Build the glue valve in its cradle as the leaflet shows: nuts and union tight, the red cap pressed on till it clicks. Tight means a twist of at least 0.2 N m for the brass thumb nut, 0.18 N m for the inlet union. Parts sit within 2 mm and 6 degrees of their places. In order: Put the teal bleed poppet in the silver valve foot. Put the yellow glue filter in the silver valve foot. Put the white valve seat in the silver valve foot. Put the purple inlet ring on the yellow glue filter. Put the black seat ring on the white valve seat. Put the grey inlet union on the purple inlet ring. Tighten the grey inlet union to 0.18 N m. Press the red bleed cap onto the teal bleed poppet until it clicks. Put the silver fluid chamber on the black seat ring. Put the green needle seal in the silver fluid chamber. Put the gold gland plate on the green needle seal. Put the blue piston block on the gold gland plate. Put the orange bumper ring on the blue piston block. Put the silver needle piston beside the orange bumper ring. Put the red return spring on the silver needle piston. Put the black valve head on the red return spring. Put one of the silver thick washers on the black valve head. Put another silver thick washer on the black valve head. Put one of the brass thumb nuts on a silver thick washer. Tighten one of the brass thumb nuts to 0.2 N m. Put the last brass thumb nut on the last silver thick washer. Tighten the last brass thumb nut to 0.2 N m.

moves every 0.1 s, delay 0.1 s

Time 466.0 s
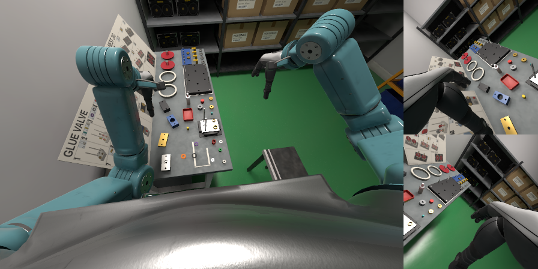C560 R553581353500600500485500599096t515488623i521606624m504606625e607569292 L457585335500600500515500401096t515512623i521394624m504394625e453594270 E493560

hold
E492498
E471494
E441489
E409483
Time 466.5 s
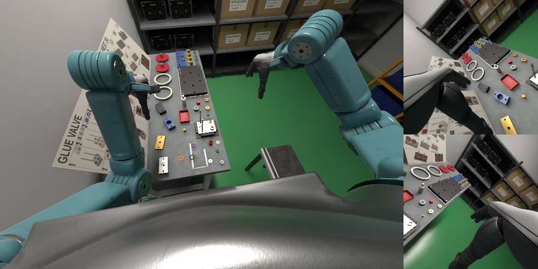C558 R540581357500600500475500597096t515488623i521606624m504606625e601570303 L446585329500600500525500403096t515512623i521394624m504394625e450594264 E487559

E381477
E361473
E351471
E351471
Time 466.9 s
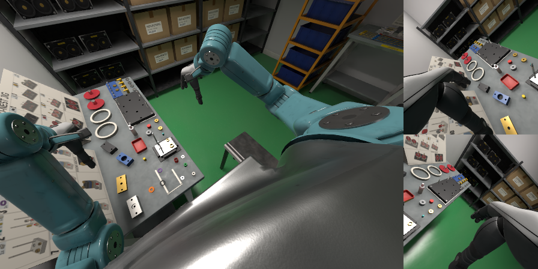C552 R468583357500600500427500568096t515488623i521606624m504606625e549572343 L404587283500600500573500432096t515512623i521394624m504394625e442596229 E454553

E361473
E381477
E410483
E444490
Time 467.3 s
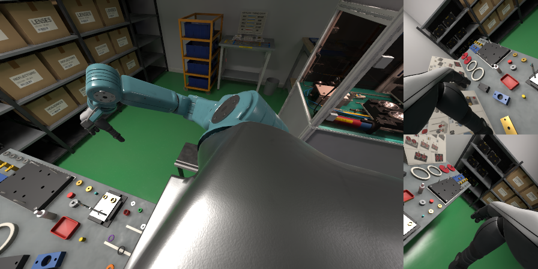C546 R405585315500600500401500516096t515488623i521606624m504606625e480574349 L393589218500600500599500484096t515512623i521394624m504394625e454598195 E420546

hold
hold
hold
hold
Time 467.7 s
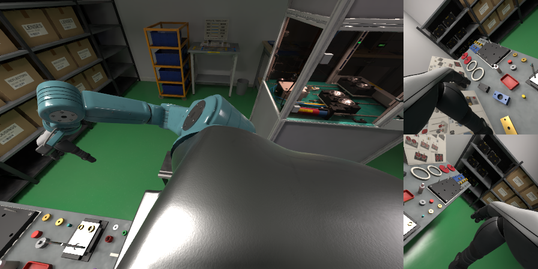C545 R400585309500600500400500510096t515488623i521606624m504606625e473574347 L394589212500600500600500490096t515512623i521394624m504394625e457598192 E417546

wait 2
E501500
E511502
E534506
E565512
E597518
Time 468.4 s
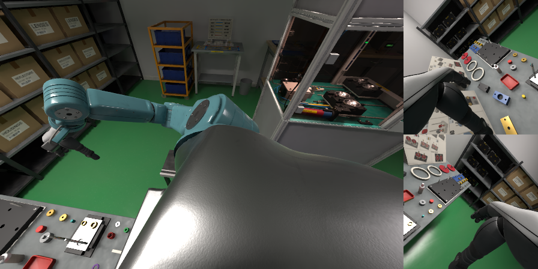C546 R407585317500600500402500518096t515488623i521606624m504606625e482574349 L393589221500600500598500482096t515512623i521394624m504394625e454598196 E422547

E623523
E642526
E651528
E650528
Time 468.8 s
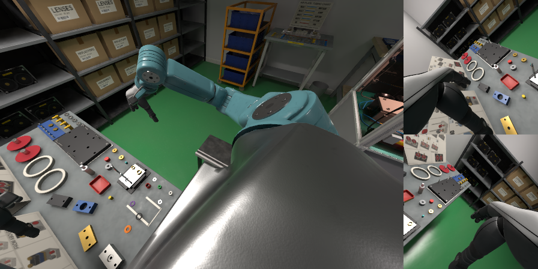C553 R475583358500600500431500572096t515488623i521606624m504606625e555571340 L407587288500600500569500428096t515512623i521394624m504394625e442596233 E457553

E638526
E618522
E589516
E555510
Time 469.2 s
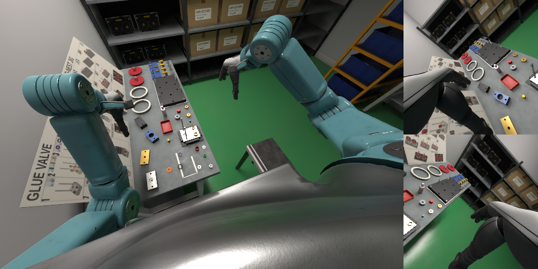C558 R545581356500600500479500598096t515488623i521606624m504606625e603570299 L450585331500600500521500402096t515512623i521394624m504394625e451594266 E489559

hold
hold
hold
hold
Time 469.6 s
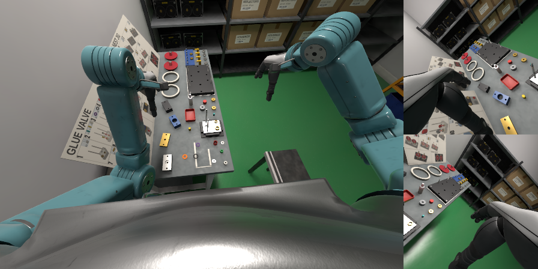C559 R556581351500600500488500599096t515488623i521606624m504606625e609570289 L459585336500600500512500401096t515512623i521394624m504394625e454594271 E494560

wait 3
Ri499500500m500496500
Ri497500500m500476497
Ri496500500m501449480
Ri495500500m502444456
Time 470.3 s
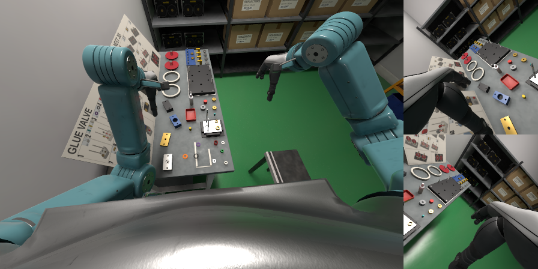C559 R556581351500600500488500599090t515488623i519606624m504581622e609570289 L460585336500600500512500401096t515512623i521394624m504394625e454594271 E494560

Rm502463456
Rm501486471
hold
Rm500499494
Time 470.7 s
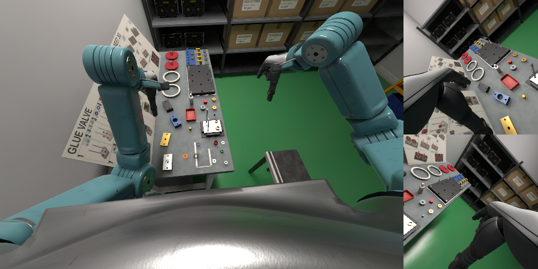C559 R556581351500600500488500599072t515488623i515605624m506544578e609570289 L460585336500600500512500401096t515512623i521394624m504394625e454594271 E494560

hold
hold
hold
hold
R495505502500497500500t500505502i500490502
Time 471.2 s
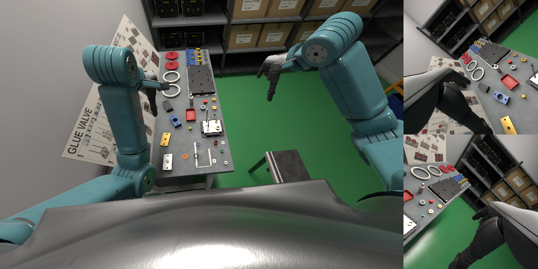C559 R556581351500600500488500599072t515488623i515605624m506544574e609570289 L460585336500600500512500401096t515512623i521394624m504394625e454594271 E494560

R490511505501492500500t500510502i500484501
R484518509501488501500t500512501i500484497
R481522511501485501500t500512500i500488491
R478525512501483501500i500489484
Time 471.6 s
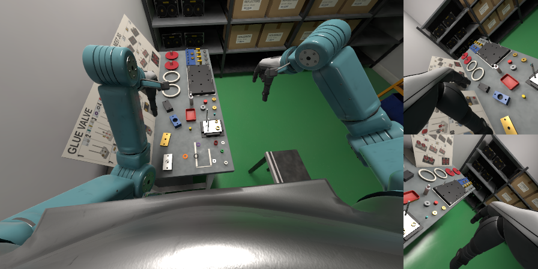C559 R551586354499600501475499597054t515497625i515588623m506544574e607572289 L460585336500600500512500401096t515512623i521394624m504394625e454594271 E494560

R478525512502483501500i501489486
R478525512502483501500t500501497i501490491
R478525512502483502500t500504494i501490497
R477525512502483502500t500510486i501490499
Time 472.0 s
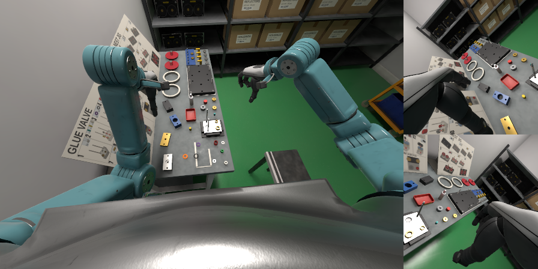C559 R541597359498600502451497587040t515504624i516575608m506544574e602576290 L460585336500600500512500401096t515512623i521394624m504394625e454594271 E494560

R478525513502483501500t500511484
R478525513502483501500t501510487i501495500
R478525512501483501500t501509493i501496500
R479524511501483501500t501509497i500497500
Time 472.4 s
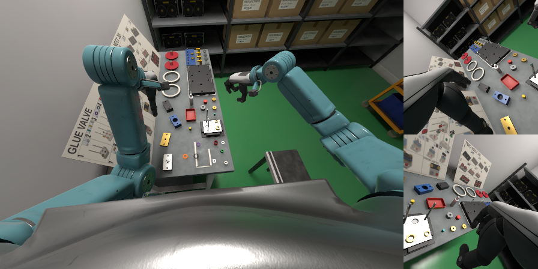C559 R530609365495600503428495570021t516518607i518565608m506544574e595578294 L460585336500600500512500401096t515512623i521394624m504394625e454594271 E494560

R482522510502483501500t501511499
R485520508502483501500t501509500
R488519507502484501500t500499500i500498499
R488524507501487501500t500502498i501492497m500500498
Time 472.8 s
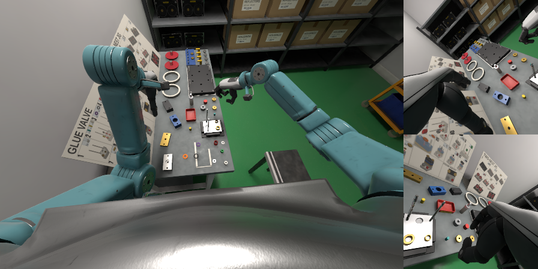C559 R524617368493600504415492552010t517528606i518564608m506543574e587578298 L460585336500600500512500401096t515512623i521394624m504394625e454594271 E494560

R487531507501491501500t500501500i500499500m500500501
R487538507m500500501
R490542505t500500501i499502501
R494536503t501502501i500502501
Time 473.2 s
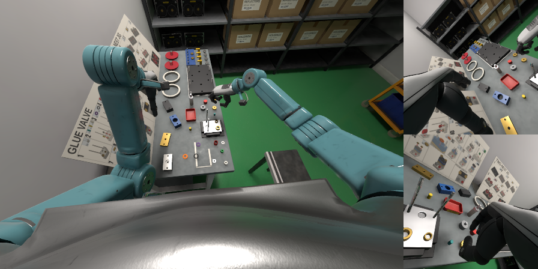C559 R518632371491600503410491542008t517529606i518562607m506543574e577581299 L460585336500600500512500401096t515512623i521394624m504394625e454594271 E494560

R498526501
R500513500
R500504500
Rt500500499
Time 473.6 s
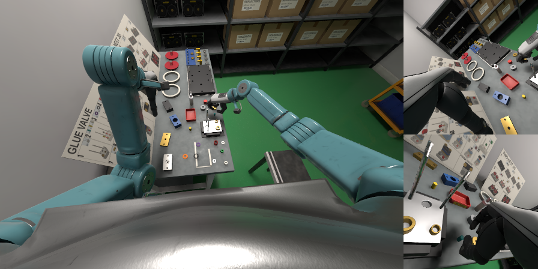C559 R517641371492600504410491543007t518531607i518563608m506543574e574582299 L460585336500600500512500401096t515512623i521394624m504394625e454594271 E494560

R500500500
R500501500
R500506500
R499510501
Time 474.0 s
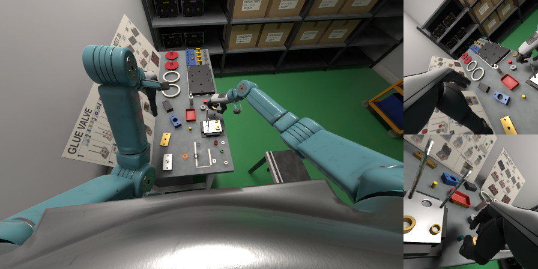C559 R517643372492600504410491543007t518531606i518563608m506543574e573582299 L460585336500600500512500401096t515512623i521394624m504394625e454594271 E494560

R499514501
R500514500
R500512500
R500509500
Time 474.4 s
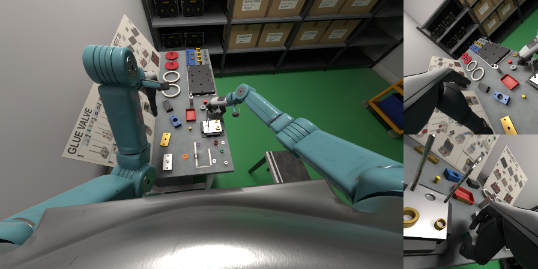C559 R517648372492600504410491543007t518531606i518563608m506543574e570583299 L460585336500600500512500401096t515512623i521394624m504394625e454594271 E494560

R500505500
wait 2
Rt500502500i500497500
Rt500505500i500495500
Ri500495500
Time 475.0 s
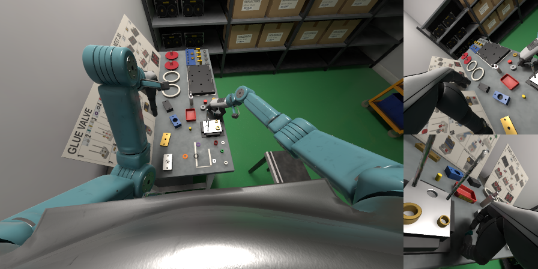C559 R517649372492600504410491543005t518532606i518561608m506543574e569583299 L460585336500600500512500401096t515512623i521394624m504394625e454594271 E494560

Ri501495500
Ri501495500
Rt499500500i500499499
Rt500499499i500498498m500500499
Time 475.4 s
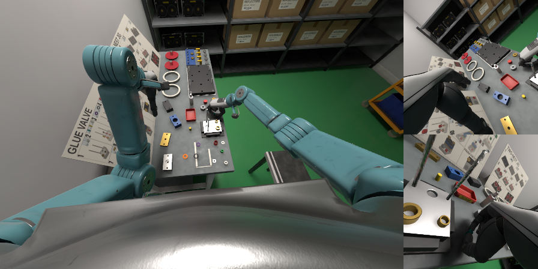C559 R517649372492600504410491543000t518535607i519557609m506543574e569583299 L460585336500600500512500401096t515512623i521394624m504394625e454594271 E494560

Rt500500498m500500497
R500499500t501502499i501497499
R501494499m500500497
R501488496i500498500m500500497
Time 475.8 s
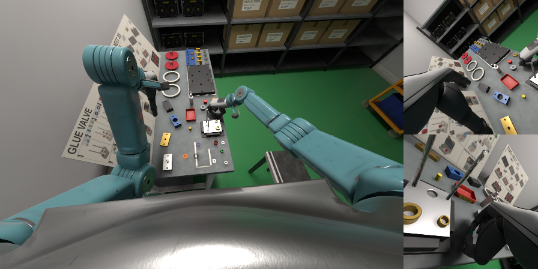C559 R517648371492600504410491543000t518534606i519556607m506543571e570583299 L460585336500600500512500401096t515512623i521394624m504394625e454594271 E494560

R502483486m500500497
R502480475t500503499i500497499m500500497
R503479467m500500497
R503481465
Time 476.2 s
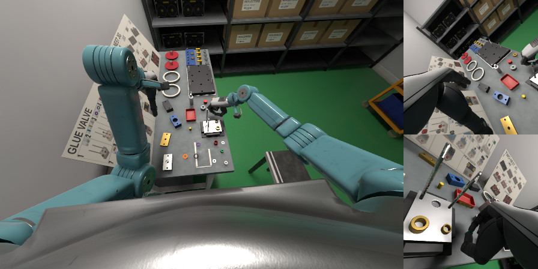C559 R518641364492600504410491543000t518535606i519556608m506544568e582586292 L460585336500600500512500401096t515512623i521394624m504394625e454594271 E494560

R502491475
R500500487
R500503495
R500501499
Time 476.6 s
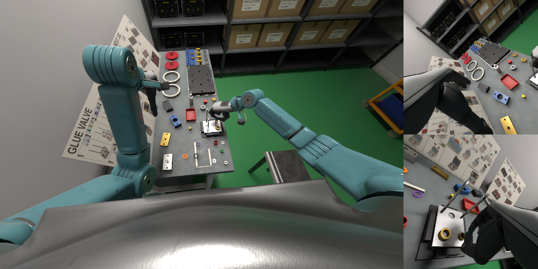C559 R519638355492600504410491543000t518535606i519556608m506544567e588588288 L460585336500600500512500401096t515512623i521394624m504394625e454594271 E494560

hold
hold
R499502501
R499504501
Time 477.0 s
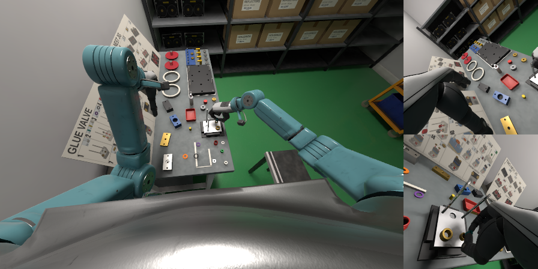C559 R519638355492600504410491543000t518535606i519556608m506544567e587588288 L460585336500600500512500401096t515512623i521394624m504394625e454594271 E494560

R499506500
R500506499
R500506500
R500506500
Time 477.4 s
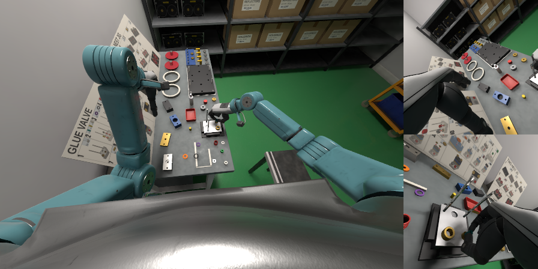C559 R519641355492600504410491543000t518535606i519556608m506544567e586588288 L460585336500600500512500401096t515512623i521394624m504394625e454594271 E494560

hold
hold
R500501500
hold
R500500500
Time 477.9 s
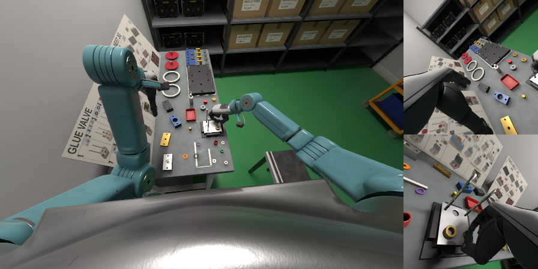C559 R519641355492600504410491543000t518535606i519556608m506544567e586589287 L460585336500600500512500401096t515512623i521394624m504394625e454594271 E494560

R500497500
R500494500
R500492500
R500493500
hold
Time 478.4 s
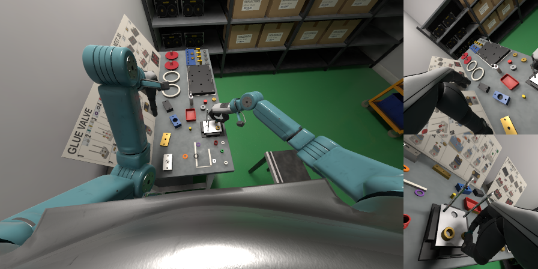C559 R519639355492600504410491543000t518535606i519556608m506544567e587588288 L460585336500600500512500401096t515512623i521394624m504394625e454594271 E494560

hold
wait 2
R501501500
R501503500
R500506500
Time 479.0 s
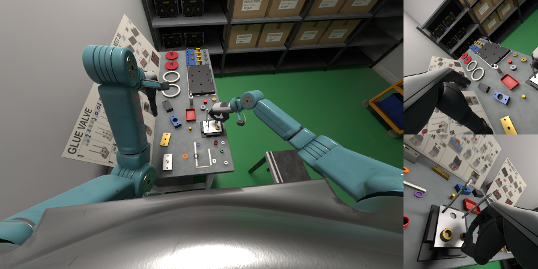C559 R519639355492600504410491543000t518535606i519556608m506544567e587588288 L460585336500600500512500401096t515512623i521394624m504394625e454594271 E494560

R499507500
R500506499
R500504499
hold
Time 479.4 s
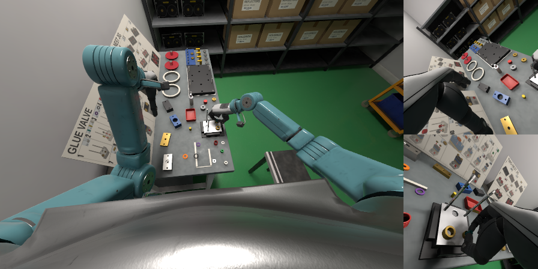C559 R519641355492600504410491543000t518535606i519556608m506544567e586589287 L460585336500600500512500401096t515512623i521394624m504394625e454594271 E494560

hold
Rt500502499i500498499
Rt500501500i500499500
Rt500499500i500501500
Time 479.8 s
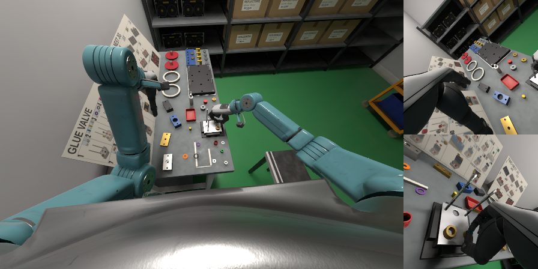C559 R519641355492600504410491543000t518535606i519556608m506544567e586589287 L460585336500600500512500401096t515512623i521394624m504394625e454594271 E494560

Rt500498500
Rt500497500i500502500
Rt500497500i500503500
Rt500495502i499507500m500500501
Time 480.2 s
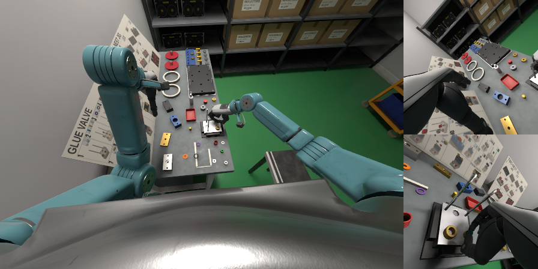C559 R519641355492600504410491543003t518533606i519557608m506544567e586589287 L460585336500600500512500401096t515512623i521394624m504394625e454594271 E494560

Rt500497500m500500504
Rt500499500i499504500m500500506
Rm500500506
hold
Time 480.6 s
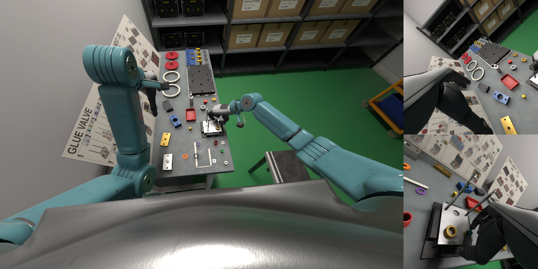C559 R519641355492600504410491543009t518530606i518564608m506543572e586589287 L460585336500600500512500401096t515512623i521394624m504394625e454594271 E494560

hold
R500498500m500500501
R500492500
R500483501
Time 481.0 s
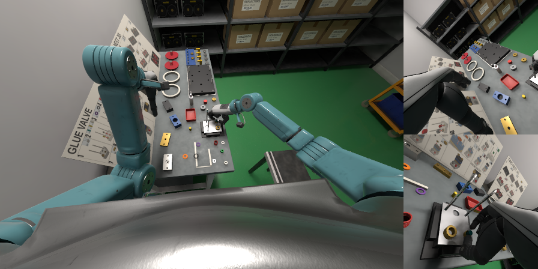C559 R519641355492600504410491543009t518530606i518564608m506543574e587588287 L460585336500600500512500401096t515512623i521394624m504394625e454594271 E494560

R500469500
R499457500
R491452498
R482454496500501500500
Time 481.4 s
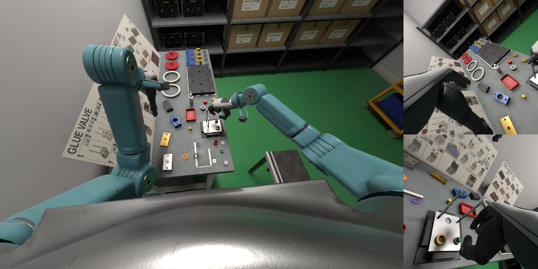C559 R517623355492600504410491543009t518530606i518564608m506543574e589585290 L460585336500600500512500401096t515512623i521394624m504394625e454594271 E494560

R473466494499507499500
R469481493499514499500
R468492492500515500500
R468498492500514500500
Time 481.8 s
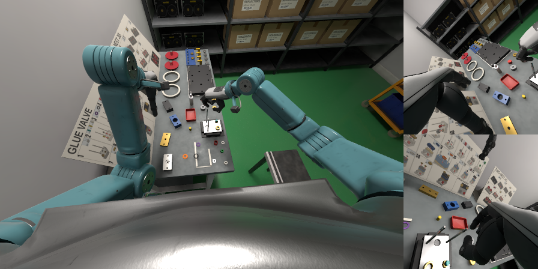C559 R507614352493600505416492554009t518530606i518564608m506543574e583585293 L460585336500600500512500401096t515512623i521394624m504394625e454594271 E494560

R467505492499514500500
R465511492500515500500
R467520492500513500500
R471530493500510500500
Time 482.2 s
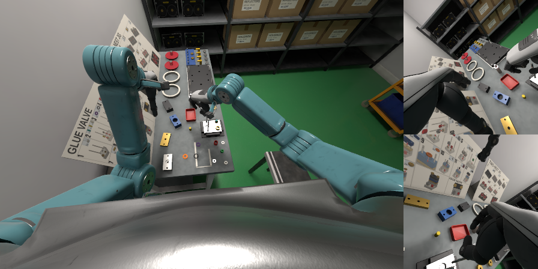C559 R493617348494600505430492571009t518530606i518564608m506543574e570591291 L460585336500600500512500401096t515512623i521394624m504394625e454594271 E494560

R480541495e483510489
R489547497501502500500
R496541499
R499530499
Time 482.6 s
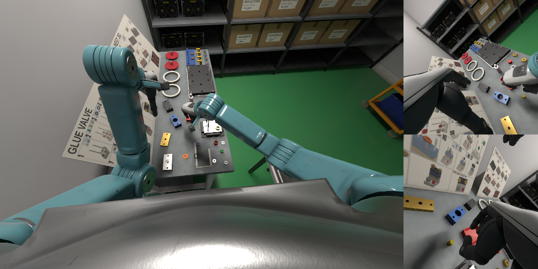C559 R485634346495600506435493576009t518530606i518564608m506543574e564595286 L460585336500600500512500401096t515512623i521394624m504394625e454594271 E494560

R500516500
hold
hold
hold
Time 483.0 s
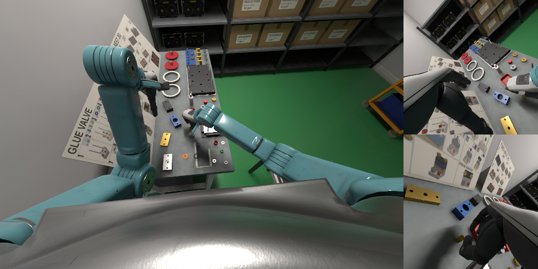C559 R485640346495600506435492576009t518530606i518564608m506543574e564595285 L460585336500600500512500401096t515512623i521394624m504394625e454594271 E494560

R501505500
R501511501
R500515501
R500515500
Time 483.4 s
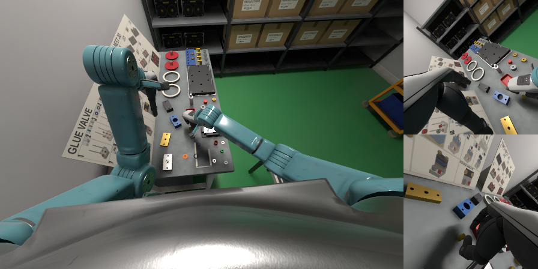C559 R485644347495600506435492576009t518530606i518564608m506543574e563596284 L460585336500600500512500401096t515512623i521394624m504394625e454594271 E494560

R500513500
R500509500
R500505500
hold
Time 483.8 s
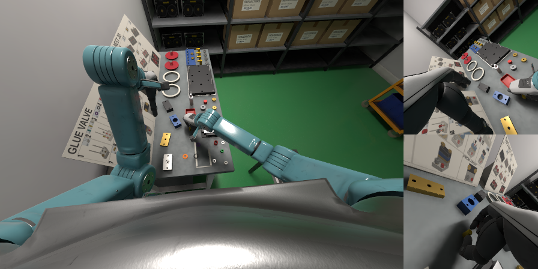C559 R485648347495600506435492576009t518530606i518564608m506543574e562596283 L460585336500600500512500401096t515512623i521394624m504394625e454594271 E494560

hold
hold
Rt500505500i501495500
hold
Ri501494499
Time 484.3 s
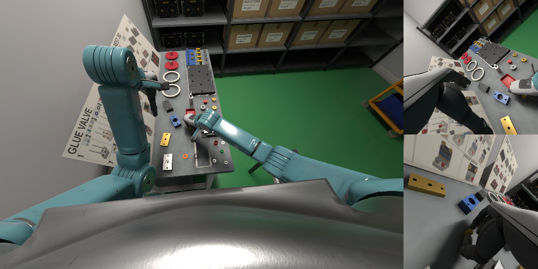C559 R485648347495600506435492576003t518534606i518560608m506543574e562596283 L460585336500600500512500401096t515512623i521394624m504394625e454594271 E494560

Ri501494499
Rt499500500i500497500
Rt500499499i500499499
Rt500500498i500499498m500500497
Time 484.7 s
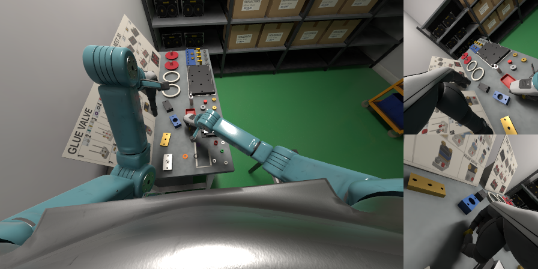C559 R485648347495600506435492576002t517534606i518558608m506543574e562596283 L460585336500600500512500401096t515512623i521394624m504394625e454594271 E494560

Rt501502498i501497498
R500496500i500497499m500500497
R500488500i500497500m500500497
R500475500t500502500m500500497
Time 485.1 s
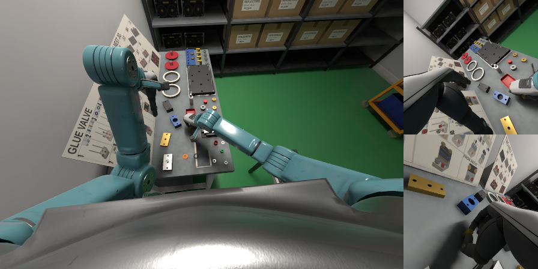C559 R485645346495600506435492576001t518534605i518557608m506543570e563596284 L460585336500600500512500401096t515512623i521394624m504394625e454594271 E494560

R500461500m500500497
R503452500m500500497
R509449500
R520453499
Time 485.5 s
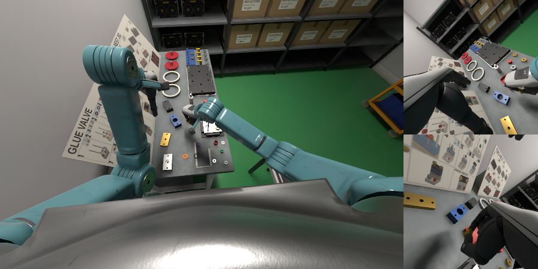C559 R487627347495600507435492575001t518534606i518557608m506543567e566594287 L460585336500600500512500401096t515512623i521394624m504394625e454594271 E494560

R533460498e529490508
R544472497
R551485497
R552501496
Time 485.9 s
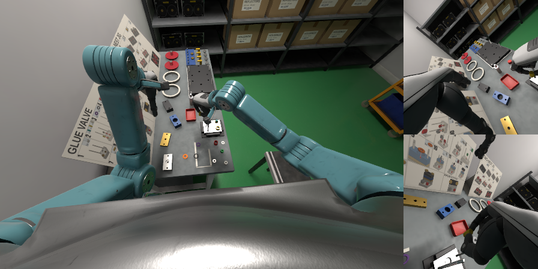C559 R504614346495600507435492576001t518534606i518557608m506543566e581590288 L460585336500600500512500401096t515512623i521394624m504394625e454594271 E494560

R549517496
R538532498
R522543499
R509544500
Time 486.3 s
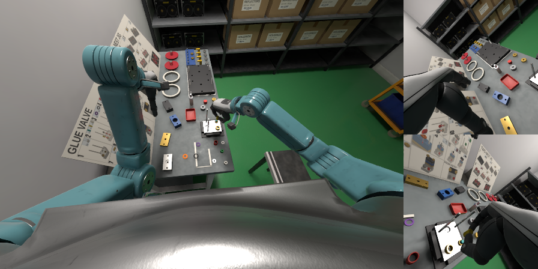C559 R520626345495600506435492576001t518534606i518557608m506543566e594591279 L460585336500600500512500401096t515512623i521394624m504394625e454594271 E494560

R502535500
R500521500
R500508499
hold
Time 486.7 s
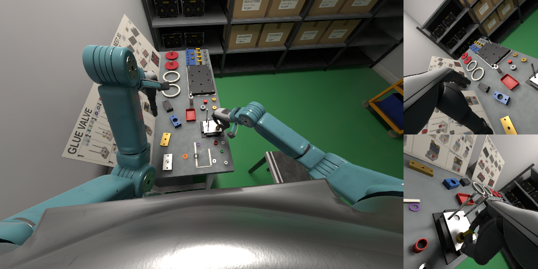C559 R521636345495600506435492575001t518534606i518557608m506543566e593593276 L460585336500600500512500401096t515512623i521394624m504394625e454594271 E494560

R500500500
hold
R500501500
R500503501
R500506501
R499507500
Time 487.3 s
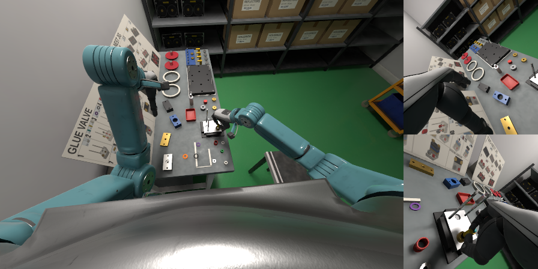C559 R521637345495600506435492576001t518534606i518557608m506543566e593593276 L460585336500600500512500401096t515512623i521394624m504394625e454594271 E494560

R500507499
R500507500
R500506500
hold
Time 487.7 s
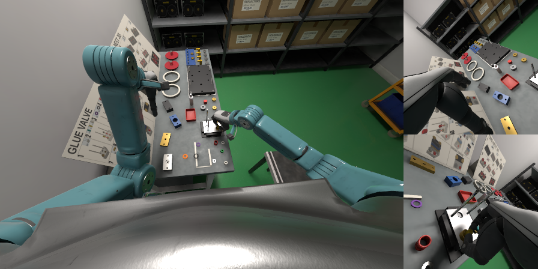C559 R521640345495600506435492576001t518534606i518557608m506543566e592593275 L460585336500600500512500401096t515512623i521394624m504394625e454594271 E494560

hold
Rt500501500m500501500
Ri500499500m500501500
Rt500499500i500501500m500499500
Rt500498500m500499500
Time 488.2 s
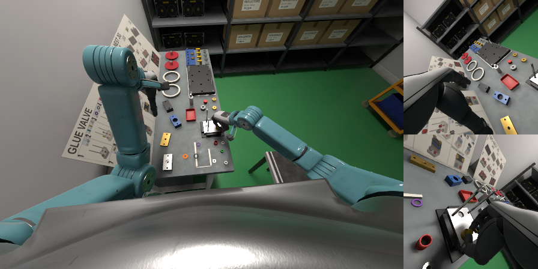C559 R521640345495600506435492576002t518534606i518557608m506544566e592593275 L460585336500600500512500401096t515512623i521394624m504394625e454594271 E494560

Rt500498500i500502500
Rt500497500i500503500
Rt500495501i499505500
Rt500496500
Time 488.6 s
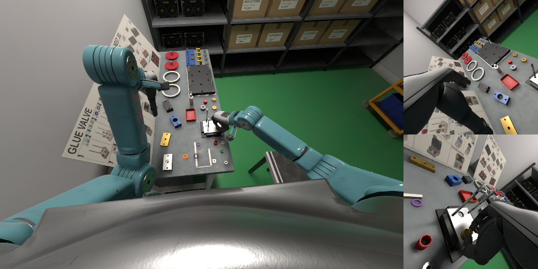C559 R521640345495600506435492576005t518531606i518560608m506543566e592593275 L460585336500600500512500401096t515512623i521394624m504394625e454594271 E494560

Ri500502500
Rt500501500i500502500m500500503
Rt500502500i500501500m500500505
Rm500500506
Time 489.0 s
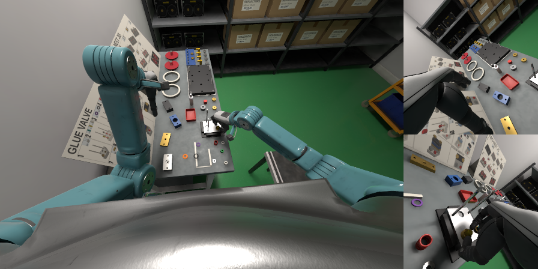C559 R521640345495600506435492576009t518529606i518564608m506543569e592593275 L460585336500600500512500401096t515512623i521394624m504394625e454594271 E494560

R500499501m500501505
R500493501
R500484500
R501471496
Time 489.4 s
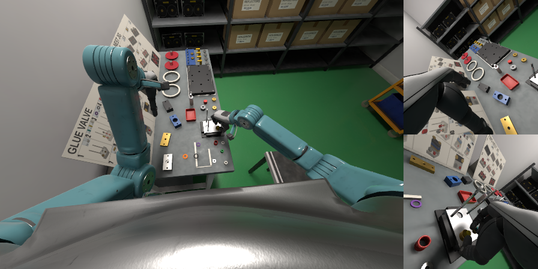C559 R521636345495600506435492576009t518530606i518564608m506544573e593593276 L460585336500600500512500401096t515512623i521394624m504394625e454594271 E494560

R501463492m500500501
R502465485499497500500
R503473479499493499500
R504485480500488499500
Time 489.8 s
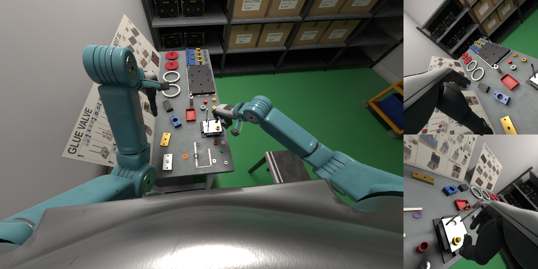C559 R522623339495600506431493572009t518530606i518564608m507544574e598589277 L460585336500600500512500401096t515512623i521394624m504394625e454594271 E494560

R503493483500484500500
R502498483500483500500
R502500481501482499500
R503502478500482499500
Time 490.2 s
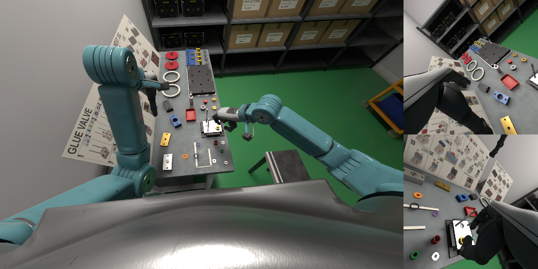C559 R523621331495600506416493553009t518530606i518564608m507544574e605585276 L460585336500600500512500401096t515512623i521394624m504394625e454594271 E494560

R504503475500482500500
R504504473500482500500
R504505473500483499500
R504505475500483499500
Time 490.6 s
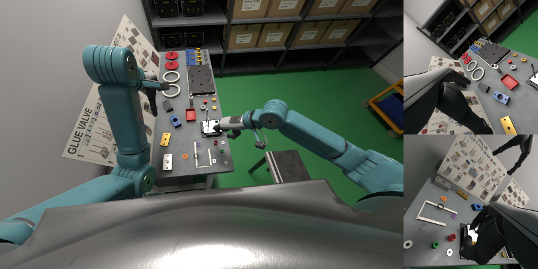C559 R525623320494600505405493530009t518530606i518564608m507544574e611581274 L460585336500600500512500401096t515512623i521394624m504394625e454594271 E494560

R504506477500482500500
R503506479500482500500
R502507483500482499500
R502507485500483499500
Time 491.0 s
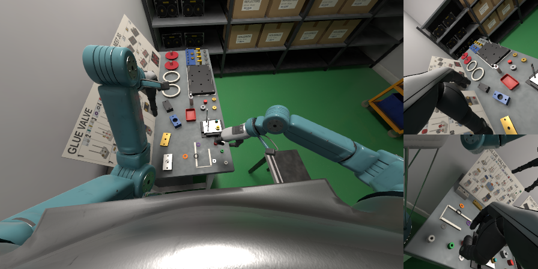C559 R526626310494600504400494500009t518530606i518564608m507544574e614578274 L460585336500600500512500401096t515512623i521394624m504394625e454594271 E494560

R502510486500484499500
R503522482500490500500
R503533478
R503533483
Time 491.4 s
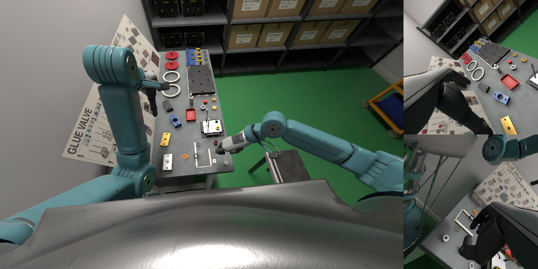C559 R527634303494600503401494488009t518530606i518564608m507544574e614579271 L460585336500600500512500401096t515512623i521394624m504394625e454594271 E494560

R501525492
R500514498
hold
hold
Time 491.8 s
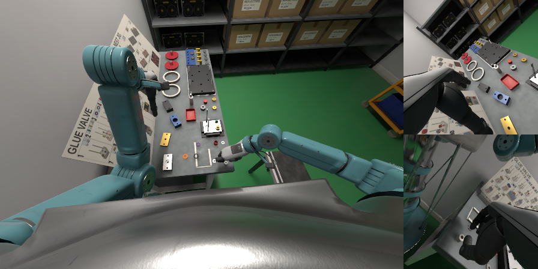C559 R528641301494600503401494488009t518530606i518564608m507544574e614581268 L460585336500600500512500401096t515512623i521394624m504394625e454594271 E494560

hold
R500505501t500498500i500502499
R501511501
R500514500
R500514500
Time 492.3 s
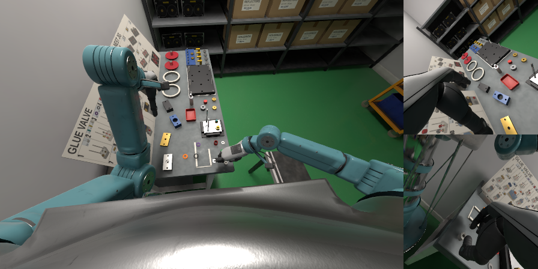C559 R528644302494600503401494488011t518529606i518565607m506544574e613582268 L460585336500600500512500401096t515512623i521394624m504394625e454594271 E494560

R500512500
R500509500
R500505500
hold
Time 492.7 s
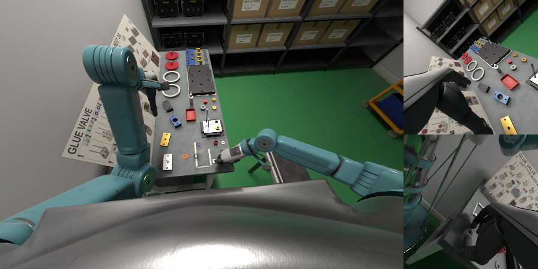C559 R528649302494600503401494488011t518528606i518566607m506544574e611584268 L460585336500600500512500401096t515512623i521394624m504394625e454594271 E494560

hold
hold
Rt500505500i500496500
hold
Ri500496500
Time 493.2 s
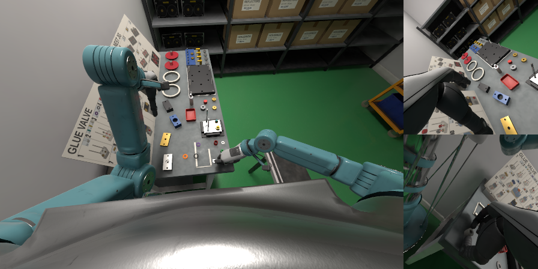C559 R528649302494600503401494488007t518531606i518563607m507544574e611584268 L460585336500600500512500401096t515512623i521394624m504394625e454594271 E494560

Ri501495500
hold
Rt500498500i500500501
Rt500500499i500499499m500500499
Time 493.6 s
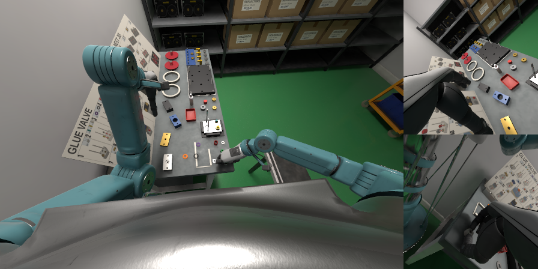C559 R528649302494600503401494488005t518532606i518560608m507544574e612584268 L460585336500600500512500401096t515512623i521394624m504394625e454594271 E494560

Rm500500497
R500496500t500503499i500497499
R500488500m500500497
R498475503m500500497
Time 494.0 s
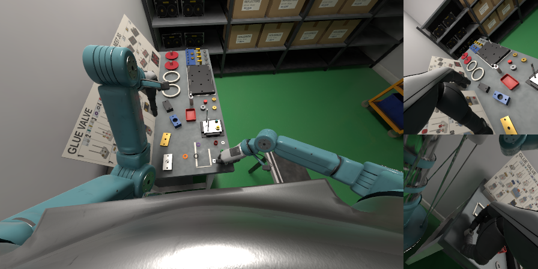C559 R528645302494600503401494488004t518533606i518559608m507544571e612583268 L460585336500600500512500401096t515512623i521394624m504394625e454594271 E494560

R496462508i500497499m500500497
R493455517m500500497
R488456527t500503499m500500497
R484463536
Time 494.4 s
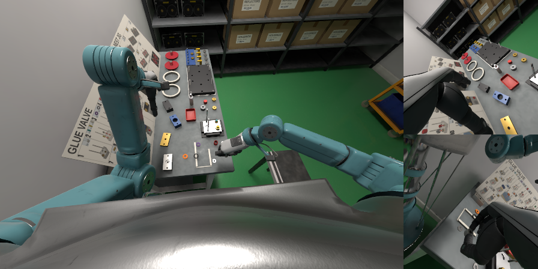C559 R524627311494600504401494488003t518533606i518559608m507544567e611579275 L460585336500600500512500401096t515512623i521394624m504394625e454594271 E494560

R481470543
R480475546
R479477547
R479481548
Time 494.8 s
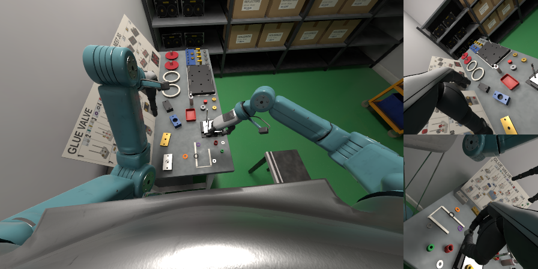C559 R516618327494600503401494488003t517533606i518559608m507544567e599579290 L460585336500600500512500401096t515512623i521394624m504394625e454594271 E494560

R478485549
R480501544
R485525534
R491544521
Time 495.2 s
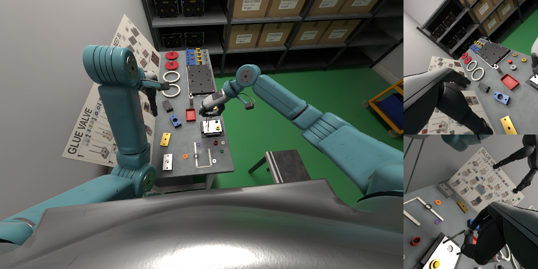C559 R507621347494600502401494488003t517533606i518559608m507544566e584577300 L460585336500600500512500401096t515512623i521394624m504394625e454594271 E494560

R497553509
R500549501
R501537499
R501523499
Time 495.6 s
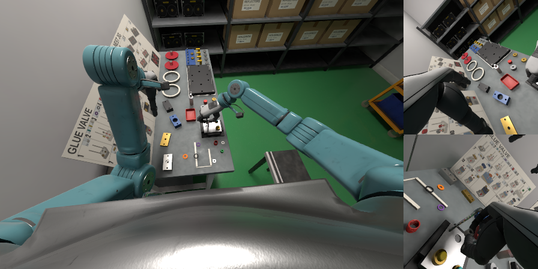C559 R506638348494600503401494488003t517533606i518559608m507544566e577582298 L460585336500600500512500401096t515512623i521394624m504394625e454594271 E494560

hold
hold
hold
R500503500
R499505500
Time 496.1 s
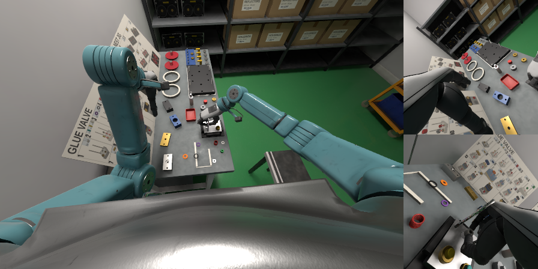C559 R507640348494600503401494488003t517533606i518559608m507544566e576583297 L460585336500600500512500401096t515512623i521394624m504394625e454594271 E494560

R499505500
R500505500
R500505500
R499504500
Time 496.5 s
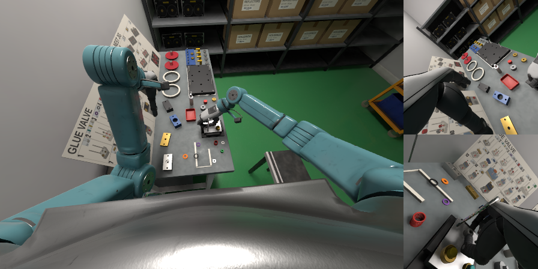C559 R506643348494600503401494488003t517533606i518559608m507544566e575584297 L460585336500600500512500401096t515512623i521394624m504394625e454594271 E494560

hold
R500501500
hold
hold
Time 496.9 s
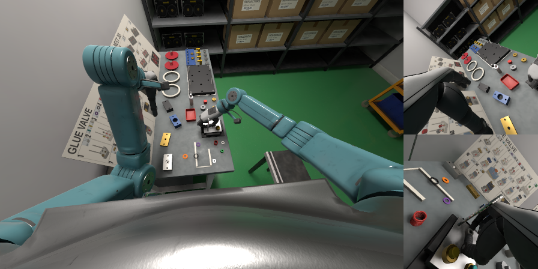C559 R506643348494600503401494488003t517533606i518559608m507544566e575584297 L460585336500600500512500401096t515512623i521394624m504394625e454594271 E494560

Rt500501500i500498500
Rt500500501i500499500
Rt500499500i500501500
Rt500498500i500502500
Rt500497500i500503499
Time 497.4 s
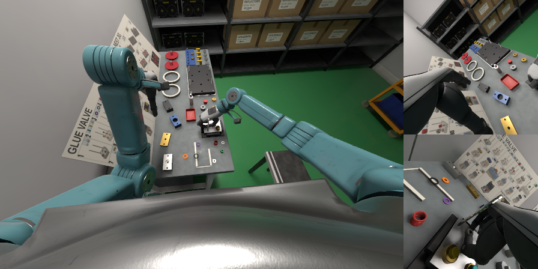C559 R506643348494600503401494488004t517533606i518560608m507544566e575584297 L460585336500600500512500401096t515512623i521394624m504394625e454594271 E494560

Rt500496502i500503500
Rt500495501i500504500
Rt500495500
Rt500495500
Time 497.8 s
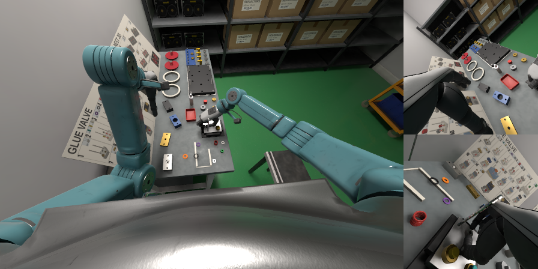C559 R506643348494600503401494488011t517528606i518565608m507544566e575584297 L460585336500600500512500401096t515512623i521394624m504394625e454594271 E494560

hold
hold
hold
R500496500t499499500
R500488500t499500500
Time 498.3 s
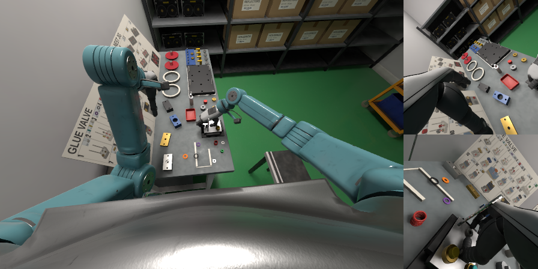C559 R506643348494600503401494488014t517526606i518565608m507544566e575584297 L460585336500600500512500401096t515512623i521394624m504394625e454594271 E494560

R500475500t500502500i499500500m500500502
R500461500m500500505
R499451498t501502500m500500506
R498446495m500500505e514483510
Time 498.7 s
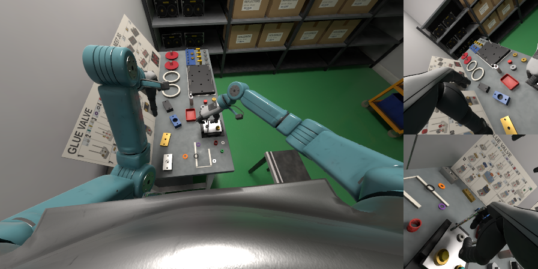C559 R506628347494600504401494488012t517527606i517565608m507544571e580580299 L460585336500600500512500401096t515512623i521394624m504394625e454594271 E494560

R496456492499503500500
R496474490499510500500m500500502
R496488491499516500500
R496495492499519500500
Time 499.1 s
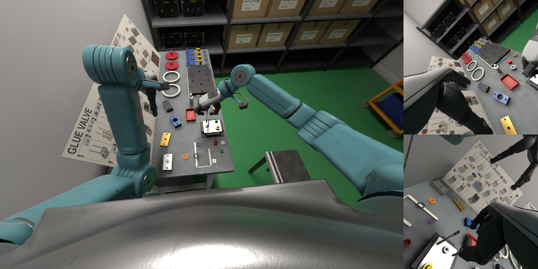C559 R505614344495600504400495502011t518528606i517565608m507544574e585577299 L460585336500600500512500401096t515512623i521394624m504394625e454594271 E494560

R496499493499519500500
R496500493498519500500
R496501492498519500500
R496502492499519500500
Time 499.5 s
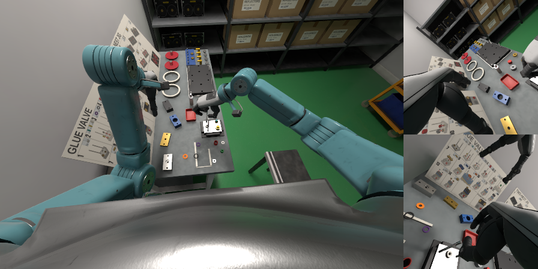C559 R503614341496600503404495527011t518528606i517565608m507544574e587580296 L460585336500600500512500401096t515512623i521394624m504394625e454594271 E494560

R496503491499519499500
R496504491499518499500
R496504492499516500500
R496504493500514500500
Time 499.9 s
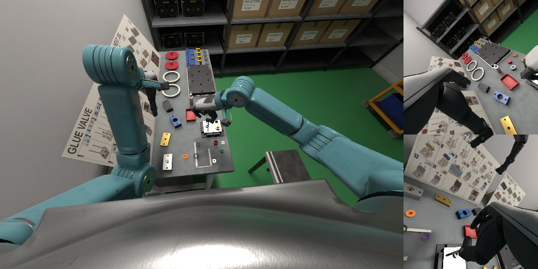C559 R502616337497600502416497554011t518528606i517565608m507544574e586585292 L460585336500600500512500401096t515512623i521394624m504394625e454594271 E494560

R497504493500514500500
R496505492499516500500
R496506491499518499500
R496507492499519499500
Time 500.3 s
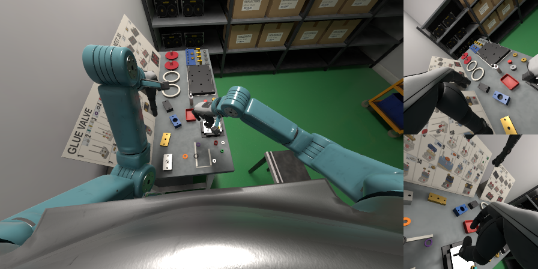C559 R500618334498600502431497572011t518528606i517565608m507544574e582590288 L460585336500600500512500401096t515512623i521394624m504394625e454594271 E494560

R496507492499518500500
R497507493499518500500
R497507494499519499500
R497507494499519499500
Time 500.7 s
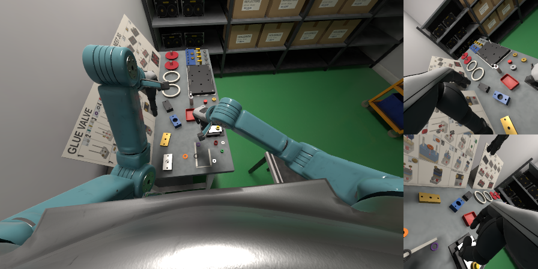C559 R499620331499600501450499587011t518528606i517565608m507544574e576595283 L460585336500600500512500401096t515512623i521394624m504394625e454594271 E494560

R496509493500518499500
R496512492500517499500
R496524491499513500500
R495539490500507500500e497509484
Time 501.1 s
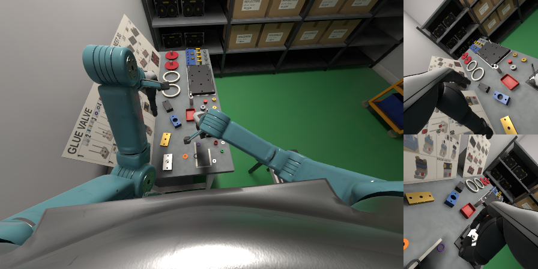C559 R498625328500600500475500597011t518528606i517565608m507544574e569599278 L460585336500600500512500401096t515512623i521394624m504394625e454594271 E494560

R496544491
R498537495
R500523498
R500510499
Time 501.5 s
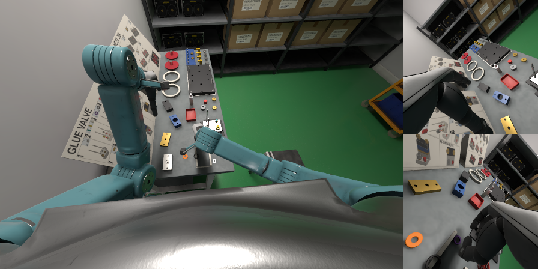C559 R496642325500600500478500598011t518528606i517565608m507544574e570601273 L460585336500600500512500401096t515512623i521394624m504394625e454594271 E494560

hold
hold
hold
R500505501t500498500i500502499
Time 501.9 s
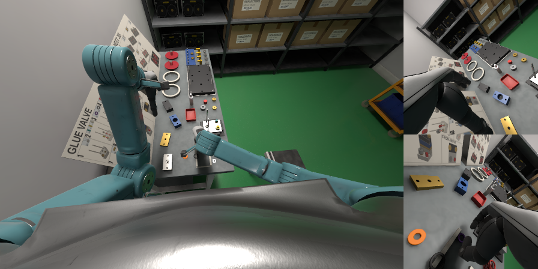C559 R496643324500600500478500598011t518528606i517565608m507544574e570601273 L460585336500600500512500401096t515512623i521394624m504394625e454594271 E494560

R499511501
R499515500i500502500
R499515500
R500513500
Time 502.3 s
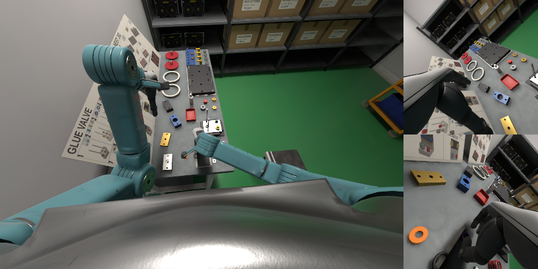C559 R496648325500600500478500598014t518526606i517567608m507544574e569602272 L460585336500600500512500401096t515512623i521394624m504394625e454594271 E494560

R500509500
R500504500
hold
R500501500
hold
Rt500502500i500498500
Rt500505500i500495500
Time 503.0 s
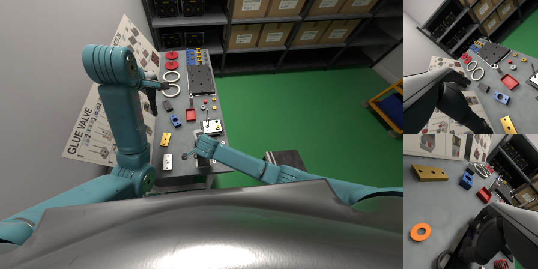C559 R496650325500600500478500598013t518527606i517566607m507544574e569602271 L460585336500600500512500401096t515512623i521394624m504394625e454594271 E494560

hold
Ri501496500
Ri501496500
Rt500498500i500500501
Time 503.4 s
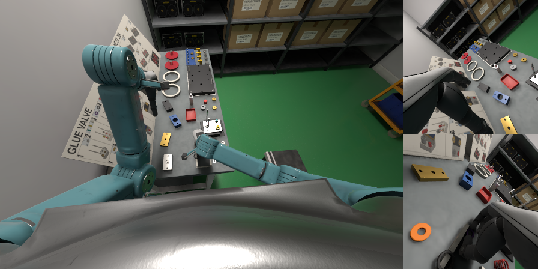C559 R496650325500600500478500598007t518531606i518562607m507544574e569602271 L460585336500600500512500401096t515512623i521394624m504394625e454594271 E494560

Ri500501500m500500499
Rt500499500i500499500
Ri500499500m500500498
R500497500
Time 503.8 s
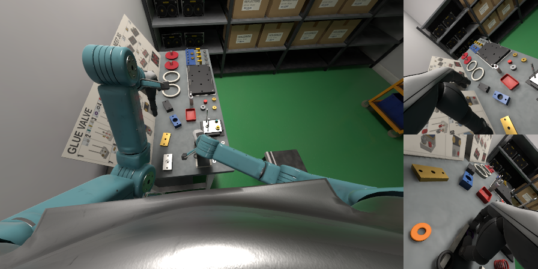C559 R496650325500600500478500598008t518529606i518561607m507544573e569602271 L460585336500600500512500401096t515512623i521394624m504394625e454594271 E494560

R500492500
R500482500t500501500
R500471500e502496509
R500459501
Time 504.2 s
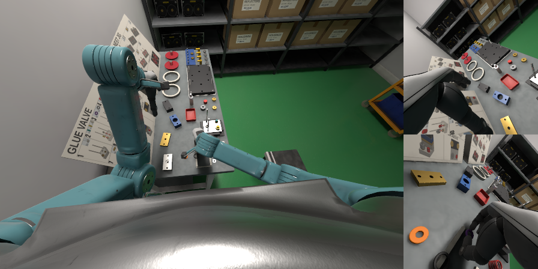C559 R496643325500600500478499598007t518530606i518561607m507544572e569601273 L460585336500600500512500401096t515512623i521394624m504394625e454594271 E494560

R501451501i500499500
R507448505499499500500
R513452510499498500500
R519462515500492499500
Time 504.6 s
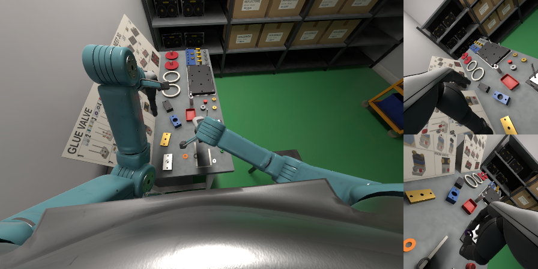C559 R499622327499600500477500597007t518530606i518561608m507544572e570599279 L460585336500600500512500401096t515512623i521394624m504394625e454594271 E494560

R523474518500486499500
R524484518500485500500t500501500e531484514
R523491517500487500500
R523497518500486500500
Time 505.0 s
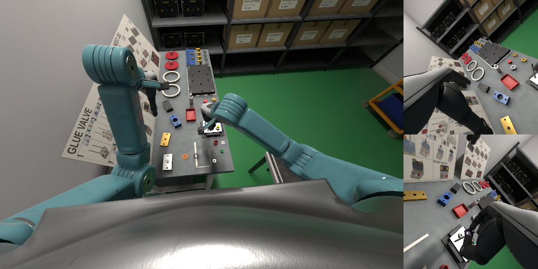C559 R508614334500600500458500591006t518531607i518561608m507544572e581592285 L460585336500600500512500401096t515512623i521394624m504394625e454594271 E494560

R524503519500485500500i500499500
R524513518500487500500
R522525516500490501500i500498500
R515537511
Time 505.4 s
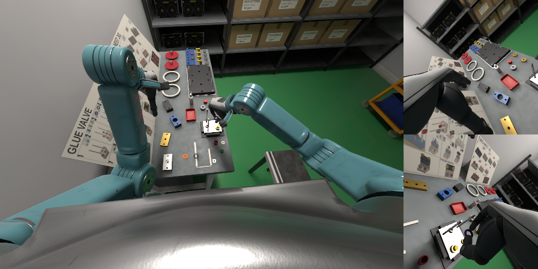C559 R519621343500600500440500580006t518531607i518560608m507544572e592588284 L460585336500600500512500401096t515512623i521394624m504394625e454594271 E494560

R508544506500499500500
R503539502t500501499
R501527501
R500514500500500500500
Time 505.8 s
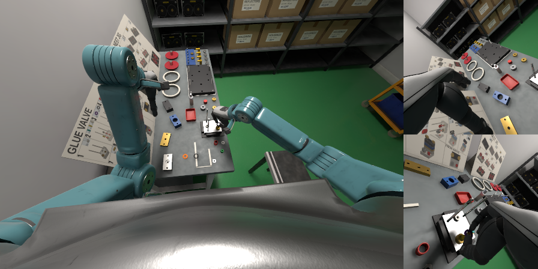C559 R520636344500600500440500580005t518531606i518560608m507544572e592591280 L460585336500600500512500401096t515512623i521394624m504394625e454594271 E494560

Rt500501500
hold
hold
R500501500
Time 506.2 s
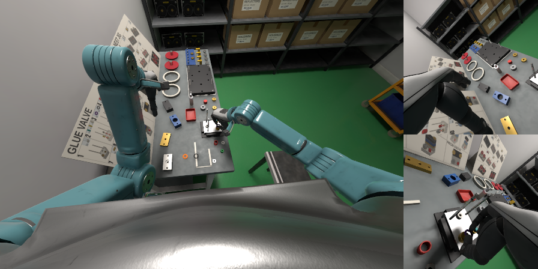C559 R520636344500600500440500580005t518532607i518560608m507544572e592591280 L460585336500600500512500401096t515512623i521394624m504394625e454594271 E494560

R500503501
R500504501
R500503501
R500503500
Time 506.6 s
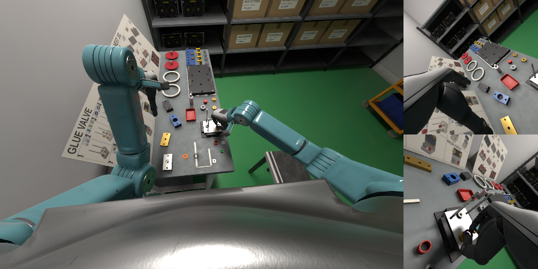C559 R520637344500600500440500580005t518532607i518560608m507544572e591591280 L460585336500600500512500401096t515512623i521394624m504394625e454594271 E494560

R500503500
hold
hold
hold
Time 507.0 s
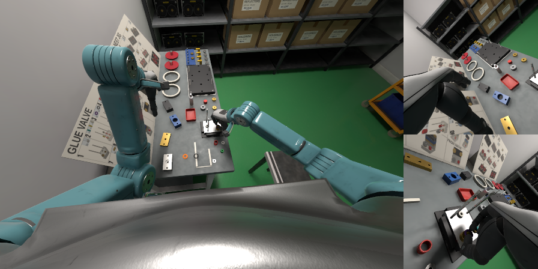C559 R520638344500600500440500580005t518532607i518560608m507544572e591592280 L460585336500600500512500401096t515512623i521394624m504394625e454594271 E494560

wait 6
Rt500499500i500501500
Rt500498500i500502500
Rt500497501i500503500
Rt500498500i499504500m500500501
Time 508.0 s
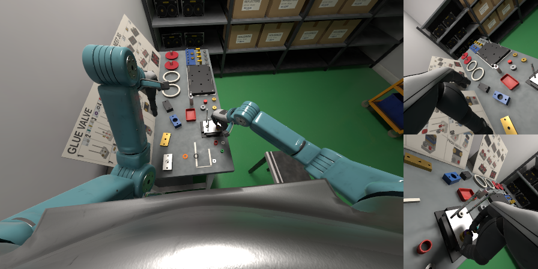C559 R520638344500600500440500580007t518530607i518561608m507544572e591592280 L460585336500600500512500401096t515512623i521394624m504394625e454594271 E494560

hold
Rm500500502
hold
hold
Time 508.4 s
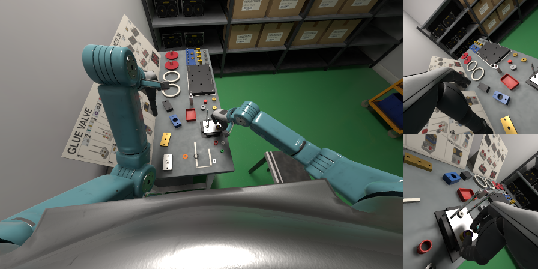C559 R520638344500600500440500580010t518529607i517564608m507543573e591592280 L460585336500600500512500401096t515512623i521394624m504394625e454594271 E494560

R500499500
R500496499
R500494499
R500495499
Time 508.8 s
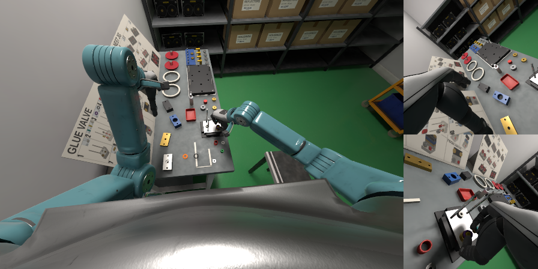C559 R520637344500600500440500580010t518529606i517564608m507543574e592591280 L460585336500600500512500401096t515512623i521394624m504394625e454594271 E494560

hold
R500500500
hold
Rt500504500i501496500
Rt500502499i500498499
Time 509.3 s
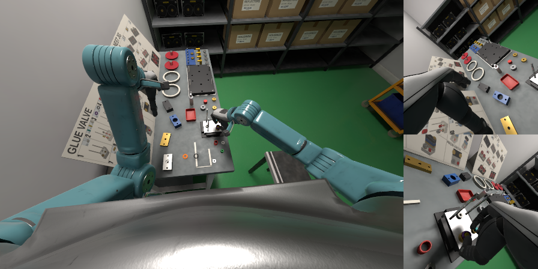C559 R520636344500600500440500580010t518529606i517564608m507543574e592591280 L460585336500600500512500401096t515512623i521394624m504394625e454594271 E494560

Rt500504499i501496498m500500498
Rt500501500i500499500m499500500
Rt500500499i500498500
Rt500500501i500499501
Rt500499500i500499500
Rt500503499i500497498m500500498
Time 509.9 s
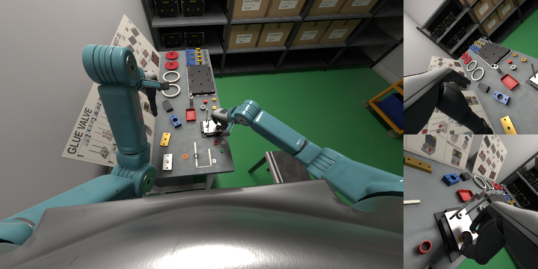C559 R520636344500600500440500580004t518533606i518560608m506543573e592591280 L460585336500600500512500401096t515512623i521394624m504394625e454594271 E494560

R500501500t500501500i500499500m500500501
R500503500t500502499i500497499m500500499
R500506500t500499501i500501501m500500502
R500506500t500500501
R500505501
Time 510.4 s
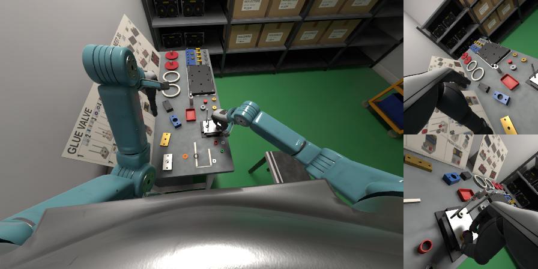C559 R520638344500600500440500580003t518534606i518560608m506543574e591592279 L460585336500600500512500401096t515512623i521394624m504394625e454594271 E494560

R500505501
R501504501
R501499500
R501492500i499501501
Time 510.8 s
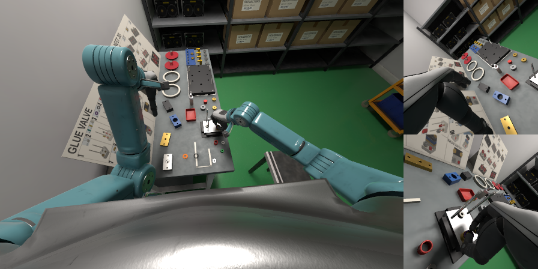C559 R520638344500600500440500580002t518534606i518560607m506543574e591592280 L460585336500600500512500401096t515512623i521394624m504394625e454594271 E494560

R500487500i499501501
R500487499
R500492499
hold
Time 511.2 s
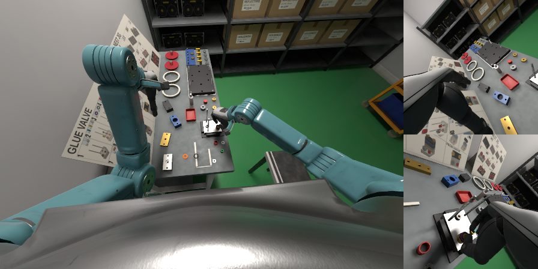C559 R520634344500600500440500580003t518534607i518561608m506543574e592591280 L460585336500600500512500401096t515512623i521394624m504394625e454594271 E494560

hold
Ri500499500
R500503500t500501500
R501506501
R501508501
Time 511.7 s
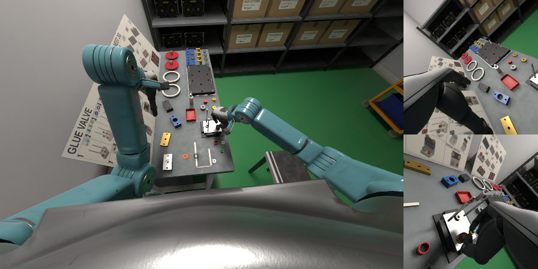C559 R520634344500600500440500580002t518534607i518560608m506543574e592591280 L460585336500600500512500401096t515512623i521394624m504394625e454594271 E494560

R501508500
R501507500
R501506500
R500505500
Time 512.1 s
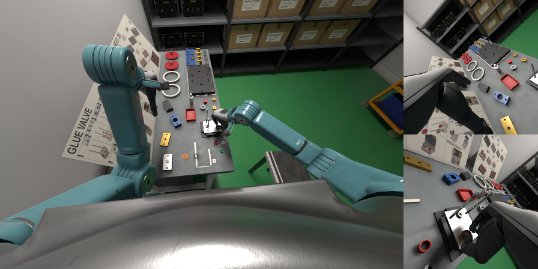C559 R521637344500600500440500580002t518535607i518560608m506543574e592591279 L460585336500600500512500401096t515512623i521394624m504394625e454594271 E494560

R500504500
R500504500
R500503500
R500502500
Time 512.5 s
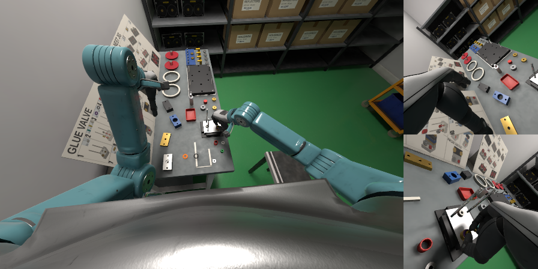C559 R521639344500600500440500580002t518535607i518560608m506543574e591592279 L460585336500600500512500401096t515512623i521394624m504394625e454594271 E494560

hold
Ri500499500
hold
Rt500496500i500503500
Rt499491500i499510499
R500500500t499490500i499512499
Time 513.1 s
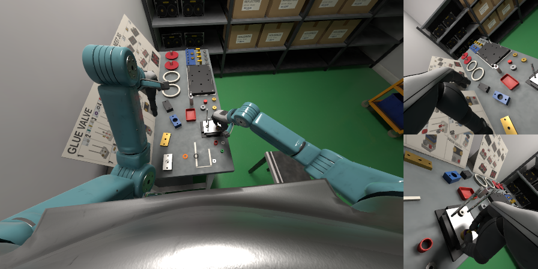C559 R521639344500600500440500580006t518532606i518562608m506543574e591592279 L460585336500600500512500401096t515512623i521394624m504394625e454594271 E494560

R500499500
R500497500i500502500
R500491500t500499500
R500483500i500498501
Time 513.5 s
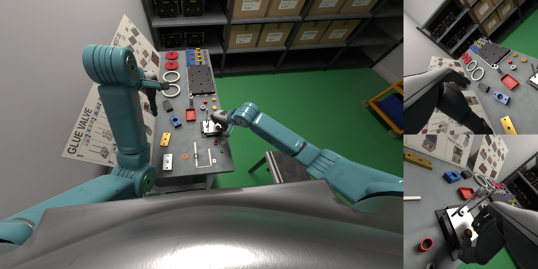C559 R521639344500600500440500580017t517525607i517571607m506543574e592591279 L460585336500600500512500401096t515512623i521394624m504394625e454594271 E494560

R500470500
R499458499
R494453492
R488456484500501500500
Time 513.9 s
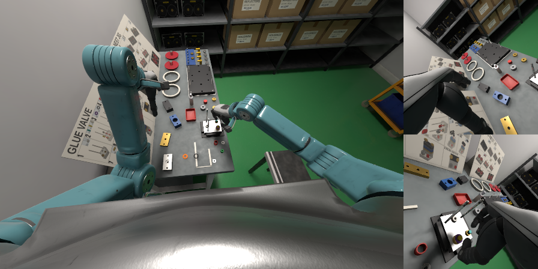C559 R520624344500600500440500580017t517525607i517569608m506543574e593588283 L460585336500600500512500401096t515512623i521394624m504394625e454594271 E494560

R482471478500507500500
R479488475499514500500
R475503469499518500500
R472510463500518500500
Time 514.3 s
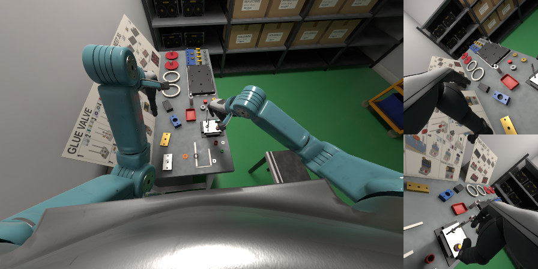C559 R511615332500600500455500589017t517525607i517569608m506543574e585593282 L460585336500600500512500401096t515512623i521394624m504394625e454594271 E494560

R470514461500518500500e465520484
R471515463500518499500e464517483
R475518469500517499500
R480523475500515500500
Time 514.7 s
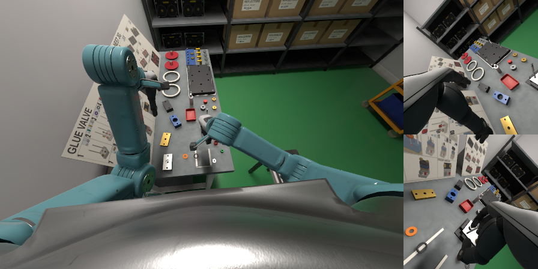C559 R501620317500600500477500597017t517525607i517569608m506543574e570601274 L460585336500600500512500401096t515512623i521394624m504394625e454594271 E494560

R484533479500509500500
R487541482
R492538489
R496528495e503502494
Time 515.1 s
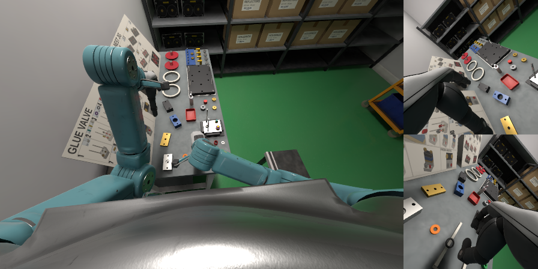C559 R495635309500600500488500599017t517525607i517569608m506543574e567604265 L460585336500600500512500401096t515512623i521394624m504394625e454594271 E494560

R499515499
hold
hold
hold
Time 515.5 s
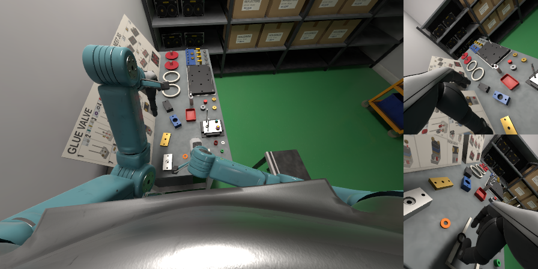C559 R494640308500600500488500599017t517525607i517569608m506543574e567604265 L460585336500600500512500401096t515512623i521394624m504394625e454594271 E494560

R501506500
R501512500
R500515500
R500515500
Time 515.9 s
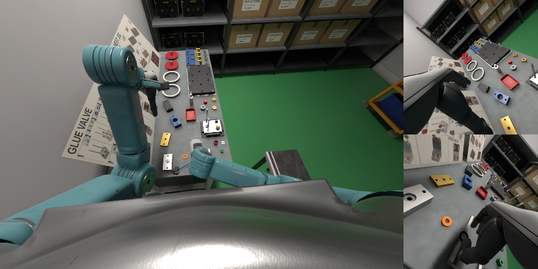C559 R494645308500600500488500599017t517525607i517569608m506543574e568605264 L460585336500600500512500401096t515512623i521394624m504394625e454594271 E494560

R500513500
R500509500
R500505500
hold
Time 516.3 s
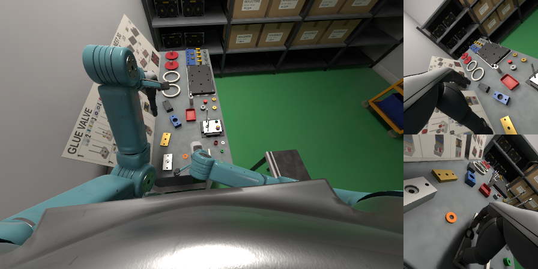C559 R494648308500600500488500599016t517525606i517569607m506543574e568605263 L460585336500600500512500401096t515512623i521394624m504394625e454594271 E494560

hold
Rt500502500i500497500
Rt500504500i500495500
hold
Rt500504500i500495500
Ri500495500
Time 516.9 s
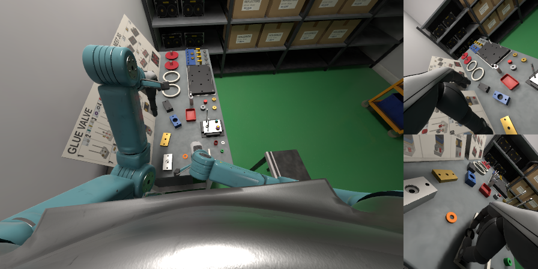C559 R494648308500600500488500599011t517528606i518565607m506543574e568605263 L460585336500600500512500401096t515512623i521394624m504394625e454594271 E494560

hold
Rt500498500i500500499
Ri500501500m500500499
Rt500499500i500499500m500500498
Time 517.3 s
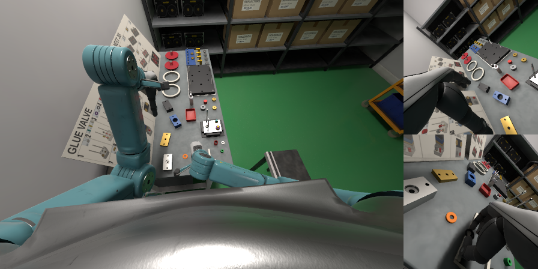C559 R494648308500600500488500599009t517529606i518562607m506543574e568605263 L460585336500600500512500401096t515512623i521394624m504394625e454594271 E494560

hold
R500500500
R500497500i500499500
R500492500t500501500
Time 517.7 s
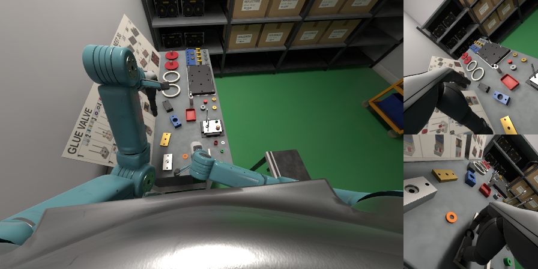C559 R494648308500600500488500599009t517528606i518561607m506543572e568605263 L460585336500600500512500401096t515512623i521394624m504394625e454594271 E494560

R500482500
R500472501
R501461506i500499500e496496513
R503455510e495494519
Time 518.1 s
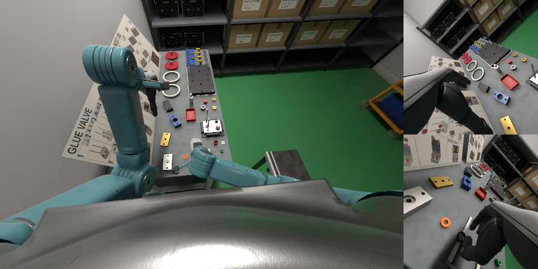C559 R494637309500600500488500599008t517529606i518561607m506543572e567604266 L460585336500600500512500401096t515512623i521394624m504394625e454594271 E494560

R505461513500496500500t501505500i501496500m500501502
R505472514500491500500i501495500
R504482512500487499500
R503489510500483499500t500503500i500495500m500500501
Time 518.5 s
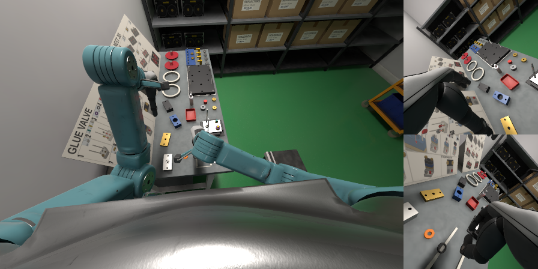C559 R496624315500600500477500597002t518533606i519557608m506544574e569601274 L460585336500600500512500401096t515512623i521394624m504394625e454594271 E494560

R503492509500482500500t500503500i500495500
R503495507500487501500
Rt500503500i501496500
R500499500499499500500t500503500i500498500
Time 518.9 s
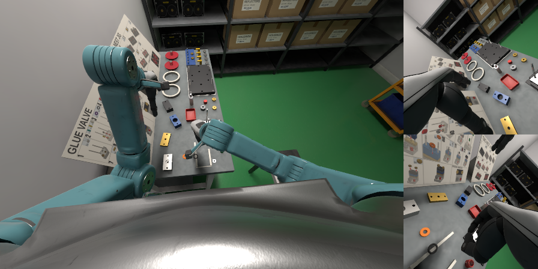C559 R497621317500600500459500591000t518537607i519552608m506543574e574599277 L460585336500600500512500401096t515512623i521394624m504394625e454594271 E494560

Rt500503500
R500500500500500500500t500504500
Rt500505500
Rt500501499i500498499
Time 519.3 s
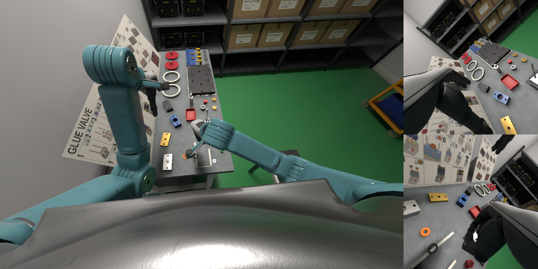C559 R497621317500600500459500591000t518540607i519552608m506543574e574599277 L460585336500600500512500401096t515512623i521394624m504394625e454594271 E494560

R499502499500501500500t500499499i500499499
R498506496500504500500t500494501i500505500
R497512492500508500500t500490500i499513500
R496517489500511500500t499489500i498515500
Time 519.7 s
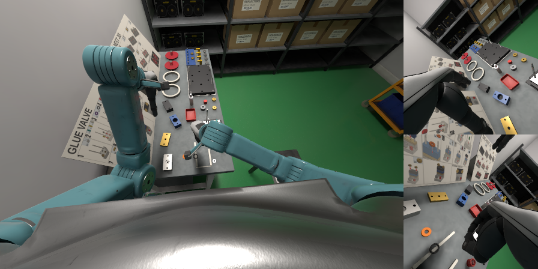C559 R496625315500600500466500594003t518533607i519559608m506544574e572600275 L460585336500600500512500401096t515512623i521394624m504394625e454594271 E494560

R495520489500513500500t499491500
R495521489500515500500
R495523489500513500500t500497500
R495527489500509500500i500501500
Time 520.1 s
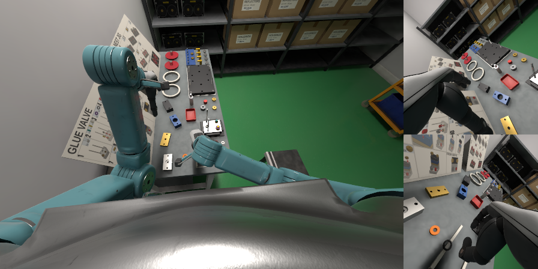C559 R494634310500600500485500599014t517526607i517567608m506544574e567604267 L460585336500600500512500401096t515512623i521394624m504394625e454594271 E494560

R497528491500505500500
R498523494
R499515497e502500498
R500507499
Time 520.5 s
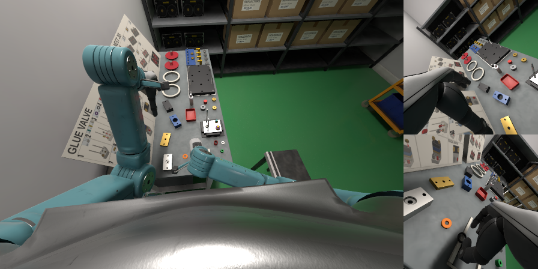C559 R493643308500600500488500599015t517526607i517568608m506544574e567605263 L460585336500600500512500401096t515512623i521394624m504394625e454594271 E494560

hold
hold
hold
R499504500
R499508500
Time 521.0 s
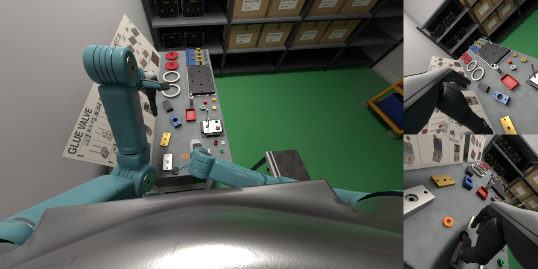C559 R493643308500600500488500599015t517526607i517568608m506544574e567605263 L460585336500600500512500401096t515512623i521394624m504394625e454594271 E494560

R499510500
R500510500
R500509500
R500507500
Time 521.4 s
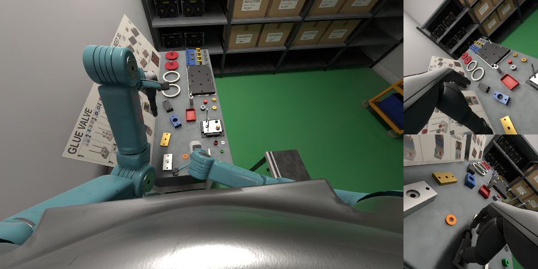C559 R493648308500600500488500599015t517526607i517568608m506544574e567605263 L460585336500600500512500401096t515512623i521394624m504394625e454594271 E494560

hold
hold
Rt500503500i500497500
Rt501505500i501495500
hold
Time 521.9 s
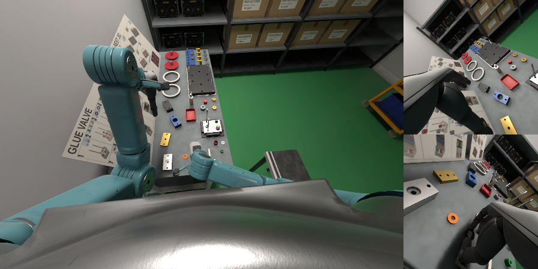C559 R493649308500600500488500599012t517528607i517566608m506544574e567605262 L460585336500600500512500401096t515512623i521394624m504394625e454594271 E494560

Ri501495500
Rt500499500i499500500
Rt500497500m500500499
Rt500499500i500499500m500500498
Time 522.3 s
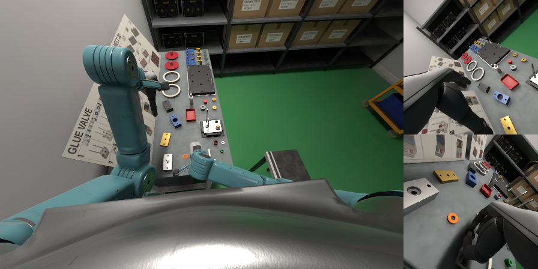C559 R493649308500600500488500599009t518529606i518563607m506544574e567605262 L460585336500600500512500401096t515512623i521394624m504394625e454594271 E494560

hold
hold
Rm500500499
Ri500499500
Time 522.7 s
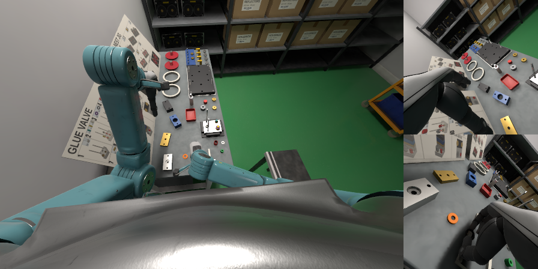C559 R493649308500600500488500599009t518529607i518562608m506544573e567605262 L460585336500600500512500401096t515512623i521394624m504394625e454594271 E494560

hold
Rt500501500
hold
hold
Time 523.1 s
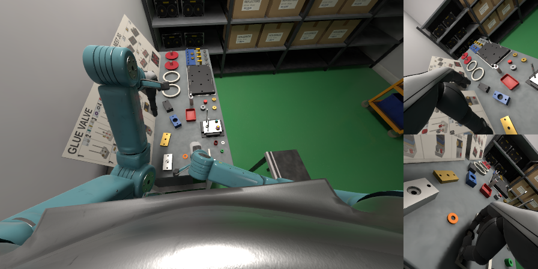C559 R493649308500600500488500599008t518529606i518562608m506544572e567605262 L460585336500600500512500401096t515512623i521394624m504394625e454594271 E494560

hold
R500500500
R500499500
R500498500i500499500
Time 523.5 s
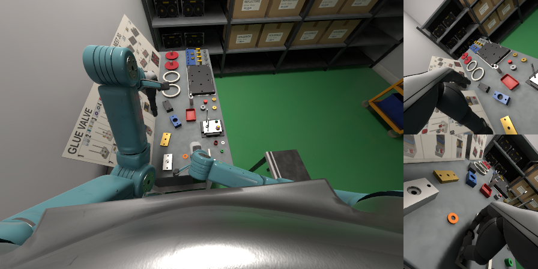C559 R493648308500600500488500599008t518530606i518562608m506544572e567605262 L460585336500600500512500401096t515512623i521394624m504394625e454594271 E494560

R500495500
R500490500
R501478502
R501467506i500499500e497497511
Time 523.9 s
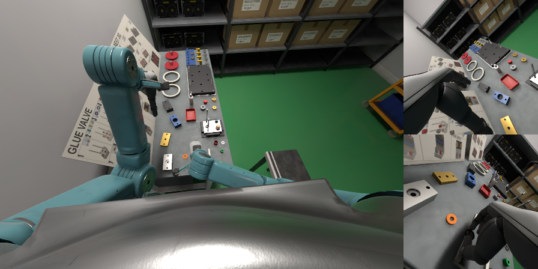C559 R493645308500600500488500599008t518530607i518562608m506544572e567605263 L460585336500600500512500401096t515512623i521394624m504394625e454594271 E494560

R504460512e497495518
R506459517500498499500
R506471515500491499500t500501499i500498499
R504484511500484500500
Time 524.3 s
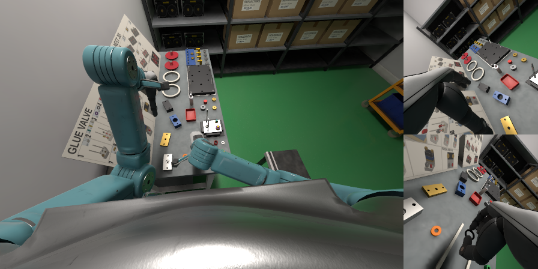C559 R495629313500600500485500599008t518530607i518561608m506544572e567603271 L460585336500600500512500401096t515512623i521394624m504394625e454594271 E494560

R503491508500481500500
R503492508500481500500
R503492510500481500500
R504492511500481500500
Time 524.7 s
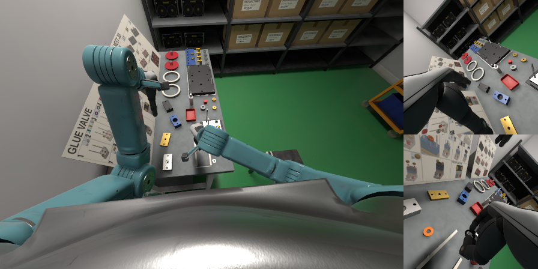C559 R496625317500600500459500591007t518530606i518560608m506543572e574599277 L460585336500600500512500401096t515512623i521394624m504394625e454594271 E494560

R505491512500482500500
R505491513500482501500
R505491514500481501500
R505491515500481500500
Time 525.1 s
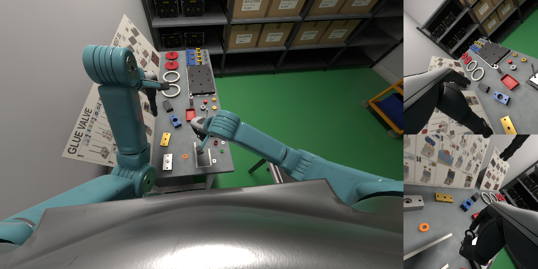C559 R498620323500600500432500574006t518531606i518560607m506543572e581593283 L460585336500600500512500401096t515512623i521394624m504394625e454594271 E494560

R506491516500481500500
R506492516499481500500
R506491516499482500500
R506491516500482500500
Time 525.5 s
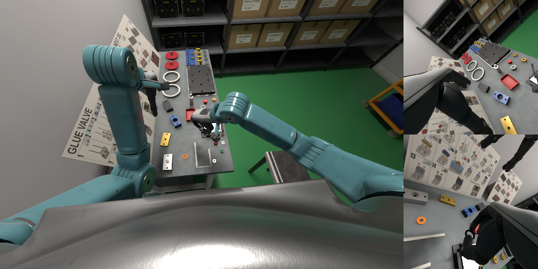C559 R500617329501600500416500555006t518531606i518560607m506543572e586586291 L460585336500600500512500401096t515512623i521394624m504394625e454594271 E494560

R506492515500481500500
R505493514500481501500
R505495513500481501500
R504497512500481500500
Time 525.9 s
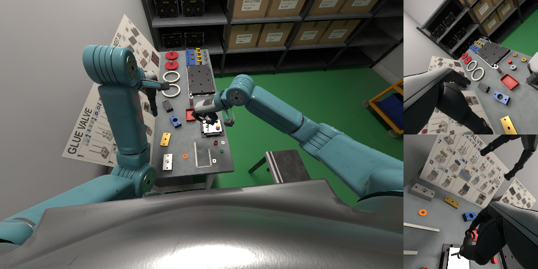C559 R503614336500600500404500530006t518531606i518560607m506543572e587580296 L460585336500600500512500401096t515512623i521394624m504394625e454594271 E494560

R504498511500481500500
R503499509500481500500
R503500509500481500500
R504505509500483499500
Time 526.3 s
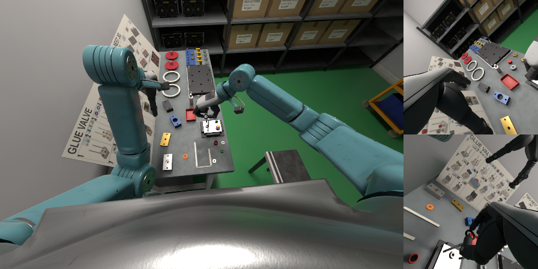C559 R504613340500600500400500502006t518531606i518560607m506543572e584576301 L460585336500600500512500401096t515512623i521394624m504394625e454594271 E494560

R505520513500489500500
R506536516
R504547512
R502549505
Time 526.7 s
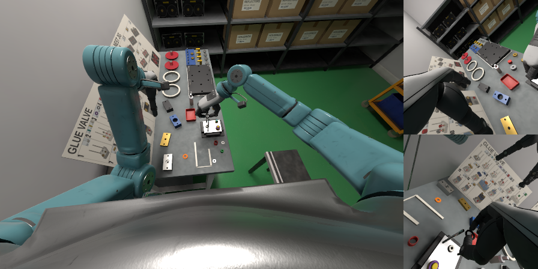C559 R506624346499600500401499488006t518531606i518560607m506543572e579578301 L460585336500600500512500401096t515512623i521394624m504394625e454594271 E494560

R500541500
R500528499
R500514500
hold
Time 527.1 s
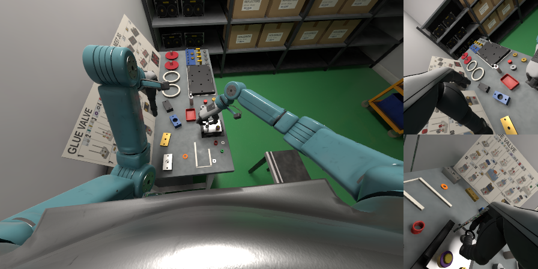C559 R506639346500600500401500488006t518531606i518560607m506543572e575582299 L460585336500600500512500401096t515512623i521394624m504394625e454594271 E494560

hold
R500500499
hold
R500502500
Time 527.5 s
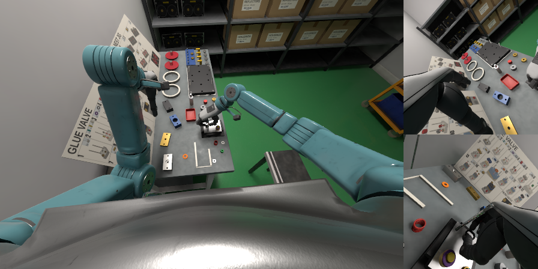C559 R506639346500600500401500488006t518531606i518560607m506543572e576582299 L460585336500600500512500401096t515512623i521394624m504394625e454594271 E494560

R500503501
R500504500
R500504500
R500503500
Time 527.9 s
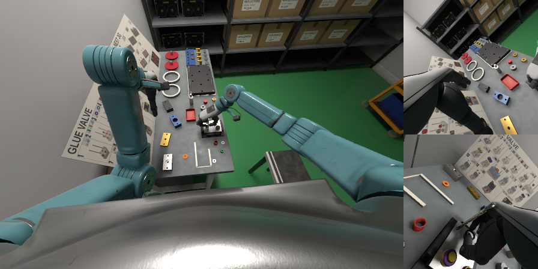C559 R506641346500600500401500489006t518531606i518560607m506543572e575582299 L460585336500600500512500401096t515512623i521394624m504394625e454594271 E494560

R500502500
R500502500
hold
hold
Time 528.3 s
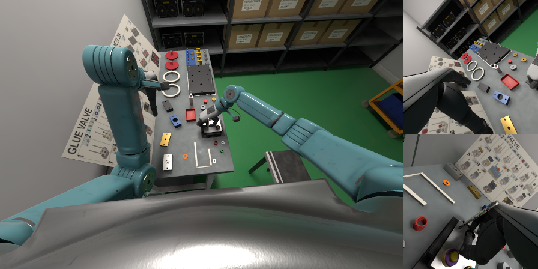C559 R506642346500600500401500488006t518531606i518560607m506543572e575582299 L460585336500600500512500401096t515512623i521394624m504394625e454594271 E494560

hold
hold
Ri500500501
Rt500499500i500501500
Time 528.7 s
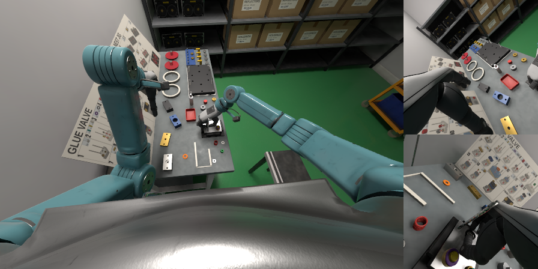C559 R506642346500600500401500488006t518531606i518560607m506543572e575582299 L460585336500600500512500401096t515512623i521394624m504394625e454594271 E494560

Rt500498501i500502500
Rt500497500i500503499
Rt500498500i500504500m500500501
Ri499503500
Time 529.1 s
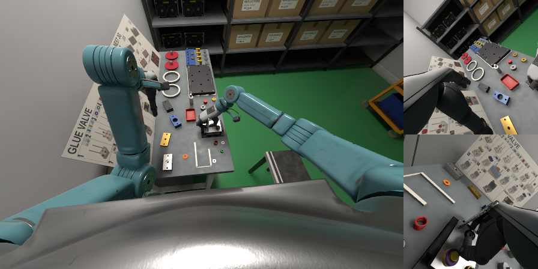C559 R506642346500600500401500488010t518528606i518563607m506544572e575582299 L460585336500600500512500401096t515512623i521394624m504394625e454594271 E494560

Rm500500502
hold
Ri500501500
R500497500
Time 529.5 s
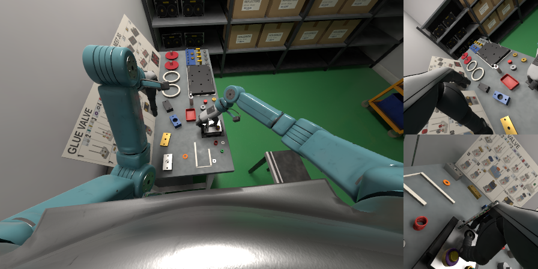C559 R506642346500600500401500489011t518528606i517565607m506543574e575582299 L460585336500600500512500401096t515512623i521394624m504394625e454594271 E494560

R501494501
R501493502
hold
hold
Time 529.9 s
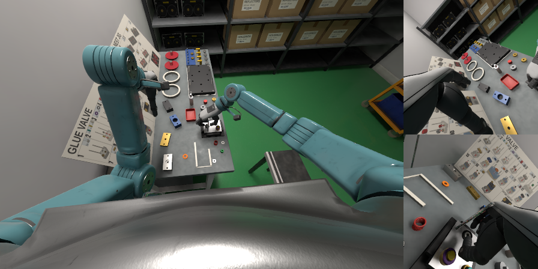C559 R507640347500600500401500488012t518528606i518566607m506543574e575582299 L460585336500600500512500401096t515512623i521394624m504394625e454594271 E494560

hold
Rt500505500i501495500
hold
Ri500496500
Rt500500499i500499500
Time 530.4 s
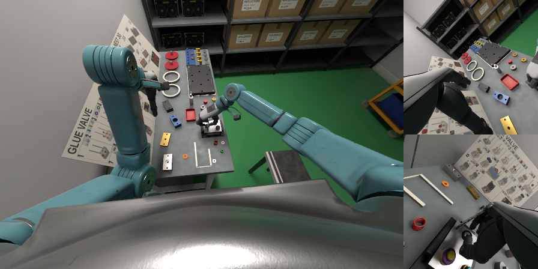C559 R507640347500600500401500489005t518532606i518561608m506543574e575582299 L460585336500600500512500401096t515512623i521394624m504394625e454594271 E494560

Rt500498500
Ri500499500
Rt500501500i500497499m500500499
Rt500500501i499500500m500500501
Rt500502499i500498499m500500499
Rt500501501i500501501m500500501
R500501501
R500502502
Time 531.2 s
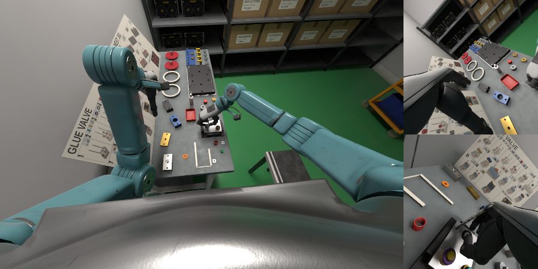C559 R507640347500600500401500488005t518532606i518560608m506543574e575582299 L460585336500600500512500401096t515512623i521394624m504394625e454594271 E494560

R500503503
R501504502
R501504501
R500504501
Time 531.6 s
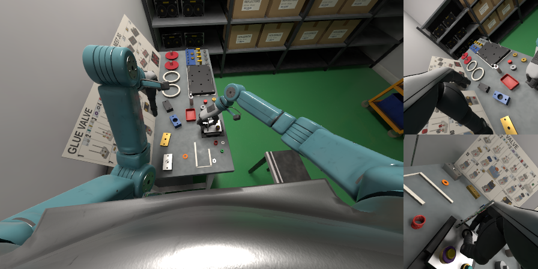C559 R507641348500600500401500488005t518532607i518561608m506543574e574582299 L460585336500600500512500401096t515512623i521394624m504394625e454594271 E494560

R500504501
R500504501
R500503500
R500502500
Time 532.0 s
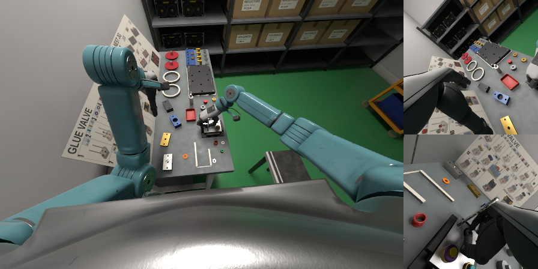C559 R507642348500600501401500488005t518532607i518561608m506543574e574582299 L460585336500600500512500401096t515512623i521394624m504394625e454594271 E494560

hold
hold
Rt500494500i499507500 L501499502501501500500
R501500500t499493501i498508500 L501498503502501500500e493500502
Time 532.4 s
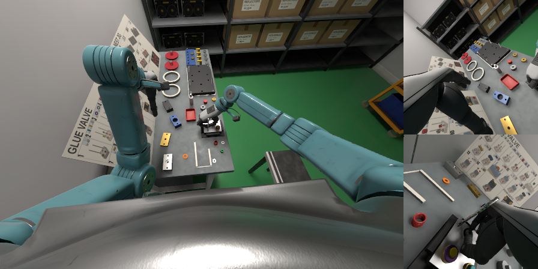C559 R507642348499600501401500488008t518530607i518563608m506543574e574582299 L460584337500600501511501401096t515512623i521394624m504394625e454594271 E494560

Rt499492501i498508500 L503497506503502500500e490500502
R500499501t499498500i499502500 L504495508505504499500e490500502
R500493501t500501499i500499500 L506493510507505499500e487500503
R500484500 L508491512509506499500e484500503
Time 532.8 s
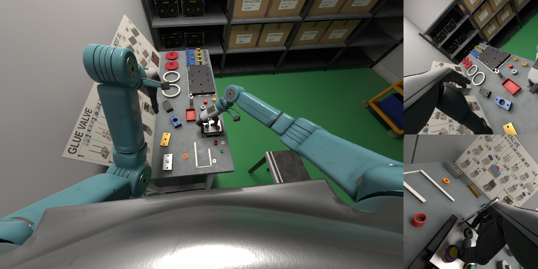C559 R507641348500600501401500488015t517526607i517568608m506543574e574582299 L461583340501600508507508401096t515512623i521394624m504394625e449594272 E494560

R500470501 L509489513510507498500e482499504
R499458501i500499500e512485509 L511487513511508498500e481499504
R500452502 L512486514512508498500e481498504
R500452504 L513484514513509498500e481497504
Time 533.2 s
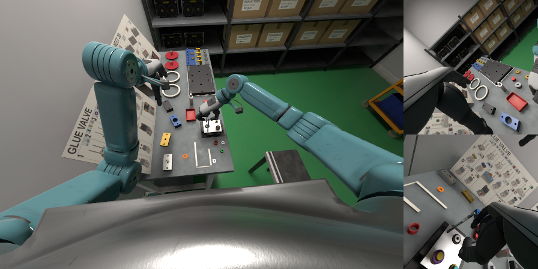C559 R507623348500600501401500489013t517527606i517567608m506543574e579576302 L467576347505597525495526403096t515512623i521394624m504394625e441593274 E494560

R499465510499506500500 L513483512513509498500e480496504
R497482516499512500500 L512483511513509498500e480496503
R496495520500515500500 L512483510512508498500e480495504
R496501523500517500500 L512484508512508498500e480494504
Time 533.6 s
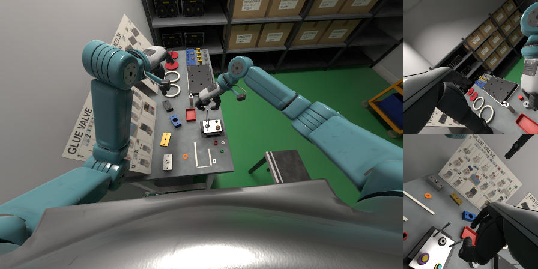C559 R506615354500600500400500503013t517527606i517567608m506543574e578573305 L472569352510591540485541410096t515512623i521394624m504394625e433591276 E494560

R497505524500518500500 L512485506511508499500e481493504
R497507525500518500500 L511486505509507499500e482492504
R496507525501518500500 L509488504508505498500e485493503
R496507526501518500500 L506491503506504498500e488495502
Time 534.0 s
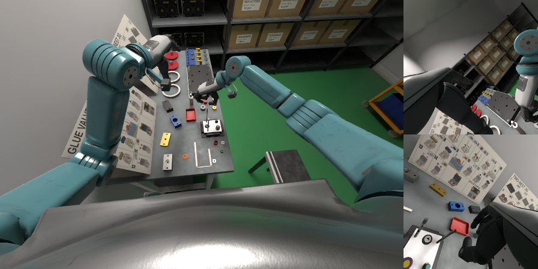C559 R504618365500600499404500529013t517527606i517567608m506543574e574572307 L476563355515584551477554419096t515512623i521394624m504394625e425588277 E494560

R496507526501518500500 L504494501504503499500e490496502
R496507526501518500500 L502496501503502500500e492496502
R496507525501518500500 Le495498501
R497507524500517500500
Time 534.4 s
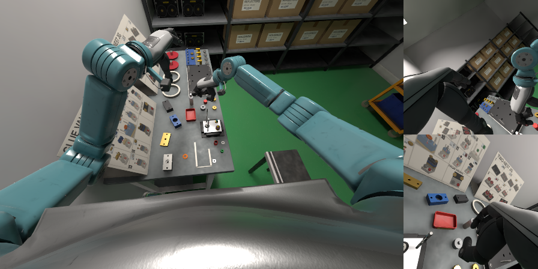C559 R502621377500600500417500556013t517527606i517567608m506543574e567571308 L478561355517582555475557422096t515512623i521394624m504394625e422586278 E494560

R498505519500514500500 L500500500
R498503513501509500500
R499502507501505500500
hold
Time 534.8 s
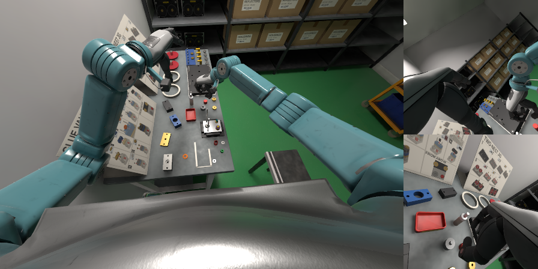C559 R501622382500600500425500566013t517527606i517567608m506543574e562569309 L478561355517582555475557422096t515512623i521394624m504394625e422586278 E494560

hold
hold
hold
Le513507496
Le527513492
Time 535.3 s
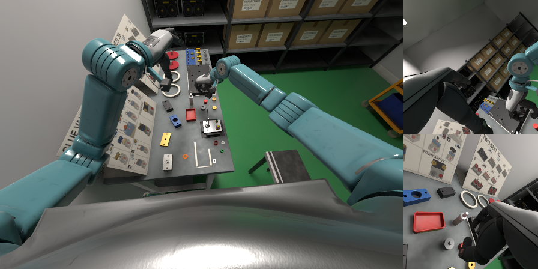C559 R501623382500600500425500566013t517527606i517567608m506543574e562570309 L478561355518582554475557422096t515512623i521394624m504394625e424587277 E494560

L501500500e535515491
L500500500500500500500e536513491
Le537510491
Le530506493
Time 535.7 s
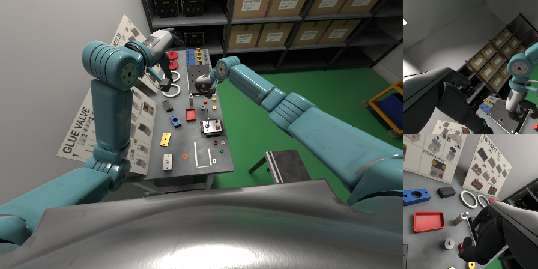C559 R501623382500600500425500566013t517527606i517567608m506543574e562570309 L478561355518582554474557422096t515512623i521394624m504394625e439593274 E494560

hold
hold
R499500500
hold
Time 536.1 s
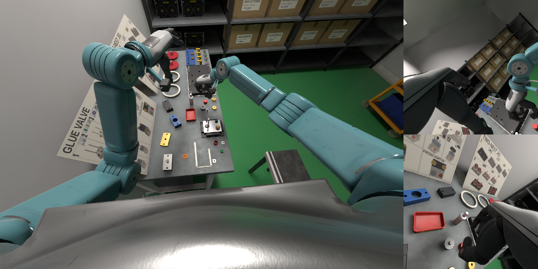C559 R501623382500600500425500566013t517527606i517567608m506543574e562570309 L478561355518582554474557422096t515512623i521394624m504394625e443594273 E494560

hold
R501500500
R502500501 B500500502
R504500500500501500500 B500500504
R506500500 B500500505
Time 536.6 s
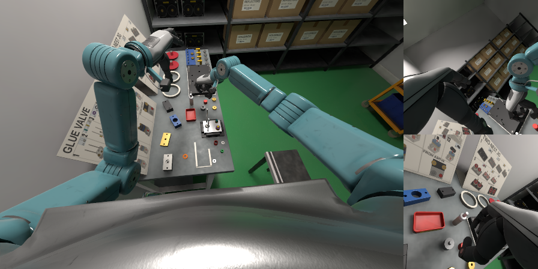C559 R502623382500600500425500566013t517527606i517567608m506543574e563570309 L478561355518582554475557422096t515512623i521394624m504394625e443594273 E494560

R508500500500501499500 B500500507
R510500500500502500500 B500500509
R512500499500503500500 B500500510
R514501499 B500500511
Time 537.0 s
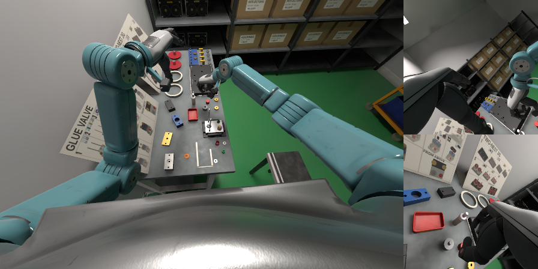C559 R505623382500600500427500568013t517527606i517567608m506543574e566571309 L478561355518582554475557422096t515512623i521394624m504394625e443594273 E494560

R515500500500502500500 B500500513
R516500499500503500500 B500500515
R518500498500504500500 B500500517
R519500498500504500500 B500500518
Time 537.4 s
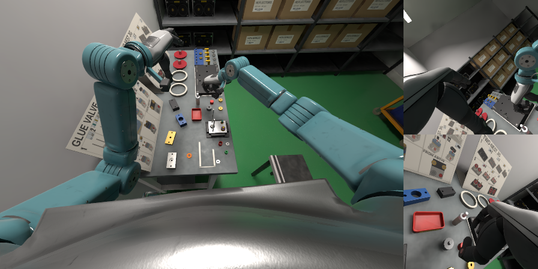C559 R512623382500600500429500571013t517527606i517567608m506543574e572572307 L478561355518582554475557422096t515512623i521394624m504394625e442594273 E494560

R521500498500504500500 B500500518
R522500498500504500500 B500500519
R523500497500504500500 B500500521
R523500496499504500500 B500500522
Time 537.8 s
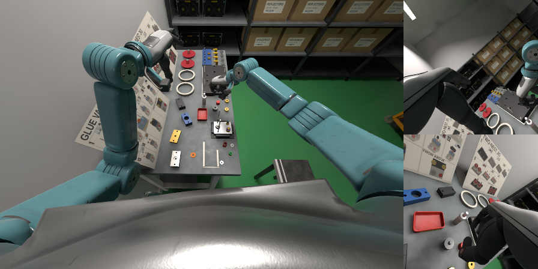C559 R522622381500600501434500576013t517527606i517567608m506543574e580573304 L478561355518582554474557422096t515512623i521394624m504394625e443594273 E494560

R524501496499504500500 B500500522
R525500496500505500500 B500500522
R526500495500505500500 B500500523
R526500494500505500500 B500500524
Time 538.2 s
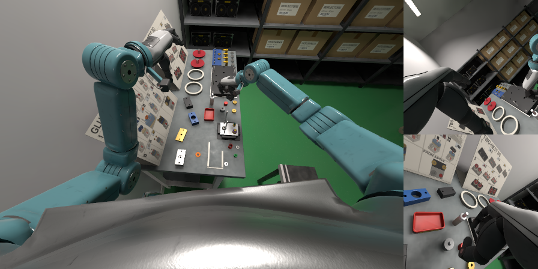C559 R532623379500600500439500579013t517527606i517567608m506543574e587574301 L478561355518582554475557422096t515512623i521394624m504394625e442594273 E494560

R526500494500505500500 B500500524
R526500493500505500500 B500500524
R525500493500505500500 B500500524
R525500493500505500500 B500500523
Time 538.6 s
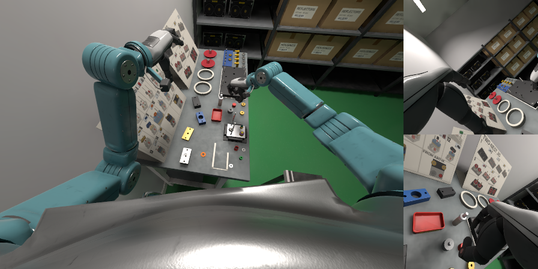C559 R543623377500600500445500584013t517527606i517567608m506543574e596575296 L478561355518582554475557422096t515512623i521394624m504394625e442594273 E494560

R524501492499504500500 B500500523
R524500492500504500500 B500500523
R523500492500505500500 B500500522
R522500492500505500500e517494489 B500500521
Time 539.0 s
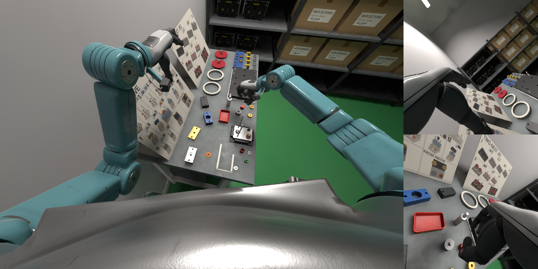C559 R553622374500600500451500587013t517527606i517567608m506543574e603574291 L478561355518582554475557422096t515512623i521394624m504394625e442594273 E494560

R521500491500504500500 B500500520
R521500491500504500500 B500500519
R519501492499504500500 B500500519
R517500493499503500500 B500500518
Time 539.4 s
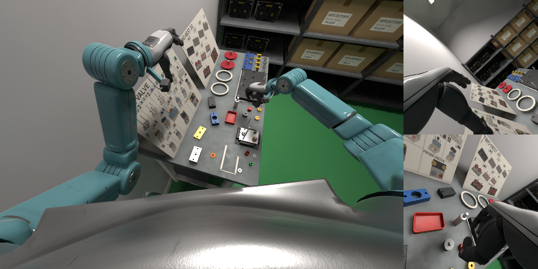C559 R563623370500600500457500590013t517527606i517567608m506543574e610572287 L478561355518582554474557422096t515512623i521394624m504394625e442594273 E494560

R516500493500503500500 B500500516
R515500493500503500500 B500500514
R513500493500503500500 B500500513
R512500494 B500500512
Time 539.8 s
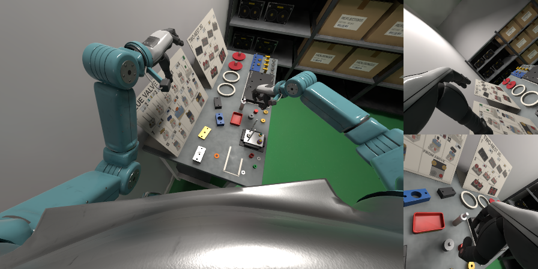C559 R569623367500600500461500592013t517527606i517567608m506543574e614570282 L478561355518582554474557422096t515512623i521394624m504394625e442594273 E494560

R510500495500502500500 B500500510
R508500496 B500500508
R506500497500501500500 B500500507
R505500498500501500500 B500500505
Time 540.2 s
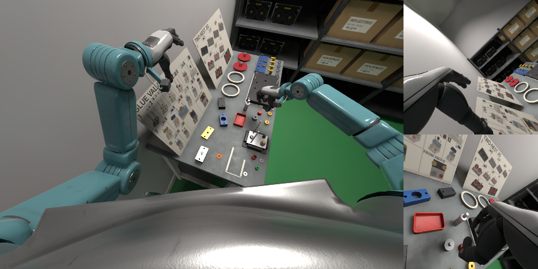C559 R573623365500600500463500593013t517527606i517567608m506543574e617569280 L478561355518582554475557422096t515512623i521394624m504394625e443594273 E494560

R503500498500501500500 B500500503
hold
hold
R500500500
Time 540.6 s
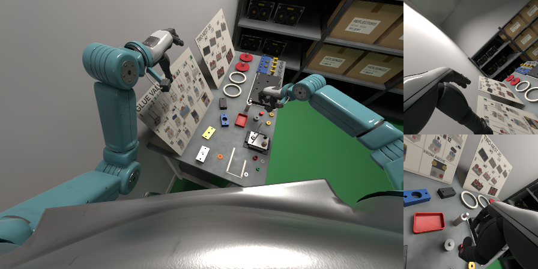C559 R574623365500600500464500593013t517527606i517567608m506543574e618569279 L478561355518582554475557422096t515512623i521394624m504394625e443594273 E494560

Rt500498503i500502504m500500502
Rt501490512i499512513m499501516
Rt500476518i501526517m498519539
Rt499467514i505534511m500552547
Rt499472506i505524504m501556535
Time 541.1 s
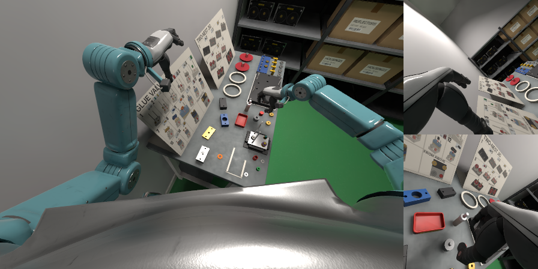C559 R574623365500600500464500593070t517500625i519598625m505572620e618569279 L478561355518582554475557422096t515512623i521394624m504394625e443594273 E494560

Rt498483499i506510500m502546513
Rt498492498i503504500m501522501
Ri502503499
hold
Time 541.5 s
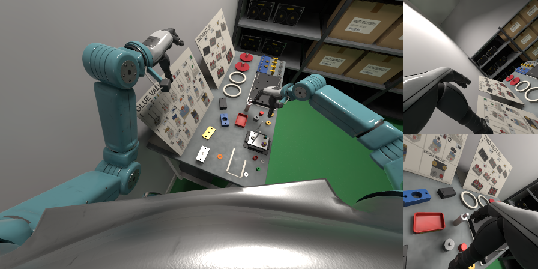C559 R574623365500600500464500593096t515488623i523605624m506605626e618569279 L478561355518582554475557422096t515512623i521394624m504394625e443594273 E494560

Rt500499500
hold
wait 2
R500501500500498500500t500503501i500492502m500498500
R500501500500496500500t500508502i500487502m500492500
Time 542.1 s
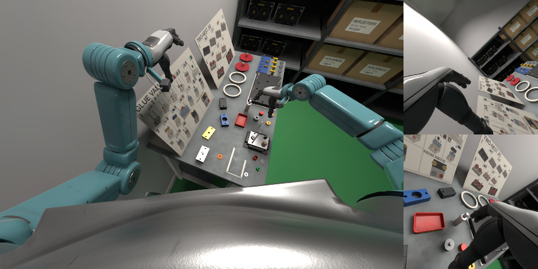C559 R574623365500600500463500593096t515488623i523605624m506606626e618569279 L478561355518582554475557422096t515512623i521394624m504394625e443594273 E494560

R500502500500494500500t500511501i500484501m500489500
R501503500500492500500t500511501i500488500m500489500
R501503499500490500500t500511500i500490500m500488500
R500503499500489500500t500510500i500489500m500488500
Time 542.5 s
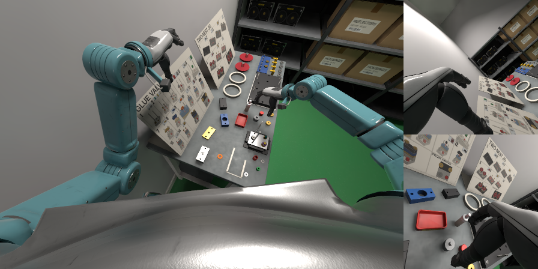C559 R574624364500600500451500587071t515502625i523586626m506590626e618568279 L478561355518582554475557422096t515512623i521394624m504394625e443594273 E494560

R500504500500489500500t500510500i500489500m500488500
R500505500500489500500t500510500i500489500m500488500
R500507500500489500500t500510500i500495500m500488500
R500510500500491500500t500509500i500495500m500495500
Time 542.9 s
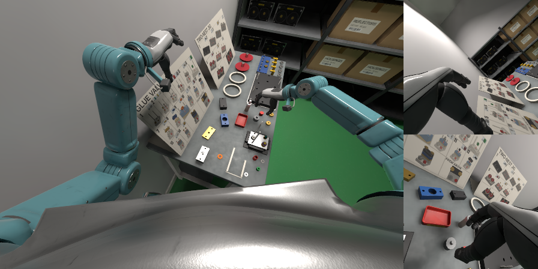C559 R574626364500600500439500579048t515513625i523575626m506577626e617568281 L478561355518582554475557422096t515512623i521394624m504394625e443594273 E494560

R501517500500495500500t500509500m500495500
R501522500t500501499i500495499m500498499
R500520499t500500499i500499500m500497500
R500513499500500500500t500501500i500499500m500499500
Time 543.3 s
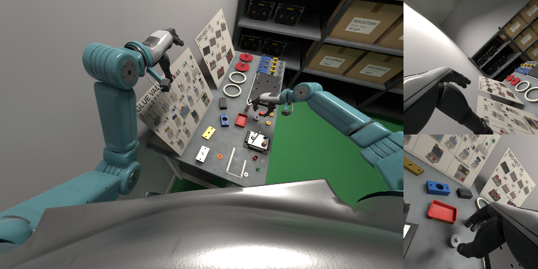C559 R575634364500600500435500576039t515518624i523571625m506573625e614571281 L478561355518582554475557422096t515512623i521394624m504394625e443594273 E494560

R500506500t500506500i500498500m500498500
Rt500501500i501500500m500499500
Rt500501500m500499500
R500500500i500502500
R500501500t500501500i500501500
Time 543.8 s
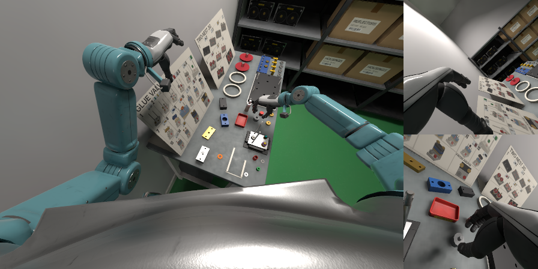C559 R575635364500600500435500576036t515521624i524571625m506571625e614572281 L478561355518582554475557422096t515512623i521394624m504394625e443594273 E494560

R500507500
R499513499
R499517499
R500517500
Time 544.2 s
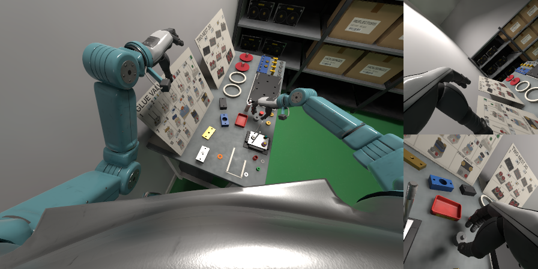C559 R574641364500600500435500576035t515522624i524572625m506571625e612574281 L478561355518582554475557422096t515512623i521394624m504394625e443594273 E494560

R500514500
R500510500
R500506500
hold
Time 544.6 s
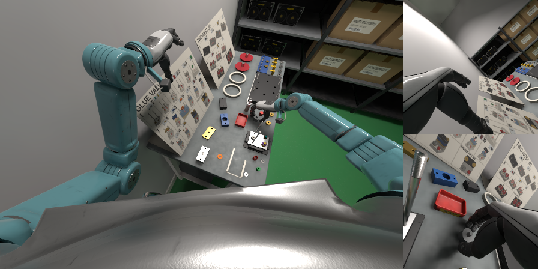C559 R574645364500600500435500576035t515522624i524572625m506571625e610576281 L478561355518582554475557422096t515512623i521394624m504394625e443594273 E494560

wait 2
Rt500505500i500495500m500495500
hold
Ri500495500m500495500
Rt500504500i500495500m500495500
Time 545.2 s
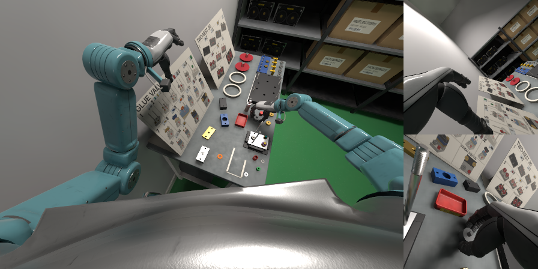C559 R575645364500600500435500576026t516526624i524567625m506567625e610576281 L478561355518582554475557422096t515512623i521394624m504394625e443594273 E494560

Rt500501500i500495500m500495500
Rt500499500i500497500m501500500
Rt500507498i499498499m500498498
Rt501515496i499496498m500495497
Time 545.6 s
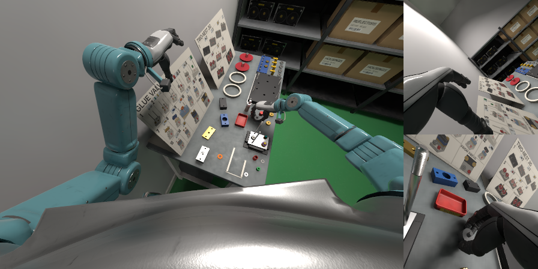C559 R575645364500600500435500576025t515524625i524564626m506565626e610576281 L478561355518582554475557422096t515512623i521394624m504394625e443594273 E494560

Rt502520494i499493497m499492496
Rt501518495m500492497
R499496500i499491498
R499489500
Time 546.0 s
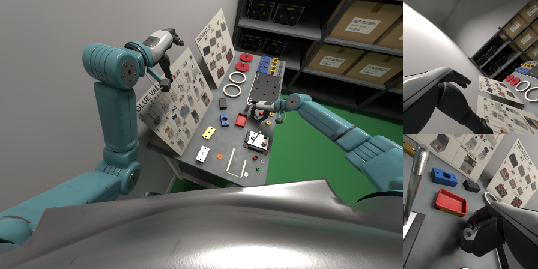C559 R574645364500600500435500576022t516528624i524565625m506565625e610576281 L478561355518582554475557422096t515512623i521394624m504394625e443594273 E494560

R500478500
R500465498
R500457493
R500454485
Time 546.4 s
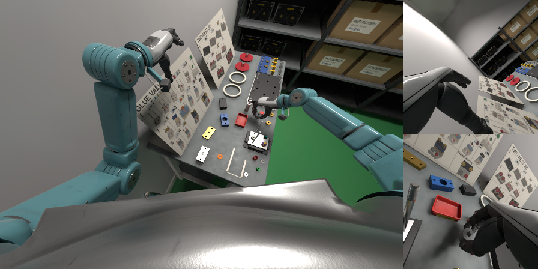C559 R574633363500600501435500576022t515528624i525565625m507565625e616570280 L478561355518582554475557422096t515512623i521394624m504394625e443594273 E494560

R499458475499497500500
R499464465499491500500
R498471458499488501500
R498477454499488501500
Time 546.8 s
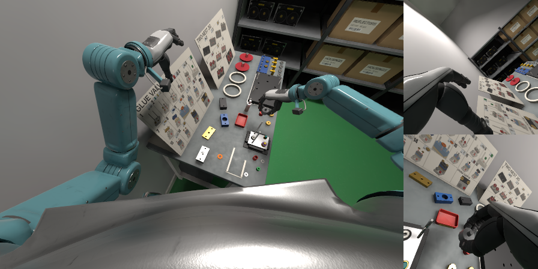C559 R574616352501600500429500571022t515528624i525565625m507565625e627559271 L478561355518582554475557422096t515512623i521394624m504394625e443594273 E494560

R498482452500488501500
R498487451500486500500
R498499455499488500500
R498518462499492501500
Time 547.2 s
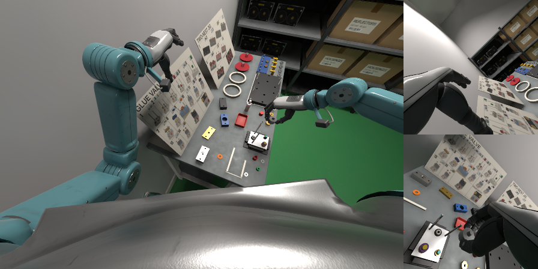C559 R574609331501600501418500557022t515528624i525564625m507565625e634542261 L478561356518582554475557422096t515512623i521394624m504394625e443594273 E494560

R499535473499496501500
R500543487
R500541496
R500531499
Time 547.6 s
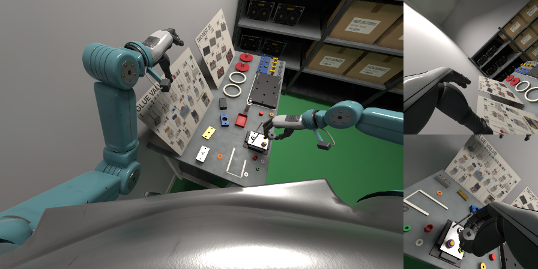C559 R573624322500600500415500552022t515528624i525564625m507565625e634546260 L478561355518582554474557422096t515512623i521394624m504394625e443594273 E494560

R500519500
Rt502516495
R500501500
hold
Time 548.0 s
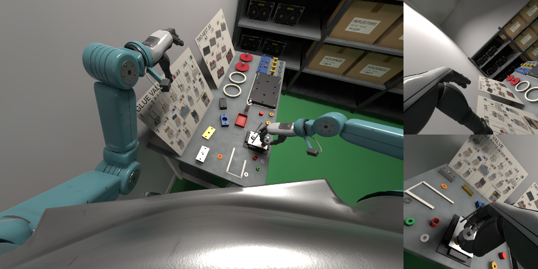C559 R573631322500600500415500552022t516528624i525565625m507565625e633550260 L478561355518582554475557422096t515512623i521394624m504394625e443594273 E494560

hold
R501502501497500503500e499500504
R502505502494500506500
R502507502496500505500
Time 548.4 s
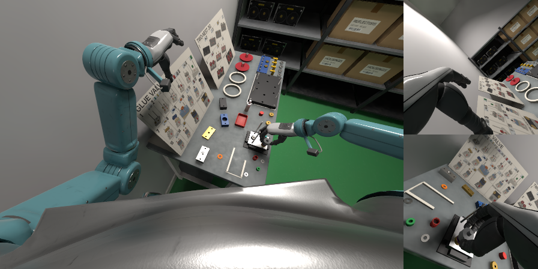C559 R574631322497600497415499552022t516528624i525565625m507565625e633551261 L478561356518582554475557422096t515512623i521394624m504394625e443594273 E494560

R501508500
R500508499
R500508500
hold
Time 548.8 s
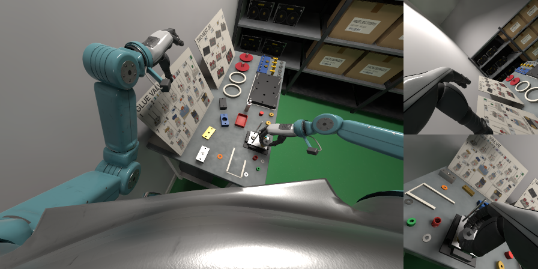C559 R574635322494600495415498552022t516528624i525565625m507565625e632554261 L478561356518582554475557422096t515512623i521394624m504394625e443594273 E494560

R500502500
hold
hold
R501500500500510500500
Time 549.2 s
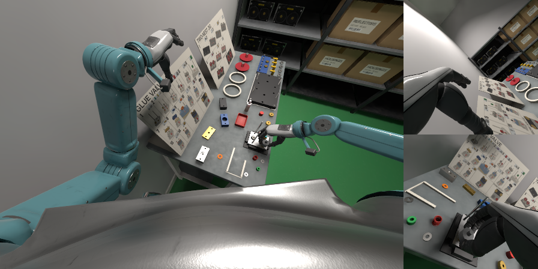C559 R574636322494600495415498552022t516528624i525565625m507565625e632554261 L478561356518582554475557422096t515512623i521394624m504394625e443594273 E494560

R501500499499520500500
R501500499500524500500e503494493
R500501498500525500500e502502488
R499500498500526500500e500511482
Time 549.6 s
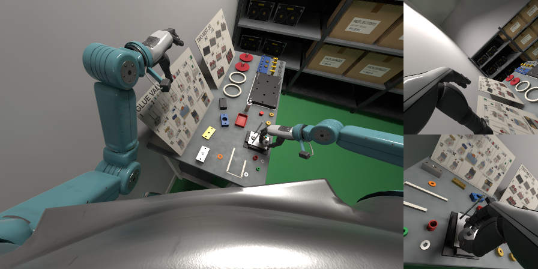C559 R574635322493600497439498580022t516528623i525565625m507565625e633552258 L478561355518582554474557422096t515512623i521394624m504394625e443593273 E494560

R499500499500528500500e496524475
R499501499500537500500
R500501499500547500500
R501500499500552500500
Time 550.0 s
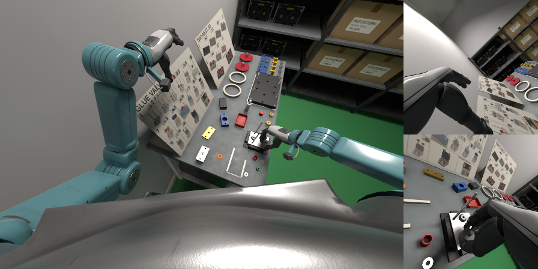C559 R573635322492600501483498599022t515528623i525564625m507565625e628567245 L478561355518582554474557422096t515512623i521394624m504394625e443594273 E494560

R502500499500553500500
R501500499500553499500
R500500500500552499500
R500500500500551499500
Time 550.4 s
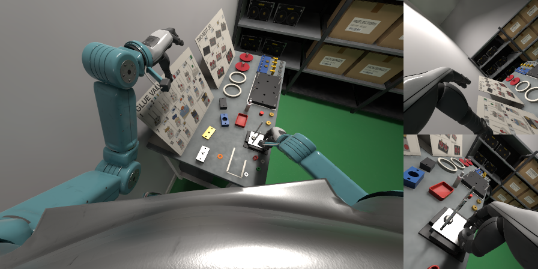C559 R574635322494600506557498582022t516528624i525564625m507564625e604594237 L478561355518582554475557422096t515512623i521394624m504394625e443593273 E494560

R500500500500551500500e437534521
R500500500499551500500
R500500500499546499500e442517527
R499500499499528499500i498492497m499494498
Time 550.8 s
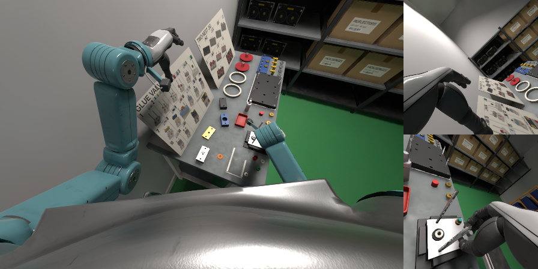C559 R574635321500600508597498523022t516527624i525564625m507564624e578606246 L478561355518582554475557422096t515512623i521394624m504394625e443594273 E494560

hold
hold
hold
R500499501496498500500t501512497i499494498m500496499
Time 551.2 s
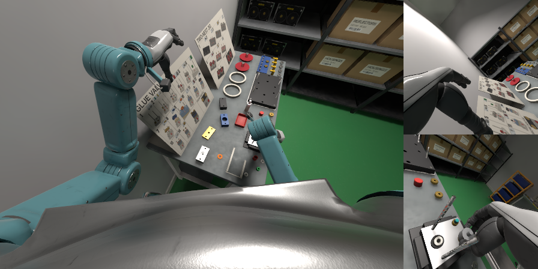C559 R574636321501600508599498515022t516527624i524564625m506564625e575606248 L478561355518582554475557422096t515512623i521394624m504394625e443594273 E494560

R500499502492496501500t500503500i500498500m500499500
R500499502493491501500t500499500i500501500m500501500
R500499501497485500500t500499500e507499493
R500500500500470500500t500498500i500502500m500502500e514498477
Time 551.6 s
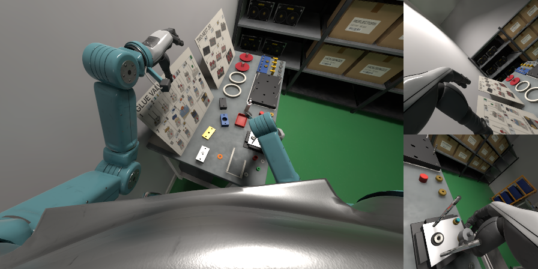C559 R574635322500600499596500527025t517526624i525566625m506565625e576606249 L478561355518582554475557422096t515512623i521394624m504394625e443594273 E494560

R500500500501457500500t500498500i500502500m500503500
R500499500501450500500t500496500i500504500m500504500
R500500500500448500500i500503500
R499500500500448501500t499499500i500503500m500503500
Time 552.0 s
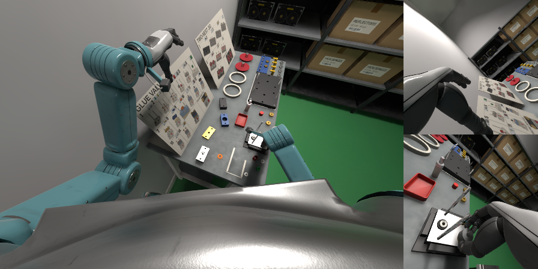C559 R574635322501600500557500582032t516522624i525569625m506569625e594600238 L478561355518582554474557422096t515512623i521394624m504394625e443594273 E494560

R499500500500449501500t499500500i499502500e565457492
R499500500500449501500t499500500m501502500
R500500500500448501500
R499500499500448501500i500501500
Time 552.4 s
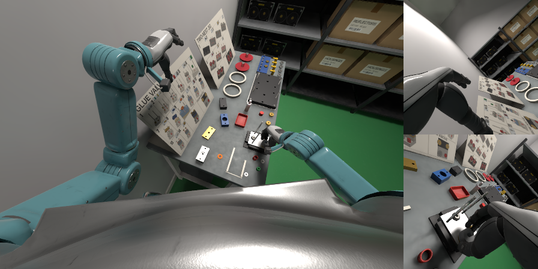C559 R573635322501600500484500599034t516522624i524571625m506572625e620580240 L478561355518582554474557422096t515512623i521394624m504394625e443594273 E494560

R499500499499450501500
R501499501499456501500
R504499502500462501500
R504499501500468501500
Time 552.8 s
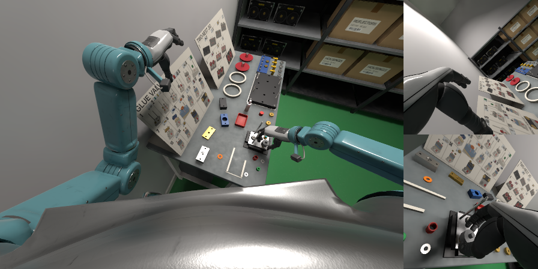C559 R573635321501600500422501563035t515522624i524572625m507572625e632558255 L478561355518582554475557422096t515512623i521394624m504394625e443594273 E494560

R502499501500481501500
hold
hold
hold
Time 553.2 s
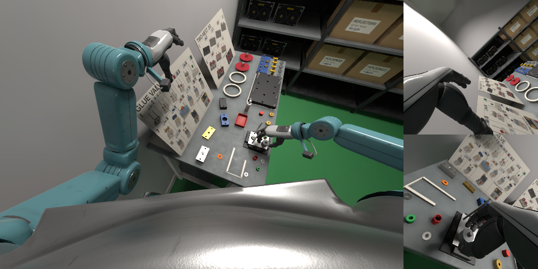C559 R574635322500600500416500554035t515522624i524572625m507572625e632557257 L478561355518582554475557422096t515512623i521394624m504394625e443594273 E494560

R500500500t500502500i500497500m500497500
R500500500500501500500t500504500i500495500m500495500
R500500499500502500500
R500500499500503500500t500503500i500495500m500495500
R500500500500506500500t500503500i500495500m500495500
R500500500500510500500i500495500m499500500
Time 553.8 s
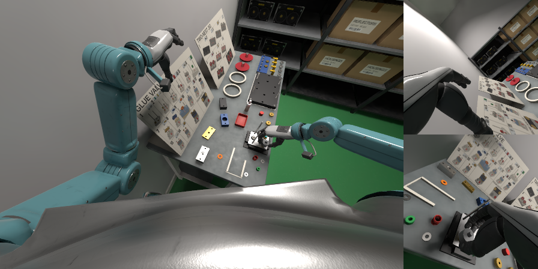C559 R573635322500600500419500559025t515526624i524566625m507567626e632556257 L478561355518582554475557422096t515512623i521394624m504394625e443594273 E494560

R500501500500520500500t500499500i500499500m500499500e498511485
R499501499500529500500t501508498i499497499m499495498e491530470
R500500499500536500500t502516496i499494498m500491497e482544462
R501500500500543500500t502522494i498490497m499488496
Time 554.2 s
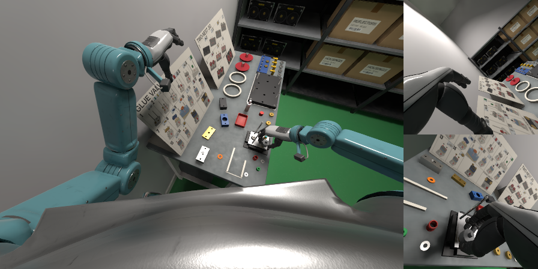C559 R573635321500600500447500585023t515527624i524564625m506566626e629567246 L478561355518582554474557422096t515512623i521394624m504394625e443594273 E494560

R501500501500550500500t502520494m500488495
R502499501500553499500t502520494i498489497m499487495
R502500501500553499500
R501500501500552499500i498488496
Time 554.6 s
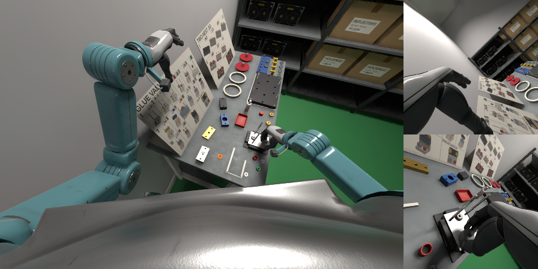C559 R574636322499600500519501598021t516528624i524564625m506565625e607592235 L478561355518582554475557422096t515512623i521394624m504394625e443594273 E494560

R501500500500551499500m500489496
R501500500500551499500
R501500499499551499500e445520527
R501500499499551499500e453512534
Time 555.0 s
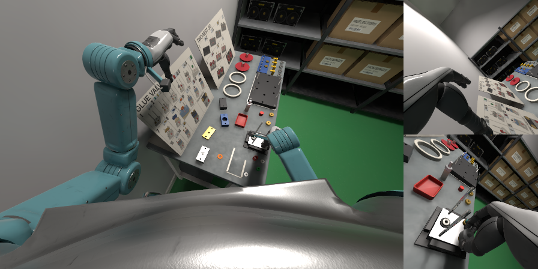C559 R574636322499600500576501565021t516528624i524563625m506565625e580605241 L478561355518582554475557422096t515512623i521394624m504394625e443594273 E494560

R501500499499547499500
R500499499500528499500
R500499499500510499500t499521494i499490497
hold
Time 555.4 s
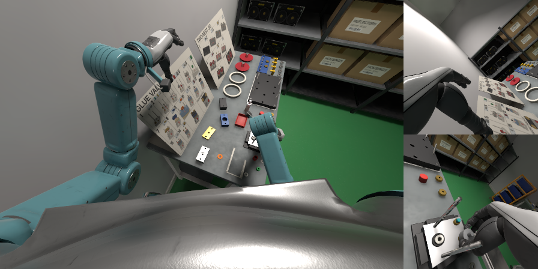C560 R574636322500600500599500517021t516528624i524563625m506565625e568607249 L478561355518582554475557422096t515512623i521394624m504394625e443594273 E494560

hold
R500500499499497500500t500515496i498493498m500492497
R500500499499494500500t500504499i499498499m500498499
R500500499500490500500t500499500i500501500m500501500
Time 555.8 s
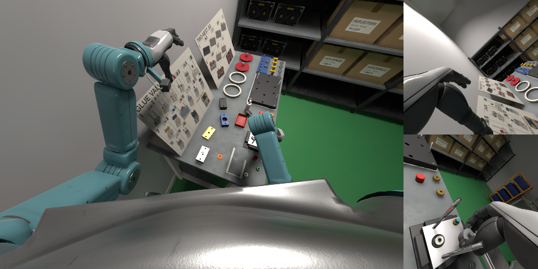C560 R574636322500600500598500518022t516528624i524563625m506565626e568607249 L478561355518582554475557422096t515512623i521394624m504394625e443594273 E494560

R501500499500484500500t500498500i500501500m500501500
R501500499500469500500t499498500i500501500m500501500e533496480
R501500500500456500500t499498500i500502500m500502500
R500500500500450500500t499495500i500506500m500506500e558482472
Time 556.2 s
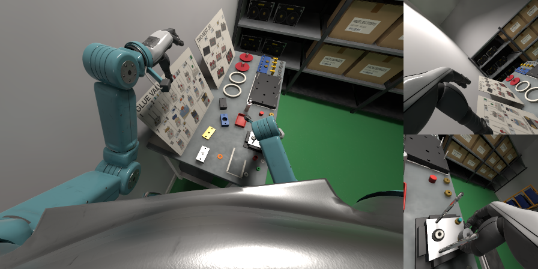C559 R574635322500600500587500549027t517525625i524566626m506567626e581605242 L478561355518582554475557422096t515512623i521394624m504394625e443594273 E494560

R499499500500448501500t498495500i500506500
R499499500500447501500t499497500
R499500500500448501500t499500500m500501500
R499500500500448501500i499500500e565449502
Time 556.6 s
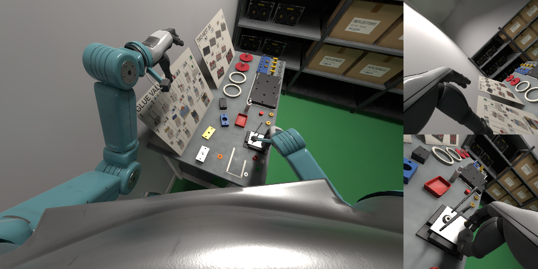C559 R574636322501600499531500595037t515520625i524572626m506572626e606593236 L478561356518582554474557422096t515512623i521394624m504394625e443594273 E494560

R499499499500448501500
R498499499500448501500
R498499499500449502500
R500498500500455502500
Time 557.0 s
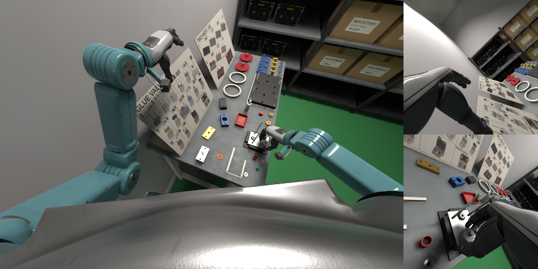C559 R573636321501600499457501590035t515521625i523572626m506572626e628567247 L478561356518582555475557422096t515512623i521394624m504394625e443594273 E494560

R503498501500462501500
R503499501500468501500
R501499501501481501500
R500499501501493501500
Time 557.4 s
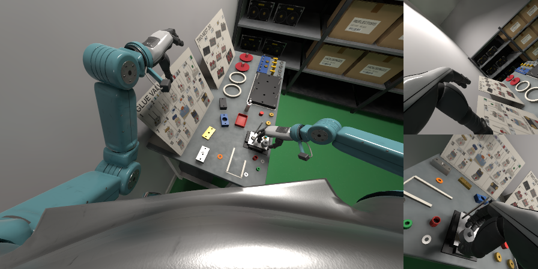C559 R574636322501600500417501556035t515521625i523571626m506572626e631558257 L478561356518582554475557422096t515512623i521394624m504394625e443594273 E494560

hold
hold
Rt500504500i500496500m500496500
R500500500500501500500t500506500i500495500m500494500
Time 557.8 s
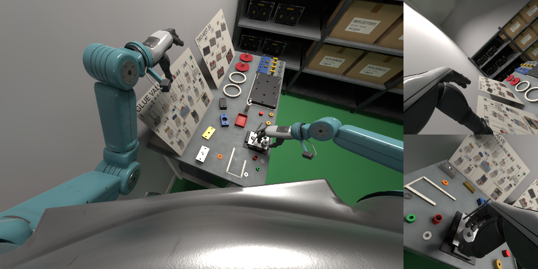C559 R574636322500600500416500554035t515522625i523571626m506572626e631558257 L478561356518582554475557422096t515512623i521394624m504394625e443594273 E494560

R500500500500502500500i500494500m500494500
R500499500500503500500t500505500i500494500m500494500
R500499500500506500500t500499500i500494500m500494500
R500500499500510500500t500502499i500498499m500498499
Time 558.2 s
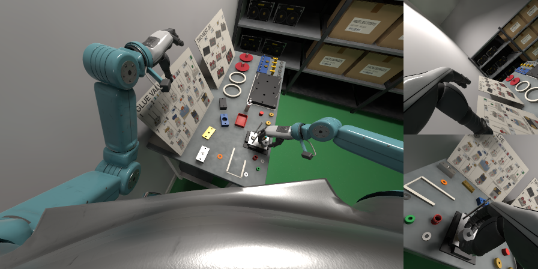C559 R574635322500600500419500559025t515525625i524565626m506566626e632557256 L478561356518582554475557422096t515512623i521394624m504394625e443594273 E494560

R499501499499520500500t501511497i499496498m500495497e499509487
R499501499499530500500t502520494i499493497m500492495e492528473
R500500500500536500500t503524493i499490497m500489495e483542463
R500500500501543500500
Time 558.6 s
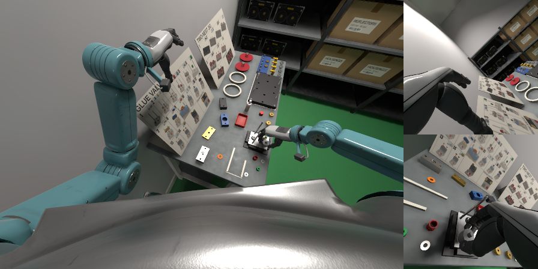C559 R573635321500600499441500581022t514527624i524564625m506566625e629567246 L478561355518582554474557422096t515512623i521394624m504394625e443593273 E494560

R501500500501550499500
R501499501500553499500
R501499501500552500500
R501500501500552500500
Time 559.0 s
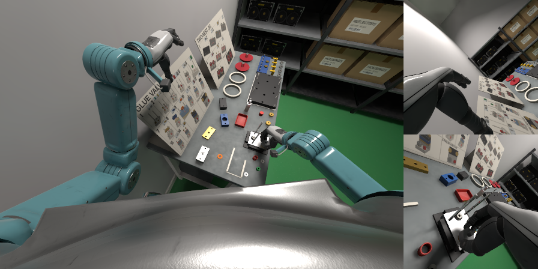C559 R574636322500600500509500600022t515528624i525564625m507565625e607592235 L478561356518582554475557422096t515512623i521394624m504394625e443594273 E494560

R500500500500552499500
R500499500500552499500e437530520
R500500500500551499500e445521528
R501500500499551499500e451513534
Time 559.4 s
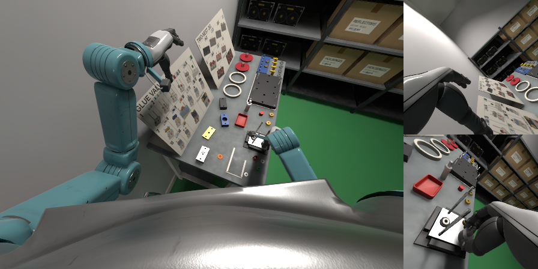C559 R574636322499600500582500558021t515528624i525564625m507565625e580605241 L478561355518582554475557422096t515512623i521394624m504394625e443594273 E494560

R500499500499547499500
R500499499500528499500
R500499499500509500500
Rt504521493i497490497m499489496
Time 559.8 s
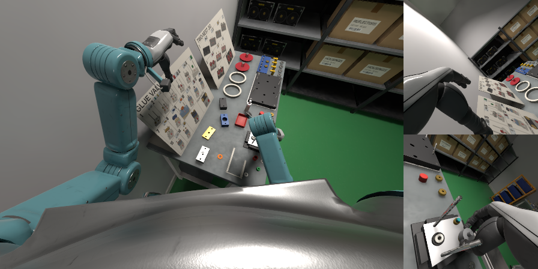C560 R574636321500600500598500517021t515528624i525564625m507565625e568607249 L478561355518582554475557422096t515512623i521394624m504394625e443594273 E494560

hold
Rt503515496i498493498m499492497
R501500500500497500500t500505499i500498499m500498499
R501500500500495500500t499499500i501500500m501501500
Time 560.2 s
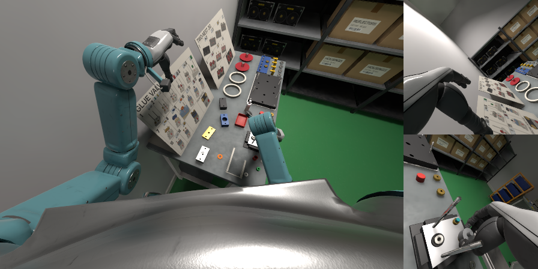C559 R574636322500600500598500518022t516528624i524564625m506565625e568607249 L478561355518582554475557422096t515512623i521394624m504394625e443594273 E494560

R500499500500491500500t499499500i501501500m501502500
R500500500500484500500t499499500i500502500m500502500
R500500500500470500500t499499500i500503500m500503500e533495481
R500500500500458500500t499496500i500506500m500505500
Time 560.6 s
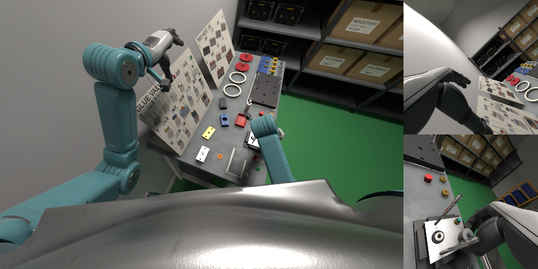C559 R574636322500600500593500536027t516525625i525566625m507567625e576606245 L478561355518582554475557422096t515512623i521394624m504394625e443594273 E494560

R500500499500452500500t499496499i500505500m500504500
R500500499500450500500e560476477
R500500500500450501500t500499500i499501500
R499500500500450501500
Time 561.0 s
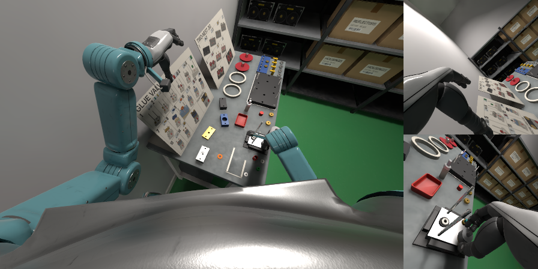C559 R574636322501600499540500592035t515521624i524572625m507572625e600597236 L478561355518582554474557422096t515512623i521394624m504394625e443594273 E494560

R499499500500450501500
R499500500500450501500e559444513
R499500500500451502500
R500500500500452502500
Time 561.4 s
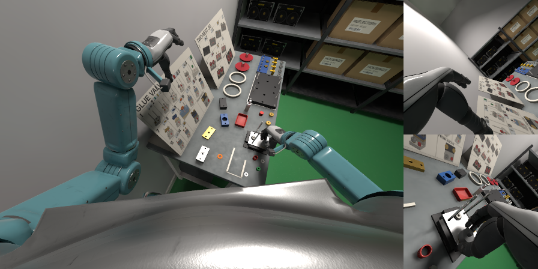C559 R573636322501600500477501597035t515521624i524572625m507572625e624575242 L478561355518582555475557422096t515512623i521394624m504394625e443594273 E494560

R500499500500457501500
R502499501500463501500
R503499501500471501500
R502498501501484501500
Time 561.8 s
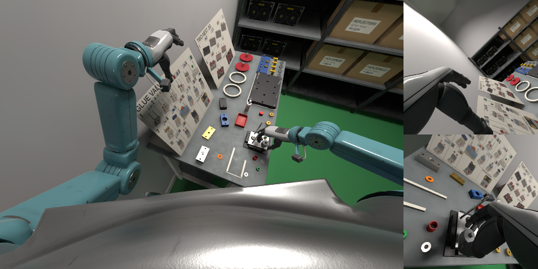C559 R573636321501600500426501567035t515522624i524572625m507572625e632558255 L478561355518582554475557422096t515512623i521394624m504394625e443594273 E494560

hold
R500500500
hold
Rt500505500i500496500m500495500
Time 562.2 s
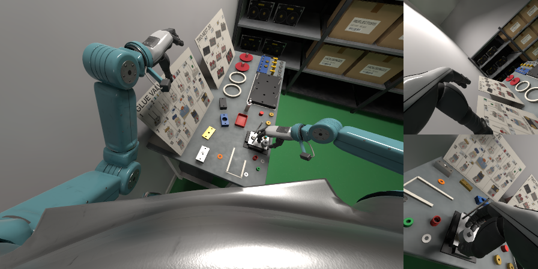C559 R574635322500600501420500560035t515522624i524572625m507572625e632557256 L478561355518582554475557422096t515512623i521394624m504394625e443594273 E494560

Ri500495500
R500501500500501500500t500505500i500495500m500495500
R500501500500502500500t500505500i500495500m500495500
R500500500500504500500t499500500i500495500m500495500
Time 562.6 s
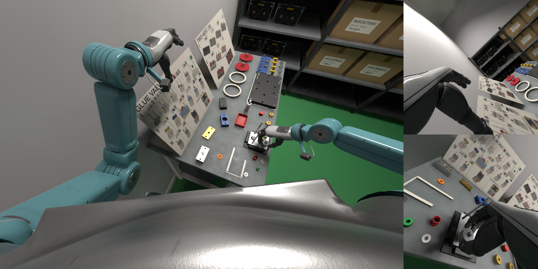C559 R574636322500600500421500561026t515526625i524567625m507567625e632558256 L478561355518582554475557422096t515512623i521394624m504394625e443594273 E494560

R500500500500507500500t500502499i500499499m499499499
R500501500499513500500t501511497i499496499m499495498
R500501500499525500500t502520494i499493497m499492496e495519481
R499500500500534500500t503523493i498490497m500490496
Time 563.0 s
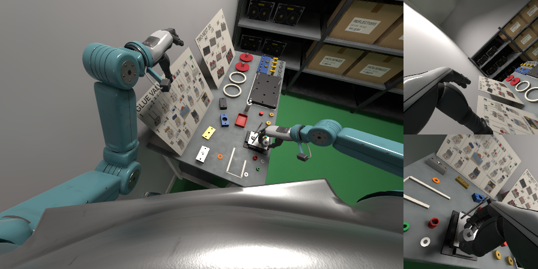C559 R574636322500600499431500572024t515527624i524565625m506566625e631561252 L478561355518582554475557422096t515512623i521394624m504394625e443594273 E494560

R500500500501542500500m500490496e474551462
R501500501501547499500m500489496
R502500501500549499500
R501500501500549500500
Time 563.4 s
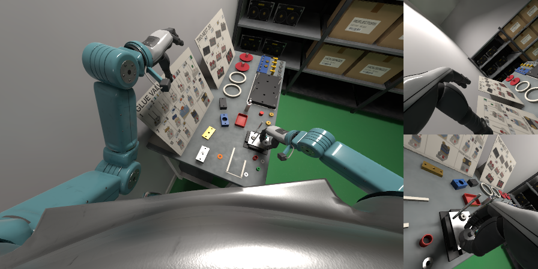C559 R573636322500600500487500599022t515528624i523565625m507566625e617584237 L478561355518582554475557422096t515512623i521394624m504394625e443594273 E494560

R501500501500549500500t502519494i499491498m499490496
R501500500500548499500t501516495i499493498m499492497
R501500500500548499500t501518495i499492498m499491497e442532515
R501500500500548499500t500515496i499494498m499493497
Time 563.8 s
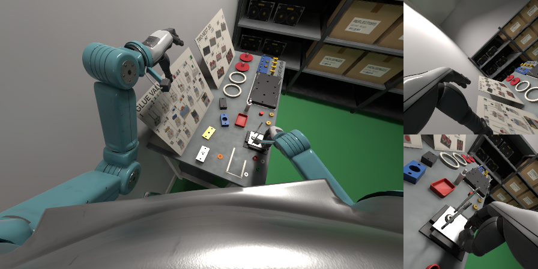C559 R574636322499600500555500583022t516528624i524565625m506565625e591601238 L478561355518582554475557422096t515512623i521394624m504394625e443594273 E494560

R501500500499548499500
R501500500499547499500e457511532
R501500499499532499500
R501500499500513499500t501517495i499493498m500492497
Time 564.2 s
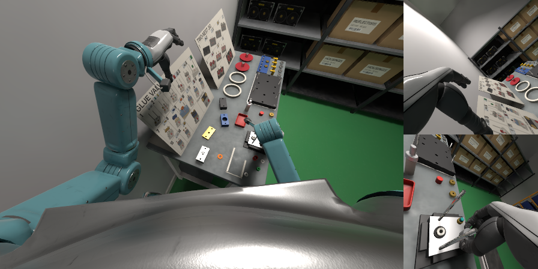C560 R574636322500600500596500526022t515527624i524564625m506565625e573607248 L478561355518582554475557422096t515512623i521394624m504394625e443594273 E494560

hold
hold
R500500499499497500500t501516496
R500500499499495500500t500507498i499497499m500497499
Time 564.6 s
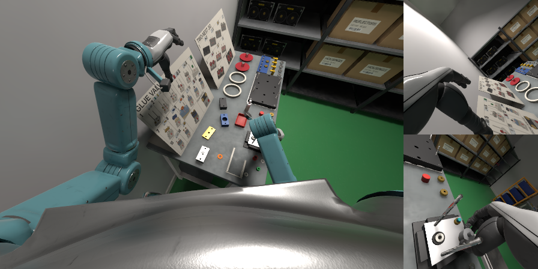C559 R574636322500600500597500525022t515528624i524564625m506565625e573607249 L478561355518582554475557422096t515512623i521394624m504394625e443594273 E494560

R500500499500491500500t500499500i500501500m500501500
R500500499500485500500i500501500
R500500499500471500500t500498500i500502500m500502500
R501500500500459500500t499498500i500502500m500502500e547487476
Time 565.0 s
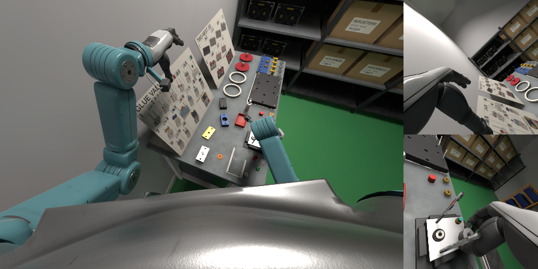C559 R574636322500600500591500541026t516526624i524566625m506567625e579606244 L478561355518582554475557422096t515512623i521394624m504394625e443594273 E494560

R500500500500453500500t499496500i500504500m500504500
R499500500500452501500i500503500
R499499500500451501500t500497500
R499499500500451501500t500499500i500501500m500501500e561457494
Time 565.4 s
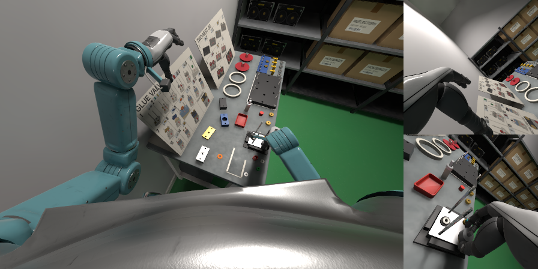C559 R574636322501600499546500589033t515522624i524570625m506570625e603595237 L478561355518582554474557422096t515512623i521394624m504394625e443594273 E494560

R499499499500452501500i500501500m500501500
R500500499500452501500
R499500500500451501500i500501500
R498499500500452502500
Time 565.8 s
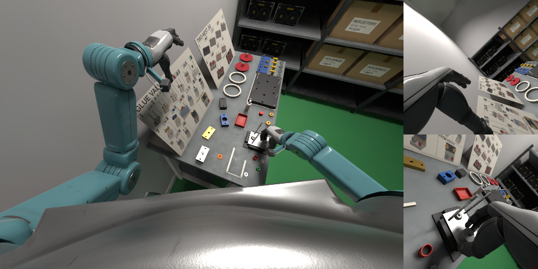C559 R573636321501600499477501597035t515522624i524571625m506571625e625573243 L478561356518582554475557422096t515512623i521394624m504394625e443594273 E494560

R500498500500458502500
R502499501500465501500
R502499501500471501500
R501499501501482501500
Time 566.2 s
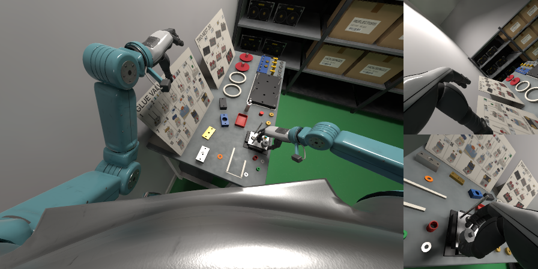C559 R573636321501600500427501568035t515522624i524571625m506571625e632557256 L478561355518582554475557422096t515512623i521394624m504394625e443594273 E494560

hold
hold
hold
R500499501t500505500i500496500m500495500
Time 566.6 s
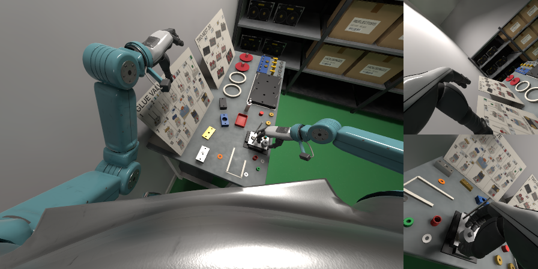C559 R573636321500600500420500560035t515522624i524571625m506571625e632557257 L478561356518582554475557422096t515512623i521394624m504394625e443594273 E494560

R501498500500501500500
R501499500500502500500i500496500
R500500500500503500500t500504500i500496500m500495500
R500500500500506500500t500504500i500496500m500495500
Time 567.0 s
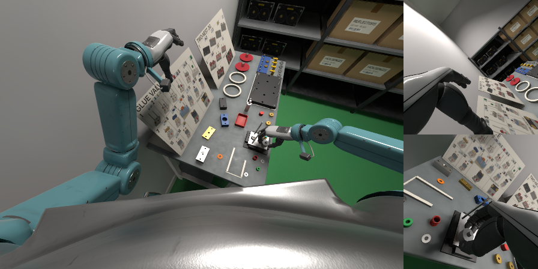C559 R574636322500600500422500563025t515526624i524566625m506566625e632556256 L478561356518582554475557422096t515512623i521394624m504394625e443594273 E494560

R500500500500510500500t500499500i500496500m501500500
R499501499499520500500t500504499i499499500m500498499e498511487
R499501499499531500500t501513497i499496499m500494498
R500500500500539500500t502519495i498494498m499491497e484541467
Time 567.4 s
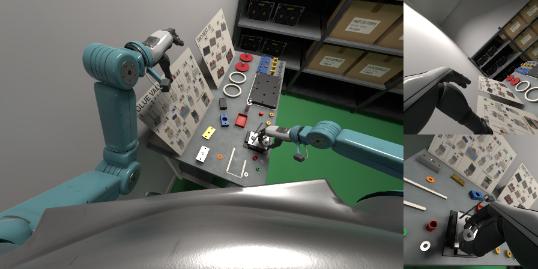C559 R573636321500600499448501586023t515527624i524565625m507566626e631561251 L478561355518582554474557422096t515512623i521394624m504394625e443594273 E494560

R501500501501544500500t503519495i499493498m499489496
R502500501501548499500t503520493i499492497m499488495
R502500501500549499500t502520493
R502500501500549499500t500514496i499494498m500490496
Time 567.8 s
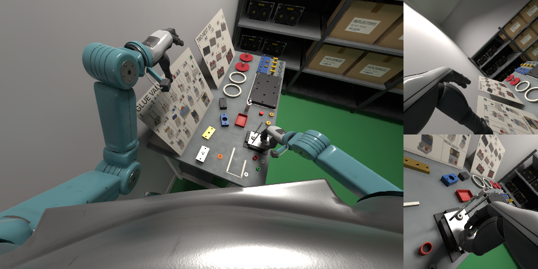C559 R574636322499600500515500599021t517529624i524565625m506566625e616585238 L478561355518582554475557422096t515512623i521394624m504394625e443594273 E494560

R502500501500549499500t499513497m500491497
R501499500500548499500t498513496m500492497e443537511
R501500500500548499500t498514496
R502500500500548499500
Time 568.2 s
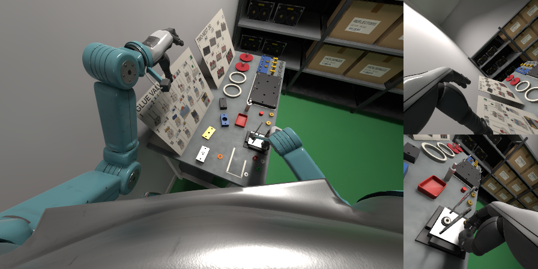C559 R574636322499600500571500571022t516528624i524564625m506565625e591602240 L478561355518582554475557422096t515512623i521394624m504394625e443594273 E494560

R501500499499548499500e449516528
R501500499499539499500e467508527
R501499499499520499500
Rt500517495m500491497
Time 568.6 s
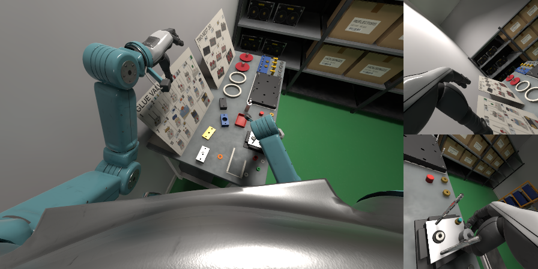C560 R574636322500600500597500525022t516528624i524564625m506566625e575606249 L478561355518582554475557422096t515512623i521394624m504394625e443594273 E494560

R501500498500500500500t500519494i499493498m500490496
Rt500521493i499492498m500489496
hold
Rt500512497i499496499m499494498
R500499498500497500500t500501500i499500500m500499500
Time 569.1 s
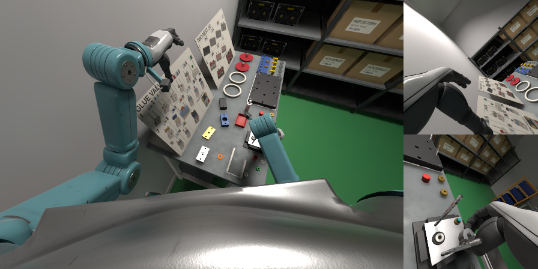C560 R574636322500600500597500524022t516528624i524564625m507566625e575606250 L478561355518582554475557422096t515512623i521394624m504394625e443594273 E494560

R500499498500493500500t500499500i500501500m500501500
R500500498499489500500t500498500i500501500m500501500e504500490
R500500499499479500500t499498500i500502500m500502500
R500500500500465500500t499498500i500502500m500503500
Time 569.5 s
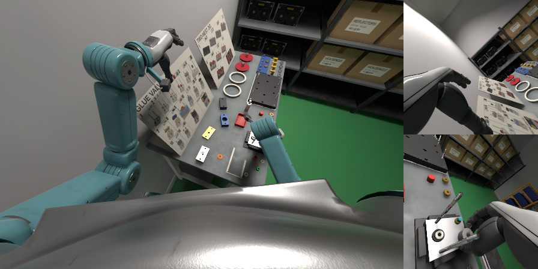C559 R574636322500600500589500546028t516525624i524567625m507568626e578606246 L478561355518582554475557422096t515512623i521394624m504394625e443594273 E494560

R500500500501455500500t499496500i500504500m500504500
R500500499500452500500i500503500
R499500499500451500500
R499500500500451501500i500501500
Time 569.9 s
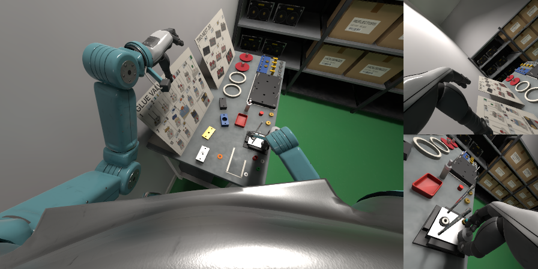C559 R574636322501600500548500588034t516522624i524570625m507571626e599598237 L478561355518582554475557422096t515512623i521394624m504394625e443594273 E494560

R499499500500451501500
R499499499500451501500i500501500
R498500499500451501500
R498500499500451502500
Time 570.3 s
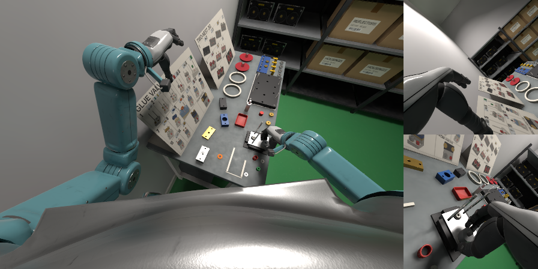C559 R574636321501600500479501598035t516522624i524571625m507571626e622578240 L478561356518582554475557422096t515512623i521394624m504394625e443594273 E494560

R498499500500454502500
R500498500500460501500
R502499500500465501500
R502499501500475501500
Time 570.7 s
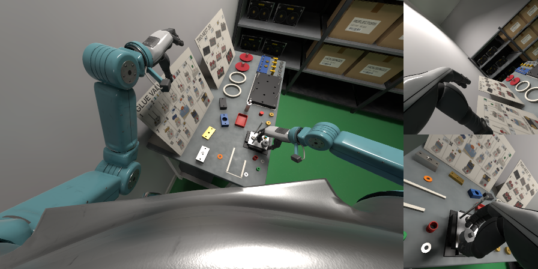C559 R573636321501600500427501568035t516521624i524571625m507571626e632558255 L478561355518582554475557422096t515512623i521394624m504394625e443594273 E494560

R501498501501488501500
hold
hold
Rt500501500m500498500
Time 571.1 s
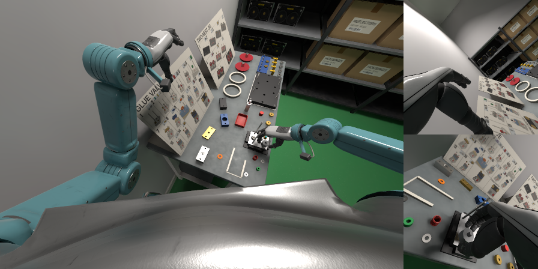C559 R574636321500600500420500560035t515521624i524571625m507571626e632557256 L478561355518582554475557422096t515512623i521394624m504394625e443594273 E494560

Rt500505500i500495500m500494500
R500501500500501500500
R499501500500502500500t500505500m500494499
R499500500500503500500t499504500i500495500m500499499
R500500500500506500500t500499500i500495500
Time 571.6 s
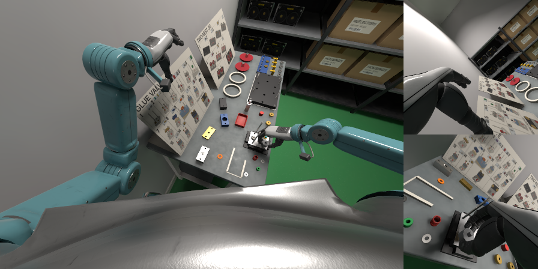C559 R573636321500600500421500562026t515525625i524567625m507566626e632557256 L478561355518582554475557422096t515512623i521394624m504394625e443594273 E494560

R500500500500510500500
R499501499499521500500t501505499i499499499m499497499e496516483
R499501500499532500500t501514497i498495498m499493498e489533470
R501500500500540500500t501519495i498494498m499491497
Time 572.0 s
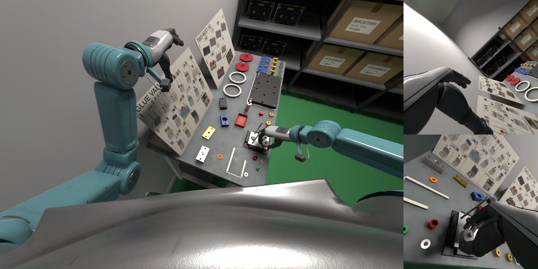C559 R573636321500600499438501578024t515526624i524564625m507567625e630564249 L478561355518582554475557422096t515512623i521394624m504394625e443594273 E494560

R502500501501545500500t502519495i499492498m500490497
R502500501501548499500t502519494i499491497m500488496
R502500501500549499500t501520494i499490497
R502500500500549499500t500519494m499487495
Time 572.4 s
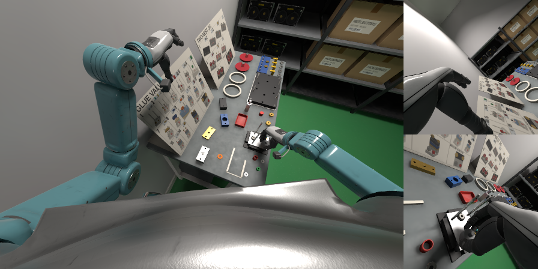C559 R573636321499600500499500600021t517529624i524564625m507567625e613587236 L478561356518582554475557422096t515512623i521394624m504394625e443594273 E494560

R502500500500549499500
R502500500500548499500
R502500499499548499500e443528519
R502500499499548499500
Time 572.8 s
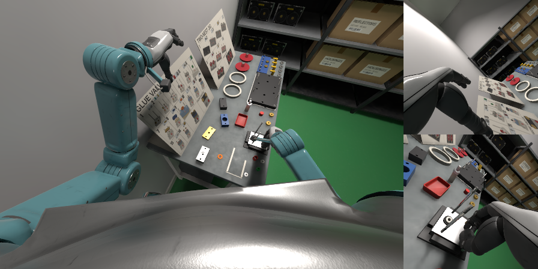C559 R573636322499600501566500576021t517529624i525563625m506566625e587603239 L478561355518582554475557422096t515512623i521394624m504394625e443594273 E494560

R501500498499548499500e455513531
R501500498499537499500t497520493
R500500498499518499500
hold
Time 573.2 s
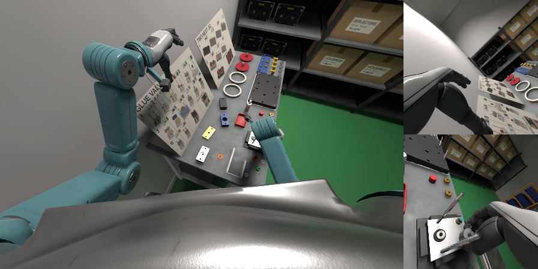C560 R573636322499600501597500525021t517529624i525563625m506566625e572607248 L478561355518582554475557422096t515512623i521394624m504394625e443594273 E494560

hold
hold
R501500497499497500500t498510498i499495499m500494498
R501500496499495500500t500499500i500500501m500499500
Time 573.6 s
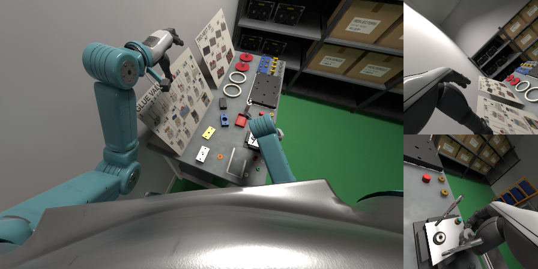C560 R573636322500600501597500525022t518529624i525564625m506566625e572607248 L478561355518582554475557422096t515512623i521394624m504394625e443594273 E494560

R501500496499491500500i500501500m500501500
R501500497499484499500t499499500i500501500m500502500
R501500499500471499500t499499500i499501499m500502500e533493483
R501501500500458500500t499498500i499501499m500503500
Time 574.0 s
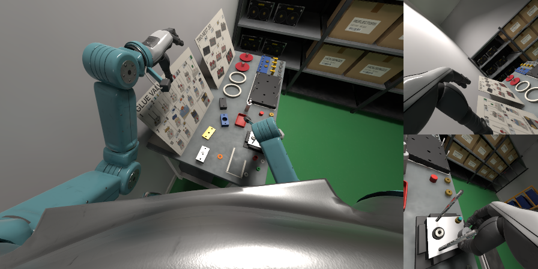C559 R574636321500600500589499546026t518526625i525567626m506568625e580606244 L478561355518582554475557422096t515512623i521394624m504394625e443594273 E494560

R500501500499452500500t498495500i499505499m500504500
R499500500500451500500t497495500e559472481
R499500500500450501500t498497500
R499500500500450501500
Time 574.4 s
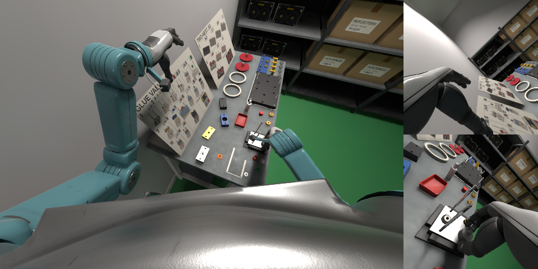C559 R574636321501600500539500592035t516522625i524572625m506572626e603595236 L478561355518582554475557422096t515512623i521394624m504394625e443594273 E494560

R499499500500450501500
R499499500500450501500
R499500500500451501500
R499500499500452501500
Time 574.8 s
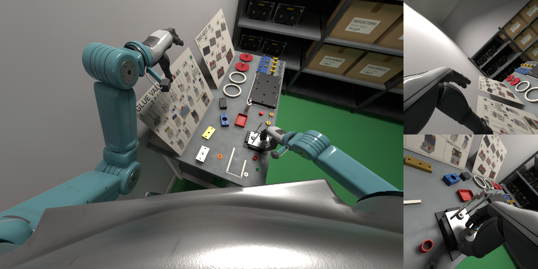C559 R573636321501600500461501592035t516522625i524572625m506572626e625573242 L478561355518582555475557422096t515512623i521394624m504394625e443594273 E494560

R500499500500457501500
R502499501500463501500
R503499501500470500500
R503498501501482500500
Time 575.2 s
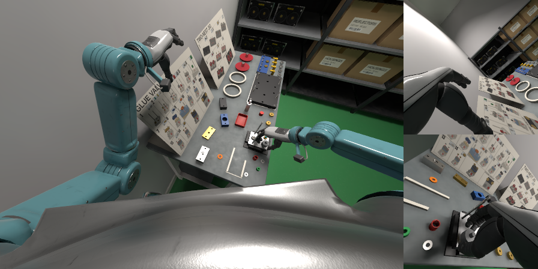C559 R573636321501600500424501565035t516522625i524572625m506572626e632557256 L478561355518582554475557422096t515512623i521394624m504394625e443594273 E494560

hold
R500499500500499501500
R500500500
hold
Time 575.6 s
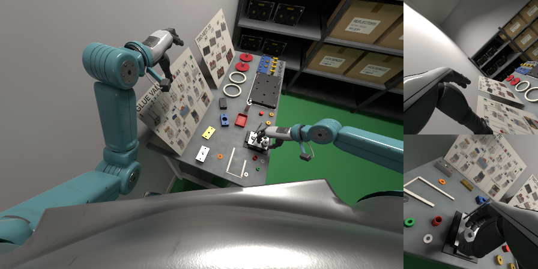C559 R573636321500600500420500560035t516522625i524572625m506572626e632556257 L478561355518582554475557422096t515512623i521394624m504394625e443594273 E494560

R501500500t499504500i500498501m500496500
R501500501t499506500i500496501m500495500
R501500502500501500500m500495500
R501500502500502500500t500505500i500494500m500494500
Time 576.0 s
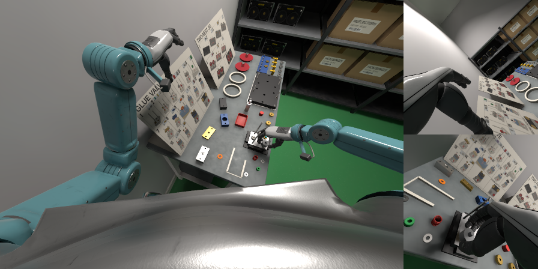C559 R574636321500600500420500560027t515526625i524569626m506568626e632556257 L478561355518582554475557422096t515512623i521394624m504394625e443594273 E494560

R501499501500503500500t501500500i500493500m500499500
R500499500500506500500i500493500
R500500500500511500500t500506499i499497499m500496499
R500501499500521500500t501514496i498495497m500492497e498510486
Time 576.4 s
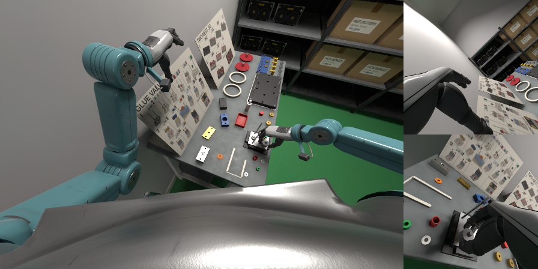C559 R574636321500600500427500568025t515526625i525565626m506567626e632556256 L478561355518582554475557422096t515512623i521394624m504394625e443594273 E494560

R500501499500531500500t501515496i498495497
R500500500500538500500t502517495i499492498m499491497e484541468
R501500501500544499500t502518495i499491498m499490496
R501500501500548499500t502520494i499490498m499489496
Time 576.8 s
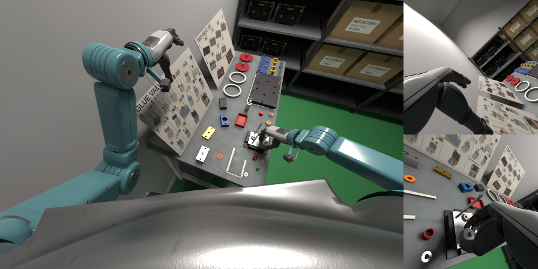C559 R573636321500600500471500596022t515528624i524565625m506566626e626572243 L478561355518582554474557422096t515512623i521394624m504394625e443594273 E494560

R502500501500549499500t502522493i498489497m500488495
R502500501500549499500t501516496i498492498m500491497
R502500501500548499500t501515496
R501500500500548499500
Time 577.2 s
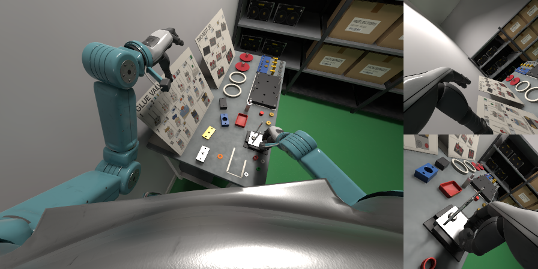C559 R574636322499600500541501591022t516528625i524565626m507565625e603595237 L478561355518582554475557422096t515512623i521394624m504394625e443593273 E494560

R502500500500548499500t500517495i499493498m499492497e444529517
R502500500500548499500
R502500500500548499500t500518495
R501500499499539499500t501520494i498492498m500491497e466508527
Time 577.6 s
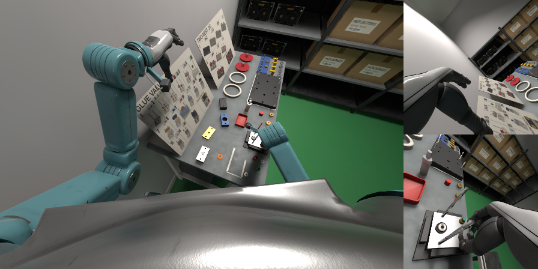C559 R574636322499600501591501541022t515527625i524564625m506565625e579606245 L478561355518582554475557422096t515512623i521394624m504394625e443594273 E494560

R501500499499520499500t501518494i498493498m500493497
Rt502520494i498492498m500491497
Rt502522493i498491497m500490496
Rt502523492
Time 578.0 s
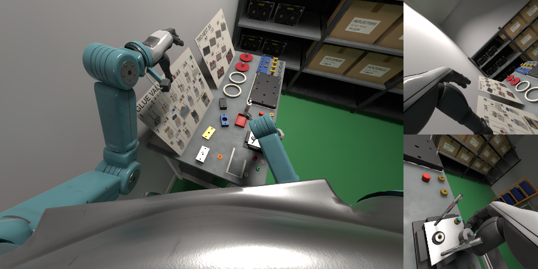C559 R574636322500600500597500524022t515528624i524564625m506565625e575606249 L478561355518582554475557422096t515512623i521394624m504394625e443594273 E494560

Rt501513497i499495499m500494498
R501500499500497500500t500501500i500499500m500499500
R500499499500493500500t500499500i500501500m500501500
R500500499500489500500t500499500i500502500m500502500e503500490
R500500499500480500500t500498500i500502500m500502500
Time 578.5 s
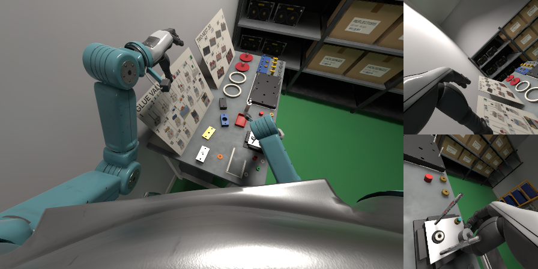C559 R574636322500600500595500532026t515525625i524566626m507567626e576606247 L478561355518582554475557422096t515512623i521394624m504394625e443594273 E494560

R500500499500466500500t499498500i500503500m500503500
R501500500500456500500t499495500i500506500m500505500
R500500500500452500500t500497500
R499500500500451500500i500503500
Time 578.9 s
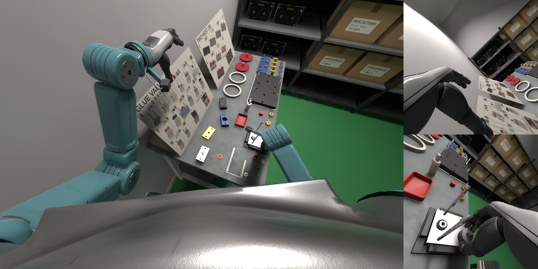C559 R574636322501600500555500584035t515522625i524572626m507572626e593601239 L478561356518582554474557422096t515512623i521394624m504394625e443594273 E494560

R499500500500451501500
R499500500500452501500
R499500499500452501500
R499500499500452501500e554441520
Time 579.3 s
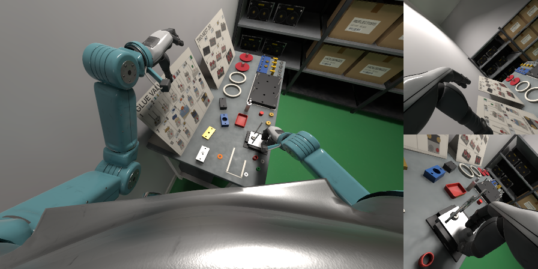C559 R574636321501600500487500599036t515521625i524572626m507572626e617584238 L478561356518582554475557422096t515512623i521394624m504394625e443594273 E494560

R499499500500452501500
R500499500500454501500
R501499500500460501500
R502499501500465501500
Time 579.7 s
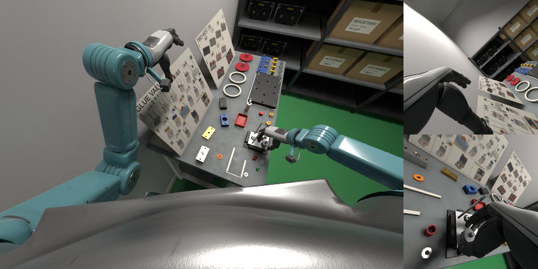C559 R573636321501600500435501576036t515521625i524572626m507572626e631560252 L478561355518582554475557422096t515512623i521394624m504394625e443594273 E494560

R502499501500475501500
hold
hold
hold
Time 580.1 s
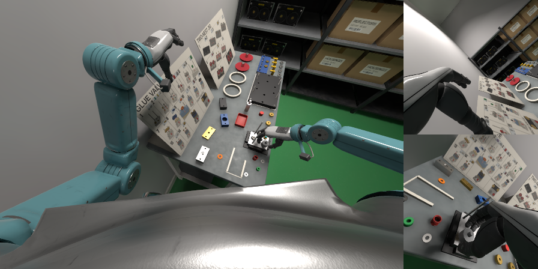C559 R574636321500600500420500560036t515521625i524572626m507572626e632556257 L478561355518582554475557422096t515512623i521394624m504394625e443594273 E494560

Rt500503500i500498500m500499500
Rt500507500i500493500m500494500
R500499501
R500499501500501500500t500506500i500493500m500494500
R500500501500503500500t500501500i500493500m500494500
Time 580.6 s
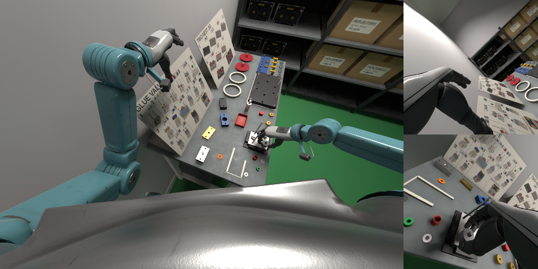C559 R574636321500600500421500561026t515526625i524566626m507567626e632556257 L478561355518582554475557422096t515512623i521394624m504394625e443594273 E494560

R500500500500506500500t500505499i499496499m500497499
R500500500500511500500t501514496i499493497m500494497e500503493
R500501499500521500500t502523493i498491497m499491496e496517481
R500500500500532500500t502525491i498489496m499490495
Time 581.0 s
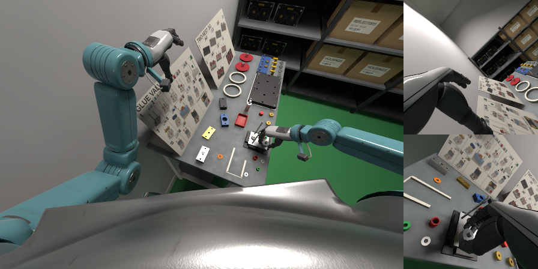C559 R573636321500600500433500574022t515528625i524564625m507566625e631559253 L478561355518582554475557422096t515512623i521394624m504394625e443594273 E494560

R500500500500540500500t503524492i498489497m499489496e480546464
R501500501500545500500m500488495
R502499501500548500500t503522493
R501500501500549499500t502522493i498488496
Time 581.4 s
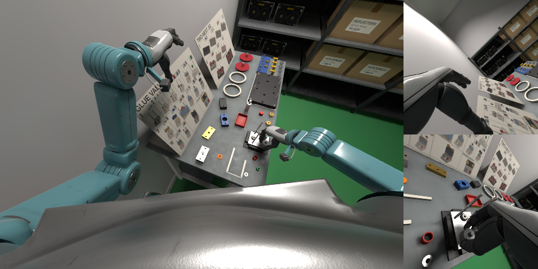C559 R574636321499600499490501599021t516529624i525564626m507566625e619581238 L478561355518582554475557422096t515512623i521394624m504394625e443594273 E494560

R501500500500549499500
R501499500500549499500t501520494i498489497m499489496
R502500500500548499500t500518494i497490497m499490496
R502500500500548499500t500516495i497492497m499491497
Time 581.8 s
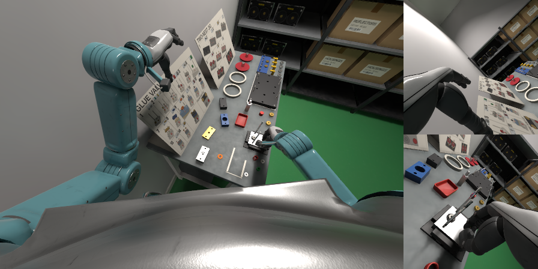C559 R574636322499600500558501581021t516528624i525564626m506566625e594600237 L478561355518582554475557422096t515512623i521394624m504394625e443593273 E494560

R502500499499548499500e446520525
R501500499499548499500t500519494i498491497e456512531
R501499498499537499500t500521493i498489497m500490496
R501499498499518499500t501523492i498488497m500489496
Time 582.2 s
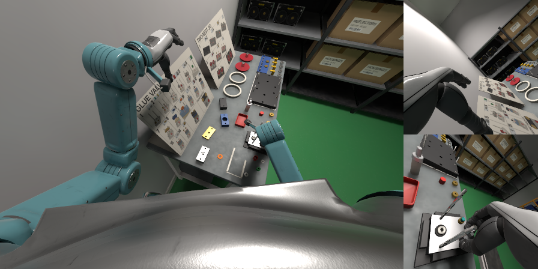C560 R574636322499600500594501533022t516528624i524564625m506565625e574607248 L478561355518582554475557422096t515512623i521394624m504394625e443594273 E494560

R501499499499505499500
hold
hold
R501500498500497500500t500512497i499494498m500494498
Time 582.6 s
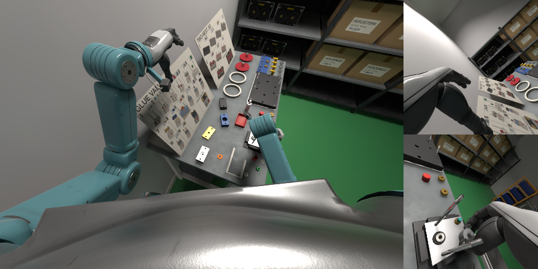C560 R573636322500600500597500524021t516528624i524564626m507565625e572607249 L478561355518582554475557422096t515512623i521394624m504394625e443594273 E494560

R501500498500495500500t500499500i500499500m500499500
R501499498500491500500i500501500m500501500
R501500498500484500500t499499500i500502500m500502500
R501500499500471500500t499499500i499502500m500503500e533493482
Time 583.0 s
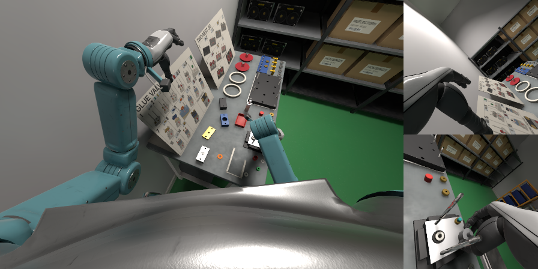C559 R574636322500600500595500532025t517526625i525566626m507566626e576606246 L478561355518582554475557422096t515512623i521394624m504394625e443594273 E494560

R501500499500458500500t499498500i499502500m500503500
R500500500500452500500t499495500i500506500m500505500
R499500500500451500500t498495499i500505499e559471481
R498500500500450501500t499497499
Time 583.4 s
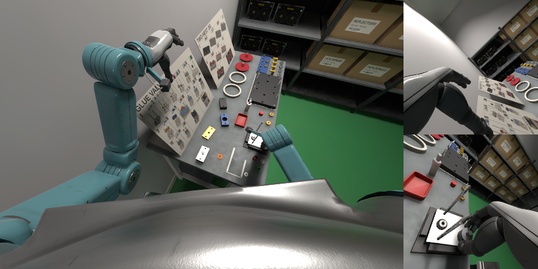C559 R574636322501600500562499579033t516523625i524570626m507571626e597599238 L478561355518582554474557422096t515512623i521394624m504394625e443594273 E494560

R498500499500450501500t499500500
R499499499500451501500
R498499499500451501500
R498499499500450501500
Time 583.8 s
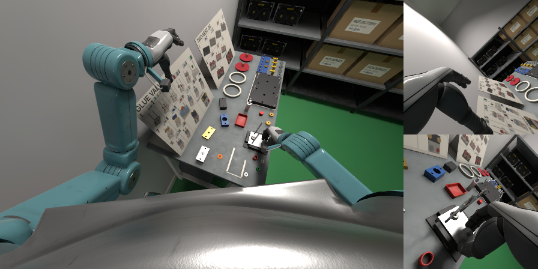C559 R574636322501600500496500600036t515521624i524572625m507572626e621579240 L478561356518582554474557422096t515512623i521394624m504394625e443594273 E494560

R498499499500451501500
R499499499500457501500
R501499500500464501500
R502498500500470501500
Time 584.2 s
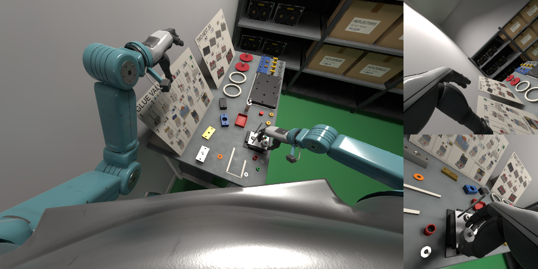C559 R573637321501600500435501576036t515522625i524572625m507572626e632558254 L478561355518582554475557422096t515512623i521394624m504394625e443594273 E494560

R501498500500482501500
R500499500500493501500
hold
hold
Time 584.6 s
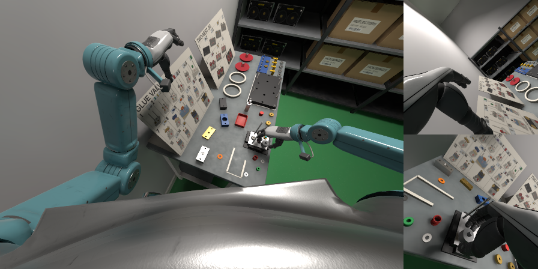C559 R574636321500600500420500560036t515522625i524572625m507572626e632556257 L478561355518582554475557422096t515512623i521394624m504394625e443594273 E494560

Rt500504500i500498501m500496500
R500500500500501500500t500506500i500496501m500494500
R500500500500502500500i500495500
R500500500500503500500t500505500i500493500m500494500
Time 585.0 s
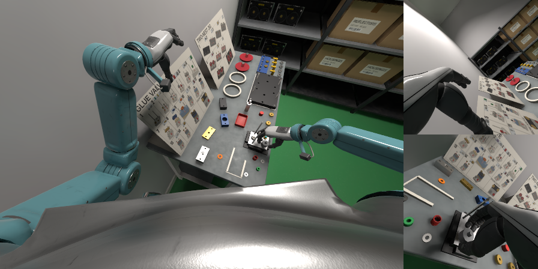C559 R574636321500600500421500561027t515526625i524569626m507568626e632556257 L478561355518582554475557422096t515512623i521394624m504394625e443594273 E494560

R500500500500506501500t500502500i500493500m500497500
R499500500500510500500t500500499i500494500m500499500
R499501499500520500500t501509498i499497499m500495498e498510487
R499501499500530500500t502518495i499494497m499492496e494524476
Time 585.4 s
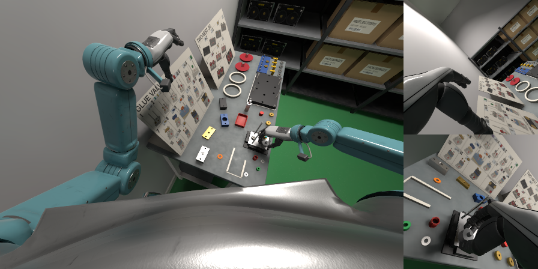C559 R573636322500600500429500570025t514525625i524564626m507566626e632558254 L478561355518582554475557422096t515512623i521394624m504394625e443594273 E494560

R500500499500537500500t503520495i499494497m499491496
R501500500500543500500t504520494i499492497m499490496
R501500501500547500500t504521493i498491497m500488495
R501500501500549499500t503522493i498490497
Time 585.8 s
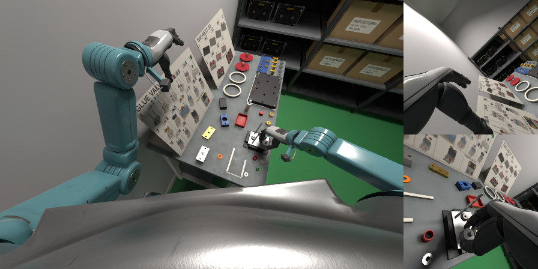C559 R573636321500600500477500597022t515529624i524565625m506566625e622577241 L478561355518582554474557422096t515512623i521394624m504394625e443594273 E494560

R500499501500550499500t502521493
R500499500500549499500m499489496
R500499500500548499500
R501500500500548499500
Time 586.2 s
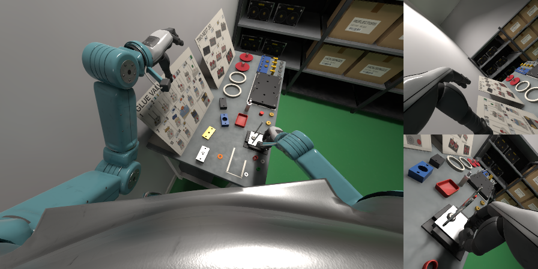C559 R574636321500600500548500588021t516529624i524565625m506565625e598598238 L478561355518582554475557422096t515512623i521394624m504394625e443593273 E494560

R501500500500548499500
R501499500500548499500e448516527
R501499499500541499500e465508528
R501499499500523499500
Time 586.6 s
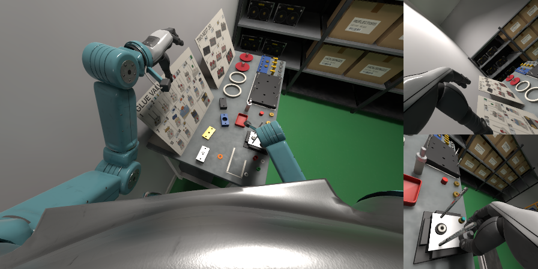C560 R574636322500600500593500536022t515529624i524565625m506565625e577606248 L478561355518582554475557422096t515512623i521394624m504394625e443594273 E494560

hold
hold
hold
R502500497499498500500t502513496i499494498m500493497
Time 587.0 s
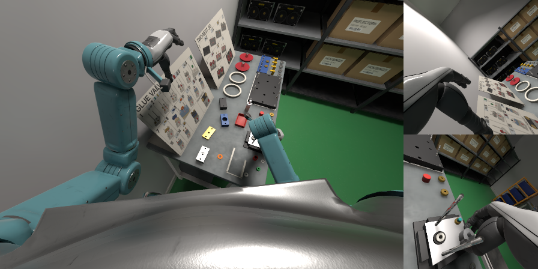C560 R573636322500600501597500524022t514529624i524564625m506566625e575606249 L478561355518582554475557422096t515512623i521394624m504394625e443594273 E494560

R502500497499495500500t500502500i500499500m500499500
R502500497499491500500t500499500i500501500m500501500e505499491
R501500497500485500500t500499500i500502500m500502500e505499485
R501500498500471500500t500499500i499502500m500503500
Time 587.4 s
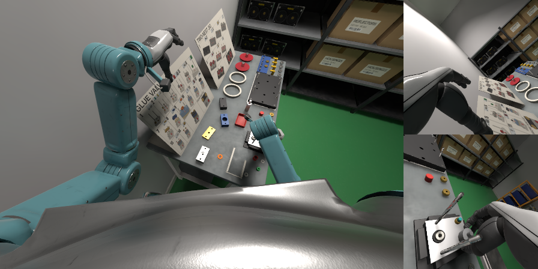C559 R574636321500600500595500532025t515526625i525566625m506567626e577606246 L478561355518582554475557422096t515512623i521394624m504394625e443594273 E494560

R501500499500457500500t500498500i499502500m500503500
R500500500500449500500t500495500i499505500m500504500
R499500500500448500500
R498500499500448500500e564462487
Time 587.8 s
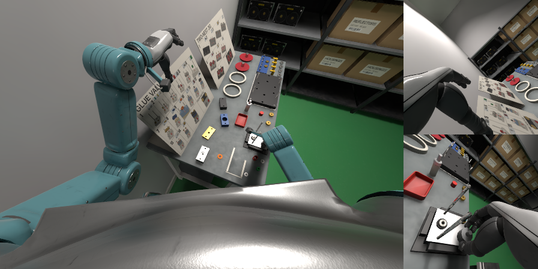C559 R574636322501600500552500586034t514522625i524571625m506571626e597599237 L478561356518582554474557422096t515512623i521394624m504394625e443594273 E494560

R498500499500448501500t501500500
R498500499500448501500
R498499499500449501500
R497499498499448501500
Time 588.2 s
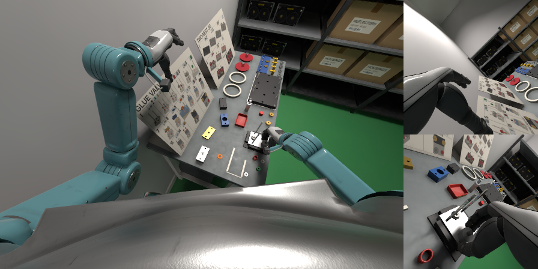C559 R574636321501600500489500599035t515522625i524572625m506572626e622578240 L478561355518582554474557422096t515512623i521394624m504394625e443594273 E494560

R498499498499449502500
R501499499500456502500
R503499500500464501500
R502499500500469501500
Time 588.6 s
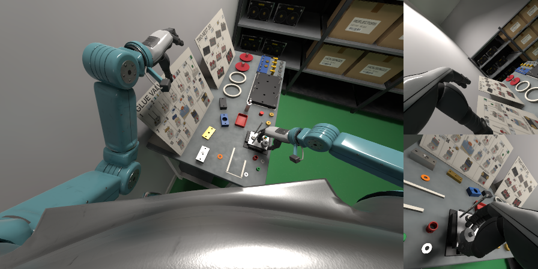C559 R574637321501600500425501566035t515522625i524572625m506572626e632557255 L478561355518582554475557422096t515512623i521394624m504394625e443594273 E494560

R500498500500480501500
hold
hold
hold
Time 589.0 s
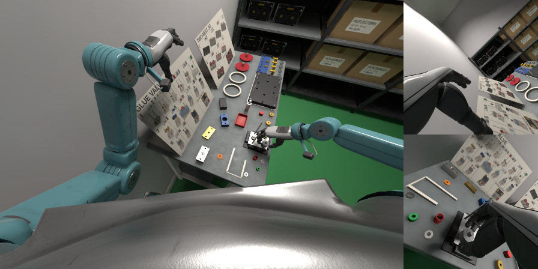C559 R574636321500600500415500552035t515522625i524572625m506572626e632557258 L478561355518582554475557422096t515512623i521394624m504394625e443594273 E494560

Rt500506500i500495500m500494500
R500500501500501500500
R500500501500502500500t500506500i500495500
R500500500500503500500t500505500i500495500m500499500
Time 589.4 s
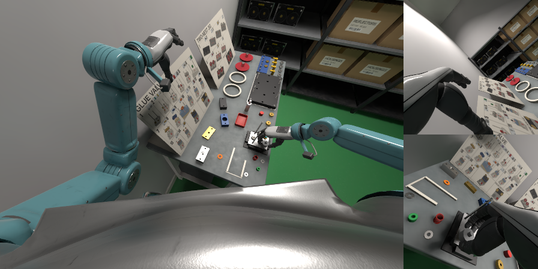C559 R574636321500600500416500554026t515526625i524567625m506567626e632557258 L478561355518582554475557422096t515512623i521394624m504394625e443594273 E494560

R500500500501505500500t499500500i500495500
R500500500500510500500i500497500
R499501500500520500500t501509498i499497499m500494498e499509486
R499501500500529500500t502517495i499494498m500491497e493526472
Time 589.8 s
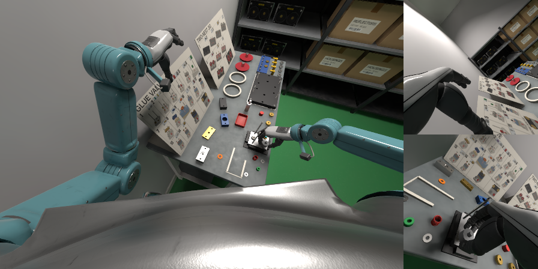C559 R573636321500600500429500571023t514527625i524564625m506566626e632558255 L478561355518582554475557422096t515512623i521394624m504394625e443594273 E494560

R499500500500535500500t503516496i499495498m500493497e486539464
R501500501500542500500t504516495i499495498m500492497
R502500502501547500500t505517495i498494498m499489496
R503500501501549499500t506519494i498493498m499487495
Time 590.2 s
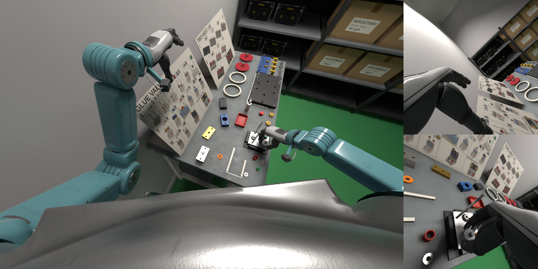C559 R573636321499600500475500597022t512529624i524564625m507567626e622577240 L478561355518582554475557422096t515512623i521394624m504394625e443594273 E494560

R502500501500549499500t507521493i498491497m499487495
R502500501500549499500t508521493i498490497
R502500500500549499500
R501500500500549499500t508521493
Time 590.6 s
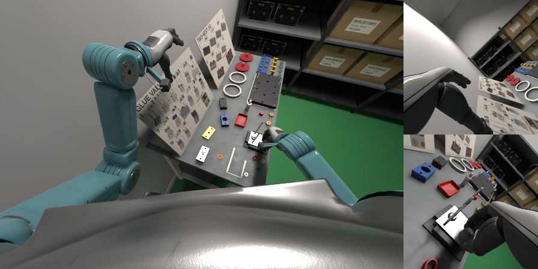C559 R573636322499600500545500589021t510530624i525565625m506566625e597598235 L478561355518582554475557422096t515512623i521394624m504394625e443594273 E494560

R501500500499549499500
R499500501499548499500t512521493i497488496m500494498e449517529
R498499502500542499500e463510531
R497499503500524499500t514519494i497486496m500499500
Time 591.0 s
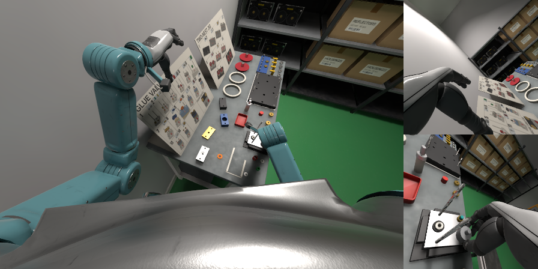C559 R574636321500600500592500540013t509534622i524565625m506558623e575606244 L478561356518582555475557422096t515512623i521394624m504394625e443594273 E494560

Rt515516495i497487496m500497499
Rt508517495i498488497m500496499
R498500505501499500500
Ri498486496
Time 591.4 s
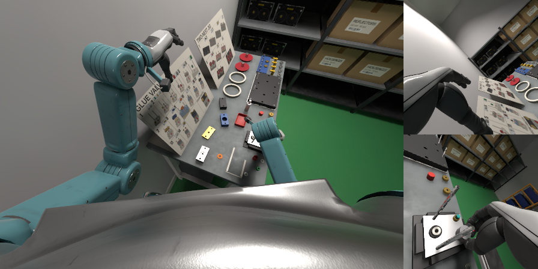C559 R574636320500600500594500533009t507537622i524566626m506556622e573607245 L478561356518582555474557422096t515512623i521394624m504394625e443594273 E494560

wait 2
Rt509506499i499492498m500503501
Rt508493501i500501499m500511502
Rt506486502i500506500m500515503
Rt508485502i499506500m500514502
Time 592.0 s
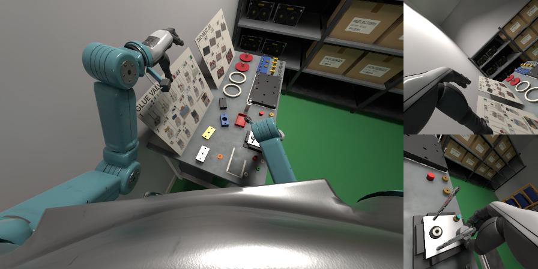C559 R574636321500600500595500533021t509530623i524568625m506565624e573607245 L478561355518582554474557422096t515512623i521394624m504394625e443594273 E494560

Rt508488502i499505500m500507501
Rt504494501i500502500
Rt501499500
R500500501t499502500i500499500
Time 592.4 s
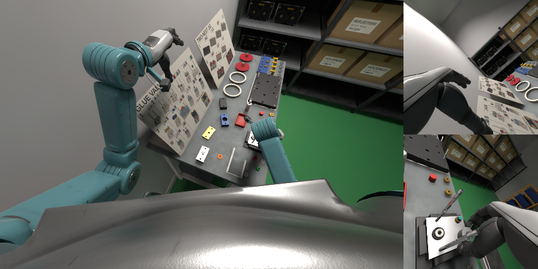C559 R574636321500600500594500534037t516520625i524572625m506572625e573607246 L478561355518582554475557422096t515512623i521394624m504394625e443594273 E494560

R498500505500498500500
R497500507500495500500
R498500505500490500500
R499500502500483500500
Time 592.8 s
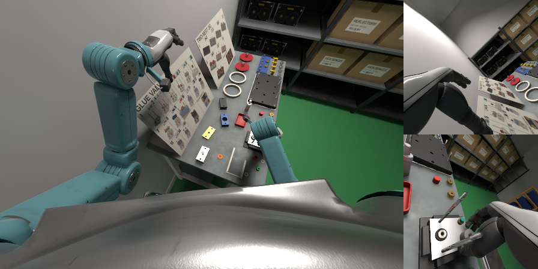C559 R573636323500600500591500541035t515522625i524572625m506572625e575607246 L478561355518582554475557422096t515512623i521394624m504394625e443594273 E494560

R500500500500470500500
R500500500500458500500e549485478
R500500500500453500500
R500500500500452501500
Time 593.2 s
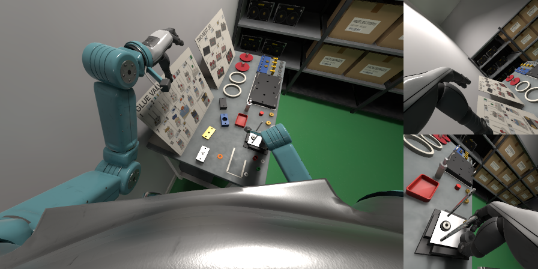C559 R573636324501600500556500583035t515522625i523571625m506572625e592601239 L478561355518582554474557422096t515512623i521394624m504394625e443594273 E494560

R500500499500452501500
R500499499500452501500e560456500
R500500500500452501500
R500500501500452501500
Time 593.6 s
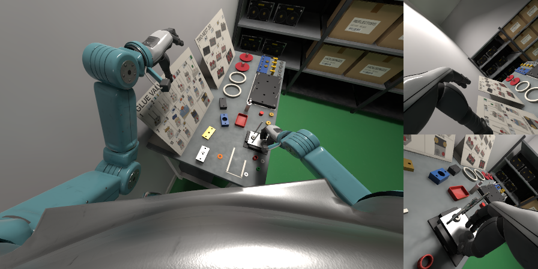C559 R572636323501600500489500599035t515521625i523571625m506572625e617584239 L478561355518582554475557422096t515512623i521394624m504394625e443594273 E494560

R499500500500452501500
R501499501500459501500
R503499502500477501500t499501499
hold
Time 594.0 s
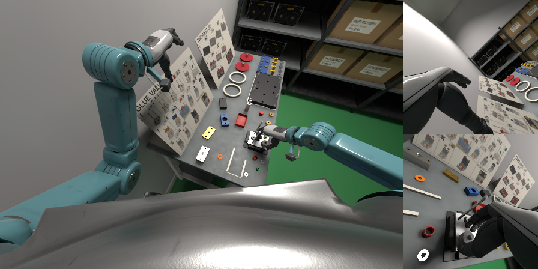C559 R572636323501600500438500579037t516520625i523571625m506572625e630564251 L478561355518582554475557422096t515512623i521394624m504394625e443594273 E494560

Rt498502499
Rt498503499
hold
Rt499501500i500499500m500499500
R502498499t499500500i500495500m500495500
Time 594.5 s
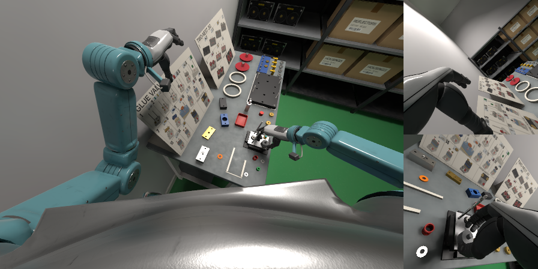C559 R573636323500600500438500578036t515520624i523571625m506572625e630564251 L478561355518582554475557422096t515512623i521394624m504394625e443594273 E494560

R504497497
R504499496i500495500m500495500
Ri500495500m500495500
R500500499i501500500m500495500
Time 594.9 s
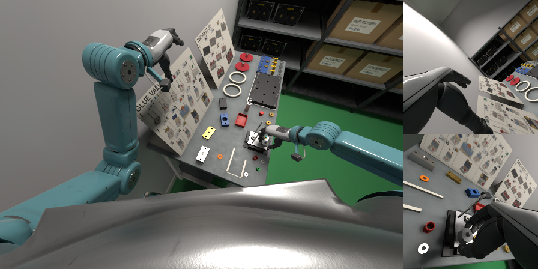C559 R574636322500600500438500578031t515520624i524567626m506566625e631561251 L478561355518582554475557422096t515512623i521394624m504394625e443594273 E494560

Rt500501500i500499500m500499500
Rt501508499i499496499m500498499
Rt502518496i499491497m500494496
R501500500500503500500t503526493i498487496m500489495
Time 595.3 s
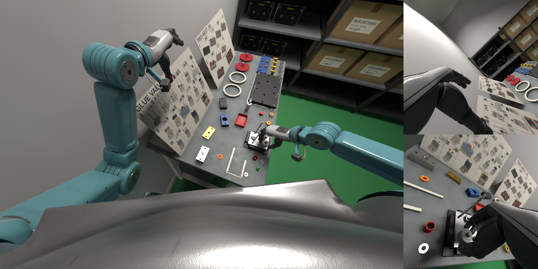C559 R574636322500600500438500578024t515525624i523565625m506564625e631562251 L478561355518582554475557422096t515512623i521394624m504394625e443594273 E494560

R501500500500508500500i498487496m500489495
R500500500500511500500t502522493i498486496m500488496
R500500500500511500500t502515496i499489497m500492497
R500501500500511500500t503517495i498489497m499491497
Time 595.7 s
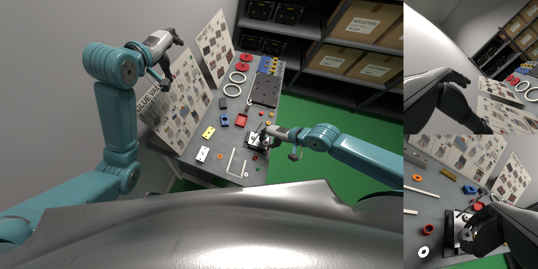C559 R574636322500600500451500587022t513527623i525563625m507563625e629565248 L478561355518582554475557422096t515512623i521394624m504394625e443594273 E494560

R501501500500511500500t505520494i498488496m499490496
R501500500500511500500t506523493i497487496m499488496
R501501500500512499500
R501501500500512499500t507523492m499488495
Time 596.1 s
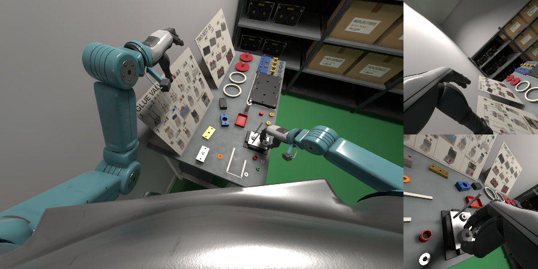C559 R574636322500600500464500593021t512527623i524563625m506563625e626572243 L478561355518582554475557422096t515512623i521394624m504394625e443594273 E494560

R502501500500511500500
R502501500500511500500
R502501500500512500500t509523493
R502501500500512499500
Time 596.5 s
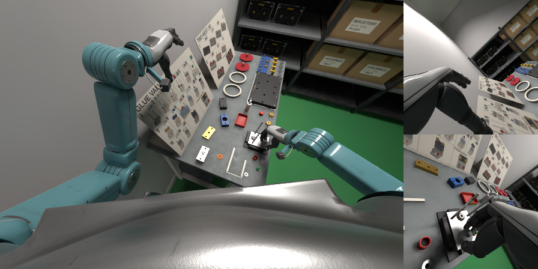C559 R574636322499600500481500598020t511528623i524563625m505563625e622578240 L478561355518582554475557422096t515512623i521394624m504394625e443594273 E494560

R502501500500512499500
R503501500500512499500
R503501500500512500500t511523493i497486495
R500500499500508500500t510523492i497484494m500493496
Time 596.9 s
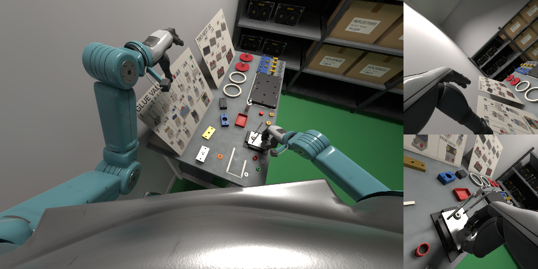C559 R575636322500600500496500600019t513528623i524564626m505559624e617583237 L478561355518582554474557422096t515512623i521394624m504394625e443594273 E494560

hold
R499500500500501500500
hold
Rt509520494i497485495m500494498
R497500499500499500500t504509498i498493498m500497499
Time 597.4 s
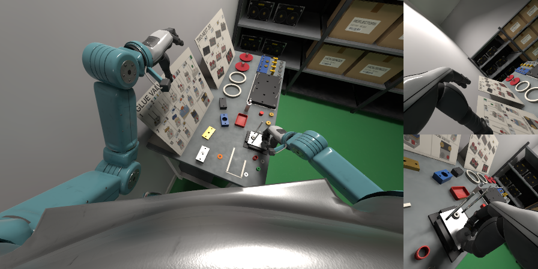C559 R575636322500600500499500600019t513528623i525564626m505559623e616584237 L478561355518582554474557422096t515512623i521394624m504394625e443594273 E494560

R495499498500497500500t500499500i500501500m500501500
R495499498500493500500
R496500498499488500500t501498500i500501500m500501499
R496500499499477500500t501498500i500501500m500501499
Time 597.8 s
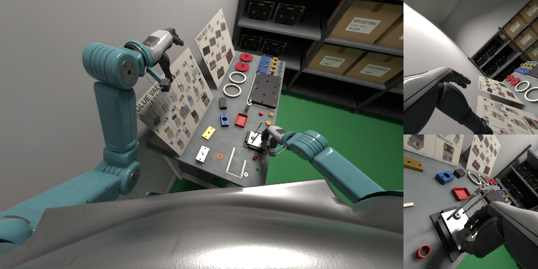C559 R574636322501600500491500600023t512527623i525567626m505562624e618581238 L478561355518582554474557422096t515512623i521394624m504394625e443594273 E494560

R496500499500464501500t501496500i500503500m500502500
R496500498500458501500t502495500i500506499m501507500
R499500498500458501500t502496501i499505500m501508501
R502499500500468501500t502498501m502508501
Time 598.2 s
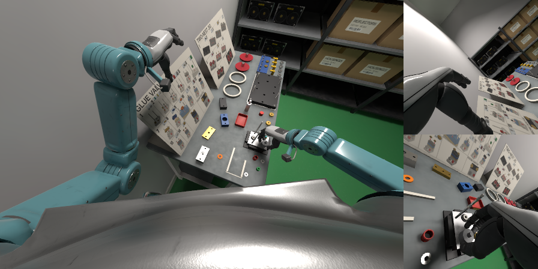C559 R572636321500600500437500578034t514522623i524572625m505569624e631562251 L478561355518582555475557422096t515512623i521394624m504394625e443594273 E494560

R503498502500485500500i499500500m501504501e506481516
Rm501500501
hold
R500500500
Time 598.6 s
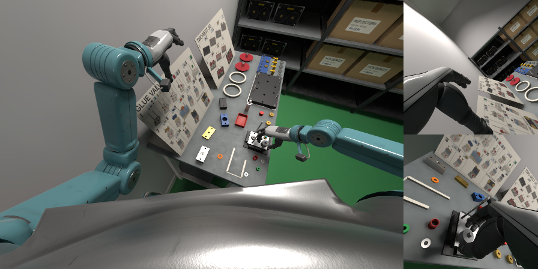C559 R573636321501600500427500569036t515521624i523572625m506573625e632557255 L478561355518582554475557422096t515512623i521394624m504394625e443594273 E494560

R501501501t500505500i500495500m500495500
Rm500494500
R501501501i500495500m500494500
Rt500504500i500495500m500494500
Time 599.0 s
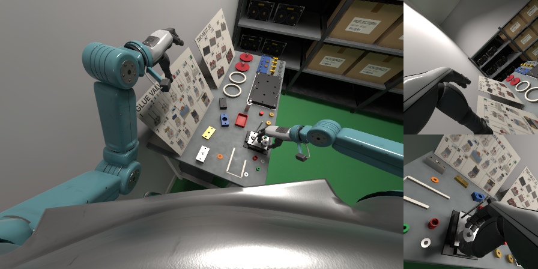C559 R573636322500600500427500569027t515526624i523567625m507567626e632558255 L478561355518582554475557422096t515512623i521394624m504394625e443594273 E494560

Rt500504500i500495500m500494500
Rt501504499i500498499m500497498
Rt502516495i499493497m499492496
Rt503527490i498488495m499487493
R501500500500502500500t503529489i498486496m499485494
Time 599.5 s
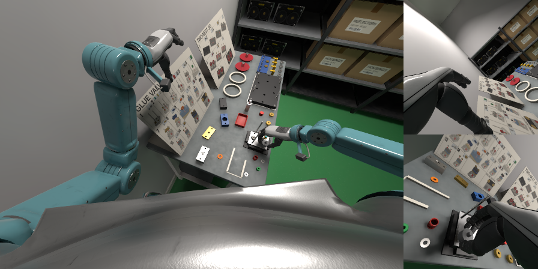C559 R574636322500600500427500569022t515528624i524565625m506565625e632558255 L478561355518582554475557422096t515512623i521394624m504394625e443594273 E494560

R501500500500507500500i498485495
R500500500500511500500
R501500501500512500500
R501501501500512500500t505528489m499484493
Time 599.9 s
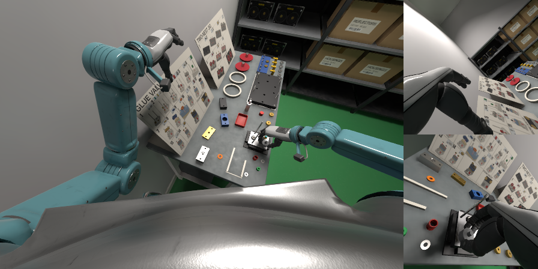C559 R574636322500600500435500576021t513529624i524564625m506565625e632559253 L478561355518582554475557422096t515512623i521394624m504394625e443594273 E494560

R501501501501511500500
R502501501501511500500
R502500501500512500500
R502500501500512500500t510528489i497487496
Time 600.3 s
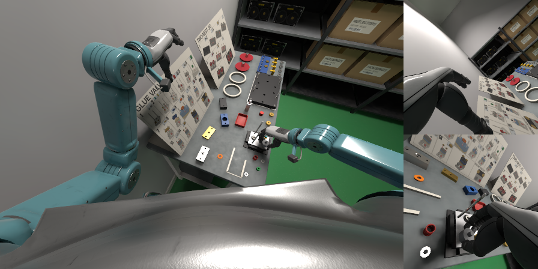C559 R574636322500600500448499586020t510529623i525564625m506565625e630564249 L478561355518582554475557422096t515512623i521394624m504394625e443594273 E494560

R502501501500512499500
R501501500500512500500
R500500500500512500500t510528489i497484494m500487494
R501500500500512500500
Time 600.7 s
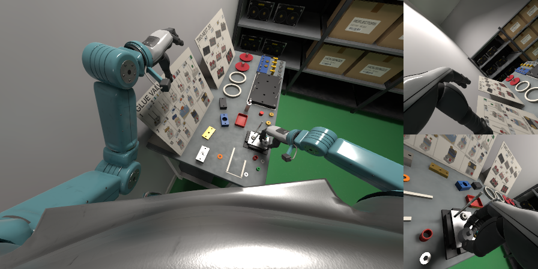C559 R574636322500600500464499593019t511530623i525565625m505563625e627570244 L478561355518582554475557422096t515512623i521394624m504394625e443594273 E494560

R501501500500512500500
R501500500500510499500t512527489
hold
Rt514527489i495484494
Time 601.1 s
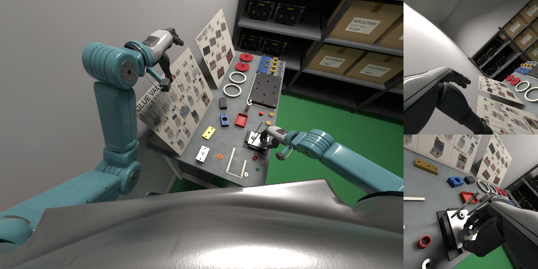C559 R574636322500600501478500597018t509530623i526564625m505563624e624575241 L478561355518582554475557422096t515512623i521394624m504394625e443594273 E494560

hold
hold
Rt508514496i498491497m500493497
Rt499500500i501499500m500499500
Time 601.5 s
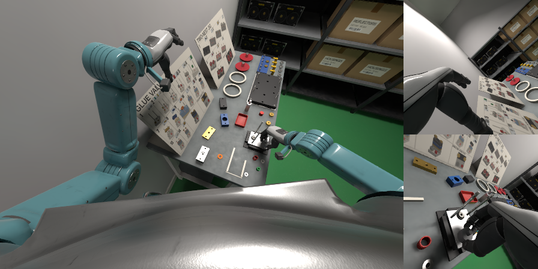C559 R574636322500600501477500597019t510530623i525565625m505563625e624574241 L478561355518582554475557422096t515512623i521394624m504394625e443594273 E494560

Rt500499500i501500500m500501500
Rt500499500i500501500m500502500
Rt501499500i500502500m500502500
Rt500498500i500503500m500503500
Rt503493500i499506500m500506500
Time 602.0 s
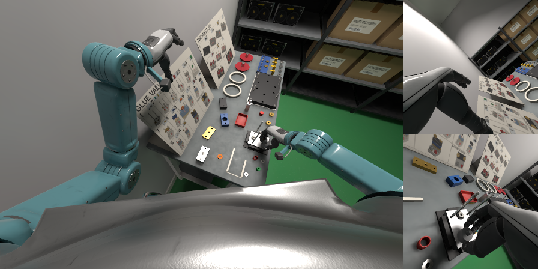C559 R574636322501600501478500598024t509528623i527568625m505566625e624575241 L478561355518582554475557422096t515512623i521394624m504394625e443594273 E494560

Rt504494501i498506500
Rt504496501i498503500m501504500
Rt503499501i498500500
hold
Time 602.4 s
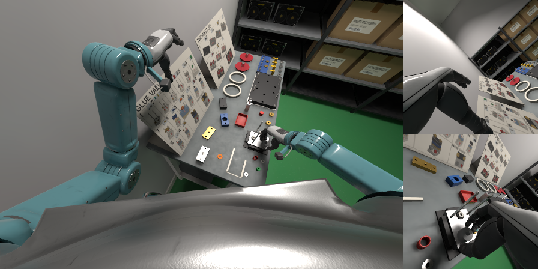C559 R574636322500600500478500598035t514522624i524572625m506572625e624575241 L478561355518582554475557422096t515512623i521394624m504394625e443594273 E494560

hold
Rt501500500
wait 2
R498500500t500505500i500495500m500496500
R497500500
R497499500t500505500i500495500m500496500
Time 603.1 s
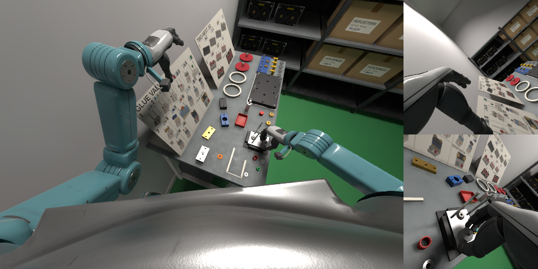C559 R574636322500600500478500598029t515525624i524569625m506569625e624575241 L478561355518582554475557422096t515512623i521394624m504394625e443594273 E494560

R499499500t500504500i500495500m500496500
Rt501500500i500495500m500496500
Ri500497500m500496500
Rt501507498i499497499m500498499
R500500499499501500500t502520494i499492497m500494497
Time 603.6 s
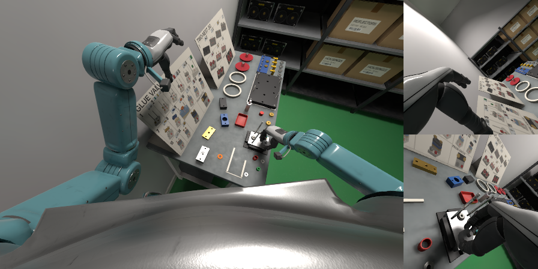C559 R573636322500600501478500598025t515526625i524565626m506566625e624575241 L478561355518582554475557422096t515512623i521394624m504394625e443594273 E494560

R500501499499505500500t503530489i498487495m499489495
R500501500500509500500t503531488i498485495m499487494
R501500500500511500500t504529489m499486494
R501500500500512500500
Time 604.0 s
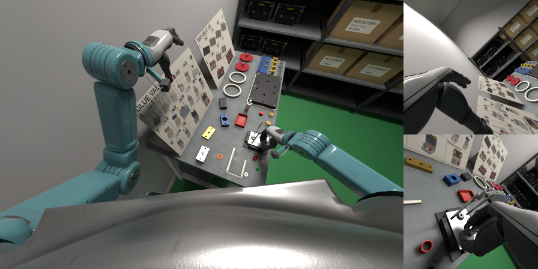C559 R573636321500600500491500600021t512529624i525564625m506566625e621579240 L478561355518582554475557422096t515512623i521394624m504394625e443594273 E494560

R501500501500512500500
R502500500500512500500t507529489
R502500500500512500500
R502501500500512499500t510529489
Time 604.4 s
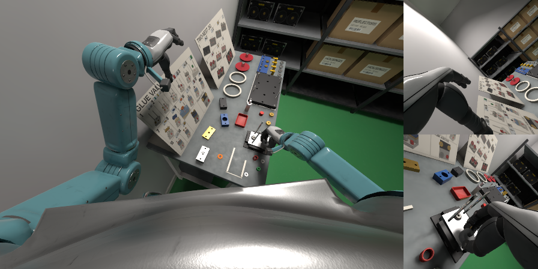C559 R573636321499600500508500600021t509529623i525563625m506566625e616585238 L478561355518582554475557422096t515512623i521394624m504394625e443594273 E494560

R503501500500512499500
R503500500500512500500
R501500500500512500500
R500500500500512500500t511529489i496484494m500488495
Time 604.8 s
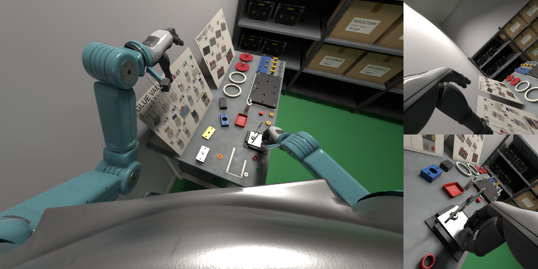C559 R574636321500600500525500597019t510530623i525564625m506564624e610590237 L478561355518582554475557422096t515512623i521394624m504394625e443594273 E494560

R500500499500512500500
R501500499500511500500t513529489
R501500499500507499500
Rt515529489
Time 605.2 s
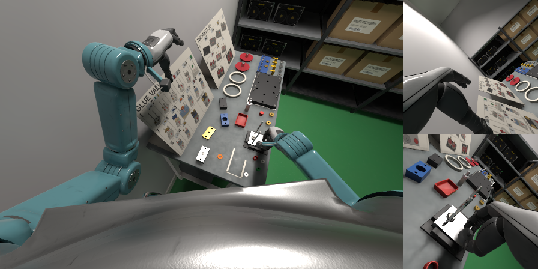C559 R574636321500600500536500593020t510530623i525565625m506565624e605594236 L478561355518582554475557422096t515512623i521394624m504394625e443594273 E494560

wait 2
Rt507515496i498492498m500493498
Rt499500500i500499500m500499500
Rt499499500i500501500m500501500
Rt499499500i500501500m500501500
Rt500499500i499502500m500502500
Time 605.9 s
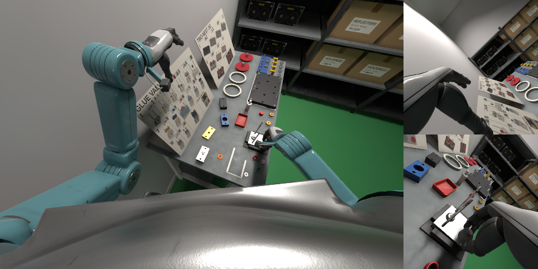C559 R574636321500600500536499593024t510528624i526566626m507566625e605594236 L478561355518582554475557422096t515512623i521394624m504394625e443594273 E494560

R500501500t500498500i499502500m500503500
Rt502493500i499505500m500506500
Rt504494500i499506499m500504500
Rt504496500i499503499
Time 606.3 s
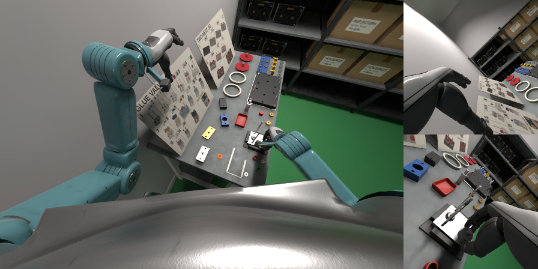C559 R574636321501600500536500593032t511524624i525570626m507571625e605594236 L478561355518582554475557422096t515512623i521394624m504394625e443594273 E494560

hold
Rt502500500i500499500
hold
R500495500
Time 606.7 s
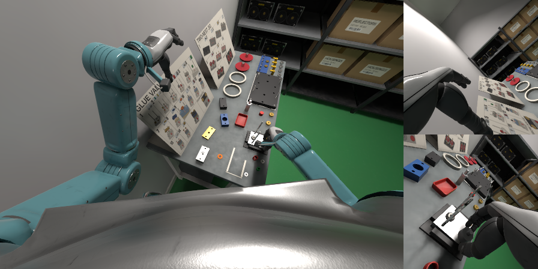C559 R574636321500600500536500593035t515521624i524572625m507572625e605594236 L478561355518582554475557422096t515512623i521394624m504394625e443594273 E494560

R500488500
R501481505500499500500
R503476514500497500500
R505479521500493500500
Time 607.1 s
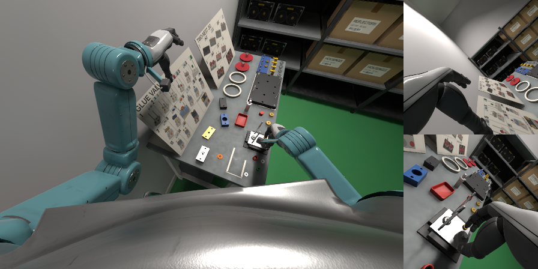C559 R574629324500600501535499594035t515521624i524572625m507572625e606593240 L478561355518582554475557422096t515512623i521394624m504394625e443594273 E494560

R505491523499486500500
R506502526499482500500
R507506531500481501500
R507508534500481501500
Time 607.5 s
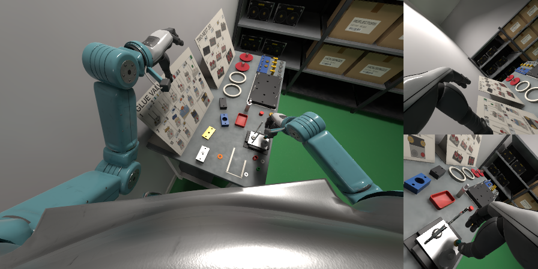C559 R576628335500600499511501599035t515521624i524572625m507572625e612589249 L478561355518582554475557422096t515512623i521394624m504394625e443594273 E494560

R507508535501481500500
R507508536501481500500
R507508536500481500500
R508508536500482500500
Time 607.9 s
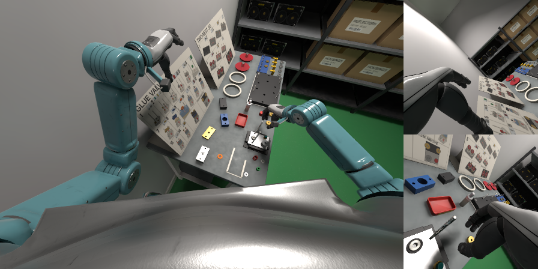C559 R580632353501600499480501598035t515521624i524572625m507572625e614584261 L478561355518582554475557422096t515512623i521394624m504394625e443594273 E494560

R508509535501482501500
R508508535501481501500
R507508535501481500500
R506507531501484500500
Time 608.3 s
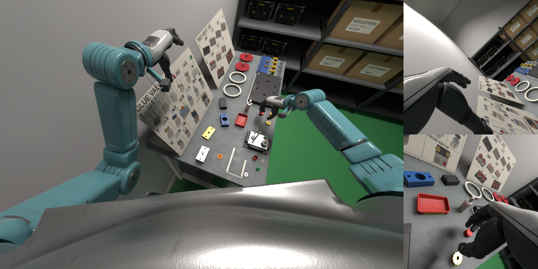C559 R582635366500600500457500590035t515521624i524572625m507572625e610580276 L478561355518582554475557422096t515512623i521394624m504394625e443593273 E494560

R504505523500488500500
R503503514500492500500
R501501506
hold
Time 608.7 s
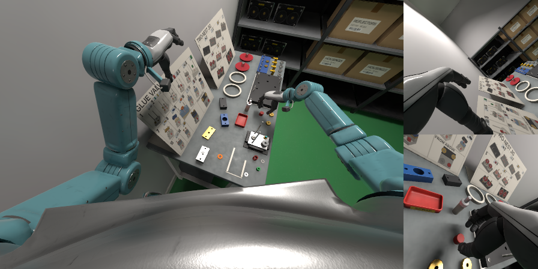C559 R583636373500600499446500584035t515521624i524572625m507572625e605579284 L478561355518582554475557422096t515512623i521394624m504394625e443594273 E494560

hold
R500506500t500504500i500496500m500496500
R499512501
R499515500t500501500i500499500m500499500
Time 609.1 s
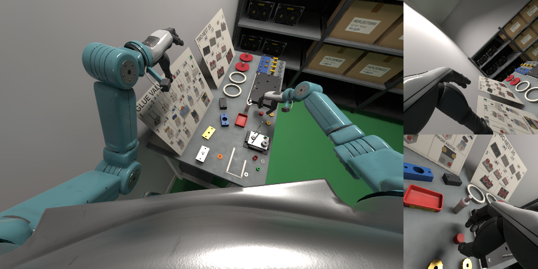C559 R583639373500600500446500584030t515524624i524569625m507569625e604580284 L478561355518582554475557422096t515512623i521394624m504394625e443594273 E494560

R499515500t500506499i499498500m500498499
R500513500t500500501i500499500m500499500
R500509500t500503500m500498500
R500504500t501509498i500495499m500495499
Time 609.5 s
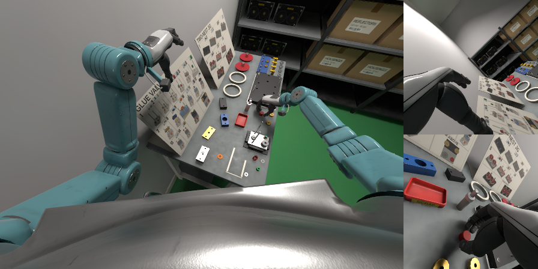C559 R583644373500600500446500584027t515526624i524568625m507568625e602581285 L478561355518582554475557422096t515512623i521394624m504394625e443594273 E494560

R500502500t500499500i500500501m500500501
Rt500498501
Rm500503501
Rt500501501i500497500m500497500
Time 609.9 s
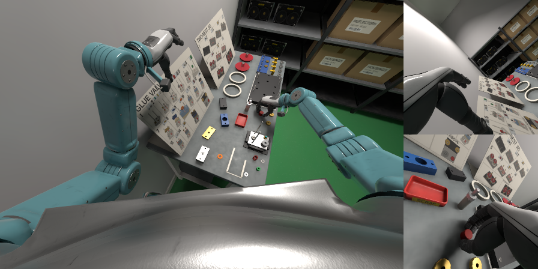C559 R583645373500600500446500584026t515526625i524568626m507567626e602581285 L478561355518582554475557422096t515512623i521394624m504394625e443594273 E494560

Rt500506500i500493500m500494500
Rt500507500
Rt500506500i500493500m500494500
Rt500501499i500497499m500499499
Rt500507497i499496498m500497498
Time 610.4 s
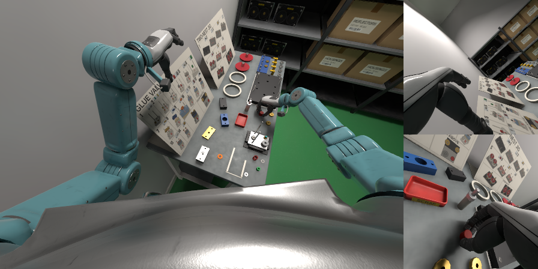C559 R583645373500600500446500584016t515530625i524561626m507562626e602581285 L478561355518582554475557422096t515512623i521394624m504394625e443594273 E494560

Rt501514495i499494497m499495497
Rt502518494i499492497m499493497
R500499500t502516495
R500494498i498492498
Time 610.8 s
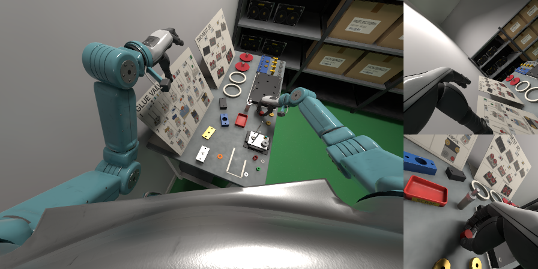C559 R583645373500600500446500584014t515532624i524561625m506561625e602581285 L478561355518582554475557422096t515512623i521394624m504394625e443594273 E494560

R499488494
R497485481
R495485467500501500500
R493486457500502500500
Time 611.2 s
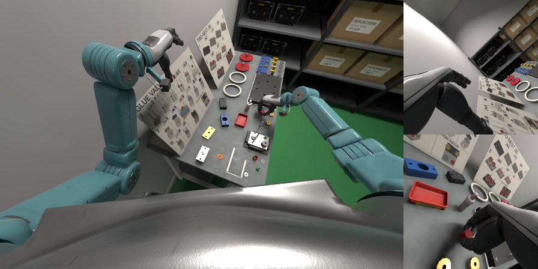C559 R582639365500600500447500585014t515532624i524561626m506561625e609581276 L478561355518582554475557422096t515512623i521394624m504394625e443594273 E494560

R492486453500503500500
R492487452
R492488452500502501500
R492488453499503501500
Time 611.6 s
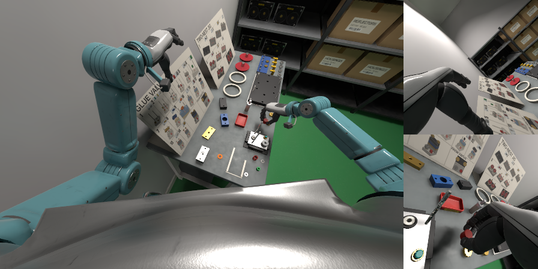C559 R579633345500600501450499587014t515532624i524561626m506561625e621576259 L478561355518582554474557422096t515512623i521394624m504394625e443594273 E494560

R493490457
R495496470
R497503484
R499504494500501500500
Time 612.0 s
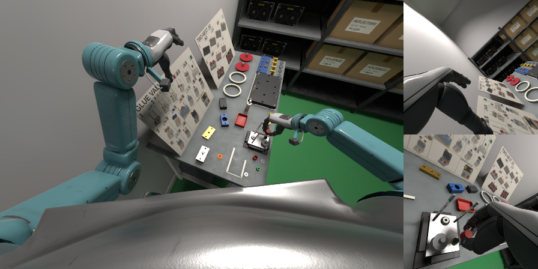C559 R577631332500600500452500588014t515532624i524561626m506561625e626570250 L478561355518582554475557422096t515512623i521394624m504394625e443594273 E494560

hold
Rt501514496i499491497
hold
hold
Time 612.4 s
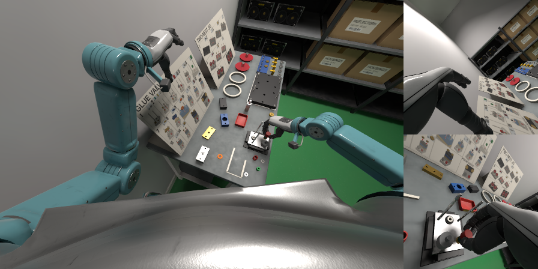C559 R577631331500600500452500588014t515532624i524561626m506561625e626571250 L478561355518582554475557422096t515512623i521394624m504394625e443594273 E494560

R501503500
R502505500
R501508499
R500510499
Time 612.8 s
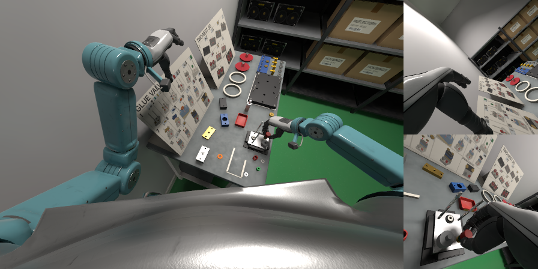C559 R578633331500600500452500588014t515532624i524561625m506561625e626571249 L478561355518582554475557422096t515512623i521394624m504394625e443593273 E494560

R500511500
R500510501
hold
R500502500
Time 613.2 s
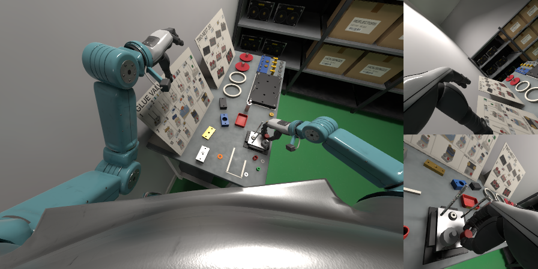C559 R577637331500600500452500588014t515532624i524561625m506561625e625574249 L478561355518582554475557422096t515512623i521394624m504394625e443594273 E494560

hold
hold
Rt501522492i497487495m500490496
Rt502528488i497484494m500487494
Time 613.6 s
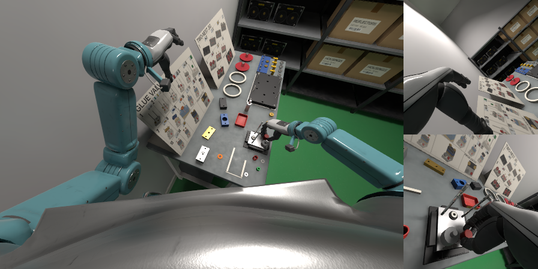C559 R577637331500600500452500588013t515532624i524560625m506561625e625574249 L478561355518582554475557422096t515512623i521394624m504394625e443594273 E494560

R500502500t503529488
R500505500m499486494
R500506499
R500507499
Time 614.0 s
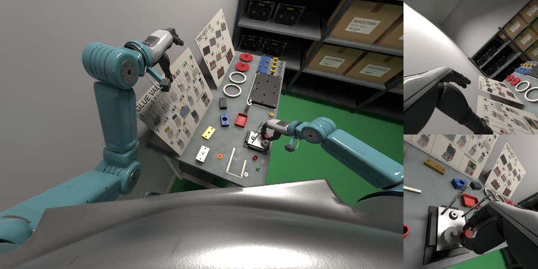C559 R578638331500600501452499588012t514533624i525559625m506560625e624574249 L478561355518582555475557422096t515512623i521394624m504394625e443594273 E494560

R500507499
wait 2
R500504499
R500502499
R500500499
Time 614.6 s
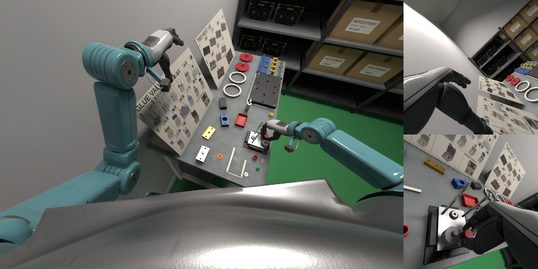C559 R578638331500600501452499588012t514533624i525559625m506560625e624574249 L478561355518582554475557422096t515512623i521394624m504394625e443594273 E494560

R500498499t505530488i496485494
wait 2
R500499500
hold
Rt504522491i497488495m500490495
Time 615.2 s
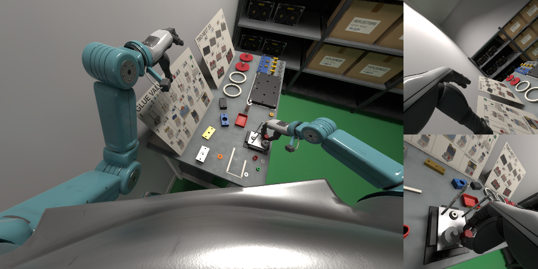C559 R577637331500600500452500588014t514532624i524561626m506561625e625574249 L478561355518582554475557422096t515512623i521394624m504394625e443593273 E494560

R500500500t501508498i499496499m500496499
R500501500t500499500i500501500m500501500
Rt500499500m500501500
R500500500t500499500i500502500m500502500
R500493500t500498500i500502500m500502500
R500482500t500495500i500506500m500506500
R500467500t501493500i500506500m500506500
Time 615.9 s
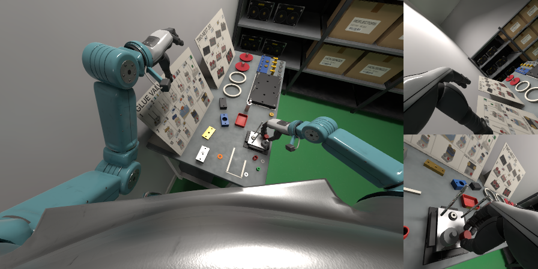C559 R577632331500600500452500588023t514528624i524565626m506566625e626572249 L478561355518582554475557422096t515512623i521394624m504394625e443594273 E494560

R499455499t501496500m501504500
R493450498
R484452496499499500500
R472466493499494500500
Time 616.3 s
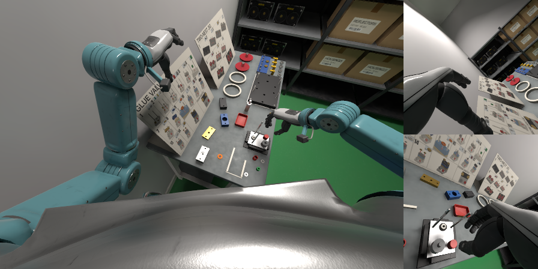C559 R574614330500600500452500588029t515525624i524569626m506569626e630562252 L478561355518582554475557422096t515512623i521394624m504394625e443594273 E494560

R462482490500488500500
R453497488500486501500
R448506487500486501500
R446511487500486500500
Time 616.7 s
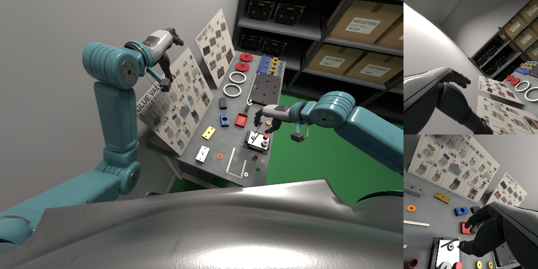C559 R553611324500600500435500576029t515525624i524569626m506569626e625570259 L478561355518582554475557422096t515512623i521394624m504394625e443594273 E494560

R447512487500486500500
R447511486500486500500
R446511486500487501500
R446512486500487501500
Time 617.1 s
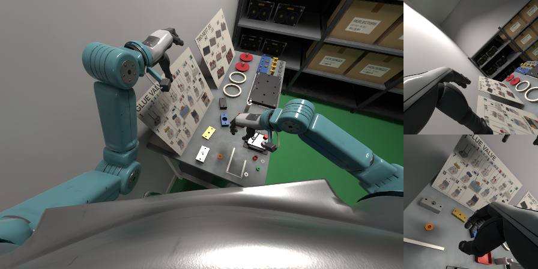C559 R533616318500600500422500563029t515525624i524569626m506569626e611584267 L478561355518582554475557422096t515512623i521394624m504394625e443593273 E494560

R448512486500486500500
R452512488500484500500
R456515489500484501500
R461523490500489501500
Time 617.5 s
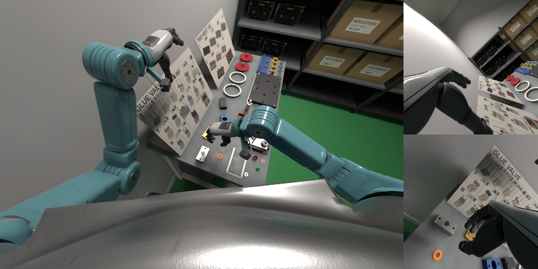C559 R510623312500600500409500542029t515525624i524569626m506569626e596592273 L478561355518582554475557422096t515512623i521394624m504394625e443593273 E494560

R467530491500495500500
R479531494
R490526497
R497515499500500501500
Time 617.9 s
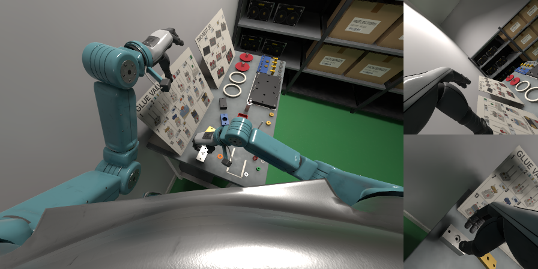C559 R502635310501600500408501540029t515525624i524569626m506569626e588597271 L478561355518582554475557422096t515512623i521394624m504394625e443593273 E494560

R500506499
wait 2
R500499501
hold
R500502500t500495500i500505500m500505500
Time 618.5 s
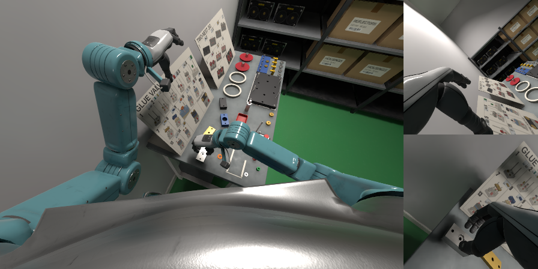C559 R502635310500600500408500540029t515525624i524569626m506569626e588597271 L478561355518582554475557422096t515512623i521394624m504394625e443594273 E494560

R500506500t500492500i500508500m500508500
R500509500
R500511500
R500512500
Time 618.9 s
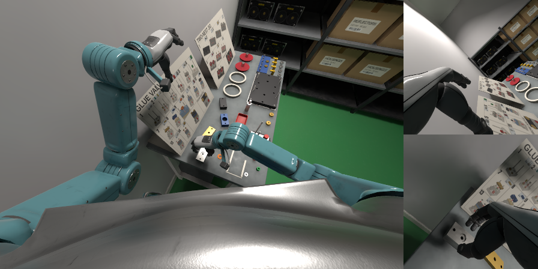C559 R502639310500600500408500540044t515517624i524576626m507576626e588598270 L478561355518582554475557422096t515512623i521394624m504394625e443594273 E494560

R500510500
R500509500
R500507500
R500505500
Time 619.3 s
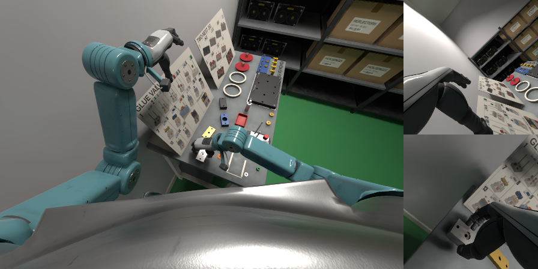C559 R502643310500600500408500540044t515517624i524577626m507576626e588598269 L478561355518582554475557422096t515512623i521394624m504394625e443594273 E494560

hold
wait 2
Rt500506500i500494500m500494500
hold
Rt500506500i500494500
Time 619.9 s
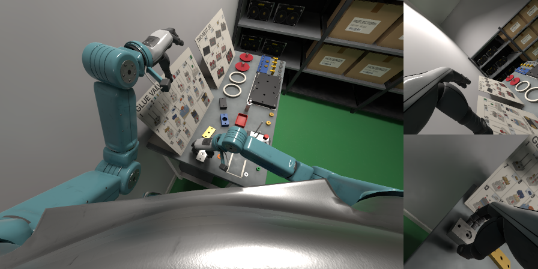C559 R502643310500600500408500540040t515519624i524574626m507574626e588598269 L478561355518582554475557422096t515512623i521394624m504394625e443594273 E494560

Rt500505500i500498500m500499500
Rt501505499i499496499m500497499
Rt501513497i499492498m500493497
Rt502521494i498488497m499489496
Rt502522494m499488496
R500496500t502522494i498487497
R500489500
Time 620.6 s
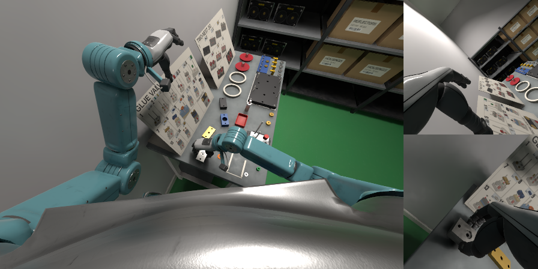C559 R502643310500600500408500540033t515523624i524571625m506571625e588598269 L478561355518582554475557422096t515512623i521394624m504394625e443593273 E494560

R503477501
R509467503i499488497
R520463507
R532467511
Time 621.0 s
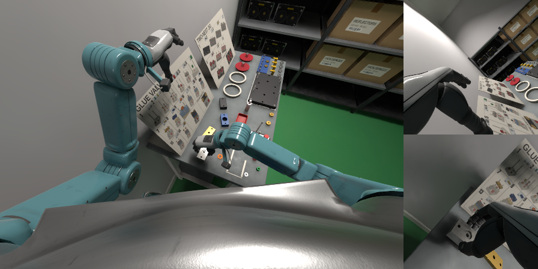C559 R506631311500600500408500540032t515523624i524571625m506571625e592595272 L478561355518582554475557422096t515512623i521394624m504394625e443594273 E494560

R541473513
R544477514500499500500
R545479515e534475496
R545479515
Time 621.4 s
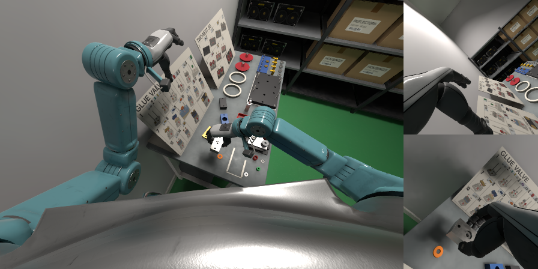C559 R524621317500600500408500539032t515523624i524571625m506571625e607585272 L478561355518582554475557422096t515512623i521394624m504394625e443594273 E494560

R545479514
R545479514
R545479515
R545479515500499500500
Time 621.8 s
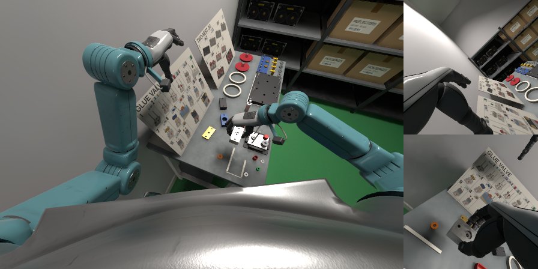C559 R541614323500600500408500539032t515523624i524571625m506571625e620572270 L478561355518582554474557422096t515512623i521394624m504394625e443594273 E494560

R544480514
R543482513
R535490511
R521502507
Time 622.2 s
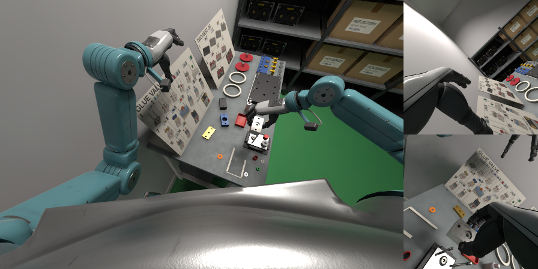C559 R561606330499600500408499538032t515523624i524571625m506571625e627561267 L478561355518582554474557422096t515512623i521394624m504394625e443594273 E494560

R509508503
hold
Rt501522494
hold
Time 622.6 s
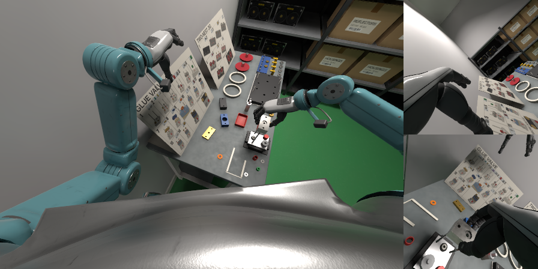C559 R563609331500600500408500538032t515523624i524571625m506571625e628561266 L478561355518582554475557422096t515512623i521394624m504394625e443594273 E494560

hold
R499501499500499500500
R500503499
R500504500
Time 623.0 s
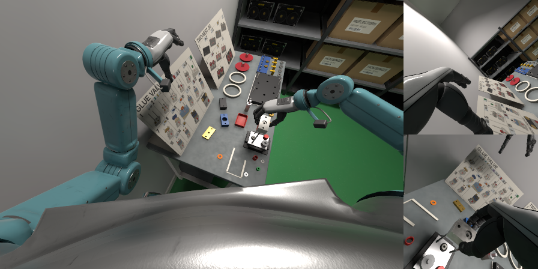C559 R563610331500600500407500537032t514523624i524570625m506571625e627562266 L478561355518582554475557422096t515512623i521394624m504394625e443594273 E494560

R500504500
R500504500
R500503500
hold
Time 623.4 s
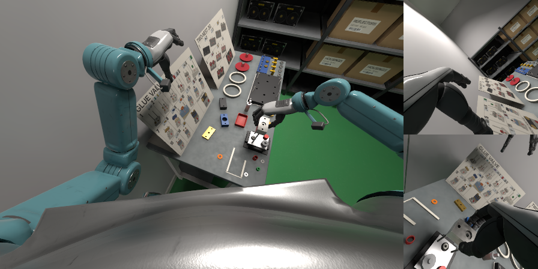C559 R563612331500600500407500537032t514523624i524570625m506571625e627563266 L478561355518582554475557422096t515512623i521394624m504394625e443594273 E494560

hold
hold
R500501499
R500504499
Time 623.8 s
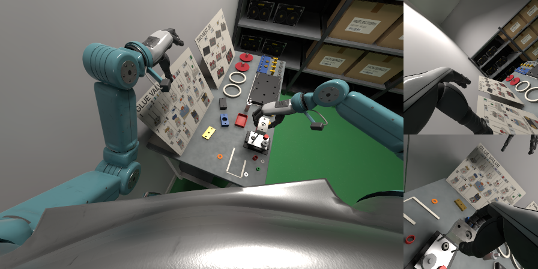C559 R563613331500600500407500537032t514523624i524571625m506571625e627563266 L478561355518582554475557422096t515512623i521394624m504394625e443594273 E494560

R500505499
R500505500
R500506500
R500505499
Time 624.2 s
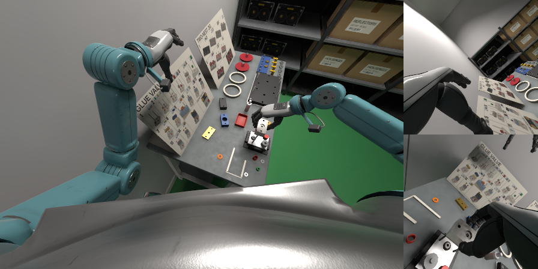C559 R563615331500600500407499537032t514523624i524570625m506571625e627564265 L478561356518582554475557422096t515512623i521394624m504394625e443594273 E494560

R500504499
hold
hold
R500501500
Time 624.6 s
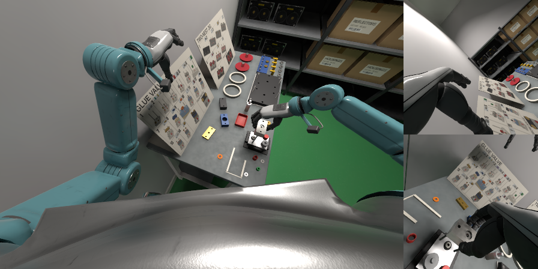C560 R563617330500600500407500537032t514523624i524570625m506571625e626564265 L478561355518582554475557422096t515512623i521394624m504394625e443594273 E494560

hold
R500495500
R500494500
R500495501
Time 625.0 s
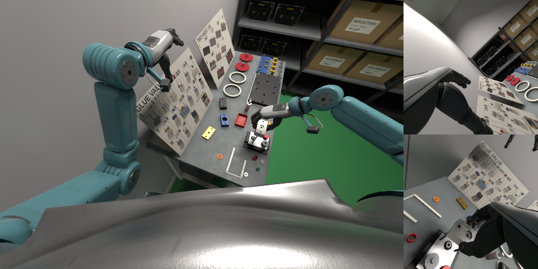C559 R563616330500600500407500537032t514523624i524570625m506571625e627564265 L478561355518582554475557422096t515512623i521394624m504394625e443594273 E494560

R500498501
hold
R499499500
hold
R499499499
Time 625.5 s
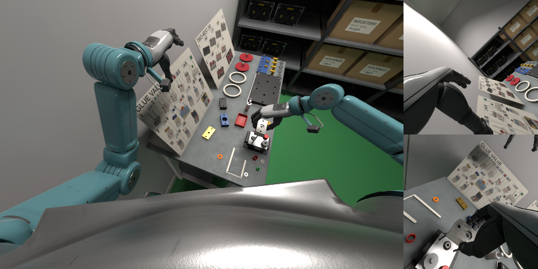C559 R563616331500600500407500537032t514523624i524570625m506571625e626564266 L478561355518582554475557422096t515512623i521394624m504394625e443594273 E494560

R499498498
R500498498
R501498499
R502499499
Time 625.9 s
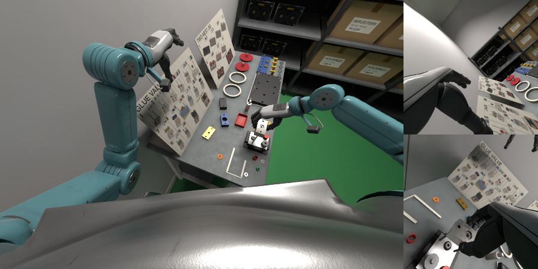C559 R563615330500600500407500537032t514523624i524570625m506571625e627564265 L478561355518582554475557422096t515512623i521394624m504394625e443594273 E494560

R502499500
R501499501
R501499502
R500499502
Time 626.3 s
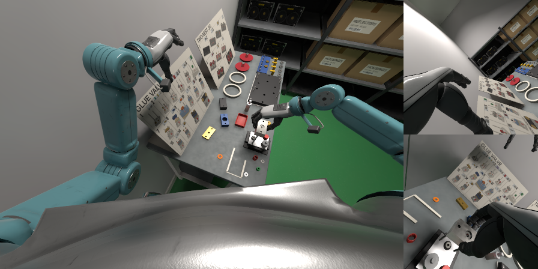C559 R563616331500600500407500537032t514523624i524570625m506571625e627564265 L478561355518582554475557422096t515512623i521394624m504394625e443594273 E494560

R499500500
R499501499
hold
hold
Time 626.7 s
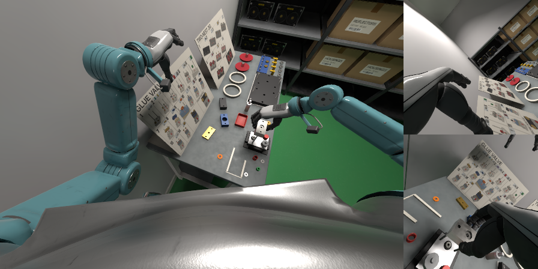C559 R563616331500600500407500537032t514523624i524570625m506571625e626565265 L478561355518582554475557422096t515512623i521394624m504394625e443594273 E494560

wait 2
R500508499
R500518500
R500524500
R500526500
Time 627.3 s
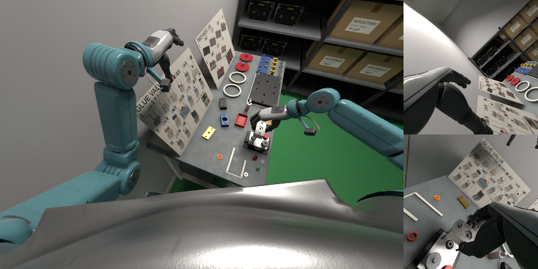C559 R563622331500600500407500537032t514523624i524570625m506571625e625568265 L478561355518582554475557422096t515512623i521394624m504394625e443594273 E494560

R500527499
R500525500
R500520499
R500514500
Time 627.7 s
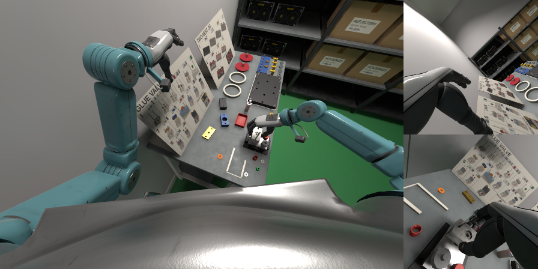C559 R563633331500600500407500537032t514523624i524570625m506571625e622573264 L478561355518582554475557422096t515512623i521394624m504394625e443594273 E494560

R500507500
hold
hold
R500500500t501517495i499491498m500492498
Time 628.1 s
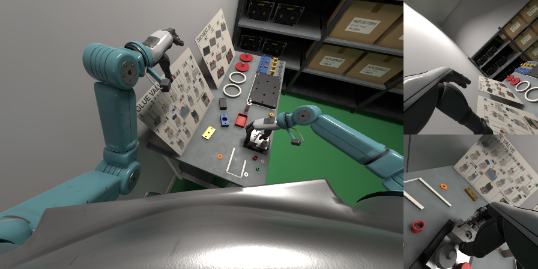C559 R563636331500600500407500537032t514523624i524570625m506571625e621574264 L478561355518582554475557422096t515512623i521394624m504394625e443594273 E494560

Rt500506499i500497500m500497500
Rt500499500i500501500m500501500
Rt500499500i500501500m500501500
Rt500498500i500502500m500502500
Rt500498500i500502500m500502500
Rt500495500i500504500m500505500
Rt501496500m500503500
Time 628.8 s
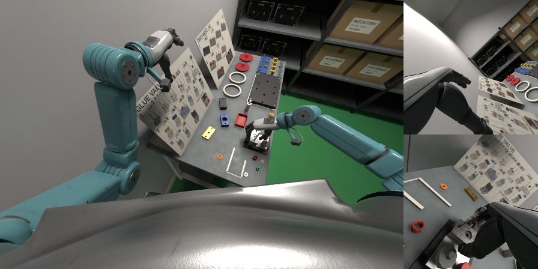C559 R563636331500600500407500537040t514519624i524574626m506574626e621574264 L478561356518582554475557422096t515512623i521394624m504394625e443594273 E494560

Rt501498500
hold
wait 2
R500499500
R500493500
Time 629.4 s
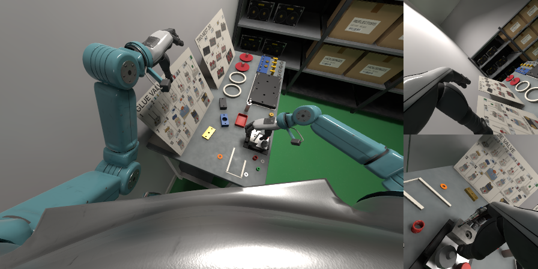C559 R563636331500600500407500537044t515517624i524576626m506576626e621574264 L478561355518582554475557422096t515512623i521394624m504394625e443594273 E494560

R500484500
R500471500
R500461499
R500454495
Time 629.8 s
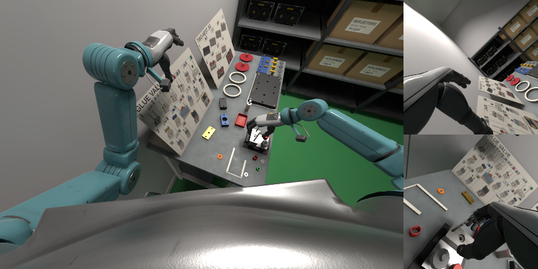C559 R563625331500600500407500537044t515517624i524576626m506576626e625568264 L478561356518582554475557422096t515512623i521394624m504394625e443594273 E494560

R500454489
R501468474
R502487460
R501505453
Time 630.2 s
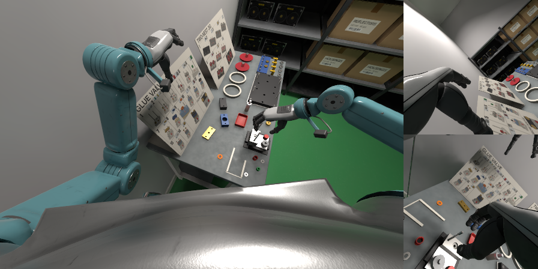C559 R564611320500600501407500538044t515517624i524576626m506576626e633552260 L478561356518582554475557422096t515512623i521394624m504394625e443594273 E494560

R500517453
R500526456500499500500
R500531460
R500537467
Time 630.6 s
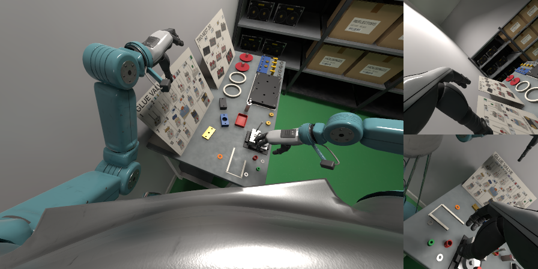C559 R564621301500600501407500537044t515517624i524576626m506576626e636534259 L478561355518582554475557422096t515512623i521394624m504394625e443594273 E494560

R501540476
R500535486499500500500
R500526494
R500514499
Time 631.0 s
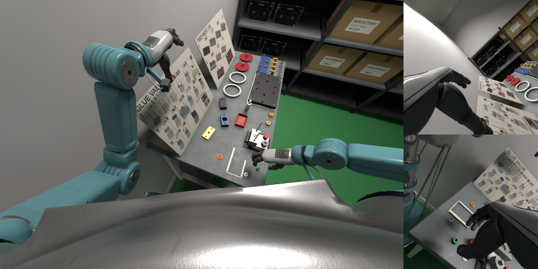C559 R564636294500600500407500537044t515517624i524576626m506576626e635547254 L478561355518582554474557422096t515512623i521394624m504394625e443594273 E494560

hold
R500500500
hold
hold
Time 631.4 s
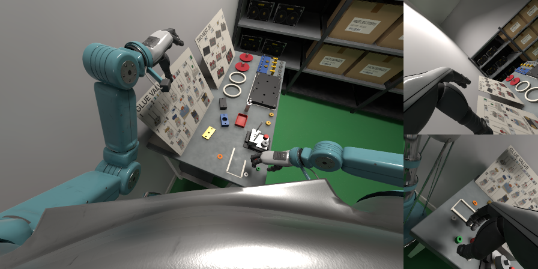C559 R564637294500600500407500537044t515517624i524576626m506576626e635548253 L478561356518582554475557422096t515512623i521394624m504394625e443594273 E494560

R500503501t500504500i500496500m500496500
R500506501t500509500i500491500m500491500
R500508501t500503500i500498500m500498500
R500509500t501510498i499495499m500495498
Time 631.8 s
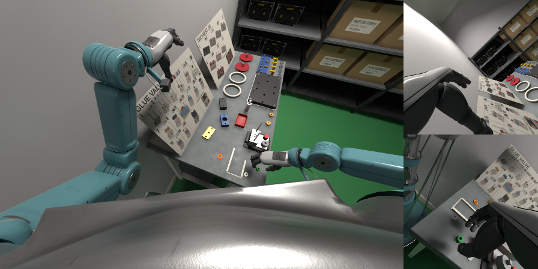C559 R564640295500600500407500537033t515523624i524571626m506571626e634550252 L478561355518582554475557422096t515512623i521394624m504394625e443594273 E494560

R500510500t500503500i500495500m500496500
R500510500t500503500m500495500
R500508500t500501501m500496501
R501506500t500502500m500498500
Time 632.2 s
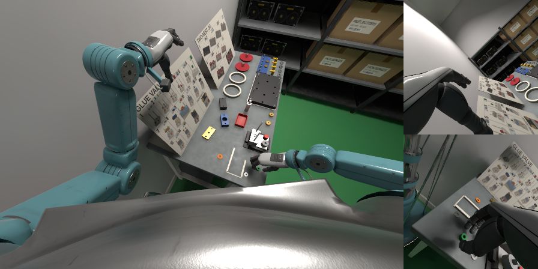C559 R564643295500600500407500537025t515526624i524566626m506566625e633555251 L478561355518582554475557422096t515512623i521394624m504394625e443594273 E494560

R500505500t501511497i499494498m500495498
R500504500t500501500i500499500m500499500
R500503500
hold
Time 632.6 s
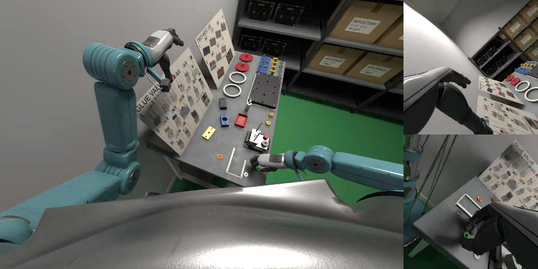C559 R565645295500600500407500537018t516530624i524563625m506564625e633556250 L478561356518582554475557422096t515512623i521394624m504394625e443594273 E494560

Rt500498501
hold
Rt500502500i500496500m500497500
Rt500506500i500494500m500495500
Ri500494500m500494500
Rt500505500i500494500m500494500
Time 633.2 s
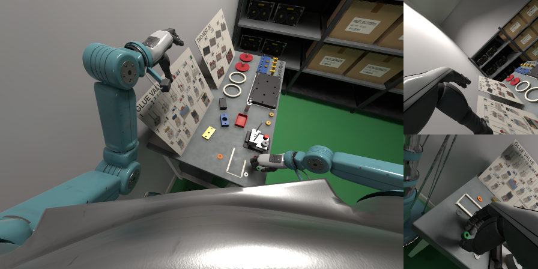C559 R565645295500600500407500537014t515532625i524560626m506561626e633556250 L478561356518582554475557422096t515512623i521394624m504394625e443594273 E494560

Rt500505500i500494500m500494500
Rt500501499i500497499m500499499
Rt500505498m500499498
Rt501508497i499497498m500498498
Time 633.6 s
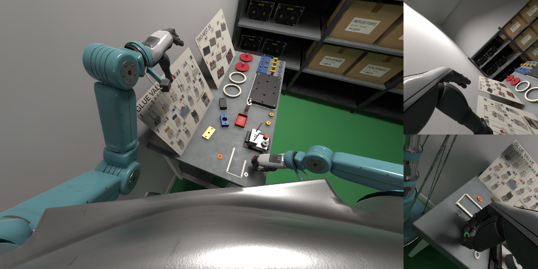C559 R565645295500600500407500537009t515533624i524556626m506558625e633556250 L478561356518582554475557422096t515512623i521394624m504394625e443594273 E494560

R500499500t501507498i499498499m500498499
R500492500t501504499
R500483500
R500470502i499497499
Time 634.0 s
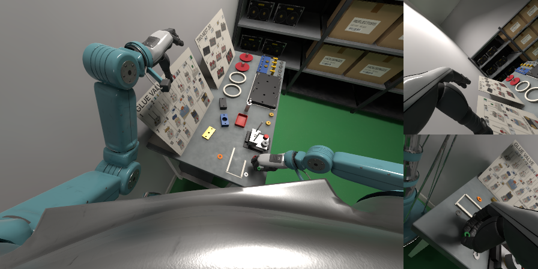C559 R565641295500600500407500537008t515535624i524557626m506558625e634553251 L478561356518582554475557422096t515512623i521394624m504394625e443594273 E494560

R500459507
R500454515
R500455523t501505499
R500460533t501506499i499496499
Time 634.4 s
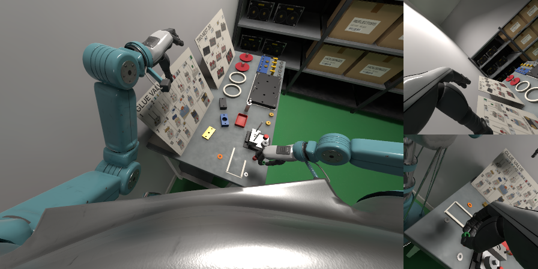C559 R565623301500600500407500537008t515535624i524557626m506557625e636535258 L478561356518582554475557422096t515512623i521394624m504394625e443594273 E494560

R499465540500501500500
R500471545
R501478547t501506498m500497499
R500496545
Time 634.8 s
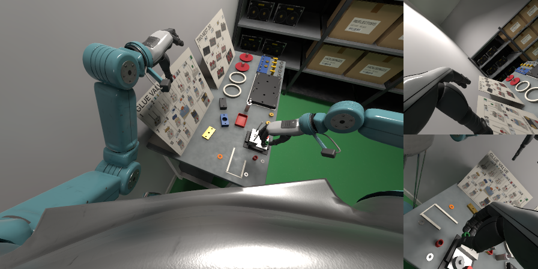C559 R564611317500600500407500538007t515535624i524557626m506558625e633551259 L478561356518582554475557422096t515512623i521394624m504394625e443594273 E494560

R499516540500501500500
R499535525
R500544510
R500539501
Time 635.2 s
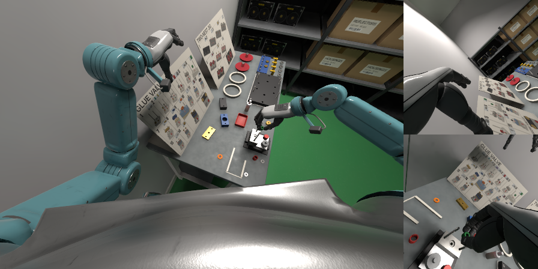C560 R564620330500600499408500538007t515535624i524557626m506557625e625568264 L478561355518582554475557422096t515512623i521394624m504394625e443594273 E494560

R500528499
R501514500
R501505500
hold
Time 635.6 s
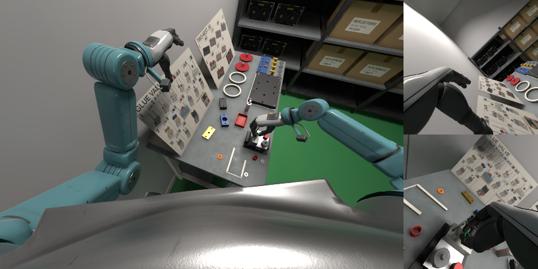C559 R564630331500600500408500538007t515535624i524557626m506557625e623571264 L478561355518582554475557422096t515512623i521394624m504394625e443594273 E494560

hold
R499501500
R498503500
R499504500
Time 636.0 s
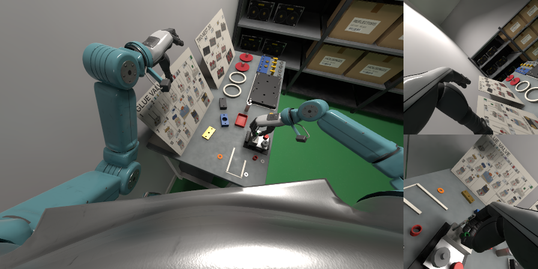C559 R563630331500600500408500538007t515535624i524557626m506557625e623572264 L478561356518582554475557422096t515512623i521394624m504394625e443594273 E494560

R500504500
R500504500
R500504500
hold
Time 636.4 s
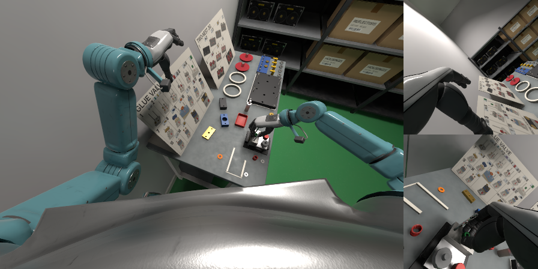C559 R563632331500600500408500538007t515535624i524557626m506557625e622573264 L478561355518582554475557422096t515512623i521394624m504394625e443594273 E494560

R500501500
hold
hold
Rt501503499i500498499m500499499
Rt500501500i500501500m500500501
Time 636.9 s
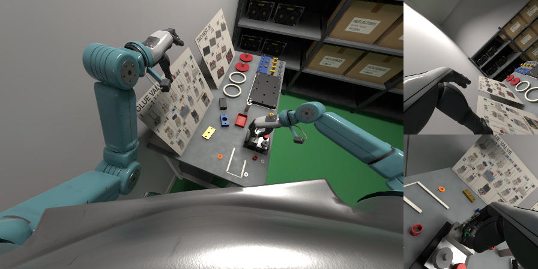C559 R563632331500600500408500538007t515535624i524557626m506557625e622573264 L478561356518582554475557422096t515512623i521394624m504394625e443594273 E494560

Rt500499500m500501500
Rt500498500i500502500m500502500
Rt500498500i500502500m500502499
Rt500497500i500503500m500503500
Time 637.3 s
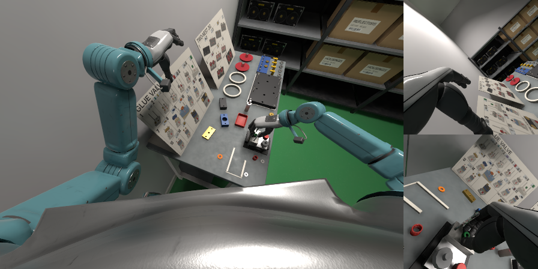C559 R563632331500600500408500538011t515533624i524559626m506559625e622573264 L478561356518582554475557422096t515512623i521394624m504394625e443594273 E494560

Rt500495500i500507500m500506500
Rt500496500
Ri500504500
hold
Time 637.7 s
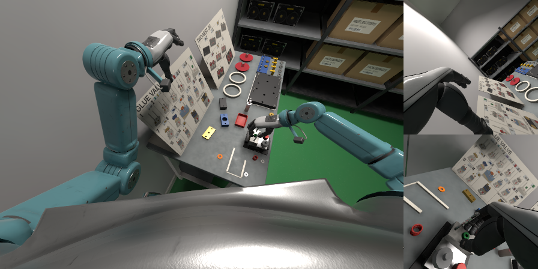C559 R563632331500600500408500538022t515528624i524565626m506565625e622573264 L478561355518582554475557422096t515512623i521394624m504394625e443594273 E494560

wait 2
R500496500
R500489500
R498477500
R494464501
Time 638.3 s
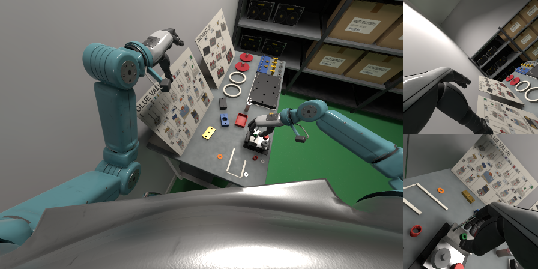C559 R563625331500600500408500539022t515528624i524565626m506565625e623571264 L478561356518582554475557422096t515512623i521394624m504394625e443594273 E494560

R483463504500501500500
R467472507500503500500
R455487509500505500500
R450502510500506500500
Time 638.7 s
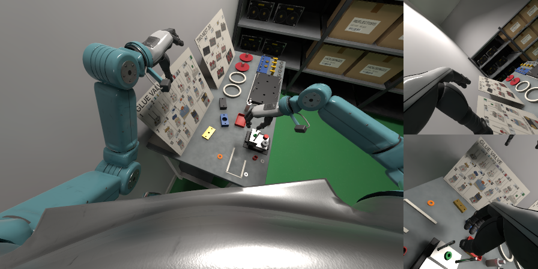C559 R548616333500600500410500543022t515528624i524565626m506565625e619573271 L478561355518582554475557422096t515512623i521394624m504394625e443594273 E494560

R449512510500506501500
R449515510500505501500
R450516510500506500500
R450517510501506500500
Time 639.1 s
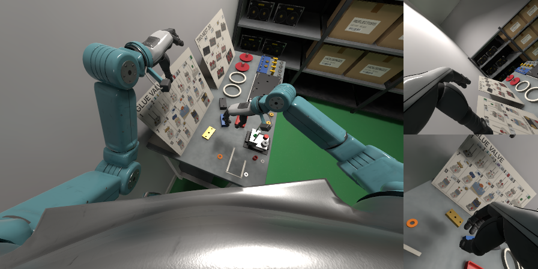C559 R529622337500600499413501550022t515528624i524565626m506565625e603584279 L478561355518582554475557422096t515512623i521394624m504394625e443594273 E494560

R452521510501506500500
R457528508501505500500
R469530506
R483528503
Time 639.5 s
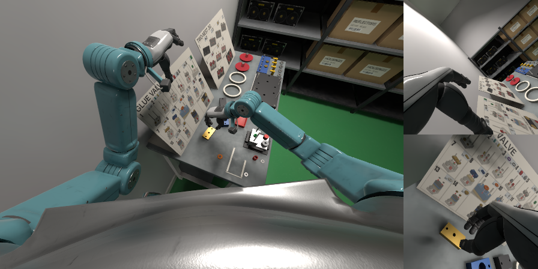C559 R511632340500600500417501556022t515528624i524565626m506565625e587592283 L478561355518582554475557422096t515512623i521394624m504394625e443594273 E494560

R494520501
R499510500
hold
R500500500
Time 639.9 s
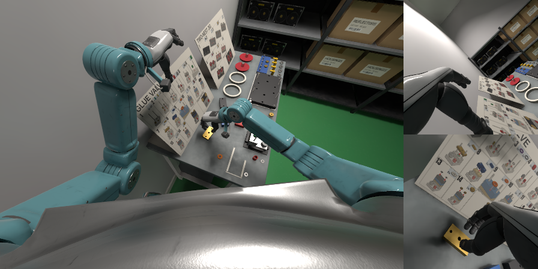C559 R509638340500600500417500556022t515528624i524565626m506565625e585593282 L478561356518582554475557422096t515512623i521394624m504394625e443594273 E494560

hold
R500501500t500495500i500505500m500506500
R500504500t500489500i500511500m500511500
R500507499t500489500m500511500
R500509499
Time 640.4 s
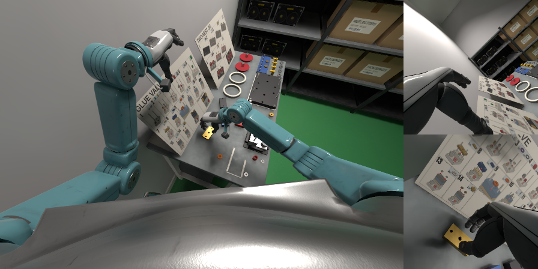C559 R509639340500600500417500556039t515520624i524574626m507574625e585593282 L478561355518582554475557422096t515512623i521394624m504394625e443594273 E494560

R500510499
R499511500
R499510500
R500507500
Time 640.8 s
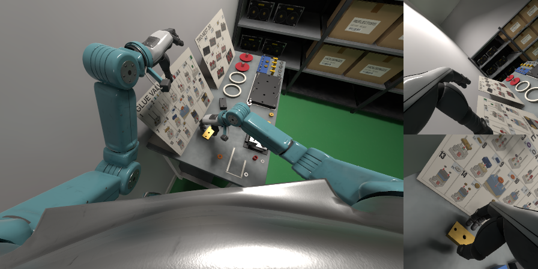C559 R509643340500600500417500556045t515517624i524576626m507577625e584594281 L478561355518582554475557422096t515512623i521394624m504394625e443594273 E494560

R501505500
R501505500
R500504500
hold
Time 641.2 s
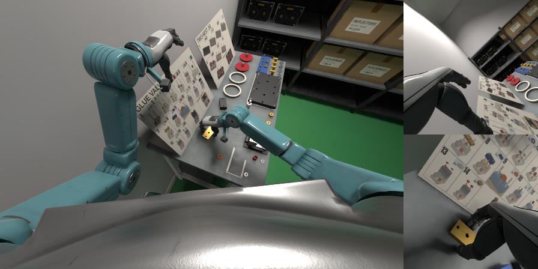C559 R509646340500600500417500556045t515517624i524576626m507577625e583595280 L478561355518582554475557422096t515512623i521394624m504394625e443594273 E494560

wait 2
Rt500506500i500494500m500495500
hold
Ri500494500m500495500
Rt500504500i500499499m500495500
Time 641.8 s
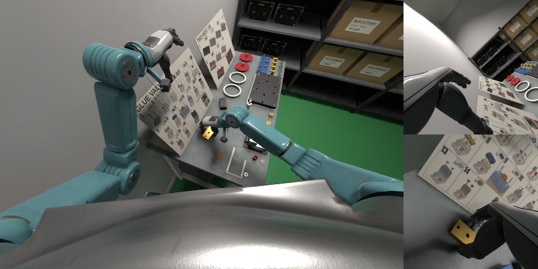C559 R509646340500600500417500556036t515521624i524572626m507573625e583595280 L478561355518582554475557422096t515512623i521394624m504394625e443594273 E494560

Rt501500500i499497499m500499500
Rt501506499i499495499m500498499
Rt501512498i499492499m500495498
Rt501516497i499491499m500493498
R501496500i499491498
R501490500t501516496i499490498m499493498
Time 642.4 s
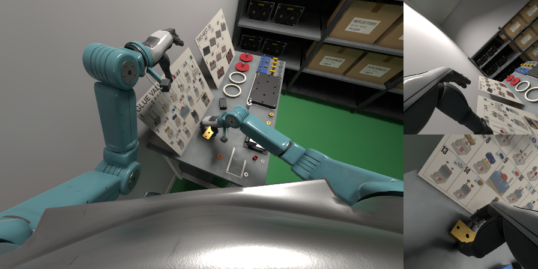C559 R509645340500600500417500556033t515523624i524571626m507571625e584594280 L478561355518582554475557422096t515512623i521394624m504394625e443594273 E494560

R507481499
R517472497500498500500
R529469494500496500500
R537470493500495500500
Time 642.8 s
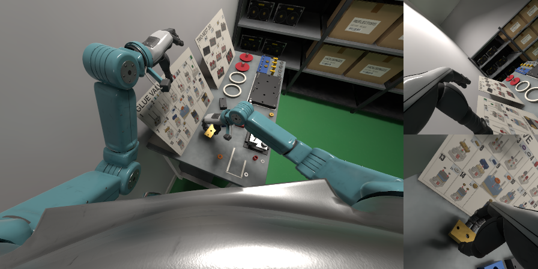C559 R516635339500600501415500553033t515523624i524570626m506571625e591591280 L478561355518582554475557422096t515512623i521394624m504394625e443594273 E494560

R542472492499495500500
R544473491499495500500
R544474491500495500500
R543474491500495500500
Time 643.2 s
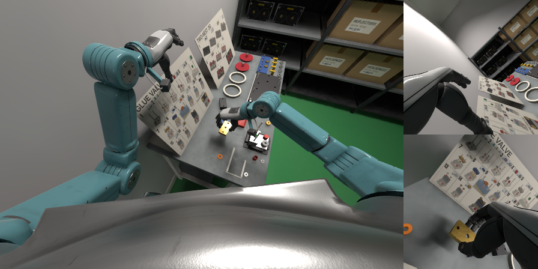C559 R535624335500600501412500547033t515523624i524570626m506571625e608582277 L478561355518582554475557422096t515512623i521394624m504394625e443594273 E494560

R543473491499495500500
R544473491499495500500
R543474492499495500500
R542477492500494500500
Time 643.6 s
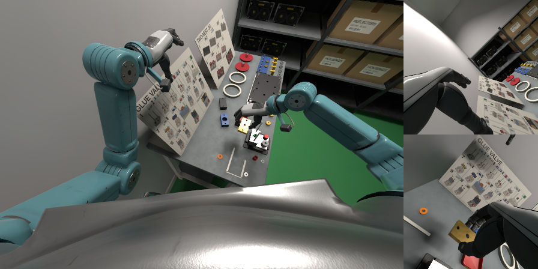C559 R551614332500600501409500541033t515523624i524570626m506571625e622568270 L478561355518582554474557422096t515512623i521394624m504394625e443594273 E494560

R534486494500495500500
R521500496
R509507498499500500500
hold
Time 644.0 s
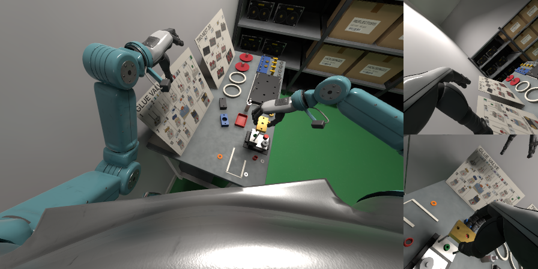C559 R563611330500600500407500536033t515523624i524570626m506571625e628561266 L478561355518582554474557422096t515512623i521394624m504394625e443594273 E494560

hold
R500499500
hold
R500500500
R501502500500501500500
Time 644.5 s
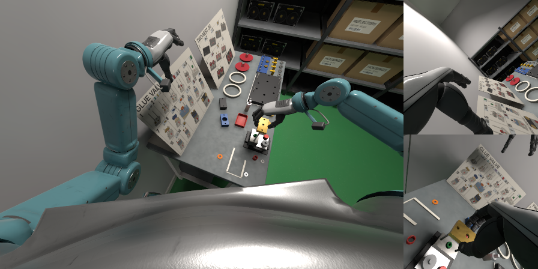C559 R563611330500600500407500537033t515523624i524570626m506571625e628561266 L478561355518582554475557422096t515512623i521394624m504394625e443594273 E494560

R500504500
R500504500
R500504500
R500504500
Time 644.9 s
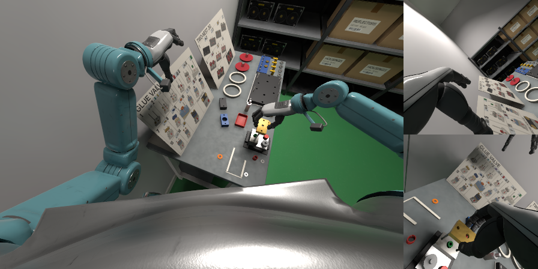C559 R563613330500600500407500537033t515523624i524570626m506571625e627562266 L478561355518582554475557422096t515512623i521394624m504394625e443594273 E494560

R500504500
hold
hold
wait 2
R500501499
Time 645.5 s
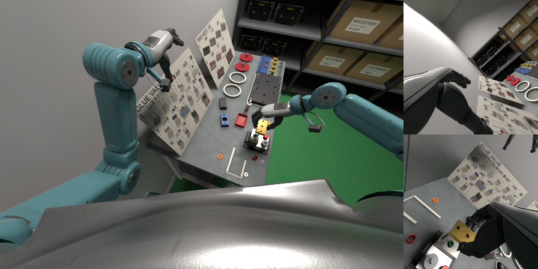C559 R563614330500600500407500537033t515523624i524570626m506571625e627563266 L478561355518582554475557422096t515512623i521394624m504394625e443594273 E494560

R500504499500499500500
R500506500
R500506500
R500506500
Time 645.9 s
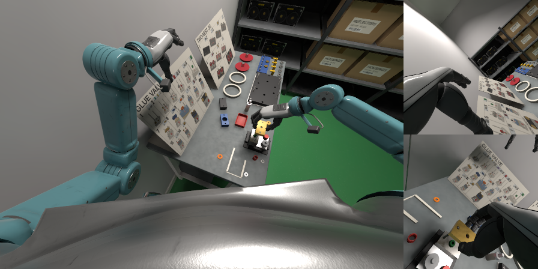C559 R563616330500600500407500537033t515523624i524570626m506571625e627564265 L478561355518582554475557422096t515512623i521394624m504394625e443594273 E494560

R500506500
hold
hold
R500500499
R500498499
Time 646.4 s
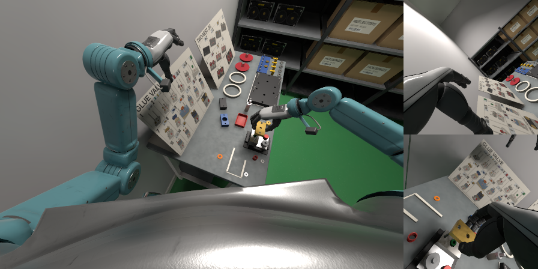C559 R563618330500600500407500537033t515523624i524570626m506571625e626564265 L478561356518582554475557422096t515512623i521394624m504394625e443594273 E494560

R500499500
R501500501
R500500501
R499500500
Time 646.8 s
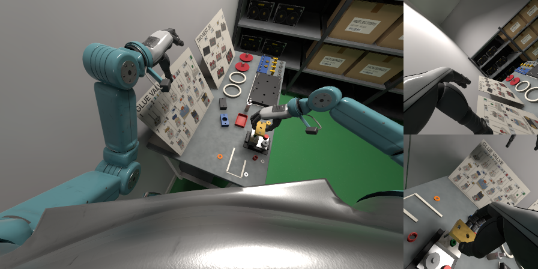C559 R563618331500600500407500537033t515523624i524570626m506571625e626564266 L478561356518582554475557422096t515512623i521394624m504394625e443594273 E494560

hold
R499500499
R499500498
R500500498
R501500498
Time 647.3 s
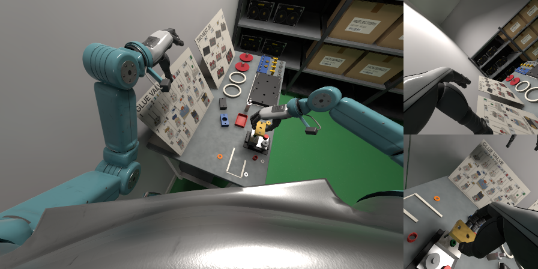C559 R563618330500600500407500537033t514523624i524570626m506571625e626564265 L478561355518582554475557422096t515512623i521394624m504394625e443594273 E494560

R502500499
hold
R502500500
R501501501
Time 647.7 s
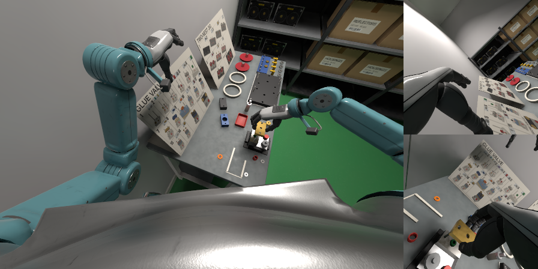C559 R563618330499600500407500537033t514523624i524570626m506571625e627564265 L478561355518582554475557422096t515512623i521394624m504394625e443594273 E494560

hold
R500501500
hold
R500502499
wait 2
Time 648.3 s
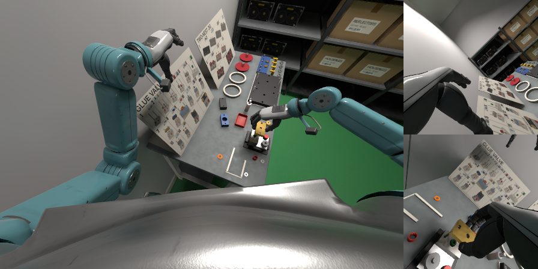C559 R563618330500600500407500537033t515523624i524570626m506571625e627564265 L478561356518582554475557422096t515512623i521394624m504394625e443594273 E494560

R500500500
R500498500
R500499501
R501500502
R500500501t500516496m500493498
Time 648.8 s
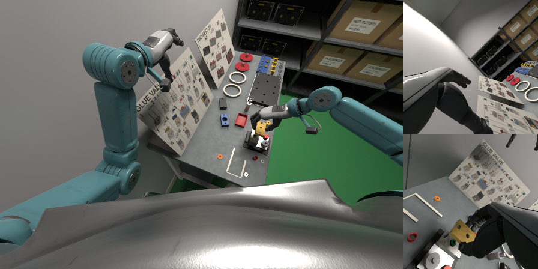C559 R563618331500600500407500537033t515523624i524570626m506571625e626564266 L478561356518582554475557422096t515512623i521394624m504394625e443594273 E494560

R499500500
R498500500
R498500499
R499500498
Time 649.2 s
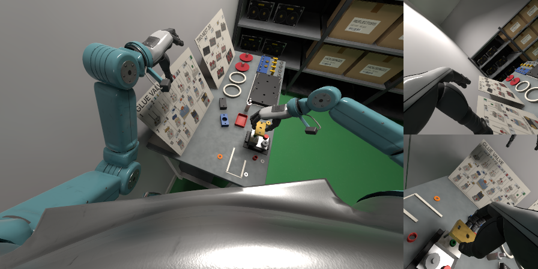C559 R563618330500600500407500537033t514522624i524570626m506571625e626564266 L478561356518582554474557422096t515512623i521394624m504394625e443594273 E494560

R501500498
R502500498
R502500499
R502500500
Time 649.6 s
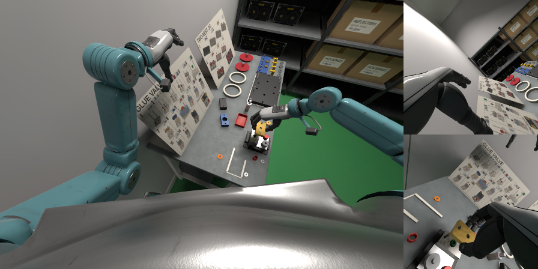C559 R563618330500600500407500537033t513523624i524570626m506571625e627564265 L478561355518582554475557422096t515512623i521394624m504394625e443594273 E494560

R502501501
Rt503516497
R501500502
R501501501
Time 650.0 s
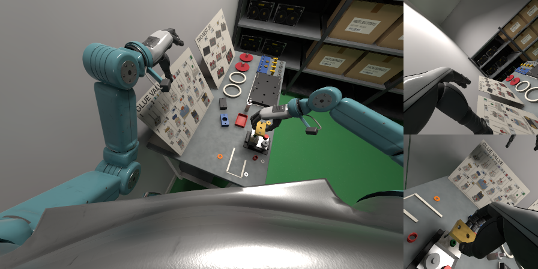C559 R563618331500600500407500537033t515523624i524570626m506571625e626564266 L478561356518582554475557422096t515512623i521394624m504394625e443594273 E494560

R500502499
hold
hold
R500500499
R500498500
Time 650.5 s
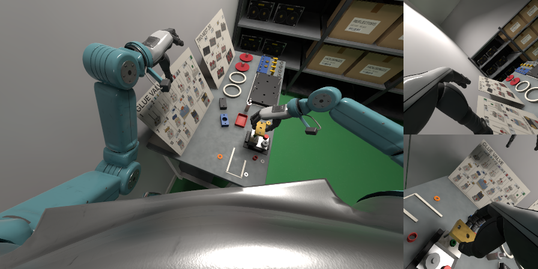C559 R563618330500600500407500537033t514523624i524570626m506571625e626564265 L478561356518582554475557422096t515512623i521394624m504394625e443594273 E494560

R501499501
R501500502
R500500502
R498500501
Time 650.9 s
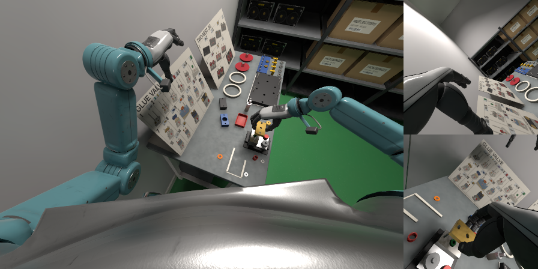C559 R563618331500600500407500537033t515523624i524570626m506571625e626564266 L478561356518582554475557422096t515512623i521394624m504394625e443594273 E494560

R498500499
R498500498
R499500497
R500500497
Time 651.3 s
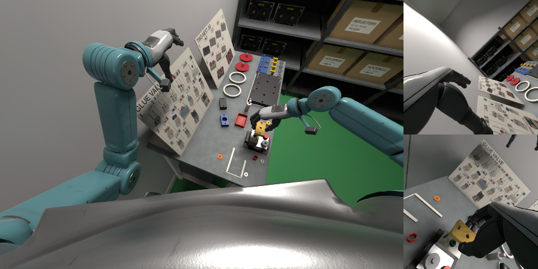C559 R563618330500600500407500537033t514522624i524570626m506571625e626564265 L478561355518582554474557422096t515512623i521394624m504394625e443594273 E494560

R502500498
R503500498
R503501499
R503501501
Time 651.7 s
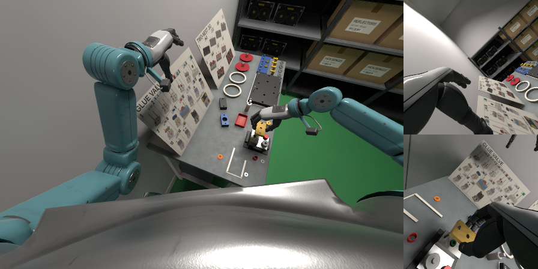C559 R563617330500600500407499537033t514523624i524571626m506571625e627564265 L478561355518582554475557422096t515512623i521394624m504394625e443594273 E494560

R502500502
R500501502
R500501501
R500502499
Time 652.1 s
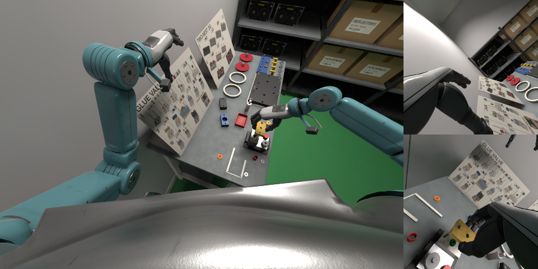C559 R563618331500600500407500537033t515523624i524571626m506571625e626564266 L478561356518582554475557422096t515512623i521394624m504394625e443594273 E494560

hold
hold
R500500499501500499500
R500499499
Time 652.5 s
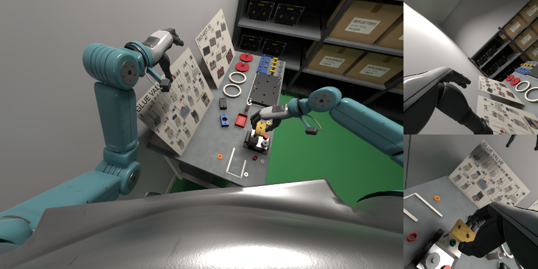C559 R563618331500600500407500537033t515523624i524571626m506571625e627564265 L478561356518582554475557422096t515512623i521394624m504394625e443594273 E494560

R500499499502500499500
R499498499503500499500
hold
R500498499501500499500
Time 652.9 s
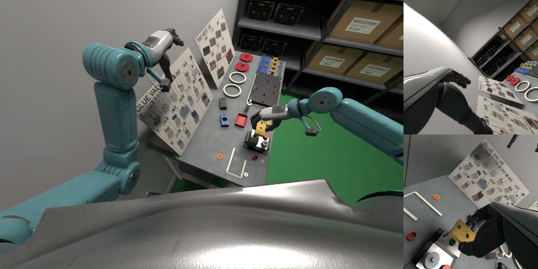C559 R563617330501600504407500537033t515523624i524571626m506571625e627563265 L478561355518582554475557422096t515512623i521394624m504394625e443594273 E494560

hold
hold
R500499500499499500500
hold
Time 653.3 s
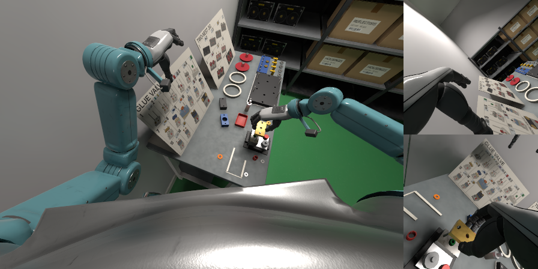C559 R563617330502600504407501536033t515523624i524571626m506571625e627563265 L478561355518582554475557422096t515512623i521394624m504394625e443594273 E494560

R500499501
hold
hold
R500500500
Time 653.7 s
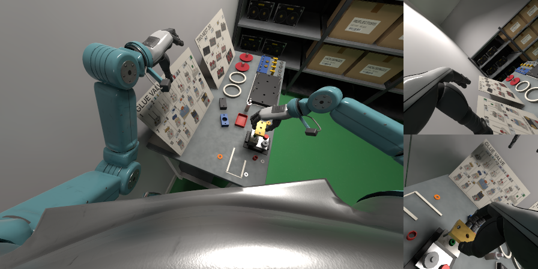C559 R563617330502600503407501536033t515523624i524571626m506571625e627563265 L478561355518582554475557422096t515512623i521394624m504394625e443594273 E494560

hold
R500500499
R500500499t500516496
R501500500
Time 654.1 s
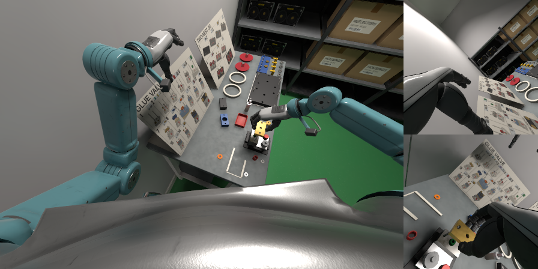C559 R563617330502600503407501536033t515523624i524571626m506571625e627563265 L478561355518582554475557422096t515512623i521394624m504394625e443594273 E494560

hold
R500500500
hold
R500500500
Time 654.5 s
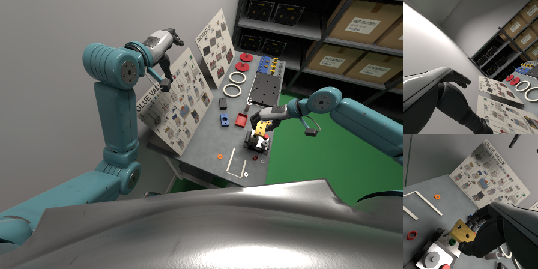C559 R563618330502600503407501536033t514523624i524571626m506571625e627564265 L478561355518582554475557422096t515512623i521394624m504394625e443594273 E494560

hold
hold
R500504500
R500510500
R500518500
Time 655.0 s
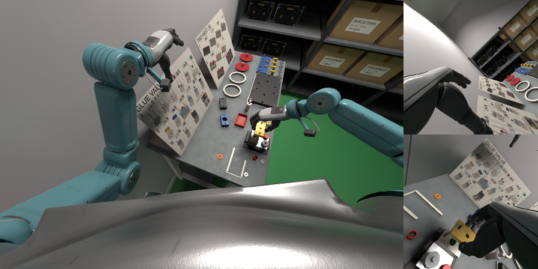C559 R563620330502600503407501536033t514523624i524571626m506571625e626565265 L478561355518582554475557422096t515512623i521394624m504394625e443594273 E494560

R500523500500501500500
R500522499
R500518500500500500500
R500514500
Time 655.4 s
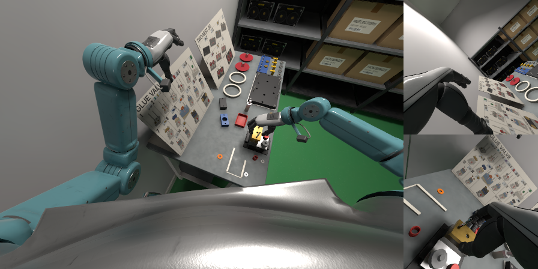C559 R563629330502600503407501537033t514523624i524571626m506571625e624569264 L478561355518582554475557422096t515512623i521394624m504394625e443594273 E494560

R500510500
R500505500
hold
hold
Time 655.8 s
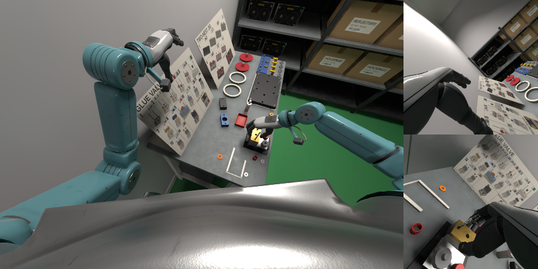C559 R563632330502600503407501537034t514522624i524571625m506571625e624570264 L478561355518582554475557422096t515512623i521394624m504394625e443594273 E494560

R500500500t501512497i499493498m500494498
Rt500504499i500498499m500498499
Rt500499500i500501500m500501500
Rt500499500i500502500m500502500
Rt500498500i500502500m500502500
Rt500498500i500502500m500503500
Rt500495500i500505500m500505500
Rt501496500m500503500
Ri500503500
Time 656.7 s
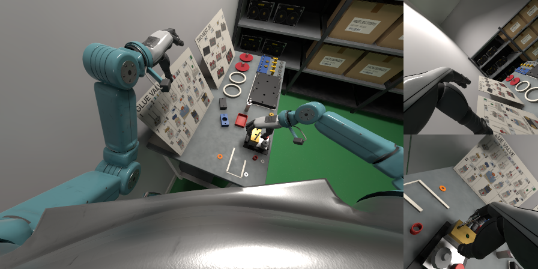C559 R563632330502600503407501537044t514517624i524576626m506577625e623570264 L478561355518582554475557422096t515512623i521394624m504394625e443594273 E494560

Rt501499500
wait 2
R500499500
R500493500
R500483500
R499469500
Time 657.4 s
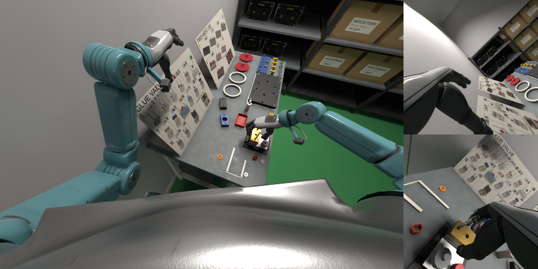C559 R563628330502600503407501537046t515516624i524577626m506577625e624569264 L478561355518582554475557422096t515512623i521394624m504394625e443594273 E494560

R497459502
R490459510500498500500
R482467518499496501500
R474485525498491501500
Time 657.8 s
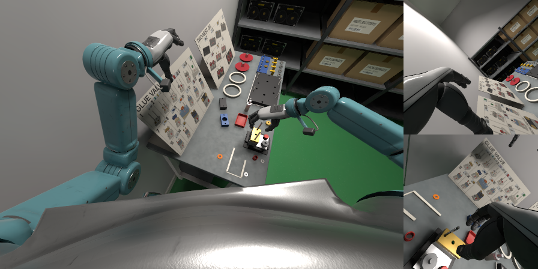C559 R559612334502600503406500534046t515516624i524577626m506577625e624566270 L478561356518582555475557422096t515512623i521394624m504394625e443594273 E494560

R470503530498486500500
R466515533499484500500
R465521533500485501500
R466523531500484501500
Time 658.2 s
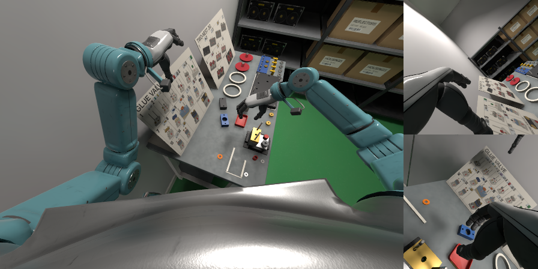C559 R545617347500600501401500513046t515516624i524577626m506577625e606575287 L478561355518582554475557422096t515512623i521394624m504394625e443594273 E494560

R469524530500484500500
R472528527500488500500
R477533522500493500500
R486531513
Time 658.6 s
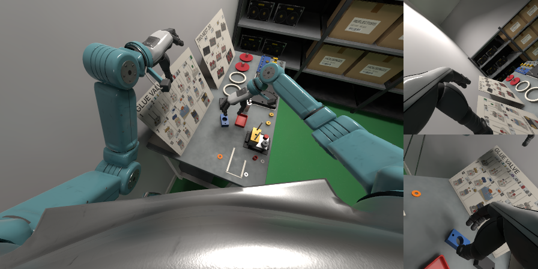C559 R532629358499600499400499494046t515516624i524577626m506577625e586577300 L478561355518582554475557422096t515512623i521394624m504394625e443594273 E494560

R494525507
R499515502
hold
hold
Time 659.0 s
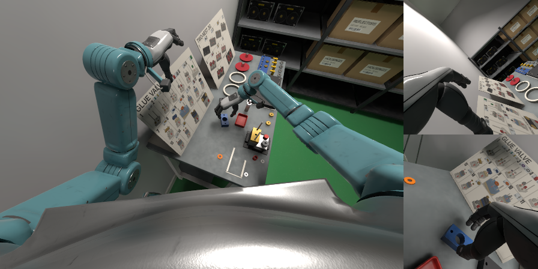C559 R530636360500600500400500494046t515516624i524577626m506577625e581578301 L478561355518582554475557422096t515512623i521394624m504394625e443594273 E494560

hold
R500506501
R500512501500501500500
R500514500
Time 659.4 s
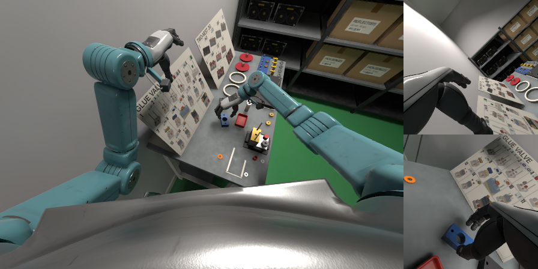C559 R531638360500600500400500495046t515516624i524577626m506577625e580578301 L478561356518582554475557422096t515512623i521394624m504394625e443594273 E494560

R500514500
R500512500
R500509500
R500505500
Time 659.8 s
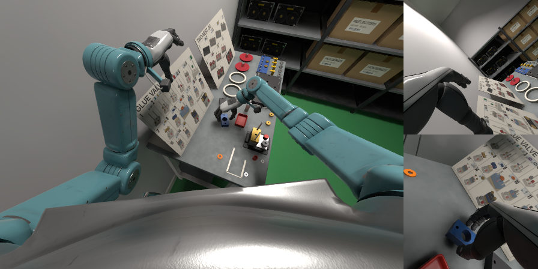C559 R531643360500600500400500495046t515516624i524577626m506577625e578579300 L478561355518582554475557422096t515512623i521394624m504394625e443594273 E494560

hold
R500500500
hold
Rt500503500i500497500m500497500
Rt500505500i500495500m500495500
Rt500505500i500494500
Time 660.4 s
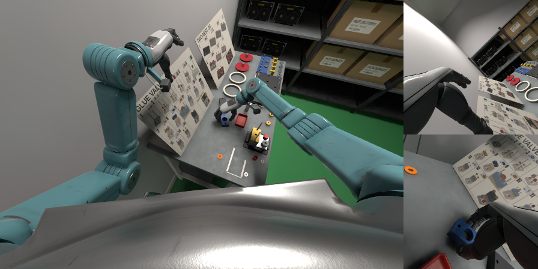C559 R531644360500600500400500495040t515519624i524574626m506574625e578579300 L478561355518582554475557422096t515512623i521394624m504394625e443594273 E494560

Rt500505500i500494500m500495500
Rt500504500i500494500m500501500
Rt500501500i500499500m500499500
Rt500506499i499497499m500497499
Rt501513497i499494498m500494498
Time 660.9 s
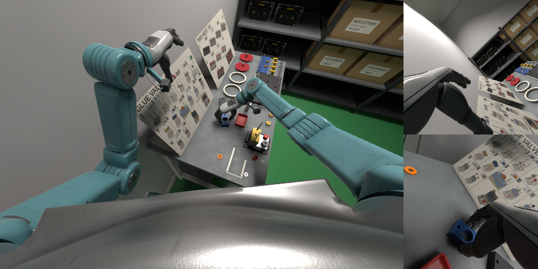C559 R531644360500600500400500495035t515521625i524571626m507572625e578579300 L478561356518582554475557422096t515512623i521394624m504394625e443594273 E494560

R500499500t501516496i499492498m500493498
R500493500
R500485500t501515496i499491498m499492498
R503474497t501515497
R507464494
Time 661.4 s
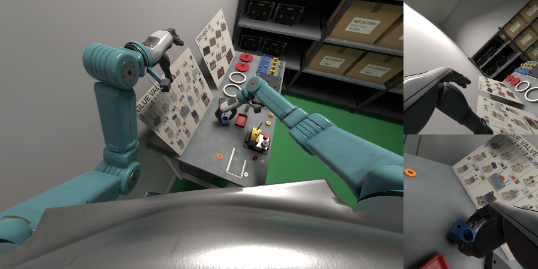C559 R531640360500600500400500495033t515523624i524571625m506571625e581579300 L478561355518582554475557422096t515512623i521394624m504394625e443594273 E494560

R513461488500503500500
R519464483499506500500
R524469477499510500500
R527472475500513500500
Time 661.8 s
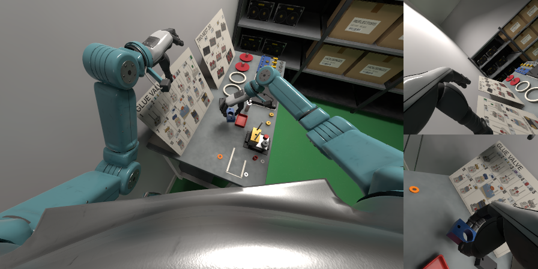C559 R539622353500600500400500504033t515522624i524570625m506571625e597577293 L478561355518582554475557422096t515512623i521394624m504394625e443594273 E494560

R530476472500513500500
R531477470499513501500
R531478470499514501500
R530480472499514500500
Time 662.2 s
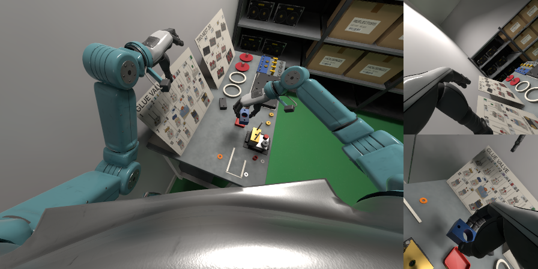C559 R552612341500600501403500524033t515522624i524570625m506571625e615573279 L478561355518582554474557422096t515512623i521394624m504394625e443594273 E494560

R528483474499511500500e534472469
R524488477500508500500
R516497485500505500500
R509505492
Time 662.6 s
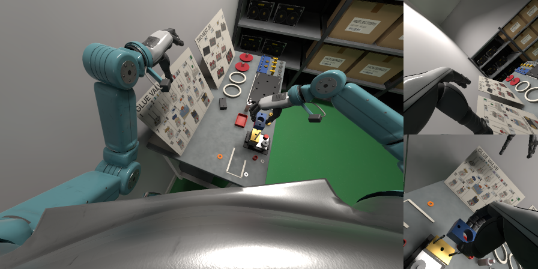C559 R562607332500600501407500536033t515522624i524570625m506570625e627562267 L478561356518582554474557422096t515512623i521394624m504394625e443594273 E494560

R504506497
hold
hold
hold
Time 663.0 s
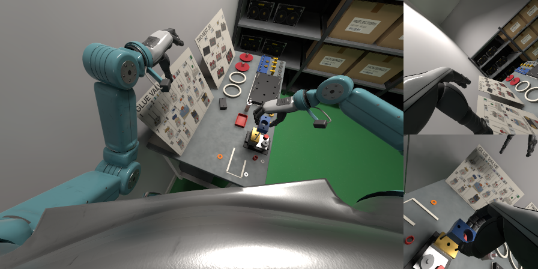C559 R563609331500600500407500537033t515522624i524570625m506570625e628561266 L478561355518582554475557422096t515512623i521394624m504394625e443594273 E494560

R500502499
R500504499500499500500
R500505499
R500505499
R500505500
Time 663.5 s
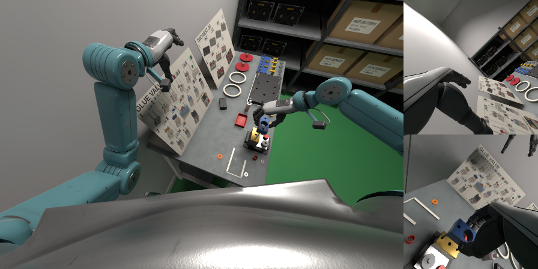C559 R563611330500600500407500536033t515522624i524570625m506570625e627562266 L478561355518582554475557422096t515512623i521394624m504394625e443594273 E494560

R500504500
hold
hold
hold
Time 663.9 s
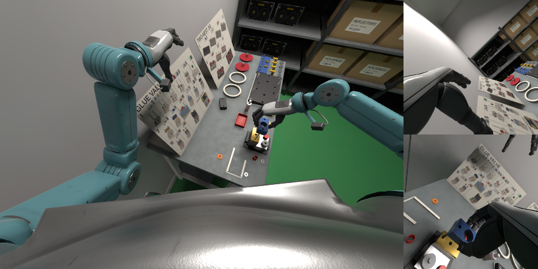C559 R563612331500600500407500536033t514522624i524570625m506571625e627562266 L478561355518582554475557422096t515512623i521394624m504394625e443594273 E494560

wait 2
R499501499500501500500
hold
R499501500500501500500
R499501500500502500500
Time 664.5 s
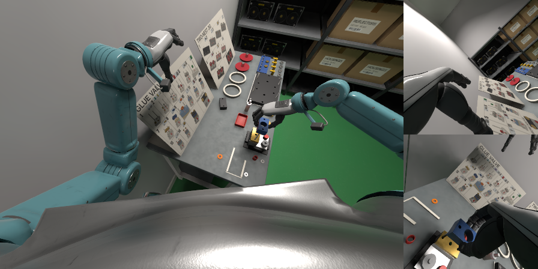C559 R563612331500600500407500538033t514522624i524570625m506571625e627562266 L478561355518582554475557422096t515512623i521394624m504394625e443594273 E494560

R499501500500501500500
R500500500
Rt503516496m500493498
hold
R500500500
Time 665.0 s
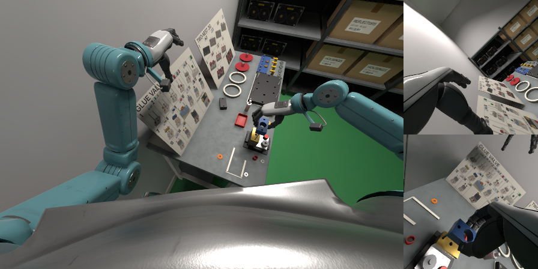C559 R563612331500600500408500538033t515522624i524570625m506570625e627563266 L478561355518582554475557422096t515512623i521394624m504394625e443594273 E494560

hold
hold
R500503499500499499500
R500506499501498499500
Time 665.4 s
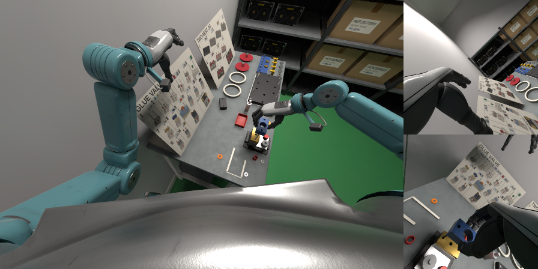C559 R563613330501600501407501537033t515522624i524570625m506570625e627563266 L478561355518582554475557422096t515512623i521394624m504394625e443594273 E494560

R500507500501499499500
R500505500
R500503500
hold
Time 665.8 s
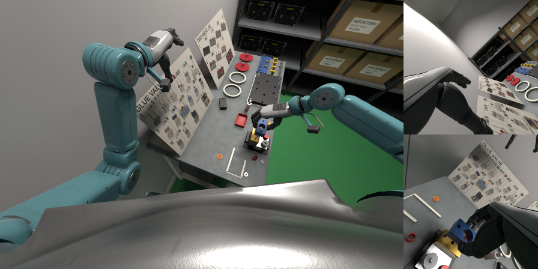C559 R563615331501600501407501537033t516522624i524570625m506570625e627564265 L478561355518582554475557422096t515512623i521394624m504394625e443594273 E494560

hold
R499500500
R499501500
R500501499
Rt501516496
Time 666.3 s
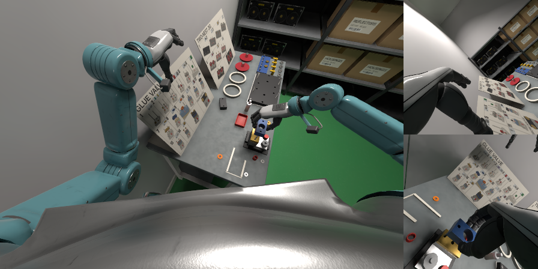C559 R563615331501600502407501537033t515522624i524570625m506570625e627564265 L478561355518582554475557422096t515512623i521394624m504394625e443594273 E494560

R501502499
R501502500
R500502500
hold
hold
R500501500
R500500500
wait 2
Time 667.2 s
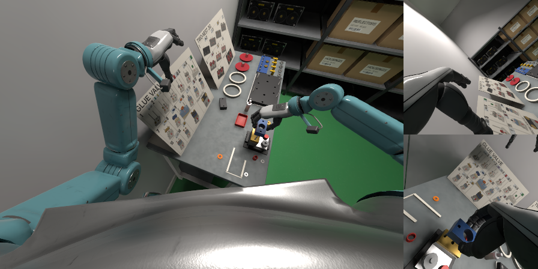C559 R563615331501600501407501537033t515522624i524570625m506570625e627564266 L478561355518582554475557422096t515512623i521394624m504394625e443594273 E494560

hold
R501501501
R501501500
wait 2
R500500500
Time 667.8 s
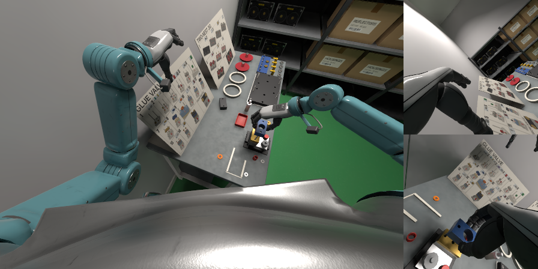C559 R563616331501600501407501537033t515522624i524570625m506570625e627564265 L478561355518582554475557422096t515512623i521394624m504394625e443594273 E494560

hold
R500501500
hold
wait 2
R500505500
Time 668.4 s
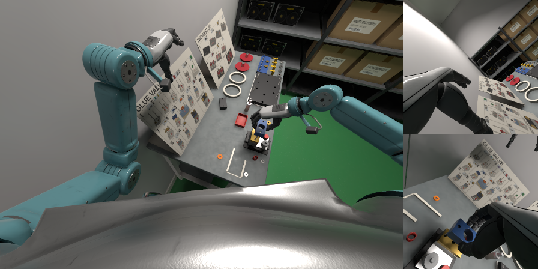C559 R563616331501600501407501537033t515522624i524570625m506570625e626564265 L478561355518582554475557422096t515512623i521394624m504394625e443594273 E494560

R500512500
R500520500
R500523500
R500519500
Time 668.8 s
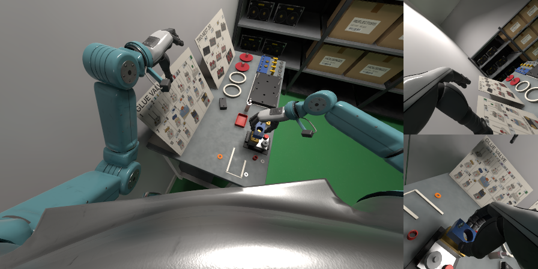C559 R563625331501600501407501537033t515522624i524570625m506570625e625568265 L478561355518582554475557422096t515512623i521394624m504394625e443594273 E494560

R500513500
R500507500
hold
Rt500516497m500493498
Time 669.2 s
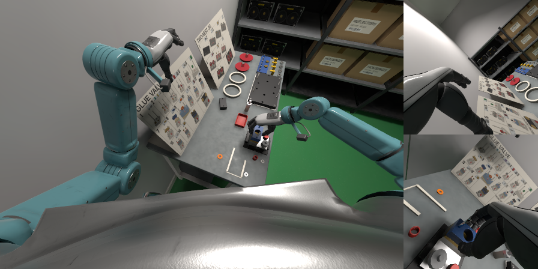C559 R563627331501600501407501537033t515522624i524570625m506570625e624569265 L478561356518582554475557422096t515512623i521394624m504394625e443594273 E494560

hold
Rt500512498i499494499m500495499
Rt500504499i500498499m500498499
Rt501500500i500501500m500501500
Rt501499500i500502500m500501500
Rt501498500i500502500m500502500
Rt500498500i500503500m500503500
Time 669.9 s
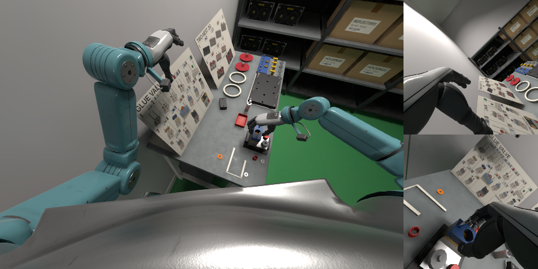C559 R563627331501600501407501537038t515519624i524573625m506573625e624569265 L478561355518582554475557422096t515512623i521394624m504394625e443594273 E494560

Rt500497500i500503500m500504500
Ri500503500
Ri500502500
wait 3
R500499500
R500494500
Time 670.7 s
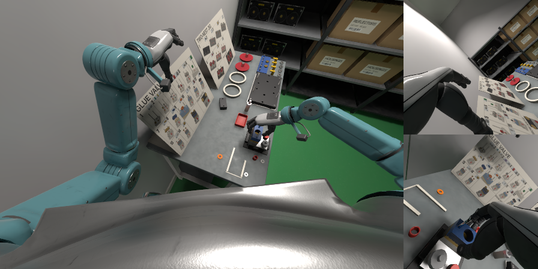C559 R563627331501600501407501537044t515517624i524576625m506576625e624569265 L478561355518582554475557422096t515512623i521394624m504394625e443594273 E494560

R500487500
R500483500
R500483500
R500489500
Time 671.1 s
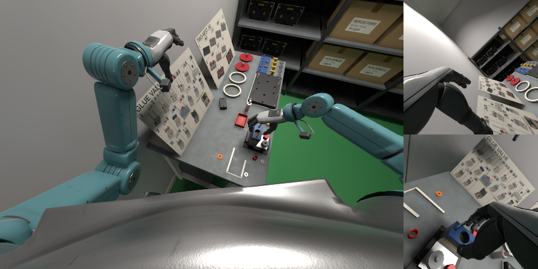C559 R563621331501600502407501537044t515517624i524576625m506576625e625566265 L478561356518582554475557422096t515512623i521394624m504394625e443594273 E494560

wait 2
R500500500
Ri500501500
Rt500497500i499505501m500496498
Rt500488502i497515502m499481487
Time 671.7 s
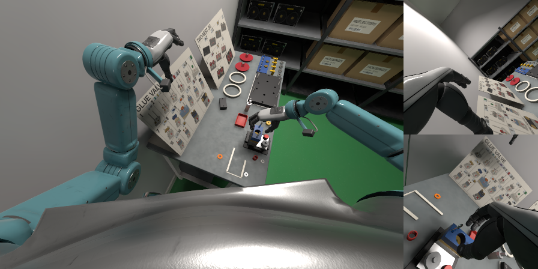C559 R563620331501600501407501537045t515516624i524579626m506574624e626566265 L478561355518582554475557422096t515512623i521394624m504394625e443594273 E494560

Rt500479501i495520501m499472471
Rt501478499i495523498m500473458
Rt500481497i494516497m501486463
Rm501495481
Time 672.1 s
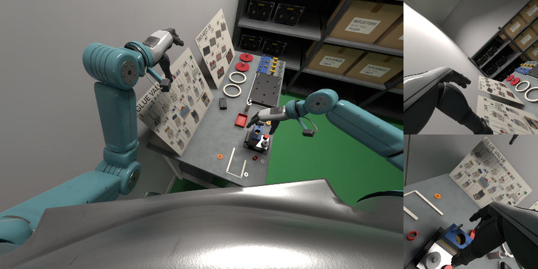C559 R563620331501600501407501537068t515491624i517604625m506544580e626566265 L478561355518582554475557422096t515512623i521394624m504394625e443594273 E494560

Rm500498493
Rm500500496
hold
hold
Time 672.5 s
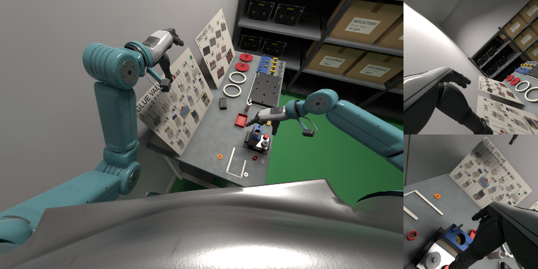C559 R563620331501600501407501537071t515488623i516604624m506544575e626566265 L478561355518582554475557422096t515512623i521394624m504394625e443594273 E494560

hold
hold
R498489499t500510502i499493501
R494478497500499500500t500516502i499488501
R485476492500496500500t500515500i499488501
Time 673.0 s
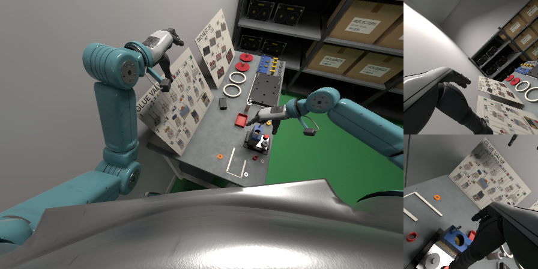C559 R561614330501600502407501536055t515499625i515594627m506544574e626564266 L478561355518582554475557422096t515512623i521394624m504394625e443594273 E494560

R477480488500493500500t500511495i500494499
R476488488500488500500t500509490i500493491
R477496489499484500500t501511483i500491486
R475501488499482501500t501509486i501489483
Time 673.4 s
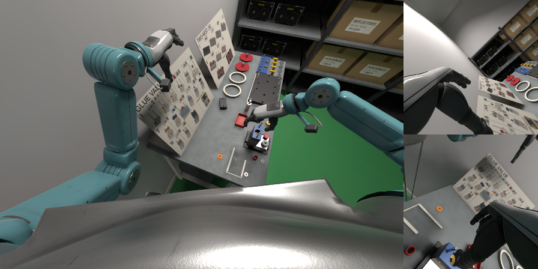C559 R552610325502600502402501521038t516511616i515583619m506544574e624567270 L478561356518582554475557422096t515512623i521394624m504394625e443594273 E494560

R472504486499481501500t501511491i501491489
R468505484499481500500t501510497i502490495
R467506484500482500500t499500500i500501500
R468508484500482500500t500503498i501497498m500500498
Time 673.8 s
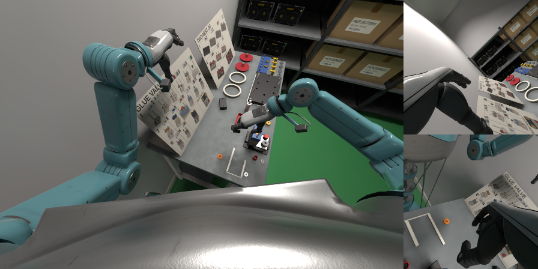C559 R538612317501600501401501490024t516520607i516574609m506544574e616574276 L478561355518582554475557422096t515512623i521394624m504394625e443594273 E494560

R470509485499481500500t500501499i500496499m500499500
R475511487499481501500
R478514489499483501500t500502500m500500501
R479525490500489500500t500501500i500499500
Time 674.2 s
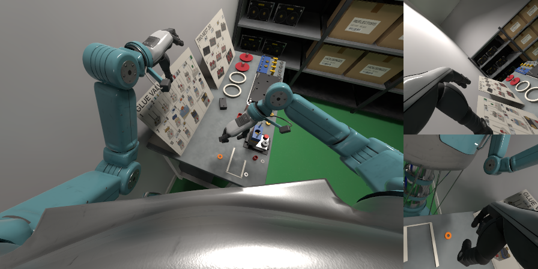C559 R527618312500600500407500465018t516523606i517569607m506543574e606580282 L478561355518582554475557422096t515512623i521394624m504394625e443594273 E494560

R480536490500494500500t501505499i501496498m500500498
R486545492t500499500i500499500m500500501
R493548497t500502500i500497500m500500499
R498541499t500499501i499502501m500500501
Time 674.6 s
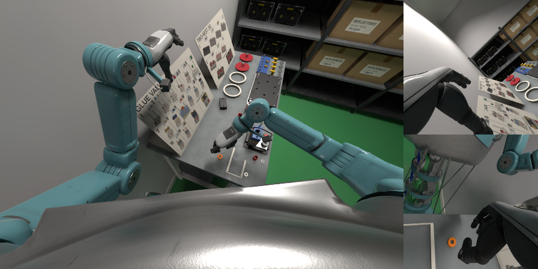C559 R522637309500600500408500461015t517525606i517567607m506544573e600586280 L478561355518582554475557422096t515512623i521394624m504394625e443594273 E494560

R500529499
R500515500m500500501
Ri500501500
hold
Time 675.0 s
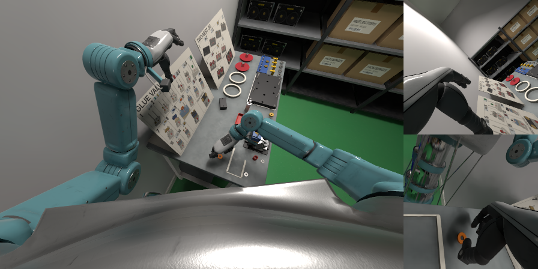C559 R522643309500600500408500461017t517525607i517569607m506543574e598589278 L478561355518582554475557422096t515512623i521394624m504394625e443594273 E494560

hold
R501505500
R501511500
R500515500
R500515500
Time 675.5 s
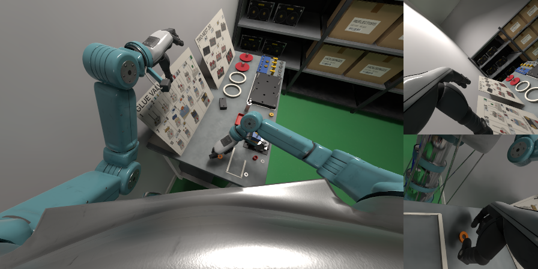C559 R522646309500600500408500462017t517525607i517569607m506544574e597589277 L478561355518582554475557422096t515512623i521394624m504394625e443594273 E494560

R500513500
R500509500
R500505500
hold
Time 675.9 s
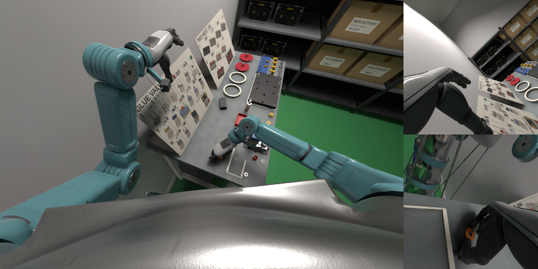C559 R522651309500600500408500461017t517525606i517569607m506544574e596590277 L478561355518582554475557422096t515512623i521394624m504394625e443594273 E494560

hold
Rt501505500i501496501
hold
Ri500496501
Ri500495500
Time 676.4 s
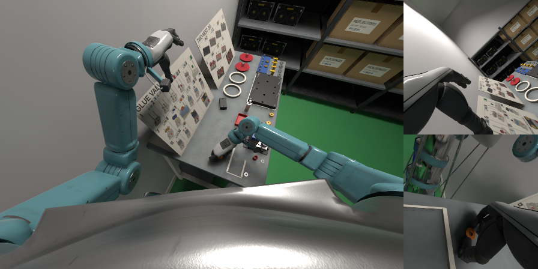C559 R522651309500600500408500462011t518528607i518566608m506544574e596590277 L478561356518582554475557422096t515512623i521394624m504394625e443594273 E494560

Ri500495500
Rt499497500i500499500
Rm500500499
Rt500499499m500500498
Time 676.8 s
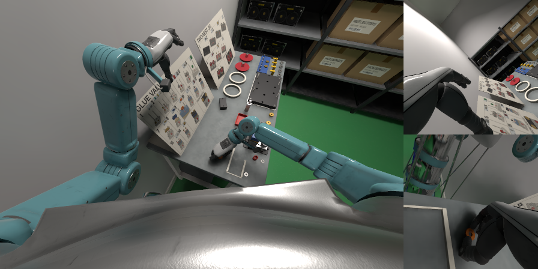C559 R522651309500600500408500462011t517527607i518564607m506543574e596590277 L478561356518582554475557422096t515512623i521394624m504394625e443594273 E494560

Rt500502500i500498500
Rm500500498
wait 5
R500500500
R500499500
R500498500
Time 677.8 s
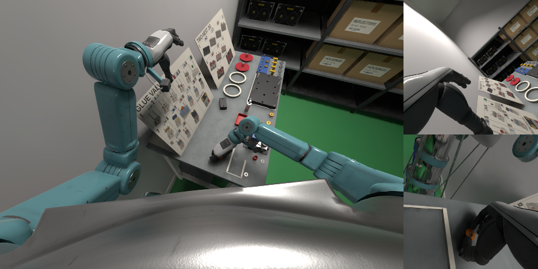C559 R522650309500600500408500462010t517528607i518563608m506544571e596590277 L478561355518582554475557422096t515512623i521394624m504394625e443594273 E494560

R500495500
R500491500
R501481501
R502470502
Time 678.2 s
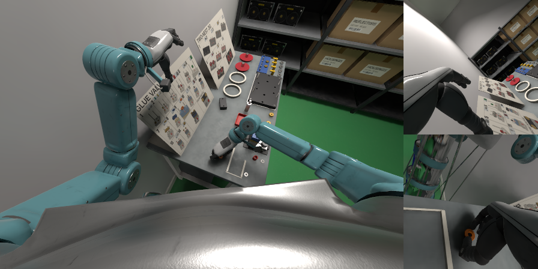C559 R522646309500600500408500462010t517528607i518563608m506543571e598589277 L478561355518582554475557422096t515512623i521394624m504394625e443594273 E494560

R508460504
R514457507500501500500
R517464509500506500500t500502499
R519474509499511500500
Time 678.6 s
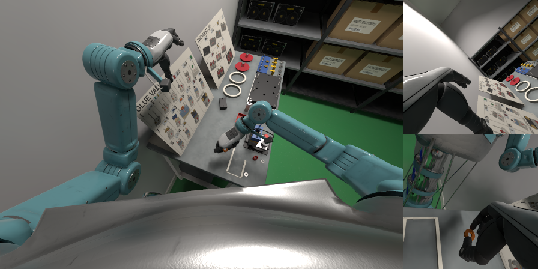C559 R527629312500600501406500465010t517528607i518563608m506543571e604583279 L478561355518582554475557422096t515512623i521394624m504394625e443594273 E494560

R521480510499515500500
R523483511500517500500t500501499
R527484514500518500500
R531485516500518500500
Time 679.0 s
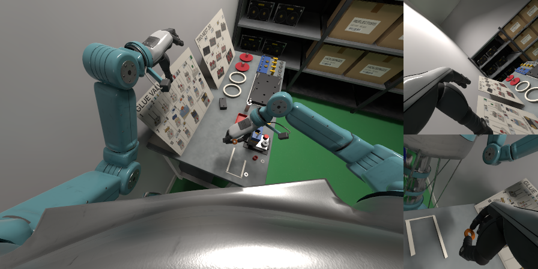C559 R537621317500600500401500489009t517529606i518563608m506543571e613577275 L478561355518582554475557422096t515512623i521394624m504394625e443594273 E494560

R533485517500518500500
R533485516500518500500
R530487515500518500500
R525491513500517500500
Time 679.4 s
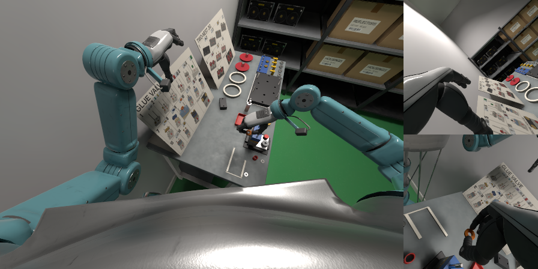C559 R552615325500600500402500519009t517529606i518563608m506543571e622569270 L478561356518582554474557422096t515512623i521394624m504394625e443594273 E494560

R521495511500517500500
R518501509500516500500
R520515510500510500500
R522527511
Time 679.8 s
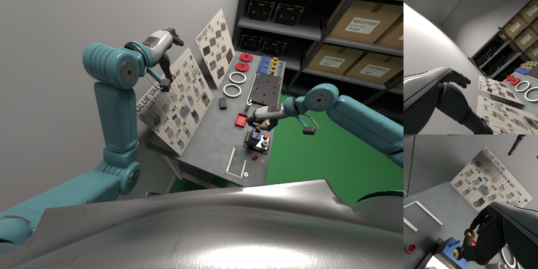C559 R560616329500600500407500536009t517529606i518563608m506543571e626565266 L478561356518582554475557422096t515512623i521394624m504394625e443594273 E494560

R514529507
R505523502
R501513500
hold
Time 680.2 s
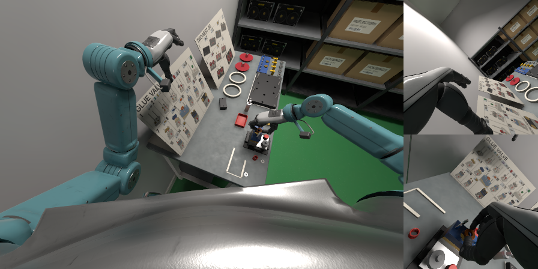C559 R563626331500600500407500536009t517529606i518563608m506543571e625568265 L478561355518582554475557422096t515512623i521394624m504394625e443594273 E494560

hold
hold
R499502500
R499504501
R500504501
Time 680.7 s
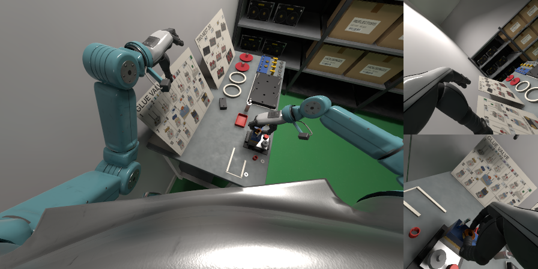C559 R563627331500600500407500536009t517529606i518563608m506543571e624569265 L478561356518582554475557422096t515512623i521394624m504394625e443594273 E494560

R500503501
R500502500
R500502500
hold
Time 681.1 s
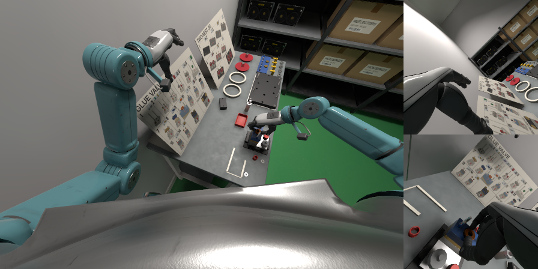C559 R563628331500600500407500536009t517529606i518563608m506543571e624569265 L478561355518582554475557422096t515512623i521394624m504394625e443594273 E494560

hold
hold
R499500499
hold
hold
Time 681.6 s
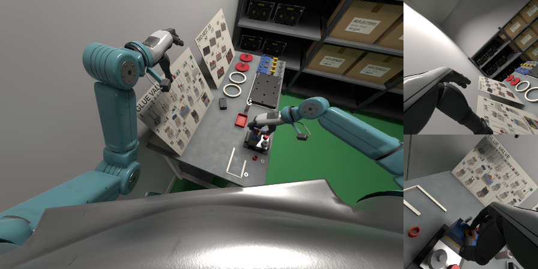C559 R563628331500600500407500536009t517529606i518563608m506543571e624569265 L478561355518582554475557422096t515512623i521394624m504394625e443594273 E494560

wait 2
Ri500499500
Rt500499500i500501500
Rt500498500i500502500
Rt500497500i500503500
Rt499496500i499504500
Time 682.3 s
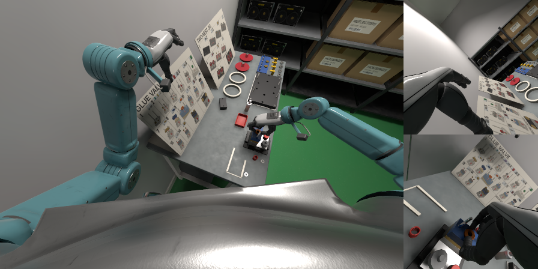C559 R563628331500600500407500536011t517528606i518564608m506543571e624569265 L478561355518582554475557422096t515512623i521394624m504394625e443594273 E494560

Ri499506500m500500501
Rt500498500i499506499m500500502
hold
Rm500500502
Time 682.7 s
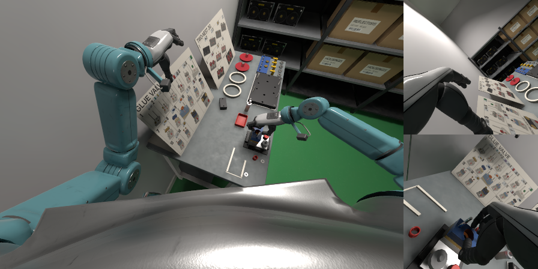C559 R563628331500600500407500536017t517525606i517570607m506543573e624569265 L478561355518582554475557422096t515512623i521394624m504394625e443594273 E494560

Ri500499500
hold
R500497500
R500490500
R501479504
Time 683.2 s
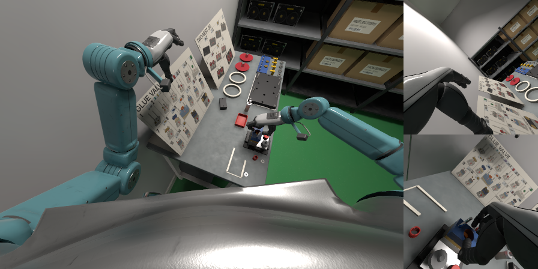C559 R563627331500600500407500536018t517524606i517570607m506543574e624568265 L478561355518582554475557422096t515512623i521394624m504394625e443594273 E494560

R501469511
R501470524501502500500
R502482538502505501500
R502495547502507502500
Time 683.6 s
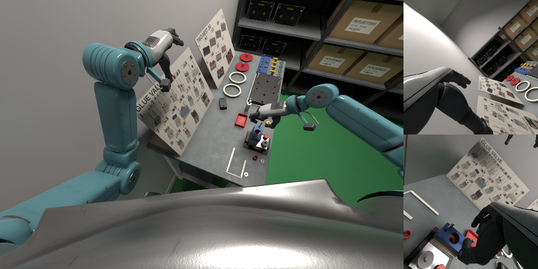C559 R563616338500600501408499538017t517524606i517570607m506543574e622568272 L478561356518582555475557422096t515512623i521394624m504394625e443594273 E494560

R502504550502507502500
R502509551502507501500
R502511550503507501500
R502512549503507501500
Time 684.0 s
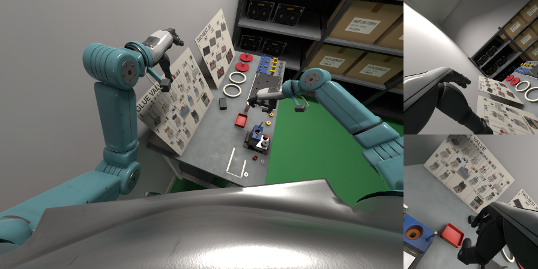C559 R564618360497600503412496547017t517524606i517570607m506543574e610573284 L478561355518582554475557422096t515512623i521394624m504394625e443594273 E494560

R503514548503507501500
R502514541503506500500
R501513530
R501510517
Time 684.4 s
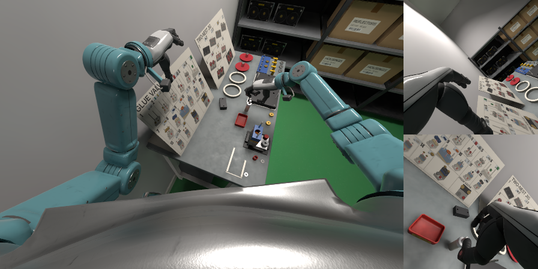C559 R564624379496600507417493555017t517524606i517570607m506543574e598573295 L478561355518582554475557422096t515512623i521394624m504394625e443594273 E494560

R501506507
hold
R501500500
hold
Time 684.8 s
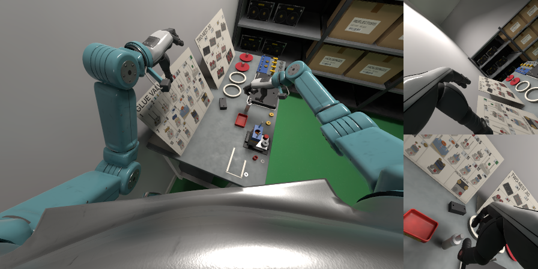C559 R564625381496600507417493555017t517524606i517570607m506543574e596573297 L478561355518582554475557422096t515512623i521394624m504394625e443594273 E494560

R500503500t500505500i500496500
R499509500
R498513500i500496500
R499515500i500497500
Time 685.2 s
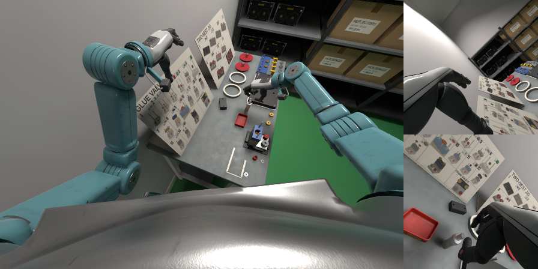C559 R564628381496600507417493555011t517529606i517567607m506543574e595574297 L478561355518582554475557422096t515512623i521394624m504394625e443594273 E494560

R500514500
R500511500t500497500i500499500
R500507500t500498500i500499500m500500499
Rm500500501
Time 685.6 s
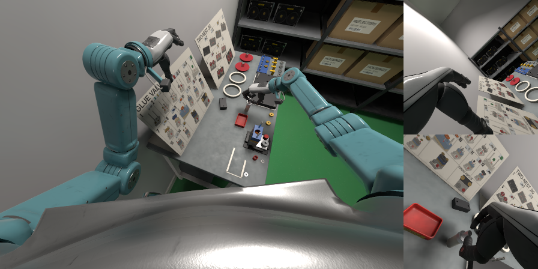C559 R564633381496600507417493555012t517528606i518565607m506543574e593575297 L478561355518582554475557422096t515512623i521394624m504394625e443594273 E494560

R500501500m500500499
Rt500501500m500500499
Rt500502500m500501500
Rt501505500i501495500m500500501
hold
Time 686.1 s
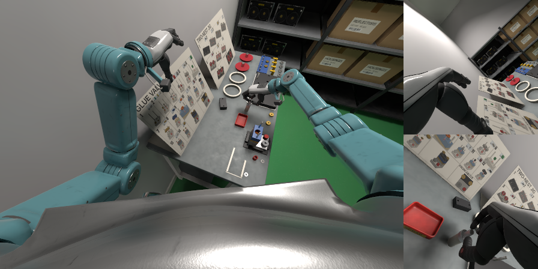C559 R564633381496600508417493555010t517529606i518564607m506544573e593575297 L478561355518582554475557422096t515512623i521394624m504394625e443594273 E494560

Rt500504500
Ri500495500
Rt500502500i500495500
Rt500502500
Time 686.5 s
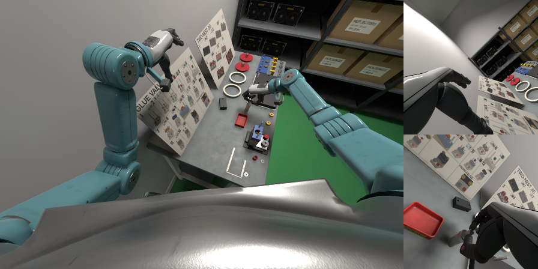C559 R564633381496600508417493555003t517533606i518559608m506543574e593575297 L478561355518582554475557422096t515512623i521394624m504394625e443594273 E494560

Rt500499500i500500499
Rt500501498i500498498m500500498
Rt501502498m500500497
Rt501503498i501497499
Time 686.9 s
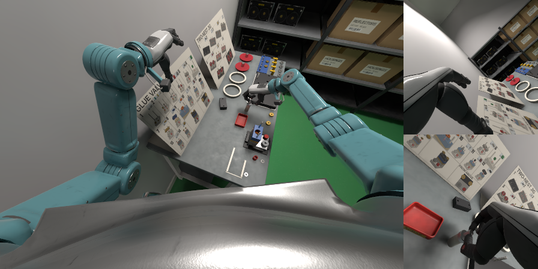C559 R564633381496600508417493555002t517533606i519557607m506543573e593575297 L478561355518582554475557422096t515512623i521394624m504394625e443594273 E494560

R500496500m500500497
R500488500i501497499m500500497
R500475499i500496499m500500497
R500461498t500502500m500500497
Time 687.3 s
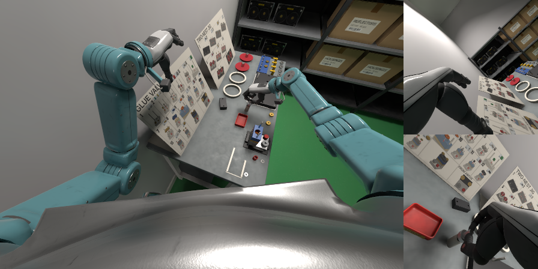C559 R564630381496600507417493555001t518534605i519557607m506543569e595574297 L478561355518582554475557422096t515512623i521394624m504394625e443594273 E494560

R500455489500499501500m500500497
R499458474500497501500
R499467459499495500500m500501498
R498474451499494500500
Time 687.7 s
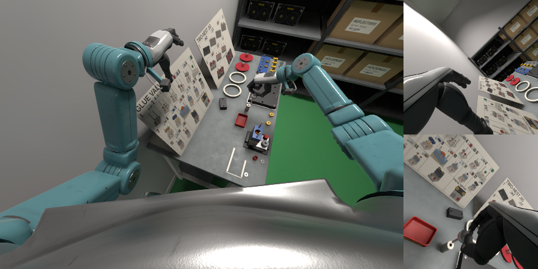C559 R564610371496600508415493552001t518534606i519556608m506544566e607571290 L478561356518582554474557422096t515512623i521394624m504394625e443594273 E494560

R498479448499493501500e535490466
R498481447499493501500
R498481447499493501500
R498481447499493501500
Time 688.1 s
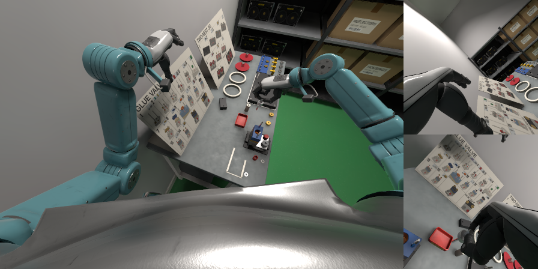C559 R563603352496600508411493545002t518534606i519556608m506544565e621566275 L478561355518582554474557422096t515512623i521394624m504394625e443594273 E494560

R498493452499493501500
R499514461499495500500
R500527475499497500500
R500527489
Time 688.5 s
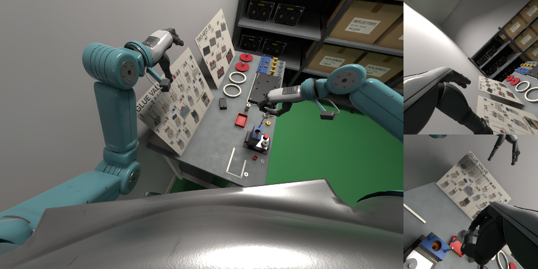C559 R563605332495600507407493537002t518534606i519556608m506544565e629559264 L478561356518582554474557422096t515512623i521394624m504394625e443594273 E494560

R500519498
R500509500
hold
hold
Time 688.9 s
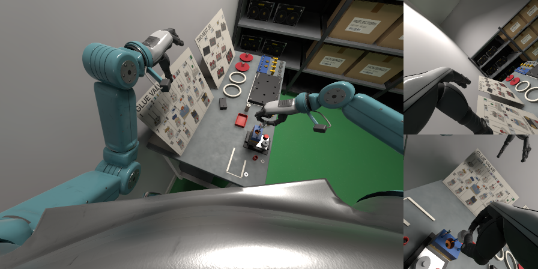C559 R563610331495600506407493537002t518534606i519556608m506544565e629561263 L478561355518582554475557422096t515512623i521394624m504394625e443594273 E494560

hold
R500500501
R500502501
R500506500
R500511500
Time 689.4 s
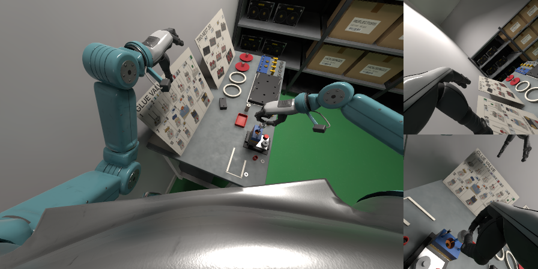C559 R563611332495600506407493537002t518534606i519556608m506544565e628562263 L478561355518582554475557422096t515512623i521394624m504394625e443594273 E494560

R500517500
R500521501
R500524500
R500525500
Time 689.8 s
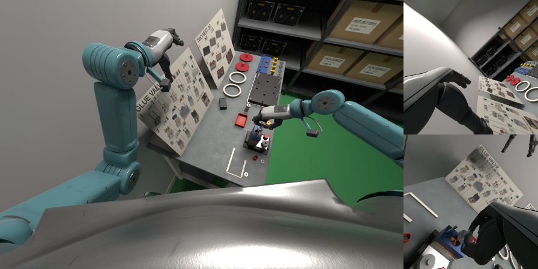C559 R563621332495600506407493537002t518534606i519556608m506544565e627566263 L478561355518582554475557422096t515512623i521394624m504394625e443594273 E494560

R500521500
R500516500
R500509500
R500503500
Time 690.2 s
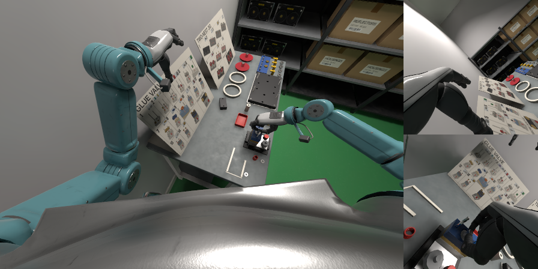C559 R563627332495600506407493537002t518534606i519556608m506544565e625569262 L478561355518582554475557422096t515512623i521394624m504394625e443594273 E494560

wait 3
Rt500501499i501498499
Rt500500501i500499500
Rt500499500i500501500
Rt500498500i499502500
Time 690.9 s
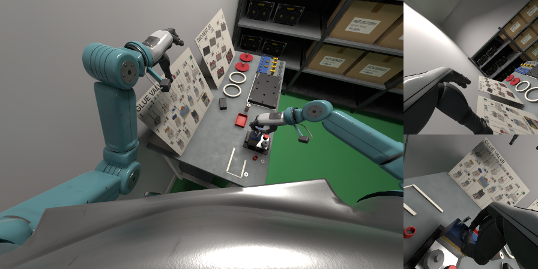C559 R563627332495600506407493537002t518533607i519557608m506544565e625569262 L478561355518582554475557422096t515512623i521394624m504394625e443594273 E494560

Rt500497499i500503499
Rt500497500i500503500
Rt499493500i499509499m500499503
Rt500495501i499508500m500499505
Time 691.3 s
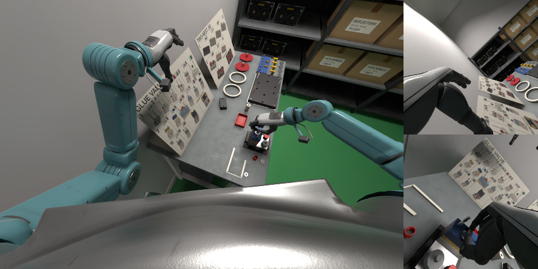C559 R563627332495600506407493537007t518530607i518560608m506544565e625569262 L478561355518582554475557422096t515512623i521394624m504394625e443594273 E494560

Rt499497500m500499507
Rm500500506
hold
hold
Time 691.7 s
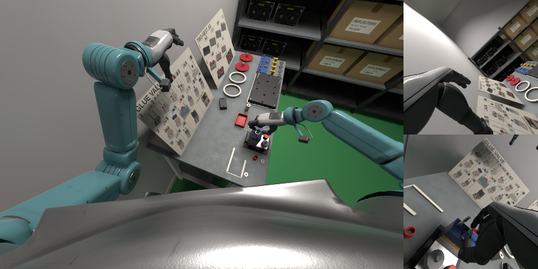C559 R563627332495600506407493537014t517526607i517567608m506543573e625569262 L478561355518582554475557422096t515512623i521394624m504394625e443594273 E494560

R500496500
R500488500
R499478493
R499470482
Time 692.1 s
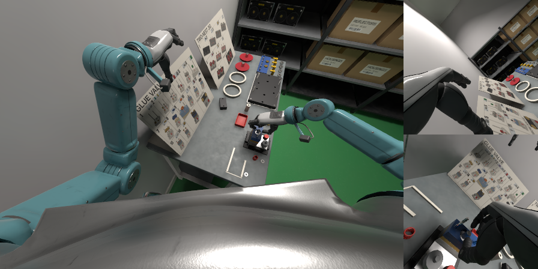C559 R563623331495600506407493537014t517526607i517567608m506544574e627566262 L478561355518582554475557422096t515512623i521394624m504394625e443594273 E494560

R499474472
R499488467500500499500
R498507466499500499500
R498523465499500499500
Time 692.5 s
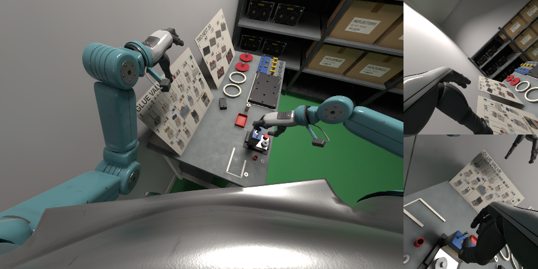C559 R563615320496600507407494537014t517526607i517567608m506544574e634551257 L478561356518582554475557422096t515512623i521394624m504394625e443594273 E494560

R498536470
R499546480
R499545490
R500536496
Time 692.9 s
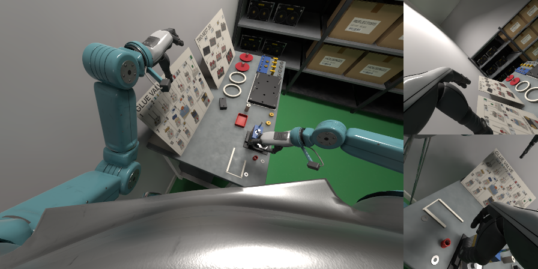C559 R562632309497600506407495537014t517526607i517567608m506544574e632558252 L478561355518582554474557422096t515512623i521394624m504394625e443594273 E494560

R500523499
R500510500
hold
hold
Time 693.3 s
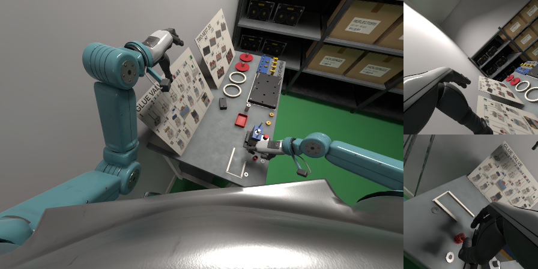C559 R562640308497600506407495537014t517526607i517567608m506544574e630563251 L478561355518582554475557422096t515512623i521394624m504394625e443594273 E494560

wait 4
R501500501
hold
hold
hold
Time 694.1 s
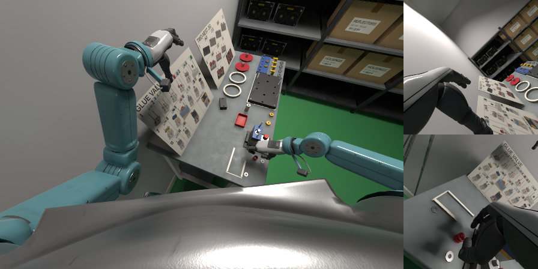C559 R563640308497600506407495537014t517526607i517567608m506544574e630563251 L478561355518582554475557422096t515512623i521394624m504394625e443594273 E494560

R500505499
R500511498
R500514499
R500515500
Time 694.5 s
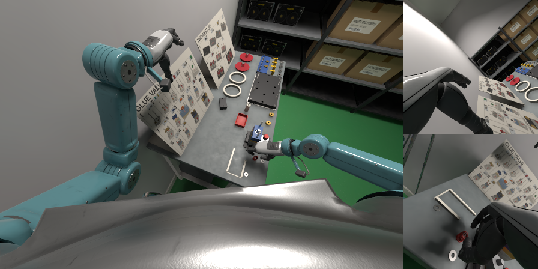C559 R563644308497600506407495537014t517526607i517567608m506544574e629565250 L478561355518582554475557422096t515512623i521394624m504394625e443594273 E494560

R500513500
R500509500
hold
R500502499
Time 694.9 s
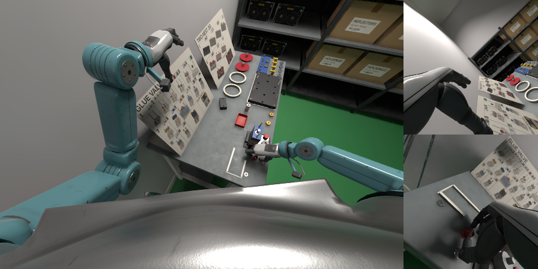C559 R563648308497600506407495537014t517526607i517567608m506544574e628568250 L478561355518582554475557422096t515512623i521394624m504394625e443594273 E494560

hold
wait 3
Rt501505500i501495500
hold
Ri500495500
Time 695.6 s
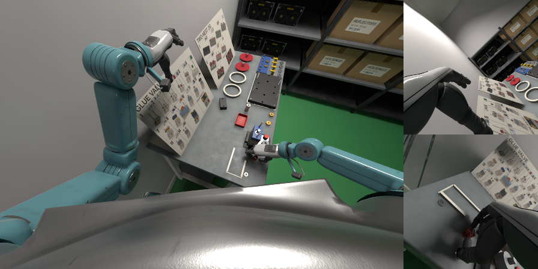C559 R563648308497600506407495537012t517528607i518565608m506544574e628568250 L478561355518582554475557422096t515512623i521394624m504394625e443594273 E494560

Ri500495500
Ri500495500
Rt499499499i500499499
R500496500m500500498
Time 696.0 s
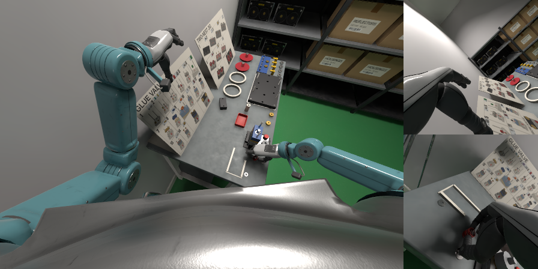C559 R563648308497600506407495537007t518530607i518561608m506544574e628568250 L478561355518582554475557422096t515512623i521394624m504394625e443594273 E494560

R500489500t500503499i500497499m500500497
R500477501
R500463501m500500497
R500454504m500500497
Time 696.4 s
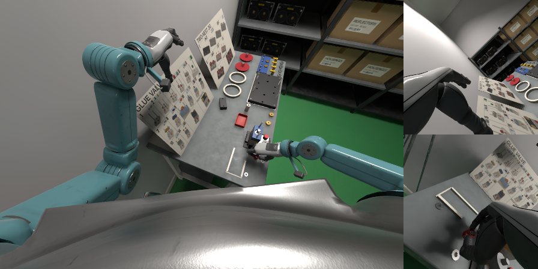C559 R563641308497600506407495537007t517530607i518561608m507544571e631561251 L478561355518582554475557422096t515512623i521394624m504394625e443594273 E494560

R500450510
R500452517
R501457525t500501499
R501466529
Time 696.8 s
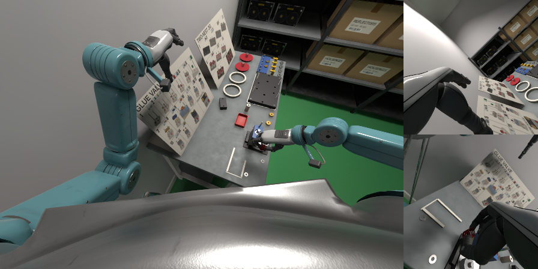C559 R563620313497600506407495537006t518531607i518561609m507544568e634549256 L478561355518582554475557422096t515512623i521394624m504394625e443594273 E494560

R501476529
R502490530
R502507533
R501518527
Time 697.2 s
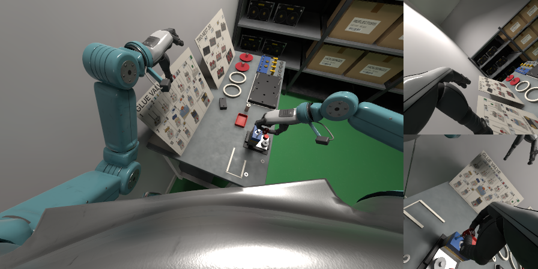C559 R563612326497600506407495537006t518531607i518561609m507544568e630560261 L478561355518582554475557422096t515512623i521394624m504394625e443594273 E494560

R500521513
R500516503500500499500
R500508500
R500502500
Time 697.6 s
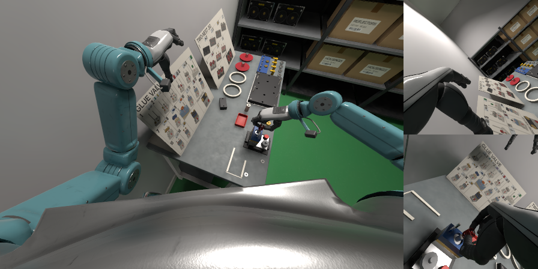C559 R563620331497600505407496537006t518531607i518561609m507544568e626566263 L478561355518582554475557422096t515512623i521394624m504394625e443594273 E494560

hold
hold
R500502500
R499505500
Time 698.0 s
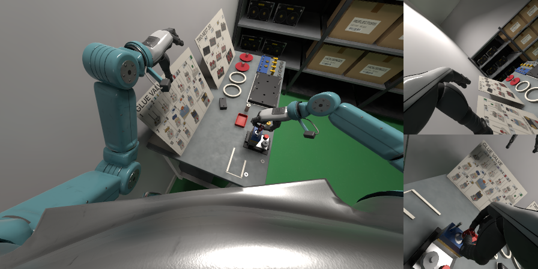C559 R563620332497600505407496537006t518531607i518561609m507544568e626566263 L478561355518582554475557422096t515512623i521394624m504394625e443594273 E494560

R499507500
R500508500
R500510499
R500510499
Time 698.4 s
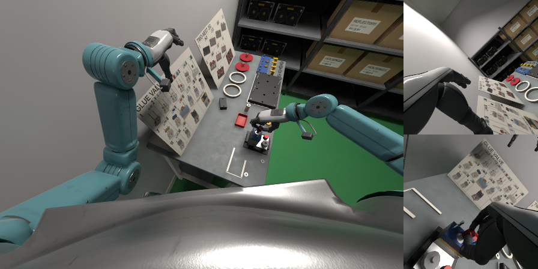C559 R563624331497600505407496537006t518531607i518561609m507544568e625568263 L478561355518582554475557422096t515512623i521394624m504394625e443594273 E494560

R500509500i501497498
R500508500
R500505500
R500502500
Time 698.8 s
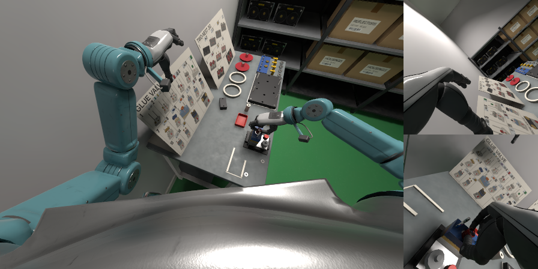C559 R563627331497600505407496537006t518531607i518561608m507544568e625569263 L478561355518582554475557422096t515512623i521394624m504394625e443594273 E494560

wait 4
Ri500499500
Rt500499500i500501500
Rt500498500
Rt500497501i500502500
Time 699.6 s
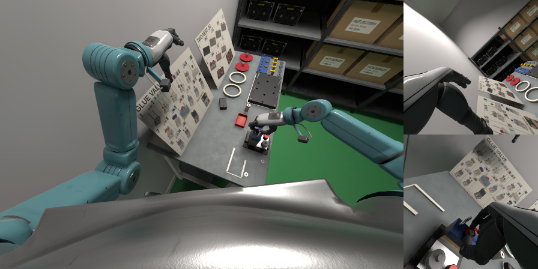C559 R563627331497600505407496537008t518530607i518562608m507544568e625569263 L478561355518582554475557422096t515512623i521394624m504394625e443594273 E494560

Rt500497501i500503500
Rt500496500i500504500
Rt499498499i499504499m500500502
Rm500500504
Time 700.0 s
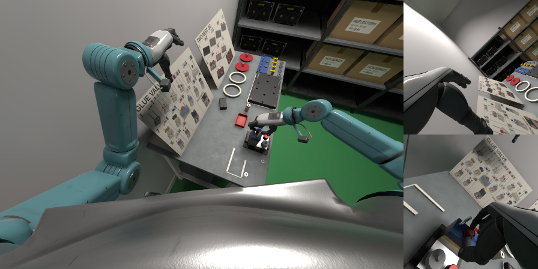C559 R563627331497600505407496537014t518526607i518566608m507544568e625569263 L478561355518582554475557422096t515512623i521394624m504394625e443594273 E494560

Rm500500505
Rt500501500
hold
R500499500m500500501
R500493500
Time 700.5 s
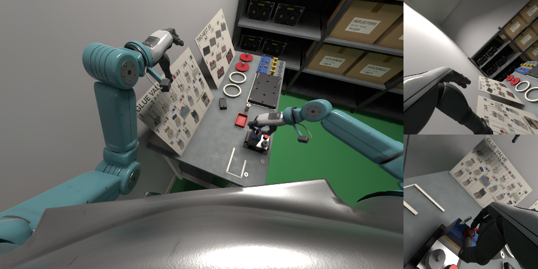C559 R563627331497600505407496537014t517527606i517567607m507543573e625569263 L478561355518582554475557422096t515512623i521394624m504394625e443594273 E494560

R500487500
R500483501
R500483500
R500489500
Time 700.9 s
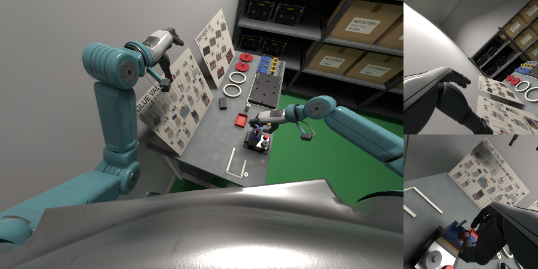C559 R563621332497600506407495537013t517527606i517567607m507543574e626566263 L478561355518582554475557422096t515512623i521394624m504394625e443594273 E494560

hold
hold
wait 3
R499500500
hold
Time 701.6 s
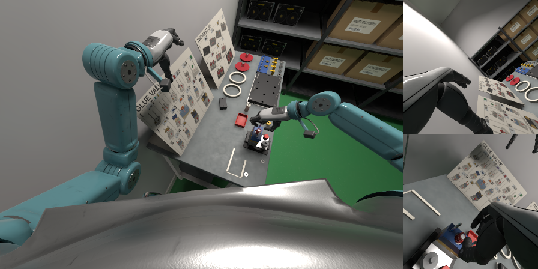C559 R563620331497600505407496537013t517527606i517567607m507543574e626566263 L478561355518582554475557422096t515512623i521394624m504394625e443594273 E494560

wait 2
Rt500499501i500501502m500500501
Rt501494509i500509511m499501512
Rt501482517i502523518m498509532
Rt500469516i502533514m499538547
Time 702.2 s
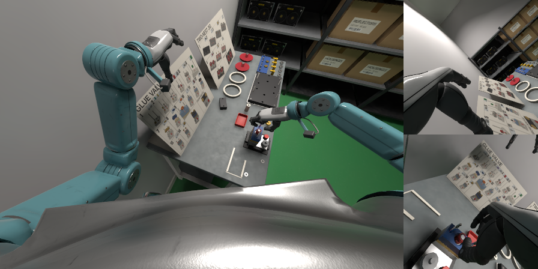C559 R563620331497600505407496537019t518524611i517572615m506543580e626566263 L478561355518582554475557422096t515512623i521394624m504394625e443594273 E494560

Rt498469509i505528506m501560539
Rt499478501i506516500m502546521
Rt498490498m502528503
Rt499496499m500513499
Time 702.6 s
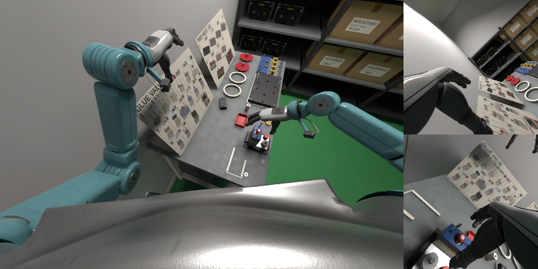C559 R563620331497600505407496537096t517490624i523605625m506598626e626566263 L478561355518582554475557422096t515512623i521394624m504394625e443594273 E494560

hold
Rm500505500
Ri500502499
Rt500506501i500499500m500498500
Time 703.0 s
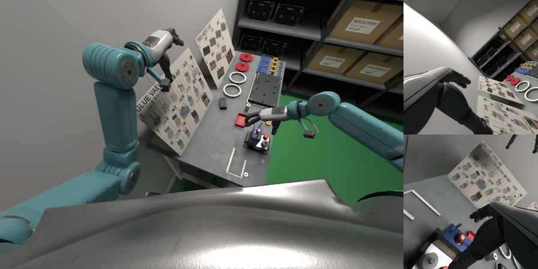C559 R563620331497600505407496537096t515488623i524604625m506606625e626566263 L478561355518582554475557422096t515512623i521394624m504394625e443594273 E494560

R500491500t500509501i500493500m500493500
R499480502i500492500m500488500
R494472512t500506500m500495500
R488470522500502500500m500495500
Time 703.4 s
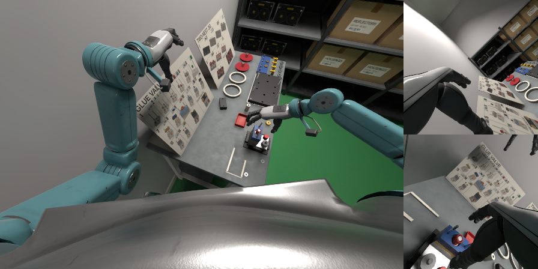C559 R562612334497600506407496537083t516497624i524594626m506597625e626565266 L478561356518582555475557422096t515512623i521394624m504394625e443594273 E494560

R487479523500508501500t500504501m500499500
R490492519499514500500t499501500m500497500
R491502518499518500500
R489506521499519500500
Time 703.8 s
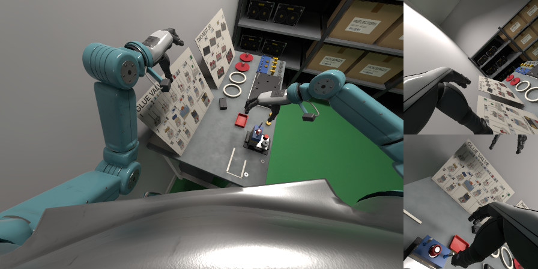C559 R557607342498600505415496553080t515500624i524594626m506595625e621568272 L478561355518582554475557422096t515512623i521394624m504394625e443594273 E494560

R485510526499518500500
R483513531500518500500
R483514533500518500500
R483515532500518500500
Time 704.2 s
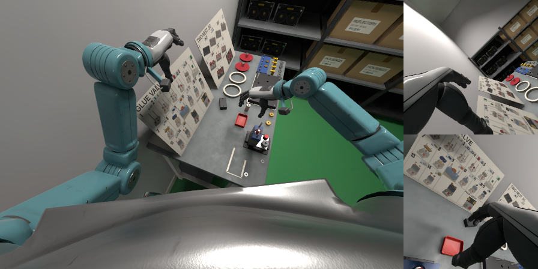C559 R551612353499600504430497572080t515499624i524594626m506595625e611576280 L478561355518582554475557422096t515512623i521394624m504394625e443594273 E494560

R482515533500518500500
R482514533500519500500
R482514533499519500500
R483515532499518500500
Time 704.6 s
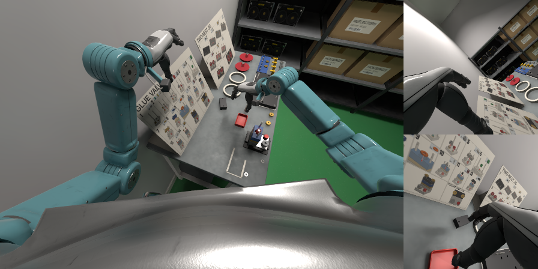C559 R542619369499600502455498590080t515499624i524594626m506595625e596582289 L478561355518582554475557422096t515512623i521394624m504394625e443594273 E494560

R484514531500518500500
R485513528500518499500
R488512523500518499500
R490511519500518500500
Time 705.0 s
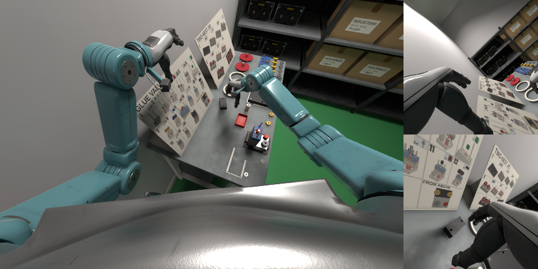C559 R536624380500600500481500598080t515499624i524594626m506595625e580583296 L478561355518582554475557422096t515512623i521394624m504394625e443594273 E494560

R490515520500514500500
R489520523500509500500
R490523519500505500500
R493523512
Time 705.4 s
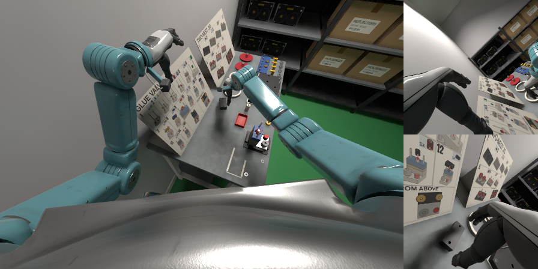C559 R531630388500600499496501600080t515499624i524594626m506595625e568581301 L478561355518582554475557422096t515512623i521394624m504394625e443594273 E494560

R498516505
R500507501
hold
hold
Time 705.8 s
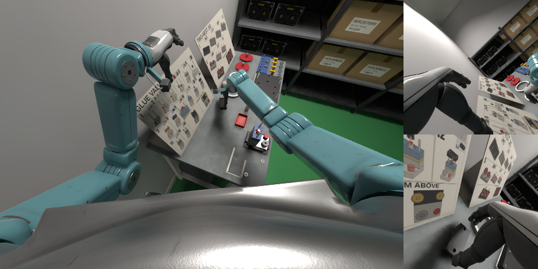C559 R530636390500600500496500600080t515499624i524594626m506595625e565581301 L478561355518582554475557422096t515512623i521394624m504394625e443594273 E494560

R500505500
R499511500
R499515500
R499515500
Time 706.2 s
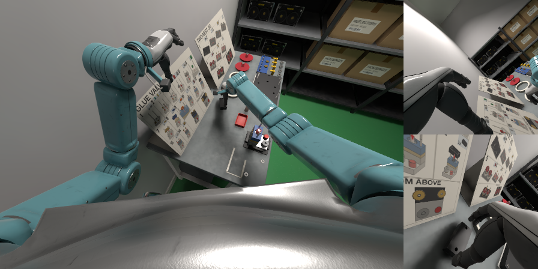C559 R530640390500600500496500600080t515499624i524594626m506595625e564581301 L478561355518582554475557422096t515512623i521394624m504394625e443594273 E494560

R500513500
R501509500
R500505500
hold
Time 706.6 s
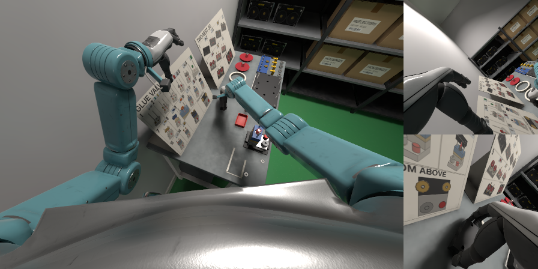C559 R530644390500600500496500600080t515499624i524594626m506595625e562581301 L478561355518582554475557422096t515512623i521394624m504394625e443594273 E494560

hold
hold
Rt500506500i500496500m500495500
hold
Rt500506500i500496500m500495500
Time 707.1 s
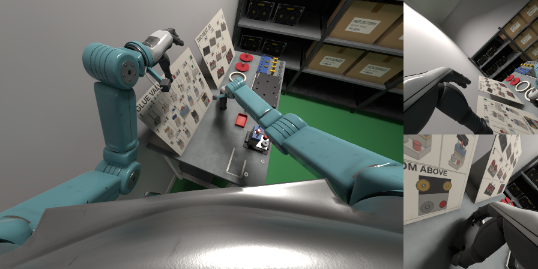C559 R530644390500600500496500600073t515503624i524591626m506591625e562581301 L478561355518582554475557422096t515512623i521394624m504394625e443594273 E494560

Rt500505500i500496500m500495500
Rt500501500i500496500m500495500
Ri500501500m500500499
Rt500507500i500498500m500498499
Rt501515500i500496500m500496499
Rt501519499i500492500m500492499
hold
R500496500t501517499i499491500m500490499
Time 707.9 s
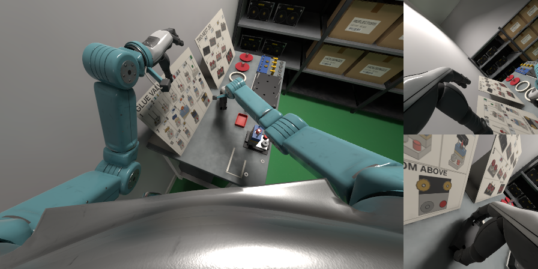C559 R530644390500600500496500600067t515507624i524589625m506589625e562581301 L478561355518582554475557422096t515512623i521394624m504394625e443594273 E494560

R500489500
R503479496500501500500
R508471487500502500500
R513468476500504500500
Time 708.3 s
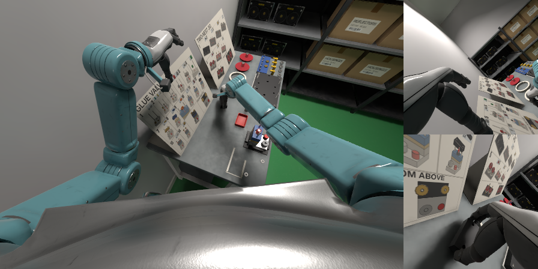C559 R531638389500600500497500600067t515507624i524589625m506589625e567583299 L478561355518582554475557422096t515512623i521394624m504394625e443594273 E494560

R518472465500507500500
R522477459500509500500e534514475
R523479457499509499500
R523479457499508500500
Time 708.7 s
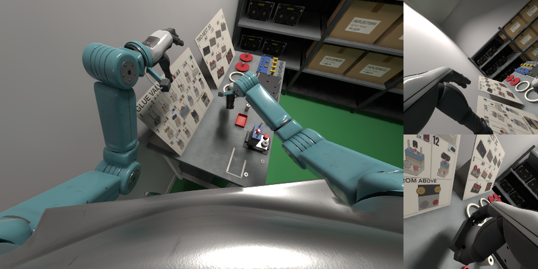C559 R539626374500600501508499600067t515507624i524589625m506589625e582589289 L478561356518582554474557422096t515512623i521394624m504394625e443594273 E494560

R523479457499508500500
R523479457499509500500
R523479457499509499500
R524479457499509499500
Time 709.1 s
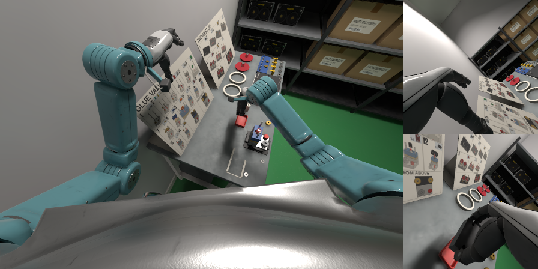C559 R549617356499600501520499598067t515507624i524589625m506589625e593592278 L478561356518582554474557422096t515512623i521394624m504394625e443594273 E494560

R524479457499509500500e524498478
R522480458499509500500e523496479
R521482460499509500500
R517491468499507500500
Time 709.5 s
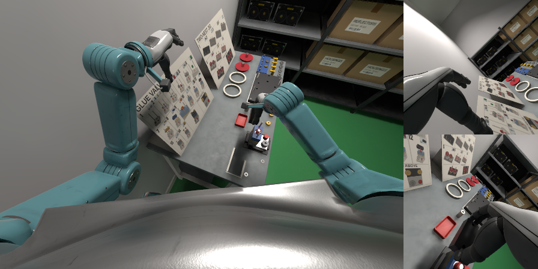C559 R559609338500600501532499595067t515507624i524589625m506589625e602591269 L478561356518582554474557422096t515512623i521394624m504394625e443594273 E494560

R511503480
R505508491
R502505497
R500502499499500499500
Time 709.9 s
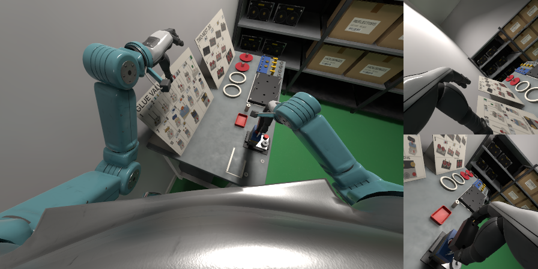C559 R563609331499600501537500593067t515507624i524589625m506589625e605591263 L478561356518582554474557422096t515512623i521394624m504394625e443594273 E494560

R500500500t499517499i500491500m500491500
hold
R500501500
R500503500
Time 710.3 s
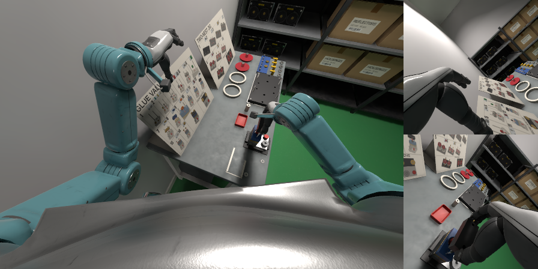C559 R563610331500600500537500593067t514507624i524588625m507589625e605591264 L478561356518582554475557422096t515512623i521394624m504394625e443594273 E494560

R500505500500499500500
R499505500
R500504500
R500504500t502517499
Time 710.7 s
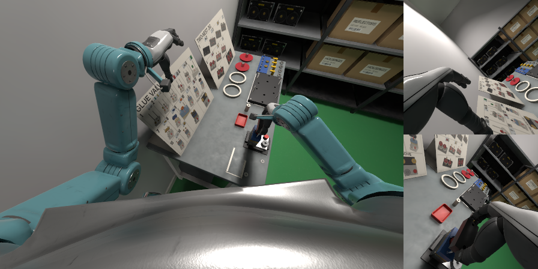C559 R563612331500600500536500593067t514507624i524588625m507589626e605591262 L478561356518582554475557422096t515512623i521394624m504394625e443594273 E494560

R500503500
hold
R500500500
hold
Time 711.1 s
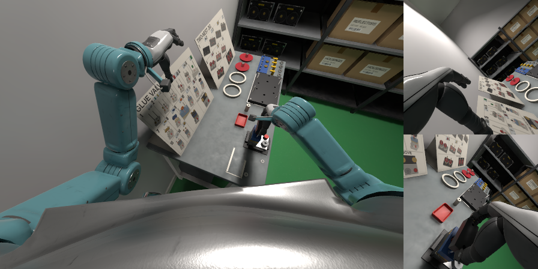C559 R563613331500600500536500593067t515507624i524588625m507589626e605591262 L478561356518582554475557422096t515512623i521394624m504394625e443594273 E494560

hold
R500503500500501499500
R500506499499501497500
R500506499
R499505500
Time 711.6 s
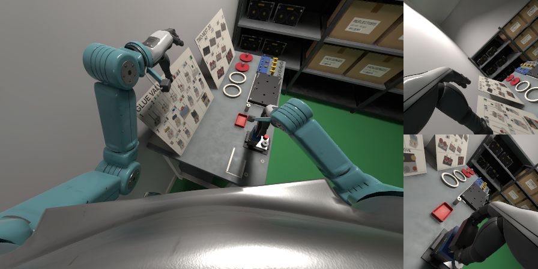C559 R563615330503600499537500593067t515507624i524588625m507589626e605591262 L478561356518582554475557422096t515512623i521394624m504394625e443594273 E494560

R500503501
hold
R500500500
hold
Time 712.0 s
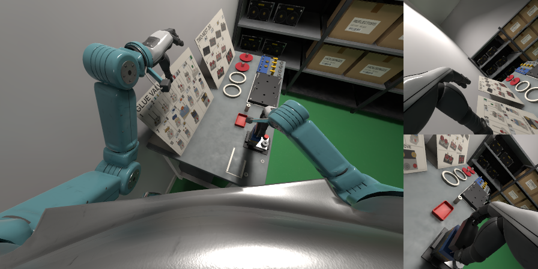C559 R563616331503600499537500593067t515507624i524588625m507589626e604592262 L478561356518582554475557422096t515512623i521394624m504394625e443594273 E494560

R499500499500501500500
R500500499
hold
R501501500
hold
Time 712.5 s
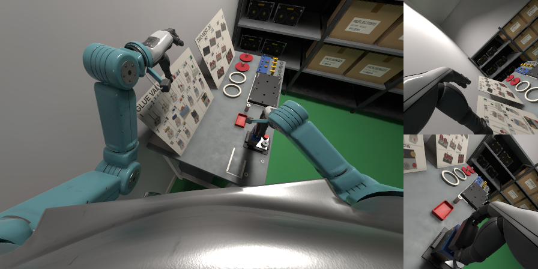C559 R563616330503600499537500593067t515507624i524588625m507589626e604592262 L478561356518582554475557422096t515512623i521394624m504394625e443594273 E494560

R500501500
hold
hold
hold
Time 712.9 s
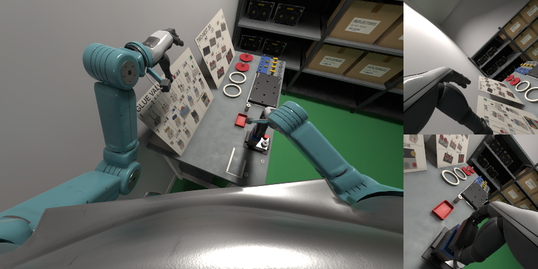C559 R563617330503600499537500593067t515507624i524588625m507589626e604592261 L478561356518582554475557422096t515512623i521394624m504394625e443594273 E494560

R500506500
R500512500
R500512500
R500509500
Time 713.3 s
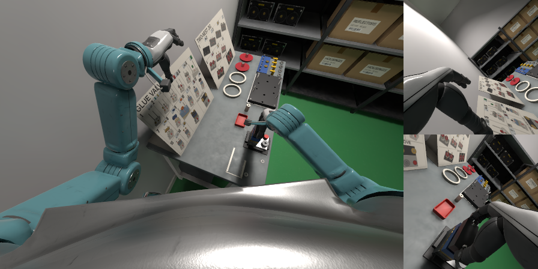C559 R563620330503600499537500593067t515507624i524588625m507589626e604592260 L478561356518582554475557422096t515512623i521394624m504394625e443594273 E494560

R500505500
R500502500
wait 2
Rt501509500i499496500m500495500
Rt500499500i500500501m500499500
Ri500501500m500501500
Rt500499500i500502500m500502500
Rt500499500i500502500m500502500
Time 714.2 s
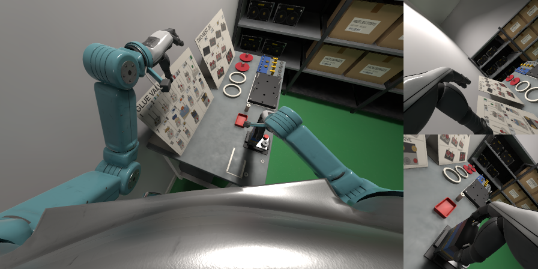C559 R563622331503600499537500593071t515504624i524591626m507591626e604593259 L478561356518582554475557422096t515512623i521394624m504394625e443594273 E494560

Rt500498500i500503500m500503500
Rt500493500i500504500m500505500
Rt500495500m500503500
hold
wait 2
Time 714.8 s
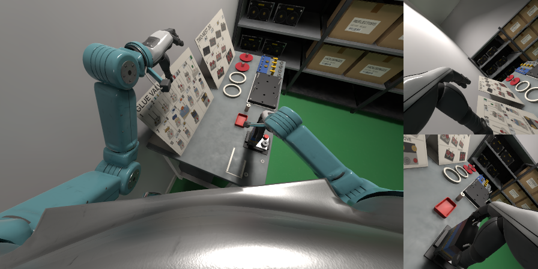C559 R563622330503600499537500593080t515499624i524595626m507594626e604593259 L478561356518582554475557422096t515512623i521394624m504394625e443594273 E494560

hold
R500497500
R500492500
R500485500
R500478500
R500475500
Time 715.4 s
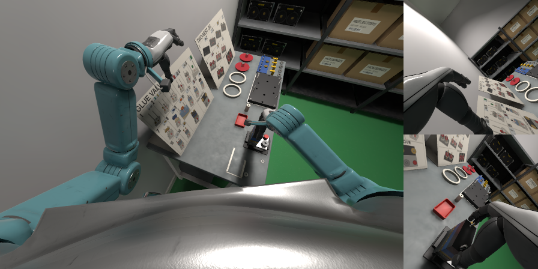C559 R563617330503600499537500593080t515499624i524595626m507594626e604592262 L478561356518582554475557422096t515512623i521394624m504394625e443594273 E494560

R500478500
R500486500
hold
R500499500
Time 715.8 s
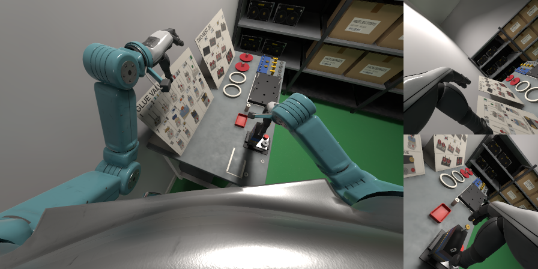C559 R563609330503600499537500593080t515499624i524595626m507594626e603591265 L478561356518582554475557422096t515512623i521394624m504394625e443594273 E494560

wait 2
Ri499500500m499499500
Rt500497500i497503500m499487497
Rt500493500i494507500m498463483
Rt500490499i493509499m499453460
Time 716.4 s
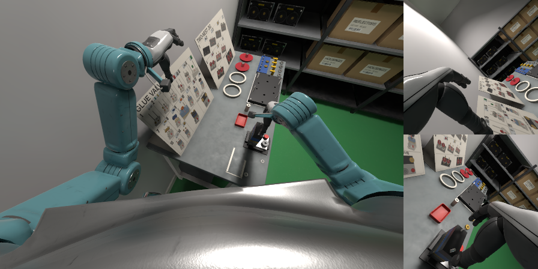C559 R563609330503600499537500593078t515496624i521598626m506579622e603591265 L478561356518582554475557422096t515512623i521394624m504394625e443594273 E494560

Rt500492499i494507498m500465455
Rm501484470
hold
Rm501499494
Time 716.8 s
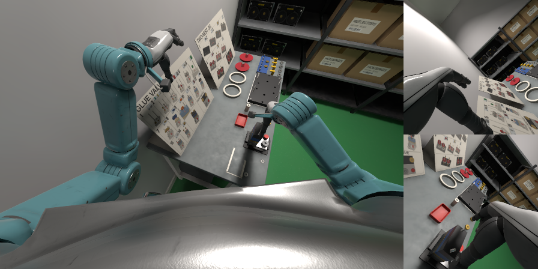C559 R563609330503600499537500593070t515488623i516602625m506544579e603591265 L478561356518582554475557422096t515512623i521394624m504394625e443594273 E494560

hold
R501500499500498500500t500505501i499494500
R501500496500494500500t500510501i499489500e511494495
R502500493500490500500t500512501i500490500
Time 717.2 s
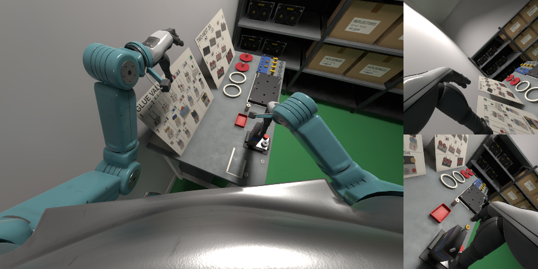C559 R563609330503600499534500594062t515493624i515596627m506544575e605590264 L478561356518582554475557422096t515512623i521394624m504394625e443594273 E494560

R503501490500486500500t500511499
R504501489500483501500t500511494i500494491
R504500488500482501500t500512486i500489483
R504500488500482501500t501512484i501489483
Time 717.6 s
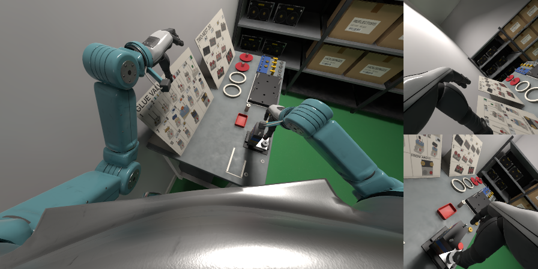C559 R565609325503600500507500600037t515511616i515581614m506544575e615584257 L478561356518582554474557422096t515512623i521394624m504394625e443594273 E494560

R503501488499482500500t501510487i502490489
R503501488499482500500t501511494i501490497
R503500488500482501500t501510497i501489499
R504500488500482501500t500505499i500495500
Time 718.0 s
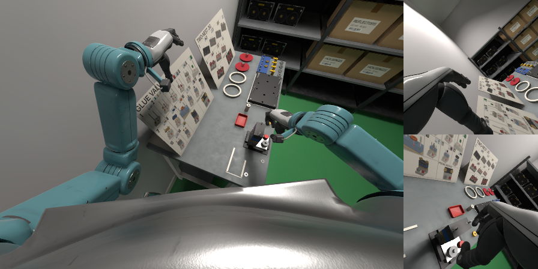C559 R567610319502600500480500598018t517523607i517569608m506544575e625573249 L478561356518582554475557422096t515512623i521394624m504394625e443594273 E494560

R504501488500482501500t501505500i501496500
R504501488500483501500t499496500i500499500m500500499
R504501488499483501500t500499499i501496498m500500498
R503501488499482500500t500501500i500499500m499500500
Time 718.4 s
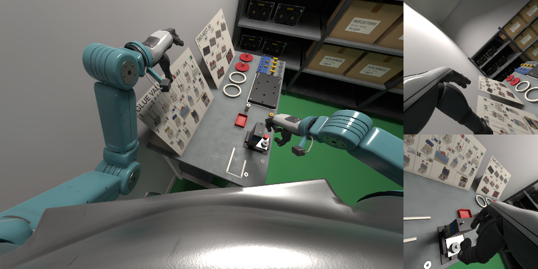C559 R568610314501600500456501590017t516522606i518566607m506544573e632561244 L478561356518582554475557422096t515512623i521394624m504394625e443594273 E494560

R503501489500482500500m500500501
R504501489500482501500t501504500m500500501
R504502489500482501500t500501499i500498499
R503503490500482500500t501504498i501495498m500500497
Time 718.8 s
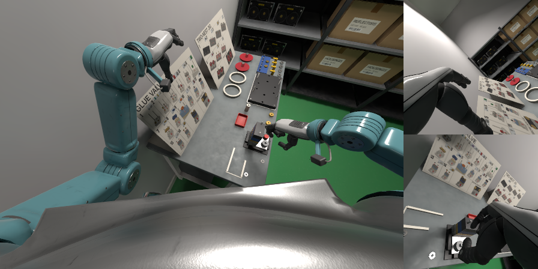C559 R570610310500600500436500577014t517526606i517566608m506544574e634554239 L478561356518582554475557422096t515512623i521394624m504394625e443594273 E494560

R503504491499482500500t500501500i500499500m500499500
R503507491499483500500t500503500i500498500m500500499
R503513490500486500500t500500501i499503501m500500502e499503495
R503524491500490500500e498508495
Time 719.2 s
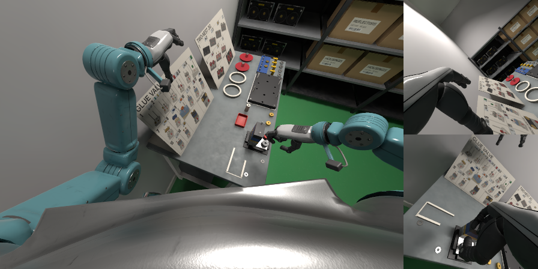C559 R571614306500600500419500559010t517529606i518564607m506543573e634552238 L478561355518582554474557422096t515512623i521394624m504394625e443594273 E494560

R502539494e498507505
R501549498500498500500e498509512
R501552499
R500545500
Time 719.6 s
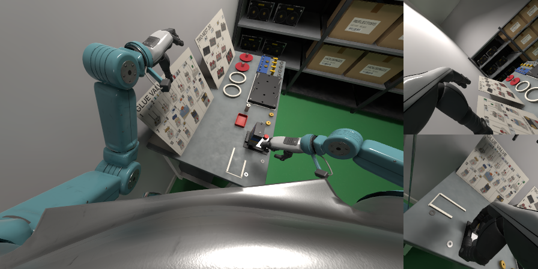C559 R572633304500600500416500555012t517528606i517566607m506543574e633557241 L478561355518582554475557422096t515512623i521394624m504394625e443594273 E494560

R499534499
R499520499
R500509500
R500502500
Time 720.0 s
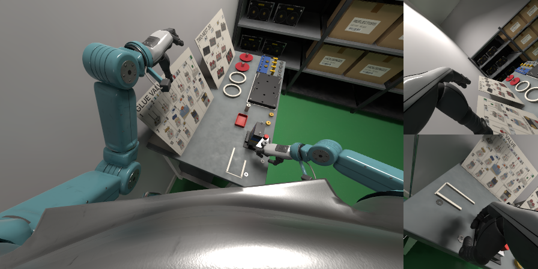C559 R571643304500600500416500555012t517528606i517566607m506543575e630564241 L478561355518582554475557422096t515512623i521394624m504394625e443594273 E494560

hold
hold
hold
R500505500
R501511500
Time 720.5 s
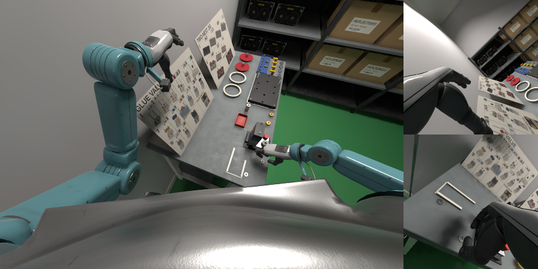C559 R571644304500600500416500555012t517528606i517566607m506543575e630564241 L478561355518582554475557422096t515512623i521394624m504394625e443594273 E494560

R501515500
R500515500
R500513500
R500509500
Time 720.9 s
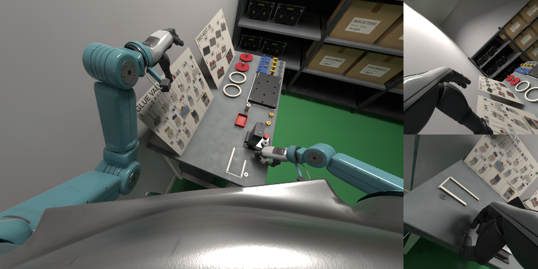C559 R572650304500600500416500555012t517528606i517566607m506543575e628568241 L478561355518582554475557422096t515512623i521394624m504394625e443594273 E494560

R500505500
hold
hold
Rt500505500i500496501
hold
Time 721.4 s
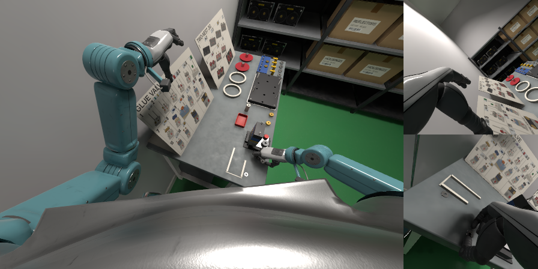C559 R571651305500600500416500555009t517530606i518564607m506543574e628569241 L478561355518582554475557422096t515512623i521394624m504394625e443594273 E494560

hold
Ri500495500
Rt500501500
Rt500499500i500500501
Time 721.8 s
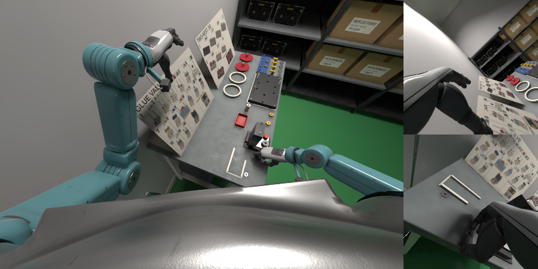C559 R571651305500600500416500555005t517532607i518561608m506543574e628569241 L478561355518582554475557422096t515512623i521394624m504394625e443594273 E494560

Rt500500499i500499499m500500499
Rm500500497
Rt501502499i501497499
Rm500500497
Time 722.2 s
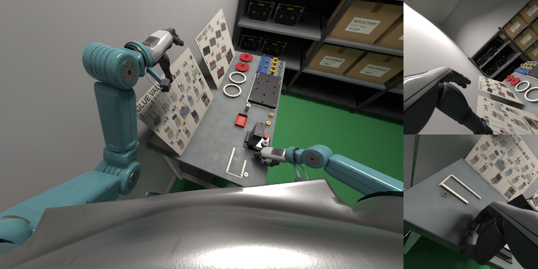C559 R572651305500600500416500555005t517532606i518560607m506544572e628569241 L478561355518582554475557422096t515512623i521394624m504394625e443594273 E494560

Ri500497500m500500497
Rt500502499m500500497
Rm500500497
Rm500500497
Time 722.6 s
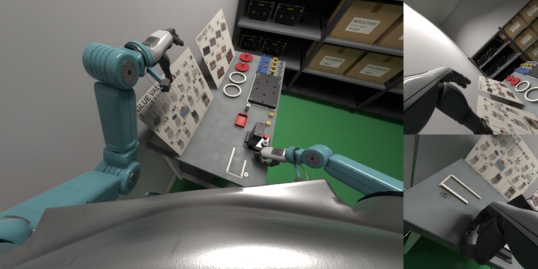C559 R572651305500600500416500555005t517532606i518560607m506544569e628569241 L478561355518582554475557422096t515512623i521394624m504394625e443594273 E494560

hold
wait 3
R500500499
R500499499
R500495500
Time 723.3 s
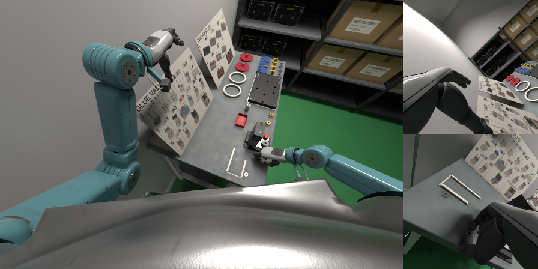C559 R572650304500600500416500555004t517532606i518560608m506544567e628569240 L478561355518582554475557422096t515512623i521394624m504394625e443594273 E494560

R500490501t500501499i500498499
R500480500m500500501
R501470500
R501459501e514468504
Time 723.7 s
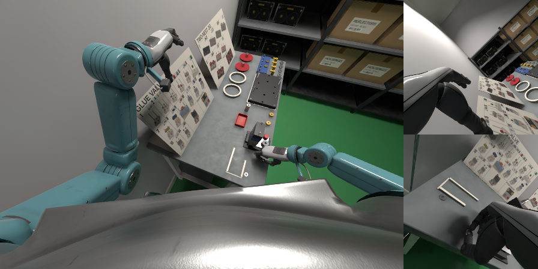C559 R572644304500600500416500555004t517533606i518560608m506544567e631562241 L478561355518582554475557422096t515512623i521394624m504394625e443594273 E494560

R500451502e513464504
R497450509
R496454516
R497468520
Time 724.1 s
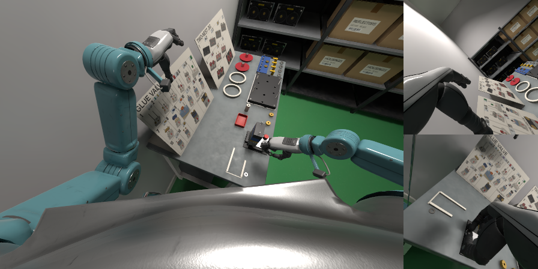C559 R571624307500600500416500555004t517533606i518560608m506544567e635550245 L478561356518582555475557422096t515512623i521394624m504394625e443594273 E494560

R497482520t500502499i501496498
R497488520e503471532
R498489520i500497499e500446545
R498491523i500497499e492436554
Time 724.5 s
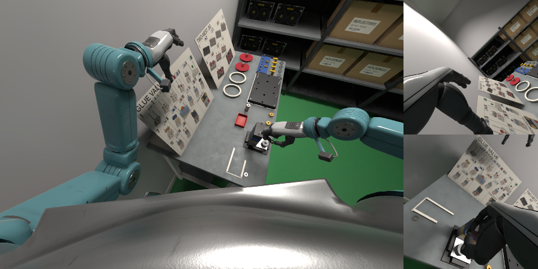C559 R569615316500600500416500555004t517533606i518560608m506544568e635536259 L478561355518582554474557422096t515512623i521394624m504394625e443594273 E494560

R497493528e484448551
R494496535e479468548
R493497542e480486541
R493503535
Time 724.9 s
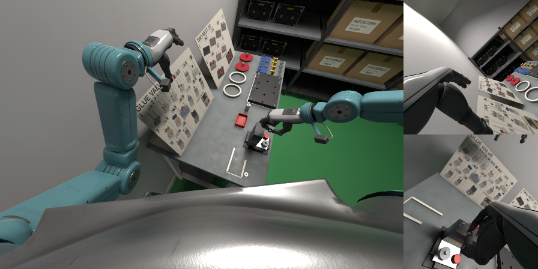C559 R567613331500600500416500555004t517533606i518560608m506544568e627520279 L478561355518582554475557422096t515512623i521394624m504394625e443594273 E494560

R496509521
R500509509
hold
hold
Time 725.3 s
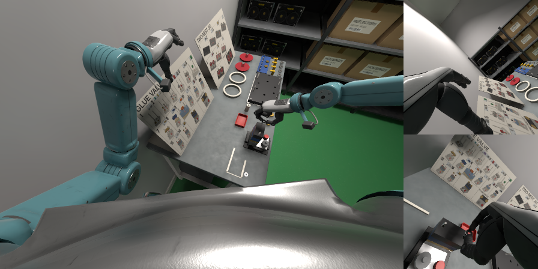C559 R566616337500600500416500555004t517533606i518560608m506544568e624522285 L478561355518582554475557422096t515512623i521394624m504394625e443594273 E494560

R500500500
hold
R500502501
R500504502
R499505502
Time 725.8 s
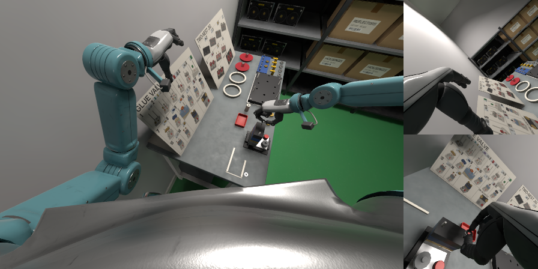C559 R566616337500600500416500555004t517533606i518560608m506544568e624523285 L478561355518582554475557422096t515512623i521394624m504394625e443594273 E494560

R500507500
R500508500e497501505
R500508500e495499507
R500507500
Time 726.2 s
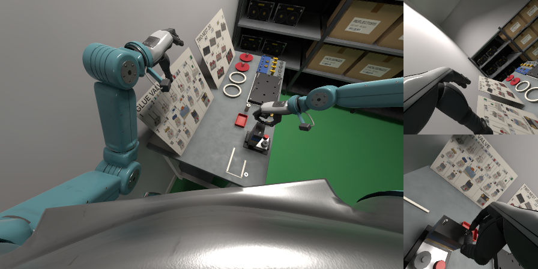C559 R566620338500600500416500555004t517533606i518560608m506544568e623524288 L478561356518582555475557422096t515512623i521394624m504394625e443594273 E494560

R500507500
R500505500
hold
hold
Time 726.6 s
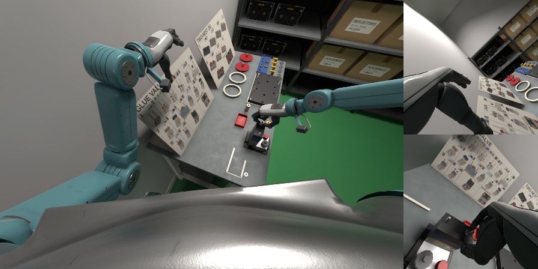C559 R566622338500600500416500555004t517533606i518560608m506544568e622524288 L478561356518582554475557422096t515512623i521394624m504394625e443594273 E494560

Rt500501499
Rt500501500i500499499
Rt500499500i500501500
hold
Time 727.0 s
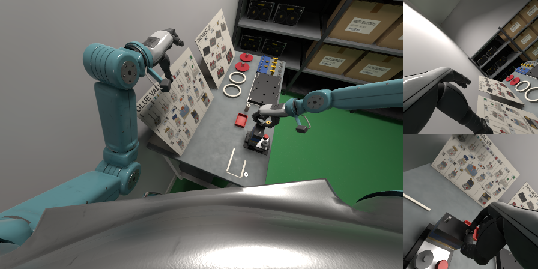C559 R566622338500600500416500555004t517533607i518560608m506544568e622524288 L478561356518582554475557422096t515512623i521394624m504394625e443594273 E494560

Rt500498500i500502500
Rt500494501i499506500m500500503
Rt500496501m500500504
Rt500497500m500500505
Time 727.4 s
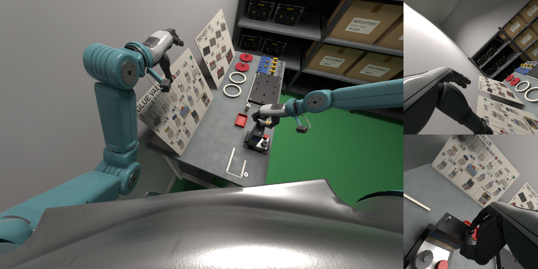C559 R566622338500600500416500555011t517528607i517565608m506543570e622524288 L478561356518582554475557422096t515512623i521394624m504394625e443594273 E494560

Rm500500504
hold
Re497497503
hold
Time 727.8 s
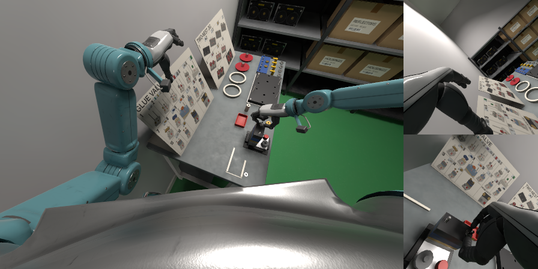C559 R566622338500600500416500555013t517527607i517566608m506543574e622524289 L478561356518582554475557422096t515512623i521394624m504394625e443594273 E494560

hold
Re498498502
R500495500
R500488499
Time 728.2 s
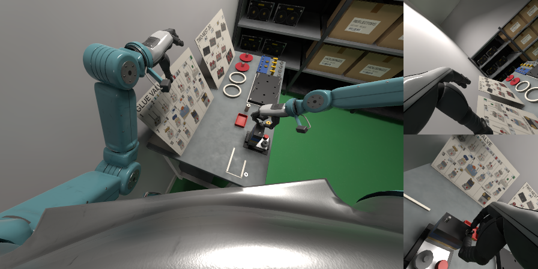C559 R566622338500600500416500555013t517527607i517566608m506543574e621522289 L478561356518582554475557422096t515512623i521394624m504394625e443594273 E494560

R499481490500497500500
R499478478500492500500
R499478467500489500500
R500481460499487500500e517497467
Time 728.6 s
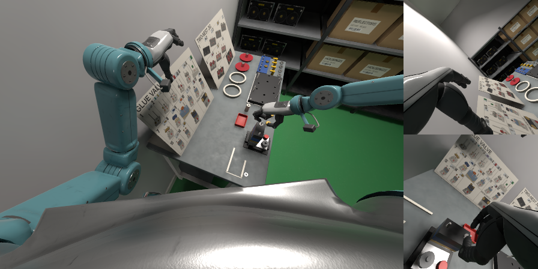C559 R566612329500600501412500547013t517527607i517567608m506543574e626518281 L478561356518582554475557422096t515512623i521394624m504394625e443594273 E494560

R501488460499486500500
R503495463499485500500
R504502467500483500500
R505507470500482500500
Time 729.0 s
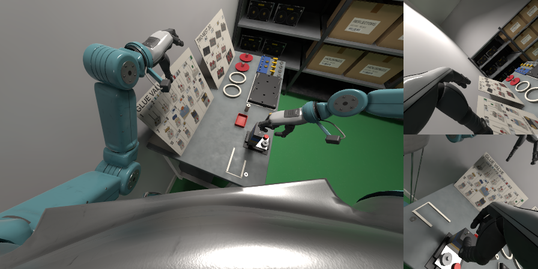C559 R567609315500600501404500529013t517527607i517567608m506543574e633525266 L478562356518582554475557422096t515512623i521394624m504394625e443594273 E494560

R506510473499483499500e504516484
R505512475499484500500e502503494 Le500499500
R505515476499485500500
R505517478500486500500
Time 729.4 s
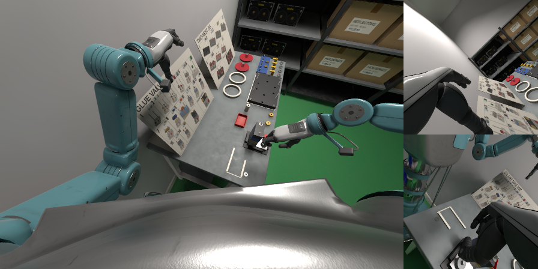C559 R569614304500600500400500504013t517527607i517567608m506543574e635529262 L478562356518582554475557422096t515512623i521394624m504394625e443594273 E494560

R502519478500485500500e502526490
R499520479499483500500e501547481
R496520483499482499500
R493519487500482499500
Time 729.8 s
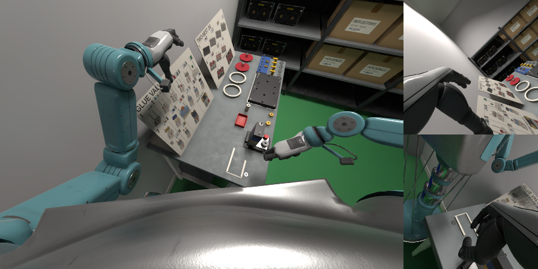C559 R569622295499600500402499481013t517527607i517567608m506543574e635546255 L478561355518582554474557422096t515512623i521394624m504394625e443594273 E494560

R490517489500482500500
R489516492500482500500
R489515494500482499500
R488514495500482499500
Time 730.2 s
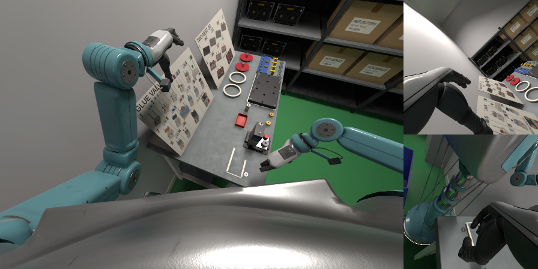C559 R565629290499600500411500455013t517527607i517567608m506543574e630563255 L478561355518582554475557422096t515512623i521394624m504394625e443594273 E494560

R486514496500482500500
R485514497500481500500
R484514498500481500500
R483513499500482500500
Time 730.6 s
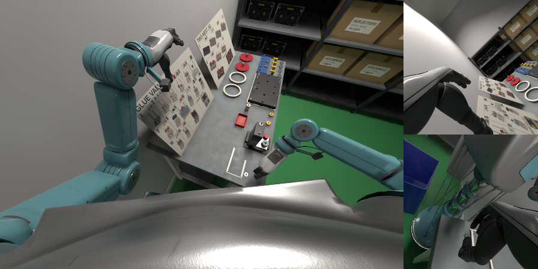C559 R559635289500600500427500432013t517527607i517567608m506543574e622575260 L478561355518582554475557422096t515512623i521394624m504394625e443594273 E494560

R483513499500482500500
R482512500500482500500
R485510500500485499500
R489508501500489499500
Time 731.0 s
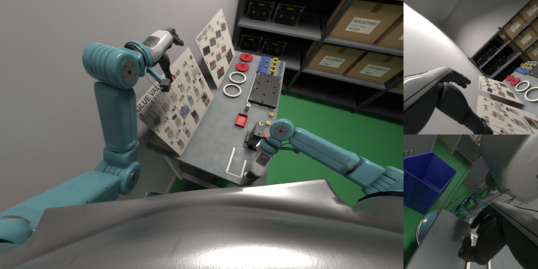C559 R552641288500600500447500415013t517527607i517567608m506543574e612583266 L478561355518582554475557422096t515512623i521394624m504394625e443594273 E494560

R494505501500494500500
hold
R499500499
hold
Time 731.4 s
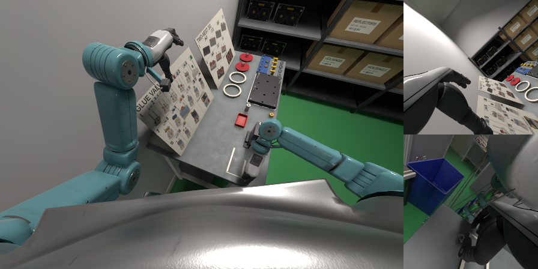C559 R550643288500600500454500411013t517527607i517567608m506543574e610585267 L478561355518582554475557422096t515512623i521394624m504394625e443594273 E494560

hold
hold
R501506500t500501500
R501512501
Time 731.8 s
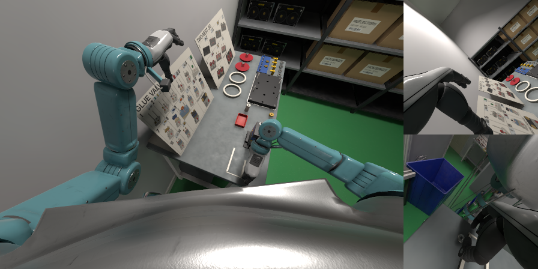C559 R550643288500600500454500411013t517527607i517567608m506543574e610585267 L478561355518582554475557422096t515512623i521394624m504394625e443594273 E494560

R501515500
R500515500
R500513500
R500509500
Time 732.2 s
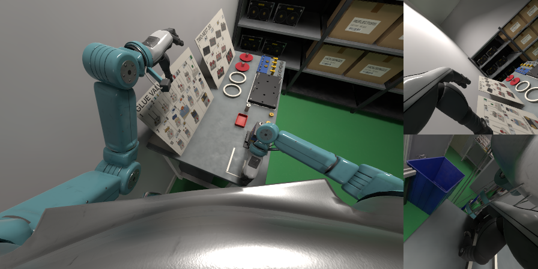C559 R550650288500600500454500411012t517528607i517567608m506543574e609587267 L478561355518582554475557422096t515512623i521394624m504394625e443594273 E494560

R500505500
hold
hold
Rt500504500i500495501
hold
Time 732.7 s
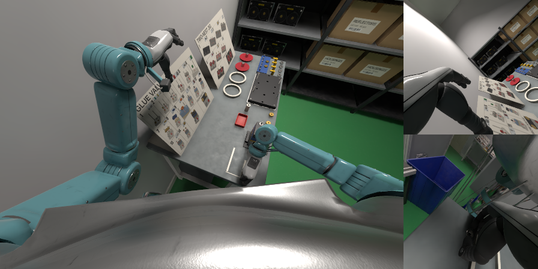C559 R550651288500600500454500411009t518530606i518564607m506543574e608587266 L478561355518582554475557422096t515512623i521394624m504394625e443594273 E494560

hold
Rt500503500i500495500
hold
Rt500499500i500500501
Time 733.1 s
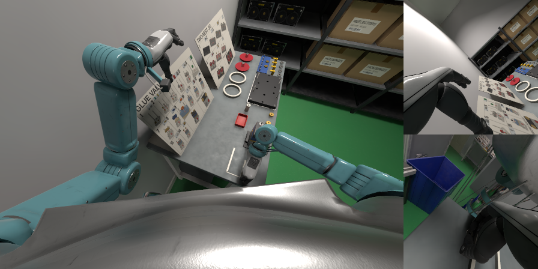C559 R550650288500600500454500411005t518532607i518561608m507543574e608587267 L478561355518582554475557422096t515512623i521394624m504394625e443594273 E494560

Rt500499499i500499499
Rt500500499i500498499m500500497
Rt500502499i500497499
Rm500500497
Rm500500497
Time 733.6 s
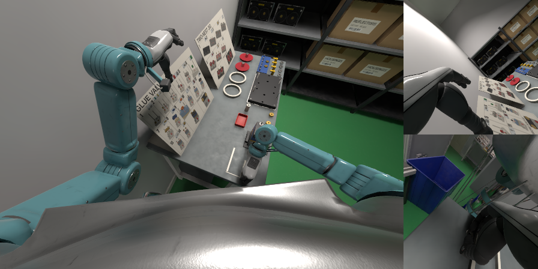C559 R550651288500600500454500411005t517532606i518560607m507543571e608587266 L478561355518582554475557422096t515512623i521394624m504394625e443594273 E494560

Rm500500497
Rm500500497
Rm500500497
hold
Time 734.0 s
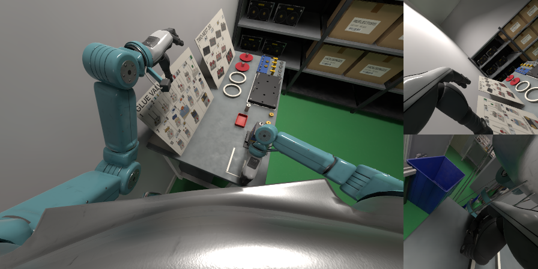C559 R550650289500600500454500411005t517532606i518560607m507544566e608587266 L478561355518582554475557422096t515512623i521394624m504394625e443594273 E494560

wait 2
R501500500
hold
R500499500
R500496500
R500491500
R501483502
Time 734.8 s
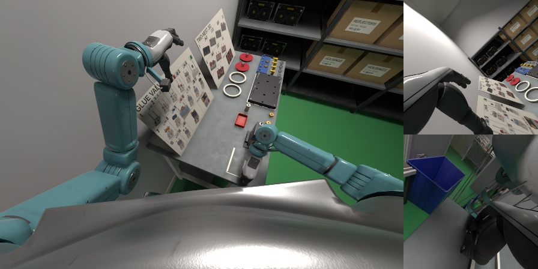C559 R550649288500600500454500411005t517532606i518560608m507544566e609586267 L478561355518582554475557422096t515512623i521394624m504394625e443594273 E494560

R501474504
R503465511
R506461518500501500500
R508464523500507500500t500502499i500497499m500501500
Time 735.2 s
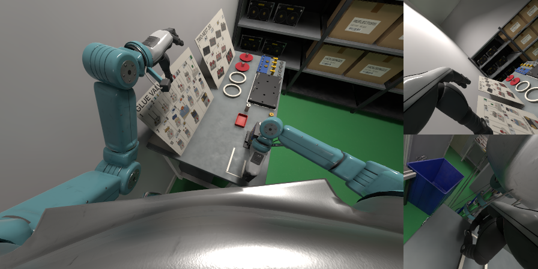C559 R551637292500600500454500411004t517533606i518560607m507544566e612582270 L478561355518582554475557422096t515512623i521394624m504394625e443594273 E494560

R509470527500513500500
R510473532500515500500
R512474537499515500500
R513475539499515500500
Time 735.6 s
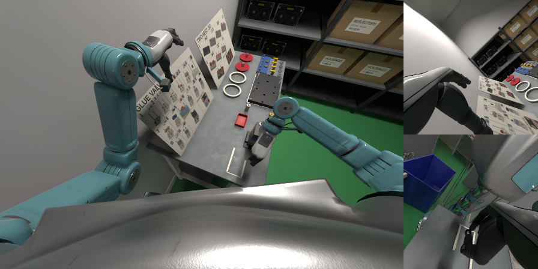C559 R555624304500600500438500421004t517533606i518560608m507544566e613577275 L478561355518582554475557422096t515512623i521394624m504394625e443594273 E494560

R512477537500515500500
R511481533501513500500
R509487528500510500500
R506497520500505500500
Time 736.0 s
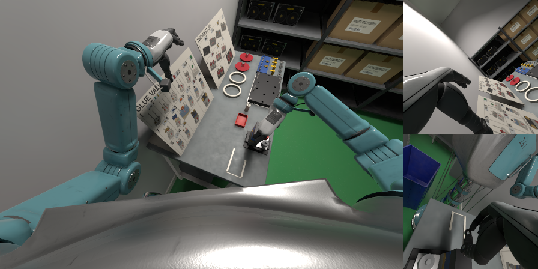C559 R560615320500600500424500435004t517533606i518560608m507544566e613574280 L478561355518582554475557422096t515512623i521394624m504394625e443594273 E494560

R503505511
R502506504
hold
hold
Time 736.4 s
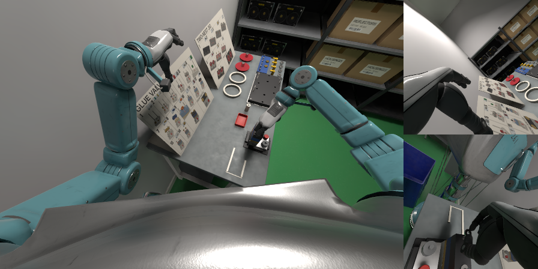C559 R561616324500600500422500437004t517533606i518560608m507544566e611574282 L478561355518582554475557422096t515512623i521394624m504394625e443594273 E494560

hold
R498502503
R496504504
R497506503
R499507501
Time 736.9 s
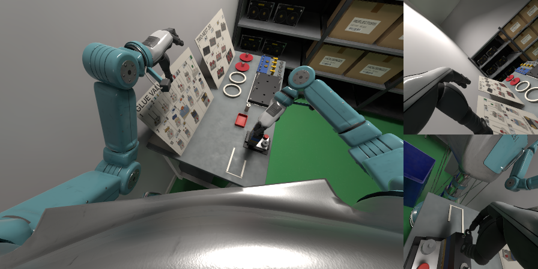C559 R560617325500600500422500437004t517533606i518560608m507544566e610575282 L478561355518582554475557422096t515512623i521394624m504394625e443594273 E494560

R500508500
R500508500
R500508500
R500507500
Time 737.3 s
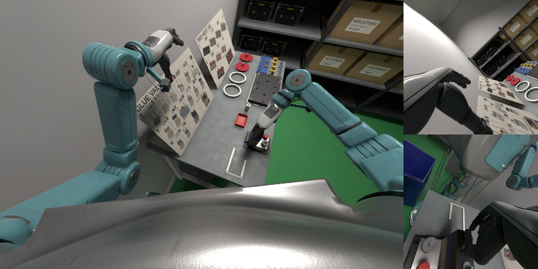C559 R560621325500600500422500437004t517533606i518560608m507544566e610576282 L478561355518582554475557422096t515512623i521394624m504394625e443594273 E494560

R500504500
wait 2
Rt500501499i500498499
Rt500501500i500499500
Rt500499500i500501500
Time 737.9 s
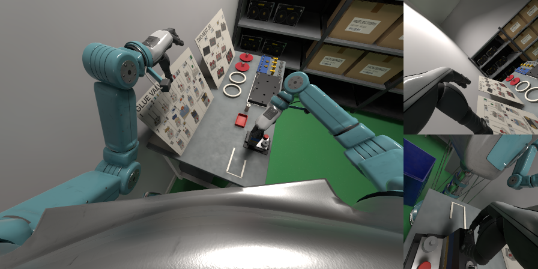C559 R560622325500600500422500437004t517533606i518560608m507544566e609576282 L478561355518582554475557422096t515512623i521394624m504394625e443594273 E494560

Rt500498500i500502500
Rt500497500i500503500
Rt500495501i499506500m500499503
Rt500496500m500499505
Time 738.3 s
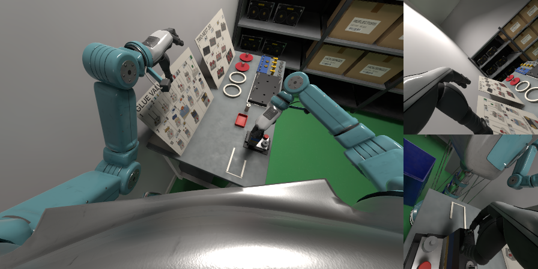C559 R560622325500600500422500437009t517530606i518563608m507544567e609576282 L478561355518582554475557422096t515512623i521394624m504394625e443594273 E494560

Rm500500506
Rm500500505
hold
hold
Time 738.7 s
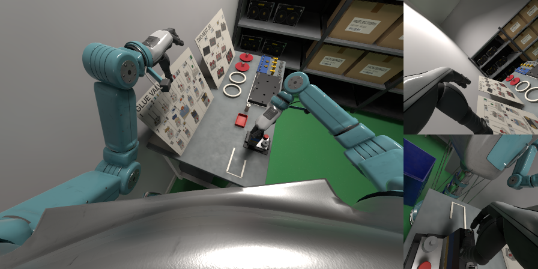C559 R560622325500600500422500437013t518527606i517566608m507543573e609576282 L478561355518582554475557422096t515512623i521394624m504394625e443594273 E494560

Rm500500501
R500497500
R500491500
R500485500
R500482500
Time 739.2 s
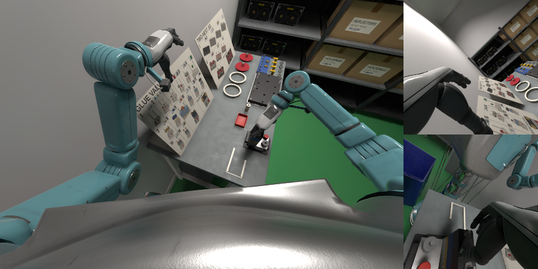C559 R560619325500600500422500437013t518527606i517566608m507543574e610575282 L478561355518582554475557422096t515512623i521394624m504394625e443594273 E494560

R500485500
R500492500
R500498500
hold
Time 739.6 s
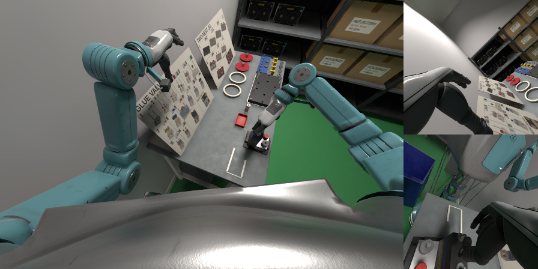C559 R560614325500600500422500437013t518527606i517566608m507543574e610574283 L478561355518582554475557422096t515512623i521394624m504394625e443594273 E494560

hold
Rt500500501i500501502m500500501
Rt500494509i500509511m499501512
Rt500483517i502524517m498510532
Rt499469516i505534514m499538547
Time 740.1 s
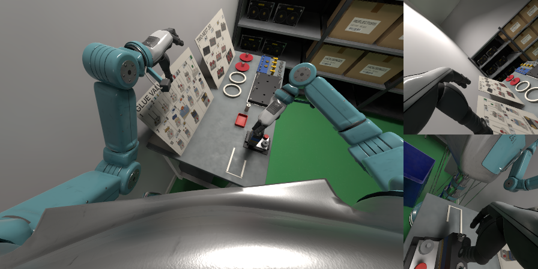C559 R560614325500600500422500437033t518517619i518583623m505546595e610574283 L478561355518582554475557422096t515512623i521394624m504394625e443594273 E494560

Rt499469509m501560539
Rt499477501i505512500m502546521
Rt498489499i503505499m501528503
Rt499495499i502504499m500512499
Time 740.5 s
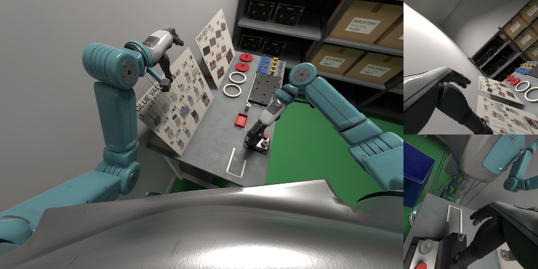C559 R560614325500600500422500437095t516490624i523602625m506598626e610574283 L478561355518582554475557422096t515512623i521394624m504394625e443594273 E494560

Rm500508499
Rt500499500
R502494502t500506501i500492501m500492500
R505484506t500511501i500488501m500488500e505488506
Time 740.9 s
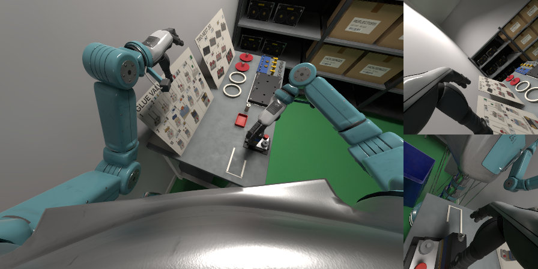C559 R560613325500600500422500437096t515488623i524604625m506605625e610574283 L478561355518582554475557422096t515512623i521394624m504394625e443594273 E494560

R509481511500503500500t500513501i500489500m500488500e508482508
R513486516500507500500t500512501m500488500e507484506
R514493517500511500500i500493499m500488500
R511499514500515500500t500504498i500489500m500488500
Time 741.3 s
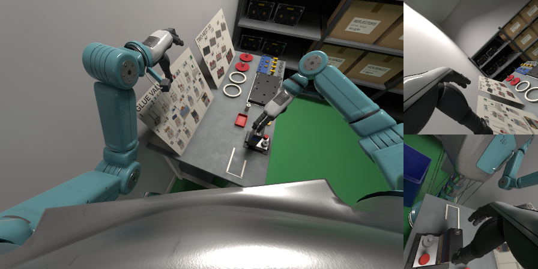C559 R565607331500600500417500445071t516504625i524591625m506588625e613568286 L478561355518582554475557422096t515512623i521394624m504394625e443594273 E494560

R509501511500518500500t499507499i500487500m500488500
R509502510500519500500t500510500i500488500m500488500
R510503512500519500500t500511500i500488500m500489500
R512504515501519500500t500511500i500495500m500495500
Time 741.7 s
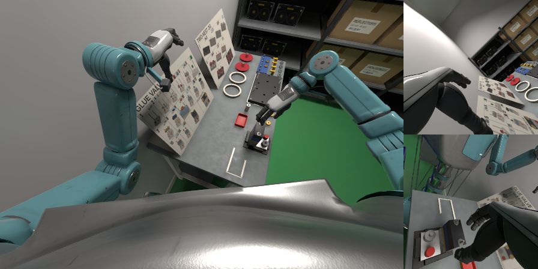C559 R569608336500600499405500470047t515513625i524576625m506574625e616567283 L478561355518582554475557422096t515512623i521394624m504394625e443594273 E494560

R514505517501519500500t500510500i500495500m500496500
R515506518500519500500t500500499i500498500
R516507518500519500500t500502499i500495499m500496499e500503496
R516507519500519499500t500503500i500498500m500499500
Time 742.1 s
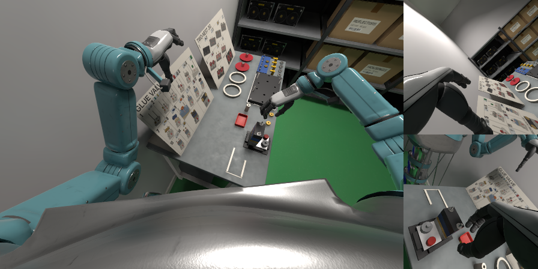C559 R576611345500600499400500501035t515519624i524570625m506569625e617568281 L478561356518582554475557422096t515512623i521394624m504394625e443594273 E494560

R515507519500519499500t500503500m500499500
R515506519501519500500t500505500i500499500m500499500
R515506519501519500500t500502500i500500501m500501500
R516506519501519500500t500503500i500498500m500499500
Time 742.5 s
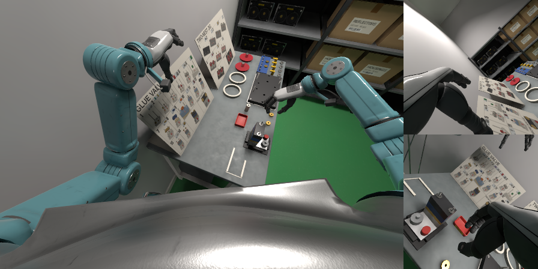C559 R581614352500600500403500526031t515523624i524569625m506568625e617568280 L478561356518582554475557422096t515512623i521394624m504394625e443594273 E494560

R515507519500519500500t500501500i500501500m500501500
R515507518500519500500m500501500
R514506517501518499500i500501500
R512506514501518499500
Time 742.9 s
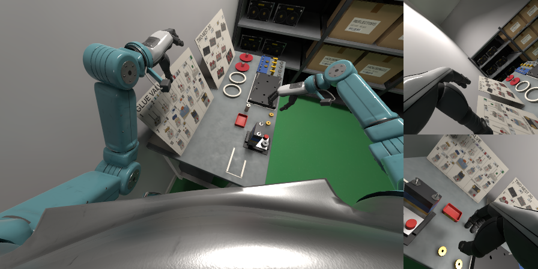C559 R588617360500600500414500552030t516524624i524570625m506570625e616569280 L478561356518582554475557422096t515512623i521394624m504394625e443594273 E494560

R510506512500519500500
R509507511500519500500
R508508510501518500500
R509510510501517500500
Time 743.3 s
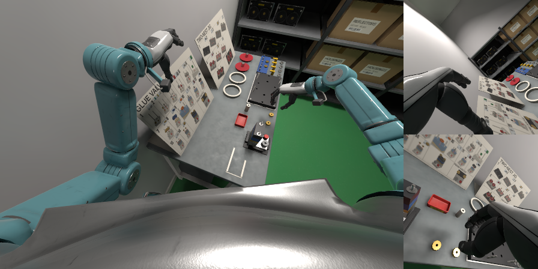C559 R592620366500600500434500575030t516524624i524570625m506570625e616570279 L478561356518582554475557422096t515512623i521394624m504394625e443594273 E494560

R511520513500512500500
R513535516500506500500
R511540515
R506534508
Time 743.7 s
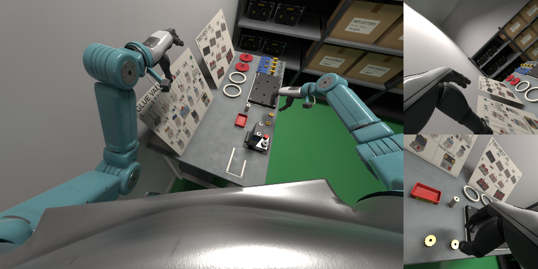C560 R597634372499600500441500581030t516524624i524570625m506570625e610574283 L478562355518582554475557422096t515512623i521394624m504394625e443594273 E494560

R502522502
R501510500
hold
R500500500500500499500
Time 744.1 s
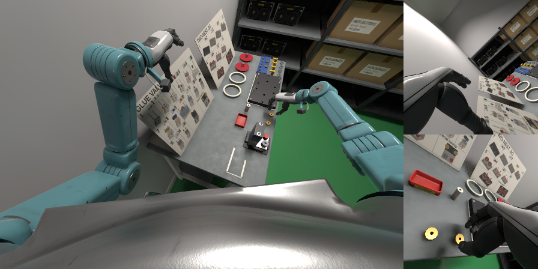C559 R597638372499600500441500580030t516524624i524570625m506570625e607576285 L478561356518582554475557422096t515512623i521394624m504394625e443594273 E494560

hold
hold
R500505500
R500511499
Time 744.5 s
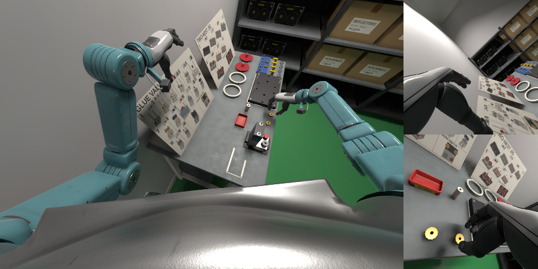C559 R597639372500600500441500580030t516524624i524570625m506570625e607576285 L478561356518582554475557422096t515512623i521394624m504394625e443594273 E494560

R500514499
R500514500
R500512501
R500509500
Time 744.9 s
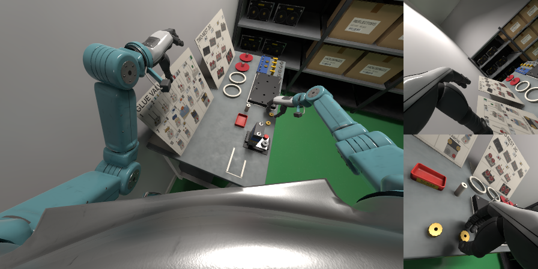C559 R597645372500600500441500580030t516524624i524570625m506570625e604577286 L478561356518582554475557422096t515512623i521394624m504394625e443594273 E494560

R499505500
hold
R500500500
hold
Rt500502500i500497500m500497500
Rt500504500i500495500m500495500
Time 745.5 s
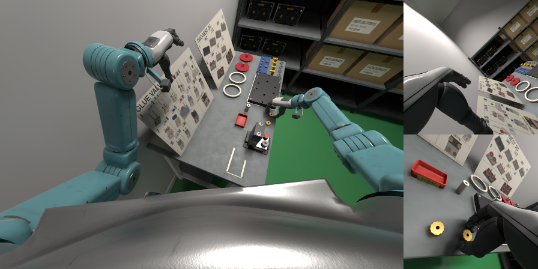C559 R597646372500600500441500580030t516525624i524569625m506569625e604578287 L478561356518582554475557422096t515512623i521394624m504394625e443594273 E494560

Ri500495500
Rt499503500i500495500m500495500
Rt499503500i500494500m500495500
Rt500498500i500499500m500495500
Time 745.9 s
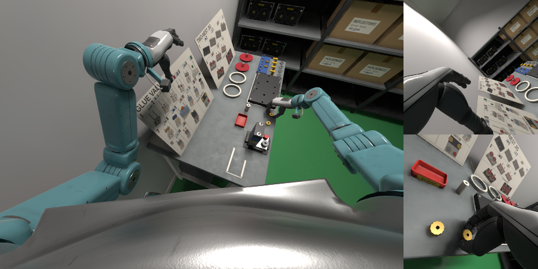C559 R597646372500600500441500580021t515527624i524564626m506564626e604578287 L478561356518582554475557422096t515512623i521394624m504394625e443594273 E494560

Rt500502499i500498499m500499499
Rt501508498i499497498m500498498
Rt501514497i499494498m500497498
Rt501514497m500496498
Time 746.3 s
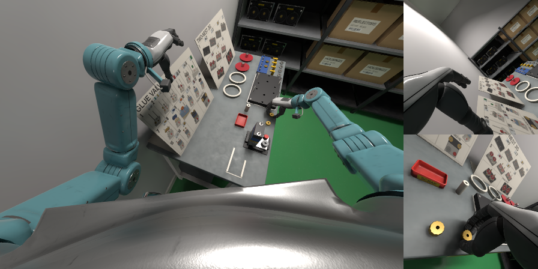C559 R597646372500600500441500580020t515528624i524563625m506563625e604578287 L478561356518582554475557422096t515512623i521394624m504394625e443594273 E494560

R500499500t501512497m500495498
R500492500i499493498
R499483499i499492498
R495471494
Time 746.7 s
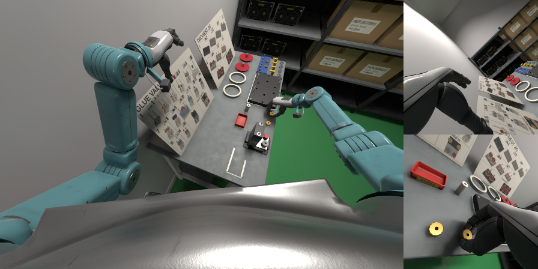C559 R596641371500600500441500580019t516529624i524563625m506563625e606577285 L478561356518582554475557422096t515512623i521394624m504394625e443594273 E494560

R491463489500499500500
R488467486500494500500
R488477487500489501500
R490485490500485501500
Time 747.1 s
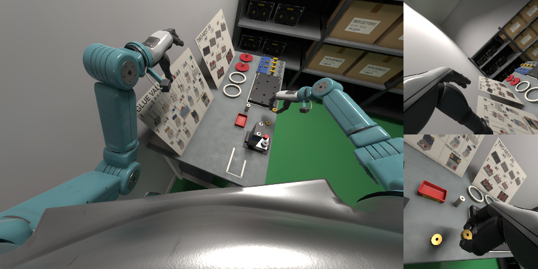C559 R592629366500600501434500575019t516529624i524563625m506563625e613574279 L478561356518582554475557422096t515512623i521394624m504394625e443594273 E494560

R491489491499482500500
R491490490499481500500
R489490488500481501500
R487489487500482501500
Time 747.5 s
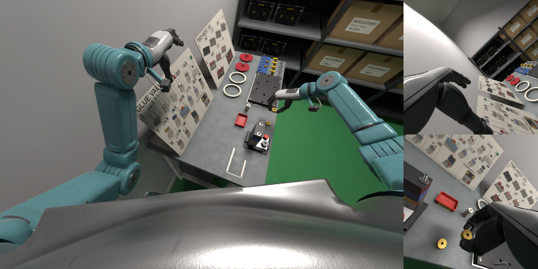C559 R588625362500600500416500555019t516529624i524563625m506563625e614572280 L478561356518582554475557422096t515512623i521394624m504394625e443594273 E494560

R486488485500482500500
R485488483499481500500e504494501
R485488483499481500500
R485488483500482500500
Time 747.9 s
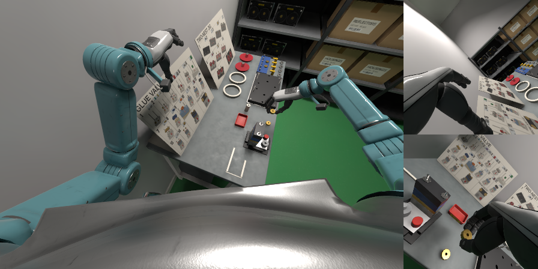C559 R582619355500600500405500530019t516529624i524563625m506563625e615570281 L478561355518582554474557422096t515512623i521394624m504394625e443594273 E494560

R484487483500482500500
R484488483499481500500
R485488485499481500500
R487490486500482501500
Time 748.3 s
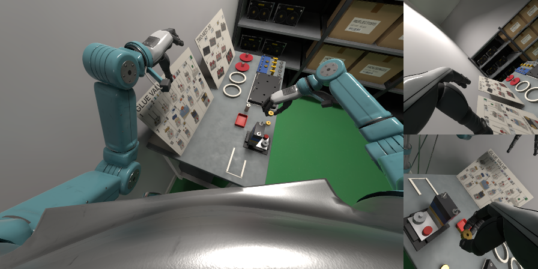C559 R576614347500600500400500503019t516529624i524563625m506563625e615569282 L478561355518582554475557422096t515512623i521394624m504394625e443594273 E494560

R489491488500482501500
R490493490499481500500
R490494491499482500500
R489493488500485500500
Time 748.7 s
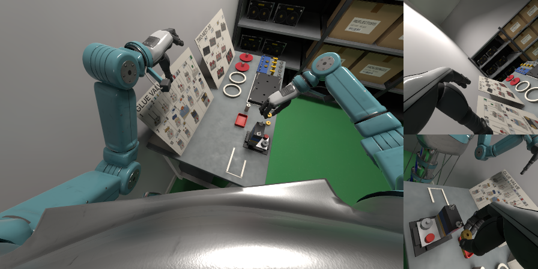C559 R571611343500600500403500476019t516529624i524563625m506563625e613569285 L478561355518582554475557422096t515512623i521394624m504394625e443594273 E494560

R487493485500488500500
R488499486500493500500
R491506490
R495506495
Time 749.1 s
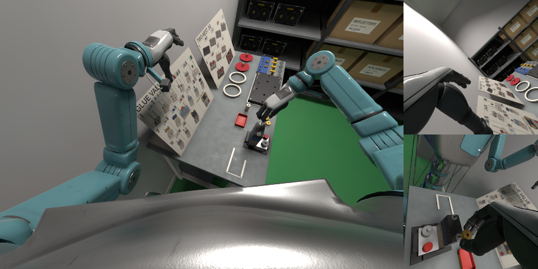C559 R566611337500600501406500465019t516529624i524563625m506563625e613570284 L478561355518582554475557422096t515512623i521394624m504394625e443594273 E494560

hold
hold
hold
R500502501
R500504502
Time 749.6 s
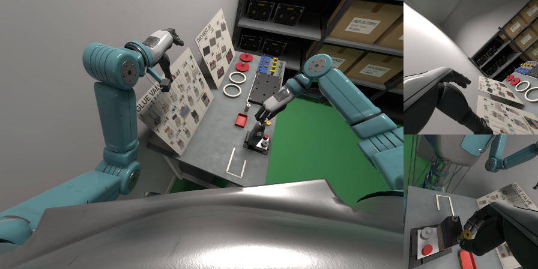C559 R566611337500600500406500465019t516529624i524563625m506563625e613570284 L478561355518582554475557422096t515512623i521394624m504394625e443594273 E494560

R500506502
R500507501
R500508500
R501508500
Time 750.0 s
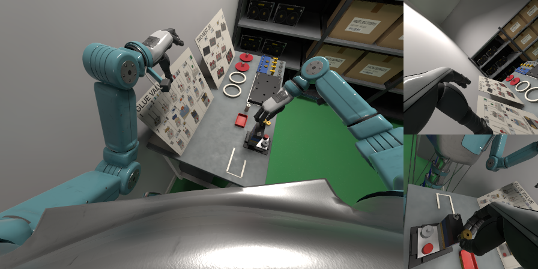C559 R566614337500600500406500465019t516529624i524563625m506563625e612571284 L478561355518582554475557422096t515512623i521394624m504394625e443594273 E494560

R501505500
R500502500
hold
hold
R501500500500510500500
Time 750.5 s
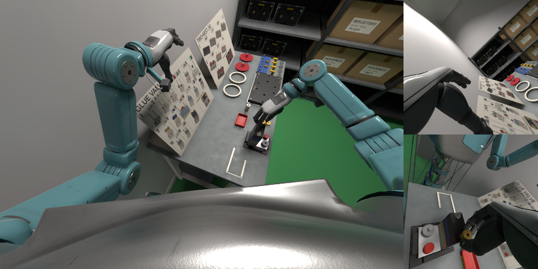C559 R566615337500600500406500465019t516529624i524563625m506563625e612571284 L478561356518582554475557422096t515512623i521394624m504394625e443594273 E494560

R501500500500521500500
R501501500500535500500
R501501501500547500500
R502500501500552500500
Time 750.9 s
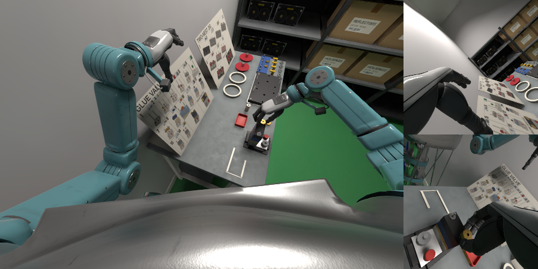C559 R566615337500600500401500512019t515529624i524563625m506563625e619571274 L478561356518582554475557422096t515512623i521394624m504394625e443594273 E494560

R502500501500553500500
R501501500500552500500e512497472
R501501500501551500500e499513476
R501500500501551500500
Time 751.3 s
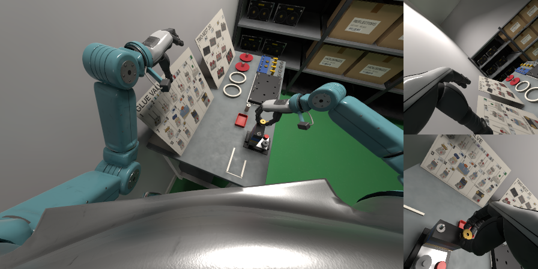C559 R566615337501600499436501577019t516530624i525563625m506563625e624571262 L478561355518582554475557422096t515512623i521394624m504394625e443594273 E494560

R501500501501552500500e478535489
R501501501501553500500
R501500501500554500500
R502500501500554500500
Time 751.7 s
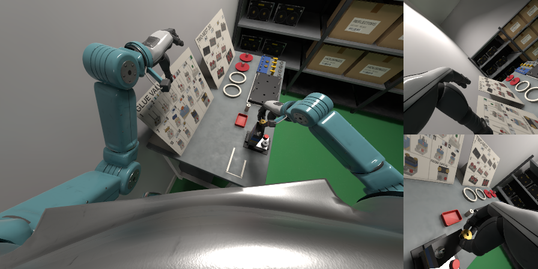C559 R566615337500600499518501598019t516529624i524563625m506562625e611587260 L478561356518582554475557422096t515512623i521394624m504394625e443594273 E494560

R501500501500551499500m500496499
R501500500500539499500
R501500500500525499500
R501500500500518499500
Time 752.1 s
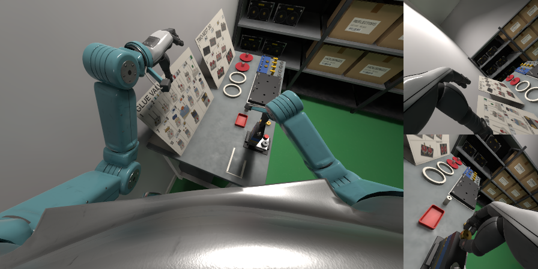C559 R566615337499600500562500578019t516528624i524562625m507562625e595596266 L478561355518582554475557422096t515512623i521394624m504394625e443594273 E494560

R501500501500516499500e480507507
R500499502501515500500e457518498
R501500501500516500500e438523492
R501501499499513500500t502514496m500497499e450515494
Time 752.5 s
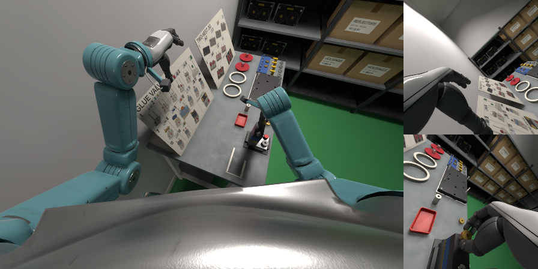C559 R566615338499600500579500561019t515528624i524562625m507562625e578603266 L478561355518582554475557422096t515512623i521394624m504394625e443594273 E494560

R501501499499507499500
hold
hold
hold
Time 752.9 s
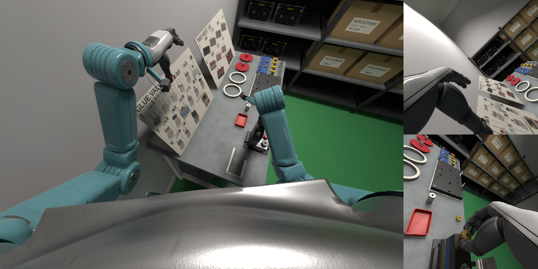C559 R566615337500600500583500556019t516528624i524562625m507562625e572604266 L478561355518582554475557422096t515512623i521394624m504394625e443594273 E494560

R500501500500498500500t501507499i499496499m500498500
R499502500500495500500t500501500i500499500m500499500
R499502500500491500500t500499500i500501500m500501500
R499501500500485500500t500498500i500502500m500502500
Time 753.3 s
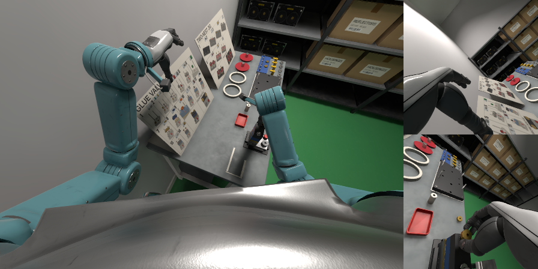C559 R566616337500600500577500564021t516527624i525563626m507563625e573604265 L478561355518582554475557422096t515512623i521394624m504394625e443594273 E494560

R499501500500470500500t500498500i500502500m500503500
R500501500500457500500t500497500i500503500m500503500
R500500499500451501500t500498500m500503500
R500500500500449501500t500499500i500503500m500503500
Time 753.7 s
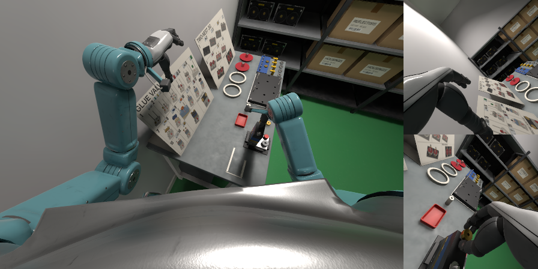C559 R566616337501600499525501597027t516525624i525566626m507567625e588602258 L478561355518582554474557422096t515512623i521394624m504394625e443594273 E494560

R499500500501449501500i500503500
R499499500501449501500t499500500i499502500
R500499500500449501500m500501500
R500500500500449501500
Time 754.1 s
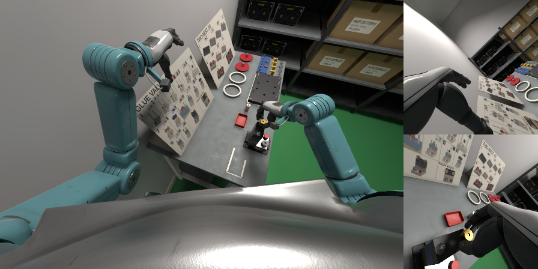C559 R566616337501600500461501592029t515525624i524569626m507568625e607591255 L478561356518582554475557422096t515512623i521394624m504394625e443594273 E494560

R500499500500449501500e526473518
R500499500500450501500
R500499501500450501500
R501499501500449501500e496488537
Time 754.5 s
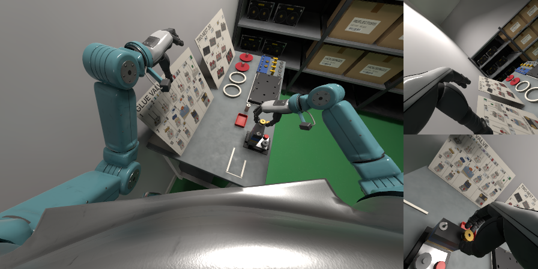C559 R566616337501600500409501541029t515525624i524569626m507569625e614581265 L478561355518582554475557422096t515512623i521394624m504394625e443594273 E494560

R501499501499449501500
R500500500500449500500
R499500500500450500500
R499500500500450500500e486479541
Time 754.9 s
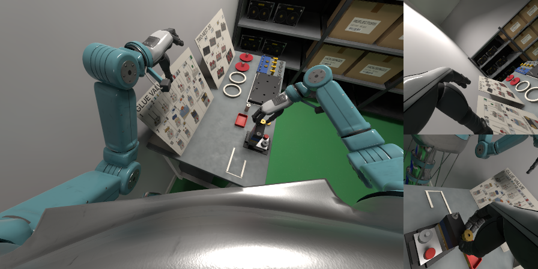C559 R566616337500600500405500468029t515525624i524569626m507569625e608577282 L478561355518582554475557422096t515512623i521394624m504394625e443594273 E494560

R499499500500449500500e491469540
R501499501500450499500e491466537
R501500500500450499500e487468533
R500500500500450500500e486469529
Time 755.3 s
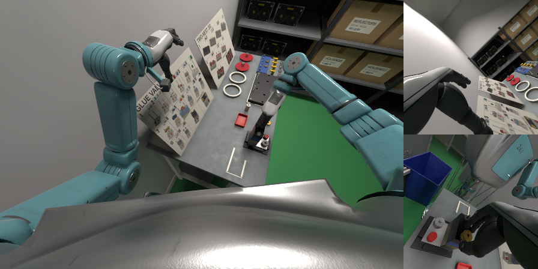C559 R566616337500600500453500412029t515524624i524569626m507569625e603564298 L478561355518582554475557422096t515512623i521394624m504394625e443594273 E494560

R500500500500450500500e486469525
R500501500500453500500e487471521
R501500500500470500500
hold
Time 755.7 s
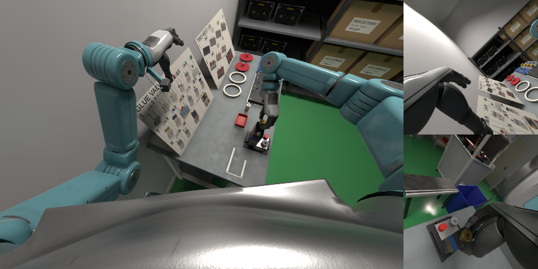C559 R566615337500600500514500401029t515524624i524569626m507569625e598553306 L478561355518582554475557422096t515512623i521394624m504394625e443594273 E494560

hold
hold
R500501500t500502500i500496500m500497500e499496502
R500502501500501500500t500505500i500494500m500495500e499494502
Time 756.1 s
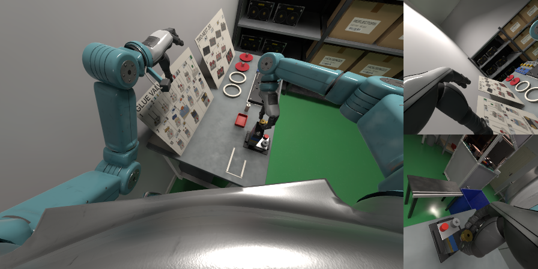C559 R566616337500600500514500401029t515525624i524568626m507568625e598553307 L478561355518582554475557422096t515512623i521394624m504394625e443594273 E494560

R500501501500502500500m500495500e499495502
R500501500500503500500t500504500i500494500m500495500e500497502
R500500500500506500500t500499500i500499500m500495500
R500500500500512500500t500503499i500497499m500498499
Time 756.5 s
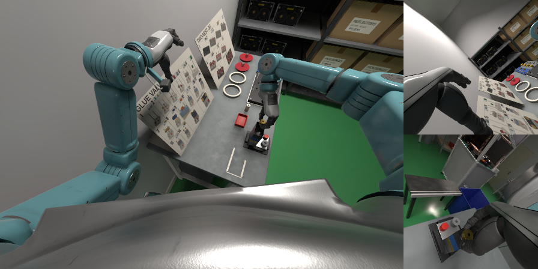C559 R566616337500600500509500400021t515527624i524563626m507564626e598551307 L478561355518582554474557422096t515512623i521394624m504394625e443594273 E494560

R500500501500528500500t501508498i499496498m499497498
R500501501500545500500t502513497i499494498m499495497
R500500500500553500500e528501479
R499500500500555500500i499493498m500494498
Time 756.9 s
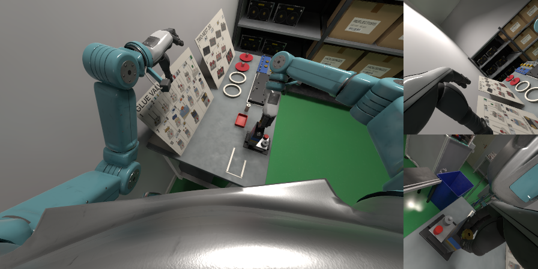C559 R566616337500600500454500411019t515529624i524563625m506563625e606552302 L478561355518582554474557422096t515512623i521394624m504394625e443594273 E494560

R499500500500555500500
R500500500500555501500
R500500500501555501500m500495498
R500500500501555500500
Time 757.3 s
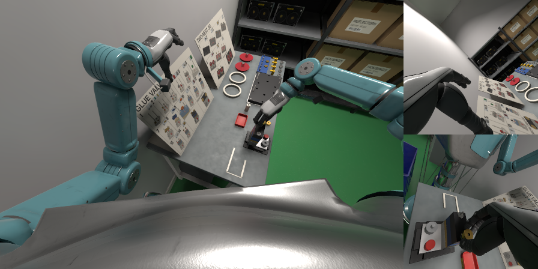C559 R566616337501600500404501473019t516529624i524563625m507563625e620551287 L478561355518582554474557422096t515512623i521394624m504394625e443594273 E494560

R500500500500552501500
R500500500500549501500
R500500500500544500500
R500500500501538500500
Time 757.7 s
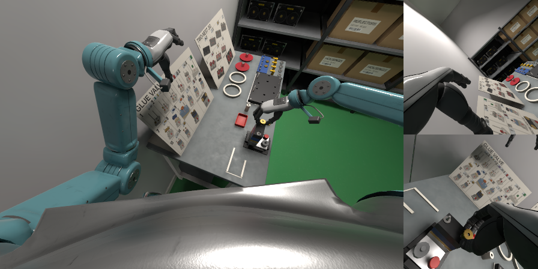C559 R566616337501600500410501544019t515529624i524562625m507563625e629546275 L478561355518582554475557422096t515512623i521394624m504394625e443594273 E494560

R500500500500534501500
R500500500500533501500e503493495
R500500500500534500500
R500500500500534500500
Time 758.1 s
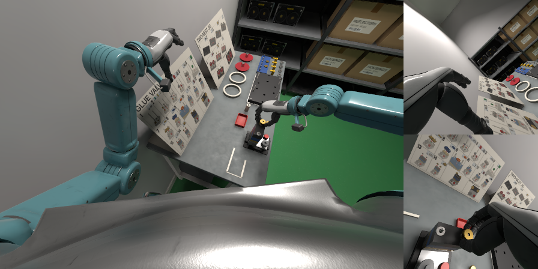C559 R566616337501600499442501582019t515529624i524562625m507563625e631544272 L478561355518582554475557422096t515512623i521394624m504394625e443594273 E494560

R500501500500537500500
R500500501500545500500
R500500501501553500500
R500500501501556500500
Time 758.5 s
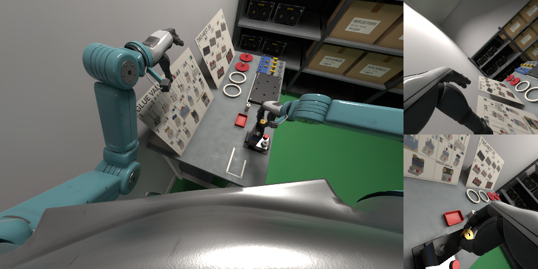C559 R566616338500600499502501600019t515529624i524562625m507563625e627550277 L478561355518582554475557422096t515512623i521394624m504394625e443594273 E494560

R500500501500556500500
R500500501500555499500e465529534
R500500501500549499500
R500500500499529499500
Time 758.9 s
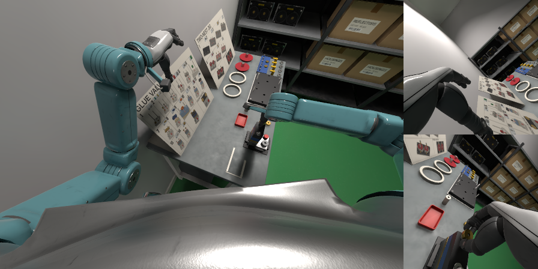C559 R566617338499600501576500566019t514529624i524562625m507563625e614562289 L478561356518582554475557422096t515512623i521394624m504394625e443594273 E494560

R500500500499510499500
hold
hold
R500500500500498500500t501508498i499497499m500497499
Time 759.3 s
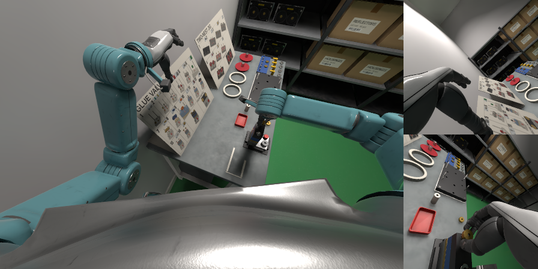C559 R566617338500600500578500563019t514529624i524562625m507563625e612564290 L478561356518582554475557422096t515512623i521394624m504394625e443594273 E494560

R500500499500495500500t500502500i500499500m500499500
R500500499500491500500t500499500i500501500m500501500
R500500500499486500500t500498500i500501500m500501500
R500500500499470500500t500498500i500502500m500502500
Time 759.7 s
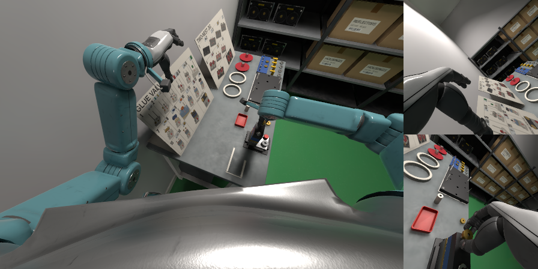C559 R566617338500600500569500573022t515527624i524564625m507564625e615562288 L478561356518582554475557422096t515512623i521394624m504394625e443594273 E494560

R500500500500454500500t500497500i500502500m500503500
R500500499500447500500t500497500i500503500m500504500
R500500499500446500500m500503500
R500500499500446501500t500499500i500503500
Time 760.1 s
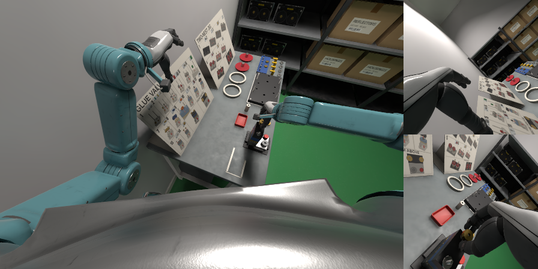C559 R566617337501600499504501600028t515524624i524566625m507568625e626552277 L478561356518582554474557422096t515512623i521394624m504394625e443594273 E494560

R500500499500448501500e515473482
R501499500500455501500t500501500i500502500
R501499501500463501500e503484500
R501499501500467501500
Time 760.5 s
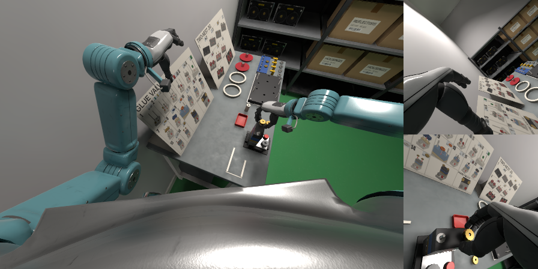C559 R566617337501600499436501577029t515525624i524569625m507568625e630543273 L478561355518582554475557422096t515512623i521394624m504394625e443594273 E494560

R501499502500468501500
R500500501500468501500
R499500500500467501500
R499500500500464500500
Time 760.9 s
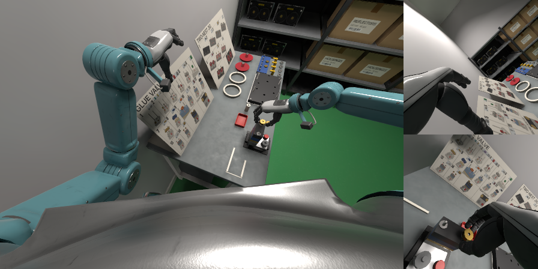C559 R566617337500600500408500538029t515525624i524569625m507568625e629543276 L478561355518582554475557422096t515512623i521394624m504394625e443594273 E494560

R499500500500456500500
R500500500500448500500
R500500500500445501500e474509537
R499500500500445500500
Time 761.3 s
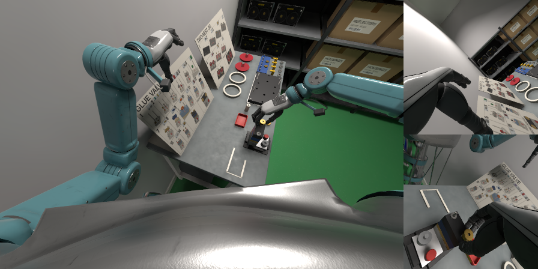C559 R566617337500600500403500475029t515525624i524569625m507568625e621547288 L478561355518582554475557422096t515512623i521394624m504394625e443594273 E494560

R499499500500445499500
R500500500500445499500
R501500500500445499500e466500531
R501500500500445498500
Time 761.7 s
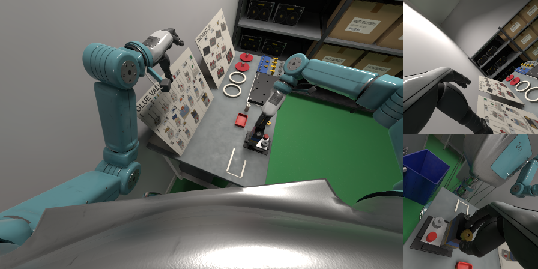C559 R566616337498600500451499413029t515525624i524569625m507568625e607549302 L478561355518582554475557422096t515512623i521394624m504394625e443594273 E494560

R501500500500445498500
R500500500500452499500
R500500501500472499500e488496508
hold
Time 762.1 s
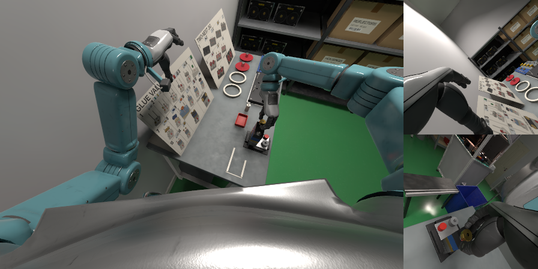C559 R566616337499600499514499401029t515525624i524569625m507568625e598548308 L478561355518582554475557422096t515512623i521394624m504394625e443594273 E494560

hold
hold
R501500500t500504500i500496500m500496500
R502500501t500505500i500495500m500495500
R502500501501502500500t500505500i500495500m500495500
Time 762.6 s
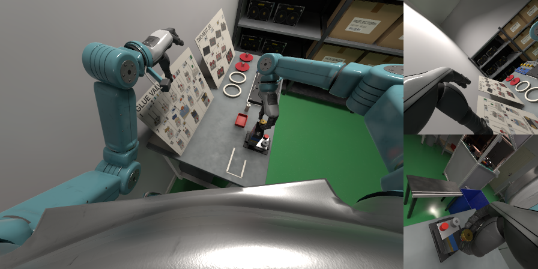C559 R566616337500600499514500401025t515526624i524567626m507567625e598547308 L478561355518582554475557422096t515512623i521394624m504394625e443594273 E494560

R500500501501503500500t501500500i500494500m500495500
R500500500500506500500t501499500i500494500m500499500
R500500500500512500500t501502499i500499499m500498499
R500501501500529500500t501508498i499499499m500497498
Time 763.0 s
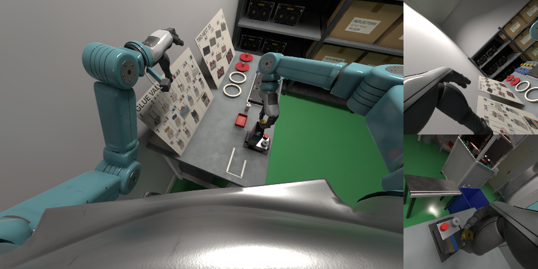C559 R566616337500600500507500400021t515527625i525562626m507564626e599548308 L478561355518582554475557422096t515512623i521394624m504394625e443594273 E494560

R500501501500545500500t501512497i499497498m499494497
R500500500500553500500t500509498m499495498e527500480
R499500500500555500500t500508498i499495499m499494498
R499500500500555501500t500509498i499495499m500493498
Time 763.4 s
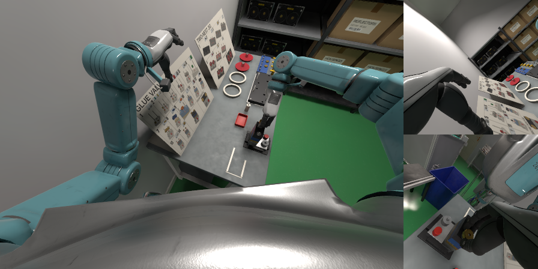C559 R566617337501600500444500417019t515530624i524563625m506565625e609549300 L478561356518582554474557422096t515512623i521394624m504394625e443594273 E494560

R500500501500555501500t500511498e535494466
R500500501500555500500t500511497i499495498
R500500501501554500500
R500500502501551501500
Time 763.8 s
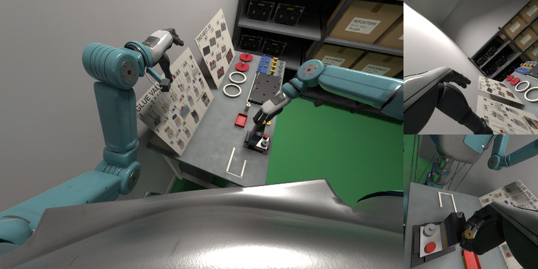C559 R566616337501600499401501483018t515530624i524563625m507565626e624545285 L478561355518582554474557422096t515512623i521394624m504394625e443593273 E494560

R501500502501548500500
R501500502501543500500
R500500502501537500500
R501500501500533500500
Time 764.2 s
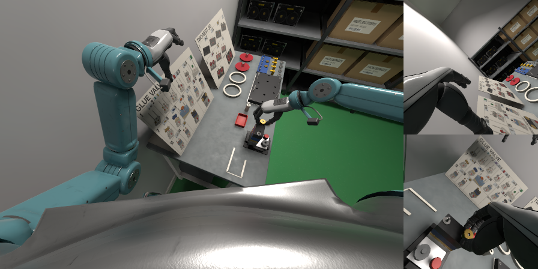C559 R566616337501600499416501554019t516530624i524563625m507564626e630542275 L478561355518582554475557422096t515512623i521394624m504394625e443594273 E494560

R501500501500532500500
R501500502501532500500
R501500502501533500500t498511497
R501500502500535500500
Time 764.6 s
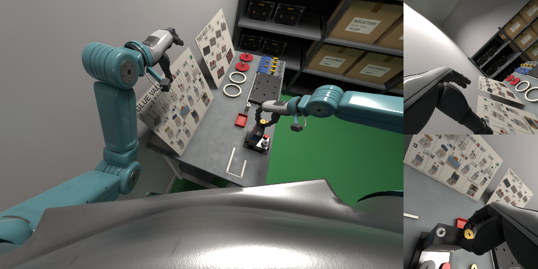C559 R566616337500600499445500583019t516530624i524562625m507564626e631543273 L478561355518582554475557422096t515512623i521394624m504394625e443593273 E494560

R501500502500542499500
R501500502500550499500
R502500502501555500500e480520529
R502500502501556500500
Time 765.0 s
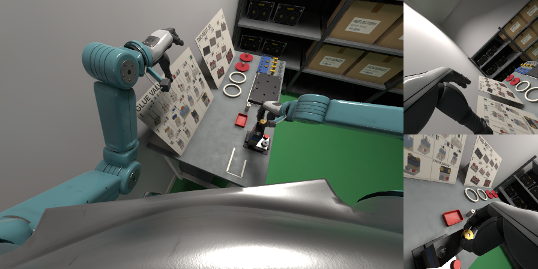C559 R566616338499600499517501599019t514529624i524562625m507564626e625550280 L478561355518582554475557422096t515512623i521394624m504394625e443593273 E494560

R502500501500555499500
R502500501499553499500
R501500500499535499500
R501500499500514499500
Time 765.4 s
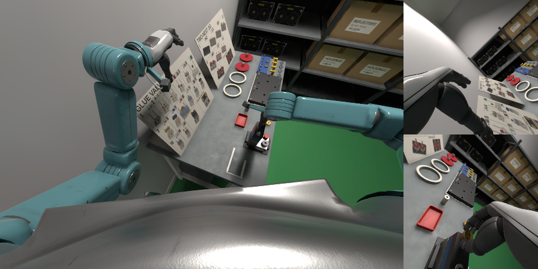C560 R566616338499600500576501565019t513529624i524561624m507563625e613559292 L478561355518582554475557422096t515512623i521394624m504394625e443594273 E494560

Rt502513497i499498500
R501500499499500499500
hold
Rt501510497m500495498
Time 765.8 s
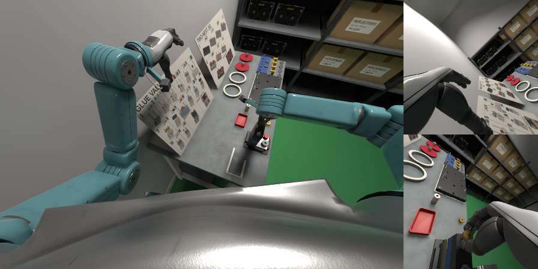C559 R566616338500600501578500563019t514529624i524562625m507564626e612560292 L478561355518582554475557422096t515512623i521394624m504394625e443594273 E494560

R502500499499498500500t500504499i500499499m500498499
R502500498499495500500t500499500i500501500m500501500
R501500498500491500500t500499500
R501501498500486500500t499499500i500502500m500502500
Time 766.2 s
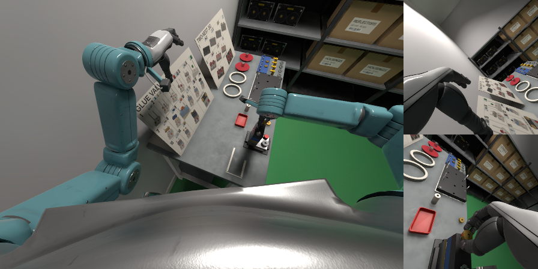C559 R566616338500600501574500567022t514526625i524563625m507564626e614559291 L478561355518582554475557422096t515512623i521394624m504394625e443594273 E494560

R500501499499471500500t499498500i500503500m500503500e519484485
R500501499499455500500t499497500i500504500m500504500
R500500499499447500500
R499501499500445500500t500499500i500503500m500502500
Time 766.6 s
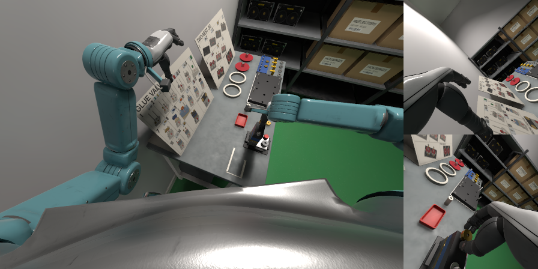C559 R566616337501600500535500594027t514524625i524566625m507567626e624551282 L478561355518582554475557422096t515512623i521394624m504394625e443594273 E494560

R499500499500446501500t501501500
R500500499499448501500e514477480
R500500500500455501500e508478491
R500499501500463502500t501500500
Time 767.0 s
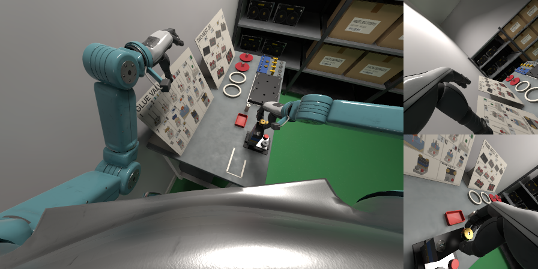C559 R566617337501600499460501592029t514525625i524568625m507569626e630542274 L478561355518582554474557422096t515512623i521394624m504394625e443594273 E494560

R500499500500468501500
R500499500500470501500e498493506
R500500501500470500500
R500500502500469500500
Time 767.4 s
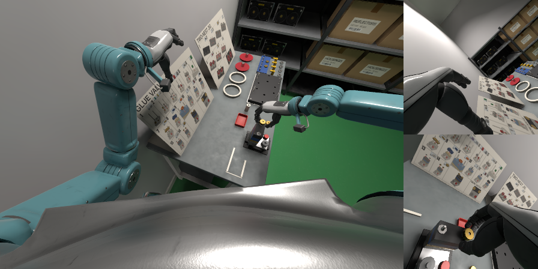C559 R566617337501600500423501564029t515525625i524568625m507569626e630539276 L478561356518582555475557422096t515512623i521394624m504394625e443594273 E494560

R499500500500468501500
R499500500500463501500
R500500500500455500500e485505526
R499499500500449500500
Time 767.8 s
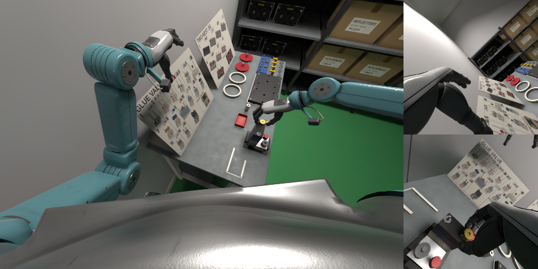C559 R566617337500600500400500508029t515525625i524568625m507569626e625541283 L478561356518582554474557422096t515512623i521394624m504394625e443594273 E494560

R499499500500446500500
R500500499500445500500e470506536
R500500500500445500500
R500500501500445499500
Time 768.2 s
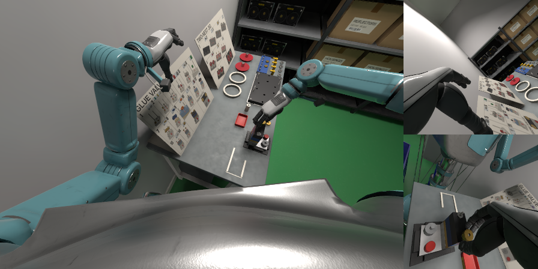C559 R566616337499600500425499434029t515525625i524568625m507569626e613544298 L478561355518582554475557422096t515512623i521394624m504394625e443594273 E494560

R500500500500445499500e465500530
R500500500500445498500
R501500500501445498500
R501501501500458499500
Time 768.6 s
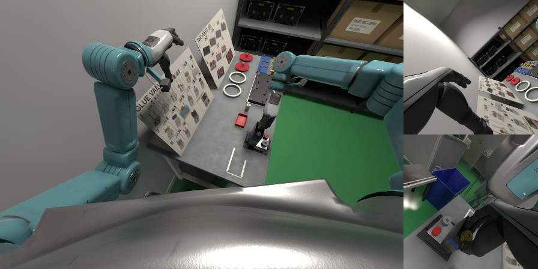C559 R566616337499600500496500400029t515525625i524568625m507569626e600544308 L478561355518582554475557422096t515512623i521394624m504394625e443593273 E494560

R501501501500479499500e490496506
hold
hold
hold
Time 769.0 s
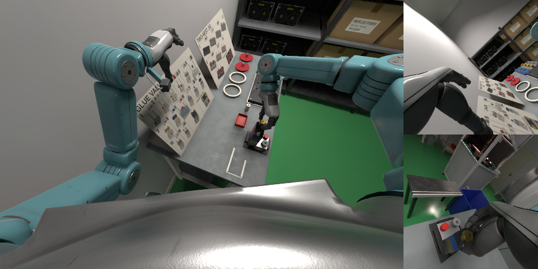C559 R566617337499600500514500401029t515525625i524568625m507569626e597543310 L478561356518582554475557422096t515512623i521394624m504394625e443594273 E494560

R499499501t500506500i500496500m500494500
R499499501500501499500
R499499501500502500500t500506500i500496500m500494500
R500500501500503500500t500500499i500496500m500499499
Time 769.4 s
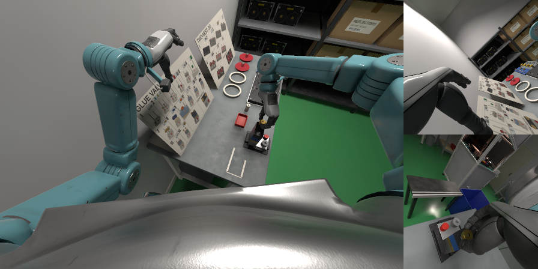C559 R566616338500600500512500401021t515529625i524565625m507565626e597543310 L478561356518582554475557422096t515512623i521394624m504394625e443594273 E494560

R500500500500506500500i500496500
R500500500500512500500t500502499i499500500m500498499
R500500500500528500500t501507499i499500500m499496499
R500500500501545500500t501511498i499498499m499494499
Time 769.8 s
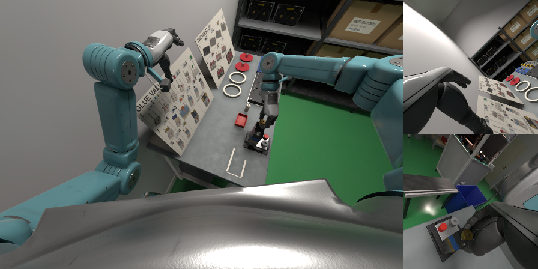C559 R566616338500600500482500402020t515529624i523565626m506564625e599544308 L478561355518582554475557422096t515512623i521394624m504394625e443594273 E494560

R500500500500553500500e529500480
R500500500500555501500i500495498
R500500500500555500500t501510498m500495498
R500500500500555500500t501511497i499495498e535494465
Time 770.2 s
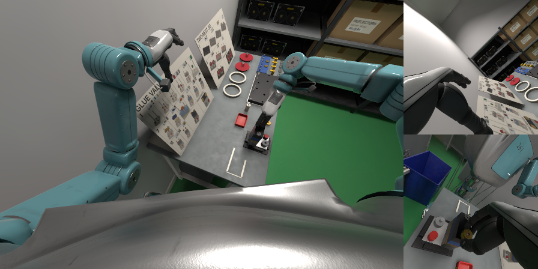C559 R566616338501600500422501438019t515530624i524564625m506563626e613544298 L478561355518582554475557422096t515512623i521394624m504394625e443594273 E494560

R500500500500555501500t501512497i499495499m500494498
R500500500500554501500
R500500500500549501500
R500501500500545500500
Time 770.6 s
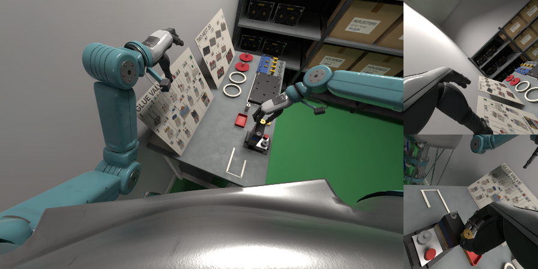C559 R566616338501600500402501519018t515530624i524564625m506563626e625541283 L478561355518582554474557422096t515512623i521394624m504394625e443594273 E494560

R500501500500541500500
R500500500501536501500e509491484
R499500501500532501500
R499501501500530500500
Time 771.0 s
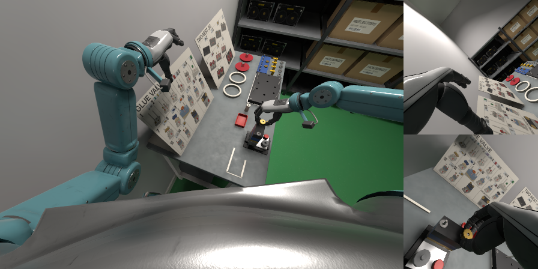C559 R566616338500600500420500561018t515530624i524564625m506563626e630538276 L478561356518582554475557422096t515512623i521394624m504394625e443594273 E494560

R499501500500531500500
R500500500500532500500
R500500501500533500500
R500501501500537500500
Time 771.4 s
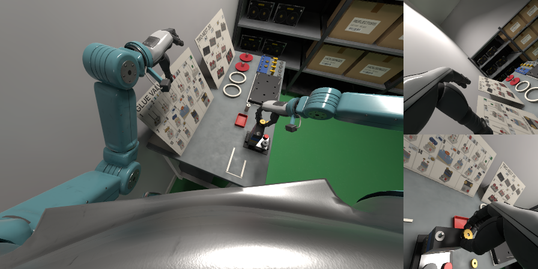C559 R566616337500600499456501590018t514530624i524563625m506563626e630540275 L478561355518582554474557422096t515512623i521394624m504394625e443594273 E494560

R500501501500546500500
R500500502500553500500
R500500502500556499500
R500500502500556499500e469519540
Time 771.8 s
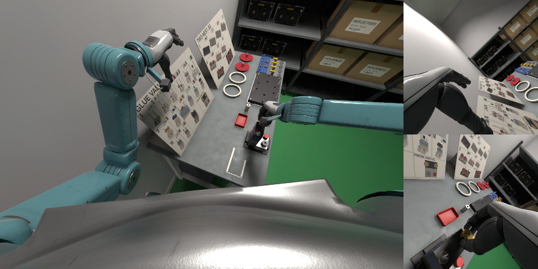C559 R566616338499600499526501596018t514530624i524563625m506563626e624546284 L478561356518582554475557422096t515512623i521394624m504394625e443594273 E494560

R501500502500556499500
R501500501500546498500
R500500501500525498500
hold
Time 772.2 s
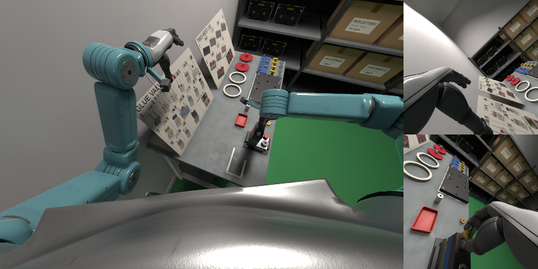C559 R566616338500600500577500564018t513529624i524562625m506563626e613553295 L478561355518582554475557422096t515512623i521394624m504394625e443594273 E494560

Rt504513497
hold
R501500501499499500500t502507498i499498499m500497499
R501500501499497500500t500501500i500499500m500499500
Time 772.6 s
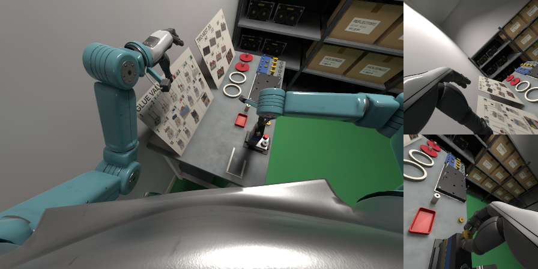C559 R566616338500600500577500563019t514529624i524563625m506563626e613553296 L478561356518582554475557422096t515512623i521394624m504394625e443594273 E494560

R501500501500494499500t499499500i500501500m500501500
R501500501500490499500t500499500i500502500m500502500
R501501500499480500500t500499500i500503500m500503500
R501501500499463500500t500498500i500504500m500503500e523485478
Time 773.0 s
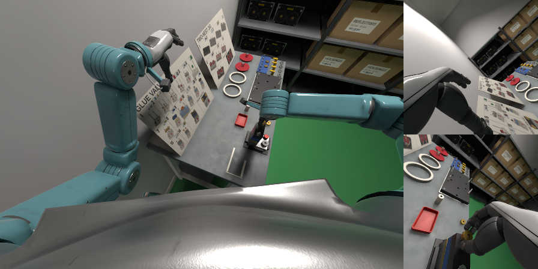C559 R566616338500600500565500576023t513526625i524564625m506565626e616551293 L478561355518582554475557422096t515512623i521394624m504394625e443594273 E494560

R501501499500451500500t500497499m500504500
R501500499500446500500t499497499
R501500499500447500500i500501500m500503500
R500500499500450500500t501500500i500501500
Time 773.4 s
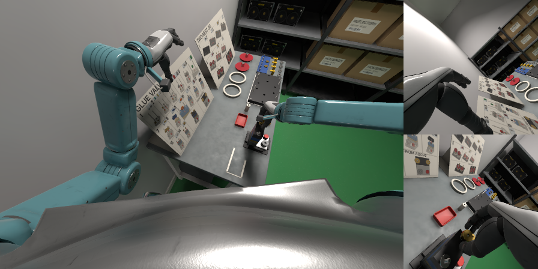C559 R566616338501600500487500599030t513523624i524567625m506569626e627544279 L478561355518582554474557422096t515512623i521394624m504394625e443594273 E494560

R500500499499454501500e510485483
R501499500500460501500t502502500i500501500m500500499
R501499501500467501500
R501500501500470501500
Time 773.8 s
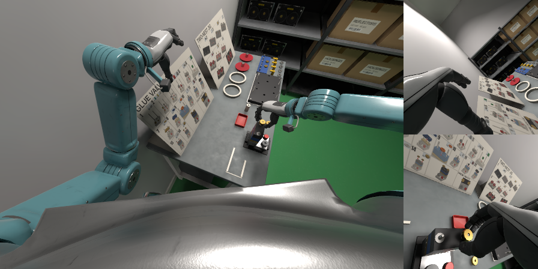C559 R566617337501600499441501581029t515524624i524568625m506569625e630539275 L478561356518582554475557422096t515512623i521394624m504394625e443594273 E494560

R500500501500470500500
R500500501500470500500
R500500500500470500500
R500500500500469500500
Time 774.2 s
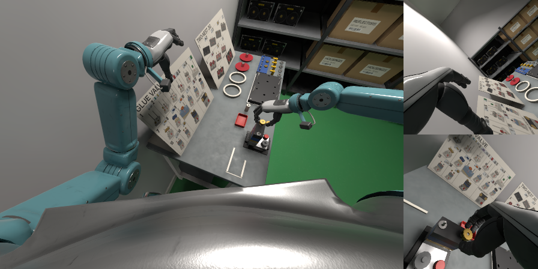C559 R566616338501600500412501548029t515525624i524568625m506569625e629538278 L478561355518582554475557422096t515512623i521394624m504394625e443594273 E494560

R500500500500462500500
R499500500500453501500
R499499500500447501500
R499500500500445500500
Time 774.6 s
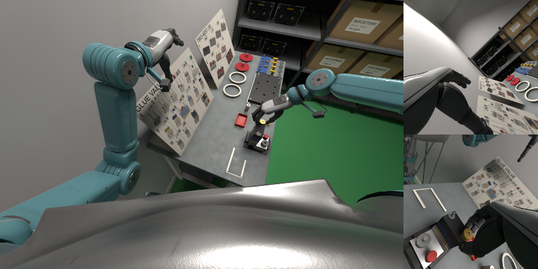C559 R566616338500600500403500475029t515525624i524568625m506569625e622542288 L478561355518582554475557422096t515512623i521394624m504394625e443594273 E494560

R499500500500445500500
R500500500500445499500
R501500500500445499500e464501533
R500500500500445499500
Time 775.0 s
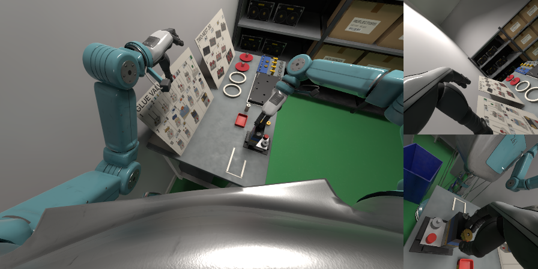C559 R566616338498600500451499413029t515525624i524568625m506569625e608545302 L478561356518582555475557422096t515512623i521394624m504394625e443594273 E494560

R500500500500445498500e468494524
R501501500501446498500
R501500501501461498500
R501500500500483499500
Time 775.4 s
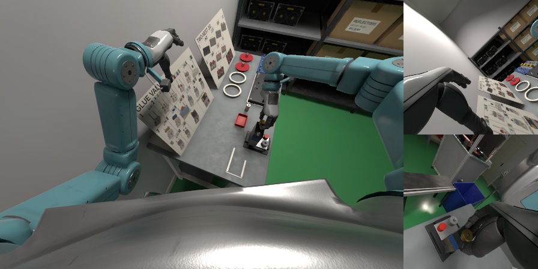C559 R566616337499600500513500401029t515525624i524568625m506569625e598544309 L478561355518582554475557422096t515512623i521394624m504394625e443594273 E494560

R501500500500496499500
hold
hold
R500500501t500504500i500496500m500496500
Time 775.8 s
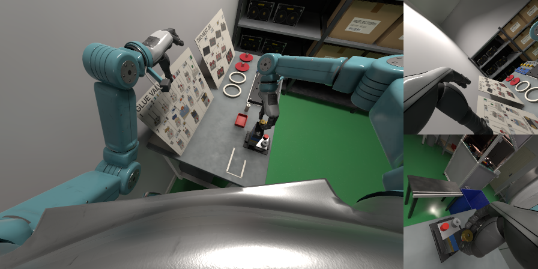C559 R566616338500600500514500401029t515525624i524568625m506569625e597544309 L478561355518582554475557422096t515512623i521394624m504394625e443594273 E494560

R500501501500501500500
R501501501500502500500m500496500
R500501500500502500500t500503500i500496500m500496500
R500500500500505500500t500503500i500496500m500501500
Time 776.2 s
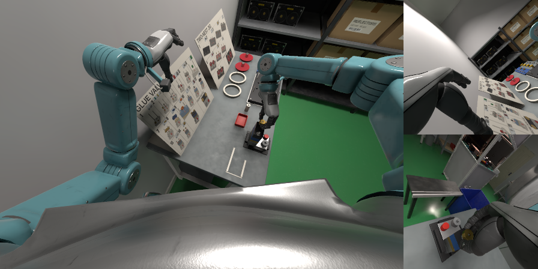C559 R566617338500600500512500401021t515528624i524564625m506565625e597544310 L478561355518582554475557422096t515512623i521394624m504394625e443594273 E494560

R500500500500509500500t500499500i500501500m501500500
R500500501500523500500t500504499i500499499m500498499e509499494
R500501500500541500500t501507498i499498499m500495498
R500500500500552500500t501505499m499497499
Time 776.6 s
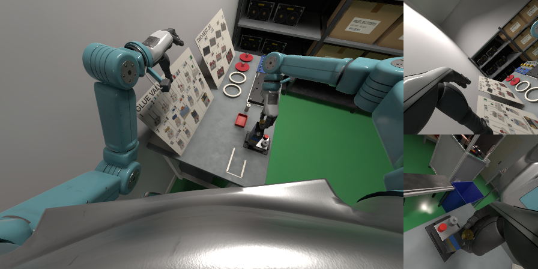C559 R566617338500600500478500403020t515530624i524565625m507566625e601544307 L478561355518582554475557422096t515512623i521394624m504394625e443594273 E494560

R500500500500555500500e532499476
R500500500500555500500t501505499m500497499
R500500500501555501500t501506499i500496499
R500500501501555501500t501507498m500496499e534492465
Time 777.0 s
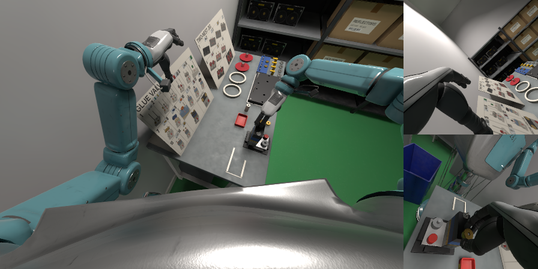C559 R566617338501600500414501449019t515530624i524565625m506565625e615544295 L478561356518582554474557422096t515512623i521394624m504394625e443594273 E494560

R500500501500554501500t501508498i499495499
R500500501500551501500t501509498m500496499
R500500501501547500500
R500500501501544500500t500510498i499493499m500495499
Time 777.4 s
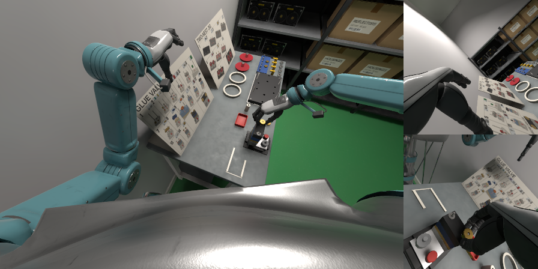C559 R566617338501600500402501522019t515531624i524564625m506564625e626540282 L478561356518582554474557422096t515512623i521394624m504394625e443594273 E494560

R500500501500538501500i499493498
R500500501500533501500
R500501501500531500500
R500501501500531500500
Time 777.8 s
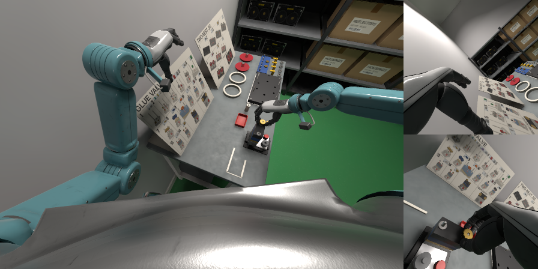C559 R566617337501600499430501571018t515530624i524563625m506563625e630538276 L478561356518582554475557422096t515512623i521394624m504394625e443594273 E494560

R500500501500532500500
R500500502500533500500
R500501502500535500500
R500500502501544500500
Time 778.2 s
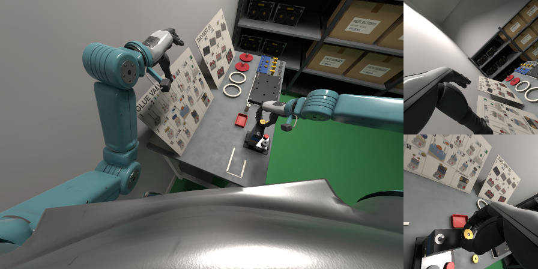C559 R566617338500600499466501594018t514530624i524563625m506563625e629541276 L478561356518582554475557422096t515512623i521394624m504394625e443594273 E494560

R501500502501552500500
R501500502501555500500e478516533
R501500502501555500500
R501500502500556499500
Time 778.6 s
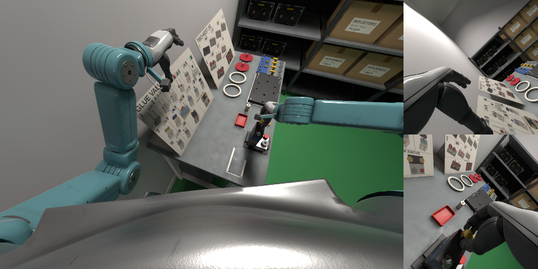C559 R566617338499600500542500591018t514529625i524562625m506563625e621548288 L478561356518582555475557422096t515512623i521394624m504394625e443594273 E494560

R501500502500549499500t503512496i499497499m500498499e467517533
R501500502500528499500
R501500501500510499500
hold
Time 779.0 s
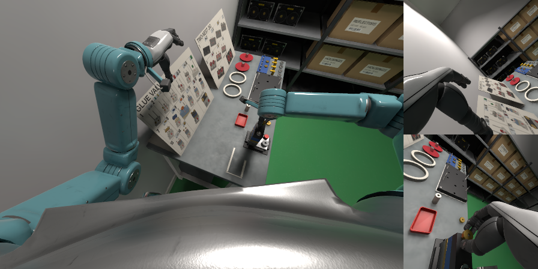C559 R566617338499600501578500563019t513529624i524562625m506563625e613552296 L478561355518582554475557422096t515512623i521394624m504394625e443594273 E494560

hold
R502500502499498499500t502508498i500498499m500498499
R502500503499495500500t500502500i500499500m500499500
R502500502500491500500t500499500i500501500m500501500
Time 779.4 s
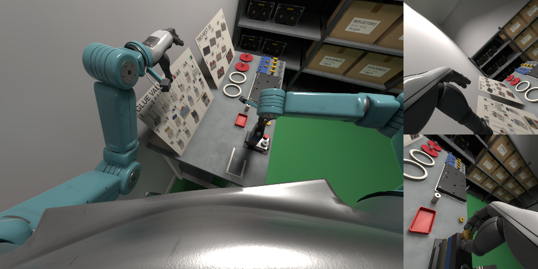C559 R566617338500600500575500566020t513527624i524562625m506563625e613552295 L478561356518582554475557422096t515512623i521394624m504394625e443594273 E494560

R501500502500485500500t500499500i500502500m500502500
R501501501499469500500t500500499i500503500m500503500
R501501500499454500500t500500499i500504500m500504500
R502500499500447500500t500500499
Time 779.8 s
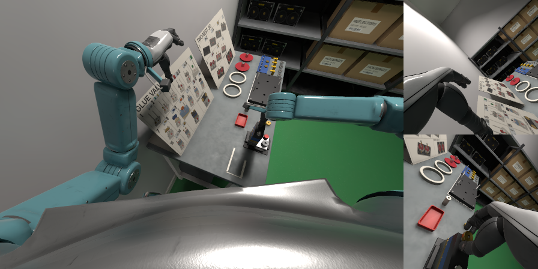C559 R566617338500600500543500590026t514524624i524565625m506566625e621548288 L478561355518582554475557422096t515512623i521394624m504394625e443594273 E494560

R501500499500445500500e526479465
R501500500500448500500
R500501500499451500500
R500500499500457501500e507487488
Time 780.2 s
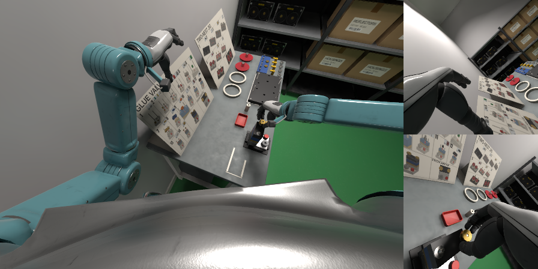C559 R566617338501600499462501592027t514525624i524567625m506568625e629541276 L478561355518582554475557422096t515512623i521394624m504394625e443594273 E494560

R501499500500464501500i500501500m500501500
R501499501500469501500t501500501
R500500501500470501500i500502501
R500500501500471501500
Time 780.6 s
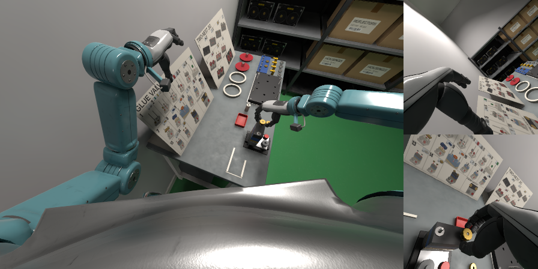C559 R566617338501600499428501569029t514524624i524568625m506568625e630538276 L478561355518582554475557422096t515512623i521394624m504394625e443593273 E494560

R501500501500471500500
R500500500500470500500
R499500500500467500500
R499499500500458500500e487513520
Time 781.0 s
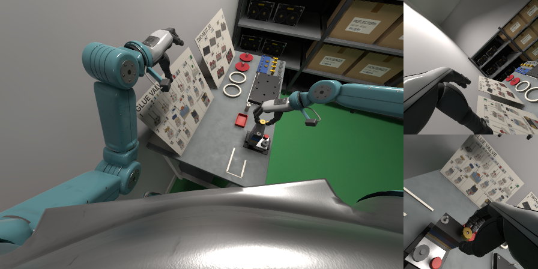C559 R566617338501600500405501531029t515525624i524569626m506568625e627539281 L478561355518582554475557422096t515512623i521394624m504394625e443594273 E494560

R500500500500449501500
R500501499500446501500
R499500500500445500500e470507537
R500500500500445499500
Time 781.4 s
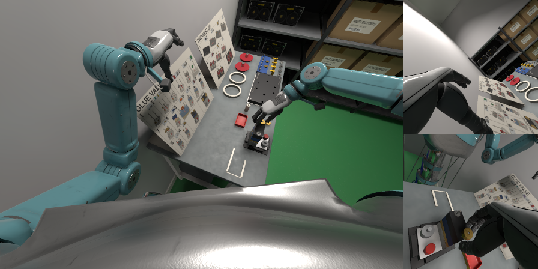C559 R566617338499600500415499447029t515525624i524569626m506568625e617544293 L478561355518582554474557422096t515512623i521394624m504394625e443593273 E494560

R500500501500445499500
R500500501500445499500e464499530
R501500500500445499500e466493527
R501500501501445498500
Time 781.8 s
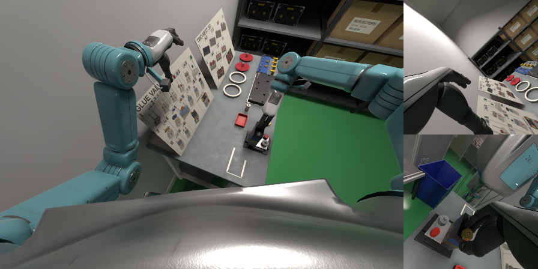C559 R566617338498600500470499405029t515525624i524569626m506568625e602544306 L478561355518582555475557422096t515512623i521394624m504394625e443594273 E494560

R501500501501452498500
R501500501500472498500
hold
R501500500501499499500
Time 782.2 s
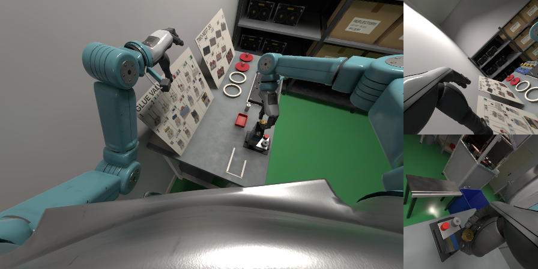C559 R566617338500600499514499401029t515525624i524569626m506568625e596544310 L478561355518582554475557422096t515512623i521394624m504394625e443593273 E494560

hold
R500500500500500500500
hold
hold
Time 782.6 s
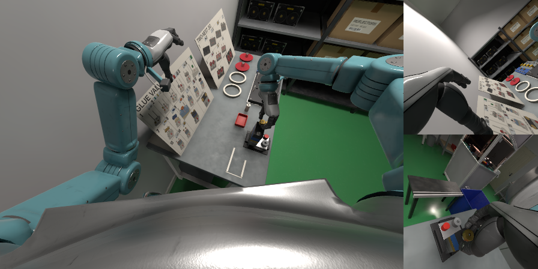C559 R566616338500600500514500401029t515525624i524569626m506568625e596544310 L478561355518582554475557422096t515512623i521394624m504394625e443593273 E494560

R499500500t500505500i500495500m500497500
R499499500500501500500t500506500i500494500m500496500
R499499500500502500500i500494500m500496500
R500500500500503500500t500505500m500501500
R500500500501506500500t500501500m500499500
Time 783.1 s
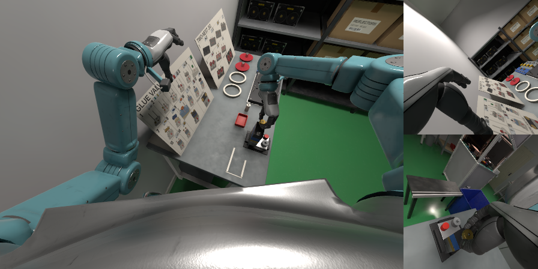C559 R566616338500600500512500401021t515529625i524564626m506566625e597544310 L478561355518582554475557422096t515512623i521394624m504394625e443594273 E494560

R500500500501512500500t501505499i499496499m500497499e504498499
R500500500500528500500t501509497i499494498m500495498
R500500500500545500500t501508497
R500500500500553501500t501507498m500497499e528501481
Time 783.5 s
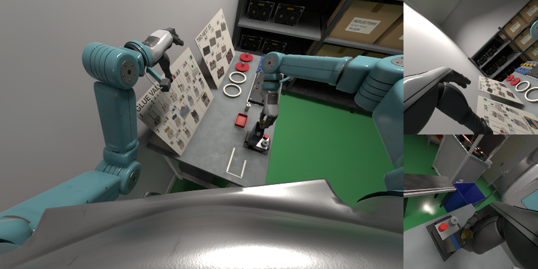C559 R566616338501600500472500404019t515531624i524564626m506565625e602544306 L478561355518582554475557422096t515512623i521394624m504394625e443594273 E494560

R499500500500555501500
R499500501500555500500t501508498m500497499
R499500501500555500500t501509498i499494498
R500500501500555501500m500496499e533492464
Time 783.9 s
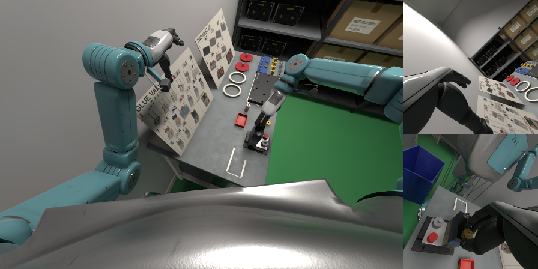C559 R566617338501600500416501446019t515530624i524564626m507565625e616544295 L478561356518582554474557422096t515512623i521394624m504394625e443594273 E494560

R500500501501554501500t501510497
R499499501501550501500t501511497i498493498
R500500502501545500500
R500500502500541500500
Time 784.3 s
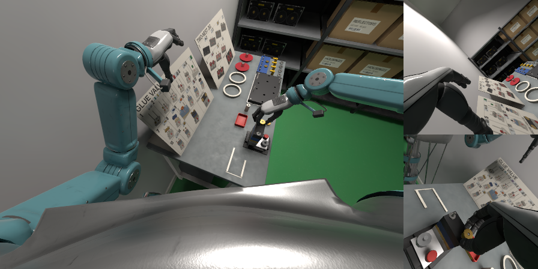C559 R566617338501600500402501519018t515530624i524563625m507564625e627540281 L478561356518582554474557422096t515512623i521394624m504394625e443594273 E494560

R500500502500536501500
R500500502501532501500
R500500502501530500500
R499500502500531500500
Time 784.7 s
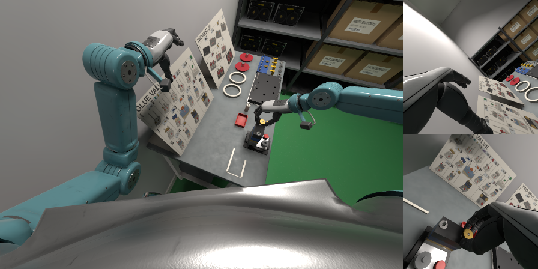C559 R566617338500600500427500569019t516530624i524563625m507564625e630539276 L478561356518582554474557422096t515512623i521394624m504394625e443594273 E494560

R500500502500532500500
R500500502500533500500
R500500502500537499500
R500500503501546499500
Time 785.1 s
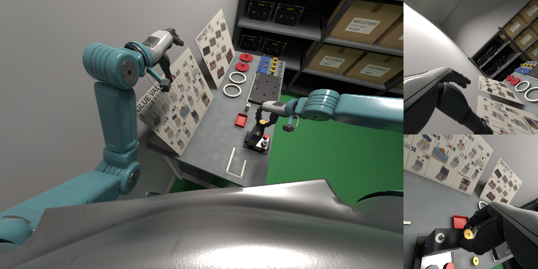C559 R566617337500600499462501592019t515530624i524562625m507564625e629541276 L478561356518582554474557422096t515512623i521394624m504394625e443594273 E494560

R501500503501553499500e483513529
R501500503501555499500
R501500503500556499500i499495499
R501500503500556499500
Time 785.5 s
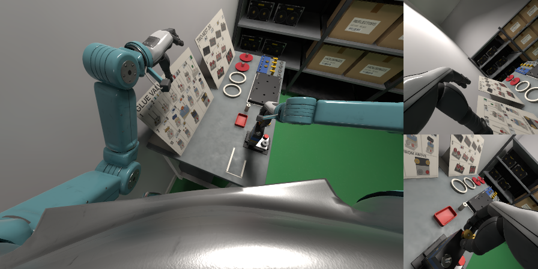C559 R566617338499600500536501593019t514529624i524562625m507564625e620548289 L478561356518582554475557422096t515512623i521394624m504394625e443594273 E494560

R501500502500546498500
R501500501500524498500
hold
hold
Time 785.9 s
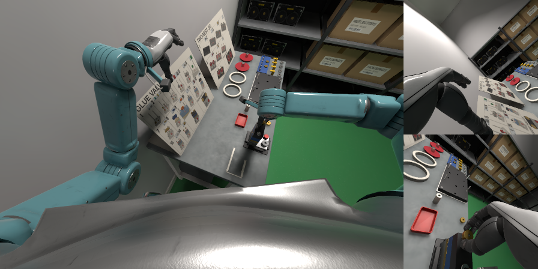C559 R566617338499600501577500563019t513529624i524562625m507564625e613553295 L478561355518582554475557422096t515512623i521394624m504394625e443594273 E494560

R501500501499501499500
Rt504513497
hold
hold
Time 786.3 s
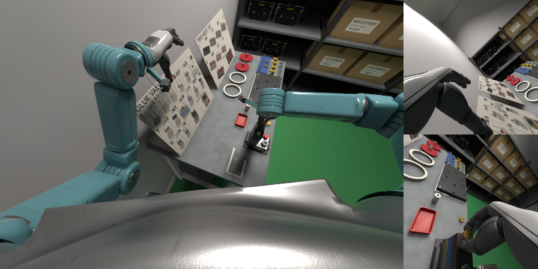C559 R566617338499600500578500563019t513529624i524562625m507564625e612553296 L478561356518582554475557422096t515512623i521394624m504394625e443594273 E494560

R502500502500498499500t503509498i500497499m500498499
R503500502500495499500t500502500i500499500m500499500
R503500502500491499500t500499500i500501500m500501500e507493496
R503500502499486500500t499499500i500502500m500502500
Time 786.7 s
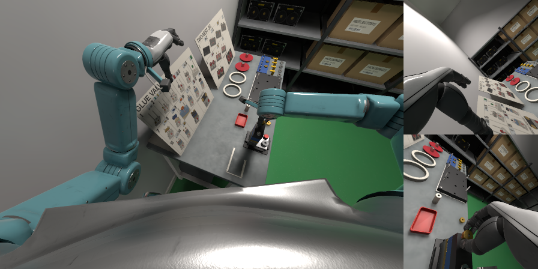C559 R566617338500600501575500567020t514528625i524562625m507564625e614552295 L478561356518582554475557422096t515512623i521394624m504394625e443594273 E494560

R502501501499472499500t500499499i500503500m500503500
R502501500499457499500t500500499i500503500m500503500
R503501499500450499500t499499499i500504500m500503500
R502500499500449500500
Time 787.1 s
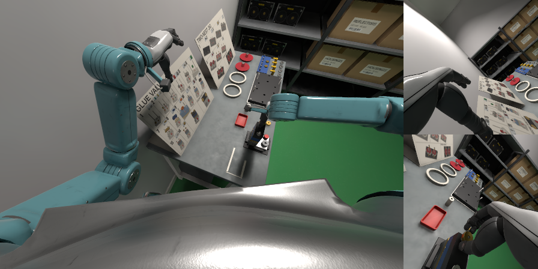C559 R566617338500600500527500596028t514524624i524565625m507567625e623547285 L478561356518582554475557422096t515512623i521394624m504394625e443594273 E494560

R501501499500450500500m500501500
R501501500500452500500e514483478
R502501500500457500500t501500500i500502500
R502500500500464500500t501501500
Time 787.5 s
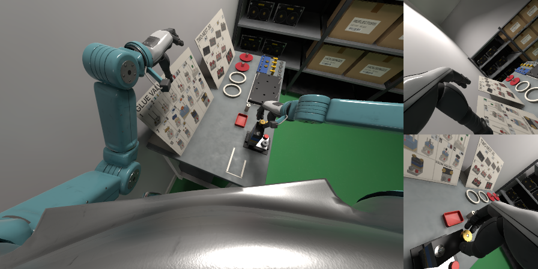C559 R566616338500600500466500594029t513524624i524567625m507568625e630540275 L478561355518582554474557422096t515512623i521394624m504394625e443594273 E494560

R502501500500467500500t502501500
R501500500500469500500
R501500501500470500500
R500500501500470500500
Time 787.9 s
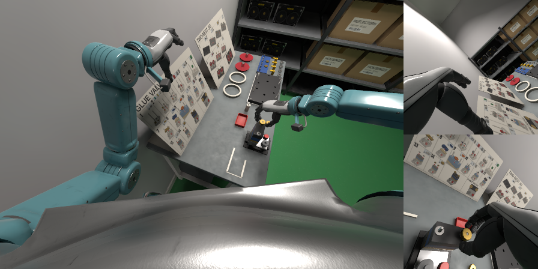C559 R566616338500600500426500568029t515525624i524569625m507568625e630538276 L478561355518582554475557422096t515512623i521394624m504394625e443594273 E494560

R500500501500468500500
R500500500500463500500
R499500499500459500500
R499500499500455500500
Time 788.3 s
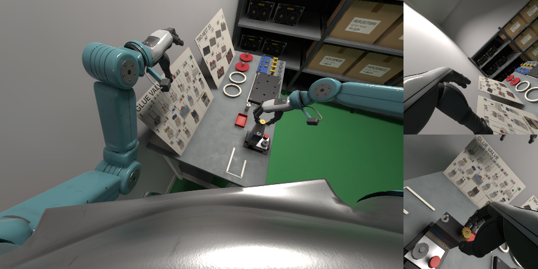C559 R567616338500600500403500524029t515525624i524569625m507568625e626540282 L478561355518582554475557422096t515512623i521394624m504394625e443594273 E494560

R499500500500451500500
R499500500500450500500
R500501500500449500500
R501500500500449499500
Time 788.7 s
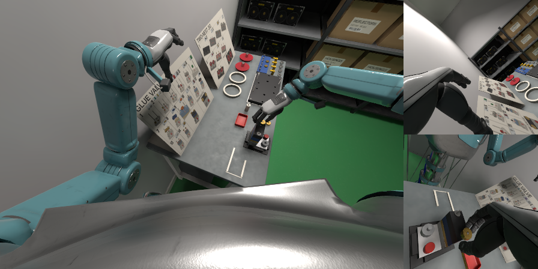C559 R566616338499600501416499446029t515525624i524569625m507568625e615545295 L478561355518582554475557422096t515512623i521394624m504394625e443593273 E494560

R500500500500449499500e466501531
R500500500500449498500
R501500501500449498500e469494523
R501501501500450499500
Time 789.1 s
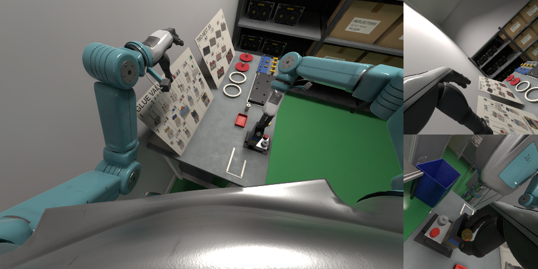C559 R566617338499600500466499406029t515525624i524569625m507568625e602545307 L478561355518582554475557422096t515512623i521394624m504394625e443594273 E494560

R501500501501452499500
R501500500501468499500
R501500500500487499500
hold
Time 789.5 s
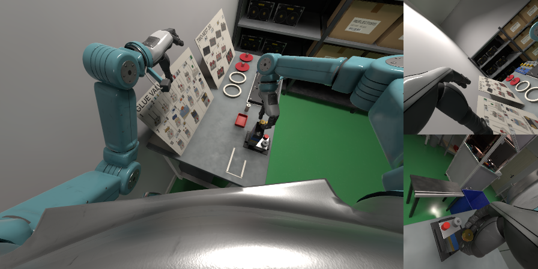C559 R567617338499600500521500402029t515525624i524569625m507568625e596544310 L478561356518582554475557422096t515512623i521394624m504394625e443594273 E494560

hold
R499500500t500502500i500498500m500499500e499496501
R498500500501501500500t500504500i500495500m500496500
R498500500501502500500t500504500i500495500
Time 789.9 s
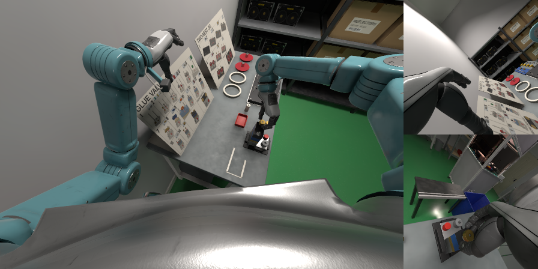C559 R566617338500600500522500402026t515526624i524567625m507568625e596543310 L478561356518582554475557422096t515512623i521394624m504394625e443594273 E494560

R499501500500503500500t500504500i500495500m500499500
R500500500500506500500t500504500m500502500
R500500500500512500500i500500499
R500501500500529500500t501500500i500498499m500499500
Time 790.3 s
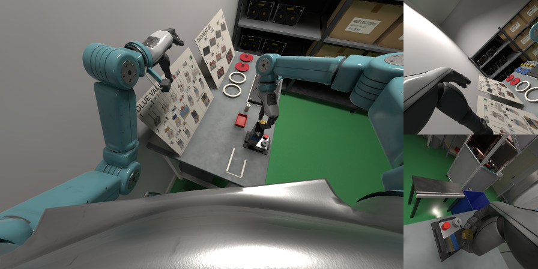C559 R566617338500600500515500401022t515529624i524564626m507567625e597543310 L478561355518582554475557422096t515512623i521394624m504394625e443594273 E494560

R500500500500545500500t501504499i499496499m500496499
R500500500500553500500t501508498i499493499m499494499e527501482
R499500500500555500500t501507498i499494499m500496499
R499500501500555501500t501507498
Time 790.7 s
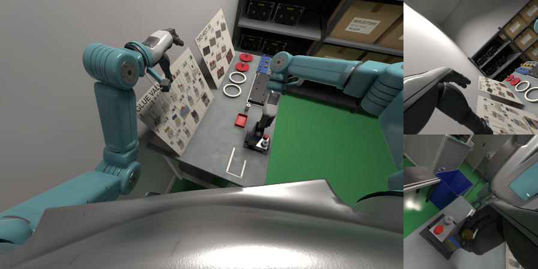C559 R566617338501600500451501413020t515530624i524564625m506565625e607544303 L478561355518582554474557422096t515512623i521394624m504394625e443594273 E494560

R499500501500555501500t501508498m500497499e535496467
R500500501500555500500
R500500501500554500500t500509498i498494499
R499500501501552501500t500508498
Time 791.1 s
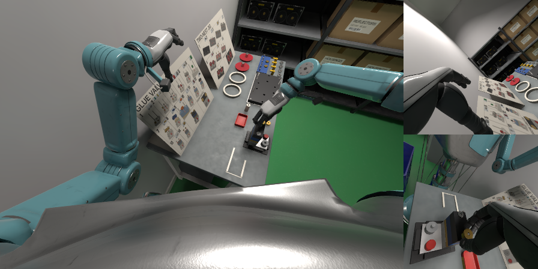C559 R566617338501600499403501476019t516530624i525564626m506565625e622542288 L478561356518582554474557422096t515512623i521394624m504394625e443594273 E494560

R500500501501549501500t500509497i498494498e520488471
R500500502501543500500t500511497i499494498m500497499
R500500502501536500500
R500500502500532501500
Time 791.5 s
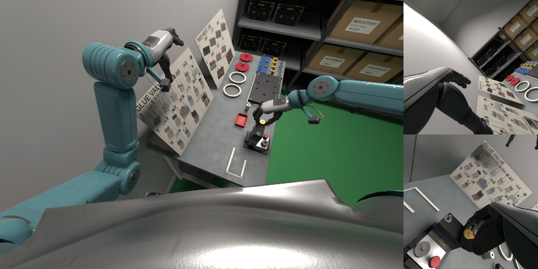C559 R566617338501600500409501542019t516530624i524563625m506564625e629538278 L478561355518582554475557422096t515512623i521394624m504394625e443594273 E494560

R500500502500531501500
R500500502500531500500
R500500502501531500500
R500500503501531499500
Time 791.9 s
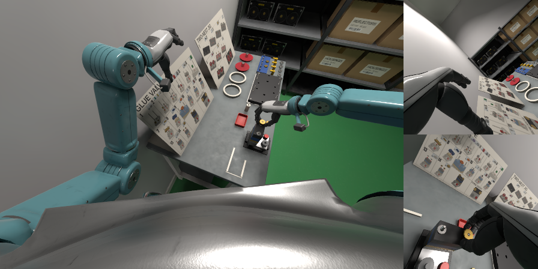C559 R566617337500600499437501578019t515530624i524562625m506564625e630539275 L478561355518582554475557422096t515512623i521394624m504394625e443594273 E494560

R501500503500535499500
R501500503500543500500
R501500503501550500500
R501500503501554499500
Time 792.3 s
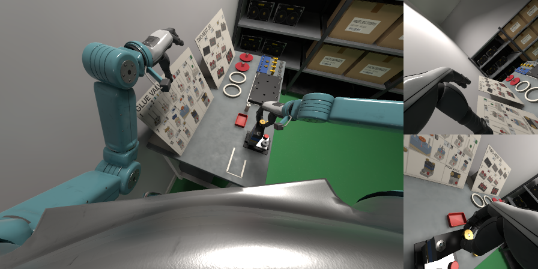C559 R565617337499600499488501599019t513529624i524562625m507565625e627543280 L478561355518582554475557422096t515512623i521394624m504394625e443594273 E494560

R501500503500555499500
R501500503500556499500t506511497i499496499e467519539
R501500502500548498500
R501499501500527498500t509511497i499497499
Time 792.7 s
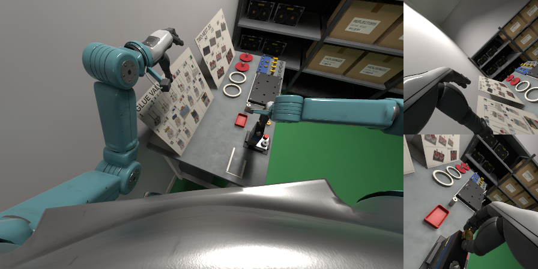C559 R565617338498600500562501579018t510529624i524561625m507564625e615551293 L478561355518582555475557422096t515512623i521394624m504394625e443594273 E494560

hold
hold
hold
R502500502499499499500t505507498i499498499m500498499
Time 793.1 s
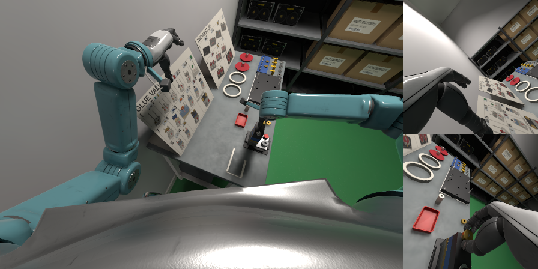C559 R565617338499600501572500569019t512529624i524561625m507565625e614552295 L478561355518582554475557422096t515512623i521394624m504394625e443594273 E494560

R503500502499496499500t501501500i500499500m500499500
R503500501499492499500t500499500i500501500m500501500
R502500501500486499500t500499500i500502500m500502500
R501500501500473500500t500499500i500503500m500504500
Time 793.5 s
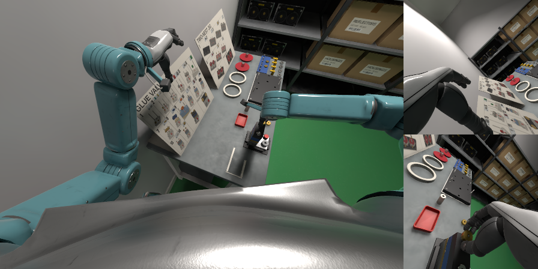C559 R566617338500600500566500576022t511526624i524562625m507564625e616551292 L478561355518582554475557422096t515512623i521394624m504394625e443594273 E494560

R501500500499459500500t500499499i500503500m500504500
R502501499499452499500i500503500m500502500
R501501499500451500500t500500499e523480469
R501501499500452500500
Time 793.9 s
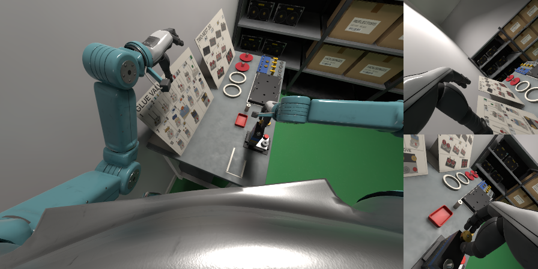C559 R566617338500600500512500599027t511525623i524565625m507568625e626544281 L478561356518582554474557422096t515512623i521394624m504394625e443594273 E494560

R501500500500455500500t501500500i500503500
R501500500500470500500t502500501
R501500501500488501500t503500501
Rm500501501
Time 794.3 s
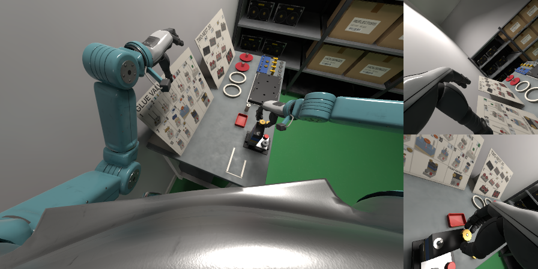C559 R566617338501600500461500592028t512525624i524568625m507568625e630540275 L478561355518582554474557422096t515512623i521394624m504394625e443594273 E494560

hold
Rt501502500i500499500m500499500
R500500499t501505500i500496500m500495500
R500501498
R499501498t501504500i500496500m500495500
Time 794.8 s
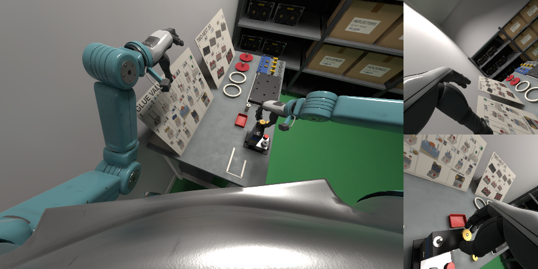C559 R566617338500600500460500592024t515527624i524566625m507566625e630540275 L478561355518582554475557422096t515512623i521394624m504394625e443594273 E494560

R499500499t500498500i500496500m500495500
Ri500501500m500495500
Rt501510498i499497499m500496498
Rt503522493i498491497m499491495
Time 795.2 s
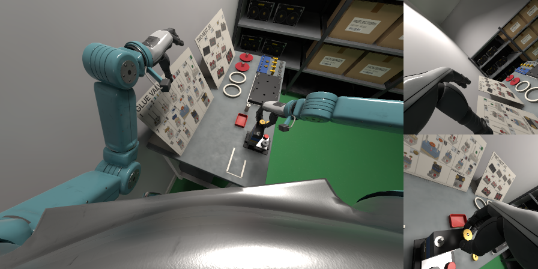C559 R566617338500600500460500592021t515527624i524565625m507562626e630540275 L478561355518582554475557422096t515512623i521394624m504394625e443594273 E494560

Rt504532488i498486495m499486492
R500500500500504500500t503523492i498489497m499489495
R500500500500509500500t503520493i498490497
R500500500500512500500t503522492i498490497
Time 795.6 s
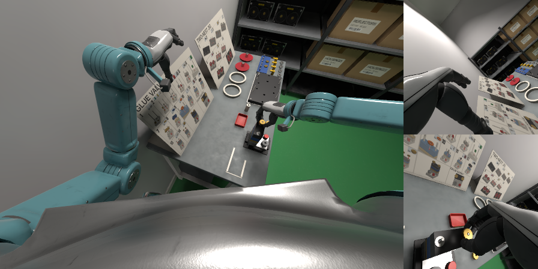C559 R566617337500600500466500594017t514530624i524563625m506562625e630541275 L478561355518582554475557422096t515512623i521394624m504394625e443594273 E494560

R500500500500512500500t503520494m500490496
R500500500500512500500t504519494i499491497
R500501500500512500500
R501501500500512500500t506522492i498489496m499489495
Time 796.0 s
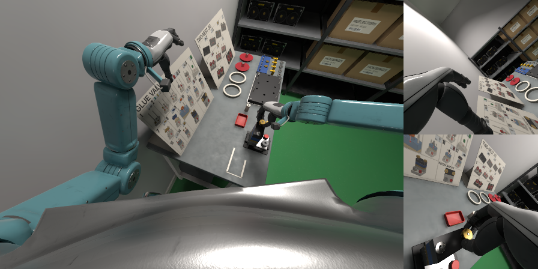C559 R566617337500600500483500599017t512531624i524563625m507562625e629542277 L478561355518582554475557422096t515512623i521394624m504394625e443594273 E494560

R501500500500512499500t507525490i497488496m499488494
R501500500500512499500t508527489i497487496m499486494
R501500500500512500500
R501500500500512500500i497486495
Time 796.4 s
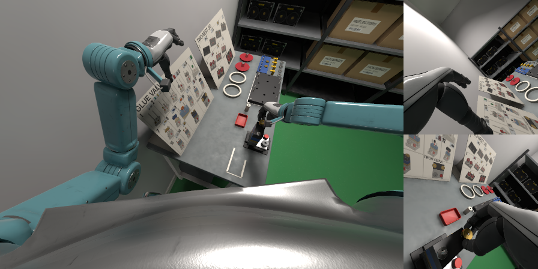C559 R566617337500600500500500600015t511532623i524563625m506561625e627544279 L478561355518582554475557422096t515512623i521394624m504394625e443594273 E494560

R501500500500512500500t510526490m499487494
R501500500500512500500
R501500500500512500500
R501500500500512500500e494500510
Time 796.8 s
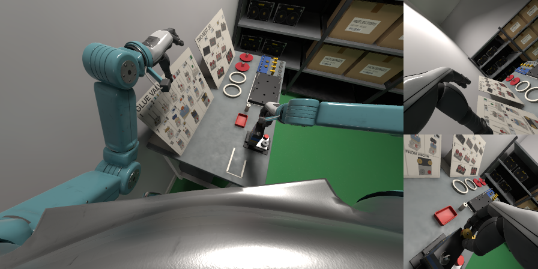C559 R567617337500600500517500598015t511532623i524563625m505560624e626546282 L478561355518582554475557422096t515512623i521394624m504394625e443594273 E494560

R501500500500511499500
R500500500500508499500t510527489m500490495
R500500500
Ri497484494m500493497
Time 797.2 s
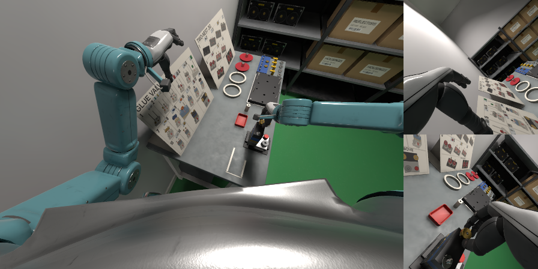C559 R567617337500600500528500596013t512532623i523564625m505556622e624546285 L478561356518582554474557422096t515512623i521394624m504394625e443594273 E494560

Rm500495498
Rt507521492i498486495m500497499
Rt503508498i499495499m500499500
Rt500499500i500501500m500501500
Rt500499500i500501500
Rt500499500i500502500m500502500
Rt501499500i500502500m500502500
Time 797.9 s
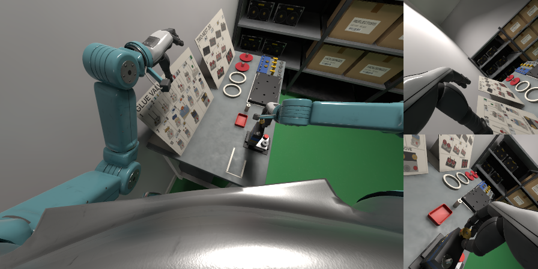C559 R567617337501600500529499596018t512529623i523566625m505558623e624546285 L478561355518582554474557422096t515512623i521394624m504394625e443594273 E494560

Rt501497500i500504500m500505500
Rt501497500i500502500
Rt501497500i500500499m500504500
Rt500499500i500498500m500501500
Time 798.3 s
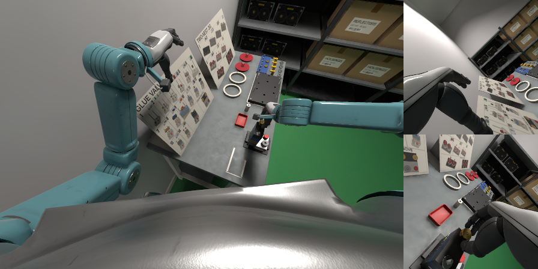C559 R567617337500600500528499596024t513526623i523568625m505563623e624546285 L478561355518582554475557422096t515512623i521394624m504394625e443594273 E494560

Rt501499500i500499500m500503501
R498500501500498500500t502499501i500500501m501504502
R495500501500496500500i500501500m501505502
R496499501500492500500
R498499500500486500500
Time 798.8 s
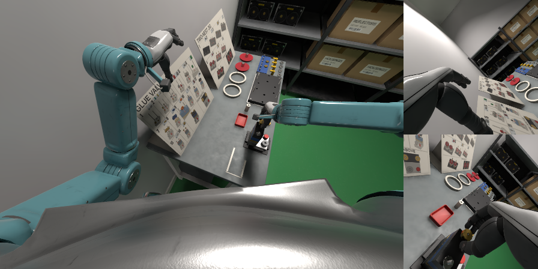C559 R565617337500600500524500597027t514525624i523568625m506567625e624546284 L478561355518582554475557422096t515512623i521394624m504394625e443594273 E494560

R500500500499472500500m500501500
R500501500499460501500
R501500500500470501500
R501499500501488501500t501500500
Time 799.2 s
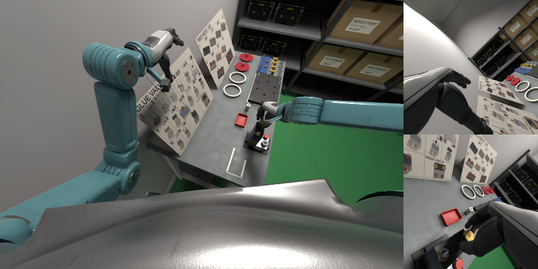C559 R565617338500600500482501598028t514525624i523569625m506568625e628542277 L478561356518582554474557422096t515512623i521394624m504394625e443594273 E494560

hold
R500500500500500500500
Rt500503500i500499500m500498500
R501500500t500505500i500496500m500496500
R502501500t500505500
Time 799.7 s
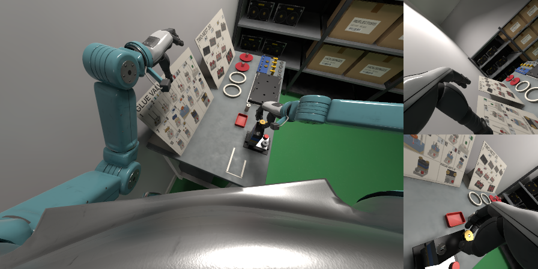C559 R565617337500600500477500597025t515527625i523567625m506567625e629542277 L478561355518582554475557422096t515512623i521394624m504394625e443594273 E494560

R502501500t500501500i500496500m500496500
Rt500499499i500496500m500496500
Ri500496500m501500500
Rt500505499i500499500m500499500
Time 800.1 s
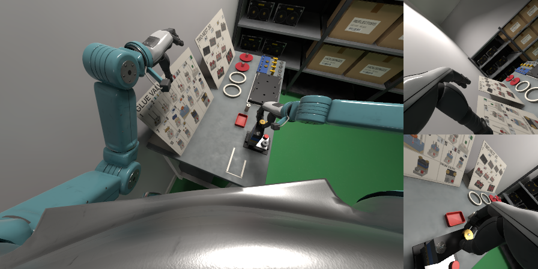C559 R566617337500600500477500597022t515527624i524564625m506564625e629542276 L478561355518582554475557422096t515512623i521394624m504394625e443594273 E494560

Rt501517496i499495498m500494497
Rt502524493i499491497m499490496
R501500500500503500500
R501500501500508500500i498489497m499490496
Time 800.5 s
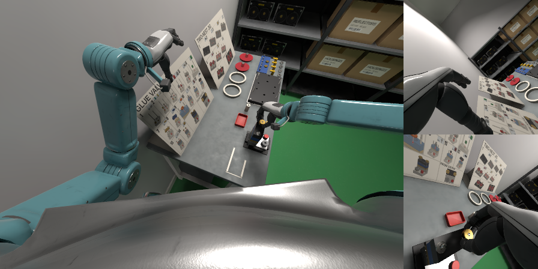C559 R566617337500600500478500598018t515531624i524563625m506563625e629542276 L478561355518582554475557422096t515512623i521394624m504394625e443594273 E494560

R500500501500510500500t502521493m500489496
R501500501500511500500t503524491i498488496m500488495
R501501501500511500500t505528489i498487495m500486494
R501501501500511499500t506529488
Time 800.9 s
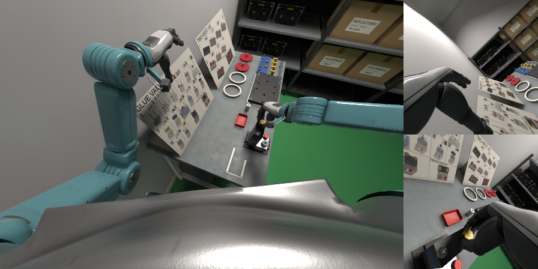C559 R566617337500600500495500600017t512530624i524561625m507563625e628544278 L478561356518582554475557422096t515512623i521394624m504394625e443594273 E494560

R502501501500511499500i497487495
R502501501500511500500
R502501501500511500500t509529488m498485493
R503501500500510500500
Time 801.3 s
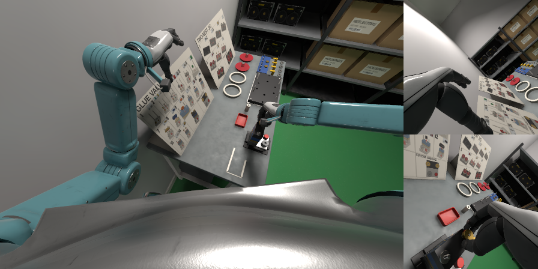C559 R566617337500600500508500600017t511530624i524561625m507563625e626545281 L478561356518582554475557422096t515512623i521394624m504394625e443594273 E494560

R503500500500507500500
hold
hold
R503501501500505499500t510530488
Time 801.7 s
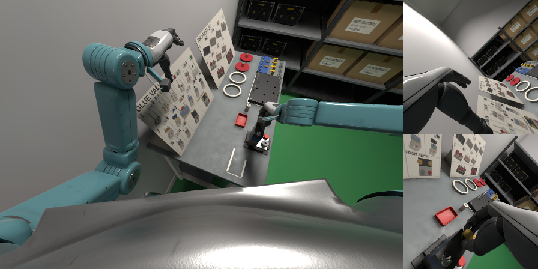C559 R566617337499600500514500599017t512531624i524561625m506563625e626546282 L478561355518582554475557422096t515512623i521394624m504394625e443594273 E494560

R503501501500509499500e496500507
R503500500500511500500
R501500500500510500500t510530488i497485495m500488495
hold
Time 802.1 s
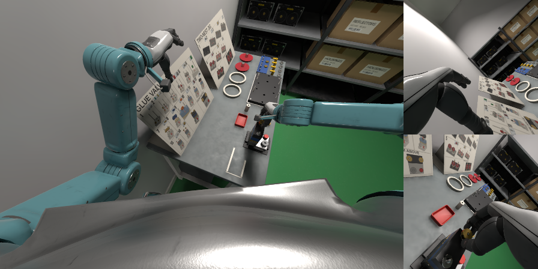C559 R566617337500600500526500596016t512531624i524563625m506561624e624547284 L478561356518582554475557422096t515512623i521394624m504394625e443594273 E494560

hold
R501501501500501500500
hold
R500500501t509523492i498488496m499492497
R499500501500499500500t503508498i499496499m500497499
R498500501500496500500t500499500i500501500m500501500
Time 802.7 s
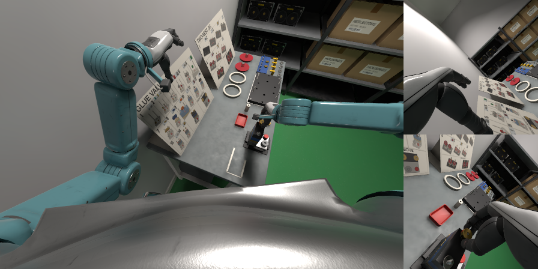C559 R566617337500600500528500596017t513530624i524563625m506561624e624547285 L478561356518582554475557422096t515512623i521394624m504394625e443594273 E494560

R499500501500492500500t500499500i500502500m500501500
R499500500500486500500t500499500i500502500m500502500
R499500500499473500500t501499500i500503500m500502500
R499500500500465500500t501496500i500505500m500505500
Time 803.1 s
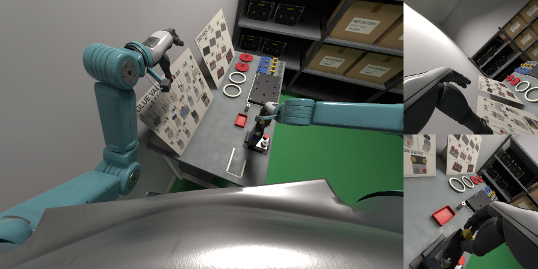C559 R566617337500600500511500599022t512527624i524565625m507564625e626545280 L478561356518582554475557422096t515512623i521394624m504394625e443594273 E494560

R500500500501475501500t502496500i500504500m500506500
Rt502498500m500505500
Rm500502500
hold
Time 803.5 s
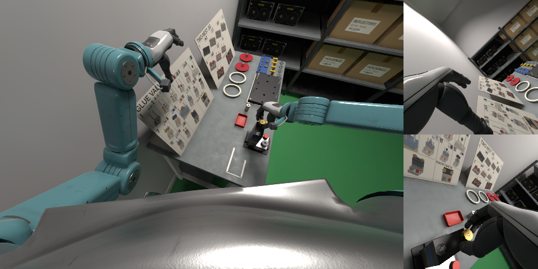C559 R566617338500600501482499598030t514524624i524569625m507569625e629543277 L478561356518582554475557422096t515512623i521394624m504394625e443594273 E494560

hold
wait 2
R501501499m500500501
hold
hold
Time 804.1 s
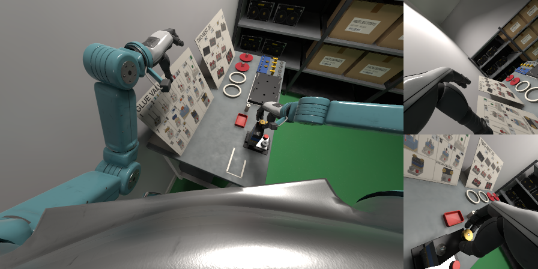C559 R566618337500600500482499598030t515524624i524569625m507569625e629543276 L478561356518582554475557422096t515512623i521394624m504394625e443594273 E494560

hold
R499499501t501504500i500495500m500494500
R498498501
Rt500504500i500495500m500494499
Rt500504500i500495500m500494499
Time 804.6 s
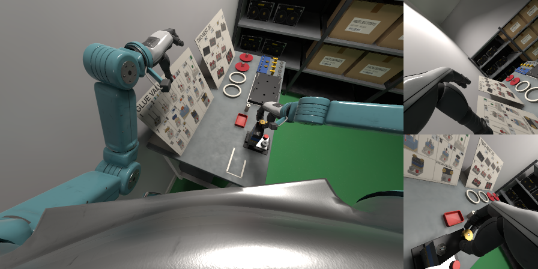C559 R566617337500600500482499598022t515527624i524564625m507564626e629543277 L478561356518582554475557422096t515512623i521394624m504394625e443594273 E494560

Rt500499500i500495500m500499500
Ri499495500
Rt501506499i499497499m500496499
Rt502519495i498493497m499491496
R500500499499504499500t502524493i498490496m499488495
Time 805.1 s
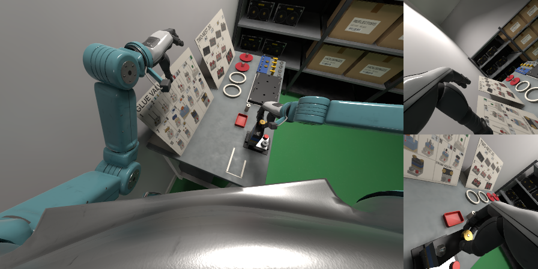C559 R566617338500600501482499598020t515527624i524561626m507563626e629543277 L478561356518582554475557422096t515512623i521394624m504394625e443594273 E494560

R500500499499508500500i498489496m499489495
R501500500500510500500i498488496
R501500500500511500500m500488495
R501501500500511500500t504524491i498488495m500487494
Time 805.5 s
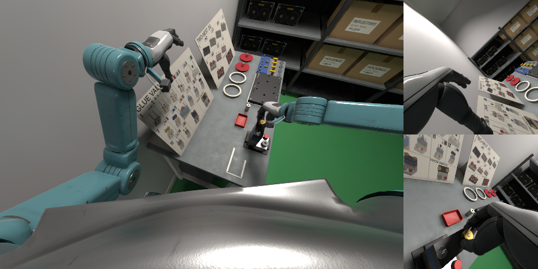C559 R566617337500600500495500600017t513529624i524560625m506563625e628544279 L478561356518582554475557422096t515512623i521394624m504394625e443594273 E494560

R501501500500511499500t506527489i497487495m499485493
R501501500500511499500t507530488i497486495m498484493e496500509
R502500500500511500500
R502500500500511500500t509530488
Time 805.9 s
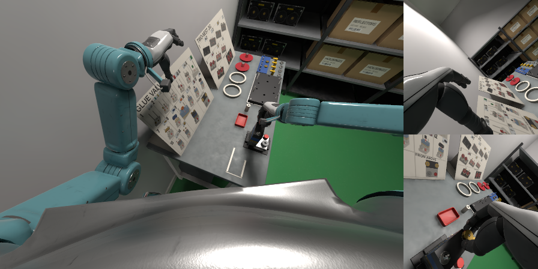C559 R565617338500600500509500600016t511530624i524560625m506563626e626545282 L478561355518582554475557422096t515512623i521394624m504394625e443594273 E494560

R503501500500511500500m500483492
R503501499500511500500
R502500499499511499500
R502500499499507499500
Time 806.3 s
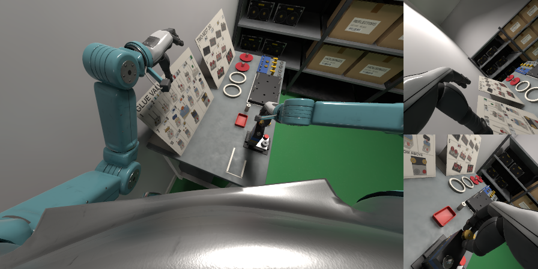C559 R566617337500600501524500597016t510530624i524560625m506563626e624546285 L478561355518582554475557422096t515512623i521394624m504394625e443594273 E494560

Rt512530488
hold
R502501499500501500500
hold
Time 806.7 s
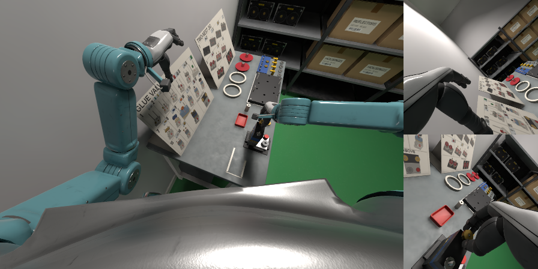C559 R566617337500600500527500596016t511530624i525560625m507563626e623547285 L478561355518582554475557422096t515512623i521394624m504394625e443594273 E494560

hold
R503501499499504500500t513530488i497486494
R505501498499507500500
R505501498500508500500
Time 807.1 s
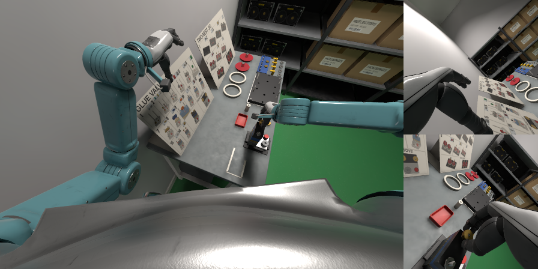C559 R566617337500600500533500595016t512530624i526560625m506562625e623547285 L478561355518582554475557422096t515512623i521394624m504394625e443594273 E494560

R504501499500508500500
Rt512530488i495484494
hold
hold
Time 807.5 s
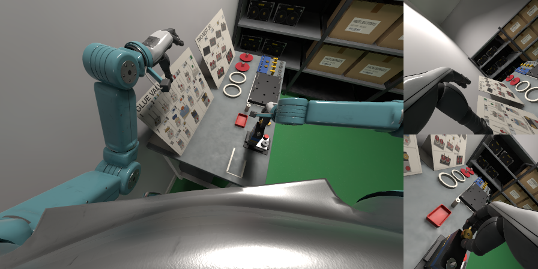C559 R566617337499600501537500593016t513530624i526561625m506562625e622547286 L478561355518582554475557422096t515512623i521394624m504394625e443594273 E494560

Rt506516495i497491497m500492496
Rt499500500i500499500m500499500
Rt499499500i500501500m500501500
Rt500499500i500502500m500501500
Rt500499500m500502500
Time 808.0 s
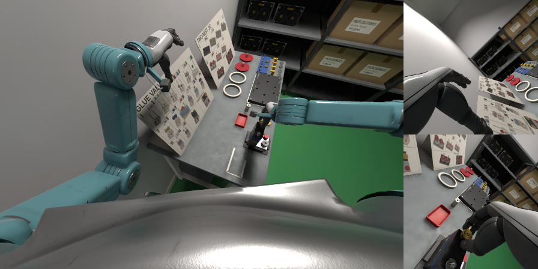C559 R567617337500600500538500593020t512528624i527563626m506563625e622547286 L478561355518582554475557422096t515512623i521394624m504394625e443594273 E494560

Rt500498499i500502499m500504500
Rt501494500i500507499m500507500
Rt502495500i498508499
Rt502497501i498505500
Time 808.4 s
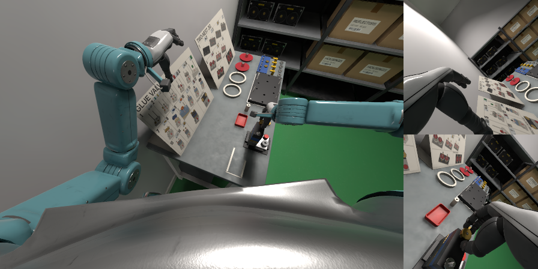C559 R567617337500600500538500592030t513524624i526569625m506569625e622547286 L478561355518582554475557422096t515512623i521394624m504394625e443594273 E494560

Rm500501500
Rt501501500i499499501
hold
R500496500
R500489500
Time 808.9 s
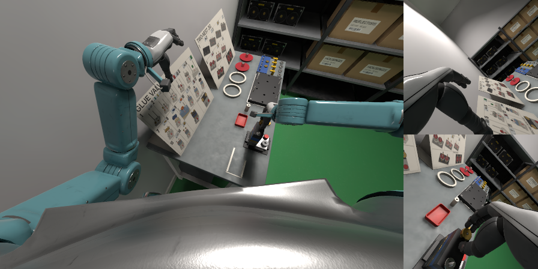C559 R567617337500600500538500593031t515524624i524570626m506570625e622547286 L478561355518582554475557422096t515512623i521394624m504394625e443594273 E494560

R505485504500499500500
R512485510500496499500
R514490512500491500500
R510496508500486500500
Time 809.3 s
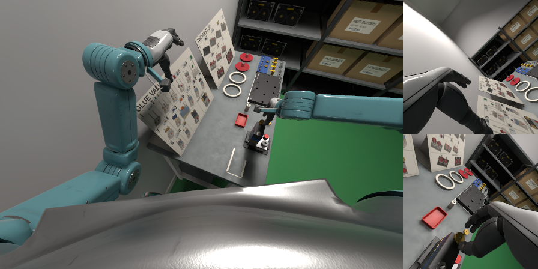C559 R570611340500600500532500595031t515524624i524570626m506570625e625544283 L478561355518582554475557422096t515512623i521394624m504394625e443594273 E494560

R507501505500483500500
R505503504500481500500
R505503504500481500500
R506503504500482500500
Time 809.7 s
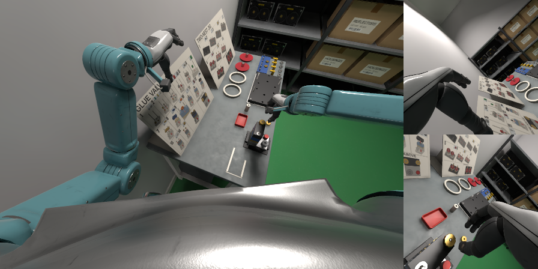C559 R573612343500600500505500600031t515524624i524570626m506570625e629542277 L478561355518582554475557422096t515512623i521394624m504394625e443594273 E494560

R506504504500482500500
R507505505500482500500
R508505506500482500500
R508506506500481501500
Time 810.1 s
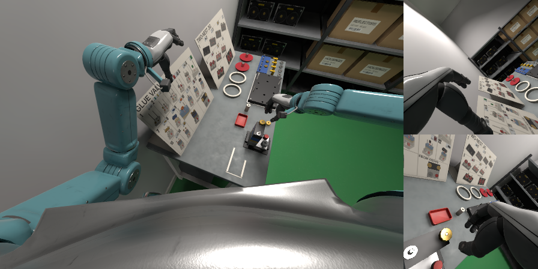C559 R575613344501600500482500598031t515524624i524570626m506570625e631540273 L478561355518582554475557422096t515512623i521394624m504394625e443594273 E494560

R508507507500481501500
R509507507500482500500
R509507507500482500500
R508508507500481500500
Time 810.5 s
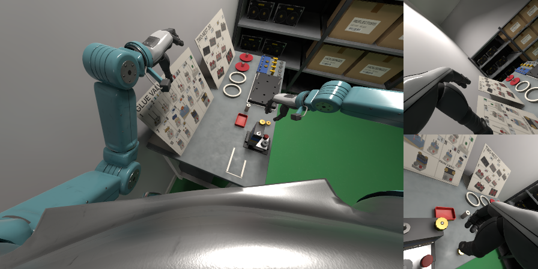C559 R579617348500600499453500588031t515524624i524570626m506570625e631540273 L478561355518582554475557422096t515512623i521394624m504394625e443594273 E494560

R508508507500481500500e496498510
R507507506500482500500
R507506506501482500500
R506507504500481500500
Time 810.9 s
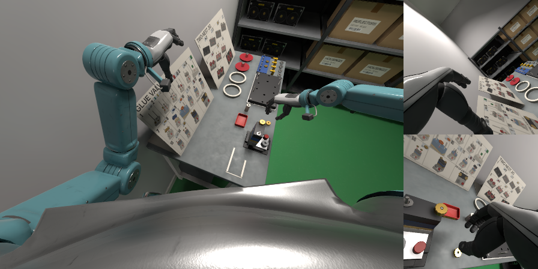C559 R582619350500600500434500575031t515524624i524570626m506570625e629540277 L478561355518582554475557422096t515512623i521394624m504394625e443594273 E494560

R505507504500481500500
R505507504500481500500
R505507504500481500500
R504506504500481500500
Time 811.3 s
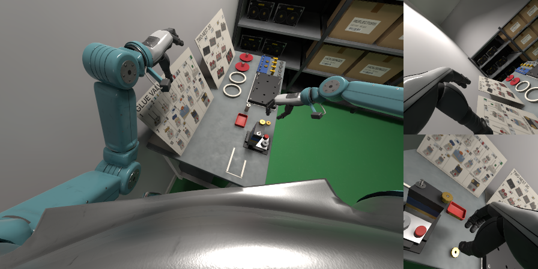C559 R585622352500600500416500554031t515524624i524570626m506570625e626544282 L478561355518582554475557422096t515512623i521394624m504394625e443594273 E494560

R507514506501485500500
R512528510501491500500
R512535510500496499500
R507531506
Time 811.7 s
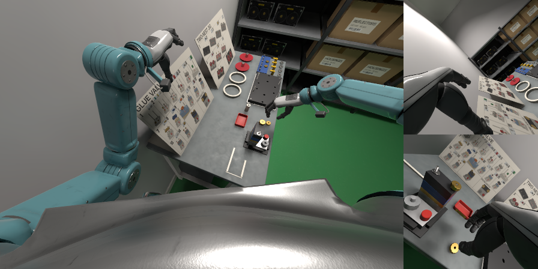C559 R589633356499600500407500537031t515524624i524570626m506570625e619551288 L478561355518582554475557422096t515512623i521394624m504394625e443594273 E494560

R503520502
R501509500
hold
hold
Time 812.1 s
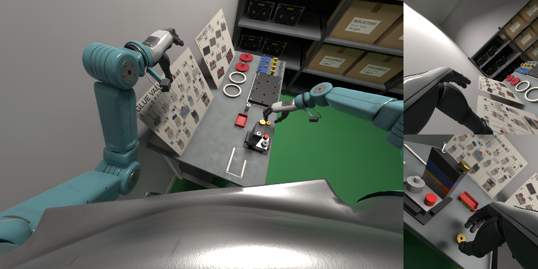C559 R589638356500600500407500537031t515524624i524570626m506570625e617555290 L478561355518582554475557422096t515512623i521394624m504394625e443594273 E494560

hold
hold
R501500501
R500499501
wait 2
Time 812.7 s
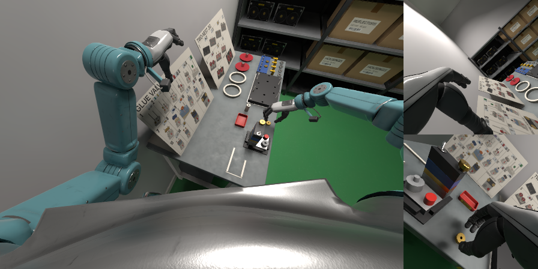C559 R589638357500600500407500537031t515524624i524570626m506570625e617555290 L478561355518582554475557422096t515512623i521394624m504394625e443594273 E494560

hold
R500505501
R500511501e494504505
R500514501
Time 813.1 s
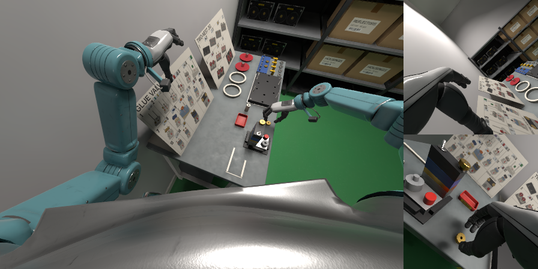C559 R590641357500600500407500537031t515524624i524570626m506570625e616556291 L478561355518582554475557422096t515512623i521394624m504394625e443594273 E494560

R500513501
R500512500
R500509500
hold
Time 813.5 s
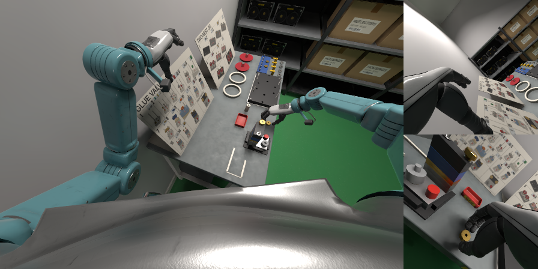C559 R590645357500600500407500537031t515524624i524570626m506570625e613559292 L478561355518582554475557422096t515512623i521394624m504394625e443594273 E494560

R500501500
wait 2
Rt500504500i500494500m500495500
hold
Rt500504500i500494500m500495500
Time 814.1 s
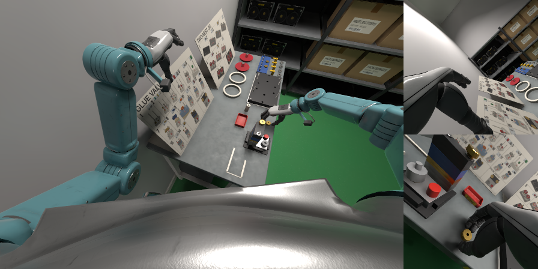C559 R589645357500600500407500537027t515525624i524567626m506568626e613559292 L478561356518582554475557422096t515512623i521394624m504394625e443594273 E494560

Rt500504500i500493500m500495500
Rt500504500i500493500m500495500
Rt500499500i499499499m500494500
Rt500503499i499497499m500499499
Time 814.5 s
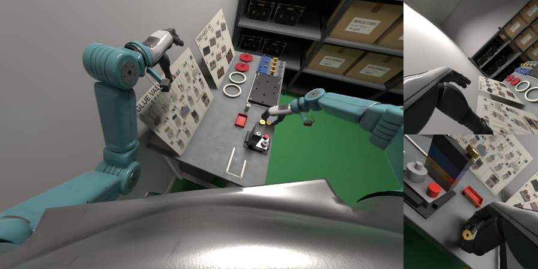C559 R589645357500600500407500537020t515527625i525562627m506563626e613559292 L478561356518582554475557422096t515512623i521394624m504394625e443594273 E494560

Rt501509498i499495498m500498498
Rt502514496i499493498m500497497
Rt501511497i499494498m500497498
R500496500t501510498m500496499
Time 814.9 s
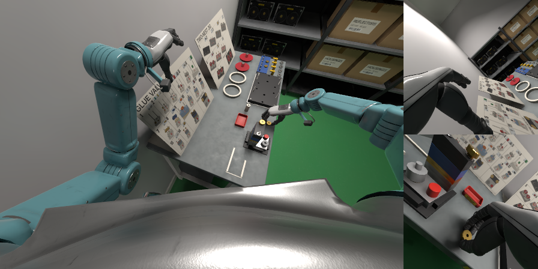C559 R590645357500600500407500537018t515529624i524561626m507562625e613559292 L478561355518582554475557422096t515512623i521394624m504394625e443594273 E494560

R500488500i499493498
R500476500
R500462500
R497453497
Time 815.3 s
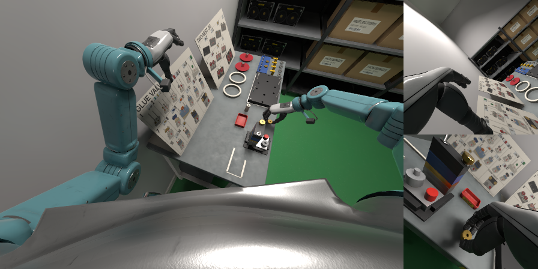C559 R589636357500600500407500537018t515528624i525561626m507562625e618553290 L478561355518582554475557422096t515512623i521394624m504394625e443594273 E494560

R493449491e520469486
R490456488500496501500t502511497
R489470488500490501500t502513497i498493498m499495498
R489483489499486500500t502514496
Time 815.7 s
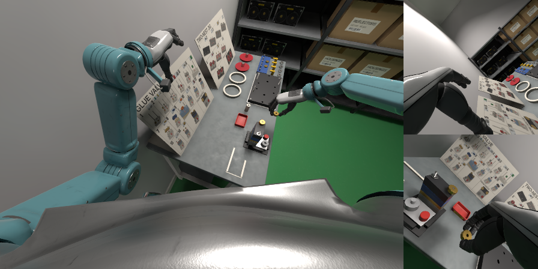C559 R586618353500600501405500531018t515528624i525561626m507562625e624543284 L478561356518582555475557422096t515512623i521394624m504394625e443594273 E494560

R491488490499483500500i498492498
R491490490500481501500
R490491489500481501500
R488493488499482500500
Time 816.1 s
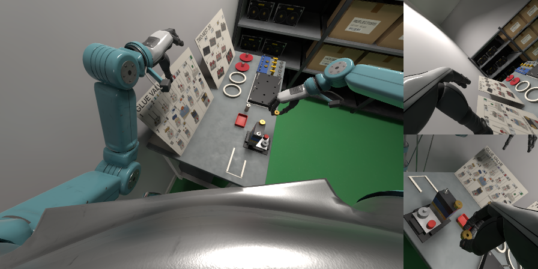C559 R582613348500600501400500504018t515529624i524562626m506562625e623543286 L478561356518582554475557422096t515512623i521394624m504394625e443594273 E494560

R487493486499482500500
R486493485500481500500
R486493485500481500500
R485494484500481500500
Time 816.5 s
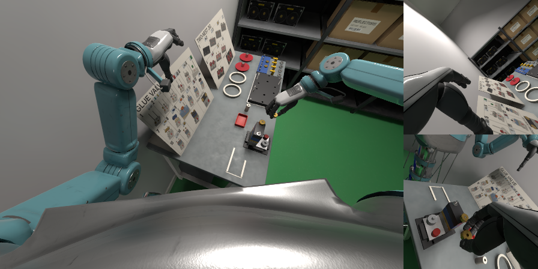C559 R576610342500600500403500477018t515529624i524562626m506562625e622542288 L478561356518582554475557422096t515512623i521394624m504394625e443594273 E494560

R486494484500482500500e497495506
R486495485499482500500
R487495486499482500500
R488496487500481500500
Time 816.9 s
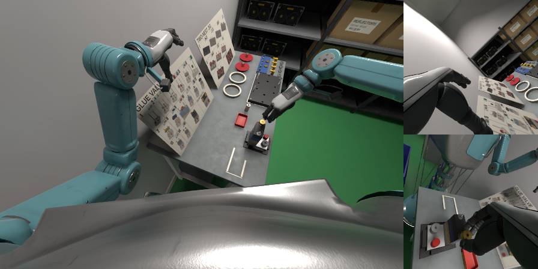C559 R571608336500600500411500454018t515529624i524562626m506562625e621541290 L478561355518582554475557422096t515512623i521394624m504394625e443594273 E494560

R490496489500481500500
R491497490500481500500
R492498491500482500500
R490499490500484500500
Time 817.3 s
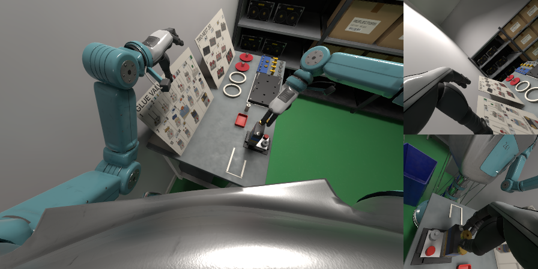C559 R567607330500600501430500429018t515529624i524562626m506562625e618541293 L478561355518582554475557422096t515512623i521394624m504394625e443594273 E494560

R486499485499488500500
R486504484499492500500
R490512489
R495514495
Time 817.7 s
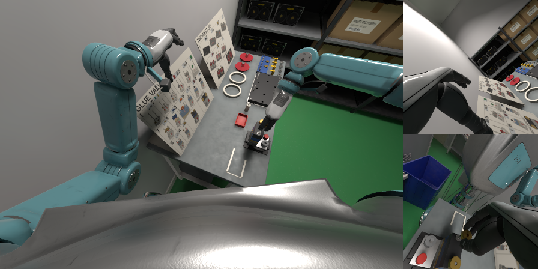C559 R562608325500600500439500421018t515529624i524562626m506562625e616543295 L478561355518582554475557422096t515512623i521394624m504394625e443594273 E494560

hold
R500502499
hold
hold
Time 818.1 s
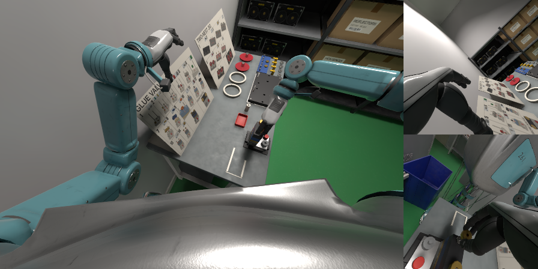C559 R561611324500600500439500421018t515529624i524562626m506562625e616543295 L478561355518582554475557422096t515512623i521394624m504394625e443594273 E494560

hold
R500502501
R499504502
R499506502e497499503
R499507501
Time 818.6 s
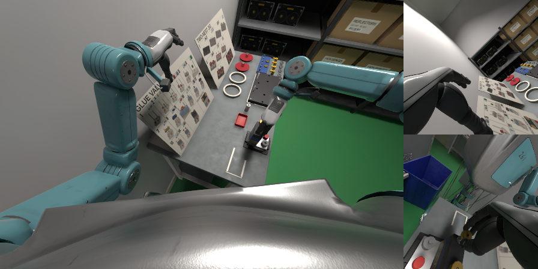C559 R561612325500600500439499421018t515529624i524562626m506562625e615544295 L478561355518582554475557422096t515512623i521394624m504394625e443593273 E494560

R499508500
R500510500t500513497i498491497
hold
hold
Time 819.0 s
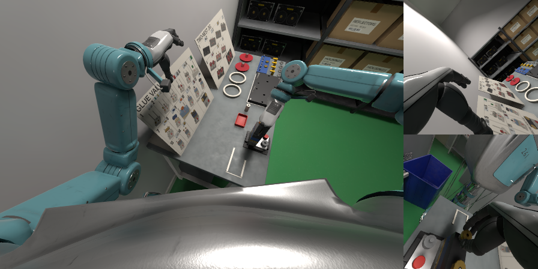C559 R561616325500600499439499421018t515529624i524562626m506562625e615545296 L478562356518582554475557422096t515512623i521394624m504394625e443594273 E494560

hold
hold
R500500501501510500500
R500500501501521500500
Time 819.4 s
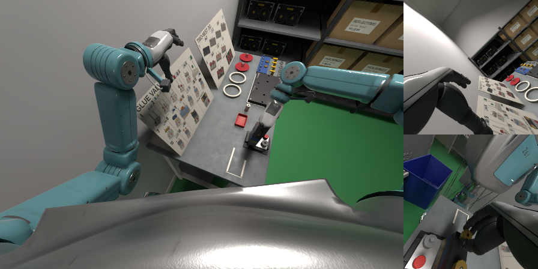C559 R561616325500600500435500424018t514530624i524562626m506562625e616545295 L478561356518582554475557422096t515512623i521394624m504394625e443594273 E494560

R500500501500534500500
R500500501500544500500
R500500501500549500500
R500500501500549500500e522488467
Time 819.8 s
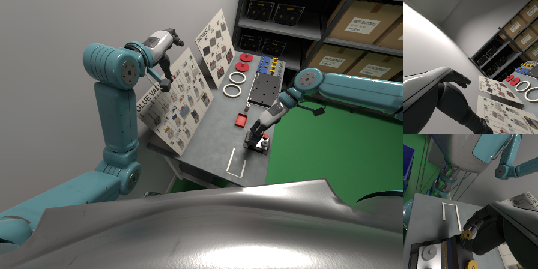C559 R561616325501600500402501481018t514530624i524562626m506563625e625543284 L478561356518582554474557422096t515512623i521394624m504394625e443594273 E494560

R500500502501547501500
R501500502501545501500t503512496
R501500501500541501500
R501500501500536500500
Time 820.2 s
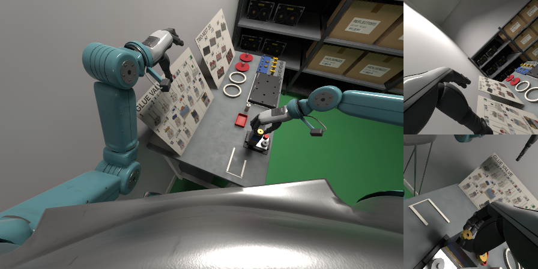C559 R561615325501600500407501536018t514529624i524562626m506562625e631539273 L478561355518582554475557422096t515512623i521394624m504394625e443594273 E494560

R500500501500533500500
R500500501501533500500
R501500501501533501500
R501500501500534501500
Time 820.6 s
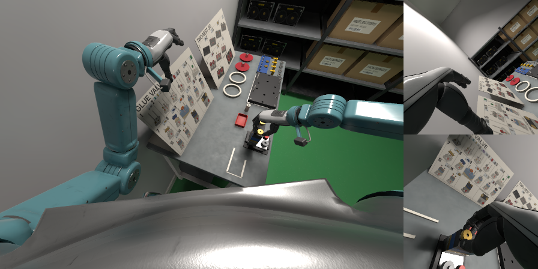C559 R561615325500600500435501576018t515529624i524561626m506562625e632540269 L478561355518582554475557422096t515512623i521394624m504394625e443594273 E494560

R500500501500539500500
R500500501501545500500
R501500501501549500500
R501500502500550500500
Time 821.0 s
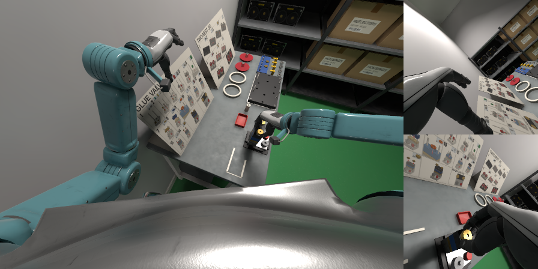C559 R561615325500600500492500600018t515529624i524561626m506562625e629546275 L478561355518582554475557422096t515512623i521394624m504394625e443594273 E494560

R501500502500550500500
R501500501500549499500e469525537
R501500501500549499500
R500500501500549499500e465521531
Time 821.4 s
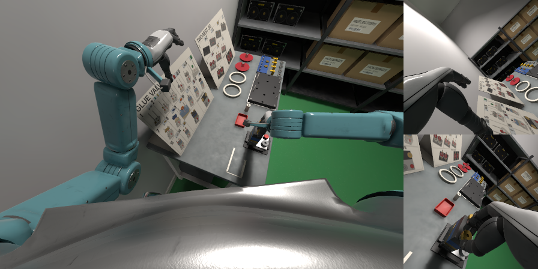C559 R561615325499600500560500580018t514528624i524560626m506561625e617557289 L478561355518582554475557422096t515512623i521394624m504394625e443594273 E494560

R500500501500535499500
R500500501499516499500
hold
hold
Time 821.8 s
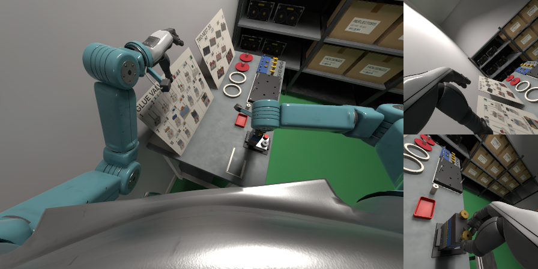C559 R561615325500600500583500556018t513528624i524560626m506561625e610561295 L478561356518582554475557422096t515512623i521394624m504394625e443594273 E494560

R500501500500497500500t503512497i499493498m500496499
R500502499500495500500t501506499i499497499m500498499
R500501499500492500500t500499500i500501500m500501500
R500501500499485500500
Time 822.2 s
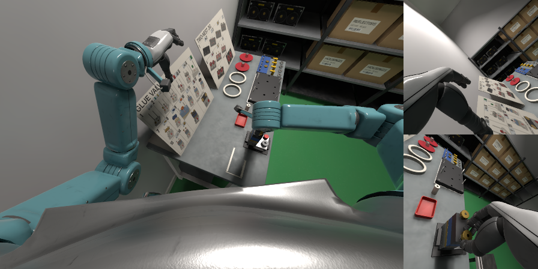C559 R561616325500600500577500564020t514527624i524562626m506562625e611560294 L478561355518582554475557422096t515512623i521394624m504394625e443594273 E494560

R500502500499471500500t499498500i500501500m500502500
R500501500500457500500t500498500i500502500m500502500e529478476
R500500499500451500500t500496500i500504500m500504500
R500500499500449501500t500496500m500504500
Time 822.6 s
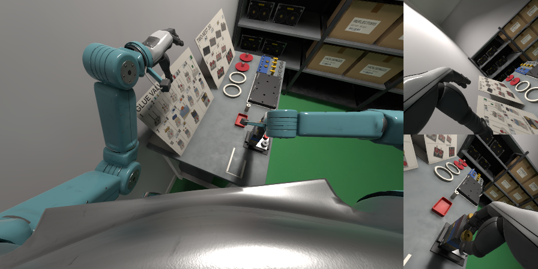C559 R561616325501600500525500597026t514524624i524564626m506565625e622552285 L478561356518582554474557422096t515512623i521394624m504394625e443594273 E494560

R500500499500449501500t500499500i500505500m500504500
R501499500500450501500t501502500
R501500500500453501500
R500500500500457501500m501501500
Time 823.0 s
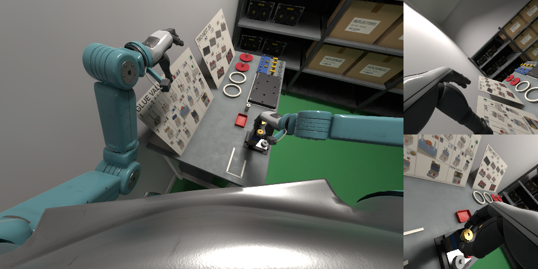C559 R561616324501600500463501593029t514524624i524568626m506568625e631543271 L478561356518582554474557422096t515512623i521394624m504394625e443594273 E494560

R500499500500461501500e504487493
R500499501500465501500t501500500
R500499501500468501500
R500500500500468500500
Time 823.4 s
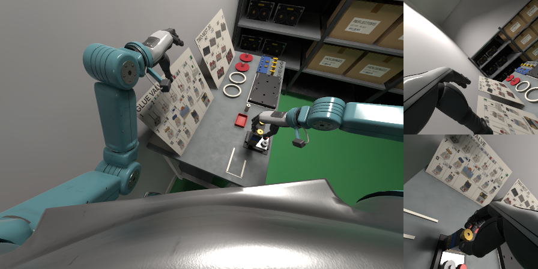C559 R561616324501600500417501556029t515525624i524569626m507569625e632539270 L478561356518582554475557422096t515512623i521394624m504394625e443594273 E494560

R500500501500467500500
R500500501500467500500
R500499500500464501500
R500500499500457500500
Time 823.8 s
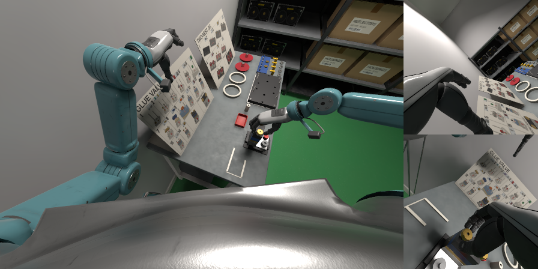C559 R561616325501600500401500516029t515525624i524569626m507569625e630540276 L478561356518582554475557422096t515512623i521394624m504394625e443594273 E494560

R499500500500451500500
R499500500499449500500e477505538
R499500500499449500500
R500499500500449500500
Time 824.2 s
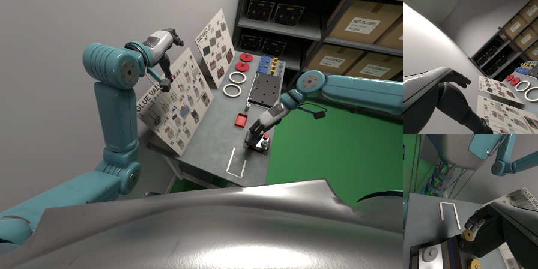C559 R561616324500600500416500446029t515525624i524569626m507569625e621542290 L478561355518582554475557422096t515512623i521394624m504394625e443594273 E494560

R500500500500449499500
R501501500500449499500e470501530
R500501501501449499500
R500500500501449499500e472494524
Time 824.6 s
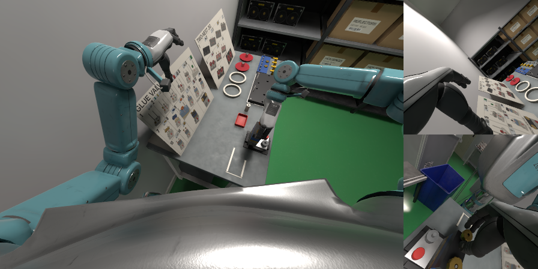C559 R561616324499600500475500403029t515525624i524569626m507569625e608544302 L478561355518582554475557422096t515512623i521394624m504394625e443594273 E494560

R501500500500457498500
R501500500500476499500
hold
hold
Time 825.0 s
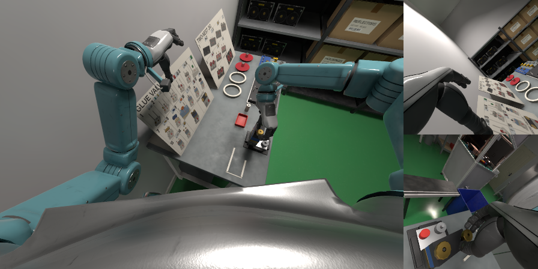C559 R561616324499600500515500401029t515525624i524569626m507569625e602542306 L478561355518582554475557422096t515512623i521394624m504394625e443594273 E494560

hold
hold
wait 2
R500501500
hold
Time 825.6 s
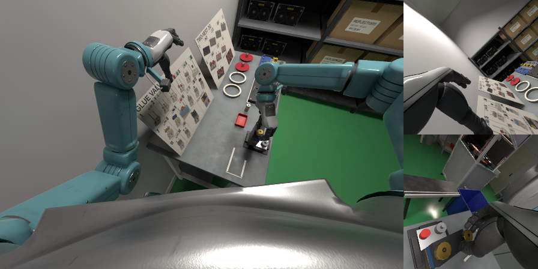C559 R561616324500600500515500401029t515525624i524569626m507569625e602542306 L478561355518582554475557422096t515512623i521394624m504394625e443594273 E494560

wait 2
Rt500504500i500493499m500496500
R499500500500501500500m500495500
R499500500500502500500m500495500
R500500500500503500500t500504500i500495500m500495500
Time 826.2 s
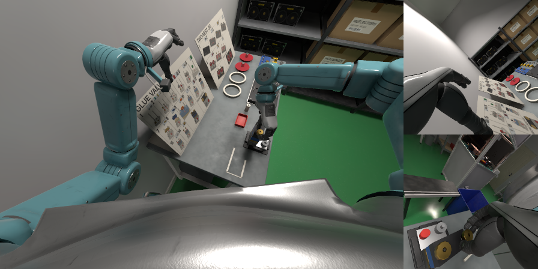C559 R561616324500600500514500401022t515527624i524563625m507565625e602542306 L478561355518582554475557422096t515512623i521394624m504394625e443594273 E494560

R500500500500506500500t500499500i499500500m500495500
R500500501500512500500t500501500i499500500m500499500
R500500501500528500500t501506499i499498499m500498499e513499491
R500500501500544500500t501511497i499495498m499496497
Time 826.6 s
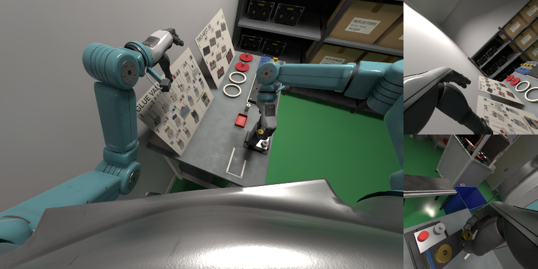C559 R561616324500600500491500400021t515528624i524563626m507564626e605542305 L478561355518582554475557422096t515512623i521394624m504394625e443594273 E494560

R500500500500552500500t501512497i499494498m499495497
R500500500500553500500t501511497i499492498m499493497e531499470
R500500500500553500500
R500500500500554500500m500494498
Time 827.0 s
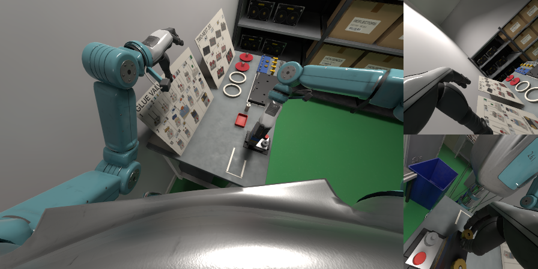C559 R561616325501600500424500435018t515529624i524562625m506563625e618542293 L478561356518582555475557422096t515512623i521394624m504394625e443594273 E494560

R500500500501554501500e528492463
R500500501501553501500
R500500500501548500500
R500500500500542500500
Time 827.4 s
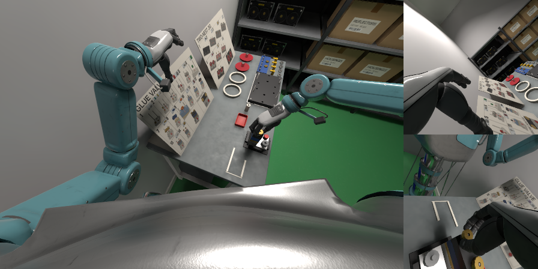C559 R561616325501600500400501506018t515529624i524562625m506563625e628539279 L478561355518582554474557422096t515512623i521394624m504394625e443594273 E494560

R500500500500538501500
R500500500500535501500
R500500500500532500500
R500500500500531500500
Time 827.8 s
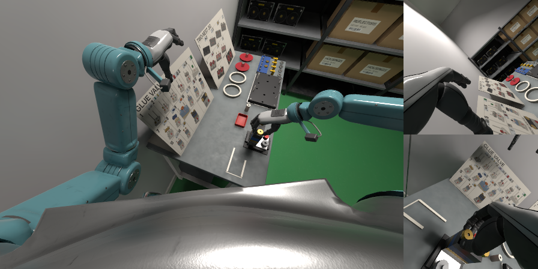C559 R561616324500600500414501550018t515529624i524562625m506563625e632538271 L478561355518582554475557422096t515512623i521394624m504394625e443594273 E494560

R500500500500532500500
R500500500500534500500
R500500500501535500500
R500500501501541500500
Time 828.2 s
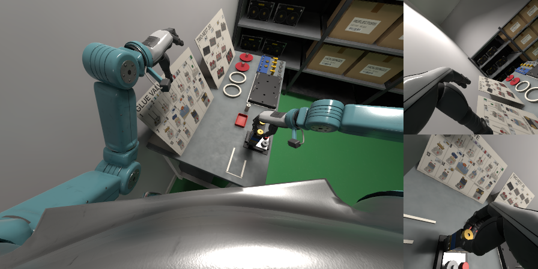C559 R560616324500600500452501588018t514529624i524562625m506563625e632540271 L478561355518582554475557422096t515512623i521394624m504394625e443594273 E494560

R500500501500549500500
R500500501500553500500e479520536
R500500501500554500500
R500500501500554499500
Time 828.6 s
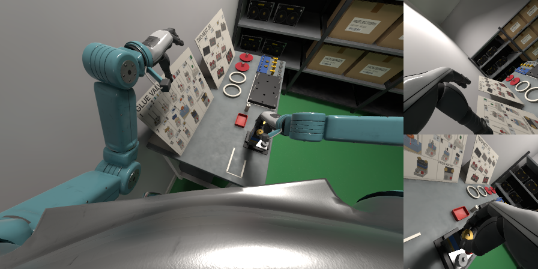C559 R560616325499600500514500599018t514529624i524561625m506563625e624548283 L478561355518582554475557422096t515512623i521394624m504394625e443594273 E494560

R500500500500554499500t503512497
R500499500500539498500e472517527
R500499500499517498500
hold
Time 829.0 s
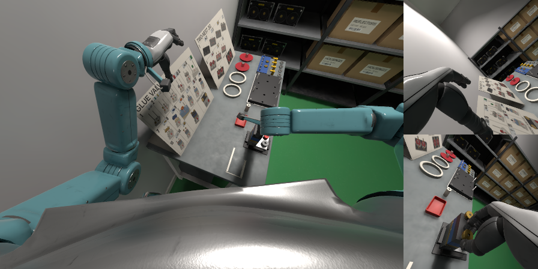C559 R561616325499600501570500571018t514528624i524561625m506563625e613556293 L478561355518582554475557422096t515512623i521394624m504394625e443594273 E494560

R500500500i499495498m500496498
Rt503510498i499496499m500496499
R500500500500499500500t501504499i499498499m500498499
R500500499500497500500t500499500i500500501m499500500
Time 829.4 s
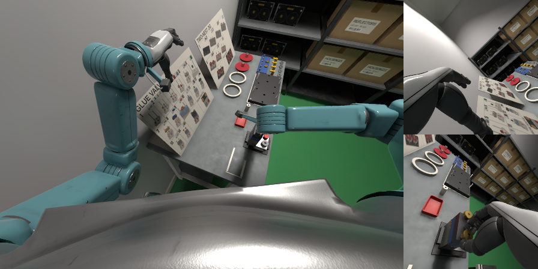C559 R561616325500600500571500571019t515529624i524562625m506563625e613556294 L478561355518582554475557422096t515512623i521394624m504394625e443594273 E494560

R500500499500493500500i500501500m500501500
R500500499500488500500t500498500i500501500m500502500
R500500500500475500500t500498500i500502499m500503500
R500500500500459500500t500496500i500503500m500504500
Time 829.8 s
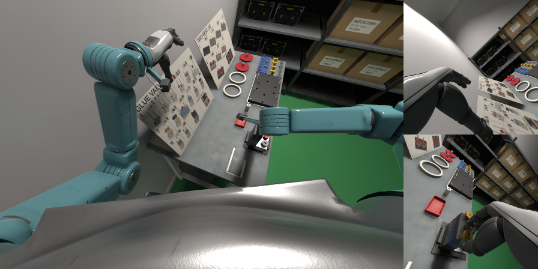C559 R560616324500600500560500580022t515527624i524564626m506565625e617553290 L478561355518582554475557422096t515512623i521394624m504394625e443594273 E494560

R500500499500449500500t500498500i500503500
R500500499500447500500i500504500
R500500500500447500500m500501500
R501500499499446501500e517475470
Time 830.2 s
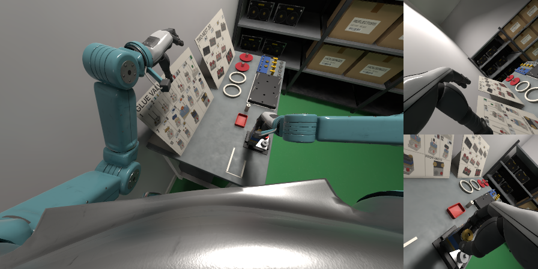C559 R560617324501600500482501598029t515524624i524568625m506568625e629544275 L478561356518582554474557422096t515512623i521394624m504394625e443594273 E494560

R501499500500452501500
R500498501500462502500
R500500501500468501500
R501500501500469501500
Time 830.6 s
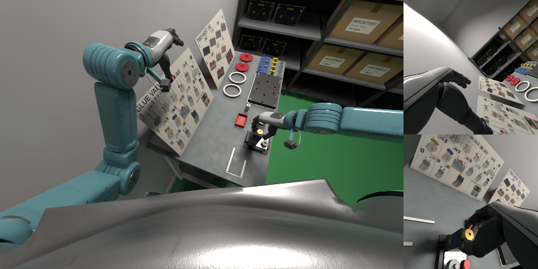C559 R561617324501600500429501570029t515524624i524568625m506568625e632539270 L478561356518582554475557422096t515512623i521394624m504394625e443594273 E494560

R501500501500469500500
R500499501500468500500
R500499500500467500500
R499500500500463500500
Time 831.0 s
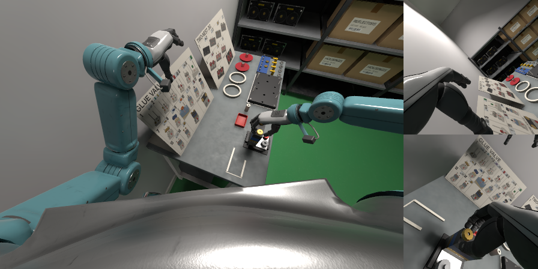C559 R561616324501600500407501536029t515524624i524568625m506568625e630538274 L478561356518582554475557422096t515512623i521394624m504394625e443594273 E494560

R499500499500457500500
R499500500500452501500e483505531
R499500500500449501500
R500500500500447500500e473502539
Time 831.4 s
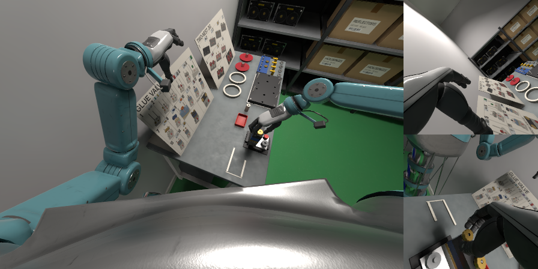C559 R561616324500600501407500464029t515524624i524568625m506568625e623540286 L478561355518582554475557422096t515512623i521394624m504394625e443594273 E494560

R500500500500446499500
R500499500500447499500
R500500500500447499500
R501501500500446499500e468500528
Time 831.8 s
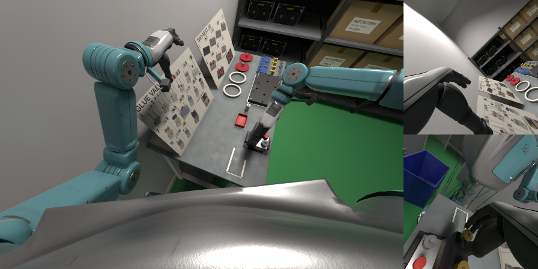C559 R560616324499600500460500408029t515524624i524568625m506568625e611542300 L478561355518582554475557422096t515512623i521394624m504394625e443594273 E494560

R501501500500446499500e469495525
R500500500500460498500
R500500500501481498500
R501501500
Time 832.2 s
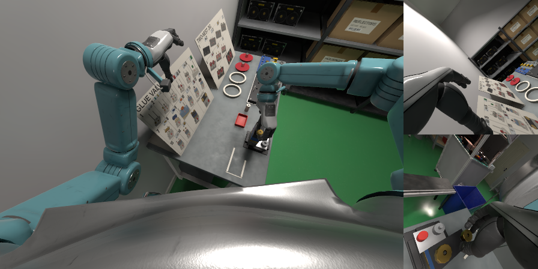C559 R561616324500600499514499401029t515524624i524568625m506568625e602540307 L478561356518582554475557422096t515512623i521394624m504394625e443594273 E494560

R501501500500500500500
hold
R500500500t501501500m500499500
R500500501t501505500i500495500m500495500
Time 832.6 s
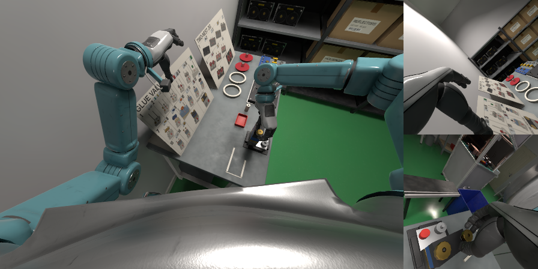C559 R561616324500600500515500401029t515524624i524568625m506568625e602541307 L478561356518582554475557422096t515512623i521394624m504394625e443594273 E494560

R500500501500501500500
R500500501500502500500t500505500i500495500m500495500
R500500500500502500500t500499500i500495500
R500500500500504500500t500502499i499499499m500498499
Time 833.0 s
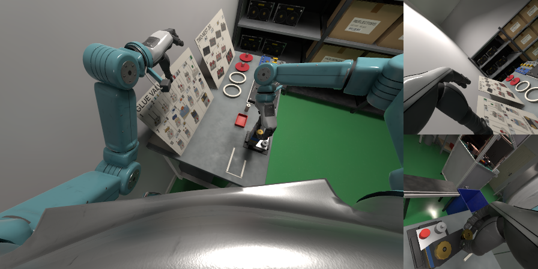C559 R561616325500600500513500401021t515528624i524564626m506564626e602541307 L478561356518582554475557422096t515512623i521394624m504394625e443594273 E494560

R500500500500508500500t500506498i499497499m500497498e503497499
R500500501501521500500t501512497i499496498m500495497
R500500501501539500500t501512497
R500500500500550500500i499495499m500494498e527501478
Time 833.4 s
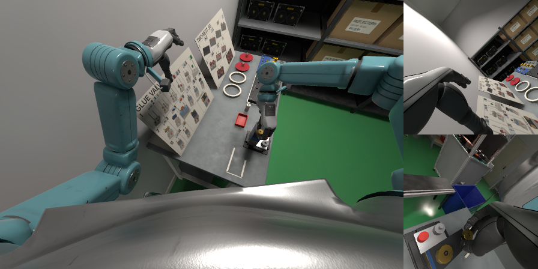C559 R561616324500600501481501402019t515530624i524563625m506564625e607540304 L478561355518582554475557422096t515512623i521394624m504394625e443593273 E494560

R500500500500553500500
R500500500500553501500t502509498
R500500500500554501500e531496466
R500500500500554500500
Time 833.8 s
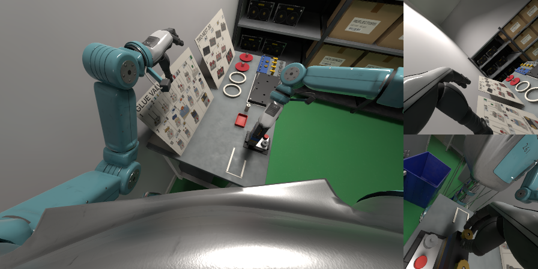C559 R561616325500600500423500437019t515530624i524563625m506563625e620540292 L478561355518582554474557422096t515512623i521394624m504394625e443594273 E494560

R500500500500553500500
R500500500500549501500
R500500500501544501500
R500500501501540500500
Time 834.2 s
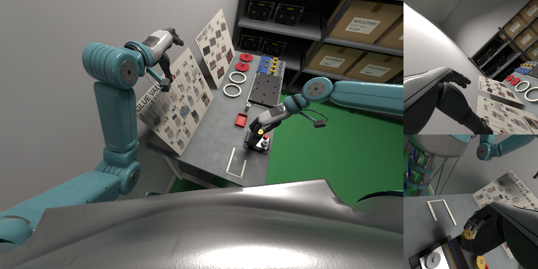C559 R561616325501600500400501507019t515529624i524563625m506563625e629538277 L478561355518582554474557422096t515512623i521394624m504394625e443594273 E494560

R500500501500536500500
R500500500500533501500
R500500500500531501500
R500500500500531500500
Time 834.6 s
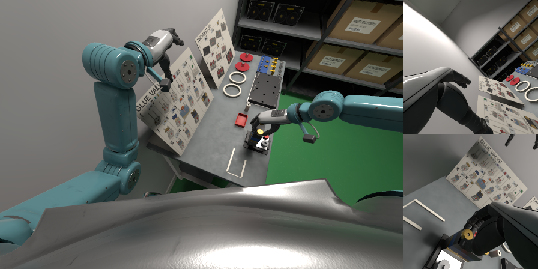C559 R561616324500600500417500555019t515529624i524563625m506563625e632537271 L478561355518582554475557422096t515512623i521394624m504394625e443594273 E494560

R500501500500533500500
R500500501500535500500
R500500501500537500500
R500500501500544500500e490510521
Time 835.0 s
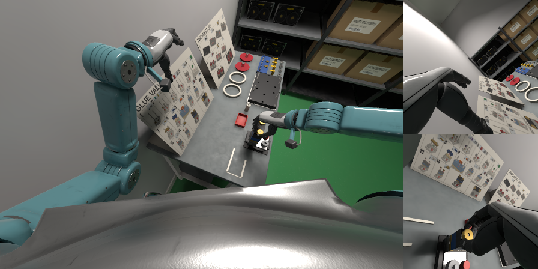C559 R561616324500600499459501591019t515529624i524563625m506563625e631540272 L478561355518582554475557422096t515512623i521394624m504394625e443594273 E494560

R500500501500551500500
R500500502501554500500
R500500501501555499500
R500500501500555499500t503511497m500496499e464522543
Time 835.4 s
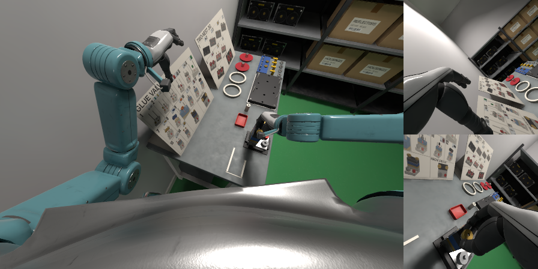C559 R560616325499600500524500597019t515529624i524562625m506563625e622549287 L478561356518582554475557422096t515512623i521394624m504394625e443594273 E494560

R500500501500547499500
R500500501500527499500
hold
R500500501499502499500
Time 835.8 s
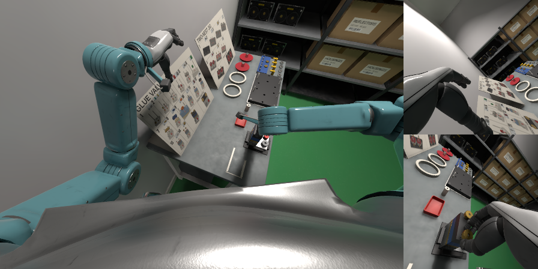C559 R561616325500600501571500571019t515529624i524562625m506563625e613554295 L478561355518582554475557422096t515512623i521394624m504394625e443594273 E494560

R500500501
hold
R500500501500499500500t502507498i500497499m500497499
R501500500500497500500t500502500i500499500m500499500
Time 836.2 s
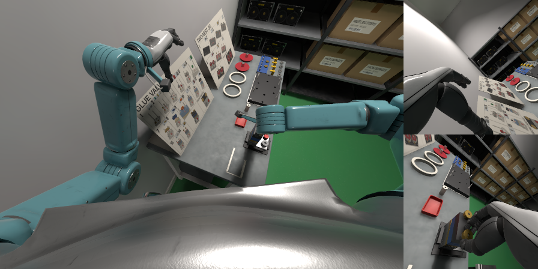C559 R560616325500600500571500570019t515529624i524562625m506563625e612554295 L478561356518582554475557422096t515512623i521394624m504394625e443594273 E494560

R501500500500495500500t500499500i500501500m500501500
R500500500499491500500t500499500i500502500m500502500
R500500500499483500500t500499500i500503500m500503500
R500501500500467501500t500498500i500503500m500503500
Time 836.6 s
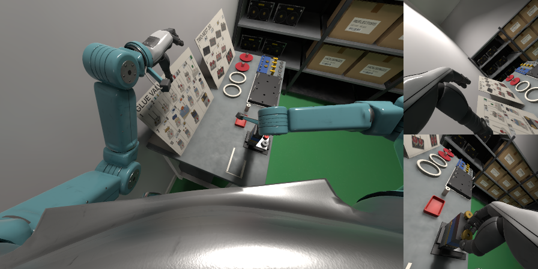C559 R561616325500600500563500577023t515527624i524564625m506564625e615552293 L478561355518582554475557422096t515512623i521394624m504394625e443594273 E494560

R501501500500453501500t500497500i500503500m500503500e531478466
R501500499500447500500
R500499499500446500500t500499500i500502500m500502500
R500500499500446500500t500501500
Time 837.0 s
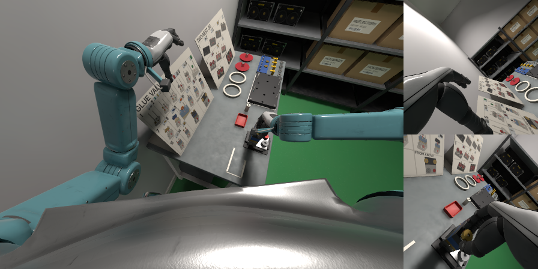C559 R560617325501600500491501600029t515524624i524567625m506568625e628543278 L478561355518582554474557422096t515512623i521394624m504394625e443594273 E494560

R500500499500449501500t500501500
R500499500500458502500i500501500e507486486
R501499501500466501500
R501499501500469501500
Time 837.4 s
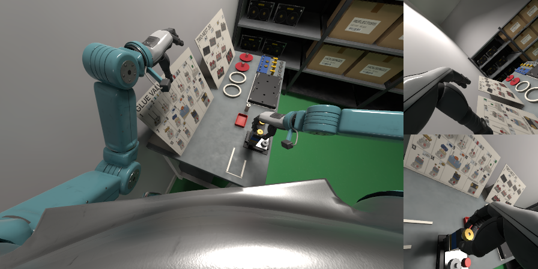C559 R560617324501600500438501578029t515525624i524568625m506569625e632538271 L478561355518582554475557422096t515512623i521394624m504394625e443594273 E494560

R500500500500469501500
R500500501500470500500
R500500501500470500500
R500500500500467500500
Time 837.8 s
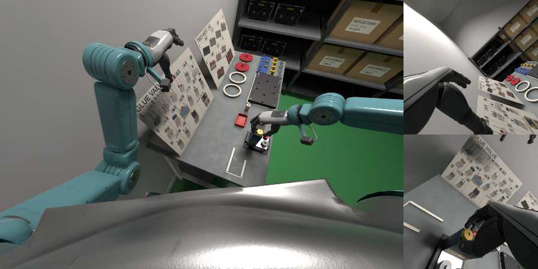C559 R561617325501600500410501544029t515525624i524569625m506569625e631536274 L478561355518582554475557422096t515512623i521394624m504394625e443594273 E494560

R500500500500460500500e490508520
R499500500500454500500
R498500499499449501500
R499499500500447500500
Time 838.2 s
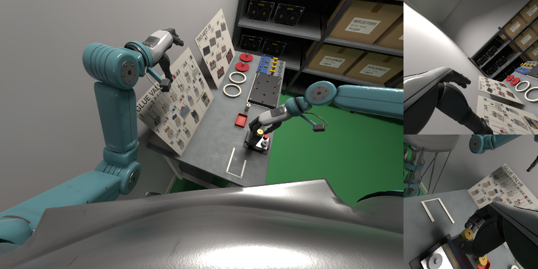C559 R561616325500600500401500484029t515525624i524569625m506569625e625540285 L478561355518582554475557422096t515512623i521394624m504394625e443594273 E494560

R500500500500447500500e473504536
R500501500500447499500
R500500500500446499500
R500500500500446499500e468500530
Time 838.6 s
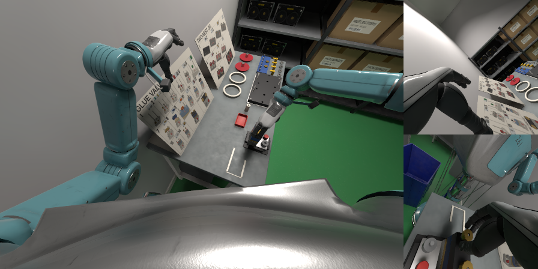C559 R561617324499600500441500419029t515525624i524569625m506569625e612542299 L478561356518582555475557422096t515512623i521394624m504394625e443594273 E494560

R500500501500447499500
R501500501501450499500e473492522
R501500500501468499500
hold
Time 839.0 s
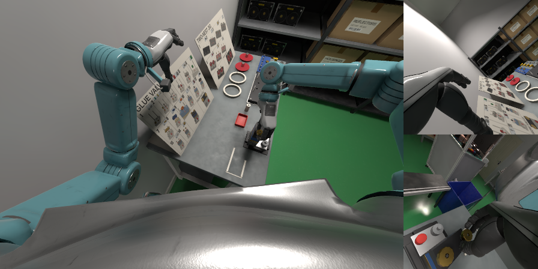C559 R561616324499600500510500401029t515525624i524569625m506569625e602539307 L478561355518582554475557422096t515512623i521394624m504394625e443594273 E494560

R501501500500498499500
hold
hold
Rt500503500i500497500m500497500
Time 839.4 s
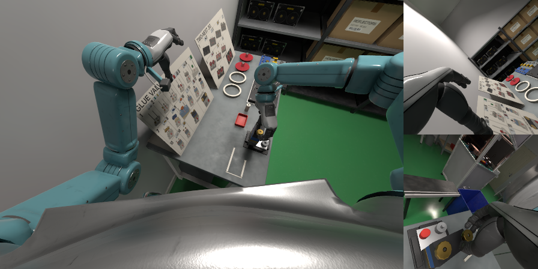C559 R561616324500600500515500401029t515525624i524569625m506569625e601539307 L478561355518582554475557422096t515512623i521394624m504394625e443593273 E494560

R500500500500501500500t500505500i500495500m500495500
R500500500500502500500m500495500
R500500500500503500500t500504500i500495500m500494500
R500500500500506500500t500499500i500495500m500497500
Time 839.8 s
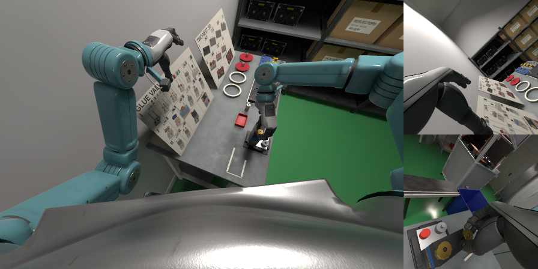C559 R561616324500600500512500401021t515528625i524564625m506564626e602540307 L478561355518582554475557422096t515512623i521394624m504394625e443593273 E494560

R500500500500512500500i500495500m500500499
R500500500500528500500t500504499i499499500m500497499
R500500501501544500500t501510498i499498499m500495498e523501482
R500500501500552500500t501511498
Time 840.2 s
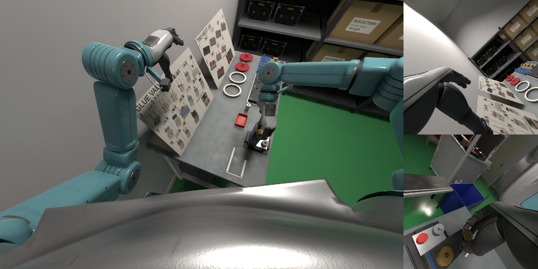C559 R561616324500600500483500402020t515528624i524562626m506563626e608540303 L478561355518582554475557422096t515512623i521394624m504394625e443593273 E494560

R500500500500554500500t502510498i499496498e530498473
R500501500500554500500t502510497i499495498m500494497
R500500500501553501500t502511497m500493497
R500500500501553501500
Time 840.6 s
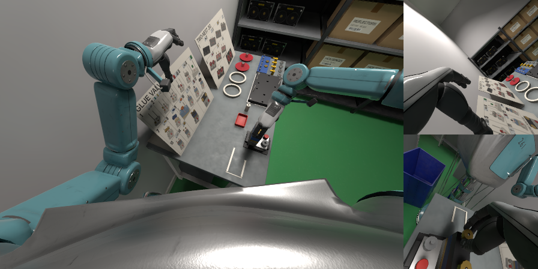C559 R561616324501600500413501452018t516530624i524563625m507563625e621540290 L478561355518582554475557422096t515512623i521394624m504394625e443594273 E494560

R500500500500553501500i499494498e524492464
R500500500500548500500
R501500500500542500500m499494498
R501500500501537500500
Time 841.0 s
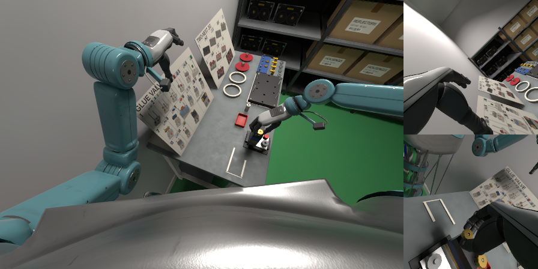C559 R561616325501600500401501513018t516530624i524563625m507563625e629537277 L478561355518582554475557422096t515512623i521394624m504394625e443594273 E494560

R500500500501534500500
R500500500500531501500
R500500500500530501500
R500500500500531500500
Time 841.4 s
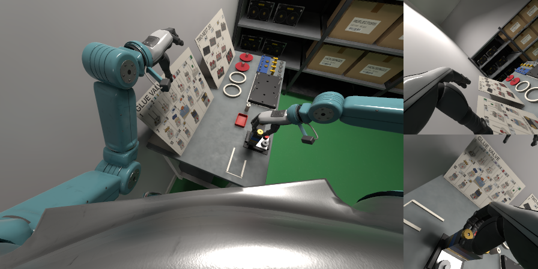C559 R561616324500600500419500558018t516530624i524563625m506563625e632537271 L478561355518582554475557422096t515512623i521394624m504394625e443593273 E494560

R500500500500533500500
R500500501500535500500
R500500501500539500500
R500500501500547500500
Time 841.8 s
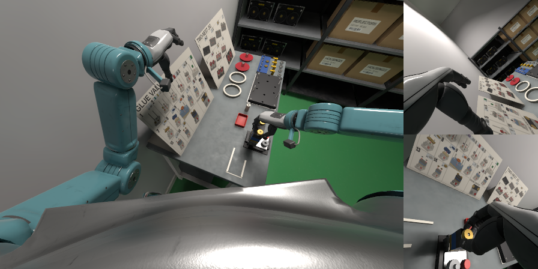C559 R561616324501600499456501590018t516530624i524563625m506563625e631540273 L478561355518582554475557422096t515512623i521394624m504394625e443593273 E494560

R500500501501552500500t500511497
R500500501501554500500e473521541
R500500501500554500500
R501500501500554499500e463521541
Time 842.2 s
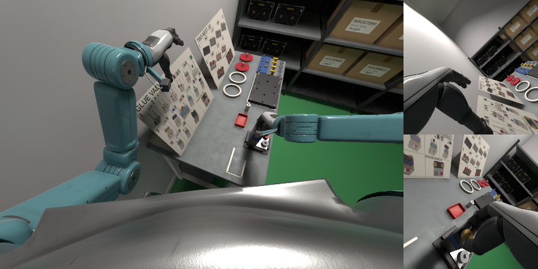C559 R560617325499600500539501592018t515529624i524562625m506562625e621549288 L478561355518582555475557422096t515512623i521394624m504394625e443594273 E494560

R500500501500542499500
R500500501500521499500
hold
hold
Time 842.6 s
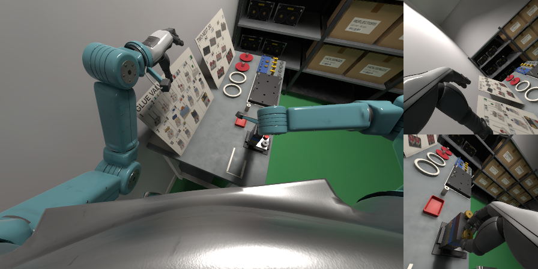C559 R560617325500600501571500571018t514529624i524562625m506562625e613553295 L478561355518582554475557422096t515512623i521394624m504394625e443594273 E494560

hold
R501500500499499500500t501506498i499498499m500497499
R501500500499496500500t501500500i500501500m500499500
R501500500500491500500t500499500m500501500
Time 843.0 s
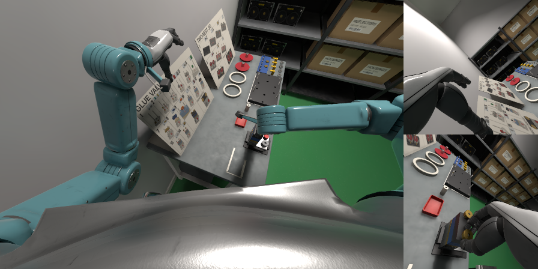C559 R561617325500600500568500573020t515527624i524563625m506563625e613553295 L478561355518582554475557422096t515512623i521394624m504394625e443594273 E494560

R500500500500485500500t500499500i500502500m500502500
R500500499500470500500t499499500i500502500m500503500
R500500500500456500500t499498500i500503500m500504500
R500500499500448500500t499497500i500503500e532476461
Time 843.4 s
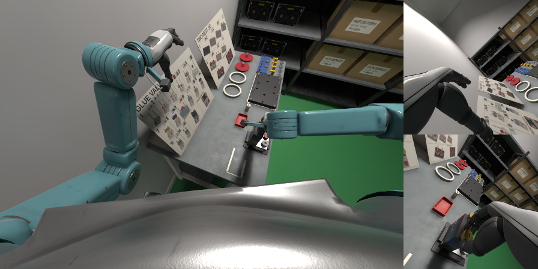C559 R561617325500600500534500594024t515526624i524565625m506565625e621549287 L478561355518582554475557422096t515512623i521394624m504394625e443594273 E494560

R500500499500446500500t499497500
R500500499500446501500t500499500i500502500m500502500
R501500499499448501500
R501499500500456501500t501501500i500502501
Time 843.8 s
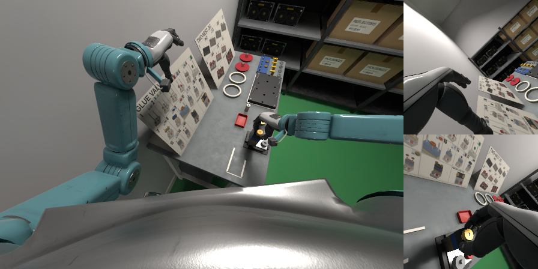C559 R561617324502600499458502591029t514524624i524567625m506568625e631540272 L478561356518582554474557422096t515512623i521394624m504394625e443594273 E494560

R500499501500464502500
R499500501500468501500e500491503
R500500501500470501500
R501499501500471500500
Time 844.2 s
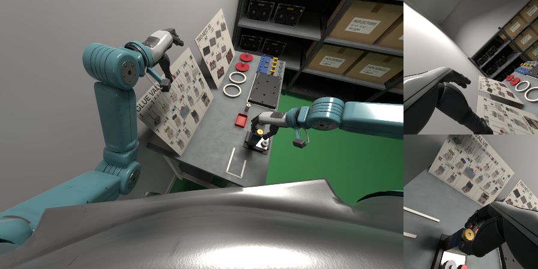C559 R561617324501600500420501560029t515524624i524569626m506569625e632536272 L478561355518582554475557422096t515512623i521394624m504394625e443594273 E494560

R500500500500471500500
R499500499500469500500
R500500500500463500500e492508516
R499500500500455500500
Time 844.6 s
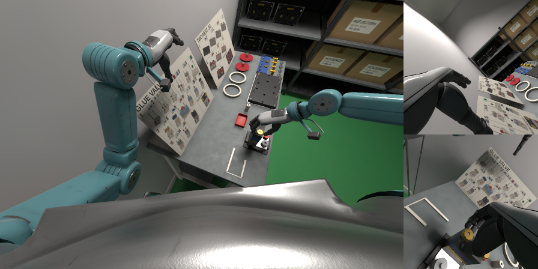C559 R561617325501600500400501508029t515524624i524569626m506569625e629537277 L478561355518582555475557422096t515512623i521394624m504394625e443594273 E494560

R499500499499450501500
R499499500500448501500
R499500500500447500500e473503538
R500500500500447499500
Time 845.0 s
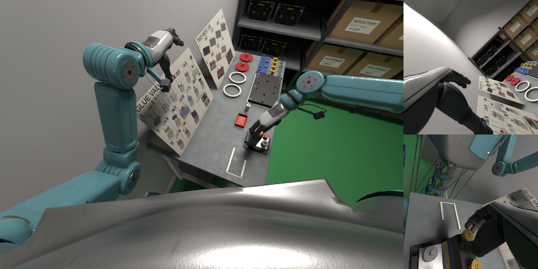C559 R561617324499600500417500445029t515524624i524569626m506569625e620540291 L478561355518582554475557422096t515512623i521394624m504394625e443594273 E494560

R501500501500446499500
R501500500500446499500
R500500500500447499500e469499527
R500500501501447499500e470493524
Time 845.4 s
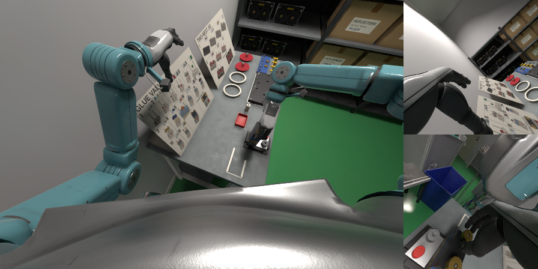C559 R560616324499600499480499402029t515524624i524569626m506569625e607541303 L478561355518582554475557422096t515512623i521394624m504394625e443594273 E494560

R501500501501462499500
R501500500500483499500
hold
hold
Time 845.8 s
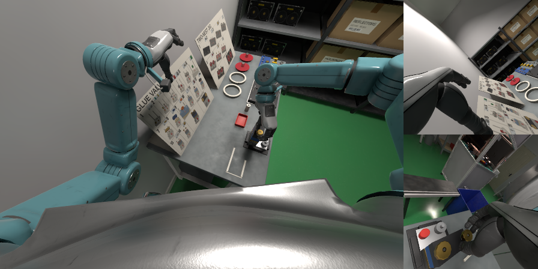C559 R561617324499600499515499401029t515524624i524569626m506569625e601540307 L478561356518582554474557422096t515512623i521394624m504394625e443594273 E494560

R500501501t500502500i500498500m501499500
R500501502501501500500t500506500i500494500m501495500
R500500501501502500500i500494500
R500500500500503500500t500505500i500493500m500495500
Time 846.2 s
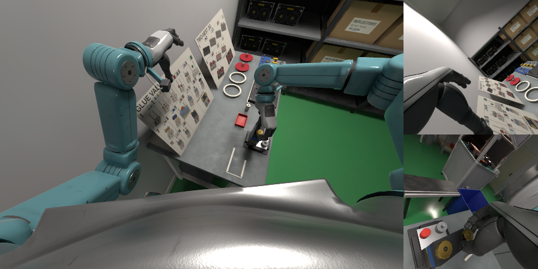C559 R561617325500600500513500401021t515528625i524564626m507565626e602540307 L478561356518582554475557422096t515512623i521394624m504394625e443594273 E494560

R500500500500506500500t501500500m499500500
R500500500500512500500t501505499i499497499m499497499e504498498
R500500500500528500500t501509497i499496498m500495498
R500500501500544500500m500495498
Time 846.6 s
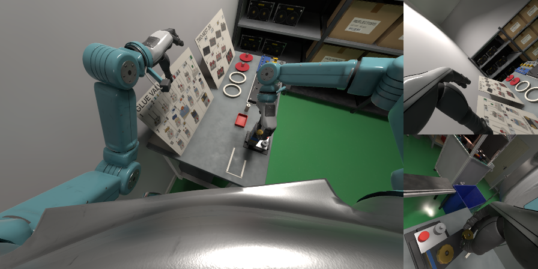C559 R561617325500600500483500402019t515530624i524563626m506564626e605540305 L478561355518582554475557422096t515512623i521394624m504394625e443594273 E494560

R500500500500552500500t501509497i499495498m500495498e529500476
R500500500500554500500t501509498i499494498
R500500500500554500500t501510498m500494498
R500500501500554501500t502511498i499493499e531496464
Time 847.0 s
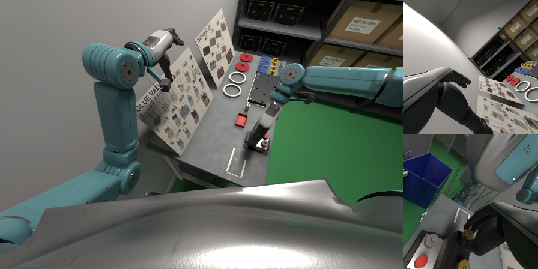C559 R561617325501600500424501435018t514530624i525563625m506564625e617540294 L478561356518582554474557422096t515512623i521394624m504394625e443594273 E494560

R500500501501554501500t502512497i498493498m500493498
R500500501501552500500
R500500501500547500500
R500500501500541500500
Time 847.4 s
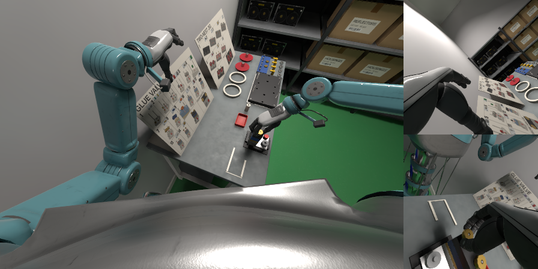C559 R561617325501600499400501505018t515530624i524563626m507564625e628538280 L478561355518582554474557422096t515512623i521394624m504394625e443594273 E494560

R500500501501537500500
R500500501501533500500
R500500501501531501500
R500500501500530501500
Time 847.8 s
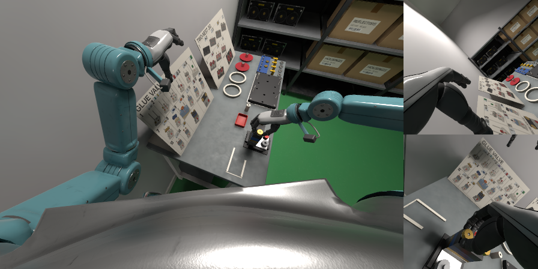C559 R561617324500600500418500558018t516530624i524563625m507563625e631537272 L478561355518582554475557422096t515512623i521394624m504394625e443594273 E494560

R500500501500530500500
R500500501500532500500
R500500501500534500500
R501500501501537500500
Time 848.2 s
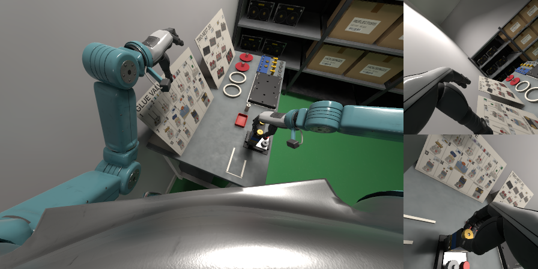C559 R561617324500600499448501585018t515530624i524562625m507563625e632539271 L478561355518582554475557422096t515512623i521394624m504394625e443594273 E494560

R501500501501545500500e490510521
R500500502500551500500
R501500502500554500500
R501500501500555500500
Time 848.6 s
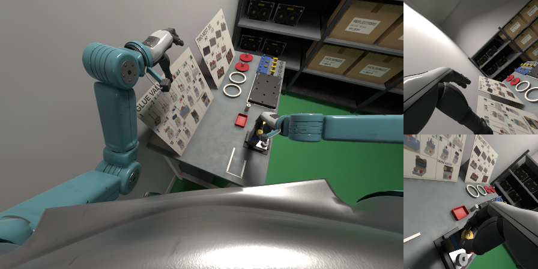C559 R561617325499600499516501599018t515529624i524562625m507563625e625546283 L478561355518582554475557422096t515512623i521394624m504394625e443594273 E494560

R501500501500554499500e464522541
R501500501500546499500
R501499501500526499500
hold
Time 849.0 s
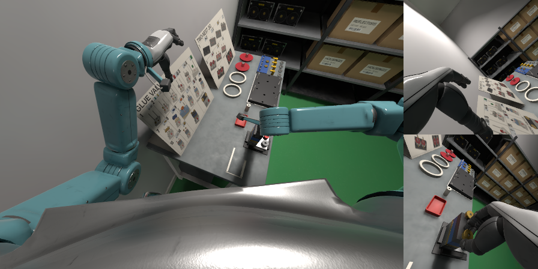C559 R561617325499600500571500571018t514529624i524561625m507563625e613553295 L478561355518582554475557422096t515512623i521394624m504394625e443594273 E494560

R501500500t501513497i499495499m500495498
hold
R501500500499499499500t501508498i500497499m500497499
R501500500499497500500t500501500i500499500m500499500
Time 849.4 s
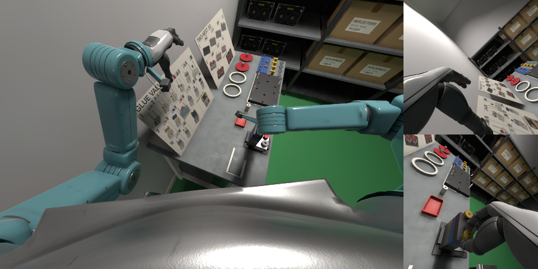C559 R561617325500600500571500571019t514528625i524561625m507563625e613553295 L478561355518582554475557422096t515512623i521394624m504394625e443594273 E494560

R501500499499494500500t500499500i500501500m500501500
R500500499500490500500t500499500i500502500m500502500
R500501499500481500500t500498500i500502500m500503500
R500501499499465500500t500498500i500503500m500503500
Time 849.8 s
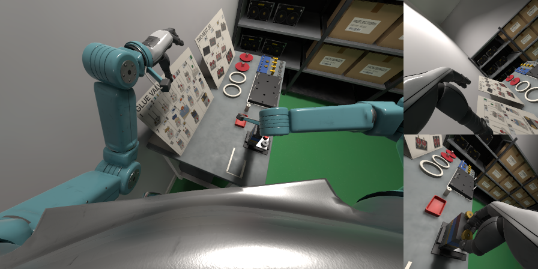C559 R561617324500600500553500585024t515526625i524564626m507565626e616552292 L478561355518582554475557422096t515512623i521394624m504394625e443594273 E494560

R500500500500453500500t500496500i499504500m500504500e532478466
R500500500500447500500t500498500
R500500499500446501500i500503500
R500500499499446501500
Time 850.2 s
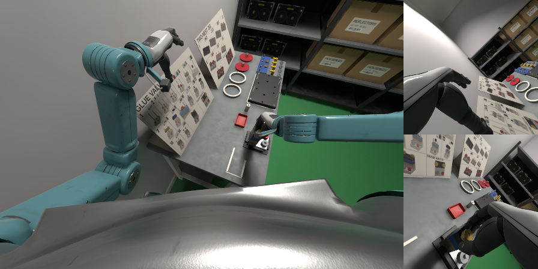C559 R561617324501600500489501599029t514524625i523567626m507569626e628543278 L478561356518582554474557422096t515512623i521394624m504394625e443594273 E494560

R500499499500450501500t500501500
R501499500500459501500e506487488
R501500501500466501500
R500499501500469501500
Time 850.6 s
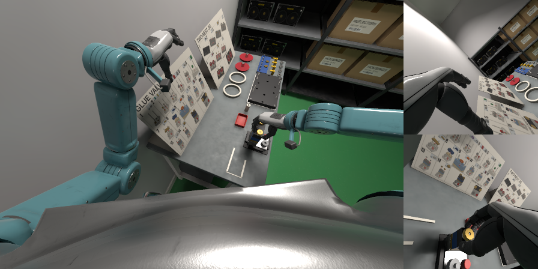C559 R561617324501600500428501570029t515524625i524568626m507569626e632537271 L478561355518582554475557422096t515512623i521394624m504394625e443594273 E494560

R500500501500470501500t501500500
R500500501500470500500
R500500500500470500500
R500500500500468500500
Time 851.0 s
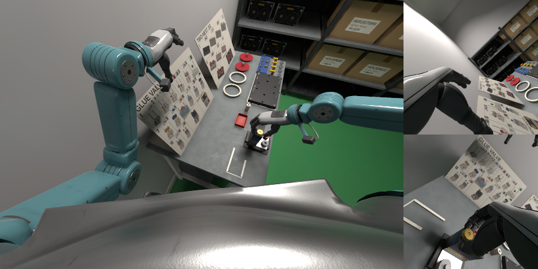C559 R561617324501600500405501532029t515524625i524568626m507569626e631536274 L478561355518582554475557422096t515512623i521394624m504394625e443594273 E494560

R500500500500462500500e491507518
R499499500500456501500
R499500499499451501500
R499500500500448500500
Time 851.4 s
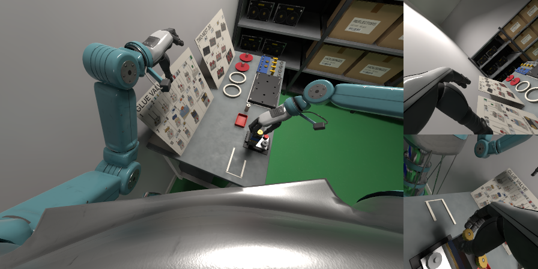C559 R561617324500600500406500467029t515524625i524568626m507569626e625540284 L478561356518582554475557422096t515512623i521394624m504394625e443594273 E494560

R499500500500447500500e472504538
R500500500500447499500
R500500500500447499500
R500500501500446499500e468500530
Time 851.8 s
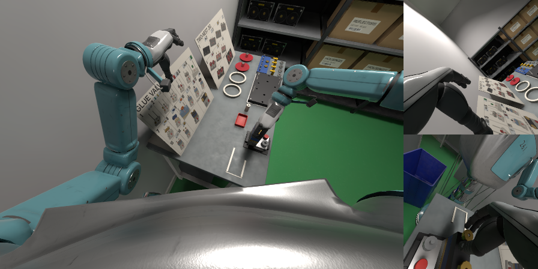C559 R561617324499600500447499415029t515524625i524568626m507569626e613542299 L478561355518582554475557422096t515512623i521394624m504394625e443594273 E494560

R501501501501446499500
R501500501501449499500
R501500500500466499500e482497513
hold
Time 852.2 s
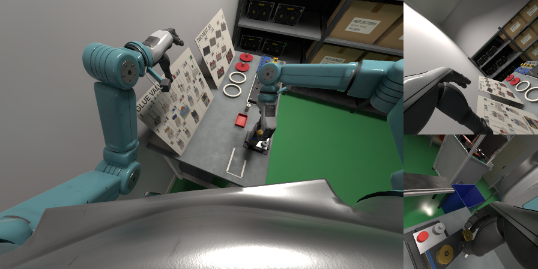C559 R561617324499600499513499401029t515524625i524568626m507569626e602541307 L478561355518582554475557422096t515512623i521394624m504394625e443594273 E494560

hold
hold
Rt500504500i500497500m500497500
R500500501t500507500i500494500m500494500
R500500501501502500500i500494500
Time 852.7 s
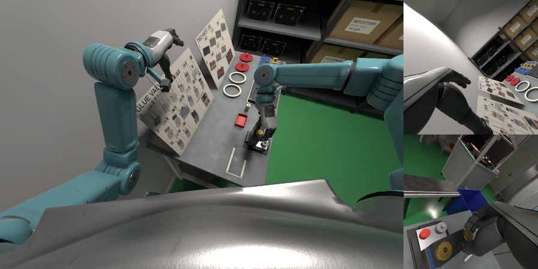C559 R561617325500600500514500401024t515527625i524566626m507566626e601541307 L478561356518582554475557422096t515512623i521394624m504394625e443594273 E494560

R500500500500503500500t500506500i500494500m500494500
R500500500500506500500t500503499i500498499m500498499
R500501500500512500500t500507498i499497499m499497498
R500501500500528500500t501512496i499496498m499495497
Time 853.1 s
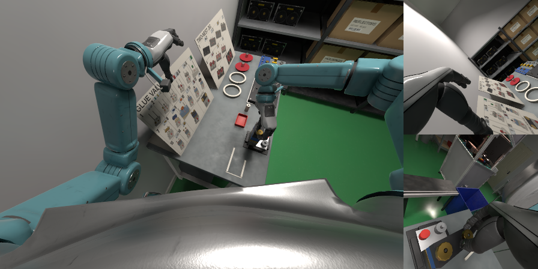C559 R561617325500600500504500400020t515529625i524563626m507564626e603541306 L478561356518582554475557422096t515512623i521394624m504394625e443594273 E494560

R500500500500544500500t502515495i499494498m499493497e523500483
R500500500500552500500t502514496m500494498
R500500500500553500500
R500500500500553500500e532498466
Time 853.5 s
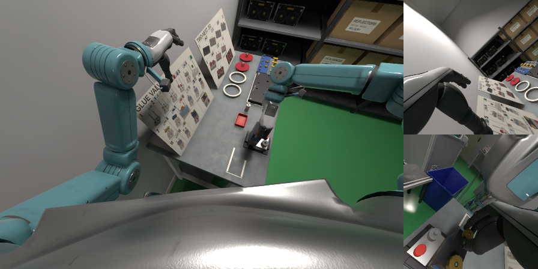C559 R561617324500600500446500416018t515530624i524563625m506564625e614541297 L478561355518582554474557422096t515512623i521394624m504394625e443593273 E494560

R500500500500554500500
R500500500500554501500
R500500500501552501500e524492464
R500500500501547500500
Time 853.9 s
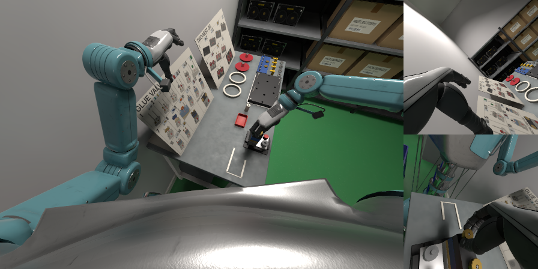C559 R561617324500600500402500480018t515530624i525563625m507564625e626539282 L478561356518582554474557422096t515512623i521394624m504394625e443594273 E494560

R500500501500542500500
R500500501500538501500
R500500501500534501500
R500500500500532500500
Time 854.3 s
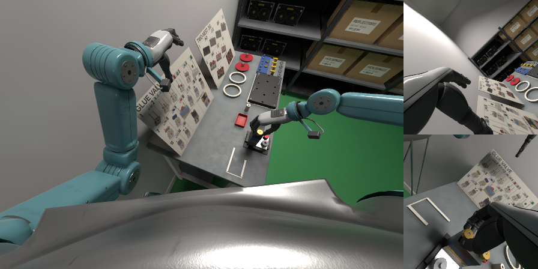C559 R561617324500600500408500539018t516530624i525563625m507564625e631537273 L478561356518582554475557422096t515512623i521394624m504394625e443594273 E494560

R500500500500531500500
R500500501500532500500
R500500501500534500500
R500500501500535500500
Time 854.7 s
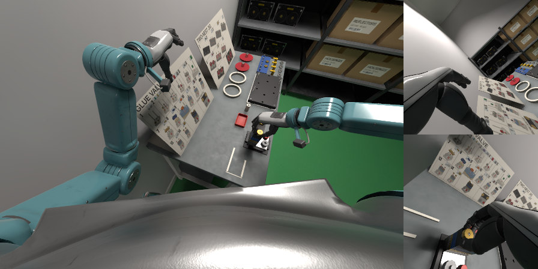C559 R561617324501600499435501576018t516530624i525563625m507564625e632539271 L478561355518582554474557422096t515512623i521394624m504394625e443594273 E494560

R500500501501540500500
R500500502501548500500
R500500502501553500500
R501500502500554500500e473521541
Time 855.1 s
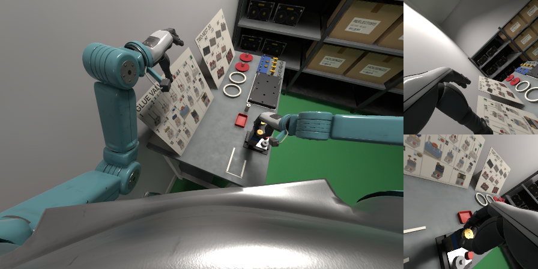C559 R561617324500600500493500600018t516530624i525563625m507564625e627546279 L478561356518582554475557422096t515512623i521394624m504394625e443594273 E494560

R501500502500554500500
R501500502500554499500
R501500501500540499500e471516527
R501500501500519499500
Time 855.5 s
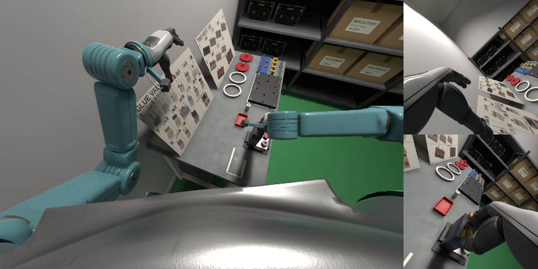C559 R561617324499600500568500573018t515529625i524562625m507563625e614554293 L478561355518582554475557422096t515512623i521394624m504394625e443594273 E494560

hold
hold
R501500501t501513496
R501500501499498500500t500506498i499498499m500498499
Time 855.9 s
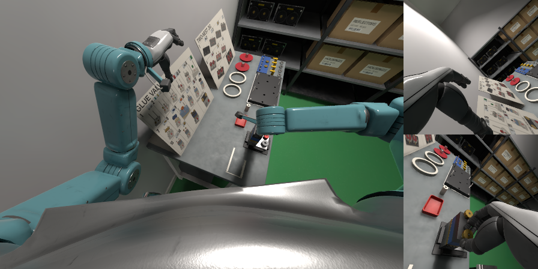C559 R561617325500600501571500570018t515529625i524562625m507563625e613555295 L478561356518582554475557422096t515512623i521394624m504394625e443594273 E494560

R501500500499496500500t500499500i500501500m500501500
R501500500500491500500
R501500500500485500500t500499500i500502500m500502500
R500500500499471500500t500499500i500502500m500503500
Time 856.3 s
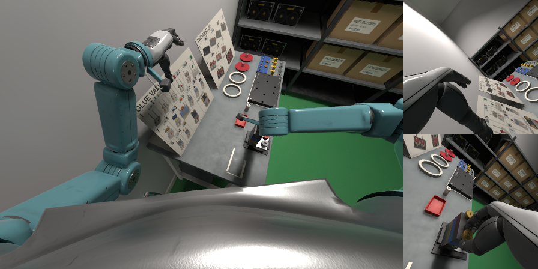C559 R561617325500600500557500582022t516527625i524564625m507565625e615553292 L478561355518582554475557422096t515512623i521394624m504394625e443594273 E494560

R500500500500458500500t500497500i500504500m500504500
R501500500500451500500t500496500i500504500
R501500499500449500500m500502500
R500500500500448501500m500503500
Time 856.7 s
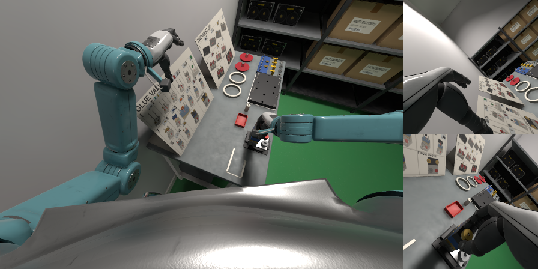C559 R561617325501600500499500600029t516524625i524568625m506567625e627545279 L478561356518582554474557422096t515512623i521394624m504394625e443594273 E494560

R500500500500449501500t499500500
R500500500500456501500t500501500e509483484
R500499500500463501500
R500499500500467501500i500501500
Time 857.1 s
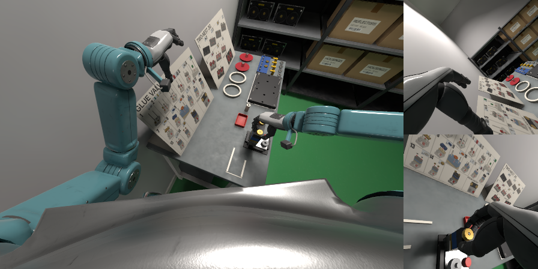C559 R561617324501600500438501579030t515524625i524568625m506569625e632538271 L478561355518582554474557422096t515512623i521394624m504394625e443594273 E494560

R500500500500469501500
R500500501500470500500
R500500501500470500500
R500500501500468500500
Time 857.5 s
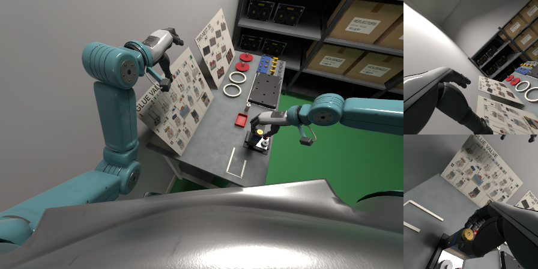C559 R561617324501600500410501544030t515524625i524569625m506569625e631537273 L478561355518582554475557422096t515512623i521394624m504394625e443593273 E494560

R500499500500464500500
R499499499500461500500
R499500500499457501500
R499500500499452501500
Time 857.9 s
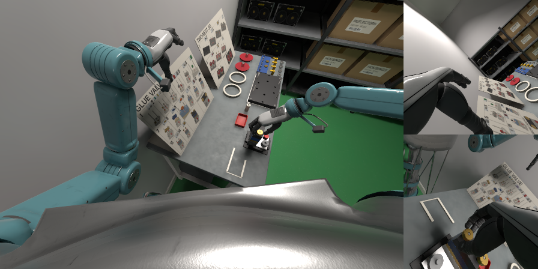C559 R561617324500600500402500480030t515524625i524569625m506569625e626538282 L478561355518582554475557422096t515512623i521394624m504394625e443593273 E494560

R499500500500449500500
R500500500501449500500e473503535
R500501500500450499500
R500500500500449499500
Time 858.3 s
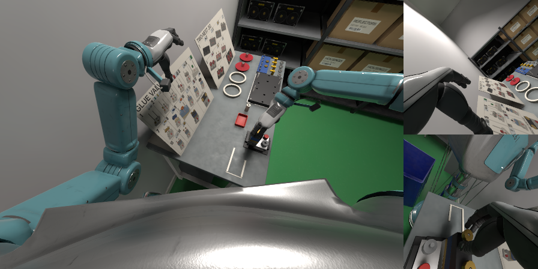C559 R561617324499600500434499424030t515524625i524569625m506569625e615541296 L478561356518582555475557422096t515512623i521394624m504394625e443594273 E494560

R500501500500449499500e469500529
R501501500501449499500
R501500501501449499500
R501500500500452499500e476496517
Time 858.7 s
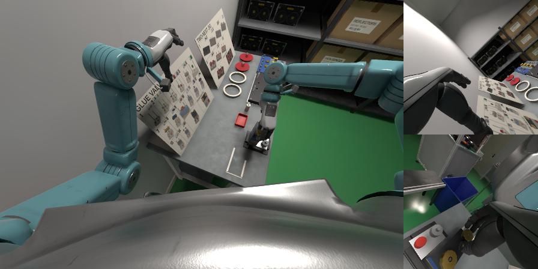C559 R561617324499600500504500400030t515524625i524569625m506569625e603541306 L478561355518582554475557422096t515512623i521394624m504394625e443594273 E494560

R501500500500468499500
R500500501
hold
hold
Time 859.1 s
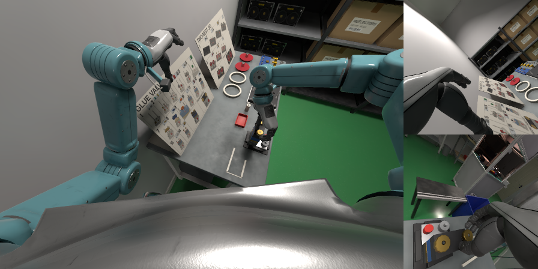C559 R561617324500600500532500405030t515524625i524569625m506569625e599539309 L478561355518582554474557422096t515512623i521394624m504394625e443594273 E494560

Rt500504499i500499500m500499500
R499501500t500506499i500496500m500496500
R500501500500502500500t500506500
R500500500500503500500i500496500m500496500
R500500500500506500500t500498500i500496500m500496500
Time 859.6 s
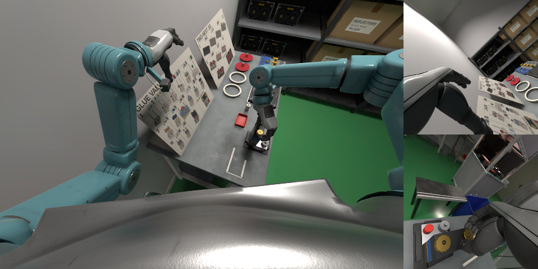C559 R561617325500600500530500405022t515528624i524565625m506566625e599540309 L478561355518582554475557422096t515512623i521394624m504394625e443594273 E494560

R500500499500512500500i500496500m500496500
R501501499500528500500t500501499i499501500m500501500
R500501500500544500500t500507499i499500500m500499499
R500500500500552500500t501512498i499498499m500498499e527501479
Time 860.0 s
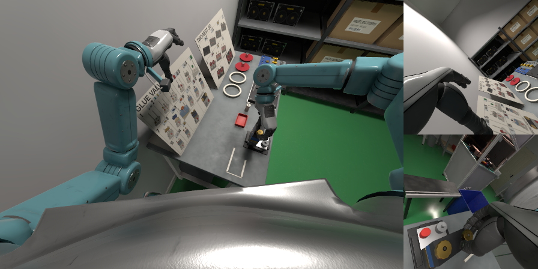C559 R561617324500600500490500400022t515528624i524564625m506565625e605541305 L478561355518582554475557422096t515512623i521394624m504394625e443594273 E494560

R500500500500554500500t501513497i499495499m500495498
R500500499500554500500
R500500499500553500500t503511497i499494498m500495498e532496467
R500500499500553501500
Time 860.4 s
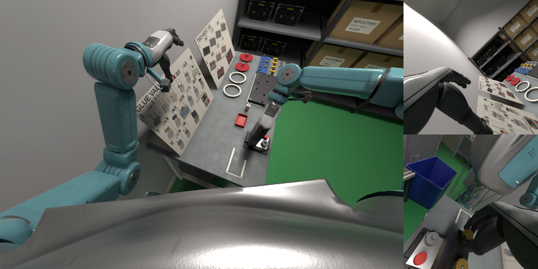C559 R561617325501600500422501437019t514530624i524564625m507564625e618541294 L478561356518582554474557422096t515512623i521394624m504394625e443594273 E494560

R500500499500553501500
R500500499500552500500
R500500499501550500500e518491469
R500500500501543501500
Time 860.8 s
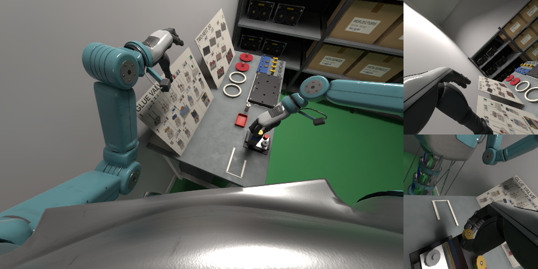C559 R561617325501600500400501509018t514530624i524564625m507564625e628538279 L478561355518582554474557422096t515512623i521394624m504394625e443594273 E494560

R500500500501536501500
R500500500500532500500
R500500501500530500500
R499500500500530501500
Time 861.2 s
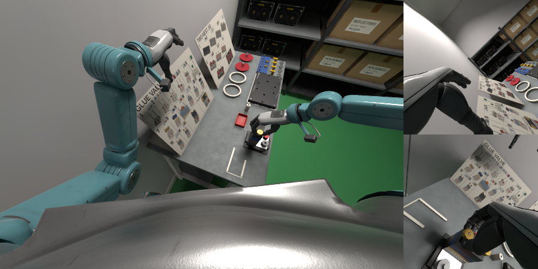C559 R561617324501600499416501555018t514530624i524563625m507564625e631537272 L478561355518582554475557422096t515512623i521394624m504394625e443594273 E494560

R499500500501530501500
R500500500500530500500
R500500500500535500500
R500500501500541500500
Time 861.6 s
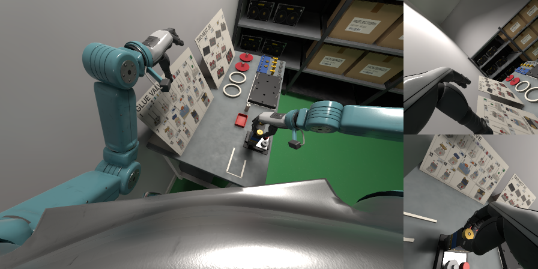C559 R561617324500600499443501582018t514531624i524563625m507564625e632539271 L478561355518582554474557422096t515512623i521394624m504394625e443594273 E494560

R500499501501546500500
R500499501501550500500t504511498
R500500502500553500500
R500500502500554500500e467522543
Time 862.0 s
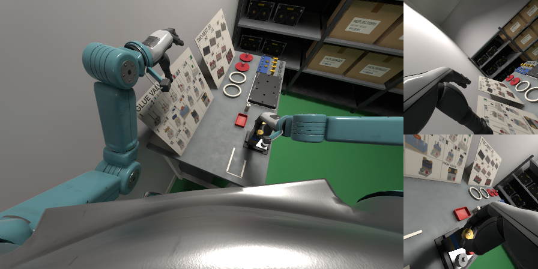C559 R561617324500600500509500600018t515530624i524563625m507564625e624547283 L478561355518582554475557422096t515512623i521394624m504394625e443594273 E494560

R500499501500546499500
R500499501500526499500
hold
Rt506512496
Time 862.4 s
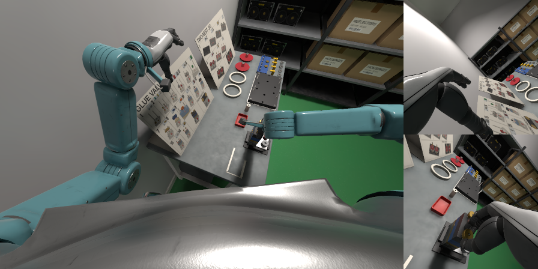C559 R560617324499600500558500582019t514530625i524563625m507564625e616552292 L478561355518582554475557422096t515512623i521394624m504394625e443594273 E494560

hold
R501500501500499499500t503507498i499497499m499497499
R501500500500498499500t500501500i500499500m500499500
R501499500500495500500t499499500i500501500m500501500
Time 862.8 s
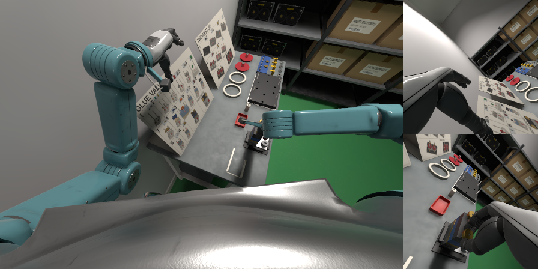C559 R561617324500600500557500582019t514529624i524563625m506564625e616552292 L478561355518582554475557422096t515512623i521394624m504394625e443594273 E494560

R501500500500490500500t500499500i500502500m500502500
R501500500500482500500t500499500i500503500m500503500
R500500500499470500500t500498500i500503500m500504500
R500500500499460500500t500497500i500503500
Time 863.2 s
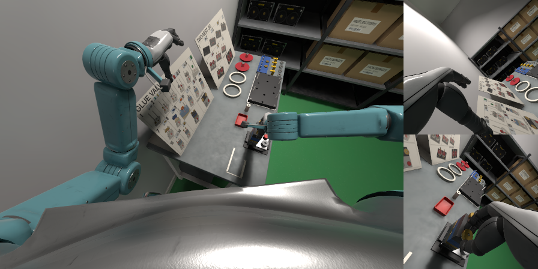C559 R561617325501600500532500595025t514526625i524566625m507567625e622549286 L478561355518582554475557422096t515512623i521394624m504394625e443594273 E494560

R500500499500455501500t500497500i500501500m500501500
R500500500500454501500t500499500
R500500500500454501500t500499500m500501500
R500500499500456501500t501500500i500501500m500501500
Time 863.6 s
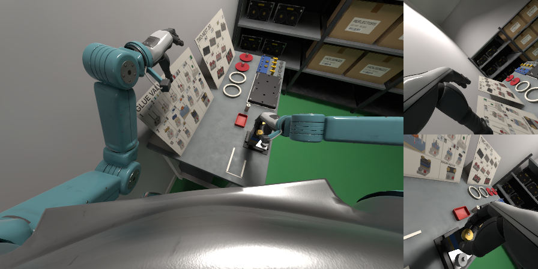C559 R561617324501600499467501594028t514524625i524567625m507568625e630542273 L478561355518582554475557422096t515512623i521394624m504394625e443594273 E494560

R500500499500461501500e505486491
R500500500500466501500
R501500501500468501500i500501501
R501500500500469500500
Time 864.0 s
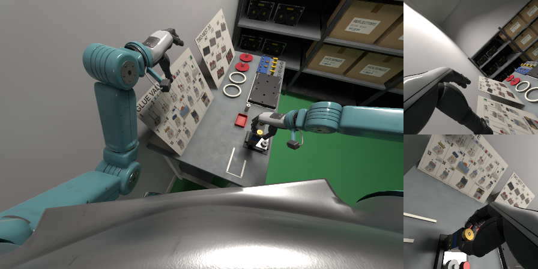C559 R561618324501600500428501569029t515524625i524568625m507568625e632538271 L478561356518582554475557422096t515512623i521394624m504394625e443594273 E494560

R500500501500470500500
R499500500500477500500
R499499500500488501500
hold
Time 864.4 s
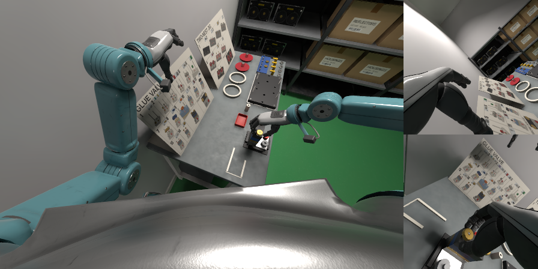C559 R561617324500600500407500537029t515524625i524568626m507568625e631537274 L478562356518582554475557422096t515512623i521394624m504394625e443594273 E494560

hold
hold
R499500500t501506500i500494500m500496501
hold
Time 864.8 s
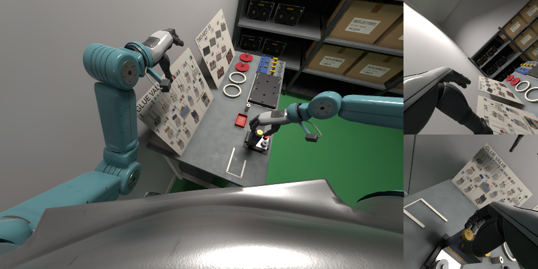C559 R561617324500600500407500537025t515526625i524566626m507567625e630537274 L478561356518582554475557422096t515512623i521394624m504394625e443594273 E494560

R499500499t500506500i500493500m500496501
Rt500501500i500493500m500494500
Ri500498499m500494499
R500500500t501508498i499495498m500497498
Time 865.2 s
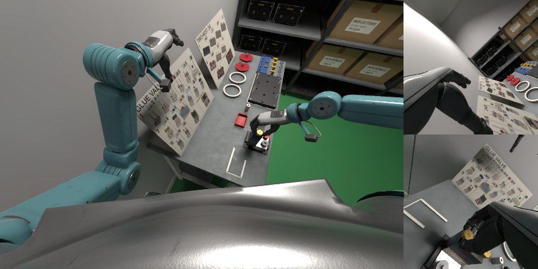C559 R560617324500600500407500537020t515527625i524562626m507563626e631537274 L478561356518582554475557422096t515512623i521394624m504394625e443594273 E494560

Rt502521493i498491496m499493496
Rt503530489i497486495m499489494
R500500500500505500500t502524492i498489496m499490496
R500500500500509500500i498488496
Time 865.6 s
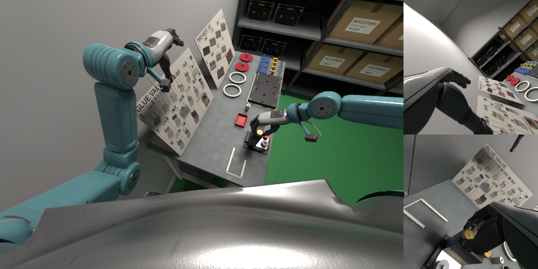C559 R560618324500600500408500539017t515530624i524562625m506563625e631537274 L478561356518582554475557422096t515512623i521394624m504394625e443594273 E494560

R500500500500511500500
R500500501500512500500t504523492m500490496
R500500501500512500500
R500500501501512500500t506525491i498488496m500489495
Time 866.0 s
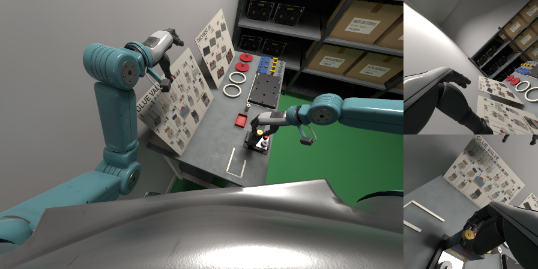C559 R560618324500600500416500554017t512530624i524561625m506563625e631537273 L478561356518582554475557422096t515512623i521394624m504394625e443594273 E494560

R500500501501512500500t507528489i497487495m500487494
R500500501500512500500t508531488i497486495m499486494
R500500501500512500500
R501500501500512500500
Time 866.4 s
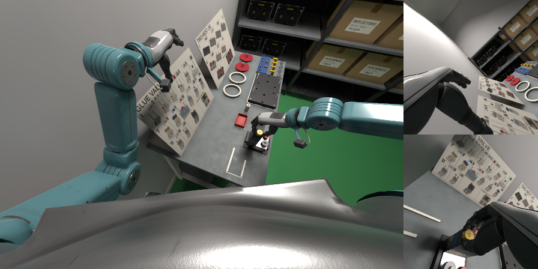C559 R560618324500600500426500568016t510530624i524559625m506563625e632538271 L478561356518582554475557422096t515512623i521394624m504394625e443594273 E494560

R501500502500512500500t511531487
R501500502500513500500
R501500502500513500500
R501500502500512500500t513531487i496486494m500485493
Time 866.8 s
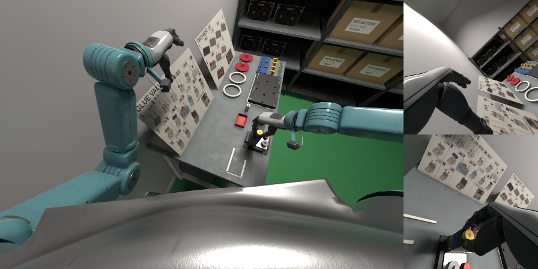C559 R560618324500600500441500581015t509531624i525559625m506563625e632539271 L478561356518582554475557422096t515512623i521394624m504394625e443594273 E494560

R501500502500512500500
R502500502500513499500
R502500502500513499500t514531487
R502500502500513500500
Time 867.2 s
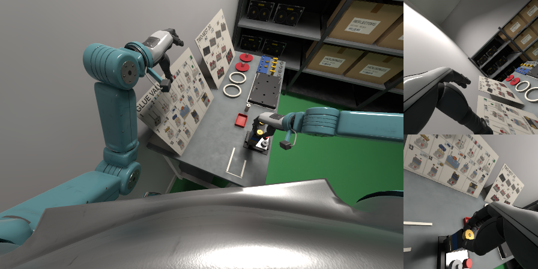C559 R560618324500600500454500589016t509531624i524560625m507564625e631540272 L478561356518582554475557422096t515512623i521394624m504394625e443594273 E494560

R502500502500513500500t515531487e498500506
R502500502500512499500
R503500502500508499500
Rt516531486
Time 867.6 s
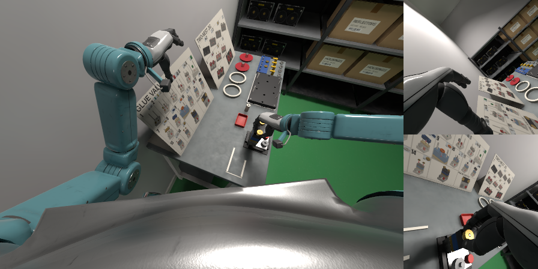C559 R560617324500600500467500594016t510531624i524560625m507563625e631540274 L478561356518582554475557422096t515512623i521394624m504394625e443594273 E494560

R502500501
hold
Rt513524492i498488496m499488495
Rt504509499i499496499m499496499
Rt500499500i500501500m500501500
R502500501t500499500i499502500
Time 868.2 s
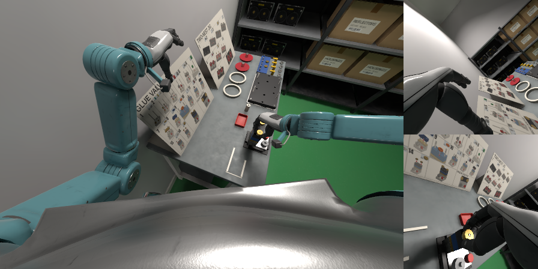C559 R560617324500600501467499594018t510529624i525560625m507564626e631541274 L478561356518582554475557422096t515512623i521394624m504394625e443594273 E494560

Rt501499500i499502500m500502500
Rt501499500i499502500m500503500
Rt501495500i500505500m500506500
Rt503489499i500512499m500510499
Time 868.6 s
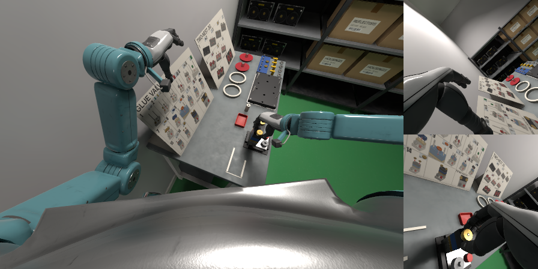C559 R561617325500600500468500595024t511527624i524565626m507567625e630540274 L478561356518582554475557422096t515512623i521394624m504394625e443594273 E494560

Rt503486500i500517500m500514500
Rt503484500i500518500m500517500
Rt502484500i500517500m500518500
Rt501483500i500517500m500518500
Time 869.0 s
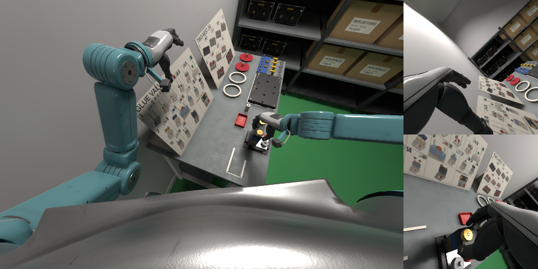C559 R561617325500600500468500595056t514512624i524582626m507583625e630540274 L478561356518582554475557422096t515512623i521394624m504394625e443594273 E494560

Rt501482500i500517500m500518500
Rt501484499i500516499m500515500
hold
Rt500495499
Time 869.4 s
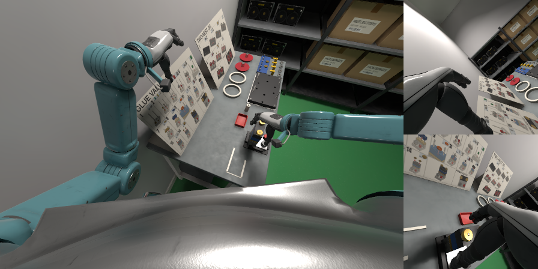C559 R561617325500600500468500595096t515490624i524605625m507605625e630540274 L478561356518582554475557422096t515512623i521394624m504394625e443594273 E494560

hold
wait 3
R500499500
R501493500
R503486500
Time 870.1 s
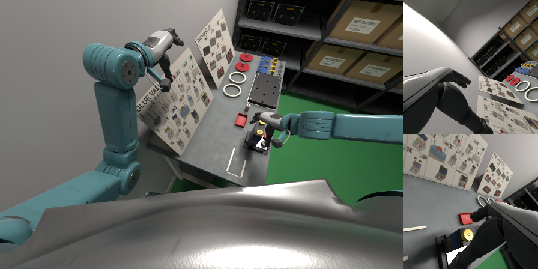C559 R561615324500600500468500595096t515488623i524604625m507606625e631540273 L478561356518582554475557422096t515512623i521394624m504394625e443594273 E494560

R509478502500498500500
R514474503500496500500
R513480502500490500500
R510487501499485500500
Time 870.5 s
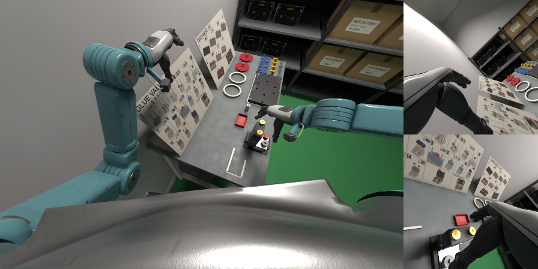C559 R566607325500600500458500591096t515488623i524604625m507606625e634536266 L478561356518582554475557422096t515512623i521394624m504394625e443594273 E494560

R509491502499483500500
R509490503500483500500
R510489502500482500500
R511489502500482500500
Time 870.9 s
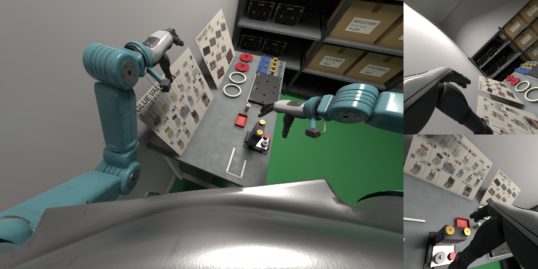C559 R569603326500600499439501579096t515488623i524604625m507606625e635535260 L478561356518582554475557422096t515512623i521394624m504394625e443594273 E494560

R512488502500482500500
R513488502500482500500
R514487503500482500500
R514487502500482500500
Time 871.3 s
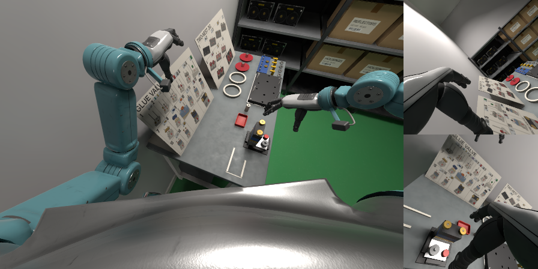C559 R575597327500600500420500561096t515488623i524604625m507606625e636534258 L478561356518582554475557422096t515512623i521394624m504394625e443594273 E494560

R514487502500483500500
R513488502500484500500
R510490502500487500500
R507493502500490500500
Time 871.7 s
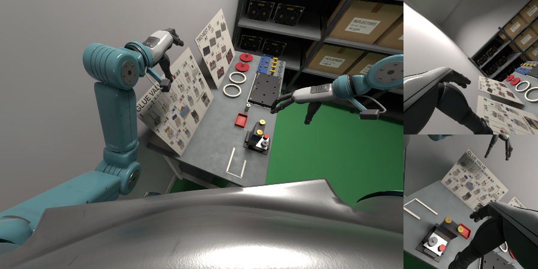C559 R580592328500600500409500541096t515488623i524604625m507606625e636533259 L478561356518582554475557422096t515512623i521394624m504394625e443594273 E494560

R504496501
hold
hold
hold
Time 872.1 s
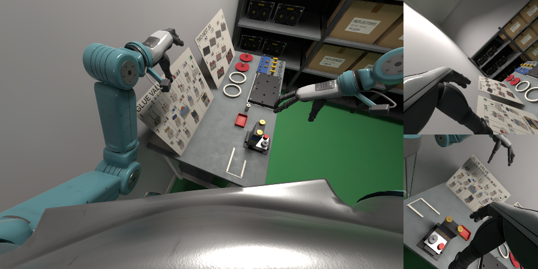C559 R581591329500600500407500537096t515488623i524604625m507606625e636533259 L478561356518582554475557422096t515512623i521394624m504394625e443594273 E494560

hold
hold
hold
hold
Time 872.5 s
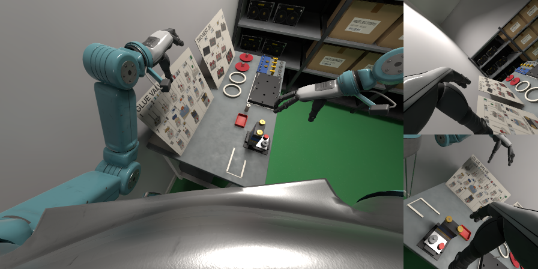C559 R581591329500600500407500537096t515488623i524604625m507606625e636533259 L478561356518582554475557422096t515512623i521394624m504394625e443594273 E494560

hold
hold
hold
hold
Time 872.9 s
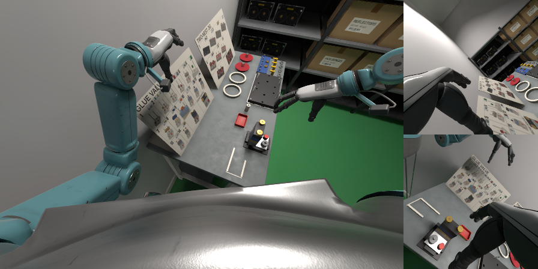C559 R581591329500600500407500537096t515488623i524604625m507606625e636533259 L478561356518582554475557422096t515512623i521394624m504394625e443594273 E494560

done
